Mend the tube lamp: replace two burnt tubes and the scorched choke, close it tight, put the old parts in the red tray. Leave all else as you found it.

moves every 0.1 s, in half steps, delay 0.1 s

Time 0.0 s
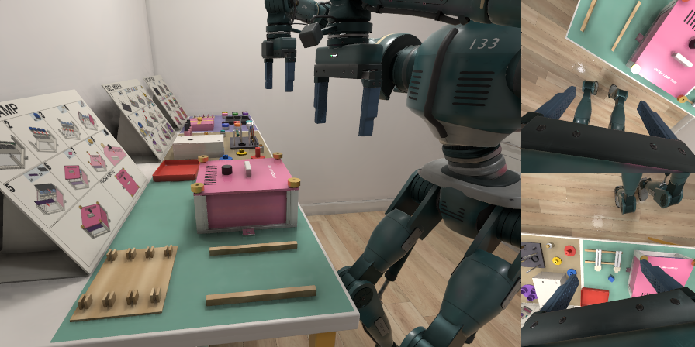C520 R509520468501600499541498409110e553466531 L534529380503600501455501589110e580490321

hold
B503500495
B512499481
B524498463
B534497447
B541496437
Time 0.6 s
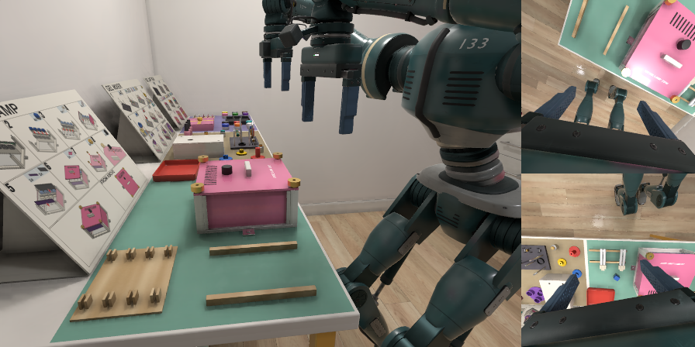C520 R506520476501600499532498405110e555466535 L522529386503600500463501593110e562490323

B543495433
B542495435
B536496443
B527498457
B516499475
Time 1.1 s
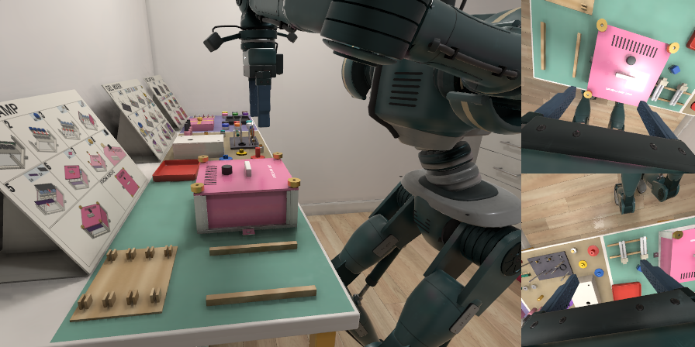C520 R499521495501600498512498401110e560466542 L496529403503600500484501599110e522490334

hold
hold
hold
hold
hold
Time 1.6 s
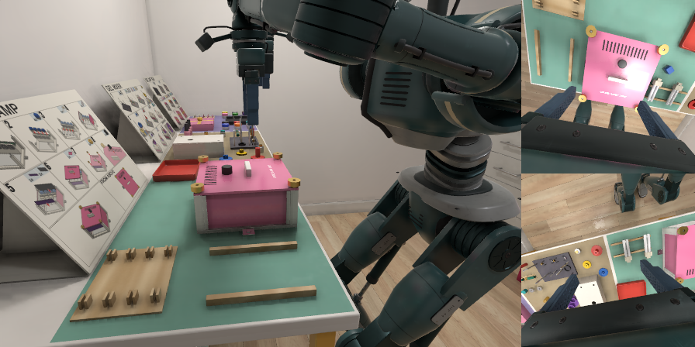C520 R499520496501600498510498401110e560466542 L495529405503600500485501599110e520490335

hold
hold
L498504501500500500497
L493508502500500500489e502492501
L487516503
L482522504500500500488
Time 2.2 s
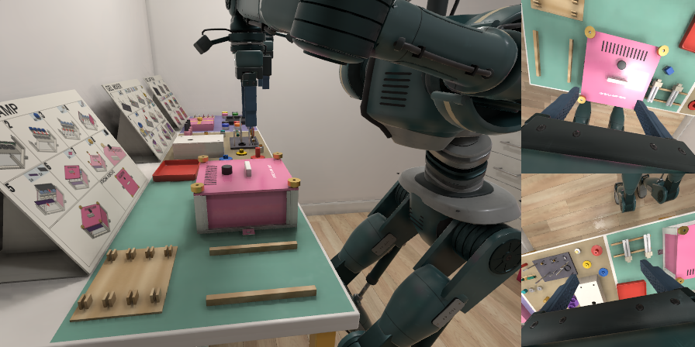C520 R499520496501600498510498401110e560466542 L493530405503600500485501599099e520489335

L478530506
L473534509500500500485
L472538511
L472538513500498500484
L472538511
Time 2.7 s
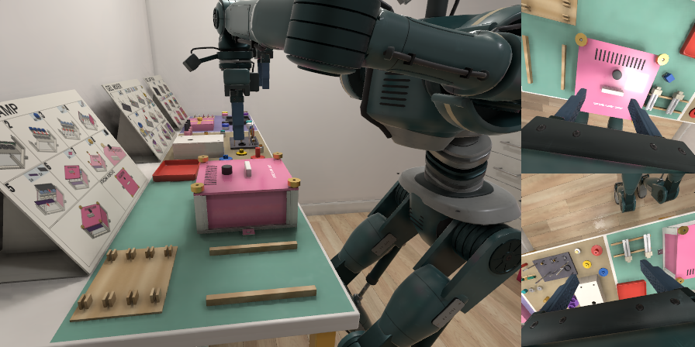C520 R499520496501600498510498401110e560466542 L486539407503600500485501599067e517494339

L473536509499500502486
L475536508
L481538507500500500494
L491540504
L496538501
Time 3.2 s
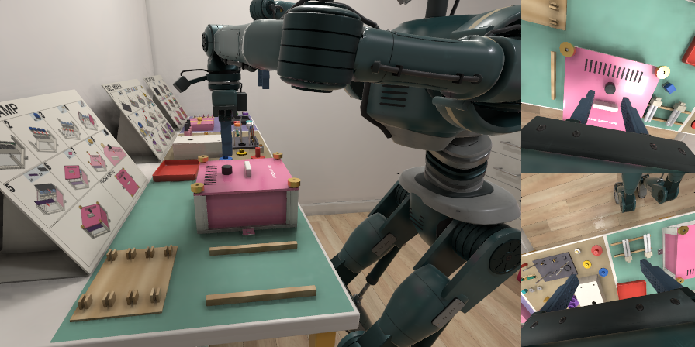C520 R499520496501600498510498401110e560466542 L481549409503600499485501599048e515499342

L498528499
L500516500
L502508501
L500502500502500501503
hold
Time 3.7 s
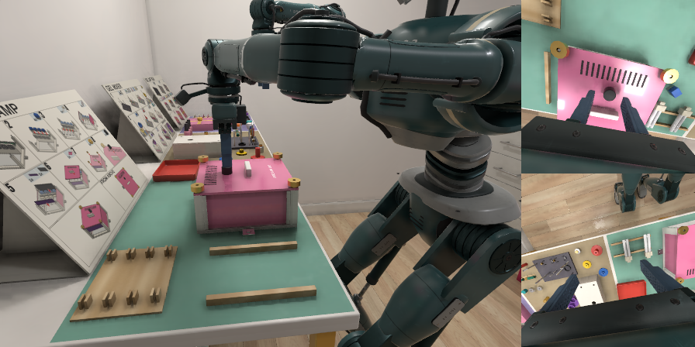C520 R499520496501600498510498401110e560466542 L481553409503600500485501599051e515501342

L500500500500500500495
hold
hold
hold
L500502500
L500504500
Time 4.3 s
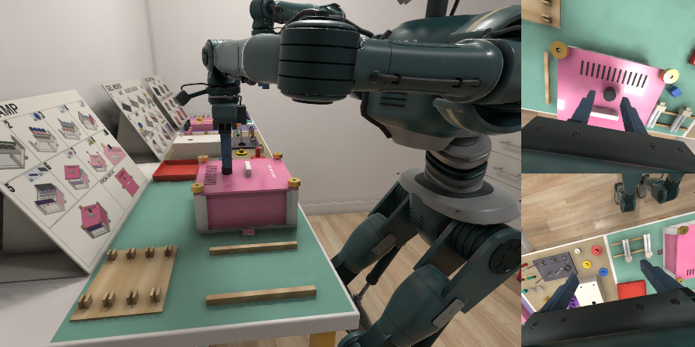C520 R499520496501600498510498401110e560466542 L481554409503600500485501599046e515501342

L499508502
L499512502500500500496
L499516502
L499520502500500500496
L499520502
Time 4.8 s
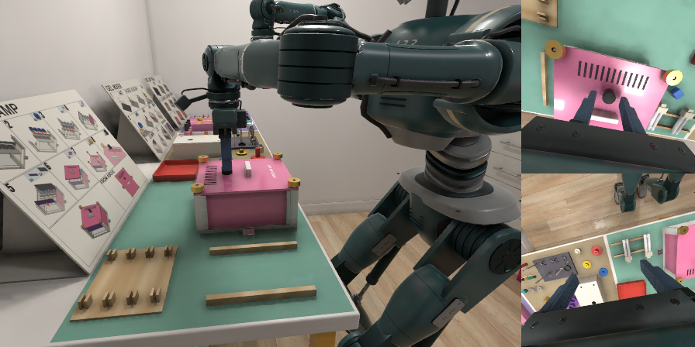C520 R499520496501600498510498401110e560466542 L481557410503600500485501599040e515503342

L501516502
L501510502
L502506501
L500504500
hold
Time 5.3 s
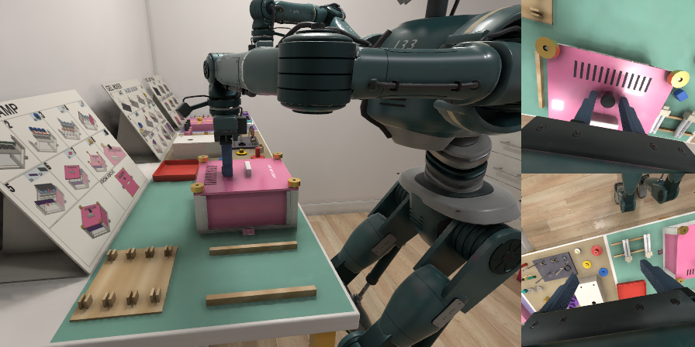C520 R499520496501600498510498401110e560466542 L481560410503600500485501599040e515504342

hold
hold
L500500500500500500460
hold
hold
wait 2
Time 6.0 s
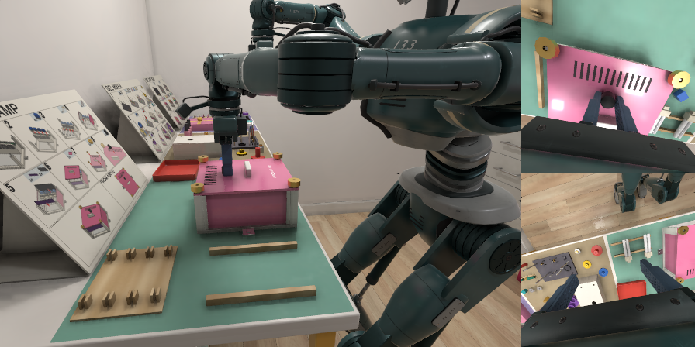C520 R499520496501600498510498401110e560466542 L481560410503600500485501599024e515504342

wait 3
L499498502
L498496499
L498494499
L498490499
L498486499
L498484499
L498488499
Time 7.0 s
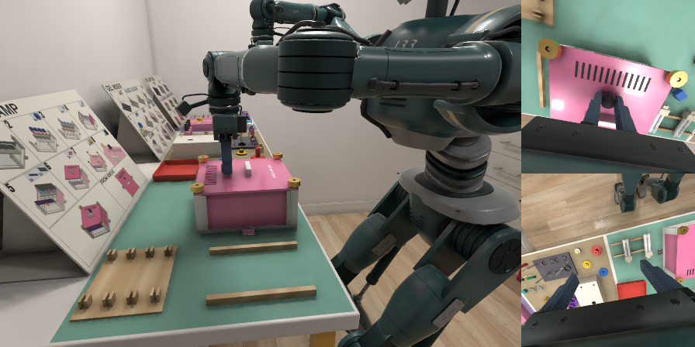C520 R499520496501600498510498401110e560466542 L481558410503600500485501599023e515503342

L500488500
L501488502
L501486502
L499488502
L502490501
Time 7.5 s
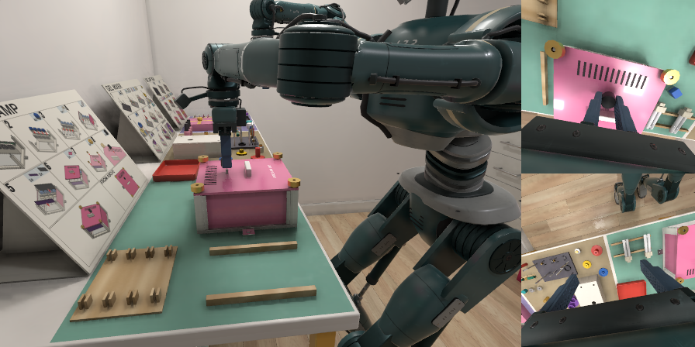C520 R499520496501600498510498401110e560466542 L481554410503600500485501599023e515501343

L502494501
L500496500
L500498500
hold
hold
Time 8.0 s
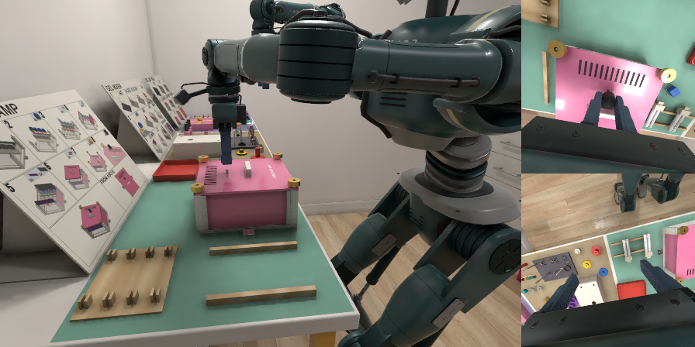C520 R499520496501600498510498401110e560466542 L481553410503600500485501599023e515501343

hold
L498500491
L496496478
L494492455
L492488436
L491486419
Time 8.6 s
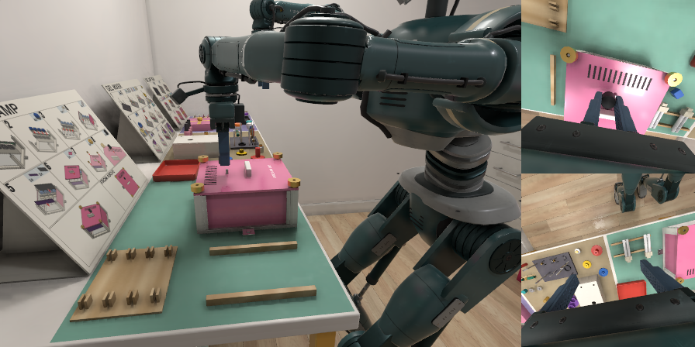C520 R499520496501600498510498401110e560466542 L480552402503600500485501599023e517501336

L489486410
L488492406
L490498406
L488506408
L485510409
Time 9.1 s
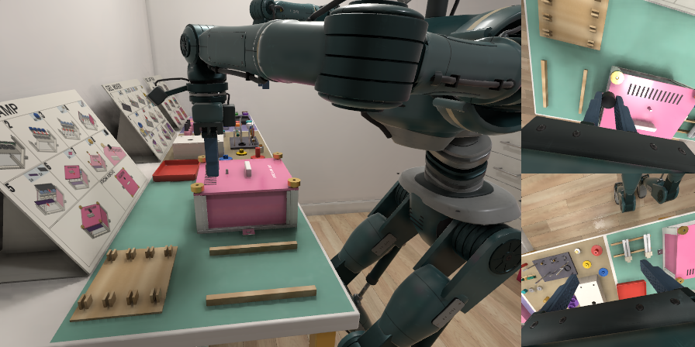C520 R499520496501600498510498401110e560466542 L477550378503600500485500599023e525501320

L486512407e533502455
L488512406
L488510408
L489514410
L486518413
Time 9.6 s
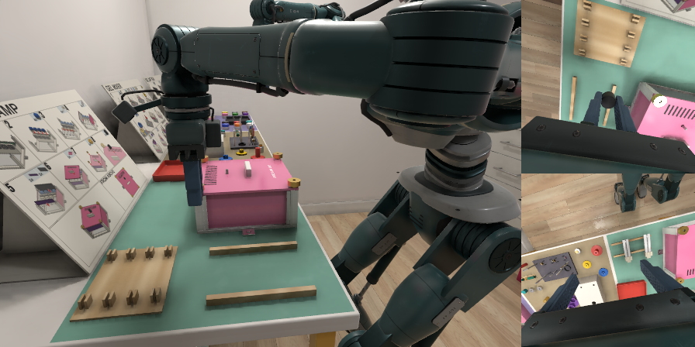C520 R499521496501600498510498401110e560465542 L473553354503600500485500599023e534502310

L487528418
L490542431
L492558446
L491574462
L490580477
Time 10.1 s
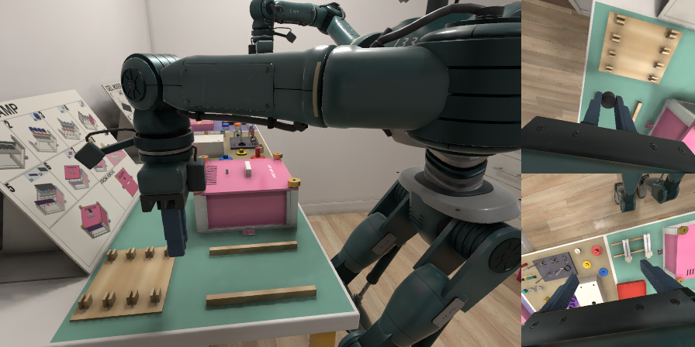C520 R499520496501600498510498401110e560465542 L471566338503600500485501599023e538508306

L493570488
L498554493
L499538496
L501528498
L500518500
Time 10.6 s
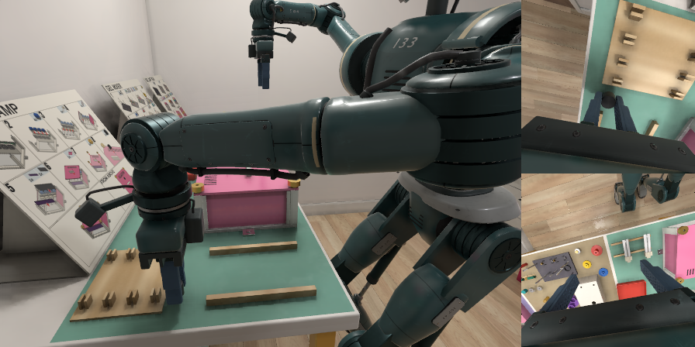C520 R499520496501600498510498401110e560465542 L470579336503600500485501599023e538513307

L502510501
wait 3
L500500500
L500502500
L500506500
L500508500
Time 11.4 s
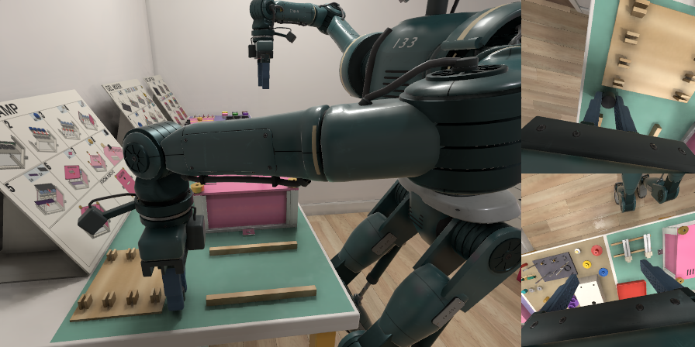C520 R499520496501600498510498401110e560465542 L470581336503600500485501599023e538514307

L500506500
L500504500
L500504500
hold
L501502498
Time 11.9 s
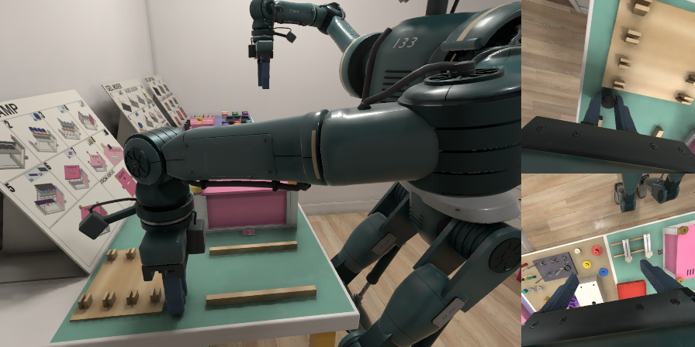C520 R499520496501600498510498401110e560465542 L470582336503600500485501599023e538514307

hold
hold
L500500500
L500500500500500500519
hold
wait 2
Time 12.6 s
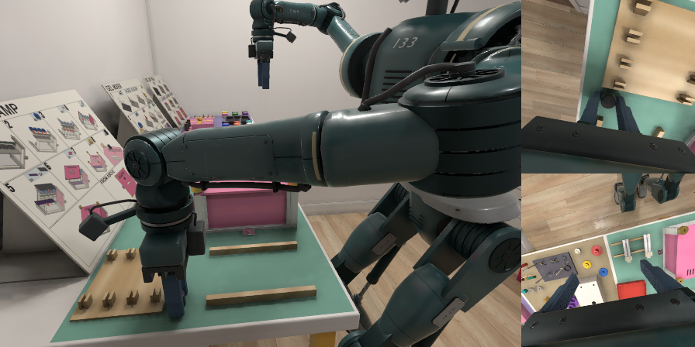C520 R499520496501600498510498401110e560465542 L470583336503600500485501599038e538514307

hold
hold
L500492500
L501482498
L501462498
L502448499
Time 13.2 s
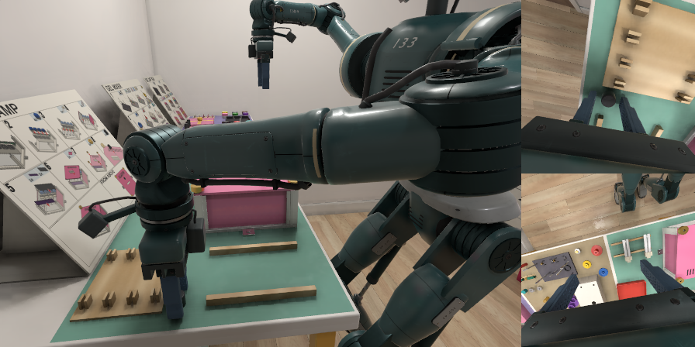C520 R499520496501600498510498401110e560465542 L470580335503600500485501599042e538513306

L502436507500502500500
L499430518500506500500
L499428533500512500500e488466507
L498428545500518500500
L498432553500522500500
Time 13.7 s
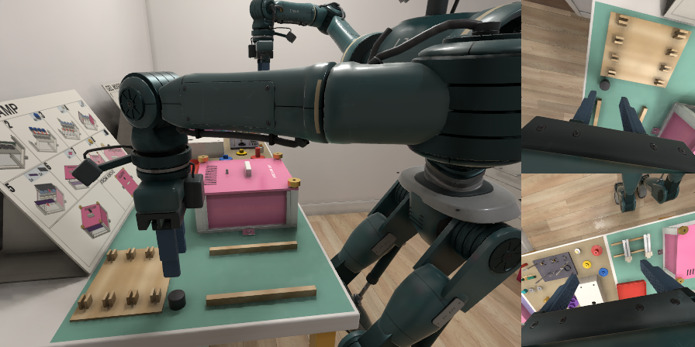C520 R499521496501600498510498401110e560466542 L470563340503600500491501600042e537505307

L497440559500524500500
L497460564500528500500
L496478567500532500500
L497494572501536498500
L497500574501536498500
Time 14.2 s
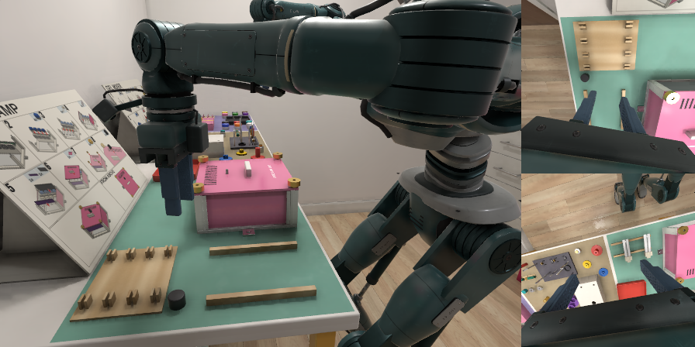C520 R499520496501600498510498401110e560466542 L470552356502600499516501599042e530502314

L499502574500536500500
L501498575500538500500
L500498577500538500500
L498500576500536500500
L499506566502530501500
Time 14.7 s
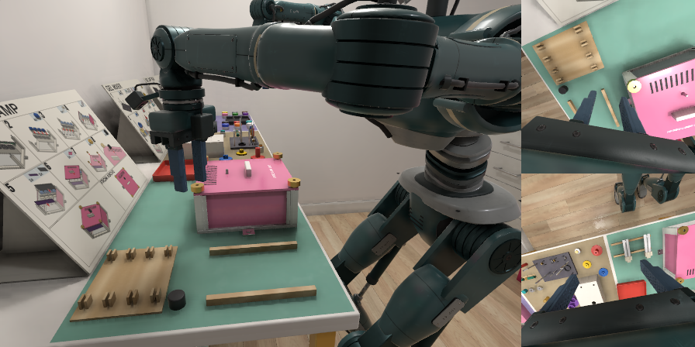C520 R499520496501600498510498401110e560466542 L470551375502600498547501588042e523502325

L499514549502522501500
L499518527
L499518510500504500500
L500512500
hold
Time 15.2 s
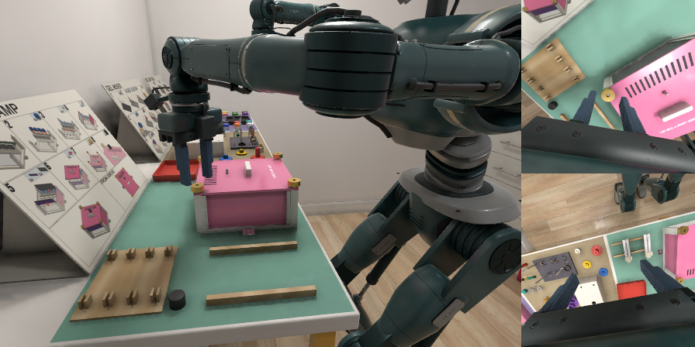C520 R499520496501600498510498401110e560466542 L470555384502600498559500581042e520503329

L500500500
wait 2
L498500499
L498502499500500500503
L499506502
L499510502500500500494
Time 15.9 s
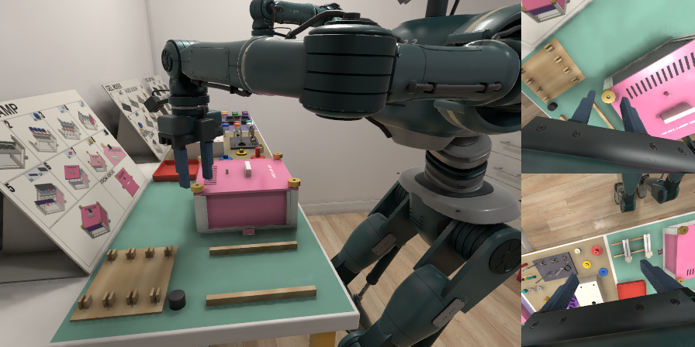C520 R499520496501600498510498401110e560466542 L470556384502600498559500581045e520504329

L499512502
L498514501
L499512502
L500510500
L500508500
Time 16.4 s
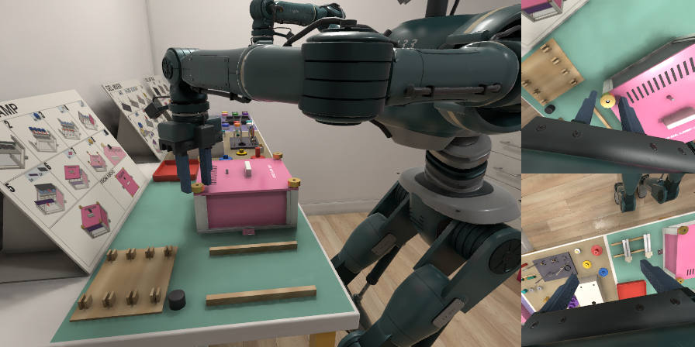C520 R499520496501600498510498401110e560466542 L470559384502600498559500581039e520505329

hold
L500502500
hold
hold
L500500500500500500461
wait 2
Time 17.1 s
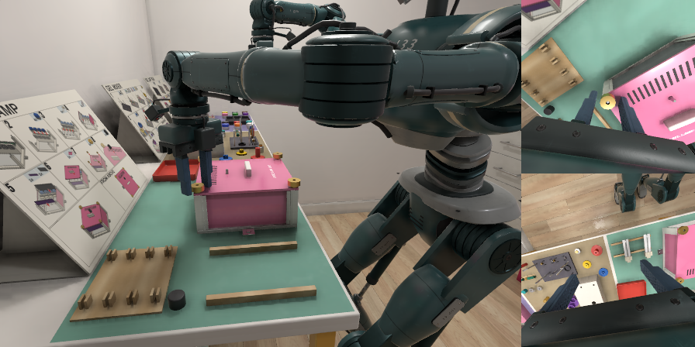C520 R499520496501600498510498401110e560466542 L470559384502600498559500581031e520505329

hold
hold
hold
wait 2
L502500501500486500500
L502500501500468500500e500492500
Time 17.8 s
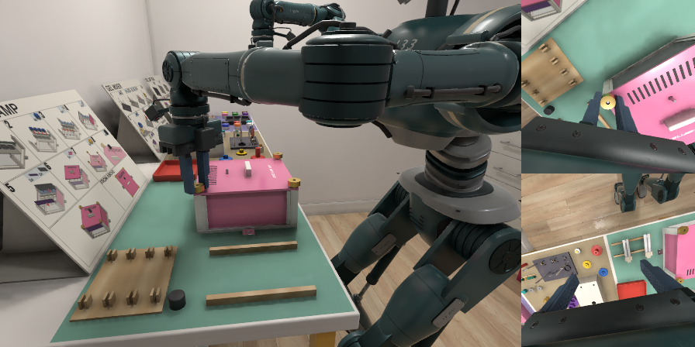C520 R499520496501600498510498401110e560466542 L470559384502600498556500583025e520505329

L502500499500448500500
L502498499500434500500
L502498501500428500500
L504498501500426500500
L504498501500426500500
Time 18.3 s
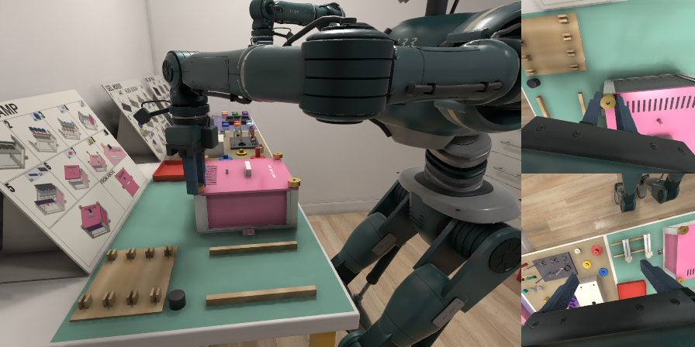C520 R499520496501600498510498401110e560466542 L469559385502600499504500600025e520504329

L504498501500426500500
L504498501500426500500
L503498503501426498500
L503498503501426498500
L503498503501430498500
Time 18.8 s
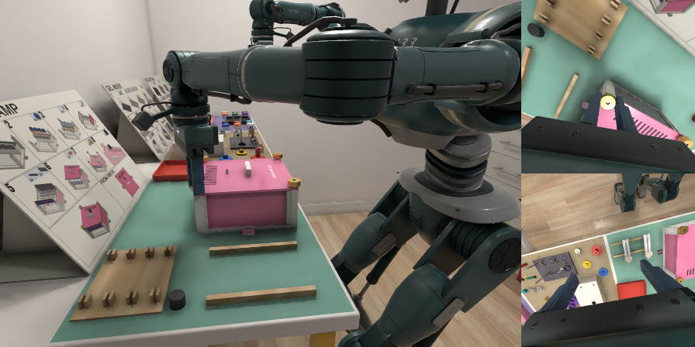C520 R499520496501600498510498401110e560466542 L468559385502600501442501582025e520505329

L503498503500442500500
L503498503500456500500
L503498503500476500500
hold
hold
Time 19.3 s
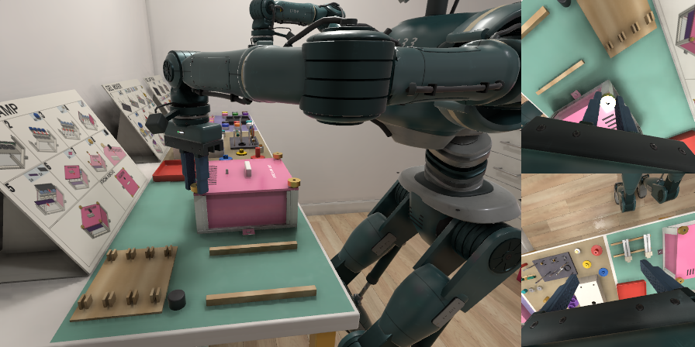C520 R499520496501600498510498401110e560466542 L468559385502600501419501559025e520505329

L503498503501480498500
L503498505501458498500
L503498505501432498500
L503498505502414501500
L501498504502404501500e499492502
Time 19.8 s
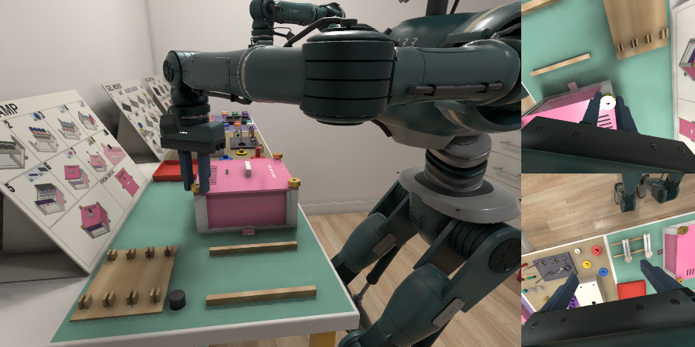C520 R499520496501600498510498401110e560466542 L467559384501600502402500519025e520505329

L500498506502402501500
L500498506502402501500
L500496506502402501500
L498498506502402501500
L498498506502402501500
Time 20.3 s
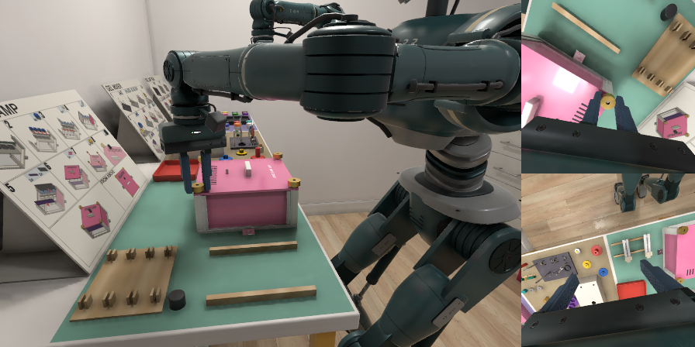C520 R499520496501600498510498401110e560466542 L467559383499600502422501438025e520504329

L498498506502402501500
L498498506502404501500
L497498505500420500500
L497498503500442500500
L497498503501468502500
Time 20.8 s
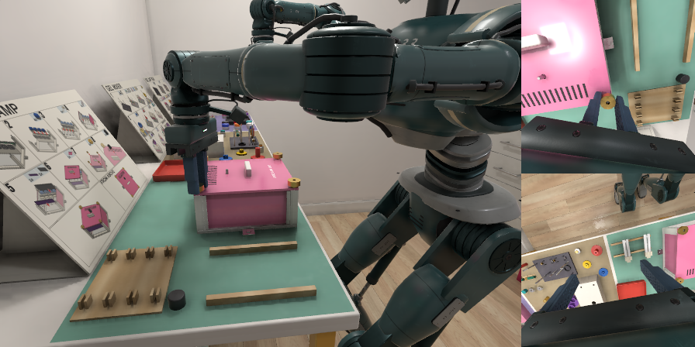C520 R499520496501600498510498401110e560466542 L467559382498600501484500401025e520504329

hold
hold
hold
L497498503499480502500
L497498503499456502500
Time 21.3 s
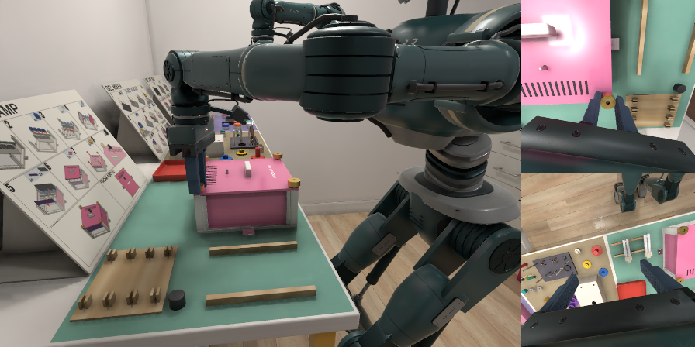C520 R499520496501600498510498401110e560466542 L467559382498600501494500400025e520504329

L497498503499432502500
L496498501499414502500
L496498501499404502500
L496498501499402502500e499490502
L496498501499402502500
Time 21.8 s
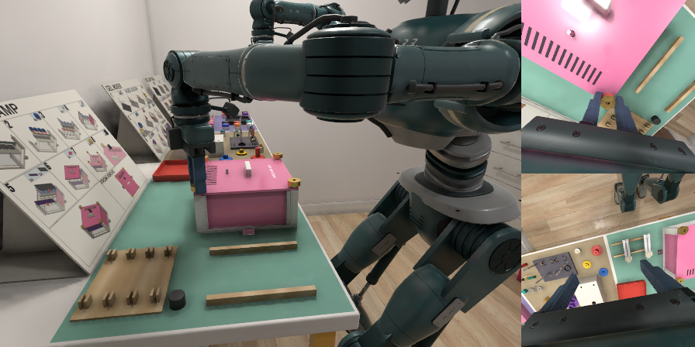C520 R499520496501600498510498401110e560466542 L469559382498600499562500422025e520503329

L496498501499400502500
L496498501500400500500
L498498501500402500500
L498496501500402500500
L498496501500404500500
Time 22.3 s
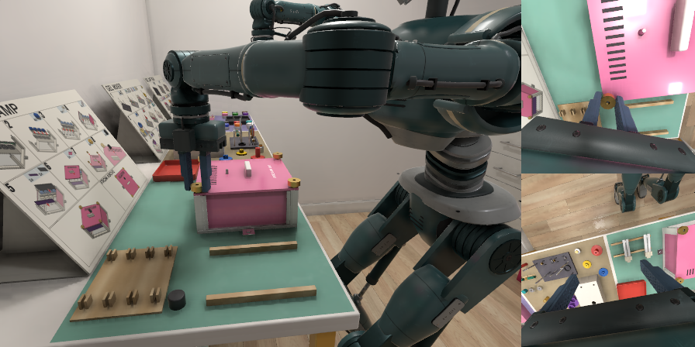C520 R499520496501600498510498401110e560466542 L470559383500600498600500498025e520503329

L500496500500420500500
L500496500500442500500
L500496500500468500500
hold
hold
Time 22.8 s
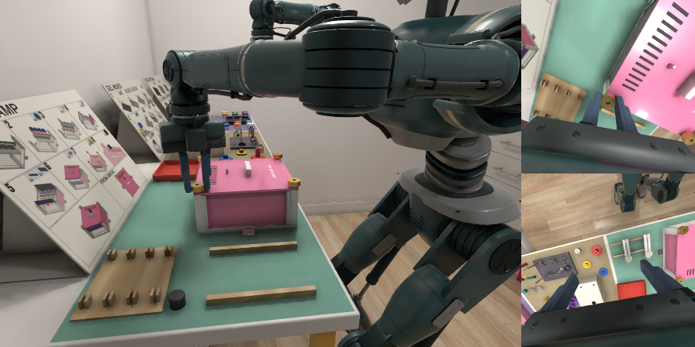C520 R499520496501600498510498401110e560466542 L470559383501600498591500541025e520503329

hold
hold
L500494500
L502492501
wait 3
L502494499
L502496499500500500514
L502496499498500499511
hold
hold
L502496499500500500500
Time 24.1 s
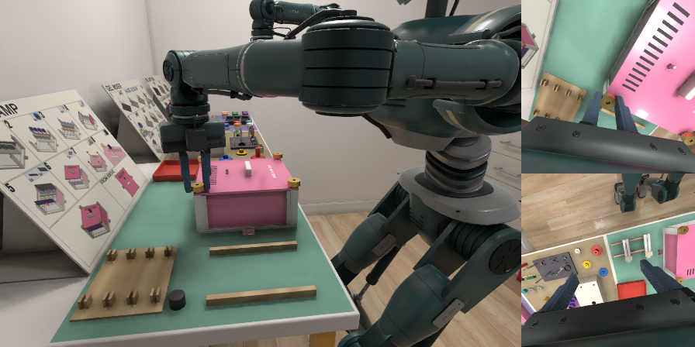C520 R499520496501600498510498401110e560466542 L470558383501600497591501541033e520502329

hold
hold
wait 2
L500502500
hold
hold
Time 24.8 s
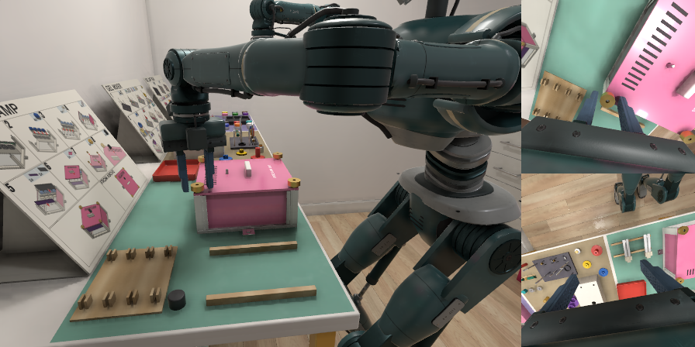C520 R499520496501600498510498401110e560466542 L470559383501600497591500541036e520503329

L502502501
hold
hold
hold
L500500500500522500500
L500500500500546500500
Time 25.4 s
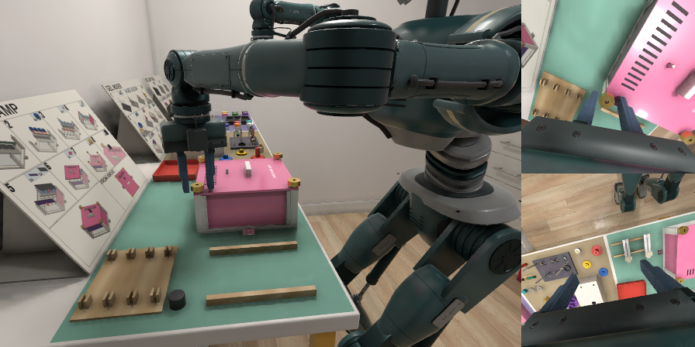C520 R499520496501600498510498401110e560466542 L470559383501600497592500540036e520503329

L500500500500574500500
L501500498500594500500
L499500498500606500500
L499500498500608500500
L498500499500608500500
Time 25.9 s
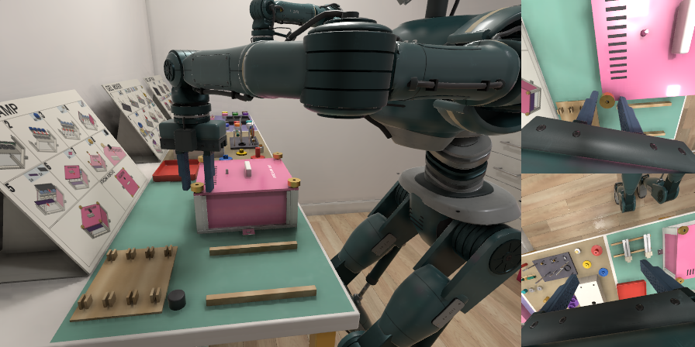C520 R499520496501600498510498401110e560466542 L469559382499600498594501466036e520503329

L499500502500606500500
L499500502500606500500
L500500500500608500500
L500502500500608500500
L500502500500608500500
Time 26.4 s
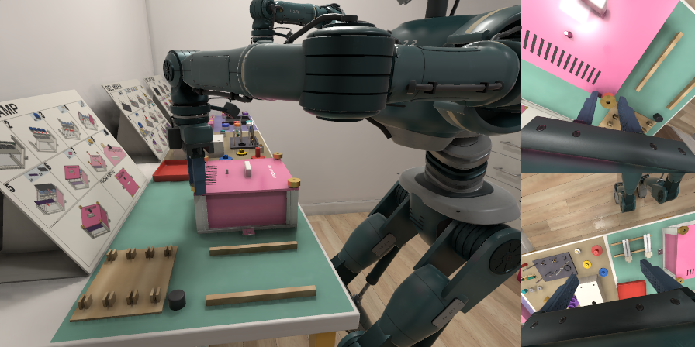C520 R499520496501600498510498401110e560466542 L468559382497600500526500403036e520504329

L502500501500606500500
L502500501500606500500
L500500500500608500500e500494500
L498500499502608501500
L498498501502608501500
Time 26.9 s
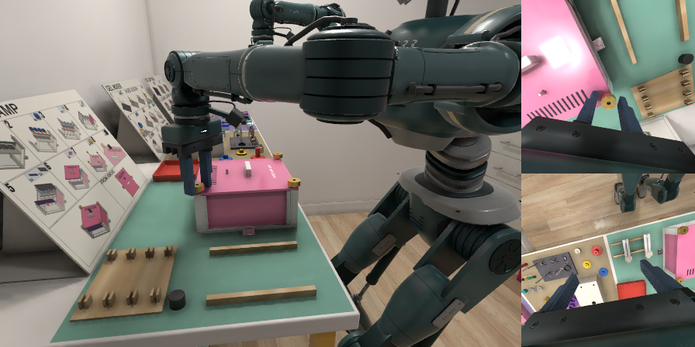C520 R499520496501600498510498401110e560466542 L467559383498600502436500423036e520504329

L500500500500606500500
L500498500500606500500
L501500498500608500500
L501500498500608500500
L500502500500608500500
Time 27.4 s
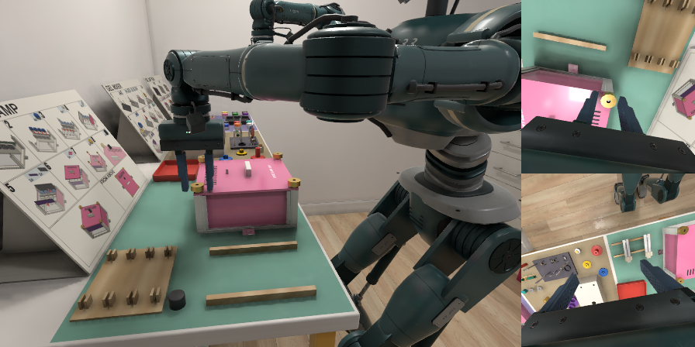C520 R499520496501600498510498401110e560466542 L467559384501600503400501509036e520504329

L500500500500606500500
L500500500500606500500
L500500500500608500500
L500502500500608500500
L498500499500608500500
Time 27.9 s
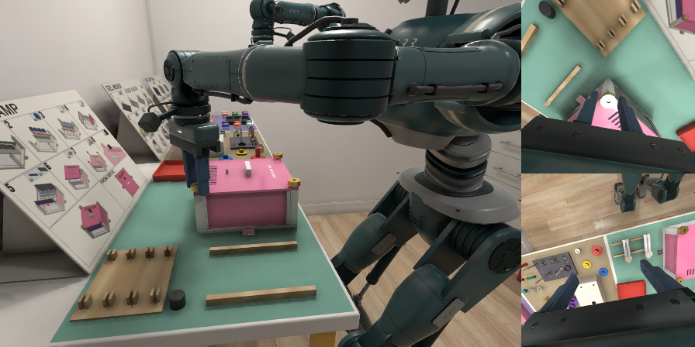C520 R499520496501600498510498401110e560466542 L469559385503600501450500587036e520505329

L498500499500606500500
L500500500500606500500
L502500501500604500500
L500498500500586500500
L500500500500564500500
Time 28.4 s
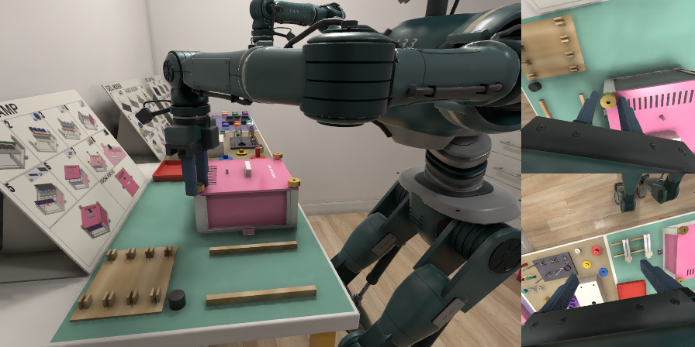C520 R499520496501600498510498401110e560466542 L470559384502600499540500592036e520505329

L500500500500534500500
L500500500500512500500
hold
hold
hold
hold
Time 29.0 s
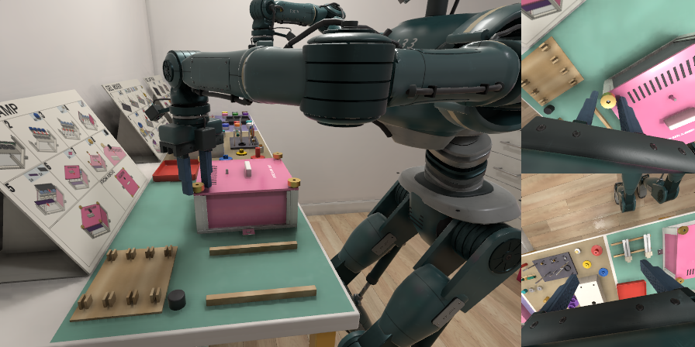C520 R499520496501600498510498401110e560466542 L470559384502600498559500581036e520505329

hold
L500498500
hold
hold
hold
L500500500500500500464
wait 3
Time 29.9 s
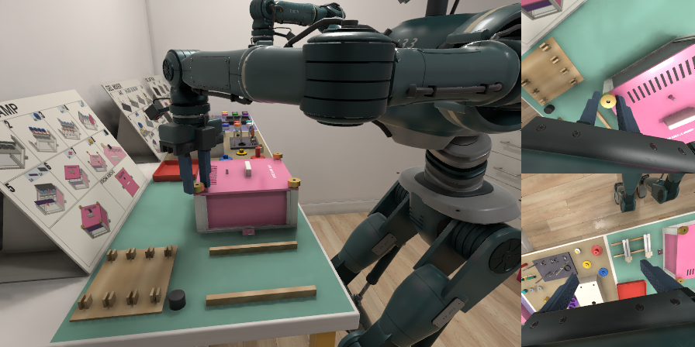C520 R499520496501600498510498401110e560466542 L470559384502600498559500581025e520505329

hold
hold
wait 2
L500500500500480500500
L500500500500458500500
L502500501500430500500
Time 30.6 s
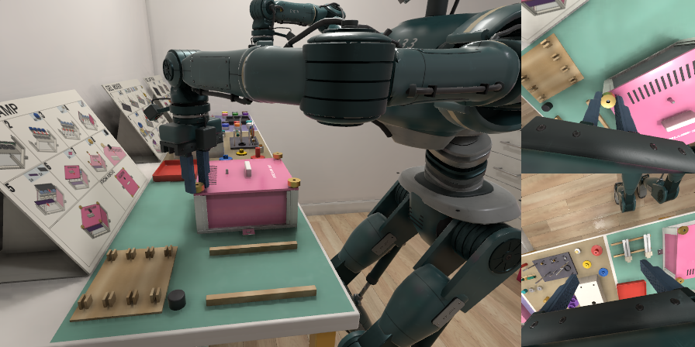C520 R499520496501600498510498401110e560466542 L470559384502600499547500588024e520505329

Re501500498 L502500501500412500500e500492500
L502500501500402500500
L502500501500400500500
L502498501500400500500
L502498501500400500500
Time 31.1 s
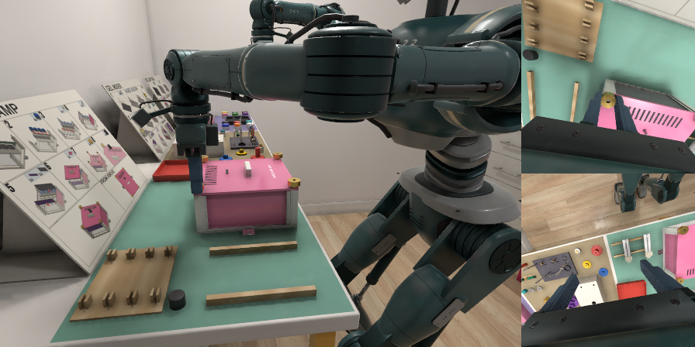C520 R499520496501600498510498401110e561466542 L469559385502600501465500594024e520504329

L502498501500400500500
L502498501501400498500
L502498501501398498500
L502498501500398500500
L502498501500400500500
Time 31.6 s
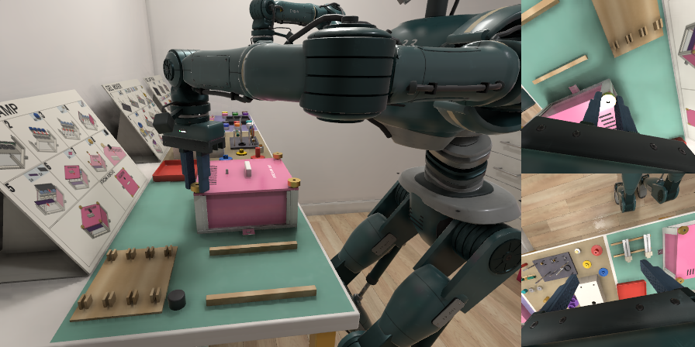C520 R499520496501600498510498401110e561466542 L467559385501600503405500530024e520504329

L502498501500400500500
L502498499500400500500
L502498499500402500500
L502498499500420500500
L502498499500442500500
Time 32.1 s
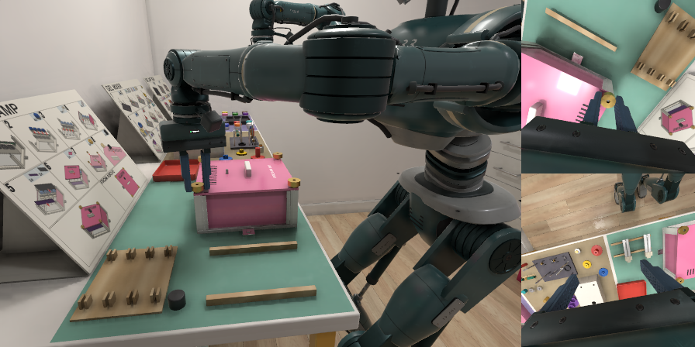C520 R499520496501600498510498401110e561466542 L467559384499600503414500449024e520504329

L502498499501468498500
hold
L502498501500498500500
hold
hold
L502498501500480500500e500492500
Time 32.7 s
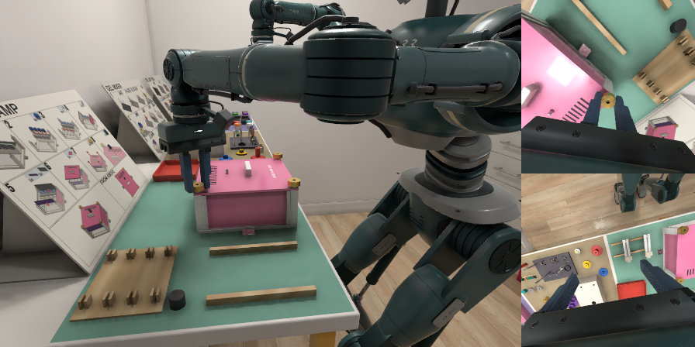C520 R499520496501600498510498401110e560466542 L467559383499600503423501437023e520504329

L502498501500458500500
L502498501500432500500
L502496501500412500500
L502496501500402500500
L502496501500400500500
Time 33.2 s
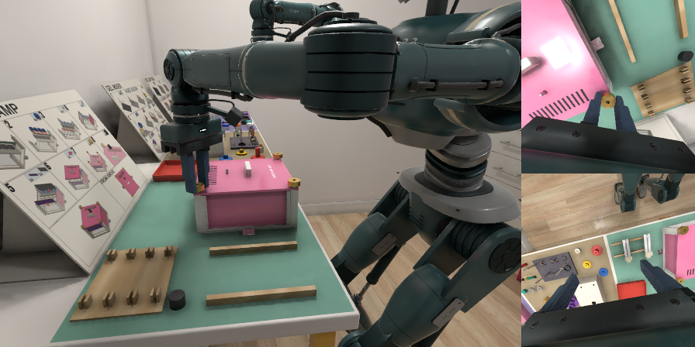C520 R499521496501600498510498401110e560465542 L467559382497600502466501406023e521503329

L502496501500400500500
L502496501501400498500
L502496501501400498500
L500496500500398500500
L500496500500398500500
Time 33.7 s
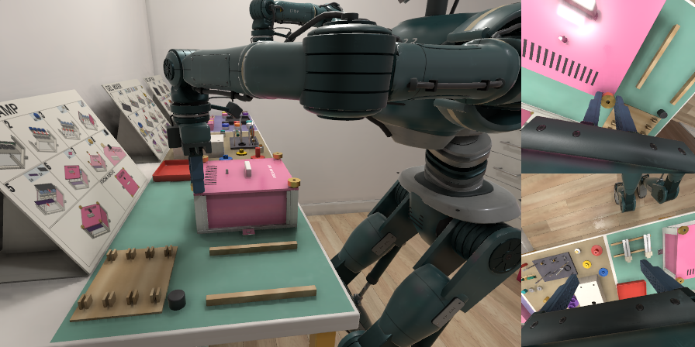C520 R499520496501600498510498401110e560465542 L468559382497600499552501415023e520503329

L500496500500400500500e499490502
L500496500500400500500
L500496500500400500500
L500496500500400500500
L500494500500402500500
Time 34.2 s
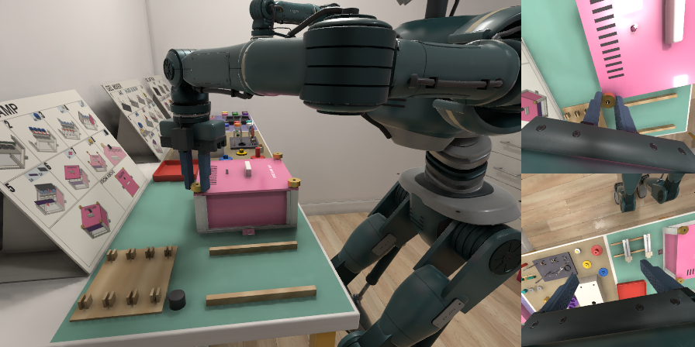C520 R499520496501600498510498401110e561466542 L469559382499600497599501487023e520502329

L500494500500418500500
L502494501500440500500
L502494501500468500500
hold
hold
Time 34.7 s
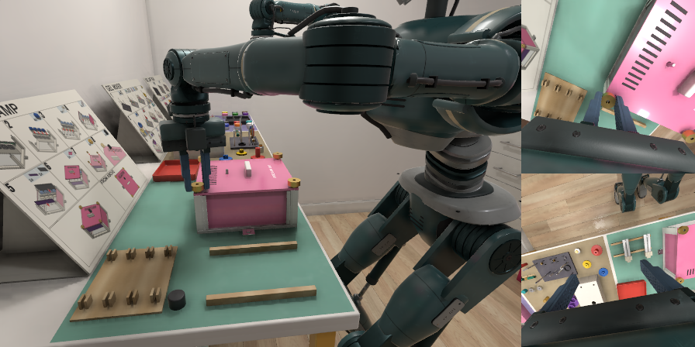C520 R499520496501600498510498401110e561466542 L470559383500600497591501541023e520502329

L502496501
L502498501500500500515
L502500501500500500513
hold
hold
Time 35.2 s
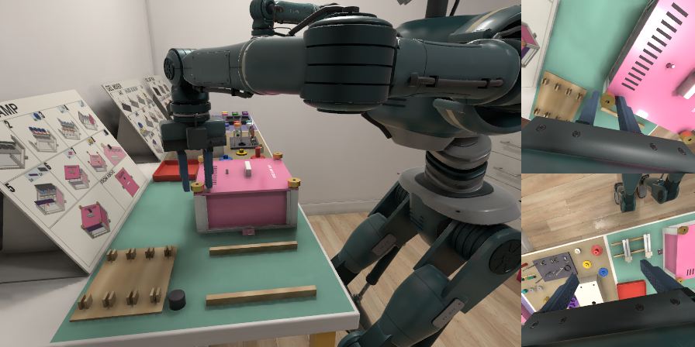C520 R499520496501600498510498401110e561466542 L470558383500600497591501541036e520502329

hold
hold
hold
L500500500500522500500
L500500500500546500500
L500500500500574500500
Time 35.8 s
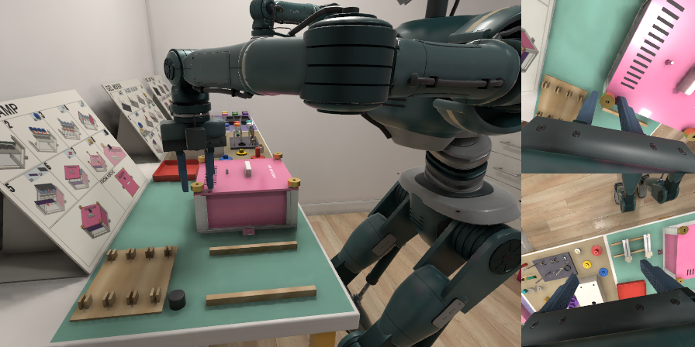C520 R499520496501600498510498401110e561466542 L470559383500600497596501526036e520502329

L500500500500594500500
L500500500500606500500
L501500498500608500500
L501500498500608500500
L501500498500606500500
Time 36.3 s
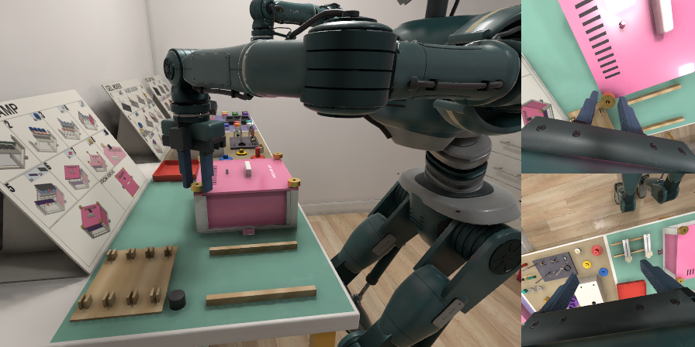C520 R499520496501600498510498401110e561466542 L469559382498600498580501440036e520503329

L500500500500606500500
L500502500500608500500
L499500502500608500500
L499500502500608500500
L499500502500608500500
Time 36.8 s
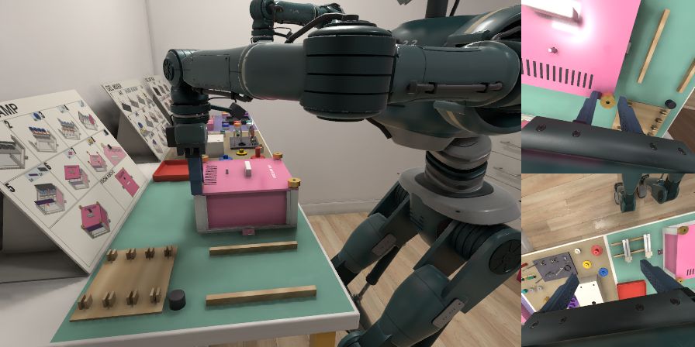C520 R499520496501600498510498401110e561466542 L467559382498600501497501400036e520504329

L500502500500608500500e500496500
L500500500500606500500
L500500500500606500500
L500500500500608500500
L498500499500608500500
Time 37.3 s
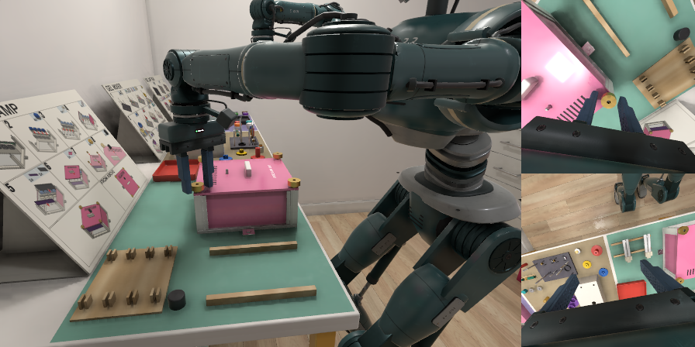C520 R499521496501600498510498401110e560465542 L467559384499600502417501445036e520504329

L500500500500608500500
L500500500500606500500
L500500500502606501500
L501500498500608500500
L502500501500608500500
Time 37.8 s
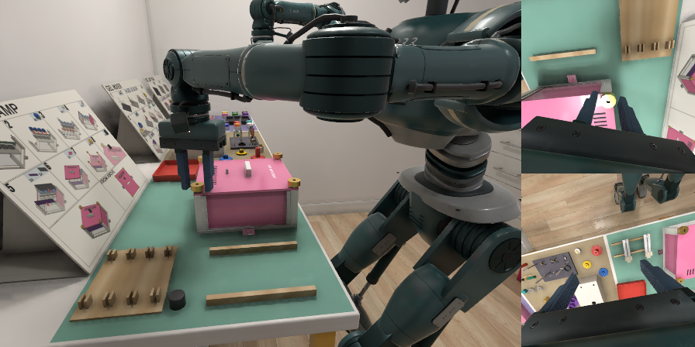C520 R499520496501600498510498401110e560465542 L468559385501600502407501537036e520504329

L502498501500608500500
L500500500500606500500
L498500499500606500500
L500500500500608500500
L500500500500608500500
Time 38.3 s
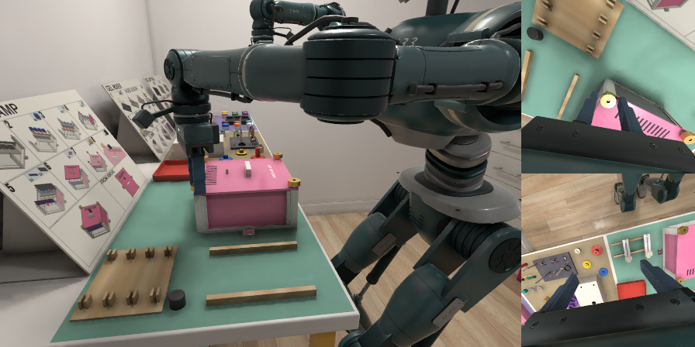C520 R499520496501600498510498401110e560465542 L469559385503600500477500597036e520504329

L500500500500608500500
L498500499500604500500
L500500500500586500500
L500500500498562499500
L500498500498534499500
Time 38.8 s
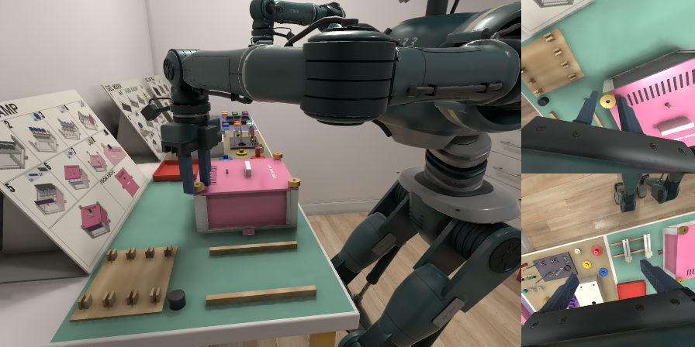C520 R499520496501600498510498401110e560465542 L470559384502600498554501584036e520505329

L500498500500512500500
hold
hold
L500500500500500500464
hold
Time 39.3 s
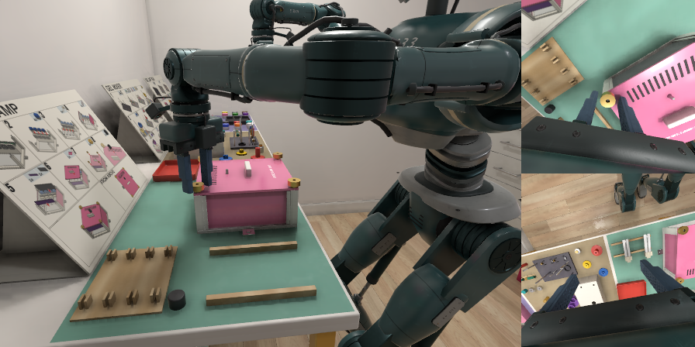C520 R499520496501600498510498401110e560465542 L470558384502600498559501581031e520505329

hold
hold
hold
hold
L502500501500482500500
L502500501500462500500
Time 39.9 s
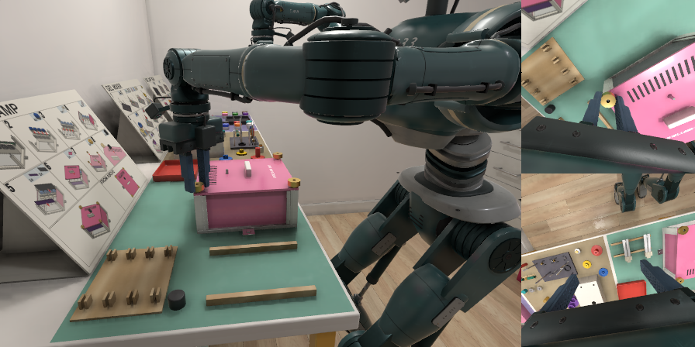C520 R499520496501600498510498401110e560465542 L470558384502600498556501583025e520505329

L502500501500440500500
L502500501500422500500
L502498501500412500500e502492499
L502498501500412500500
L502498501500412500500
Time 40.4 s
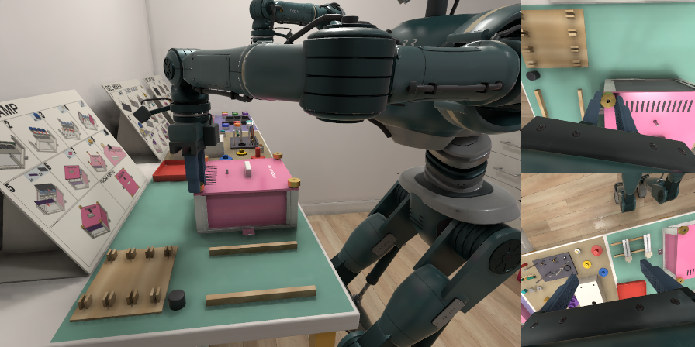C520 R499521496501600498510498401110e561466542 L469558385502600499493501600025e520504329

L500496500500412500500
L500496500500410500500
L501496498500414500500
L501496498500430500500
L501494498500448500500
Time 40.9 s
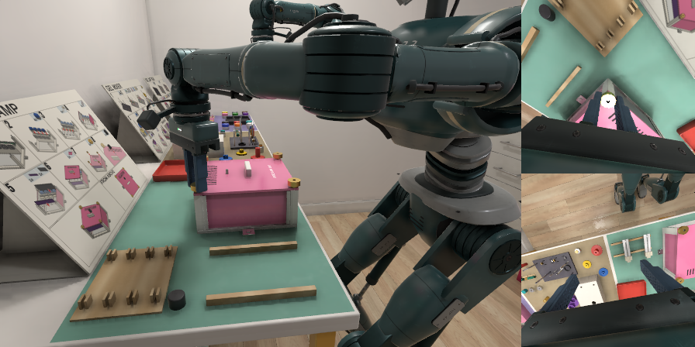C520 R499520496501600498510498401110e561466542 L468558385502600501427501569025e520504329

L501494498500470500500
hold
hold
L501496498500482500500
L501496498500460500500
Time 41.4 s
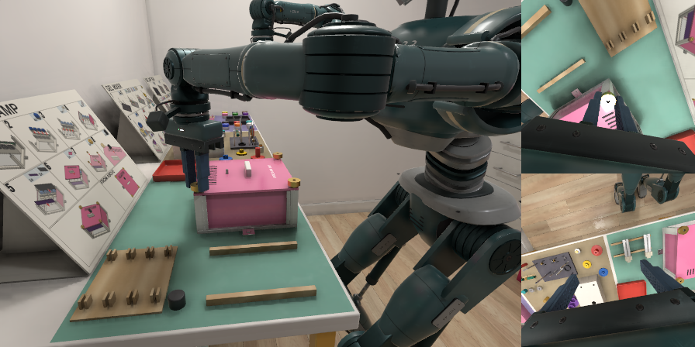C520 R499520496501600498510498401110e561466542 L468558385502600502416501555025e520504329

L501496498500434500500
L501496498500414500500
L502496499500404500500
L502496499500402500500
L502496499500402500500
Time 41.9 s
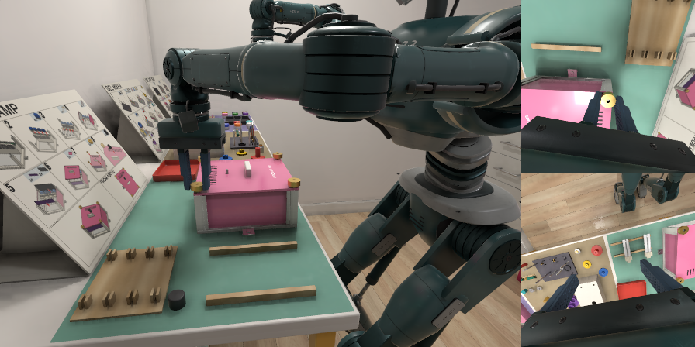C520 R499520496501600498510498401110e561466542 L467558384500600503401501485025e520504329

L502496501500402500500
L502496501500402500500
L502496501500402500500e500490500
L502496501500402500500
L504496501500406500500
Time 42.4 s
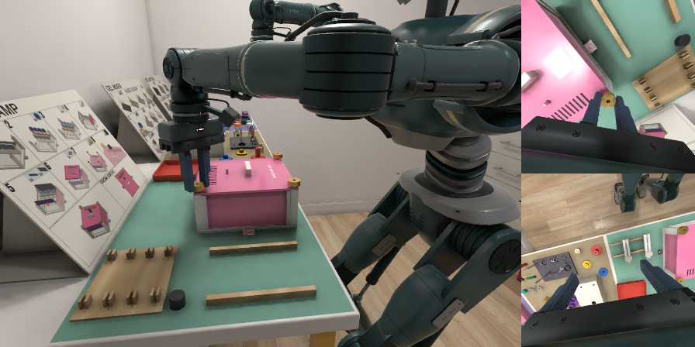C520 R499520496501600498510498401110e560465542 L467558383498600502449501414025e520503329

L504496501500422500500
L504496501500444500500
L504496501500470500500
hold
hold
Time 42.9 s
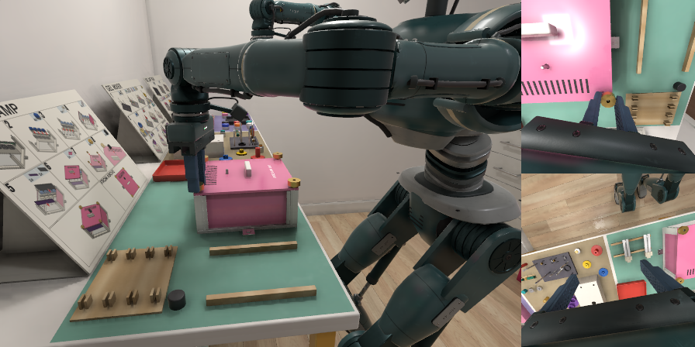C520 R499521496501600498510498401110e560466542 L467558382497600501490501401025e520503329

L504496501501480498500
L502496501501458498500
L502496501500434500500
L502496501500416500500
L502496501500406500500
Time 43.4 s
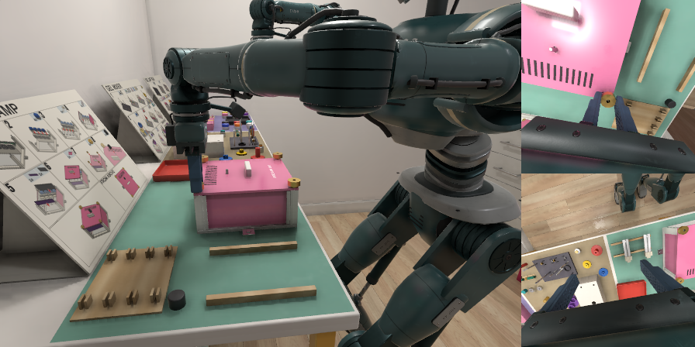C520 R499520496501600498510498401110e560465542 L468558382497600500532501405025e520503329

L502496501501402498500
L502496501501402498500
L502496501500402500500
L502496501500402500500
L502494501500402500500e499490502
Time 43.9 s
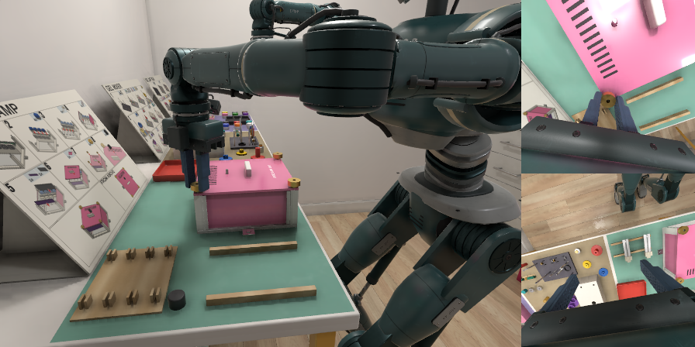C520 R499520496501600498510498401110e560465542 L469558382498600498593501464025e520503329

L501494502500402500500
L501494502500406500500
L501494502500422500500
L502496501500444500500
L500496500500470500500
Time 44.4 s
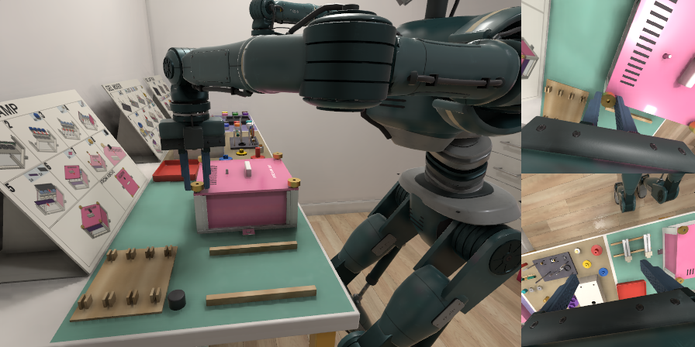C520 R499520496501600498510498401110e561466542 L470558383500600497593501536025e520502329

L500496500500488500500
hold
hold
L501498502
L501502502502500501515
L501502502502500501512
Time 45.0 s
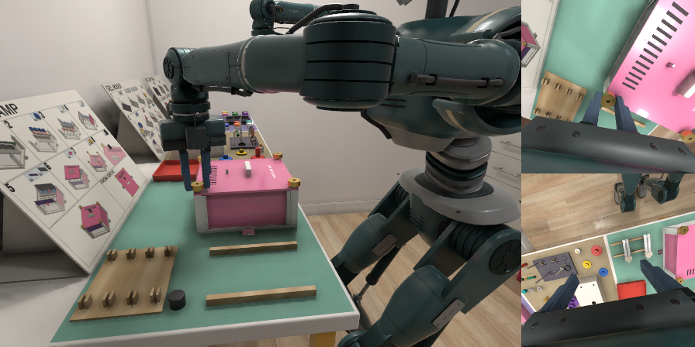C520 R499520496501600498510498401110e561466542 L470558383500600497591501541027e520502329

hold
hold
hold
hold
L501500498498522499500
L501500498498546499500
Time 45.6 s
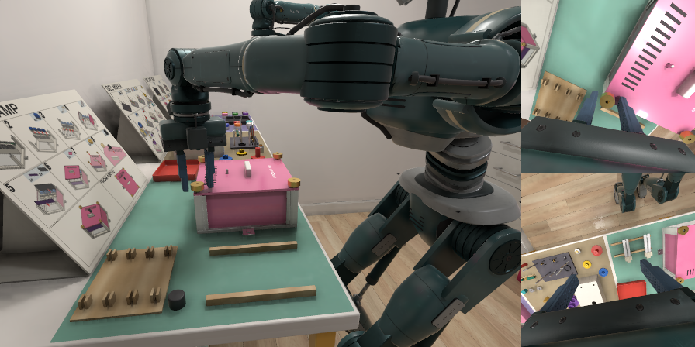C520 R499520496501600498510498401110e561466542 L470558383500600497593501536037e520502329

L500500500500574500500
L500500500500594500500
L501500498500606500500
L500500500500608500500
L500500500500608500500
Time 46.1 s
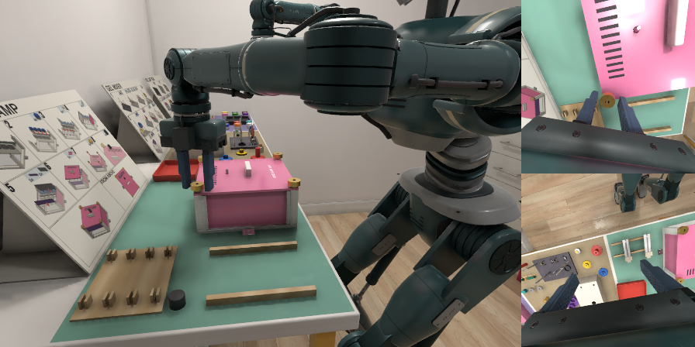C520 R499520496501600498510498401110e561466542 L469558382498600498590501457037e520503329

L500500500500606500500
L501500498500606500500
L501500498500608500500
L500500500500608500500
L500500500500608500500e500494500
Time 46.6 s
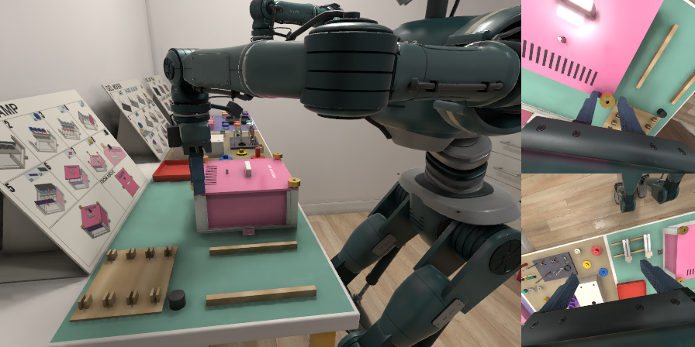C520 R499520496501600498510498401110e561466542 L468558382497600500516501401037e520503329

L500500500500606500500
L500500500500606500500
L500502500500608500500
L500498500500608500500
L500498500500608500500
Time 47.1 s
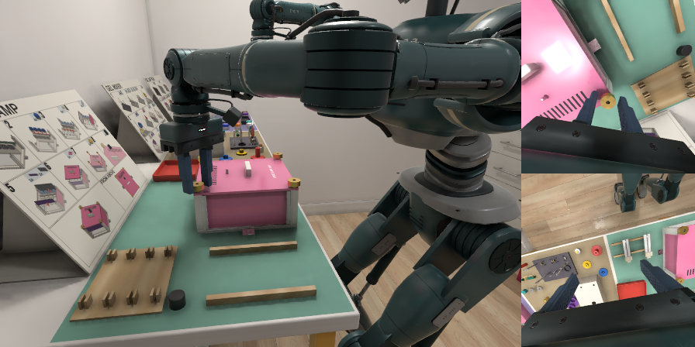C520 R499520496501600498510498401110e560466542 L467558383499600502429501430037e520503329

L500498500500608500500
L499500502500606500500
L499500502500606500500
L500500500500608500500
L500500500500608500500
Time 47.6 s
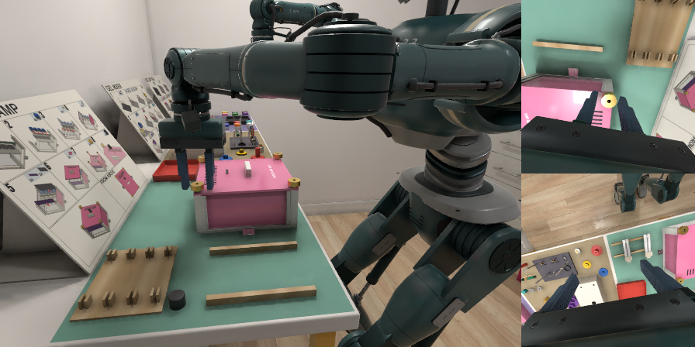C520 R499520496501600498510498401110e560466542 L467558385501600502402501518037e520504329

L500502500500608500500
L500502500500606500500
L500500500500606500500
L500500500500608500500
L500500500500608500500
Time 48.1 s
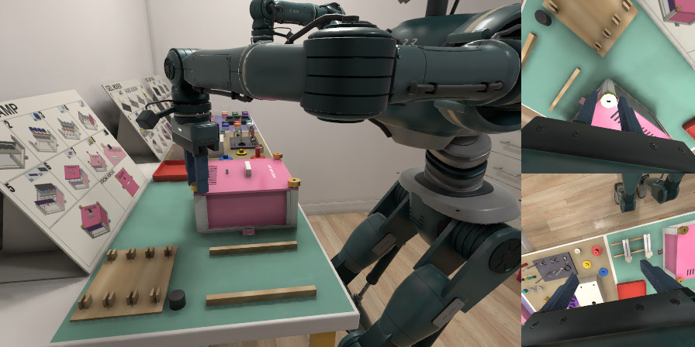C520 R499520496501600498510498401110e560466542 L469558385502600501459500591037e520504329

L500500500500608500500
L500500500500606500500
L500500500500604500500
L500500500500586500500
L500500500500562500500
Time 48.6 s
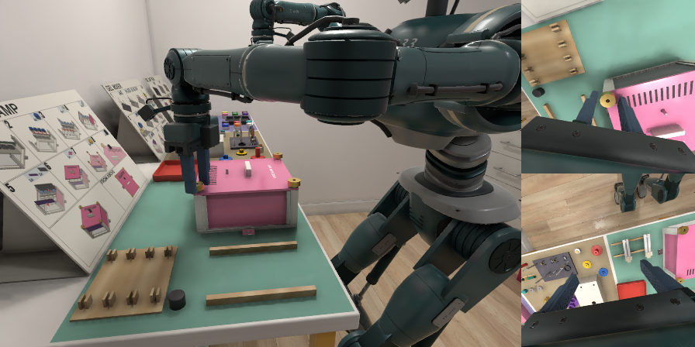C520 R499520496501600498510498401110e560466542 L470558384502600499546500589037e520505329

L500500500498534499500
hold
L500500500500502500500
hold
hold
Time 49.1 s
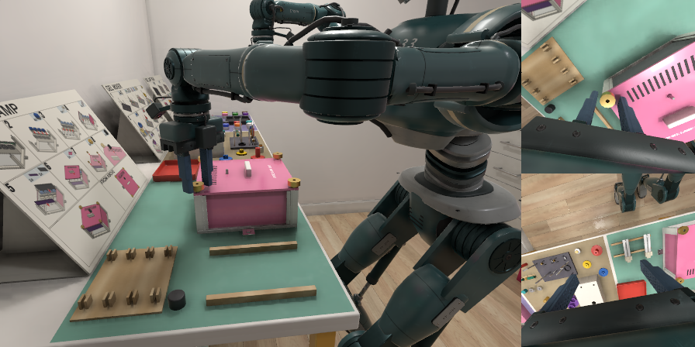C520 R499520496501600498510498401110e560466542 L470558384502600498559501581037e520505329

L500500500500500500464
hold
hold
hold
hold
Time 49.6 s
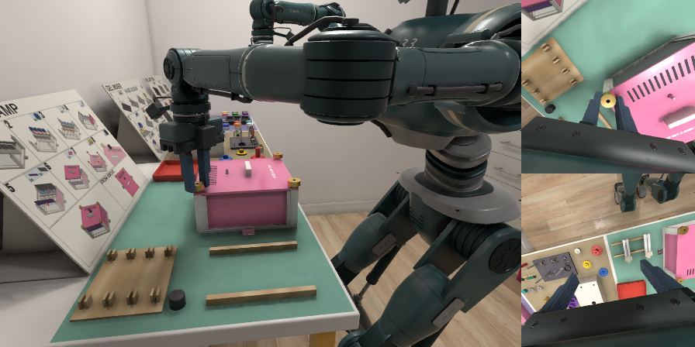C520 R499520496501600498510498401110e560466542 L470558384502600498559501581025e520505329

hold
L501500502500478500500
L501500502500454500500
L501500502500426500500
L499498502500406500500e499492502
L500498500500394500500
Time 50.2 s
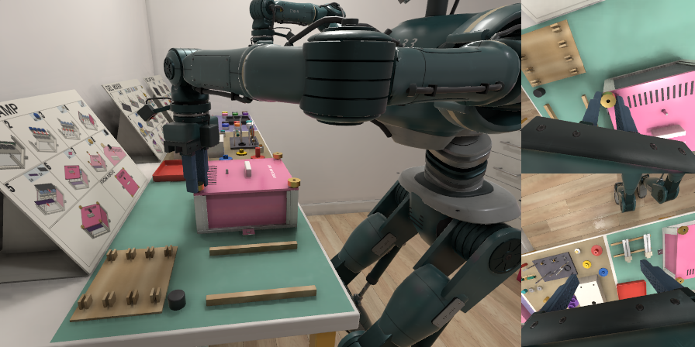C520 R499520496501600498510498401110e560465542 L470558384502600499515501599025e520504329

L500500500500392500500
L500498500500392500500
L500498500500392500500
L500498500500392500500
L500498500500392500500
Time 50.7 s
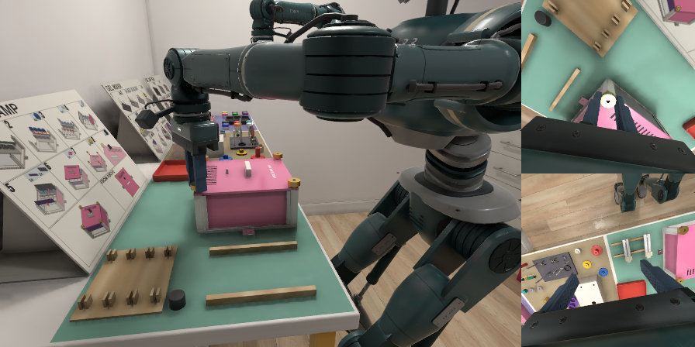C520 R499520496501600498510498401110e560465542 L468558385502600501428501569025e520504329

L500498500500392500500
L500496500500392500500
L501496498500394500500
L501496498500394500500e500490500
L501496498500392500500
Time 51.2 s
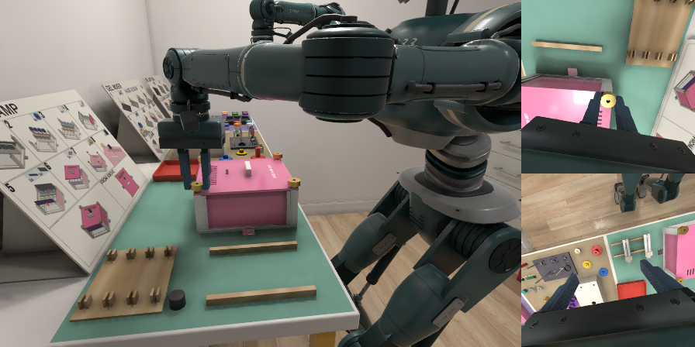C520 R499520496501600498510498401110e560465542 L467558384500600503402501481025e520504329

L501496498500392500500
L502496499500392500500
L502496499500392500500
L502494499500392500500
L502494499500392500500
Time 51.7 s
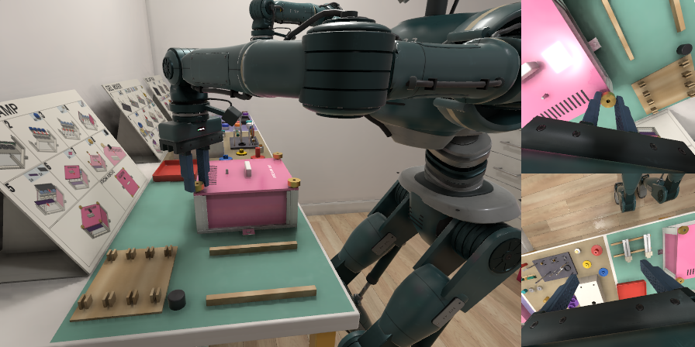C520 R499520496501600498510498401110e560465542 L467558383498600502460501408025e520503329

L504494499500394500500
L504494499500394500500
L504494501500392500500
L504494501500392500500e499490502
L504494501500392500500
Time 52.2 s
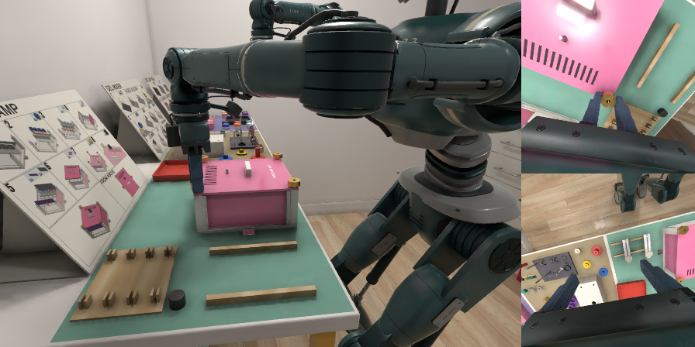C520 R499521496501600498510498401110e560466542 L468558381497600499552501415025e520502329

L504494501501394498500
L504494501501394498500
L504494501500392500500
L504494501500392500500
L504494501500396500500
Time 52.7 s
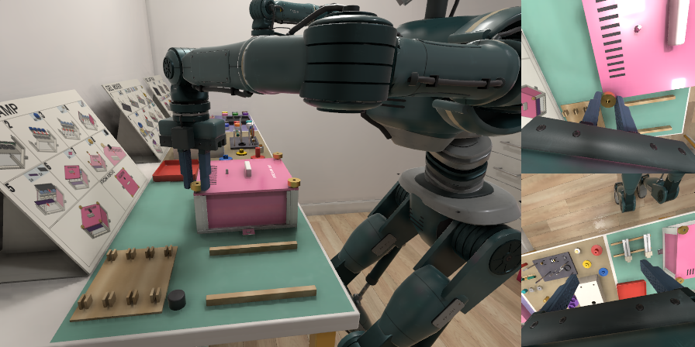C520 R499520496501600498510498401110e561466542 L469558382499600497600501494025e520502329

L502494501500414500500
L502492501500438500500
L502492501500466500500
hold
hold
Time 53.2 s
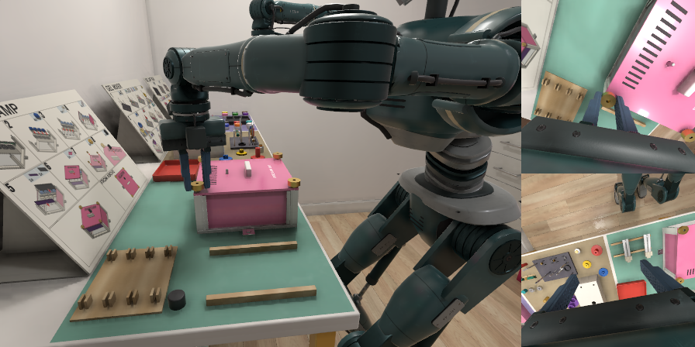C520 R499520496501600498510498401110e561466542 L470558383500600497591501541025e520502329

hold
L502496501
L501498502500500500514
L501498502500500500511
hold
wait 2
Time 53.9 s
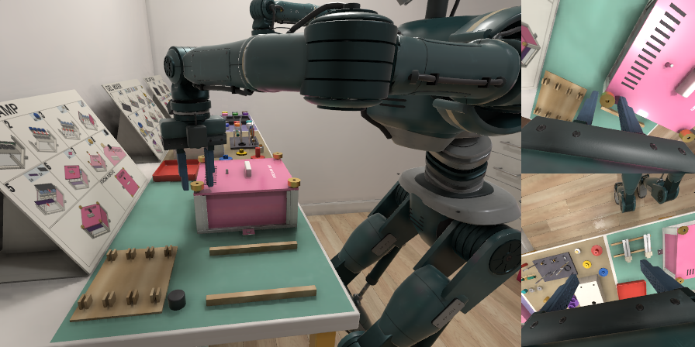C520 R499520496501600498510498401110e561466542 L470558383500600497591501541036e520501329

hold
L500500500500522500500
L500500500500546500500
L499500498500574500500
L499502498500594500500
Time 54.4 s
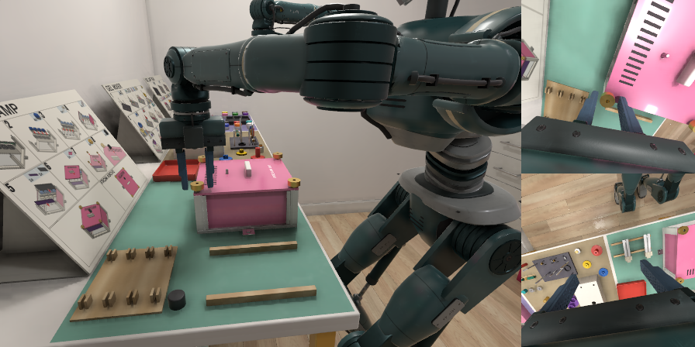C520 R499520496501600498510498401110e561466542 L470558382499600497599501512036e520502329

L500502500500604500500
L500500500500608500500
L500500500500608500500
L500500500500608500500
L502500501500606500500e500494500
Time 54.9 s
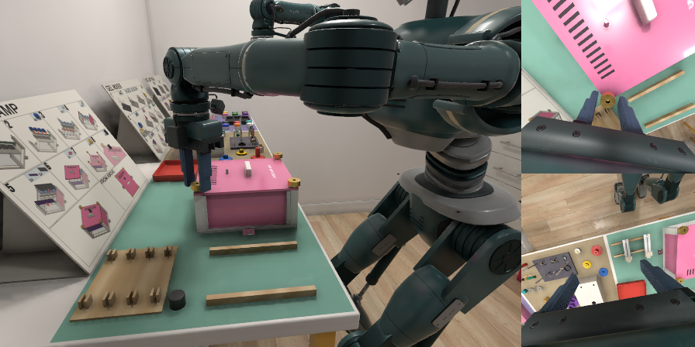C520 R499520496501600498510498401110e561466542 L468558382497600499567501426036e520503329

L502500501500606500500
L500500500500608500500
L500500500500608500500
L498500499500608500500
L498500499500608500500
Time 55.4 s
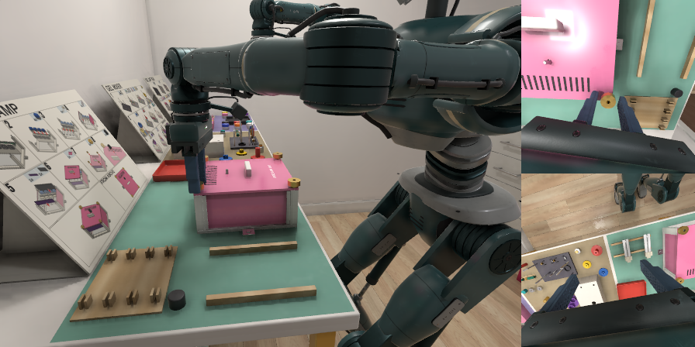C520 R499520496501600498510498401110e561466542 L467558382498600501478501402036e520503329

L500500500500606500500
L500500500500606500500
L500500500500608500500
L500500500500608500500
L499500502500608500500
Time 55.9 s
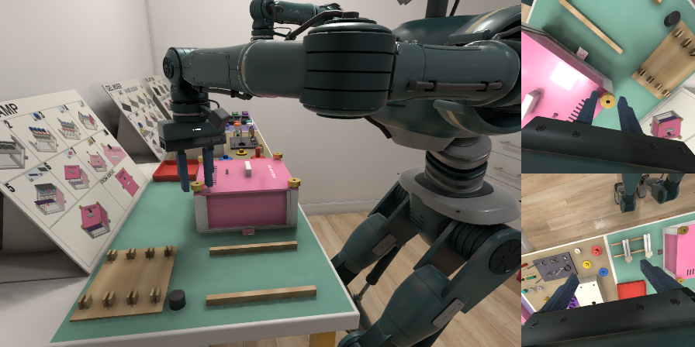C520 R499520496501600498510498401110e561466542 L467558384500600503408501462036e520503329

L500500500500606500500
L500500500500606500500
L502500501500608500500
L500500500500608500500
L500500500500608500500
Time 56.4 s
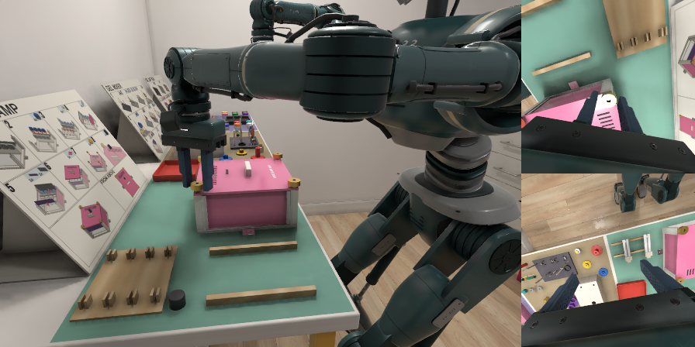C520 R499520496501600498510498401110e561466542 L468558385502600502416501554036e520504329

L500500500500606500500
L500500500500606500500
L500498500500608500500e500494500
L500498500500608500500
L500498500500608500500
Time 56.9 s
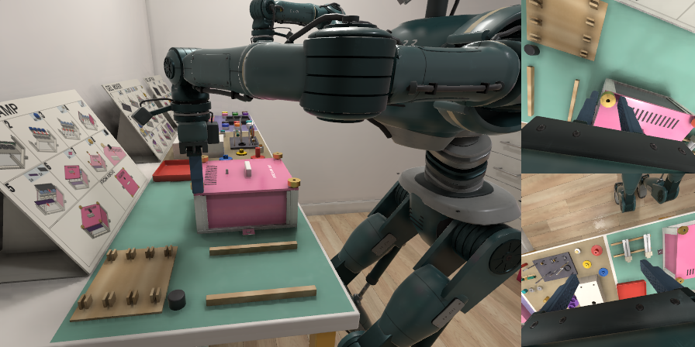C520 R499520496501600498510498401110e560466542 L470558385502600500496500600036e520504329

L500502500500604500500
L499500498500586500500
L499500498500562500500
L498500499500534500500
L500500500
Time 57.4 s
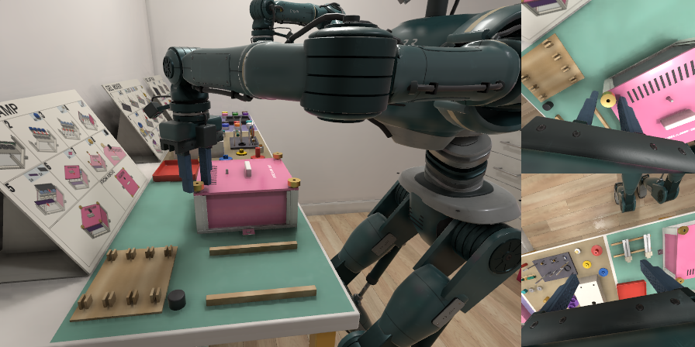C520 R499520496501600498510498401110e560466542 L470558383502600498558500581036e520504329

hold
hold
L500500500500500500464
hold
hold
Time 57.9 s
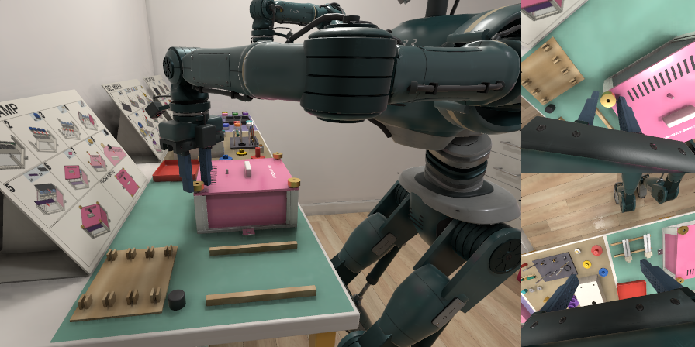C520 R499520496501600498510498401110e560466542 L470558384502600498559500581024e520504329

hold
hold
hold
L500500500500478500500
L500500500500454500500
L500500500500426500500
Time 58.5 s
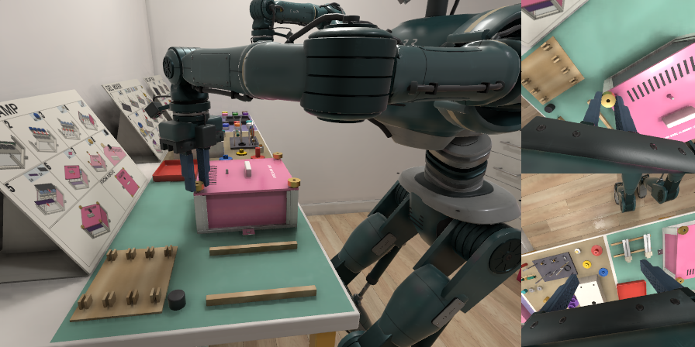C520 R499520496501600498510498401110e560466542 L470558384502600498551500586023e520504329

L500500500500406500500
L500500500500394500500
L500500500500392500500
L500500500500392500500
L502500501500394500500e500492500
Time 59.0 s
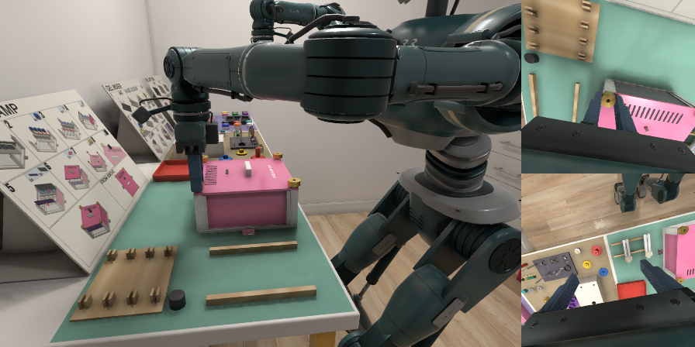C520 R499520496501600498510498401110e560466542 L469558385502600501467500595023e520504329

L500500500500394500500
L500500500501392498500
L500500500500392500500
L500498500500392500500
L502498501500392500500
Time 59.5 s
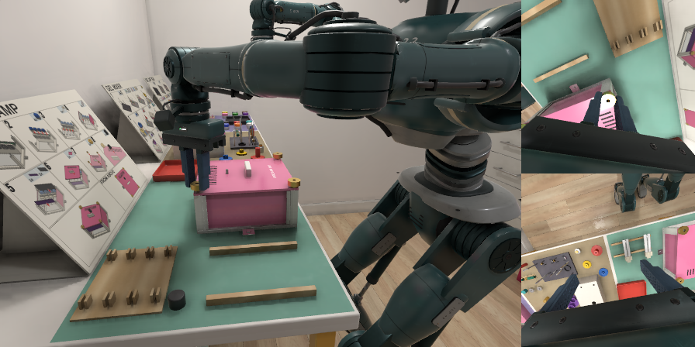C520 R499520496501600498510498401110e560465542 L467558385501600502404500528023e520503329

L502498501500392500500
L500498500500394500500
L500498500501394498500
L500498500500392500500
L500498500500392500500e499492502
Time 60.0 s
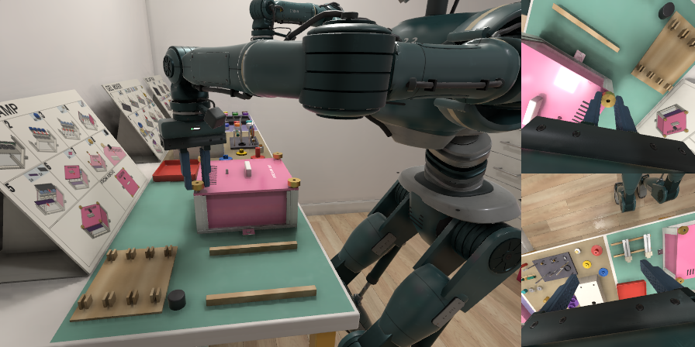C520 R499520496501600498510498401110e560465542 L467558383499600502422501437023e520503329

L500498500500392500500
L502498501500392500500
L502498501500394500500
L502500501500394500500
L502500501500392500500
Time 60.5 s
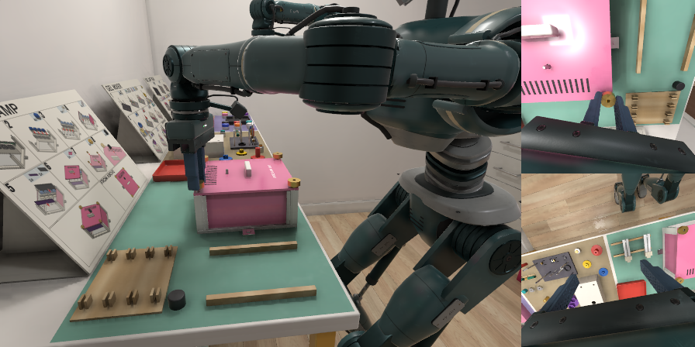C520 R499520496501600498510498401110e561466542 L467557382497600500507501400023e520502329

L502500501500392500500
L502498501500394500500
L502498501501394498500
L502498501501392498500
L500498500500392500500
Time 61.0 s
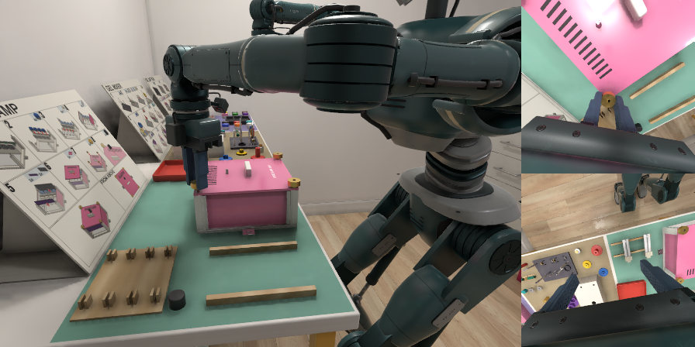C520 R499520496501600498510498401110e561466542 L469557382498600498586501448023e520502329

L499498502500392500500
L499498502500396500500e499490502
L499500502500414500500
L500500500500438500500
L500500500502466501500
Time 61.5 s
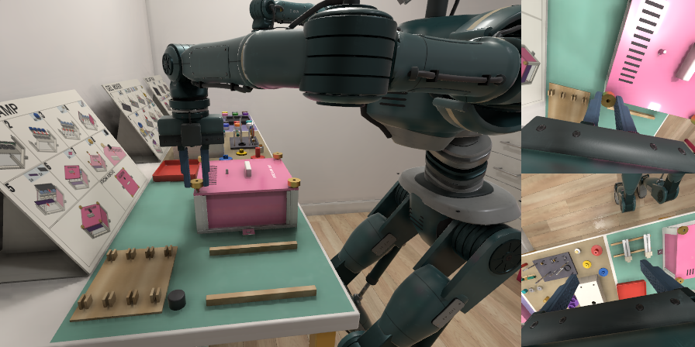C520 R499520496501600498510498401110e560466542 L470557383500600497595501532023e520500329

L500500500
hold
hold
L499498502
L499494502
L499488502
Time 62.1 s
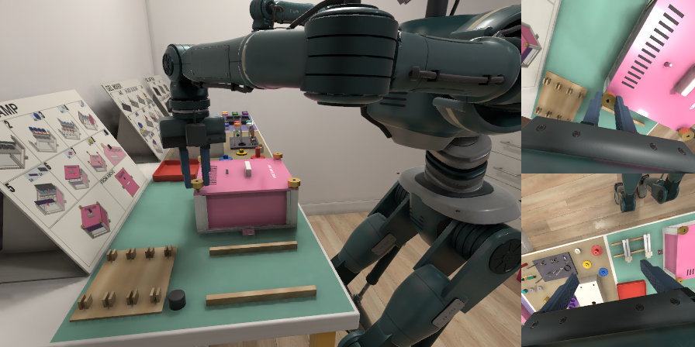C520 R499520496501600498510498401110e561466542 L470557383501600497591501541023e520500329

L499482502500500500500
L499482502
L500486500
L501488498
L501492498
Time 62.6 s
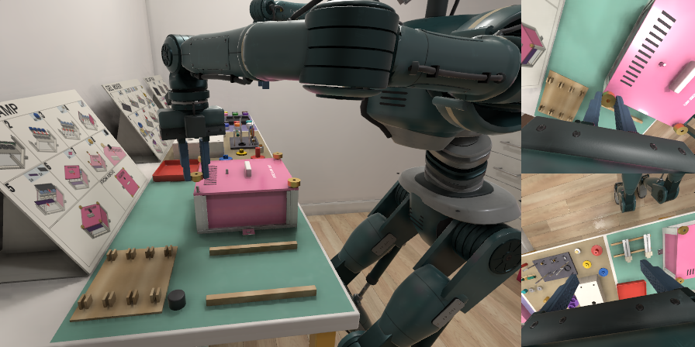C520 R499520496501600498510498401110e561466542 L470553383501600497591501541023e520499329

hold
hold
L501500496500504500500
L502500492500508500500
L502502486500516500500
L499502479500522500500
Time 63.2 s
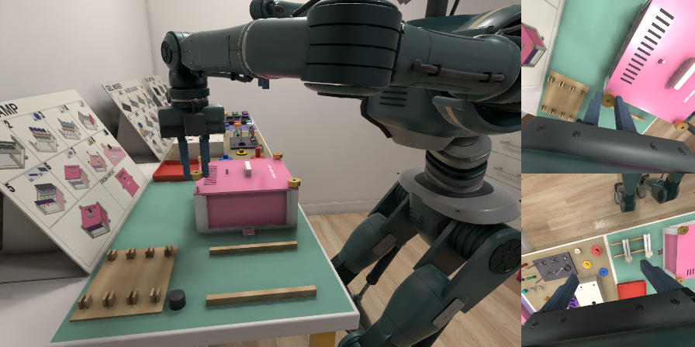C520 R499520496501600498510498401110e561466542 L470552382500600497593501537023e521498328

L499502475500530500500
L500500471500534500500
L501502467500536500500
L501502465500536500500
L503500468500536500500
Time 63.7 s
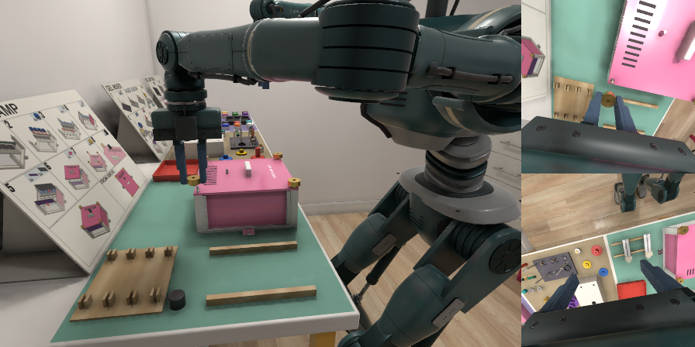C520 R499520496501600498510498401110e561466542 L470553374500600498600501509023e524499323

L500498469500536500500
L501500467498536499500
L499500465498536499500
L499500465500538500500
L499500467500536500500
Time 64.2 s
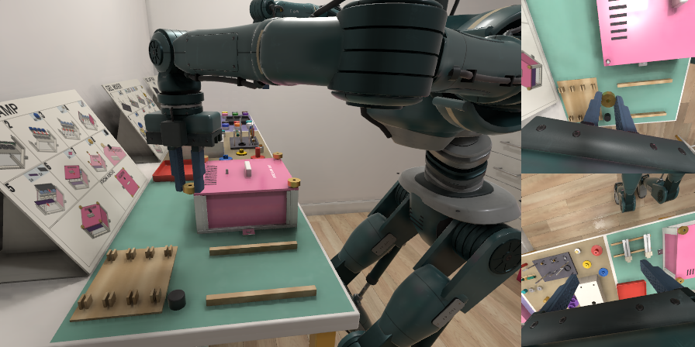C520 R499520496501600498510498401110e561466542 L469553365499600497597500476023e527500318

L501500467500536500500
L501500467500536500500
L501500467500538500500
L498502468500536500500
L500506471500536500500
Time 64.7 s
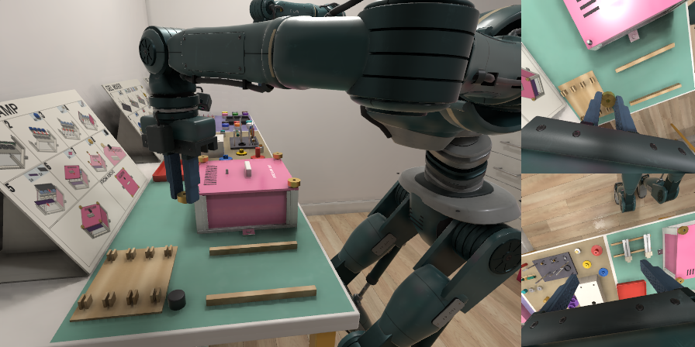C520 R499520496501600498510498401110e561466542 L469553356498600498584500446023e530501314

L501512473500536500500
L502520476500536500500
L501526480500538500500
L498534483500538500500
L497538487500536500500
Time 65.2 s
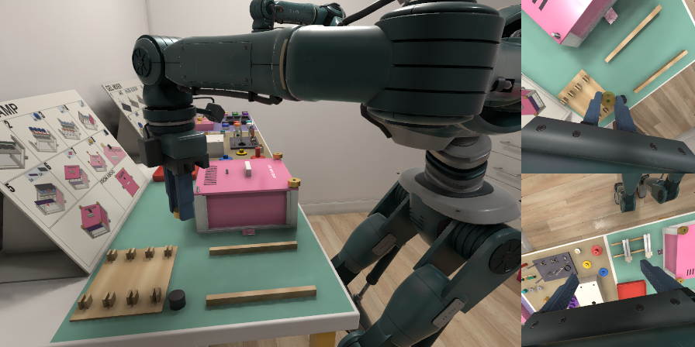C520 R499520496501600498510498401110e561466542 L468558350498600499561500421023e532503312

L497542489500536500500
L497542487499536502500
L499544489499536502500
L501544490500536500500
L499542489500532500500
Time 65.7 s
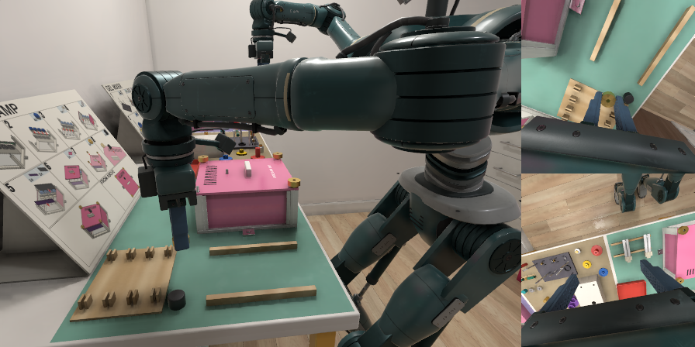C520 R499520496501600498510498401110e561466542 L467569347497600499533500406023e533508311

L498538491500526500500
L500532494500516500500
L499526498500510500500
L498522499
L498522499
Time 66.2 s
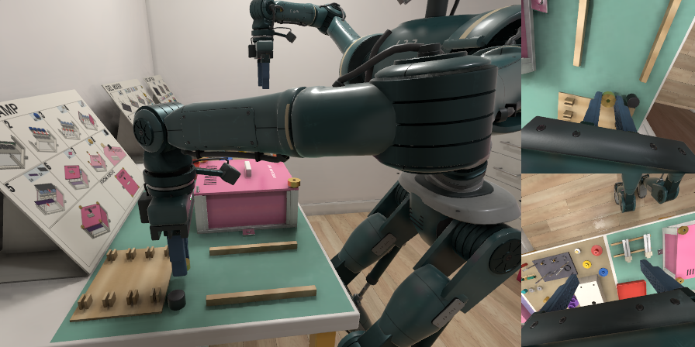C520 R499520496501600498510498401110e561466542 L467577345497600500516500401023e533512311

L500520500e499502502
L502516501
L502512501
L500510500
hold
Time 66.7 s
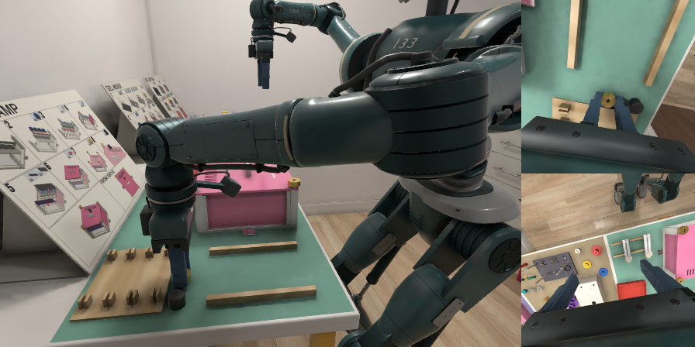C520 R499520496501600498510498401110e560465542 L467581345497600500516500401023e533513312

hold
hold
L498508499500500500517
hold
hold
L500500500
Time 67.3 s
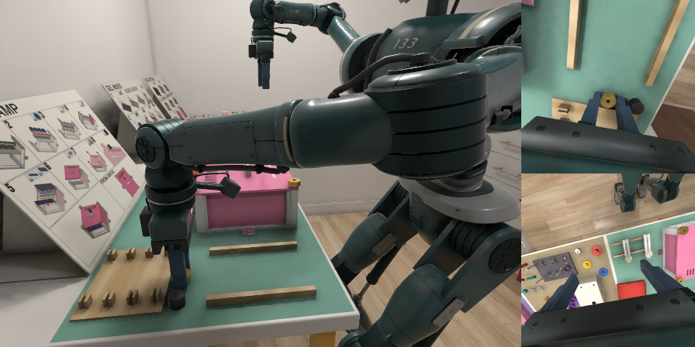C520 R499521496501600498510498401110e560465542 L467582345498600500516500401037e532513312

hold
hold
hold
hold
L500492500
L502484501
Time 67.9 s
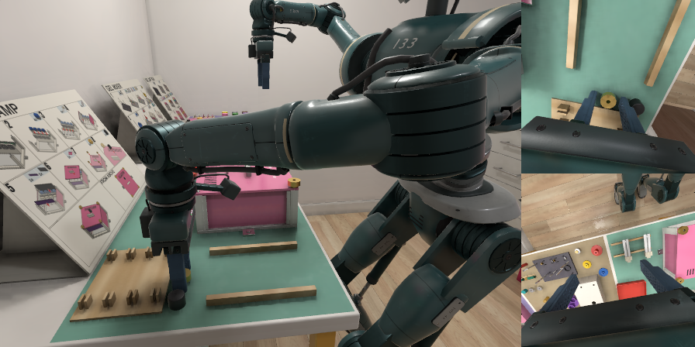C520 R499520496501600498510498401110e560465542 L467582345497600500516500401040e533513312

L502468501
L500454500
L499440502500504500500
L503434503500512500500
L512434508500534500500
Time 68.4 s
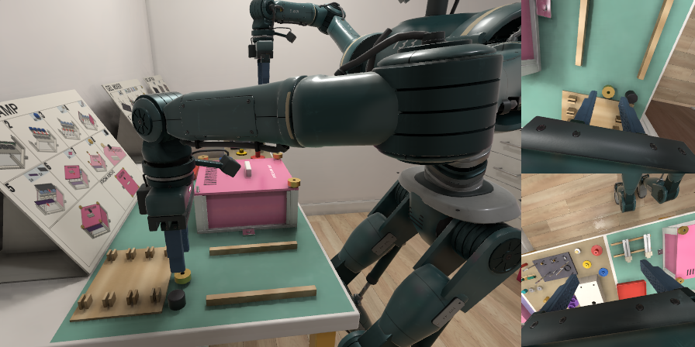C520 R499520496501600498510498401110e560465542 L467569346497600500512500401040e533508310

L522440510500554500500
L529444514500568500500
L533444517501576498500
L536450522501580498500
L535456524500580500500
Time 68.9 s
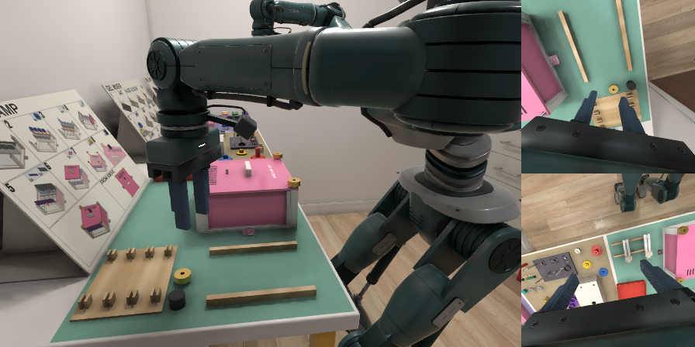C520 R499520496501600498510498401110e560465542 L474555350498600502454501411040e536502307

L534470526500580500500e508484494
L532480527500580500500
L530490527501580498500
L528496526501580498500
L528500528500580500500
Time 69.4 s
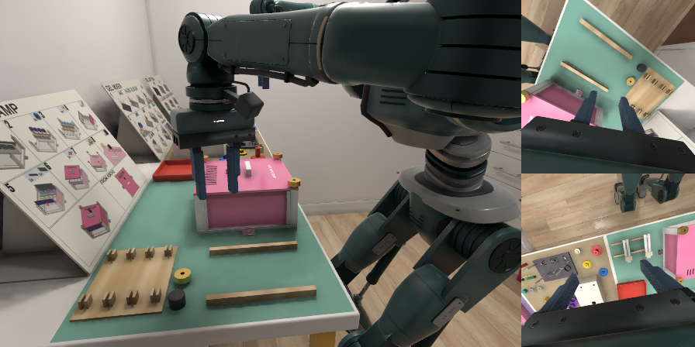C520 R499520496501600498510498401110e560465542 L482550358500600503407501464040e538500306

L530502529500580500500
L530500529500580500500
L528500528501580498500
L528500528501580498500e497496503
L528502526500580500500
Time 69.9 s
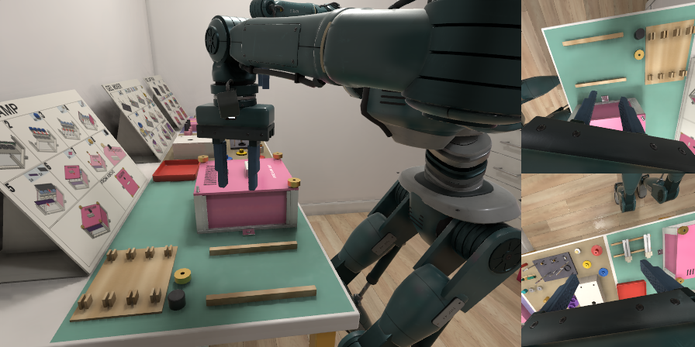C520 R499520496501600498510498401110e560466542 L490550366502600502406501535040e538500306

L528500528500580500500
L527500530500580500500
L529500531500580500500
L530500527500580500500
L530500527501580498500
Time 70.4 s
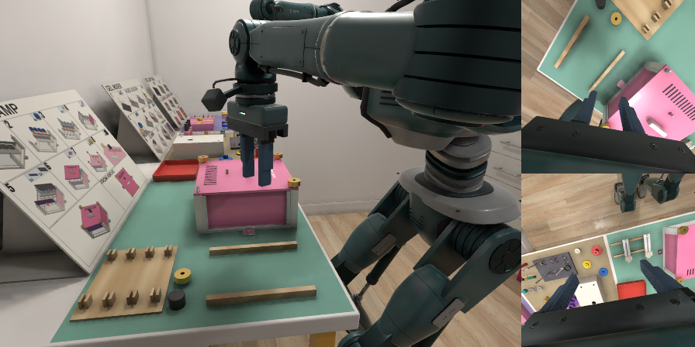C520 R499520496501600498510498401110e561466542 L499550374502600501453500588040e536501308

L530502529501580498500e492496508
L531502529500580500500
L531500529500580500500
L528500526500580500500
L526500526500580500500
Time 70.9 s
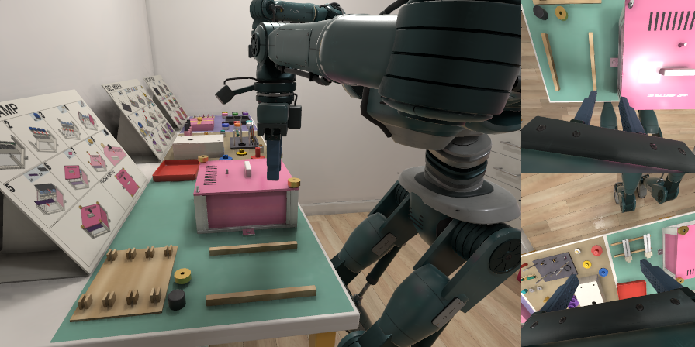C520 R499520496501600498510498401110e560466542 L508550381502600499523501597040e534501310

L528500526500580500500
L528500526500580500500
L528500528500578500500
L528502528500574500500e485500517
L523508523501560498500
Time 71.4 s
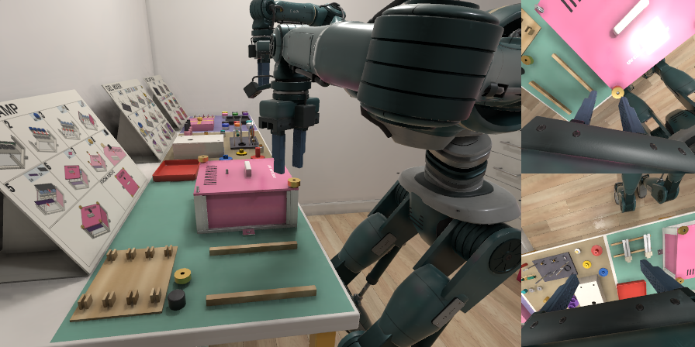C520 R499520496501600498510498401110e560465542 L515550386501600498581501559040e530502314

L515514514501544498500
L506518508500524500500
L503518505499510502500
L501516502
L500510500
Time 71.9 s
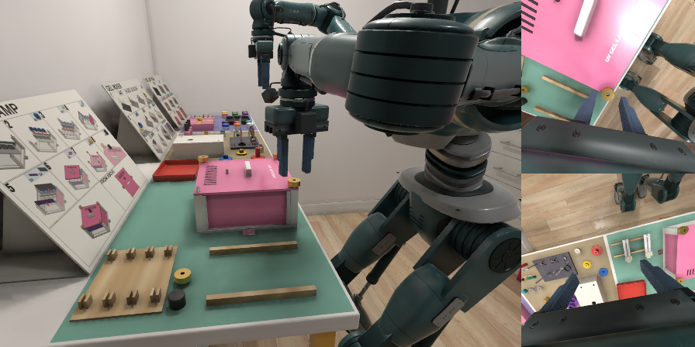C520 R499520496501600498510498401110e560465542 L517554388500600497591501540040e529504315

L500504500
L500502500
hold
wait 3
L500504500500500500503
L500508500
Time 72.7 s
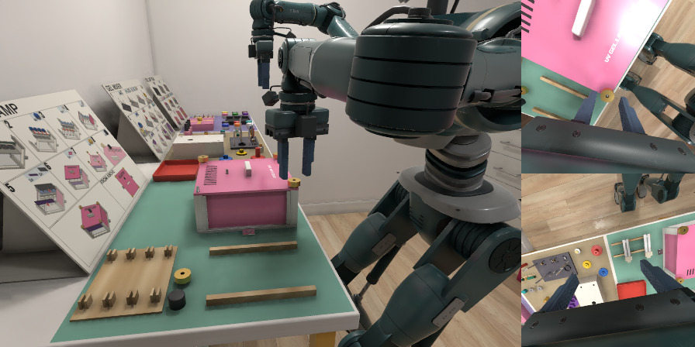C520 R499520496501600498510498401110e560465542 L517555388500600497591501541040e529505315

L500510500501500498495
L500510500
L500512500500500500497
L500512500
L500512500
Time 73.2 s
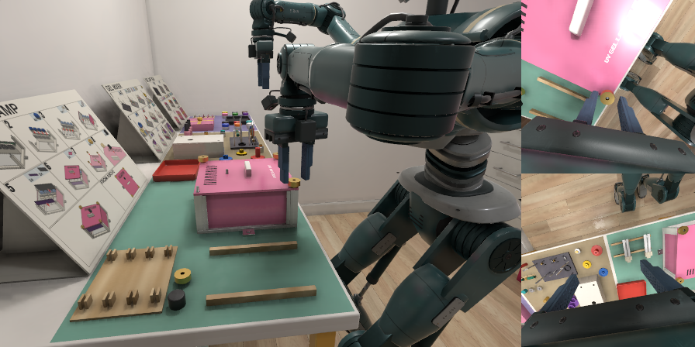C520 R499520496501600498510498401110e560465542 L517558388501600497591501541036e529506315

L500508500
L500504500
hold
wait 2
L500500500500500500464
hold
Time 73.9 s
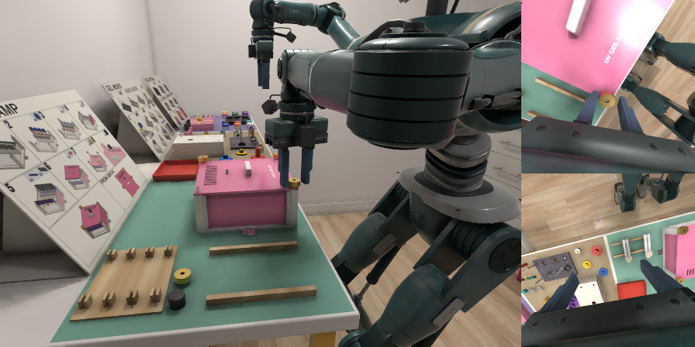C520 R499520496501600498510498401110e560465542 L517559388500600497591501541036e529507315

hold
hold
hold
hold
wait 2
L502500501500480500500
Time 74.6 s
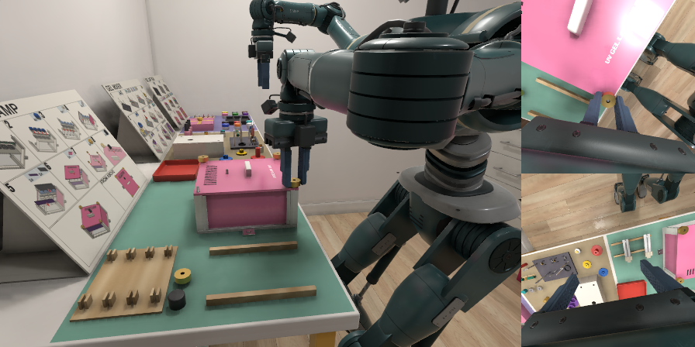C520 R499520496501600498510498401110e560465542 L517559388500600497591501541024e529507315

L502500501500454500500
L502500501500426500500e498492499
L500500500501406498500
L500500500501394498500
L500500500500392500500
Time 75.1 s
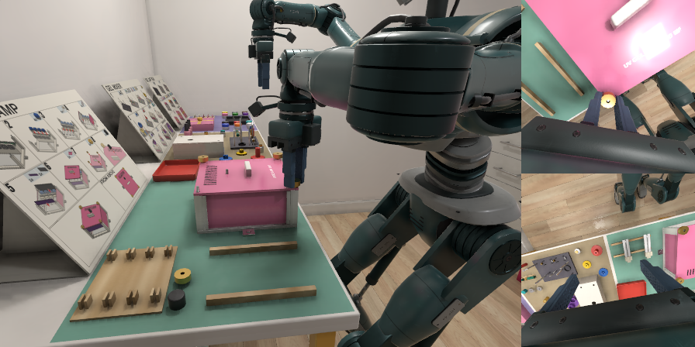C520 R499520496501600498510498401110e561466542 L517559389502600498546501589023e529506315

L502500501500392500500
L502500501500392500500
L502500501500394500500
L500500500500394500500
L500500500500392500500e500494500
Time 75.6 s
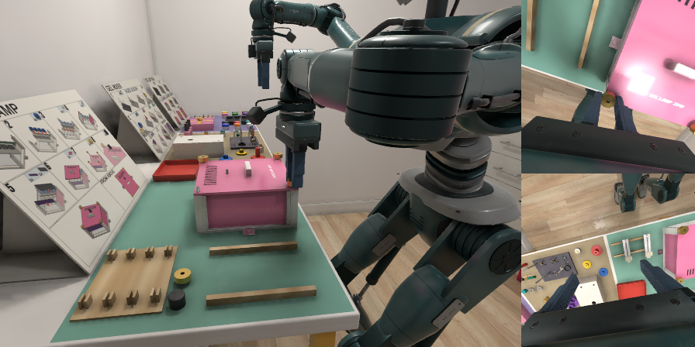C520 R499520496501600498510498401110e561466542 L516559391503600501454501589023e529507315

L500500500500392500500
L502500501500392500500
L502500501500392500500
L502500501500392500500
L500500500500394500500e501494498
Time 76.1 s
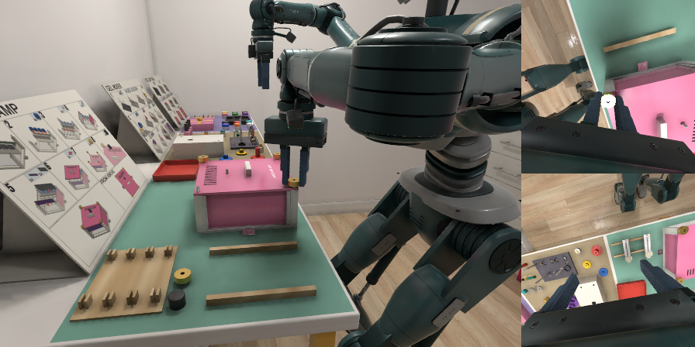C520 R499520496501600498510498401110e560466542 L514559390501600502401501513023e529506315

L502500501500394500500
L502500501500392500500
L502500501500392500500
L502500501500392500500
L502500501500392500500
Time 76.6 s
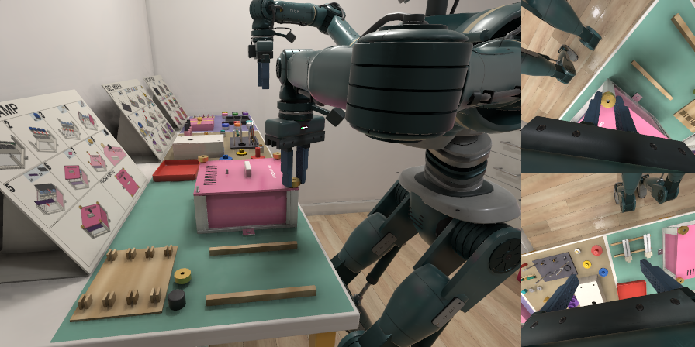C520 R499520496501600498510498401110e560465542 L514559389499600502432501426023e529506315

L504500501500392500500e501494498
L504500501500394500500
L504500501500394500500
L504500501500392500500
L504500501500392500500
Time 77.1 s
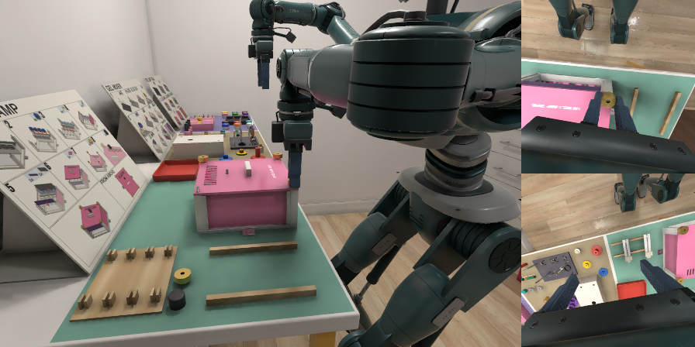C520 R499520496501600498510498401110e560465542 L515559387497600500522501402023e529505315

Re501500498 L504500501500394500500e500494500
L504498501501394498500
L502498501501392498500
L502498501501396498500
L502498501500414500500
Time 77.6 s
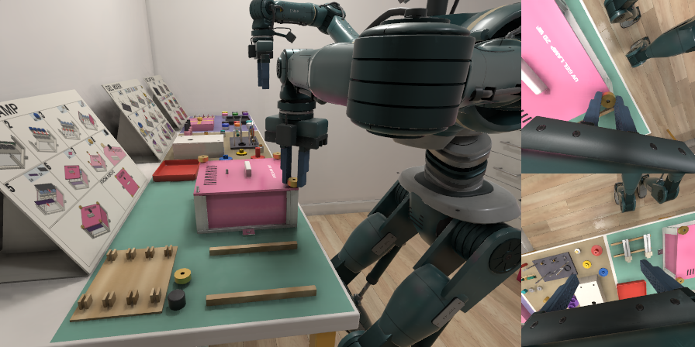C520 R499520496501600498510498401110e561465542 L516559387498600498592501461023e529505315

L501498502500438500500
L501498502500466500500
hold
hold
hold
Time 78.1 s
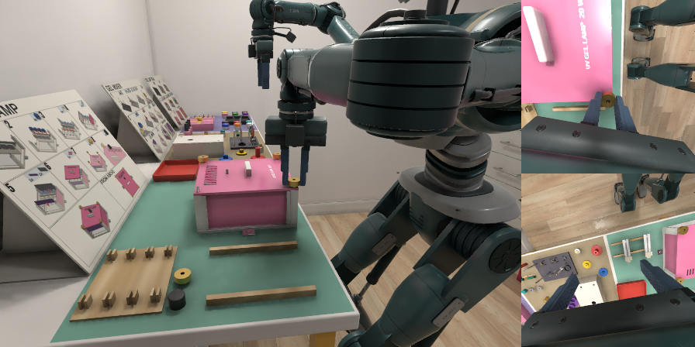C520 R499520496501600498510498401110e561465542 L517559388499600497599501490023e529505315

L501498502500500500514
L501498502500500500513
L500498500
hold
hold
hold
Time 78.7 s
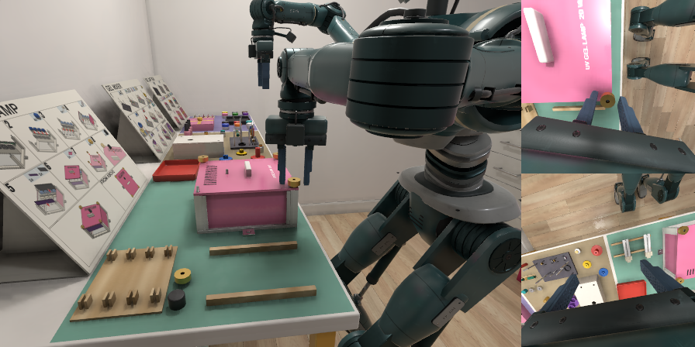C520 R499520496501600498510498401110e561465542 L517558388499600497599501490036e529505315

L500500500500522500500
Re501500498 L500500500500546500500e500494500
L500500500500574500500
L500500500500594500500
L500500500500606500500
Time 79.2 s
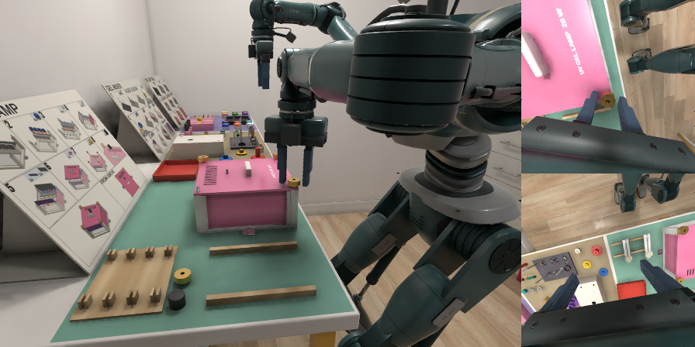C520 R499520496501600498510498401110e561465542 L516558387498600498588501453036e529504315

L501500498500608500500
L501500498500608500500
L500502500500606500500
L502502501500606500500e500498500
Re498506501 L502500501500608500500
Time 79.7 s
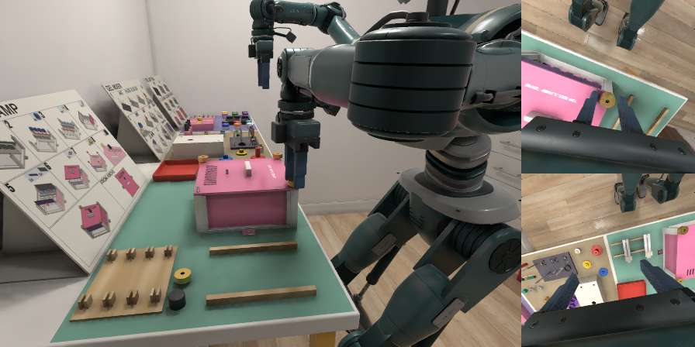C520 R499520496501600498510498401110e561465542 L515559387497600500513501401036e529505315

L500500500500608500500
L498500499500608500500
L498500499500606500500
L500500500500606500500e500496500
L500500500500608500500
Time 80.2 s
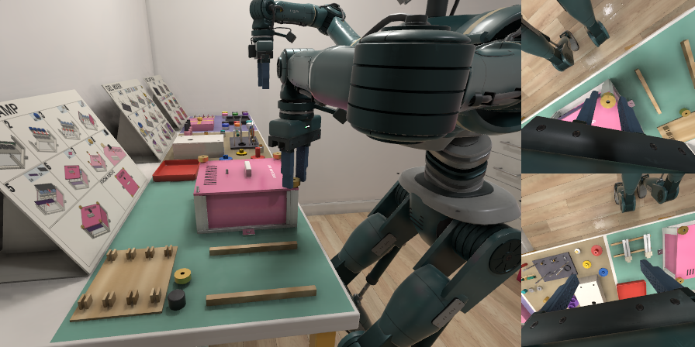C520 R499520496501600498510498401110e560466542 L514559389499600502426501433036e529506315

L500500500500608500500
L500502500500608500500
L500500500500606500500
L500500500500606500500
L502500501500608500500
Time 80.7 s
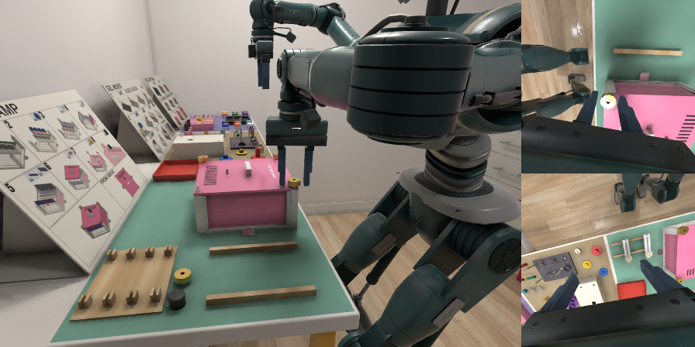C520 R499520496501600498510498401110e560466542 L515559390501600502402501522036e529506315

L502500501500608500500e500496500
L502500501500608500500
L499500502500606500500
L499500502500606500500
L500500500500608500500
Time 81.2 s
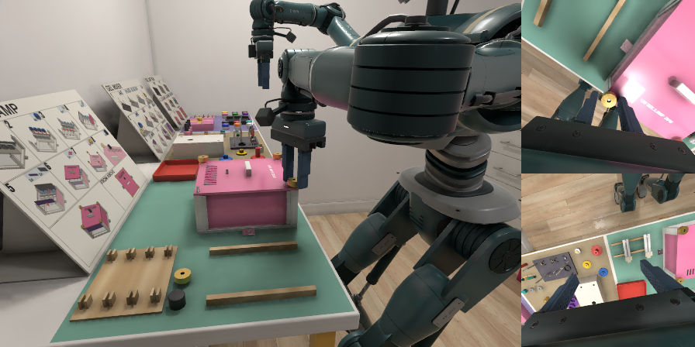C520 R499520496501600498510498401110e560466542 L516559391502600501462500593036e529506315

L500500500500608500500
L500500500500608500500
L500500500500608500500
L500500500498608499500e498494499
L500500500498602499500
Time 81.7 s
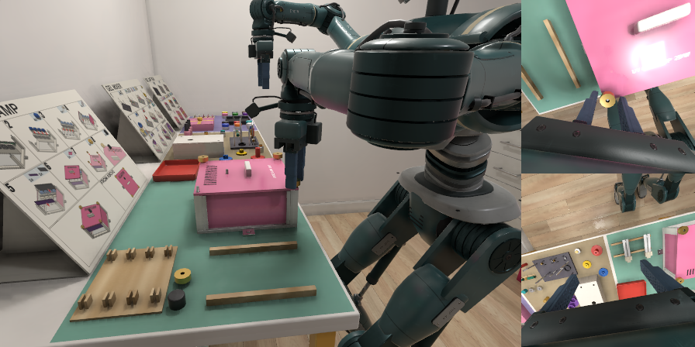C520 R499520496501600498510498401110e560466542 L517559389502600498555500584036e529507315

L500500500500586500500
L500498500500562500500
L501500498500534500500
L500500500
hold
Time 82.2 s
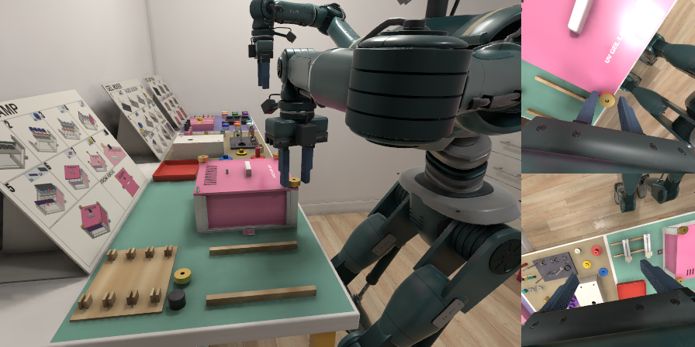C520 R499520496501600498510498401110e560466542 L517559388501600497591500541036e529507315

L500500500500500500500
hold
hold
L500500500500500500464
hold
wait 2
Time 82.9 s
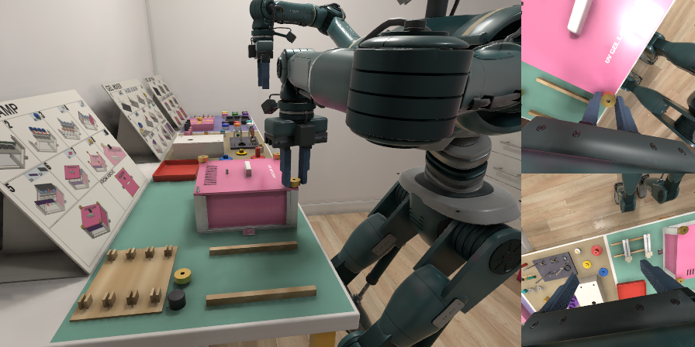C520 R499520496501600498510498401110e560466542 L517559388500600497591501541025e529507315

hold
hold
L502500501500478500500
L502500501500454500500
L502500501500426500500
L502498501500406500500
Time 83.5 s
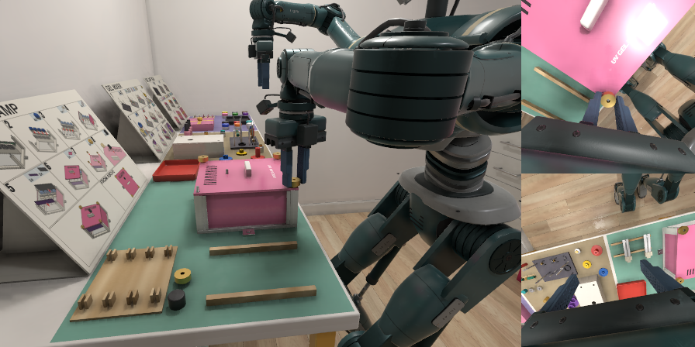C520 R499520496501600498510498401110e560466542 L517559389501600497576501566025e529507315

L502500501500394500500e500494500
L500500500500392500500
L500498500500392500500
L500498500500392500500
L501498498500394500500
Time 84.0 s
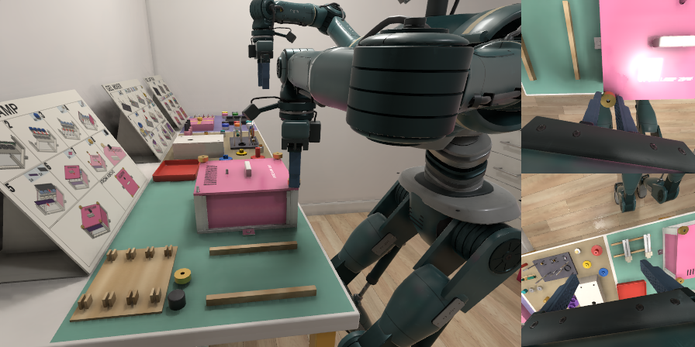C520 R499520496501600498510498401110e560466542 L517559390503600500490501600025e529506315

L501498498500394500500e501494498
L501498498500392500500
L501498498500392500500
L501498498500392500500
L501498498500392500500
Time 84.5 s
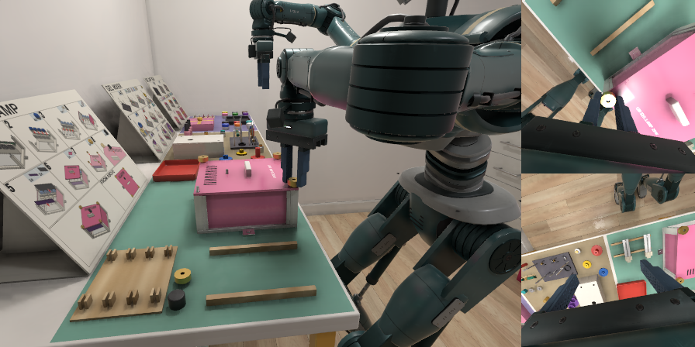C520 R499520496501600498510498401110e560466542 L515559391502600502413501550025e529506315

L501498498500392500500e500492500
L502498499500392500500
L502498499500392500500
L503498497500392500500
L503498497500394500500
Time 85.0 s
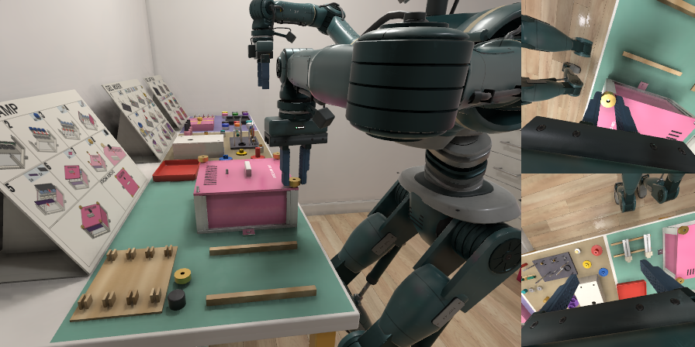C520 R499521496501600498510498401110e560466542 L514559389499600503410501457025e529506315

L503498497498394499500
Re501500498 L503498497498392499500e500492500
L504498499498392499500
L504498499501392498500
L504500499501392498500
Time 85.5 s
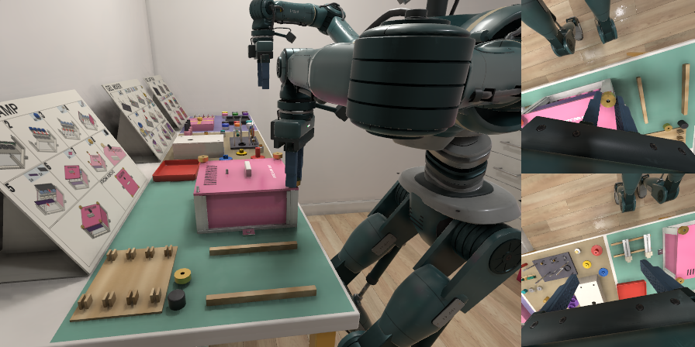C520 R499520496501600498510498401110e561466542 L514559388497600501484501401025e529505315

L504500499501392498500
L504500501501394498500e500494500
L504500501501394498500
L504500501501392498500
L504500501501392498500
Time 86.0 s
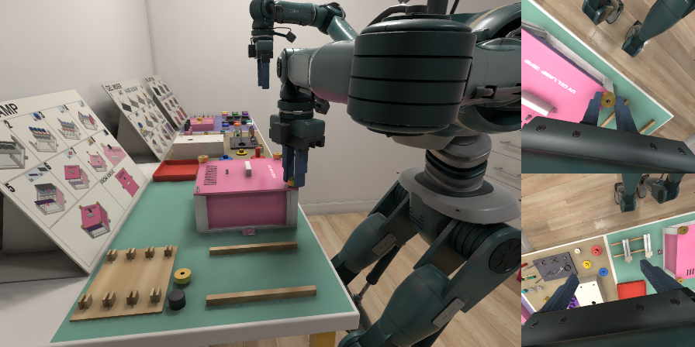C520 R499520496501600498510498401110e560465542 L515559387497600498571501430025e529504315

L504500501501396498500
L504500501501414498500
L504500501500438500500e500494500
L502500501500466500500
hold
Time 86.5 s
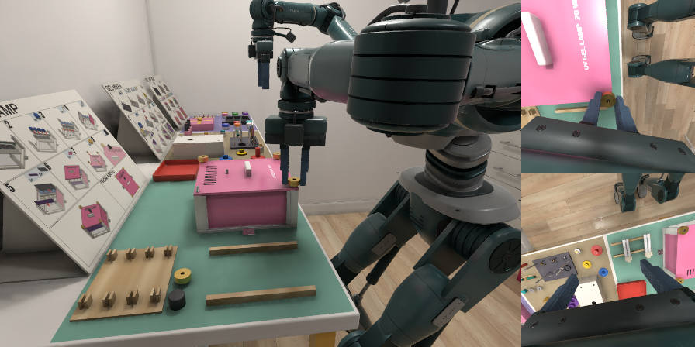C520 R499520496501600498510498401110e560466542 L517558387499600497599501489025e529504315

hold
hold
L502500501501500498514
L502500501501500498511
hold
hold
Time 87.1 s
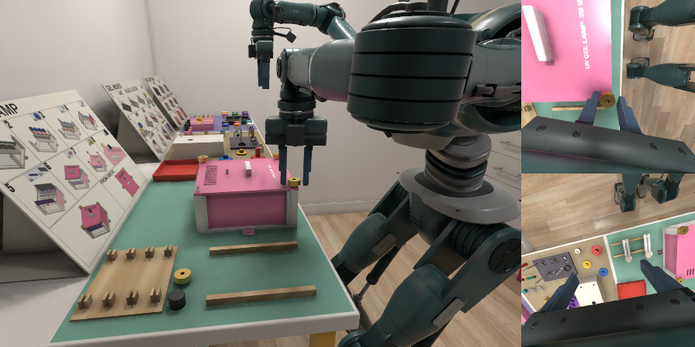C520 R499520496501600498510498401110e561465542 L517559387500600497600500490036e529504315

hold
hold
L499500502502522501500
L499500502502546501500
L500500500500574500500
L501500498499594502500
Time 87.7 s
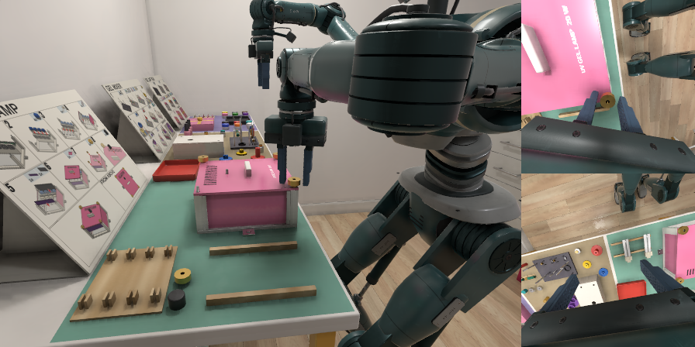C520 R499520496501600498510498401110e560465542 L516558387499600498592500461036e529504315

L500500500500606500500
L500502500500608500500
L500502500500608500500e499496502
L500500500500608500500
L500498500500606500500
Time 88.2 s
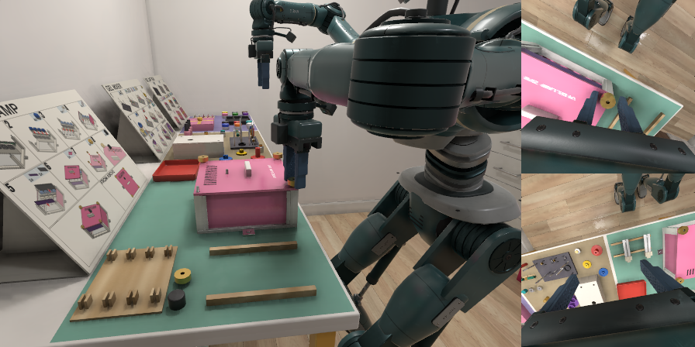C520 R499520496501600498510498401110e560465542 L515559387497600500522501402036e529504315

L500500500500606500500
L500500500500608500500
L500500500500608500500
L500498500500608500500
L500498500502608501500
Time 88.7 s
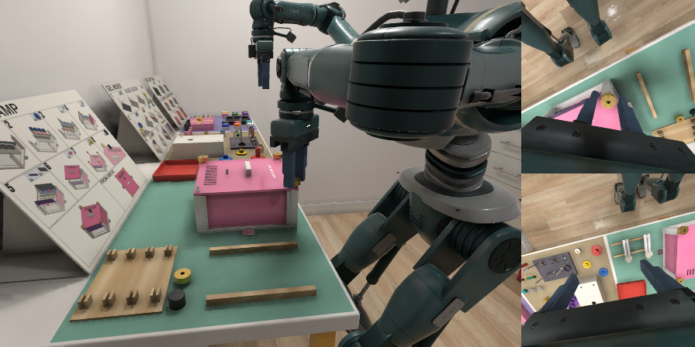C520 R499520496501600498510498401110e560465542 L514558389499600502432501426036e529505315

L500498500502608501500e501496498
L501500498500606500500
L501500498500606500500
L500500500500606500500
L500500500500608500500
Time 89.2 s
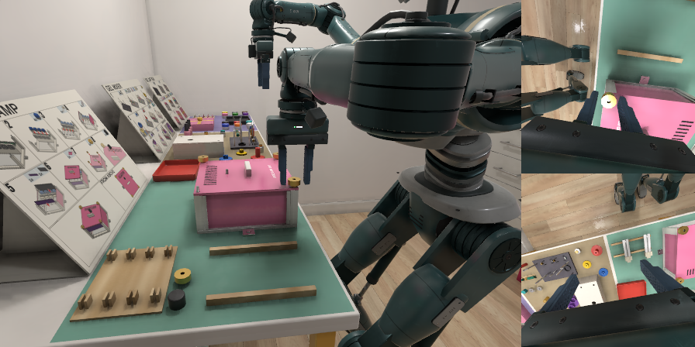C520 R499520496501600498510498401110e560465542 L515558390501600503401501513036e529506315

L500500500500608500500
L500500500500608500500
L500500500500608500500e498496499
L502500501500606500500
L501500502500606500500
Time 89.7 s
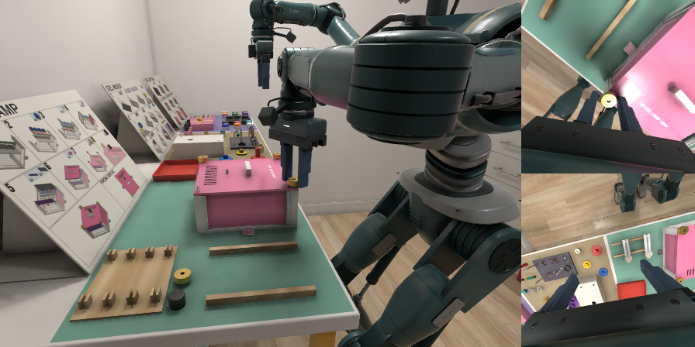C520 R499521496501600498510498401110e561466542 L516558390503600501454501589036e529506315

L500500500500608500500
L498500499500608500500
L498500499500606500500
L500500500500606500500
L500500500500608500500e500496500
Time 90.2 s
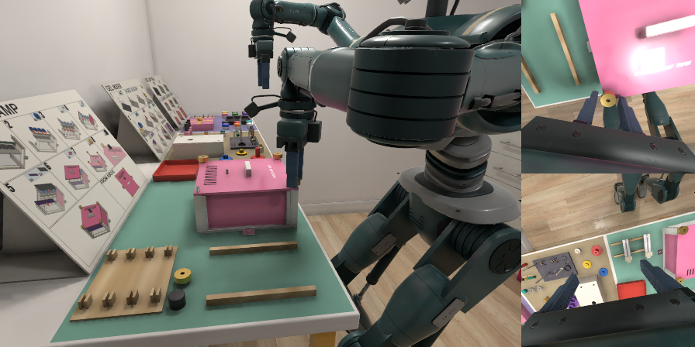C520 R499520496501600498510498401110e561466542 L517558390502600498546501589036e529507315

L500500500500604500500
L500500500500586500500
L502502501500564500500
L500502500500534500500
L500500500500512500500
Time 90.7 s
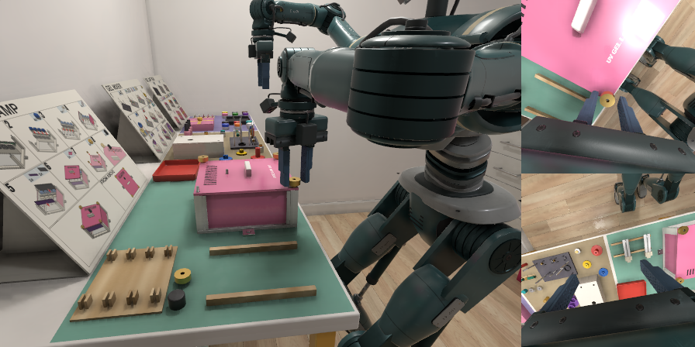C520 R499520496501600498510498401110e561466542 L517558388501600498591500541036e529507315

hold
hold
L500500500500500500464
hold
hold
hold
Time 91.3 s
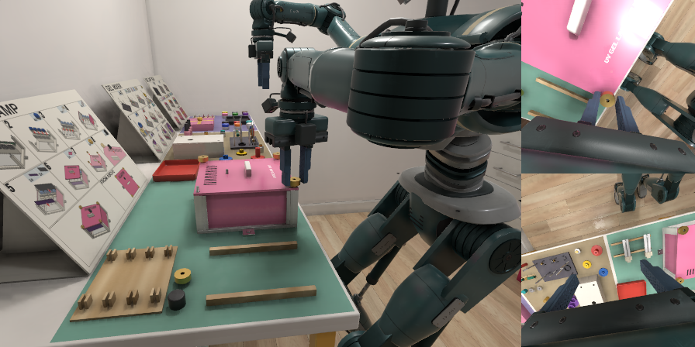C520 R499520496501600498510498401110e561466542 L517558388500600498591501541025e529507315

hold
hold
L504500501500478500500
L504500501500454500500
L502500501500426500500
L502500501500406500500e498494501
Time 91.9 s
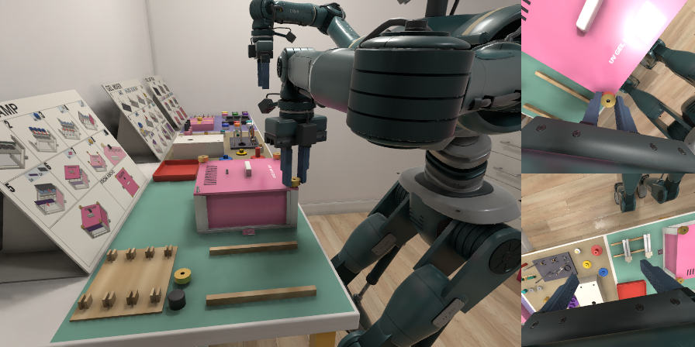C520 R499520496501600498510498401110e561466542 L517558389501600498581501559025e529507315

L502500501500394500500
L502500501500392500500
L502500501500392500500
L502500501500392500500
L502500501501392498500
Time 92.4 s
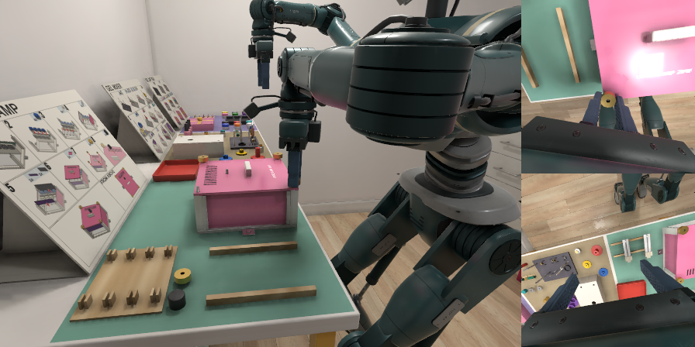C520 R499520496501600498510498401110e561466542 L517558390502600499500501600025e529506315

L500500500501392498500e500494500
L500498500500392500500
L500500500500392500500
L500500500500394500500
L502500501500394500500
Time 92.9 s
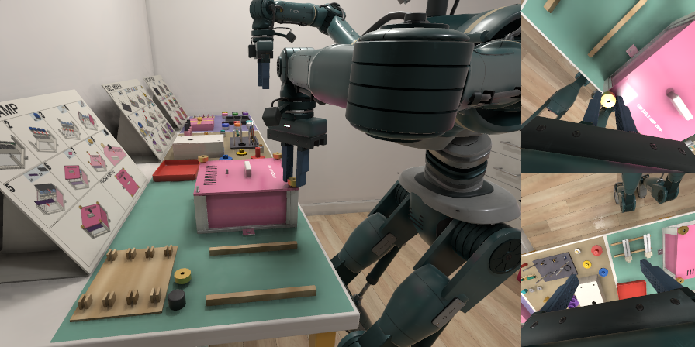C520 R499520496501600498510498401110e561466542 L515558391502600502418501557025e529506315

L502500499500392500500
L502500499500392500500e501492498
L502500499500392500500
L502498499500392500500
L502500499500392500500
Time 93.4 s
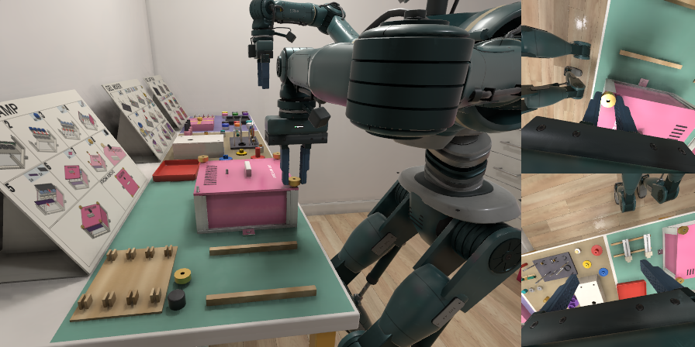C520 R499520496501600498510498401110e560465542 L514558390499600503406501466025e529505315

L502500499500394500500
L502500499500394500500
Re501500498 L502498501501392498500e500492500
L502500501501392498500
L502500501500392500500
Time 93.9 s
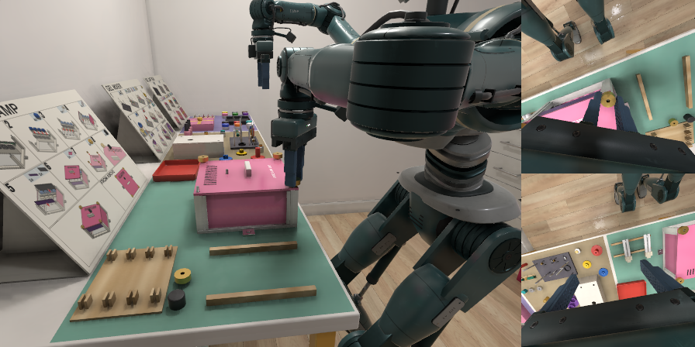C520 R499521496501600498510498401110e561465542 L514558388497600501474501403025e529504315

L502500501500394500500
L502500501501394498500
L502500501501392498500
L502498501500392500500e499492502
L502498501500392500500
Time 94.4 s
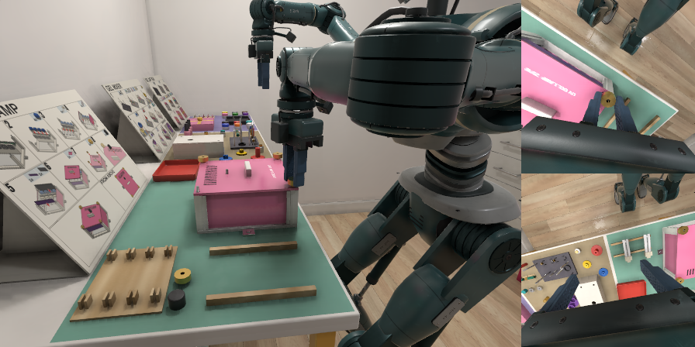C520 R499520496501600498510498401110e561465542 L515558387497600499564501424025e529504315

L502498501500396500500
L502498501500414500500
L502498501500438500500
L502498501500466500500
hold
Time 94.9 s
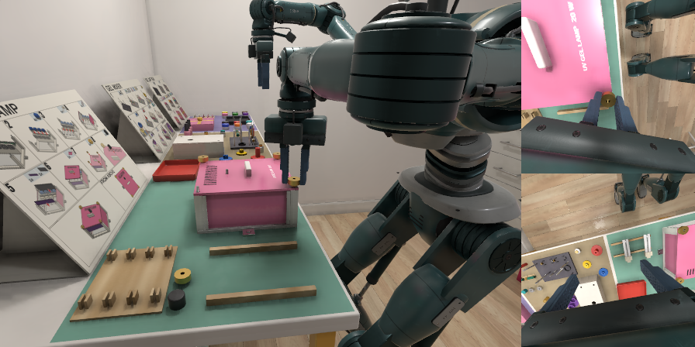C520 R499520496501600498510498401110e561465542 L517558387499600497599501487025e529504315

hold
hold
L502498501500500500514
L502498501500500500511
hold
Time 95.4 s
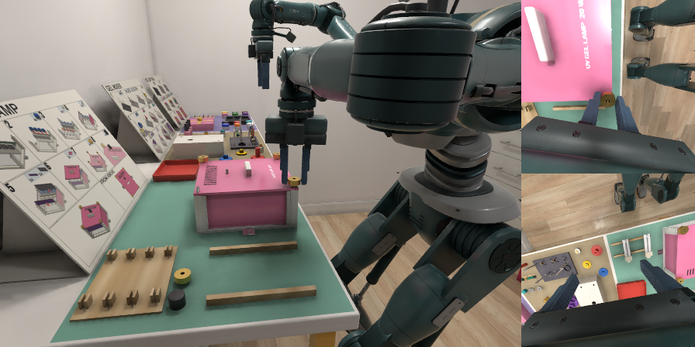C520 R499520496501600498510498401110e561465542 L517558388499600497599501490036e529504315

L498500499
hold
hold
hold
L500500500500522500500
L500502500500546500500
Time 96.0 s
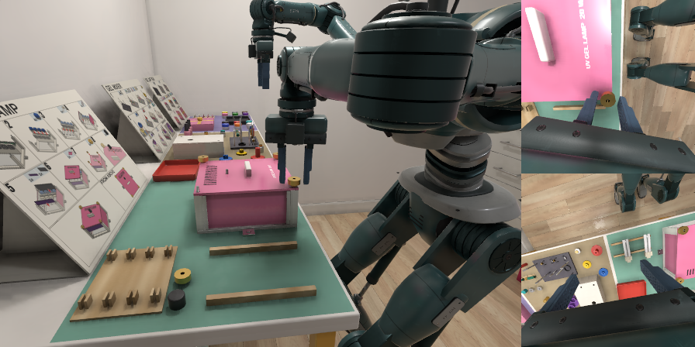C520 R499520496501600498510498401110e561465542 L517558388499600497599501489036e529504315

L500502500500574500500
Re501500498 L502500501500594500500e501496498
L502498501500604500500
L500500500500608500500
L500500500500608500500
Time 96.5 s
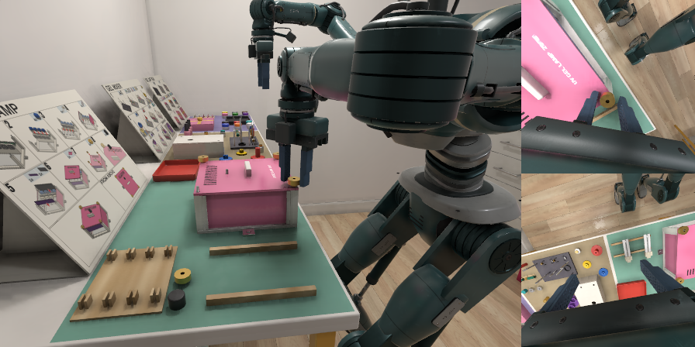C520 R499520496501600498510498401110e561465542 L516558387497600499565501424036e529504315

L500500500500608500500
L500500500500608500500
L500500500500606500500
L500500500500606500500e500498500
Re498506501 L500500500500608500500
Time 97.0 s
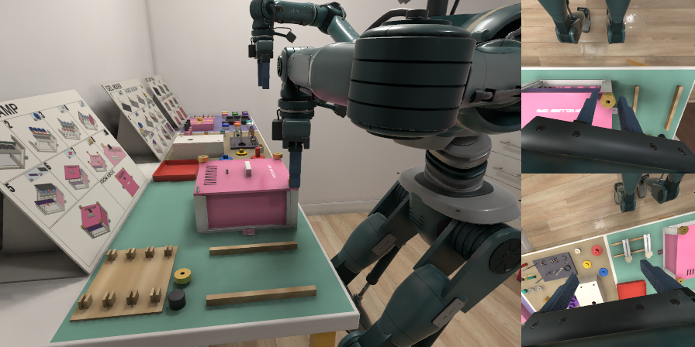C520 R499520496501600498510498401110e561465542 L514558388497600501475501403036e529505315

L500500500500608500500
L500500500500608500500
L500498500500606500500e500496500
L500500500500606500500
L500500500500608500500
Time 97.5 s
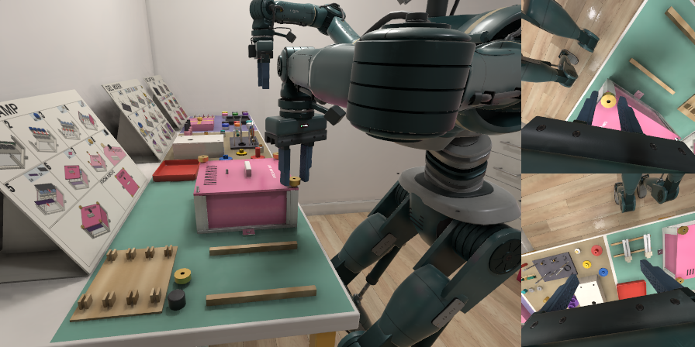C520 R499520496501600498510498401110e560466542 L514558389499600503406500465036e529505315

L500502500500608500500
L500500500500608500500
L500500500500606500500
L500500500500606500500
L500500500500608500500e500496500
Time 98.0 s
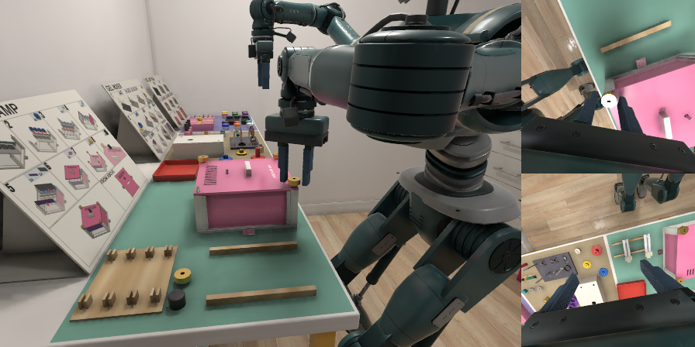C520 R499520496501600498510498401110e560466542 L515558390502600502418500557036e529506315

L500498500500608500500
L500498500500608500500
L500500500500606500500
L500502500500606500500
L500502500500608500500
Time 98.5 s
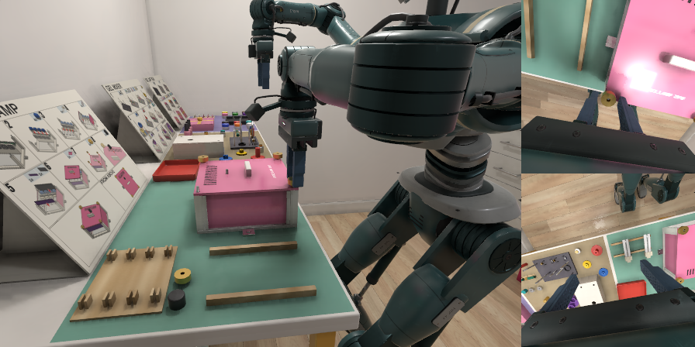C520 R499520496501600498510498401110e560466542 L517558390503600500500500600036e529506315

L500500500500608500500
L500500500500608500500
L500500500500604500500e498494501
L500500500500586500500
L500498500500562500500
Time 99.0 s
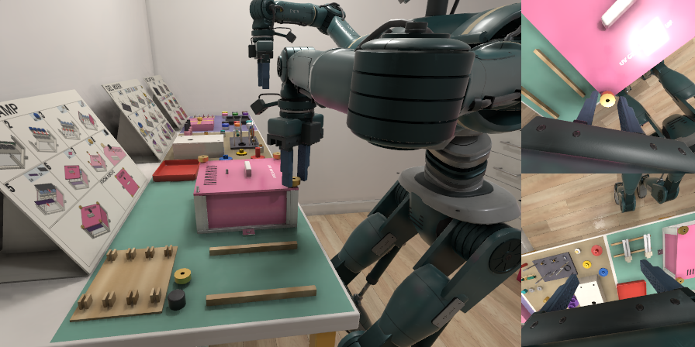C520 R499521496501600498510498401110e561466542 L517558389501600498581500559036e529506315

L500498500500534500500
hold
hold
hold
L500500500500500500465
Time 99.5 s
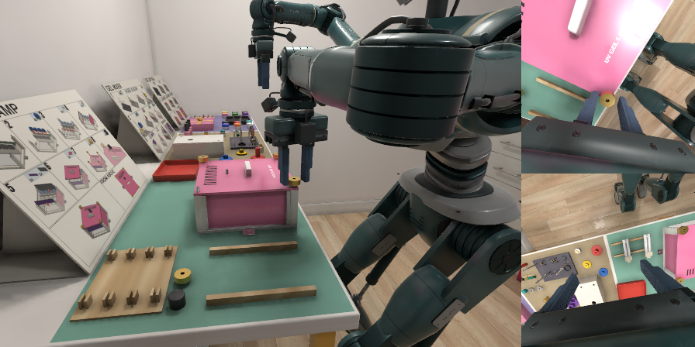C520 R499520496501600498510498401110e561466542 L517558388501600498591500541036e529506315

hold
hold
hold
hold
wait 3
L502500501500478500500
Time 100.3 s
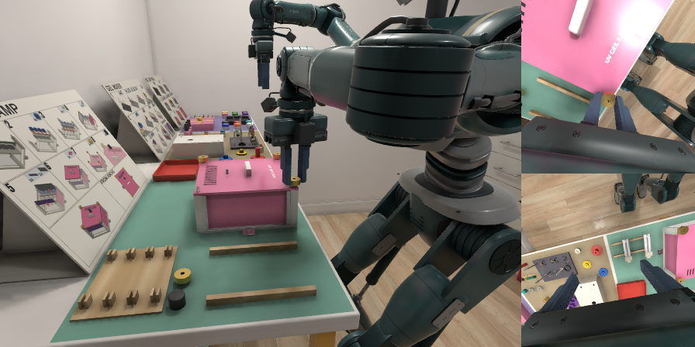C520 R499520496501600498510498401110e561466542 L517558388501600498591500541023e529506315

L502500501500454500500
L502500501500426500500
L502500501500406500500
L502500501500394500500
L502500501500392500500
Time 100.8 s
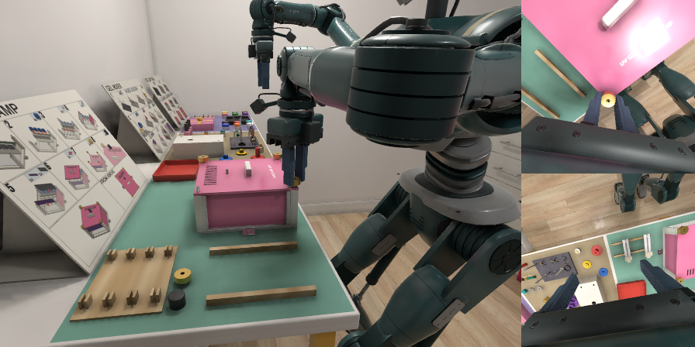C520 R499520496501600498510498401110e561466542 L517558389502600498555500584023e529507315

L502500501500392500500e499494502
L502500501500392500500
L500500500500392500500
L501500498500392500500
L501500498500392500500
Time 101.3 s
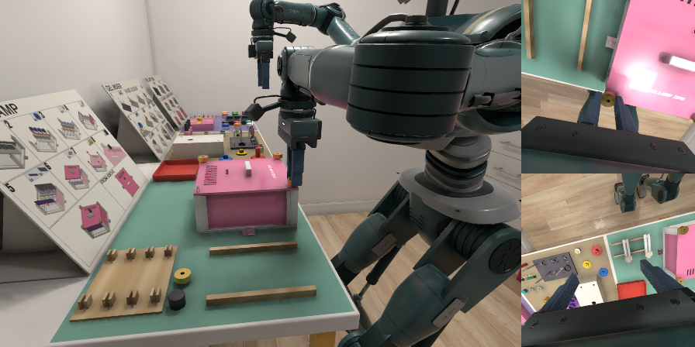C520 R499520496501600498510498401110e560466542 L516558391502600501463500593023e529506315

L501500498500392500500e500494500
L501500498500394500500
L501500498500394500500
L501500498500392500500
L501500498500392500500
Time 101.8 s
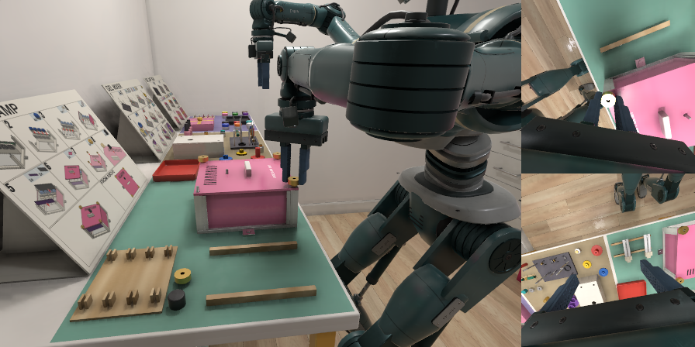C520 R499520496501600498510498401110e560466542 L514558390501600503403500523023e529506315

L501500498500392500500e501496498
L501500498500392500500
L501500498500392500500
L501500498500392500500e503494497
L502500499500392500500
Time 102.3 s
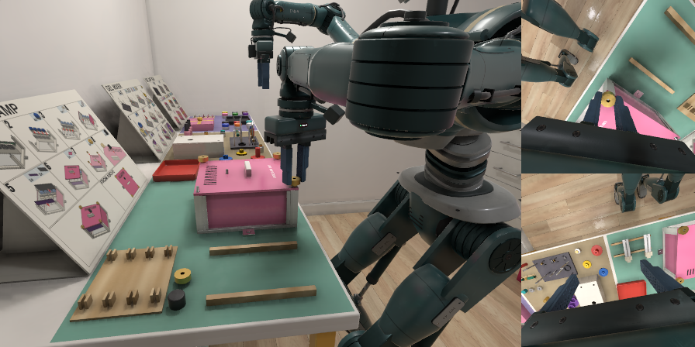C520 R499520496501600498510498401110e560466542 L514558389498600502426500433023e529505315

L502502499500392500500
L502502499500394500500
L502502499500394500500
L502500499500392500500
L502500501500392500500e500492500
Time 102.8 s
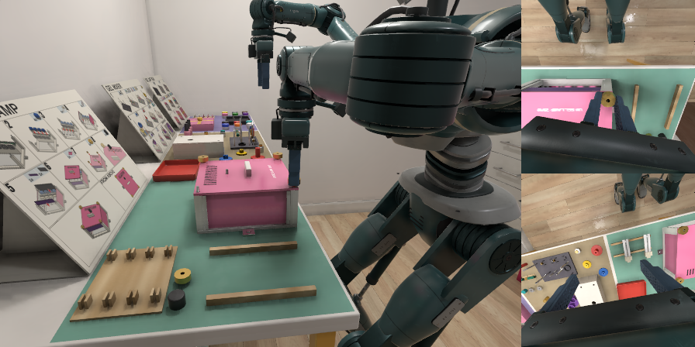C520 R499520496501600498510498401110e560466542 L514558387497600500512501401023e529505315

L502500501500392500500
L502500501500392500500
L502500501500392500500
L502500501500396500500
L502500499500414500500
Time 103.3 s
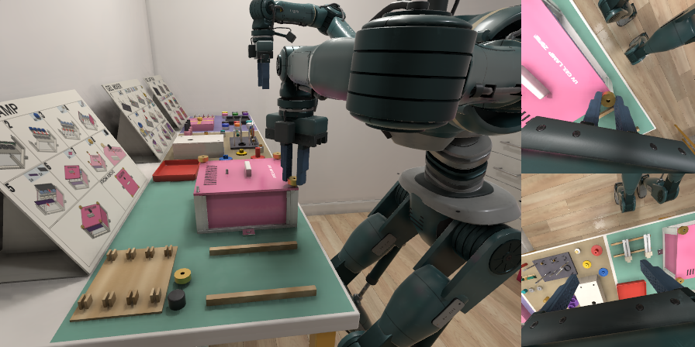C520 R499520496501600498510498401110e560466542 L516558387498600497588501453023e529504315

L502500499500438500500
L502500499500466500500
hold
L502500499500498500500
hold
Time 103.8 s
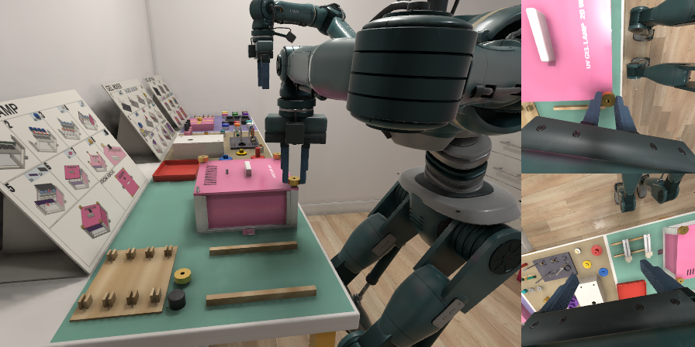C520 R499520496501600498510498401110e561466542 L517558388499600497599501490023e529504315

L502500499500500500514
L502500499500500500513
hold
hold
hold
hold
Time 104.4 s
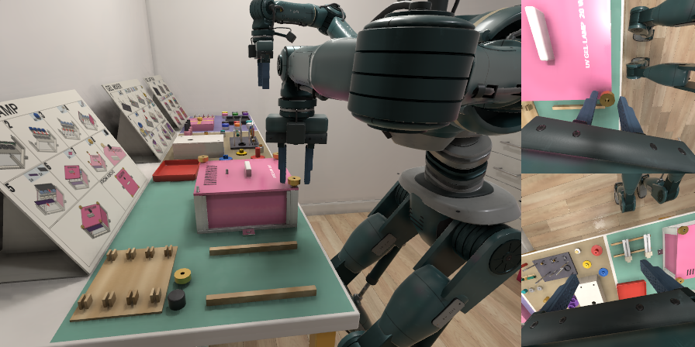C520 R499520496501600498510498401110e560466542 L517558387499600497600501490036e529504315

L500500500500522500500
L499500502500548500500e500492500
L499500502500576500500
L499498502500594500500
L500498500500604500500
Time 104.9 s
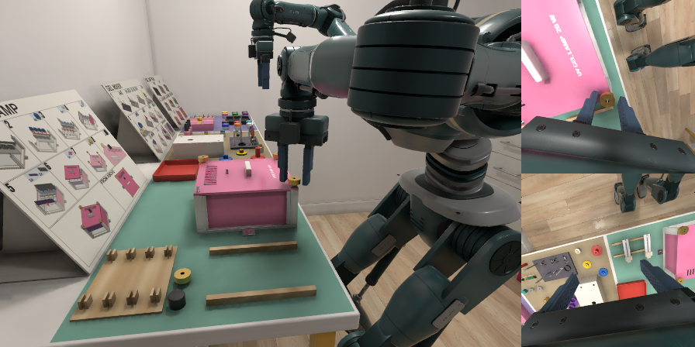C520 R499520496501600498510498401110e561467542 L516558387498600498583501445036e529503315

L500500500500606500500
L500502500500608500500
L500502500500608500500e500500500
L500500500500608500500
L500498500500606500500
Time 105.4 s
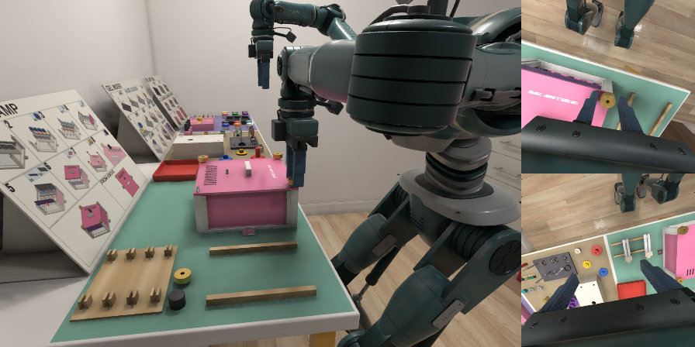C520 R499520496501600498510498401110e561466542 L515558388497600500502501400036e529504315

L500500500500606500500
L500500500500608500500
L500500500500608500500e500498500
L500500500500608500500
L500500500500608500500
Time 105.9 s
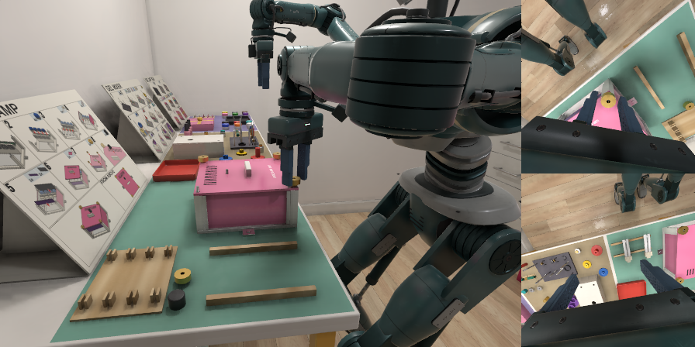C520 R499520496501600498510498401110e560466542 L514558389499600502420500441036e529504315

L500500500500606500500
L500500500500606500500
L500500500500608500500
L500500500500608500500e501498498
L500498500500606500500
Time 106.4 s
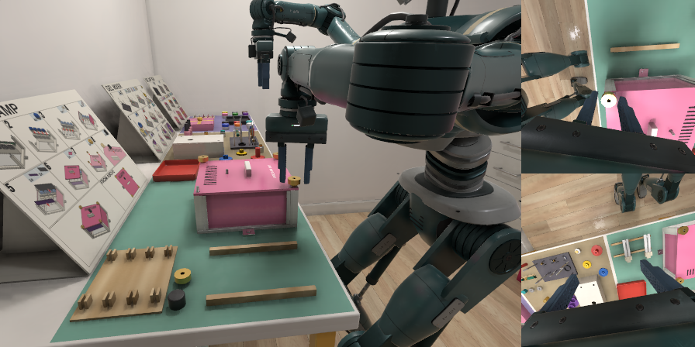C520 R499520496501600498510498401110e560466542 L515558390501600502405500532036e529506315

L501500498500606500500
L501502498500608500500
L498500499500608500500
L498500501500608500500
L499500502500608500500
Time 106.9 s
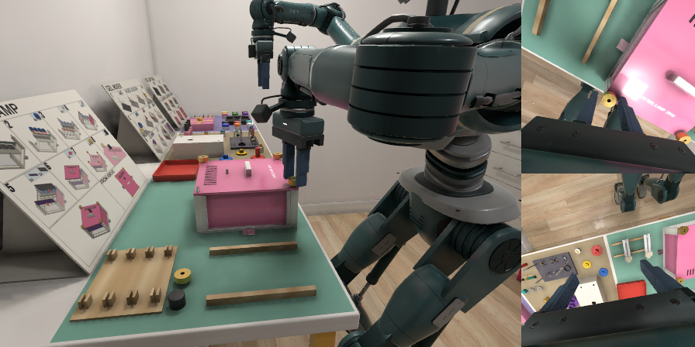C520 R499520496501600498510498401110e560466542 L516558390503600501472500596036e529506315

L500502500498606499500e498496501
L502500501498606499500
L501500502500608500500
L502500501500608500500
L500500500500604500500
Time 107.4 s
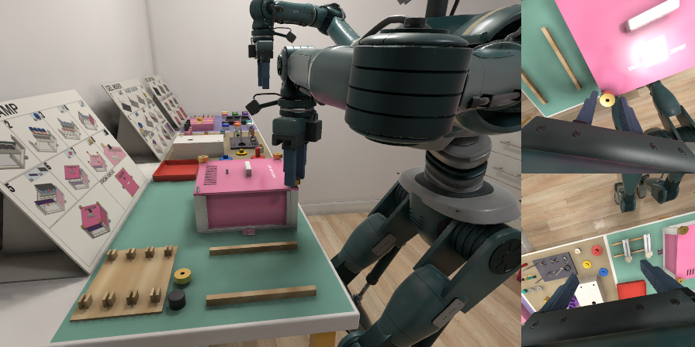C520 R499520496501600498510498401110e560466542 L517558389502600498562501578036e529507315

L500500500500586500500
L500500500500562500500
L500500500500534500500
hold
L500500500500502500500
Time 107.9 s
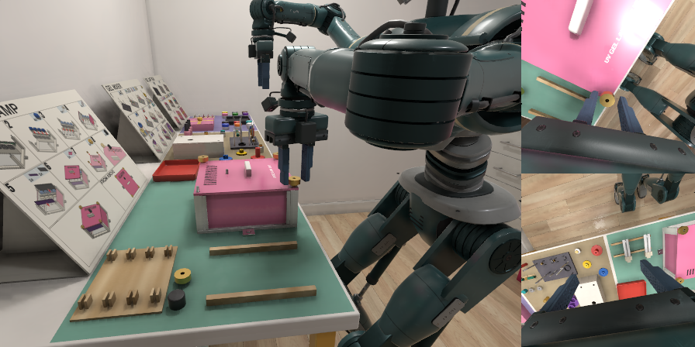C520 R499520496501600498510498401110e560466542 L517558389501600497591501541036e529507315

hold
L500500500500500500464
hold
hold
hold
hold
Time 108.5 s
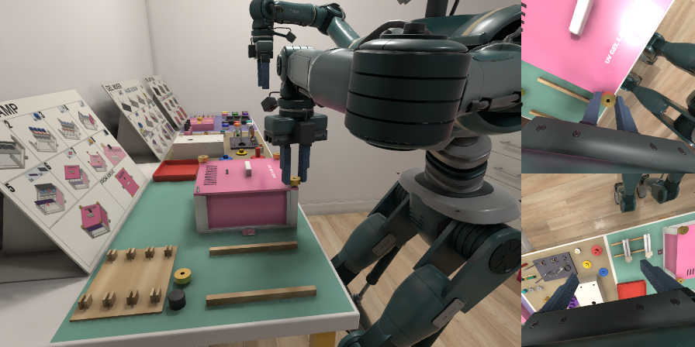C520 R499520496501600498510498401110e560466542 L517558388500600497591501541025e529507315

hold
L502500501500478500500
L502498501500452500500e501492498
L502498501500422500500
L502496501500402500500
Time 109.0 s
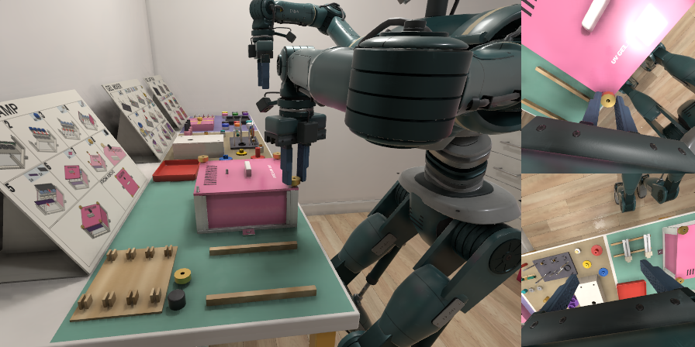C520 R499520496501600498510498401110e560466542 L517558389501600497575501566025e529506315

L504496501500390500500
L504496501500388500500
Re501500498 L504496501500388500500e501492498
L502496499500388500500
L502494501500388500500
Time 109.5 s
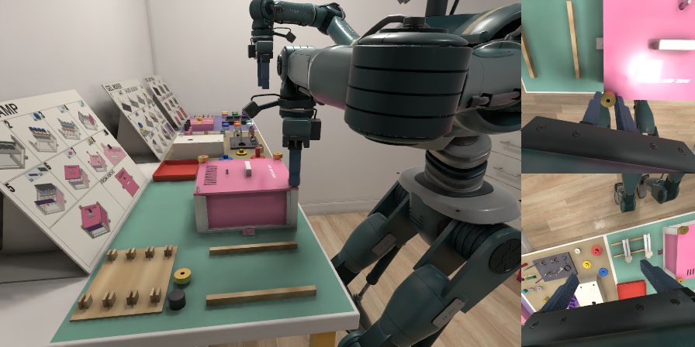C520 R499521496501600498510498401110e561466542 L516558390502600500486501599025e529506315

L502494501500388500500
L502494501500388500500
L502494501500388500500e501490498
L502492499500386500500
L502492499500390500500
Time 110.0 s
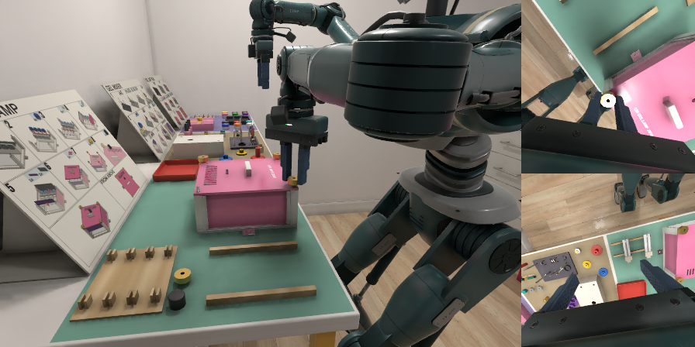C520 R499520496501600498510498401110e561465542 L515558390502600502409501542025e529505315

L502492499500410500500
L500498500500434500500
L500500500500464500500
hold
hold
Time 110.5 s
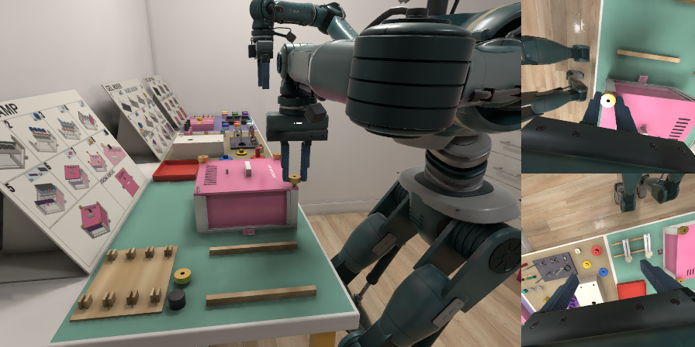C520 R499520496501600498510498401110e560465542 L514557390500600503400500493025e529505315

L500500500
hold
L500498500
L500494500
L500486500
L500480500
L498476499500498500500
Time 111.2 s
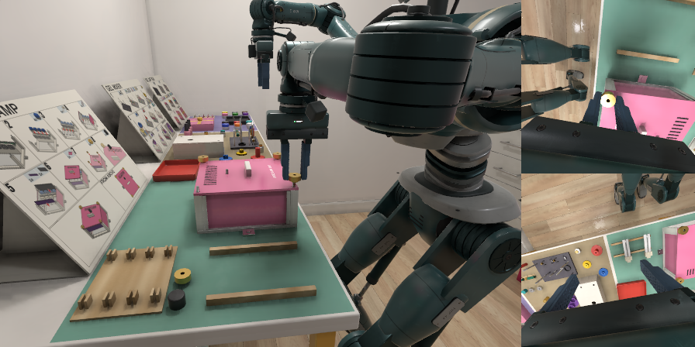C520 R499520496501600498510498401110e560465542 L514555390500600503400501493025e529503315

L495476497500494500500
L481484487500484500500
L468492479500472500500
L463498476500464500500
L461500475500462500500e508494492
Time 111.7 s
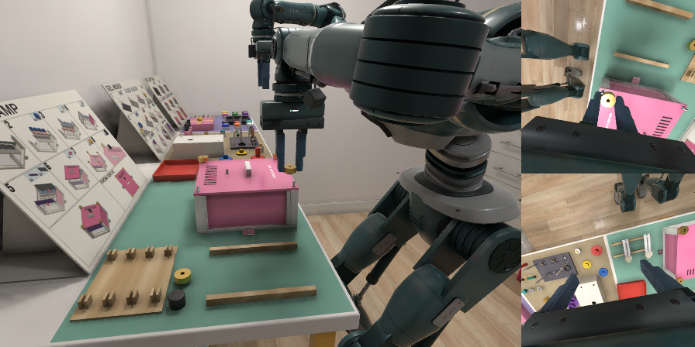C520 R499520496501600498510498401110e560465542 L509551387500600503402501479025e531502313

L461502475500462500500
L459502475500462500500
L457502474499462502500
L457502476499462502500
L459500475500462500500
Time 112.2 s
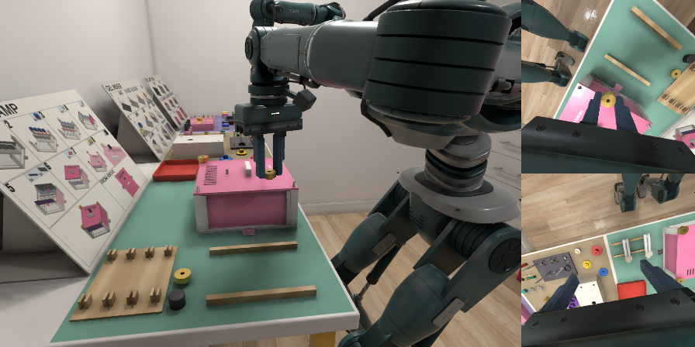C520 R499520496501600498510498401110e560465542 L499551380499600502415500447025e532502312

L459500475500462500500
L460500473500462500500
L460500473500464500500
L460500473500464500500
L459500475499462502500
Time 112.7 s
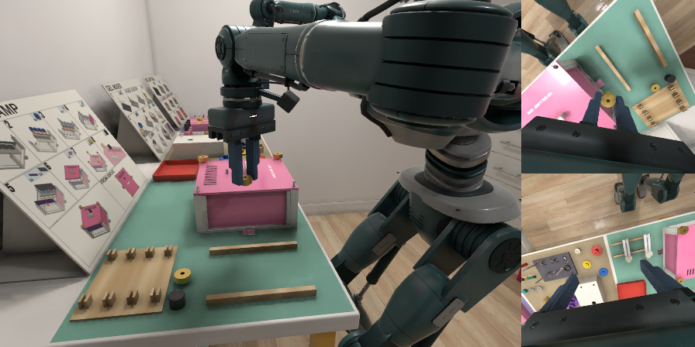C520 R499520496501600498510498401110e560465542 L488551372499600502438501422025e533502311

L461500475499462502500
L461500475500462500500
L461502477500462500500
L458504478500462500500
L458508478499462502500
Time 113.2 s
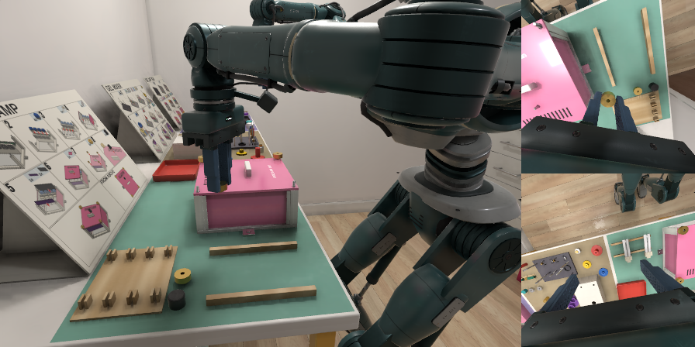C520 R499520496501600498510498401110e560465542 L478552365498600502468501405025e531502313

L458516478499464502500
L462536481500464500500
L465556482500464500500
L471574484500466500500e491524510
L477582486499470502500
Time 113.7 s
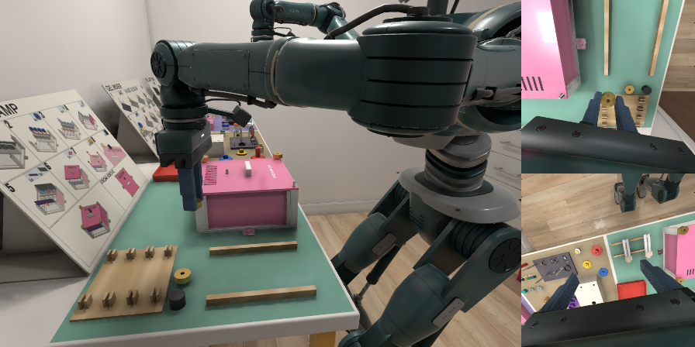C520 R499520496501600498510498401110e560466542 L468561360498600501501501400025e529507316

L485570488499476502500
L492552492500486500500
L497538495500494500500
L500530500
L502524501
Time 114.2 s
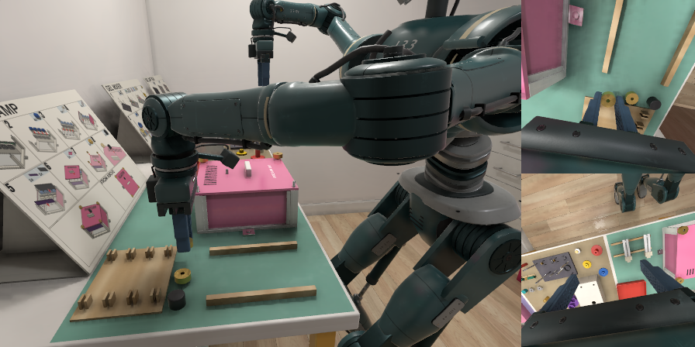C520 R499520496501600498510498401110e561466542 L466576357497600500515501401025e528512317

L501520502
L499514502
L499508502
hold
hold
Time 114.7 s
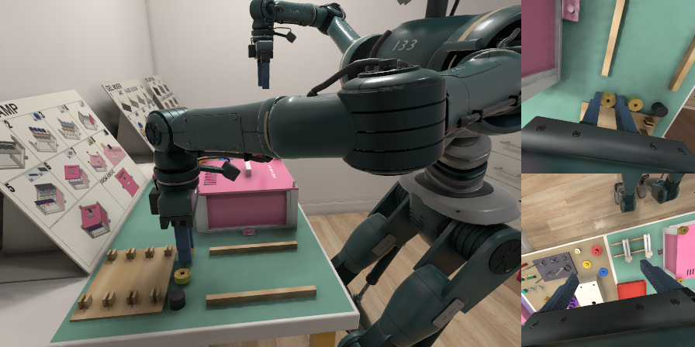C520 R499520496501600498510498401110e561466542 L466580358497600500515501401025e528514317

hold
L500500500
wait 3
L498502499
L498506499
L500508500
L500510500
L500510500
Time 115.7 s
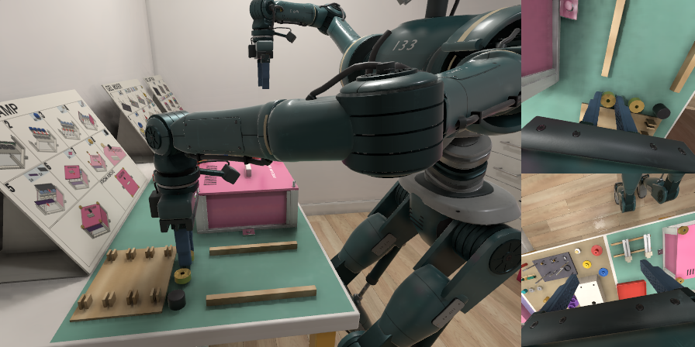C520 R499520496501600498510498401110e561466542 L466581358497600500515501401025e528514317

hold
L501512498
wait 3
L501512498500500500515
hold
hold
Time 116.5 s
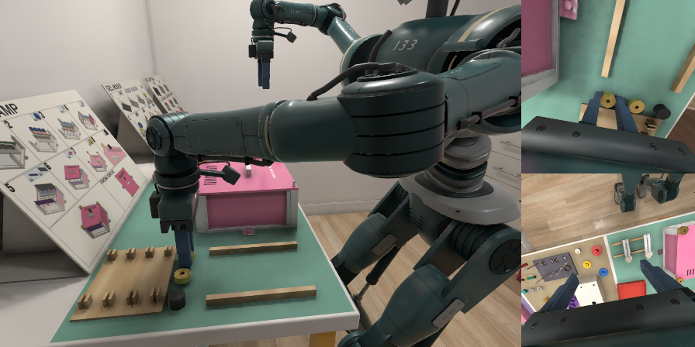C520 R499521496501600498510498401110e561466542 L466583358497600501515501401035e528515317

hold
hold
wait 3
L498492501
L498484501
L498468499
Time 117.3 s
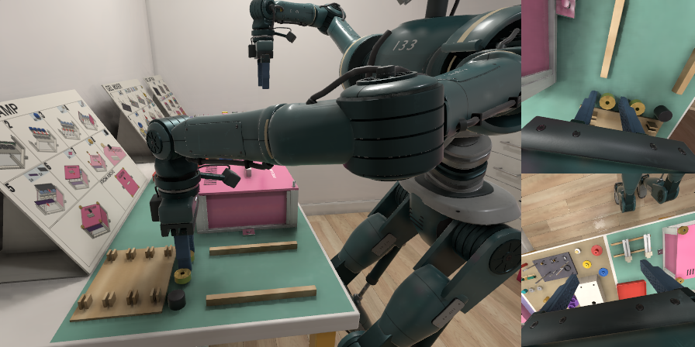C520 R499520496501600498510498401110e561466542 L465582358497600500515501401040e528514317

L501458498
L501446498
L502442501500504500500
L507448498498514499500
L514460495500524500500
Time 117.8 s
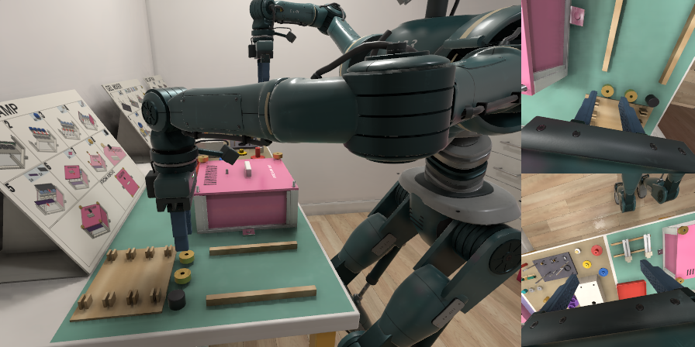C520 R499520496501600498510498401110e561466542 L466569357497600500513501401040e529509316

L517472492501532498500
L519476493501534498500
L518480495500536500500
L518480496500536500500
L516480494500538500500
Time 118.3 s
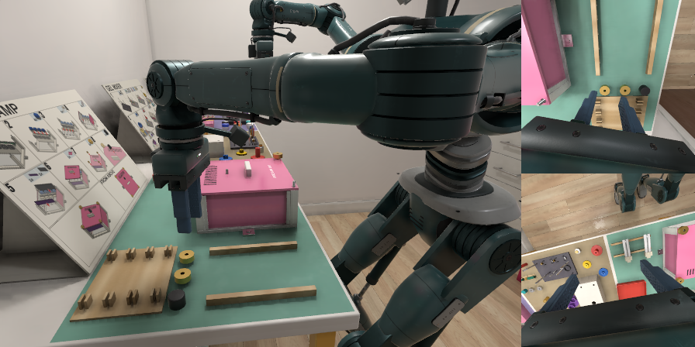C520 R499520496501600498510498401110e561466542 L470562356497600501484501401040e532506312

L517478492500536500500
L517478492500536500500
L516478494500536500500
L518478495500536500500
L518476495500536500500
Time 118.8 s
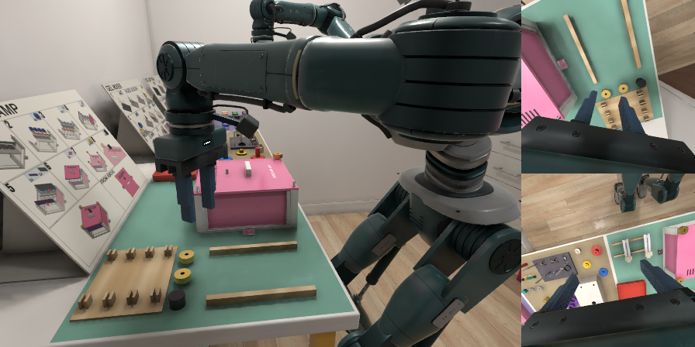C520 R499520496501600498510498401110e561466542 L474557355497600502453501412040e535504309

L519478493500536500500
L520478495501538498500
L520478495499538498500
L516478496500536500500
L516478496500536500500e510486492
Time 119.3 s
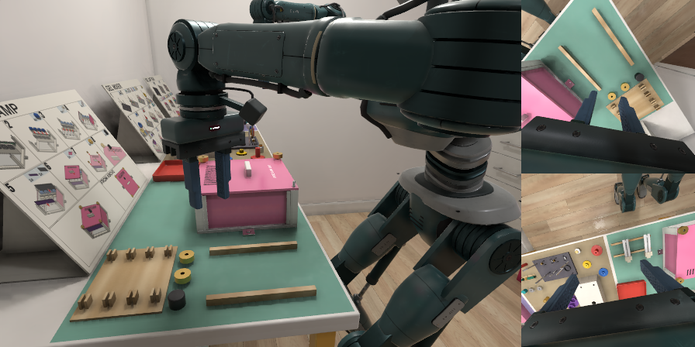C520 R499520496501600498510498401110e561466542 L479551354499600502426501432040e538502306

L516478494500536500500
L519478493500536500500
L518478495500536500500
L518478496500536500500
L518478496500536500500
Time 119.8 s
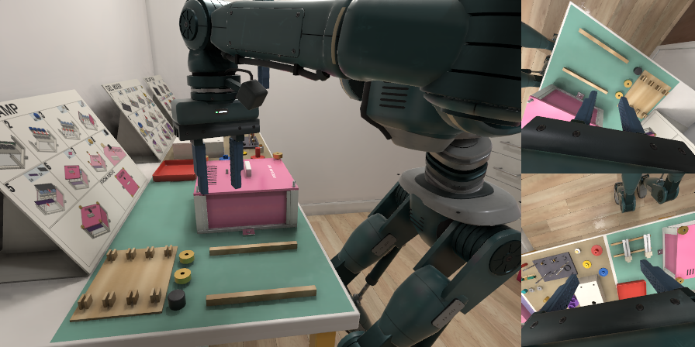C520 R499520496501600498510498401110e561466542 L483545353499600503408500460040e541500303

L516480496501532498500
L514484495501526498500
L509490496500518500500
L505494497500512500500
L502498499
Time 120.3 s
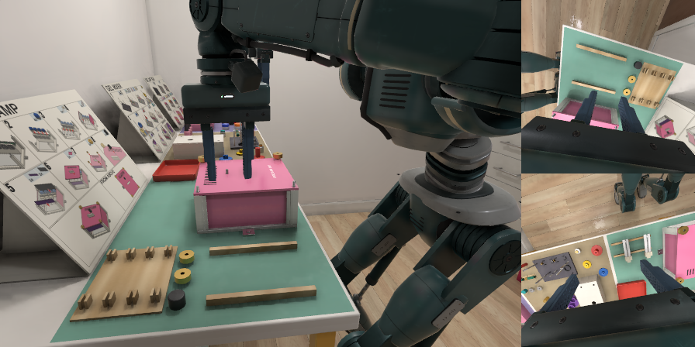C520 R499520496501600498510498401110e561466542 L487541353500600503402500483040e543499302

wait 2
L500500500
R500500500500502500500
R501500502500506500500
R501502504498510499500
R502502507498516501500
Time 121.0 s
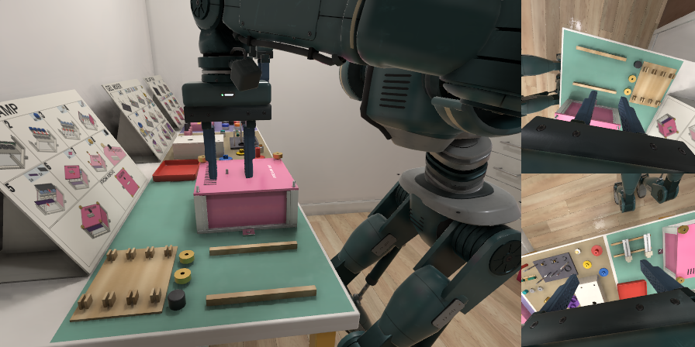C520 R499520497501600498507498400110e561467542 L487541352500600503401501484040e543499302

R502502509496520501500
R501504511496524501500
R503506511496528499500
R503506511496532499500
R503506513494536498500
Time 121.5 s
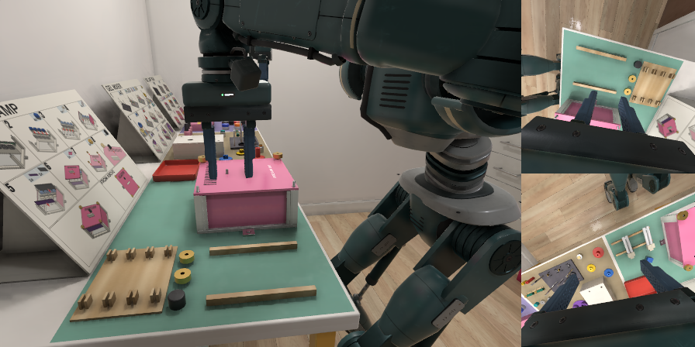C520 R500522499500600494486494401110e564470544 L487541352500600503401501484040e543499302

R503508513492540498500e509526519
R505510514492542498500
R505512512492546498500
R506514510491548495500
R504514507489552493500e510536515
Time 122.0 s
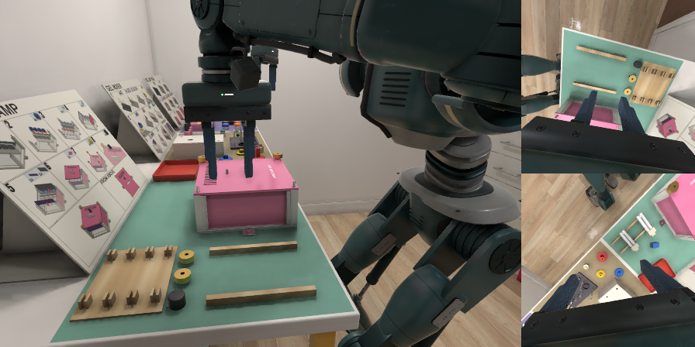C520 R501524503498599488450488414110e567476549 L487541352500600503401501484040e543498302

R504516507488554492500
R503518505488556492500
R504520501488558491500e507540514
R503520497487558486500e501544513
R502522492488560484500e497546512
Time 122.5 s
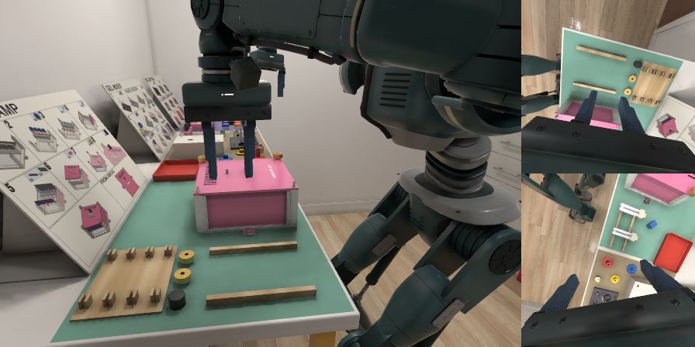C520 R503529505497597478414486450110e568487552 L487540352500600503401501484040e543498302

R501524490488560482500e495546509
R500522484486560482500e492548506
R499524481487560480500e490550506
R499522475487560478500e484550504
R498522470488560476500
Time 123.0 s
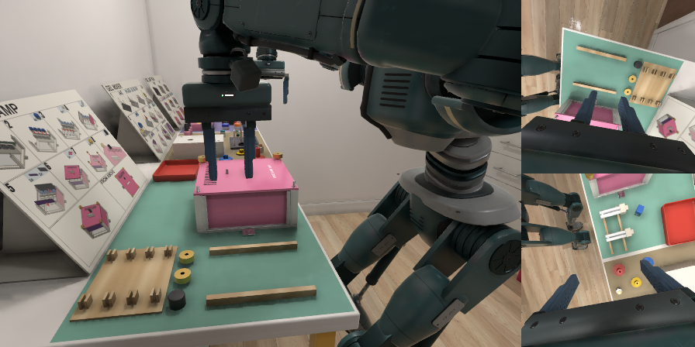C520 R505535501498595468400499503110e566500554 L487540352500600503401501484040e543498302

R497522464489558472500e476550498
R496520462491556471500e466554495 Le502496501
R495518457491556471500
R494514453494554469500e463540490
R497512449496552468500
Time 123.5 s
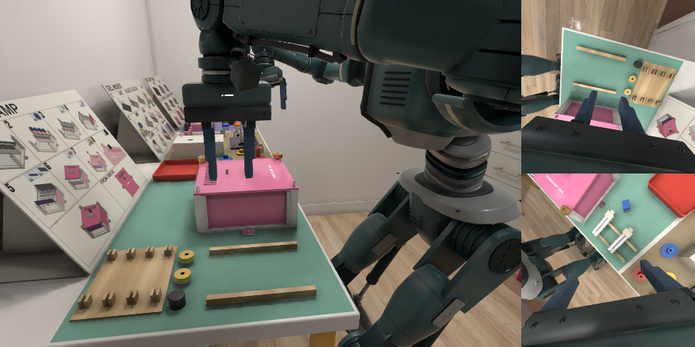C520 R505540490502591459417525550110e558512553 L487541352500600503401501484040e543498302

R496510447498552468500
R497508443500550469500e455528482
R499506442503548468500
R499502442504548468500e450516476
R501502442508546469500
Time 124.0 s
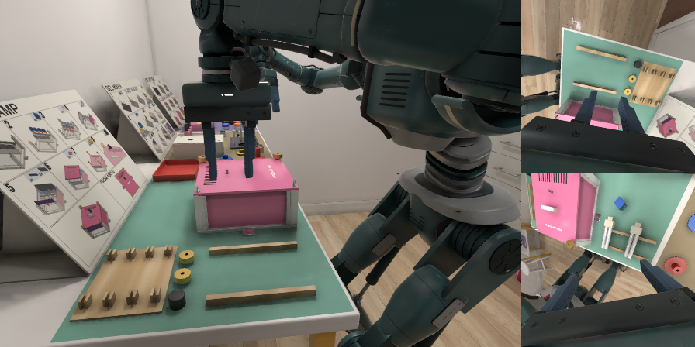C520 R505542475510589456457543579110e545519547 L487541352500600503401501484040e543498302

R503500443510546472500e450506472
R505500443511544474500
R504498447513544475500e452496471
R508498448515542475500
R507496450518542480500e451488466
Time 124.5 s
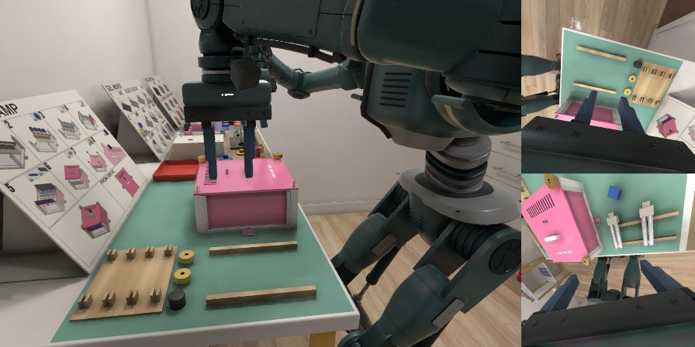C520 R506541459515591461502540592110e532520539 L487541352500600503401501484040e543498302

R509496453519540482500
R510496455519540484500e456480465
R511498459518540486500
R510498463520540489500e462474463
R509498465521538491500
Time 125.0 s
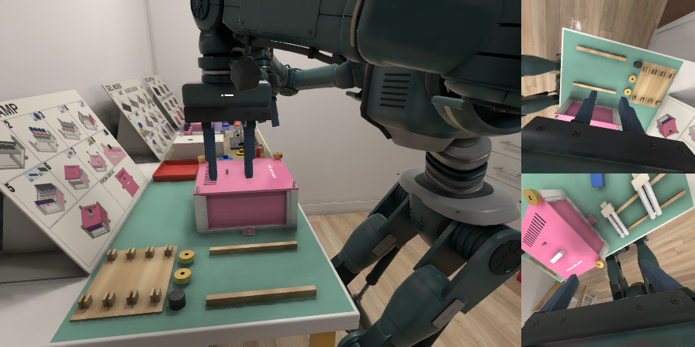C520 R508540447516594471540521589110e521516530 L487541352500600503401501484040e543498302

R510498470521538493500e468470466
R510500472520536495500
R509498475519536499500e473466468
R508498479516534500500
R507498481516532502500e480470474
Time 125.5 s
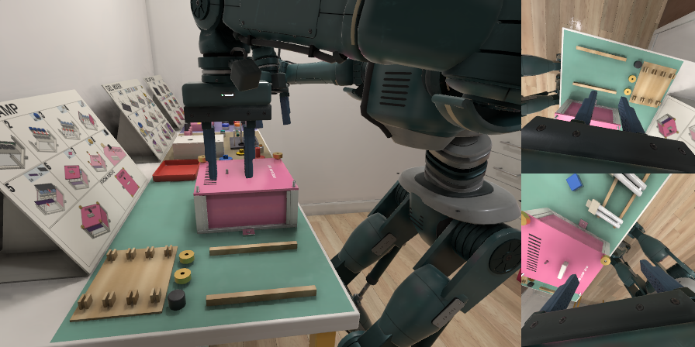C520 R509540439512598484568504573110e513508521 L487540352500600503401501484040e543497302

R506500485516530502500
R506500487514528504500e485472471
R505500489512526503500
R503500490511524505500e489474478
R502500492511522505500
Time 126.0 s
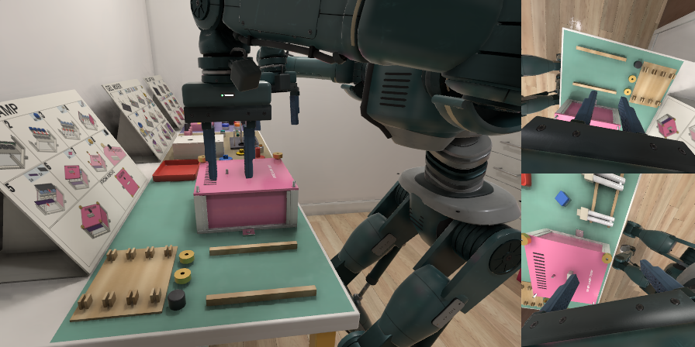C520 R510540435507600493585497553110e509502514 L487541352500600503401501484040e543498302

R502500494509518505500
R503500495507516504500e495484488
R501500496505514503500
R501500498505510503500
R501500498503508503500
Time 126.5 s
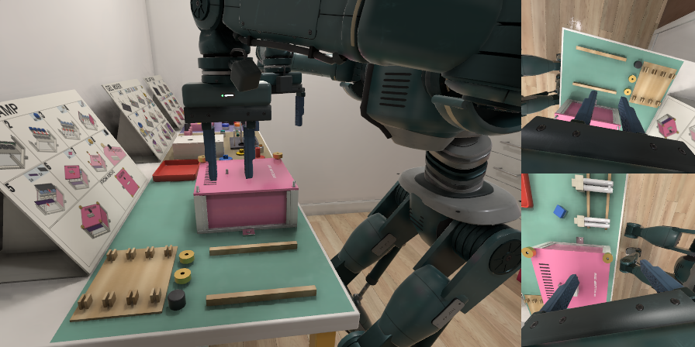C520 R510541434503600500592498539110e508498511 L487541352500600503401501484040e543498302

hold
R500500500502502501500
R500500500
R500500500500500500500
hold
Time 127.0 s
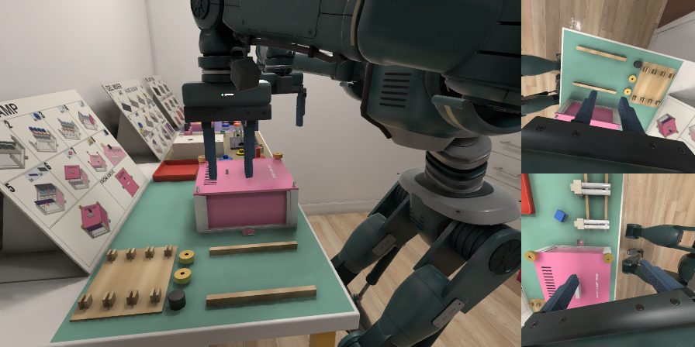C520 R510541434501600502593498536110e507497510 L487541352500600503401501484040e543498302

R500500500
R500502500500500500497
R501504498
R501508498500500500487
R502514499
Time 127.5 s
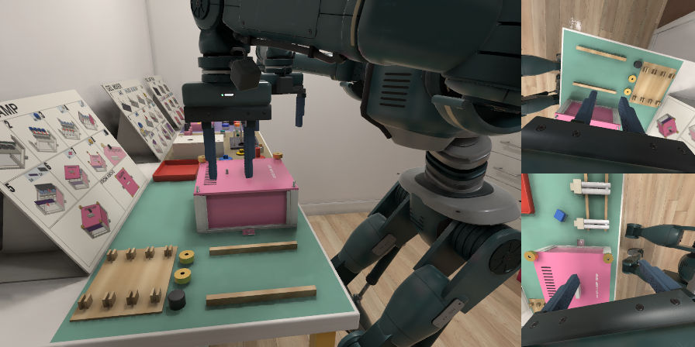C520 R510541433501600501593498536103e507498510 L487541352500600503401501484040e543498302

R502520501500500500485
R501526502
R499528502500500500481
R500528500
R500528500500500500481
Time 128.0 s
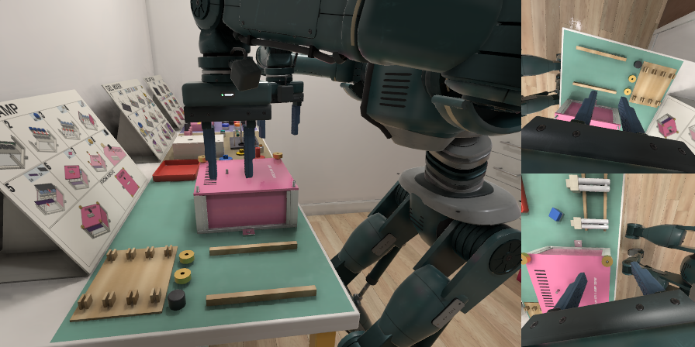C520 R510547434501600501593498536070e507501510 L487541352500600503401501484040e543498302

R500530500
R500528500500500500485
R501526498
R501520498500500500495
R498512499
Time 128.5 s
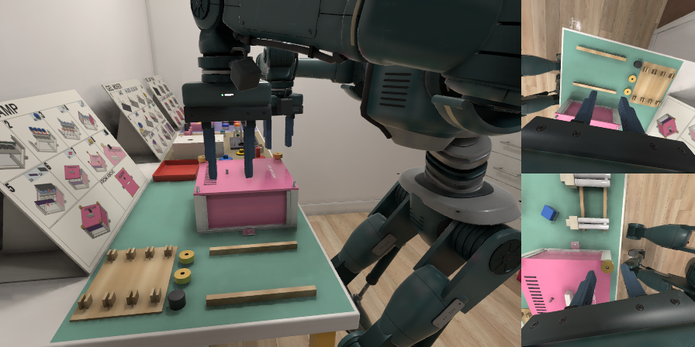C520 R510554433502600502593498536042e507505510 L487541352500600503401501484040e543498302

hold
hold
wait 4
R499502502
R499504502500500500503
R500508500
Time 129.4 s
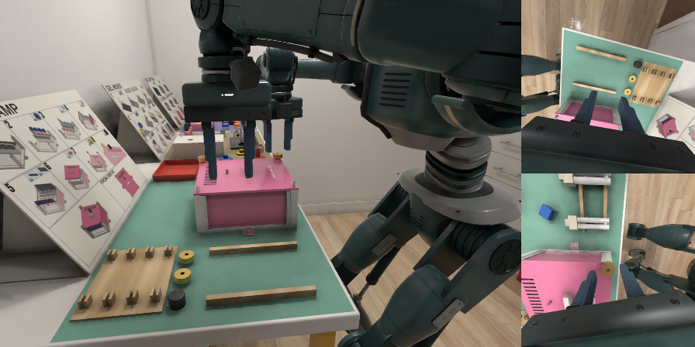C520 R510556434501600502593498536043e507505511 L487541352500600503401501484040e543498302

R500510500500500500495
R500512500
R499514502500500500496e501500502
R500514500
R498512499
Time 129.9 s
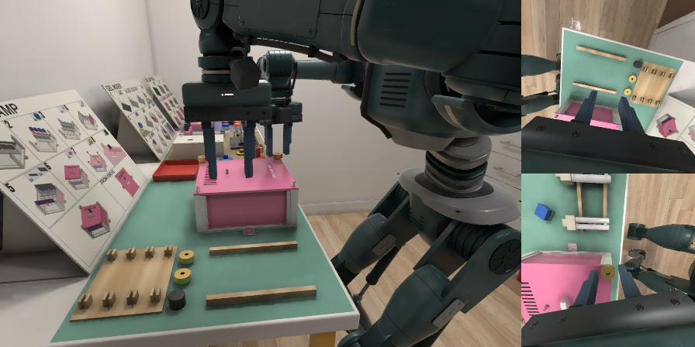C520 R510559434501600502593498536036e507506511 L487540352500600503401501484040e543498302

R498510499
R500506500
hold
hold
hold
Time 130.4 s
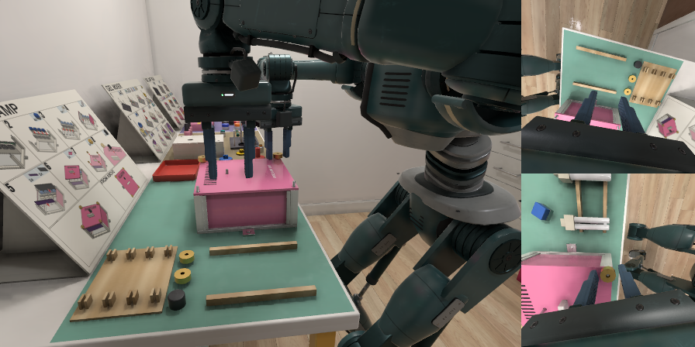C520 R510560434501600502593498536036e507507511 L487541352500600503401501484040e543498302

R500500500500500500464
hold
hold
hold
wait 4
R500500500500478500500
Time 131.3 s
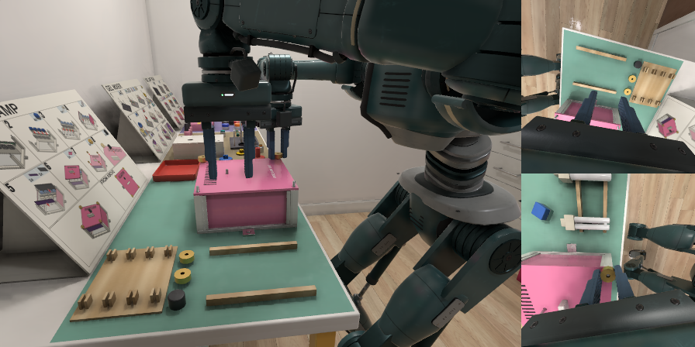C520 R510560434501600502593498536024e507507511 L487541352500600503401501484040e543498302

R500500500500454500500
R500500500500426500500
R500500500500406500500
R500498500500396500500
R500498500500394500500
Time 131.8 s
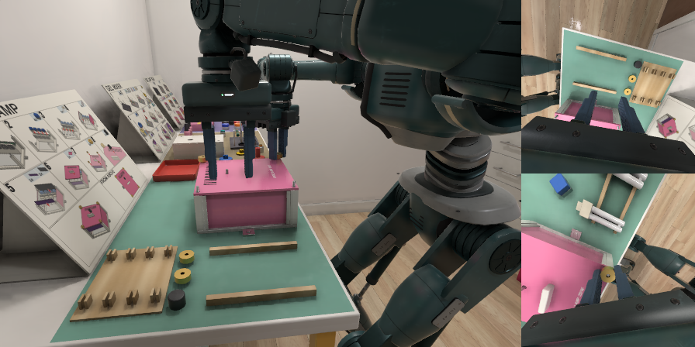C520 R511560434500600502558498581023e507507511 L487541352500600503401501484040e543498302

R500498500500392500500e500494500
R500498500500392500500
R500498500500392500500
R500498500500392500500
R500498500500392500500
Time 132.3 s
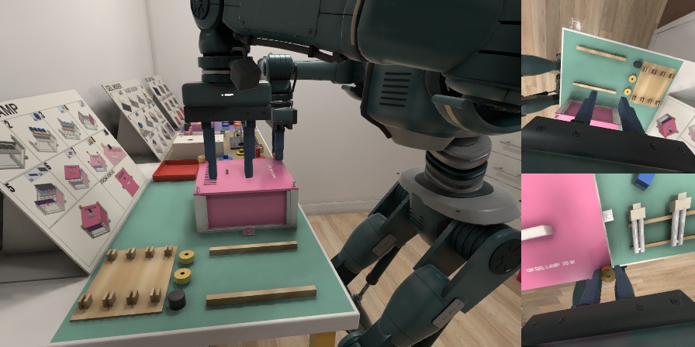C520 R512560436498600501467498594023e507507511 L487541352500600503401501484040e543498302

R500498500500392500500
R500498500500394500500
R500498500500394500500e500494500
R500498500500392500500
R498498499500392500500
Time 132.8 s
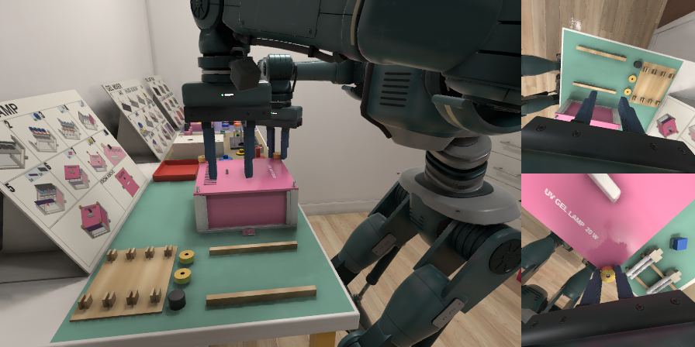C520 R511560438498600500404498527023e507507511 L487540352500600503401501484040e543498302

R498498501500392500500
R499498502500392500500
R499498502500394500500
R499498502500394500500
R499498502500392500500e500492500
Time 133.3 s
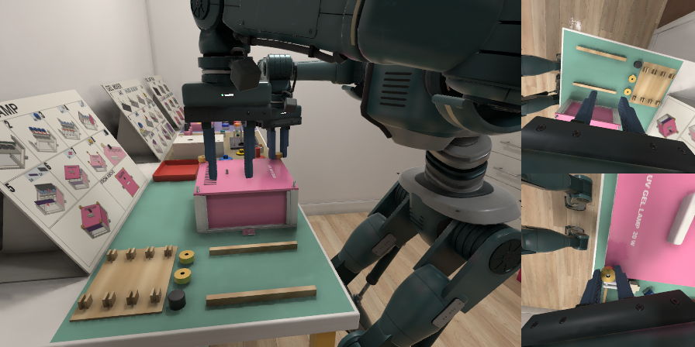C520 R509560438499600498422498437023e507508511 L487541352500600503401501484040e543498302

R499498502500392500500
R499498502500392500500
R499498502500392500500
R499496502500392500500
R499496502500394500500
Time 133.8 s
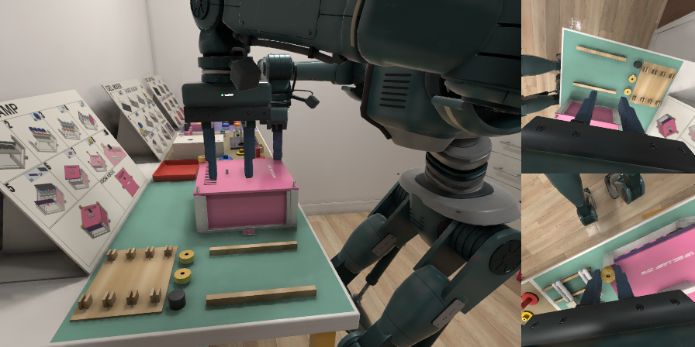C520 R507560437501600498508498400023e507508511 L487541352500600503401501484040e543498302

R499496502499394502500e501494498
R498496499499392502500
R500496500500392500500
R500496500500396500500
R499496502500414500500
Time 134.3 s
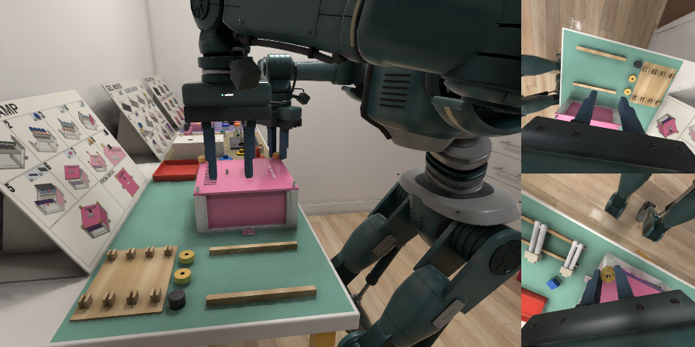C520 R508560434502600500586498449023e507508511 L487541352500600503401501484040e543498302

R499496502500436500500
R499496502500466500500
R499496502500488500500
hold
hold
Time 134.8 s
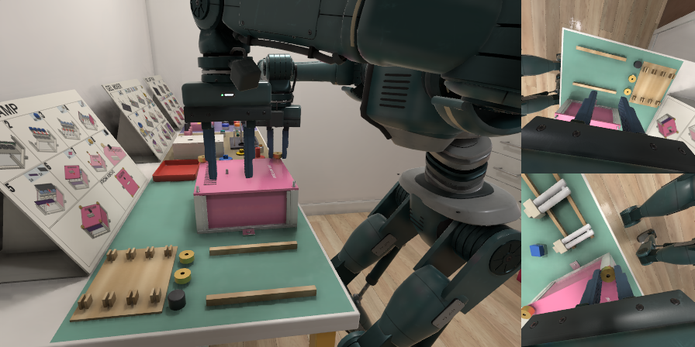C520 R509560434502600501599498485023e507508511 L487541352500600503401501484040e543498302

R499496502500502500515
R499496502500502500513
R500498500
R501502498500500500500
hold
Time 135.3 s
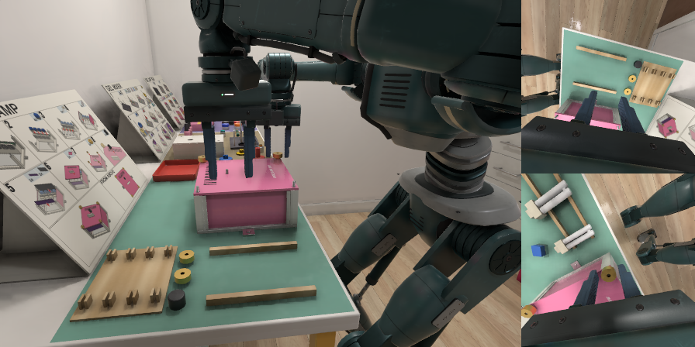C520 R509559434502600500599498485036e507508511 L487541352500600503401501484040e543498302

R500500500
hold
hold
R500500500500522500500
R501502498500546500500e499494502
R501502498500574500500
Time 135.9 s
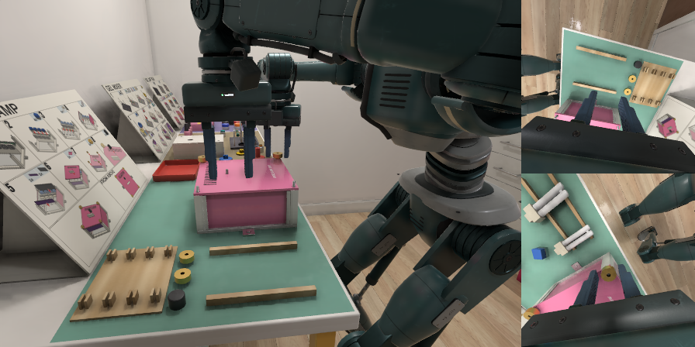C520 R508560434502600500595498470036e507508511 L487540352500600503401501484040e543498302

R501500498500594500500
R500500500500604500500
R500500500500606500500
R500500500500608500500
R500500500500608500500
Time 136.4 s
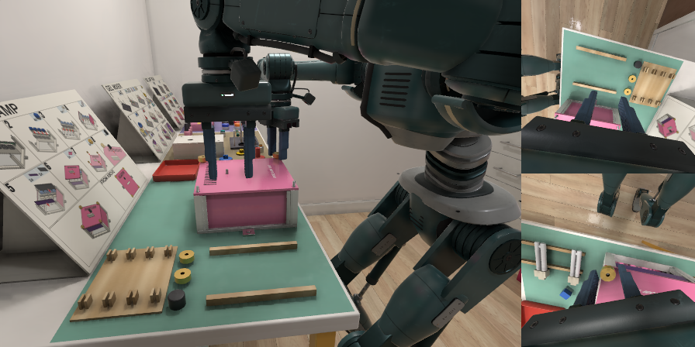C520 R507560436501600499536498407036e507508511 L487541352500600503401501484040e543498302

R500500500500608500500e499494502
R502500501500608500500
R501500502500608500500
R499498502500606500500
R500500500500606500500
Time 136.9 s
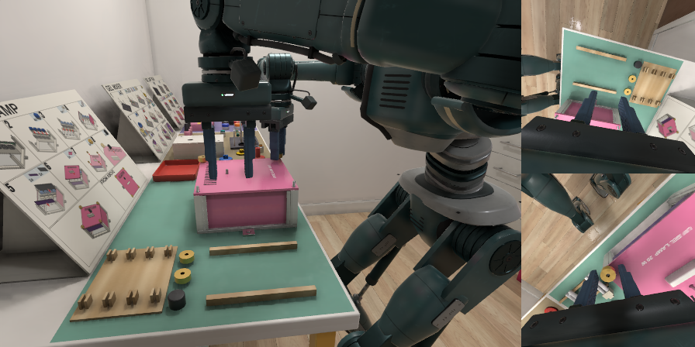C520 R508560438500600498444499417036e507507511 L487540352500600503401501484040e543498302

R500500500500608500500
R500500500500608500500
R500500500500608500500
R500500500500606500500e501494498
R500500500499606502500
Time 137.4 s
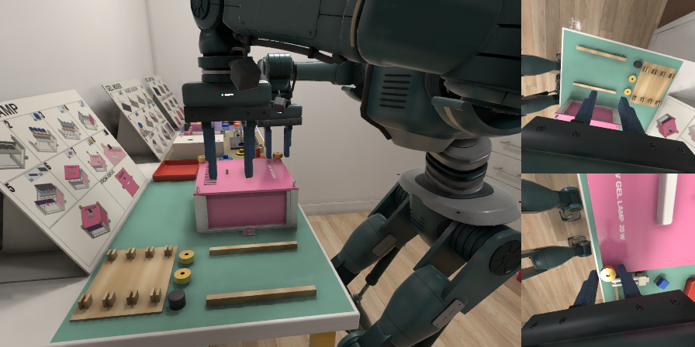C520 R510560438499600499400499498036e507507511 L487541352500600503401501484040e543498302

R500500500499608502500
R502502501500608500500
R500500500500608500500
R500500500500606500500e499496502
R498500499500606500500
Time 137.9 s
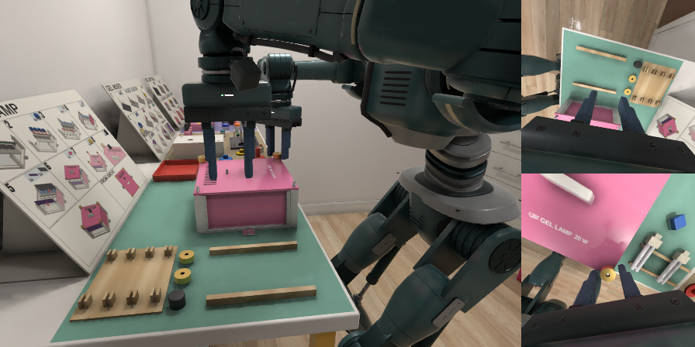C520 R512560437498600501441498581036e507507511 L487541352500600503401501484040e543498302

R498498499500608500500
R500498500500608500500
R502500501500608500500
R500502500500608500500
R501500498500606500500e499494502
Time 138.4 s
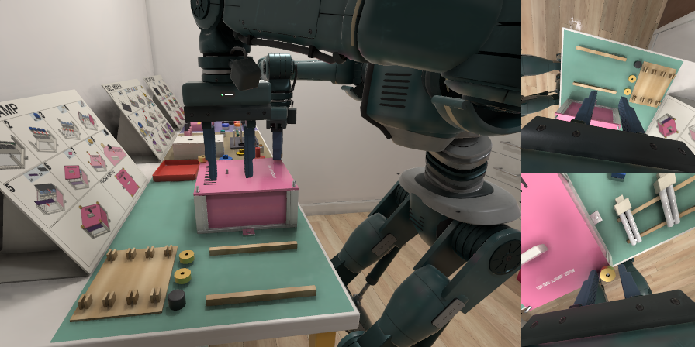C520 R512560435500600502533498594036e507507511 L487540352500600503401501484040e543498302

R501500498500606500500
R500500500500604500500
R500502500500586500500
R498500499500564500500
R500500500500534500500
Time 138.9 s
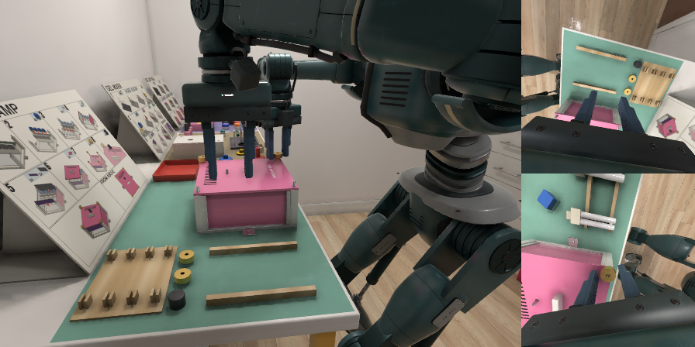C520 R510560434501600501591498541036e507507511 L487541352500600503401501484040e543498302

R500500500500512500500
hold
hold
R500500500500500500464
hold
hold
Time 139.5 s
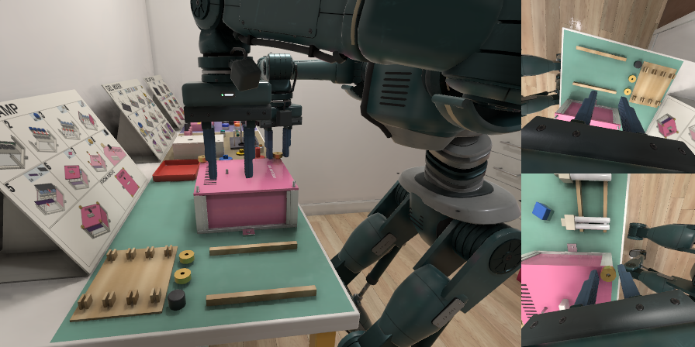C520 R510560434501600501593498536026e507507511 L487541352500600503401501484040e543498302

hold
hold
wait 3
R500500500500478500500
R500500500500454500500
R500498500500426500500
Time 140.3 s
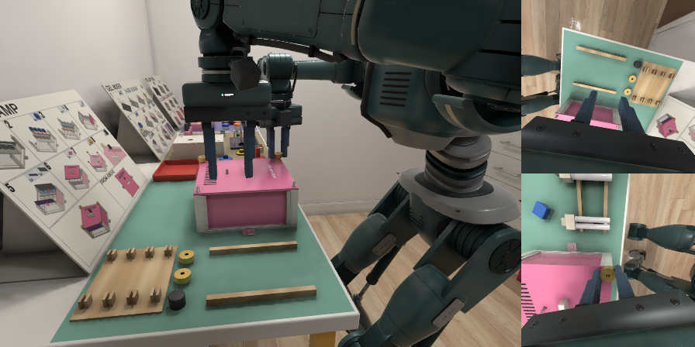C520 R510560434501600501589498545025e507507511 L487541352500600503401501484040e543498302

R498498499500406500500
R500498500500394500500e500494500
R500498500500392500500
R500498500500392500500
R500498500500394500500
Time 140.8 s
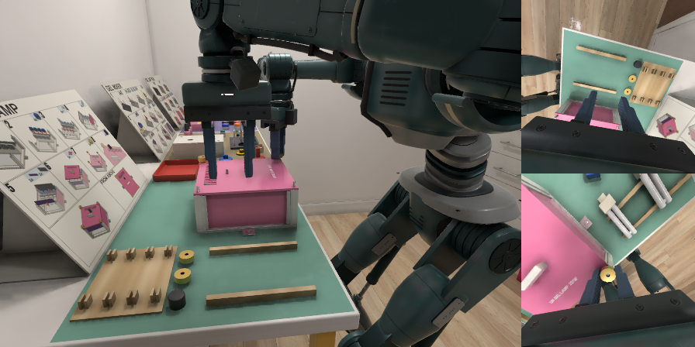C520 R512560435500600502523498597025e507507511 L487540352500600503401501484040e543497302

R500498500500394500500
R500498500500392500500
R500498500500392500500
R500498500500392500500
R500498500500392500500e499494502
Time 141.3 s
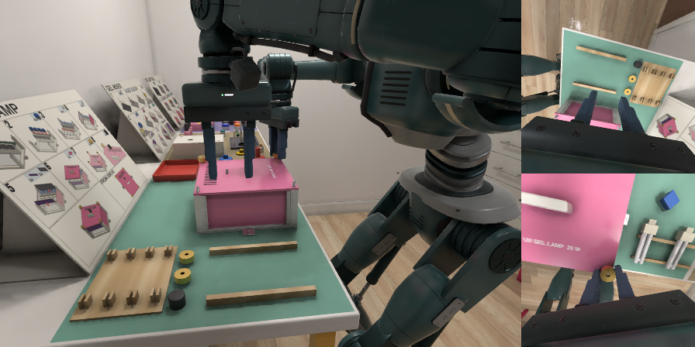C520 R512560437498600501434498575025e507507511 L487541352500600503401501484040e543497302

R500498500500392500500
R500498500500394500500
R501498498500394500500
R501498498500392500500
R501500498500392500500
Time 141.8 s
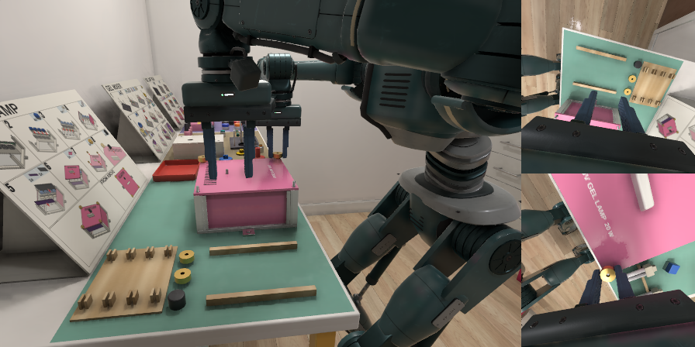C520 R510560438498600499401498490025e507507511 L487540352500600503401501484040e543498302

R501500498500392500500e499496502
R500500500500392500500
R500500500500392500500
R500500500500392500500
R500500500500392500500
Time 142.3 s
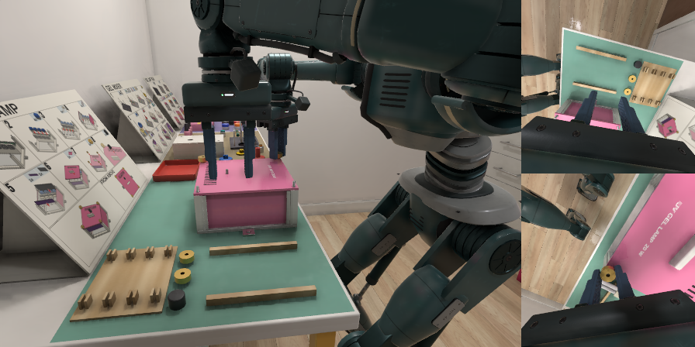C520 R508560438500600498452498412025e507507511 L487541352500600503401501484040e543498302

R500498500500394500500
R500498500500394500500e500494500
R500498500500392500500
R500498500500392500500
R500498500500392500500
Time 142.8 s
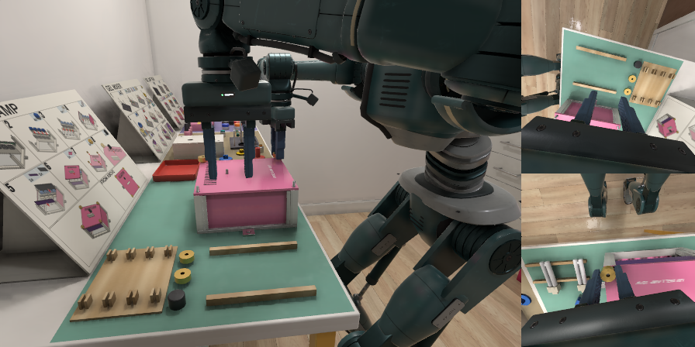C520 R507560436501600499544498410025e507507511 L487541352500600503401501484040e543498302

R500498500500392500500
R500498500500396500500
R500498500500414500500
R500498500500438500500e500494500
R500498500500466500500
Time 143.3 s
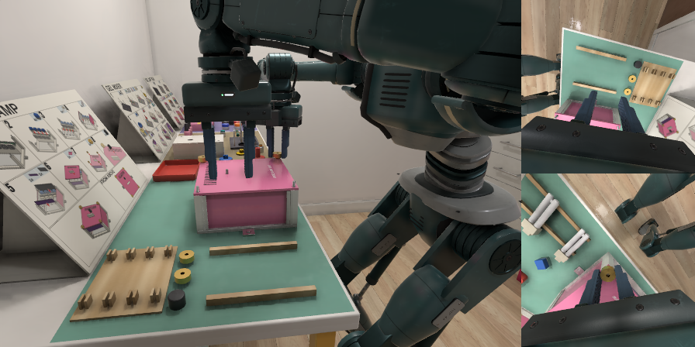C520 R508560434502600500597498475025e507508511 L487541352500600503401501484040e543498302

hold
R500498500500498500500
hold
R500498500500500500515
R500498500500500500511
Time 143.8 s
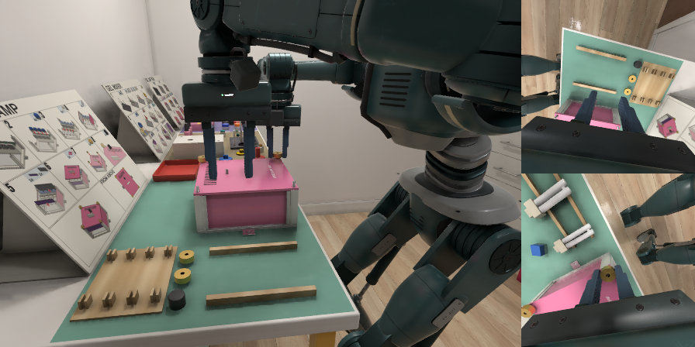C520 R509560434502600500599498485028e507507511 L487541352500600503401501484040e543498302

hold
hold
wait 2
R500500500500522500500
R500500500500546500500
R502500501500574500500
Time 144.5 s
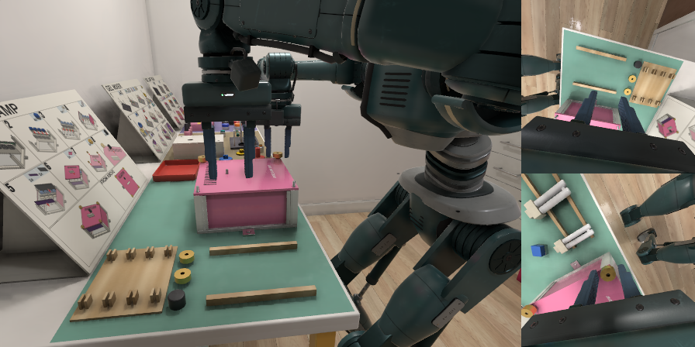C520 R508559434502600500597498475036e507507511 L487541352500600503401501484040e543498302

R502500501500594500500
R500500500500604500500
R498500499500606500500
R498500499500608500500e499494502
R500500500500608500500
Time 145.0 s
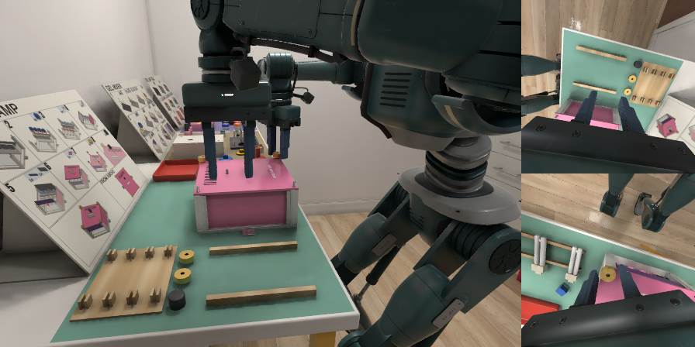C520 R507559436501600499545499411036e507507511 L487541352500600503401501484040e543498302

R500500500500608500500
R500500500500608500500
R500500500500608500500
R500500500500606500500
R500500500500606500500
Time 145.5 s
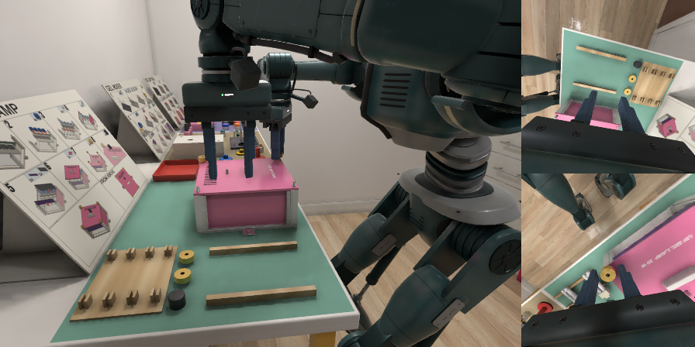C520 R508559438500600499452499412036e507507511 L487541352500600503401501484040e543498302

R500498500500608500500e499494502
R500498500500608500500
R500498500500608500500
R500500500500606500500
R500500500499606502500
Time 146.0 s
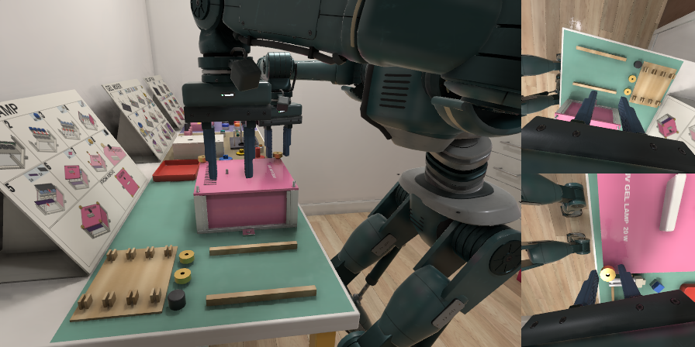C520 R510559438499600499401499489036e507507511 L487541352500600503401501484040e543498302

R500500500499608502500
R500500500500608500500
R500502500500608500500e500494500
R500502500500606500500
R500500500500606500500
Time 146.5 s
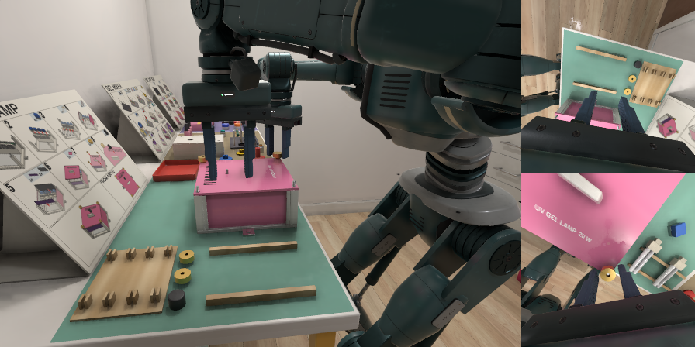C520 R512559437498600501434498575036e507506511 L487540352500600503401501484040e543498302

R500500500500608500500
R500500500500608500500
R500500500500608500500
R500500500500606500500
R500500500500606500500e500494500
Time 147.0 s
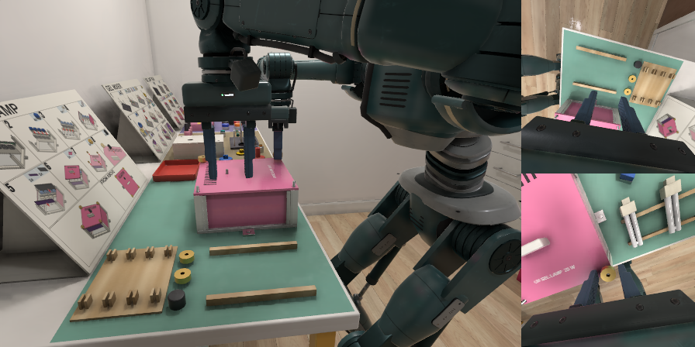C520 R512559435500600502524498597036e507507511 L487541352500600503401501484040e543498302

R500500500500608500500
R500500500500604500500
R500500500500586500500
R500500500500562500500
R500500500500534500500
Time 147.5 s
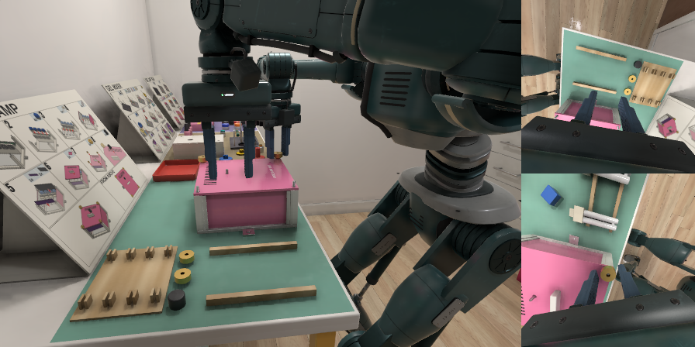C520 R510559434501600501589498545036e507506511 L487541352500600503401501484040e543498302

hold
R500500500500502500500
hold
hold
R500500500500500500464
hold
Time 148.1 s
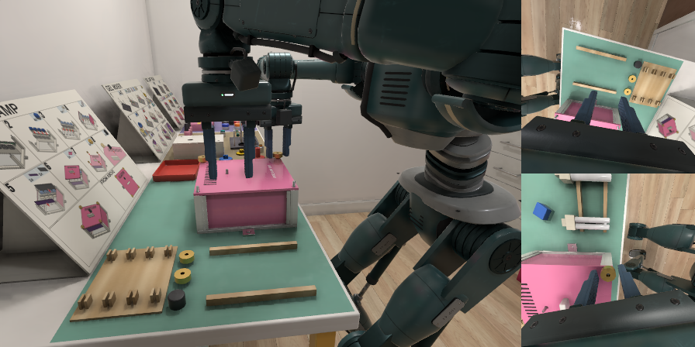C520 R510559434501600501593498536034e507506511 L487541352500600503401501484040e543498302

hold
hold
hold
hold
R500500500500478500500
R500500500500454500500
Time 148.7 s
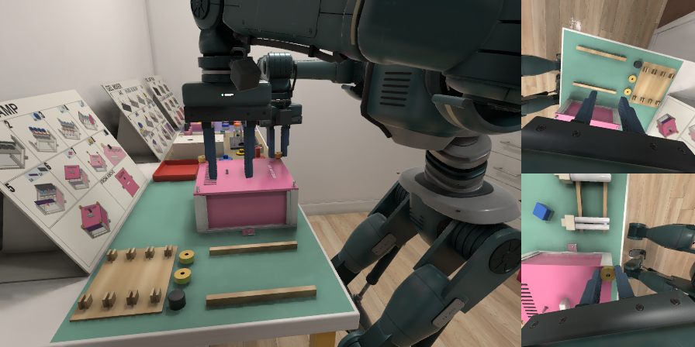C520 R510559434501600501593498537024e507506511 L487541352500600503401501484040e543498302

R500500500500426500500
R500500500500406500500e500494500
R500500500500394500500
R500500500500392500500
R500500500500392500500
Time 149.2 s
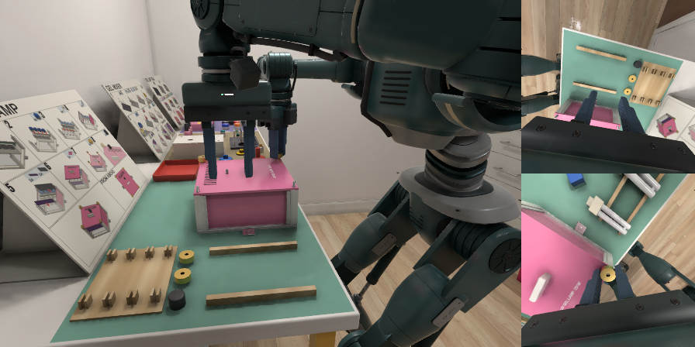C520 R512559434500600502542498591024e507506511 L487540352500600503401501484040e543497302

R500500500500394500500
R500500500500394500500
R500500500500392500500
R499500502500392500500
R499500502500392500500
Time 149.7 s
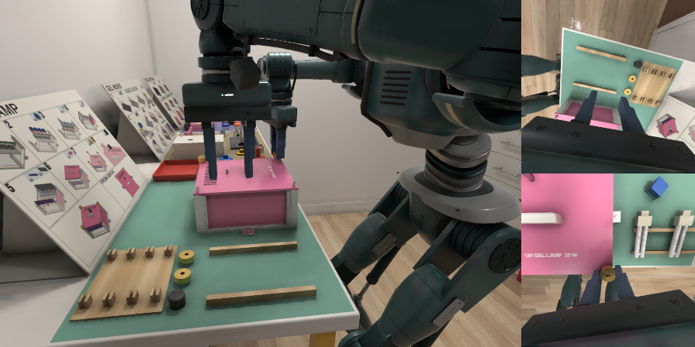C520 R512559437499600501450498586024e507507511 L487541352500600503401501484040e543497302

R499500502500392500500e499494502
R499500502500392500500
R499500502500394500500
R499500502500394500500
R499500502500392500500
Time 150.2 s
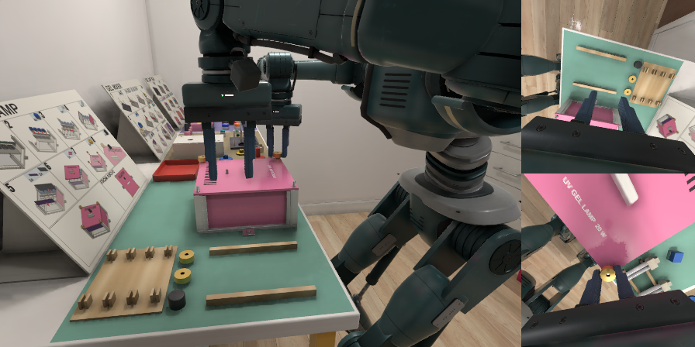C520 R511559438498600499400498509024e507507511 L487541352500600503401501484040e543498302

R500500500500392500500
R500500500500392500500
R500500500500392500500e500496500
R500500500500392500500
R500500500500394500500
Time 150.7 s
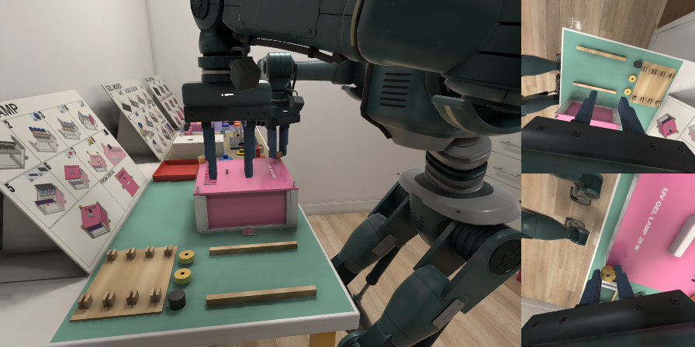C520 R508559438499600498436498423024e507507511 L487540352500600503401501484040e543498302

R500498500500394500500
R500498500500392500500
R500498500500392500500
R500498500500392500500e500496500
R500498500500392500500
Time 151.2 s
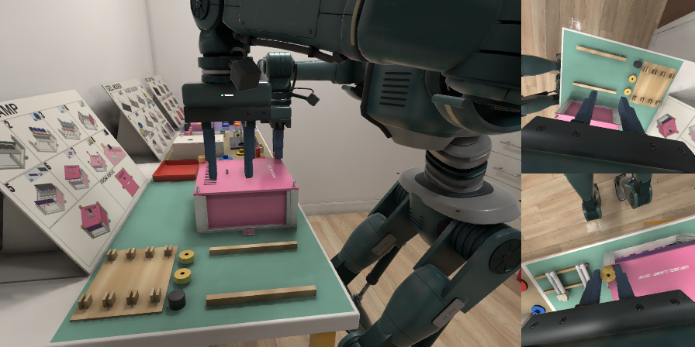C520 R507559436501600499526498404024e507507511 L487541352500600503401501484040e543498302

R500498500500392500500
R500498500500394500500
R500500500500396500500
R500500500500414500500
R500500500500436500500
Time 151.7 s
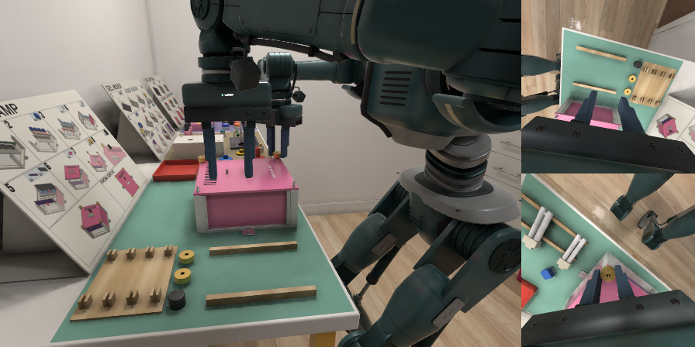C520 R508559434502600500593498464024e507508511 L487541352500600503401501484040e543498302

R500500500500466500500
R500500500500488500500
R500500500500498500500
hold
R500500500500500500515
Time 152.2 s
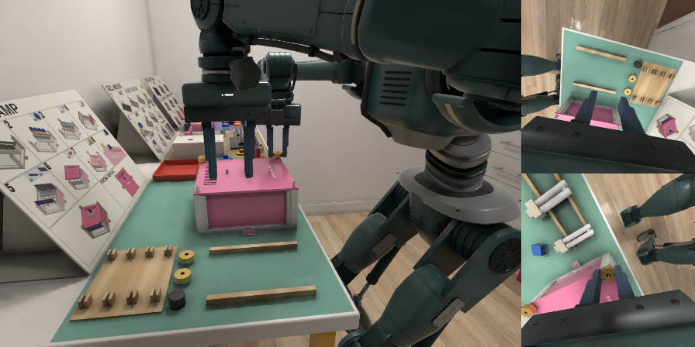C520 R509559434502600501599498485024e507508511 L487541352500600503401501484040e543498302

R500500500500500500512
hold
hold
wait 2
R500500500500522500500
R500500500500546500500e500492500
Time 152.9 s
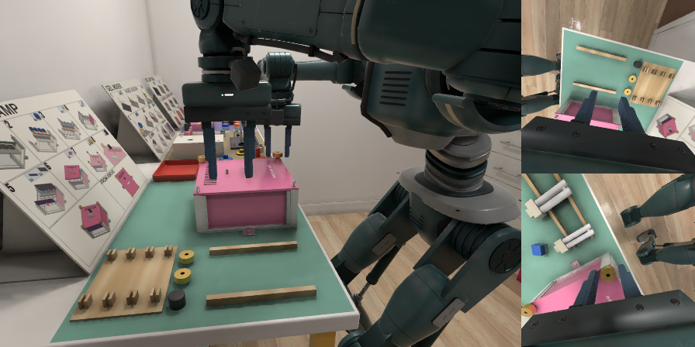C520 R509559434502600501599498484036e507508511 L487541352500600503401501484040e543498302

R500500500500574500500
R500498500500594500500
R500500500500606500500
R500498500500608500500
R500500500500606500500
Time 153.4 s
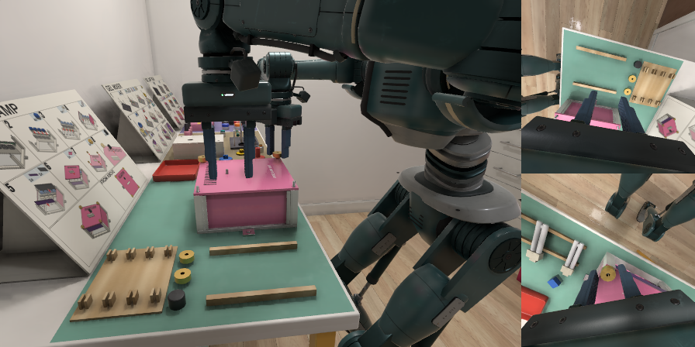C520 R507559435502600499560498420036e507507511 L487541352500600503401501484040e543497302

R499500502500606500500e500494500
R499500502500608500500
R500498500500608500500
R500498500500608500500
R500502500500606500500
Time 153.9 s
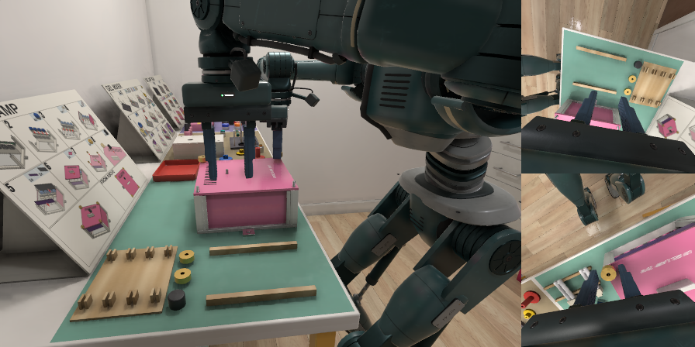C520 R508559438500600498470498405036e507507511 L487540352500600503401501484040e543498302

R500502500500606500500
R501500498500608500500
R501500498500608500500
R501500498500608500500e499492502
R500500500500608500500
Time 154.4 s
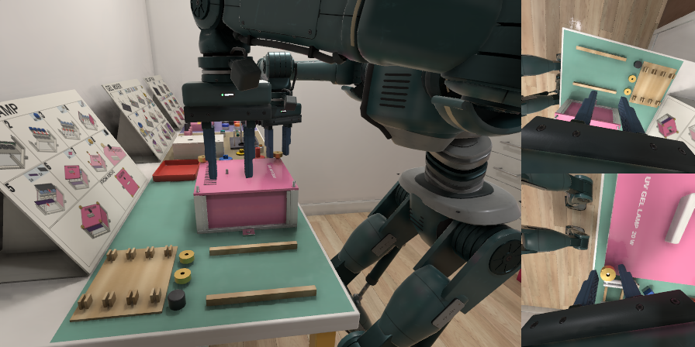C520 R510559438499600499405499470036e507507511 L487541352500600503401501484040e543498302

R499498502499608502500
R502500501500606500500
R502500501500606500500
R500500500500608500500
R500500500500608500500
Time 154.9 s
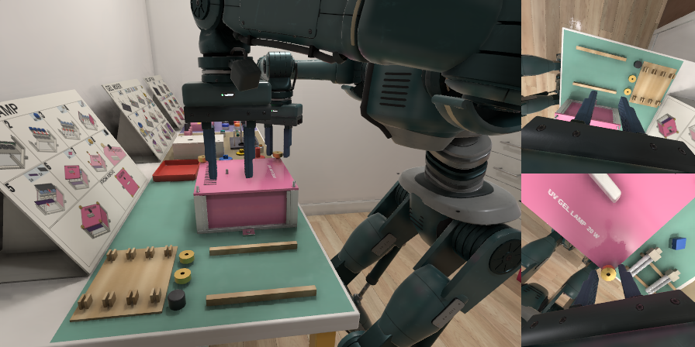C520 R512559437498600500421498561036e507506511 L487541352500600503401501484040e543498302

R500500500500608500500e500494500
R500500500500606500500
R500500500500606500500
R500502500500608500500
R500500500500608500500
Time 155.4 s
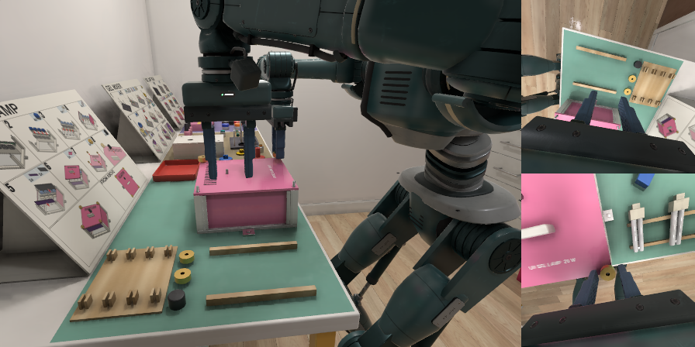C520 R512559435499600502504499600036e507506511 L487541352500600503401501484040e543498302

R500500500500606500500e498494499
R500500500500606500500
R500500500500604500500
R500500500500586500500
R500500500500564500500
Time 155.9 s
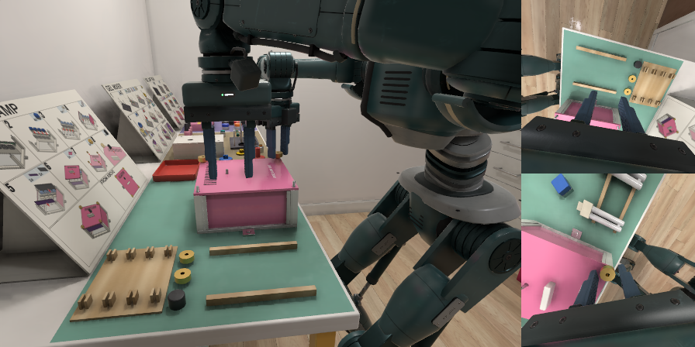C520 R511559434501600501583499556036e507505511 L487541352500600503401501484040e543497302

R500500500500536500500
hold
hold
hold
R500500500500498500464
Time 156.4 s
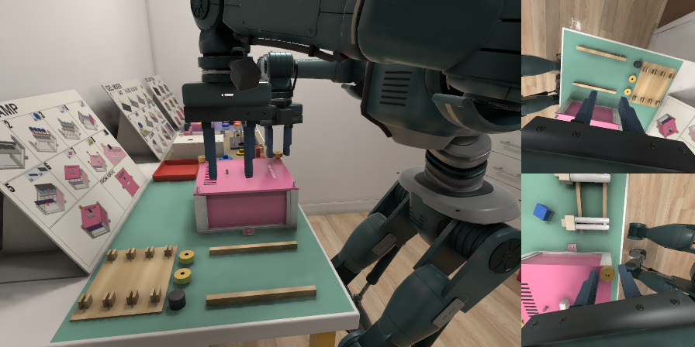C520 R510559434501600501593499536036e507506511 L487541352500600503401501484040e543498302

hold
hold
hold
hold
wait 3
R502498501501480498500
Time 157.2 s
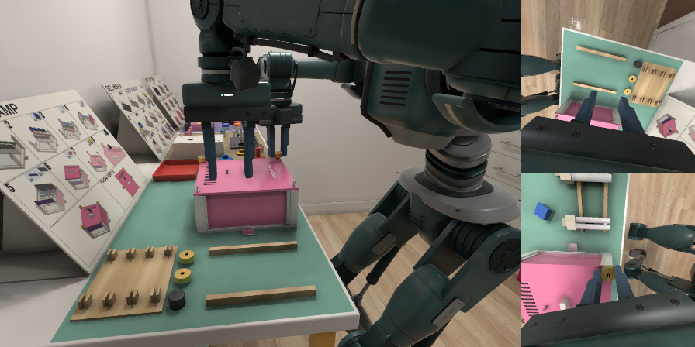C520 R510559434501600501593499537023e507506511 L487541352500600503401501484040e543497302

R500498500501454498500
R500498500500426500500
R500498500500406500500e498494499
R500498500500394500500
R499498502500392500500
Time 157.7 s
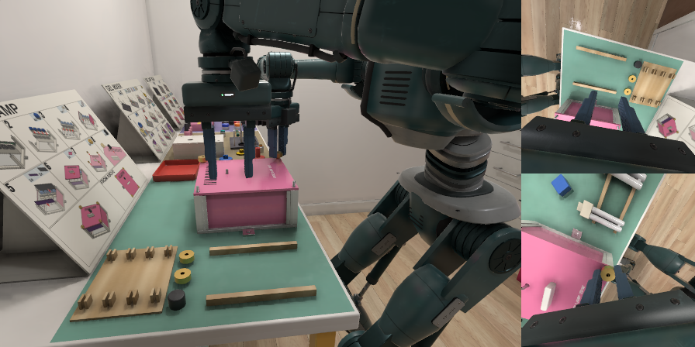C520 R511559434500600502558498581023e507505511 L487540352500600503401501484040e543497302

R499498502500392500500
R500500500500394500500
R500500500500394500500
R500500500500392500500
R500500500500392500500
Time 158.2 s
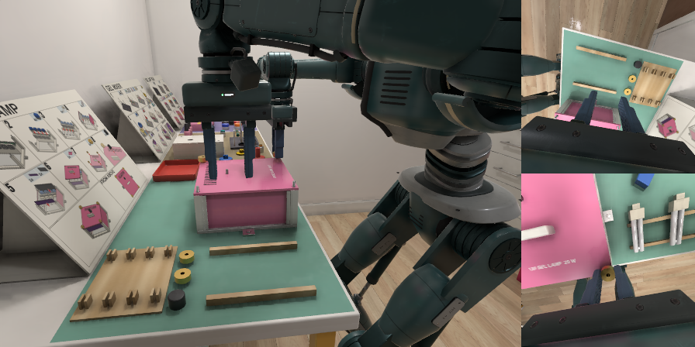C520 R512559436499600501467499594023e507506511 L487541352500600503401501484040e543497302

R500500500500392500500
R500500500500392500500e499496502
R499500502500392500500
R499500502500394500500
R499500502500394500500
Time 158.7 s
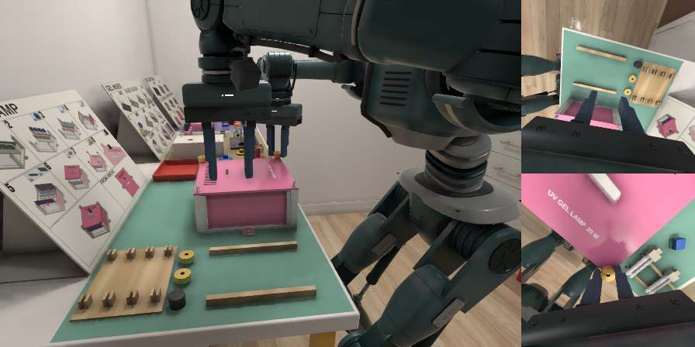C520 R511559438499600500404499527023e507506511 L487541352500600503401501484040e543498302

R499500502500392500500
R499500502500392500500
R498500501500392500500e500496500
R498500501500392500500
R498500499500392500500
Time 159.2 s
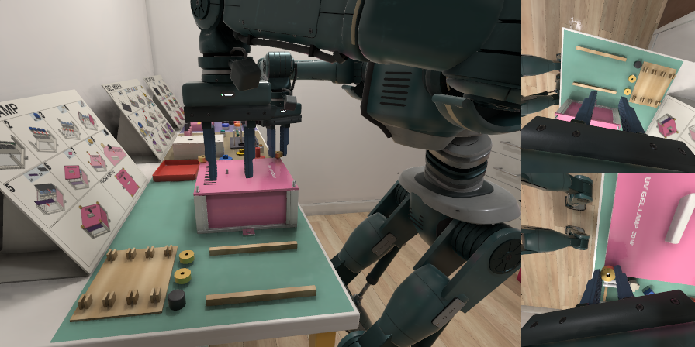C520 R509559438499600498423499436023e507506511 L487540352500600503401501484040e543498302

R498500499500394500500
R498500499500394500500
R498500499500392500500
R498500499500392500500
R498500499500392500500e499496502
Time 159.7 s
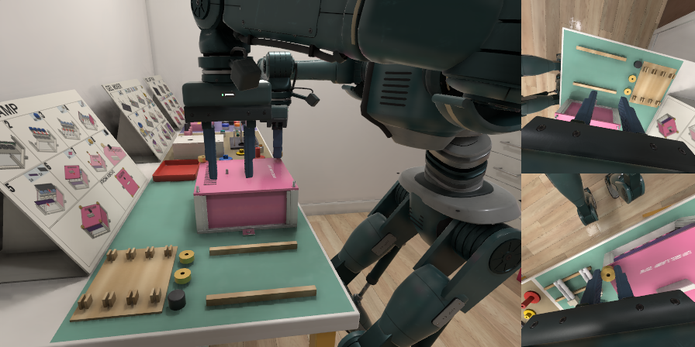C520 R507559437501600499508499400023e507507511 L487541352500600503401501484040e543498302

R500500500500394500500
R500500500500394500500
R500500500500392500500
R500500500500396500500
R500500500500414500500
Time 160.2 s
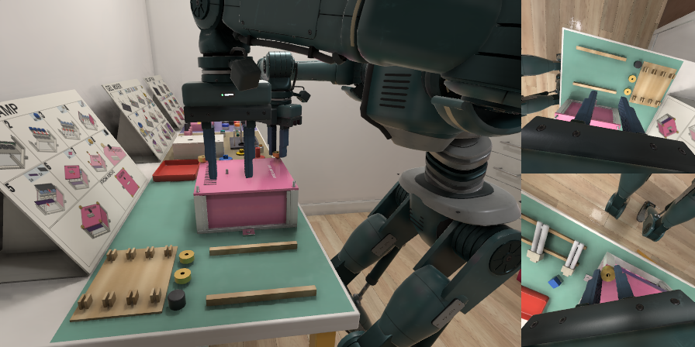C520 R508559434502600500586499449023e507508511 L487540352500600503401501484040e543498302

R501500498500436500500
R501500498500464500500e499494502
hold
hold
hold
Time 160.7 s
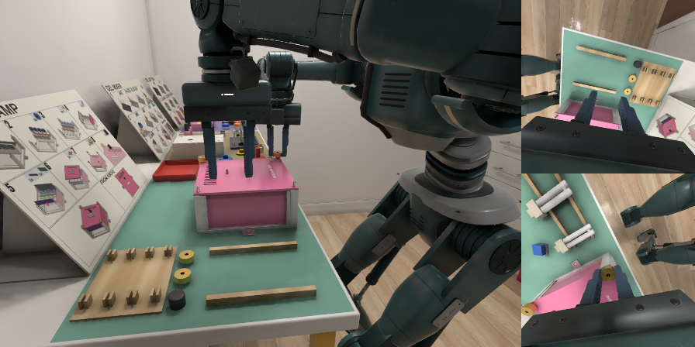C520 R509559434502600501599499485023e507507511 L487540352500600503401501484040e543498302

R500500500500500500515
R500500500500500500513
hold
hold
hold
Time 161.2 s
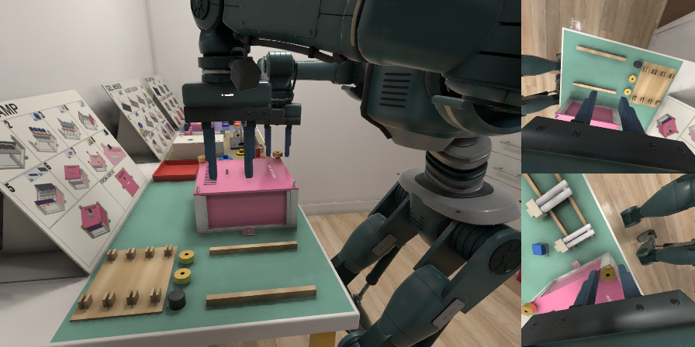C520 R509559434502600501599499485036e507507511 L487541352500600503401501484040e543498302

hold
R500500500500522500500
R500500500500548500500
R500498500500574500500
R500498500500594500500
R500500500500604500500
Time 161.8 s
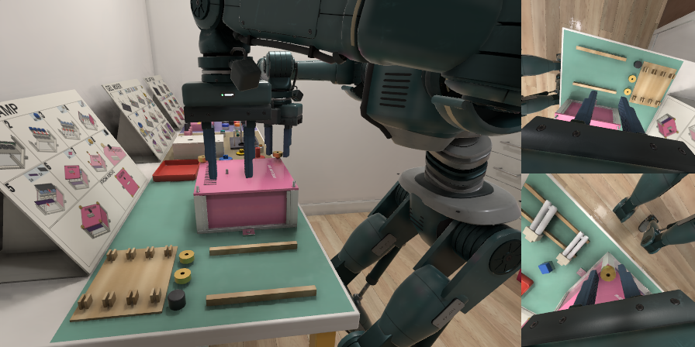C520 R508558435502600500581499441036e507507511 L487541352500600503401501484040e543498302

R501500498500608500500
R501500498500608500500
R502500499498608499500e501492502
R502500501498606499500
R499500502500606500500
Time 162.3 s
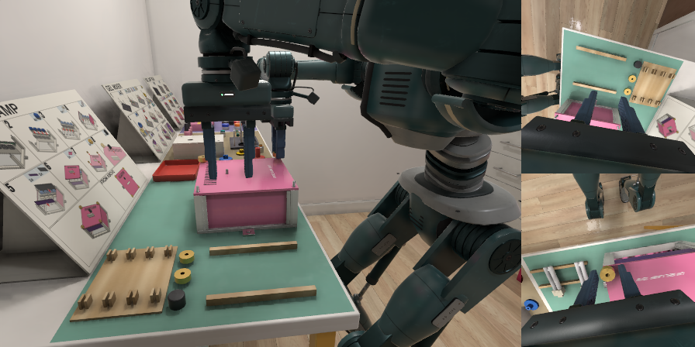C520 R508558437501600498498498400036e507506511 L487540352500600503401501484040e543497302

R500502500500608500500
R500500500500608500500
R502500501500608500500
R500500500500608500500e499494502
R500500500500606500500
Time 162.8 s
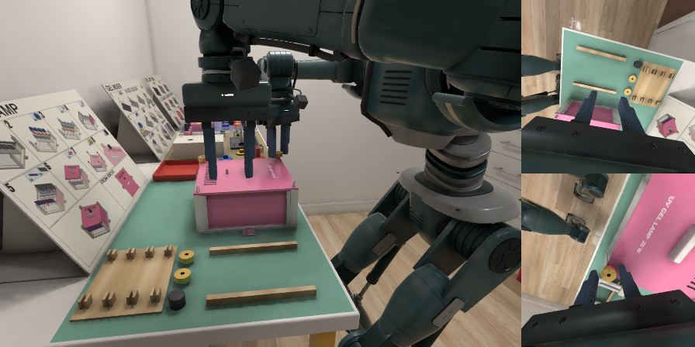C520 R509559438499600498417498445036e507506511 L487541352500600503401501484040e543497302

R500500500500606500500
R500500500500608500500
R500500500500608500500
R498498499500608500500
R498498501500606500500e500494500
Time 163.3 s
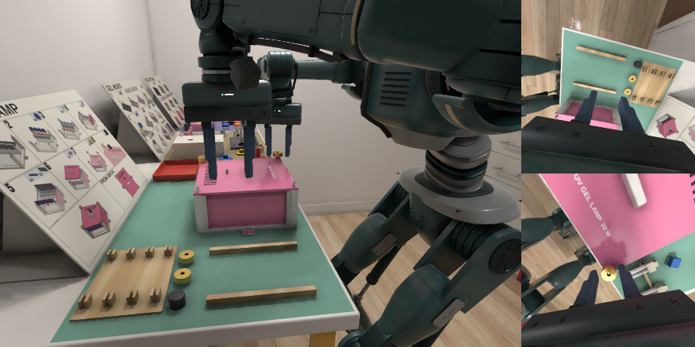C520 R511559438498600500407498536036e507506511 L487541352500600503401501484040e543498302

R499500502500606500500
R500502500500608500500
R500502500500608500500
R500500500500608500500
R500500500500606500500e500494500
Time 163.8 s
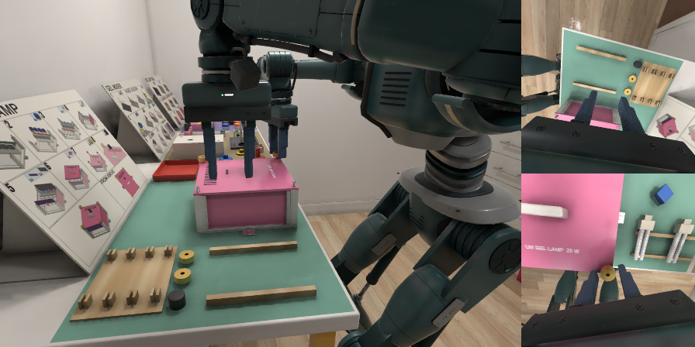C520 R512559436499600501476498597036e507506511 L487541352500600503401501484040e543498302

R500500500500606500500
R500500500500608500500
R500500500500608500500
R500500500500608500500
R500502500500604500500e501494498 Le500502500
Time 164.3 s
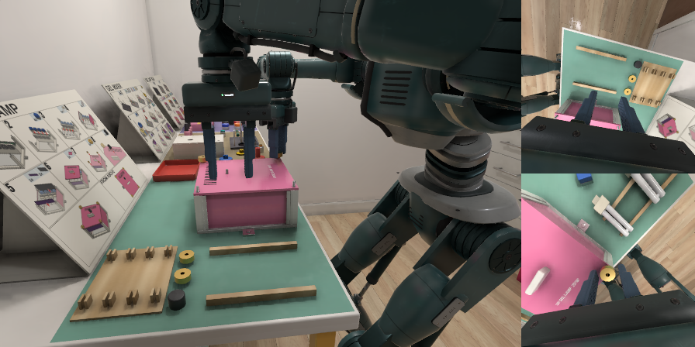C520 R511559434500600502566499575036e507505511 L487541352500600503401501484040e543497302

R500502500500586500500
R500498500500562500500
R500498500500534500500
hold
hold
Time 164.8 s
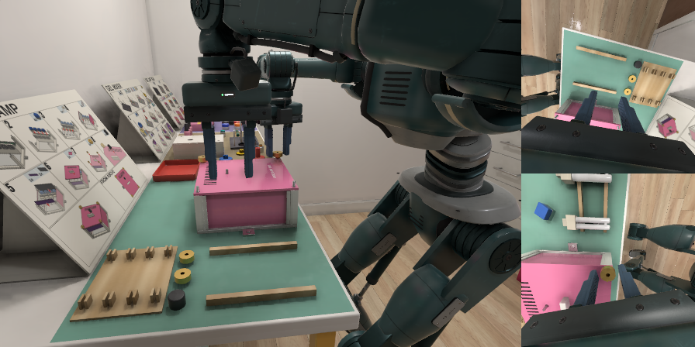C520 R510559434501600501593499536036e507505511 L487541352500600503401501484040e543498302

hold
R500500500501500498464
hold
R501500498500500500500
hold
hold
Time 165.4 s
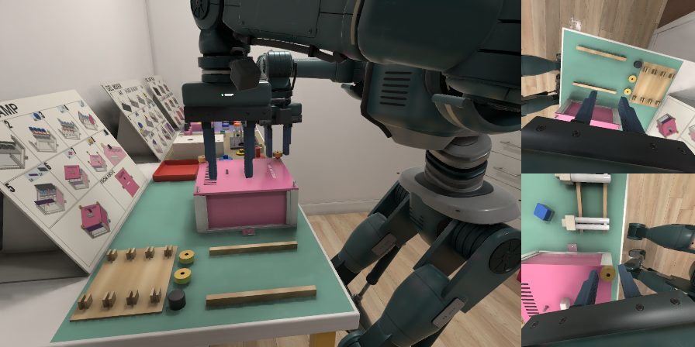C520 R510559434501600501593498536031e507505511 L487541352500600503401501484040e543498302

hold
hold
hold
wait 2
R500500500500480500500
R500498500500456500500
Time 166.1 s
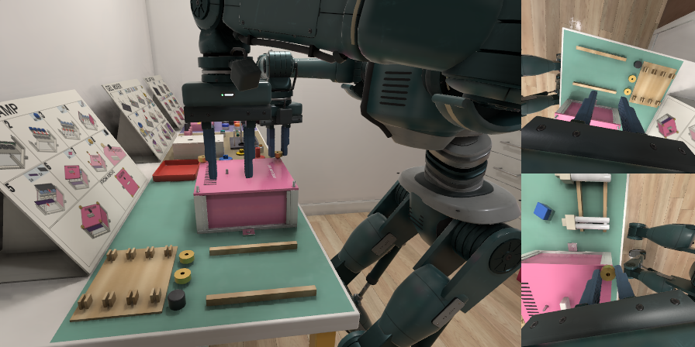C520 R510559433501600501591498541025e507505511 L487541352500600503401501484040e543498302

R500498500500430500500
R499498502500412500500
R499498502500402500500
R499496502500400500500
R499496502500400500500e501494502
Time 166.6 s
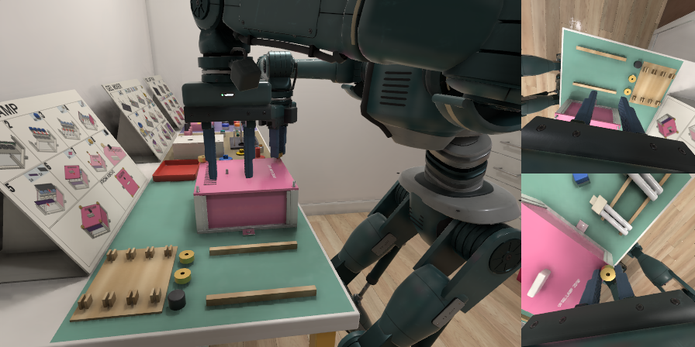C520 R512559434500600502538498593025e507506511 L487541352500600503401501484040e543498302

R499496502500400500500
R499496502500400500500
R499496502500400500500
R499494502500400500500
R499494502500398500500
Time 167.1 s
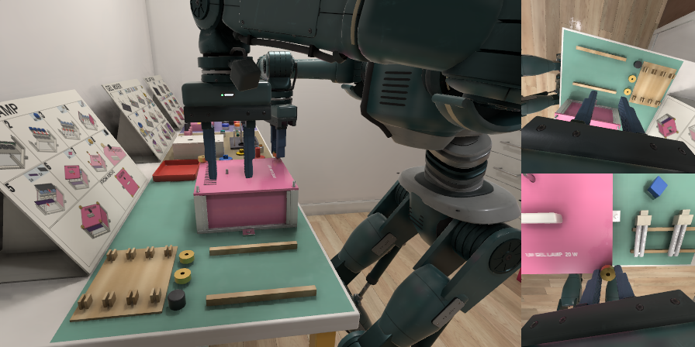C520 R512559437499600501451498587025e507506511 L487541352500600503401501484040e543498302

R499494502500398500500
R498494499500400500500
R500492500500400500500e498492499
R500492500500402500500
R500496500500420500500
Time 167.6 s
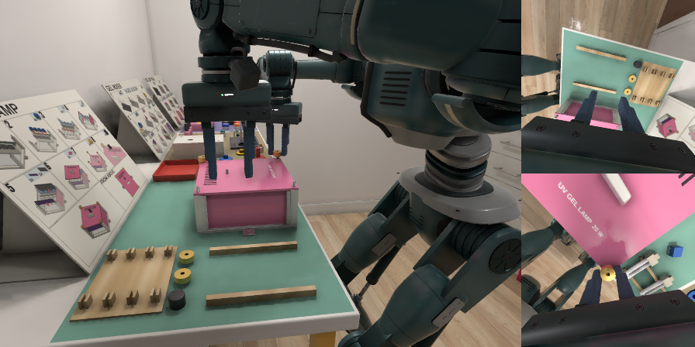C520 R511557438498600500401498517025e507505511 L487540352500600503401501484040e543498302

R501500498500442500500
R501500498500468500500
hold
R500500500498498499500
hold
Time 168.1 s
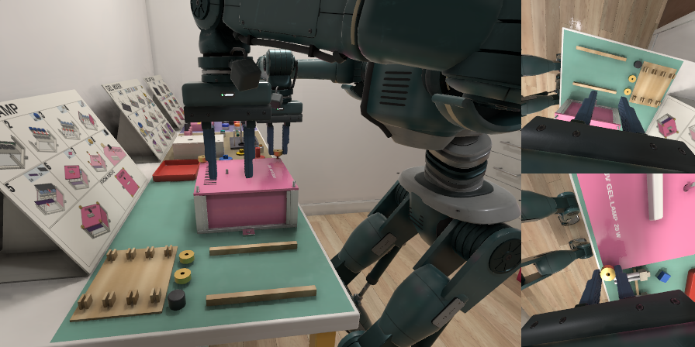C520 R510558438498600499401498489025e507506511 L487541352500600503401501484040e543498302

R500500500500500500500
hold
R500496500
R500492500
R500486500
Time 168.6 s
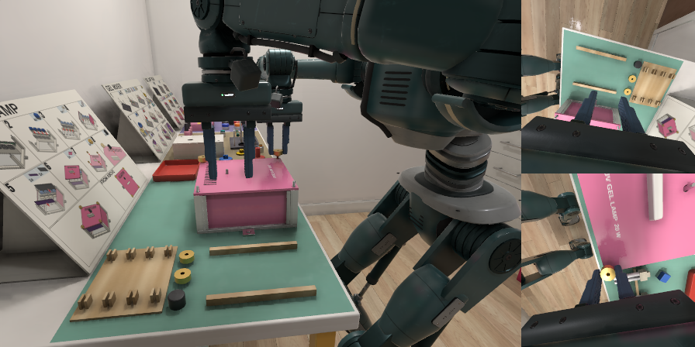C520 R510557438498600499401498489025e507506511 L487541352500600503401501484040e543498302

R500482500
R498478501
R497480503500504500500
R485488517500514500500
R469498529500526500500
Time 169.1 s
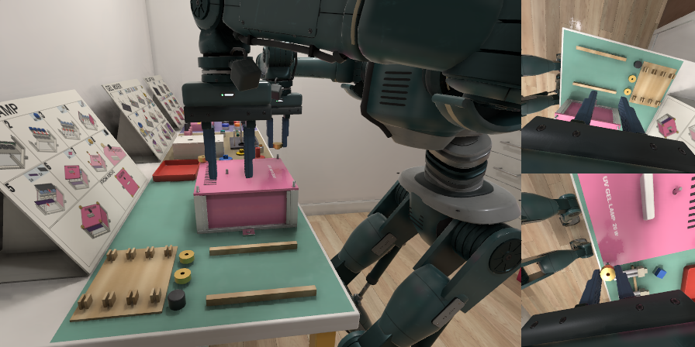C520 R509552440498600499400498493025e508503512 L487541352500600503401501484040e543498302

R461504537500532500500
R459508539500536500500
R455508544500536500500
R452506547500538500500
R456504548500538500500
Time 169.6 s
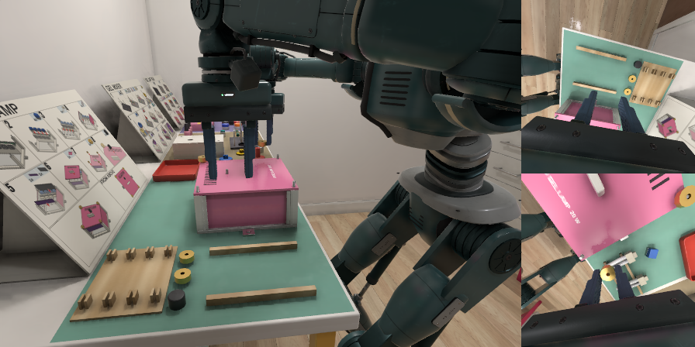C520 R499554450498600499403499524025e513505521 L487541352500600503401501484040e543498302

R459502545502536501500
R458502542502536501500
R454504541500536500500
R454504541499536502500
R456502540499536502500
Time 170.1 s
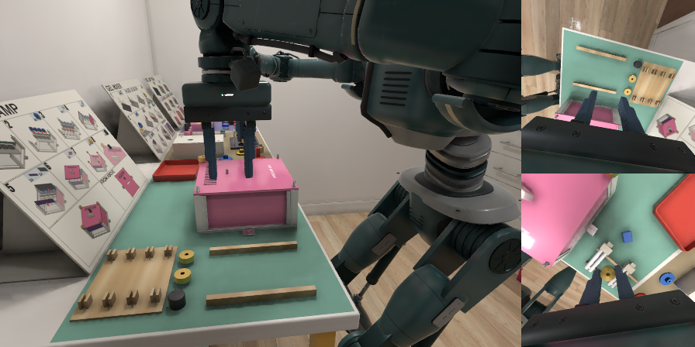C520 R488555461498600500416499555025e518505527 L487541352500600503401501484040e543498302

R458504540500538500500e511494513 Le500502500
R458506542500538500500
R455506544502536501500
R455506544500536500500
R456506542500536500500
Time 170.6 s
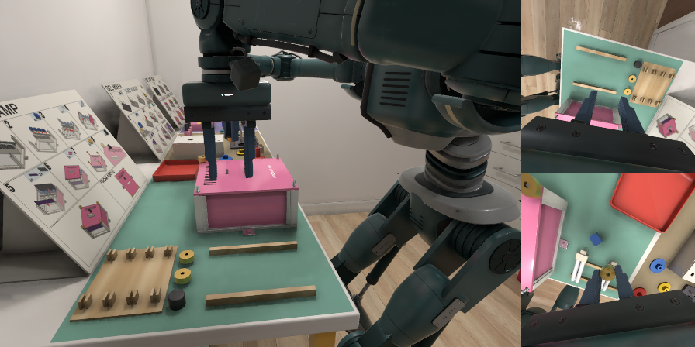C520 R477556471499600501439499579025e520505530 L487541352500600503401501484040e543498302

R458508542499536502500
R458514540501536502500
R460522539502536501500
R462538533500536500500
R464554527500536500500
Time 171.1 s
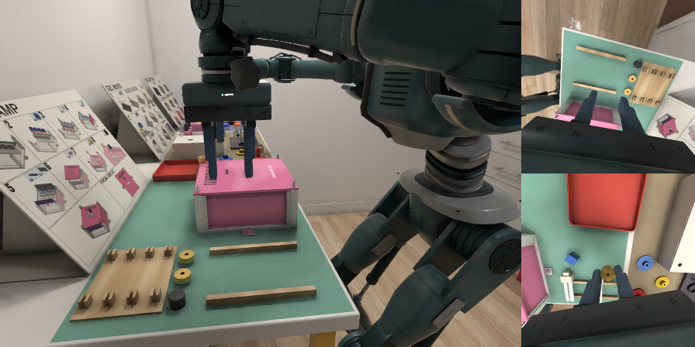C520 R467561481499600501468498595025e520507530 L487541352500600503401501484040e543498302

R467564522500534500500
R473562517500530500500
R483548510499520502500
R495534505
R500524500
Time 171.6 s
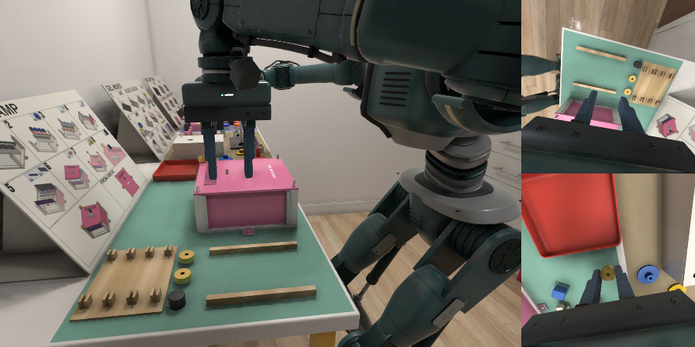C520 R461575484499600501489499599025e519513529 L487541352500600503401501484040e543498302

R500520500
R498518499
R500518500
R501518498
R501514498
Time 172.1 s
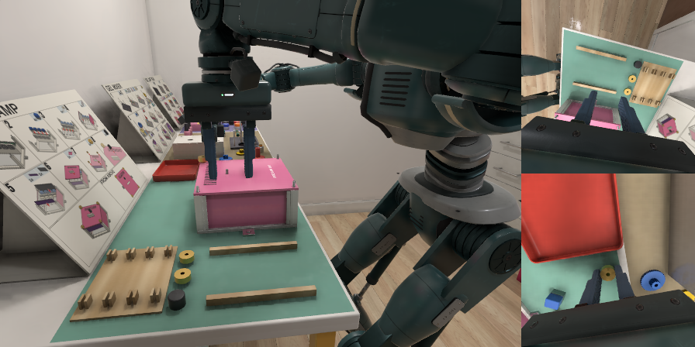C520 R461580484499600501489499599025e519515528 L487541352500600503401501484040e543498302

R501508498
R502504501
hold
hold
hold
R500500500500500500515
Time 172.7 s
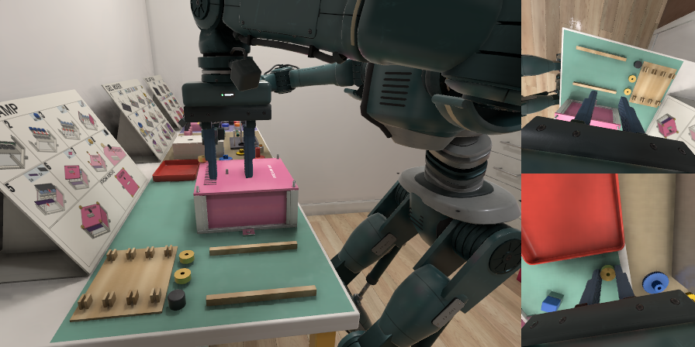C520 R461581484499600501488499599025e519515528 L487541352500600503401501484040e543498302

hold
hold
hold
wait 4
R501492498
R502482499
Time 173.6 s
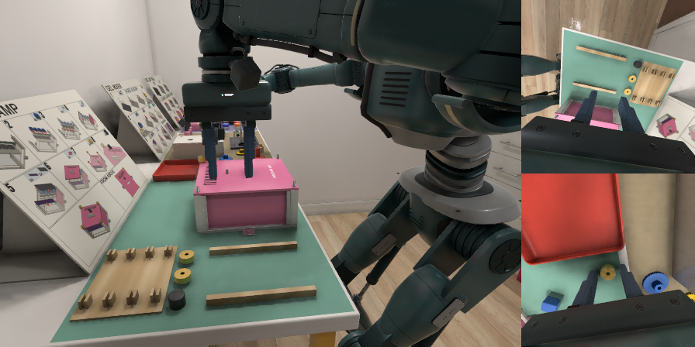C520 R461581484499600501489499599040e519515528 L487541352500600503401501484040e543498302

R502466499
R501452498500502500500
R500444494500506500500
R497442489500510500500e491472494
R497450479501518498500
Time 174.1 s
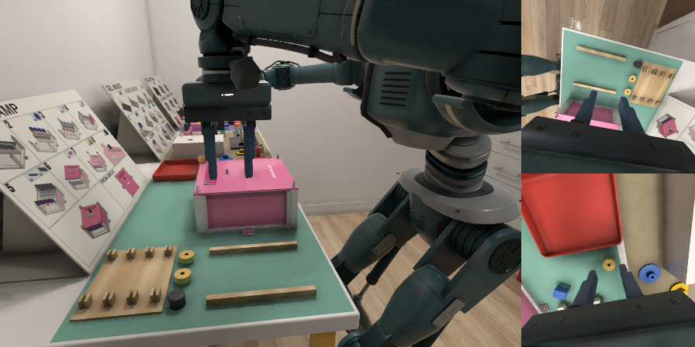C520 R461571483499600501491499600040e519510529 L487541352500600503401501484040e543498302

R500458471501528498500
R501464465500536500500
R504464464500538500500
R504466462500538500500
R504466462500538500500
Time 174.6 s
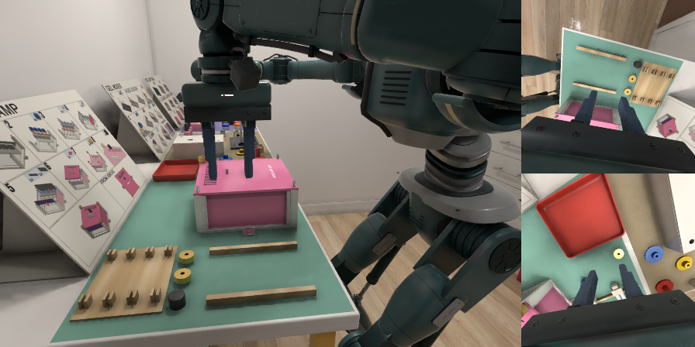C520 R461560474500600502519498598040e515506524 L487541352500600503401501484040e543498302

R502468461500538500500
R500472461500538500500
R500478461500538500500
R502484461500538500500
R504490462500538500500
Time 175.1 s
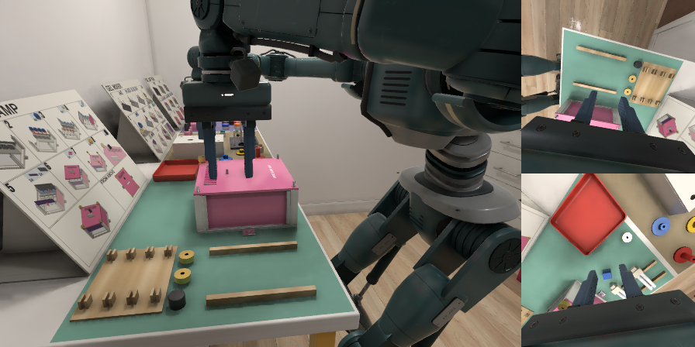C520 R461553463500600502551498586040e511504518 L487541352500600503401501484040e543498302

R505494460500538500500
R504496462500538500500
R502498463500538500500
R502500463500538500500
R500500461500538500500
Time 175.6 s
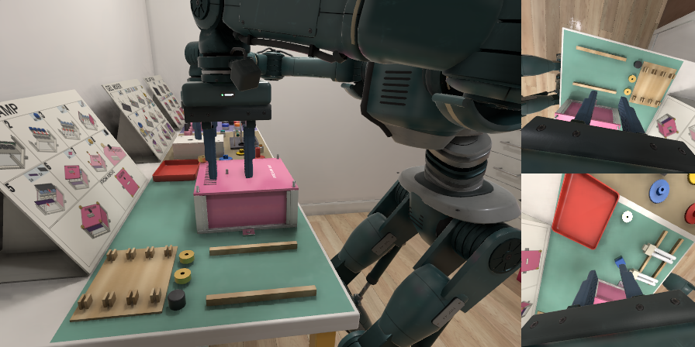C520 R461551453501600502577498564040e508503512 L487541352500600503401501484040e543498302

R502500461500538500500
R504498462500538500500
R506498462500538500500
R506500462500538500500e492494477
R507502460498538499500
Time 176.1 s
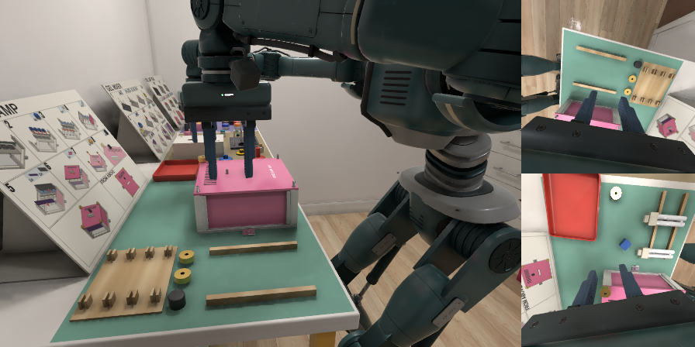C520 R461551443501600502594498534040e505503505 L487541352500600503401501484040e543497302

R505502460498538499500
R503502459500538500500
R501502459500538500500
R502502461500536500500
R503506466500532500500
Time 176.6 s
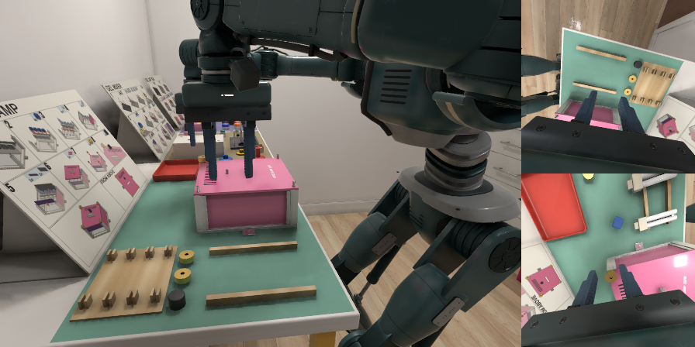C520 R461552432502600501600498500040e502503497 L487541352500600503401501484040e543497302

R502512476500522500500
R502518486500514500500
R499516496
R498512499
hold
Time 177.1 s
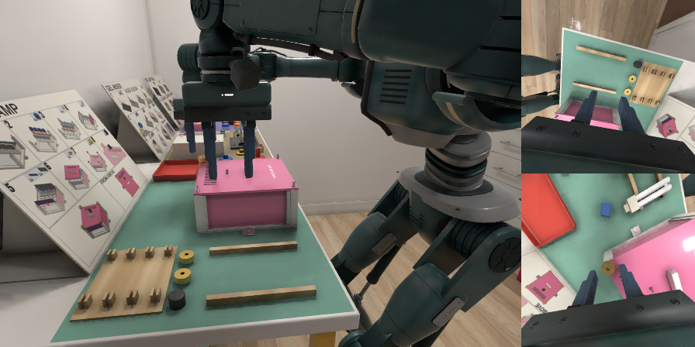C520 R461555428502600501599498485040e501504494 L487541352500600503401501484040e543497302

R500502500
hold
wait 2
R500502500
R500502500500500500503
R502506501
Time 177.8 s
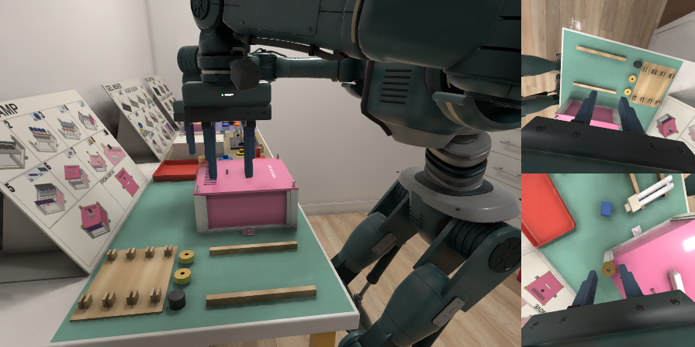C520 R461556428502600501599498485043e501504494 L487541352500600503401501484040e543497302

R502508501500500500495
R502512501
R502514501
R502514501
R500512500
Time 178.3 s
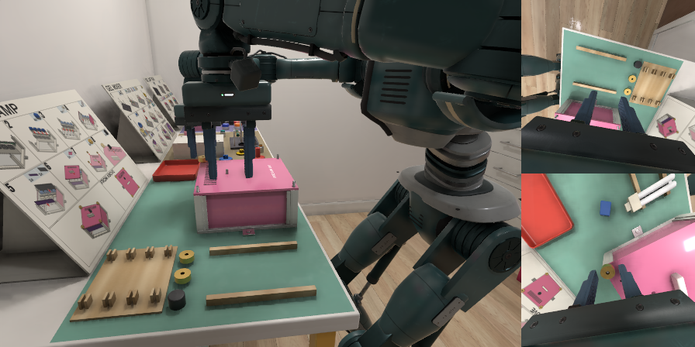C520 R462559428502600501599498485038e502506495 L487541352500600503401501484040e543497302

R500510500
R500506500500500500503
hold
hold
R500500500500500500496
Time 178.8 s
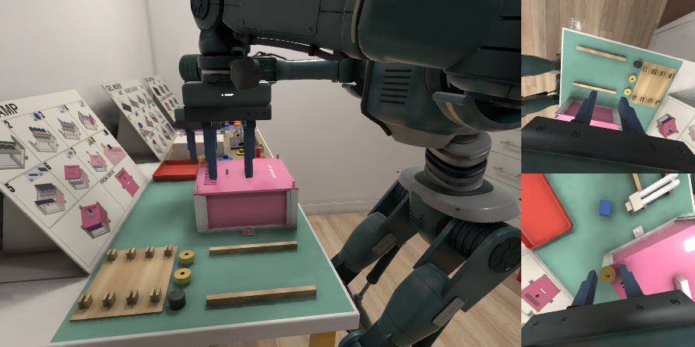C520 R462560428502600501599498485041e502506495 L487541352500600503401501484040e543497302

hold
hold
R500500500500500500506
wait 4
R500500500500500500463
hold
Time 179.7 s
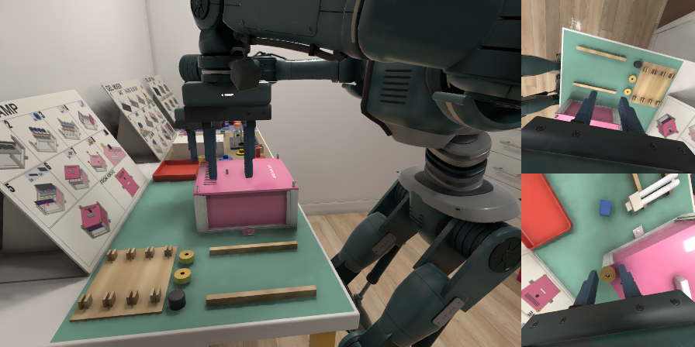C520 R462560428502600501599498485028e502506495 L487541352500600503401501484040e543497302

hold
hold
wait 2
R502500499500478500500
R502500499500454500500
R502500499500426500500
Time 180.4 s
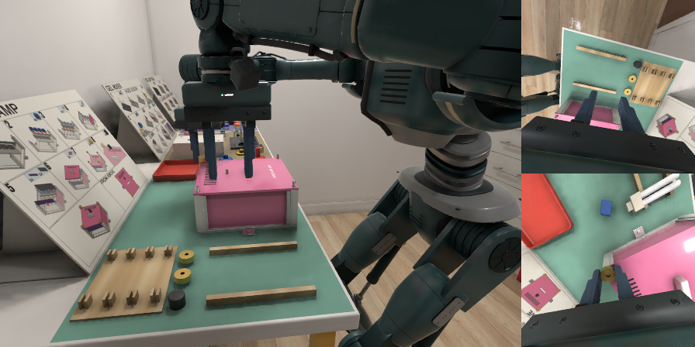C520 R462560428502600501600498495024e502506495 L487541352500600503401501484040e543497302

R502500499500404500500
R502498499500394500500
R502498499500392500500
R502498501500390500500
R502498501500390500500
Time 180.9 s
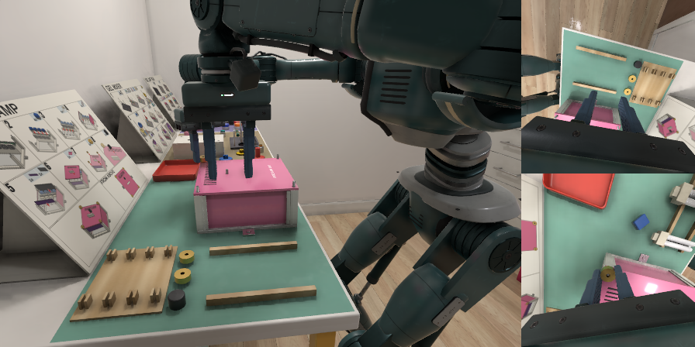C520 R464560428500600502570498572024e502506495 L487541352500600503401501484040e543497302

R502498501500392500500
R502498501500392500500
R502498501500390500500
R502498501500390500500
R502498501500392500500
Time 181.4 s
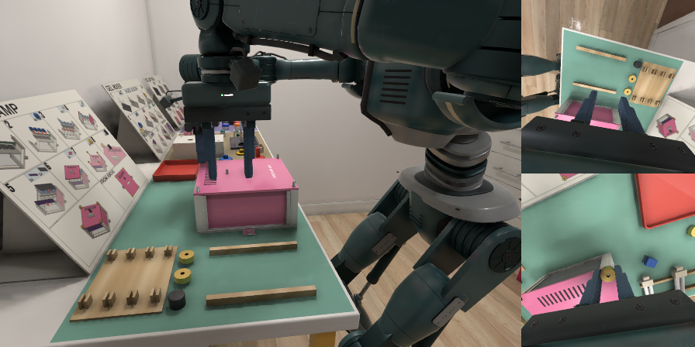C520 R465560430499600501481498598024e502506495 L487541352500600503401501484040e543497302

R501498502500392500500
R501498502500392500500
R501498502500392500500
R501498502502392501500
R501498502502390501500
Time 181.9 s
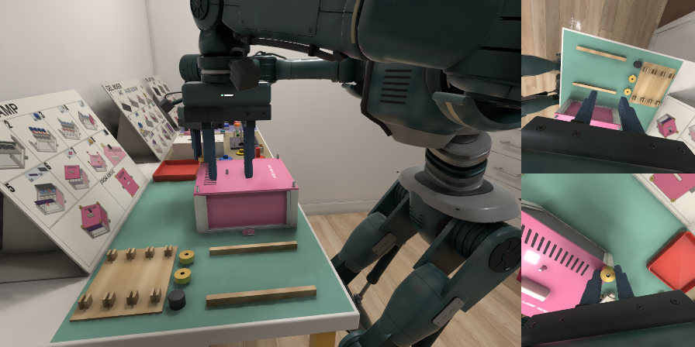C520 R464560432498600499409498541024e502506495 L487541352500600503401501484040e543497302

R501498502502390501500
R502498501500392500500
R502498501500392500500
R502498501500392500500
R502500501500390500500
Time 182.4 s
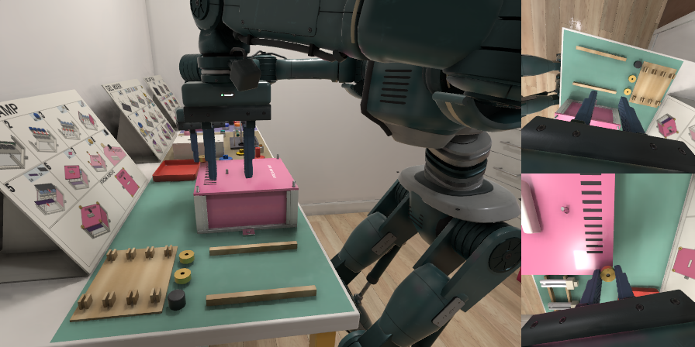C520 R462560433499600498414498449024e502506495 L487541352500600503401501484040e543497302

R502500501500390500500
R502500501500392500500
R502500501502392501500
R502500501502392501500
R501500502501390498500
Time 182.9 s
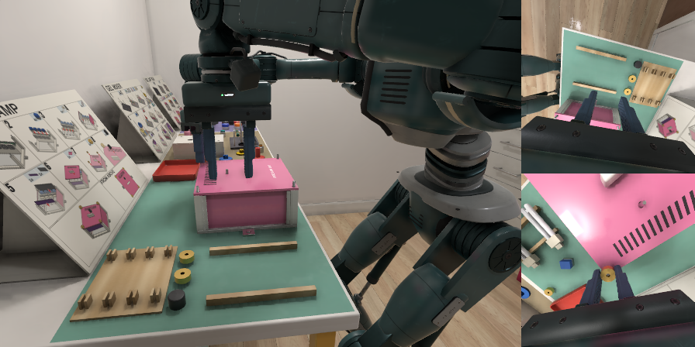C520 R460560431500600498493498400024e502506495 L487541352500600503401501484040e543497302

R502500501501392498500
R502500501500396500500
R502500501500414500500
R502500501500436500500
R502500501500466500500
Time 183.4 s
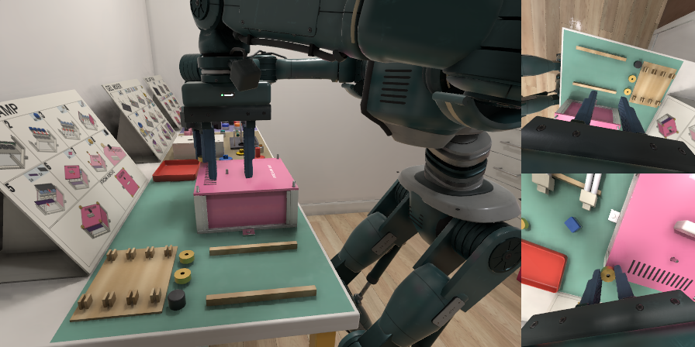C520 R461560429502600499571498430023e502506495 L487541352500600503401501484040e543497302

hold
R502500501500498500500
hold
hold
R502500501500502500514
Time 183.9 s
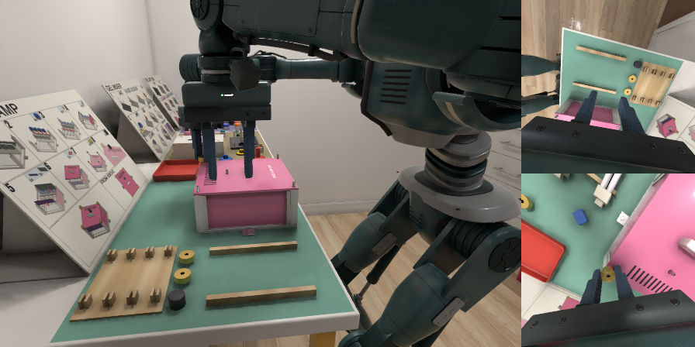C520 R461560429502600499578498438023e502506495 L487541352500600503401501484040e543497302

R502500501500502500513
hold
hold
hold
hold
R498500499500520500500
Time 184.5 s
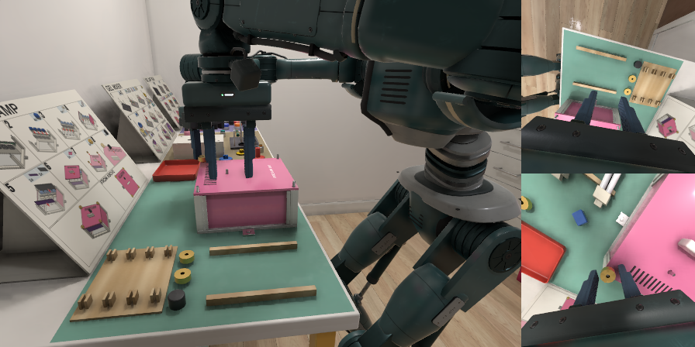C520 R461560429502600499578498437036e502506495 L487541352500600503401501484040e543497302

R498500499500546500500
R501500498500574500500
R502500499500594500500
R500500500500604500500e499494498
R500500500500608500500
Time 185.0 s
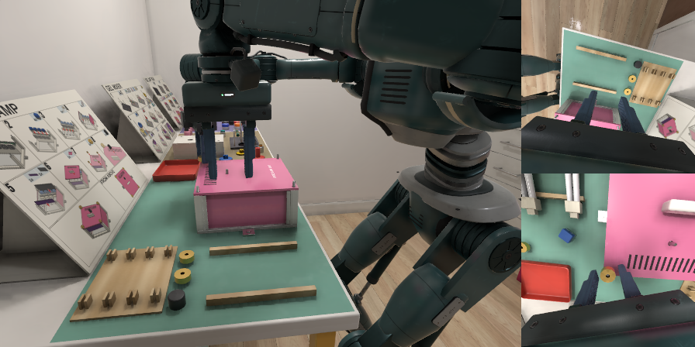C520 R460560431501600498523498403036e502506495 L487540352500600503401501484040e543497302

R498500499500608500500
R500500500500608500500
R499500502500608500500
R500500500500608500500
R500500500500606500500
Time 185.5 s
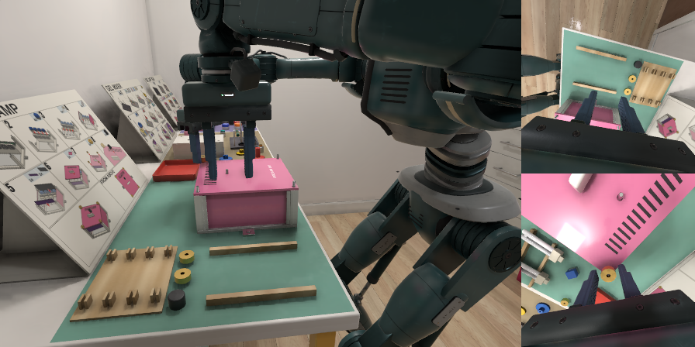C520 R461560433499600499433498426036e502505495 L487541352500600503401501484040e543497302

R500498500498606499500
R502498501498608499500
R500500500500608500500
R501502498500606500500
R501502498500606500500
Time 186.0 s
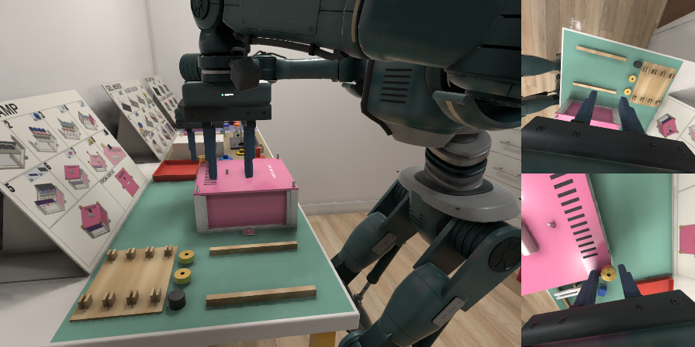C520 R464560433498600499401498512036e502506495 L487541352500600503401501484040e543497302

R500502500500608500500
R499500502500608500500e500494500 Le500502500
R499500502500608500500
R499498502500608500500
R502500501500606500500
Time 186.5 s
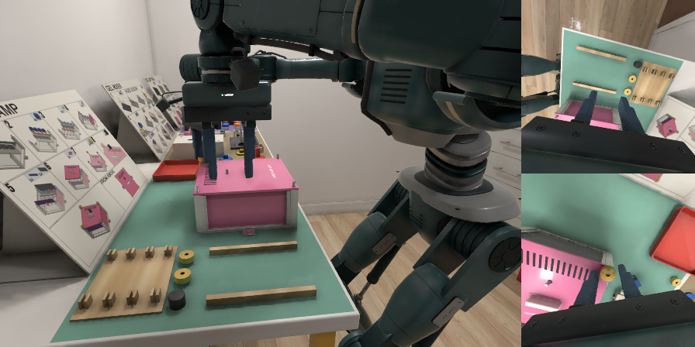C520 R465560431498600501453498588036e502506495 L487541352500600503401501484040e543497302

R499502502500606500500
R500502500500608500500
R500500500500608500500
R501498498500608500500
R500498500500608500500
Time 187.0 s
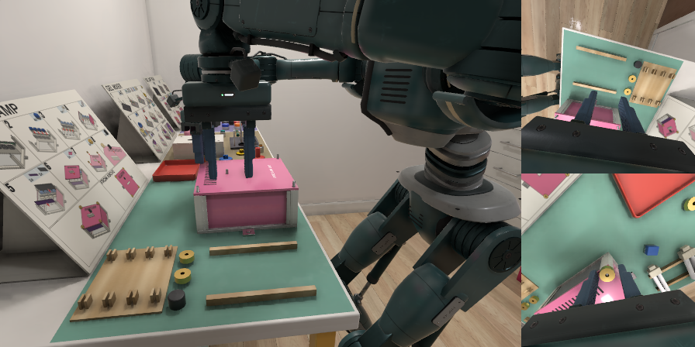C520 R465560429500600502546499589036e502506495 L487541352500600503401501484040e543497302

R498500499500606500500
R498500499500606500500
R498500499500608500500
R500500500500604500500
R500500500500586500500
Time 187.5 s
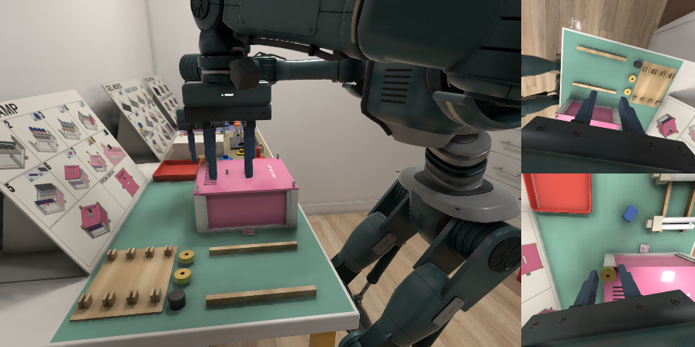C520 R462560428501600501599499515036e502507495 L487541352500600503401501484040e543497302

R502498499500562500500
R501500498500534500500
R500500500
R499500502500502500500
hold
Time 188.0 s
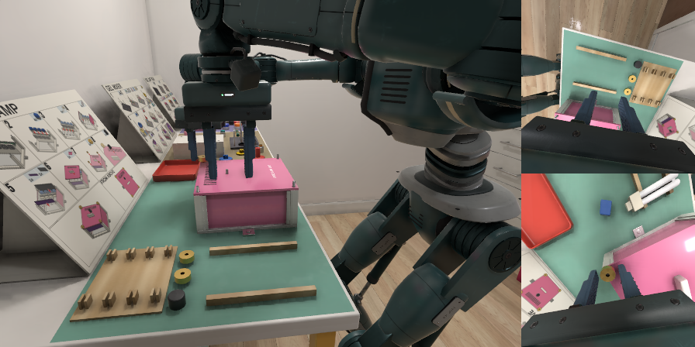C520 R462560428501600501599499485036e502507495 L487541352500600503401501484040e543497302

hold
R500500500500500500464
hold
hold
hold
hold
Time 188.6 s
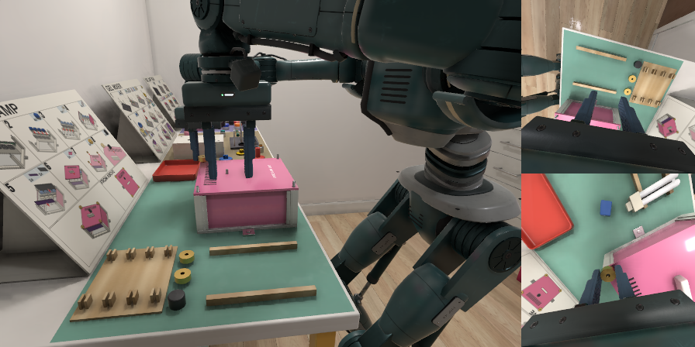C520 R462560428501600501599499485025e502507495 L487541352500600503401501484040e543497302

hold
R502500499501478498500
R502500499501454498500
R502500499500426500500
R502500501500404500500
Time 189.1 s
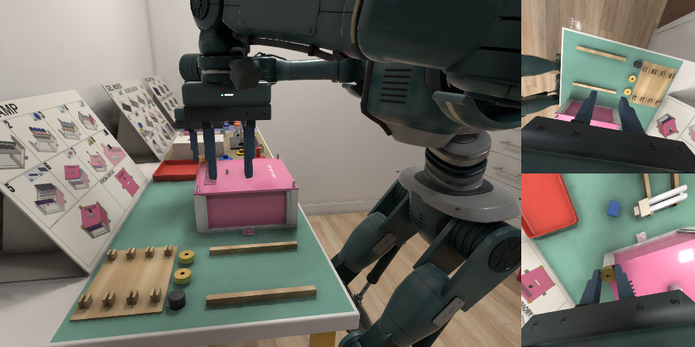C520 R462560428501600501599499514024e502507495 L487541352500600503401501484040e543497302

R502500499501394498500
R502498499501392498500
R502498499500392500500
R502498499500390500500
R502498499501390498500
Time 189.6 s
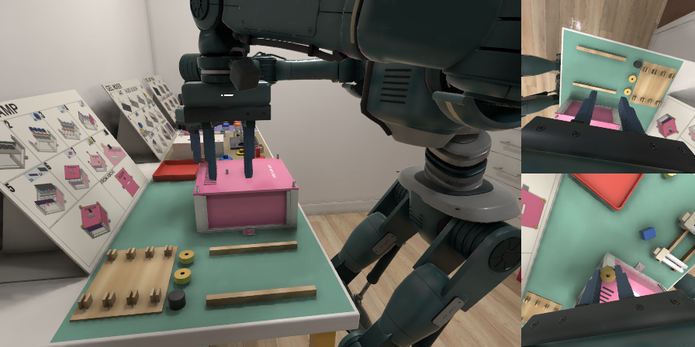C520 R464560429500600502546498589024e502507495 L487541352500600503401501484040e543497302

R502498501501392498500
R502498501501392498500
R502498501500392500500
R502498501500392500500
R501498502500390500500
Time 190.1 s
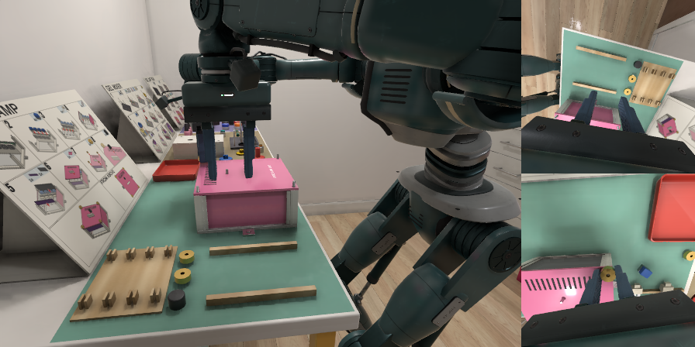C520 R465560431498600501454498589024e502506495 L487541352500600503401501484040e543497302

R501498502500390500500
R501500502500392500500
R501500502500392500500
R501500502500392500500
R501500502502392501500
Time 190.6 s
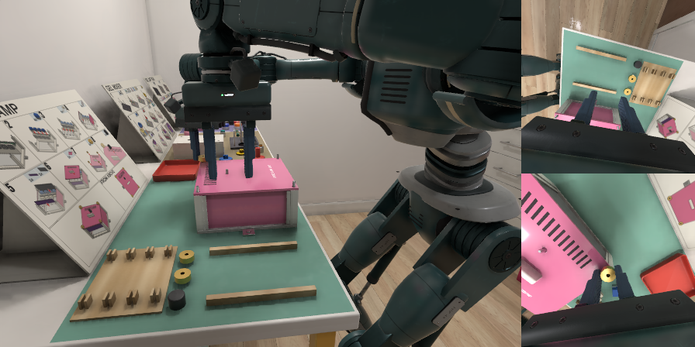C520 R464559432498600499401498513024e502506495 L487541352500600503401501484040e543497302

R501500502502392501500
R501500502502392501500
R501500504500392500500
R501500502500390500500
R499500502502392501500
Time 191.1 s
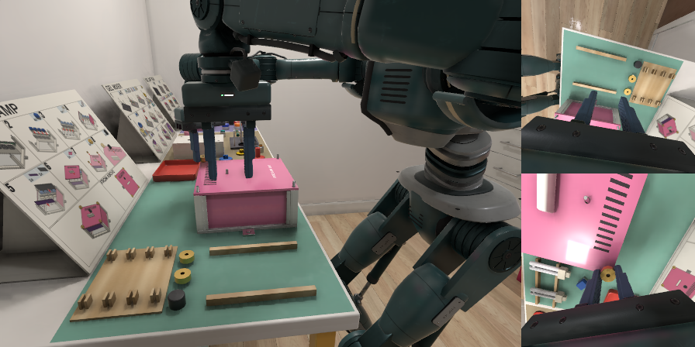C520 R461559432499600498433498426024e502506495 L487541352500600503401501484040e543497302

R499500502502392501500
R499500502500392500500
R499500502500392500500
R499500502500392500500
R500500500500392500500
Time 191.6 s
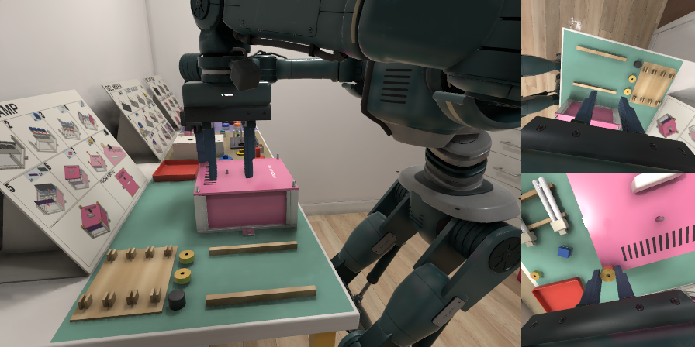C520 R460559431501600498522498403024e502506495 L487541352500600503401501484040e543497302

R500500500500396500500
R500500500500414500500
R502500501500438500500
R502500501500466500500
hold
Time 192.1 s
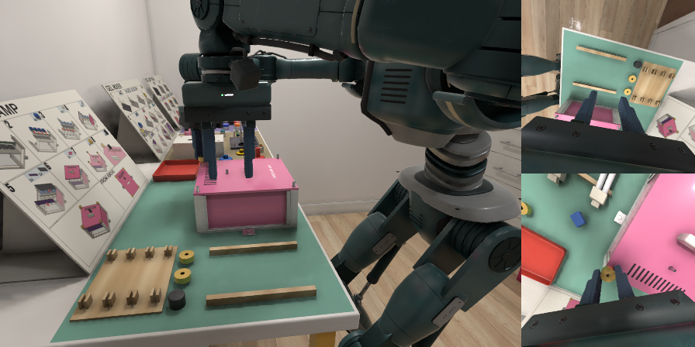C520 R461559429502600499577498437024e502506495 L487541352500600503401501484040e543497302

hold
hold
R502500499500500500514
R502500499500500500512
hold
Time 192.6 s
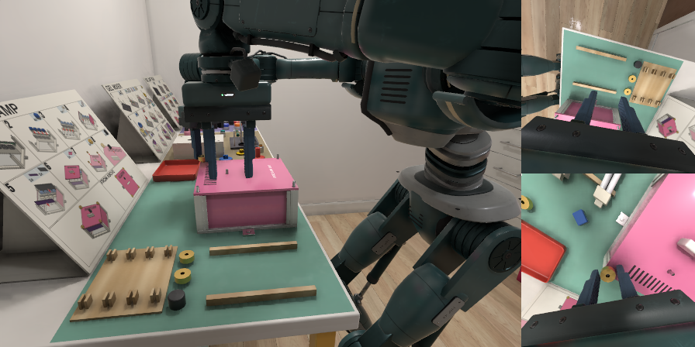C520 R461559429502600499578498438036e502506495 L487541352500600503401501484040e543497302

hold
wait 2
R500500500500522500500
R499498502500546500500
R498498501500574500500
R498500501500594500500e498492499
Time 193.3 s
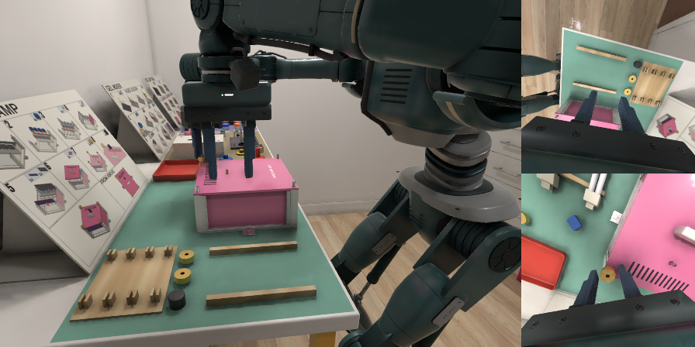C520 R461559430502600499556498417036e502506495 L487541352500600503401501484040e543497302

R500500500500604500500
R500498500500608500500
R500500500500608500500
R500502500500608500500
R501502498500608500500
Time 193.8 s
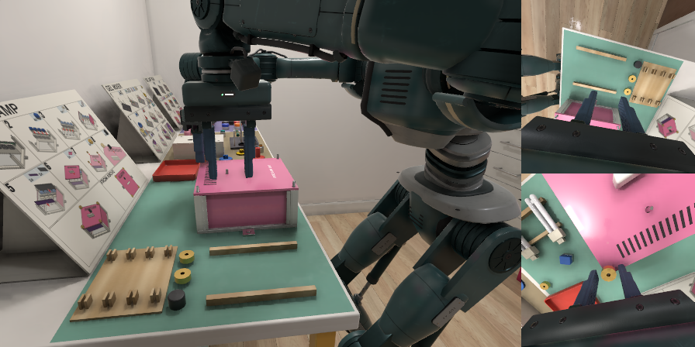C520 R461559432500600498466498406036e502505495 L487540352500600503401501484040e543497302

R501500498500606500500
R500500500500606500500
R500500500500608500500
R499500502500608500500
R499500502500608500500
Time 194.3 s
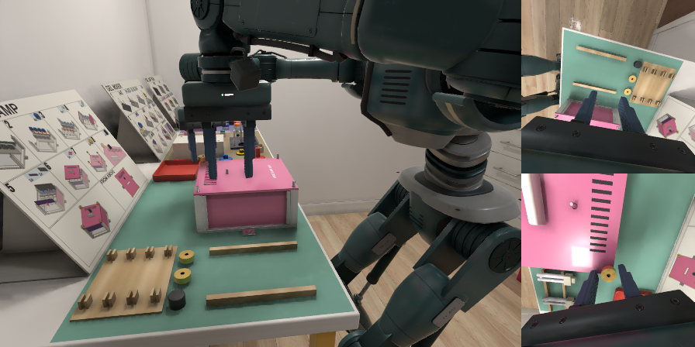C520 R463559433499600499403498474036e502505495 L487541352500600503401501484040e543497302

R499500502500608500500
R500498500500606500500
R500498500500606500500
R500500500500608500500
R500500500500608500500
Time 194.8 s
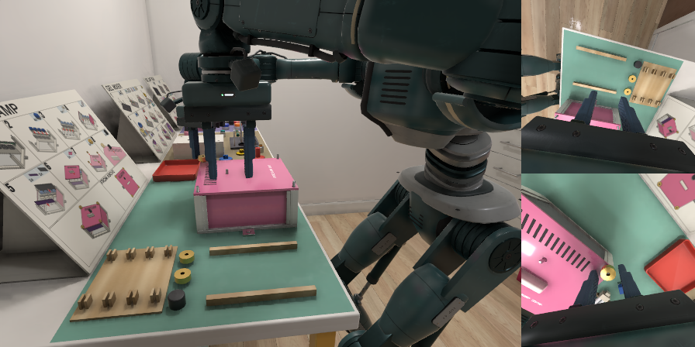C520 R465559432499600501424499564036e502506495 L487541352500600503401501484040e543497302

R500500500500608500500
R501500498500606500500
R501500498500606500500
R500500500500608500500
R501500502500608500500
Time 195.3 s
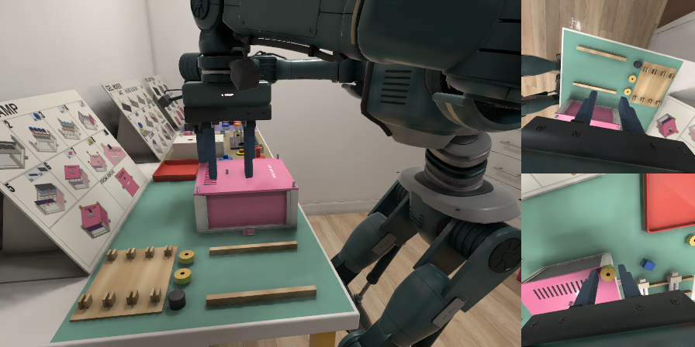C520 R465559429499600501509499600036e502506495 L487541352500600503401501484040e543497302

R500502500500608500500
R501500498500606500500
R501500498500606500500e499494498
R500500500500608500500
R499500502500608500500
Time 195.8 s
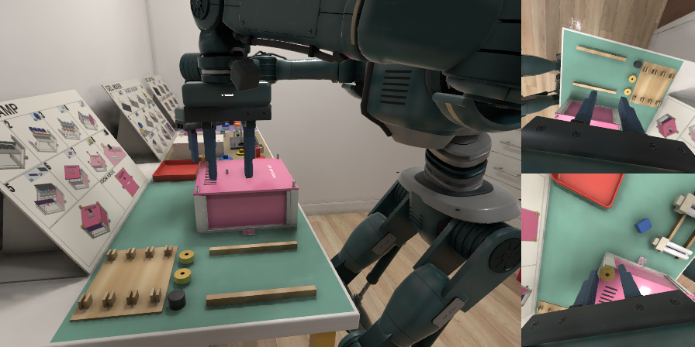C520 R463559428501600501587499550036e502506495 L487541352500600503401501484040e543498302

R499500502501604498500
R500500500501586498500
R499500498500562500500
R498500499500534500500
R500500500
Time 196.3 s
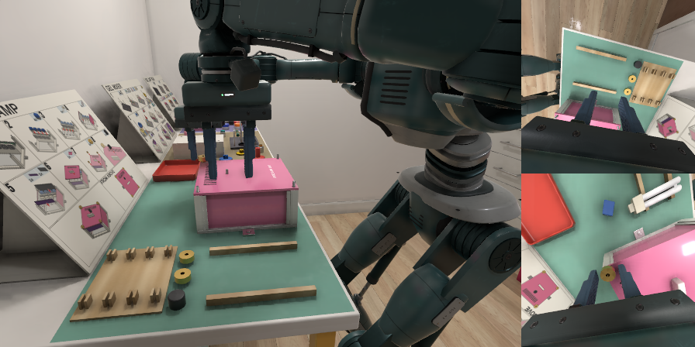C520 R462559428502600500599498486036e502506495 L487541352500600503401501484040e543498302

R502500501500502500500
hold
hold
R498500499500500500464
hold
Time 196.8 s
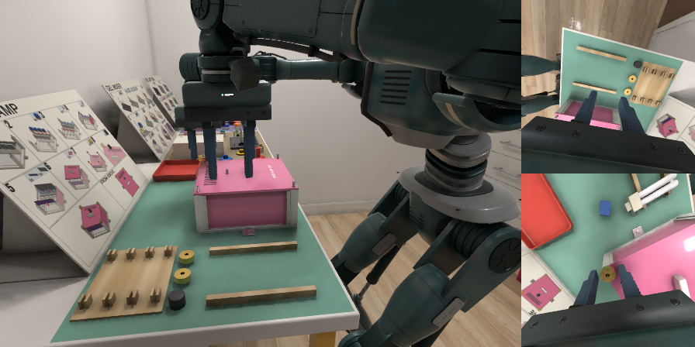C520 R462559428502600500599498485031e502506495 L487541352500600503401501484040e543498302

R500500500
hold
hold
hold
R500500500500478500500
R500500500500454500500
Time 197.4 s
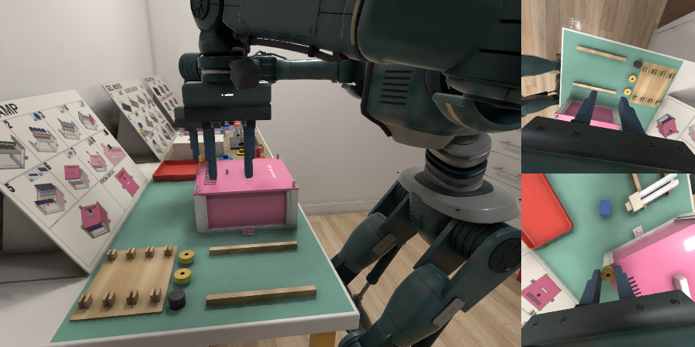C520 R462559428502600501599498490025e502506495 L487541352500600503401501484040e543498302

R500500500500426500500
R502500501500406500500
R502498501500394500500
R502498501500392500500
R502498501500392500500
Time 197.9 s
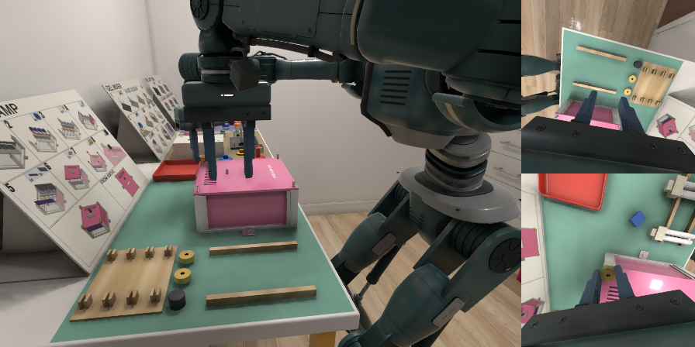C520 R464559428501600502576498565025e502506495 L487541352500600503401501484040e543498302

R502498501500392500500
R502498501500392500500
R502500501500394500500
R502500501500394500500
R502500501500392500500
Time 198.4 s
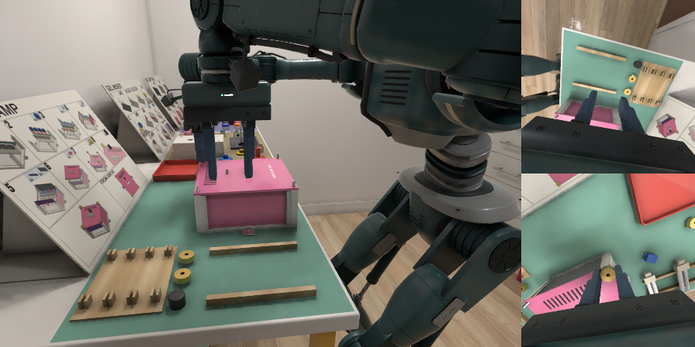C520 R465559430499600502490498600025e502506495 L487541352500600503401501484040e543498302

R501500502500392500500
R501500502500392500500
R501500502500392500500
R501500502500392500500
R501500502500392500500
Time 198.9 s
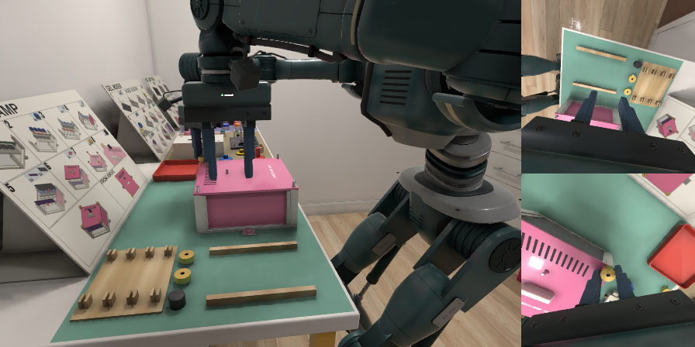C520 R464559432498600500413498549025e502506495 L487541352500600503401501484040e543498302

R502500501500394500500
R502500501500394500500
R502500501500392500500
R502500501500392500500
R502500501500392500500
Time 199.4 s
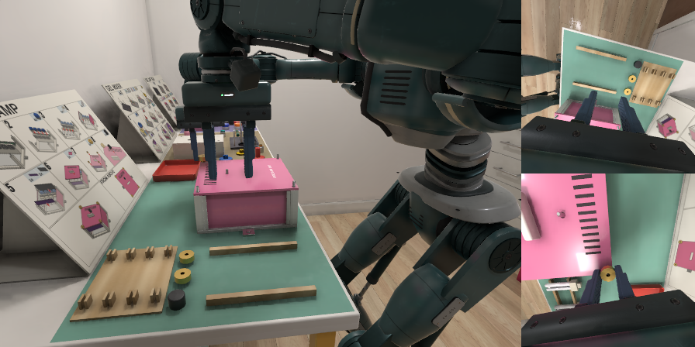C520 R462559433499600498410498457025e502506495 L487541352500600503401501484040e543498302

R502500501500392500500
R502500501500392500500
R502500501500392500500
R502500501500392500500
R502500501500392500500e499492502
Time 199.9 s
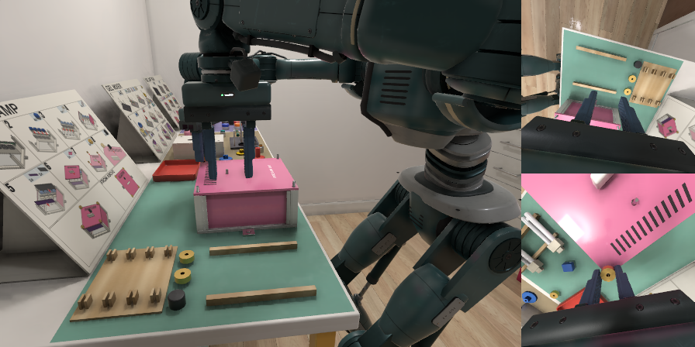C520 R460559431501600498484498401025e502506495 L487541352500600503401501484040e543498302

R502498501500394500500
R501498502500394500500
R501498502500396500500
R501500502500412500500
R501500502500436500500
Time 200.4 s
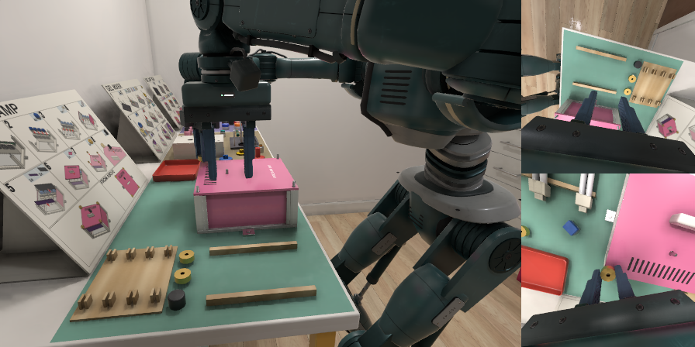C520 R460559429502600499568498426025e502505495 L487541352500600503401501484040e543498302

R503500503500466500500
hold
hold
R503500503500500500515
R501500502501500498511
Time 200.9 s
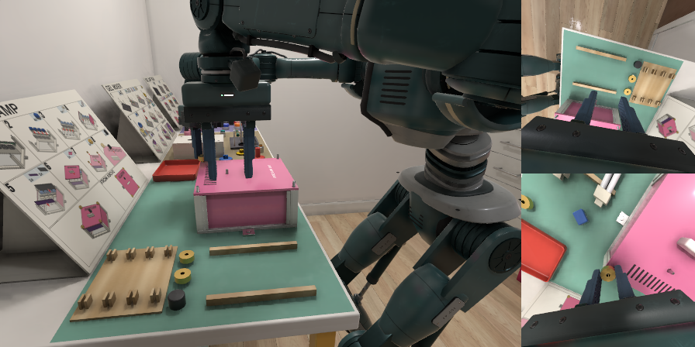C520 R461559429502600499578498438029e502505495 L487541352500600503401501484040e543498302

hold
hold
hold
hold
R500500500500522500500
R501500498502546501500
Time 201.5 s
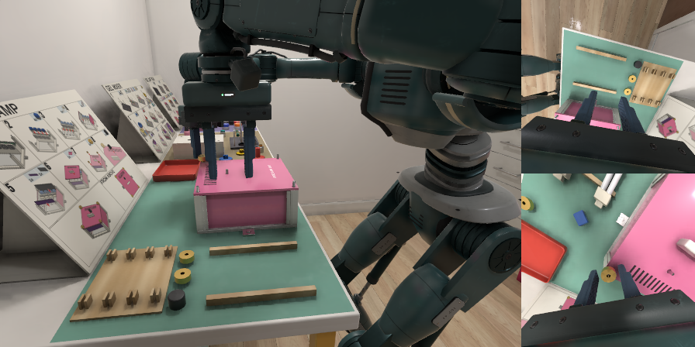C520 R461559429502600499577498437036e502505495 L487541352500600503401501484040e543498302

R501500498502574501500
R500500500499594502500
R499500502499606502500
R500500500500608500500
R501498498500606500500
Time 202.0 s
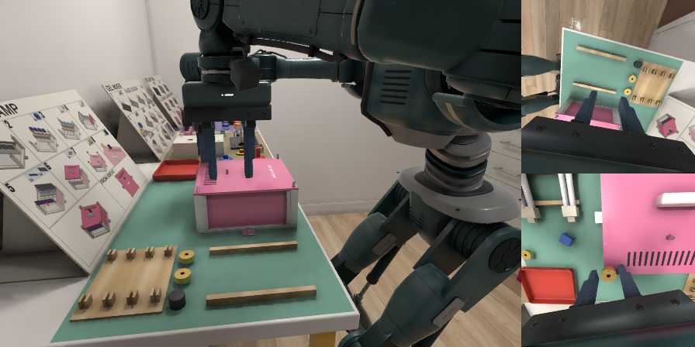C520 R461559431501600499513499401036e502505495 L487541352500600503401501484040e543498302

R499498498500606500500
R498498499500608500500
R498500499498608499500
R500500500500608500500
R499500502500608500500
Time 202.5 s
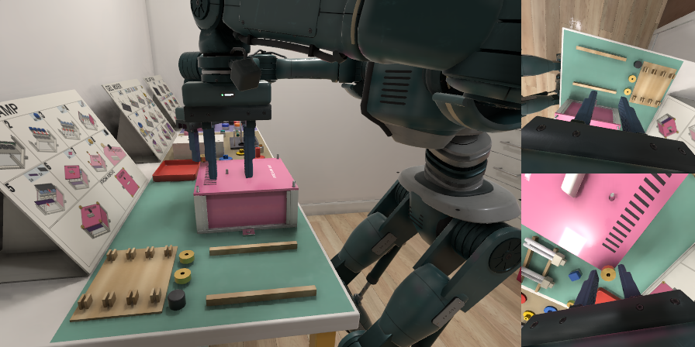C520 R462559433499600498426498433036e502505495 L487541352500600503401501484040e543498302

R499500502500606500500
R499502502500606500500
R500502500500608500500e499494502
R500500500500608500500
R500498500500608500500
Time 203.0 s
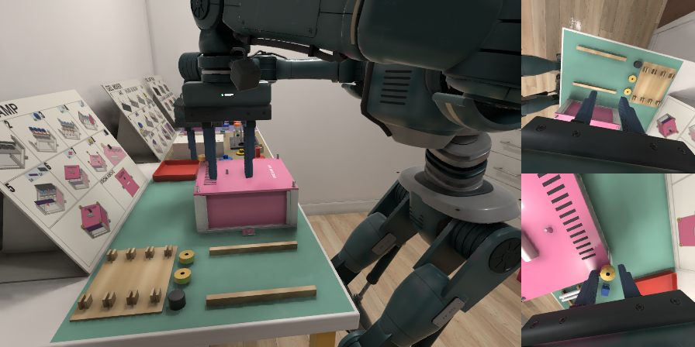C520 R464559433498600500402499522036e502505495 L487541352500600503401501484040e543498302

R502500501500606500500
R502500501500606500500
R500500500500608500500
R500500500500608500500
R500500500500608500500
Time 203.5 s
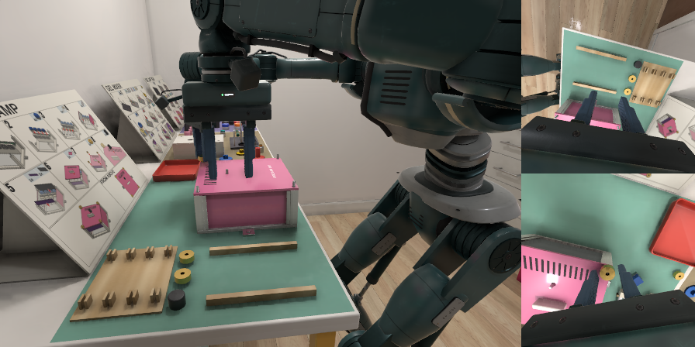C520 R465559431499600501462499593036e502505495 L487541352500600503401501484040e543498302

R500500500500606500500
R500500500500606500500
R500500500500608500500
R500500500500608500500
R501500498501608498500
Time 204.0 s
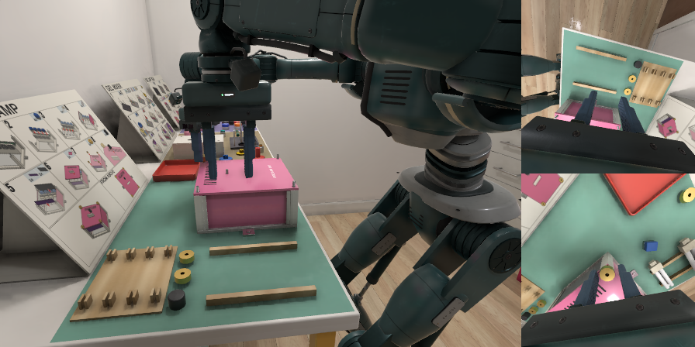C520 R464559429500600501554499584036e502506495 L487541352500600503401501484040e543498302

R501500498501606498500
R501500498500606500500
R500502500500604500500
R500502500500586500500
R498500499500564500500
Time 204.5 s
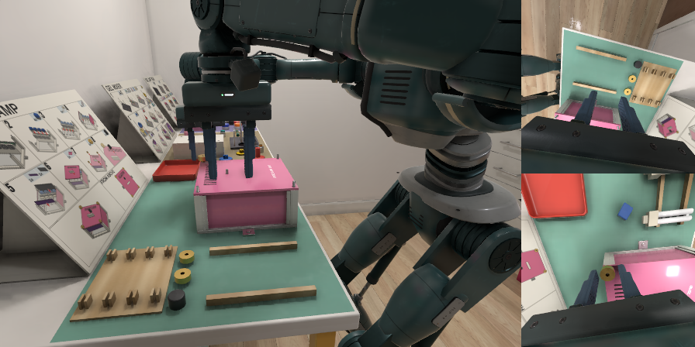C520 R462559428502600501600498507036e502506495 L487541352500600503401501484040e543498302

R500500500500534500500
R500500500500512500500
hold
hold
R500500500500500500464
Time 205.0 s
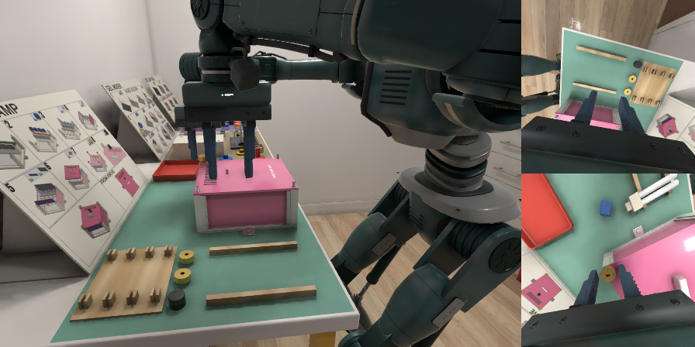C520 R462559428502600500599498485036e502506495 L487541352500600503401501484040e543498302

hold
hold
hold
hold
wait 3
R500498500500478500500
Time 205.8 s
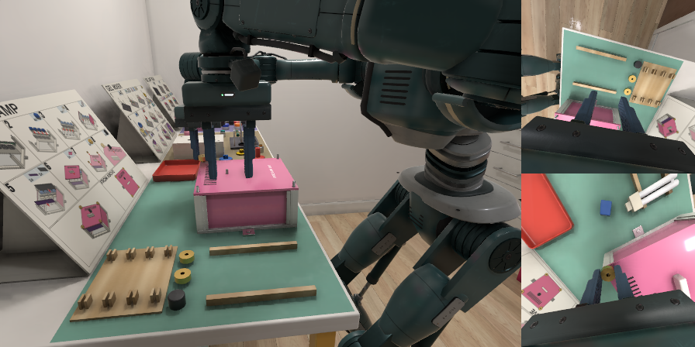C520 R462559428502600500599499485023e502506495 L487541352500600503401501484040e543498302

R500498500500454500500
R500498500500426500500
R502498501500406500500
R502498501500396500500
R502498501500392500500
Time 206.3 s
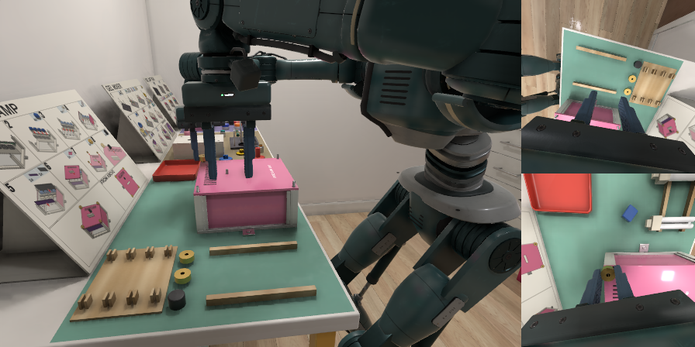C520 R463559428501600501587499549023e502506495 L487541352500600503401501484040e543498302

R502498501500392500500
R502498501502392501500
R502498501502392501500
R500498500500392500500
R500498500500394500500
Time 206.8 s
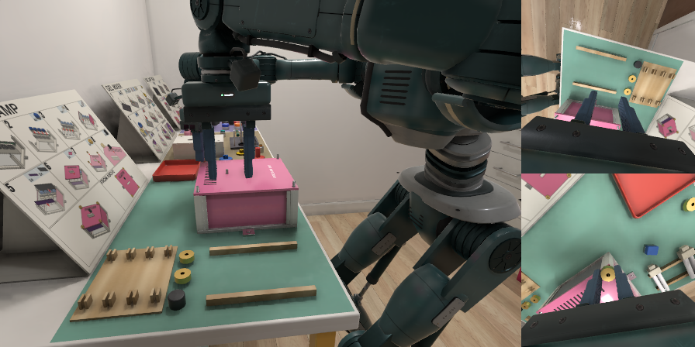C520 R465559429499600502509498600023e502506495 L487541352500600503401501484040e543498302

R502498501500394500500
R502498501500392500500
R502498501500392500500
R502498501500392500500
R502498501500392500500
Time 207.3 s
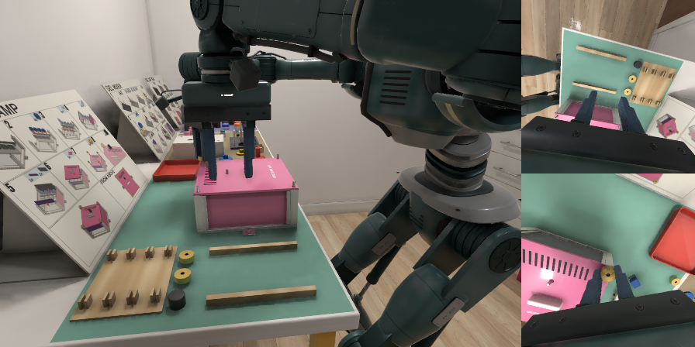C520 R465559432498600500424498565023e502506495 L487541352500600503401501484040e543498302

R500498500500392500500e500492500
R500498500500392500500
R499498502500394500500
R499498502500394500500
R499500502500392500500
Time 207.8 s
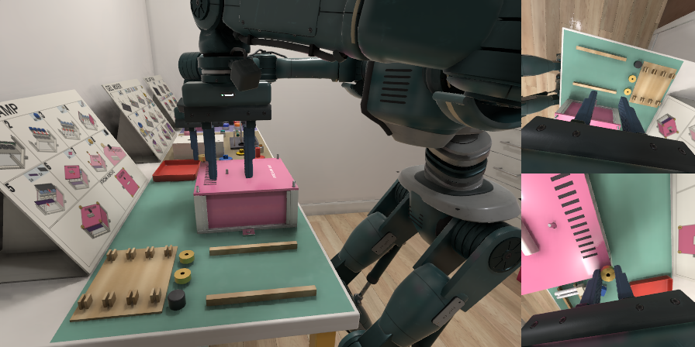C520 R463559433499600499403498475023e502505495 L487541352500600503401501484040e543497302

R499500502500392500500
R499500502500392500500
R499498502500394500500
R499498502500394500500
R499496502500392500500
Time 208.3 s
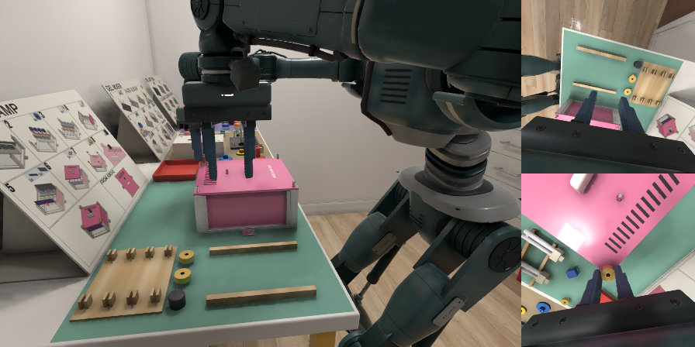C520 R461559432500600498465498406023e502505495 L487541352500600503401501484040e543497302

R499496502500392500500
R499496502500392500500
R499496502500392500500
R499496502500396500500
R499498502500414500500
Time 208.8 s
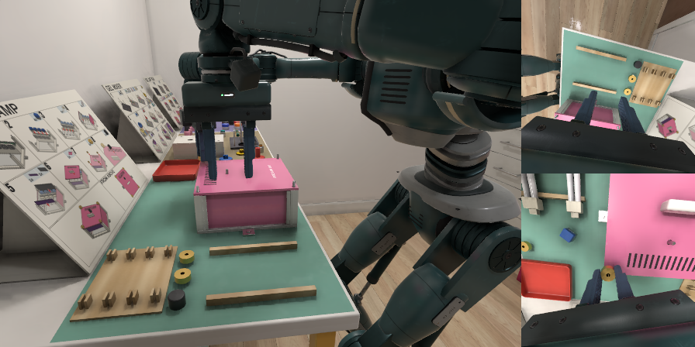C520 R460559430502600499557498418023e502505495 L487541352500600503401501484040e543497302

R499498502500438500500
R499498502500466500500
hold
hold
hold
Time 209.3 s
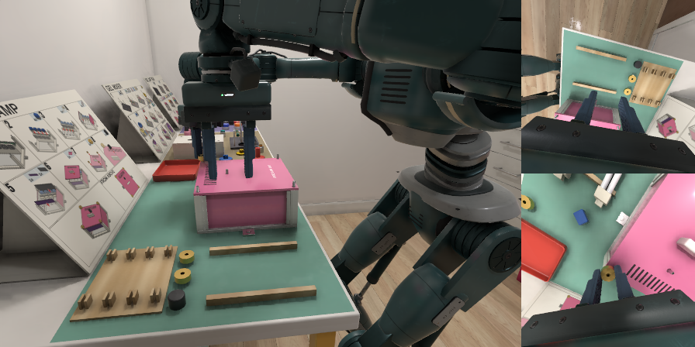C520 R461559429502600500578498438023e502505495 L487541352500600503401501484040e543497302

R499498502500500500515
R499498502500500500513
hold
R500500500
hold
hold
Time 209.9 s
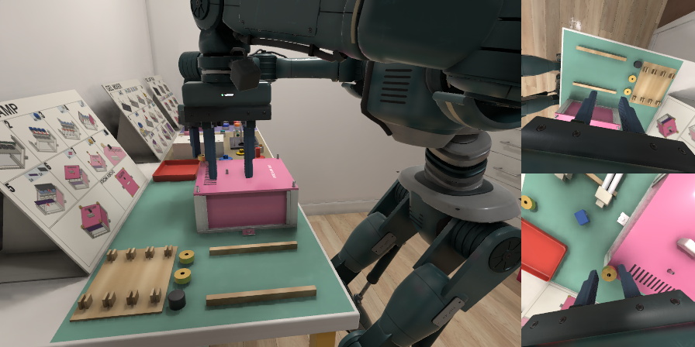C520 R460558429502600500578498438036e502505495 L487541352500600503401501484040e543497302

R501500498500522500500
R501500498500548500500
R501500498500574500500
R500500500500594500500
R500500500500604500500
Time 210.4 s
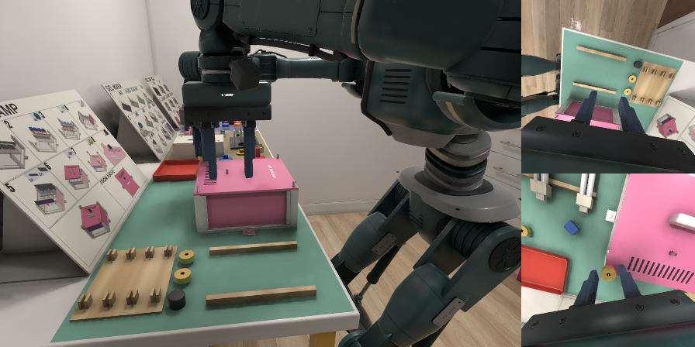C520 R460558430501600499541498409036e502505495 L487541352500600503401501484040e543497302

R500500500500608500500
R500500500500608500500
R501500498500608500500e500494500
R501500498500606500500
R500500500500606500500
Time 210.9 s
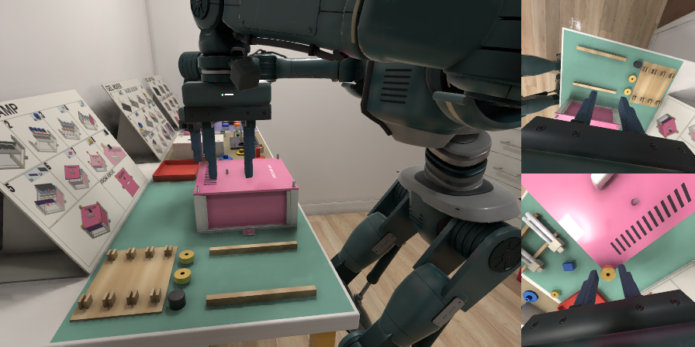C520 R461558432500600498448499414036e502504494 L487540352500600503401501484040e543497302

R500500500500608500500
R502500501500608500500
R502500501500608500500
R499500502500608500500
R499498502500606500500
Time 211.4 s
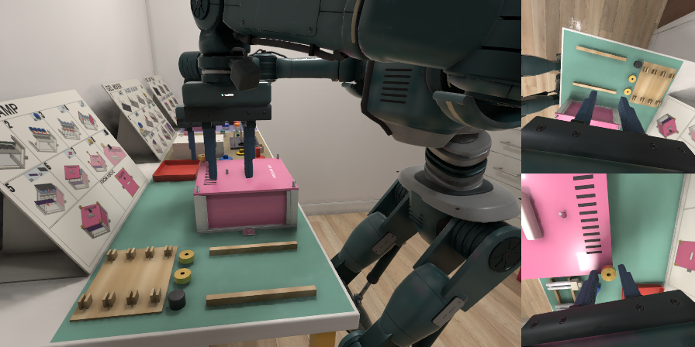C520 R463558433499600499400499493036e502505495 L487541352500600503401501484040e543497302

R500498500500606500500
R502500499500608500500
R502502499500608500500
R500502500500606500500
R499502502500606500500
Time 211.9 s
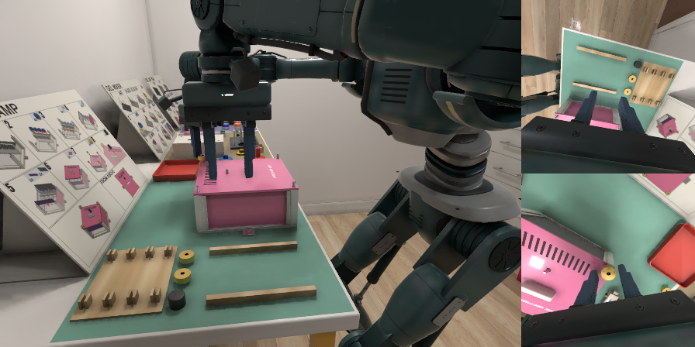C520 R465558431499600501437499578036e502506495 L487541352500600503401501484040e543497302

R499500502500608500500
R500500500500608500500
R499500498500608500500e499494498
R499500498502608501500
R498498499500606500500
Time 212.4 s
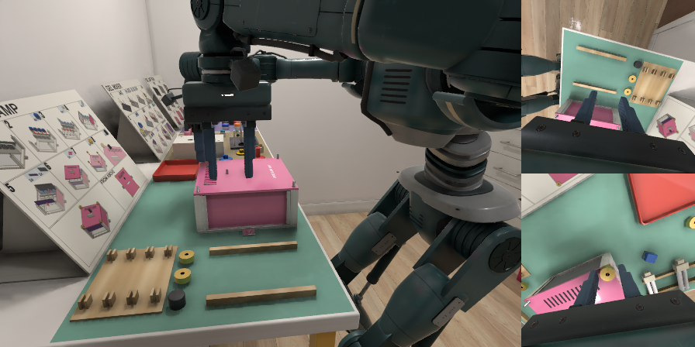C520 R465559429500600502528498596036e502505495 L487541352500600503401501484040e543498302

R500498500500606500500
R500500500500608500500
R500502500500608500500
R500502500500608500500
R501502502500604500500
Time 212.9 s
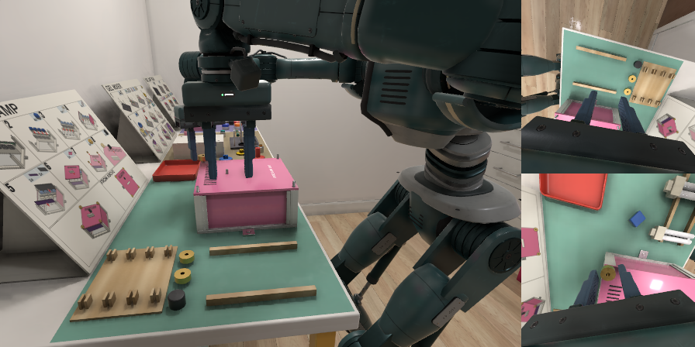C520 R463559428501600501595499532036e502506495 L487541352500600503401501484040e543497302

R502500501500586500500
R500500500500562500500
R500500500500534500500
hold
hold
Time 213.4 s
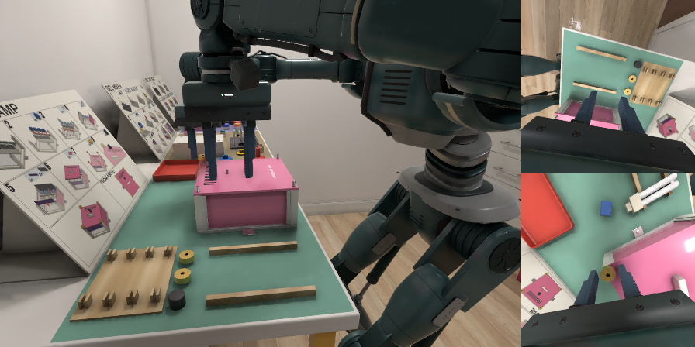C520 R462559428501600501599499485036e502506495 L487541352500600503401501484040e543497302

hold
R500500500500500500464
hold
hold
hold
hold
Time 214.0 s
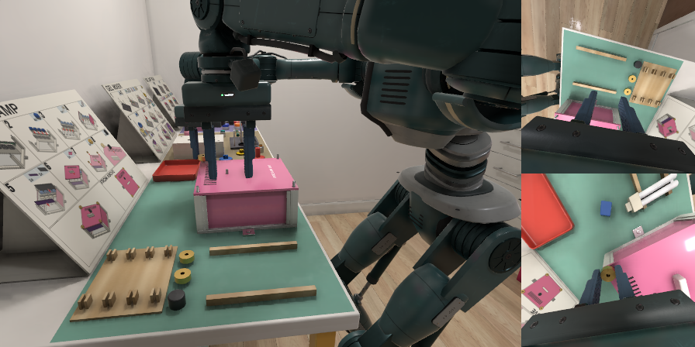C520 R462559428501600501599499485025e502506495 L487541352500600503401501484040e543497302

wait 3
R502500499501480498500
R502500499501456498500
R502500499500430500500
R502498499500410500500
R502498499501400498500
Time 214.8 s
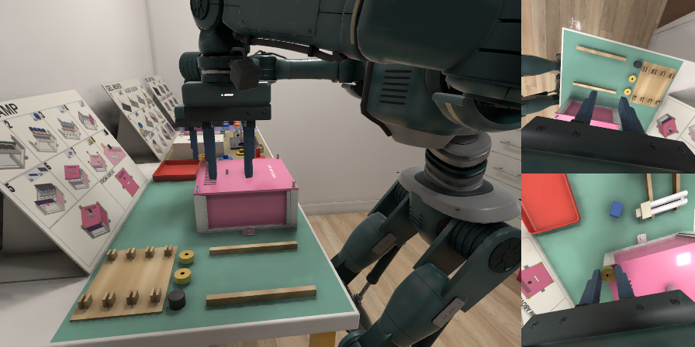C520 R462559428501600501598499520025e502506495 L487541352500600503401501484040e543497302

R502498499501398498500
R502496499501398498500
R502496499500398500500
R502494499500398500500
R502494499501398498500
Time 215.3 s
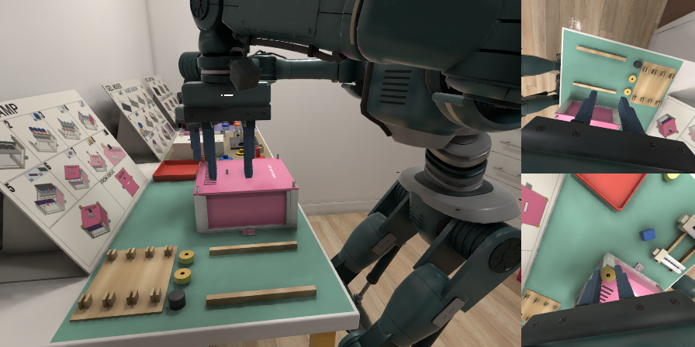C520 R464559429499600502545499589025e502506495 L487541352500600503401501484040e543497302

R502494499501398498500
R502494499500398500500
R502492501500398500500
R502492501500398500500
R502492501500398500500
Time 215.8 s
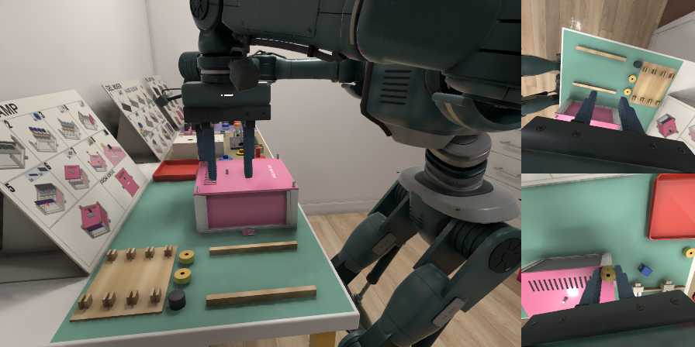C520 R465558431498600501458498591025e502505495 L487541352500600503401501484040e543497302

R502496501500402500500
R502498501501420498500
R502498501500442500500
R502498501500468500500
hold
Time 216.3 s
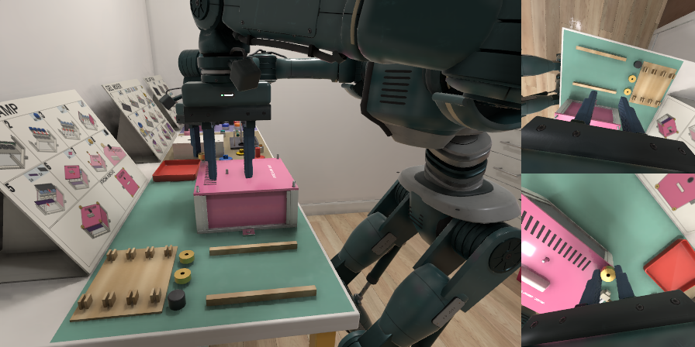C520 R464557432498600500409498542025e502505495 L487541352500600503401501484040e543497302

hold
hold
R502496501
R502492501
R502486501
R501480502
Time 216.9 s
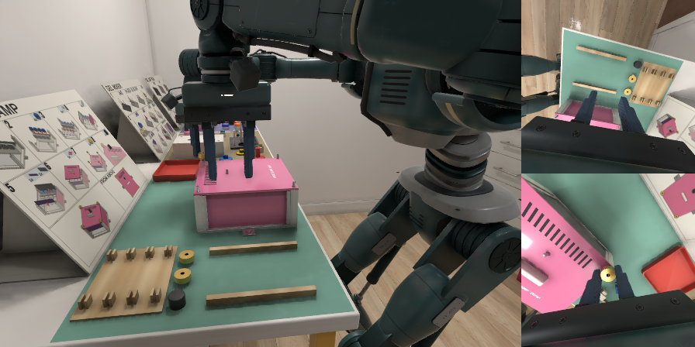C520 R464557432498600500408498540025e502504495 L487541352500600503401501484040e543497302

R499476504
R500480508500506500500
R497490526500516500500
R496500545500528500500
R496504555500536500500
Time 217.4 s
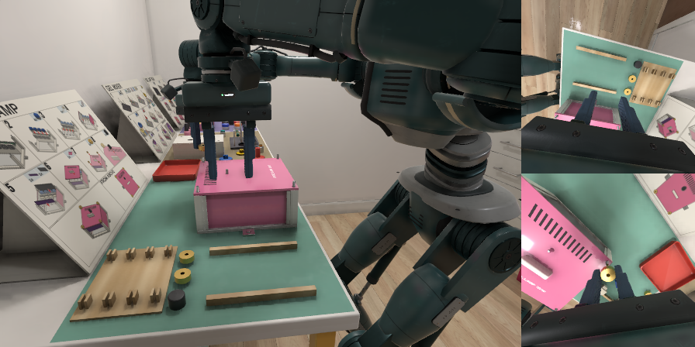C520 R464552436498600500412498547025e503503499 L487541352500600503401501484040e543497302

R495504557500536500500
R495504557501536498500
R495508559501536498500e516498542
R494506561500536500500
R494504562502536501500
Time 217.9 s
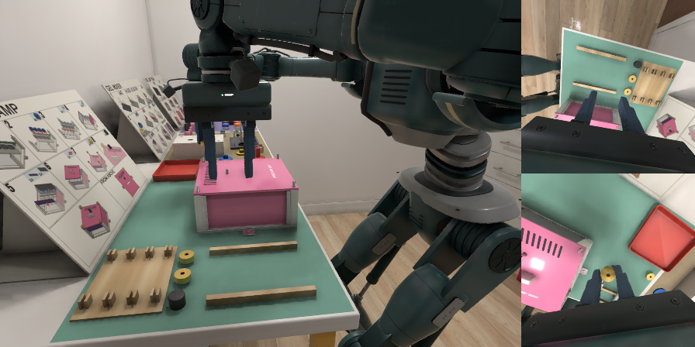C520 R464554450499600501432499573025e507503510 L487540352500600503401501484040e543497302

R496504561500538500500
R495506557500536500500
R496514553500536500500
R500526548502536501500
R501548542502536501500
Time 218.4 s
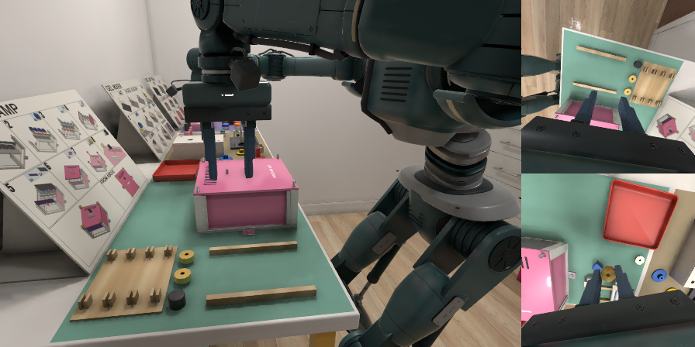C520 R463556464499600501459498591025e512505519 L487541352500600503401501484040e543497302

R503568536500534500500
R502578530500532500500
R502574523500530500500
R501556513500520500500
R498536506
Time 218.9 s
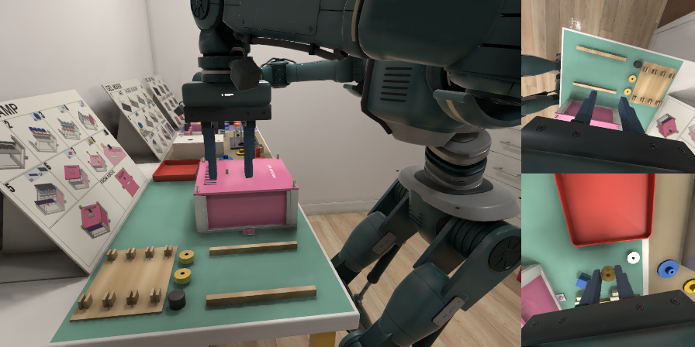C520 R463574471499600502487498599025e515512523 L487541352500600503401501484040e543497302

R498522501
R498518499
R500516500
R500516500
R500516500500502500500
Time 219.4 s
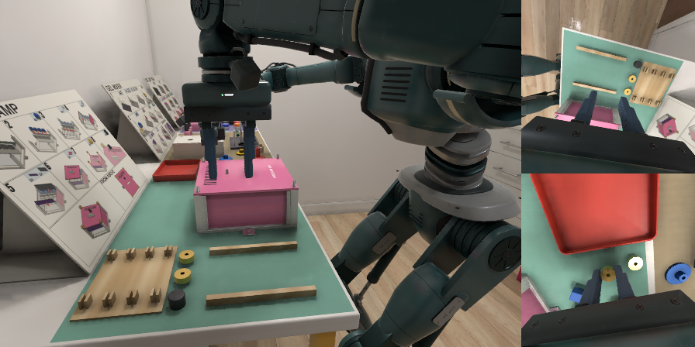C520 R463579472499600502488498599025e515514523 L487541352500600503401501484040e543497302

R500514500
R500508500
R501504498
hold
hold
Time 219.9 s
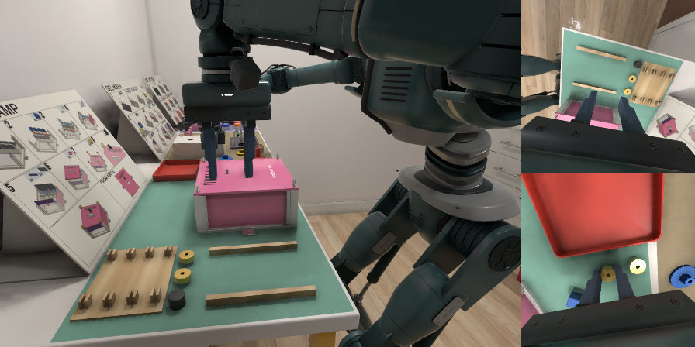C520 R463582472499600502489498599025e515515522 L487541352500600503401501484040e543497302

hold
R500500500500500500515
hold
hold
hold
hold
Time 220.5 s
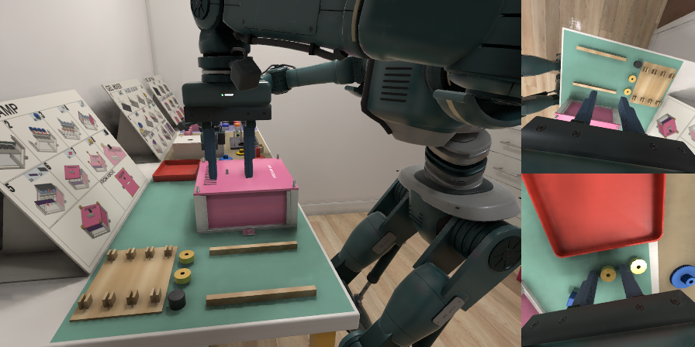C520 R463582471499600502489498599040e515515522 L487541352500600503401501484040e543497302

hold
R500494500e501506504 L502502509e495510505
R500484500 L503502521
R502468501 L504502540
R502452501 L503498557500500500503
R504446501500496500500 L505504574
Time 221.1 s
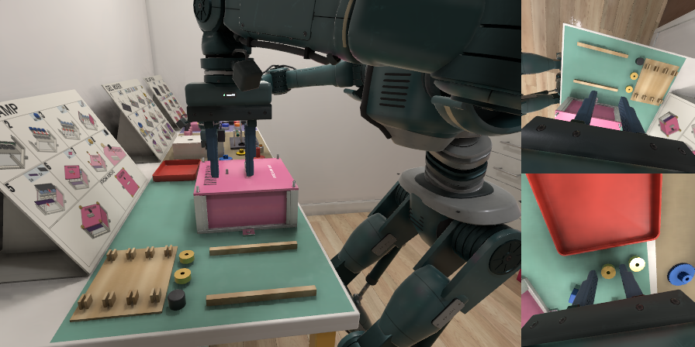C520 R463577471499600502489498599040e515514523 L487541358500600503401501484040e540498305

R502444501500492500500 L506504585500500500494
R504452501500484500500 L506504593
R508464502500474500500 L507504597500500500493
R509474505500468500500 L508504595
R509478506500464500500 L508502593
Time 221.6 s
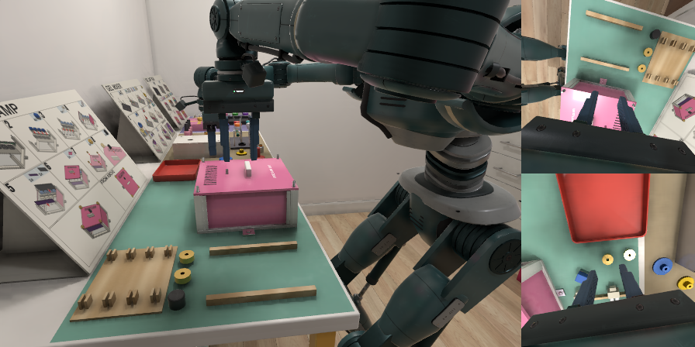C520 R465565472499600502475498597040e516510525 L489542381500600503401501484036e527497318

R509478506500464500500 L509502591
R511478505500464500500 L509504589e464488565
R511478505500464500500 L508510579500500500503
R511478505501464498500 L506514564
R511478505501464498500 L501524542502500501495
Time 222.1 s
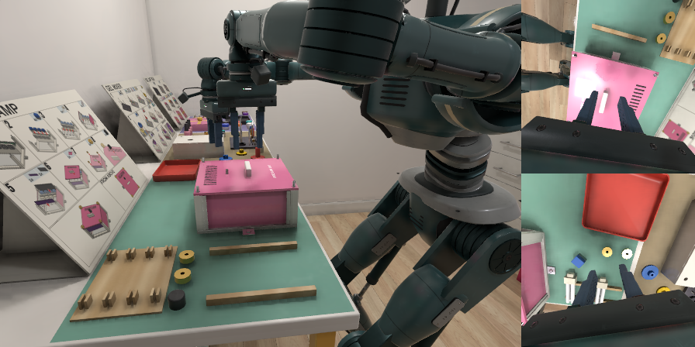C520 R467560474498600501445498584040e518507527 L491543403501600502401501484039e519495334

R511478505500464500500 L498530522
R511478507500464500500 L496532514
R511478507500464500500 L496530514
R509478506500464500500 L496528514
R509478505500464500500 L497524512
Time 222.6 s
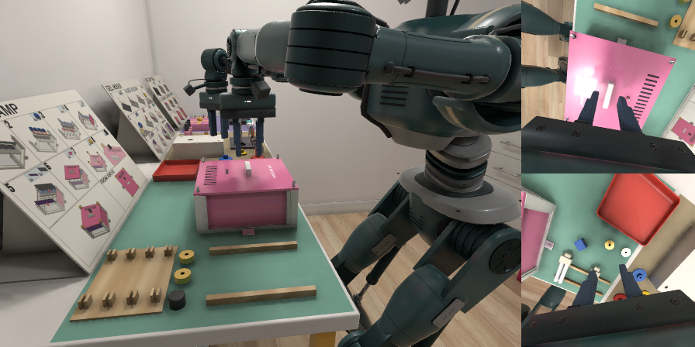C520 R470554477498600501421498562040e520505529 L491551409500600503401501484034e517499338

R509478505500464500500 L498518508
R509478505501464498500 L499512504
R509478505501464498500
R509478505500464500500
R509478505500464500500 L500500500
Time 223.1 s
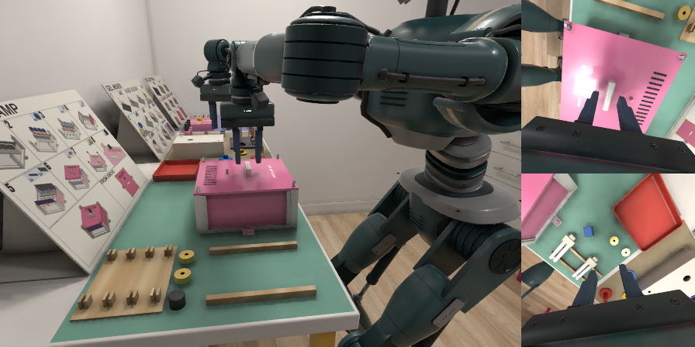C520 R471548478498600500406498533040e521504531 L490554410500600503401501484034e516501339

R510478503500464500500
R510480503500464500500
R511480505500466500500
R511482505500468500500
R509484505500474500500
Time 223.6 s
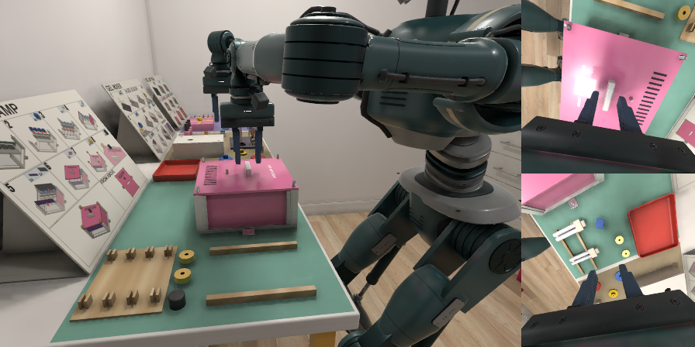C520 R473543480498600499400498502040e522502532 L490554411500600503401501484034e516501339

R505488503500482500500
R504492501501488498500
R502496501
hold
hold
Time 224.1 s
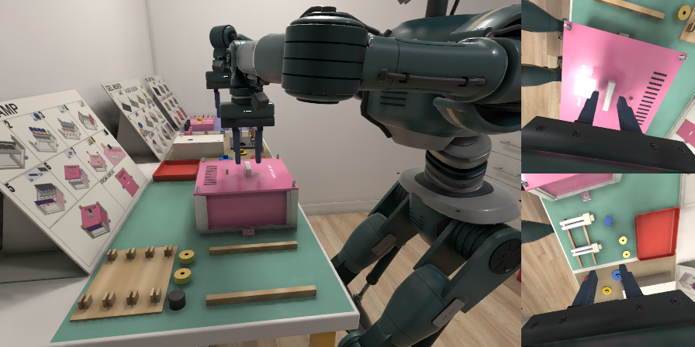C520 R474540481499600499401499489040e522502532 L490554410500600503401501484034e516501339

hold
L500502500
L500504500500500500503
L500508500
L498512501500500500496
L498514501
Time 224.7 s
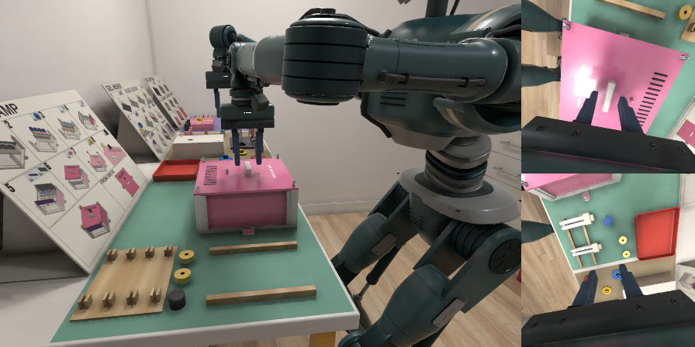C520 R474540481499600499401499489040e522502532 L490556411500600503401501484031e516501339

L498516501
L498516501
L499514502
L500510500
L501506498500500500503
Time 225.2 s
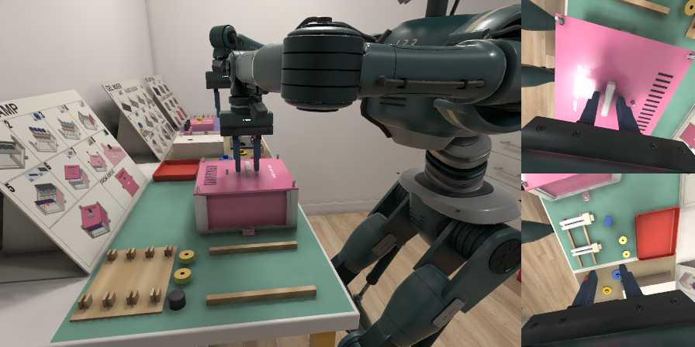C520 R474540481499600499401499489040e522502532 L490559411500600503401501484030e516503339

hold
L500500500500500500497
hold
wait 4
L500500500500500500471
hold
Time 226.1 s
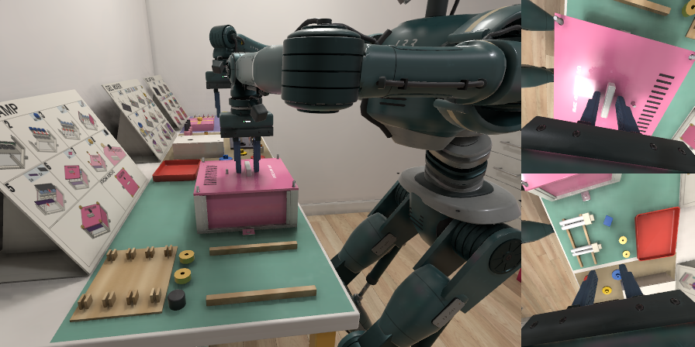C520 R474540481499600499401499489040e522502532 L490559411500600503401501484029e516503339

hold
hold
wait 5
L500498500
L500496500
L501494498
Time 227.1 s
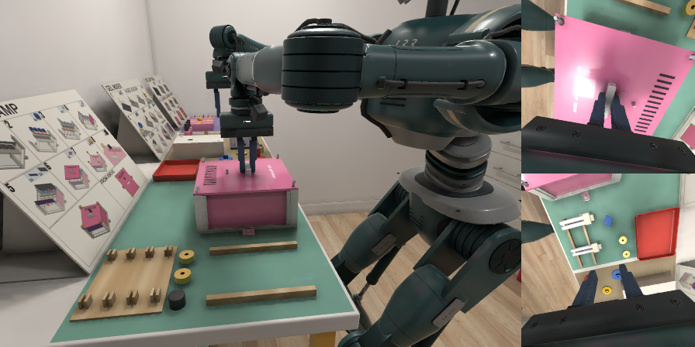C520 R474540481499600499401499489040e522502532 L490559411500600503401501484012e516503339

L501490498
L501488498
L500486500
L500486500
L500486500
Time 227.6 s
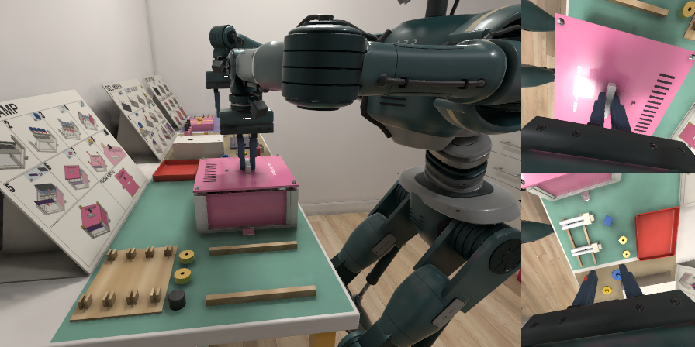C520 R474540481499600499401499489040e522502532 L490557411500600503401501484012e516502339

L498486499
L498488499
L500490500
L501492502
L499494502
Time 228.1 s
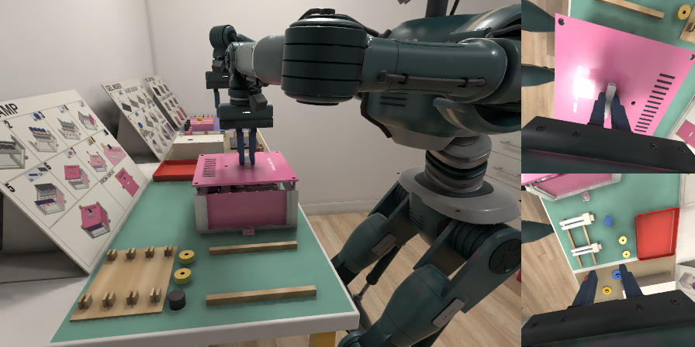C520 R474540481499600499401499489040e522502532 L490554410500600503401501484012e516501339

hold
hold
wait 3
L502496492
L504492485
L504484470
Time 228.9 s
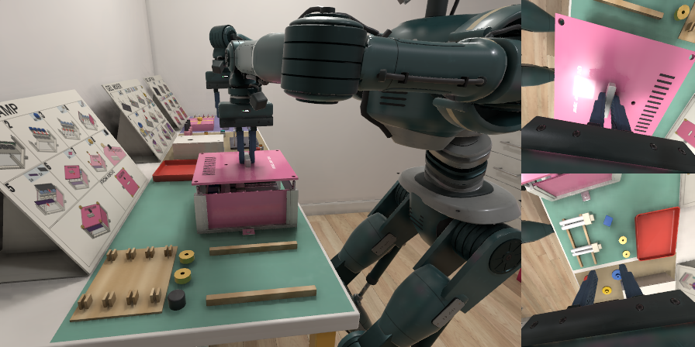C520 R474540481499600499401499489040e522502532 L490554410500600503401501484012e517500338

L506480456
L510484441
L514492431
L516498424
L516502419
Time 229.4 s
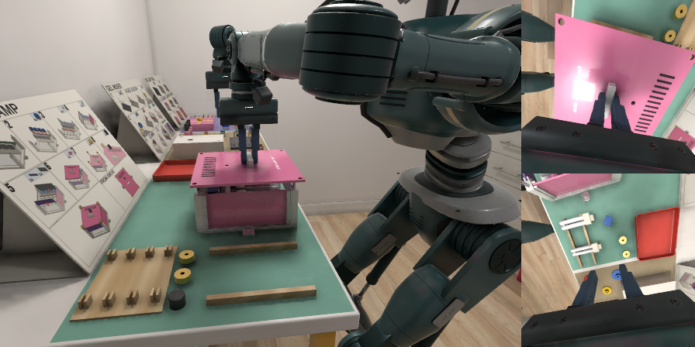C520 R474540481499600499401499489040e522502532 L492551396500600503401501484012e523500324

L514504417
L514504419
L515502421
L515502421
L514500419
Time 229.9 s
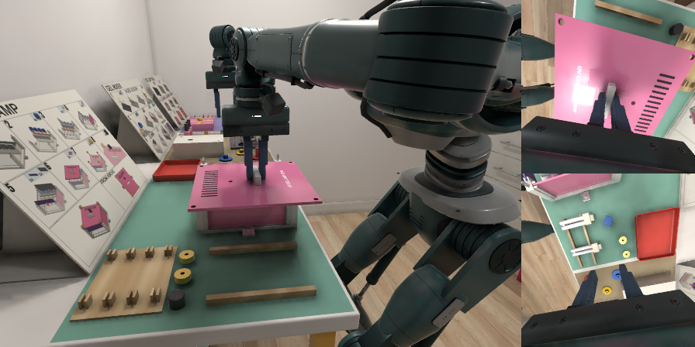C520 R474540481499600499401499489040e522502532 L496552375500600503401501484012e536502307

L514500419e559498452
L513502421
L514504425
L510512441
L507518458
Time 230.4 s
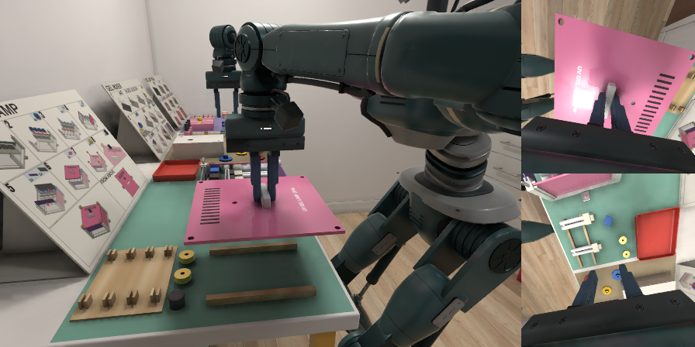C520 R474540481499600499401499489040e522501532 L499553355500600503401501484012e551503296

L504520478
L502518492
L502510501
L502504501
hold
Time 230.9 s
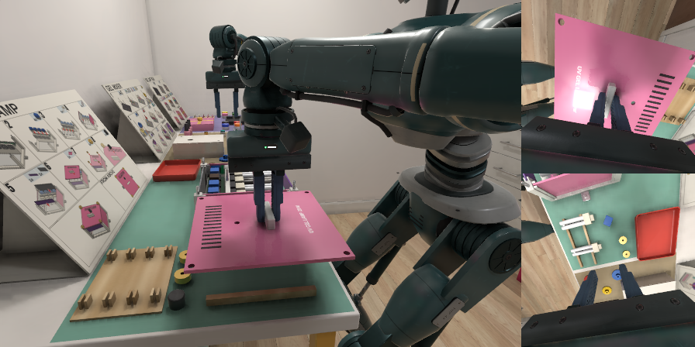C520 R474540481499600499401499489040e522501532 L500557351500600503401501484012e553504295

hold
hold
R501500496499504502500
R503502488499508502500
R508504479500516500500
R510506470501522498503
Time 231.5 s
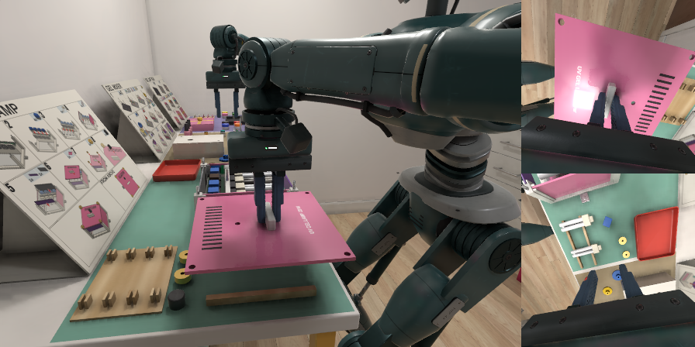C520 R475541479498600499400498493040e522501532 L500557350500600503401501484012e553504295

R513508458500530500500
R517508453500534500495e484492481
R519506451500536500500 Le500496500
R517504451500536500500
R518506449498536499500
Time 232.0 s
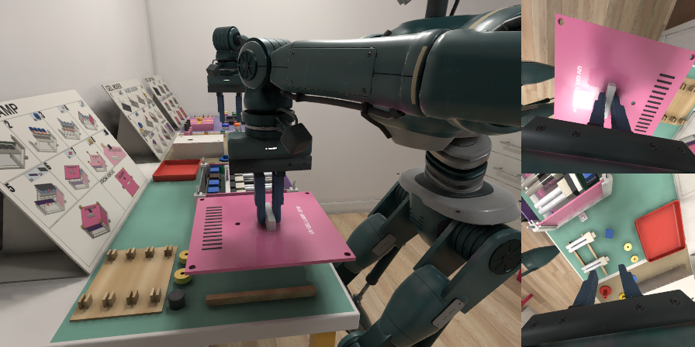C520 R479542468498600500402498521038e517500527 L500557350500600503401501484012e553504295

R519508451498538499500 L500500500
R521506452500538500500
R521506452500536500503
R517508451500536500500
R516508448500536500494
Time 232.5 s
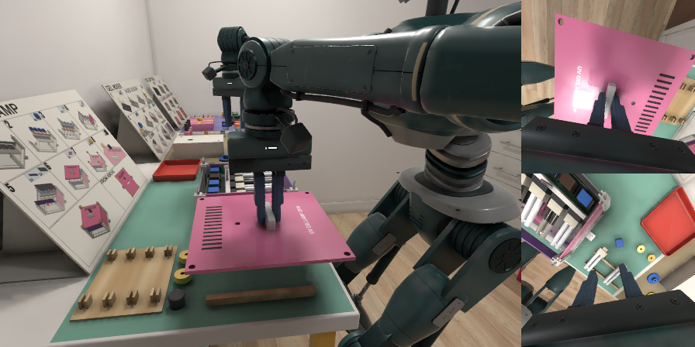C520 R485544454498600500415498552041e512500520 L500557350500600503401501484012e553504295

R516508448500538500500
R516508448500538500500
R517508453500536500500
R517506453500536500500
R519506451499536502500
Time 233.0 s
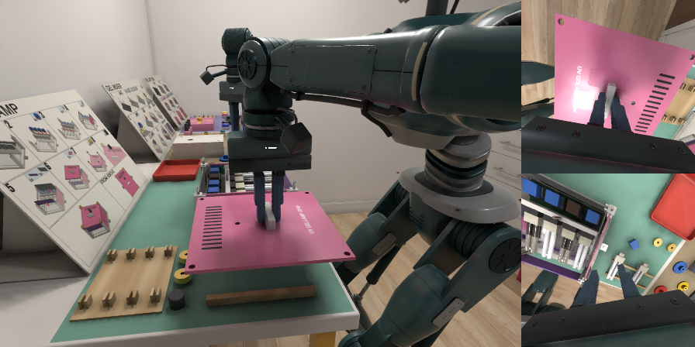C520 R489546441499600501436498577035e507500510 L500557350500600503401501484012e553504295

R521506452498538501503
R521506452498536499500
R519508451500536500496
R518510449500536500500
R518512449500536500500
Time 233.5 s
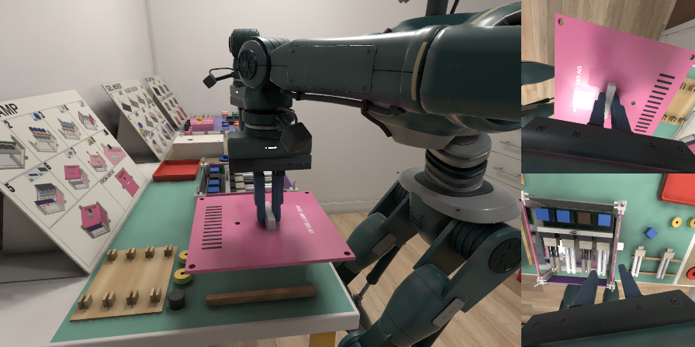C520 R495548427498600502465498594031e503499500 L500557350500600503401501484012e553504295

R513528452500534500500
R510542457500528500500
R504546470498518499500
R501538482498510499500
R500532492
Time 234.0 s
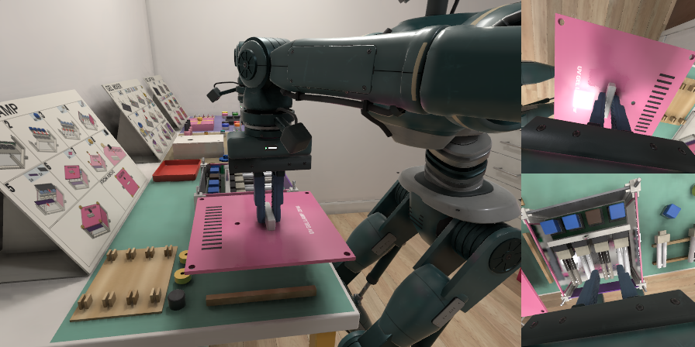C520 R497557416499600502488498599031e501504491 L500557350500600503401501484012e553504295

R503528497
R502526499
R502520501
R500512500
R500506500
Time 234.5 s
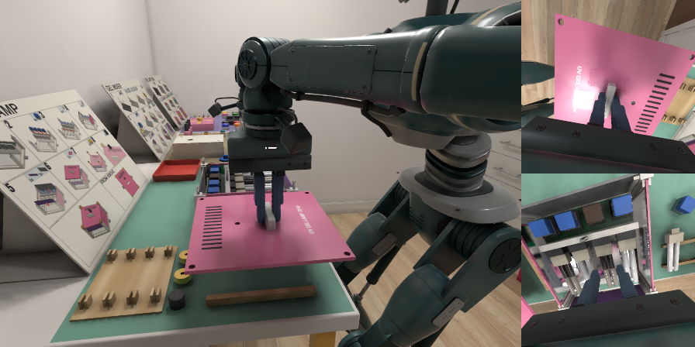C520 R497563415499600501489499599031e501507491 L500557350500600503401501484012e553504295

R500504500
hold
R500500500
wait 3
R500502500
R500504500
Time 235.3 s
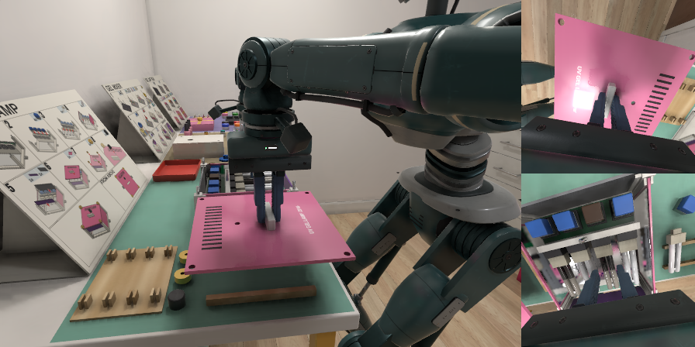C520 R497564415499600501489499599031e501507491 L500557350500600503401501484012e553504295

R502508501
R501510502
R501512502
R499514502
R499516502
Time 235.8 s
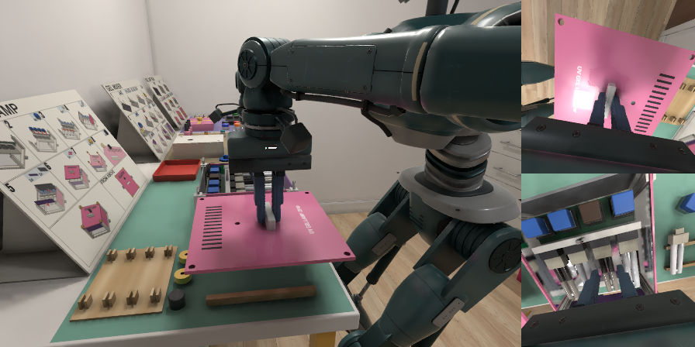C520 R497567415499600501489499599031e501508491 L500557350500600503401501484012e553504295

R498516501
R499514502
R500510500
R502506501
R501504498
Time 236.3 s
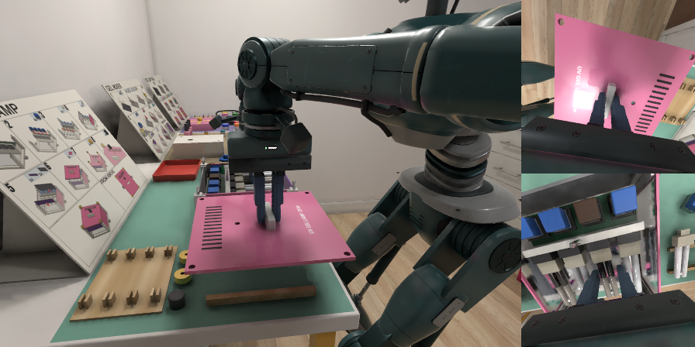C520 R497570416499600501489499599031e501510491 L500557350500600503401501484012e553504295

hold
hold
hold
R500500500500500500493
hold
R500500500500500500493
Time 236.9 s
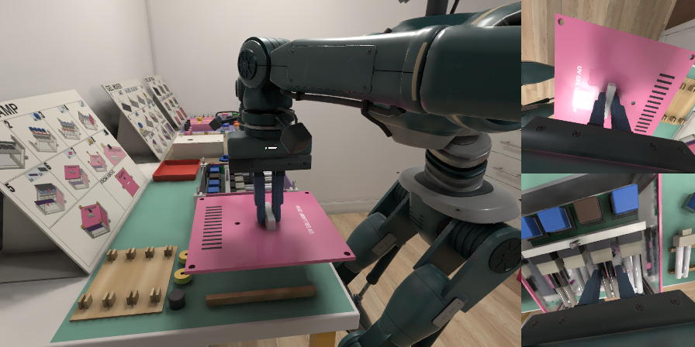C520 R497570415499600501489499599025e501510491 L500557350500600503401501484012e553504295

hold
hold
R499500502502500501493
R499500502502500501504
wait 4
R501500502
hold
R503500503
R505500503
R507500504
R510500503
R508500502
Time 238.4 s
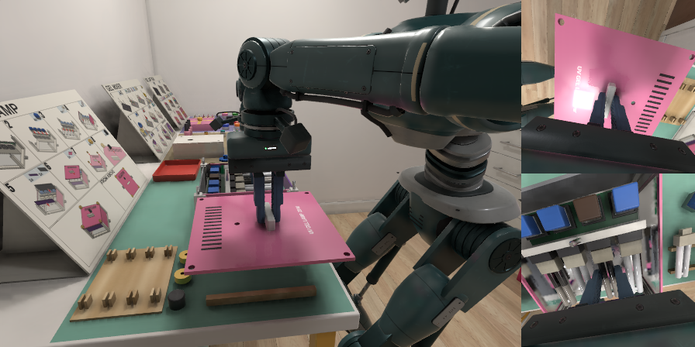C520 R498570415499600502489498599024e501510491 L500557350500600503401501484012e553504295

R506500502
R506500502
R506500500
R506500500
R506500500
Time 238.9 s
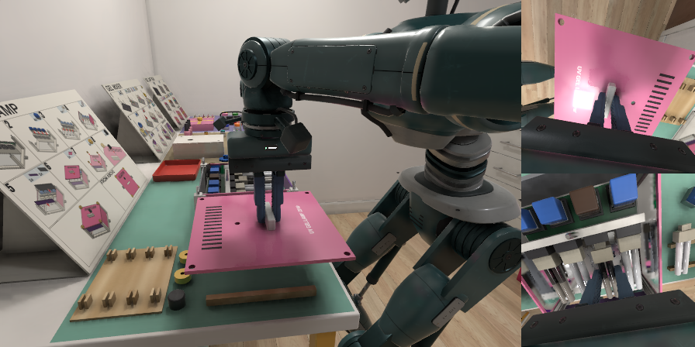C520 R500570416499600502489498599024e501510491 L500557350500600503401501484012e553504295

hold
R502498499
hold
hold
hold
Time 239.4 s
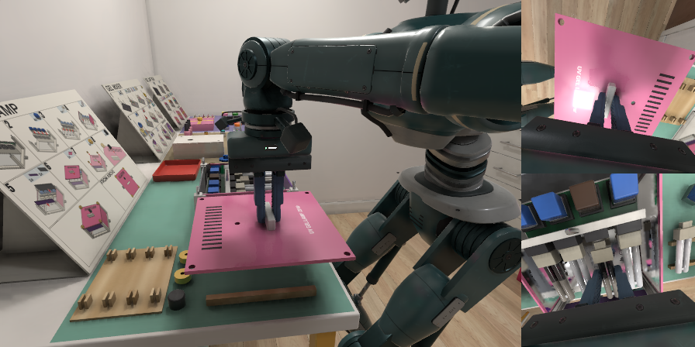C520 R501570416499600502489498599024e501510491 L500557350500600503401501484012e553504295

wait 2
R499498502
R499494502
R499484502
R502476501
R502470501
R499466502
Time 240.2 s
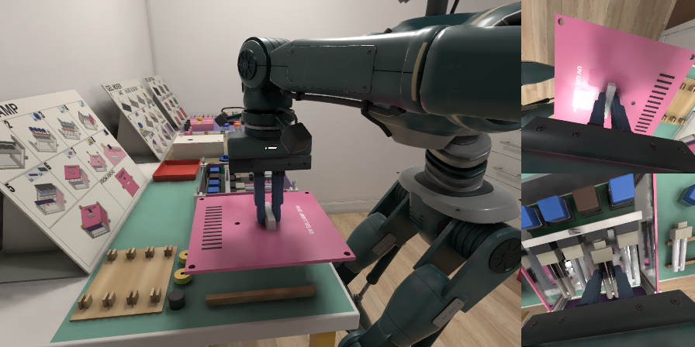C520 R501566416499600502489498599024e501508491 L500557350500600503401501484012e553504295

R498464501
R499464502
R498464499
R498464499
R495466505
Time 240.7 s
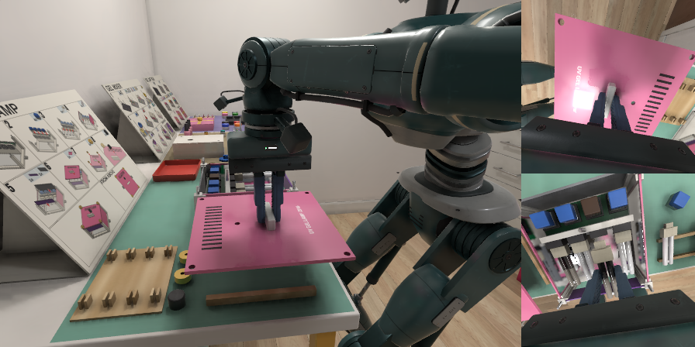C520 R500557416499600502489498599024e501503491 L500557350500600503401501484012e553504295

R486470513
R466484534
R444496553500502500500
R435500565
R434500567500502500500
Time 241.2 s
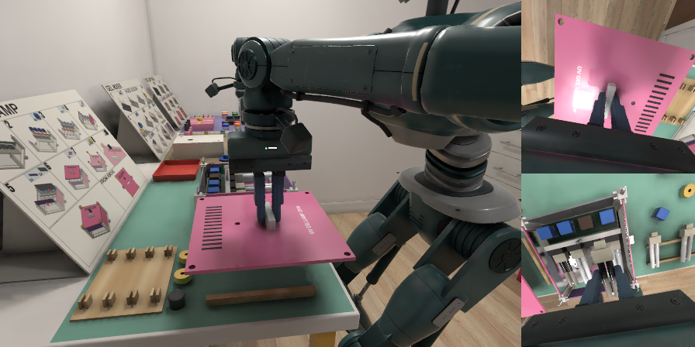C520 R492552424499600502490498599024e503502500 L500557350500600503401501484012e553504295

R437500566
R437502566
R439504566500502500500
R440506569
R440506569499502502500
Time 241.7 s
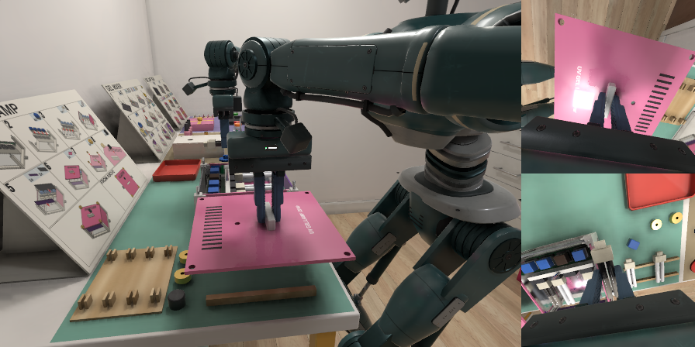C520 R476553441500600502491498600024e507503510 L500557350500600503401501484012e553504295

R440506569
R440504569
R441504567502502501500
R441502567
R441504567500502500500
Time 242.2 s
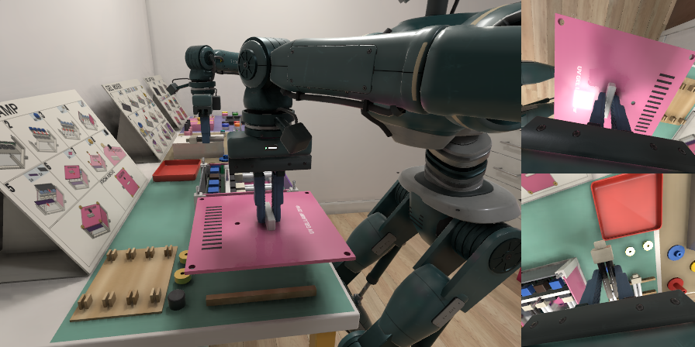C520 R460554459499600502492498600024e509504514 L500557350500600503401501484012e553504295

R439504566
R440508562
R442518553501502502500
R446532546
R452550539
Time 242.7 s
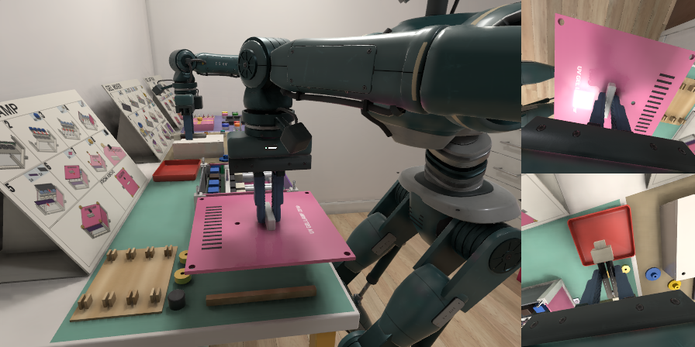C520 R445557475499600502494498600024e507505511 L500557350500600503401501484012e553504295

R461562531
R472562519
R482552512
R492538506
R497530503
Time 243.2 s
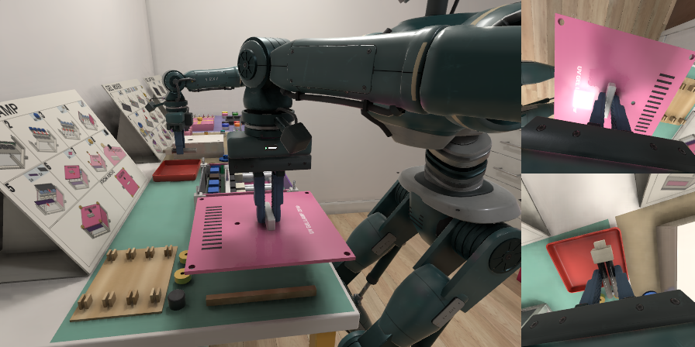C520 R437571481499600502494498600024e505511506 L500557350500600503401501484012e553504295

R500528500
R501528498
R501524498
R502522501
R500514500
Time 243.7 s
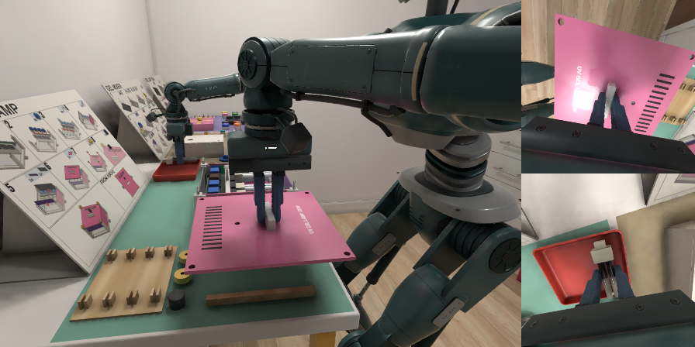C520 R437578481499600502494498600024e505514506 L500557350500600503401501484012e553504295

R499508502
hold
hold
hold
R501500498
R501502498
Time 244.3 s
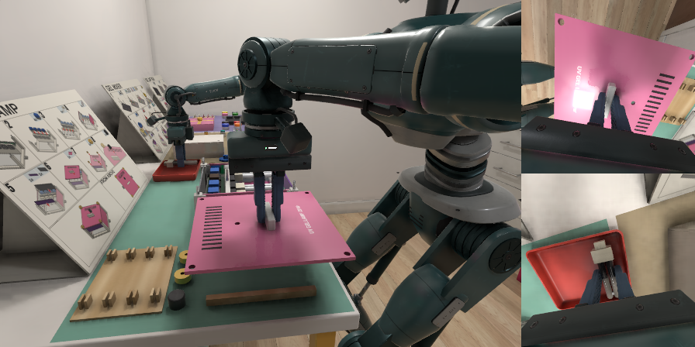C520 R437580481499600502494498600024e505515505 L500557350500600503401501484012e553504295

R498506499
R498508501
R498508499
R501508498
R501506498
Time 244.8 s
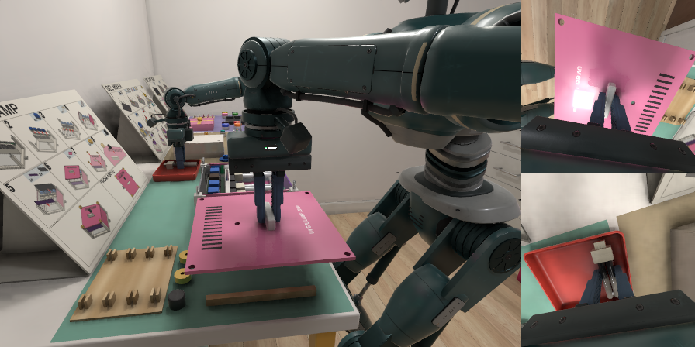C520 R436582481499600502494498600024e505516504 L500557350500600503401501484012e553504295

R500504500
hold
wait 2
R500504500501500498515
R500504500501500498509
hold
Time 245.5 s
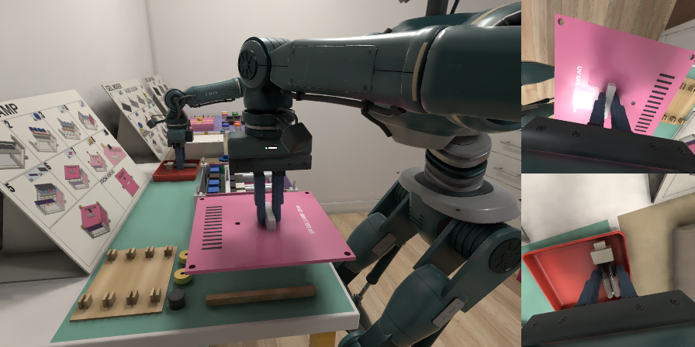C520 R436582481499600502494498600035e505516504 L500557350500600503401501484012e553504295

hold
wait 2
R500494500
R500488500
R500476500
R500468500
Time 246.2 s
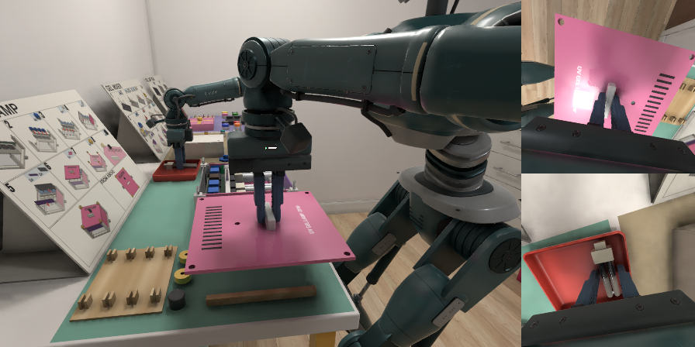C520 R436581481499600502494498600033e505515504 L500557350500600503401501484012e553504295

R498458499
R501450498
R507450498
R519454497
R547474496
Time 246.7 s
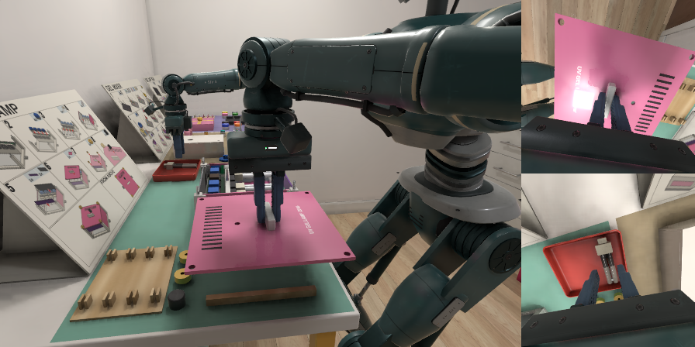C520 R437569481499600502494498600033e506509508 L500557350500600503401501484012e553504295

R572490494500498500500e536490574
R589502493
R591502491498498499504
R591502491
R591504493501498498500
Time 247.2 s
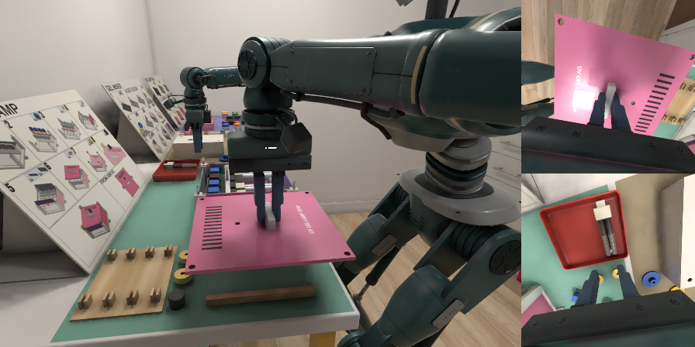C520 R457567479498600502492498600033e516508525 L500557350500600503401501484012e553505295

R589504493501496498500
R587504492
R587504492
R587504490499498498500
R587500490
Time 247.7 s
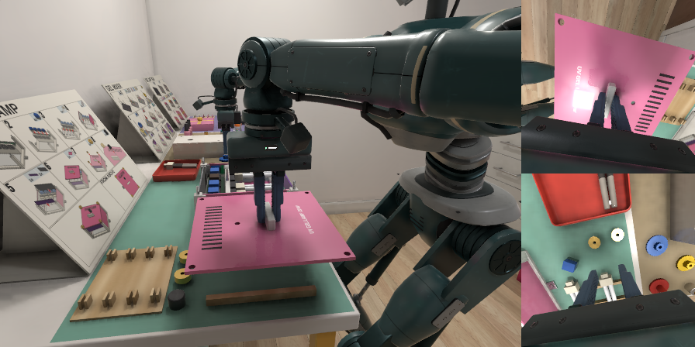C520 R479568477498600502490498600037e526509536 L500557350500600503401501484012e553505295

R581498491501498498503e529494524
R560504493
R534514497
R516524500501500498495
R506528502
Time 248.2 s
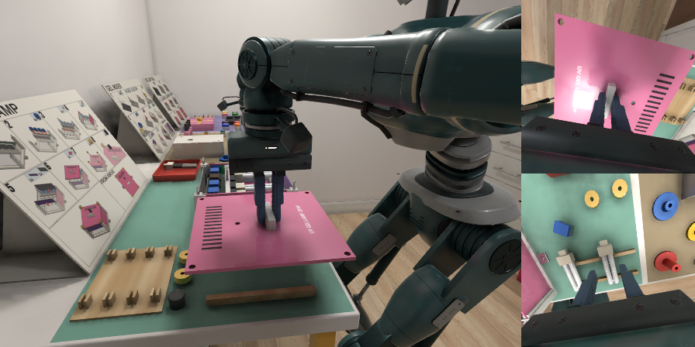C520 R494569475499600502489498599040e531509540 L500557350500600503401501484012e553505295

R502526501
R499520502
R502514501
R500508500
R500504500
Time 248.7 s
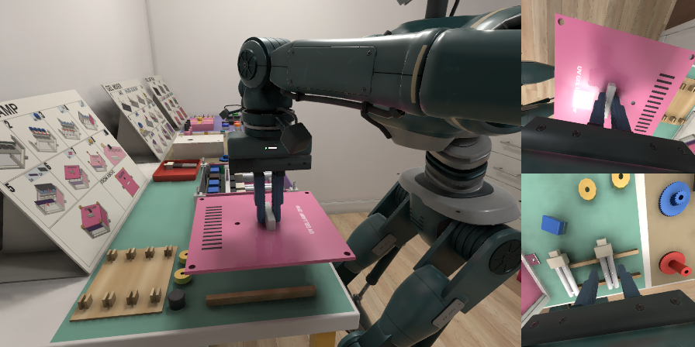C520 R495575475499600502489498599035e531511540 L500557350500600503401501484012e553505295

hold
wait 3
R502502501
R501506502
R501510502
R502512501
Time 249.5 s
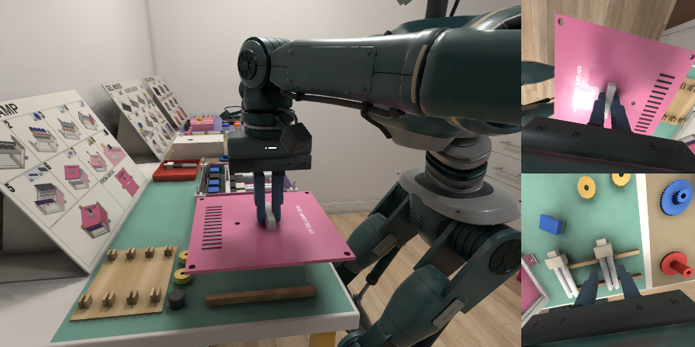C520 R495576476499600502489498599035e531511540 L500557350500600503401501484012e553505295

R504514501
R504516501
R503516503
R501514502
R502510501
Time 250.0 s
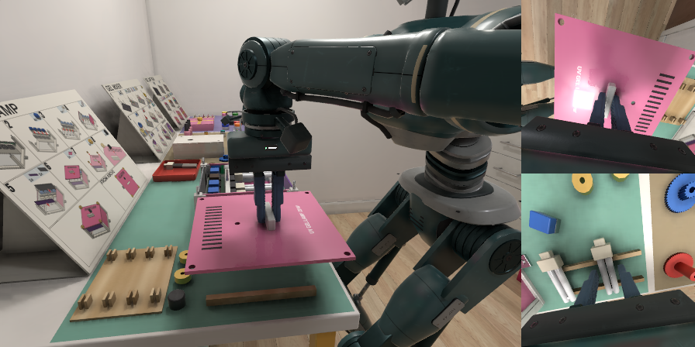C520 R496579476499600502489498599035e532512540 L500557350500600503401501484012e553505295

R500506500
hold
hold
hold
R501500498500500500493
hold
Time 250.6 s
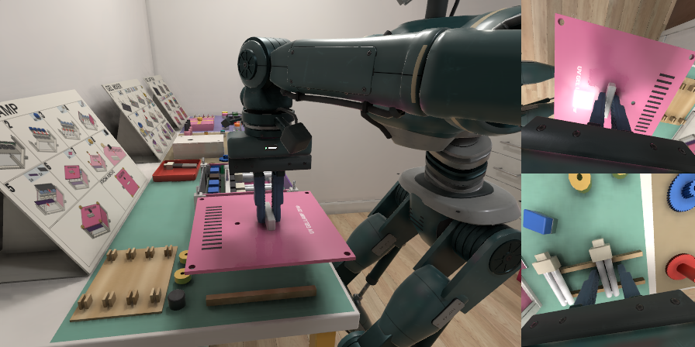C520 R496581476499600502489498599035e532513540 L500557350500600503401501484012e553505295

R500500500500500500493
R500500500500500500493
R500500500500500500493
hold
R500500500498500499493
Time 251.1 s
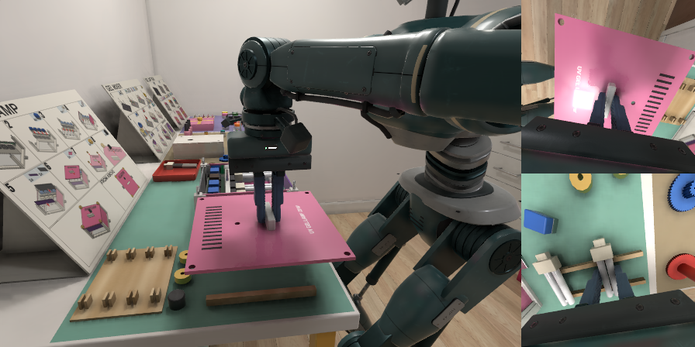C520 R496581476499600502489498599024e531513540 L500557350500600503401501484012e553505295

R500500500498500499504
hold
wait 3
R500494500
R500486500
R500474500
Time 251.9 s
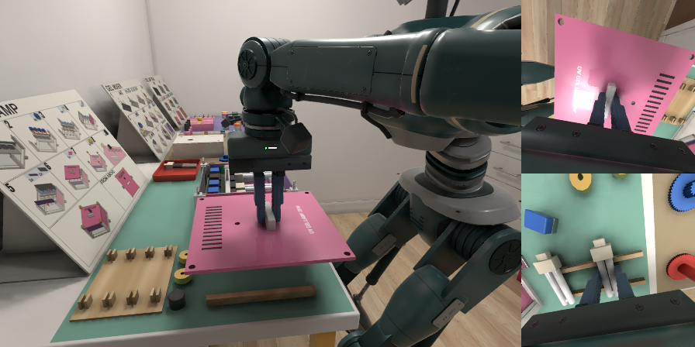C520 R496580476500600501489499599024e532512540 L500557350500600503401501484012e553505295

R499464502
R499454502
R500448500
R500444500
R502444501e500478500
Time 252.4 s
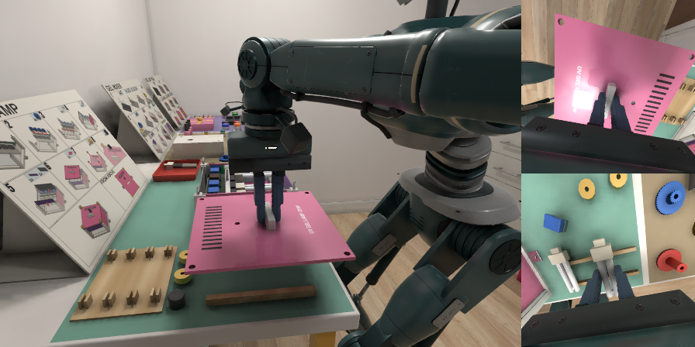C520 R496569476499600501489499599024e532509541 L500557350500600503401501484012e553505295

R500446500
R500448492
R500458471
R502466447
R505478429
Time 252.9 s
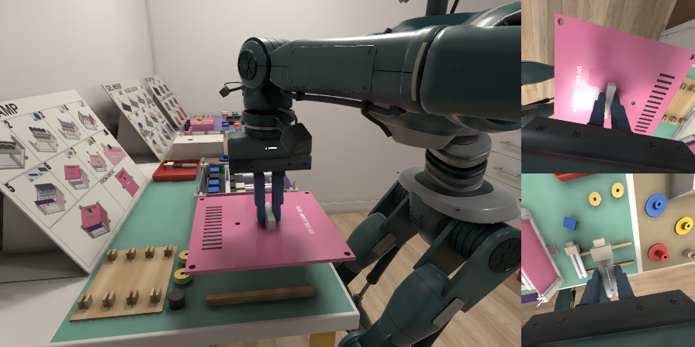C520 R496556472499600501489499599024e528505538 L500557351500600503401501484012e553504295

R505486419e444486446 Le501500498
R505490412
R505488406
R507490405
R508494407499500502500
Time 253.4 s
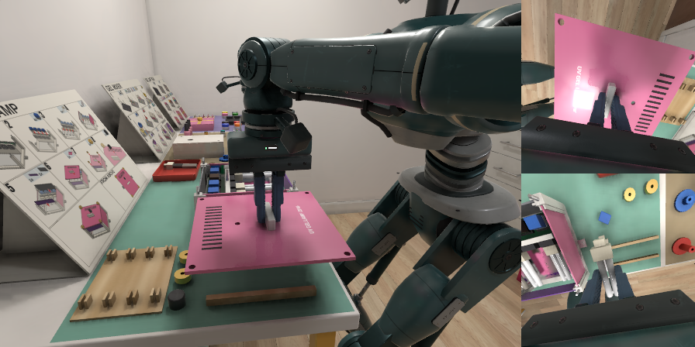C520 R497552450500600502489498599024e513502521 L500557350500600503401501484012e553504295

R510496408
R511498406
R513498406
R513500412
R511504428
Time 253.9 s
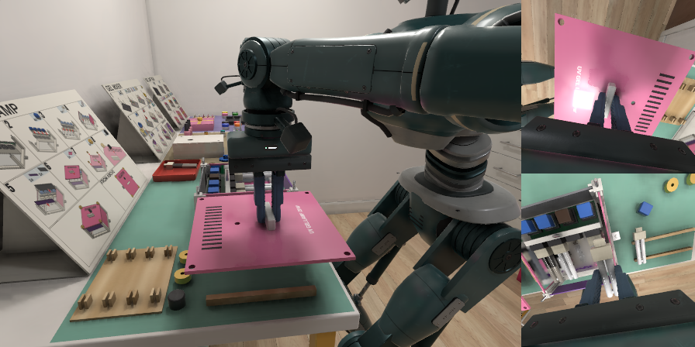C520 R500552426499600502489498599024e503501499 L500557350500600503401501484012e553504295

R506512446
R502520469
R501526488
R501528498e500506500
R500528500
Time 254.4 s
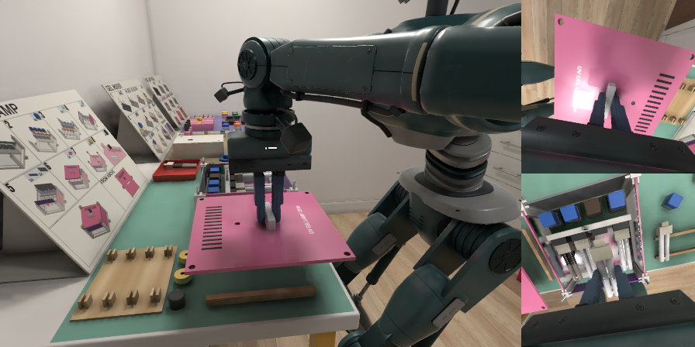C520 R501556416499600502489498599024e501503491 L500557351500600503401501484012e553504295

R498524499
R498522501
R498516501
R498510501
hold
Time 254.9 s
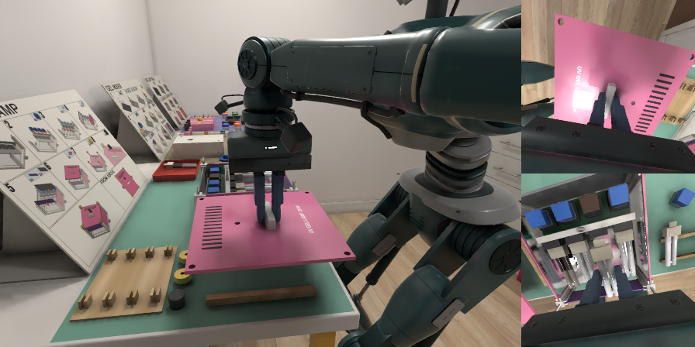C520 R501562416499600502489498599024e501505492 L500557350500600503401501484012e553504295

hold
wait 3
R502502499
R502504499
R502508499
R502510499
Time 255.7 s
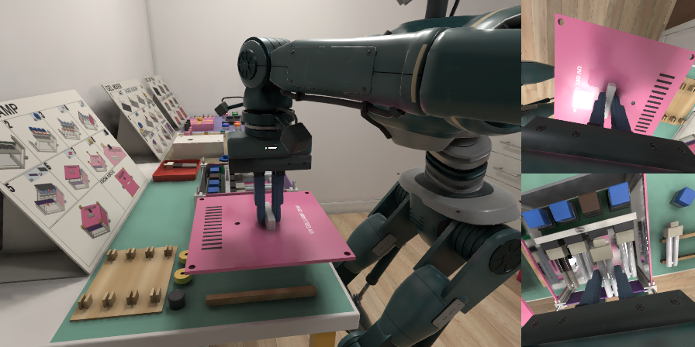C520 R501563416499600502489498599024e501506491 L500557350500600503401501484012e553504295

R504514499
R504516499
R502516499
R502516499
R502514501
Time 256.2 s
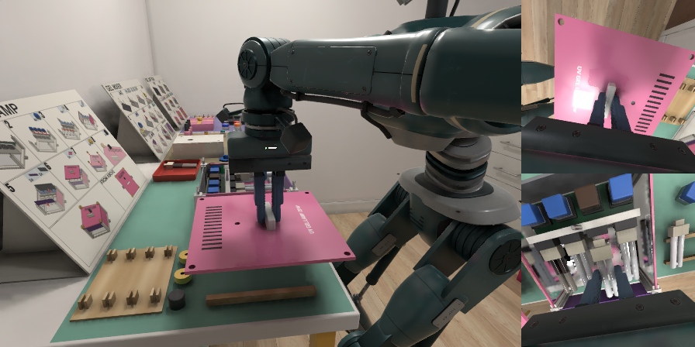C520 R501566416499600502489498599024e501508491 L500557350500600503401501484012e553504295

R501514502
R499510502
R500508500
R500506500
hold
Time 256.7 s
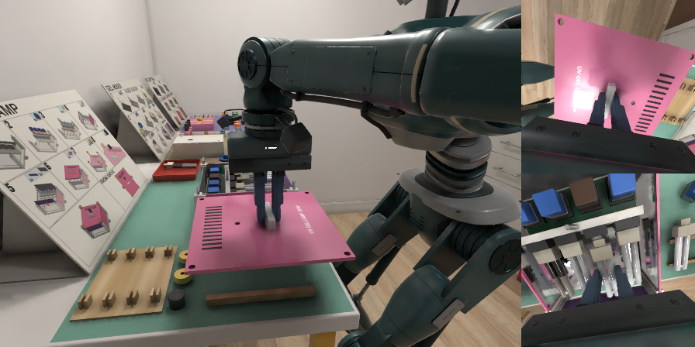C520 R502569416499600502489498599024e501509491 L500557350500600503401501484012e553504295

R500502500
hold
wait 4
R498500499
R496500501
R494502500
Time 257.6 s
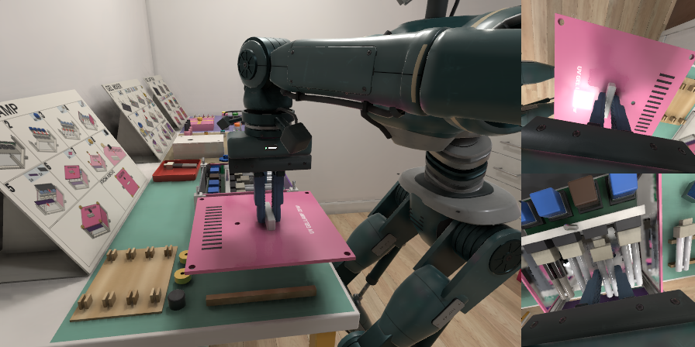C520 R501570416499600502489498599024e501509491 L500557350500600503401501484012e553504295

R494502500
R494500498
R494500498
R494498498
R496498499
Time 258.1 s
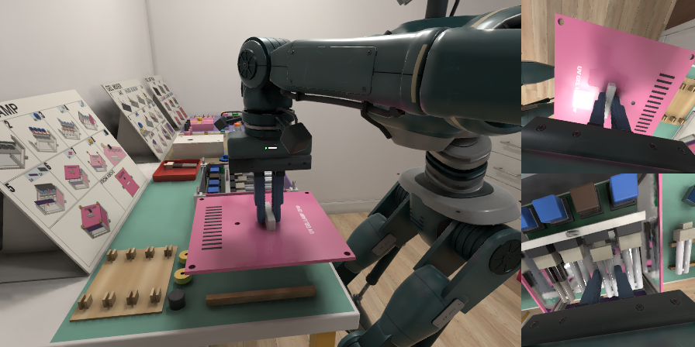C520 R500570416499600502489498599024e501510491 L500557350500600503401501484012e553504295

R496498499
R494500498
R492500500
R492500500
R494500500
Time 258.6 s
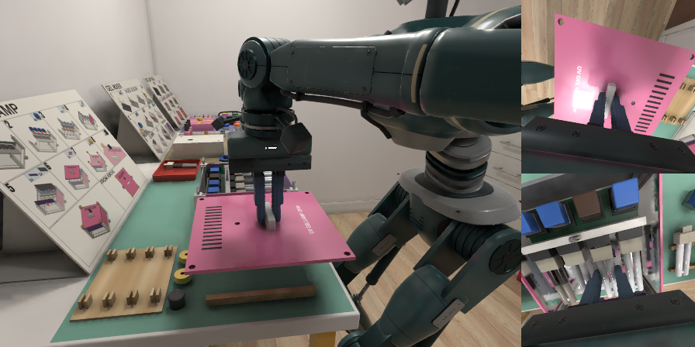C520 R498570415499600502489498599024e501509491 L500557350500600503401501484012e553504295

R494500498
R492498500
hold
R492498500
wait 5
R492500500
R494500500
R496500499
hold
R498500499
R500500500
hold
hold
R500498500
hold
hold
hold
hold
R500498500500500500514
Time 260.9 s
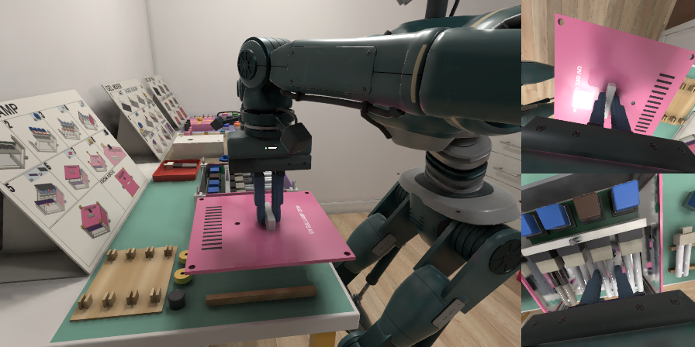C520 R498570415499600502489498599024e501510491 L500557350500600503401501484012e553504295

R500498500500500500506
hold
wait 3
R500498500
R500494500
R499486502
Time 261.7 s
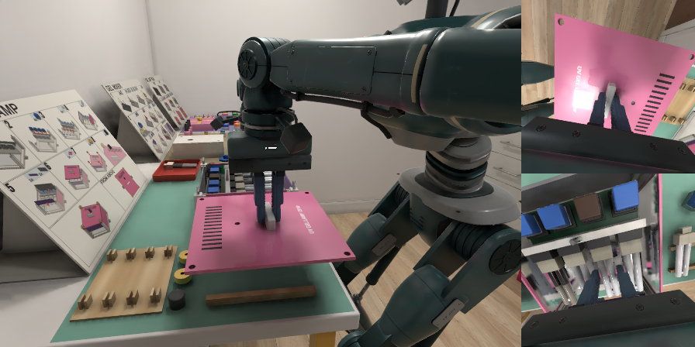C520 R498570415499600502489498599030e501509491 L500557350500600503401501484012e553504295

R499478502
R500472500
R503470497
R505476481
R505488464
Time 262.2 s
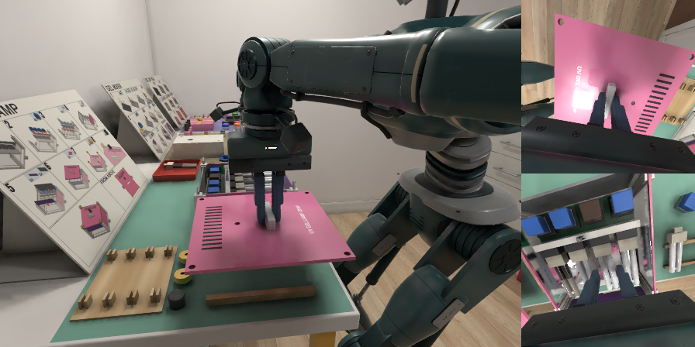C520 R498563415499600501489498599030e501506489 L500557350500600503401501484012e553504295

R507498452
R505500450
R506500448
R504500447
R503500449
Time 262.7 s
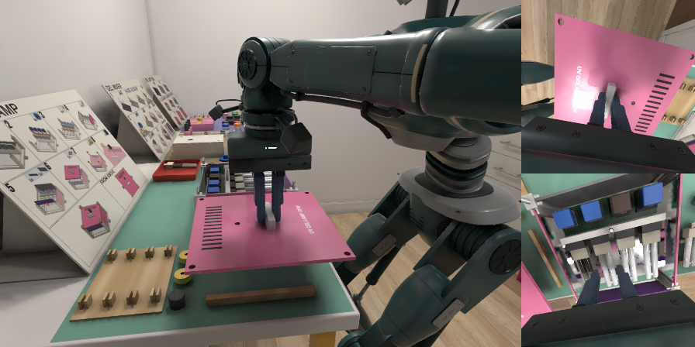C520 R500562402499600502489498599030e500506476 L500557350500600503401501484012e553504295

R503500457
R503506474
R501512488
R501516498
R500514500
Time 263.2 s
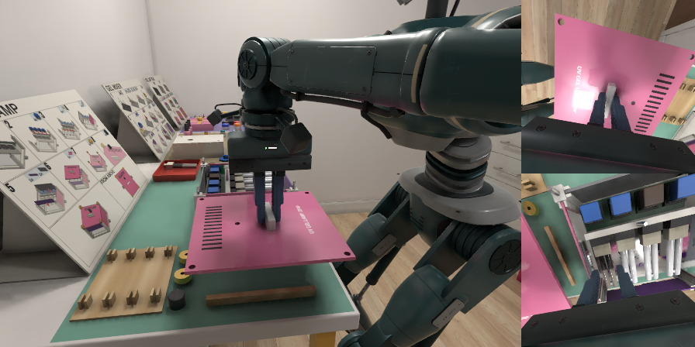C520 R500564395499600502489498599030e500507470 L500557351500600503401501484012e553504295

R500508500
R498504499
hold
R500502500
hold
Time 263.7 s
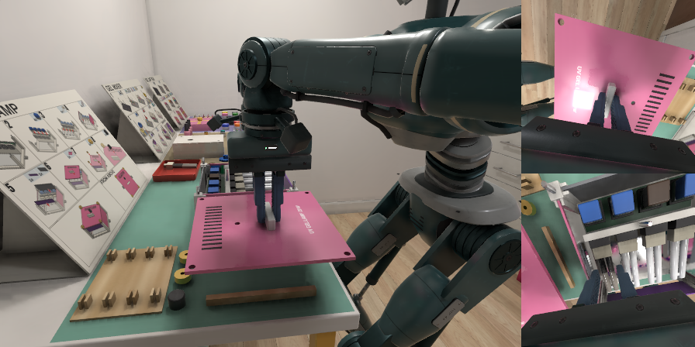C520 R500566395499600502489498599030e500508470 L500557350500600503401501484012e553504295

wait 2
R500500500
R498502499
R498506499
R499510498
R501512498
R500512500
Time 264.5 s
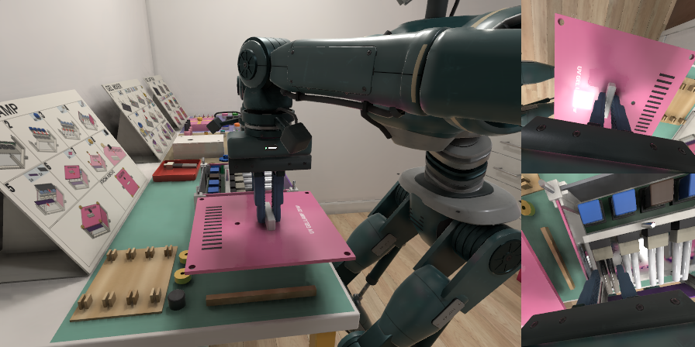C520 R500568394499600502489498599030e500509470 L500557350500600503401501484012e553504295

R499510502
R498510501
hold
R500504500
hold
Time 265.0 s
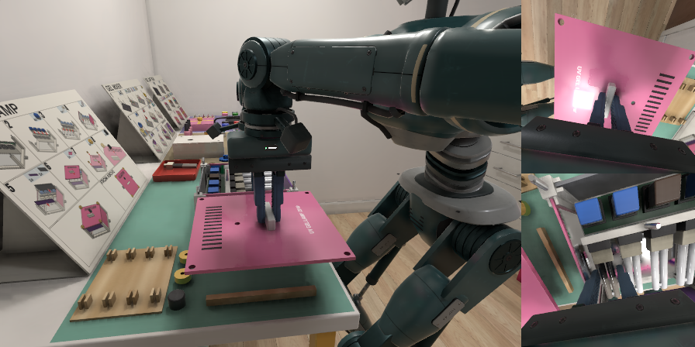C520 R499570394499600502489498599030e500510470 L500557350500600503401501484012e553504295

hold
R500500500
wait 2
R500500500500500500493
hold
R500500500500500500493
R500500500500500500493
hold
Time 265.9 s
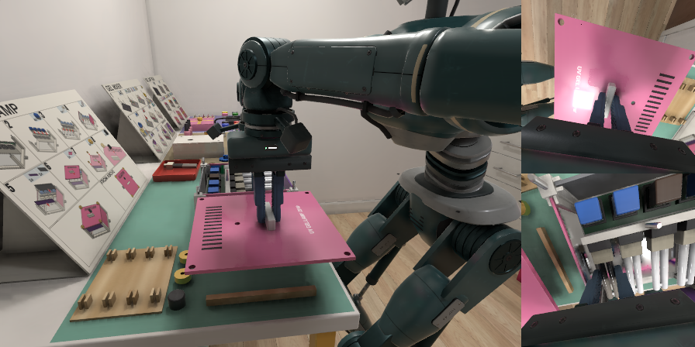C520 R500570394499600502489498599024e500510470 L500557350500600503401501484012e553504295

R500500500500500500493
R500500500500500500504
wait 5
R502502501
hold
R504502501
R508502502
R510500501
R508500502
R508500502
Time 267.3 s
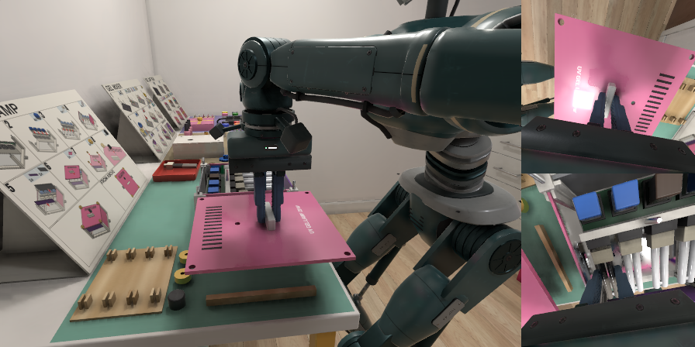C520 R501570395499600502489498599024e500510470 L500557350500600503401501484012e553504295

R508500502
R506498500
R504500499
R504500499
hold
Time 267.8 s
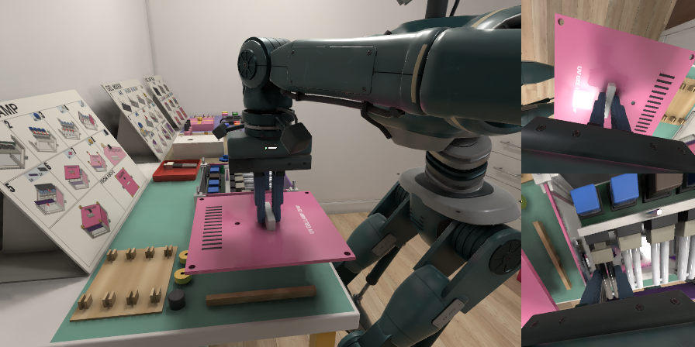C520 R502570395499600502489498599024e500510470 L500557350500600503401501484012e553504295

R502500501
R502500501
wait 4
R500496500
R500490500
R501480498
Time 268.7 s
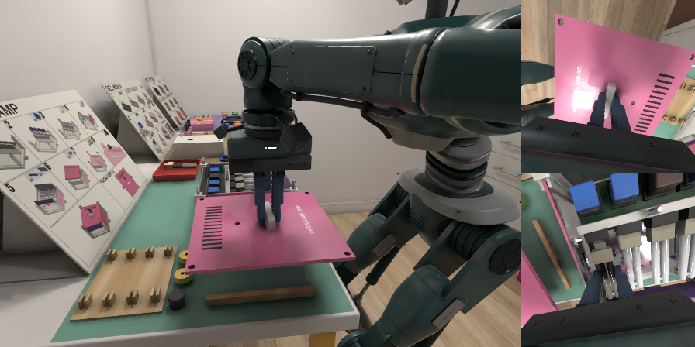C520 R503570395499600502489498599024e500510470 L500557350500600503401501484012e553504295

R500474500
R502468501
R502464501
R502462499
R502464499
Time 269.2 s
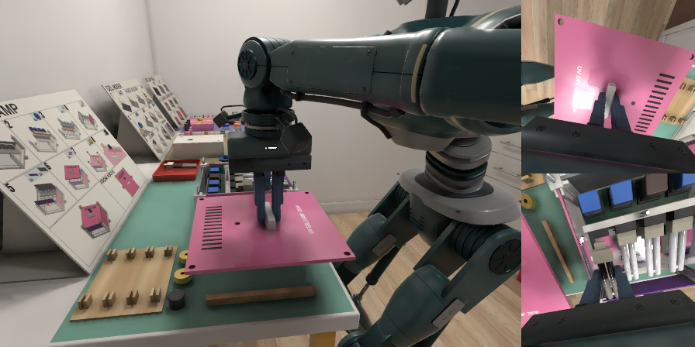C520 R503562395499600501489498599024e500505470 L500557350500600503401501484012e553504295

R502464501
R498464506
R491468516
R478476527
R461486545
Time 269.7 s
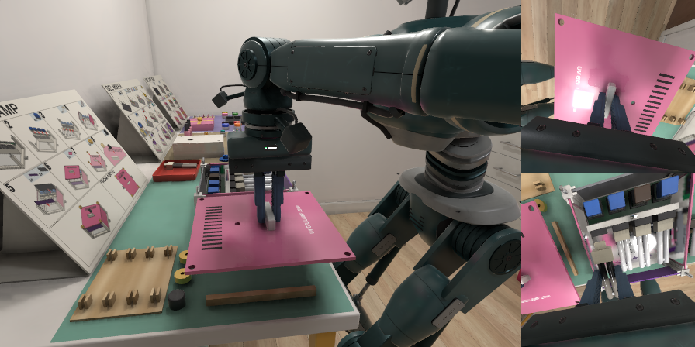C520 R502553396499600501489498599024e500501473 L500557350500600503401501484012e553504295

R445496560
R438502568500502500500
R437502572
R439504573
R439504573502502501500
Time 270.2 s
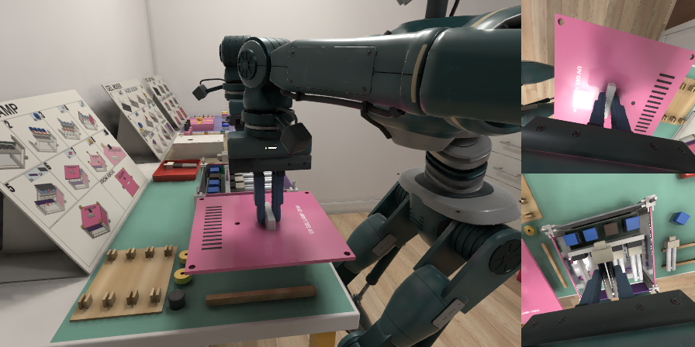C520 R488552413499600501490499599024e501502488 L500557350500600503401501484012e553504295

R438506570
R436504568
R436504568
R440506571499502502500
R441504573
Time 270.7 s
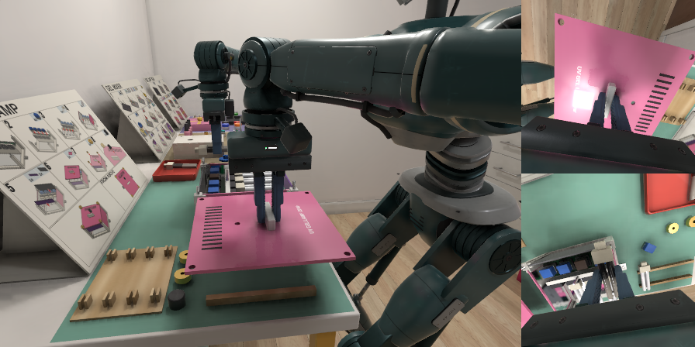C520 R472554431499600502491498600024e503503499 L500557350500600503401501484012e553504295

R440502575500502500500
R441502573
R441504571
R442504569499502502500
R442504569
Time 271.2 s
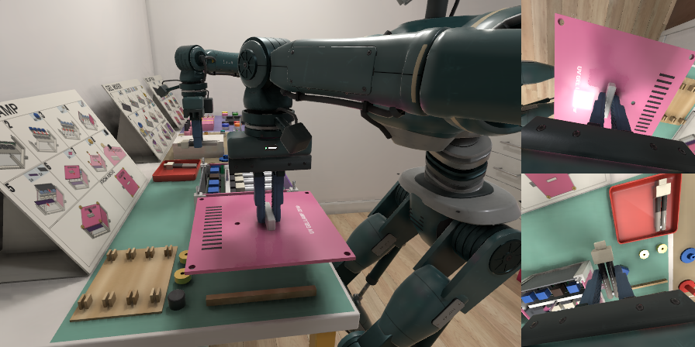C520 R456555450500600502492498600024e505504506 L500557350500600503401501484012e553504295

R443508567
R444514564502502501500
R451534553
R458552540
R467566530
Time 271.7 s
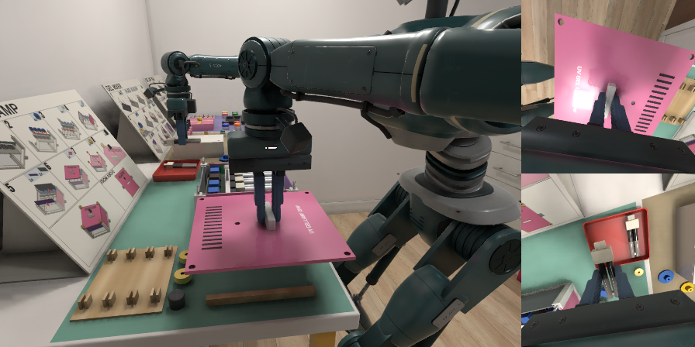C520 R442560466500600502494498600024e504507504 L500557350500600503401501484012e553504295

R473564524
R482550514
R491532504
R498524499
R499522498
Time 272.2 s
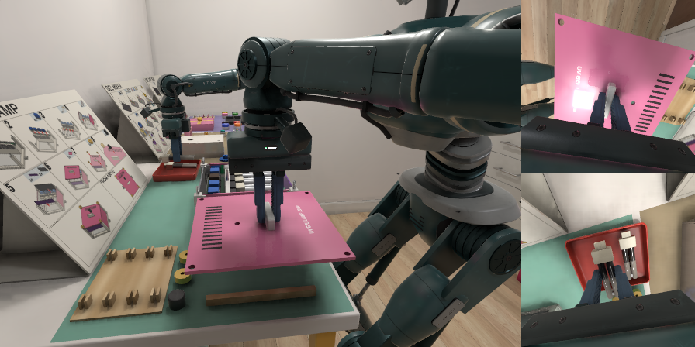C520 R437573470499600502494498600024e503512501 L500557350500600503401501484012e553504295

R499522498
R498522499
R500522500
R500522500
R502520501
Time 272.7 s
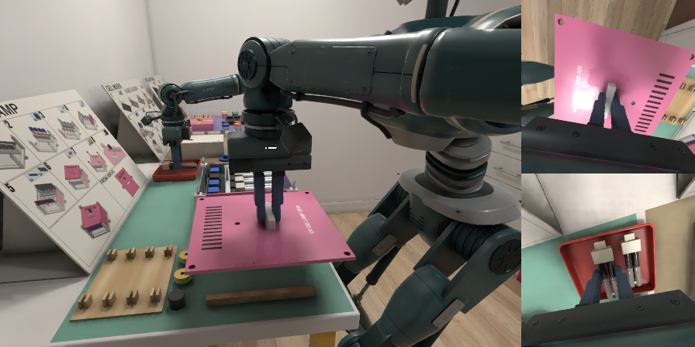C520 R437579470499600502494498600024e503515500 L500557350500600503401501484012e553504295

R501518502
R499512502
R500508500
hold
hold
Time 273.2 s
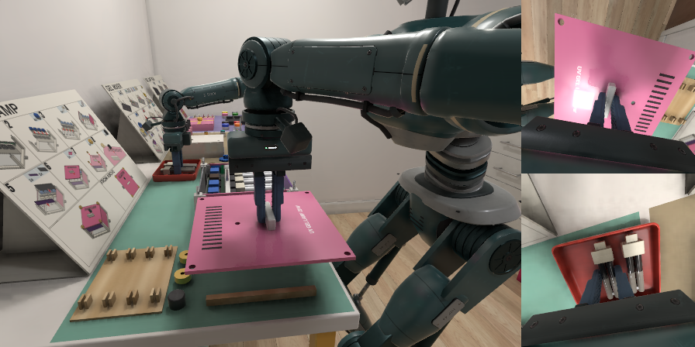C520 R437582470499600502494498600024e504516500 L500557350500600503401501484012e553504295

hold
R500504500501500498514
R500504500501500498508
hold
hold
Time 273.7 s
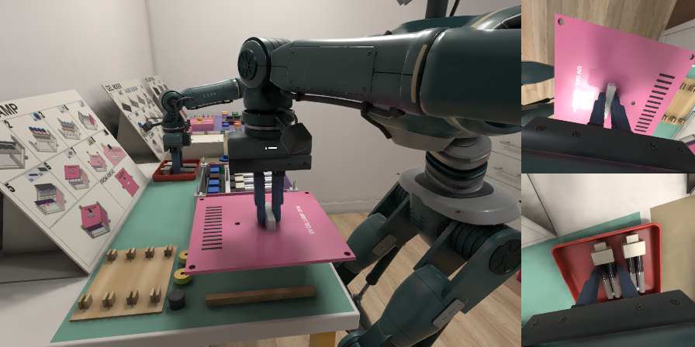C520 R437582470499600502494498600032e503516499 L500557350500600503401501484012e553505295

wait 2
R502496499
R502488501
R501476502
R501464502
R502456501
R502450499
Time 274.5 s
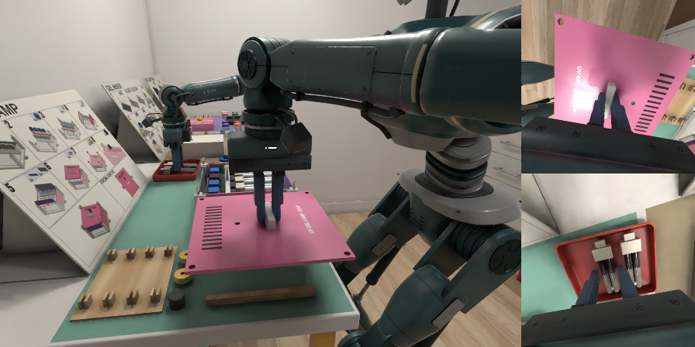C520 R438577470499600502494498600032e504513501 L500557350500600503401501484012e553504295

R503448497
R512452495
R536468491
R564486484498498499500e522486558
R582496481
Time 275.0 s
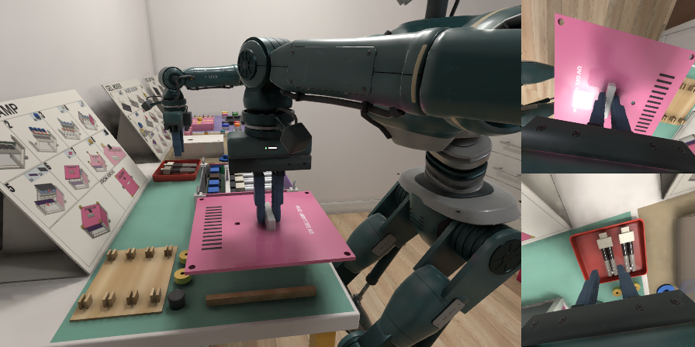C520 R442566468499600502494498600032e506508508 L500557350500600503401501484012e553504295

R587498478500498500500
R587502478
R587502478501498498505
R586502480499498498500
R587502478
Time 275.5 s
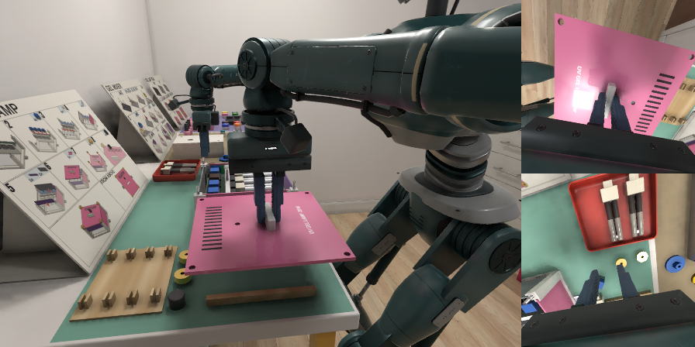C520 R465566463499600502492498600037e513508520 L500557350501600503401501484012e553504295

R587502478498498499497
R587500476
R587498476501498498500
R587498476501496498500
R578504480
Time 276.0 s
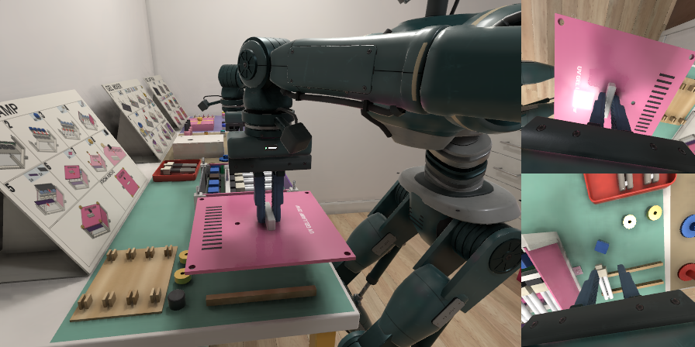C520 R487565457498600502490498599034e517508526 L500557350500600503401501484012e553504295

R562510484
R538520490
R516524494
R503526497
R501526498
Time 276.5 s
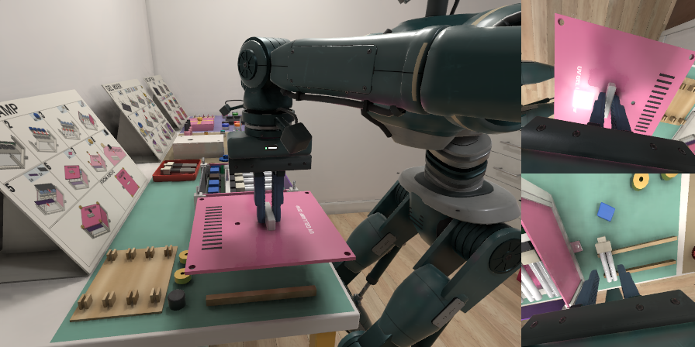C520 R498569454499600502489498599034e517511526 L500557350500600503401501484012e553504295

R502524501e499502498
R502520501
R500514500
R500510500
hold
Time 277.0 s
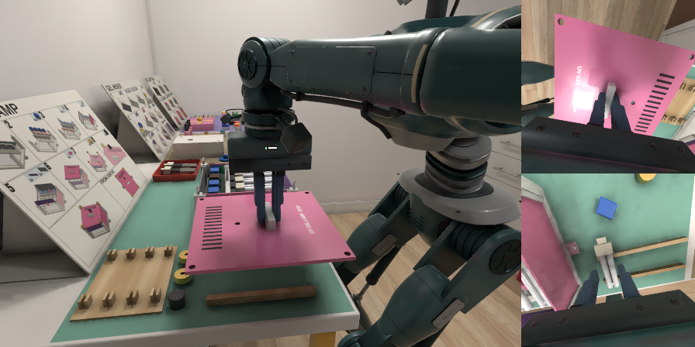C520 R498575454499600502489498599034e517512526 L500557350500600503401501484012e553504295

hold
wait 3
R500502500
R500504500
R500508500
R500512500
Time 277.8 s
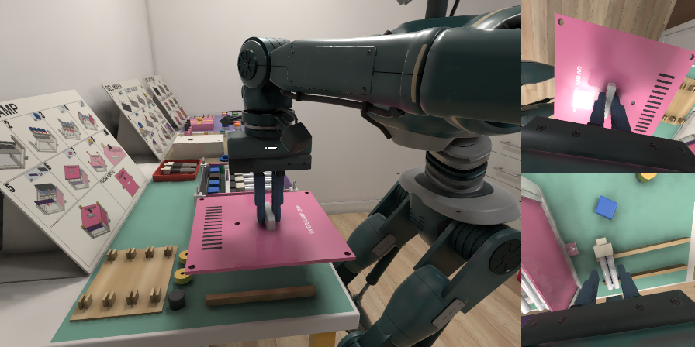C520 R498576454499600502489498599034e517512526 L500557350500600503401501484012e553504295

R500516500
R500518500
R499518502
R499516502
R498510501
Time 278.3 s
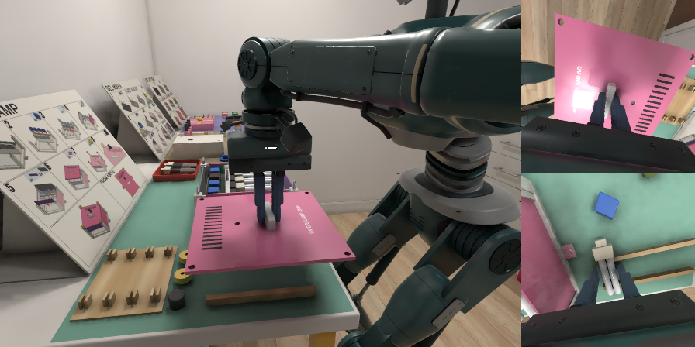C520 R498580454499600502489498599034e517514526 L500557350500600503401501484012e553504295

R498506499
hold
hold
hold
R500500500500500500493
hold
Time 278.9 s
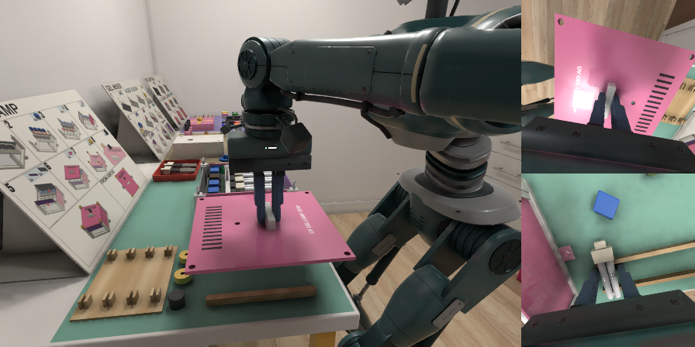C520 R498581454499600502489498599034e517515526 L500557350500600503401501484012e553504295

R500500500500500500493
R500500500500500500493
hold
R500500500500500500493
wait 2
R500492500
R499484502
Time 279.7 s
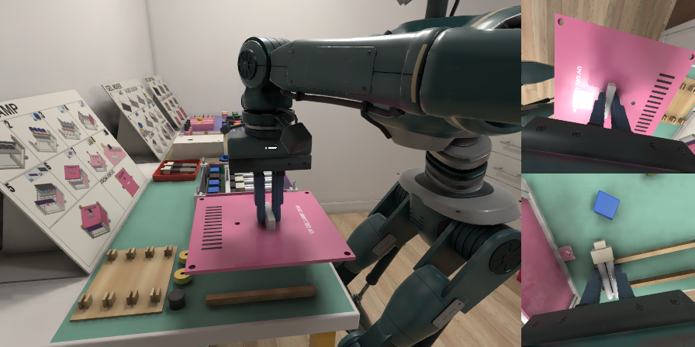C520 R498581454499600502489498599024e517514525 L500557350500600503401501484012e553504295

R499472502
R502464501
R502452499
R501446496
R501440498
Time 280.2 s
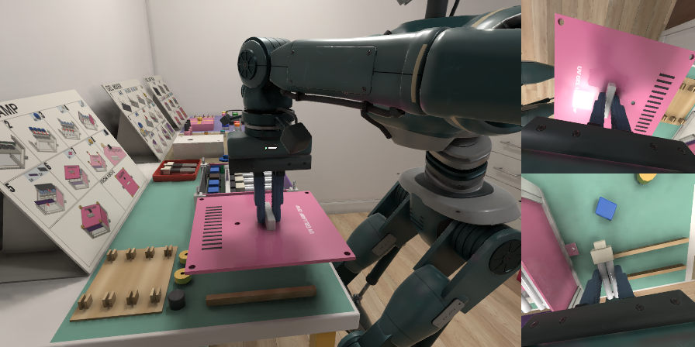C520 R498572454499600502489498599024e517510526 L500557350500600503401501484012e553504295

R501440498
R501440498
R500444494
R500452475
R501464451
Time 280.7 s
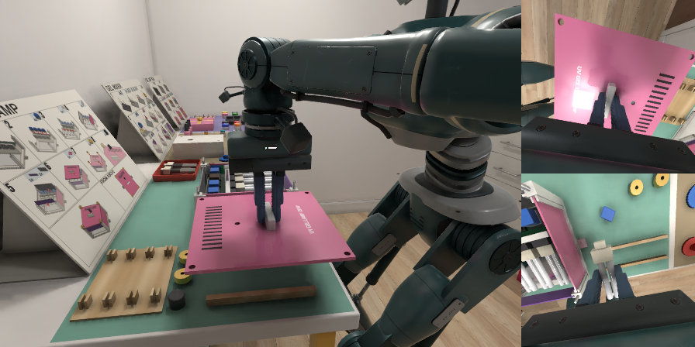C520 R498557452499600502489498599024e515504524 L500557351500600503401501484012e553504295

R501476428e459482437
R501484413
R504490408
R508494407
R510496409
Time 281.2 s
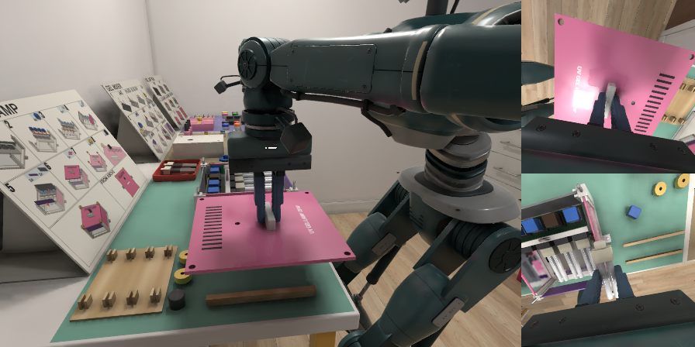C520 R499552432499600502489498599024e505501504 L500557350501600503401501484012e553504295

R512500410
R514504410
R514506409
R514506409
R514504410
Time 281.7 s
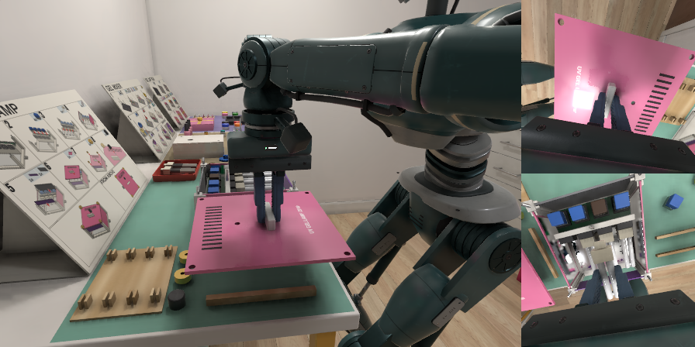C520 R502552409499600502489498599024e500501481 L500557350500600503401501484012e553504295

R509506428
R505512452
R502520478
R500526492
R501530498
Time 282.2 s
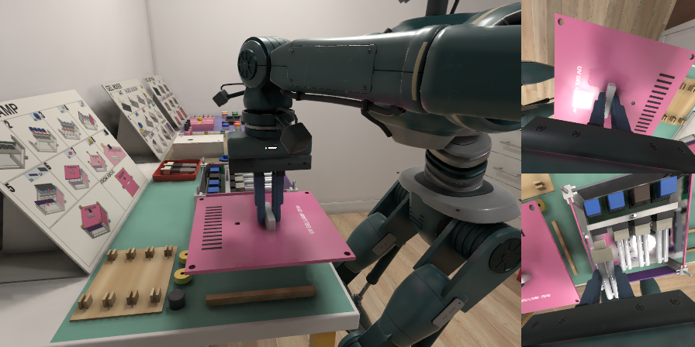C520 R503555395499600502489498599024e500503470 L500557350500600503401501484012e553504295

R501528498
R500526500
R500522500
R500516500
R498508499
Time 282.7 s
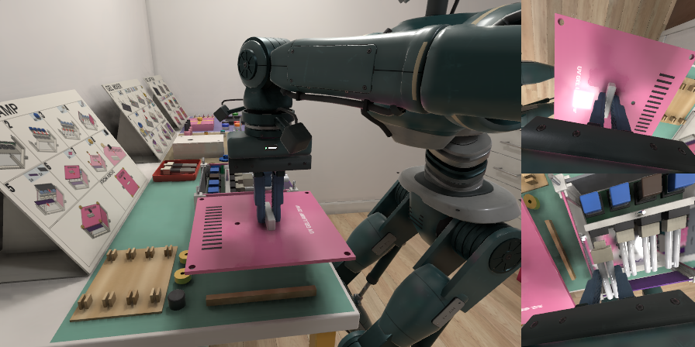C520 R503562395499600502489498599024e500506470 L500557350500600503401501484012e553504295

hold
hold
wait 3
R500502500
R502502501
R501506502
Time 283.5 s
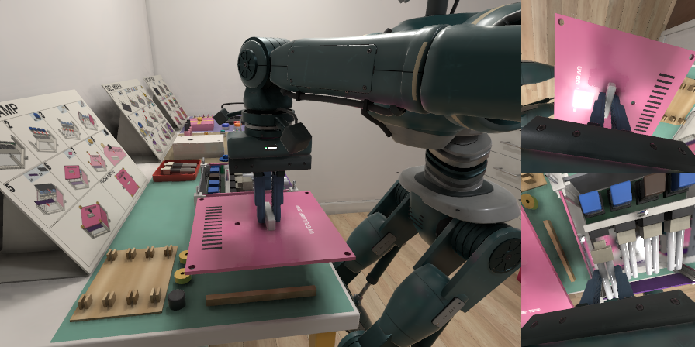C520 R503563395499600502489498599024e500506470 L500557350500600503401501484012e553504295

R501510502
R499512502
R499512502
R499514502
R500514500
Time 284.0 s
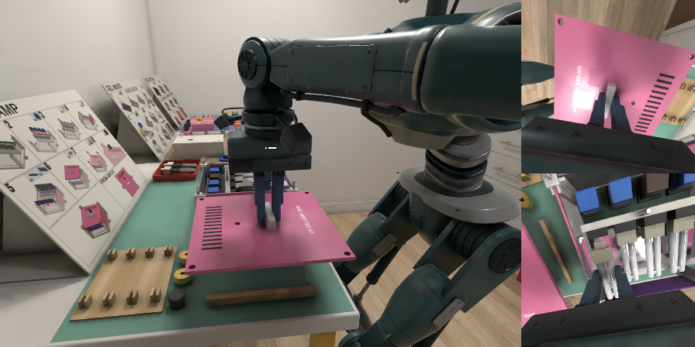C520 R503566395499600502489498599024e500508471 L500557350500600503401501484012e553504295

R501514498
R502514499
R502514499
R500510500
R499506502
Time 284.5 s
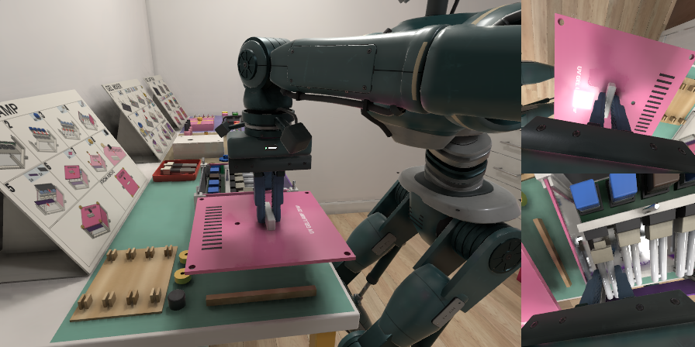C520 R503570395499600502489498599024e500510470 L500557350500600503401501484012e553504295

R499504502
hold
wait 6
R498500499
R496502499
R494502498
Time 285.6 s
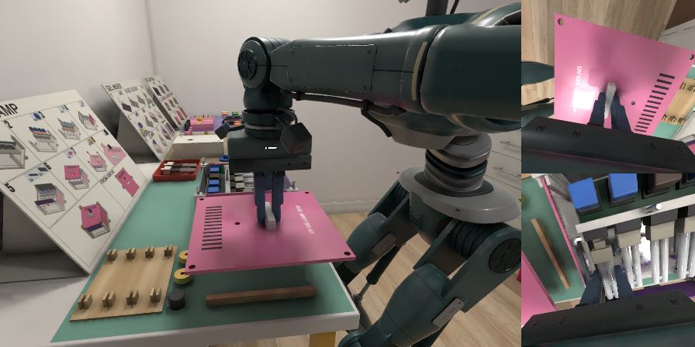C520 R503570395499600502489498599024e500510470 L500557350500600503401501484012e553504295

hold
R494498498
R494498498
R494500498
R496502501
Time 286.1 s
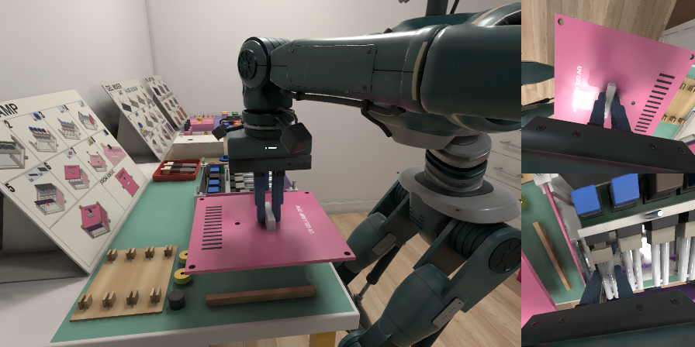C520 R502570395499600502489498599024e500510470 L500557350500600503401501484012e553504295

R494502500
R494500500
R494498498
hold
R496498499
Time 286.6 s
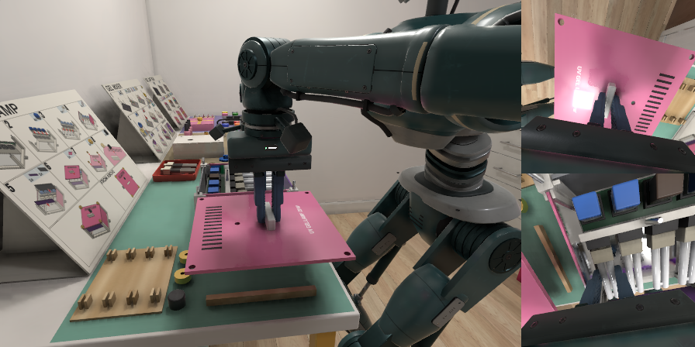C520 R500570394499600502489498599024e500510470 L500557350500600503401501484012e553504295

R496500501
R496500501
R494500498
R494500498
hold
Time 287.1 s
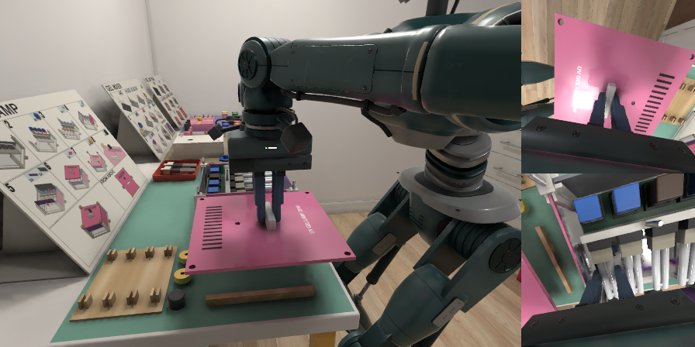C520 R500570394499600502489498599024e500510470 L500557351500600503401501484012e553504295

R494500500
hold
hold
hold
hold
hold
R496500499
hold
R498500499
R500500500
hold
R502500501
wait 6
R502500501500500500514
R502500501500500500505
hold
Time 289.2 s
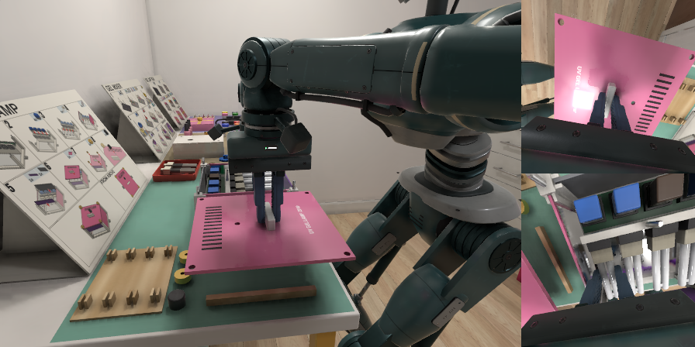C520 R500570394499600502489498599031e500510470 L500557350500600503401501484012e553504295

hold
hold
hold
R500496500
R502492501
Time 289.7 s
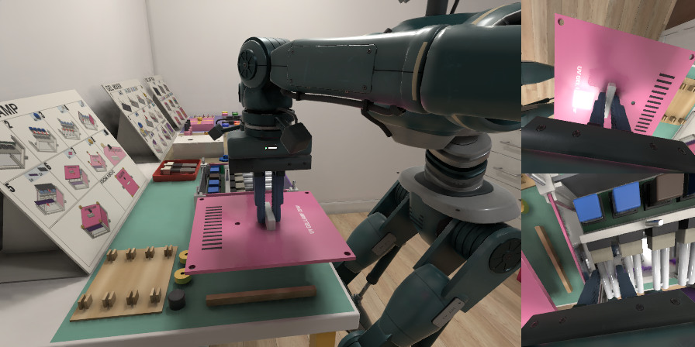C520 R500570394499600502489498599029e500510470 L500557350500600503401501484012e553504295

R500484500
R498478499
R499470498
R501464498
R502462499
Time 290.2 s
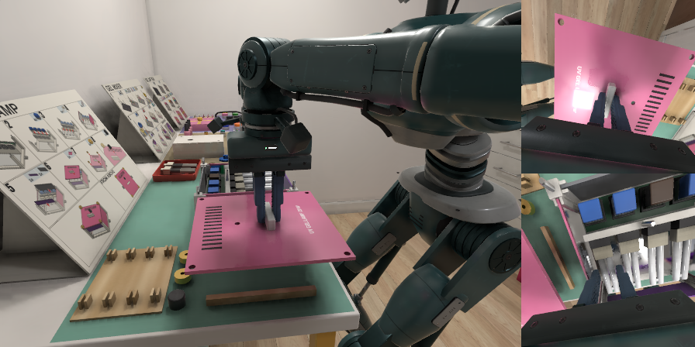C520 R500565394499600502489498599029e500507470 L500557350500600503401501484012e553504295

R502464501
R500464500
R498464501
R485472510
R470480521500500500504
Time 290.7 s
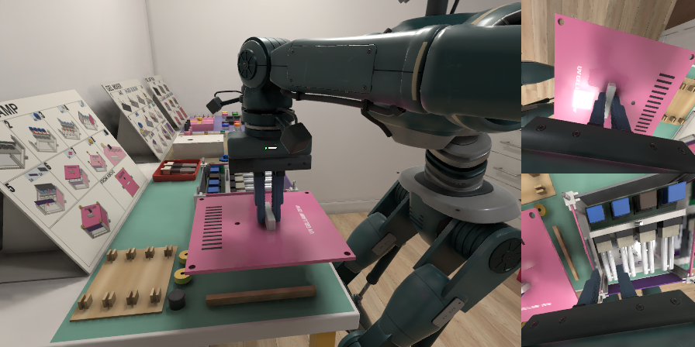C520 R500556394499600502489498599029e500502470 L500557350500600503401501484012e553504295

R456490532
R448496538
R444502539
R445504537
R445504537
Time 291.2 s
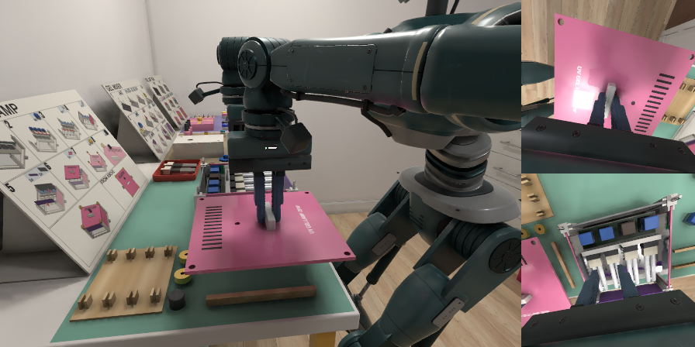C520 R488554403499600502489498599033e500502478 L500557350500600503401501484012e553504295

R446502539
R450502538500500500503
R458506534
R475512522
R491518510500500500496
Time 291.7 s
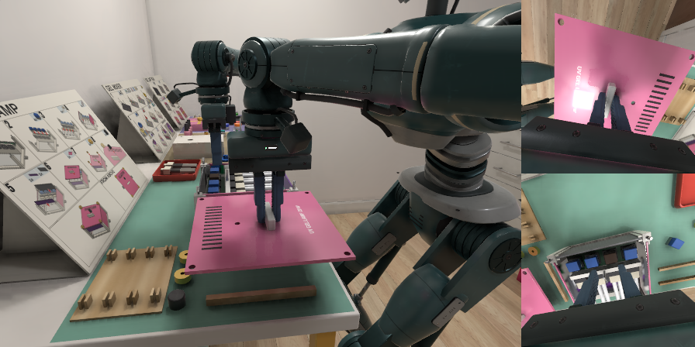C520 R475555412499600502489498599036e500503483 L500557350500600503401501484012e553504295

R498522501
R499522498
R499520498
R501516498
R500512500
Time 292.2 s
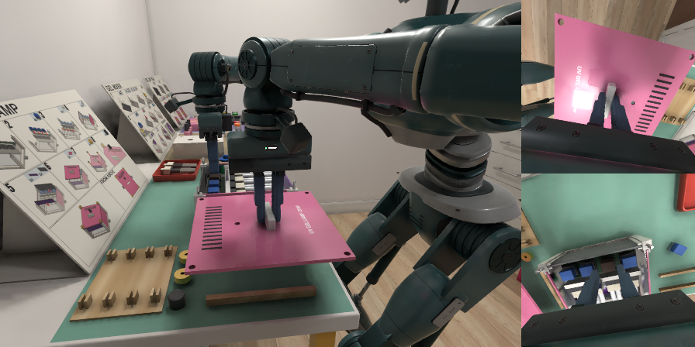C520 R474560413500600502489498599032e500506483 L500557350500600503401501484012e553504295

R498508499
hold
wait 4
R500500500
R500502500
R502504501
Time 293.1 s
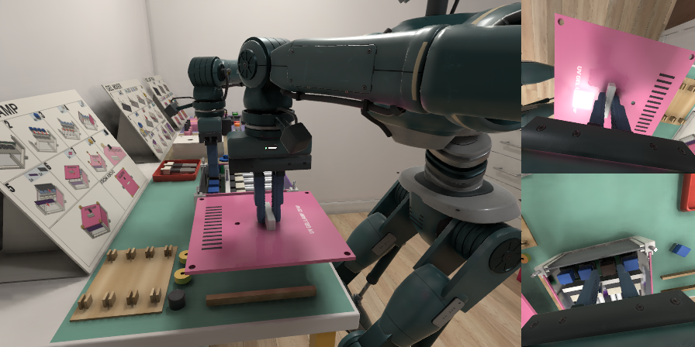C520 R474562412499600501489498599032e500506483 L500557350500600503401501484012e553504295

R502508501
R500508500
R500510500
R500510500
R500512500
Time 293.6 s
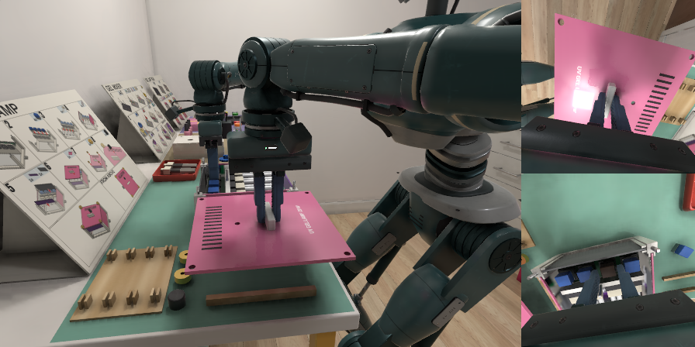C520 R474564412499600502489498599032e500507483 L500557350500600503401501484012e553504295

R500510500
R502508501
R502506501
R500504500
hold
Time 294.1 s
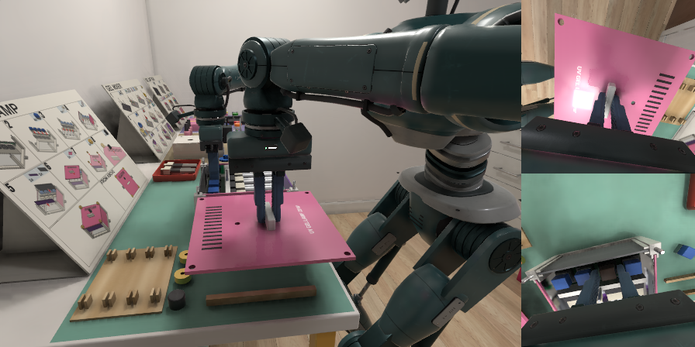C520 R474566412500600502489498599032e500508483 L500557350500600503401501484012e553504295

hold
hold
R500500500499500502468
hold
R500500500500500500500
hold
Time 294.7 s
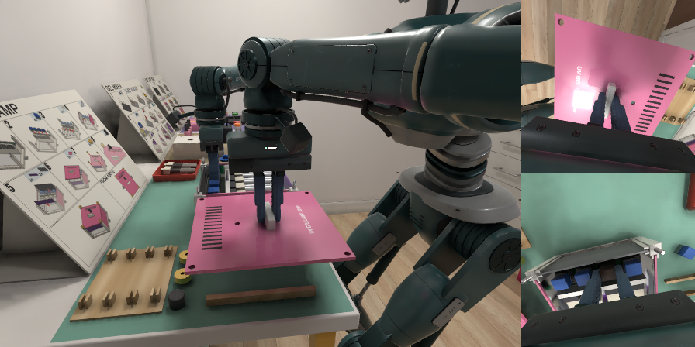C520 R474566412499600501489498599025e500508483 L500557351500600503401501484012e553504295

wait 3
R500498500
R502496501
R502494501
R500492500
R500490500
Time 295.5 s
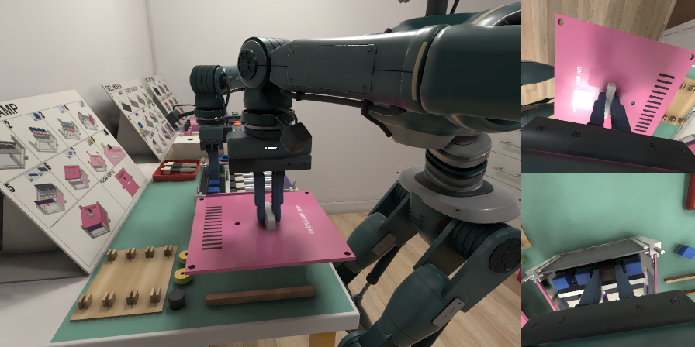C520 R474566412499600502489498599025e500508483 L500557350500600503401501484012e553504295

R500490500
R500490500
R498490499
R498492499
hold
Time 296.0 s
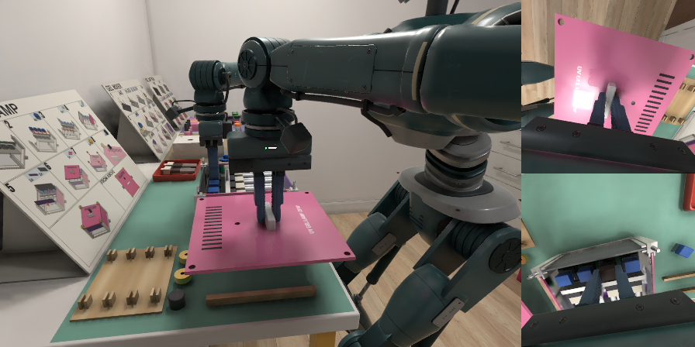C520 R474563412499600501489498599025e500507483 L500557350500600503401501484012e553504295

R500498500
R500498500
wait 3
R500494500
R500488500
R501476502
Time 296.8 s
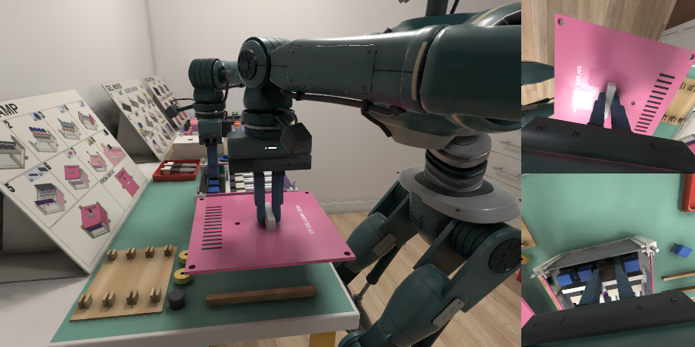C520 R474562412499600502489498599025e500506482 L500557350500600503401501484012e553504295

R501468502
R499460502
R500458500
R498456501
R494460509
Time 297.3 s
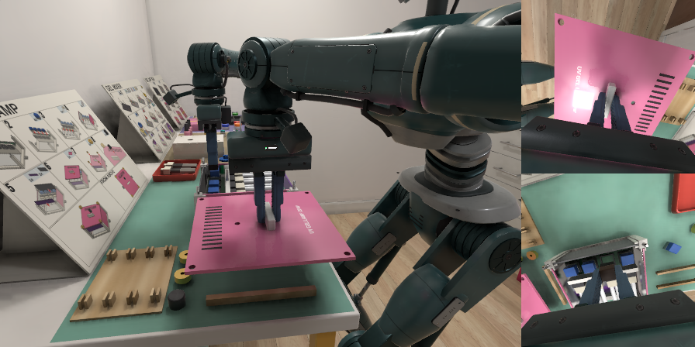C520 R474553413499600501489498599025e500501483 L500557350500600503401501484012e553504295

R477476531500502500500
R463492554
R454504572500504500500
R452506580
R451506582
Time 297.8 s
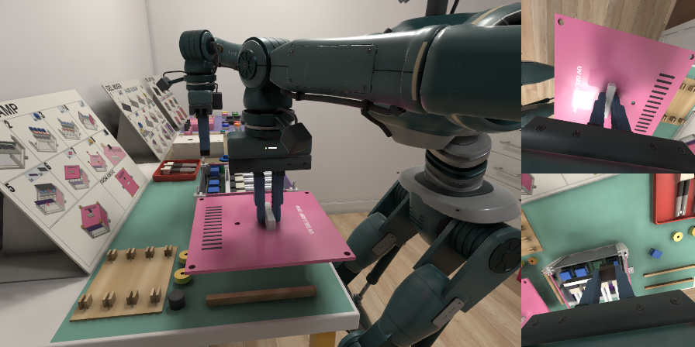C520 R466549424499600501491499600025e501500491 L500557350500600503401501484012e553504295

R451506582500502500500
R450504580
R448502577502504501500
R449506575
R454514570
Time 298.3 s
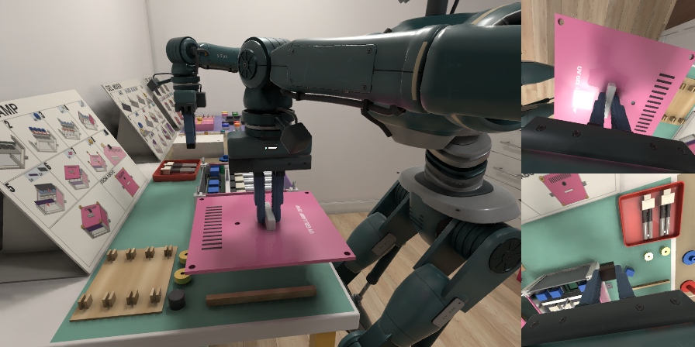C520 R453550445499600502493498600025e503501500 L500557350500600503401501484012e553504295

R461534562500502500500
R468552549
R475566539
R479564532
R487550519
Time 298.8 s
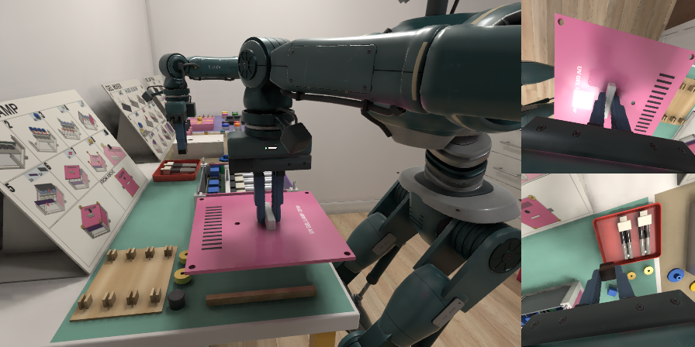C520 R444562459500600502494498600025e504507502 L500557350500600503401501484012e553504295

R494534507
R498524499
R500524500
R500524500
R498524499
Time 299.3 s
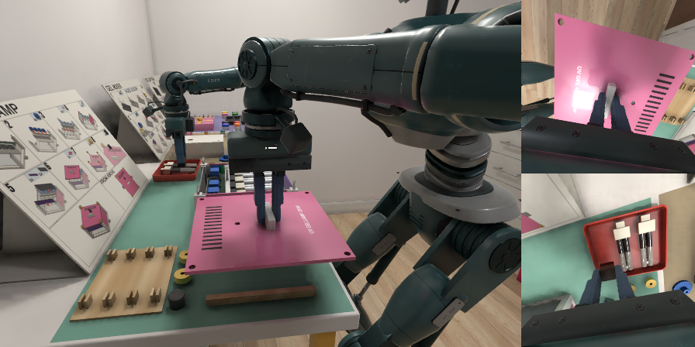C520 R443571460500600502494498600025e504511501 L500557350500600503401501484012e553504295

R498522499
R499522502
R501520502
R499518502
R499512502
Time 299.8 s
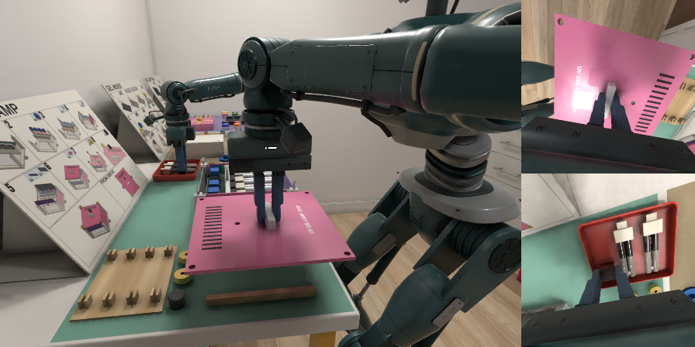C520 R443577461499600502494498600025e504513501 L500557350500600503401501484012e553504295

hold
R502502501
hold
hold
hold
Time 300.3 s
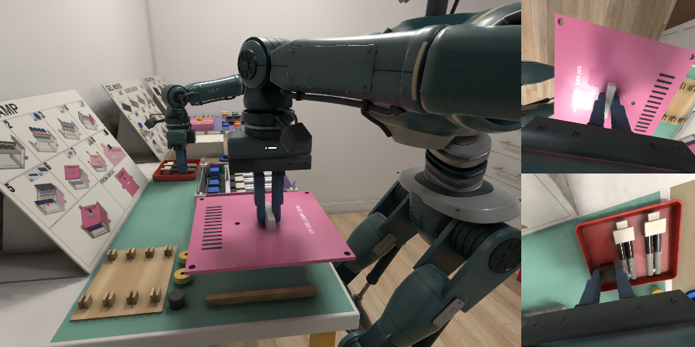C520 R443578461499600502494498600025e504514501 L500557350500600503401501484012e553504295

R500498500500500500514
R500498500500500500505
hold
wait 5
R500496500
R500490500
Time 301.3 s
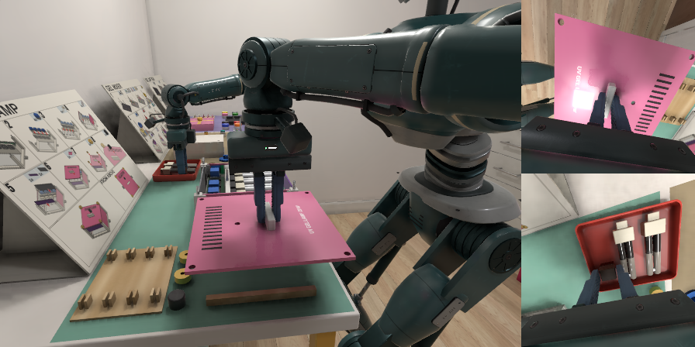C520 R443578461499600502494498600030e504514501 L500557350500600503401501484012e553504295

R500478500
R501468498
R502460501
R510460501500504500505
R531472500500516500500
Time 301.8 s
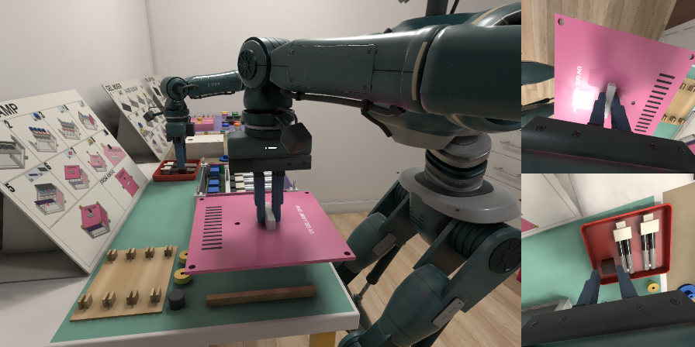C520 R443571461499600502494498600031e504510503 L500557350500600503401501484012e553504295

R553486496500528500500e517486546
R566494493500534500500
R571496490500538500500
R572496486500538500500
R574498485501538498506
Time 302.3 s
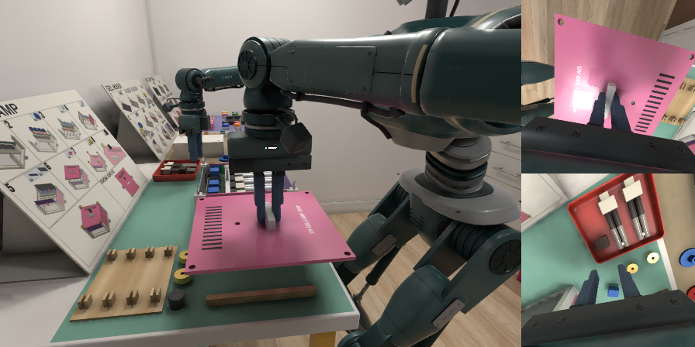C520 R458567458499600502521498598035e509508514 L500557350500600503401501484012e553504295

R574498487499538498500
R571500490499536498500
R552508493500526500497
R526516495500514500500
R507522498
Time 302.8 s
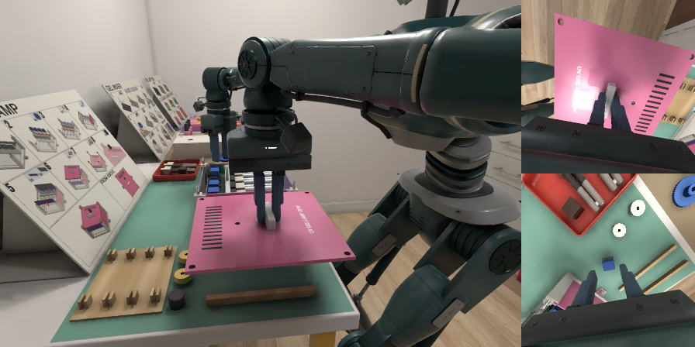C520 R473568455499600502548498588038e512509520 L500557350500600503401501484012e553504295

R500524500
R498522499
R498518499
R500512500
R501506498
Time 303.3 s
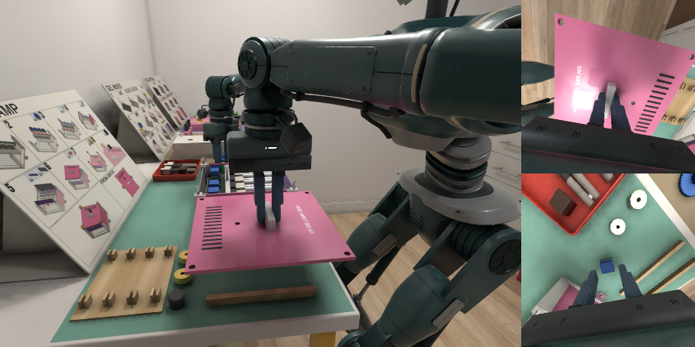C520 R473573455500600502548498587038e512511520 L500557350500600503401501484012e553504295

R501502498
hold
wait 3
R500502500
R500504500
R500506500
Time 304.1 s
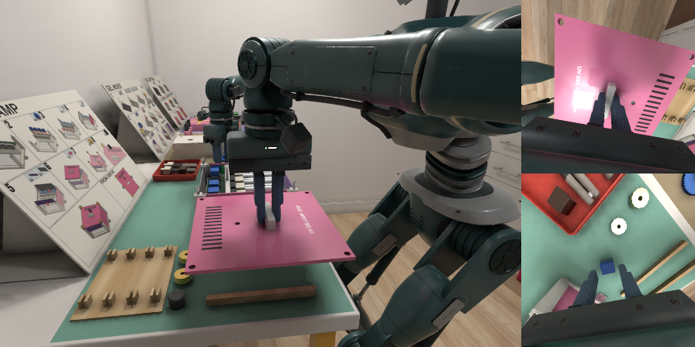C520 R473574455500600502548499588038e512511519 L500557350500600503401501484012e553504295

R500510500
R500514500
R500516500
R499514502
R498512501
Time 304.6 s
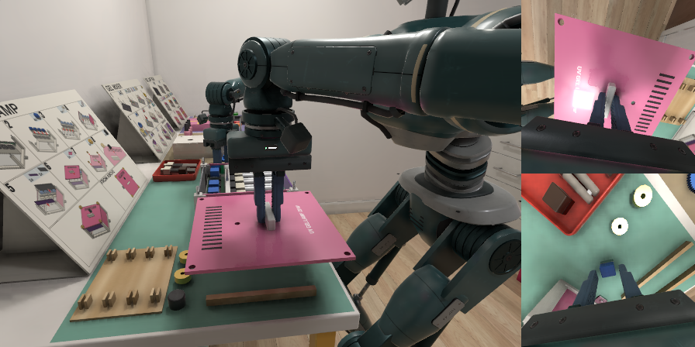C520 R473577454500600502548498588038e512513519 L500557350500600503401501484012e553504295

R498508499
R500506500
hold
hold
hold
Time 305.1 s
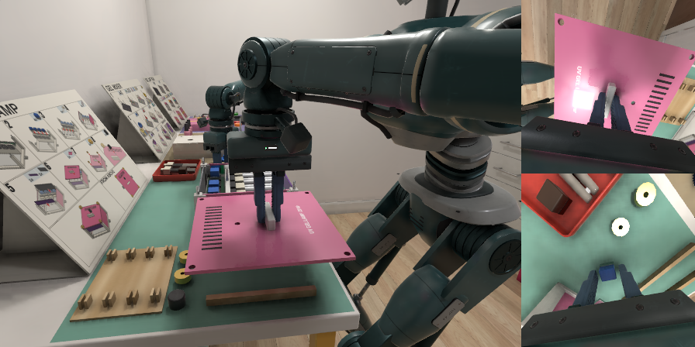C520 R473579455500600502548498588038e512513519 L500557350500600503401501484012e553504295

R500500500500500500462
hold
hold
hold
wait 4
R501492498
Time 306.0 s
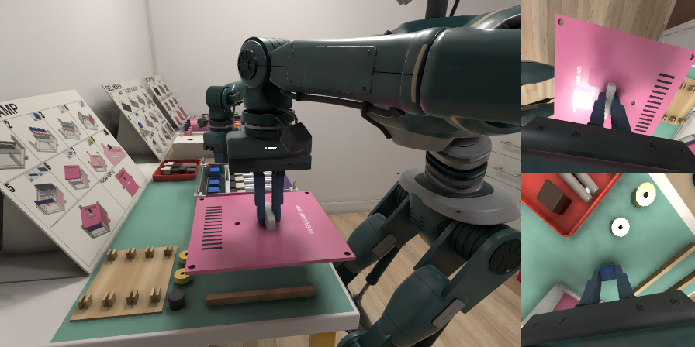C520 R473579455500600502548498588025e512513519 L500557350500600503401501484012e553504295

R502484499500498500500
R502470501500494500500
R501456502500490500500
R499442502500488500500
R498436501500488500500
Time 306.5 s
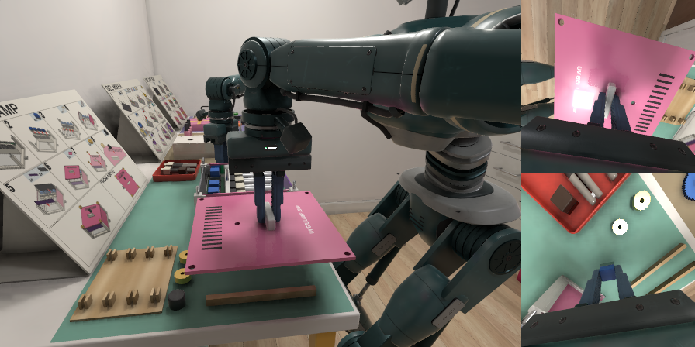C520 R473570455500600502543498590025e512510520 L500557350500600503401501484012e553504295

R498432501501488498500
R498432499501486498500
R499438489500482500500
R499444479500480500500
R497456456500474500500
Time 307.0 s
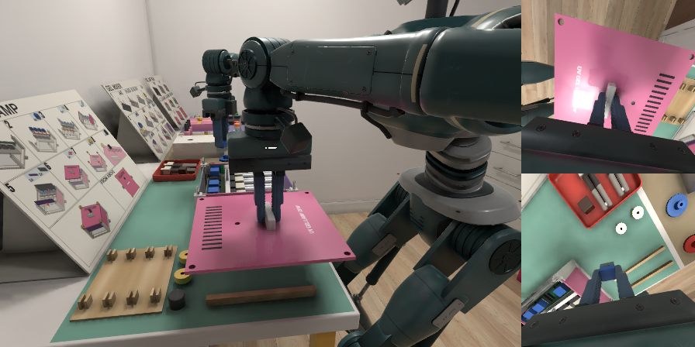C520 R473554453500600502530498596025e511503518 L500557350500600503401501484012e553504295

R493466432500468500500e471476445
R495476420500468500500
R497482418500470500500
R503492414500474500500
R507500406499480502500
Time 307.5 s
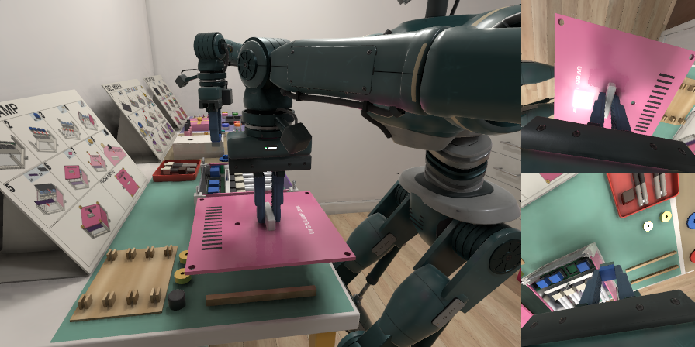C520 R473548434500600502503498600025e504499502 L500557351500600503401501484012e553504295

R508506407499484502500
R506508415499484502500
R505508429498486499500
R505512443498488499500
R503518466
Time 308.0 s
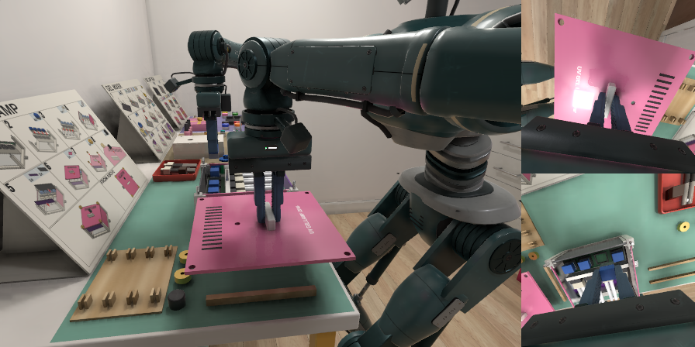C520 R474550414499600502490498599025e500500484 L500557350500600503401501484012e553504295

R500524485
R499526498
R499526502
R500526500
R500526500
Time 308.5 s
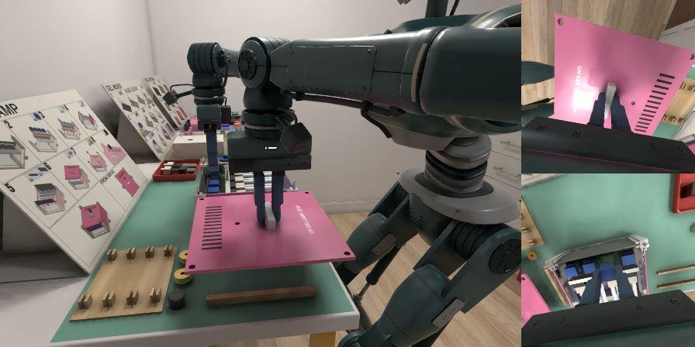C520 R474557412499600501489499599025e500503483 L500557350500600503401501484012e553504295

R500524500
R498520501
R499514502
R500508500
hold
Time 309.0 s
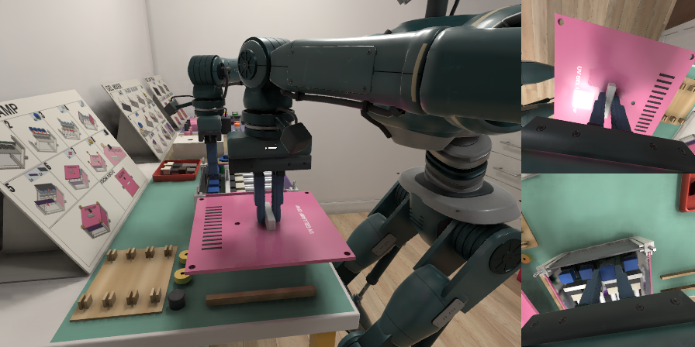C520 R474561412499600501489499599025e500506483 L500557350500600503401501484012e553504295

R500500500
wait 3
R500500500
R500502500
R502504501
R502504501
R502504501
R500506500
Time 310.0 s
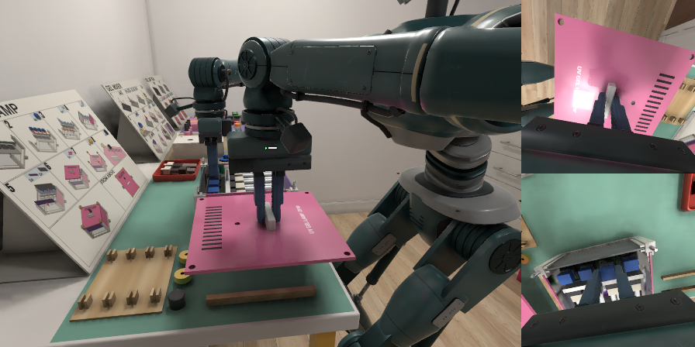C520 R474562412499600501489499599025e500506483 L500557350500600503401501484012e553504295

hold
R500502500
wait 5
R500500500
R499502502
hold
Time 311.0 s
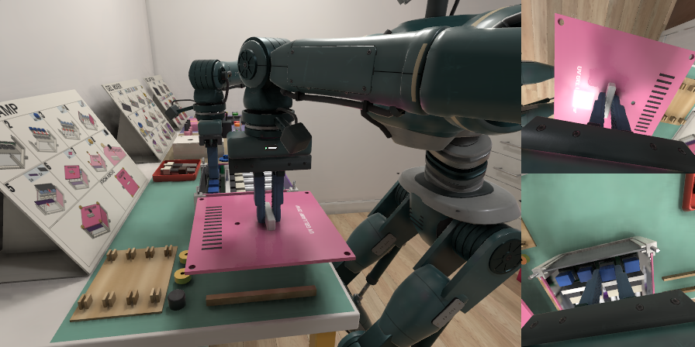C520 R474563412499600501489499599025e500507483 L500557350500600503401501484012e553504295

R499504502
R500504500
R500506500
R500506500
R500506500
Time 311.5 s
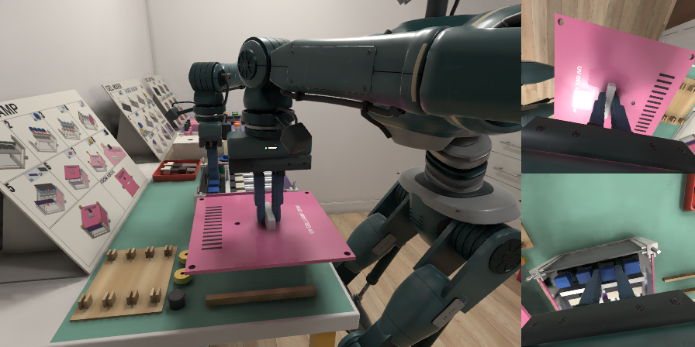C520 R474565413499600501489499599025e500507483 L500557350500600503401501484012e553504295

R500506500
R500506500
R500508500
R500506500
R500508500
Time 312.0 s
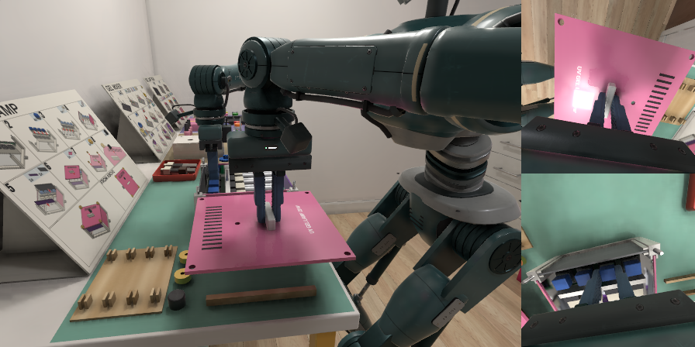C520 R474566412499600501489499599025e500508483 L500557350500600503401501484012e553504295

R500508500
R502510501
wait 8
R502508501
hold
R502504501
R500502500
hold
R500500500
hold
R499498502
hold
hold
hold
hold
hold
R499498502500500500514
R499498502500500500507
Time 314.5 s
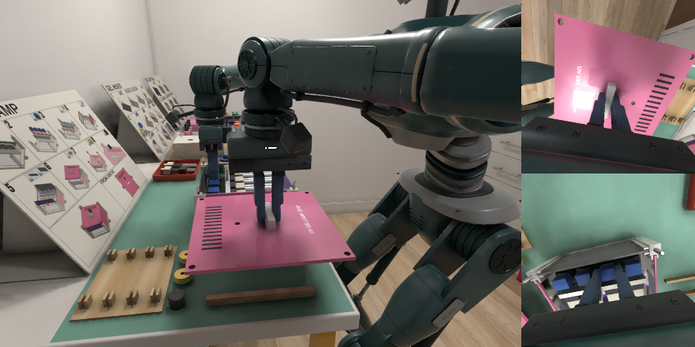C520 R474566412499600501489499599025e500508483 L500557350500600503401501484012e553504295

hold
hold
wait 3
R500496500
R500490500
R500480500
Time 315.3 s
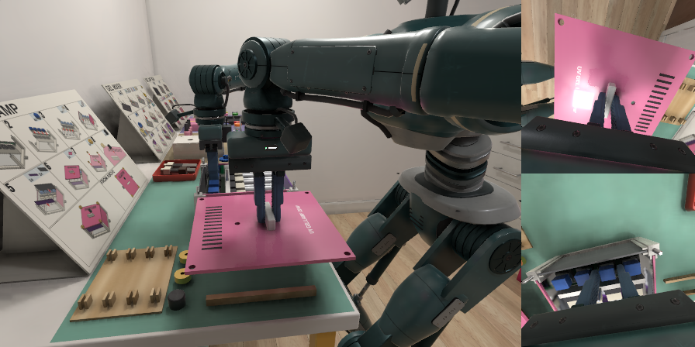C520 R474565413499600501489499599032e500507483 L500557350500600503401501484012e553504295

R501470502
R501460502
R501456502
R499456504
R496460514502500501504
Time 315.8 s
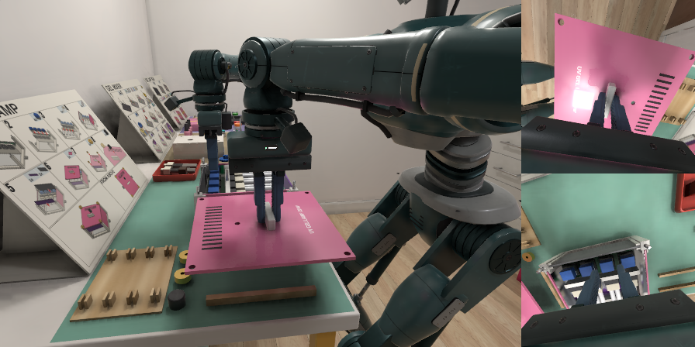C520 R474556413499600501489499599032e500503484 L500557350500600503401501484012e553504295

R491474541
R483488570
R480498588
R482502590
R484504591
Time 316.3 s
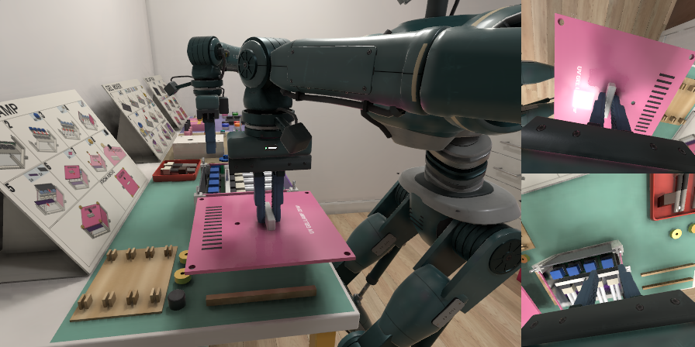C520 R471552428499600502489498599036e502501497 L500557351500600503401501484012e553504295

R483504593500500500504
R483504593
R483504593
R483504593501500498500
R484502591
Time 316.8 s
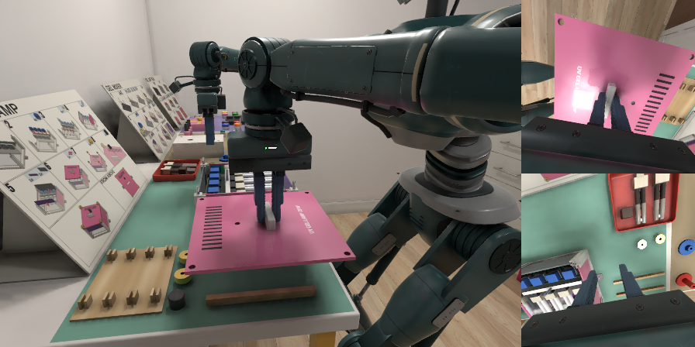C520 R467553452498600501489498599040e509503515 L500557350500600503401501484012e553504295

R484502583
R487502573
R490502553
R491502533
R494502515
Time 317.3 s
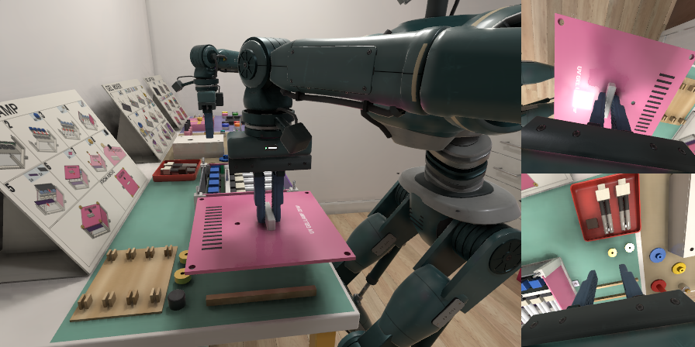C520 R463553470499600501489499599040e514503523 L500557351500600503401501484012e553504295

hold
hold
hold
L498494506
L499488510
L499476518
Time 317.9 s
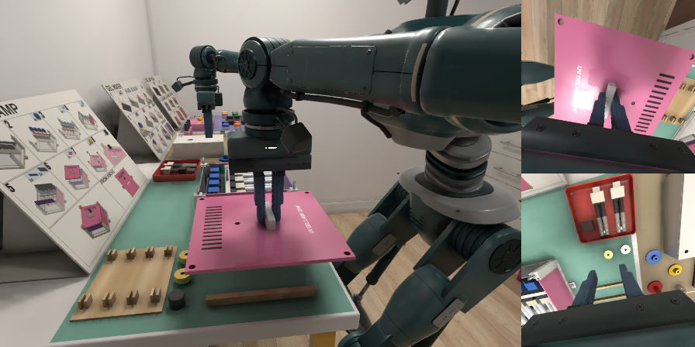C520 R463553471499600502489498599040e515504523 L500557351500600503401501484012e553504296

L500468529
L497470541
L494478552
L490488561
L488496569
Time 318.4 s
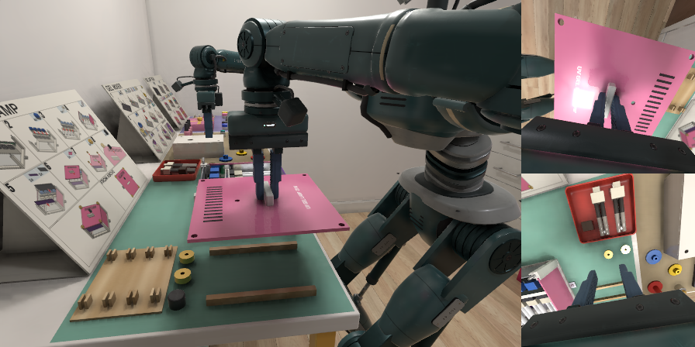C520 R463553471499600502489498599040e515503523 L499551361500600503401501484012e544502301

L487500571e447490544
L487500571
R502500501 L487496573
L487496573
L486496575
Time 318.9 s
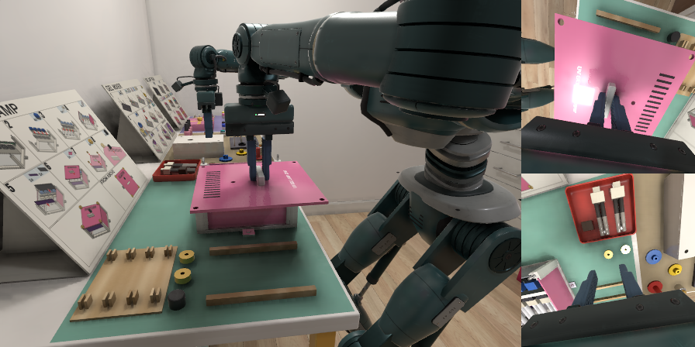C520 R463553471499600502489498599040e515503523 L496550380501600503401501484012e531500314

L486500575
L484502574
L482502574
L485498572
L488496569
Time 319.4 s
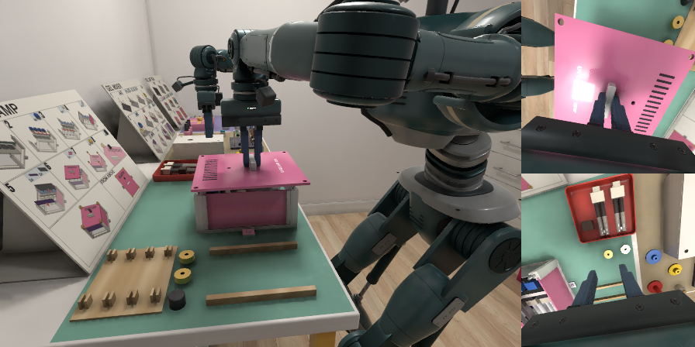C520 R463553471499600502489498599040e515503523 L492551399501600503401501484012e520500330

L490500561
L489504549
L493510527
L497514510
L499514502
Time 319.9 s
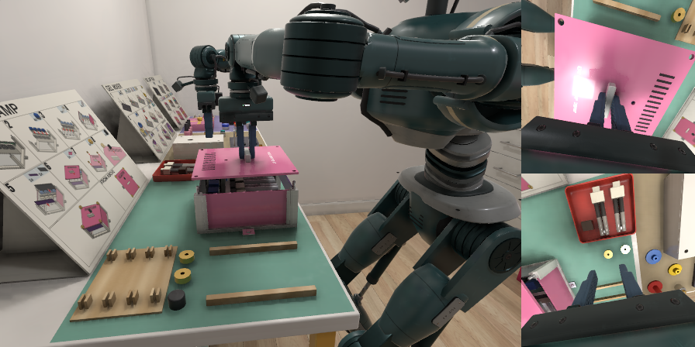C520 R463553471499600502489498599040e515503523 L490552411501600503401501484012e516501339

L500512500
L500510500
L501506498
hold
hold
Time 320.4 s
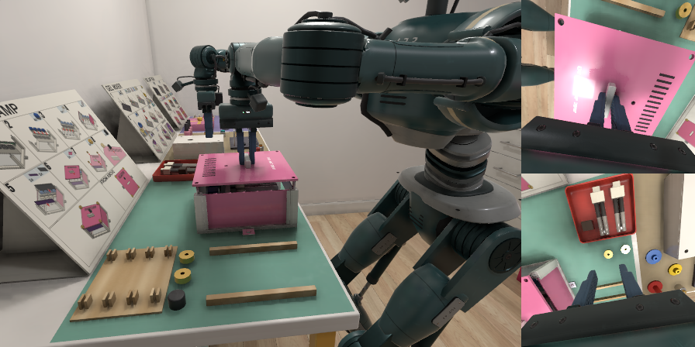C520 R463553471499600502489498599040e515503523 L490555411500600503401501484012e516502339

L500500500
hold
hold
L500498500
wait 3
L502498499
L502500499
L502500499
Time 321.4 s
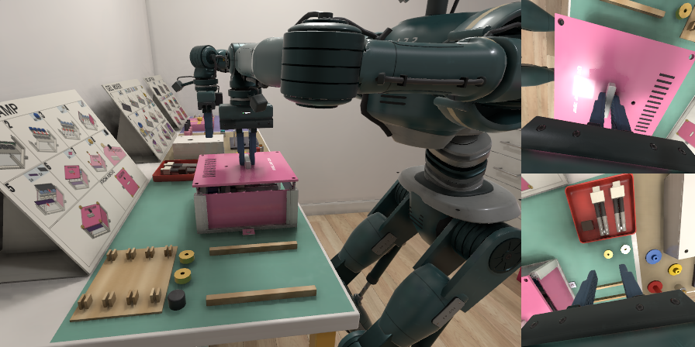C520 R463553471499600502489498599040e515503523 L490555411500600503401501484012e516502339

L502504499500502500500
L502504499
L500506500
L500508500
L500508500
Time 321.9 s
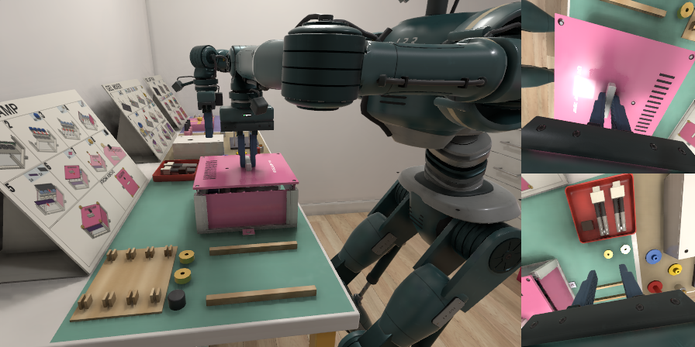C520 R463553471499600502489498599040e515503523 L490557411501600503401501485012e516503339

L501506498
L500506500
L502508501
L500508500
L500506500
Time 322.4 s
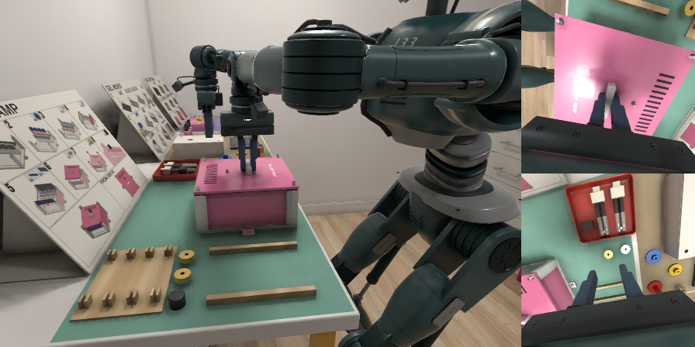C520 R463553471499600502489498599040e515503523 L490559411500600503401501485012e516504339

L500504500
L500502500
L500502500
hold
hold
hold
hold
hold
L501504498
hold
hold
L501506498
hold
hold
L501508498
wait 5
L501506498
L501504498500498500522
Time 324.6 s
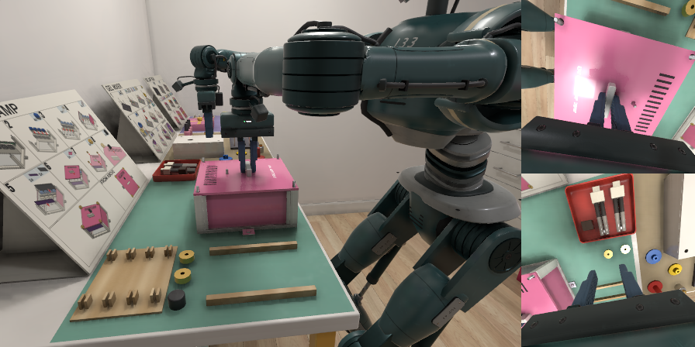C520 R463553471499600502489498599040e515503523 L490559411500600503401501485012e516504339

hold
L501502498500500500500
Re500502500 Le500492500
L500500500
hold
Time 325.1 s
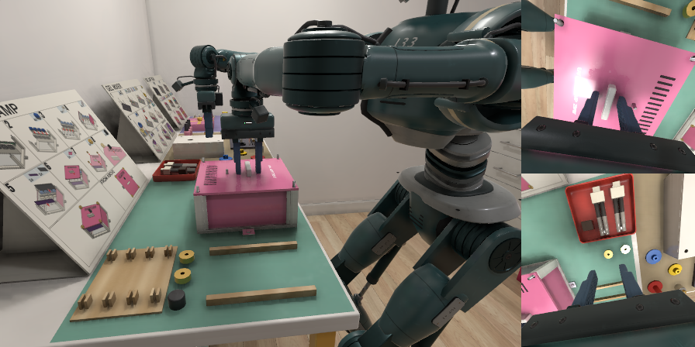C520 R463553471499600502489498599040e515503523 L490560410500600503401501484034e516503338

hold
hold
L500492500
L500484500
L499470502
L501462502
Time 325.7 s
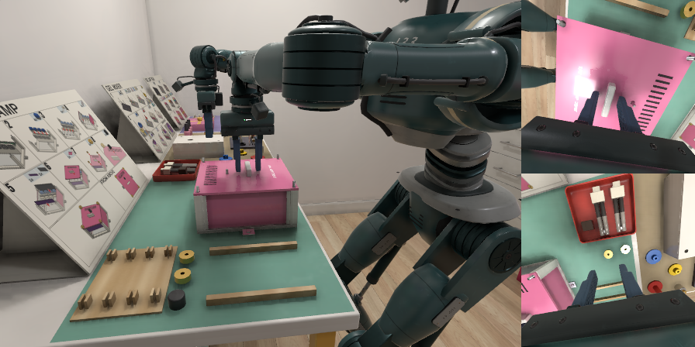C520 R463553471499600502489498599040e515503523 L490557410500600503401501484034e516502339

L499458498500496500500
L495464488500490500504
L489478472500478500500
L485492463500470500500
L480498457500464500500
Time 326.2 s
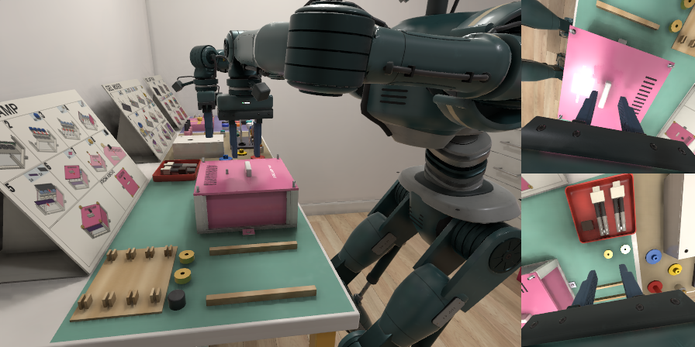C520 R463553471499600502489498599040e515503523 L488550406500600503404500471038e518498335

L478500457500462500500
L477502456500462500500
L477504454500462500500
L478504453500462500503
L478504451500462500500
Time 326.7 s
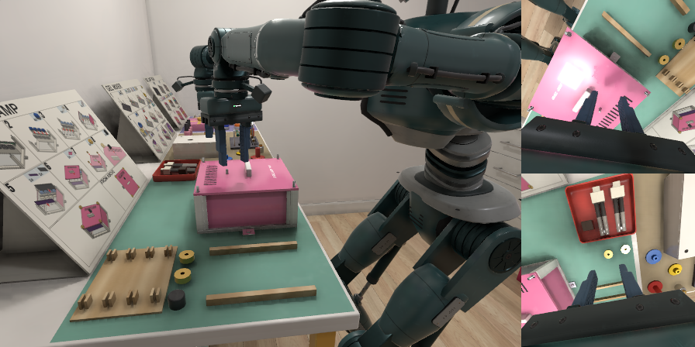C520 R463553471499600502489498599040e515503523 L482550394499600503420501440041e521499328

L479506453500462500496
L479506453498462499497
L481504456498462499500
L481502456500462500500
L481504456500462500500
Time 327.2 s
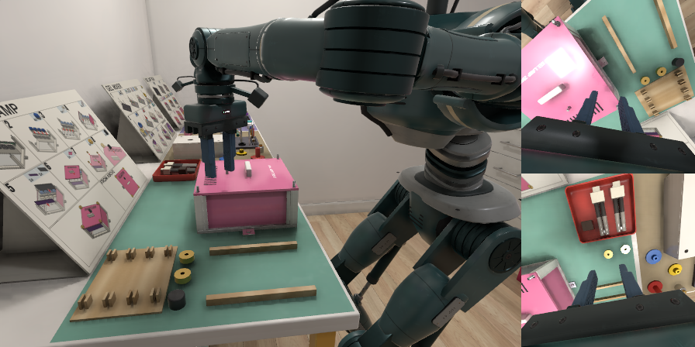C520 R463553471499600502489498599040e515503523 L477551381498600502445501417038e524499322

L479506453500462500500
L479506455500462500500
L479504455500462500505
L479502455500464500500
L479504453500464500497
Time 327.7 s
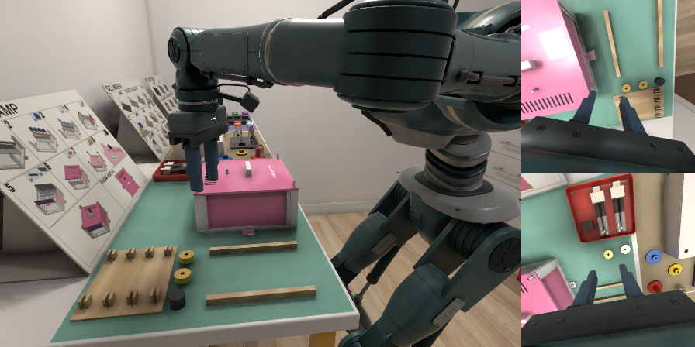C520 R463553471499600502489498599040e515503523 L472552369498600502476501403043e527500318

L479512455500462500500
L477522463500464500500
L477544469499468502500
L478564475498470501500
L482574483498474499500
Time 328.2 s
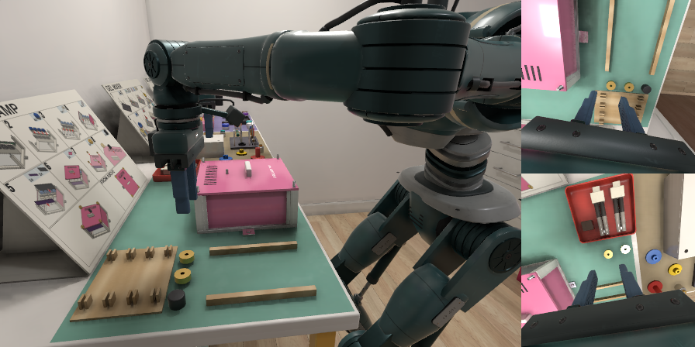C520 R463553471499600502489498599040e515503523 L467561359497600500507501400040e528504316

L484566490500480500500
L491550494
L497534497
L502524501e500504500
L502520501
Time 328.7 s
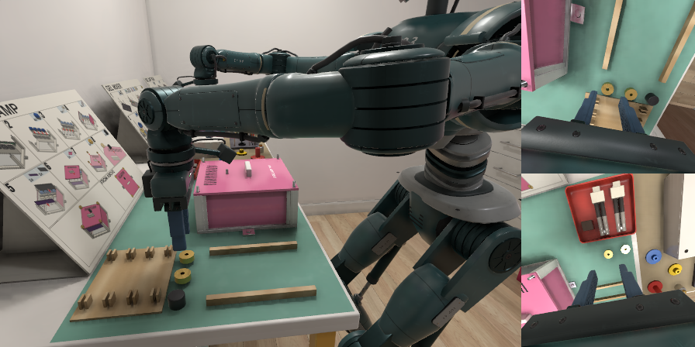C520 R463553471499600502489498599040e515503523 L465573357497600500516501401040e528509317

L502518501
L502518501
L502514501
L501508502
L501504502
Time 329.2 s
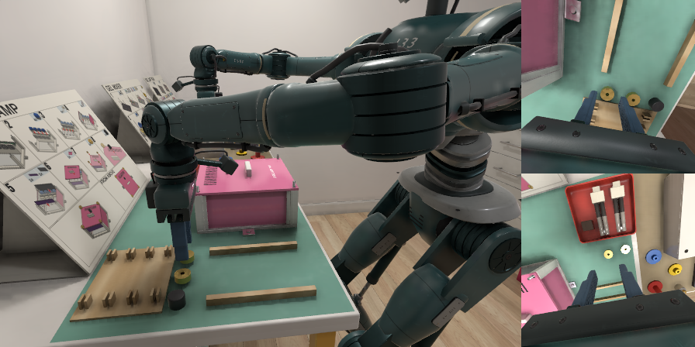C520 R463553471499600502489498599040e515503523 L465577357497600500515501401040e528511317

hold
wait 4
L499502498500502500500
L501506498500504500500
L502508501500508500503
L501512502500510500500
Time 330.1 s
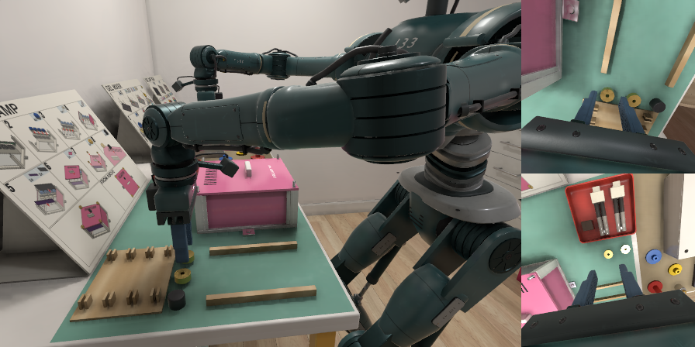C520 R463553471499600502489498599040e515503523 L465578357497600500512501401042e528511317

L501512502500512500494
L502512501500512500500
L502510501500510500500
L502508501
L500504500500504500500
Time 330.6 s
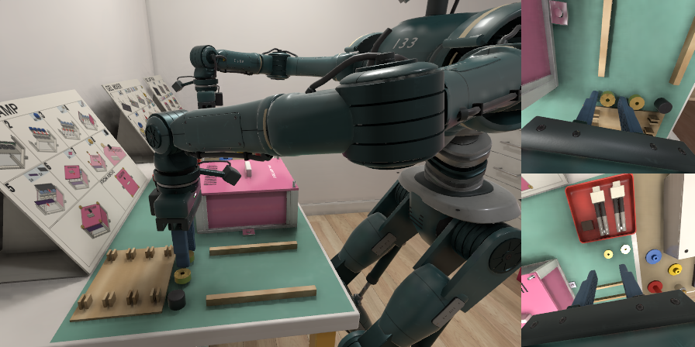C520 R463553471499600502489498599040e515503523 L466581358497600500504501400036e528513317

L500502500
hold
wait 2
L500500500500500500464
hold
hold
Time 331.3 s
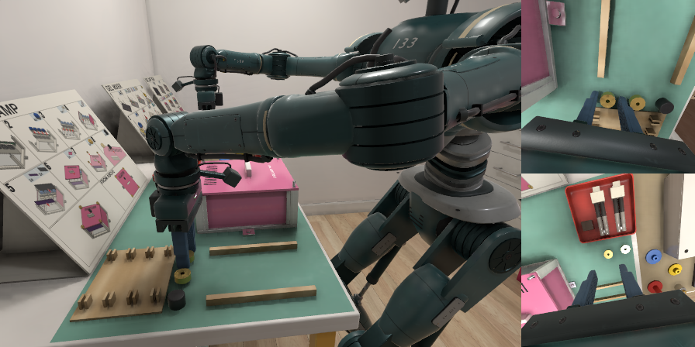C520 R463553471499600502489498599040e515503523 L466581358497600500503501400026e528513317

hold
hold
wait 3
L499494502
L501488502
L499476502
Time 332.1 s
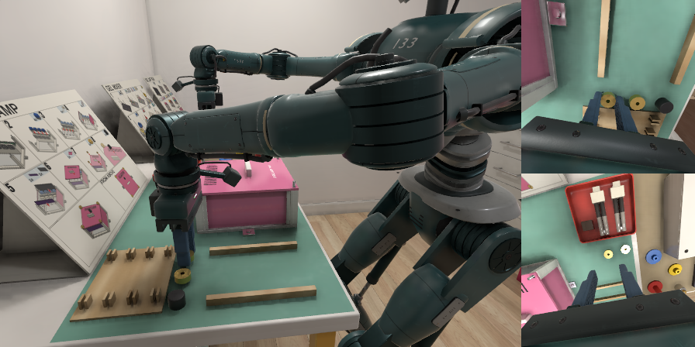C520 R463553471499600502489498599040e515503523 L466580358497600501503501400025e528512317

L499466498
L499454498
L502448501500498500500
L505444503500494500500
L509444505500490500500
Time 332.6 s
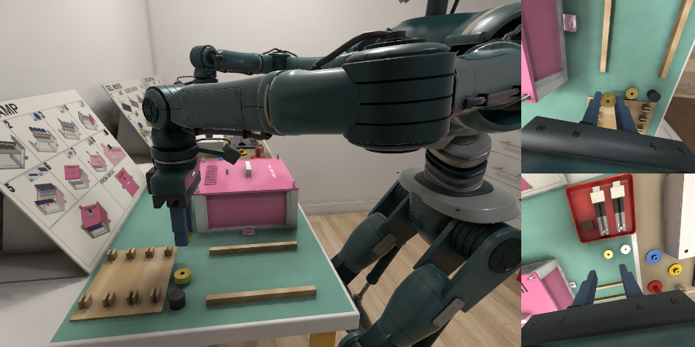C520 R463553471499600502489498599040e515503523 L466569358497600500504501400025e528507316

L512444508500482500500
L520448510501474498500
L524450513501468498500
L525452513500464500500
L525454513500462500500
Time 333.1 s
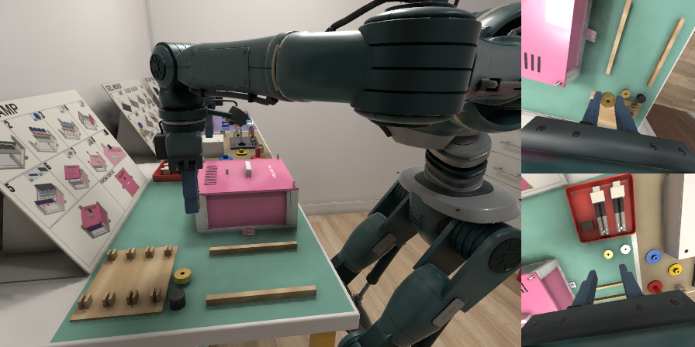C520 R463553471499600502489498599040e515503523 L471555360497600500528501404025e530501314

L527460516500462500500
L532470519501464498500e508478494
Re500494500 L537480524501464498500
L543488526500462500500
L546492529500462500500
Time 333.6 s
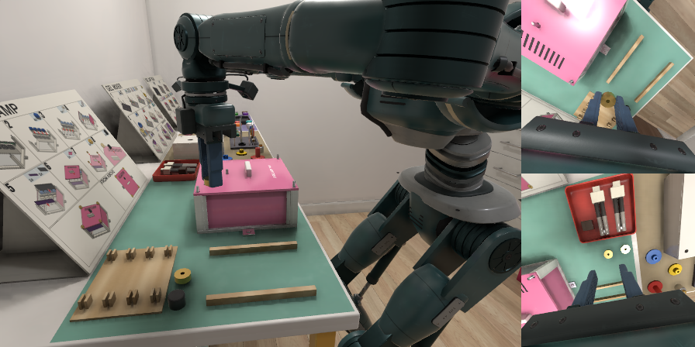C520 R463553471499600502489498599040e515503523 L481548366497600499558501419025e532496312

R500502500 L548496529500462500500
L549496532501464498500
L549498532501464498500
L548500529500462500500
L546500531500462500500
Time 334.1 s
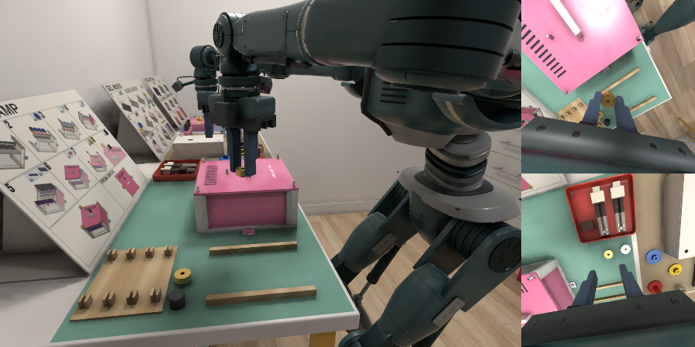C520 R463553471499600502489498599040e515503523 L494547373498600498582501442025e533495311

L547500531501464498500
L549498532501464498500
L550498530500462500500
L552498531500462500500
L552500531500464500500
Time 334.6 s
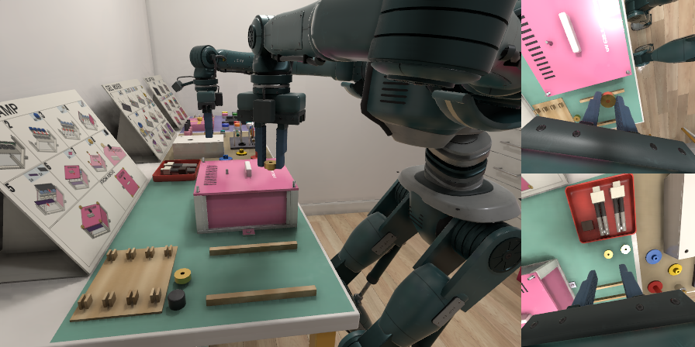C520 R463553471499600502489498599040e515503523 L507547382498600497596501473025e532494313

L548500529501464498500
L541500525501468498500
L524502517500478500500
L511504507500490500500
hold
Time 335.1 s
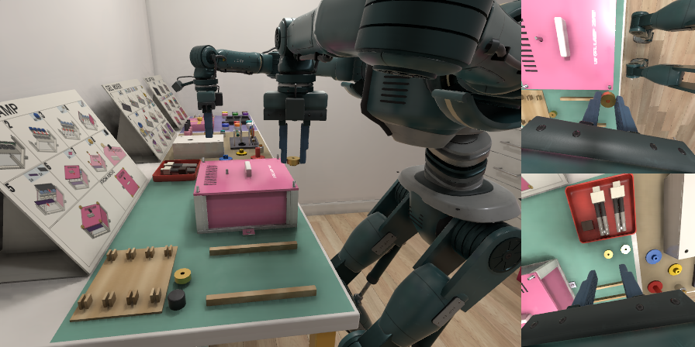C520 R463553471499600502489498599040e515503523 L516547387499600497600501495025e530493315

L502502501
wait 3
L500502500
L499504502
L499506502
L499510502
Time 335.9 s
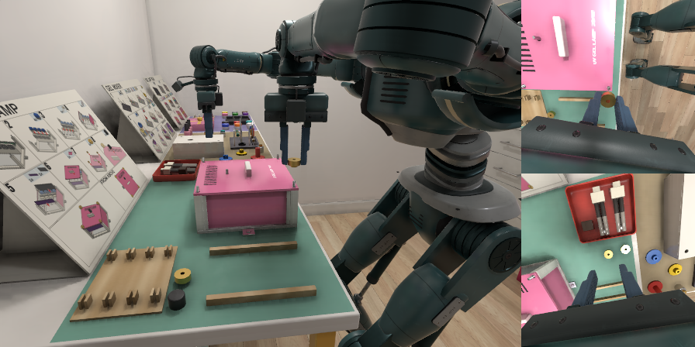C520 R463553471499600502489498599040e515503523 L516548387499600497600501495025e530493315

L501514502
L503516503
L503516503
L501516502
L502516501
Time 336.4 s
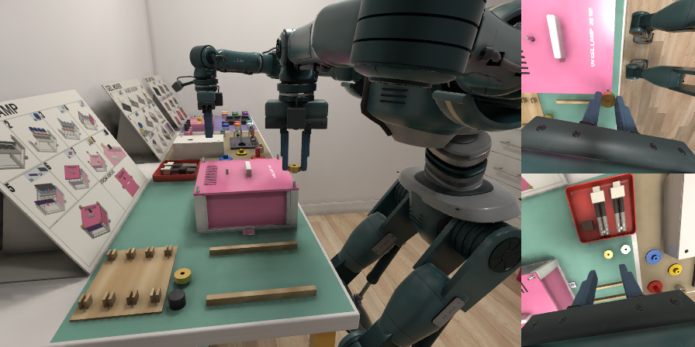C520 R463553471499600502489498599040e515503523 L517552388499600497600500495025e530495316

L500516500
L498514499
L498512499
L499508498
L501506498
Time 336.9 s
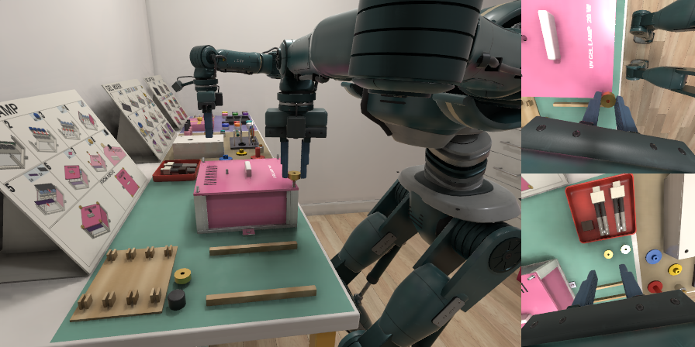C520 R463553471499600502489498599040e515503523 L517556388500600497600500495025e529497315

L500506500
L500506500
L500506500
L500506500
L502506501
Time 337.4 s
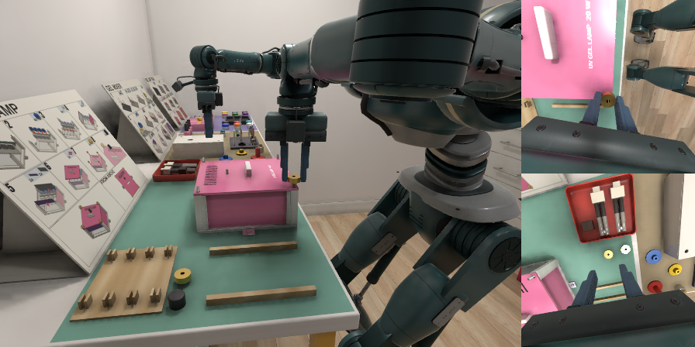C520 R463553471499600502489498599040e515503523 L517557388499600497600501495025e529498315

L500506500
hold
L499504502
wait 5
L501504502
L501506502
hold
L501508502
hold
hold
L501508502500522500500
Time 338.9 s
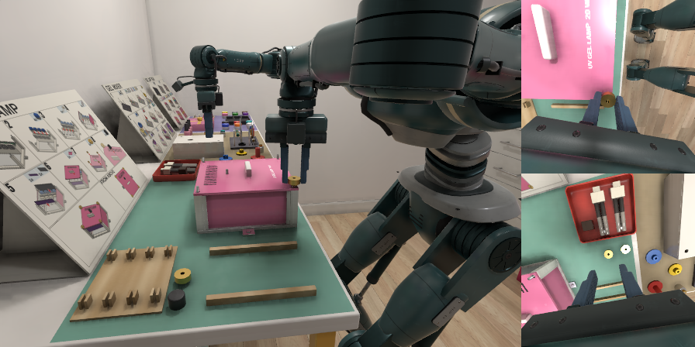C520 R463553471499600502489498599040e515503523 L517558388499600497600501495025e529498315

L501508504500546500500
L501508504500574500500
L501506504502596499500
L501506502502606499500e502504499
L499506502502608501500
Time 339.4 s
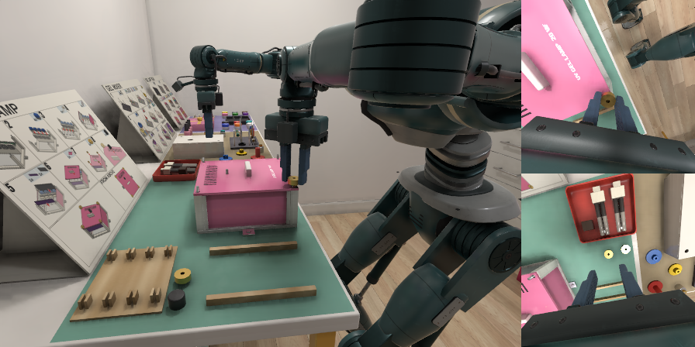C520 R463553471499600502489498599040e515503523 L516558387498600498576501435025e529499315

L499506504500610500500
L501506504500610500500
L501506504500608500500e498500501
L501506504501608498500
L501506504501610498500
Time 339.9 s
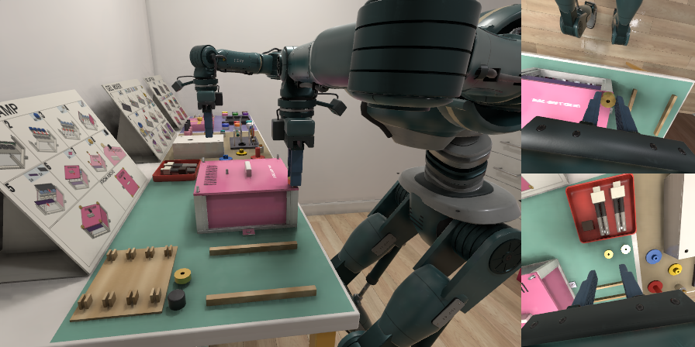C520 R463553471499600502489498599040e515503523 L514558388497600500490500401025e529499315

L501506504501610498500
L499506504502610501500
L499508504502608501500e500504500
L499508504502608499500
L501508504501608498500
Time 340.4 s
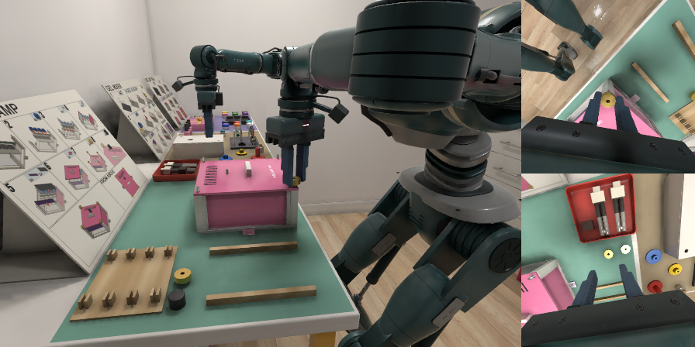C520 R463553471499600502489498599040e515503523 L514558389499600502413500451025e529500315

L501508504500610500500
L501508504500610500500
L501508504502610499500e499504502
L501508504502608499500
L501508504501608498500
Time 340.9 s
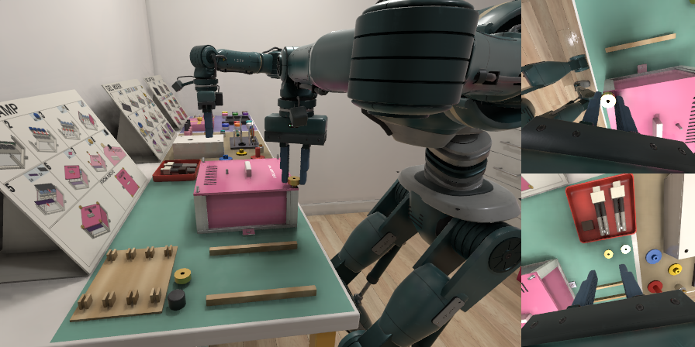C520 R463553471499600502489498599040e515502523 L515558390501600502410500544025e529501315

L501508504501610498500
L501508504501610498500
L503508505501608498500
L501508502501608498500e500502500
L501508502501610498500
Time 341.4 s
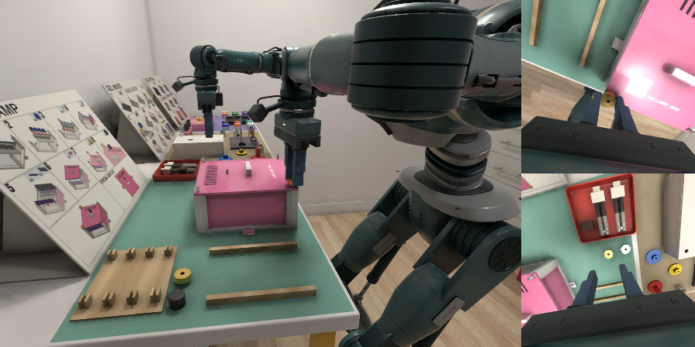C520 R463553471499600502489498599040e515503523 L516558390502600499484501599025e529501315

L501508502501610498500
L501508502501610498500
L501508504501608498500
L501508502501606498500e500502500
L501508502501588498500
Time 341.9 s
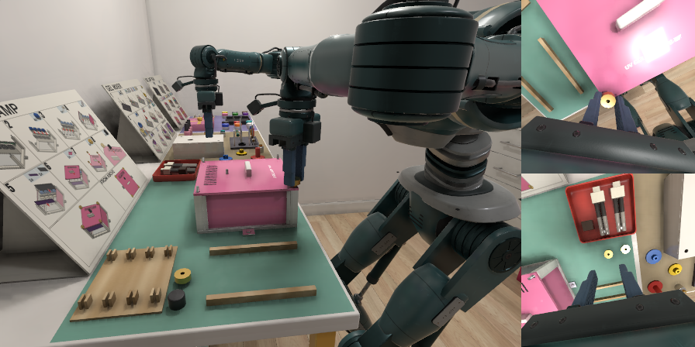C520 R463553471499600502489498599040e515503523 L517558389501600497571501570025e529502315

L501508504500564500500
L501508504500536500500
hold
hold
hold
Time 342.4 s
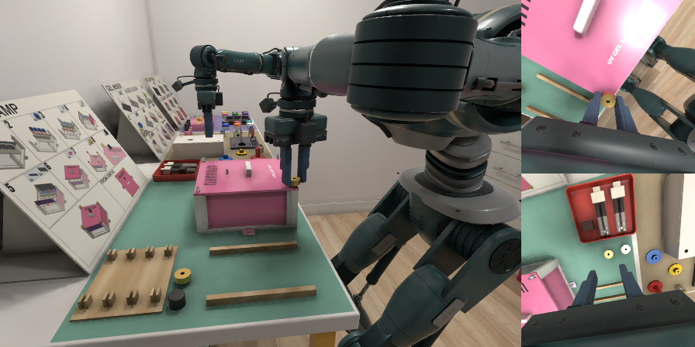C520 R463553471499600502489498599040e515503523 L517558389500600497589501546025e529502315

L501508502501502498515
L501508502501502498511
L499504502500500500500
hold
hold
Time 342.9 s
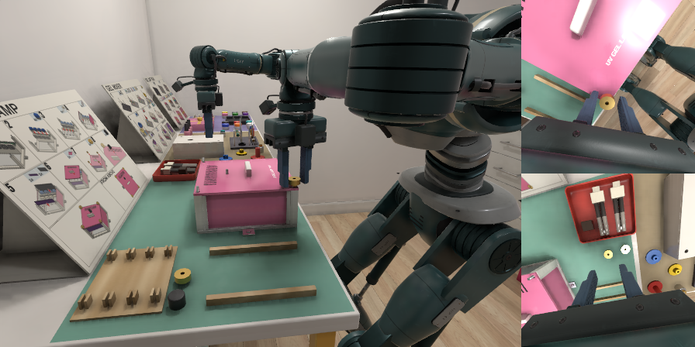C520 R463553471499600502489498599040e515503523 L517559389501600497589501546036e529503316

hold
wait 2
L500500500500478500500
L500502500500454500500
L500502500500426500500
L500500500500406500500
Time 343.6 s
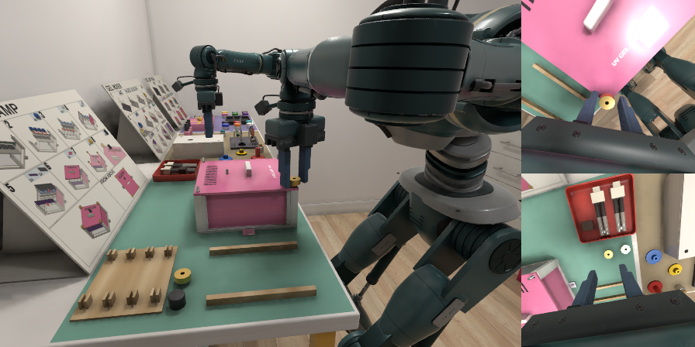C520 R463553471499600502489498599040e515503523 L517559389502600497572501570036e529503316

L500498500500396500500
L500498500500392500500e501492498
L500500500500392500500
L500500500500392500500
L500502500500394500500
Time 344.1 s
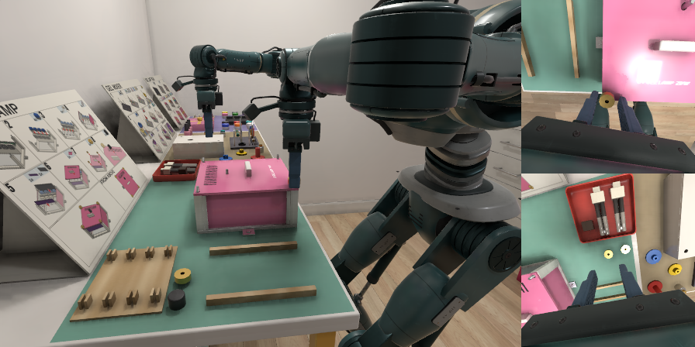C520 R463553471499600502489498599040e515502523 L516559391503600500485501599036e529502316

L498500499499394502500e502494499
L500500500499392502500
L502500501500392500500
L500498500502392501500
L500500500500394500500
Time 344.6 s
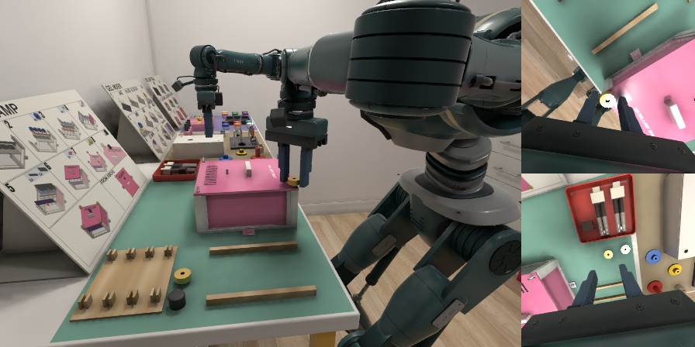C520 R463553471499600502489498599040e515504523 L515559391502600502410500544036e529501315

L500500500500394500500
L500500500500392500500e500492500
L500500500500392500500
L500500500500392500500
L500502500500394500500
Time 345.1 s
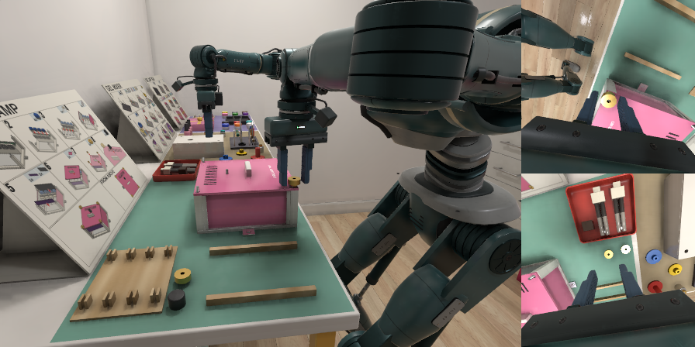C520 R463553471499600502489498599040e515503523 L514559390499600502412501452036e529500316

L500500500500394500500
L500500500500392500500e500490500
L498500499500392500500
L498500499500392500500
L500502500500392500500
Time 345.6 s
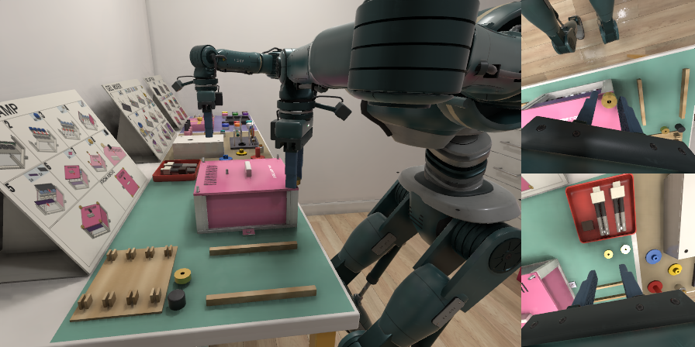C520 R463553471499600502489498599040e515503523 L514559388498600501489501401036e529499315

L500500500500394500500
L500500500500394500500e501492502
L500500500500392500500
L500498500500392500500
L500498500500394500500
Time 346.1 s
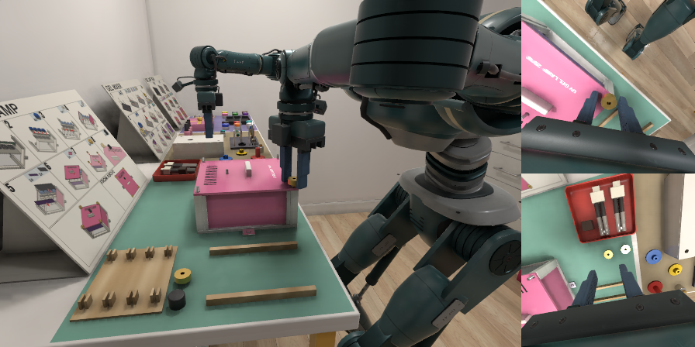C520 R463553471499600502489498599040e515504523 L516559388498600499575501434036e530498315

L502500501500396500500
L502500501500414500500
L500500500500438500500
L500500500500466500500
hold
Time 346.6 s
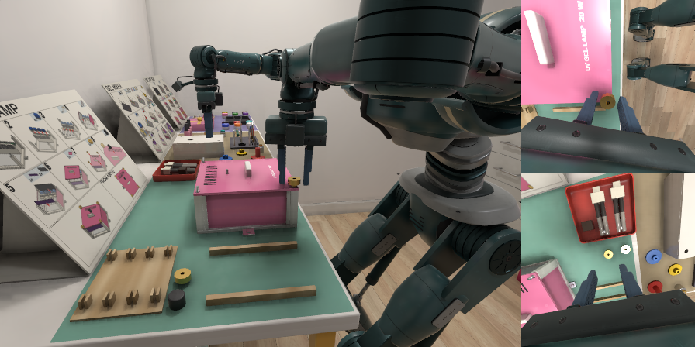C520 R463553471499600502489498599040e515504523 L517559388499600498600501494036e530498315

hold
hold
L500500500500500500464
hold
hold
hold
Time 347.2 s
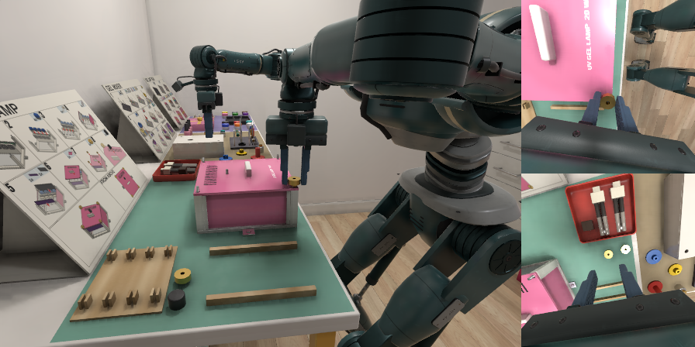C520 R463553471499600502489498599040e515504523 L517559388499600498600501495025e530498315

hold
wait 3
L500502500500522500500
L502502501500546500500e499496502
L500500500500574500500
L500500500498594499500
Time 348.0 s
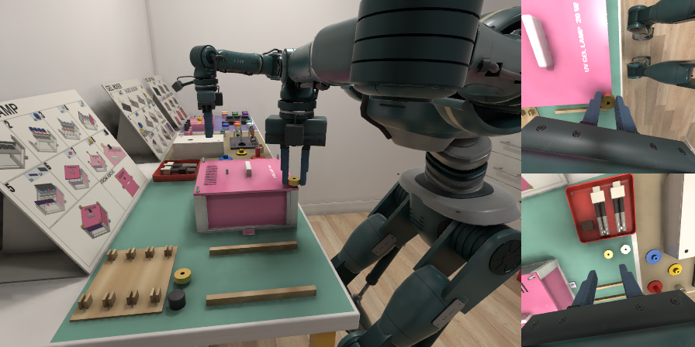C520 R463553471499600502489498599040e515504523 L516559388498600498597501474024e530497315

L500500500500604500500
L500500500500608500500
L499500502500608500500e498504501
L499502502500608500500
L499502502500608500500
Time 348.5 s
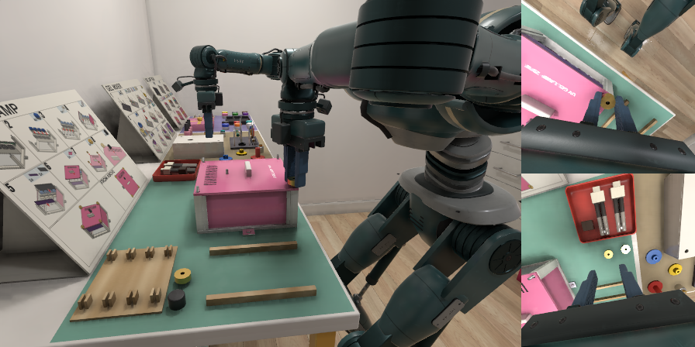C520 R463553471499600502489498599040e515503523 L515559387497600500536501407024e529499315

L499502502500608500500
L499502504500608500500e499498502
L499502504500608500500
L499502504502608501500
L501502504502606499500
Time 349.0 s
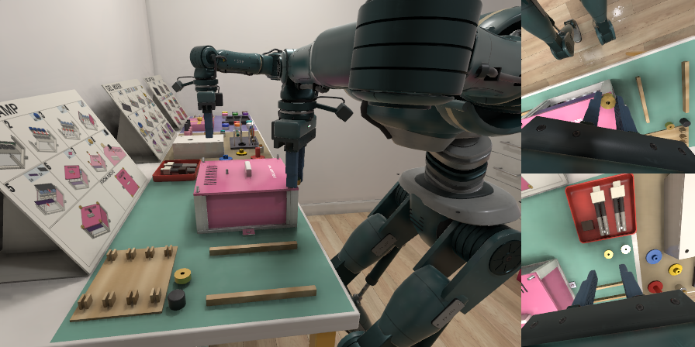C520 R463553471499600502489498599040e515504523 L514559388498600501444500417024e529500315

L501502504502606499500
L501502504501608498500e498500499
L501502504501608498500
L501502504501608498500
L501502504501608498500
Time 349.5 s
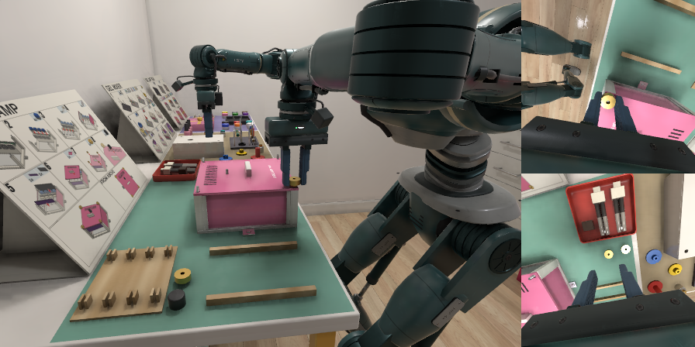C520 R463553471499600502489498599040e515503523 L514559390500600502400500497023e529500315

L501502504501608498500
L501502504501608498500
L501502504501608498500e500498500
L501502504501608498500
L501502504501608498500
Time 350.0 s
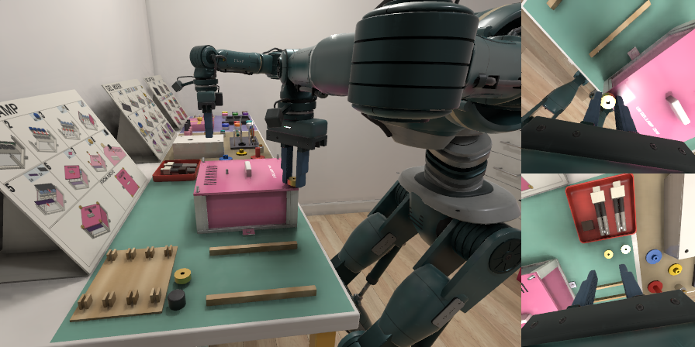C520 R463553471499600502489498599040e515504523 L515559390502600501441500581023e529501315

L501502504501608498500
L503502505501608498500
L501502504500608500500e497500503
L501502504500608500500
L501502504500608500500
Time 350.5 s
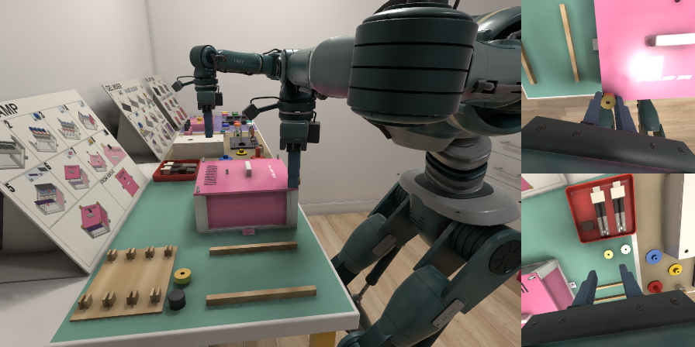C520 R463553471499600502489498599040e515502523 L517559390502600498532501595023e529502315

L501502504500604500500
L501502504500586500500
L501502502500564500500
L501502502500534500500
L501502502500512500500
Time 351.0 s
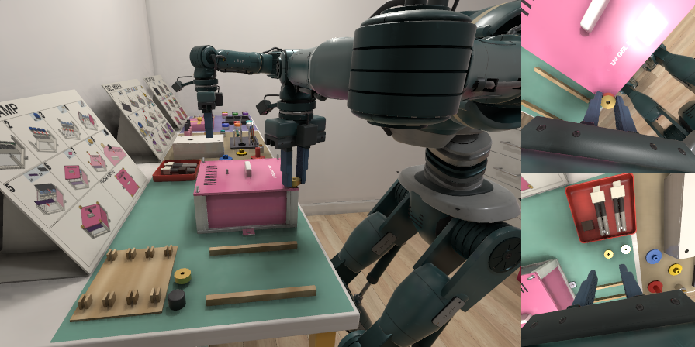C520 R463553471499600502489498599040e515503523 L517559389500600497588501547023e529503315

hold
hold
L501502502500500500514
L501502502500500500513
hold
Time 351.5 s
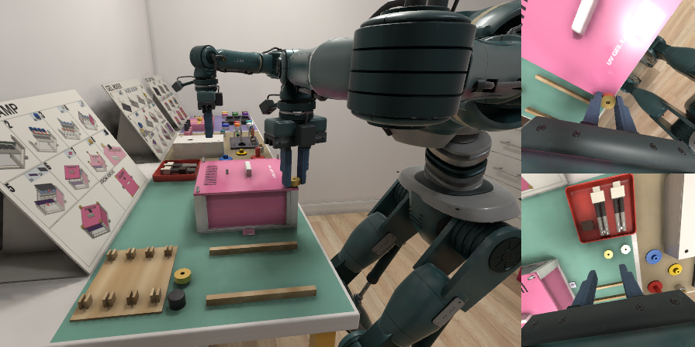C520 R463553471499600502489498599040e515503523 L517559389500600497589501545031e529503315

hold
hold
hold
L500500500500478500500
L500500500500454500500
L500500500500426500500
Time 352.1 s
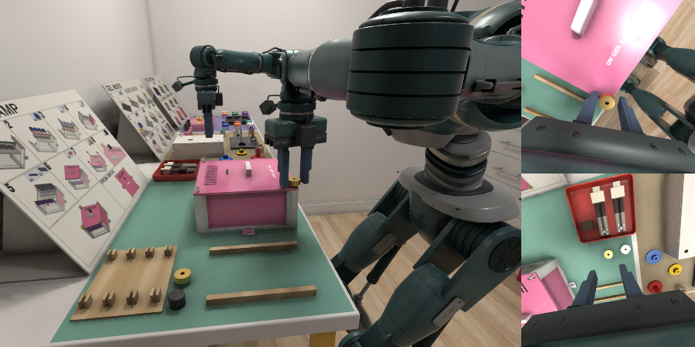C520 R463553471499600502489498599040e515503523 L517559389501600497584501554036e529503315

L500500500500406500500
L498500499500394500500
L498500499500392500500e500496500
L500500500500392500500
L502500501500394500500
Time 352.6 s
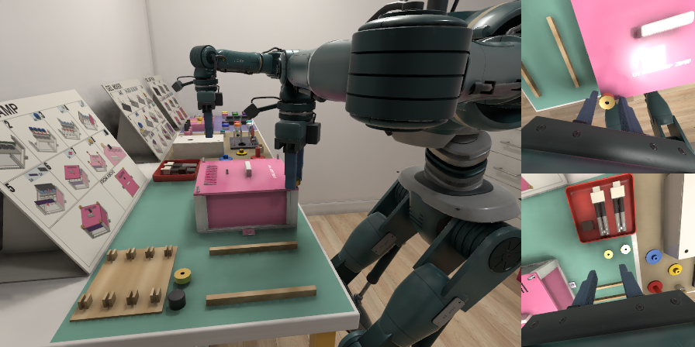C520 R463553471499600502489498599040e515503523 L517559390502600499514501599036e529503316

L502500501500394500500
L500500500500392500500
L500500500502392501500e503494497
L501500498502392501500
L501498498500392500500
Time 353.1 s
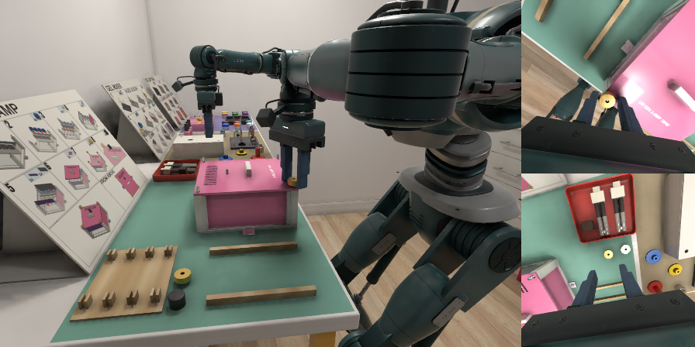C520 R463553471499600502489498599040e515503523 L515559391502600502427500568036e529503315

L500498500500394500500
L499500502500394500500
L500502500500392500500
L500500500500392500500e500494500
L500500500500392500500
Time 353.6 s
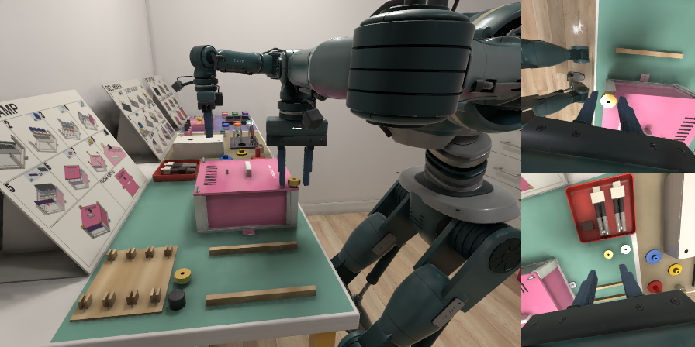C520 R463553471499600502489498599040e515503523 L514559390500600503402501479036e529503315

L500500500500394500500
L502502501500394500500
L500500500500392500500
L499500502500392500500
L499500502500392500500e500492500
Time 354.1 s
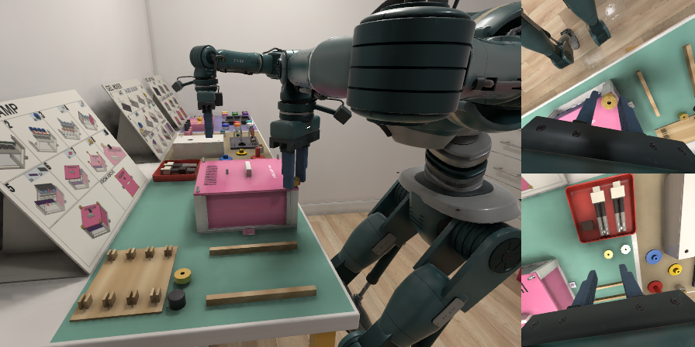C520 R463553471499600502489498599040e515503523 L514559388498600502461501408036e529503315

L500500500500394500500
L500498500500394500500
L500498500500392500500
L500500500500392500500
L500500500500392500500
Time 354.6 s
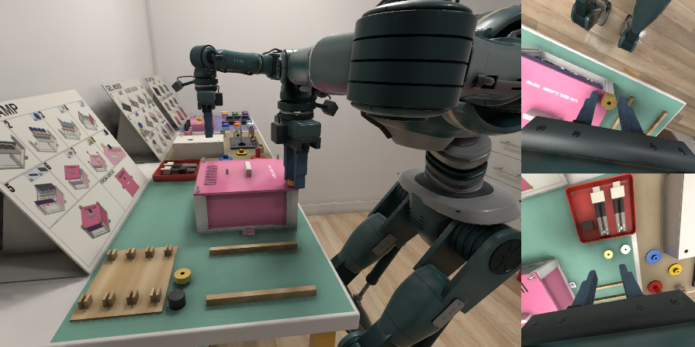C520 R463553471499600502489498599040e515504523 L515559388497600499553501415036e529501315

L499500498500392500500
L499502498500396500500
L500502500500414500500
L499500502500438500500
L500500500500466500500
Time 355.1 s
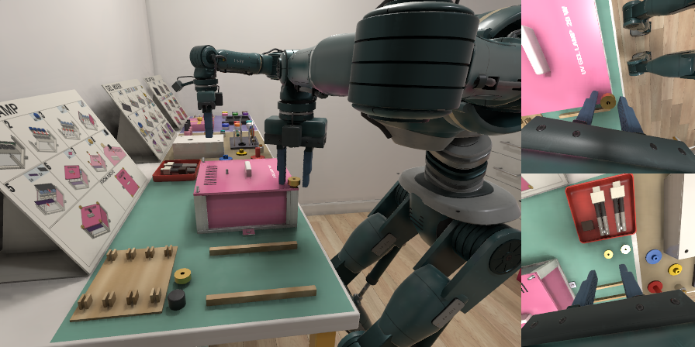C520 R463553471499600502489498599040e515504523 L517559388499600498599501485036e529502315

L500500500
hold
hold
L500500500500500500464
hold
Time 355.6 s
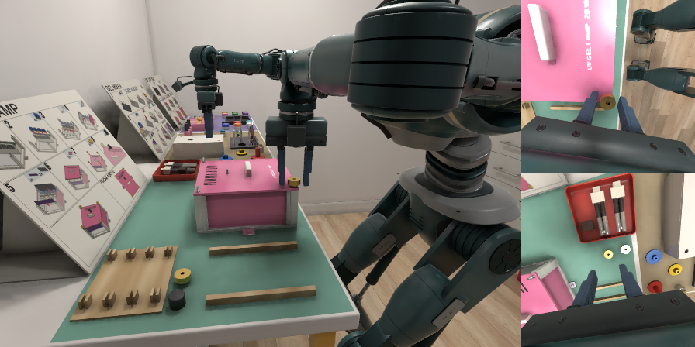C520 R463553471499600502489498599040e515504523 L517559388499600497600501495036e529502315

hold
hold
hold
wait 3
L500500500500522500500
L500500500500546500500
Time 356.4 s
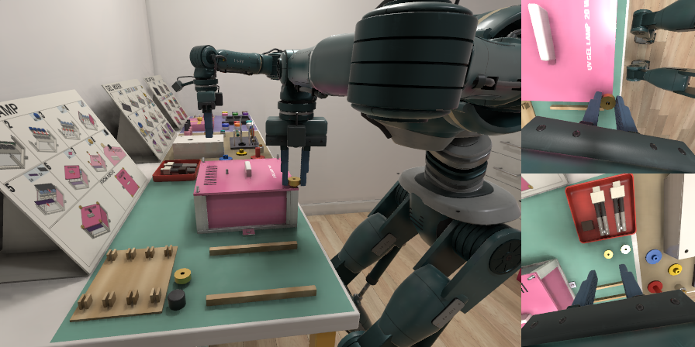C520 R463553471499600502489498599040e515504523 L517559388499600497600501494025e529502315

L500500500500574500500
L500500500500594500500
L500500500500606500500
L500500500500608500500
L498500501500608500500e499498504
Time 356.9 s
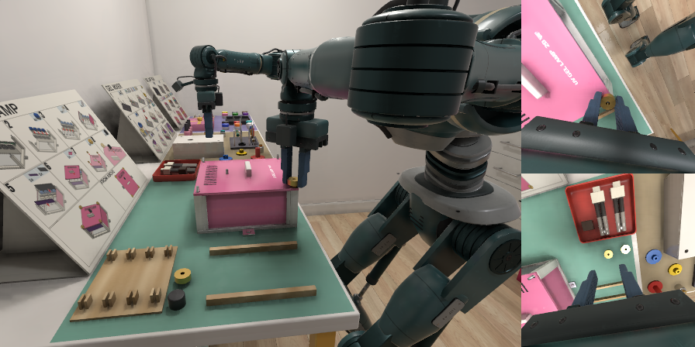C520 R463553471499600502489498599040e515504523 L516559387497600499568501427025e529503315

Re500500500 L498500501500608500500
L498500501500608500500
L497500503500606500500
L497500503499606502500
L497500503499608502500
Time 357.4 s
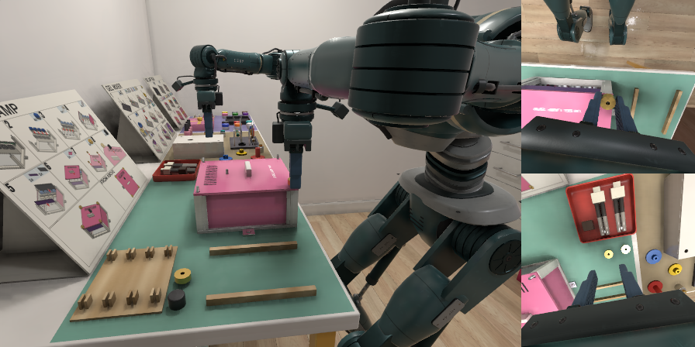C520 R463553471499600502489498599040e515504523 L515559388498600501480501402025e529503315

L497500505502608501500
L497500505502608501500
L497500505502608501500e499498502
L498500506502608501500
L498500506502608501500
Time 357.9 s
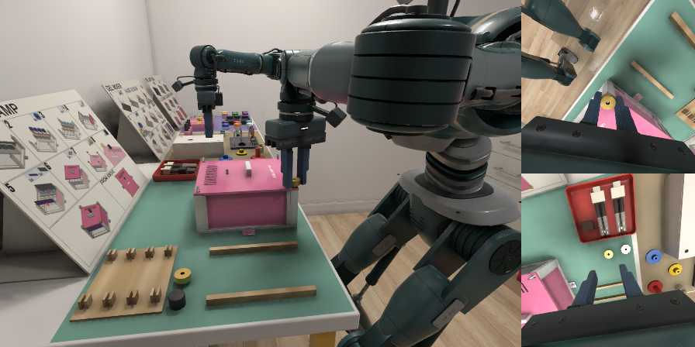C520 R463553471499600502489498599040e515504523 L514559389500600502408501461024e529504315

L501500504500608500500
L501500504500608500500e498498501
L499500504502608501500
L499500504502608501500
L499500504500608500500
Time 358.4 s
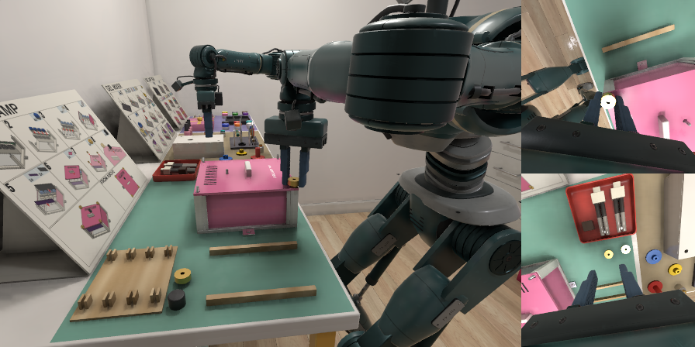C520 R463553471499600502489498599040e515503523 L515559391502600502415501553023e529504315

L499500504500608500500
L499500504501606498500
L499500504501606498500e498498499
L499500504500608500500
L499500504500608500500
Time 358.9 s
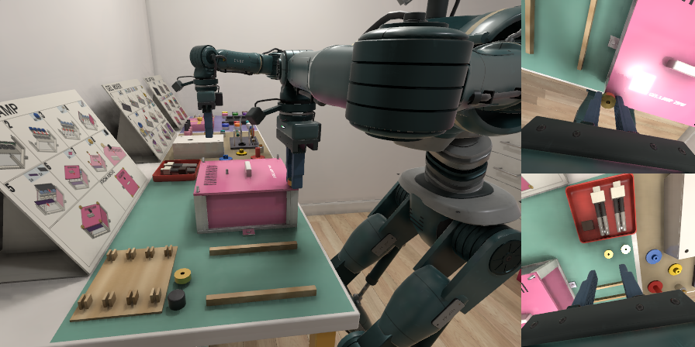C520 R463553471499600502489498599040e515502523 L517559390503600499494501600023e529505315

L499500504500608500500
L499500504500608500500
L499500504500604500500
L499500504500586500500
L499500504500564500500
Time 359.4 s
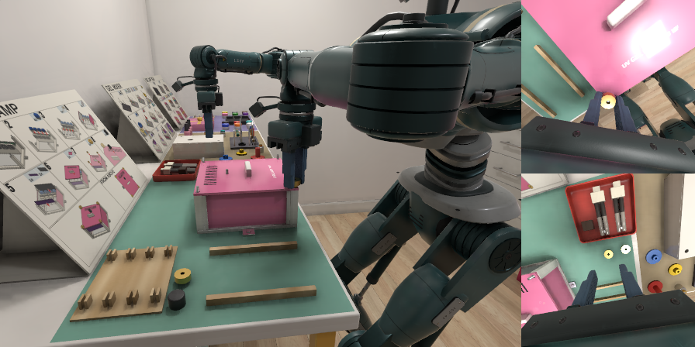C520 R463553471499600502489498599040e515503523 L517559389501600497577501564023e529506315

L499500504500536500500
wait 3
L499498504
L499496504500498500514
L499496504500498500513
hold
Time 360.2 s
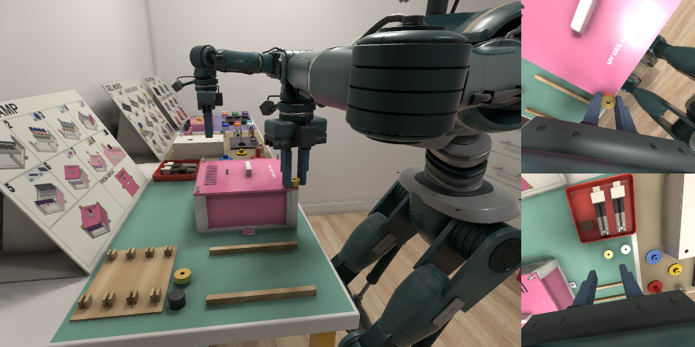C520 R463553471499600502489498599040e515503523 L517559388501600497589501545023e529506315

hold
hold
L499498502500500500500
hold
hold
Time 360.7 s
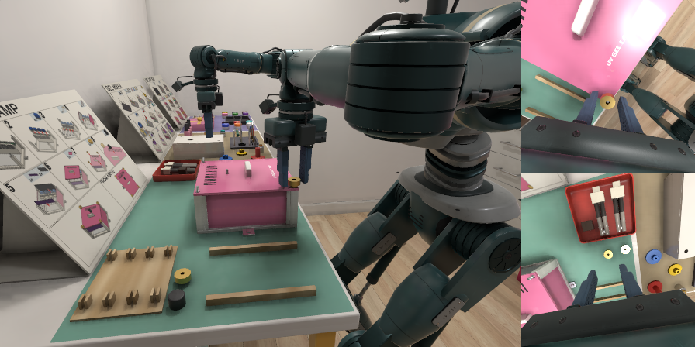C520 R463553471499600502489498599040e515503523 L517559389500600497589501545036e529506316

hold
L500500500500478500500
L500502500500454500500
L502500501500426500500
L502500501500406500500
L502500501500394500500
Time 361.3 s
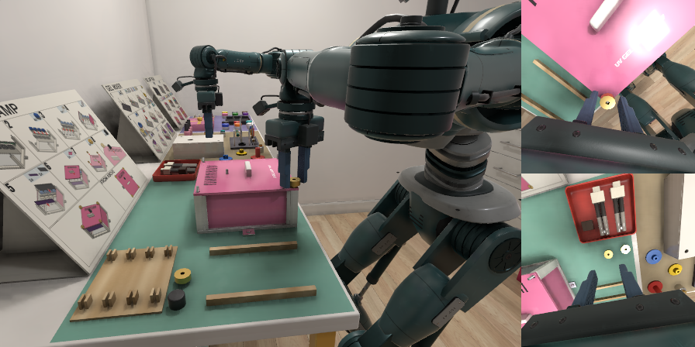C520 R463553471499600502489498599040e515503523 L517559390501600497565501576036e529506316

L502502501500392500500
L500500500502392501500e501494498
L500500500502394501500
L500500500500394500500
L500500500500392500500
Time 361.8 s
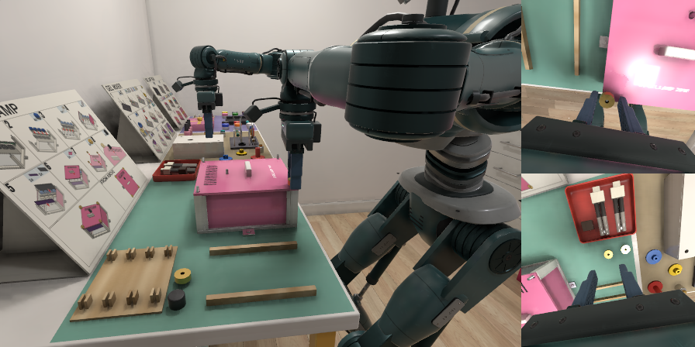C520 R463553471499600502489498599040e515503523 L516559391503600500476500597036e529506315

L500500500500392500500
L501500498500392500500
L500500500500392500500
L499500502500392500500
L499500502500394500500e498494499
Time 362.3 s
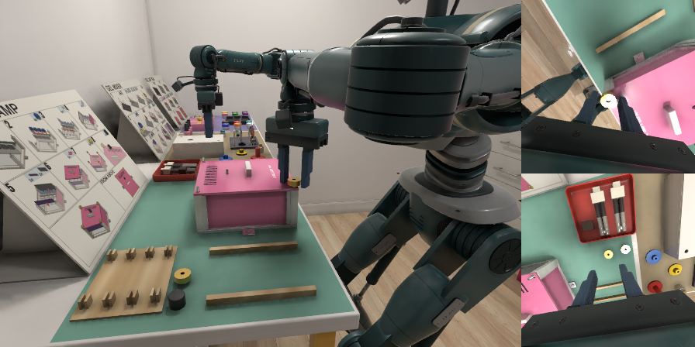C520 R463553471499600502489498599040e515503523 L515559391501600502406501535036e529506316

L500500500500394500500
L500498500500392500500
L500498500500392500500
L500500500500392500500
L501500498500394500500
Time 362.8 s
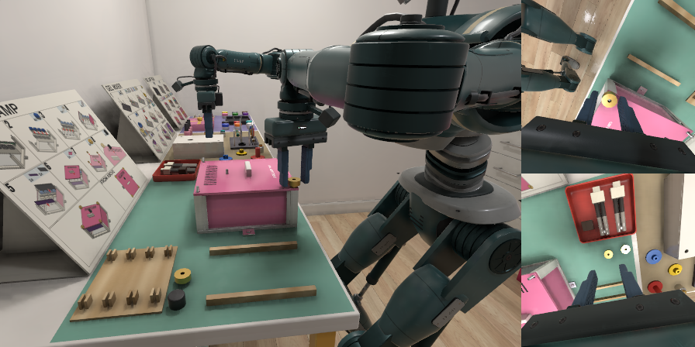C520 R463553471499600502489498599040e515503523 L514559390499600502417501444036e529506316

L501500498500394500500
L500500500500392500500
L498500501499392502500e498494501
L498500501500392500500
L500500500500394500500
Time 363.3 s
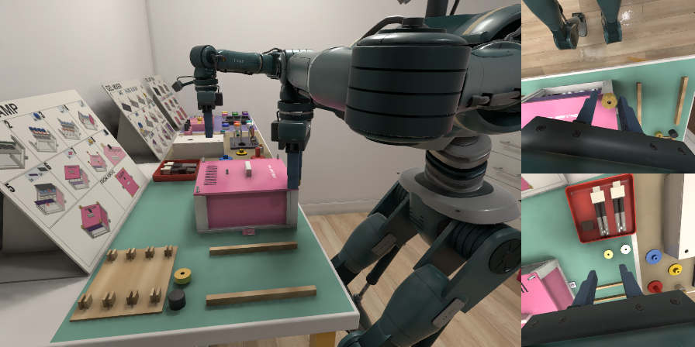C520 R463553471499600502489498599040e515503523 L514559388497600501499501400036e529505315

L501502498500394500500
L501500498500394500500
L500500500500392500500
L502500501500392500500e499494502
L500500500500396500500
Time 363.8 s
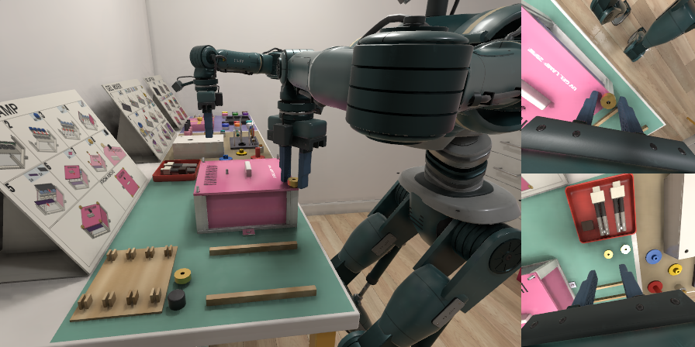C520 R463553471499600502489498599040e515503523 L516559388498600498581501441036e529506315

L500500500500414500500
L500500500501436498500
L500498500500466500500
L500500500500488500500
hold
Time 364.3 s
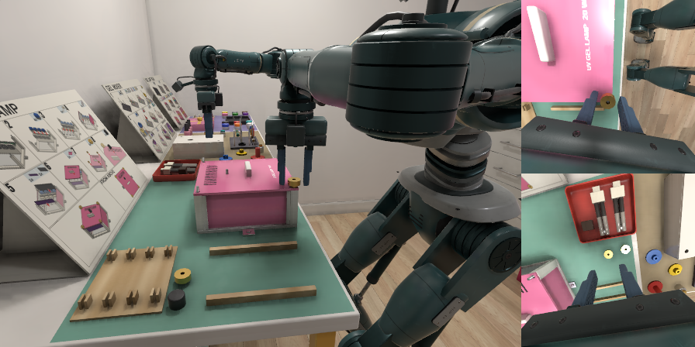C520 R463553471499600502489498599040e515502523 L517559388499600497600501495036e529506315

hold
L502500501500500500464
hold
L500500500
hold
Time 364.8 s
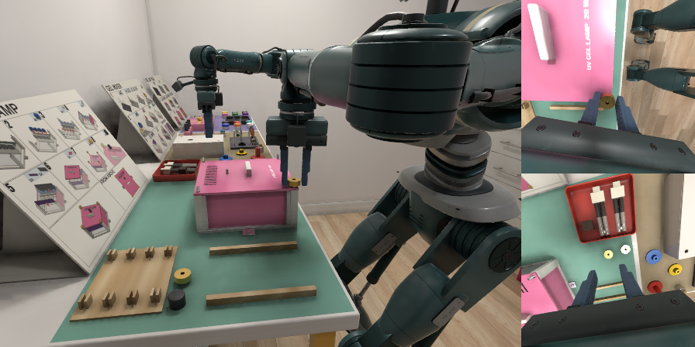C520 R463553471499600502489498599040e515502523 L517559388499600498600501495025e529506315

hold
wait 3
L502500501500522500500
L502502501500546500500
L502502501500574500500
L501502502498596499500
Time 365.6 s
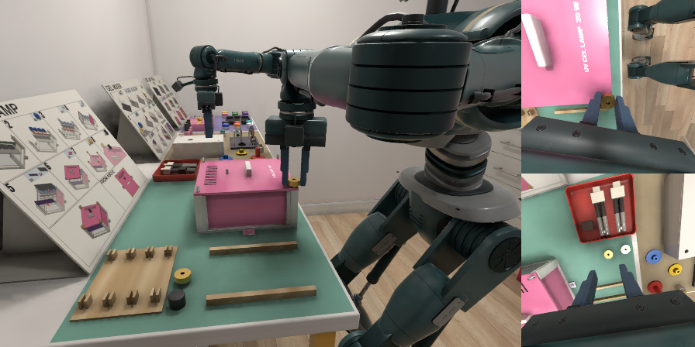C520 R463553471499600502489498599040e515502523 L517559388498600498597501474025e529506315

L501502502498606499500e495496503
L499502502500608500500
L499502502501608498500
L499502502501608498500
L499502502500608500500
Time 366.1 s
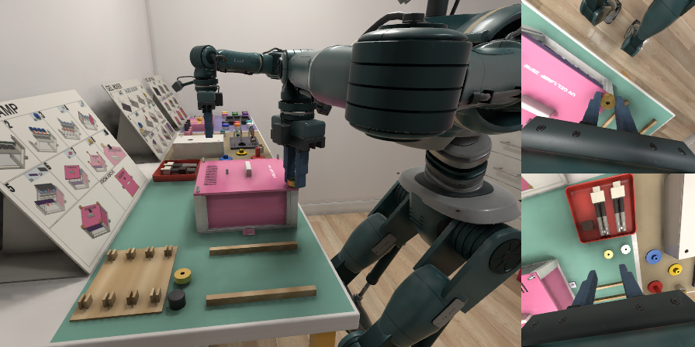C520 R463553471499600502489498599040e515503523 L515559387497600499537500407025e529506315

L497502503502610501500e500496500
L499502504502610501500
L498502506500608500500
L498502506500608500500
L498502506502608499500
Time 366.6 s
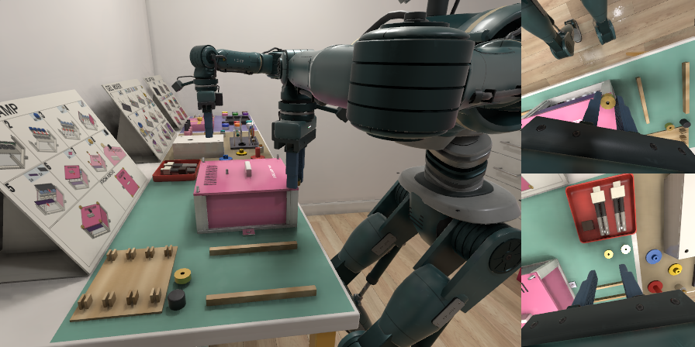C520 R463553471499600502489498599040e515503523 L514559388498600501445500417025e529506315

L500502506502608499500
L500502506502610499500
L500502508502610499500e498496501
L500502508502608499500
L500502508502608499500
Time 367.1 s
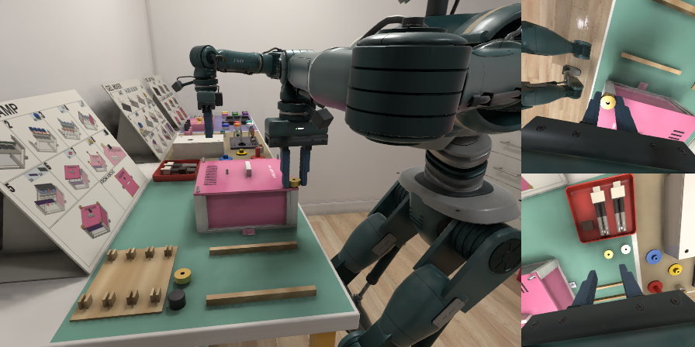C520 R463553471499600502489498599040e515503523 L514559389500600502400501497025e529505315

L500502506502610499500
L502502507502610499500
L502502507502608499500
L502502507502608499500e500498500
L502502507502610499500
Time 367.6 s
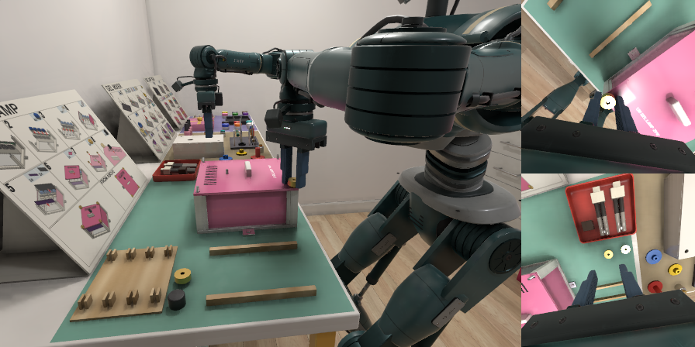C520 R463553471499600502489498599040e515503523 L515559390502600500440501580025e529506315

L502502507501610498500
L502502507501608498500
L503502505501608498500
L503502505501608498500
L505502503501610498500
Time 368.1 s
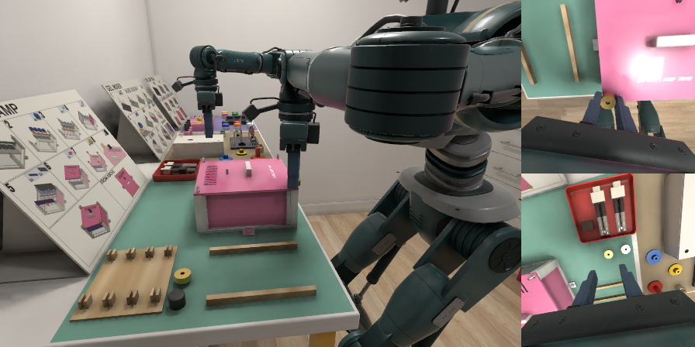C520 R463553471499600502489498599040e515503523 L516559390502600498532501595025e529506315

L505500503501606498500e498496499
L503500503501588498500
L504500501501564498500
L504500501501536498500
hold
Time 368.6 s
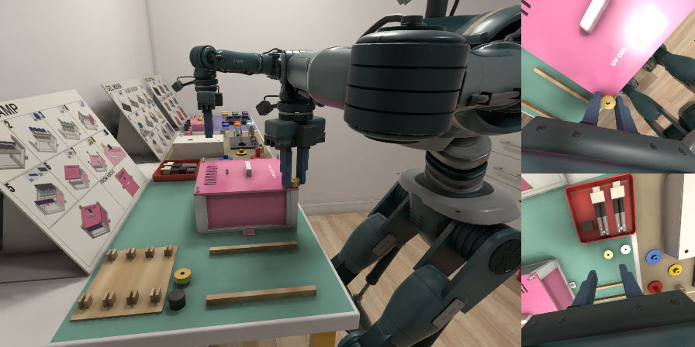C520 R463553471499600502489498599040e515503523 L517559389500600497588501548025e529506315

hold
hold
L502500501501500498514
L502498501501500498511
hold
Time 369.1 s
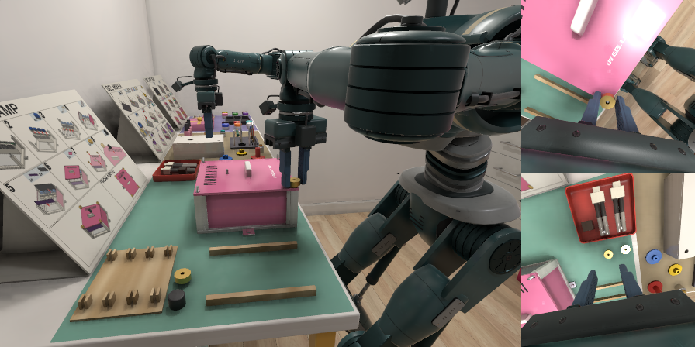C520 R463553471499600502489498599040e515503523 L517559389501600497589501546036e529506315

hold
hold
hold
L499500502500480500500
L499500502499456502500
L500500500499430502500
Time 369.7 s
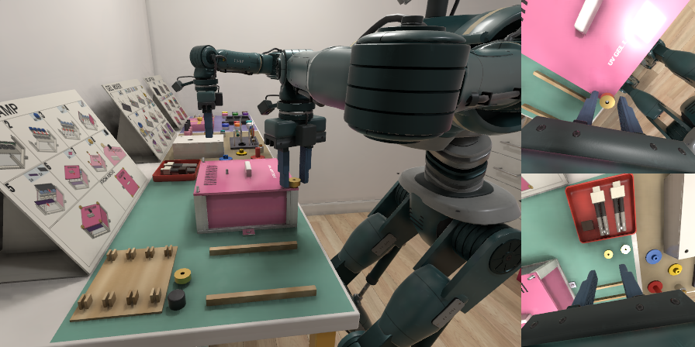C520 R463553471499600502489498599040e515503523 L517559389501600497581501558036e529506316

L500502500500410500500
L500502500500400500500
L500500500500398500500e501494498
L500500500502398501500
L498500499502396501500
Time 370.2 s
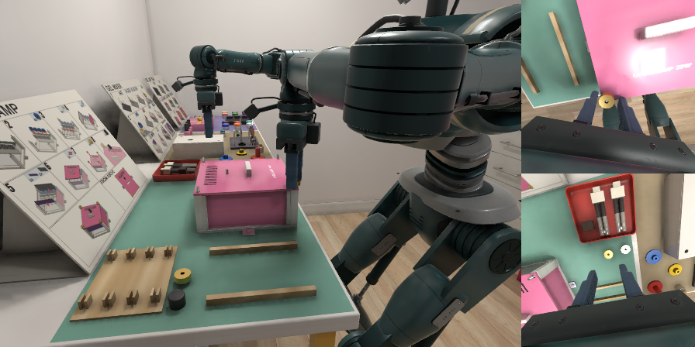C520 R463553471499600502489498599040e515503523 L517559391502600499509501600036e529505315

L500500500500396500500
L500500500500398500500
L502500501500398500500
L502500501500396500500e498496499
L500500500500396500500
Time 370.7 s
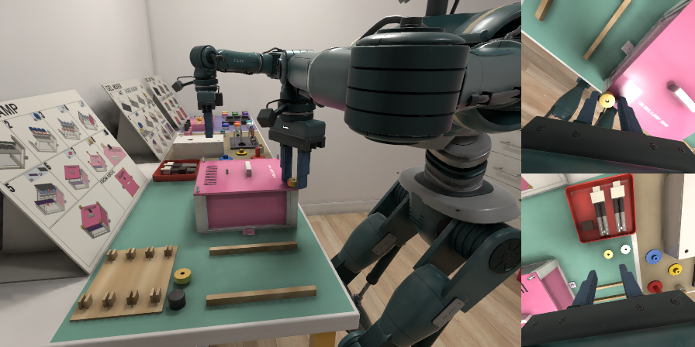C520 R463553471499600502489498599040e515503523 L515559391502600501426501567036e529506316

L500500500500398500500
L500498500500398500500
L500500500500398500500
L500500500500398500500
L500500500500400500500e501494498
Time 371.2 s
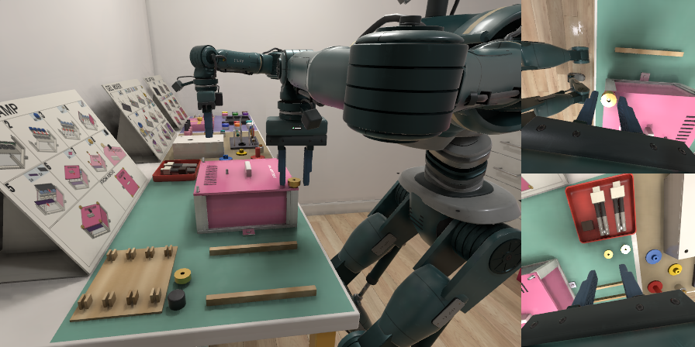C520 R463553471499600502489498599040e515503523 L514559390500600502402501482036e529506316

L500500500500416500500
L500500500500440500500
L500502500500468500500
hold
hold
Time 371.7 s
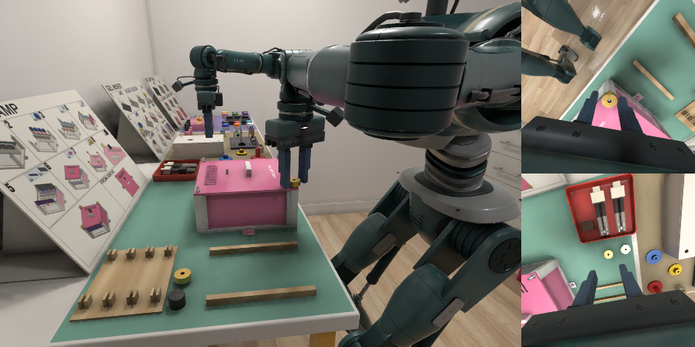C520 R463553471499600502489498599040e515503523 L514559390499600502420501440036e529505316

L500500500500500500500
hold
L500500500500500500464
hold
hold
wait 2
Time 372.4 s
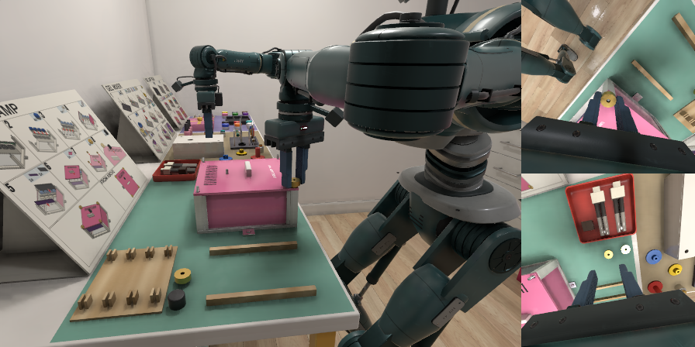C520 R463553471499600502489498599040e515503523 L513559389499600502420500440025e529505316

hold
L504500501500512500500
L504500501500526500500
L504500501500542500500
L502500501500552500500
L502500501500558500500
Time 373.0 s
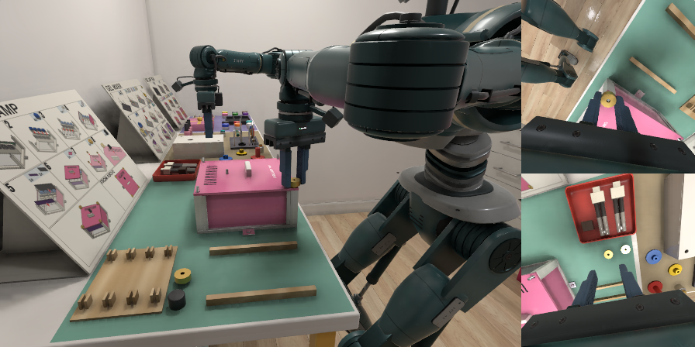C520 R463553471499600502489498599040e515503523 L514559390499600502409500458025e529506316

L502500501500560500500
L502500501500560500500
L502500501500558500500
L502498501500558500500
L500498500500556500500
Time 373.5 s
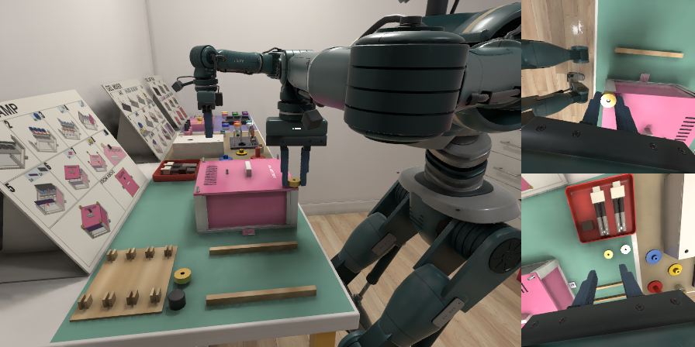C520 R463553471499600502489498599040e515503523 L514559391501600502400500509025e529506316

L500500500500546500500e501494498
L500500500500534500500
L500500500500518500500
hold
hold
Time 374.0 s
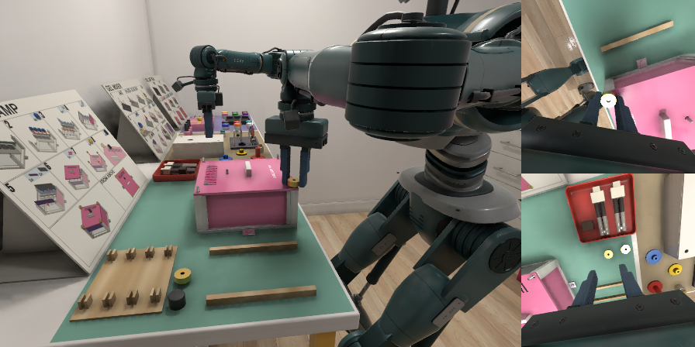C520 R463553471499600502489498599040e515503523 L515559391501600502408500539025e529505315

hold
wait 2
L500500500500520500500
L500500500500540500500
L500500500500548500500
L498500499500544500500
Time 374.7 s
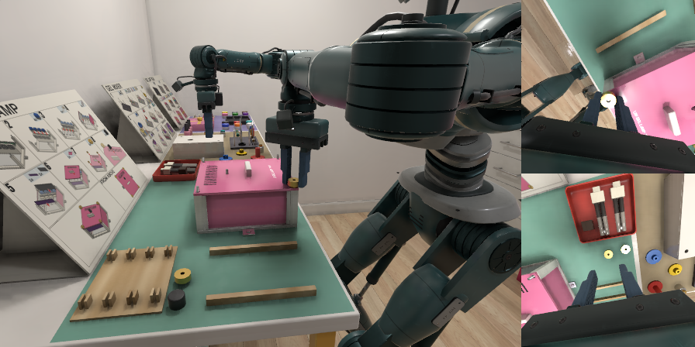C520 R463553471499600502489498599040e515503523 L515559391502600502419500559025e529506315

L498500501500530500500
hold
hold
hold
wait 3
L498500501500518500500
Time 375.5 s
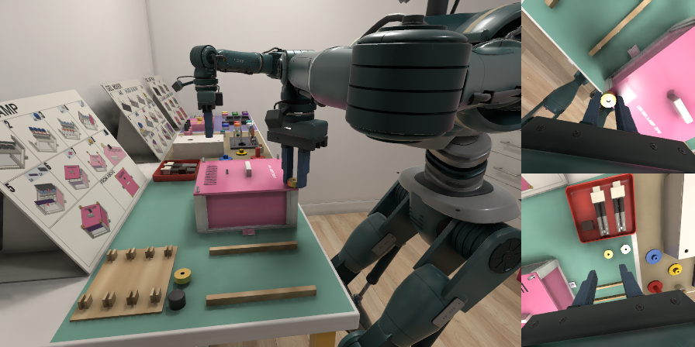C520 R463553471499600502489498599040e515503523 L516559391502600502428500569025e529506315

L498500501500538500500
L498500501500548500500
L498500501500544500500
L498500501500528500500
hold
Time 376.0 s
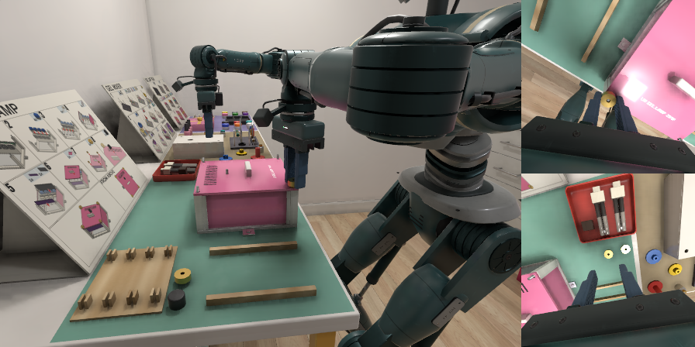C520 R463553471499600502489498599040e515503523 L516559391502600501454500589025e529506315

hold
hold
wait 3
L498498501500520500500
L498498501500538500500
L498498501500548500500
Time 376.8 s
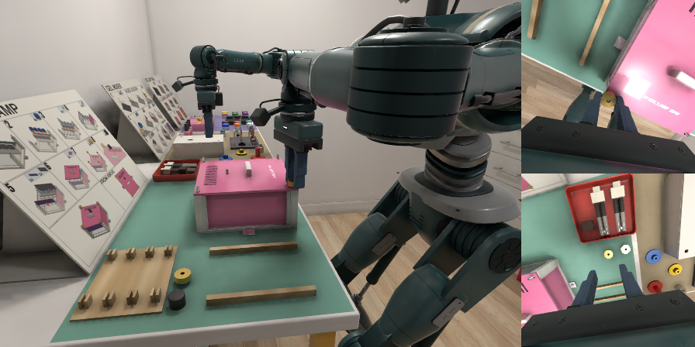C520 R463553471499600502489498599040e515503523 L516559391503600500467500595025e529506315

L497498503500544500500
L497498503500528500500e497492503
L497498503500512500500
hold
hold
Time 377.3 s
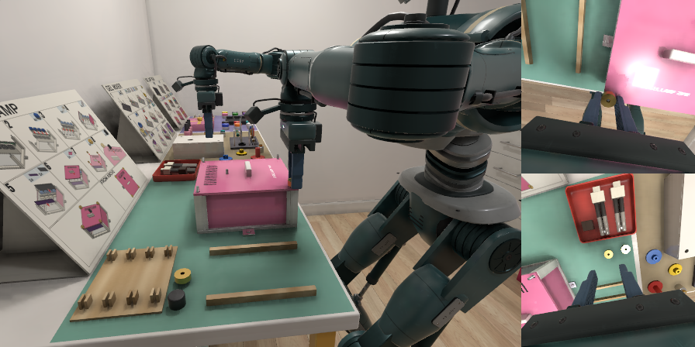C520 R463553471499600502489498599040e515503523 L517559390503600500489501599025e529506315

L497498503500518500500
L497498503500538500500
L497498503500548500500
L497498503499544502500
L497498503499528502500
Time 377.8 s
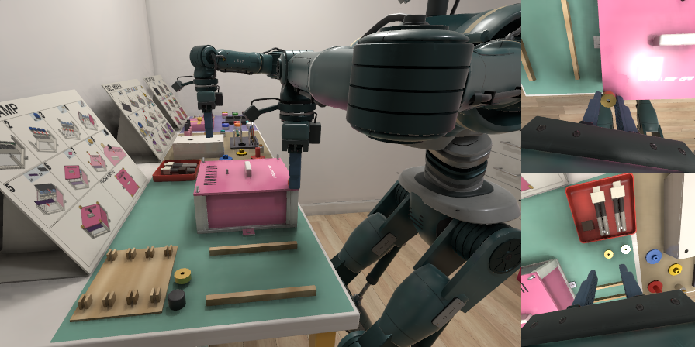C520 R463553471499600502489498599040e515503523 L517559390503600499518501598025e529506315

hold
hold
L497498505502520501500
L498498506502538501500
L498498506502548501500
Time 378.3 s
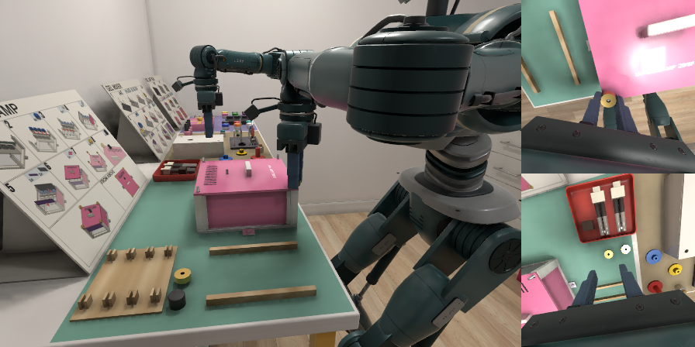C520 R463553471499600502489498599040e515503523 L517559390503600498536501593025e529506315

L498498506502546501500
L498498506502530501500
hold
hold
L501498504500520500500
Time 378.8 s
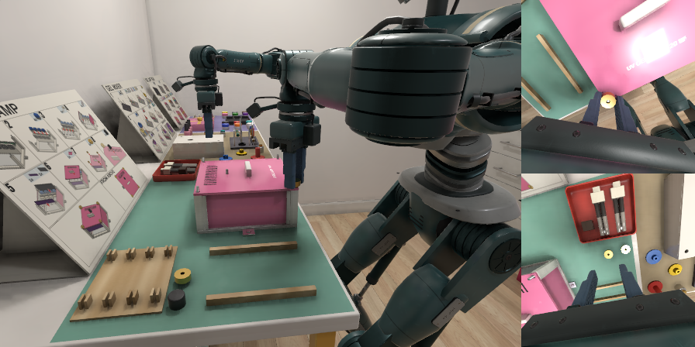C520 R463553471499600502489498599040e515503523 L517559389502600498555501584025e529506315

L501498504500540500500
L501498504502550501500e500494500
L501500504502546501500
L501500502502528501500
L501500502500512500500
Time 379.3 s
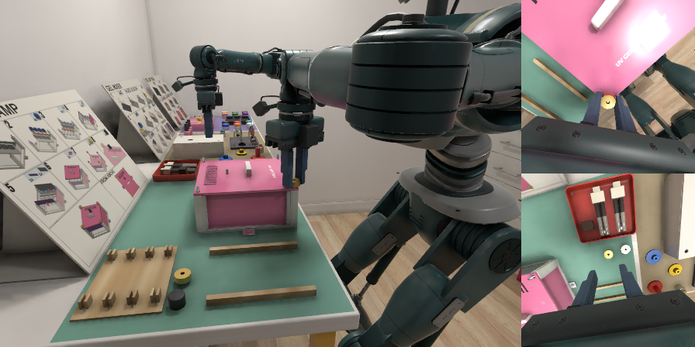C520 R463553471499600502489498599040e515503523 L517559389501600497579501561023e529506315

hold
hold
L501500502500502500517
hold
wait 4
L502500501
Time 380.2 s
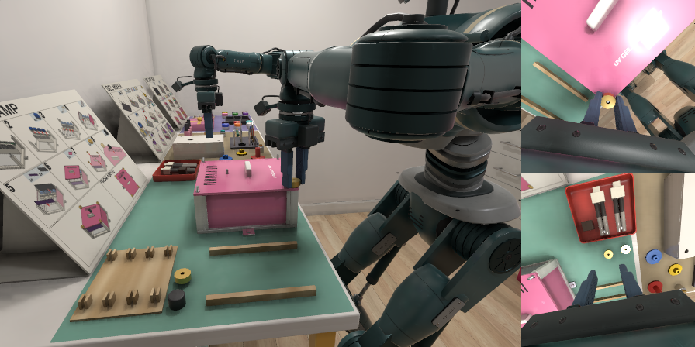C520 R463553471499600502489498599040e515503523 L517559389501600497580501560031e529506315

hold
hold
hold
L498494499
L498486501
L499472502
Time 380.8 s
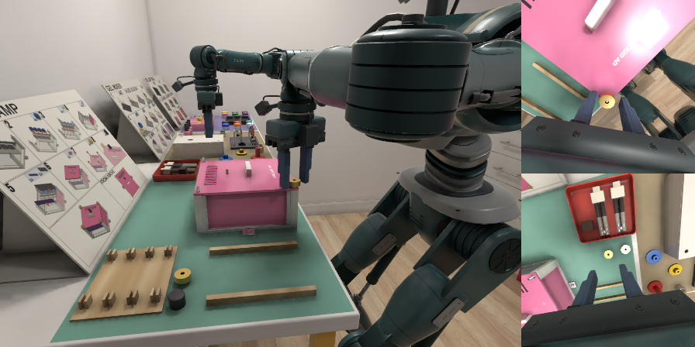C520 R463553471499600502489498599040e515503523 L517558389501600497580501560040e529505315

L502462501500498500500
L499460498501490498500
L491466494501476498500
L481480485500454500500
L475494477500436500500
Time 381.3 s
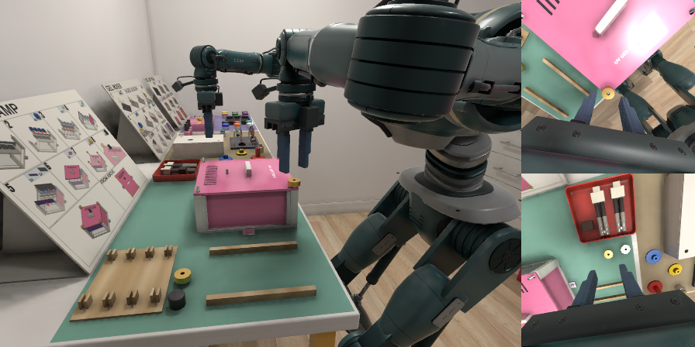C520 R463553471499600502489498599040e515503523 L516550389502600498572500569040e530501315

L472502472500424500500
L470502471500422500500e515494483
L470502471500422500500
L470502471500422500500
L468504473500420500500
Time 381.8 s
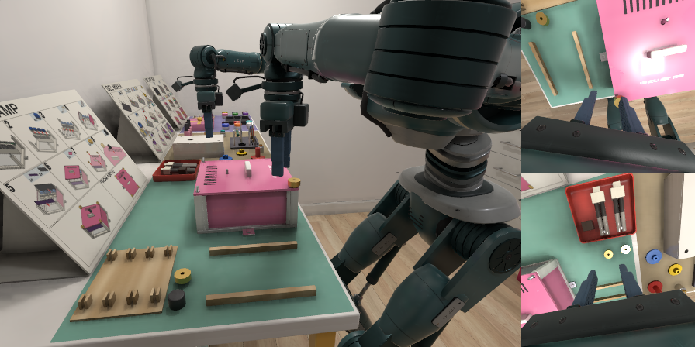C520 R463553471499600502489498599040e515503523 L508550383503600499513500599040e533500311

L466502474500420500500
L468502473500422500500
L470502471500422500500
L470504471498422499500e508494492
L468506473498420499500
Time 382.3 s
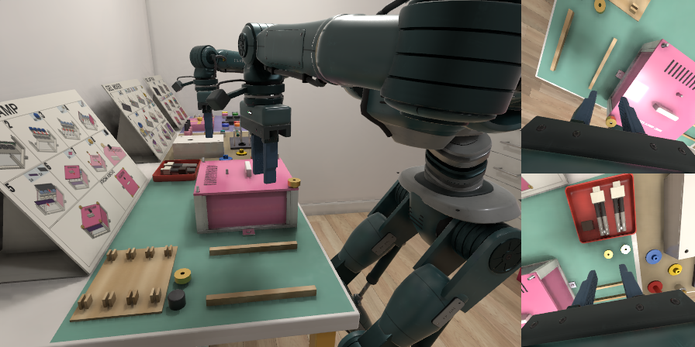C520 R463553471499600502489498599040e515503523 L499550376503600501445500584040e535500309

R500504500 L467504475499420502500
R500510500 L467500475499422502500
R500522500 L470502473500422500500
R500530500 L470502473500422500500
R500536500 L469502471500422500500
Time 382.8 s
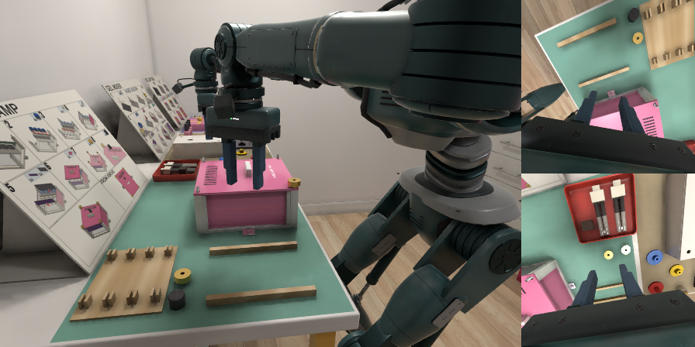C520 R463556471499600502489498599040e515505523 L490551369502600503404501527040e536501308

R500538500 L469500471500422500500
R502544501 L470502473500420500500e500494500
R502546501 L472502474499420502500
R502546501 L472502474499422502500
R502542499 L472504474500422500500
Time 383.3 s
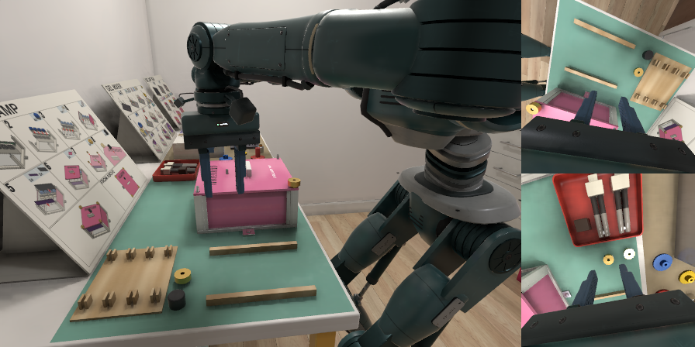C520 R463567471499600502489498599040e515509524 L481552361499600503409501458040e536500308

R501532498 L470504473500422500500
R501524498 L468502473500422500500
R498522499 L467504475500422500500
R498520501 L469506477500424500500
R498518501 L475514477498432499500
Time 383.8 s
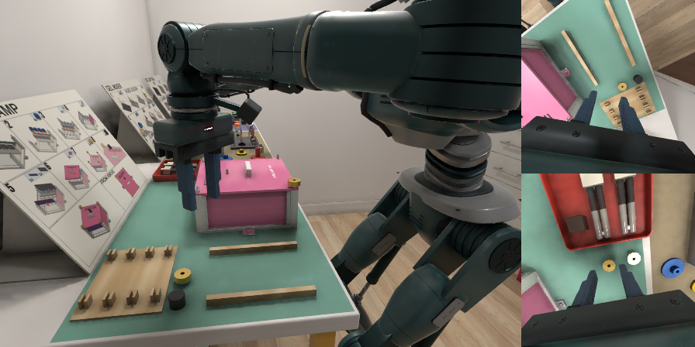C520 R463575471499600502489498599040e515512523 L473553353498600502458501409040e535501309

R499514502 L479522478498440499500
R500510500 L482534481499450502500e498506501
R499508502 L483540485499458502500
R500504500 L487540488500468500500
L488536492500476500500
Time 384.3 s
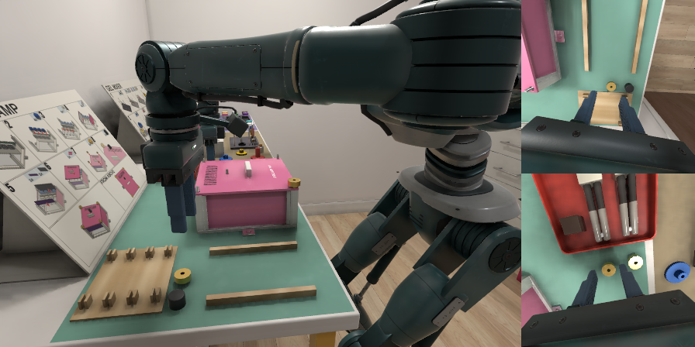C520 R463578471499600502489498599040e515512523 L469560347497600500505501400040e534503310

L489526495499484502500
L495518497500490500500
L497508497500494500500
hold
hold
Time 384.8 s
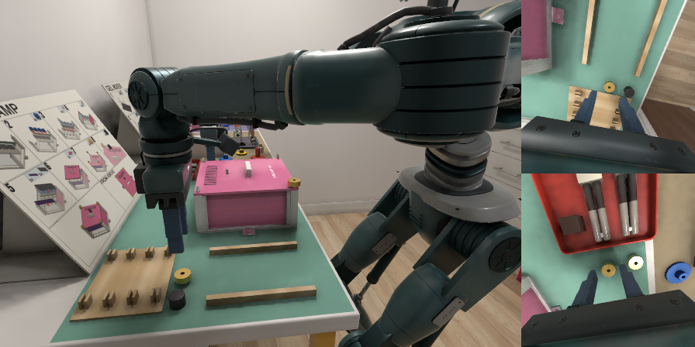C520 R463578471499600502489498599040e515512523 L467565346497600500516501401040e533505311

hold
R499502502500498500500
R499504502500496500503
R501510502500492500500
R502514501500488500496
R502514501500488500500
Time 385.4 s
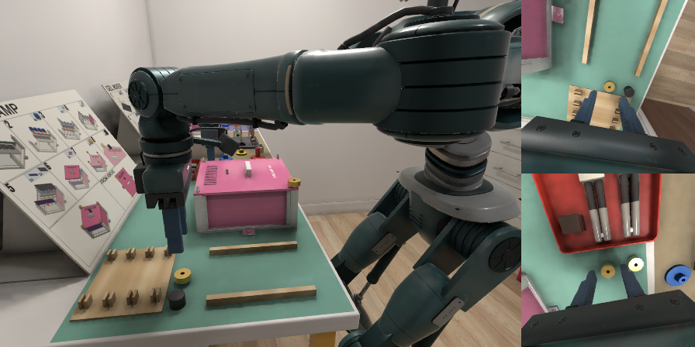C520 R463580472499600502483498599040e515513523 L467565346497600500516500401040e533505311

R502514499500488500500
R502510501500490500500
R500506500500494500500
R500502500
hold
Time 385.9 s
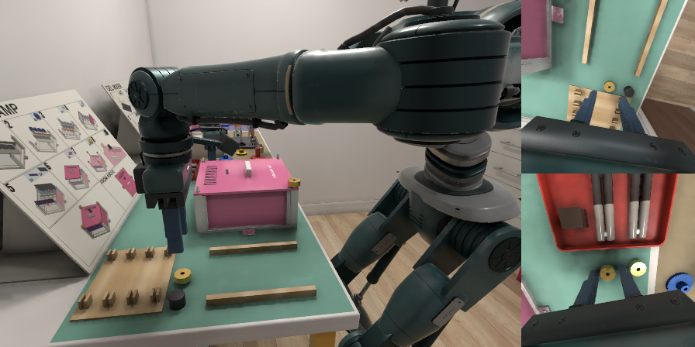C520 R463582472499600502477498597036e515514523 L467565346497600500516500401040e533505311

R500500500
hold
hold
R500500500500498500463
hold
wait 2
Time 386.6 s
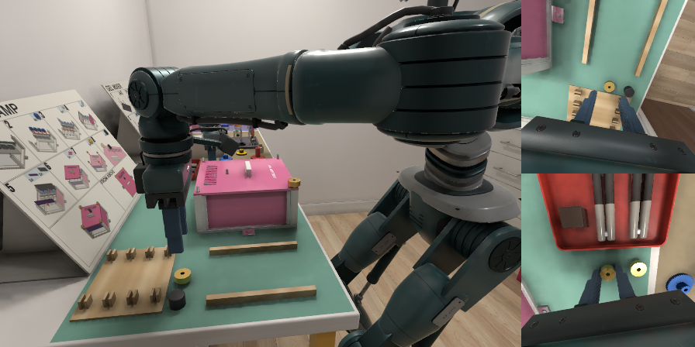C520 R463582472499600502476498597024e515514523 L467565346497600500516500401040e533505311

hold
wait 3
R500494500
R500488500
R500476500
R502466501
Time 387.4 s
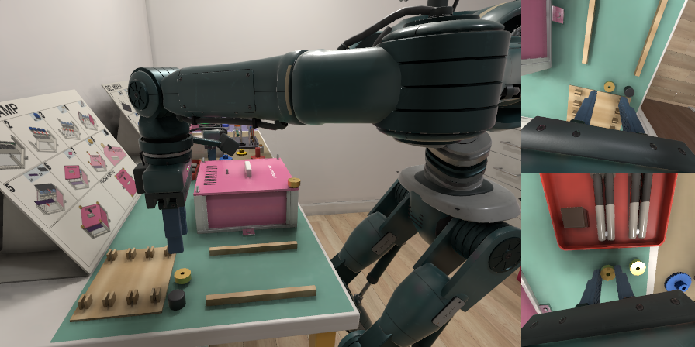C520 R463579472499600502476498597024e515513523 L467565346497600500516500401040e533505311

R501454502
R499448502
R498444499500498500500
R499448496500494500500
R500454492500480500500
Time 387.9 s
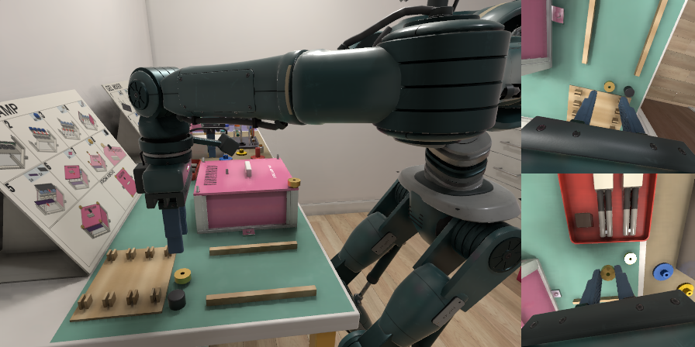C520 R463566472499600501474498597024e515508524 L467565346497600500516500401040e533505311

R501460488500462500500
R500464484500446500500
R501468482500434500500
R499472479500428500500
R500474477500426500500
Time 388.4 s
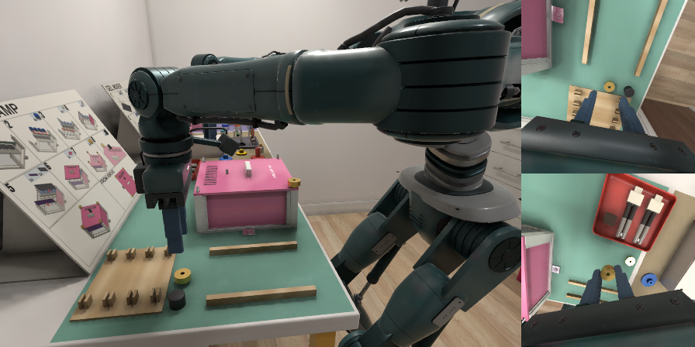C520 R463557469498600501432498573024e514505522 L467565346497600500516500401040e533505311

R500474475500426500500
R500472477500426500500
R500474477500426500500e492484485
R500476477500428500500
R500478475500428500500
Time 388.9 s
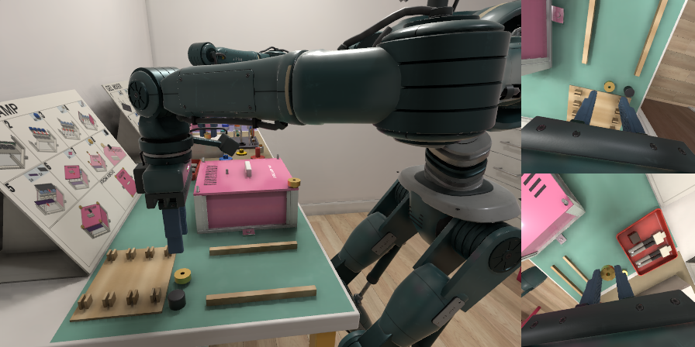C520 R462551464498600499401498516024e511502518 L467565346497600500516500401040e533505311

R501480473500426500500
R501486471500426500500
R502492469500426500500
R504498468500426500500
R504498468500426500500
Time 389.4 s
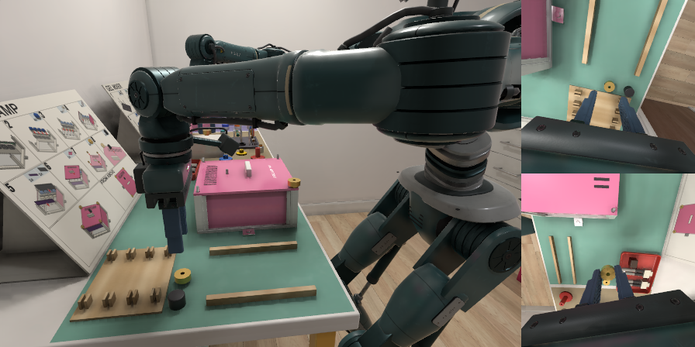C520 R461548457499600498413498451024e508501513 L467565346497600500516500401040e533505311

R504498470500426500500
R502498469500426500500
R500500469500426500500
R500500469500426500500
R500500469500428500500
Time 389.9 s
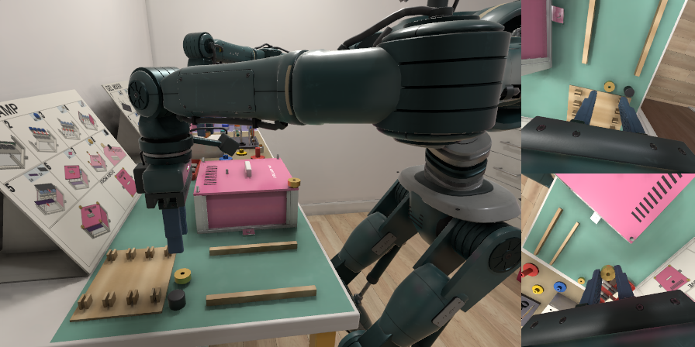C520 R460547448500600498461498408024e506501507 L467565346497600500516500401040e533505311

R503500468500426500500
R503500468500426500500
R503500466500426500500
R503498468500426500500
R503498468500426500500
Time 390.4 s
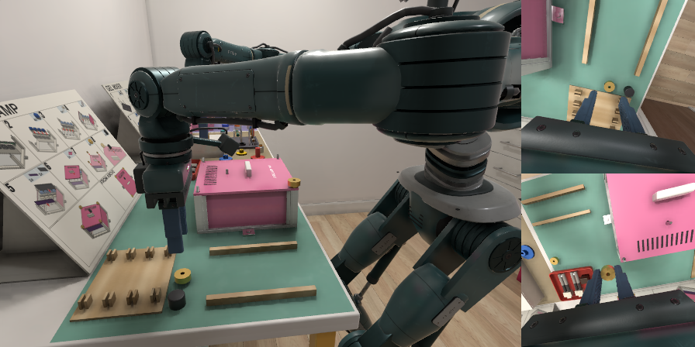C520 R460547438502600499526498404024e503501500 L467565346497600500516500401040e533505311

R503498468499426502500
R502502469499430502500
R502504476500444500500
R500506484500462500500
R500506492500480500500
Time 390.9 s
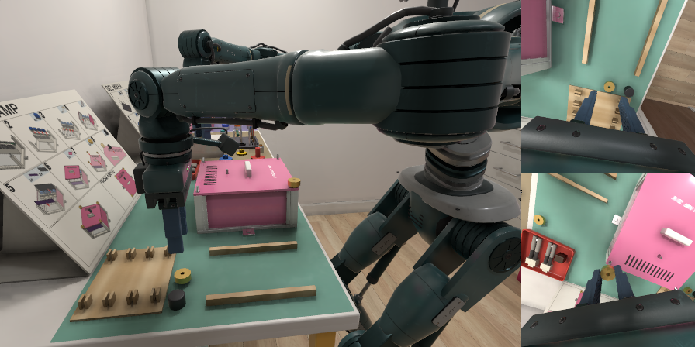C520 R461548430502600499572498431024e502501495 L467565346497600500516500401040e533505311

R499506498500492500500
R500504500
hold
hold
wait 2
R500500500
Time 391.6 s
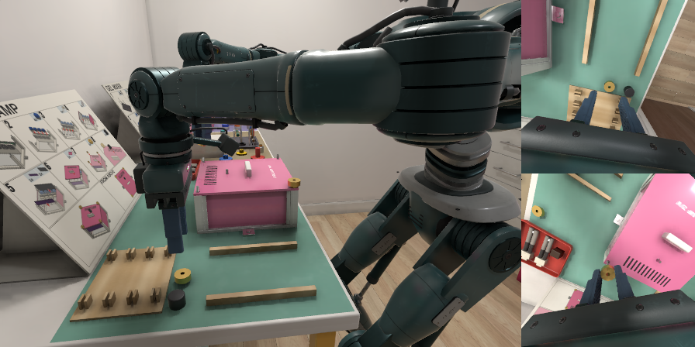C520 R461549429502600499575498434024e502502494 L467565346497600500516500401040e533505311

R500502500
R498506499
R498510499
R501514498
R501516498
R500516500
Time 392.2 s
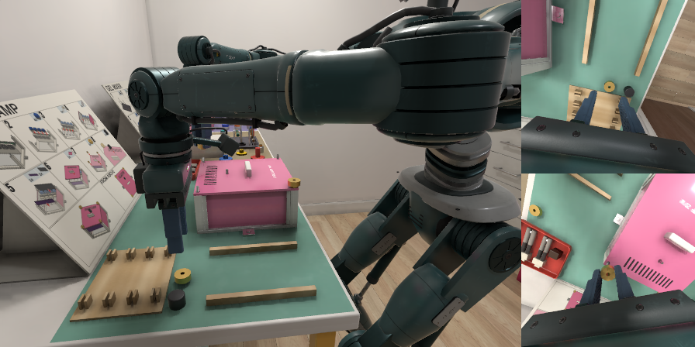C520 R461552429502600499575498433024e502503494 L467565346497600500516500401040e533505311

R498516501
R498514499
R500514500
R501512498
R500510500
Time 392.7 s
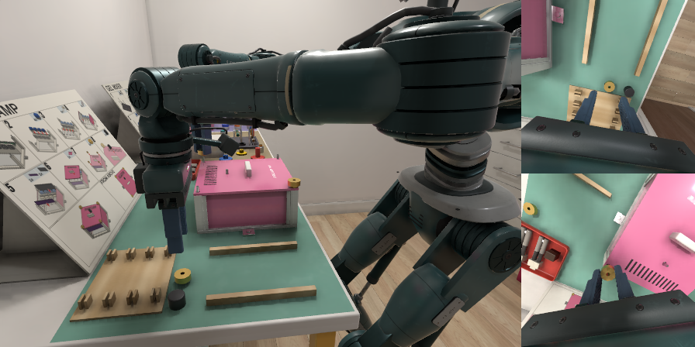C520 R461555429502600499575498433024e502505494 L467565346497600500516500401040e533505311

R500508500
R500508500
R500508500
R500506500
R500506500
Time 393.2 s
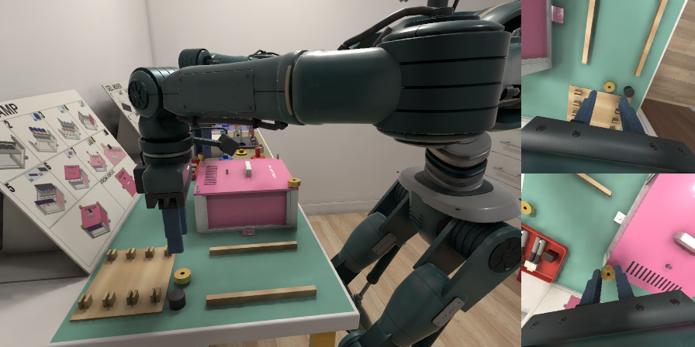C520 R461557429502600499575498433024e502506494 L467565346497600500516500401040e533505311

R501506502
R501506502
hold
R502502501
R501504498
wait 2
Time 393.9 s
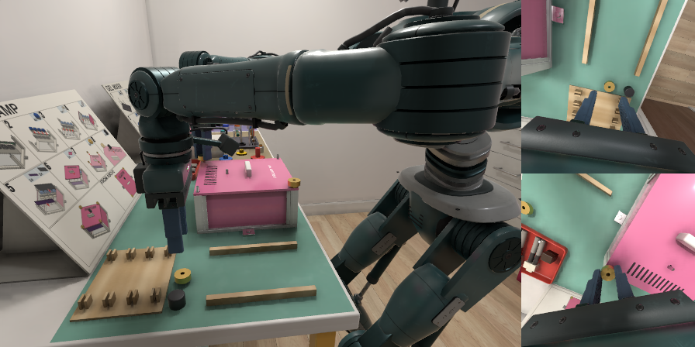C520 R461558429501600499575499433023e502506495 L467565346497600500516500401040e533505311

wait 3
R502504501501522498500e500496500 L500500500
R502504501500546500500
R502504501500574500500
R502504499501594498500
R502504499501606498500
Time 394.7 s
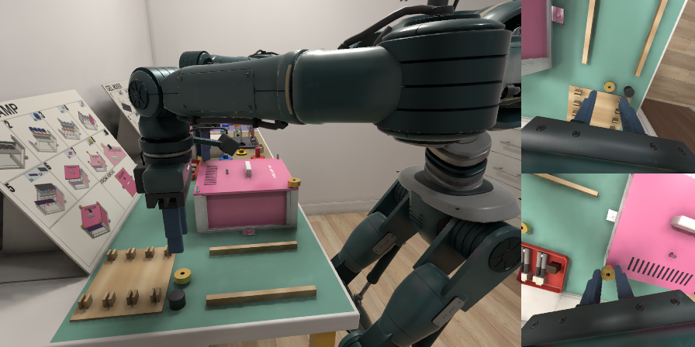C520 R460558430501600499544499410023e502506495 L467565346497600500516500401040e533505311

R502504499498608499500
R502504501498608499500
R500504500500608500500
R500504500501608498500
R500504500498610499500
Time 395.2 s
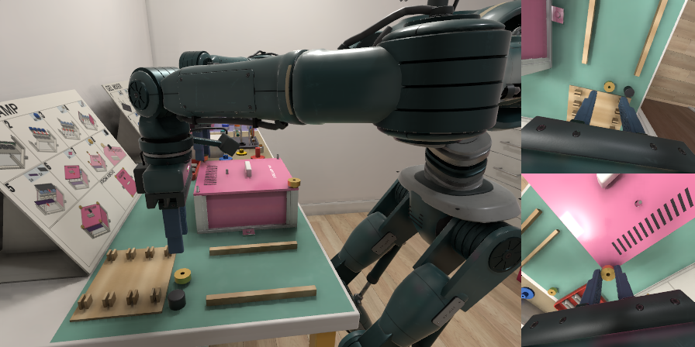C520 R461558432499600498453498412023e502506494 L467565346497600500516500401040e533505311

R500506500500610500500
R500504500500608500500
R500504500500608500500
R500504500500608500500e499496502 Le502500501
R500504500500610500500
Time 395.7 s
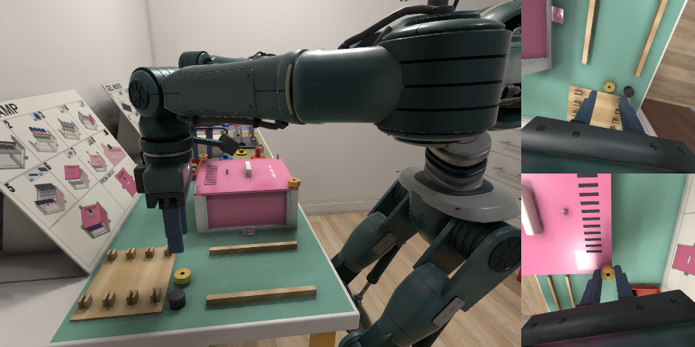C520 R463558433498600499401498488023e502506494 L467565346497600500516500401040e533505311

R500504500500610500500
R500504500500608500500
R500504500500608500500
R500504500500608500500
R500504500500608500500
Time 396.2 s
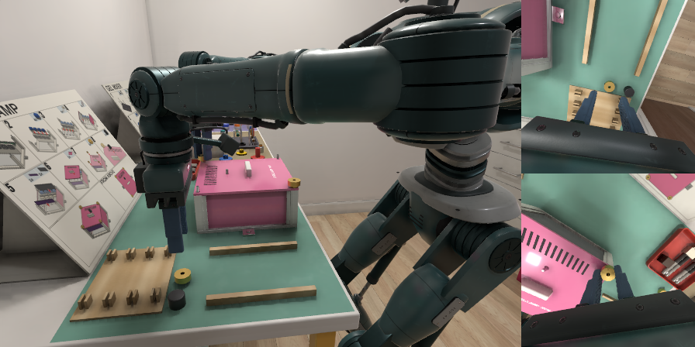C520 R465558431498600501433498575023e502507494 L467565346497600500516501401040e533505311

R500504500500610500500
R500504500500610500500
R500506500500608500500
R500506500500608500500
R500506500500608500500
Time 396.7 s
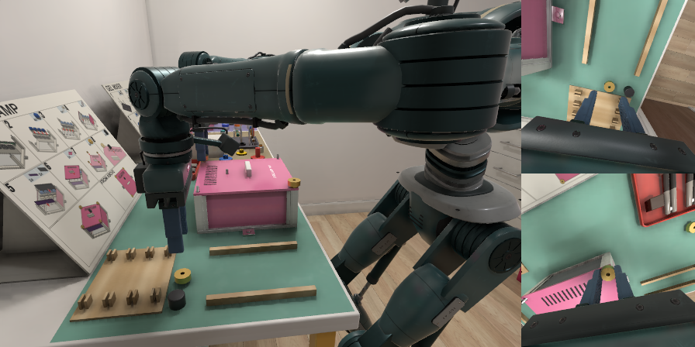C520 R465558429500600502523498597023e502507494 L467565346497600500516500401040e533505311

R500504500500610500500
R500506500500610500500
R500506500500608500500
R500506500500608500500
R501506498500606500500
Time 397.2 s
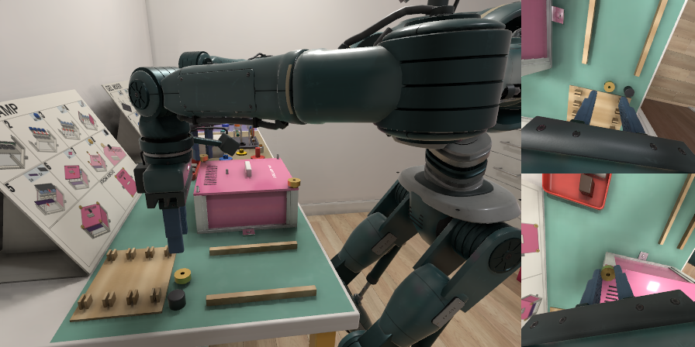C520 R463559428501600501593498537023e502508494 L467565346497600500516500401040e533505311

R501506498500588500500
R501506498500564500500
R501506498500536500500
hold
hold
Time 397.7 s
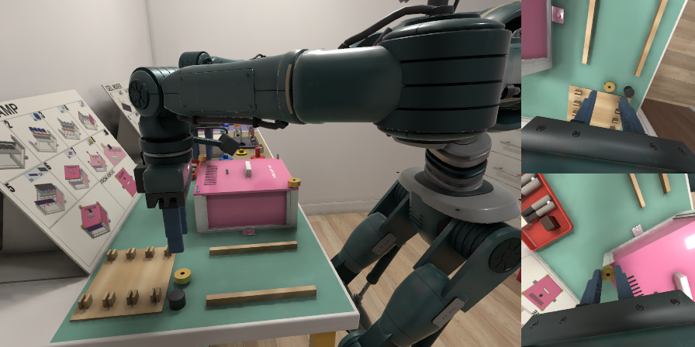C520 R461559428502600500598498480023e502509494 L467565346497600500516500401040e533505311

hold
R501504498
R501502498500500500514
R501502498500500500513
hold
hold
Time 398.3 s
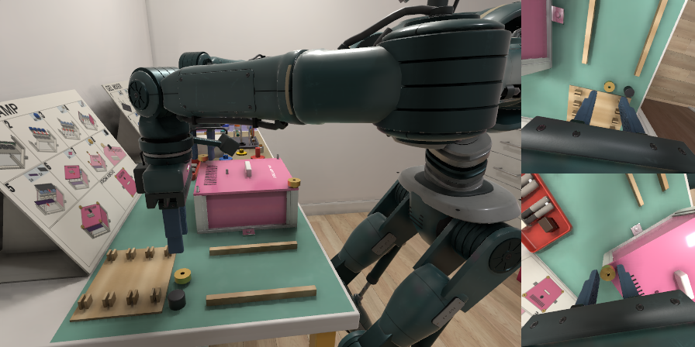C520 R462559428502600500598498480036e502509494 L467565346497600500516500401040e533505311

hold
hold
R500500500500478500500
R499500502500454500500
R500500500500426500500
R500500500500406500500
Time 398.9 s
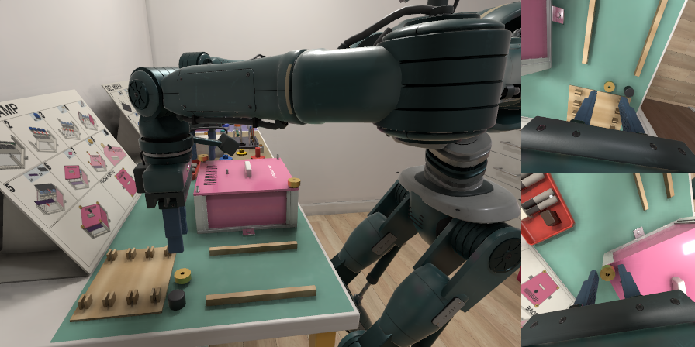C520 R462559428502600501600498501036e502509494 L467565346497600500516500401040e533505311

R500500500500396500500
R500500500500394500500
R500500500500392500500
R500500500500392500500
R500500500500392500500
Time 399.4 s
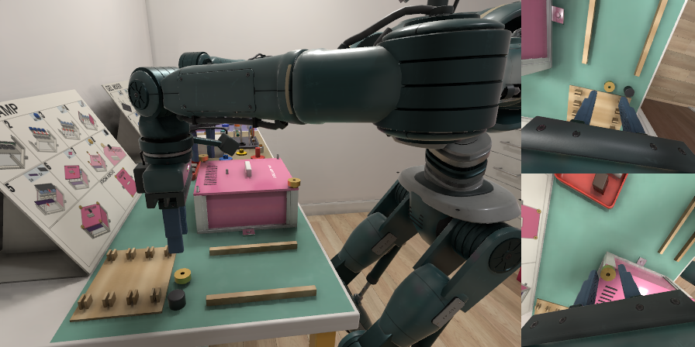C520 R464559428501600502558498581036e502508494 L467565346497600500516500401040e533505311

R500500500500392500500
R500498500500392500500
R499498502500394500500
R499500502500394500500
R499502502500392500500
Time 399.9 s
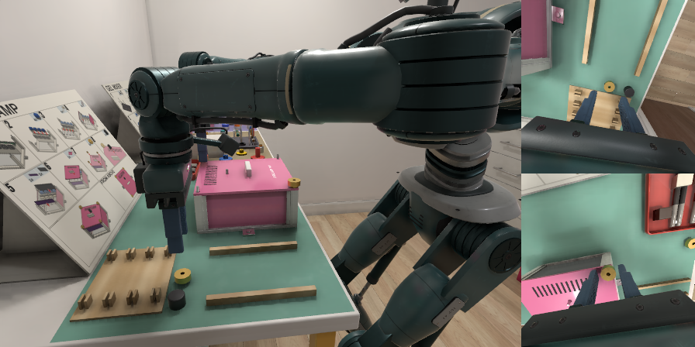C520 R465559431499600502467498594036e502507494 L467565346497600500516500401040e533505311

R500500500500392500500
R501500498500392500500
R501500498500394500500
R500500500500394500500
R500500500498392499500
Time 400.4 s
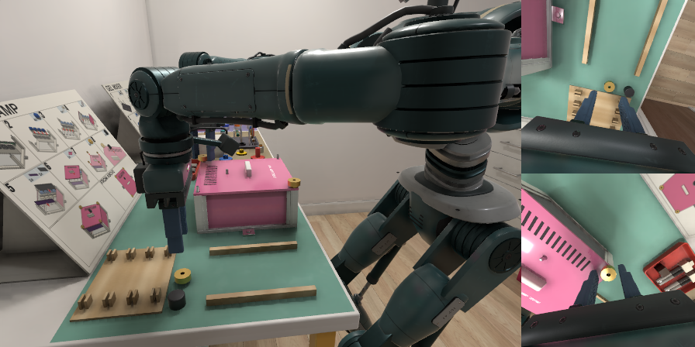C520 R464559432498600500404498527036e502507494 L467565346497600500516500401040e533505311

R500500500498392499500
R500500500500392500500
R500500500500392500500
R500500500500394500500
R499500502500394500500
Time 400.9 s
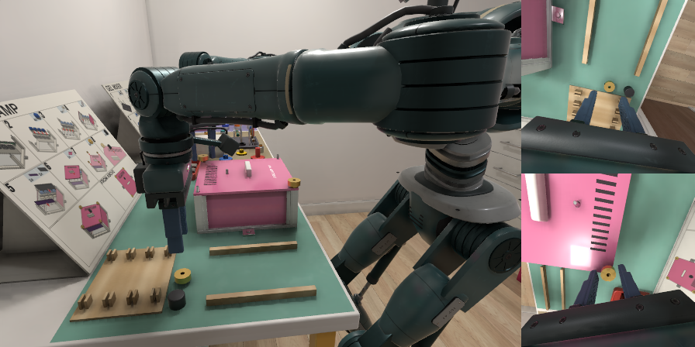C520 R462559432499600498423498436036e502507495 L467565346497600500516500401040e533505311

R499500502500392500500
R500500500500392500500
R501500498500392500500
R501500498500392500500
R500500500500394500500
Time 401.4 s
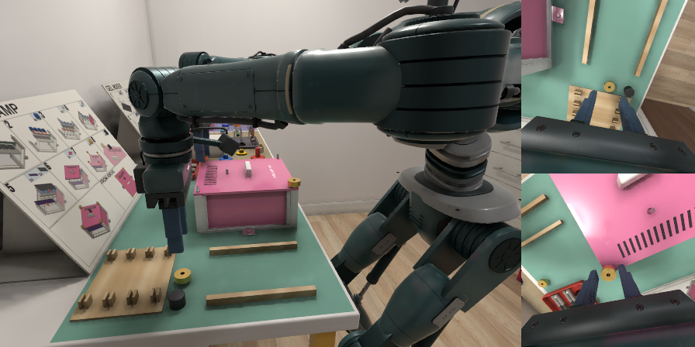C520 R460559431501600498508498400036e502506495 L467565346497600500516500401040e533505311

R502500501500398500500
R502500501500414500500
R500502500500436500500
R499502502500466500500
R500500500500488500500
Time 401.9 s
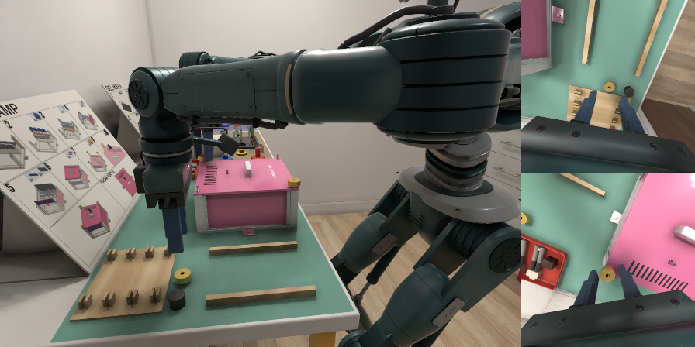C520 R461559429502600499573498432036e502506495 L467565346497600500516500401040e533505311

R500500500
hold
R500500500500500500464
hold
hold
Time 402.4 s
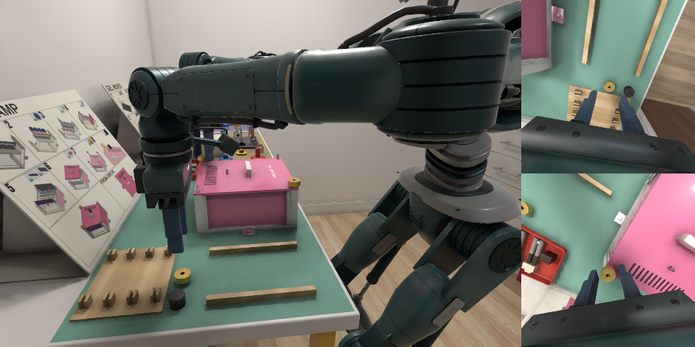C520 R461559429502600499575498434028e502506495 L467565346497600500516500401040e533505311

hold
hold
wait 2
R500500500500522500500
R500500500500546500500
R500500500500574500500
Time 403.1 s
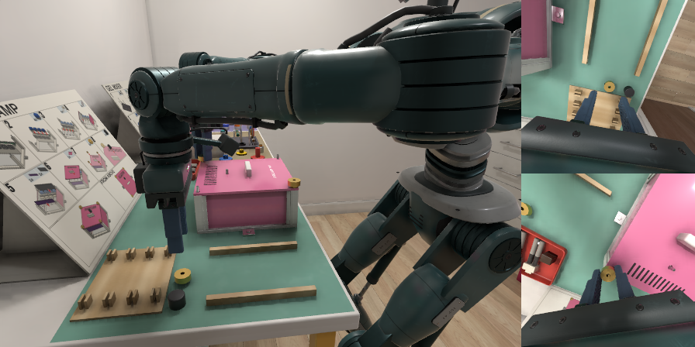C520 R461559429502600499568498426025e502506495 L467565346497600500516500401040e533505311

R500500500500594500500
R501500498500606500500e500494500
R501500498500608500500
R501500498500608500500
R501500498500606500500
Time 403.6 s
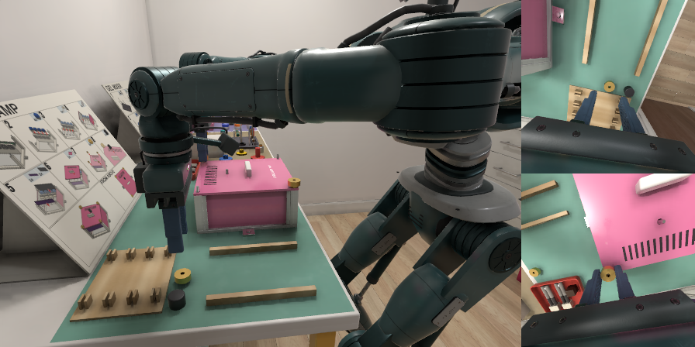C520 R461559431500600498488498401025e502506495 L467565346497600500516500401040e533505311

R498500499500606500500
R498500499500608500500
R500500500500608500500
R499500502500608500500
R499500502500608500500
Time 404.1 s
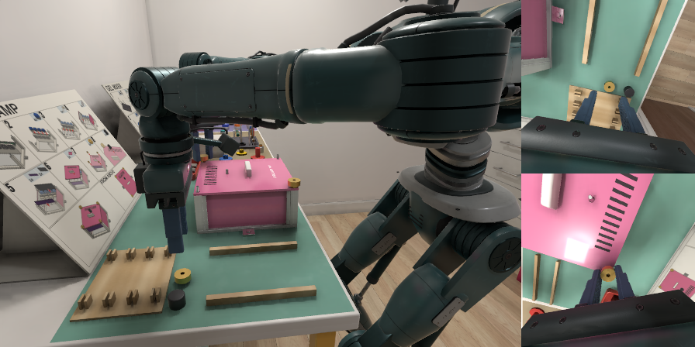C520 R462559433499600498412498452025e502506495 L467565346497600500516500401040e533505311

R501500502500608500500
R501500502500608500500
R501500502500608500500
R502500501500606500500
R502500501501606498500
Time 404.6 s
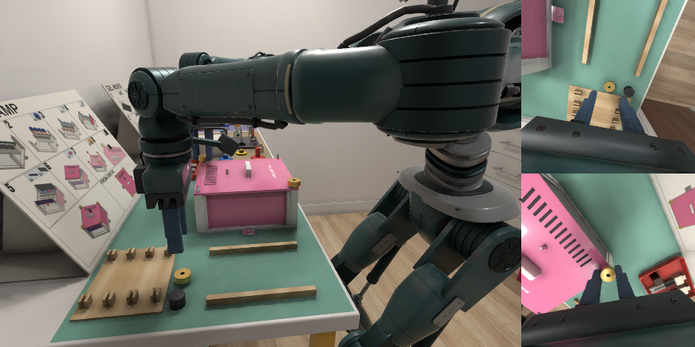C520 R464559432498600500411498545025e502507495 L467565346497600500516501401040e533505311

R502500501501608498500
R502498501500608500500
R502498501500608500500
R502500501500606500500
R502500501500606500500e500498500
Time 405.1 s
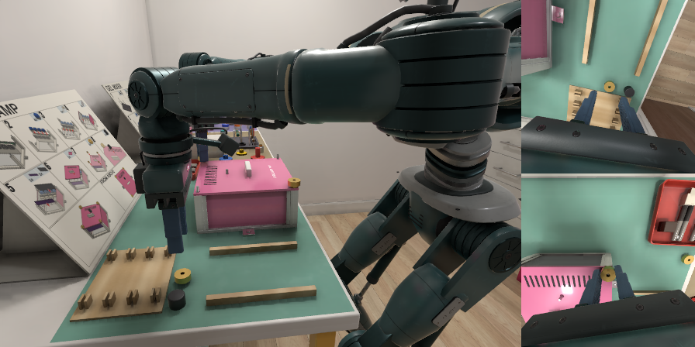C520 R465559430499600502486498599025e502508494 L467565346497600500516500401040e533505311

R502500501500608500500
R502498501498608499500
R502498499498608499500
R502498499500608500500
R502500499500606500500
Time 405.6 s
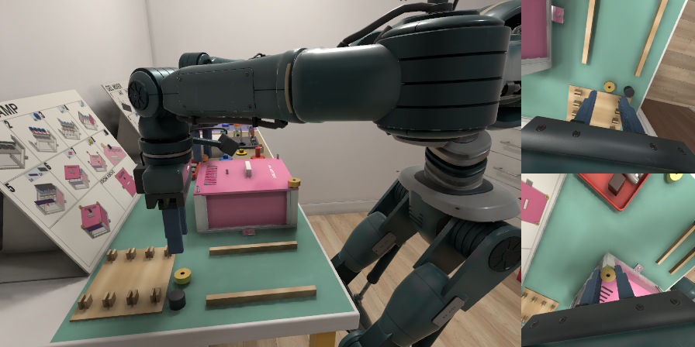C520 R464559428500600502573498568025e502508494 L467565346497600500516500401040e533505311

R502500499498606499500
R502500499498604499500
R502500499500586500500e500498500
R501500498500564500500
R501500498500534500500
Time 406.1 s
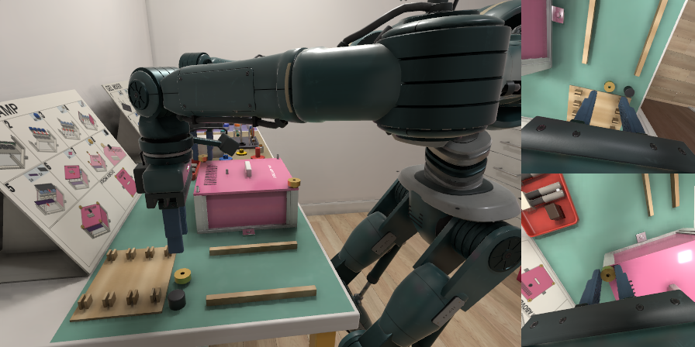C520 R462559428502600501599498490025e502508494 L467565346497600500516500401040e533504311

hold
R501500498500502500500
hold
hold
R501500498498498499514
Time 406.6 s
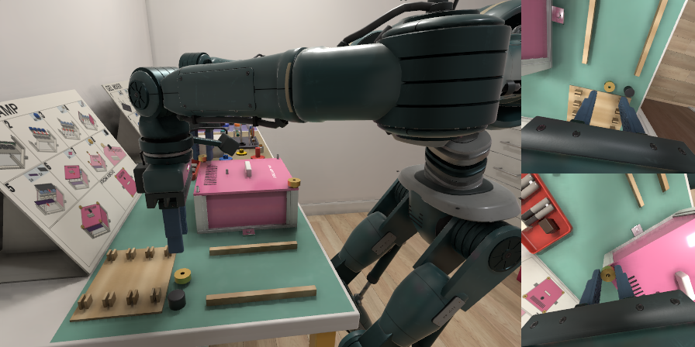C520 R461559428502600501598498479025e502508494 L467565346497600500516500401040e533504311

R501500498498498499511
hold
hold
hold
hold
R500500500500478500500
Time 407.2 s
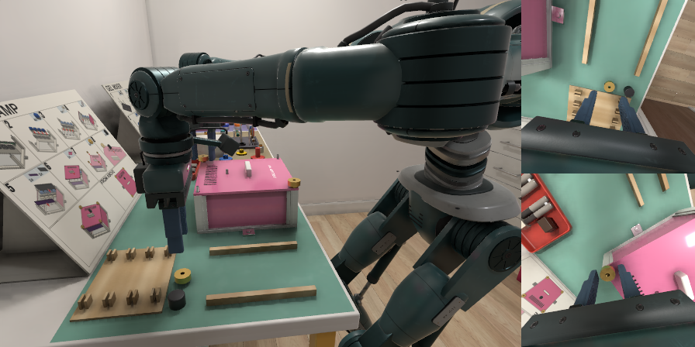C520 R462559428502600500598498480036e502509494 L467565346497600500516500401040e533504311

R500500500500454500500
R500500500500426500500
R500500500500406500500
R501500498500396500500
R499500498500394500500
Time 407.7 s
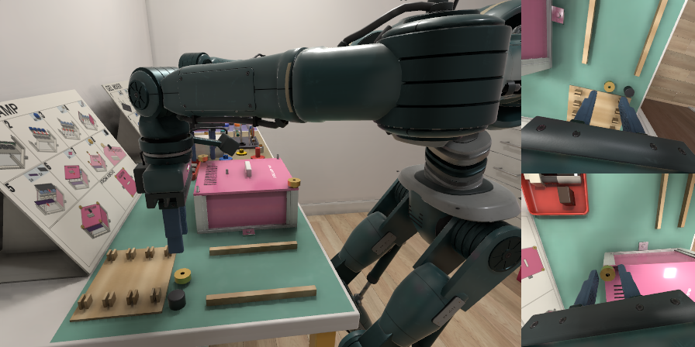C520 R463559428502600501589498545036e502508494 L467565346497600500516500401040e533504311

R500500500499392502500
R499500502499392502500
R499500502500392500500
R500500500500394500500
R500500500500394500500
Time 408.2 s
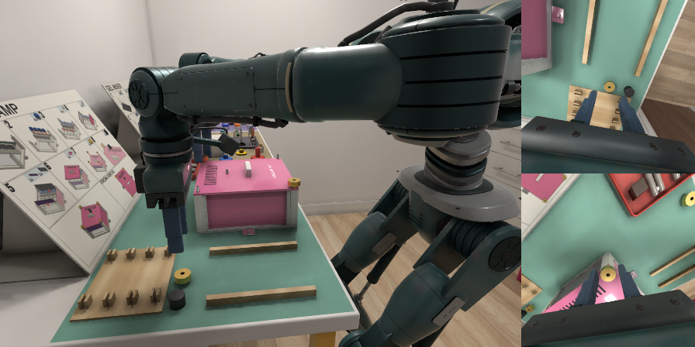C520 R465559429500600502514498599036e502507494 L467565346497600500516500401040e533504311

R500500500500392500500
R500500500500392500500
R501502498500392500500
R500500500500392500500
R499500502500394500500
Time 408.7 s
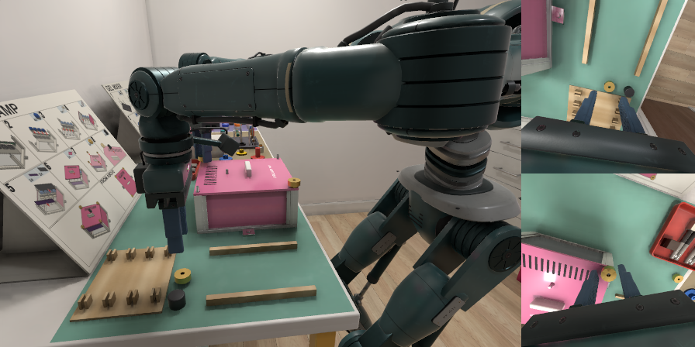C520 R465559431498600501427498568036e502507494 L467565346497600500516500401040e533504311

R499500502500394500500
R500500500500392500500
R500500500500392500500
R500500500500392500500
R500500500500394500500
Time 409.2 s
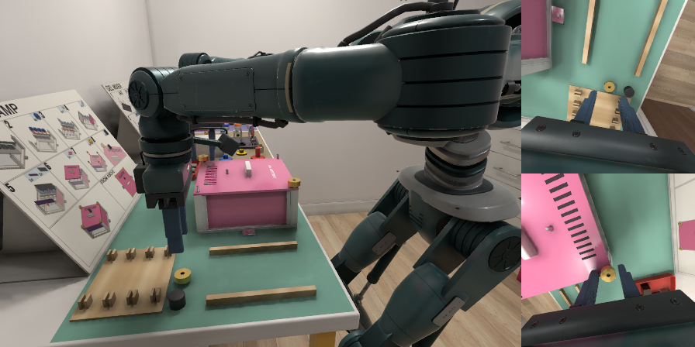C520 R463559433499600499402498479036e502507494 L467565346497600500516500401040e533504311

R500500500500394500500
R500500500500392500500
R500500500500392500500
R500498500500392500500
R500498500500394500500
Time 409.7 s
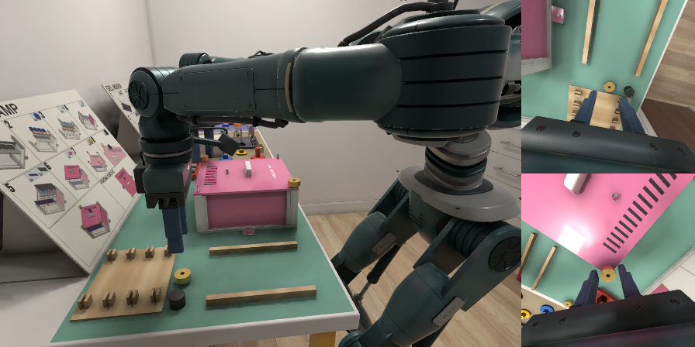C520 R461559432500600498461498408036e502506495 L467565346497600500516500401040e533504311

R500500500500394500500
R500500500500392500500
R500500500500392500500
R500500500500396500500
R500502500500414500500
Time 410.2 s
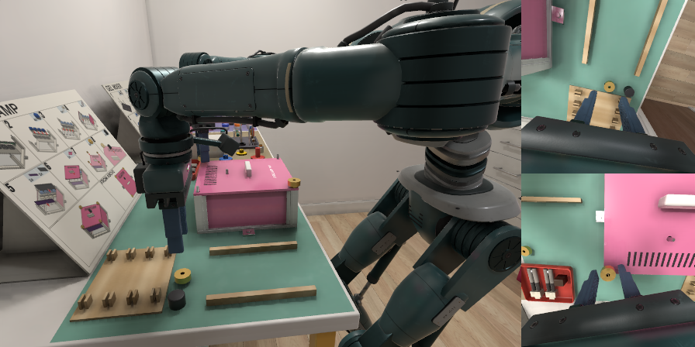C520 R460559430501600499552498415036e502506495 L467565346497600500516500401040e533504311

R500500500500438500500
R500500500500466500500
hold
hold
hold
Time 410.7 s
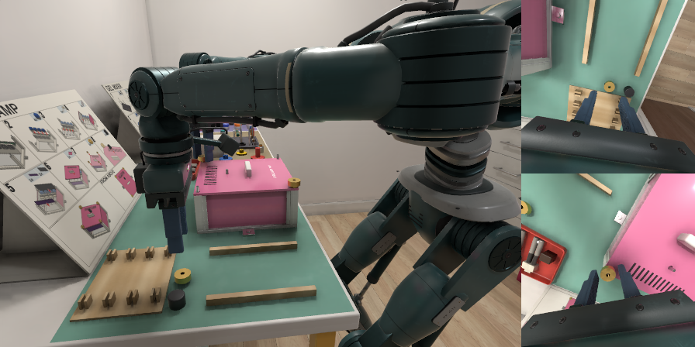C520 R461559429502600499575498433036e502506495 L467565346497600500516500401040e533504311

R500500500500500500464
hold
hold
hold
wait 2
R500502500500522500500
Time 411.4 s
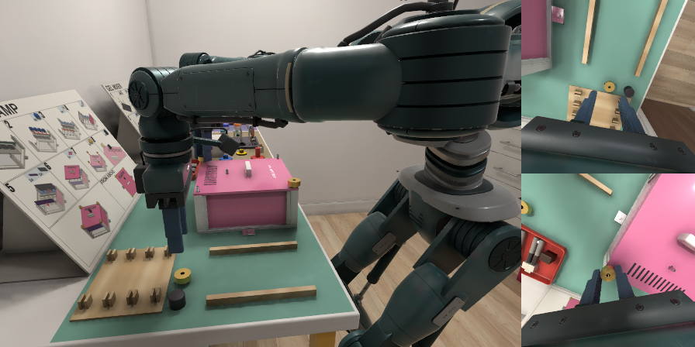C520 R461559429501600499575498434025e502506495 L467565346497600500516500401040e533504311

R500502500500546500500
R500502500501574498500
R500502500501594498500
R500502500500604500500
R500502500500608500500
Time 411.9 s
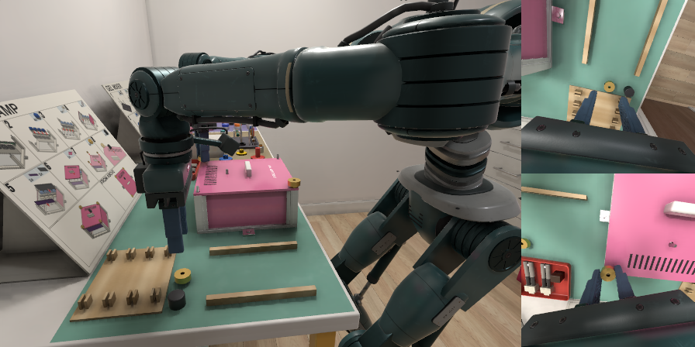C520 R460559430501600499526498404025e502506495 L467565346497600500516500401040e533504311

R502500501500608500500
R502500501500608500500
R502500501500606500500
R500500500500606500500
R500500500500608500500e500494500
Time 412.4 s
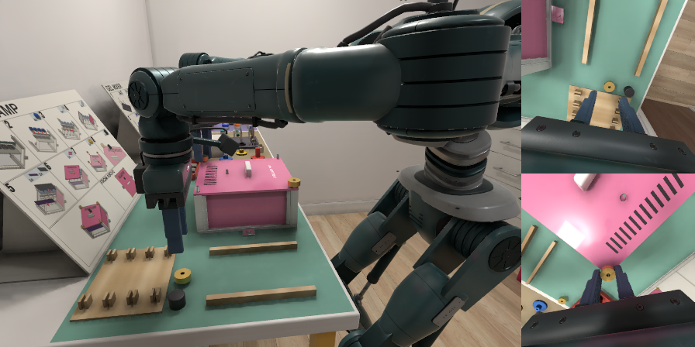C520 R461559432499600498436498423025e502507495 L467565346497600500516500401040e533504311

R500500500500608500500
R502500501500608500500
R502500501500608500500
R502500501500608500500
R502500501500608500500
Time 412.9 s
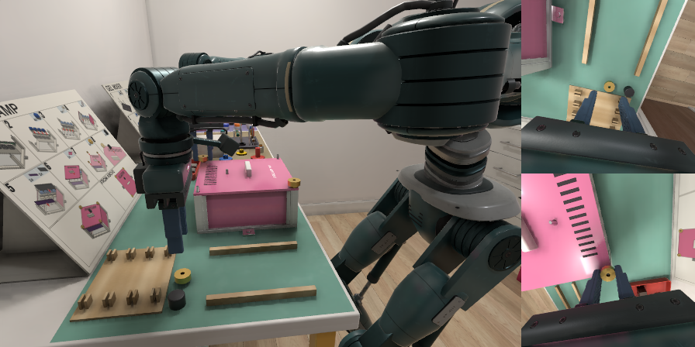C520 R463559433498600499400498508025e502506495 L467565346497600500516500401040e533504311

R502500501500606500500
R502500501500606500500
R502502501500608500500
R502502501500608500500
R501502502500608500500
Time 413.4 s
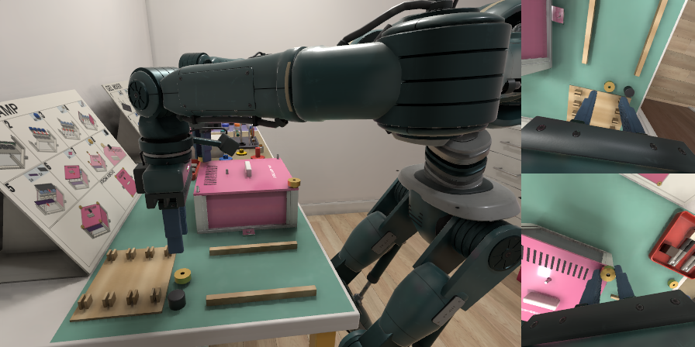C520 R465559431498600501450498586025e502507495 L467565346497600500516500401040e533504311

R501500502500606500500
R502500501500608500500
R500500500500608500500
R500502500500608500500
R500502500500606500500
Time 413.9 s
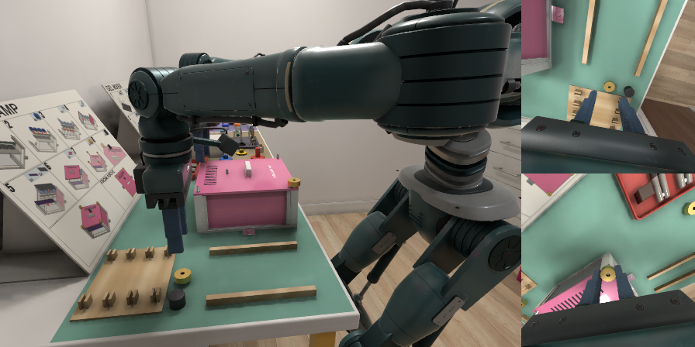C520 R464559429500600502542498591025e502508494 L467565346497600500516500401040e533504311

R500500500500608500500
R500500500500608500500
R500500500500608500500e500498500
R502500501500604500500
R502502499500586500500
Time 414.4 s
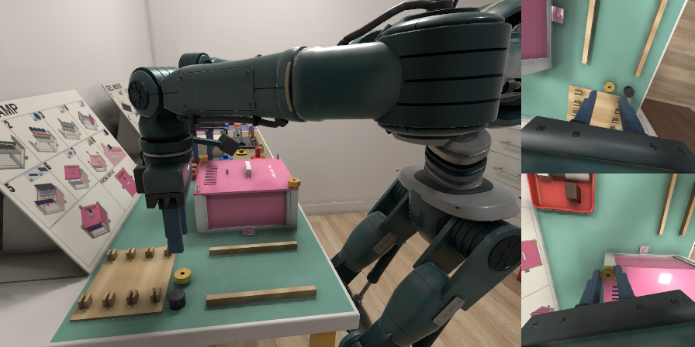C520 R462559428502600501598498518025e502508494 L467565346497600500516500401040e533504311

R502502499500562500500
R502502499500534500500
hold
hold
hold
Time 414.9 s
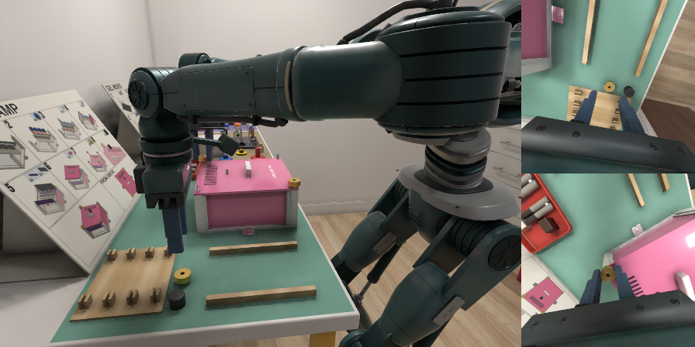C520 R461559428502600501598498479025e502509494 L467565346497600500516500401040e533504311

R502502501500500500514
R502502501500500500511
hold
hold
hold
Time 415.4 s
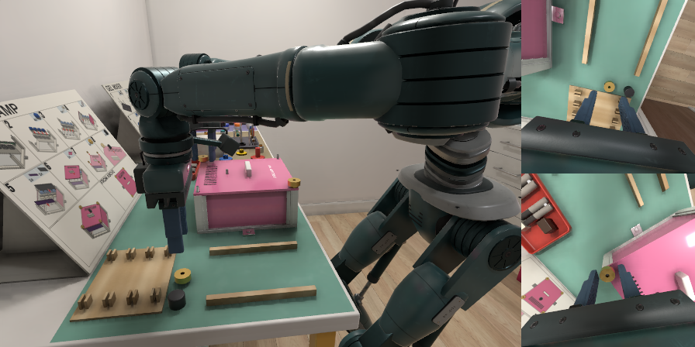C520 R462560428502600501598498479036e502509494 L467565346497600500516500401040e533504311

hold
R500500500500478500500
R498500499500452500500
R498498499500426500500
R500498500500406500500
R501498498500396500500
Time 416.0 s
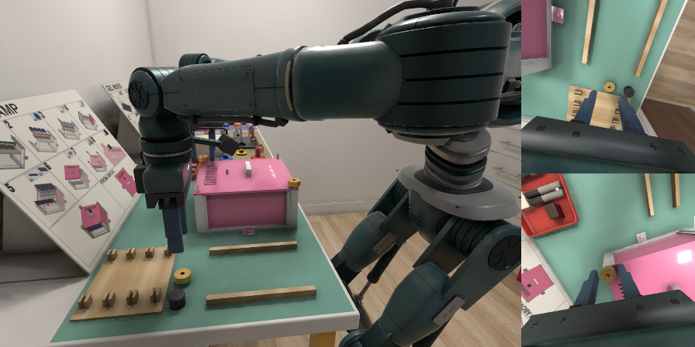C520 R462559428502600501598498518036e502508494 L467565346497600500516500401040e533504311

R500500500500392500500
R500500500500392500500
R500500500500392500500
R500500500500394500500
R500500500500394500500
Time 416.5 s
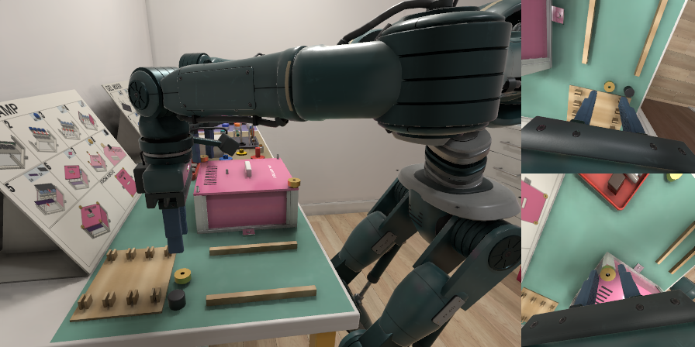C520 R465559429500600502542498591036e502508494 L467565346497600500516500401040e533504311

R499500502500392500500
R499500502500392500500
R500500500500392500500
R500500500500394500500
R500500500500394500500
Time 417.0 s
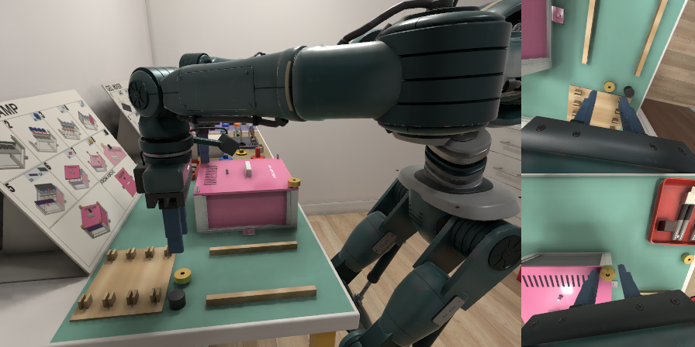C520 R465559431498600501449498586036e502507495 L467565346497600500516500401040e533504311

R500500500500392500500
R501500498500392500500
R502500499500392500500
R502500501501392498500
R499500502501394498500
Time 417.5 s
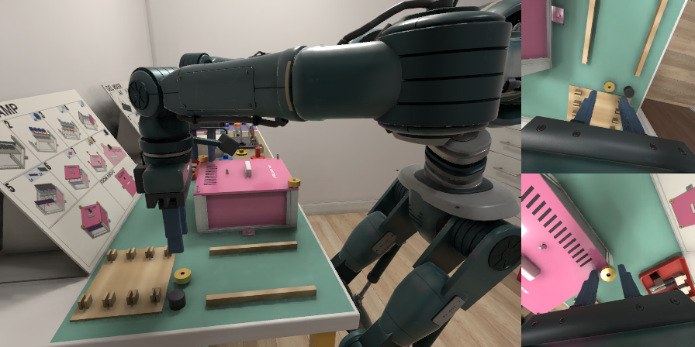C520 R464559433498600499400498508036e502506495 L467565346497600500516500401040e533504311

R498500499500394500500
R498500499500392500500
R500500500500392500500
R500500500500394500500
R500500500500394500500
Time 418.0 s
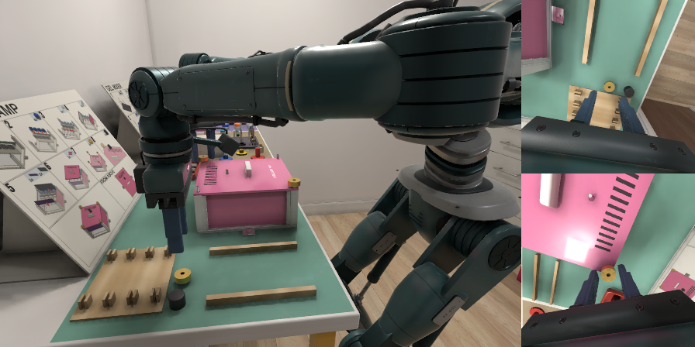C520 R461559432500600498436498423036e502506495 L467565346497600500516500401040e533504311

R498500499500392500500
R498500499500392500500
R500500500500392500500
R502500501500392500500
R501500502500396500500
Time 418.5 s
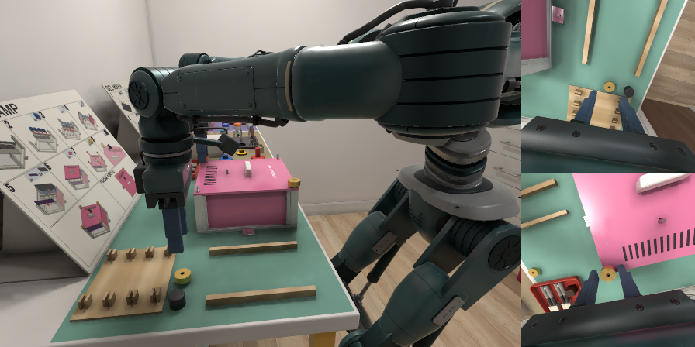C520 R460559430501600498527498404036e502505495 L467565346497600500516500401040e533504311

R499500502500414500500
R498500499500438500500
R498500499500466500500
R500500500
hold
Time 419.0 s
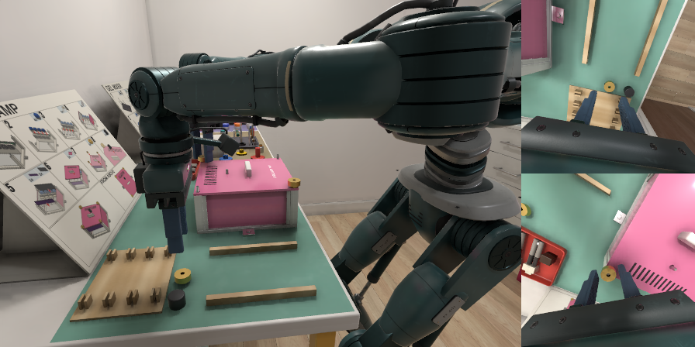C520 R460559429502600499575498434036e502505495 L467565346497600500516500401040e533504311

hold
R500500500500500500464
hold
hold
hold
hold
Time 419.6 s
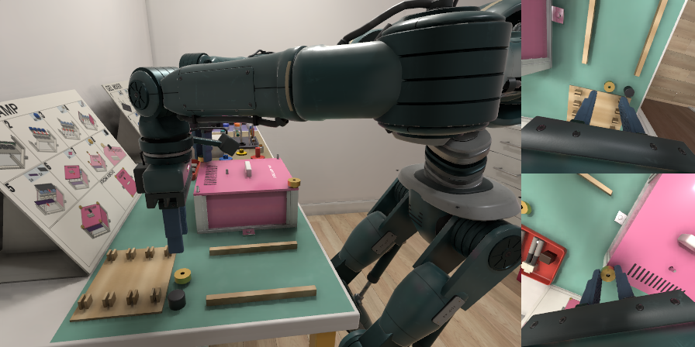C520 R461559429502600499575498434023e502505495 L467565346497600500516500401040e533504311

hold
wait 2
R500500500500522500500
R500500500500546500500
R500500500500574500500
R500500500500594500500
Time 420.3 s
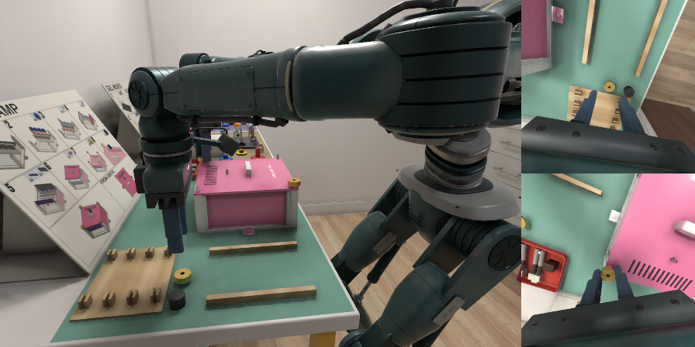C520 R460559430501600499552498415023e502506495 L467565346497600500516500401040e533504311

R500500500500606500500
R501500498500608500500
R501500498500608500500
R502500499500606500500
R502500499500606500500
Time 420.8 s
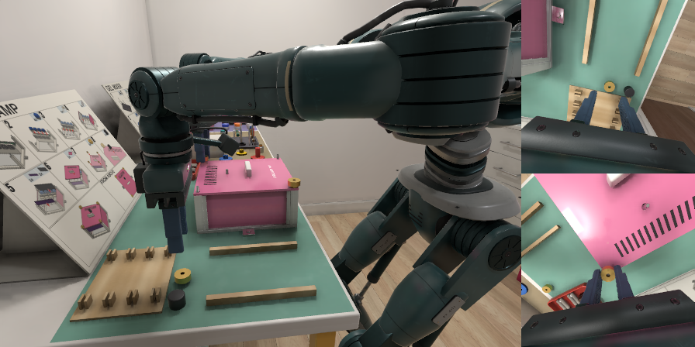C520 R461559432500600498461498408023e502506495 L467565346497600500516500401040e533504311

R502500501500608500500
R502500501500608500500
R502500501500608500500
R502500501500606500500
R502500501498606499500e499496502
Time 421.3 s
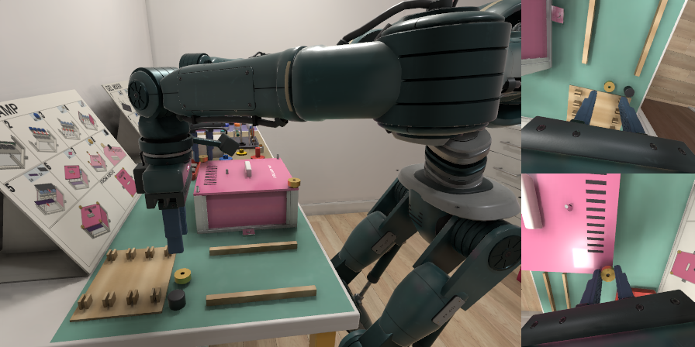C520 R463559433498600499402498479023e502507494 L467565346497600500516500401040e533504311

R502500501498608499500
R502500501500608500500
R502500501500608500500
R502500501500608500500
R502500501500608500500
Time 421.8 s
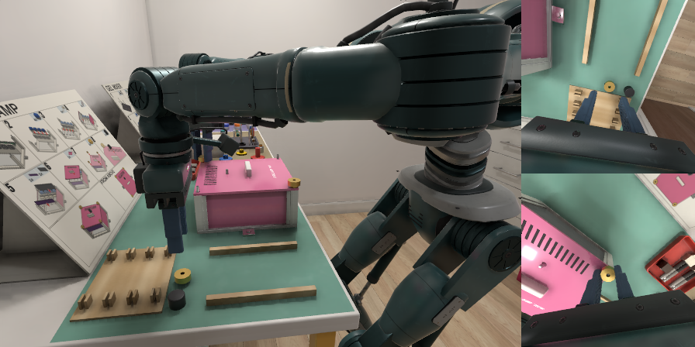C520 R465560432498600501427498568023e502507494 L467565346497600500516501401040e533504311

R502502499500608500500
R502502499500606500500
R502502501500606500500
R502502501500608500500
R502502499500608500500
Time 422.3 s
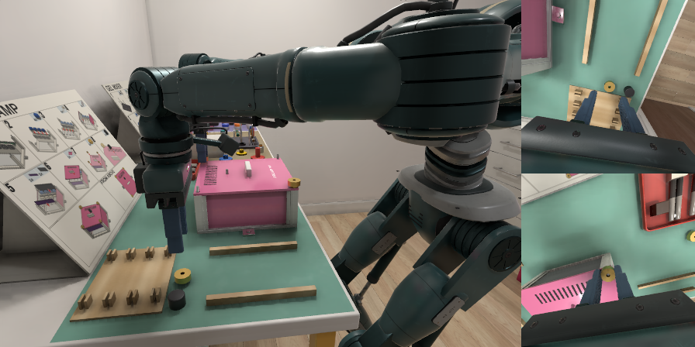C520 R465560429499600502514498599023e502508494 L467565346497600500516500401040e533504311

R502500499500608500500
R502500499500606500500
R502500499500606500500
R502500499500608500500
R502500499500608500500
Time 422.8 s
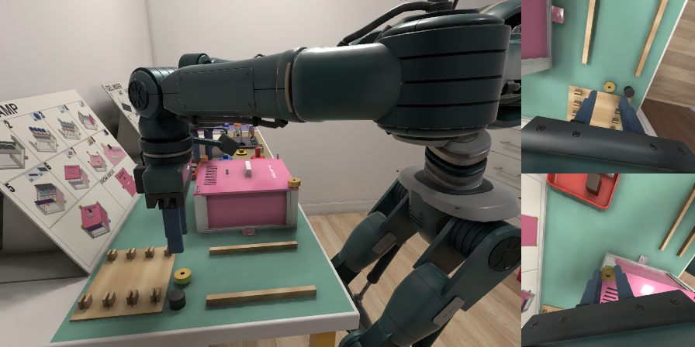C520 R463560428501600502589498545023e502509494 L467565346497600500516500401040e533504311

R502500499500604500500
R501500498500586500500
R501500498500562500500
R501500498500534500500
hold
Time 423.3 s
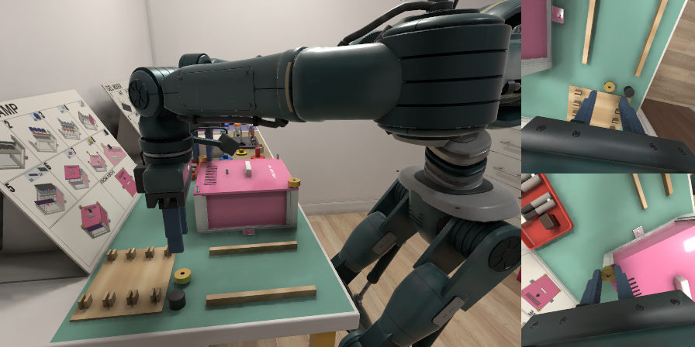C520 R461560428502600501598498481023e502509494 L467565346497600500516500401040e533504311

R501500498500502500500
hold
R501500498500500500515
R501500498500498500513
hold
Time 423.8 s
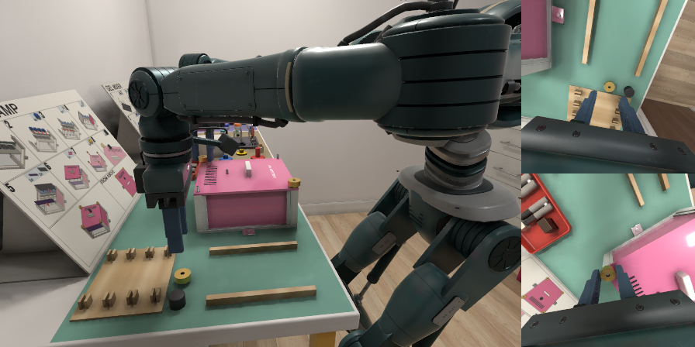C520 R462560428502600500598498479036e502509494 L467565346497600500516500401040e533504311

hold
hold
hold
R500500500500478500500
R500500500500454500500
R502500501500426500500
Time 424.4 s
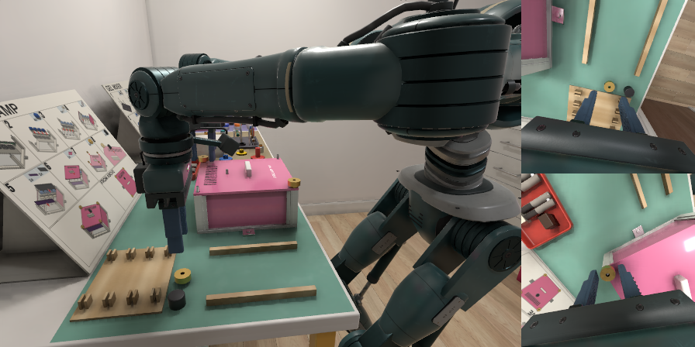C520 R462560428502600501600498495036e502509494 L467565346497600500516500401040e533504311

R502500501500404500500
R500500500500392500500
R498500499500390500500
R498498499500392500500
R500498500500392500500
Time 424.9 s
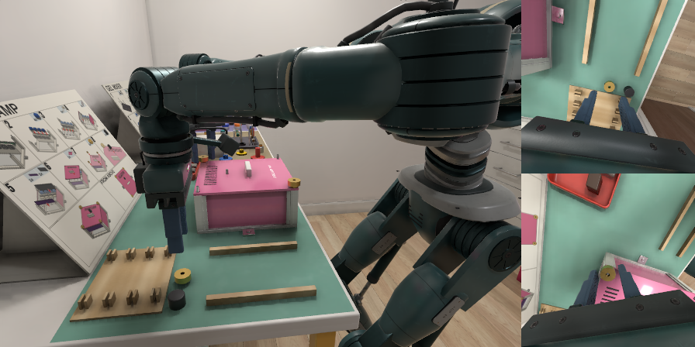C520 R464560428501600502565498576036e502508494 L467565346497600500516500401040e533504311

R500500500500390500500
R499500502500390500500
R499500502500392500500
R499498502500392500500
R500498500500390500500
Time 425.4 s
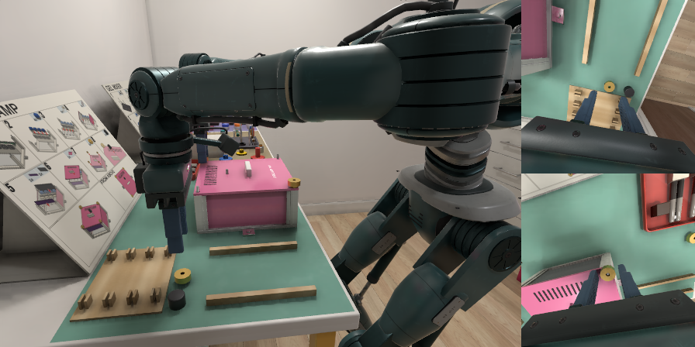C520 R465559430499600502473498596036e502508494 L467565346497600500516500401040e533504311

R500500500498390499500
R501502498498390499500
R500502500500392500500
R500500500500392500500
R502500501500394500500
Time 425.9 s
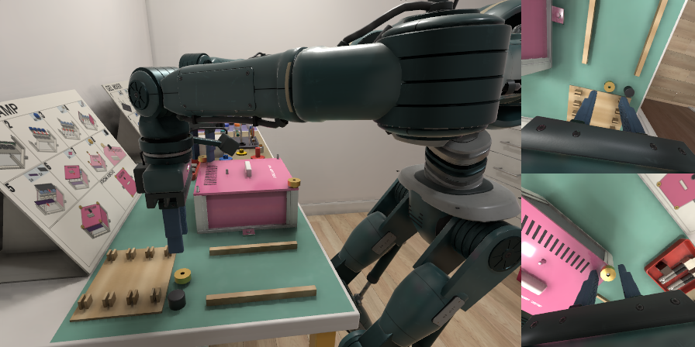C520 R464559432498600500405498532036e502507495 L467565346497600500516500401040e533504311

R500502500500412500500
R500502500500436500500
R500502500500466500500
R500500500500488500500
R500500500500498500500
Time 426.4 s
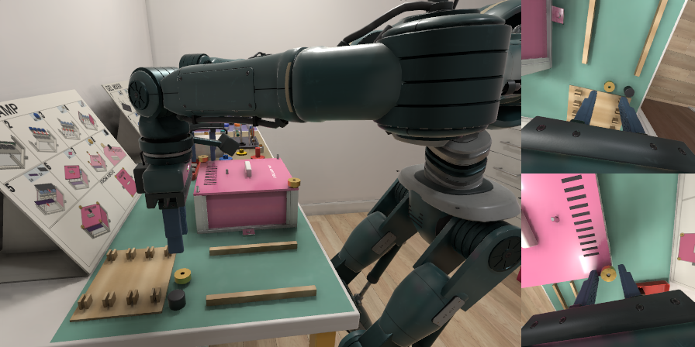C520 R463560433498600499401498483036e502507495 L467565346497600500516500401040e533504311

hold
R500500500500500500464
hold
hold
hold
hold
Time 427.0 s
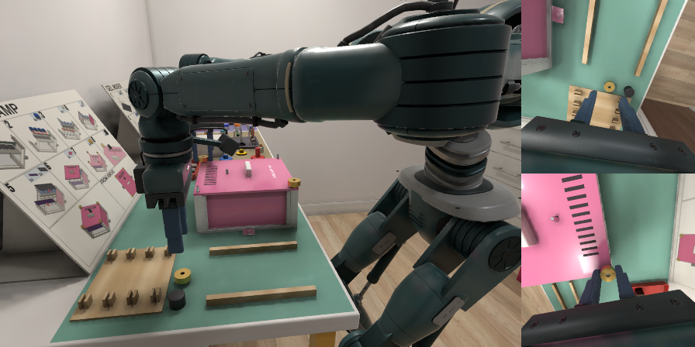C520 R463560433498600499401498483025e502507495 L467565346497600500516500401040e533504311

hold
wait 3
R502500501500518500500
R502500501500538500500
R502500501500560500500
R500500500500576500500
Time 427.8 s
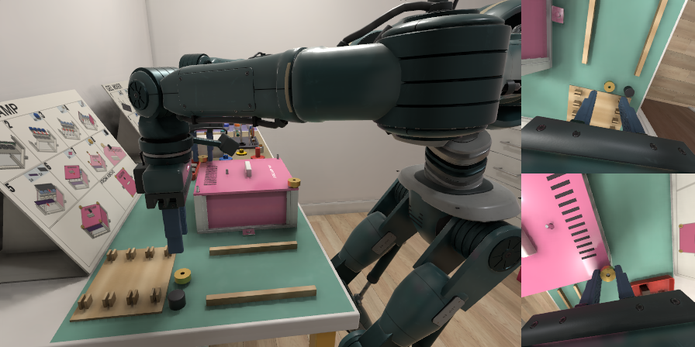C520 R463560433498600499400498507025e502507495 L467565346497600500516500401040e533504311

R500500500500586500500
R501500498500588500500
R501500498500588500500
R501500498500588500500e500494500
R500500500500588500500
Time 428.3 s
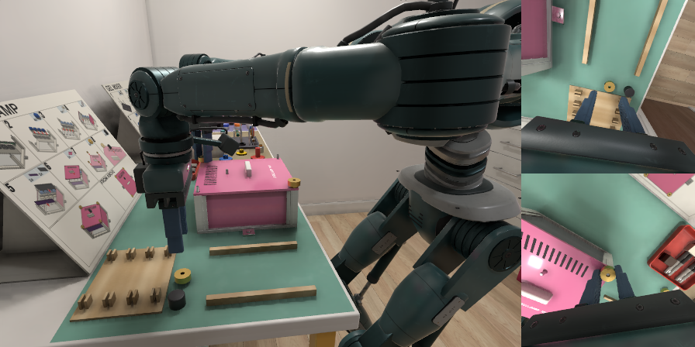C520 R465560431498600501434498575025e502507495 L467565346497600500516500401040e533504311

R500498500500586500500
R500498500500586500500
R501498498500588500500
R501498498500588500500
R501498498500584500500
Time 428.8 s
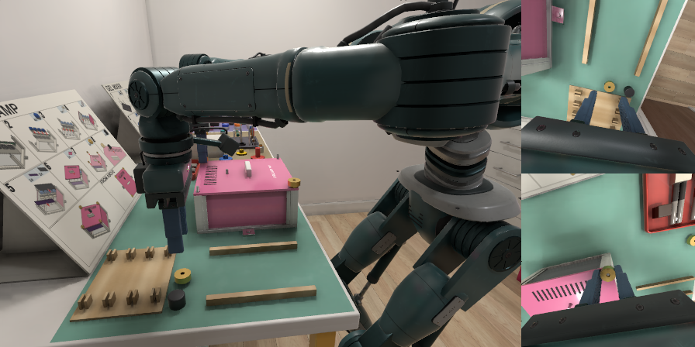C520 R465560430499600502505498600025e502507494 L467565346497600500516500401040e533504311

R501498498500570500500
R501498498500550500500
R501498498500528500500
hold
hold
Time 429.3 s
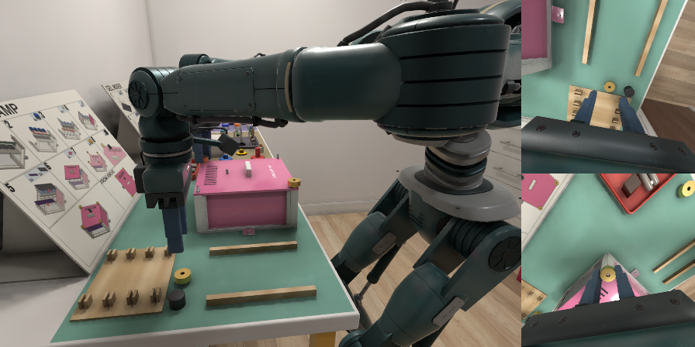C520 R464560429500600502543498590025e502508494 L467565346497600500516500401040e533504311

hold
R502498501500520500500
R502498501500538500500
R502498501500548500500
R502498501500546500500
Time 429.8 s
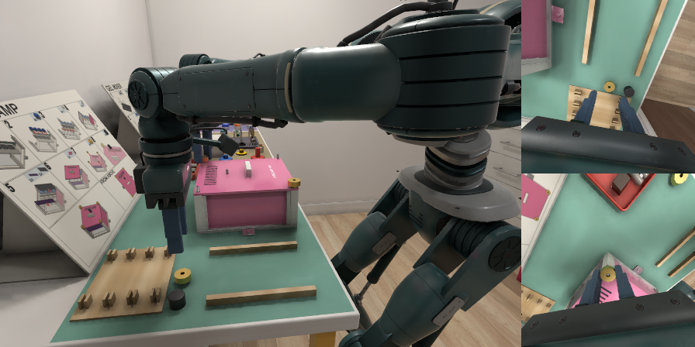C520 R464560428500600502561498579025e502508494 L467565346497600500516500401040e533504311

R499498502500530500500
hold
hold
R499498502500520500500
R499498502500540500500
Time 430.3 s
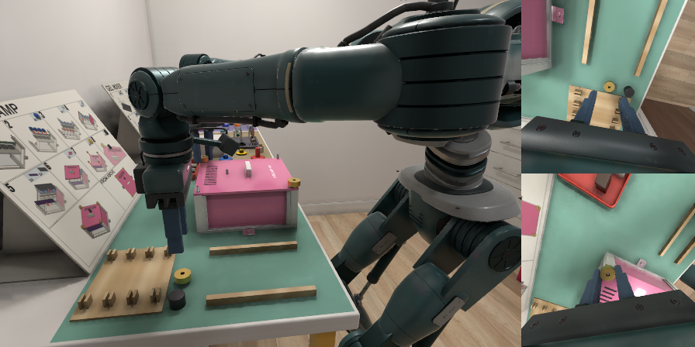C520 R464560428501600502574498567024e502508494 L467565346497600500516501401040e533504311

R499500502500550500500
R501500502500546500500
R501500502500530500500
hold
hold
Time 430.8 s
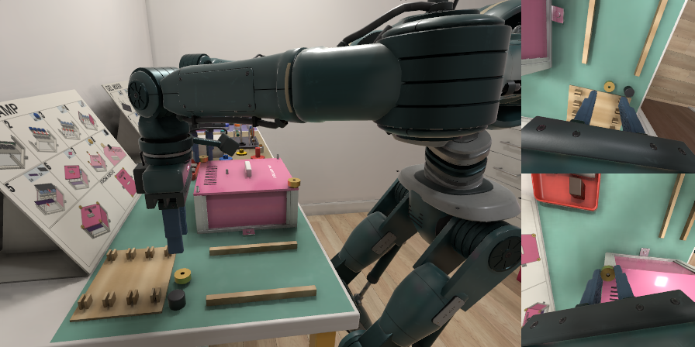C520 R463560428501600501591499542023e502509495 L467565346497600500516501401040e533504311

hold
R501500502501518498500
R501500502501534498500
R502500501500542500500
R502500501502540501500
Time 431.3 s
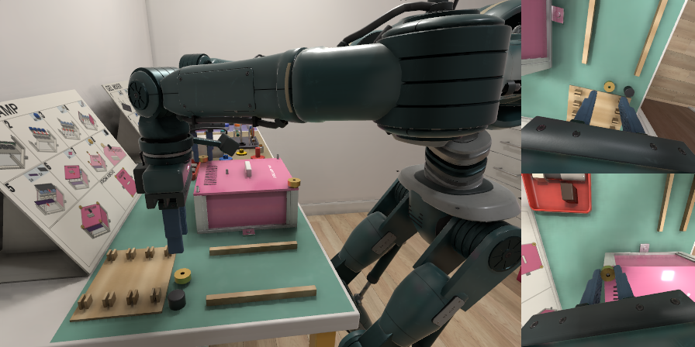C520 R463560428501600501597499525023e502509495 L467565346497600500516500401040e533504311

R502500501500528500500
hold
hold
R502498501501520498500
R502498501501536498500
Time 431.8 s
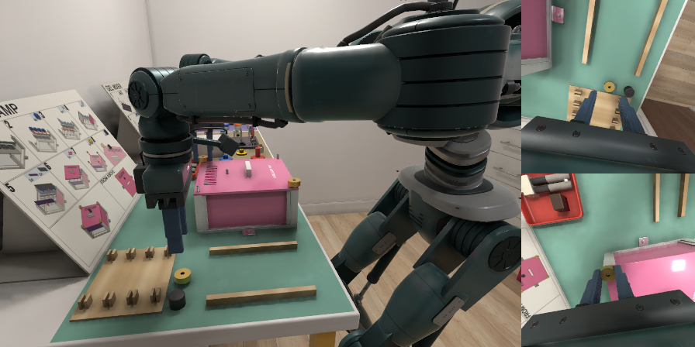C520 R462560428501600501599499511023e502509495 L467565346497600500516500401040e533504311

R502498501501544498500
R500498500500542500500
R500498500500528500500
hold
hold
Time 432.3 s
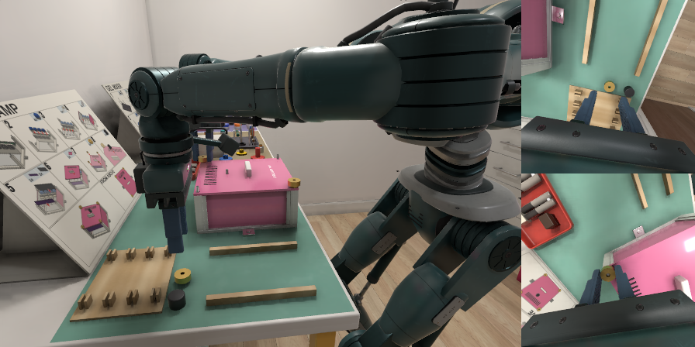C520 R462560428502600500599498485025e502509494 L467565346497600500516500401040e533504311

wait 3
R502498501
hold
hold
R502498499500502500515
hold
R500498500
hold
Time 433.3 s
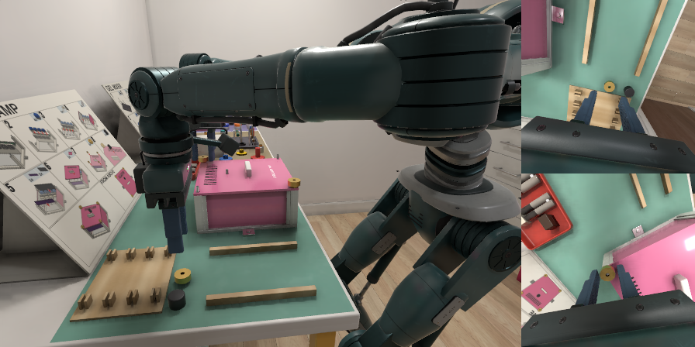C520 R462559428502600500599498484040e502509494 L467565346497600500516500401040e533504311

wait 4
R500502500
hold
hold
hold
R500494500e498506499 Le501510498
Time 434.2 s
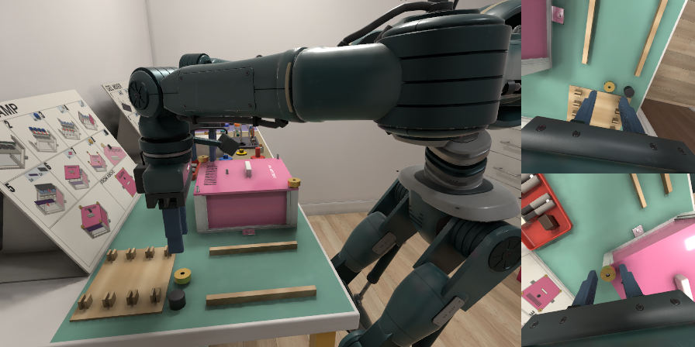C520 R462560428502600500599498484040e502509494 L467565346497600500516500401040e533504311

R500486500
R500472500
R500458500500498500500
R500458506500494500500
R501464513500488500500
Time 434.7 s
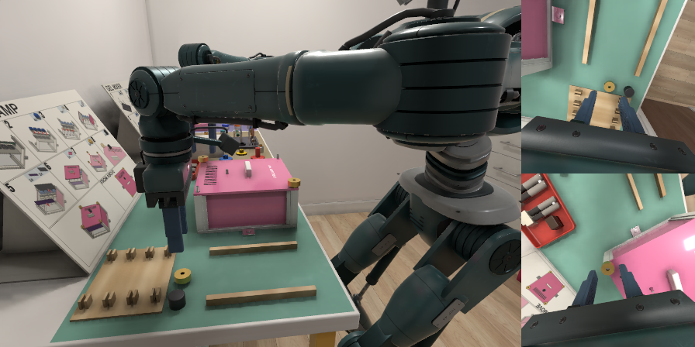C520 R462552429502600500599498485040e501507494 L467565346497600500516501401040e533506311

R500480525500478500500
R497494534500470500500
R496502538500464500500
R498502539500464500500
R497502541500464500500
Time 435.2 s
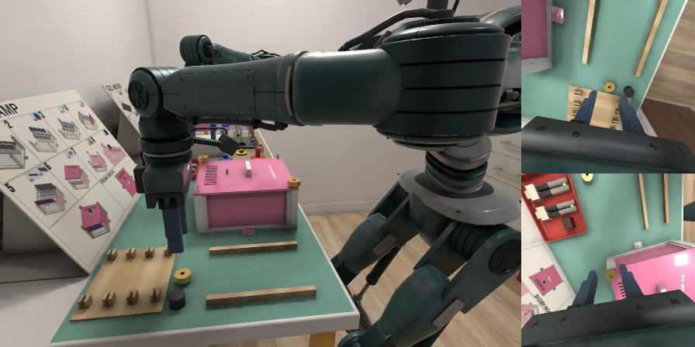C520 R462550437501600501599499512040e503506501 L467565346497600500516501401040e533506311

R497504543500464500500
R495506542500462500500
R495504540500462500500
R494502538500464500500
R494502538502464501500
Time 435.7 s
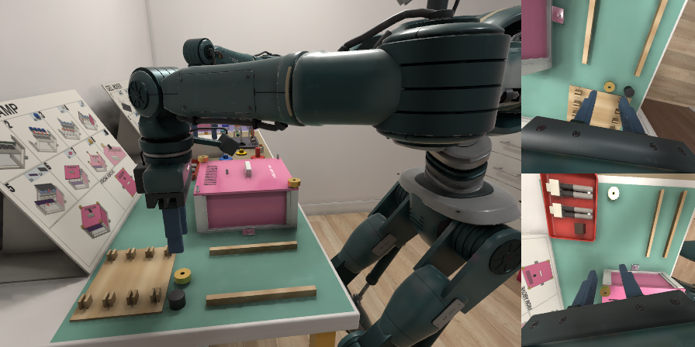C520 R462551447501600501590499544040e506507509 L467565346497600500516501401040e533506311

R496502538502464501500
R498502539501464498500
R497504541501464498500
R495504540500464500500
R495504540500462500500 L500504500
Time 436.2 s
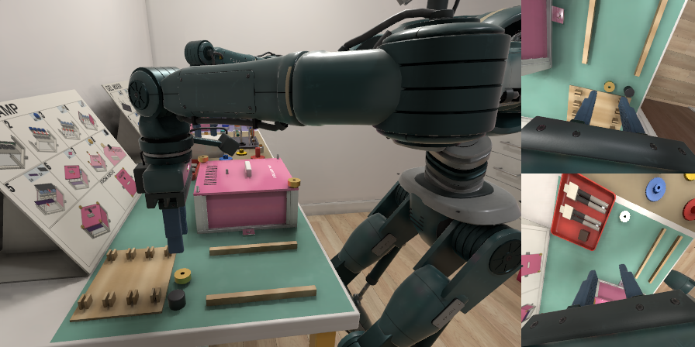C520 R461551458501600502571498570040e509507515 L467565346497600500516501401040e533506311

R496504538500462500500 L500510500
R496506538500464500500 L500520500
R496504538500464500500 L501526498
R496502538500464500500 L501530498
R498502539500464500500 L501528498
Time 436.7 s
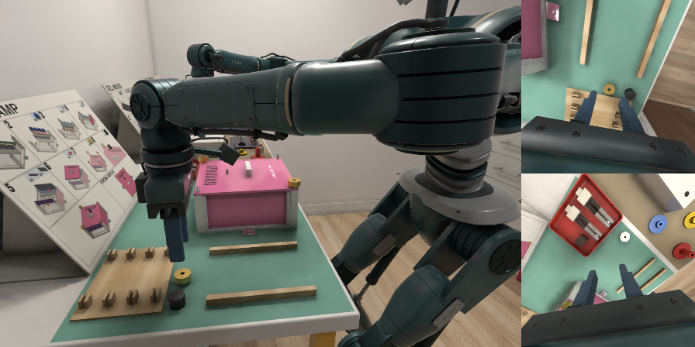C520 R461552468500600502544498590040e513507521 L467570346497600500516500401040e533508311

R499504541500464500500 L499526498
R499508541500464500500 L499524498
R499516535500464500500 L498520499
R497524528500466500500 L500516500
R497534526500468500500 L500512500
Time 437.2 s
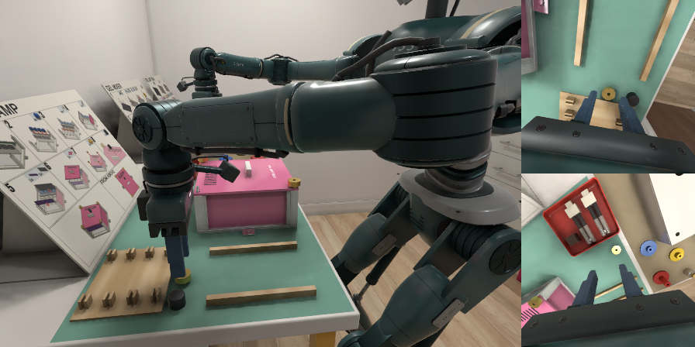C520 R461556478500600501513499599040e517509526 L467576345497600500516500401040e533510311

R500540525500470500500 L500508500
R501540521502472501500 L500504500
R498536514499478502500
R499526510499484502500
R500514506500490500500
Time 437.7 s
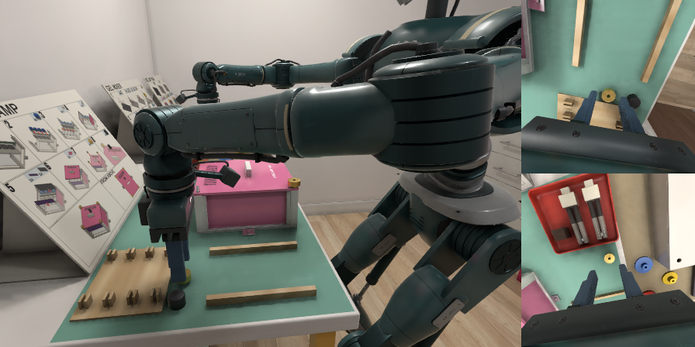C520 R461565484499600501491499600040e519512529 L467577345497600500516500401040e533511311

R501506502
hold
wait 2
L500502500
L502504501500496500503
L501508502500492500500
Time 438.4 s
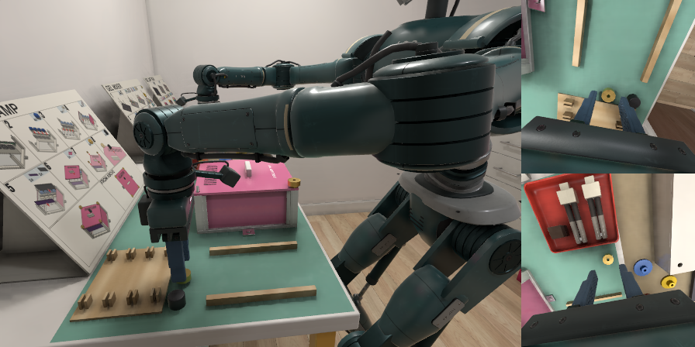C520 R461566484499600502489498599040e519512529 L467577345497600500516500401042e533511311

L501510502500490500493
L502512501500488500500
L502514499500488500500
L502512499500492500500
L501508498500494500500
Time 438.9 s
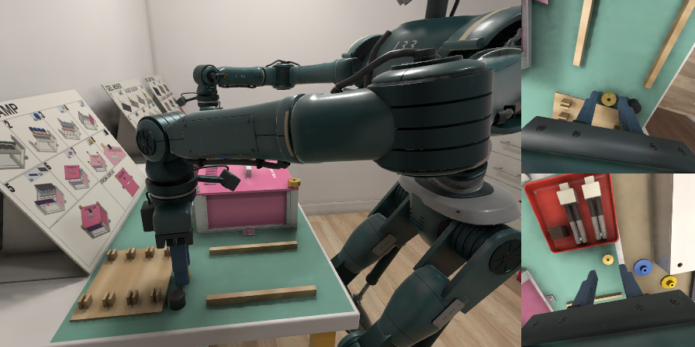C520 R461566484499600502489498599040e519512529 L467580345497600500526501403036e533512311

hold
hold
L500500500
hold
hold
L500500500500500500464
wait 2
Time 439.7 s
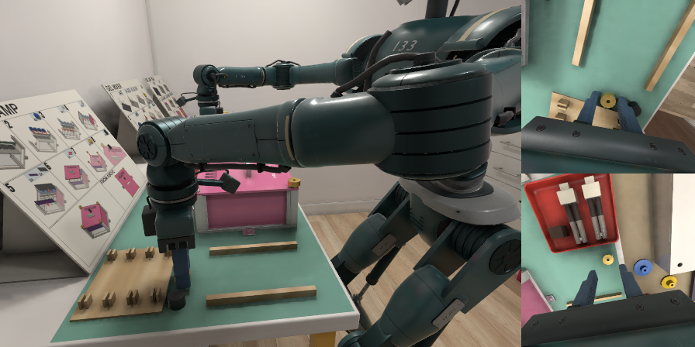C520 R461566484499600502489498599040e519512529 L467581345497600500527501404026e533513311

hold
hold
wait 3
L500494500
L498486499
L498472499
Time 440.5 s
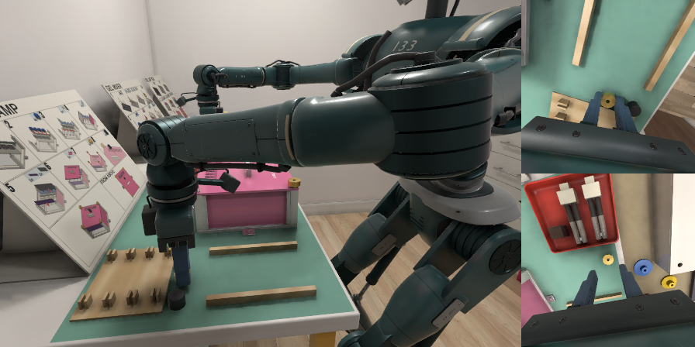C520 R461566484499600502489498599040e519512529 L467580345497600500527501404024e533512311

L498462499
L500454500
L502448501
L502446501500498500500
L499446502500496500500
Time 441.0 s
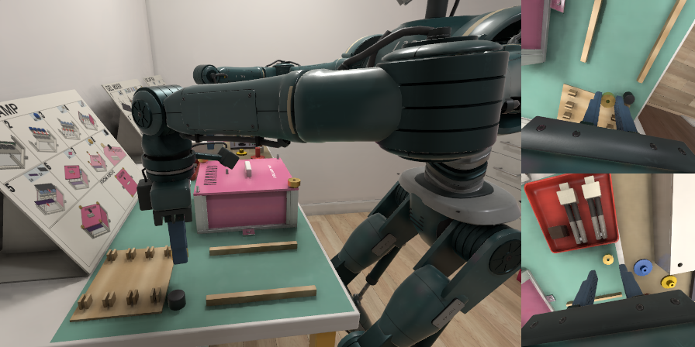C520 R461566484499600502489498599040e519512529 L467568345497600500528501404024e534507310

L498450508500488500500
L498456514500478500500
L502462517501470498500
L501466519501464498500
L501468519500462500500
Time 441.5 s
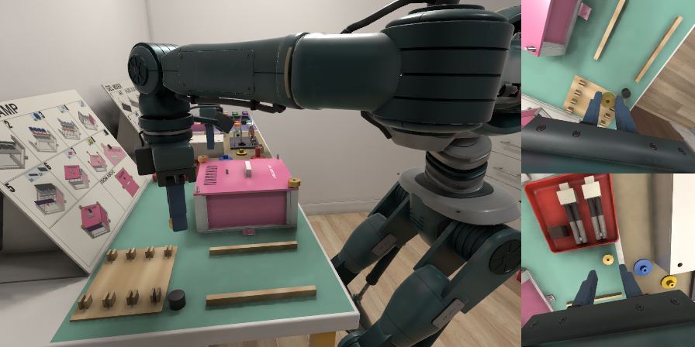C520 R461566484499600502489498599040e519512529 L468557348498600499547501412024e532503311

L501470521500462500500
L503470521500462500500
L501470521500462500500e493478511
L500472523500462500500
L500478525500462500500
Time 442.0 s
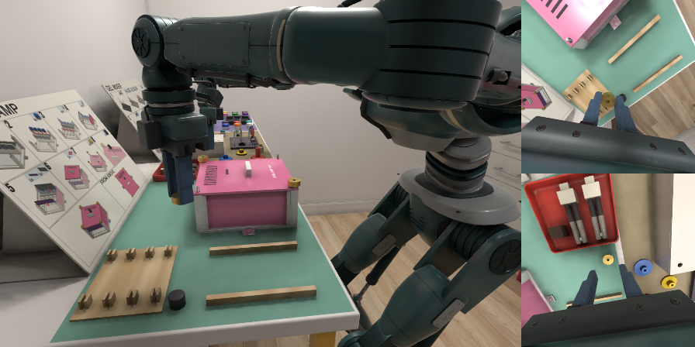C520 R461566484499600502489498599040e519512529 L468549354498600499574501433024e531498314

L500486525500462500500
L501490525500464500500
L500494529500464500500
L499498533500462500500
L497500532500462500500
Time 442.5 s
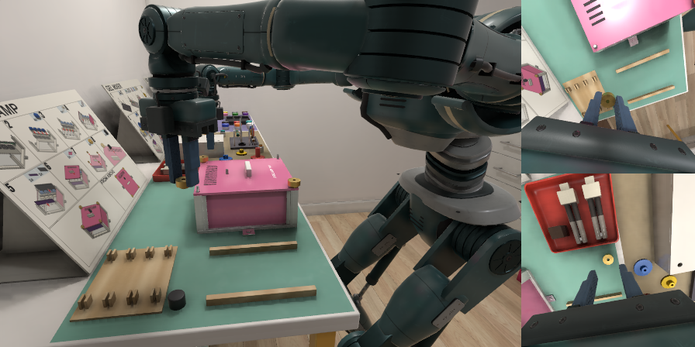C520 R461566484499600502489498599040e519512529 L469547361498600498592501462024e528497317

L497500532500462500500
L500500531500462500500
L500500529500462500500
L500500529500462500500
L498500531500462500500
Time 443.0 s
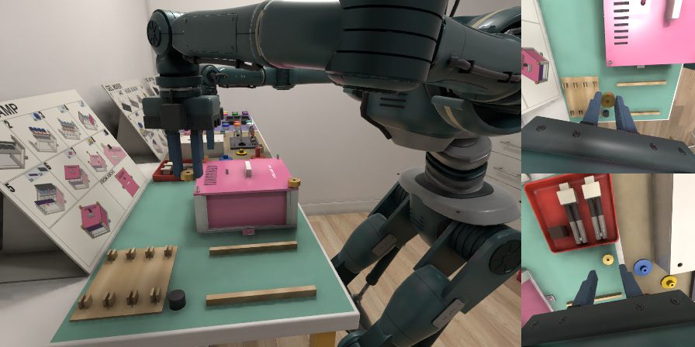C520 R461566484499600502489498599040e519512529 L469547370499600497600501495024e525496322

L499500533500462500500
L499500533500462500500
L502500532500462500500
L502500530502462501500
L502500530502464501500
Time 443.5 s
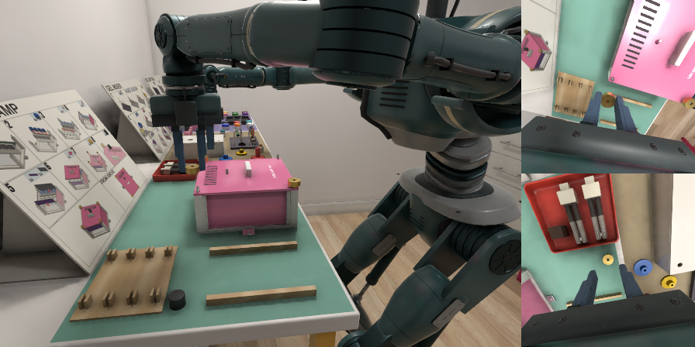C520 R461566484499600502489498599040e519512529 L470547378500600497596501530024e522496327

L500500529500466500500
L501502521500478500500
L501504511500490500500
L501504502
hold
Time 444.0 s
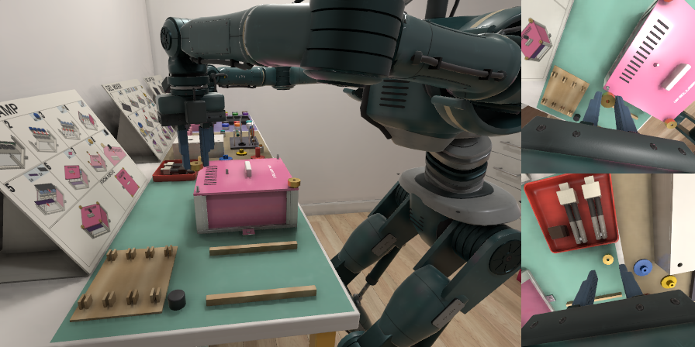C520 R461566484499600502489498599040e519512529 L470548383501600497589501545024e521496329

L500500500500500500500
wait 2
L500502500
hold
L498506499
L498510499
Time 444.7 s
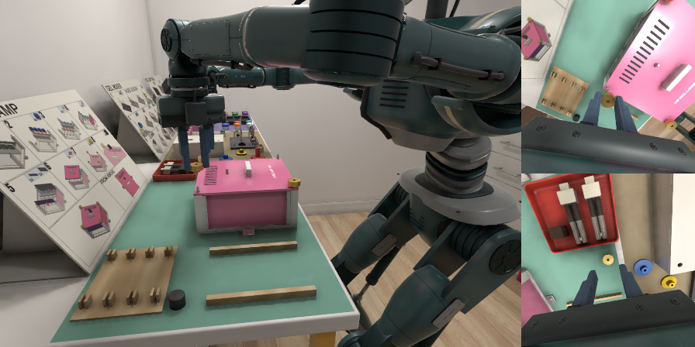C520 R461566484499600502489498599040e519512529 L470548383500600497589501545024e521496329

L498516501
L499518502
L500516500
L500514500
L500514500
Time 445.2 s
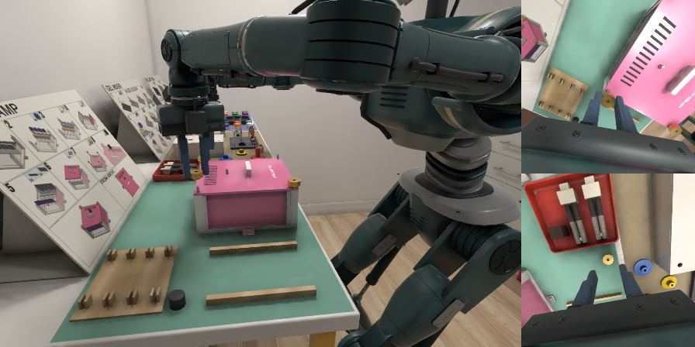C520 R461566484499600502489498599040e519512529 L470552383501600497589501545024e521498329

L499514502
L500512500
L500510500
L500508500
L500506500
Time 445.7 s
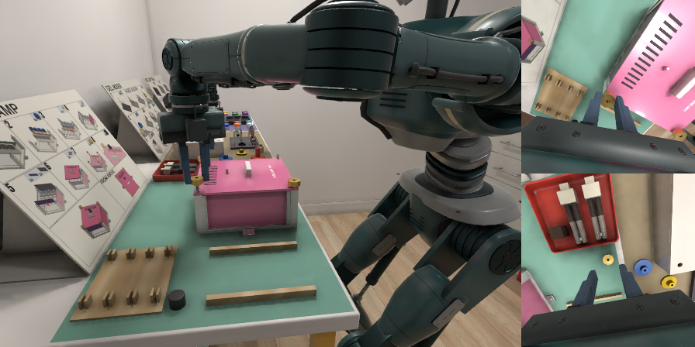C520 R461566484499600502489498599040e519512529 L470555383501600497589501545024e520499329

L500506500
L500506500
L500506500
L498506499
L498506499
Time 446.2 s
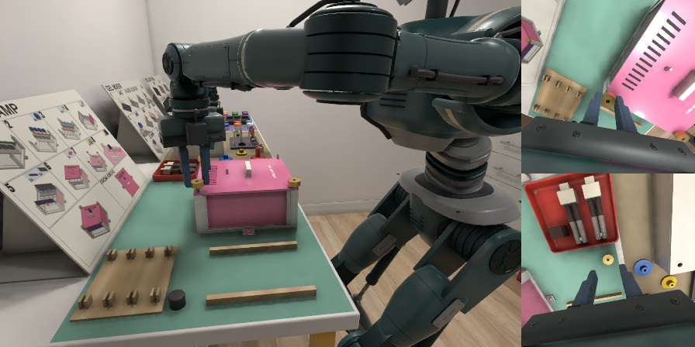C520 R461566484499600502489498599040e519512529 L470557383501600497589501545024e520500329

L500504500
L500502500
hold
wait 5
L500500500500520500500
L500500500500546500500
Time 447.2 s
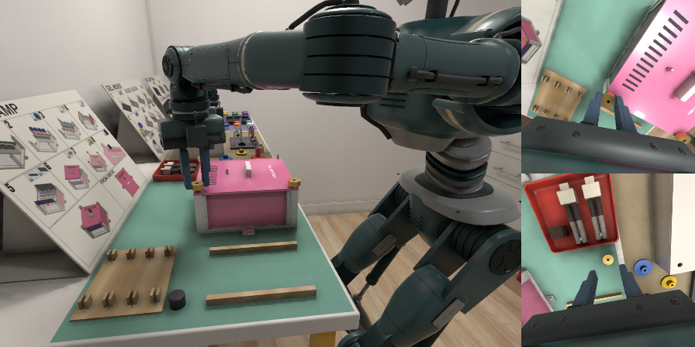C520 R461566484499600502489498599040e519512529 L470557383501600497591500541023e520501330

L502502501499574502500
L502502501499594502500
L502502499500604500500
L502502499500608500500
L502504499500608500500
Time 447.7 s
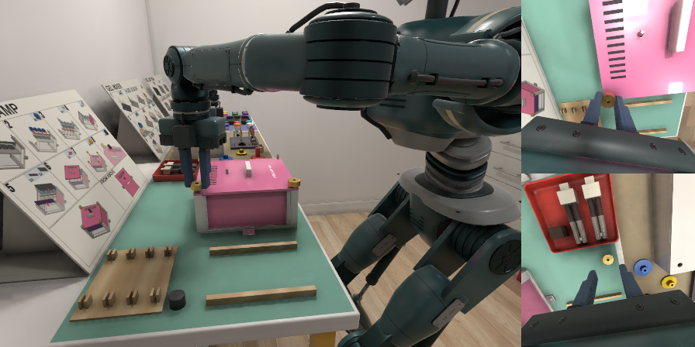C520 R461566484499600502489498599040e519512529 L469557382498600498593501462023e520502329

L501504498500608500500
L501504498500606500500e501498498
L499504498500606500500
L499504498500608500500
L501504498500608500500
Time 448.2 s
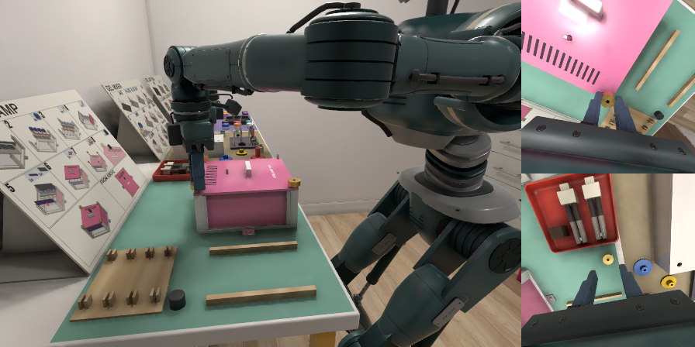C520 R461566484499600502489498599040e519512529 L468558382497600500522501402023e520502329

L501504498500608500500
L500504500500608500500
L498504499500606500500
L498504499500606500500
L498504499500608500500
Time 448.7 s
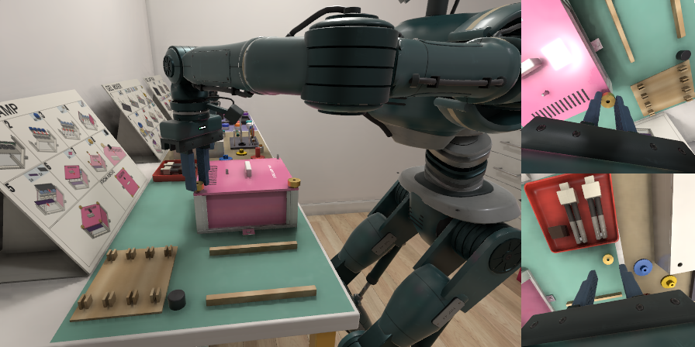C520 R461566484499600502489498599040e519512529 L467558383498600502433501426023e520502329

L499504502500608500500
L499504502500608500500
L499504502500608500500
L499504502500608500500
L499504504500608500500
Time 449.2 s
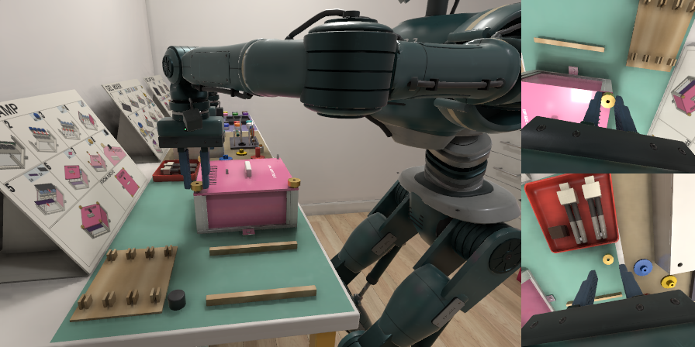C520 R461566484499600502489498599040e519512529 L467558384501600503401501513023e520503329

L499504504500608500500
L501504502500608500500
L501504502500608500500
L501504502500608500500
L501504502500608500500
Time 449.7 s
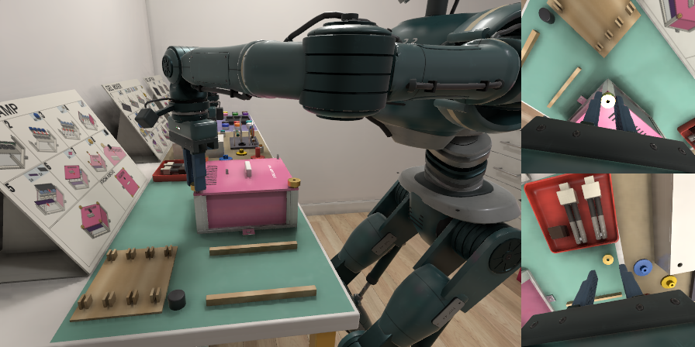C520 R461566484499600502489498599040e519512529 L468558385503600501454501589023e520504329

L501504502500606500500
L501504502500606500500
L501504502500604500500
L501504502500588500500
L502504501500564500500
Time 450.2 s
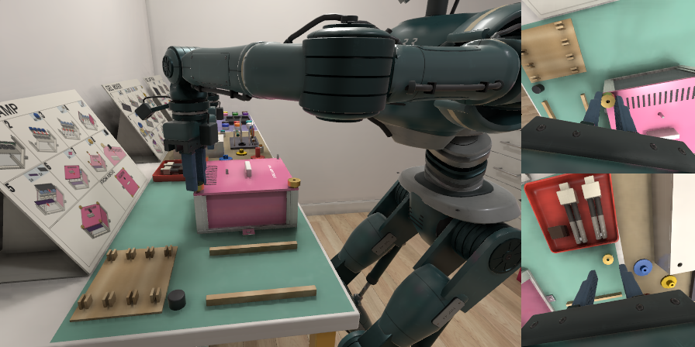C520 R461566484499600502489498599040e519512529 L469558384502600498540501591023e520504329

L502504501500534500500
L502504501500512500500
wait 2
L502502499
L504502499500500500514
L504502499500500500513
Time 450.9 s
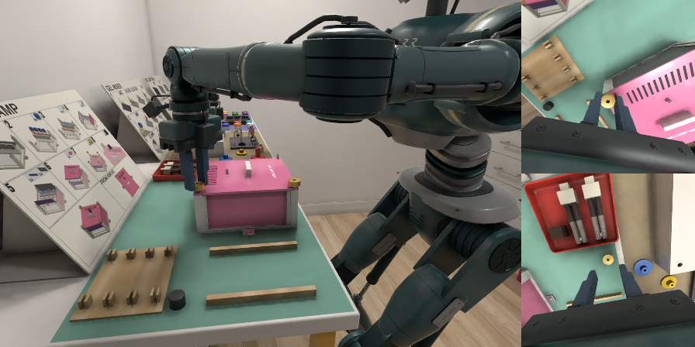C520 R461566484499600502489498599040e519512529 L470558384501600498554501584023e520504329

hold
hold
hold
hold
L500498500500478500500
L500500500501454498500e499492502
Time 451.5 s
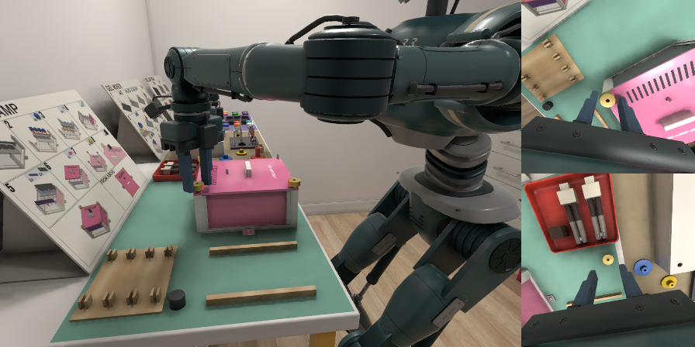C520 R461566484499600502489498599040e519512529 L470558384502600498553501585036e520504329

L498500499501426498500
L498500499500406500500
L500500500500396500500
L500500500500392500500
L500500500500392500500
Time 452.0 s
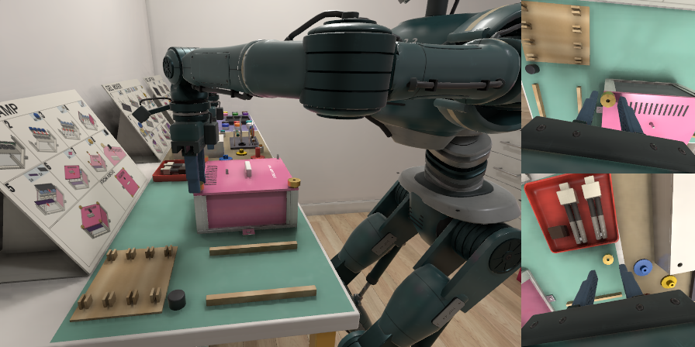C520 R461566484499600502489498599040e519512529 L469558385503600500481500598036e520503329

L500500500500392500500
L500500500500394500500
L498500499500392500500
L498500499500392500500
L500500500500392500500
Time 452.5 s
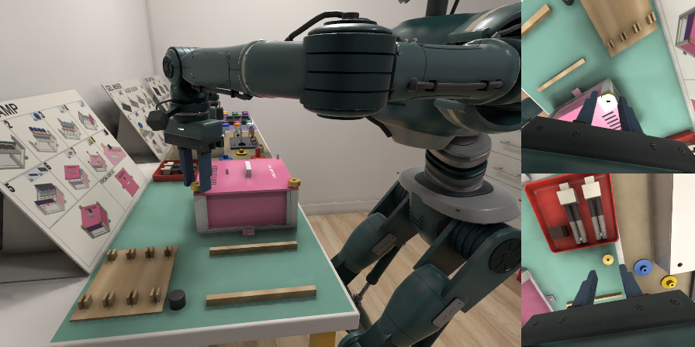C520 R461566484499600502489498599040e519512529 L467558385502600502408501540036e520503329

L500500500500394500500
L500500500500394500500e500494500
L500500500500392500500
L500498500500392500500
L500500500500392500500
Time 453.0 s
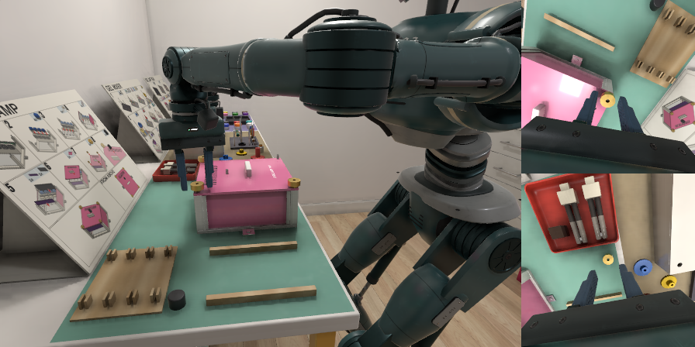C520 R461565484499600502489498599040e519511529 L466558383499600503415501448036e520503329

L500500500500394500500
L502500501500394500500
L502500501500392500500e500494500
L500500500500392500500
L499500502500392500500
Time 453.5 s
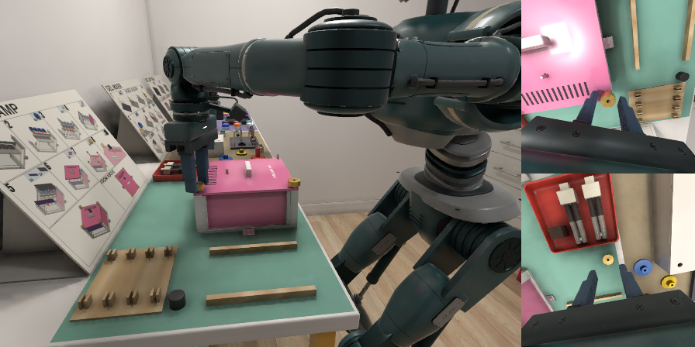C520 R461566484499600502489498599040e519511529 L467558382497600501493501400036e520502329

L500502500500394500500
L502502499500394500500
L502500499500392500500
L502500501501392498500
L499500502501392498500e499492504
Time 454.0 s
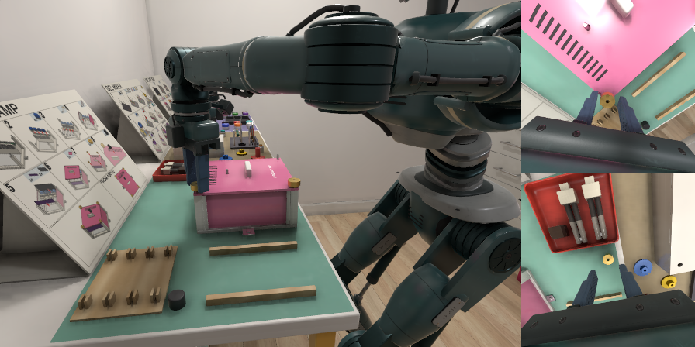C520 R461566484499600502489498599040e519511529 L469558382497600498578501437036e520502329

L500500500500392500500
L498498499500394500500
L500498500500396500500
L500500500500414500500
L500500500500438500500
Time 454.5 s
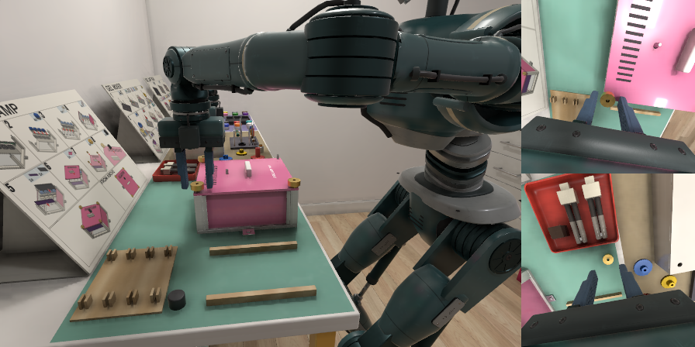C520 R461565484499600502489498599040e519512529 L470558383500600497597501526036e520501329

L500500500500466500500
L500500500
hold
L500500500500500500500
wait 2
L500500500500500500464
hold
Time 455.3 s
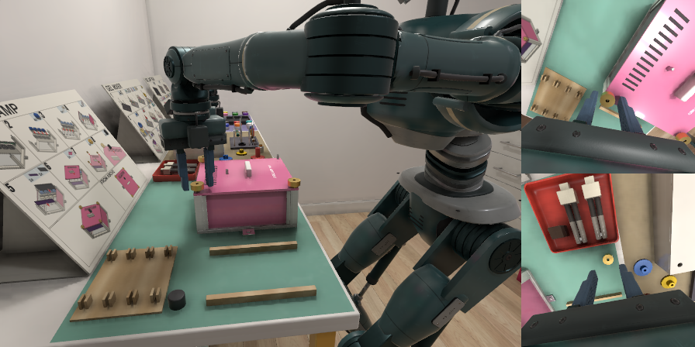C520 R461566484499600502489498599040e519512529 L470558383500600497589501546036e520500329

hold
hold
hold
hold
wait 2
L502500501501522498500
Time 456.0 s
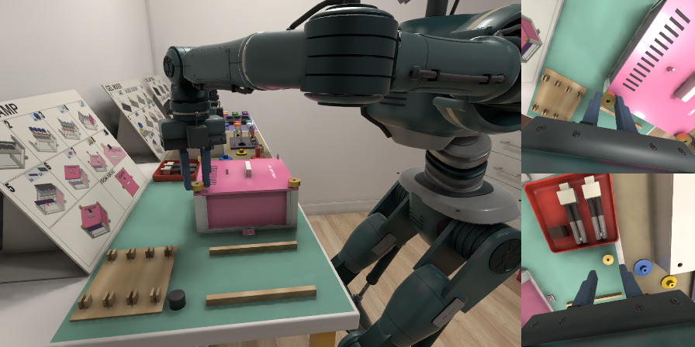C520 R461566484499600502489498599040e519512529 L470558383500600497589501546025e520500329

L502500501501546498500
L502502501500574500500
L502502501500594500500
L502502501500606500500
L500502500500608500500
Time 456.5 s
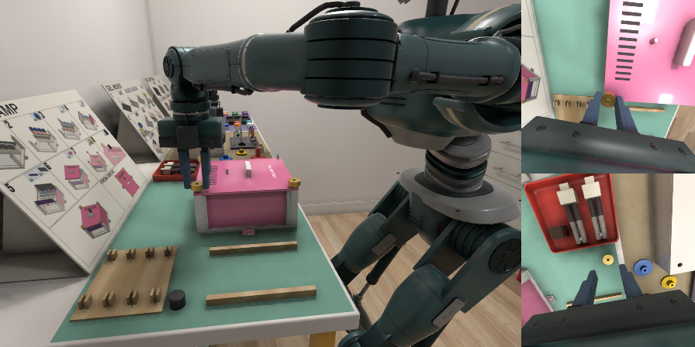C520 R461566484499600502489498599040e519512529 L469558382498600498598501481025e521501329

L502502501500608500500
L502502501500608500500
L502502501498608499500
L500502500500608500500
L500502500500608500500
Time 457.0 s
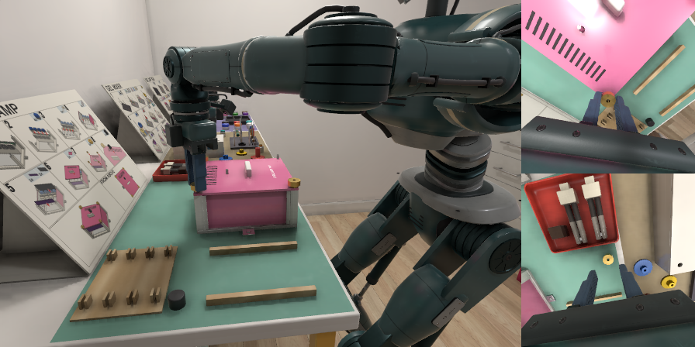C520 R461566484499600502489498599040e519512529 L468558382497600500541501409025e520502329

L500502500500608500500
L500500500500608500500
L499500502500608500500
L499500502500608500500e499494502
L499502502500608500500
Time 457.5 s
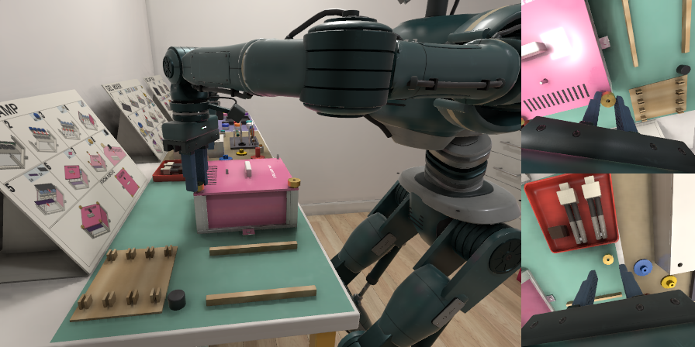C520 R461565484499600502489498599040e519512529 L467558383498600502448501415025e520502329

L499502502500608500500
L499502502500608500500
L501502502500608500500
L501502502500606500500
L499500502500606500500
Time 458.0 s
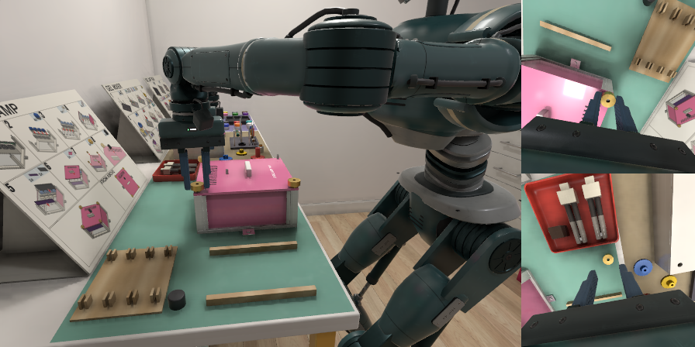C520 R461566484499600502489498599040e519512529 L467558384501600503400501493025e520503329

L499500502500608500500
L499500502500608500500
L499500502500608500500
L499502502500608500500
L499502502500608500500
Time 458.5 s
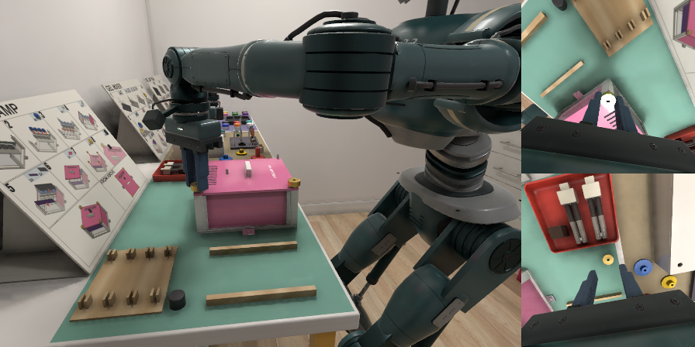C520 R461566484499600502489498599040e519512529 L468558385503600501437501578025e520503329

L499502502500608500500
L498502501500608500500
L498502501500608500500
L498502501500604500500
L499502502500586500500
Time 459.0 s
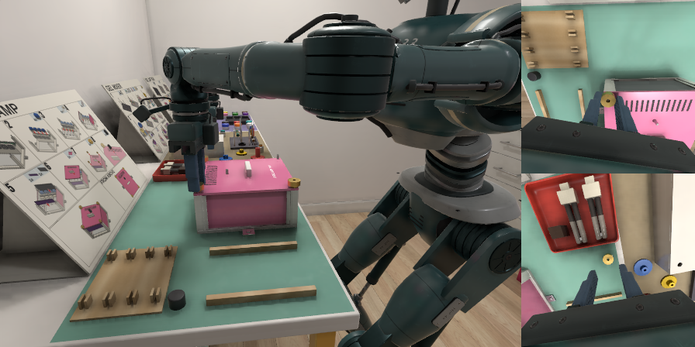C520 R461565484499600502489498599040e519512529 L470558384503600498527501596025e520504329

L499502502500562500500
L499502502500534500500
hold
L499502502500502500500
hold
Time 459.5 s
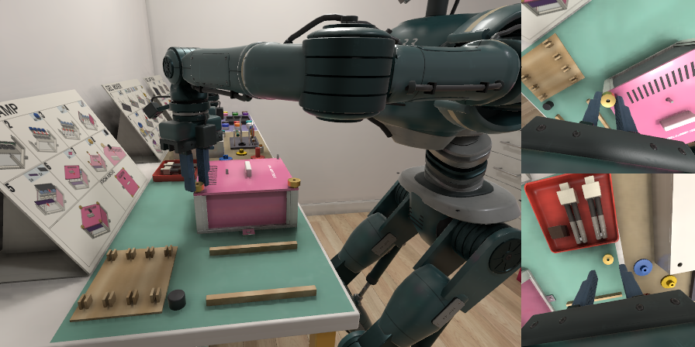C520 R461565484499600502489498599040e519512529 L470558384502600498554501584025e520504329

L499502502500500500514
L499502502500500500511
hold
hold
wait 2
L500500500500478500500
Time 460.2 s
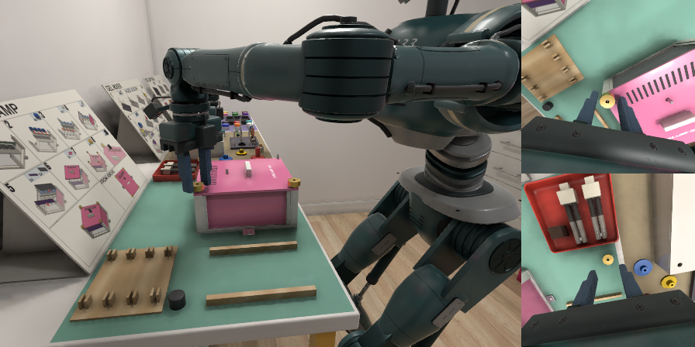C520 R461566484499600502489498599040e519512529 L470558384502600498554501584036e520504329

L501502498500454500500
L501502498500426500500
Re498500499 L500500500500406500500e501494498
L500500500500394500500
L500500500500392500500
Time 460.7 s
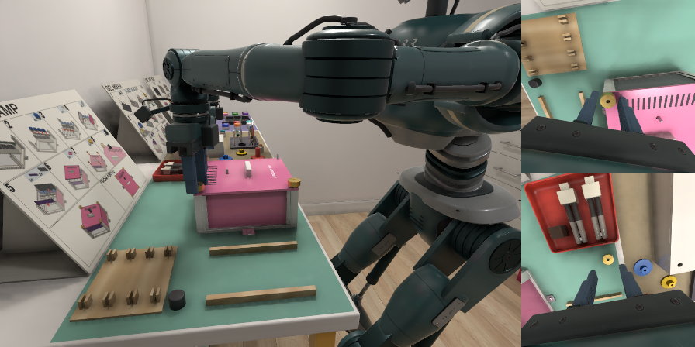C520 R461566484499600502489498599040e519512529 L469558385503600499500501600036e520504329

L500500500500392500500
L500500500500392500500
L500500500500392500500
L500500500500394500500
L500498500499394502500
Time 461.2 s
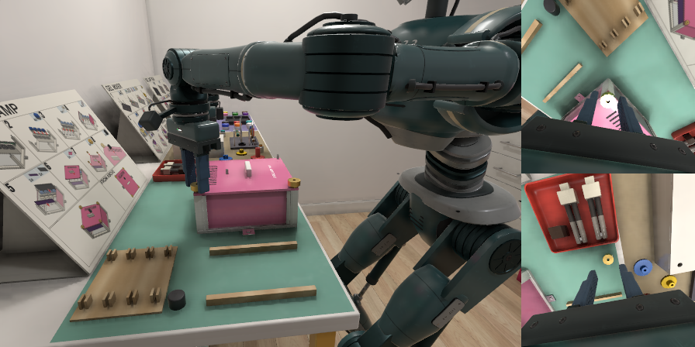C520 R461566484499600502489498599040e519512529 L468558385503600502418501557036e520504329

L500498500499392502500
L501500498500392500500
L501500498500392500500e500494500
L501500498500394500500
L500500500500394500500
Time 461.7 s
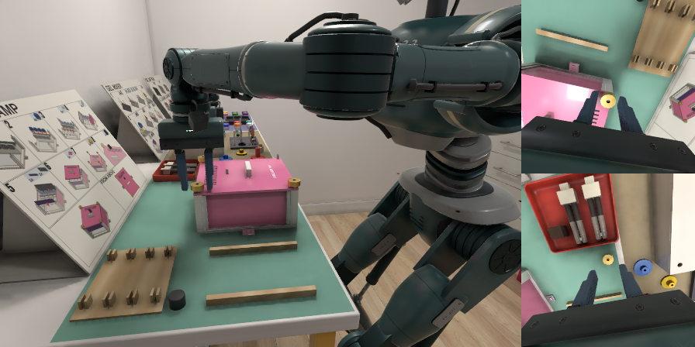C520 R461566484499600502489498599040e519512529 L467558384500600502406500465036e520503329

L500502500500392500500
L500502500500392500500
L500500500500394500500
L500500500500394500500
L499500502500392500500
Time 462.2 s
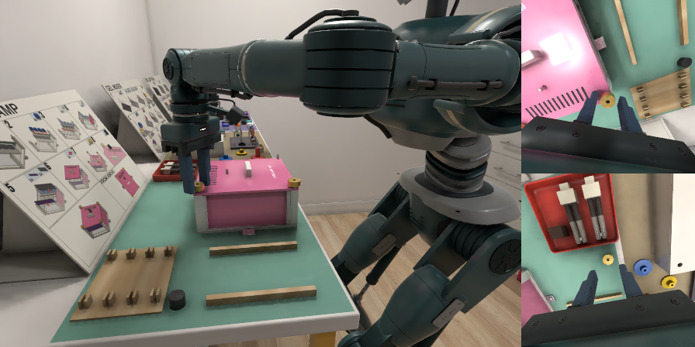C520 R461566484499600502489498599040e519512529 L467558382498600501474501403036e520503329

L499500502500392500500
L499500502500392500500e499492502
L500500500500392500500
L500500500500394500500
L500498500500394500500
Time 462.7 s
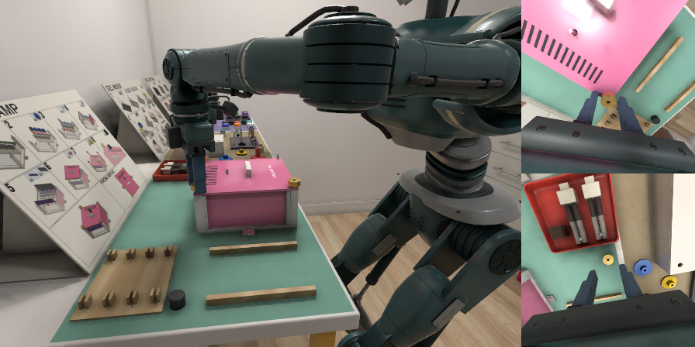C520 R461566484499600502489498599040e519512529 L468558382498600499565501424036e520502329

L500500500500392500500
L500500500500392500500
L500500500500392500500
L500500500500396500500
L500500500500414500500
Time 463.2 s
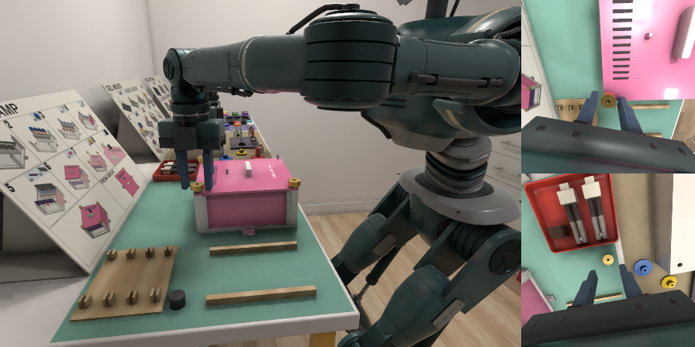C520 R461566484499600502489498599040e519512529 L470558382499600497600501509036e520501329

L500500500500438500500
L500500500500466500500
hold
hold
hold
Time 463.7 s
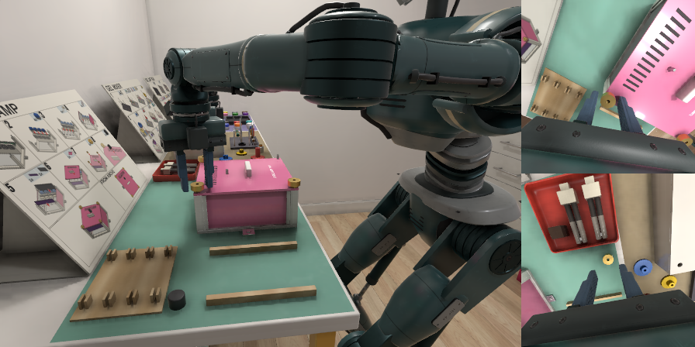C520 R461566484499600502489498599040e519512529 L470558383500600497589501546036e520501329

L500500500500500500464
hold
hold
hold
hold
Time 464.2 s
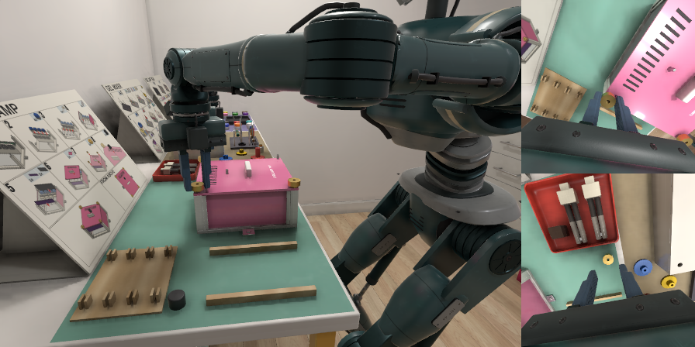C520 R461566484499600502489498599040e519512529 L470558383500600497589501546025e520501329

hold
L500500500500522500500
L498500499500546500500
L500500500500574500500
L500502500500594500500
L500502500500606500500
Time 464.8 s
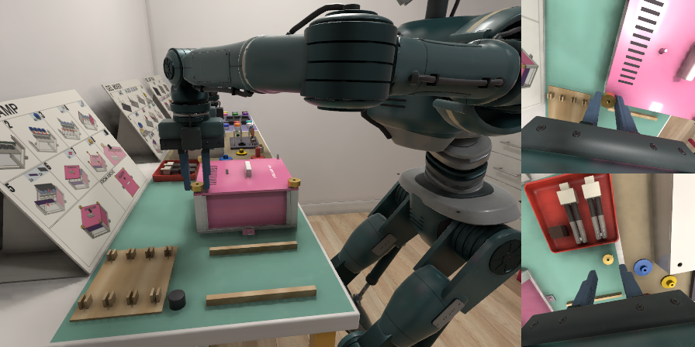C520 R461566484499600502489498599040e519512529 L470558382499600498600501499025e520502329

L500502500500608500500
L498502499500606500500
L498502499498606499500e499496502
L498502499498608499500
L498502499500608500500
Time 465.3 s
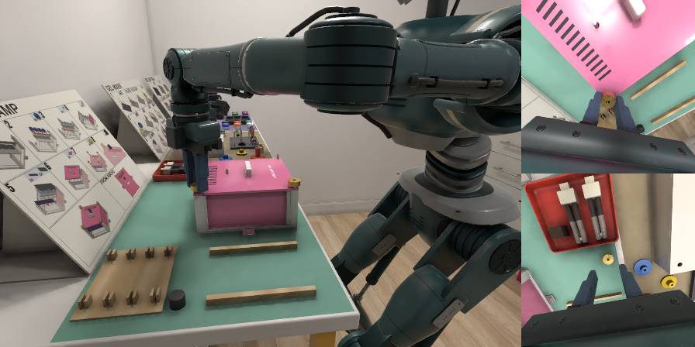C520 R461565484499600502489498599040e519511529 L468558382497600499557501418025e520502329

L498502499500608500500
L498500499500608500500
L498500499500608500500
L498500499500606500500
L498500499500606500500
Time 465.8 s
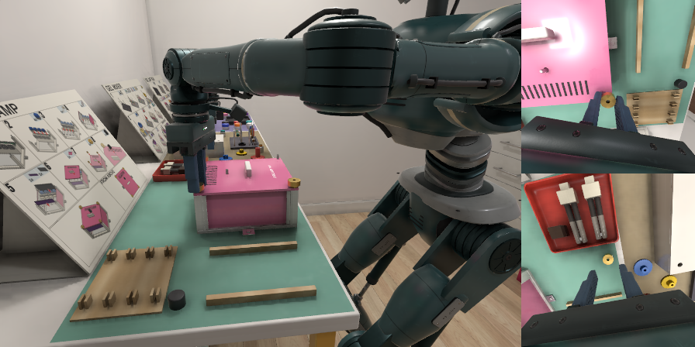C520 R461566484499600502489498599040e519511529 L467558382498600501465501406025e520503329

L498500501500608500500
L498500501500608500500
L499500502502608501500
L499500502502608501500
L500500500500608500500
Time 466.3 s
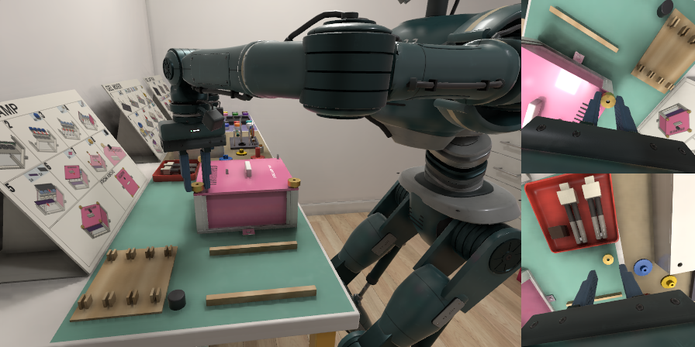C520 R461566484499600502489498599040e519511529 L467558384500600503403501475025e520503329

L500500500500608500500
L500500500500608500500
L499500502500608500500
L499500502500606500500
L499500502500606500500
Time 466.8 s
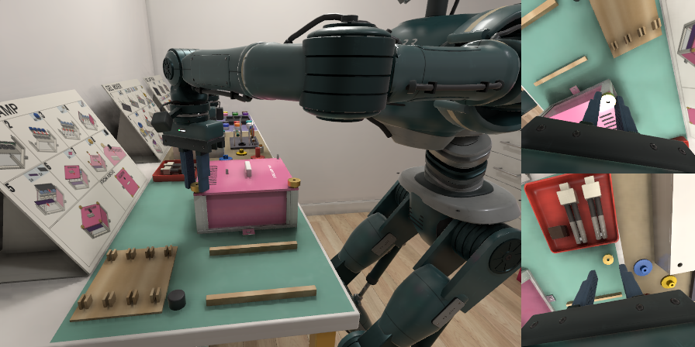C520 R461566484499600502489498599040e519511529 L468559385502600501424501565025e520504329

L499500502500608500500
L499502502500608500500
L500502500500608500500
L500502500500608500500e500494500
L500502500500604500500
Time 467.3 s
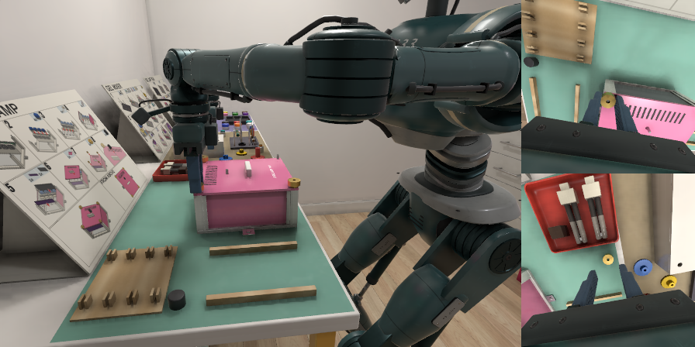C520 R461565484499600502489498599040e519511529 L469559384502600499509501600025e520504329

L500502500500586500500
L500502500500562500500
L500502500500534500500
hold
L500502500500502500500
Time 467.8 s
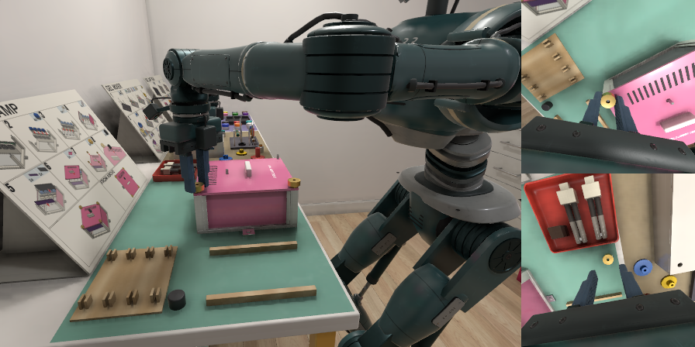C520 R461566484499600502489498599040e519511529 L470559384502600498554501584025e520504329

hold
L500502500500500500515
L500500500500500500511
hold
hold
hold
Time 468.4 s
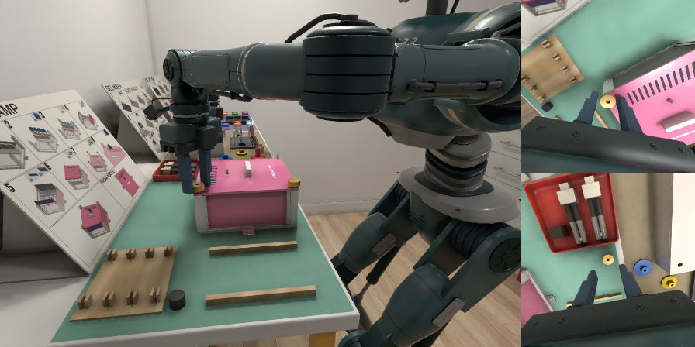C520 R461566484499600502489498599040e519511529 L470559384502600498554501584036e520504329

L498500499
hold
hold
hold
L500500500500478500500
L502500501500454500500
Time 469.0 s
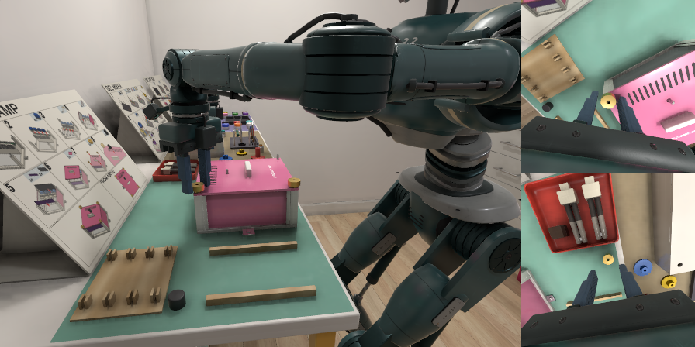C520 R461566484499600502489498599040e519511529 L470559384502600498550501587036e520504329

L502500501500426500500
L502500501500406500500
L501500498500396500500
L502500501500392500500
L502500501500392500500
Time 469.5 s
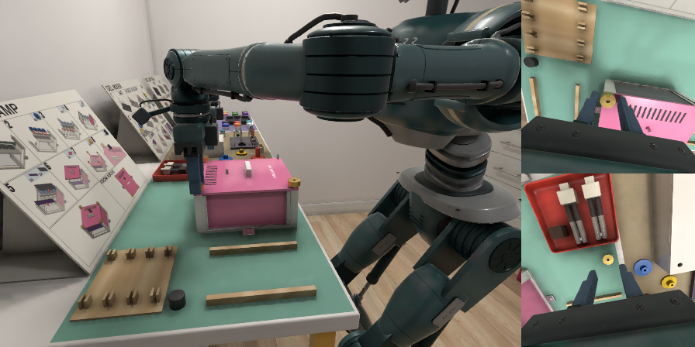C520 R461566484499600502489498599040e519511529 L469559385503600500471501596036e520504329

L499500502500392500500
L500500500500394500500
L500500500502394501500e500492500
L500500500502392501500
L498498499500392500500
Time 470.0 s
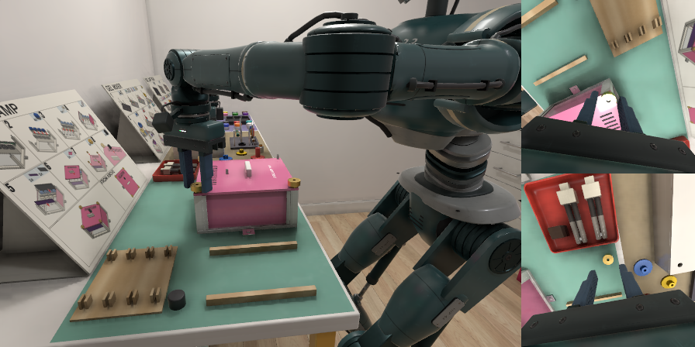C520 R461566484499600502489498599040e519512529 L467559385501600503405500532036e520503329

L500498500500392500500
L500500500500392500500
L500500500500392500500
L500500500500394500500
L500500500500394500500
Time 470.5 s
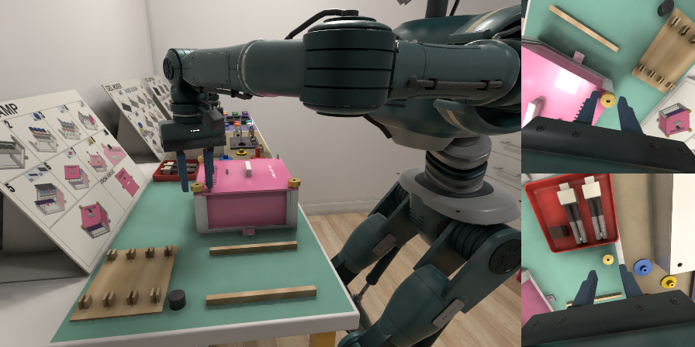C520 R461566484499600502489498599040e519512529 L467558384499600503420501440036e520503329

L500500500500392500500
L500500500500392500500
L500500500500394500500
L498500499500394500500
L498500499500392500500
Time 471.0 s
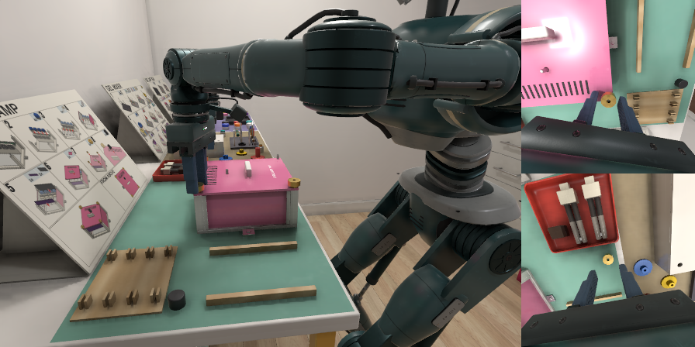C520 R461566484499600502489498599040e519512529 L467558382497600501503501400036e520503329

L500500500500392500500
L500502500500392500500e500492500
L500502500500394500500
L500500500500394500500
L500500500500392500500
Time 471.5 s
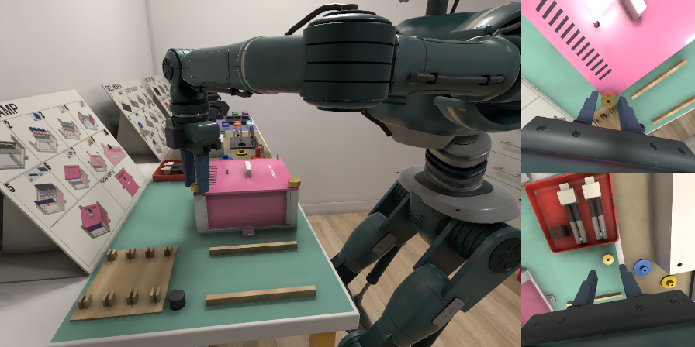C520 R461566484499600502489498599040e519511529 L469559382498600498583501445036e520502329

L500498500500392500500
L501500498500392500500
L501500498500396500500
L501500498500414500500
L500500500500438500500
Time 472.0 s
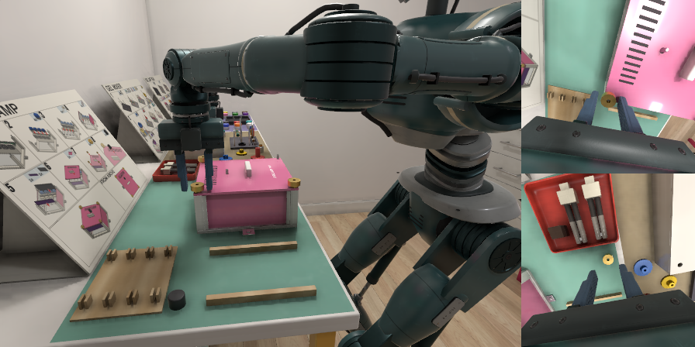C520 R461566484499600502489498599040e519511529 L470559382500600497595501532036e520502329

L500500500500466500500
hold
hold
hold
L500500500500500500464
hold
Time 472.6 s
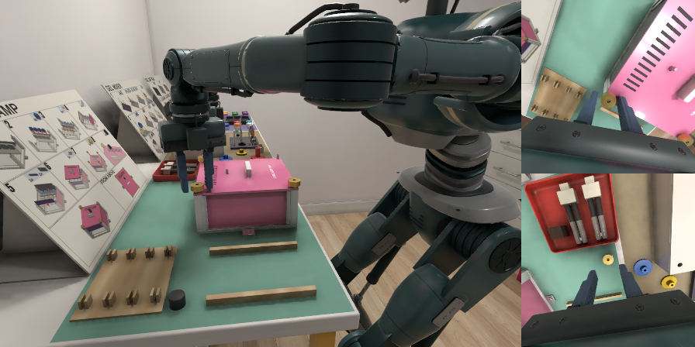C520 R461566484499600502489498599040e519511529 L470559383500600497589501546034e520501329

hold
hold
hold
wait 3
L500500500500522500500
L500500500500546500500
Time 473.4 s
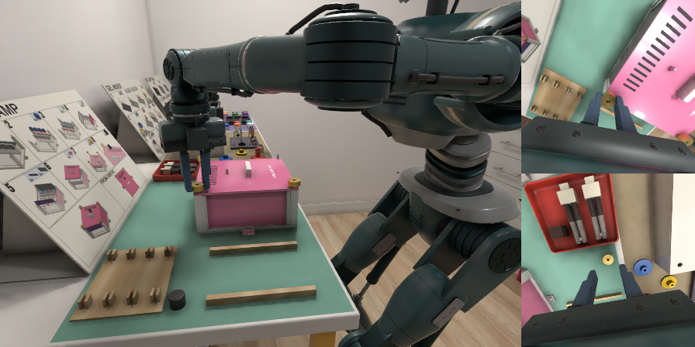C520 R461566484499600502489498599040e519511529 L470559383501600497589501545023e520502329

L499500502500574500500
L499500502500594500500
L499500502500604500500
L499500502500608500500
L501500502500608500500
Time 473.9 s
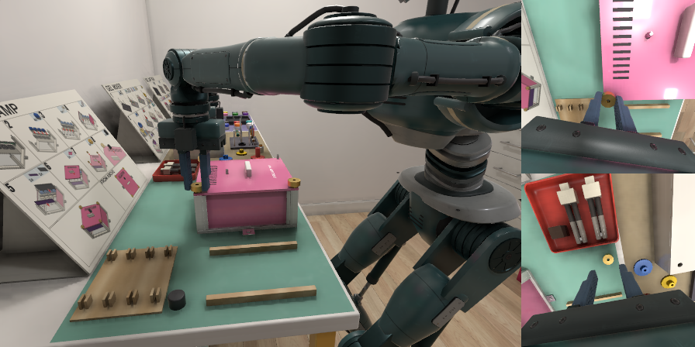C520 R461566484499600502489498599040e519511529 L469559382499600498596501472023e520502329

L502500501500608500500
L502500501500608500500
L502500501500608500500
L502500501500606500500
L502500501500608500500
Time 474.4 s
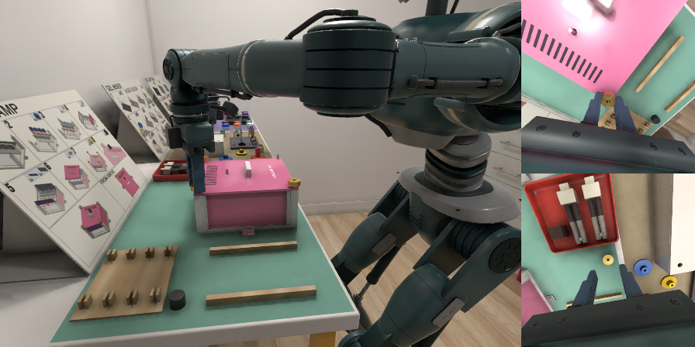C520 R461566484499600502489498599040e519511529 L467559382497600500531501405023e520503329

L502500501500608500500
L502500501500608500500
L502500501500608500500
L500500500500608500500e499494502
L500500500500608500500
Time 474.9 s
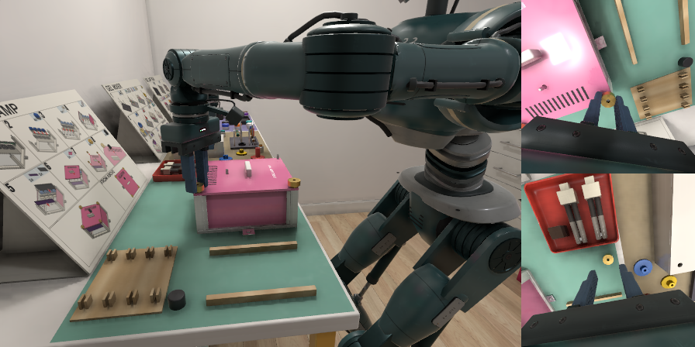C520 R461566484499600502489498599040e519511529 L466559383498600502440501420023e520503329

L500500500500606500500
L500500500500606500500
L500500500500608500500
L500500500500608500500
L500500500500608500500
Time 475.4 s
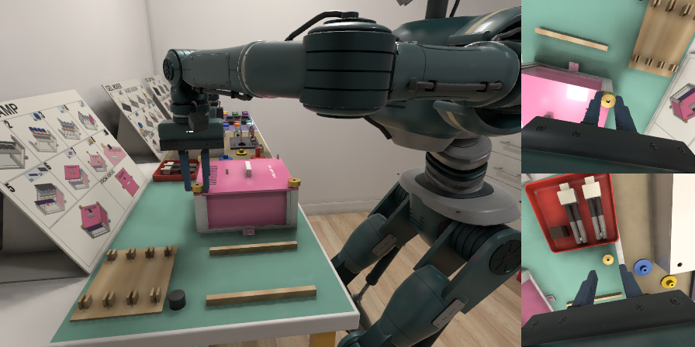C520 R461565484499600502489498599040e519512529 L467559384501600503400501503023e520503329

L500500500500608500500
L500502500500608500500
L500502500500606500500
L500502500500606500500
L500502500500608500500
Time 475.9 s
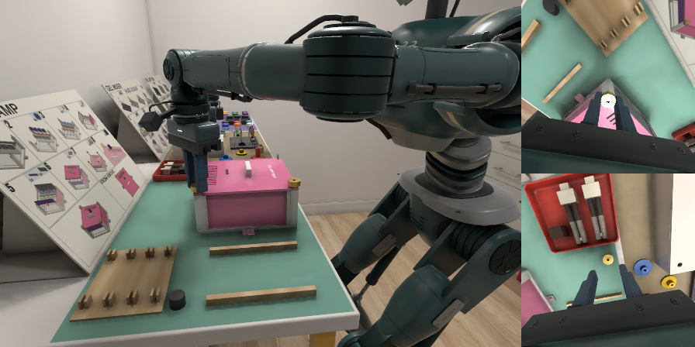C520 R461566484499600502489498599040e519512529 L469559385503600501445501583023e520504329

L500502500500608500500
L500500500500608500500e500494500
L500500500500604500500
L500500500500586500500
L500502500500562500500
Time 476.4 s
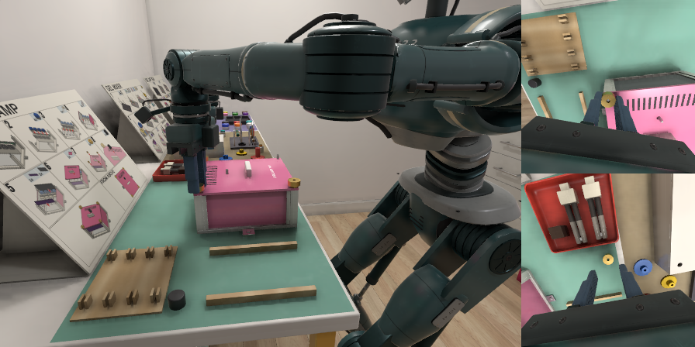C520 R461566484499600502489498599040e519512529 L470559384502600498535501594023e520504329

L500502500500534500500
L500502500500514500500
hold
hold
L500500500500500500514
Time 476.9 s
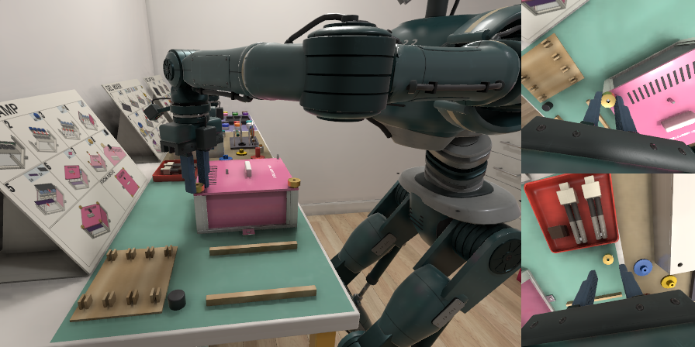C520 R461566484499600502489498599040e519512529 L470559384502600498555501584023e520504329

L500500500500500500513
hold
L500500500
hold
hold
L500500500500478500500
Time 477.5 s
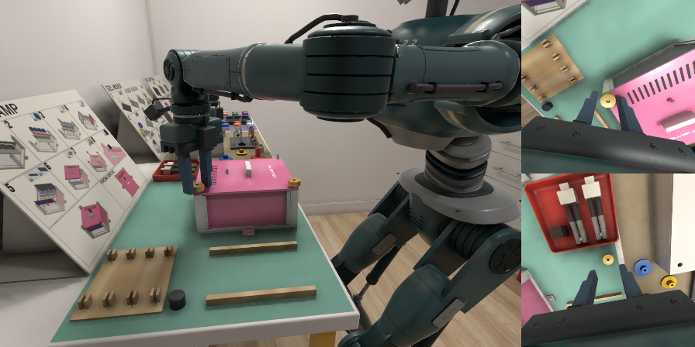C520 R461566484499600502489498599040e519512529 L470559384502600498555501584036e520504329

L500500500500452500500
L500500500500424500500
L500500500500404500500
L498500499500392500500
L498500499500390500500
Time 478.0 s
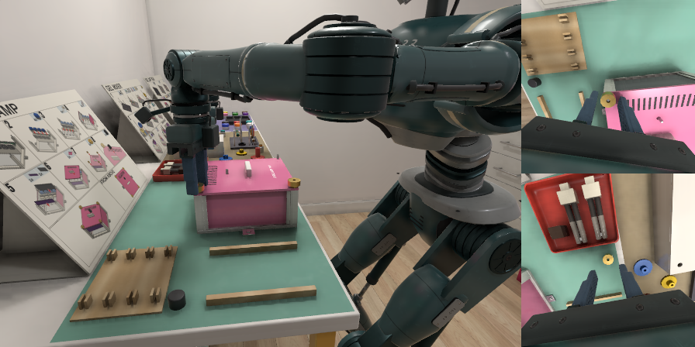C520 R461566484499600502489498599040e519512529 L469559384503600499499501600036e520504329

L499500502500390500500
L499500502500390500500
L500500500500390500500
L500500500500390500500e500492500
L500500500500390500500
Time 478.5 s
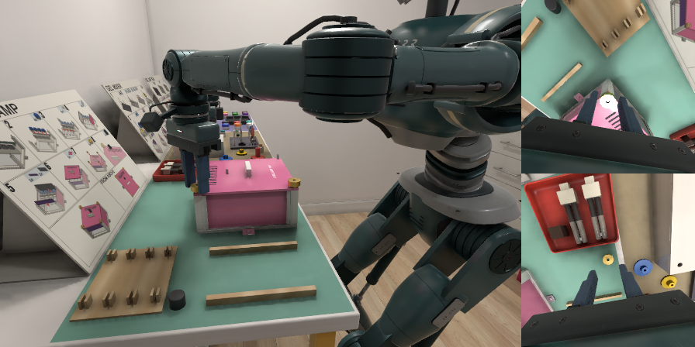C520 R461566484499600502489498599040e519511529 L468559385502600502416501554036e520504329

L500498500500390500500
L501500498500392500500
L501500498500392500500
L502500501499390502500
L502500501500390500500
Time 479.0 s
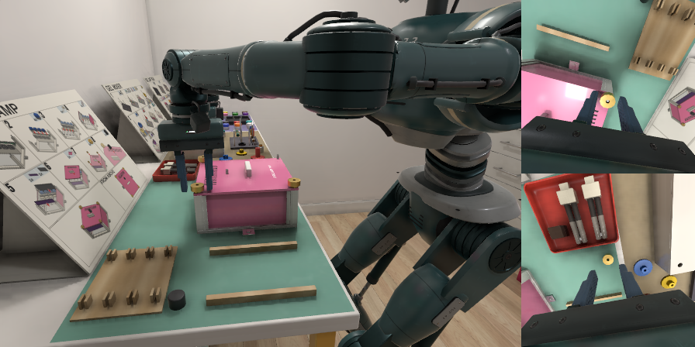C520 R461566484499600502489498599040e519511529 L467559384500600503408501461036e520503329

L500500500500390500500
L498500499500390500500
L499502502500390500500
L500502500500390500500e499490502
L500500500500390500500
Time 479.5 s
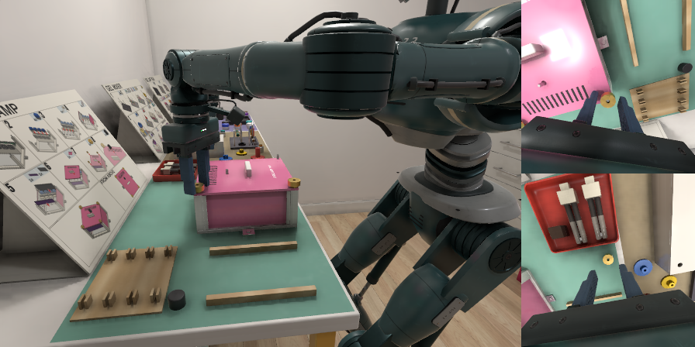C520 R461566484499600502489498599040e519511529 L467559382497600501482501402036e520503329

L500498500500394500500
L499498502500412500500
L500500500500436500500
L500500500500466500500
L500500500500488500500
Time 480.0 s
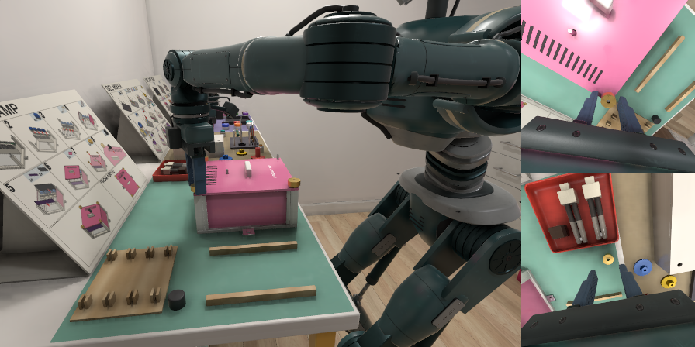C520 R461565484499600502489498599040e519512529 L468559382497600499555501416036e520502329

hold
hold
L500500500500500500464
hold
hold
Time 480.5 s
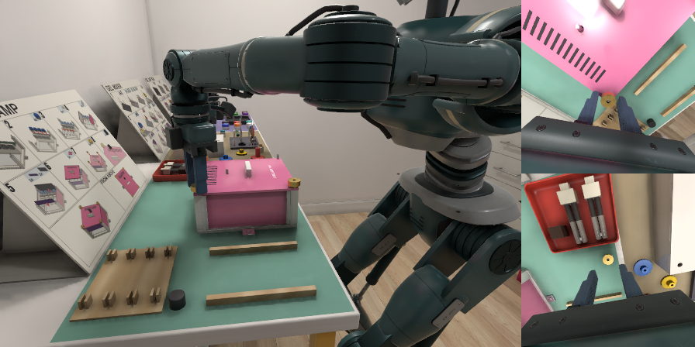C520 R461566484499600502489498599040e519512529 L468559382497600499557501418026e520502329

hold
hold
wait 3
L500500500500520500500
L500500500500542500500
L500500500500568500500
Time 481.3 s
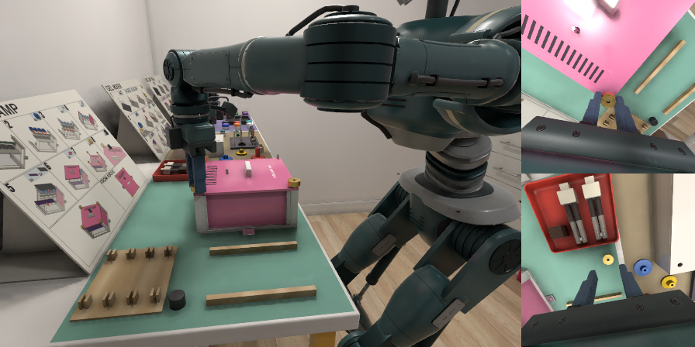C520 R461566484499600502489498599040e519512529 L468559382497600499545501411025e520502329

L500500500500586500500
L500500500500596500500
L500500500500596500500
L500500500500596500500
L502500499500598500500
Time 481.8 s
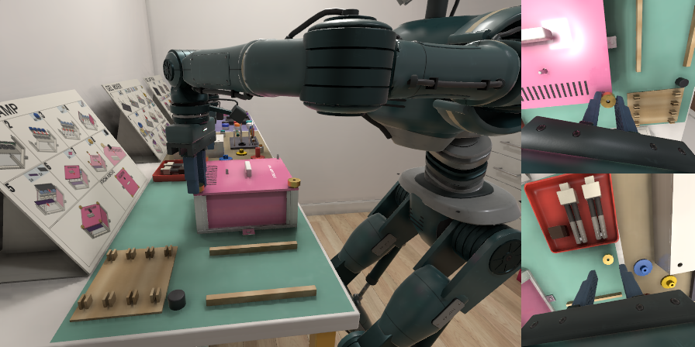C520 R461566484499600502489498599040e519512529 L467559382498600502465501406025e520503329

L502500499500598500500
L502500499500598500500
L500500500500598500500
L500500500500598500500
L500500500500598500500
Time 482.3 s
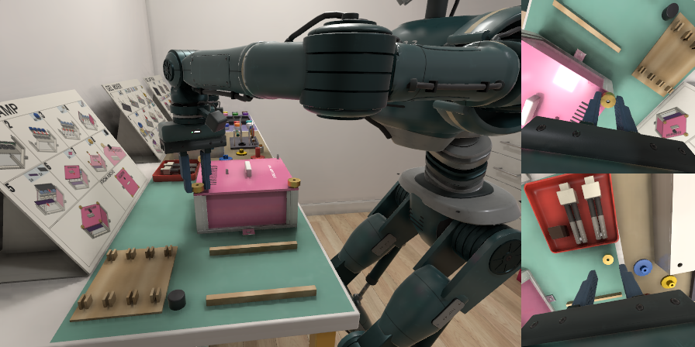C520 R461566484499600502489498599040e519512529 L467559384500600503406501467025e520504329

L500500500500594500500
L499500502500578500500
L499500502500556500500
L499500502500532500500
hold
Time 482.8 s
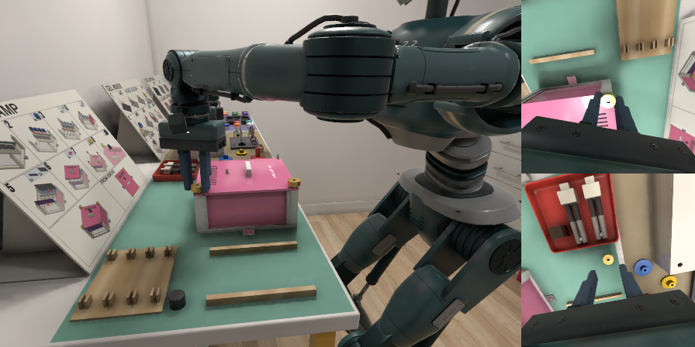C520 R461566484499600502489498599040e519512529 L467559385501600503403501525025e520504329

hold
hold
L499500502500522500500
L499500502500544500500
L499500502500554500500
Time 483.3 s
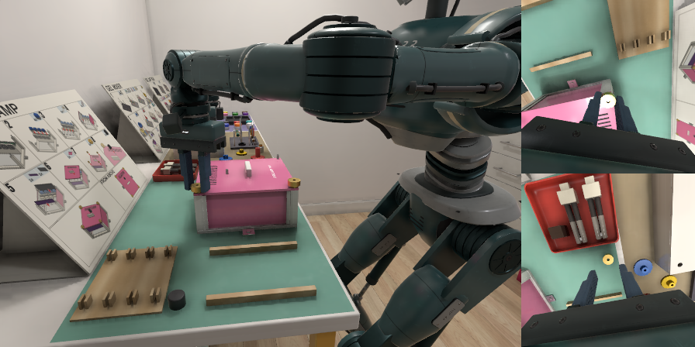C520 R461566484499600502489498599040e519512529 L468559385502600502408501540025e520504329

L500500500500550500500
L500500500500532500500
hold
L498500499500502500500
hold
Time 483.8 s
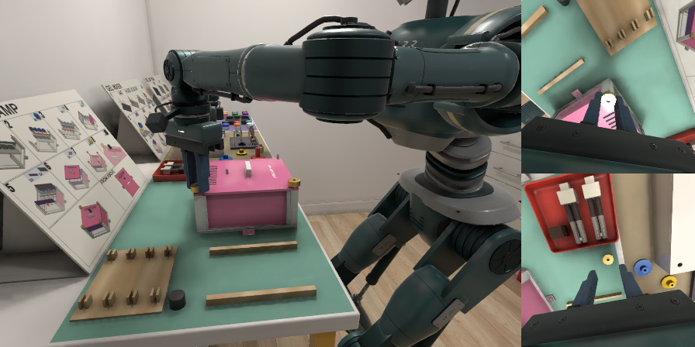C520 R461566484499600502489498599040e519512529 L468559385503600502421501561024e520504329

hold
L498500499499520502500
L498500499499542502500e500492500
L498500499500554500500
L500500500500552500500
L500500500500534500500
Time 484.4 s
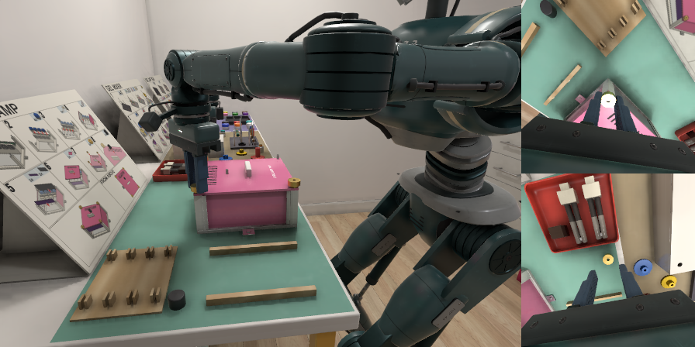C520 R461565484499600502489498599040e519512529 L469559385503600501440501580023e520503329

L500500500500516500500
hold
hold
L500500500500524500500
L500502500500546500500
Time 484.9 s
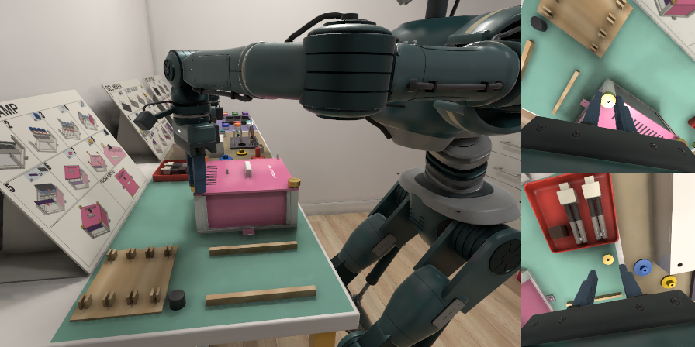C520 R461566484499600502489498599040e519512529 L469559385503600501449501586023e520504329

L500500500500556500500
L499500502500554500500
L499500502500536500500
hold
hold
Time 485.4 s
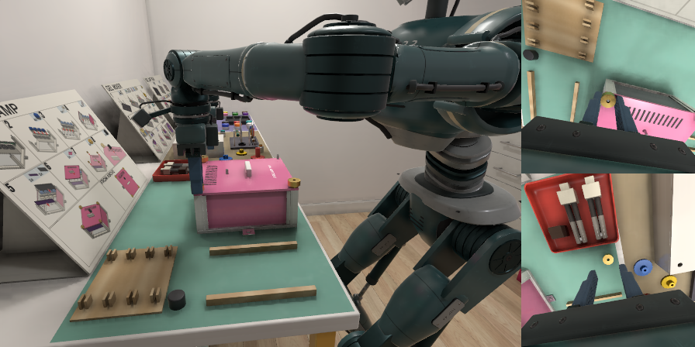C520 R461566484499600502489498599040e519512529 L469559385503600500484501599025e520504329

hold
L499500502500524500500
L499502502500544500500
L499502502500554500500
L499502502500552500500
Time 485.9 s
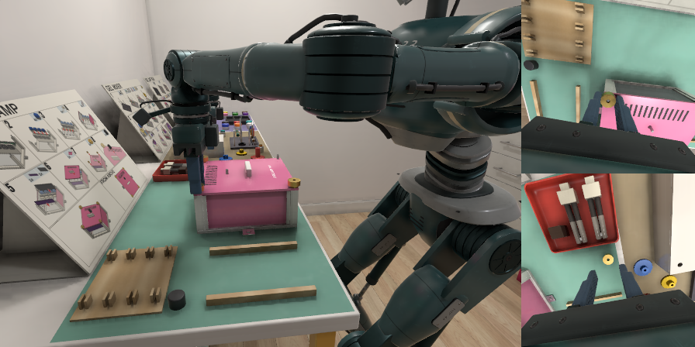C520 R461565484499600502489498599040e519512529 L469559384503600499504501600025e520504329

L499502502500534500500
hold
hold
L499502502502500501517
hold
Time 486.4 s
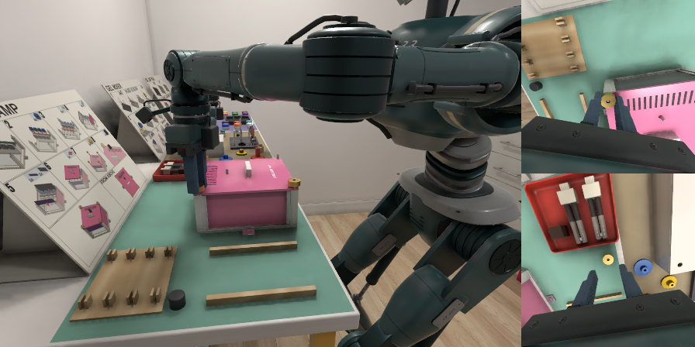C520 R461566484499600502489498599040e519512529 L470559384502600498523501597023e520504329

L500502500500500500500
hold
hold
hold
L498492499
L498484499
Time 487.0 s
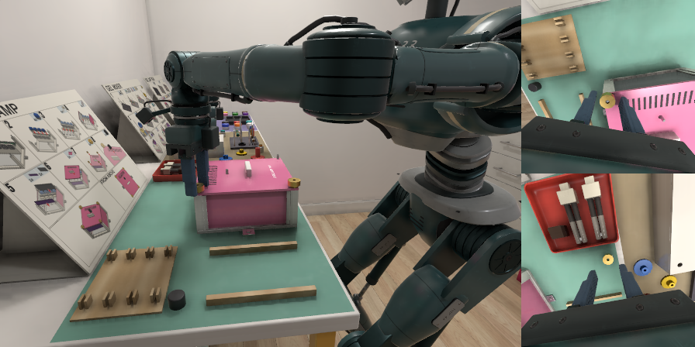C520 R461566484499600502489498599040e519512529 L470559384502600499523501597040e520504329

L500472500
L506464500
L522468502500490500500
L539480502500478500500
L557492505500470500500
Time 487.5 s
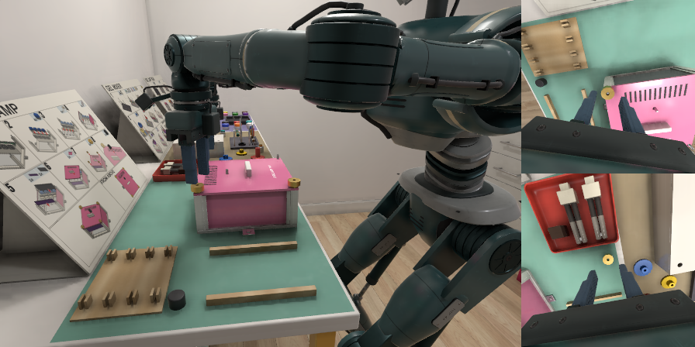C520 R461566484499600502489498599040e519512529 L472552385502600499519501598040e522501327

L566498507501464498500
L570502509501462498500
L570502509501462498500
L570500509500462500500
L568498510500462500500e513488483
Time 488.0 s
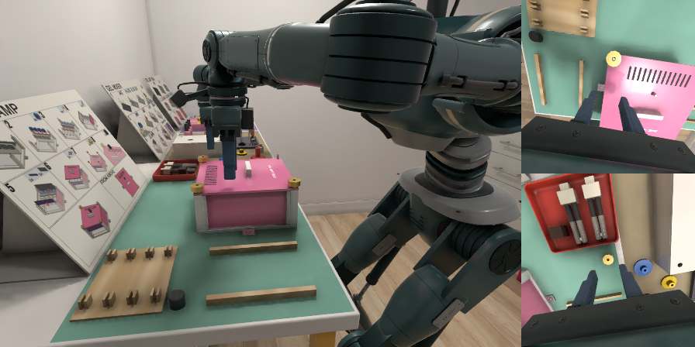C520 R461566484499600502489498599040e519512529 L489552387503600500487501599040e526501320

L568498510501462498500
L570500510501462498500
L572502509501460498500
L572502509500462500500
L566502507500466500500
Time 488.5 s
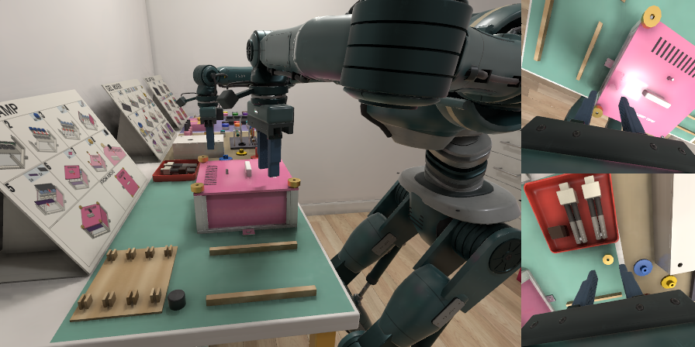C520 R461566484499600502489498599040e519511529 L507552390503600501454500589040e529499316

L555506504501472498500
L532512503501482498500
L512518501
L500514500
L498510501
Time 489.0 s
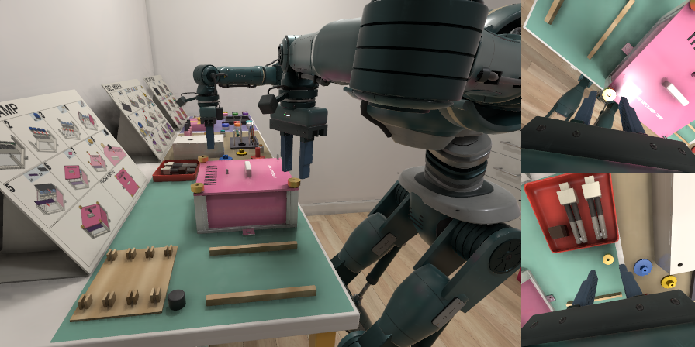C520 R461566484499600502489498599040e519511529 L516554390503600501439501579040e530500315

hold
hold
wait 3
L498502499
L498504499500500500503
L500508500
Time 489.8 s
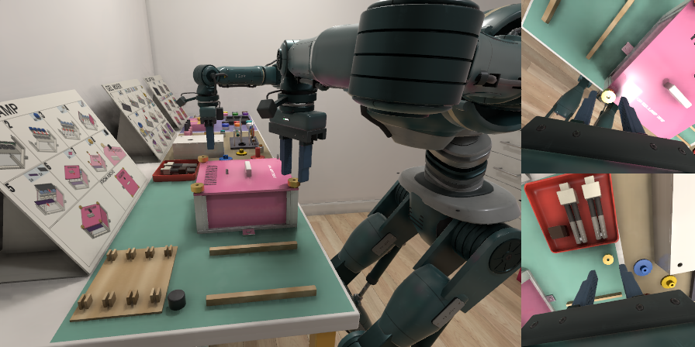C520 R461566484499600502489498599040e519511529 L515555390503600501440501580040e530501315

L502512501500500500493
L500514500
L498512499
L498510499
L498506499
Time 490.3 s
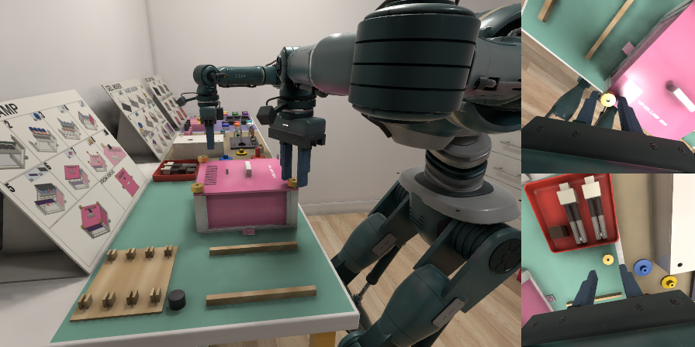C520 R461566484499600502489498599040e519511529 L515558390503600501439501580036e529502315

hold
hold
hold
L500500500500500500464
hold
hold
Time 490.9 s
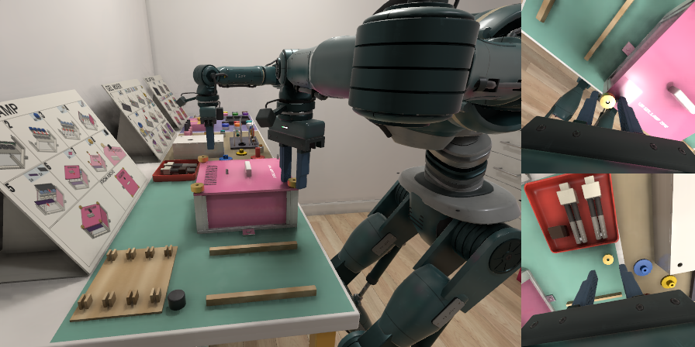C520 R461566484499600502489498599040e519511529 L515559390503600501439501580027e529503315

hold
hold
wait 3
L499500502500520500500
L499500502500540500500
L499498502500552500500
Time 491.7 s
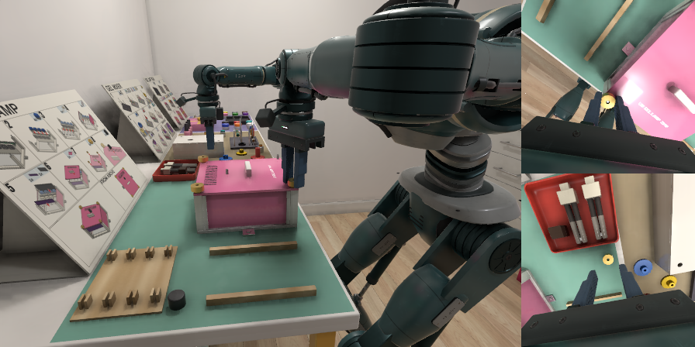C520 R461566484499600502489498599040e519511529 L515559390503600501446501584023e529503315

L499498502500552500500e500494500
L499498502500536500500
hold
hold
hold
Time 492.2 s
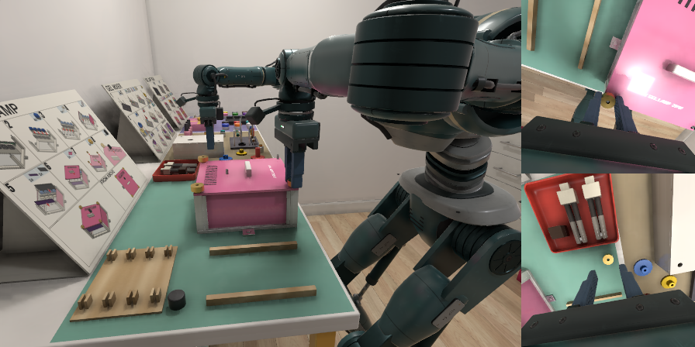C520 R461565484499600502489498599040e519512529 L516559390503600500471501596024e529502315

hold
L500498500500522500500
L500498500500544500500
L500498500500554500500
L500498500500550500500
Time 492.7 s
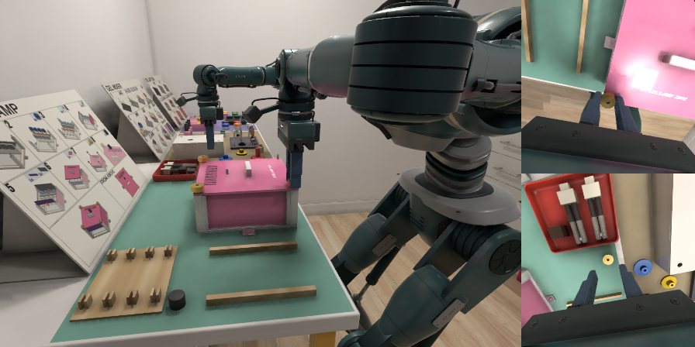C520 R461566484499600502489498599040e519512529 L516559390503600499494501600025e529502315

L500498500500532500500
hold
hold
L500498500500522500500
L500498500500542500500
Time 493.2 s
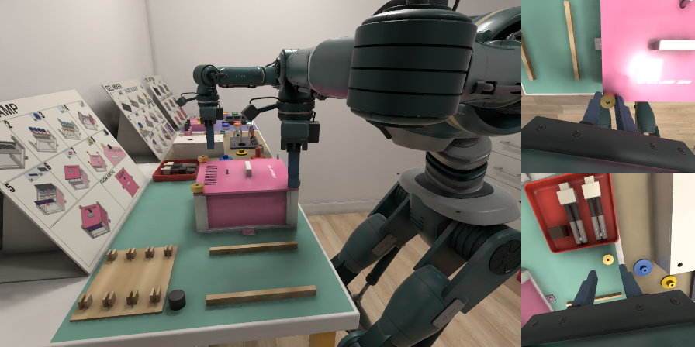C520 R461566484499600502489498599040e519512529 L516559390503600499513501599025e529503315

L500500500500552500500
L500500500500548500500e500496500
L500500500500530500500
L500500500500514500500
hold
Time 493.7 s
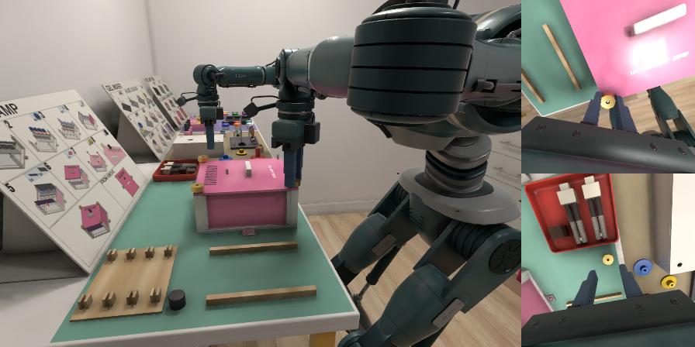C520 R461566484499600502489498599040e519512529 L516559390502600498542501591024e529503315

hold
L501500498500504500517
hold
hold
hold
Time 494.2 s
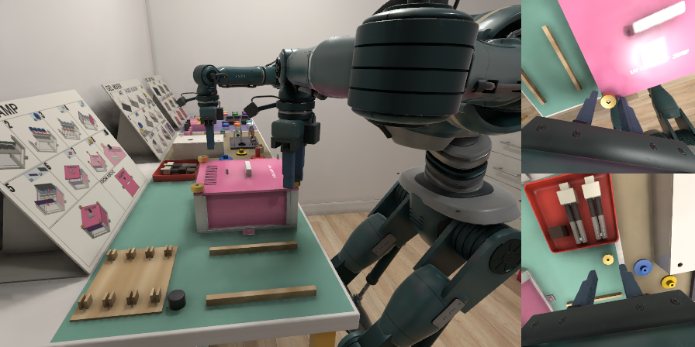C520 R461566484499600502489498599040e519512529 L517559390502600498543501590041e529503315

hold
hold
L500494500
L500486500
L498470499
L497460495500498500500
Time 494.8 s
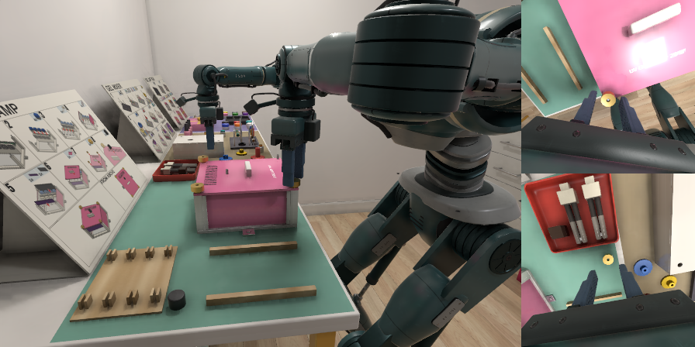C520 R461566484499600502489498599040e519512529 L516556389502600498544501590041e529501315

L486466482500494500500
L471478467500488500500
L456490449500482500500
L446498438500478500500
L443504433500476500500
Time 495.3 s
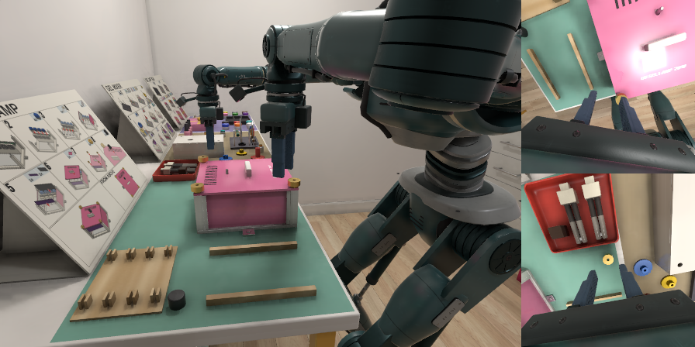C520 R461566484499600502489498599040e519512529 L508550380502600499533500595041e535500309

L443504433500476500500
R499504502 L443504433498476499500
R499510502 L443504433498476499500
R499522502 L442504432499476502500e513498489
R501528502 L442504432499476502500
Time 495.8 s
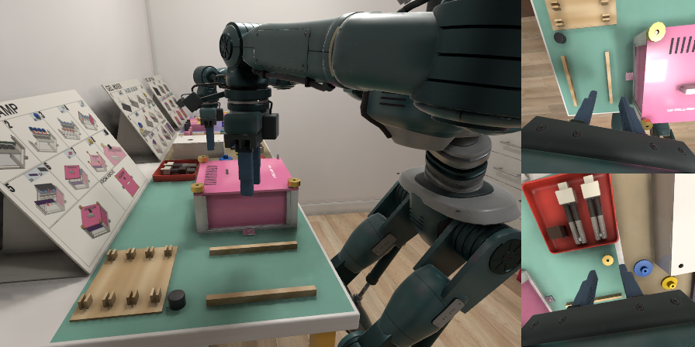C520 R461568484499600502489498599040e519512529 L493552363503600499511500599041e540501304

R502532501 L442504432499476502500
R502532499 L443504433500476500500
R501528498 L444502431500478500500
R498524499 L447504434500478500500
R498520499 L453512442499482502500
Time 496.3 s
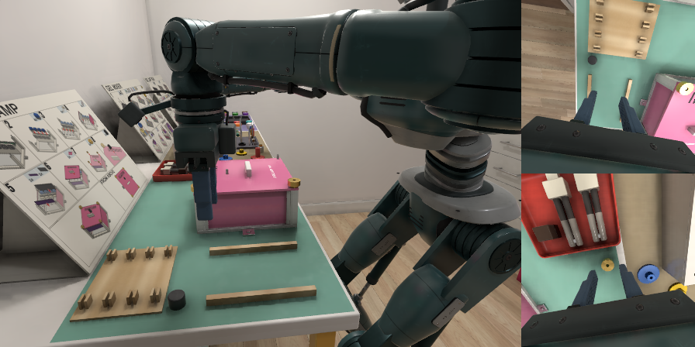C520 R461575484499600502489498599040e520515529 L478552346503600500491500600041e540502304

R498516499 L461522454498486501500
R500510500 L469532469
R499506502 L478540482
L485542486
L489536487
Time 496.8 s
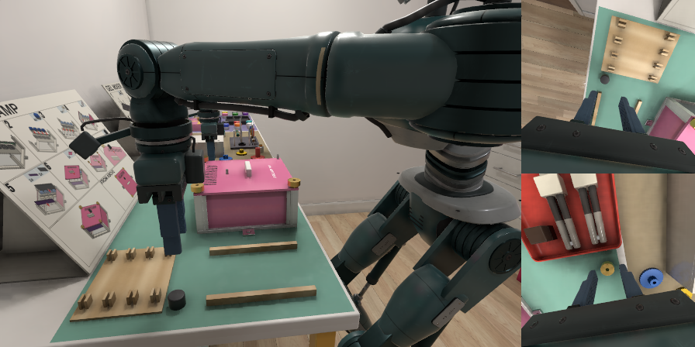C520 R461578484499600502489498599040e520516528 L470561338503600500484501599041e538505306

L492526490
L495516495
L499506498
L500502500
hold
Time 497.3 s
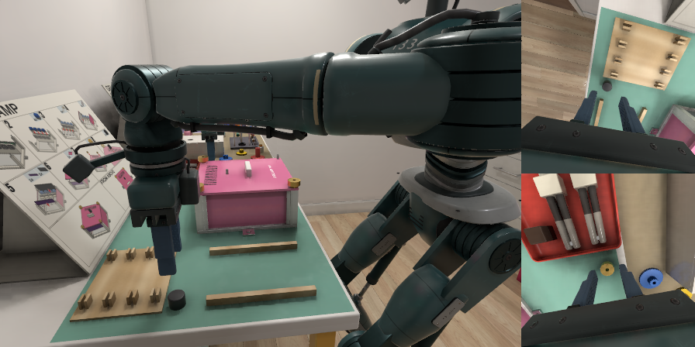C520 R461578484499600502489498599040e520516528 L469565336503600499485501599041e538507306

hold
R500502500 L500500500
R500504500500502500503
R500506500500506500500
R501508498500508500495
R501512498500510500500
R502514499500512500500
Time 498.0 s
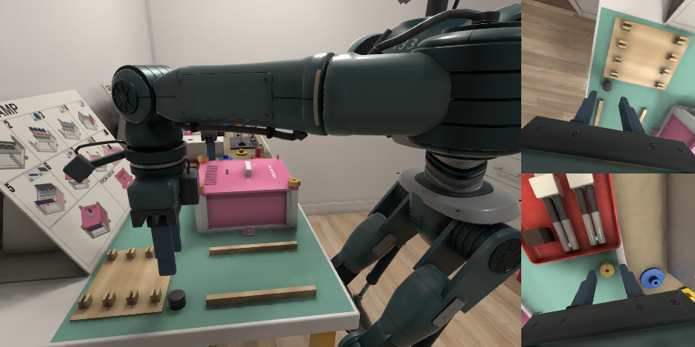C520 R461579484499600502493498600038e520517528 L469565336503600499485501599041e538507306

R502512501500512500500
R499510502500510500500
R499506502500508500500
R500504500500504500503
hold
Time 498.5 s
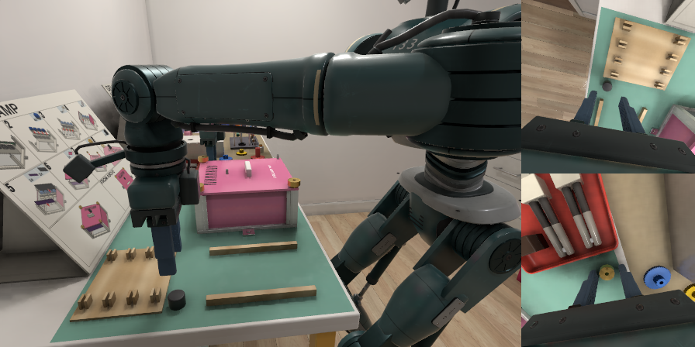C520 R461582484500600502502498600039e520518528 L469565336503600499485501599041e538507306

R500500500500500500496
hold
hold
hold
hold
R500500500500500500463
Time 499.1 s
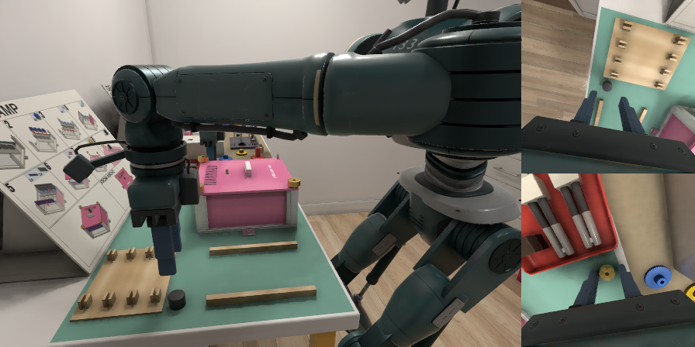C520 R461582484500600502502498600037e520518528 L469565336503600499485501599041e538507306

hold
hold
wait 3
R500496500
R498488499
R498474499
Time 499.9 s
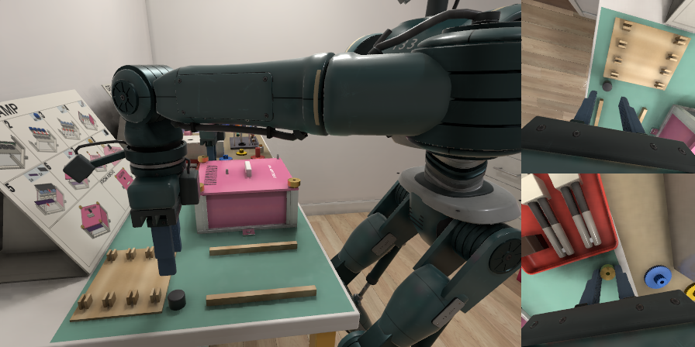C520 R461581484500600502502498600025e520517528 L469565336503600499485501599041e538507306

R499462498
R500452500
R500446500
R502444501500498500500
R505448497500490500500
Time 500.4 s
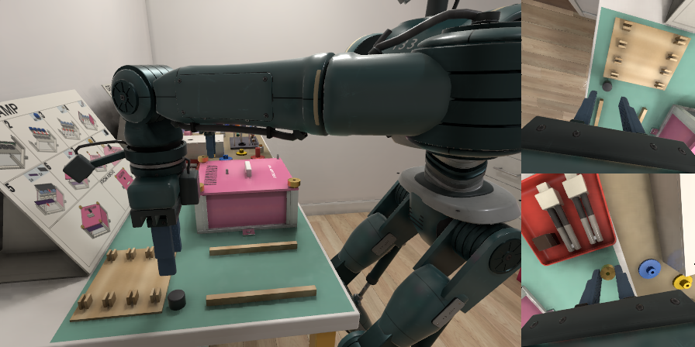C520 R461570484499600502502498600025e520513529 L469565336503600499485501599041e538507306

R508454492500474500500
R514462485500458500500
R524466480500442500500
R531468475500432500500
R532468473500426500500
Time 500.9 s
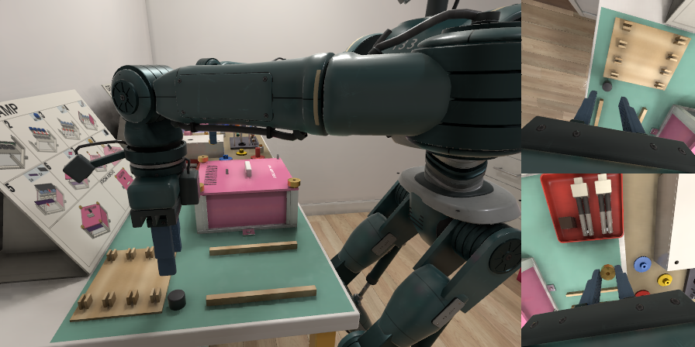C520 R465559481498600501468498595025e520510530 L469565336503600499485501599041e538507306

R531468471500426500500
R532468473501426498500
R532468473501424498500e498482499
R531470471500424500500
R531476469500424500500
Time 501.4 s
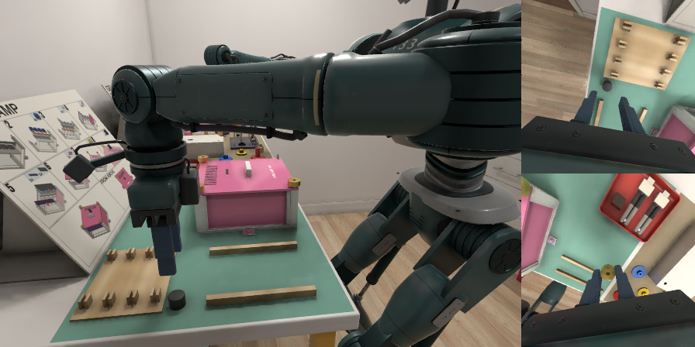C520 R473551476498600501416498554025e520506530 L469565336503600499485501599041e538507306

R531482471501424498500
R528486474501426498500
R527492476498426499500
R528498474498424499500
R530500475500424500500
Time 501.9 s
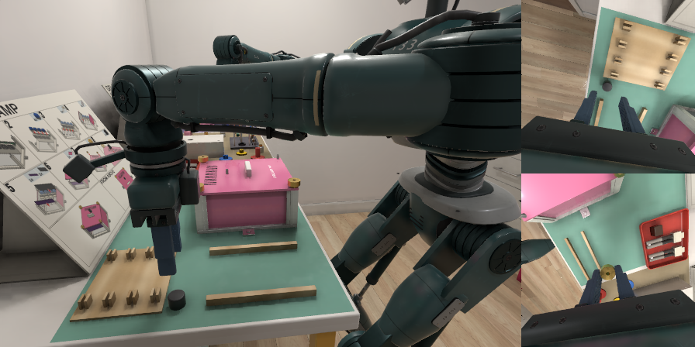C520 R479547469498600499401498489025e519506529 L469565336503600499485501599041e538507306

R530500473500426500500
R530500473500426500500
R528500472500424500500e492496492
R526500472500424500500
R528498472501426498500
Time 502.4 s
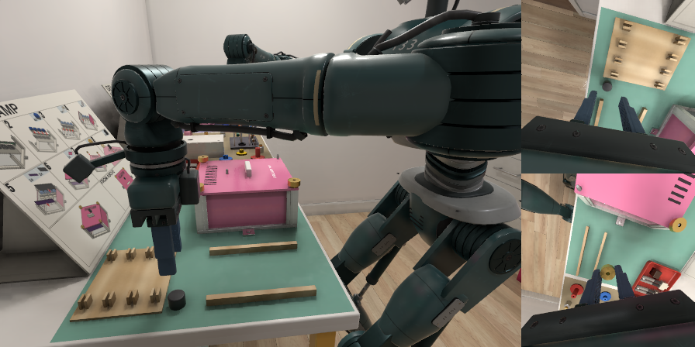C520 R485547462499600498430498429025e517506526 L469565336503600499485501599041e538507306

R531500471501426498500
R531500469500424500500
R531502471498424499500
R531502471498426499500
R531502471500426500500
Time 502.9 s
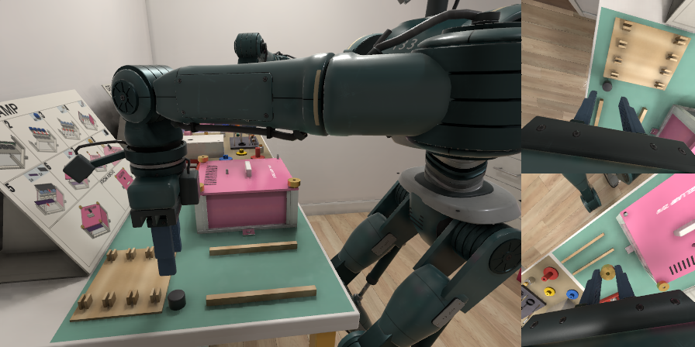C520 R491548453501600498490498401025e514507523 L469565336503600499485501599041e538507306

R529500470500424500500e486496482
R529498470500424500500 Le500494500
R529498470500426500500
R529500470500426500500
R528502472500424500500
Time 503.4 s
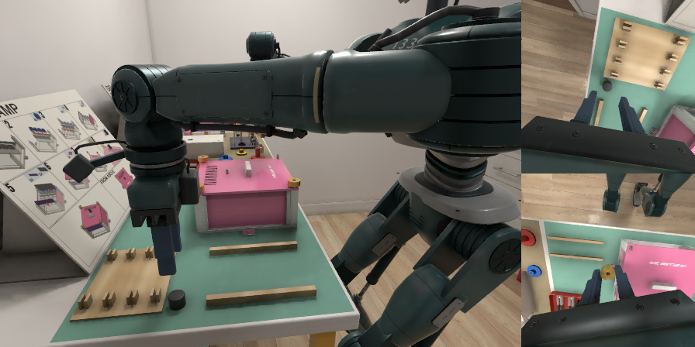C520 R499547444502600499554498416025e511506517 L469564336503600499485501599041e538506306

R526498474500424500500
R528498474500426500500
R528500472500426500500
R526502474500430500500
R517502482500454500500
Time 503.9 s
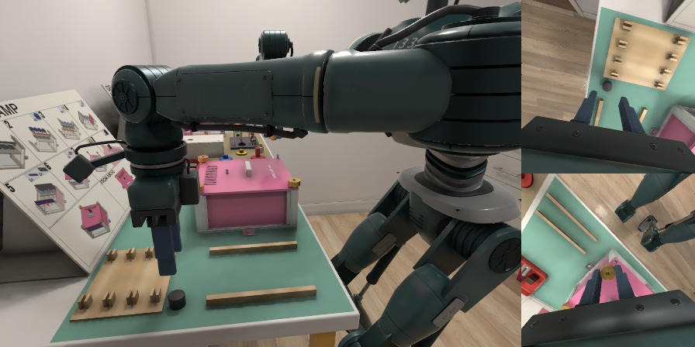C520 R507548436502600500595498469025e507507510 L469565336503600499485501599041e538506306

R508504494500480500500
hold
hold
hold
R500500500500500500500
hold
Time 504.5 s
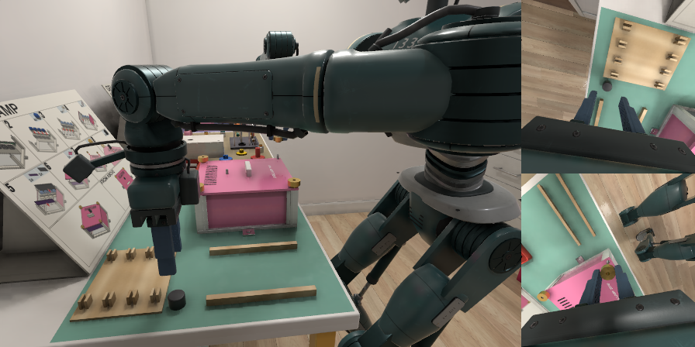C520 R509548434502600500599498483025e507508510 L469565336503600499485501599041e538506306

hold
R501502498
R501504498
R499508498
R499512498
R499514498
R500516500
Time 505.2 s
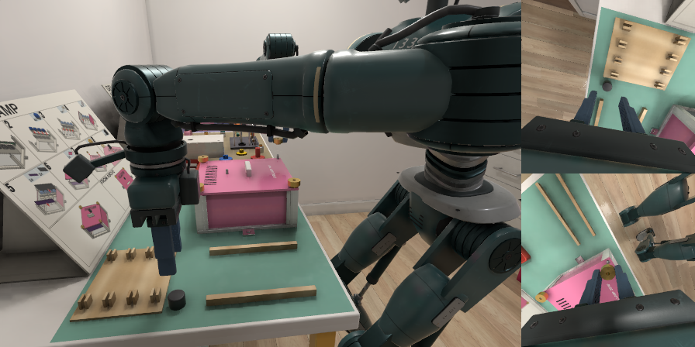C520 R509550433502600500599498483025e507509509 L469565336503600499485501599041e538506306

R500516500
R501516498
R501516498
R500516500
R500512500
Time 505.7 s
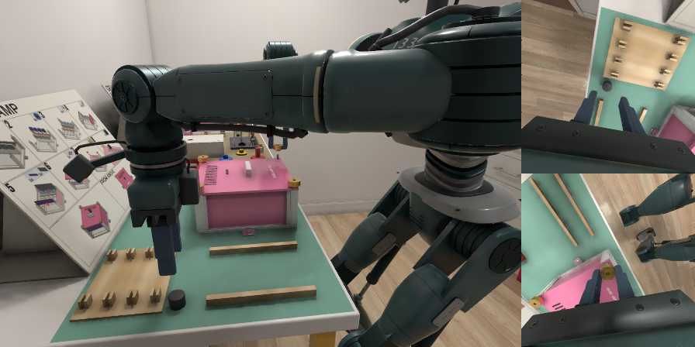C520 R509554433502600500599498483025e507511509 L469565336503600499485501599041e538506306

R500510500
R502508501
R502508501
R500508500
R499512502
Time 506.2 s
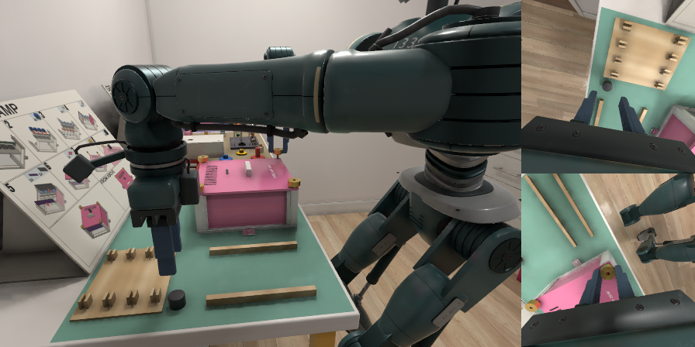C520 R509556433501600500599499483025e507512510 L469565336503600499485501599041e538506306

R499514502
R499516502
R499518502
R498520501
hold
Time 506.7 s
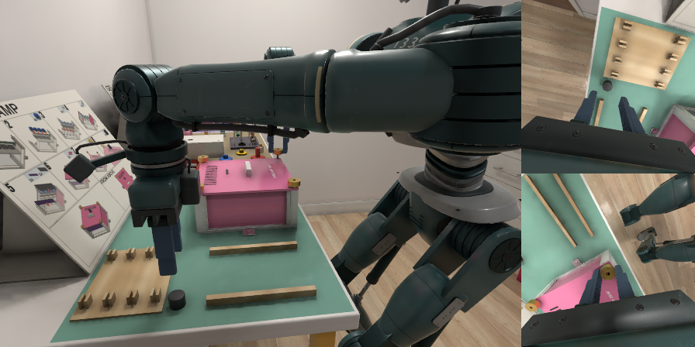C520 R509556433501600500599499483025e507512510 L470565336503600499485501599041e538506306

R499520504
hold
hold
hold
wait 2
R501504502501520498500
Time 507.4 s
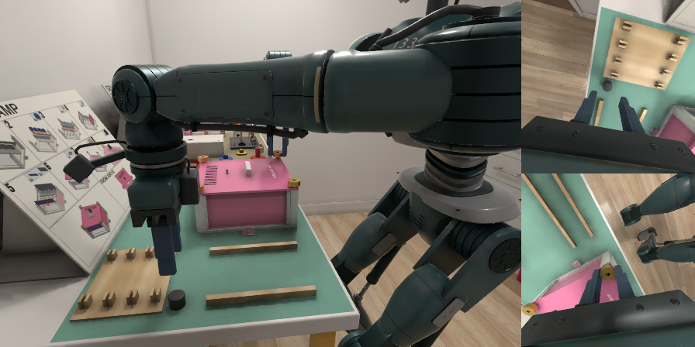C520 R509558433501600500599499483025e507513510 L469565336503600499485501599041e538506306

R501506502501546498500
R499506502500574500500
R499506502502594501500
R499506502502606499500
R499506502501610498500
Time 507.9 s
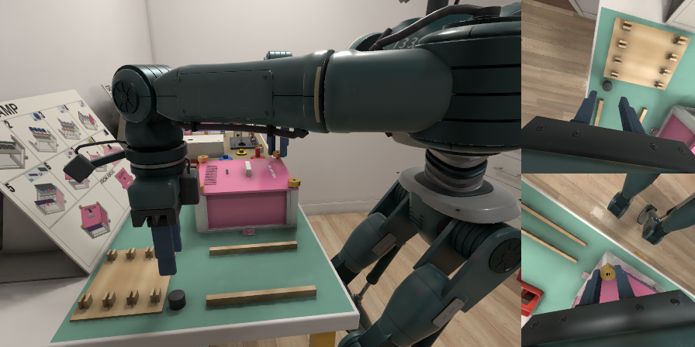C520 R507558435501600499567499426025e507514510 L469565336503600499485501599041e538506306

R500506500500610500500e499500502
R502506501500608500500
R502504501501608498500
R504504501499608498500
R502504501499608498500
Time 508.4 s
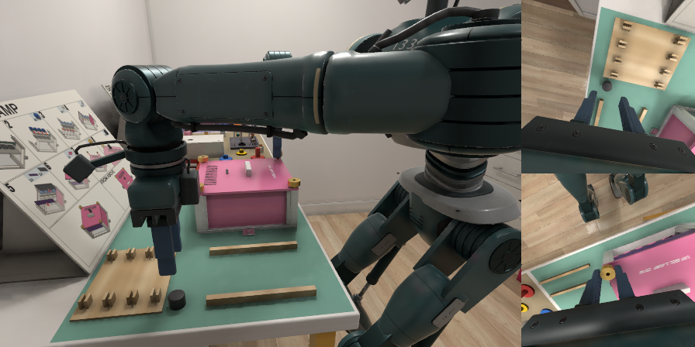C520 R507558437500600498478498403025e507514510 L469565336503600499485501599041e538506306

R502504499500608500500
R502504499501608498500
R502504499498608499500
R502504499498610499500
R502504499498610499500
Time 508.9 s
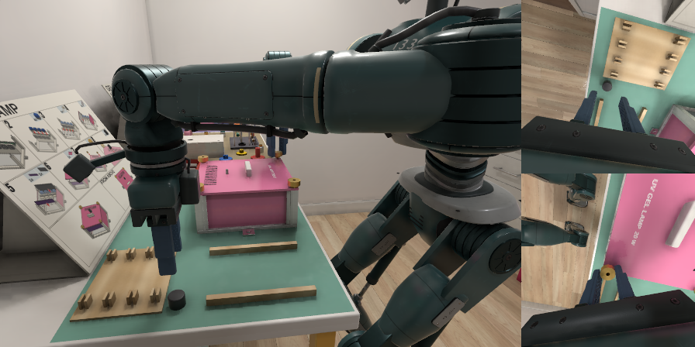C520 R509558439498600499407498462025e508515510 L469565336503600499485501599041e538506306

R502504499498608499500e501500502
R500504500498608499500
R501506498500608500500
R501506498500610500500
R501506498500610500500
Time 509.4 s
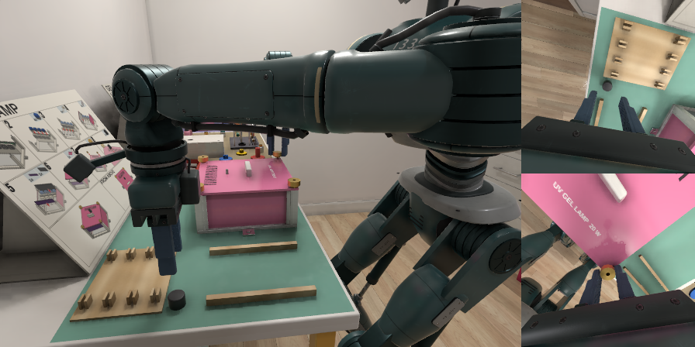C520 R512558438498600501416498554025e508515510 L469565336503600499485501599041e538506306

R501506496498608499500
R499506498500608500500
R499506498500608500500
R499504498500610500500
R499504498500610500500e500500500
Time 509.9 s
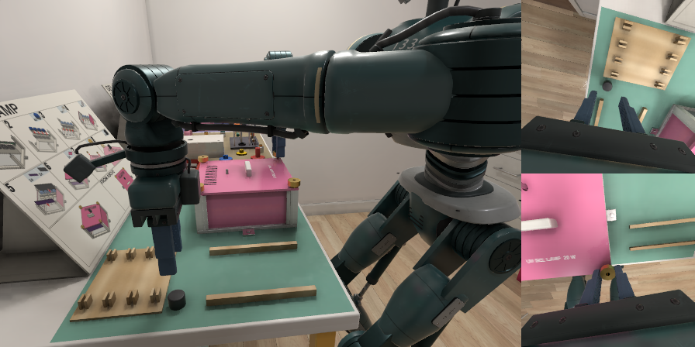C520 R513558436499600502496498600025e508517510 L469565336503600499485501599041e538506306

R497504497500608500500e498484506
R496504499500608500500e498474506
R496506499499610502500
R496506499499606502500
R498506501500588500500
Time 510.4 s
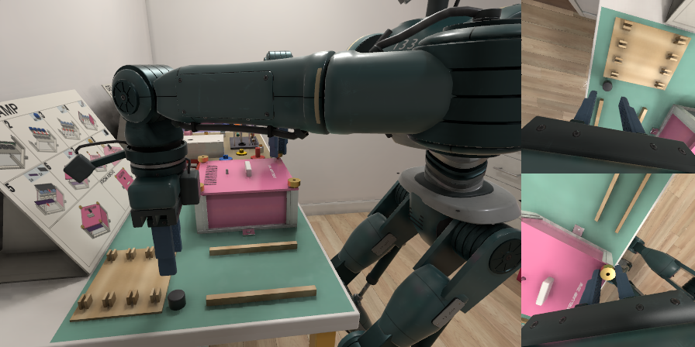C520 R511558433501600501579499561025e507514510 L469565336503600499485501599041e538506306

R498506501500564500500
R498506501502536501500
R498506501502514501500 L500500500500498500500
hold
hold
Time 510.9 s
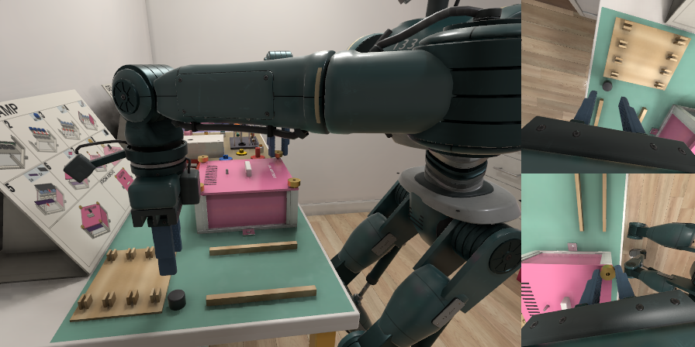C520 R510558433501600501594498535025e507514510 L469565336503600500484501599041e538506306

R498504501
R500502500500502500515
R500502500500502500511
R500500500500500500500
hold
hold
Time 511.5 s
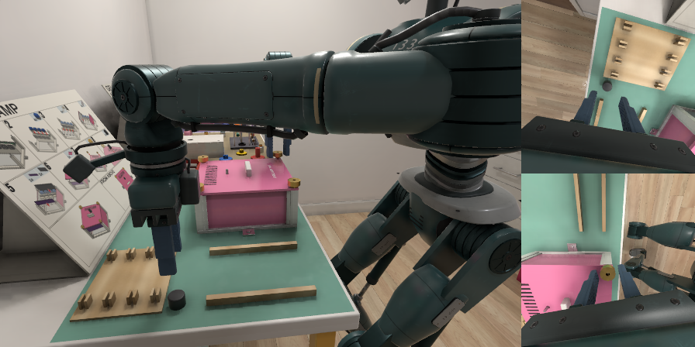C520 R510559433501600501594498535036e507514510 L469565336503600499484501599041e538506306

hold
R498500499500478500500
R498500499500454500500
R500500500500426500500
R501498502500406500500
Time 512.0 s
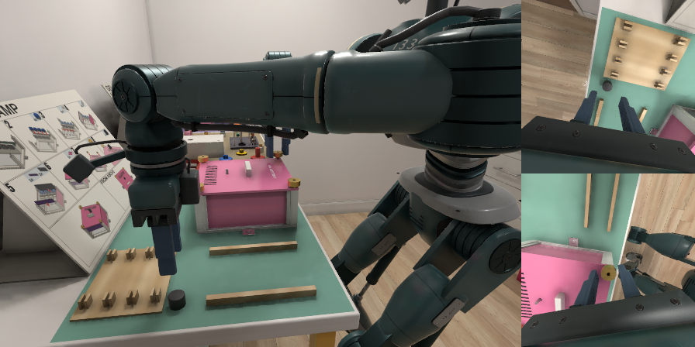C520 R511559433501600502579498561036e507514510 L469565336503600499484501599041e538506306

R501500502500396500500
R499500502500392500500e500492500
R500502500500392500500
R500500500500394500500
R500500500500394500500
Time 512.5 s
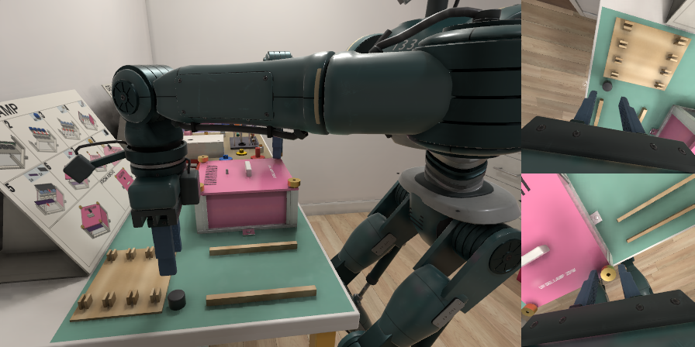C520 R512559435499600502497498600036e507513510 L469565336503600499484501599041e538506306

R500500500500392500500
R500500500500392500500
R500502500500392500500
R500500500500392500500
R500500500500392500500
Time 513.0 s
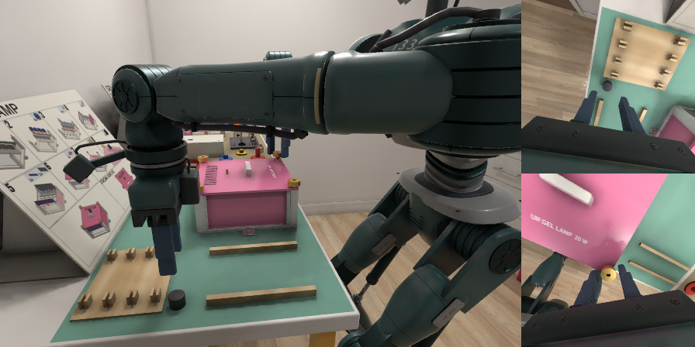C520 R512559437498600501416498555036e507513510 L469565336503600499484501599041e538506306

R500500500500394500500e499492502
R498500499500394500500
R498500499500392500500
R498500499498392499500
R500500500500394500500
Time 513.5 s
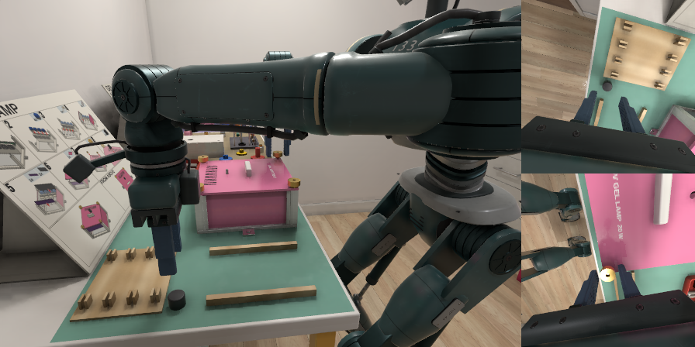C520 R509559438499600499407498463036e507512510 L469565336503600499484501599041e538507306

R500500500500394500500
R502500501500392500500
R501500502500392500500
R499500502500392500500
R498500499500394500500e500492500
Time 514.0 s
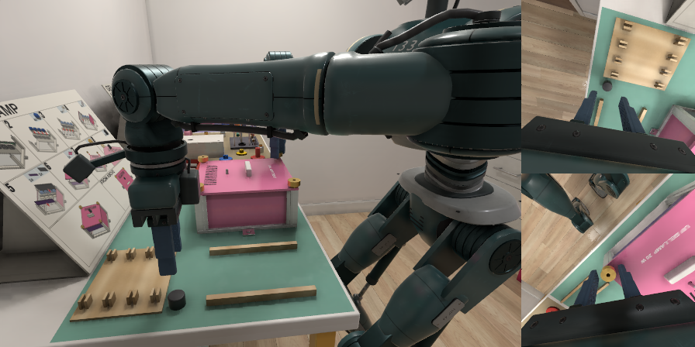C520 R508559437500600498477498403036e507513511 L469565336503600499484501599041e538507306

R500500500500394500500
R500500500500392500500
R500502500500392500500
R498500499500392500500
R500500500502392501500
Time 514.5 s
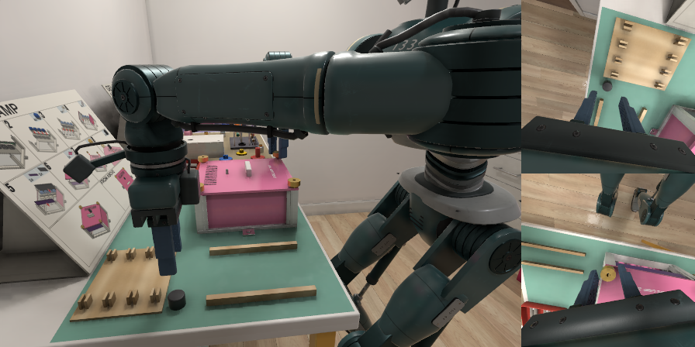C520 R507559435502600499567498426036e507512511 L469565336503600499484501599041e538506306

R502500501502396501500
R502500501500414500500
R500500500500438500500
R500500500500466500500
hold
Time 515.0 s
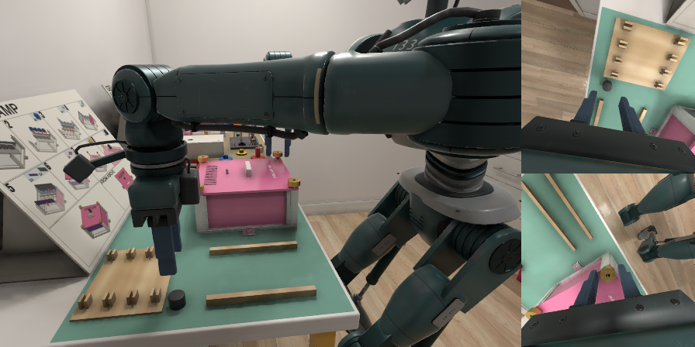C520 R509559434502600501598498483036e507512510 L469565336503600499484501599041e538506306

hold
hold
R500500500500500500464
hold
hold
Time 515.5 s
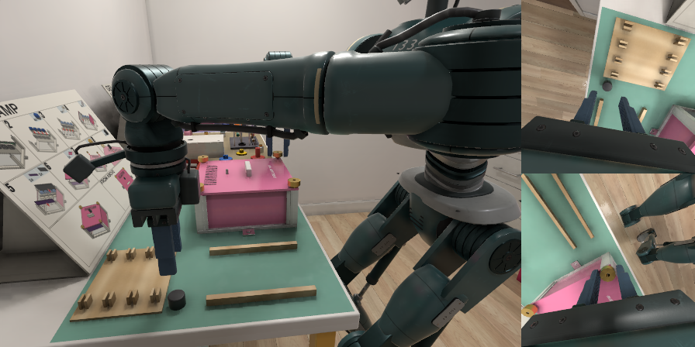C520 R509559434502600501599498483025e507512510 L469565336503600499484501599041e538506306

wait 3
R500502500
R500502500500504500500
R501502498500522500500
R499502498500544500500
R498502499500574500500
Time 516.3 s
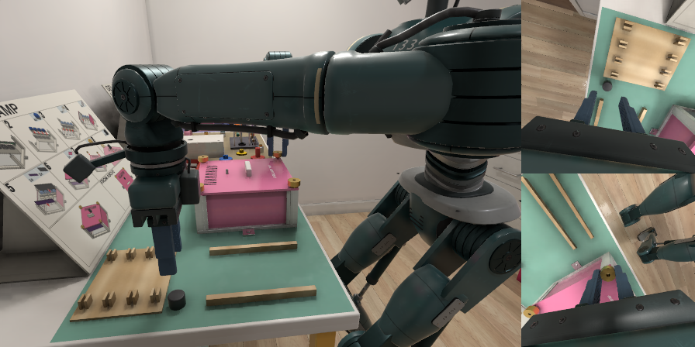C520 R508559434502600501596498474024e507512510 L469565336503600499484501599041e538506306

R498502499500596500500e501496504
R498502499500606500500
R498502499500608500500
R498502499500608500500
R500502500500608500500
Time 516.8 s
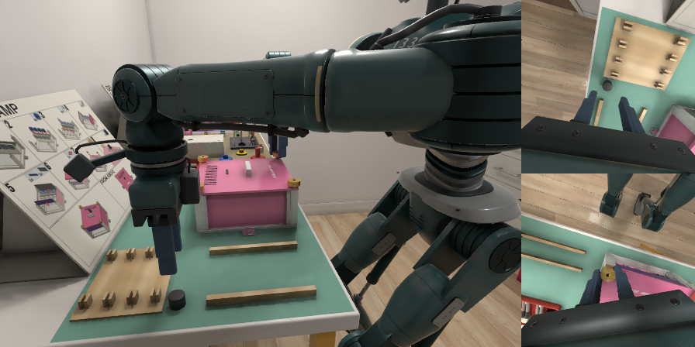C520 R507559436502600499543498410024e507512510 L469565336503600499484501599041e538506306

R500502500499608502500
R500502500500608500500
R500502500500608500500
R500502500500608500500e500498500
R500502500500608500500
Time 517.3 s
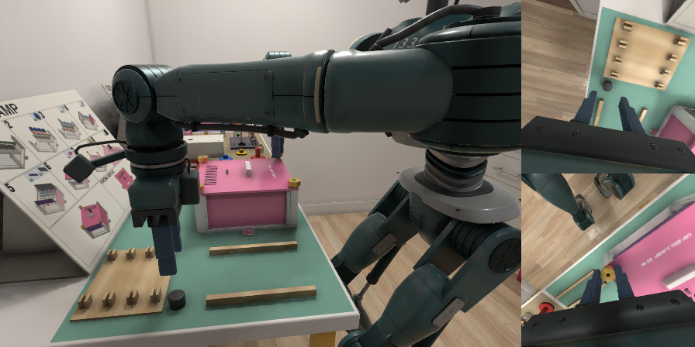C520 R508559438500600498451498413024e507513510 L469565336503600499484501599041e538506306

R501502498500608500500
R501502498500608500500
R501502498500606500500
R501502498500606500500
R501502498500608500500
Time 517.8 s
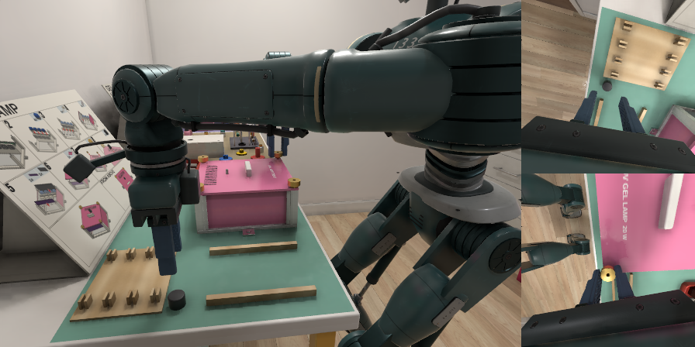C520 R510559438498600499400498490024e507513510 L469565336503600499484501599041e538506306

R501502498500608500500e499498502
R501502498500606500500
R501502498500606500500
R501502498500608500500
R501502498500608500500
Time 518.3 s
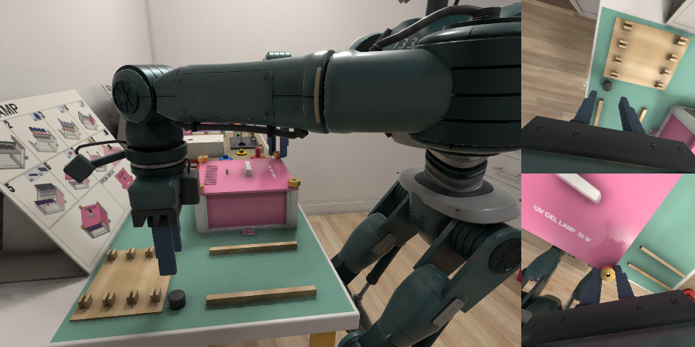C520 R512559437499600501435498576024e507513510 L469565336503600499484501599041e538506306

R501502498500608500500
R501502498500608500500
R501502498500606500500
R501504498500606500500e499498498
R501504498500608500500
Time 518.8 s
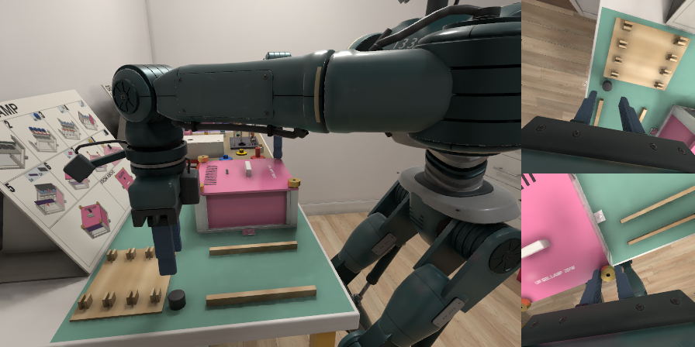C520 R512559435500600502525498597024e507514510 L469565336503600499484501599041e538506306

R501504498500608500500
R499504498500604500500
R499504498500586500500
R499504498500562500500
R499504498500534500500
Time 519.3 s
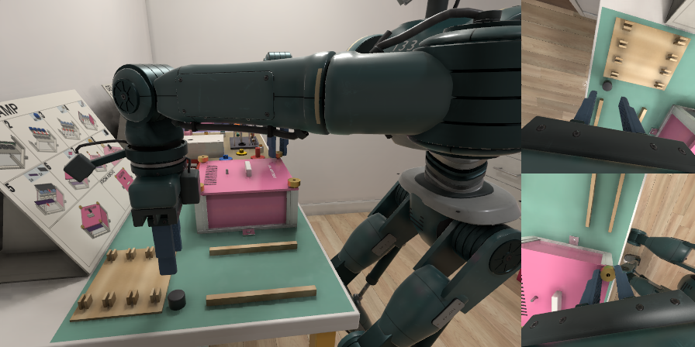C520 R510559434501600502590498544024e507514510 L469564336503600499484501599041e538507306

hold
hold
hold
R499502498
R499500498500500500515
R499500498500500500512
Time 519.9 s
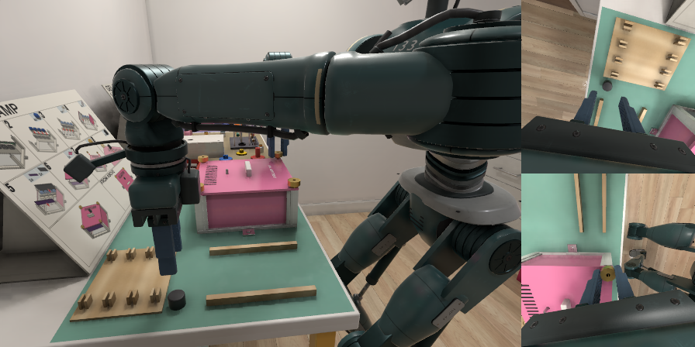C520 R510559434501600502594498535025e507515510 L469565336503600499484501599041e538507306

hold
hold
hold
hold
R502500501500478500500
R501500502500454500500
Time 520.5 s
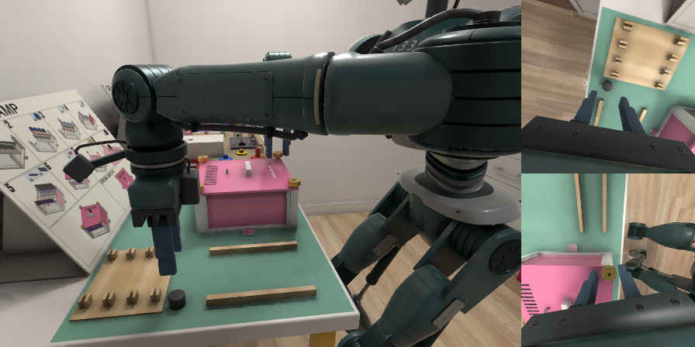C520 R510559433501600502593498536036e507515510 L469565336503600499484501599041e538507306

R499498502500426500500
R500498500500406500500
R501500498500394500500
R501500498500392500500
R500500500500392500500e501492504
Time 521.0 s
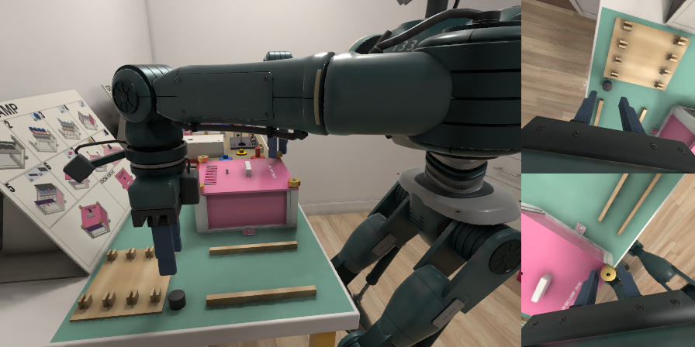C520 R512559434500600502543498590036e507514510 L469565336503600499484501599041e538507306

R500500500500394500500
R500500500500394500500
R500502500500392500500
R499500502500392500500
R501500502500392500500
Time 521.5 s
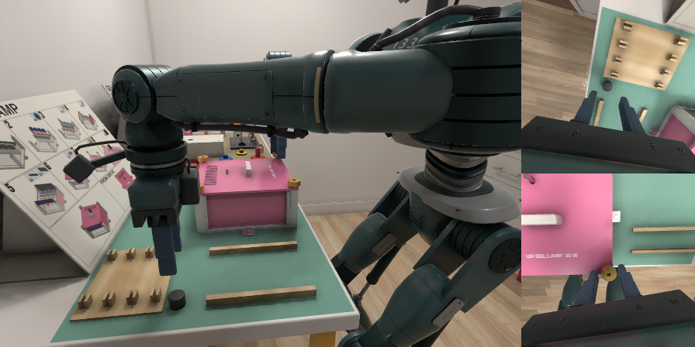C520 R512559436498600501451498587036e507513510 L469565336503600500484501599041e538506306

R500500500500394500500
R500500500500394500500
R500500500500392500500
R500500500500392500500
R500500500500392500500
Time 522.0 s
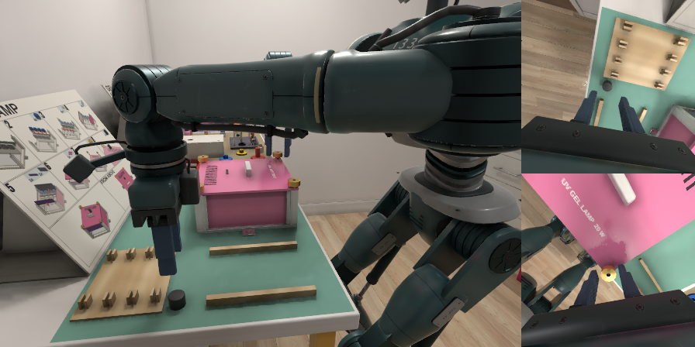C520 R511559438498600499400498510036e507513510 L469565336503600499484501599041e538506306

R499500502500394500500
R499500502500394500500
R500500500500392500500
R500500500500392500500
R501502498500392500500
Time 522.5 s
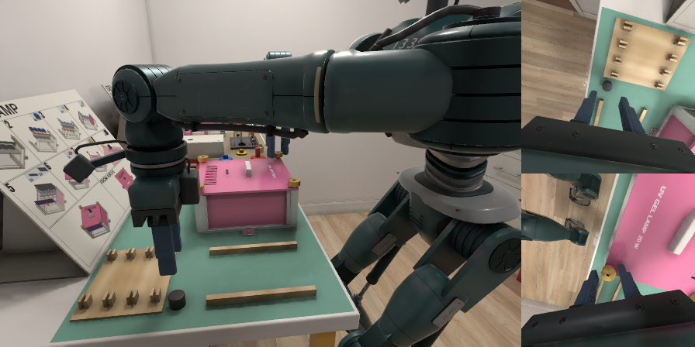C520 R509559438499600498435498424036e508513511 L469565336503600499484501599041e538506306

R500500500500394500500
R500500500500394500500
R500498500500392500500e499490498
R501500498502392501500
R500500500500392500500
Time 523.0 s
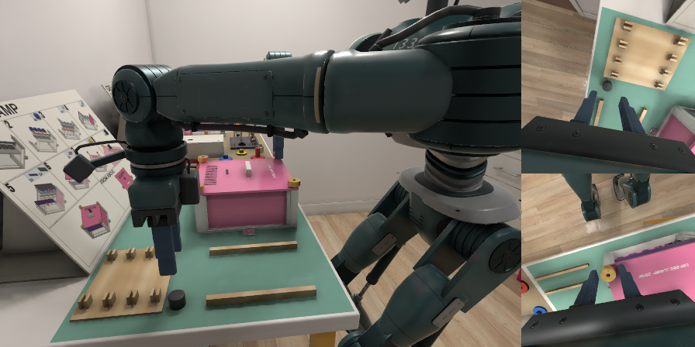C520 R508559436501600498525498403036e507512510 L469565336503600499484501599041e538507306

R500500500500392500500
R499500502500394500500
R498500499500396500500
R498500499500414500500
R500500500500438500500
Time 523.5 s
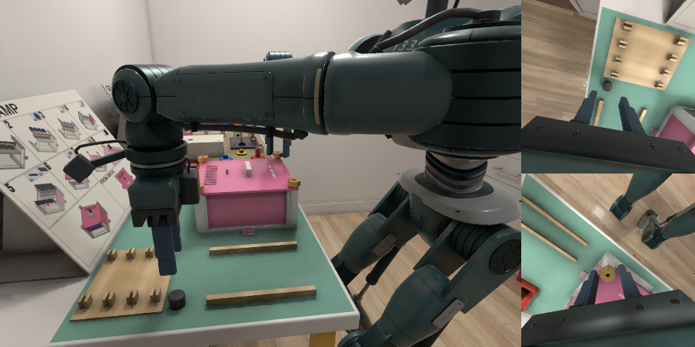C520 R508559434502600500593498463036e507512511 L469565336503600499484501599041e538507306

R500500500500466500500
hold
R500500500
hold
R500500500500500500464
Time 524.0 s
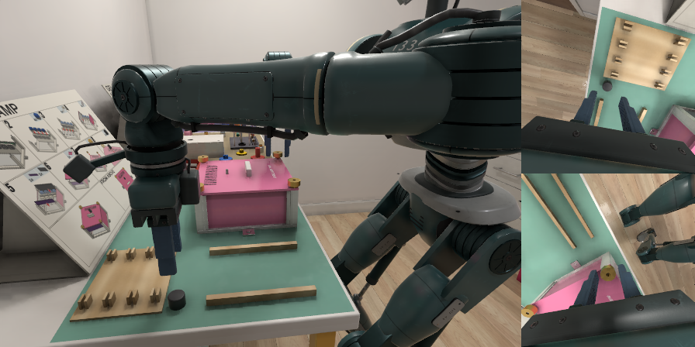C520 R509559434502600500599498483036e507512511 L469565336503600499484501599041e538507306

hold
hold
hold
hold
hold
R500500500500522500500
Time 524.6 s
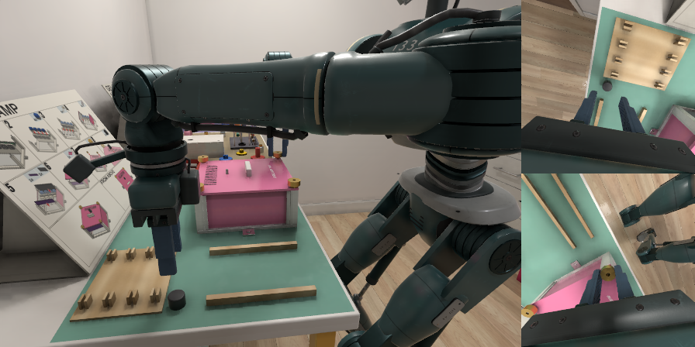C520 R509559434502600500599498483024e507512511 L469565336503600499484501599041e538507306

R501500498500546500500
R501500498500574500500
R501500498500594500500e500494500
R500500500500604500500
R500500500500606500500
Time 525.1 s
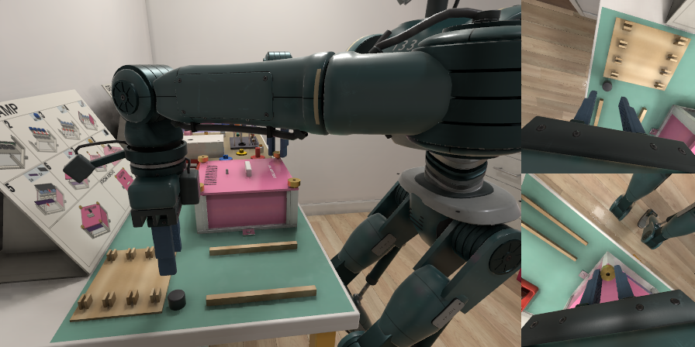C520 R508559435502600499574498432023e507512510 L469564336503600500484501599041e538506306

R500500500500608500500
R501500498500608500500
R501500498500608500500
R501500498500608500500
R501502498500608500500
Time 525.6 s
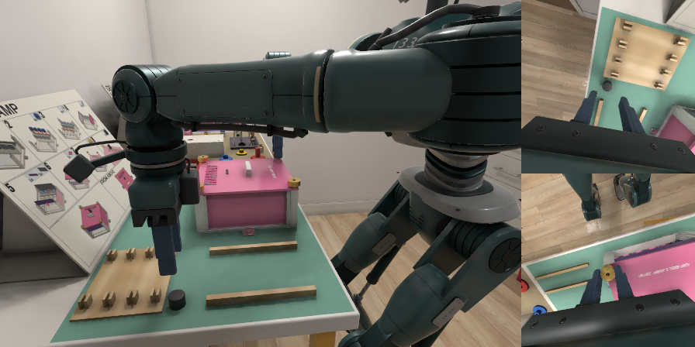C520 R507559437500600498487498401023e507513510 L469565336503600499484501599041e538506306

R501502498500606500500e498496499
R501502498500606500500
R501502496500608500500
R501502496500608500500
R501502496500608500500
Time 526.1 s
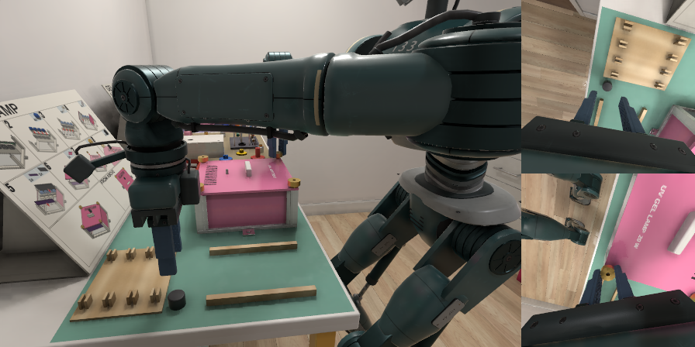C520 R509559439499600499411498454023e507513510 L469564336503600499484501599041e538507306

R501502498500608500500
R499502498498606499500
R499502498498606499500
R499502498500608500500
R499502498500608500500
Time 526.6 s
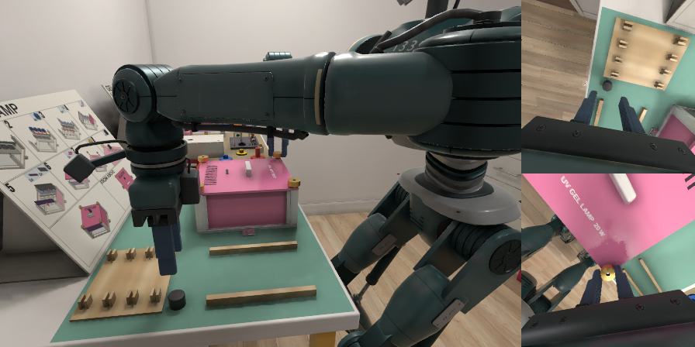C520 R512559438498600500411498546023e507514510 L469564336503600499484501599041e538507306

R499502498500608500500
R499502498499608502500
R498502499499608502500
R498502499500608500500e500496500
R498502499500608500500
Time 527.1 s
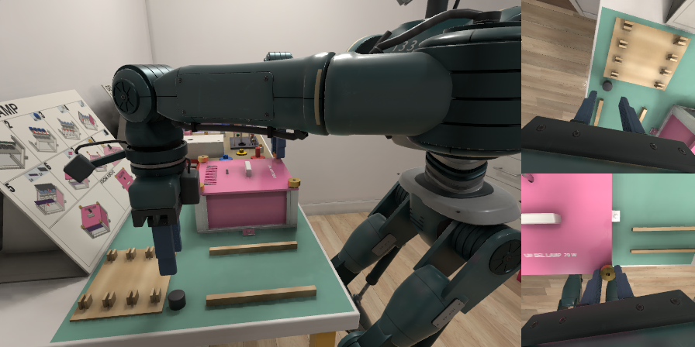C520 R512559436499600502487498599023e507514510 L469565336503600499484501599041e538507306

R498500499500608500500
R498500499500608500500
R498502499500608500500
R500502500500604500500
R500502500500586500500
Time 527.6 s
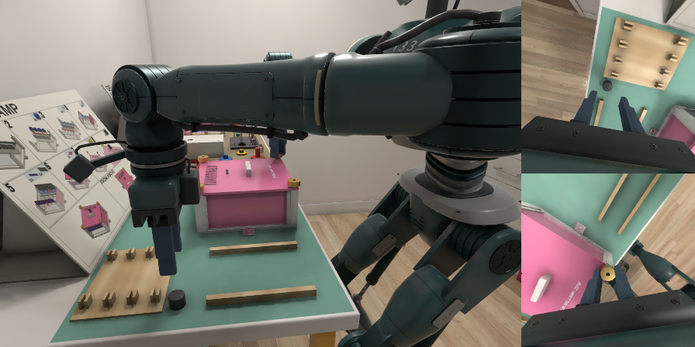C520 R511559434501600501574498567023e507515510 L469565336503600499484501599041e538507306

R500502500500562500500
R500500500500534500500
hold
R502500501500502500500
hold
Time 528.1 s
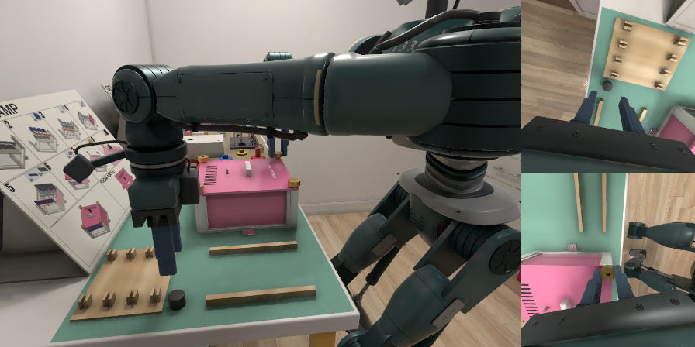C520 R510559433501600501594498535023e507515510 L469565336503600499484501599041e538507306

hold
R500500500500500500515 L500500500
R500500500500500500513
hold
hold
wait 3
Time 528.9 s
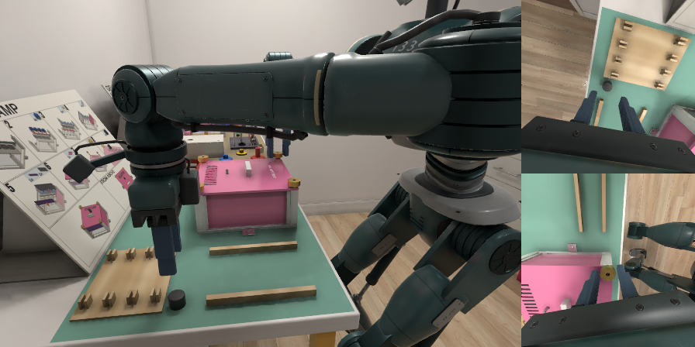C520 R510559433501600501594498534036e507515510 L469565336503600499484501599041e538507306

R498500499
hold
hold
hold
R502500501500478500500
R502500501500454500500
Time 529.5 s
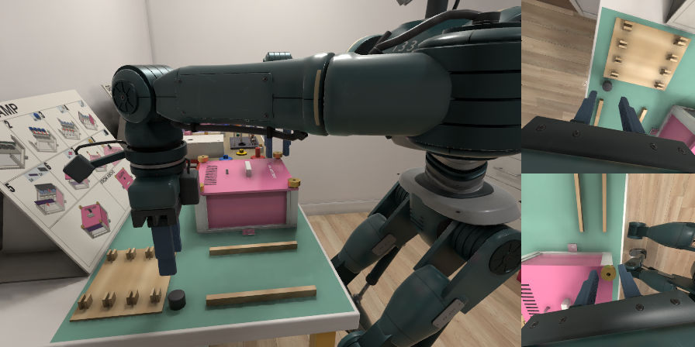C520 R510559433501600501593498535036e507515510 L469565336503600499484501599041e538507306

R502500501500426500500
R500500500500406500500
R500500500500394500500
R500498500500392500500
R500500500500392500500e500490500
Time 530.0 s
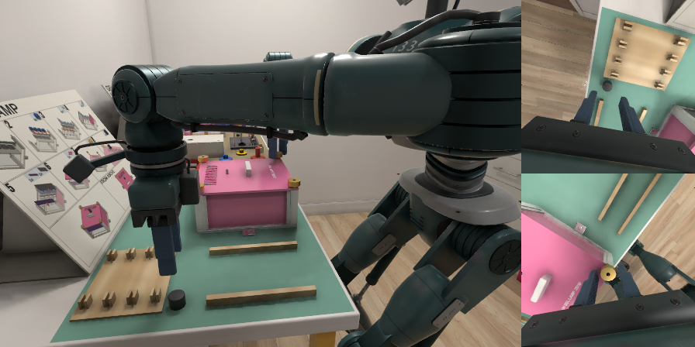C520 R512559434500600502543498590036e507515510 L469565336503600499484501599041e538507306

R498500499500394500500
R498500501500394500500
R499502502500392500500
R500500500500392500500
R500500500500392500500
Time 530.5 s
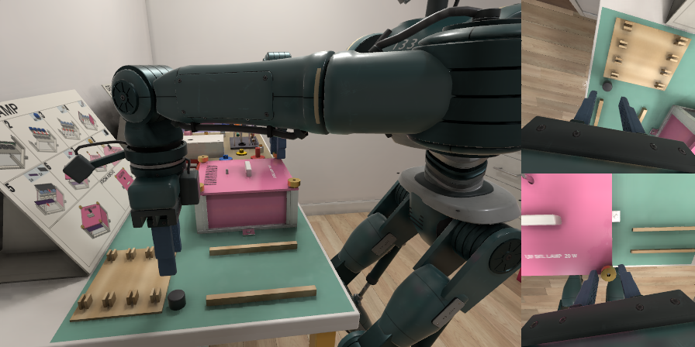C520 R512559436499600501451498587036e507514510 L469565336503600499484501599041e538506306

R500500500500392500500
R500500500500394500500
R500500500500394500500
R501500498498392499500
R501500498498392499500
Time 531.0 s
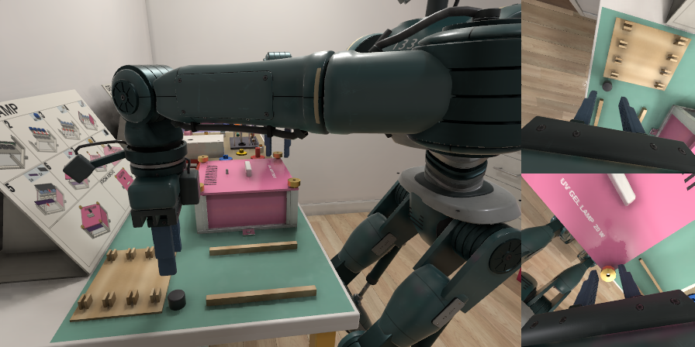C520 R511559438498600500401498510036e507514510 L469565336503600499484501599041e538506306

R500500500500394500500
R500500500500394500500
R500500500500392500500e499492502
R500500500500392500500
R500500500500392500500
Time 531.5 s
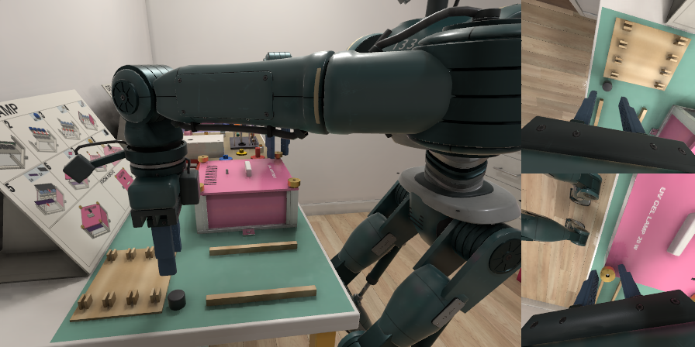C520 R508559438499600498435498424036e507513510 L469565336503600499484501599041e538506306

R498500499500392500500
R498500499500392500500
R500500500500394500500
R502500501500394500500
R501500502500392500500
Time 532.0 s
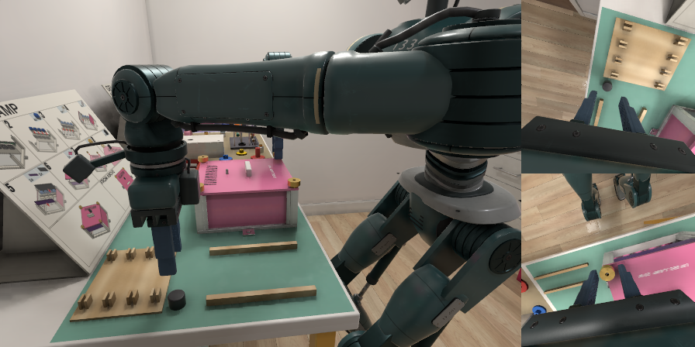C520 R507559436501600499525498403036e507513510 L469565336503600499484501599041e538506306

R499500502500392500500
R500500500500394500500
R500500500500398500500
R500500500500414500500
R500500500500436500500e500492500
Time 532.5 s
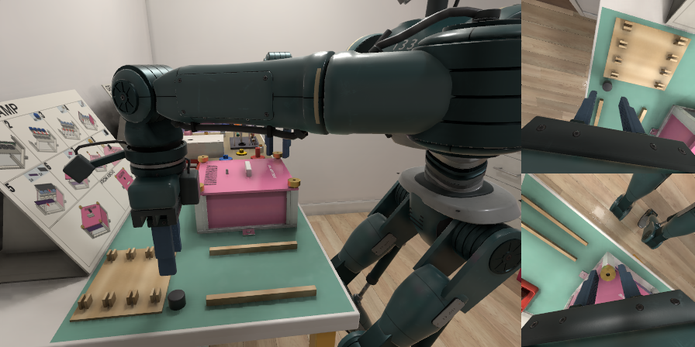C520 R508559434502600500593498462036e507513511 L469565336503600500484501599041e538506306

R500500500500466500500
R500500500500488500500
hold
hold
R500500500500500500464
hold
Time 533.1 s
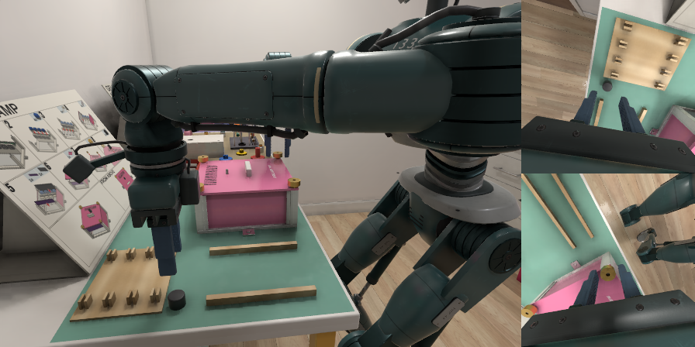C520 R509559434502600500599498483036e507512511 L469565336503600499484501599041e538506306

hold
hold
hold
hold
R500500500500522500500
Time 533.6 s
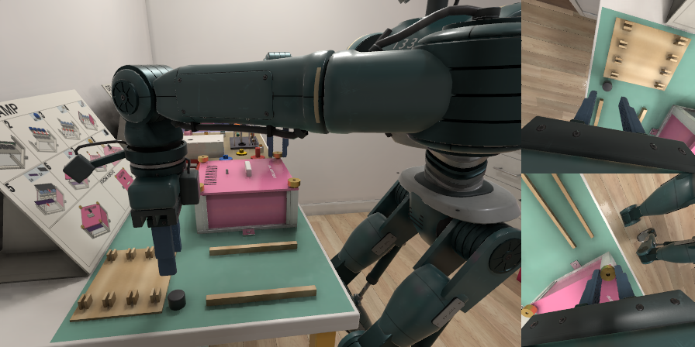C520 R509559434502600500599498483025e507512511 L469565336503600499484501599041e538506306

R500500500500546500500
R500500500500574500500
R500500500500594500500
R500500500500606500500
R501500498500608500500
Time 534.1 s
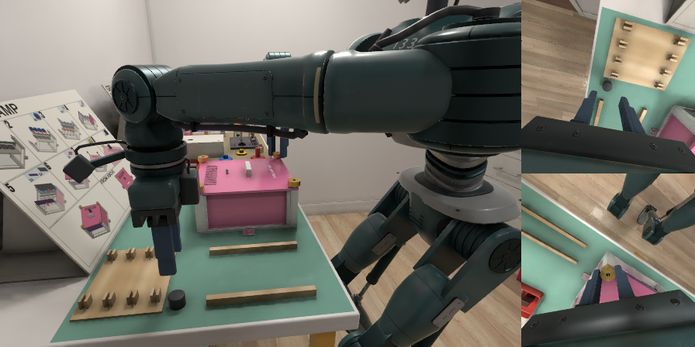C520 R507559435502600499567498426025e507513511 L469565336503600499484501599041e538506306

R501500498500608500500
R501500498500606500500
R501500498500606500500e499496498
R501500498500608500500
R501502498500608500500
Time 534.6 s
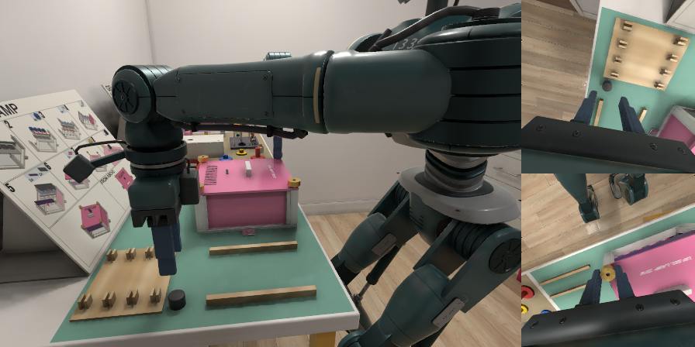C520 R507559437500600498477498403025e507513510 L469565336503600499484501599041e538506306

R501500498500608500500
R501500498500608500500
R501500496500608500500
R501500496500606500500
R501500496498606499500
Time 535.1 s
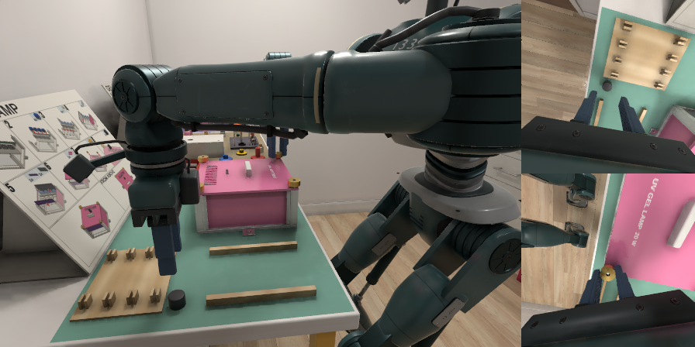C520 R509559439498600499407498463025e507514510 L469565336503600499484501599041e538506306

R501500496498608499500e500496500
R501500496498608499500
R501500496500606500500
R499500498500606500500
R499502498498608499500
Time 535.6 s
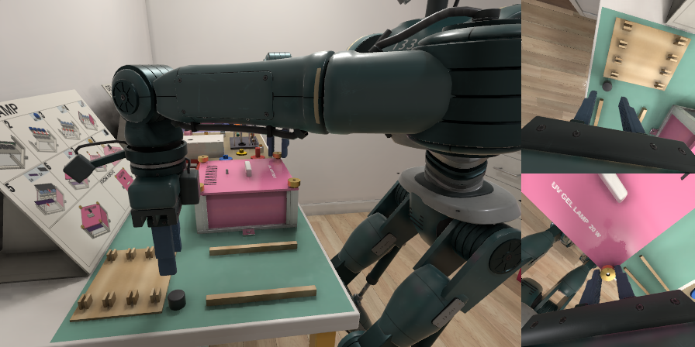C520 R512559438498600501416498554025e507514510 L469565336503600499484501599041e538506306

R499502498498608501500
R499500498499608502500
R498500499500608500500
R498500499500608500500
R498500499500608500500
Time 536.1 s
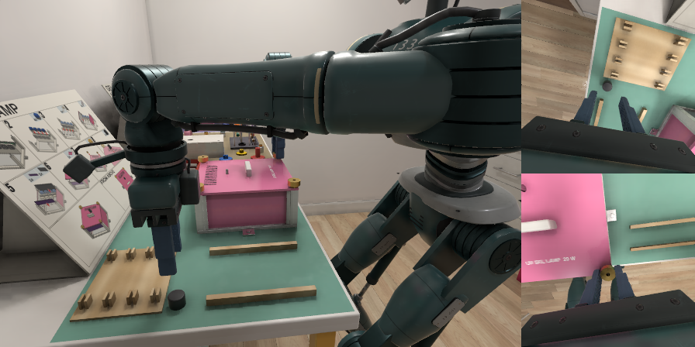C520 R512559435499600502497498600025e508515510 L469565336503600500484501599041e538506306

R498500499500608500500e500496500
R498500499500608500500
R498500499500608500500
R498502501500604500500
R498502501500586500500
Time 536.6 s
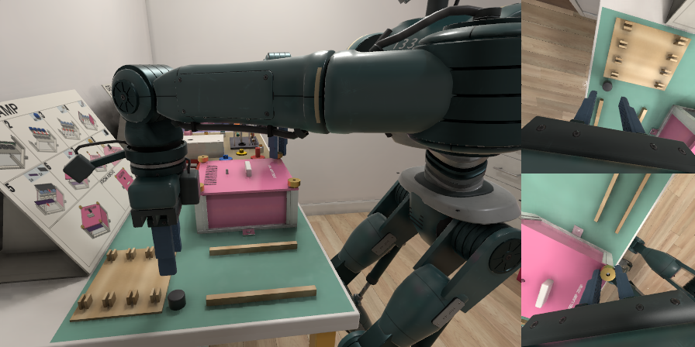C520 R511559434501600501579498561025e508515510 L469565336503600500484501599041e538506306

R498502499500564500500
R498502499502534501500
R498502499502512501500
hold
R498502501500500500500
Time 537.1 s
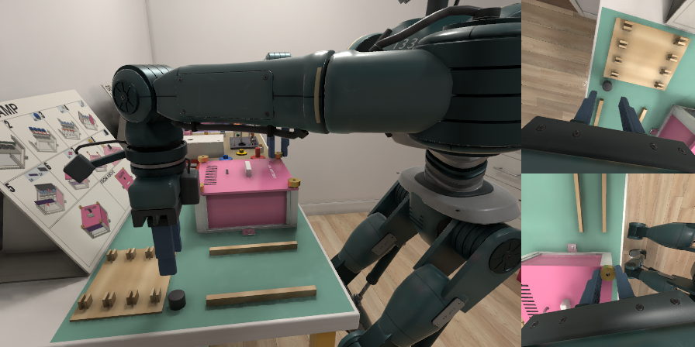C520 R510559433501600501594498534025e507515510 L469565336503600500484501599041e538506306

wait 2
R498502499500500500515
R498500499500500500511
R500500500500498500500
hold
R500500500
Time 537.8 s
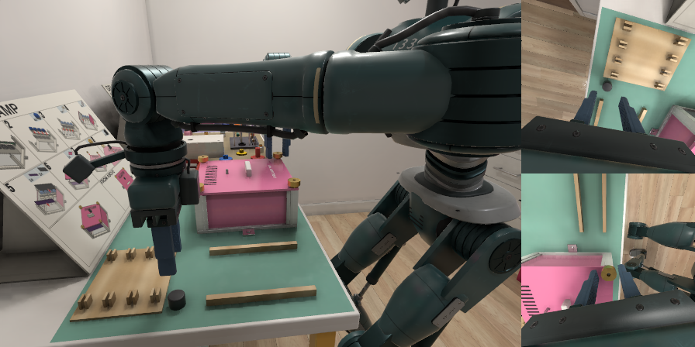C520 R510559433501600501594498535036e507515510 L469565336503600499484501599041e538506306

hold
hold
hold
R500500500500478500500
R500500500500454500500
R500500500500426500500
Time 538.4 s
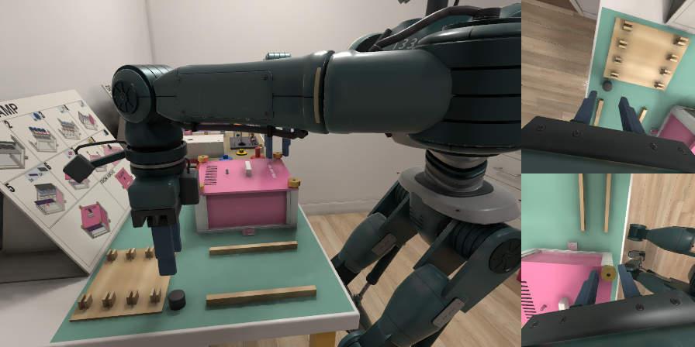C520 R510559434501600502587498549036e507515510 L469565336503600499484501599041e538506306

R500500500500406500500
R499500502500396500500
R499500502500394500500
R500500500500392500500
R501500498500392500500
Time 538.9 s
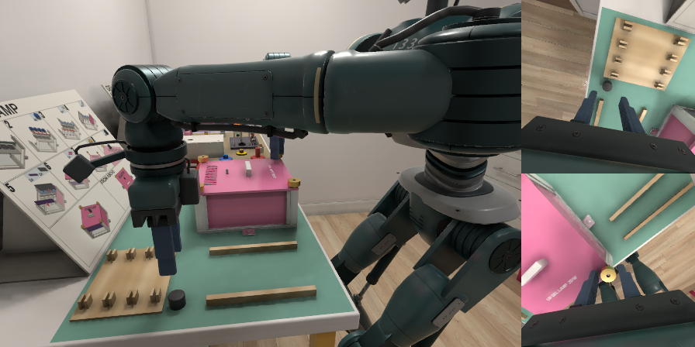C520 R512559435500600502516498599036e508515510 L469565336503600499484501599041e538506306

R501500498500392500500
R502500501500392500500e499490502
R502500501500392500500
R500500500500394500500
R501500498500394500500
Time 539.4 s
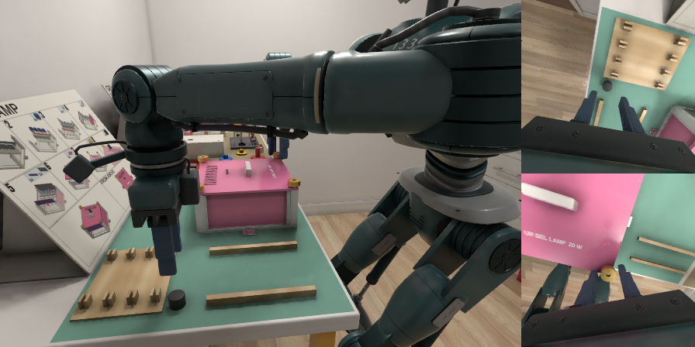C520 R512559437498600501428498570036e507514510 L469565336503600499484501599041e538506306

R501500498500392500500
R500500500500392500500
R500500500500392500500
R499500502500394500500
R500500500500394500500
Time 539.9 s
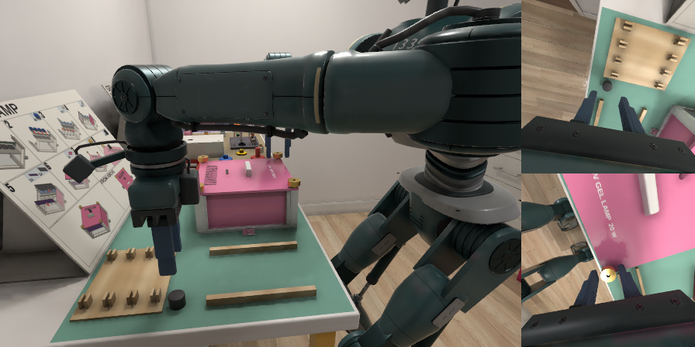C520 R510559438498600499402498481036e507514510 L469565336503600499484501599041e538506306

R500500500500392500500
R500500500500392500500
R500500500500392500500
R500500500500394500500
R500500500500394500500
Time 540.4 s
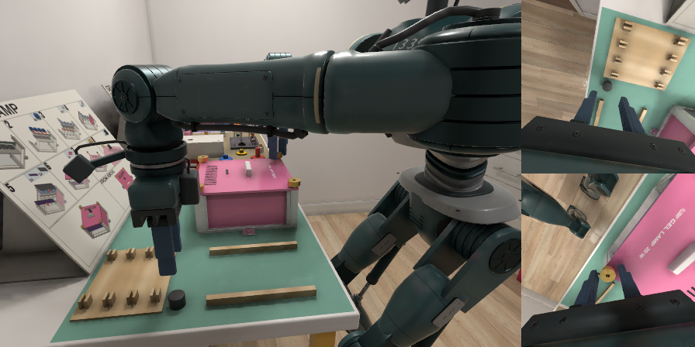C520 R508559437500600498459498409036e507513510 L469565336503600499484501599041e538506306

R499500502500392500500
R498500501500392500500
R498500499500394500500
R500500500500394500500e500490500
R500500500502392501500
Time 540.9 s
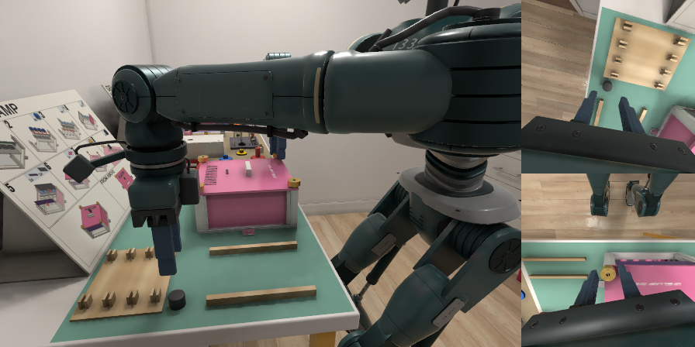C520 R507559435501600498551498414036e508513511 L469565336503600500484501599041e538506306

R500500500502392501500
R500502500500396500500
R500500500500414500500
R502500501500436500500
R502500501500466500500
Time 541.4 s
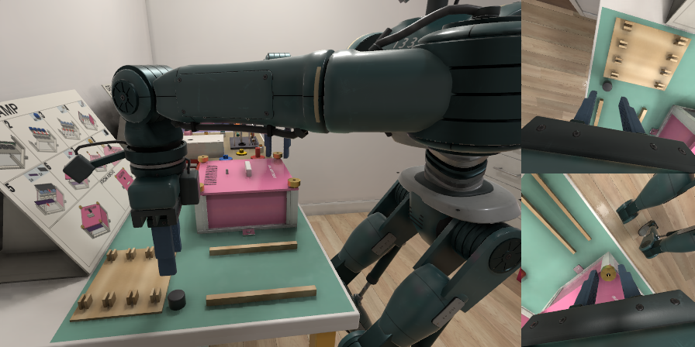C520 R508559434502600500598498478036e507512511 L469565336503600499484501599041e538506306

R500500500500488500500
hold
hold
R500500500500500500464
hold
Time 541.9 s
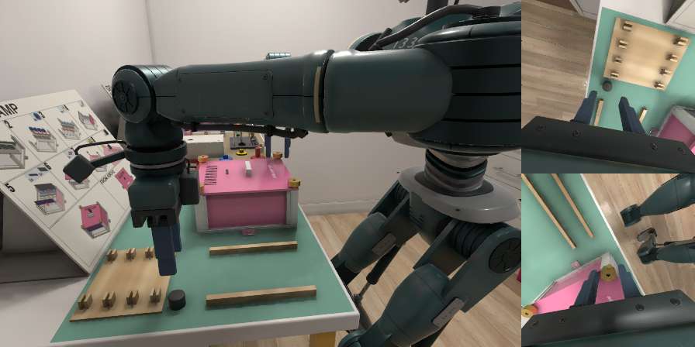C520 R509559434502600500599498483030e507512511 L469565336503600499484501599041e538506306

hold
hold
hold
hold
R500500500500522500500
R500500500500548500500
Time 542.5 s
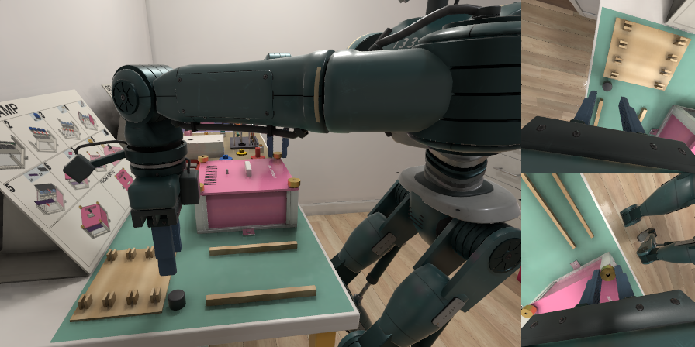C520 R509559434502600500598498478024e507512511 L469565336503600499484501599041e538506306

R500500500500574500500
R500500500500594500500
R500500500500604500500
R500500500500608500500
R500500500500608500500e499496498
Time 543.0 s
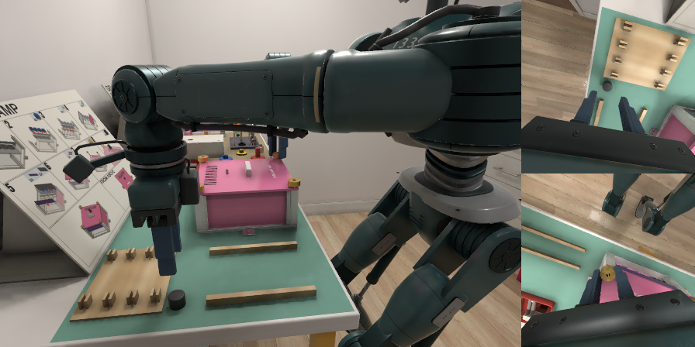C520 R507559435501600499551498414024e507513510 L469565336503600499484501599041e538506306

R500500500500608500500
R500500500500608500500
R500500500500606500500
R500500500500606500500
R502500501500608500500
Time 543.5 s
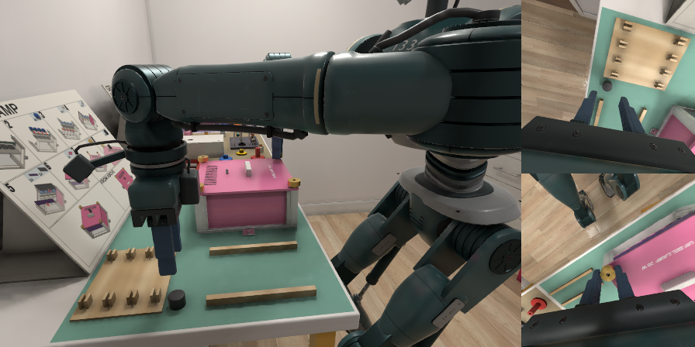C520 R508559438500600498460498409024e507513510 L469565336503600499484501599041e538506306

R500500500500608500500
R500500500500608500500
R501500498500608500500
R501500498500608500500
R501500498500606500500e500496500
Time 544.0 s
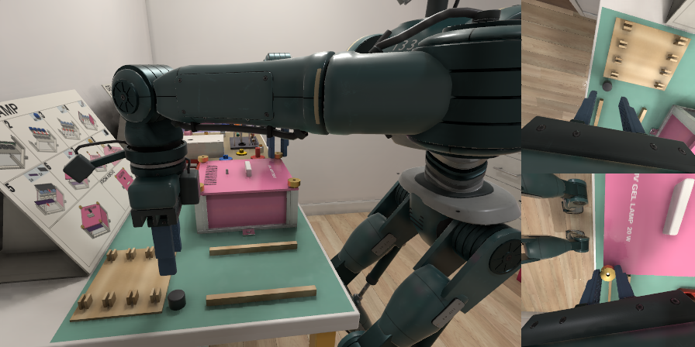C520 R510560439498600499402498481024e507514510 L469565336503600499484501599041e538506306

R501500498500606500500
R501500498500608500500
R499500498500608500500
R499500498499608502500
R499500498499608502500
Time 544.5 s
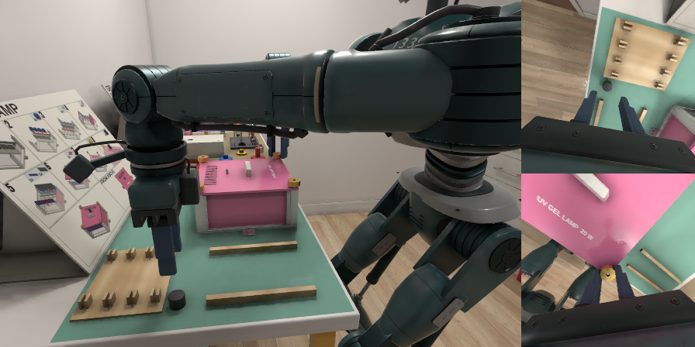C520 R512560437499600501428498570024e508514510 L469565336503600499484501599041e538506306

R497500497499608502500
R497500497500608500500e498498499
R497500497500608500500
R497500497499608502500
R498500499499606502500
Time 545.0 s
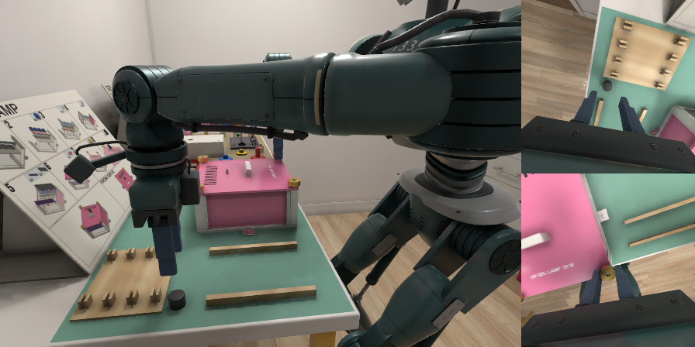C520 R512560435500600502516498599024e507515510 L469565336503600499484501599041e538507306

R498500499500606500500
R498500499500608500500
R498500499500606500500
R498500499500586500500
R498500499500562500500
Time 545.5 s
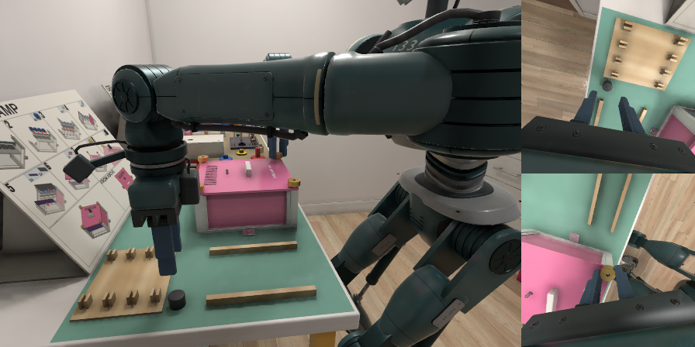C520 R510560433501600501587498549024e508516510 L469565336503600500484501599041e538507306

R498500499500534500500
R498500499500514500500
hold
hold
R499500502500498500514
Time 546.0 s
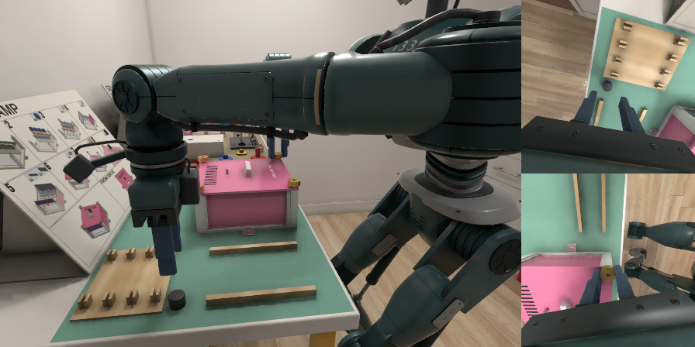C520 R510560433502600501594498534024e508516510 L469565336503600499484501599041e538507306

R499500502500498500511
R500498500
hold
R500500500
hold
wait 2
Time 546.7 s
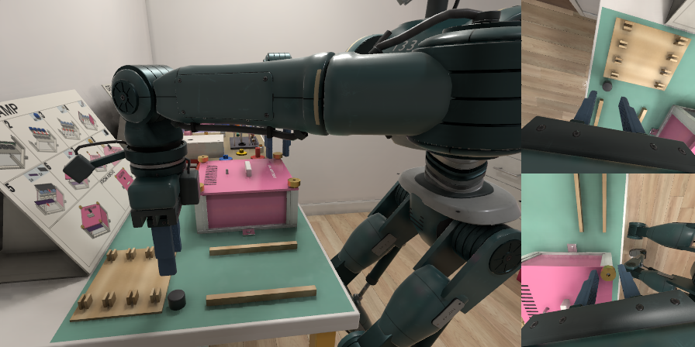C520 R510560434502600501594498535035e508516510 L469565336503600499484501599041e538507306

R500500500500478500500
R500500500500454500500
R500500500500426500500
R500500500500404500500
R500500500500394500500e500490500
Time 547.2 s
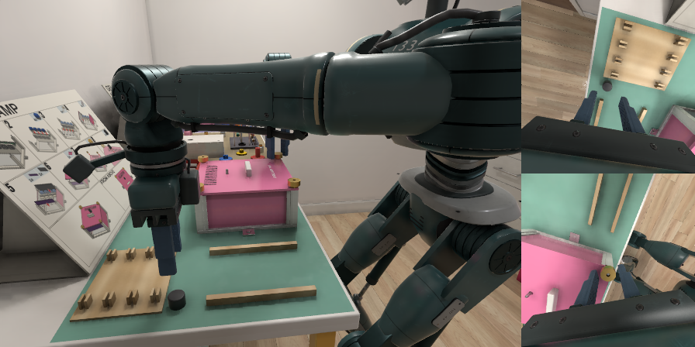C520 R511560434501600502567498575035e508516510 L469565336503600499484501599041e538507306

R500500500500392500500
R500500500499392502500
R500502500500390500500
R500500500500390500500
R501500498500392500500
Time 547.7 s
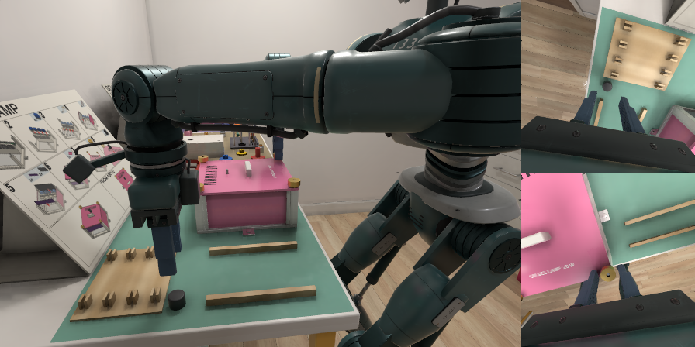C520 R512560436499600502476498597035e507514510 L469565336503600499484501599041e538506306

R501500498500392500500
R500500500500392500500
R500500500500392500500
R500500500500390500500
R500500500500390500500
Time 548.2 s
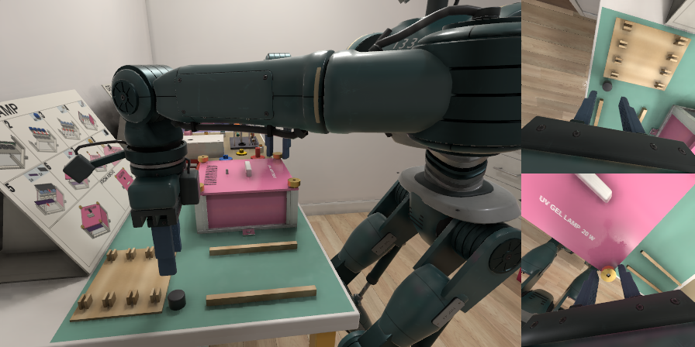C520 R511560438498600500406498535035e507514510 L469565336503600499484501599041e538506306

R500500500500392500500
R499500502500392500500
R499500502500392500500
R500500500500392500500
R500500500500390500500
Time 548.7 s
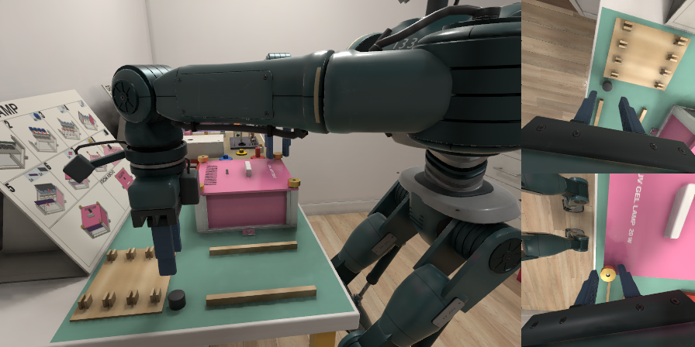C520 R509560438499600499418498443035e507514510 L469565336503600499484501599041e538506306

R500500500500390500500e499492502
R500500500500394500500
R500498500500414500500
R500500500501436498500
R500500500501466498500
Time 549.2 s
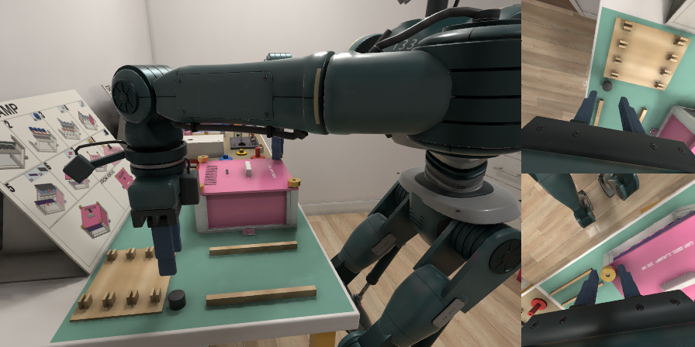C520 R508559437500600498487498401035e507513510 L469565336503600499484501599041e538506306

R500500500500488500500
hold
R500500500
R500500500500500500465
hold
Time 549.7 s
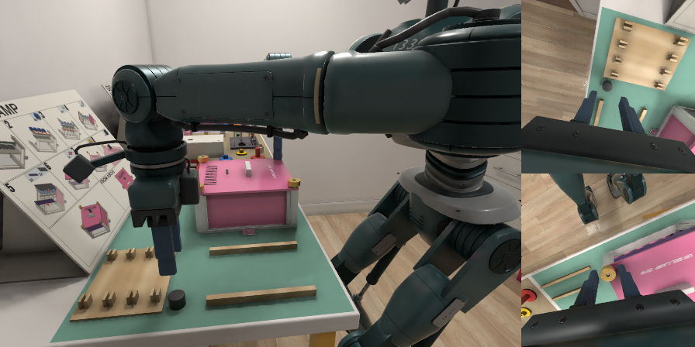C520 R507560437500600498492498400035e507513510 L469565336503600499484501599041e538506306

hold
hold
hold
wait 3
R501502498500520500500
R501502498500542500500
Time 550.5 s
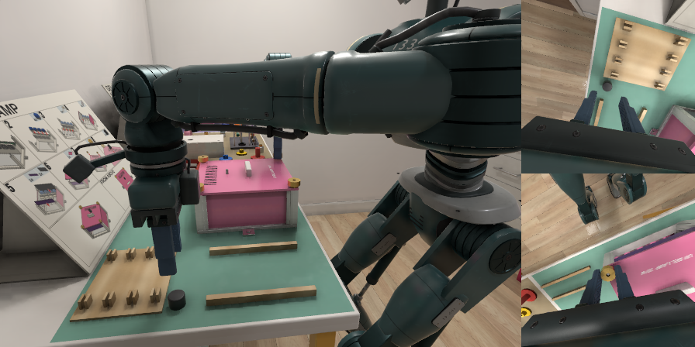C520 R507560437500600498492498400024e507513510 L469565336503600499484501599041e538506306

R501502498500568500500
R501502498498586499500
R501502498498596499500
R501502498500598500500
R500502500500598500500e500498500
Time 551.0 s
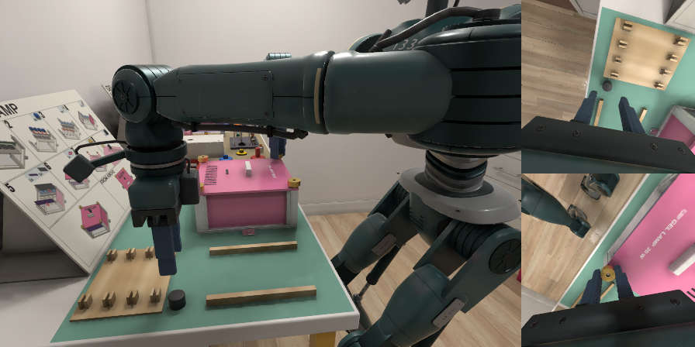C520 R509560438499600498430498428023e507514510 L469565336503600499484501599041e538506306

R500502500500598500500
R500502500500598500500
R502500501500598500500
R502502501500598500500
R501502502500598500500
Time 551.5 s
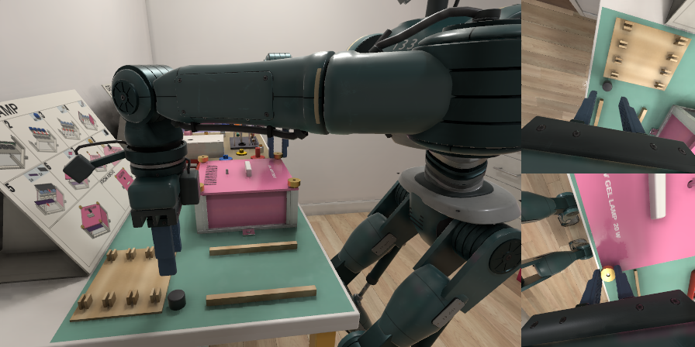C520 R511560438498600500400498508023e507514510 L469565336503600500484501599041e538506306

R501502502500598500500
R501502502500594500500
R499502502500578500500
R499500502500556500500
R499500502500532500500e500494500
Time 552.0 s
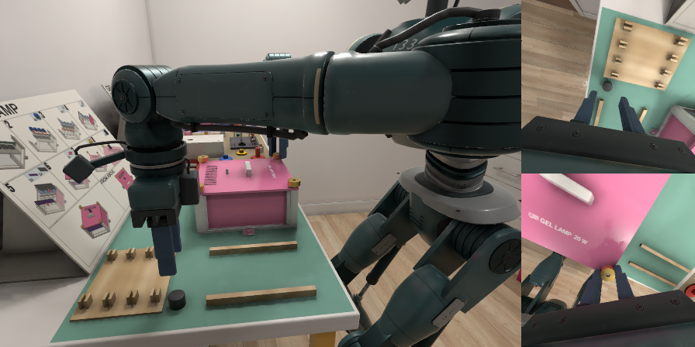C520 R512560437498600501435498576023e508515510 L469565336503600500484501599041e538506306

hold
hold
hold
R500500500500520500500
R500500500500542500500
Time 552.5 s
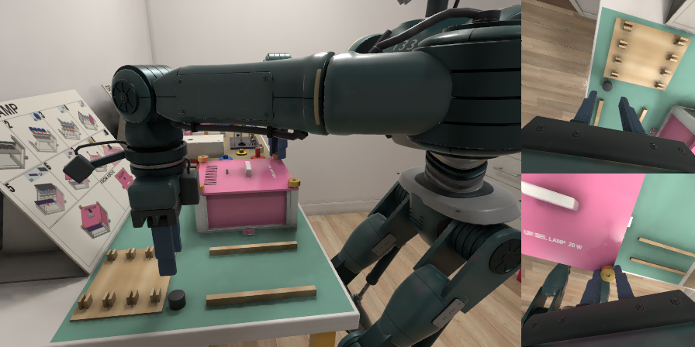C520 R512560437498600501443498582023e507514510 L469565336503600500484501599041e538506306

R500500500500554500500
R500500500500550500500
R500500500500534500500
hold
hold
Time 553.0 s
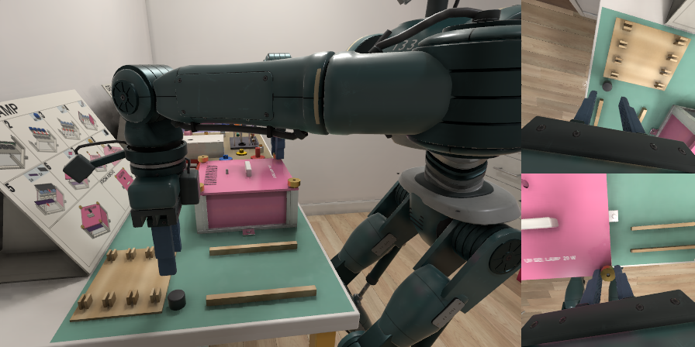C520 R512560436499600501476498597023e507514510 L469565336503600499484501599041e538506306

hold
R500500500500522500500
R500500500500544500500
R500500500500556500500
R500500500500554500500
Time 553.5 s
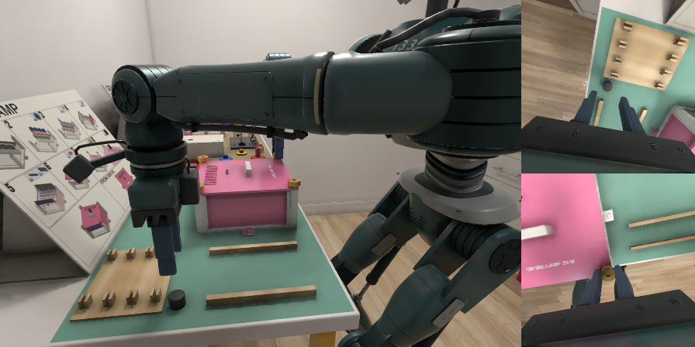C520 R512560435499600502494498600023e508515510 L469565336503600499484501599041e538506306

R500500500500536500500
hold
hold
R498500499500524500500
R498502499500546500500
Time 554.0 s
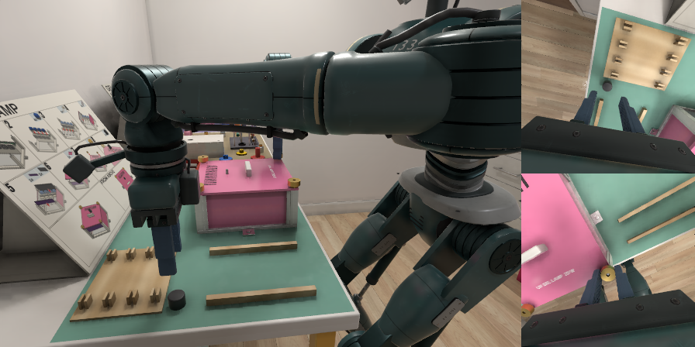C520 R512560435499600502515498599024e508515510 L469565336503600499484501599041e538506306

R498502499500556500500
R498502499500552500500
R498502499500534500500
hold
hold
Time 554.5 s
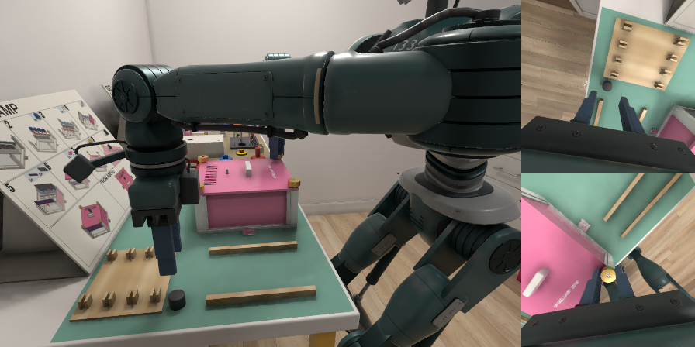C520 R511560435500600502551498586025e508516510 L469565336503600499484501599041e538506306

hold
R501500498500522500500
R501500496500542500500
R501500496500552500500
R501500498498548499500
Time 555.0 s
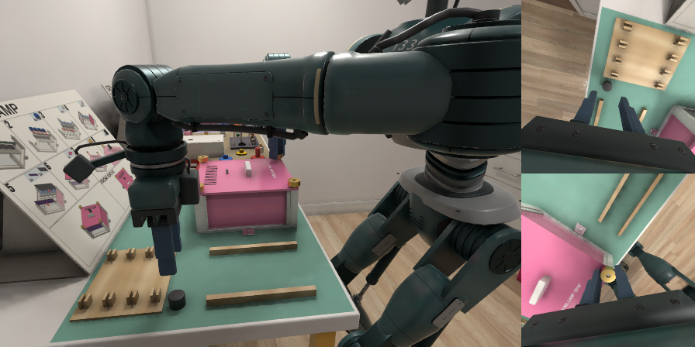C520 R511560434501600502566498575024e507516510 L469565336503600499484501599041e538506306

R499500498498534501500
hold
R499500498500506500500
hold
hold
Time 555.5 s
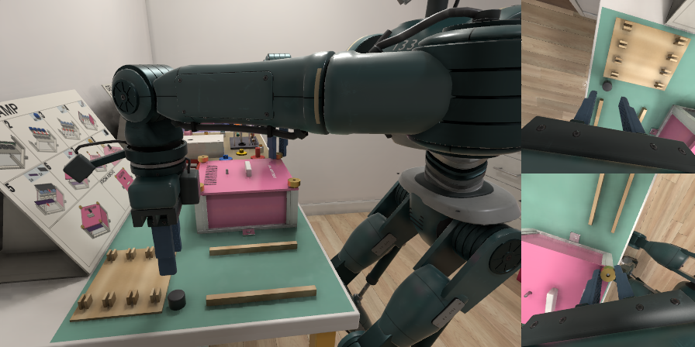C520 R511560434501600502579498562024e508516510 L469565336503600499484501599041e538506306

R499500498500502500520
hold
hold
hold
hold
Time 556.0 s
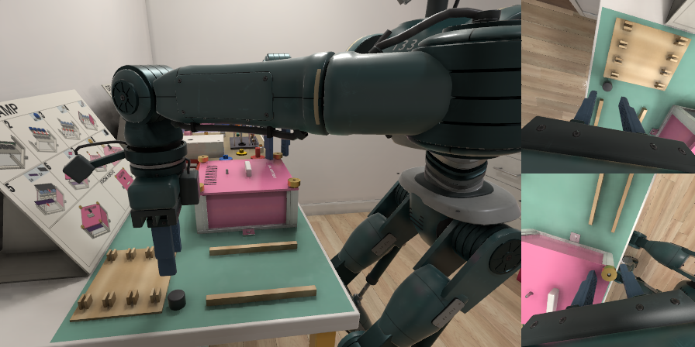C520 R510560434501600502579498561044e507516510 L469565336503600499484501599041e538506306

hold
R500494500
R502484501
R501468502e498474501
R501458504500498500504e498460508
R491460518500492500500
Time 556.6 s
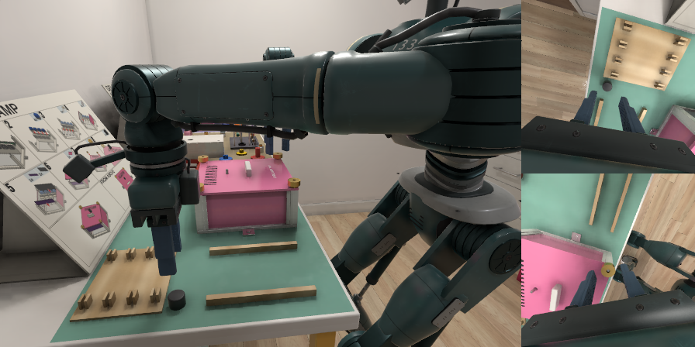C520 R511554434501600502579498561047e507511510 L469565336503600500484501599041e538506306

R480468534500486500509
R468478556500476500500 L500504500
R460488570500466500509 L500510500
R456496579500462500500 L502520501
R453496583500462500509 L502526501
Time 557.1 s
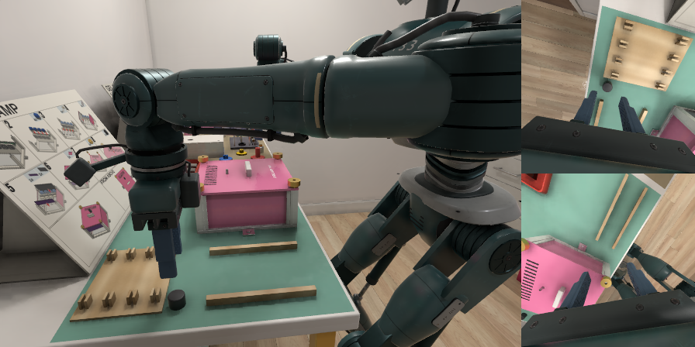C520 R503549449501600501563499578065e515509523 L469567336503600500484501599041e538507306

R452496586500462500500 L502530501
R450494586502462501510 L500530500
R450494586502462501500 L500526500
R452494585500462500509 L500524500
R452494585500462500500e538488535 L500518500
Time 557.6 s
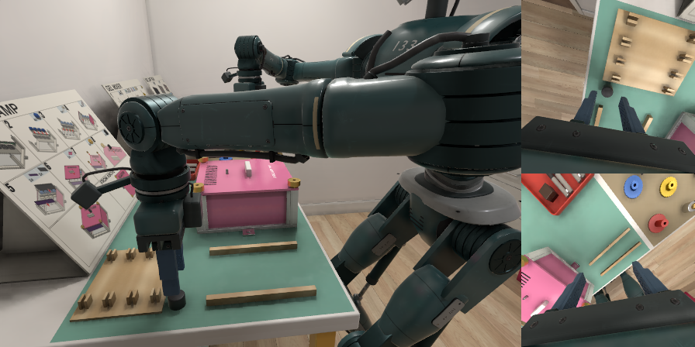C520 R491547472500600502533498594092e526509536 L470574336503600500484501599041e538510306

R450496584499462502509 L500516500e498498501
R449496582501460502500 L498512499
R450498580502462501507
R457496573502466501500
R468496564500470500500 L500502500
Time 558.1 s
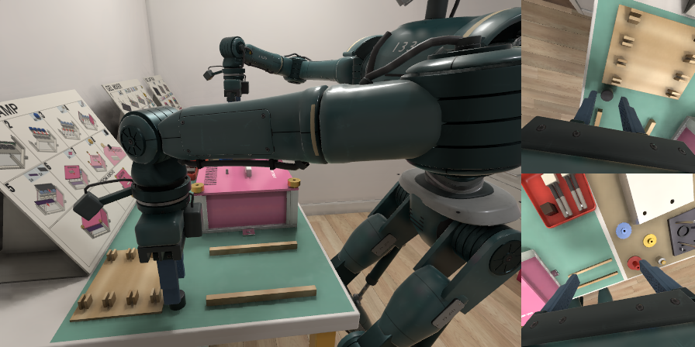C520 R479546493500600502501498600108e533507541 L469576336503600500484501599041e537510306

R478496544500478500500
R484496527500486500500
R492498512
hold
hold
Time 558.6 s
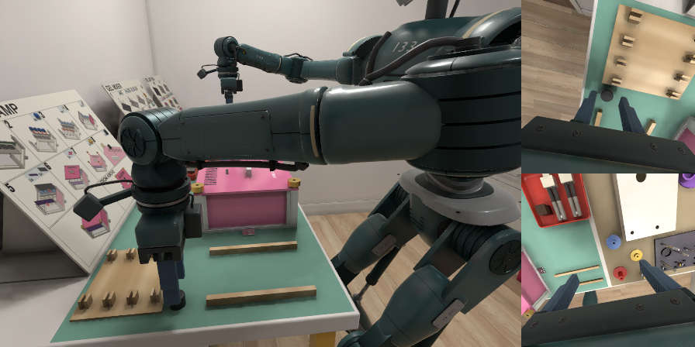C520 R476546500500600501489499599108e534507542 L469576336503600499484501599041e537510306

hold
L500502500500500500503
L501504498500500500496
L501510496
L499514496
L499516496
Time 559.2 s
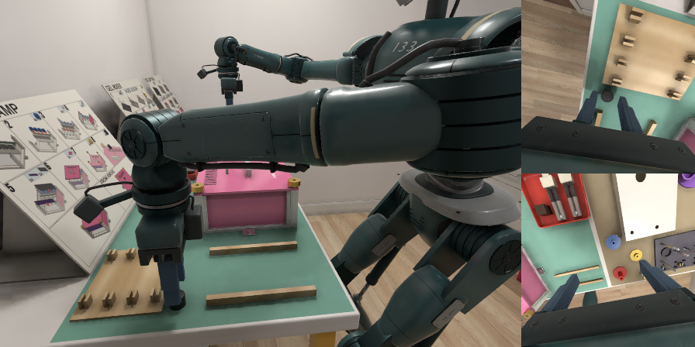C520 R476546500499600501489498599108e534507542 L470578336503600499484501599037e538511306

L501516498
L501516498
L501514498
L500510500
L500506500
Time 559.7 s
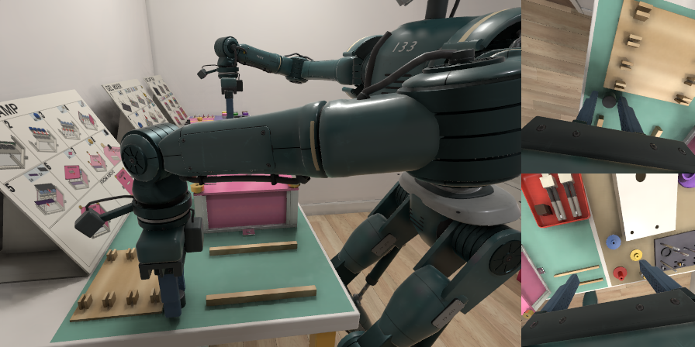C520 R476546500499600501489498599108e534507542 L469582335503600499484501599037e537513307

L500504500
hold
hold
hold
L500498500500500500464
hold
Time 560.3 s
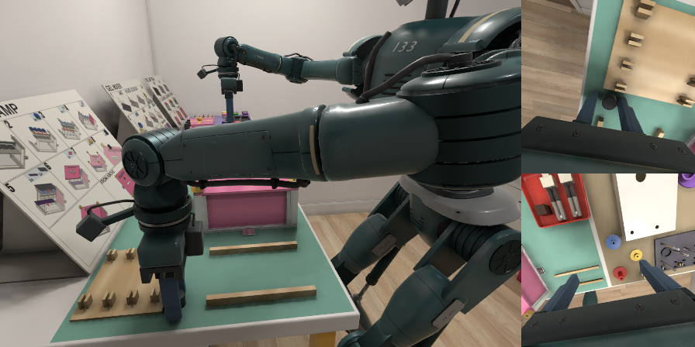C520 R476546500499600501489498599108e534507542 L469582335503600499484501599037e537513307

hold
hold
hold
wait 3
L500496500
L500488500
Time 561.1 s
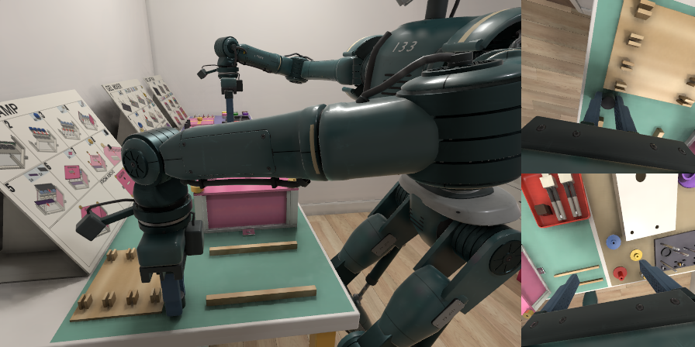C520 R476546500499600501489498599108e534507542 L469582335503600499484501599023e537513307

L499474502
L499464502
L499456502
L500450500
L501446504
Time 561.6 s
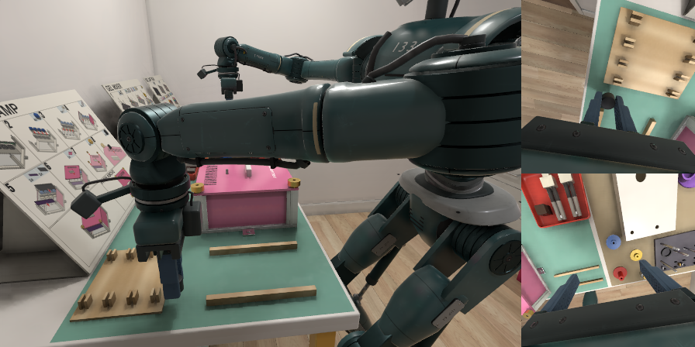C520 R476546500499600501489498599108e534507542 L469572335503600500484501599023e538509306

L503446513
L506446533
L510446555
L515446568
L516448573
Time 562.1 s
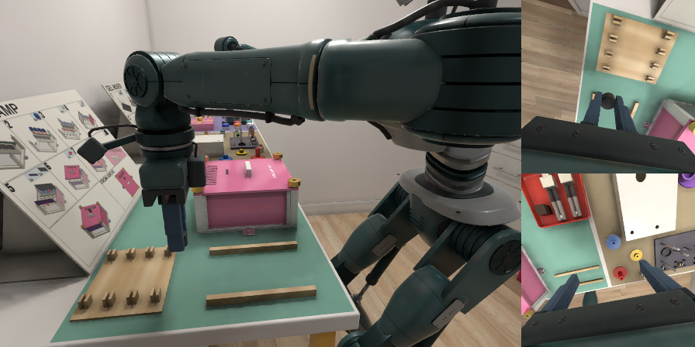C520 R476546500500600501489498599108e534507542 L471558345502600499484501599023e536504307

L514454572
L514460572
L512472578
L510482587
L508492595
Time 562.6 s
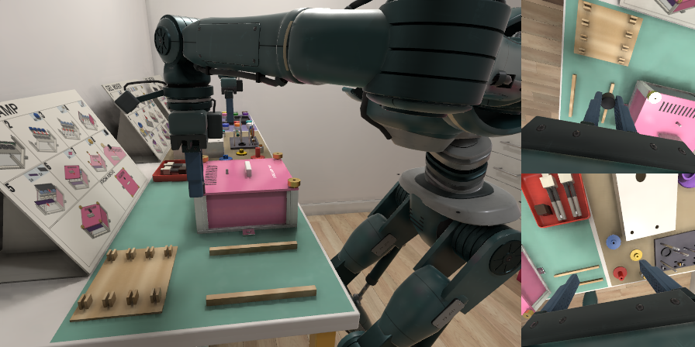C520 R476546500499600502489498599108e534507542 L475549365503600499484501599023e530500315

L509496598
L509500596
L510502592e468492551
L511504590
R500500500 L511504590
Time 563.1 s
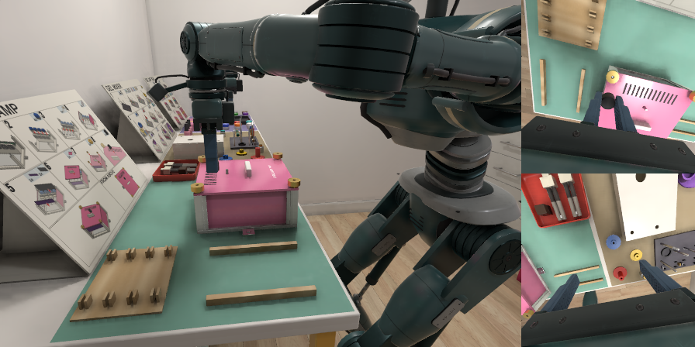C520 R476546500499600502489498599108e534506542 L478549390503600499484501599023e521498328

L513504590
L512500588
L512500570
L508502548
L504504524
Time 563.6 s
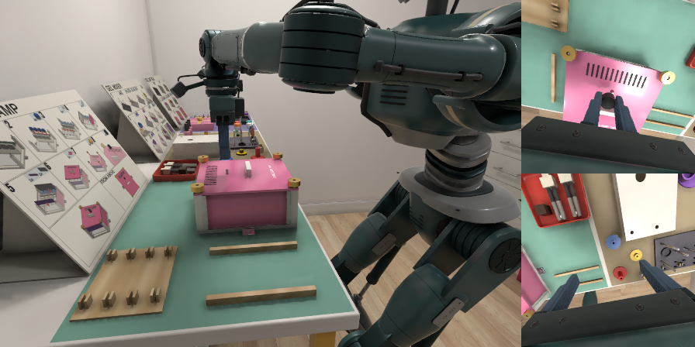C520 R476546500500600502489498599108e534506542 L481550409503600499484501599023e515498342

hold
L502502501
hold
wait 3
L499502498
L499504498
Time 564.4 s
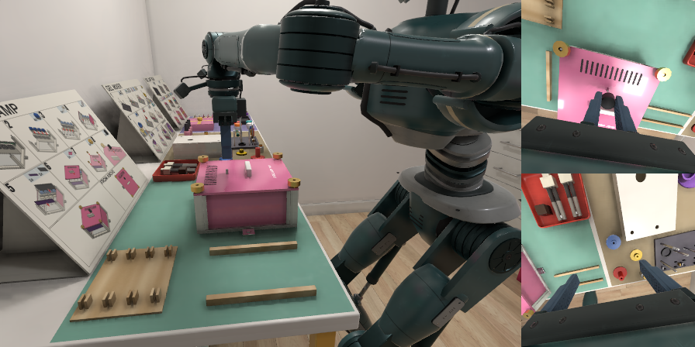C520 R476546500499600501489498599108e534506542 L481550410503600499484501599023e515498343

L499506498
L501506498
L501510498
L501512498
L499512498
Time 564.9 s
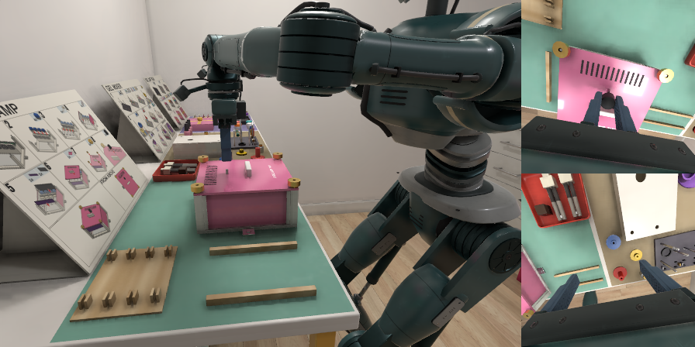C520 R476546500499600501489498599108e534506542 L481552410503600499484501599023e515499342

L499512498
L501512498
L502512499
L501510498
L500508500
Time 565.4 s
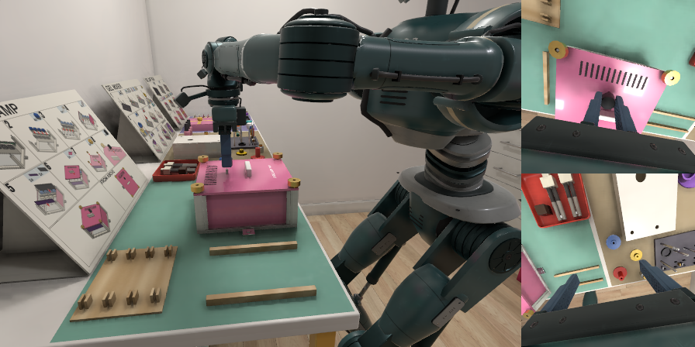C520 R476546500499600501489498599108e534506542 L481555409503600499484501599023e515501342

L500506500
L500504500
hold
hold
hold
hold
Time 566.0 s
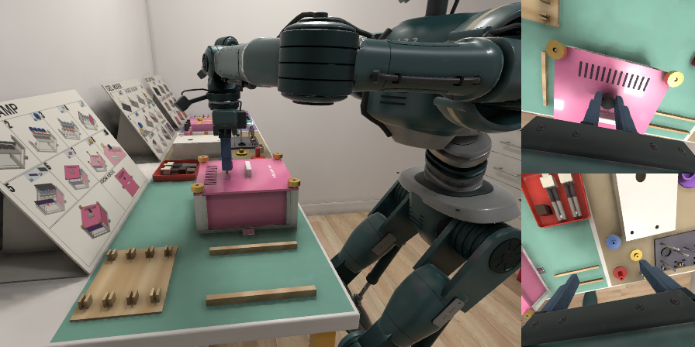C520 R476546500499600501489498599108e534506542 L481556409503600499484501599023e515501342

hold
hold
L499502502
L497502503
L497502503
hold
L499500502
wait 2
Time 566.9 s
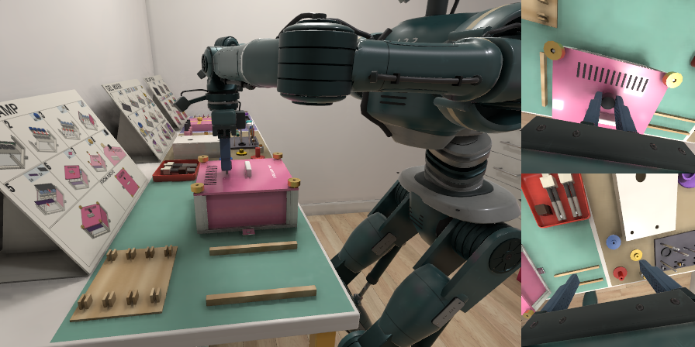C520 R476546500499600501489498599108e534506542 L480557410503600499484501599023e515502343

hold
hold
hold
hold
L502502499
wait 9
L500502500
L501504498
L501506498
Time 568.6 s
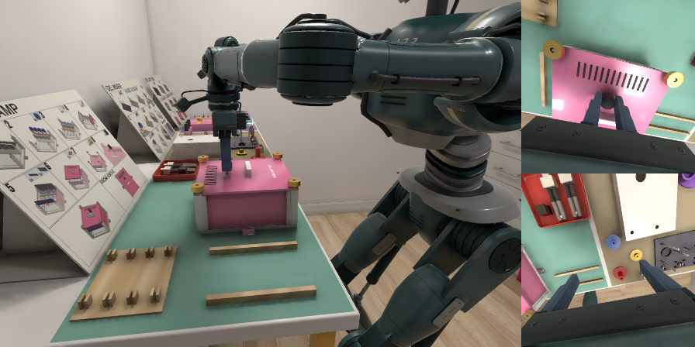C520 R476546500499600501489498599108e534506542 L481557410503600500484501599023e515502342

L500506500
L500508500
L501508498
L501506498
L501506498
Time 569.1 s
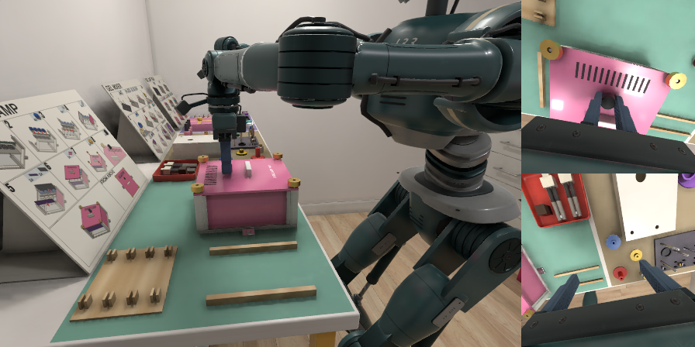C520 R476546500499600501489498599108e534506542 L481559410503600500484501599023e515503342

L501508496
L501508496
L501506498
L501508498
L501510498
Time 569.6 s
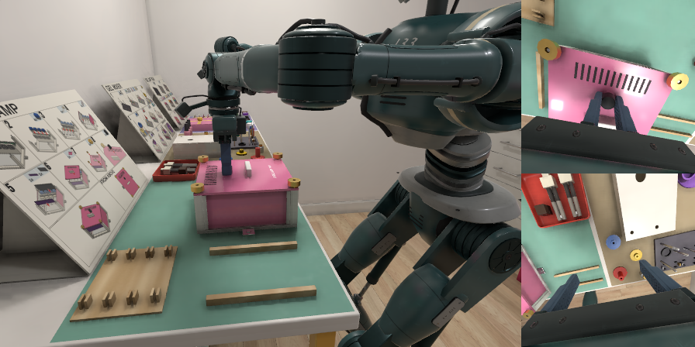C520 R476546500499600501489499599108e534506542 L481559410503600500484501599023e515503342

L501510498
L501512498
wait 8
L501510498
hold
L502506499
L502504499
L502502499
L502500499
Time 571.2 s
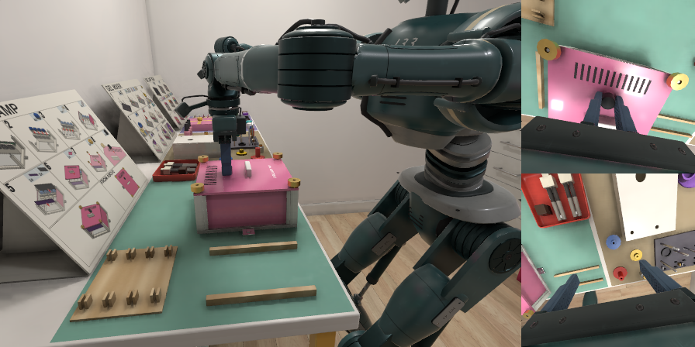C520 R476546500500600501489499599108e534506542 L481559410503600500484501599023e515503342

hold
L502498499
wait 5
L502498499500500500521
hold
hold
hold
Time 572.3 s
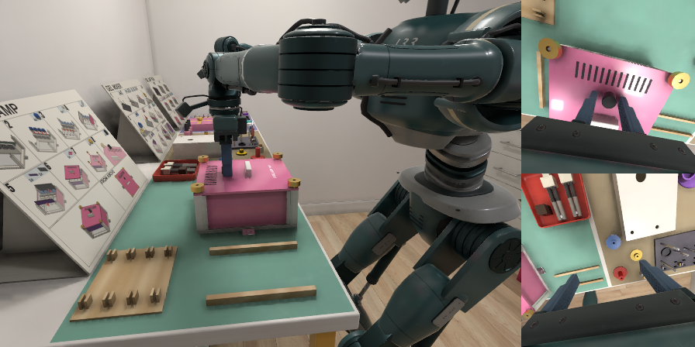C520 R476546500499600501489498599108e534506542 L481559410503600500484501599044e515503342

hold
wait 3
L500494500
L500488500
L500478500
L500470500
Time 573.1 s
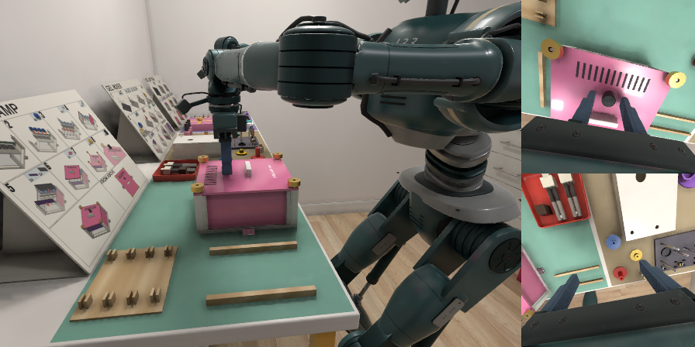C520 R476546500499600501489498599108e534506542 L481557410503600500484501599044e515502342

L501460498
L500452494500500500505
L504456478
L509466459500500500511
L513476435
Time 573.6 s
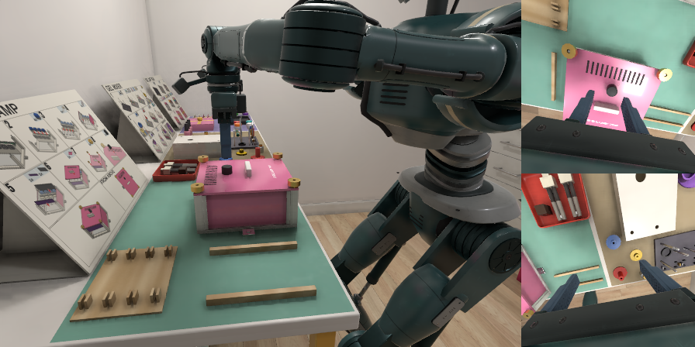C520 R476546500499600501489499599108e534506542 L482546405502600500484501599058e517497338

L515482421500500500509
L518484416
L520484416501500498509
L524486417e545492431
L526488418500500500509
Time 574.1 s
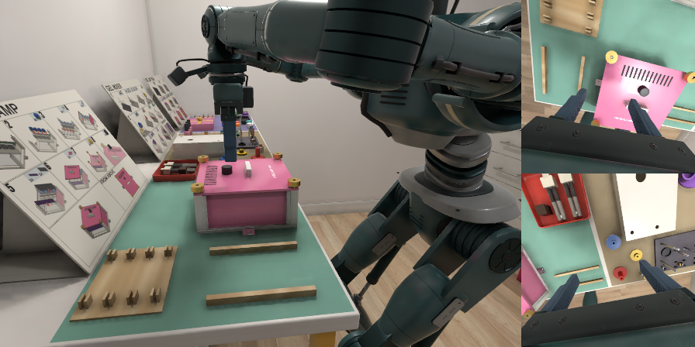C520 R476546500500600501489499599108e534507542 L486542384503600500484500599076e526496320

L525488416
L521488415498500499509
L521488415
L524486417499500498509
L524484417
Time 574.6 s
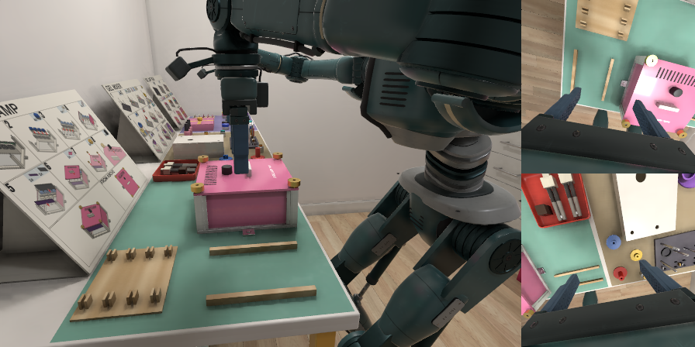C520 R476546500499600501489499599108e534507542 L492539362503600500484501599102e540496305

L522484419500500500506
L518486426
L517488436
L512492456
L507496473
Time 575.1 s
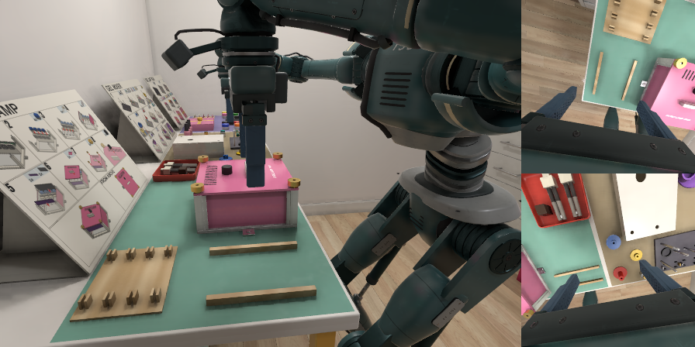C520 R476546500499600501489499599108e534507542 L497535345502600500484500599108e552497296

L503498488
hold
hold
hold
hold
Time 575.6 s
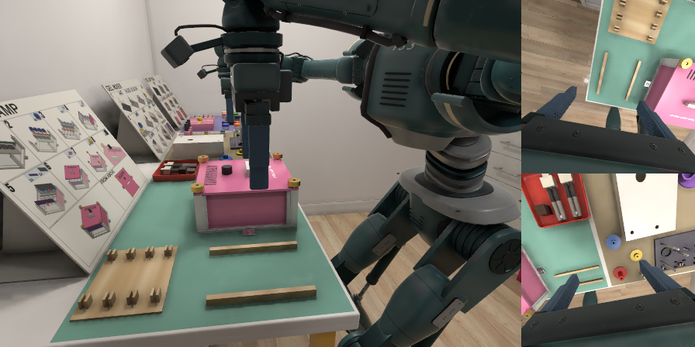C520 R476546500499600501489498599108e534507542 L498535343503600500484501599108e553497296

hold
hold
hold
hold
hold
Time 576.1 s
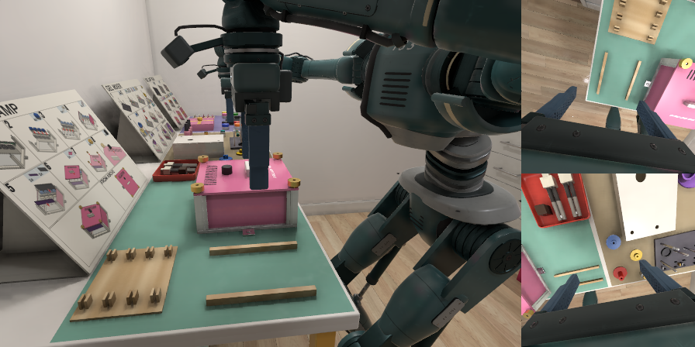C520 R476546500499600501489498599108e534507542 L498535343503600500484501599108e553497296

done
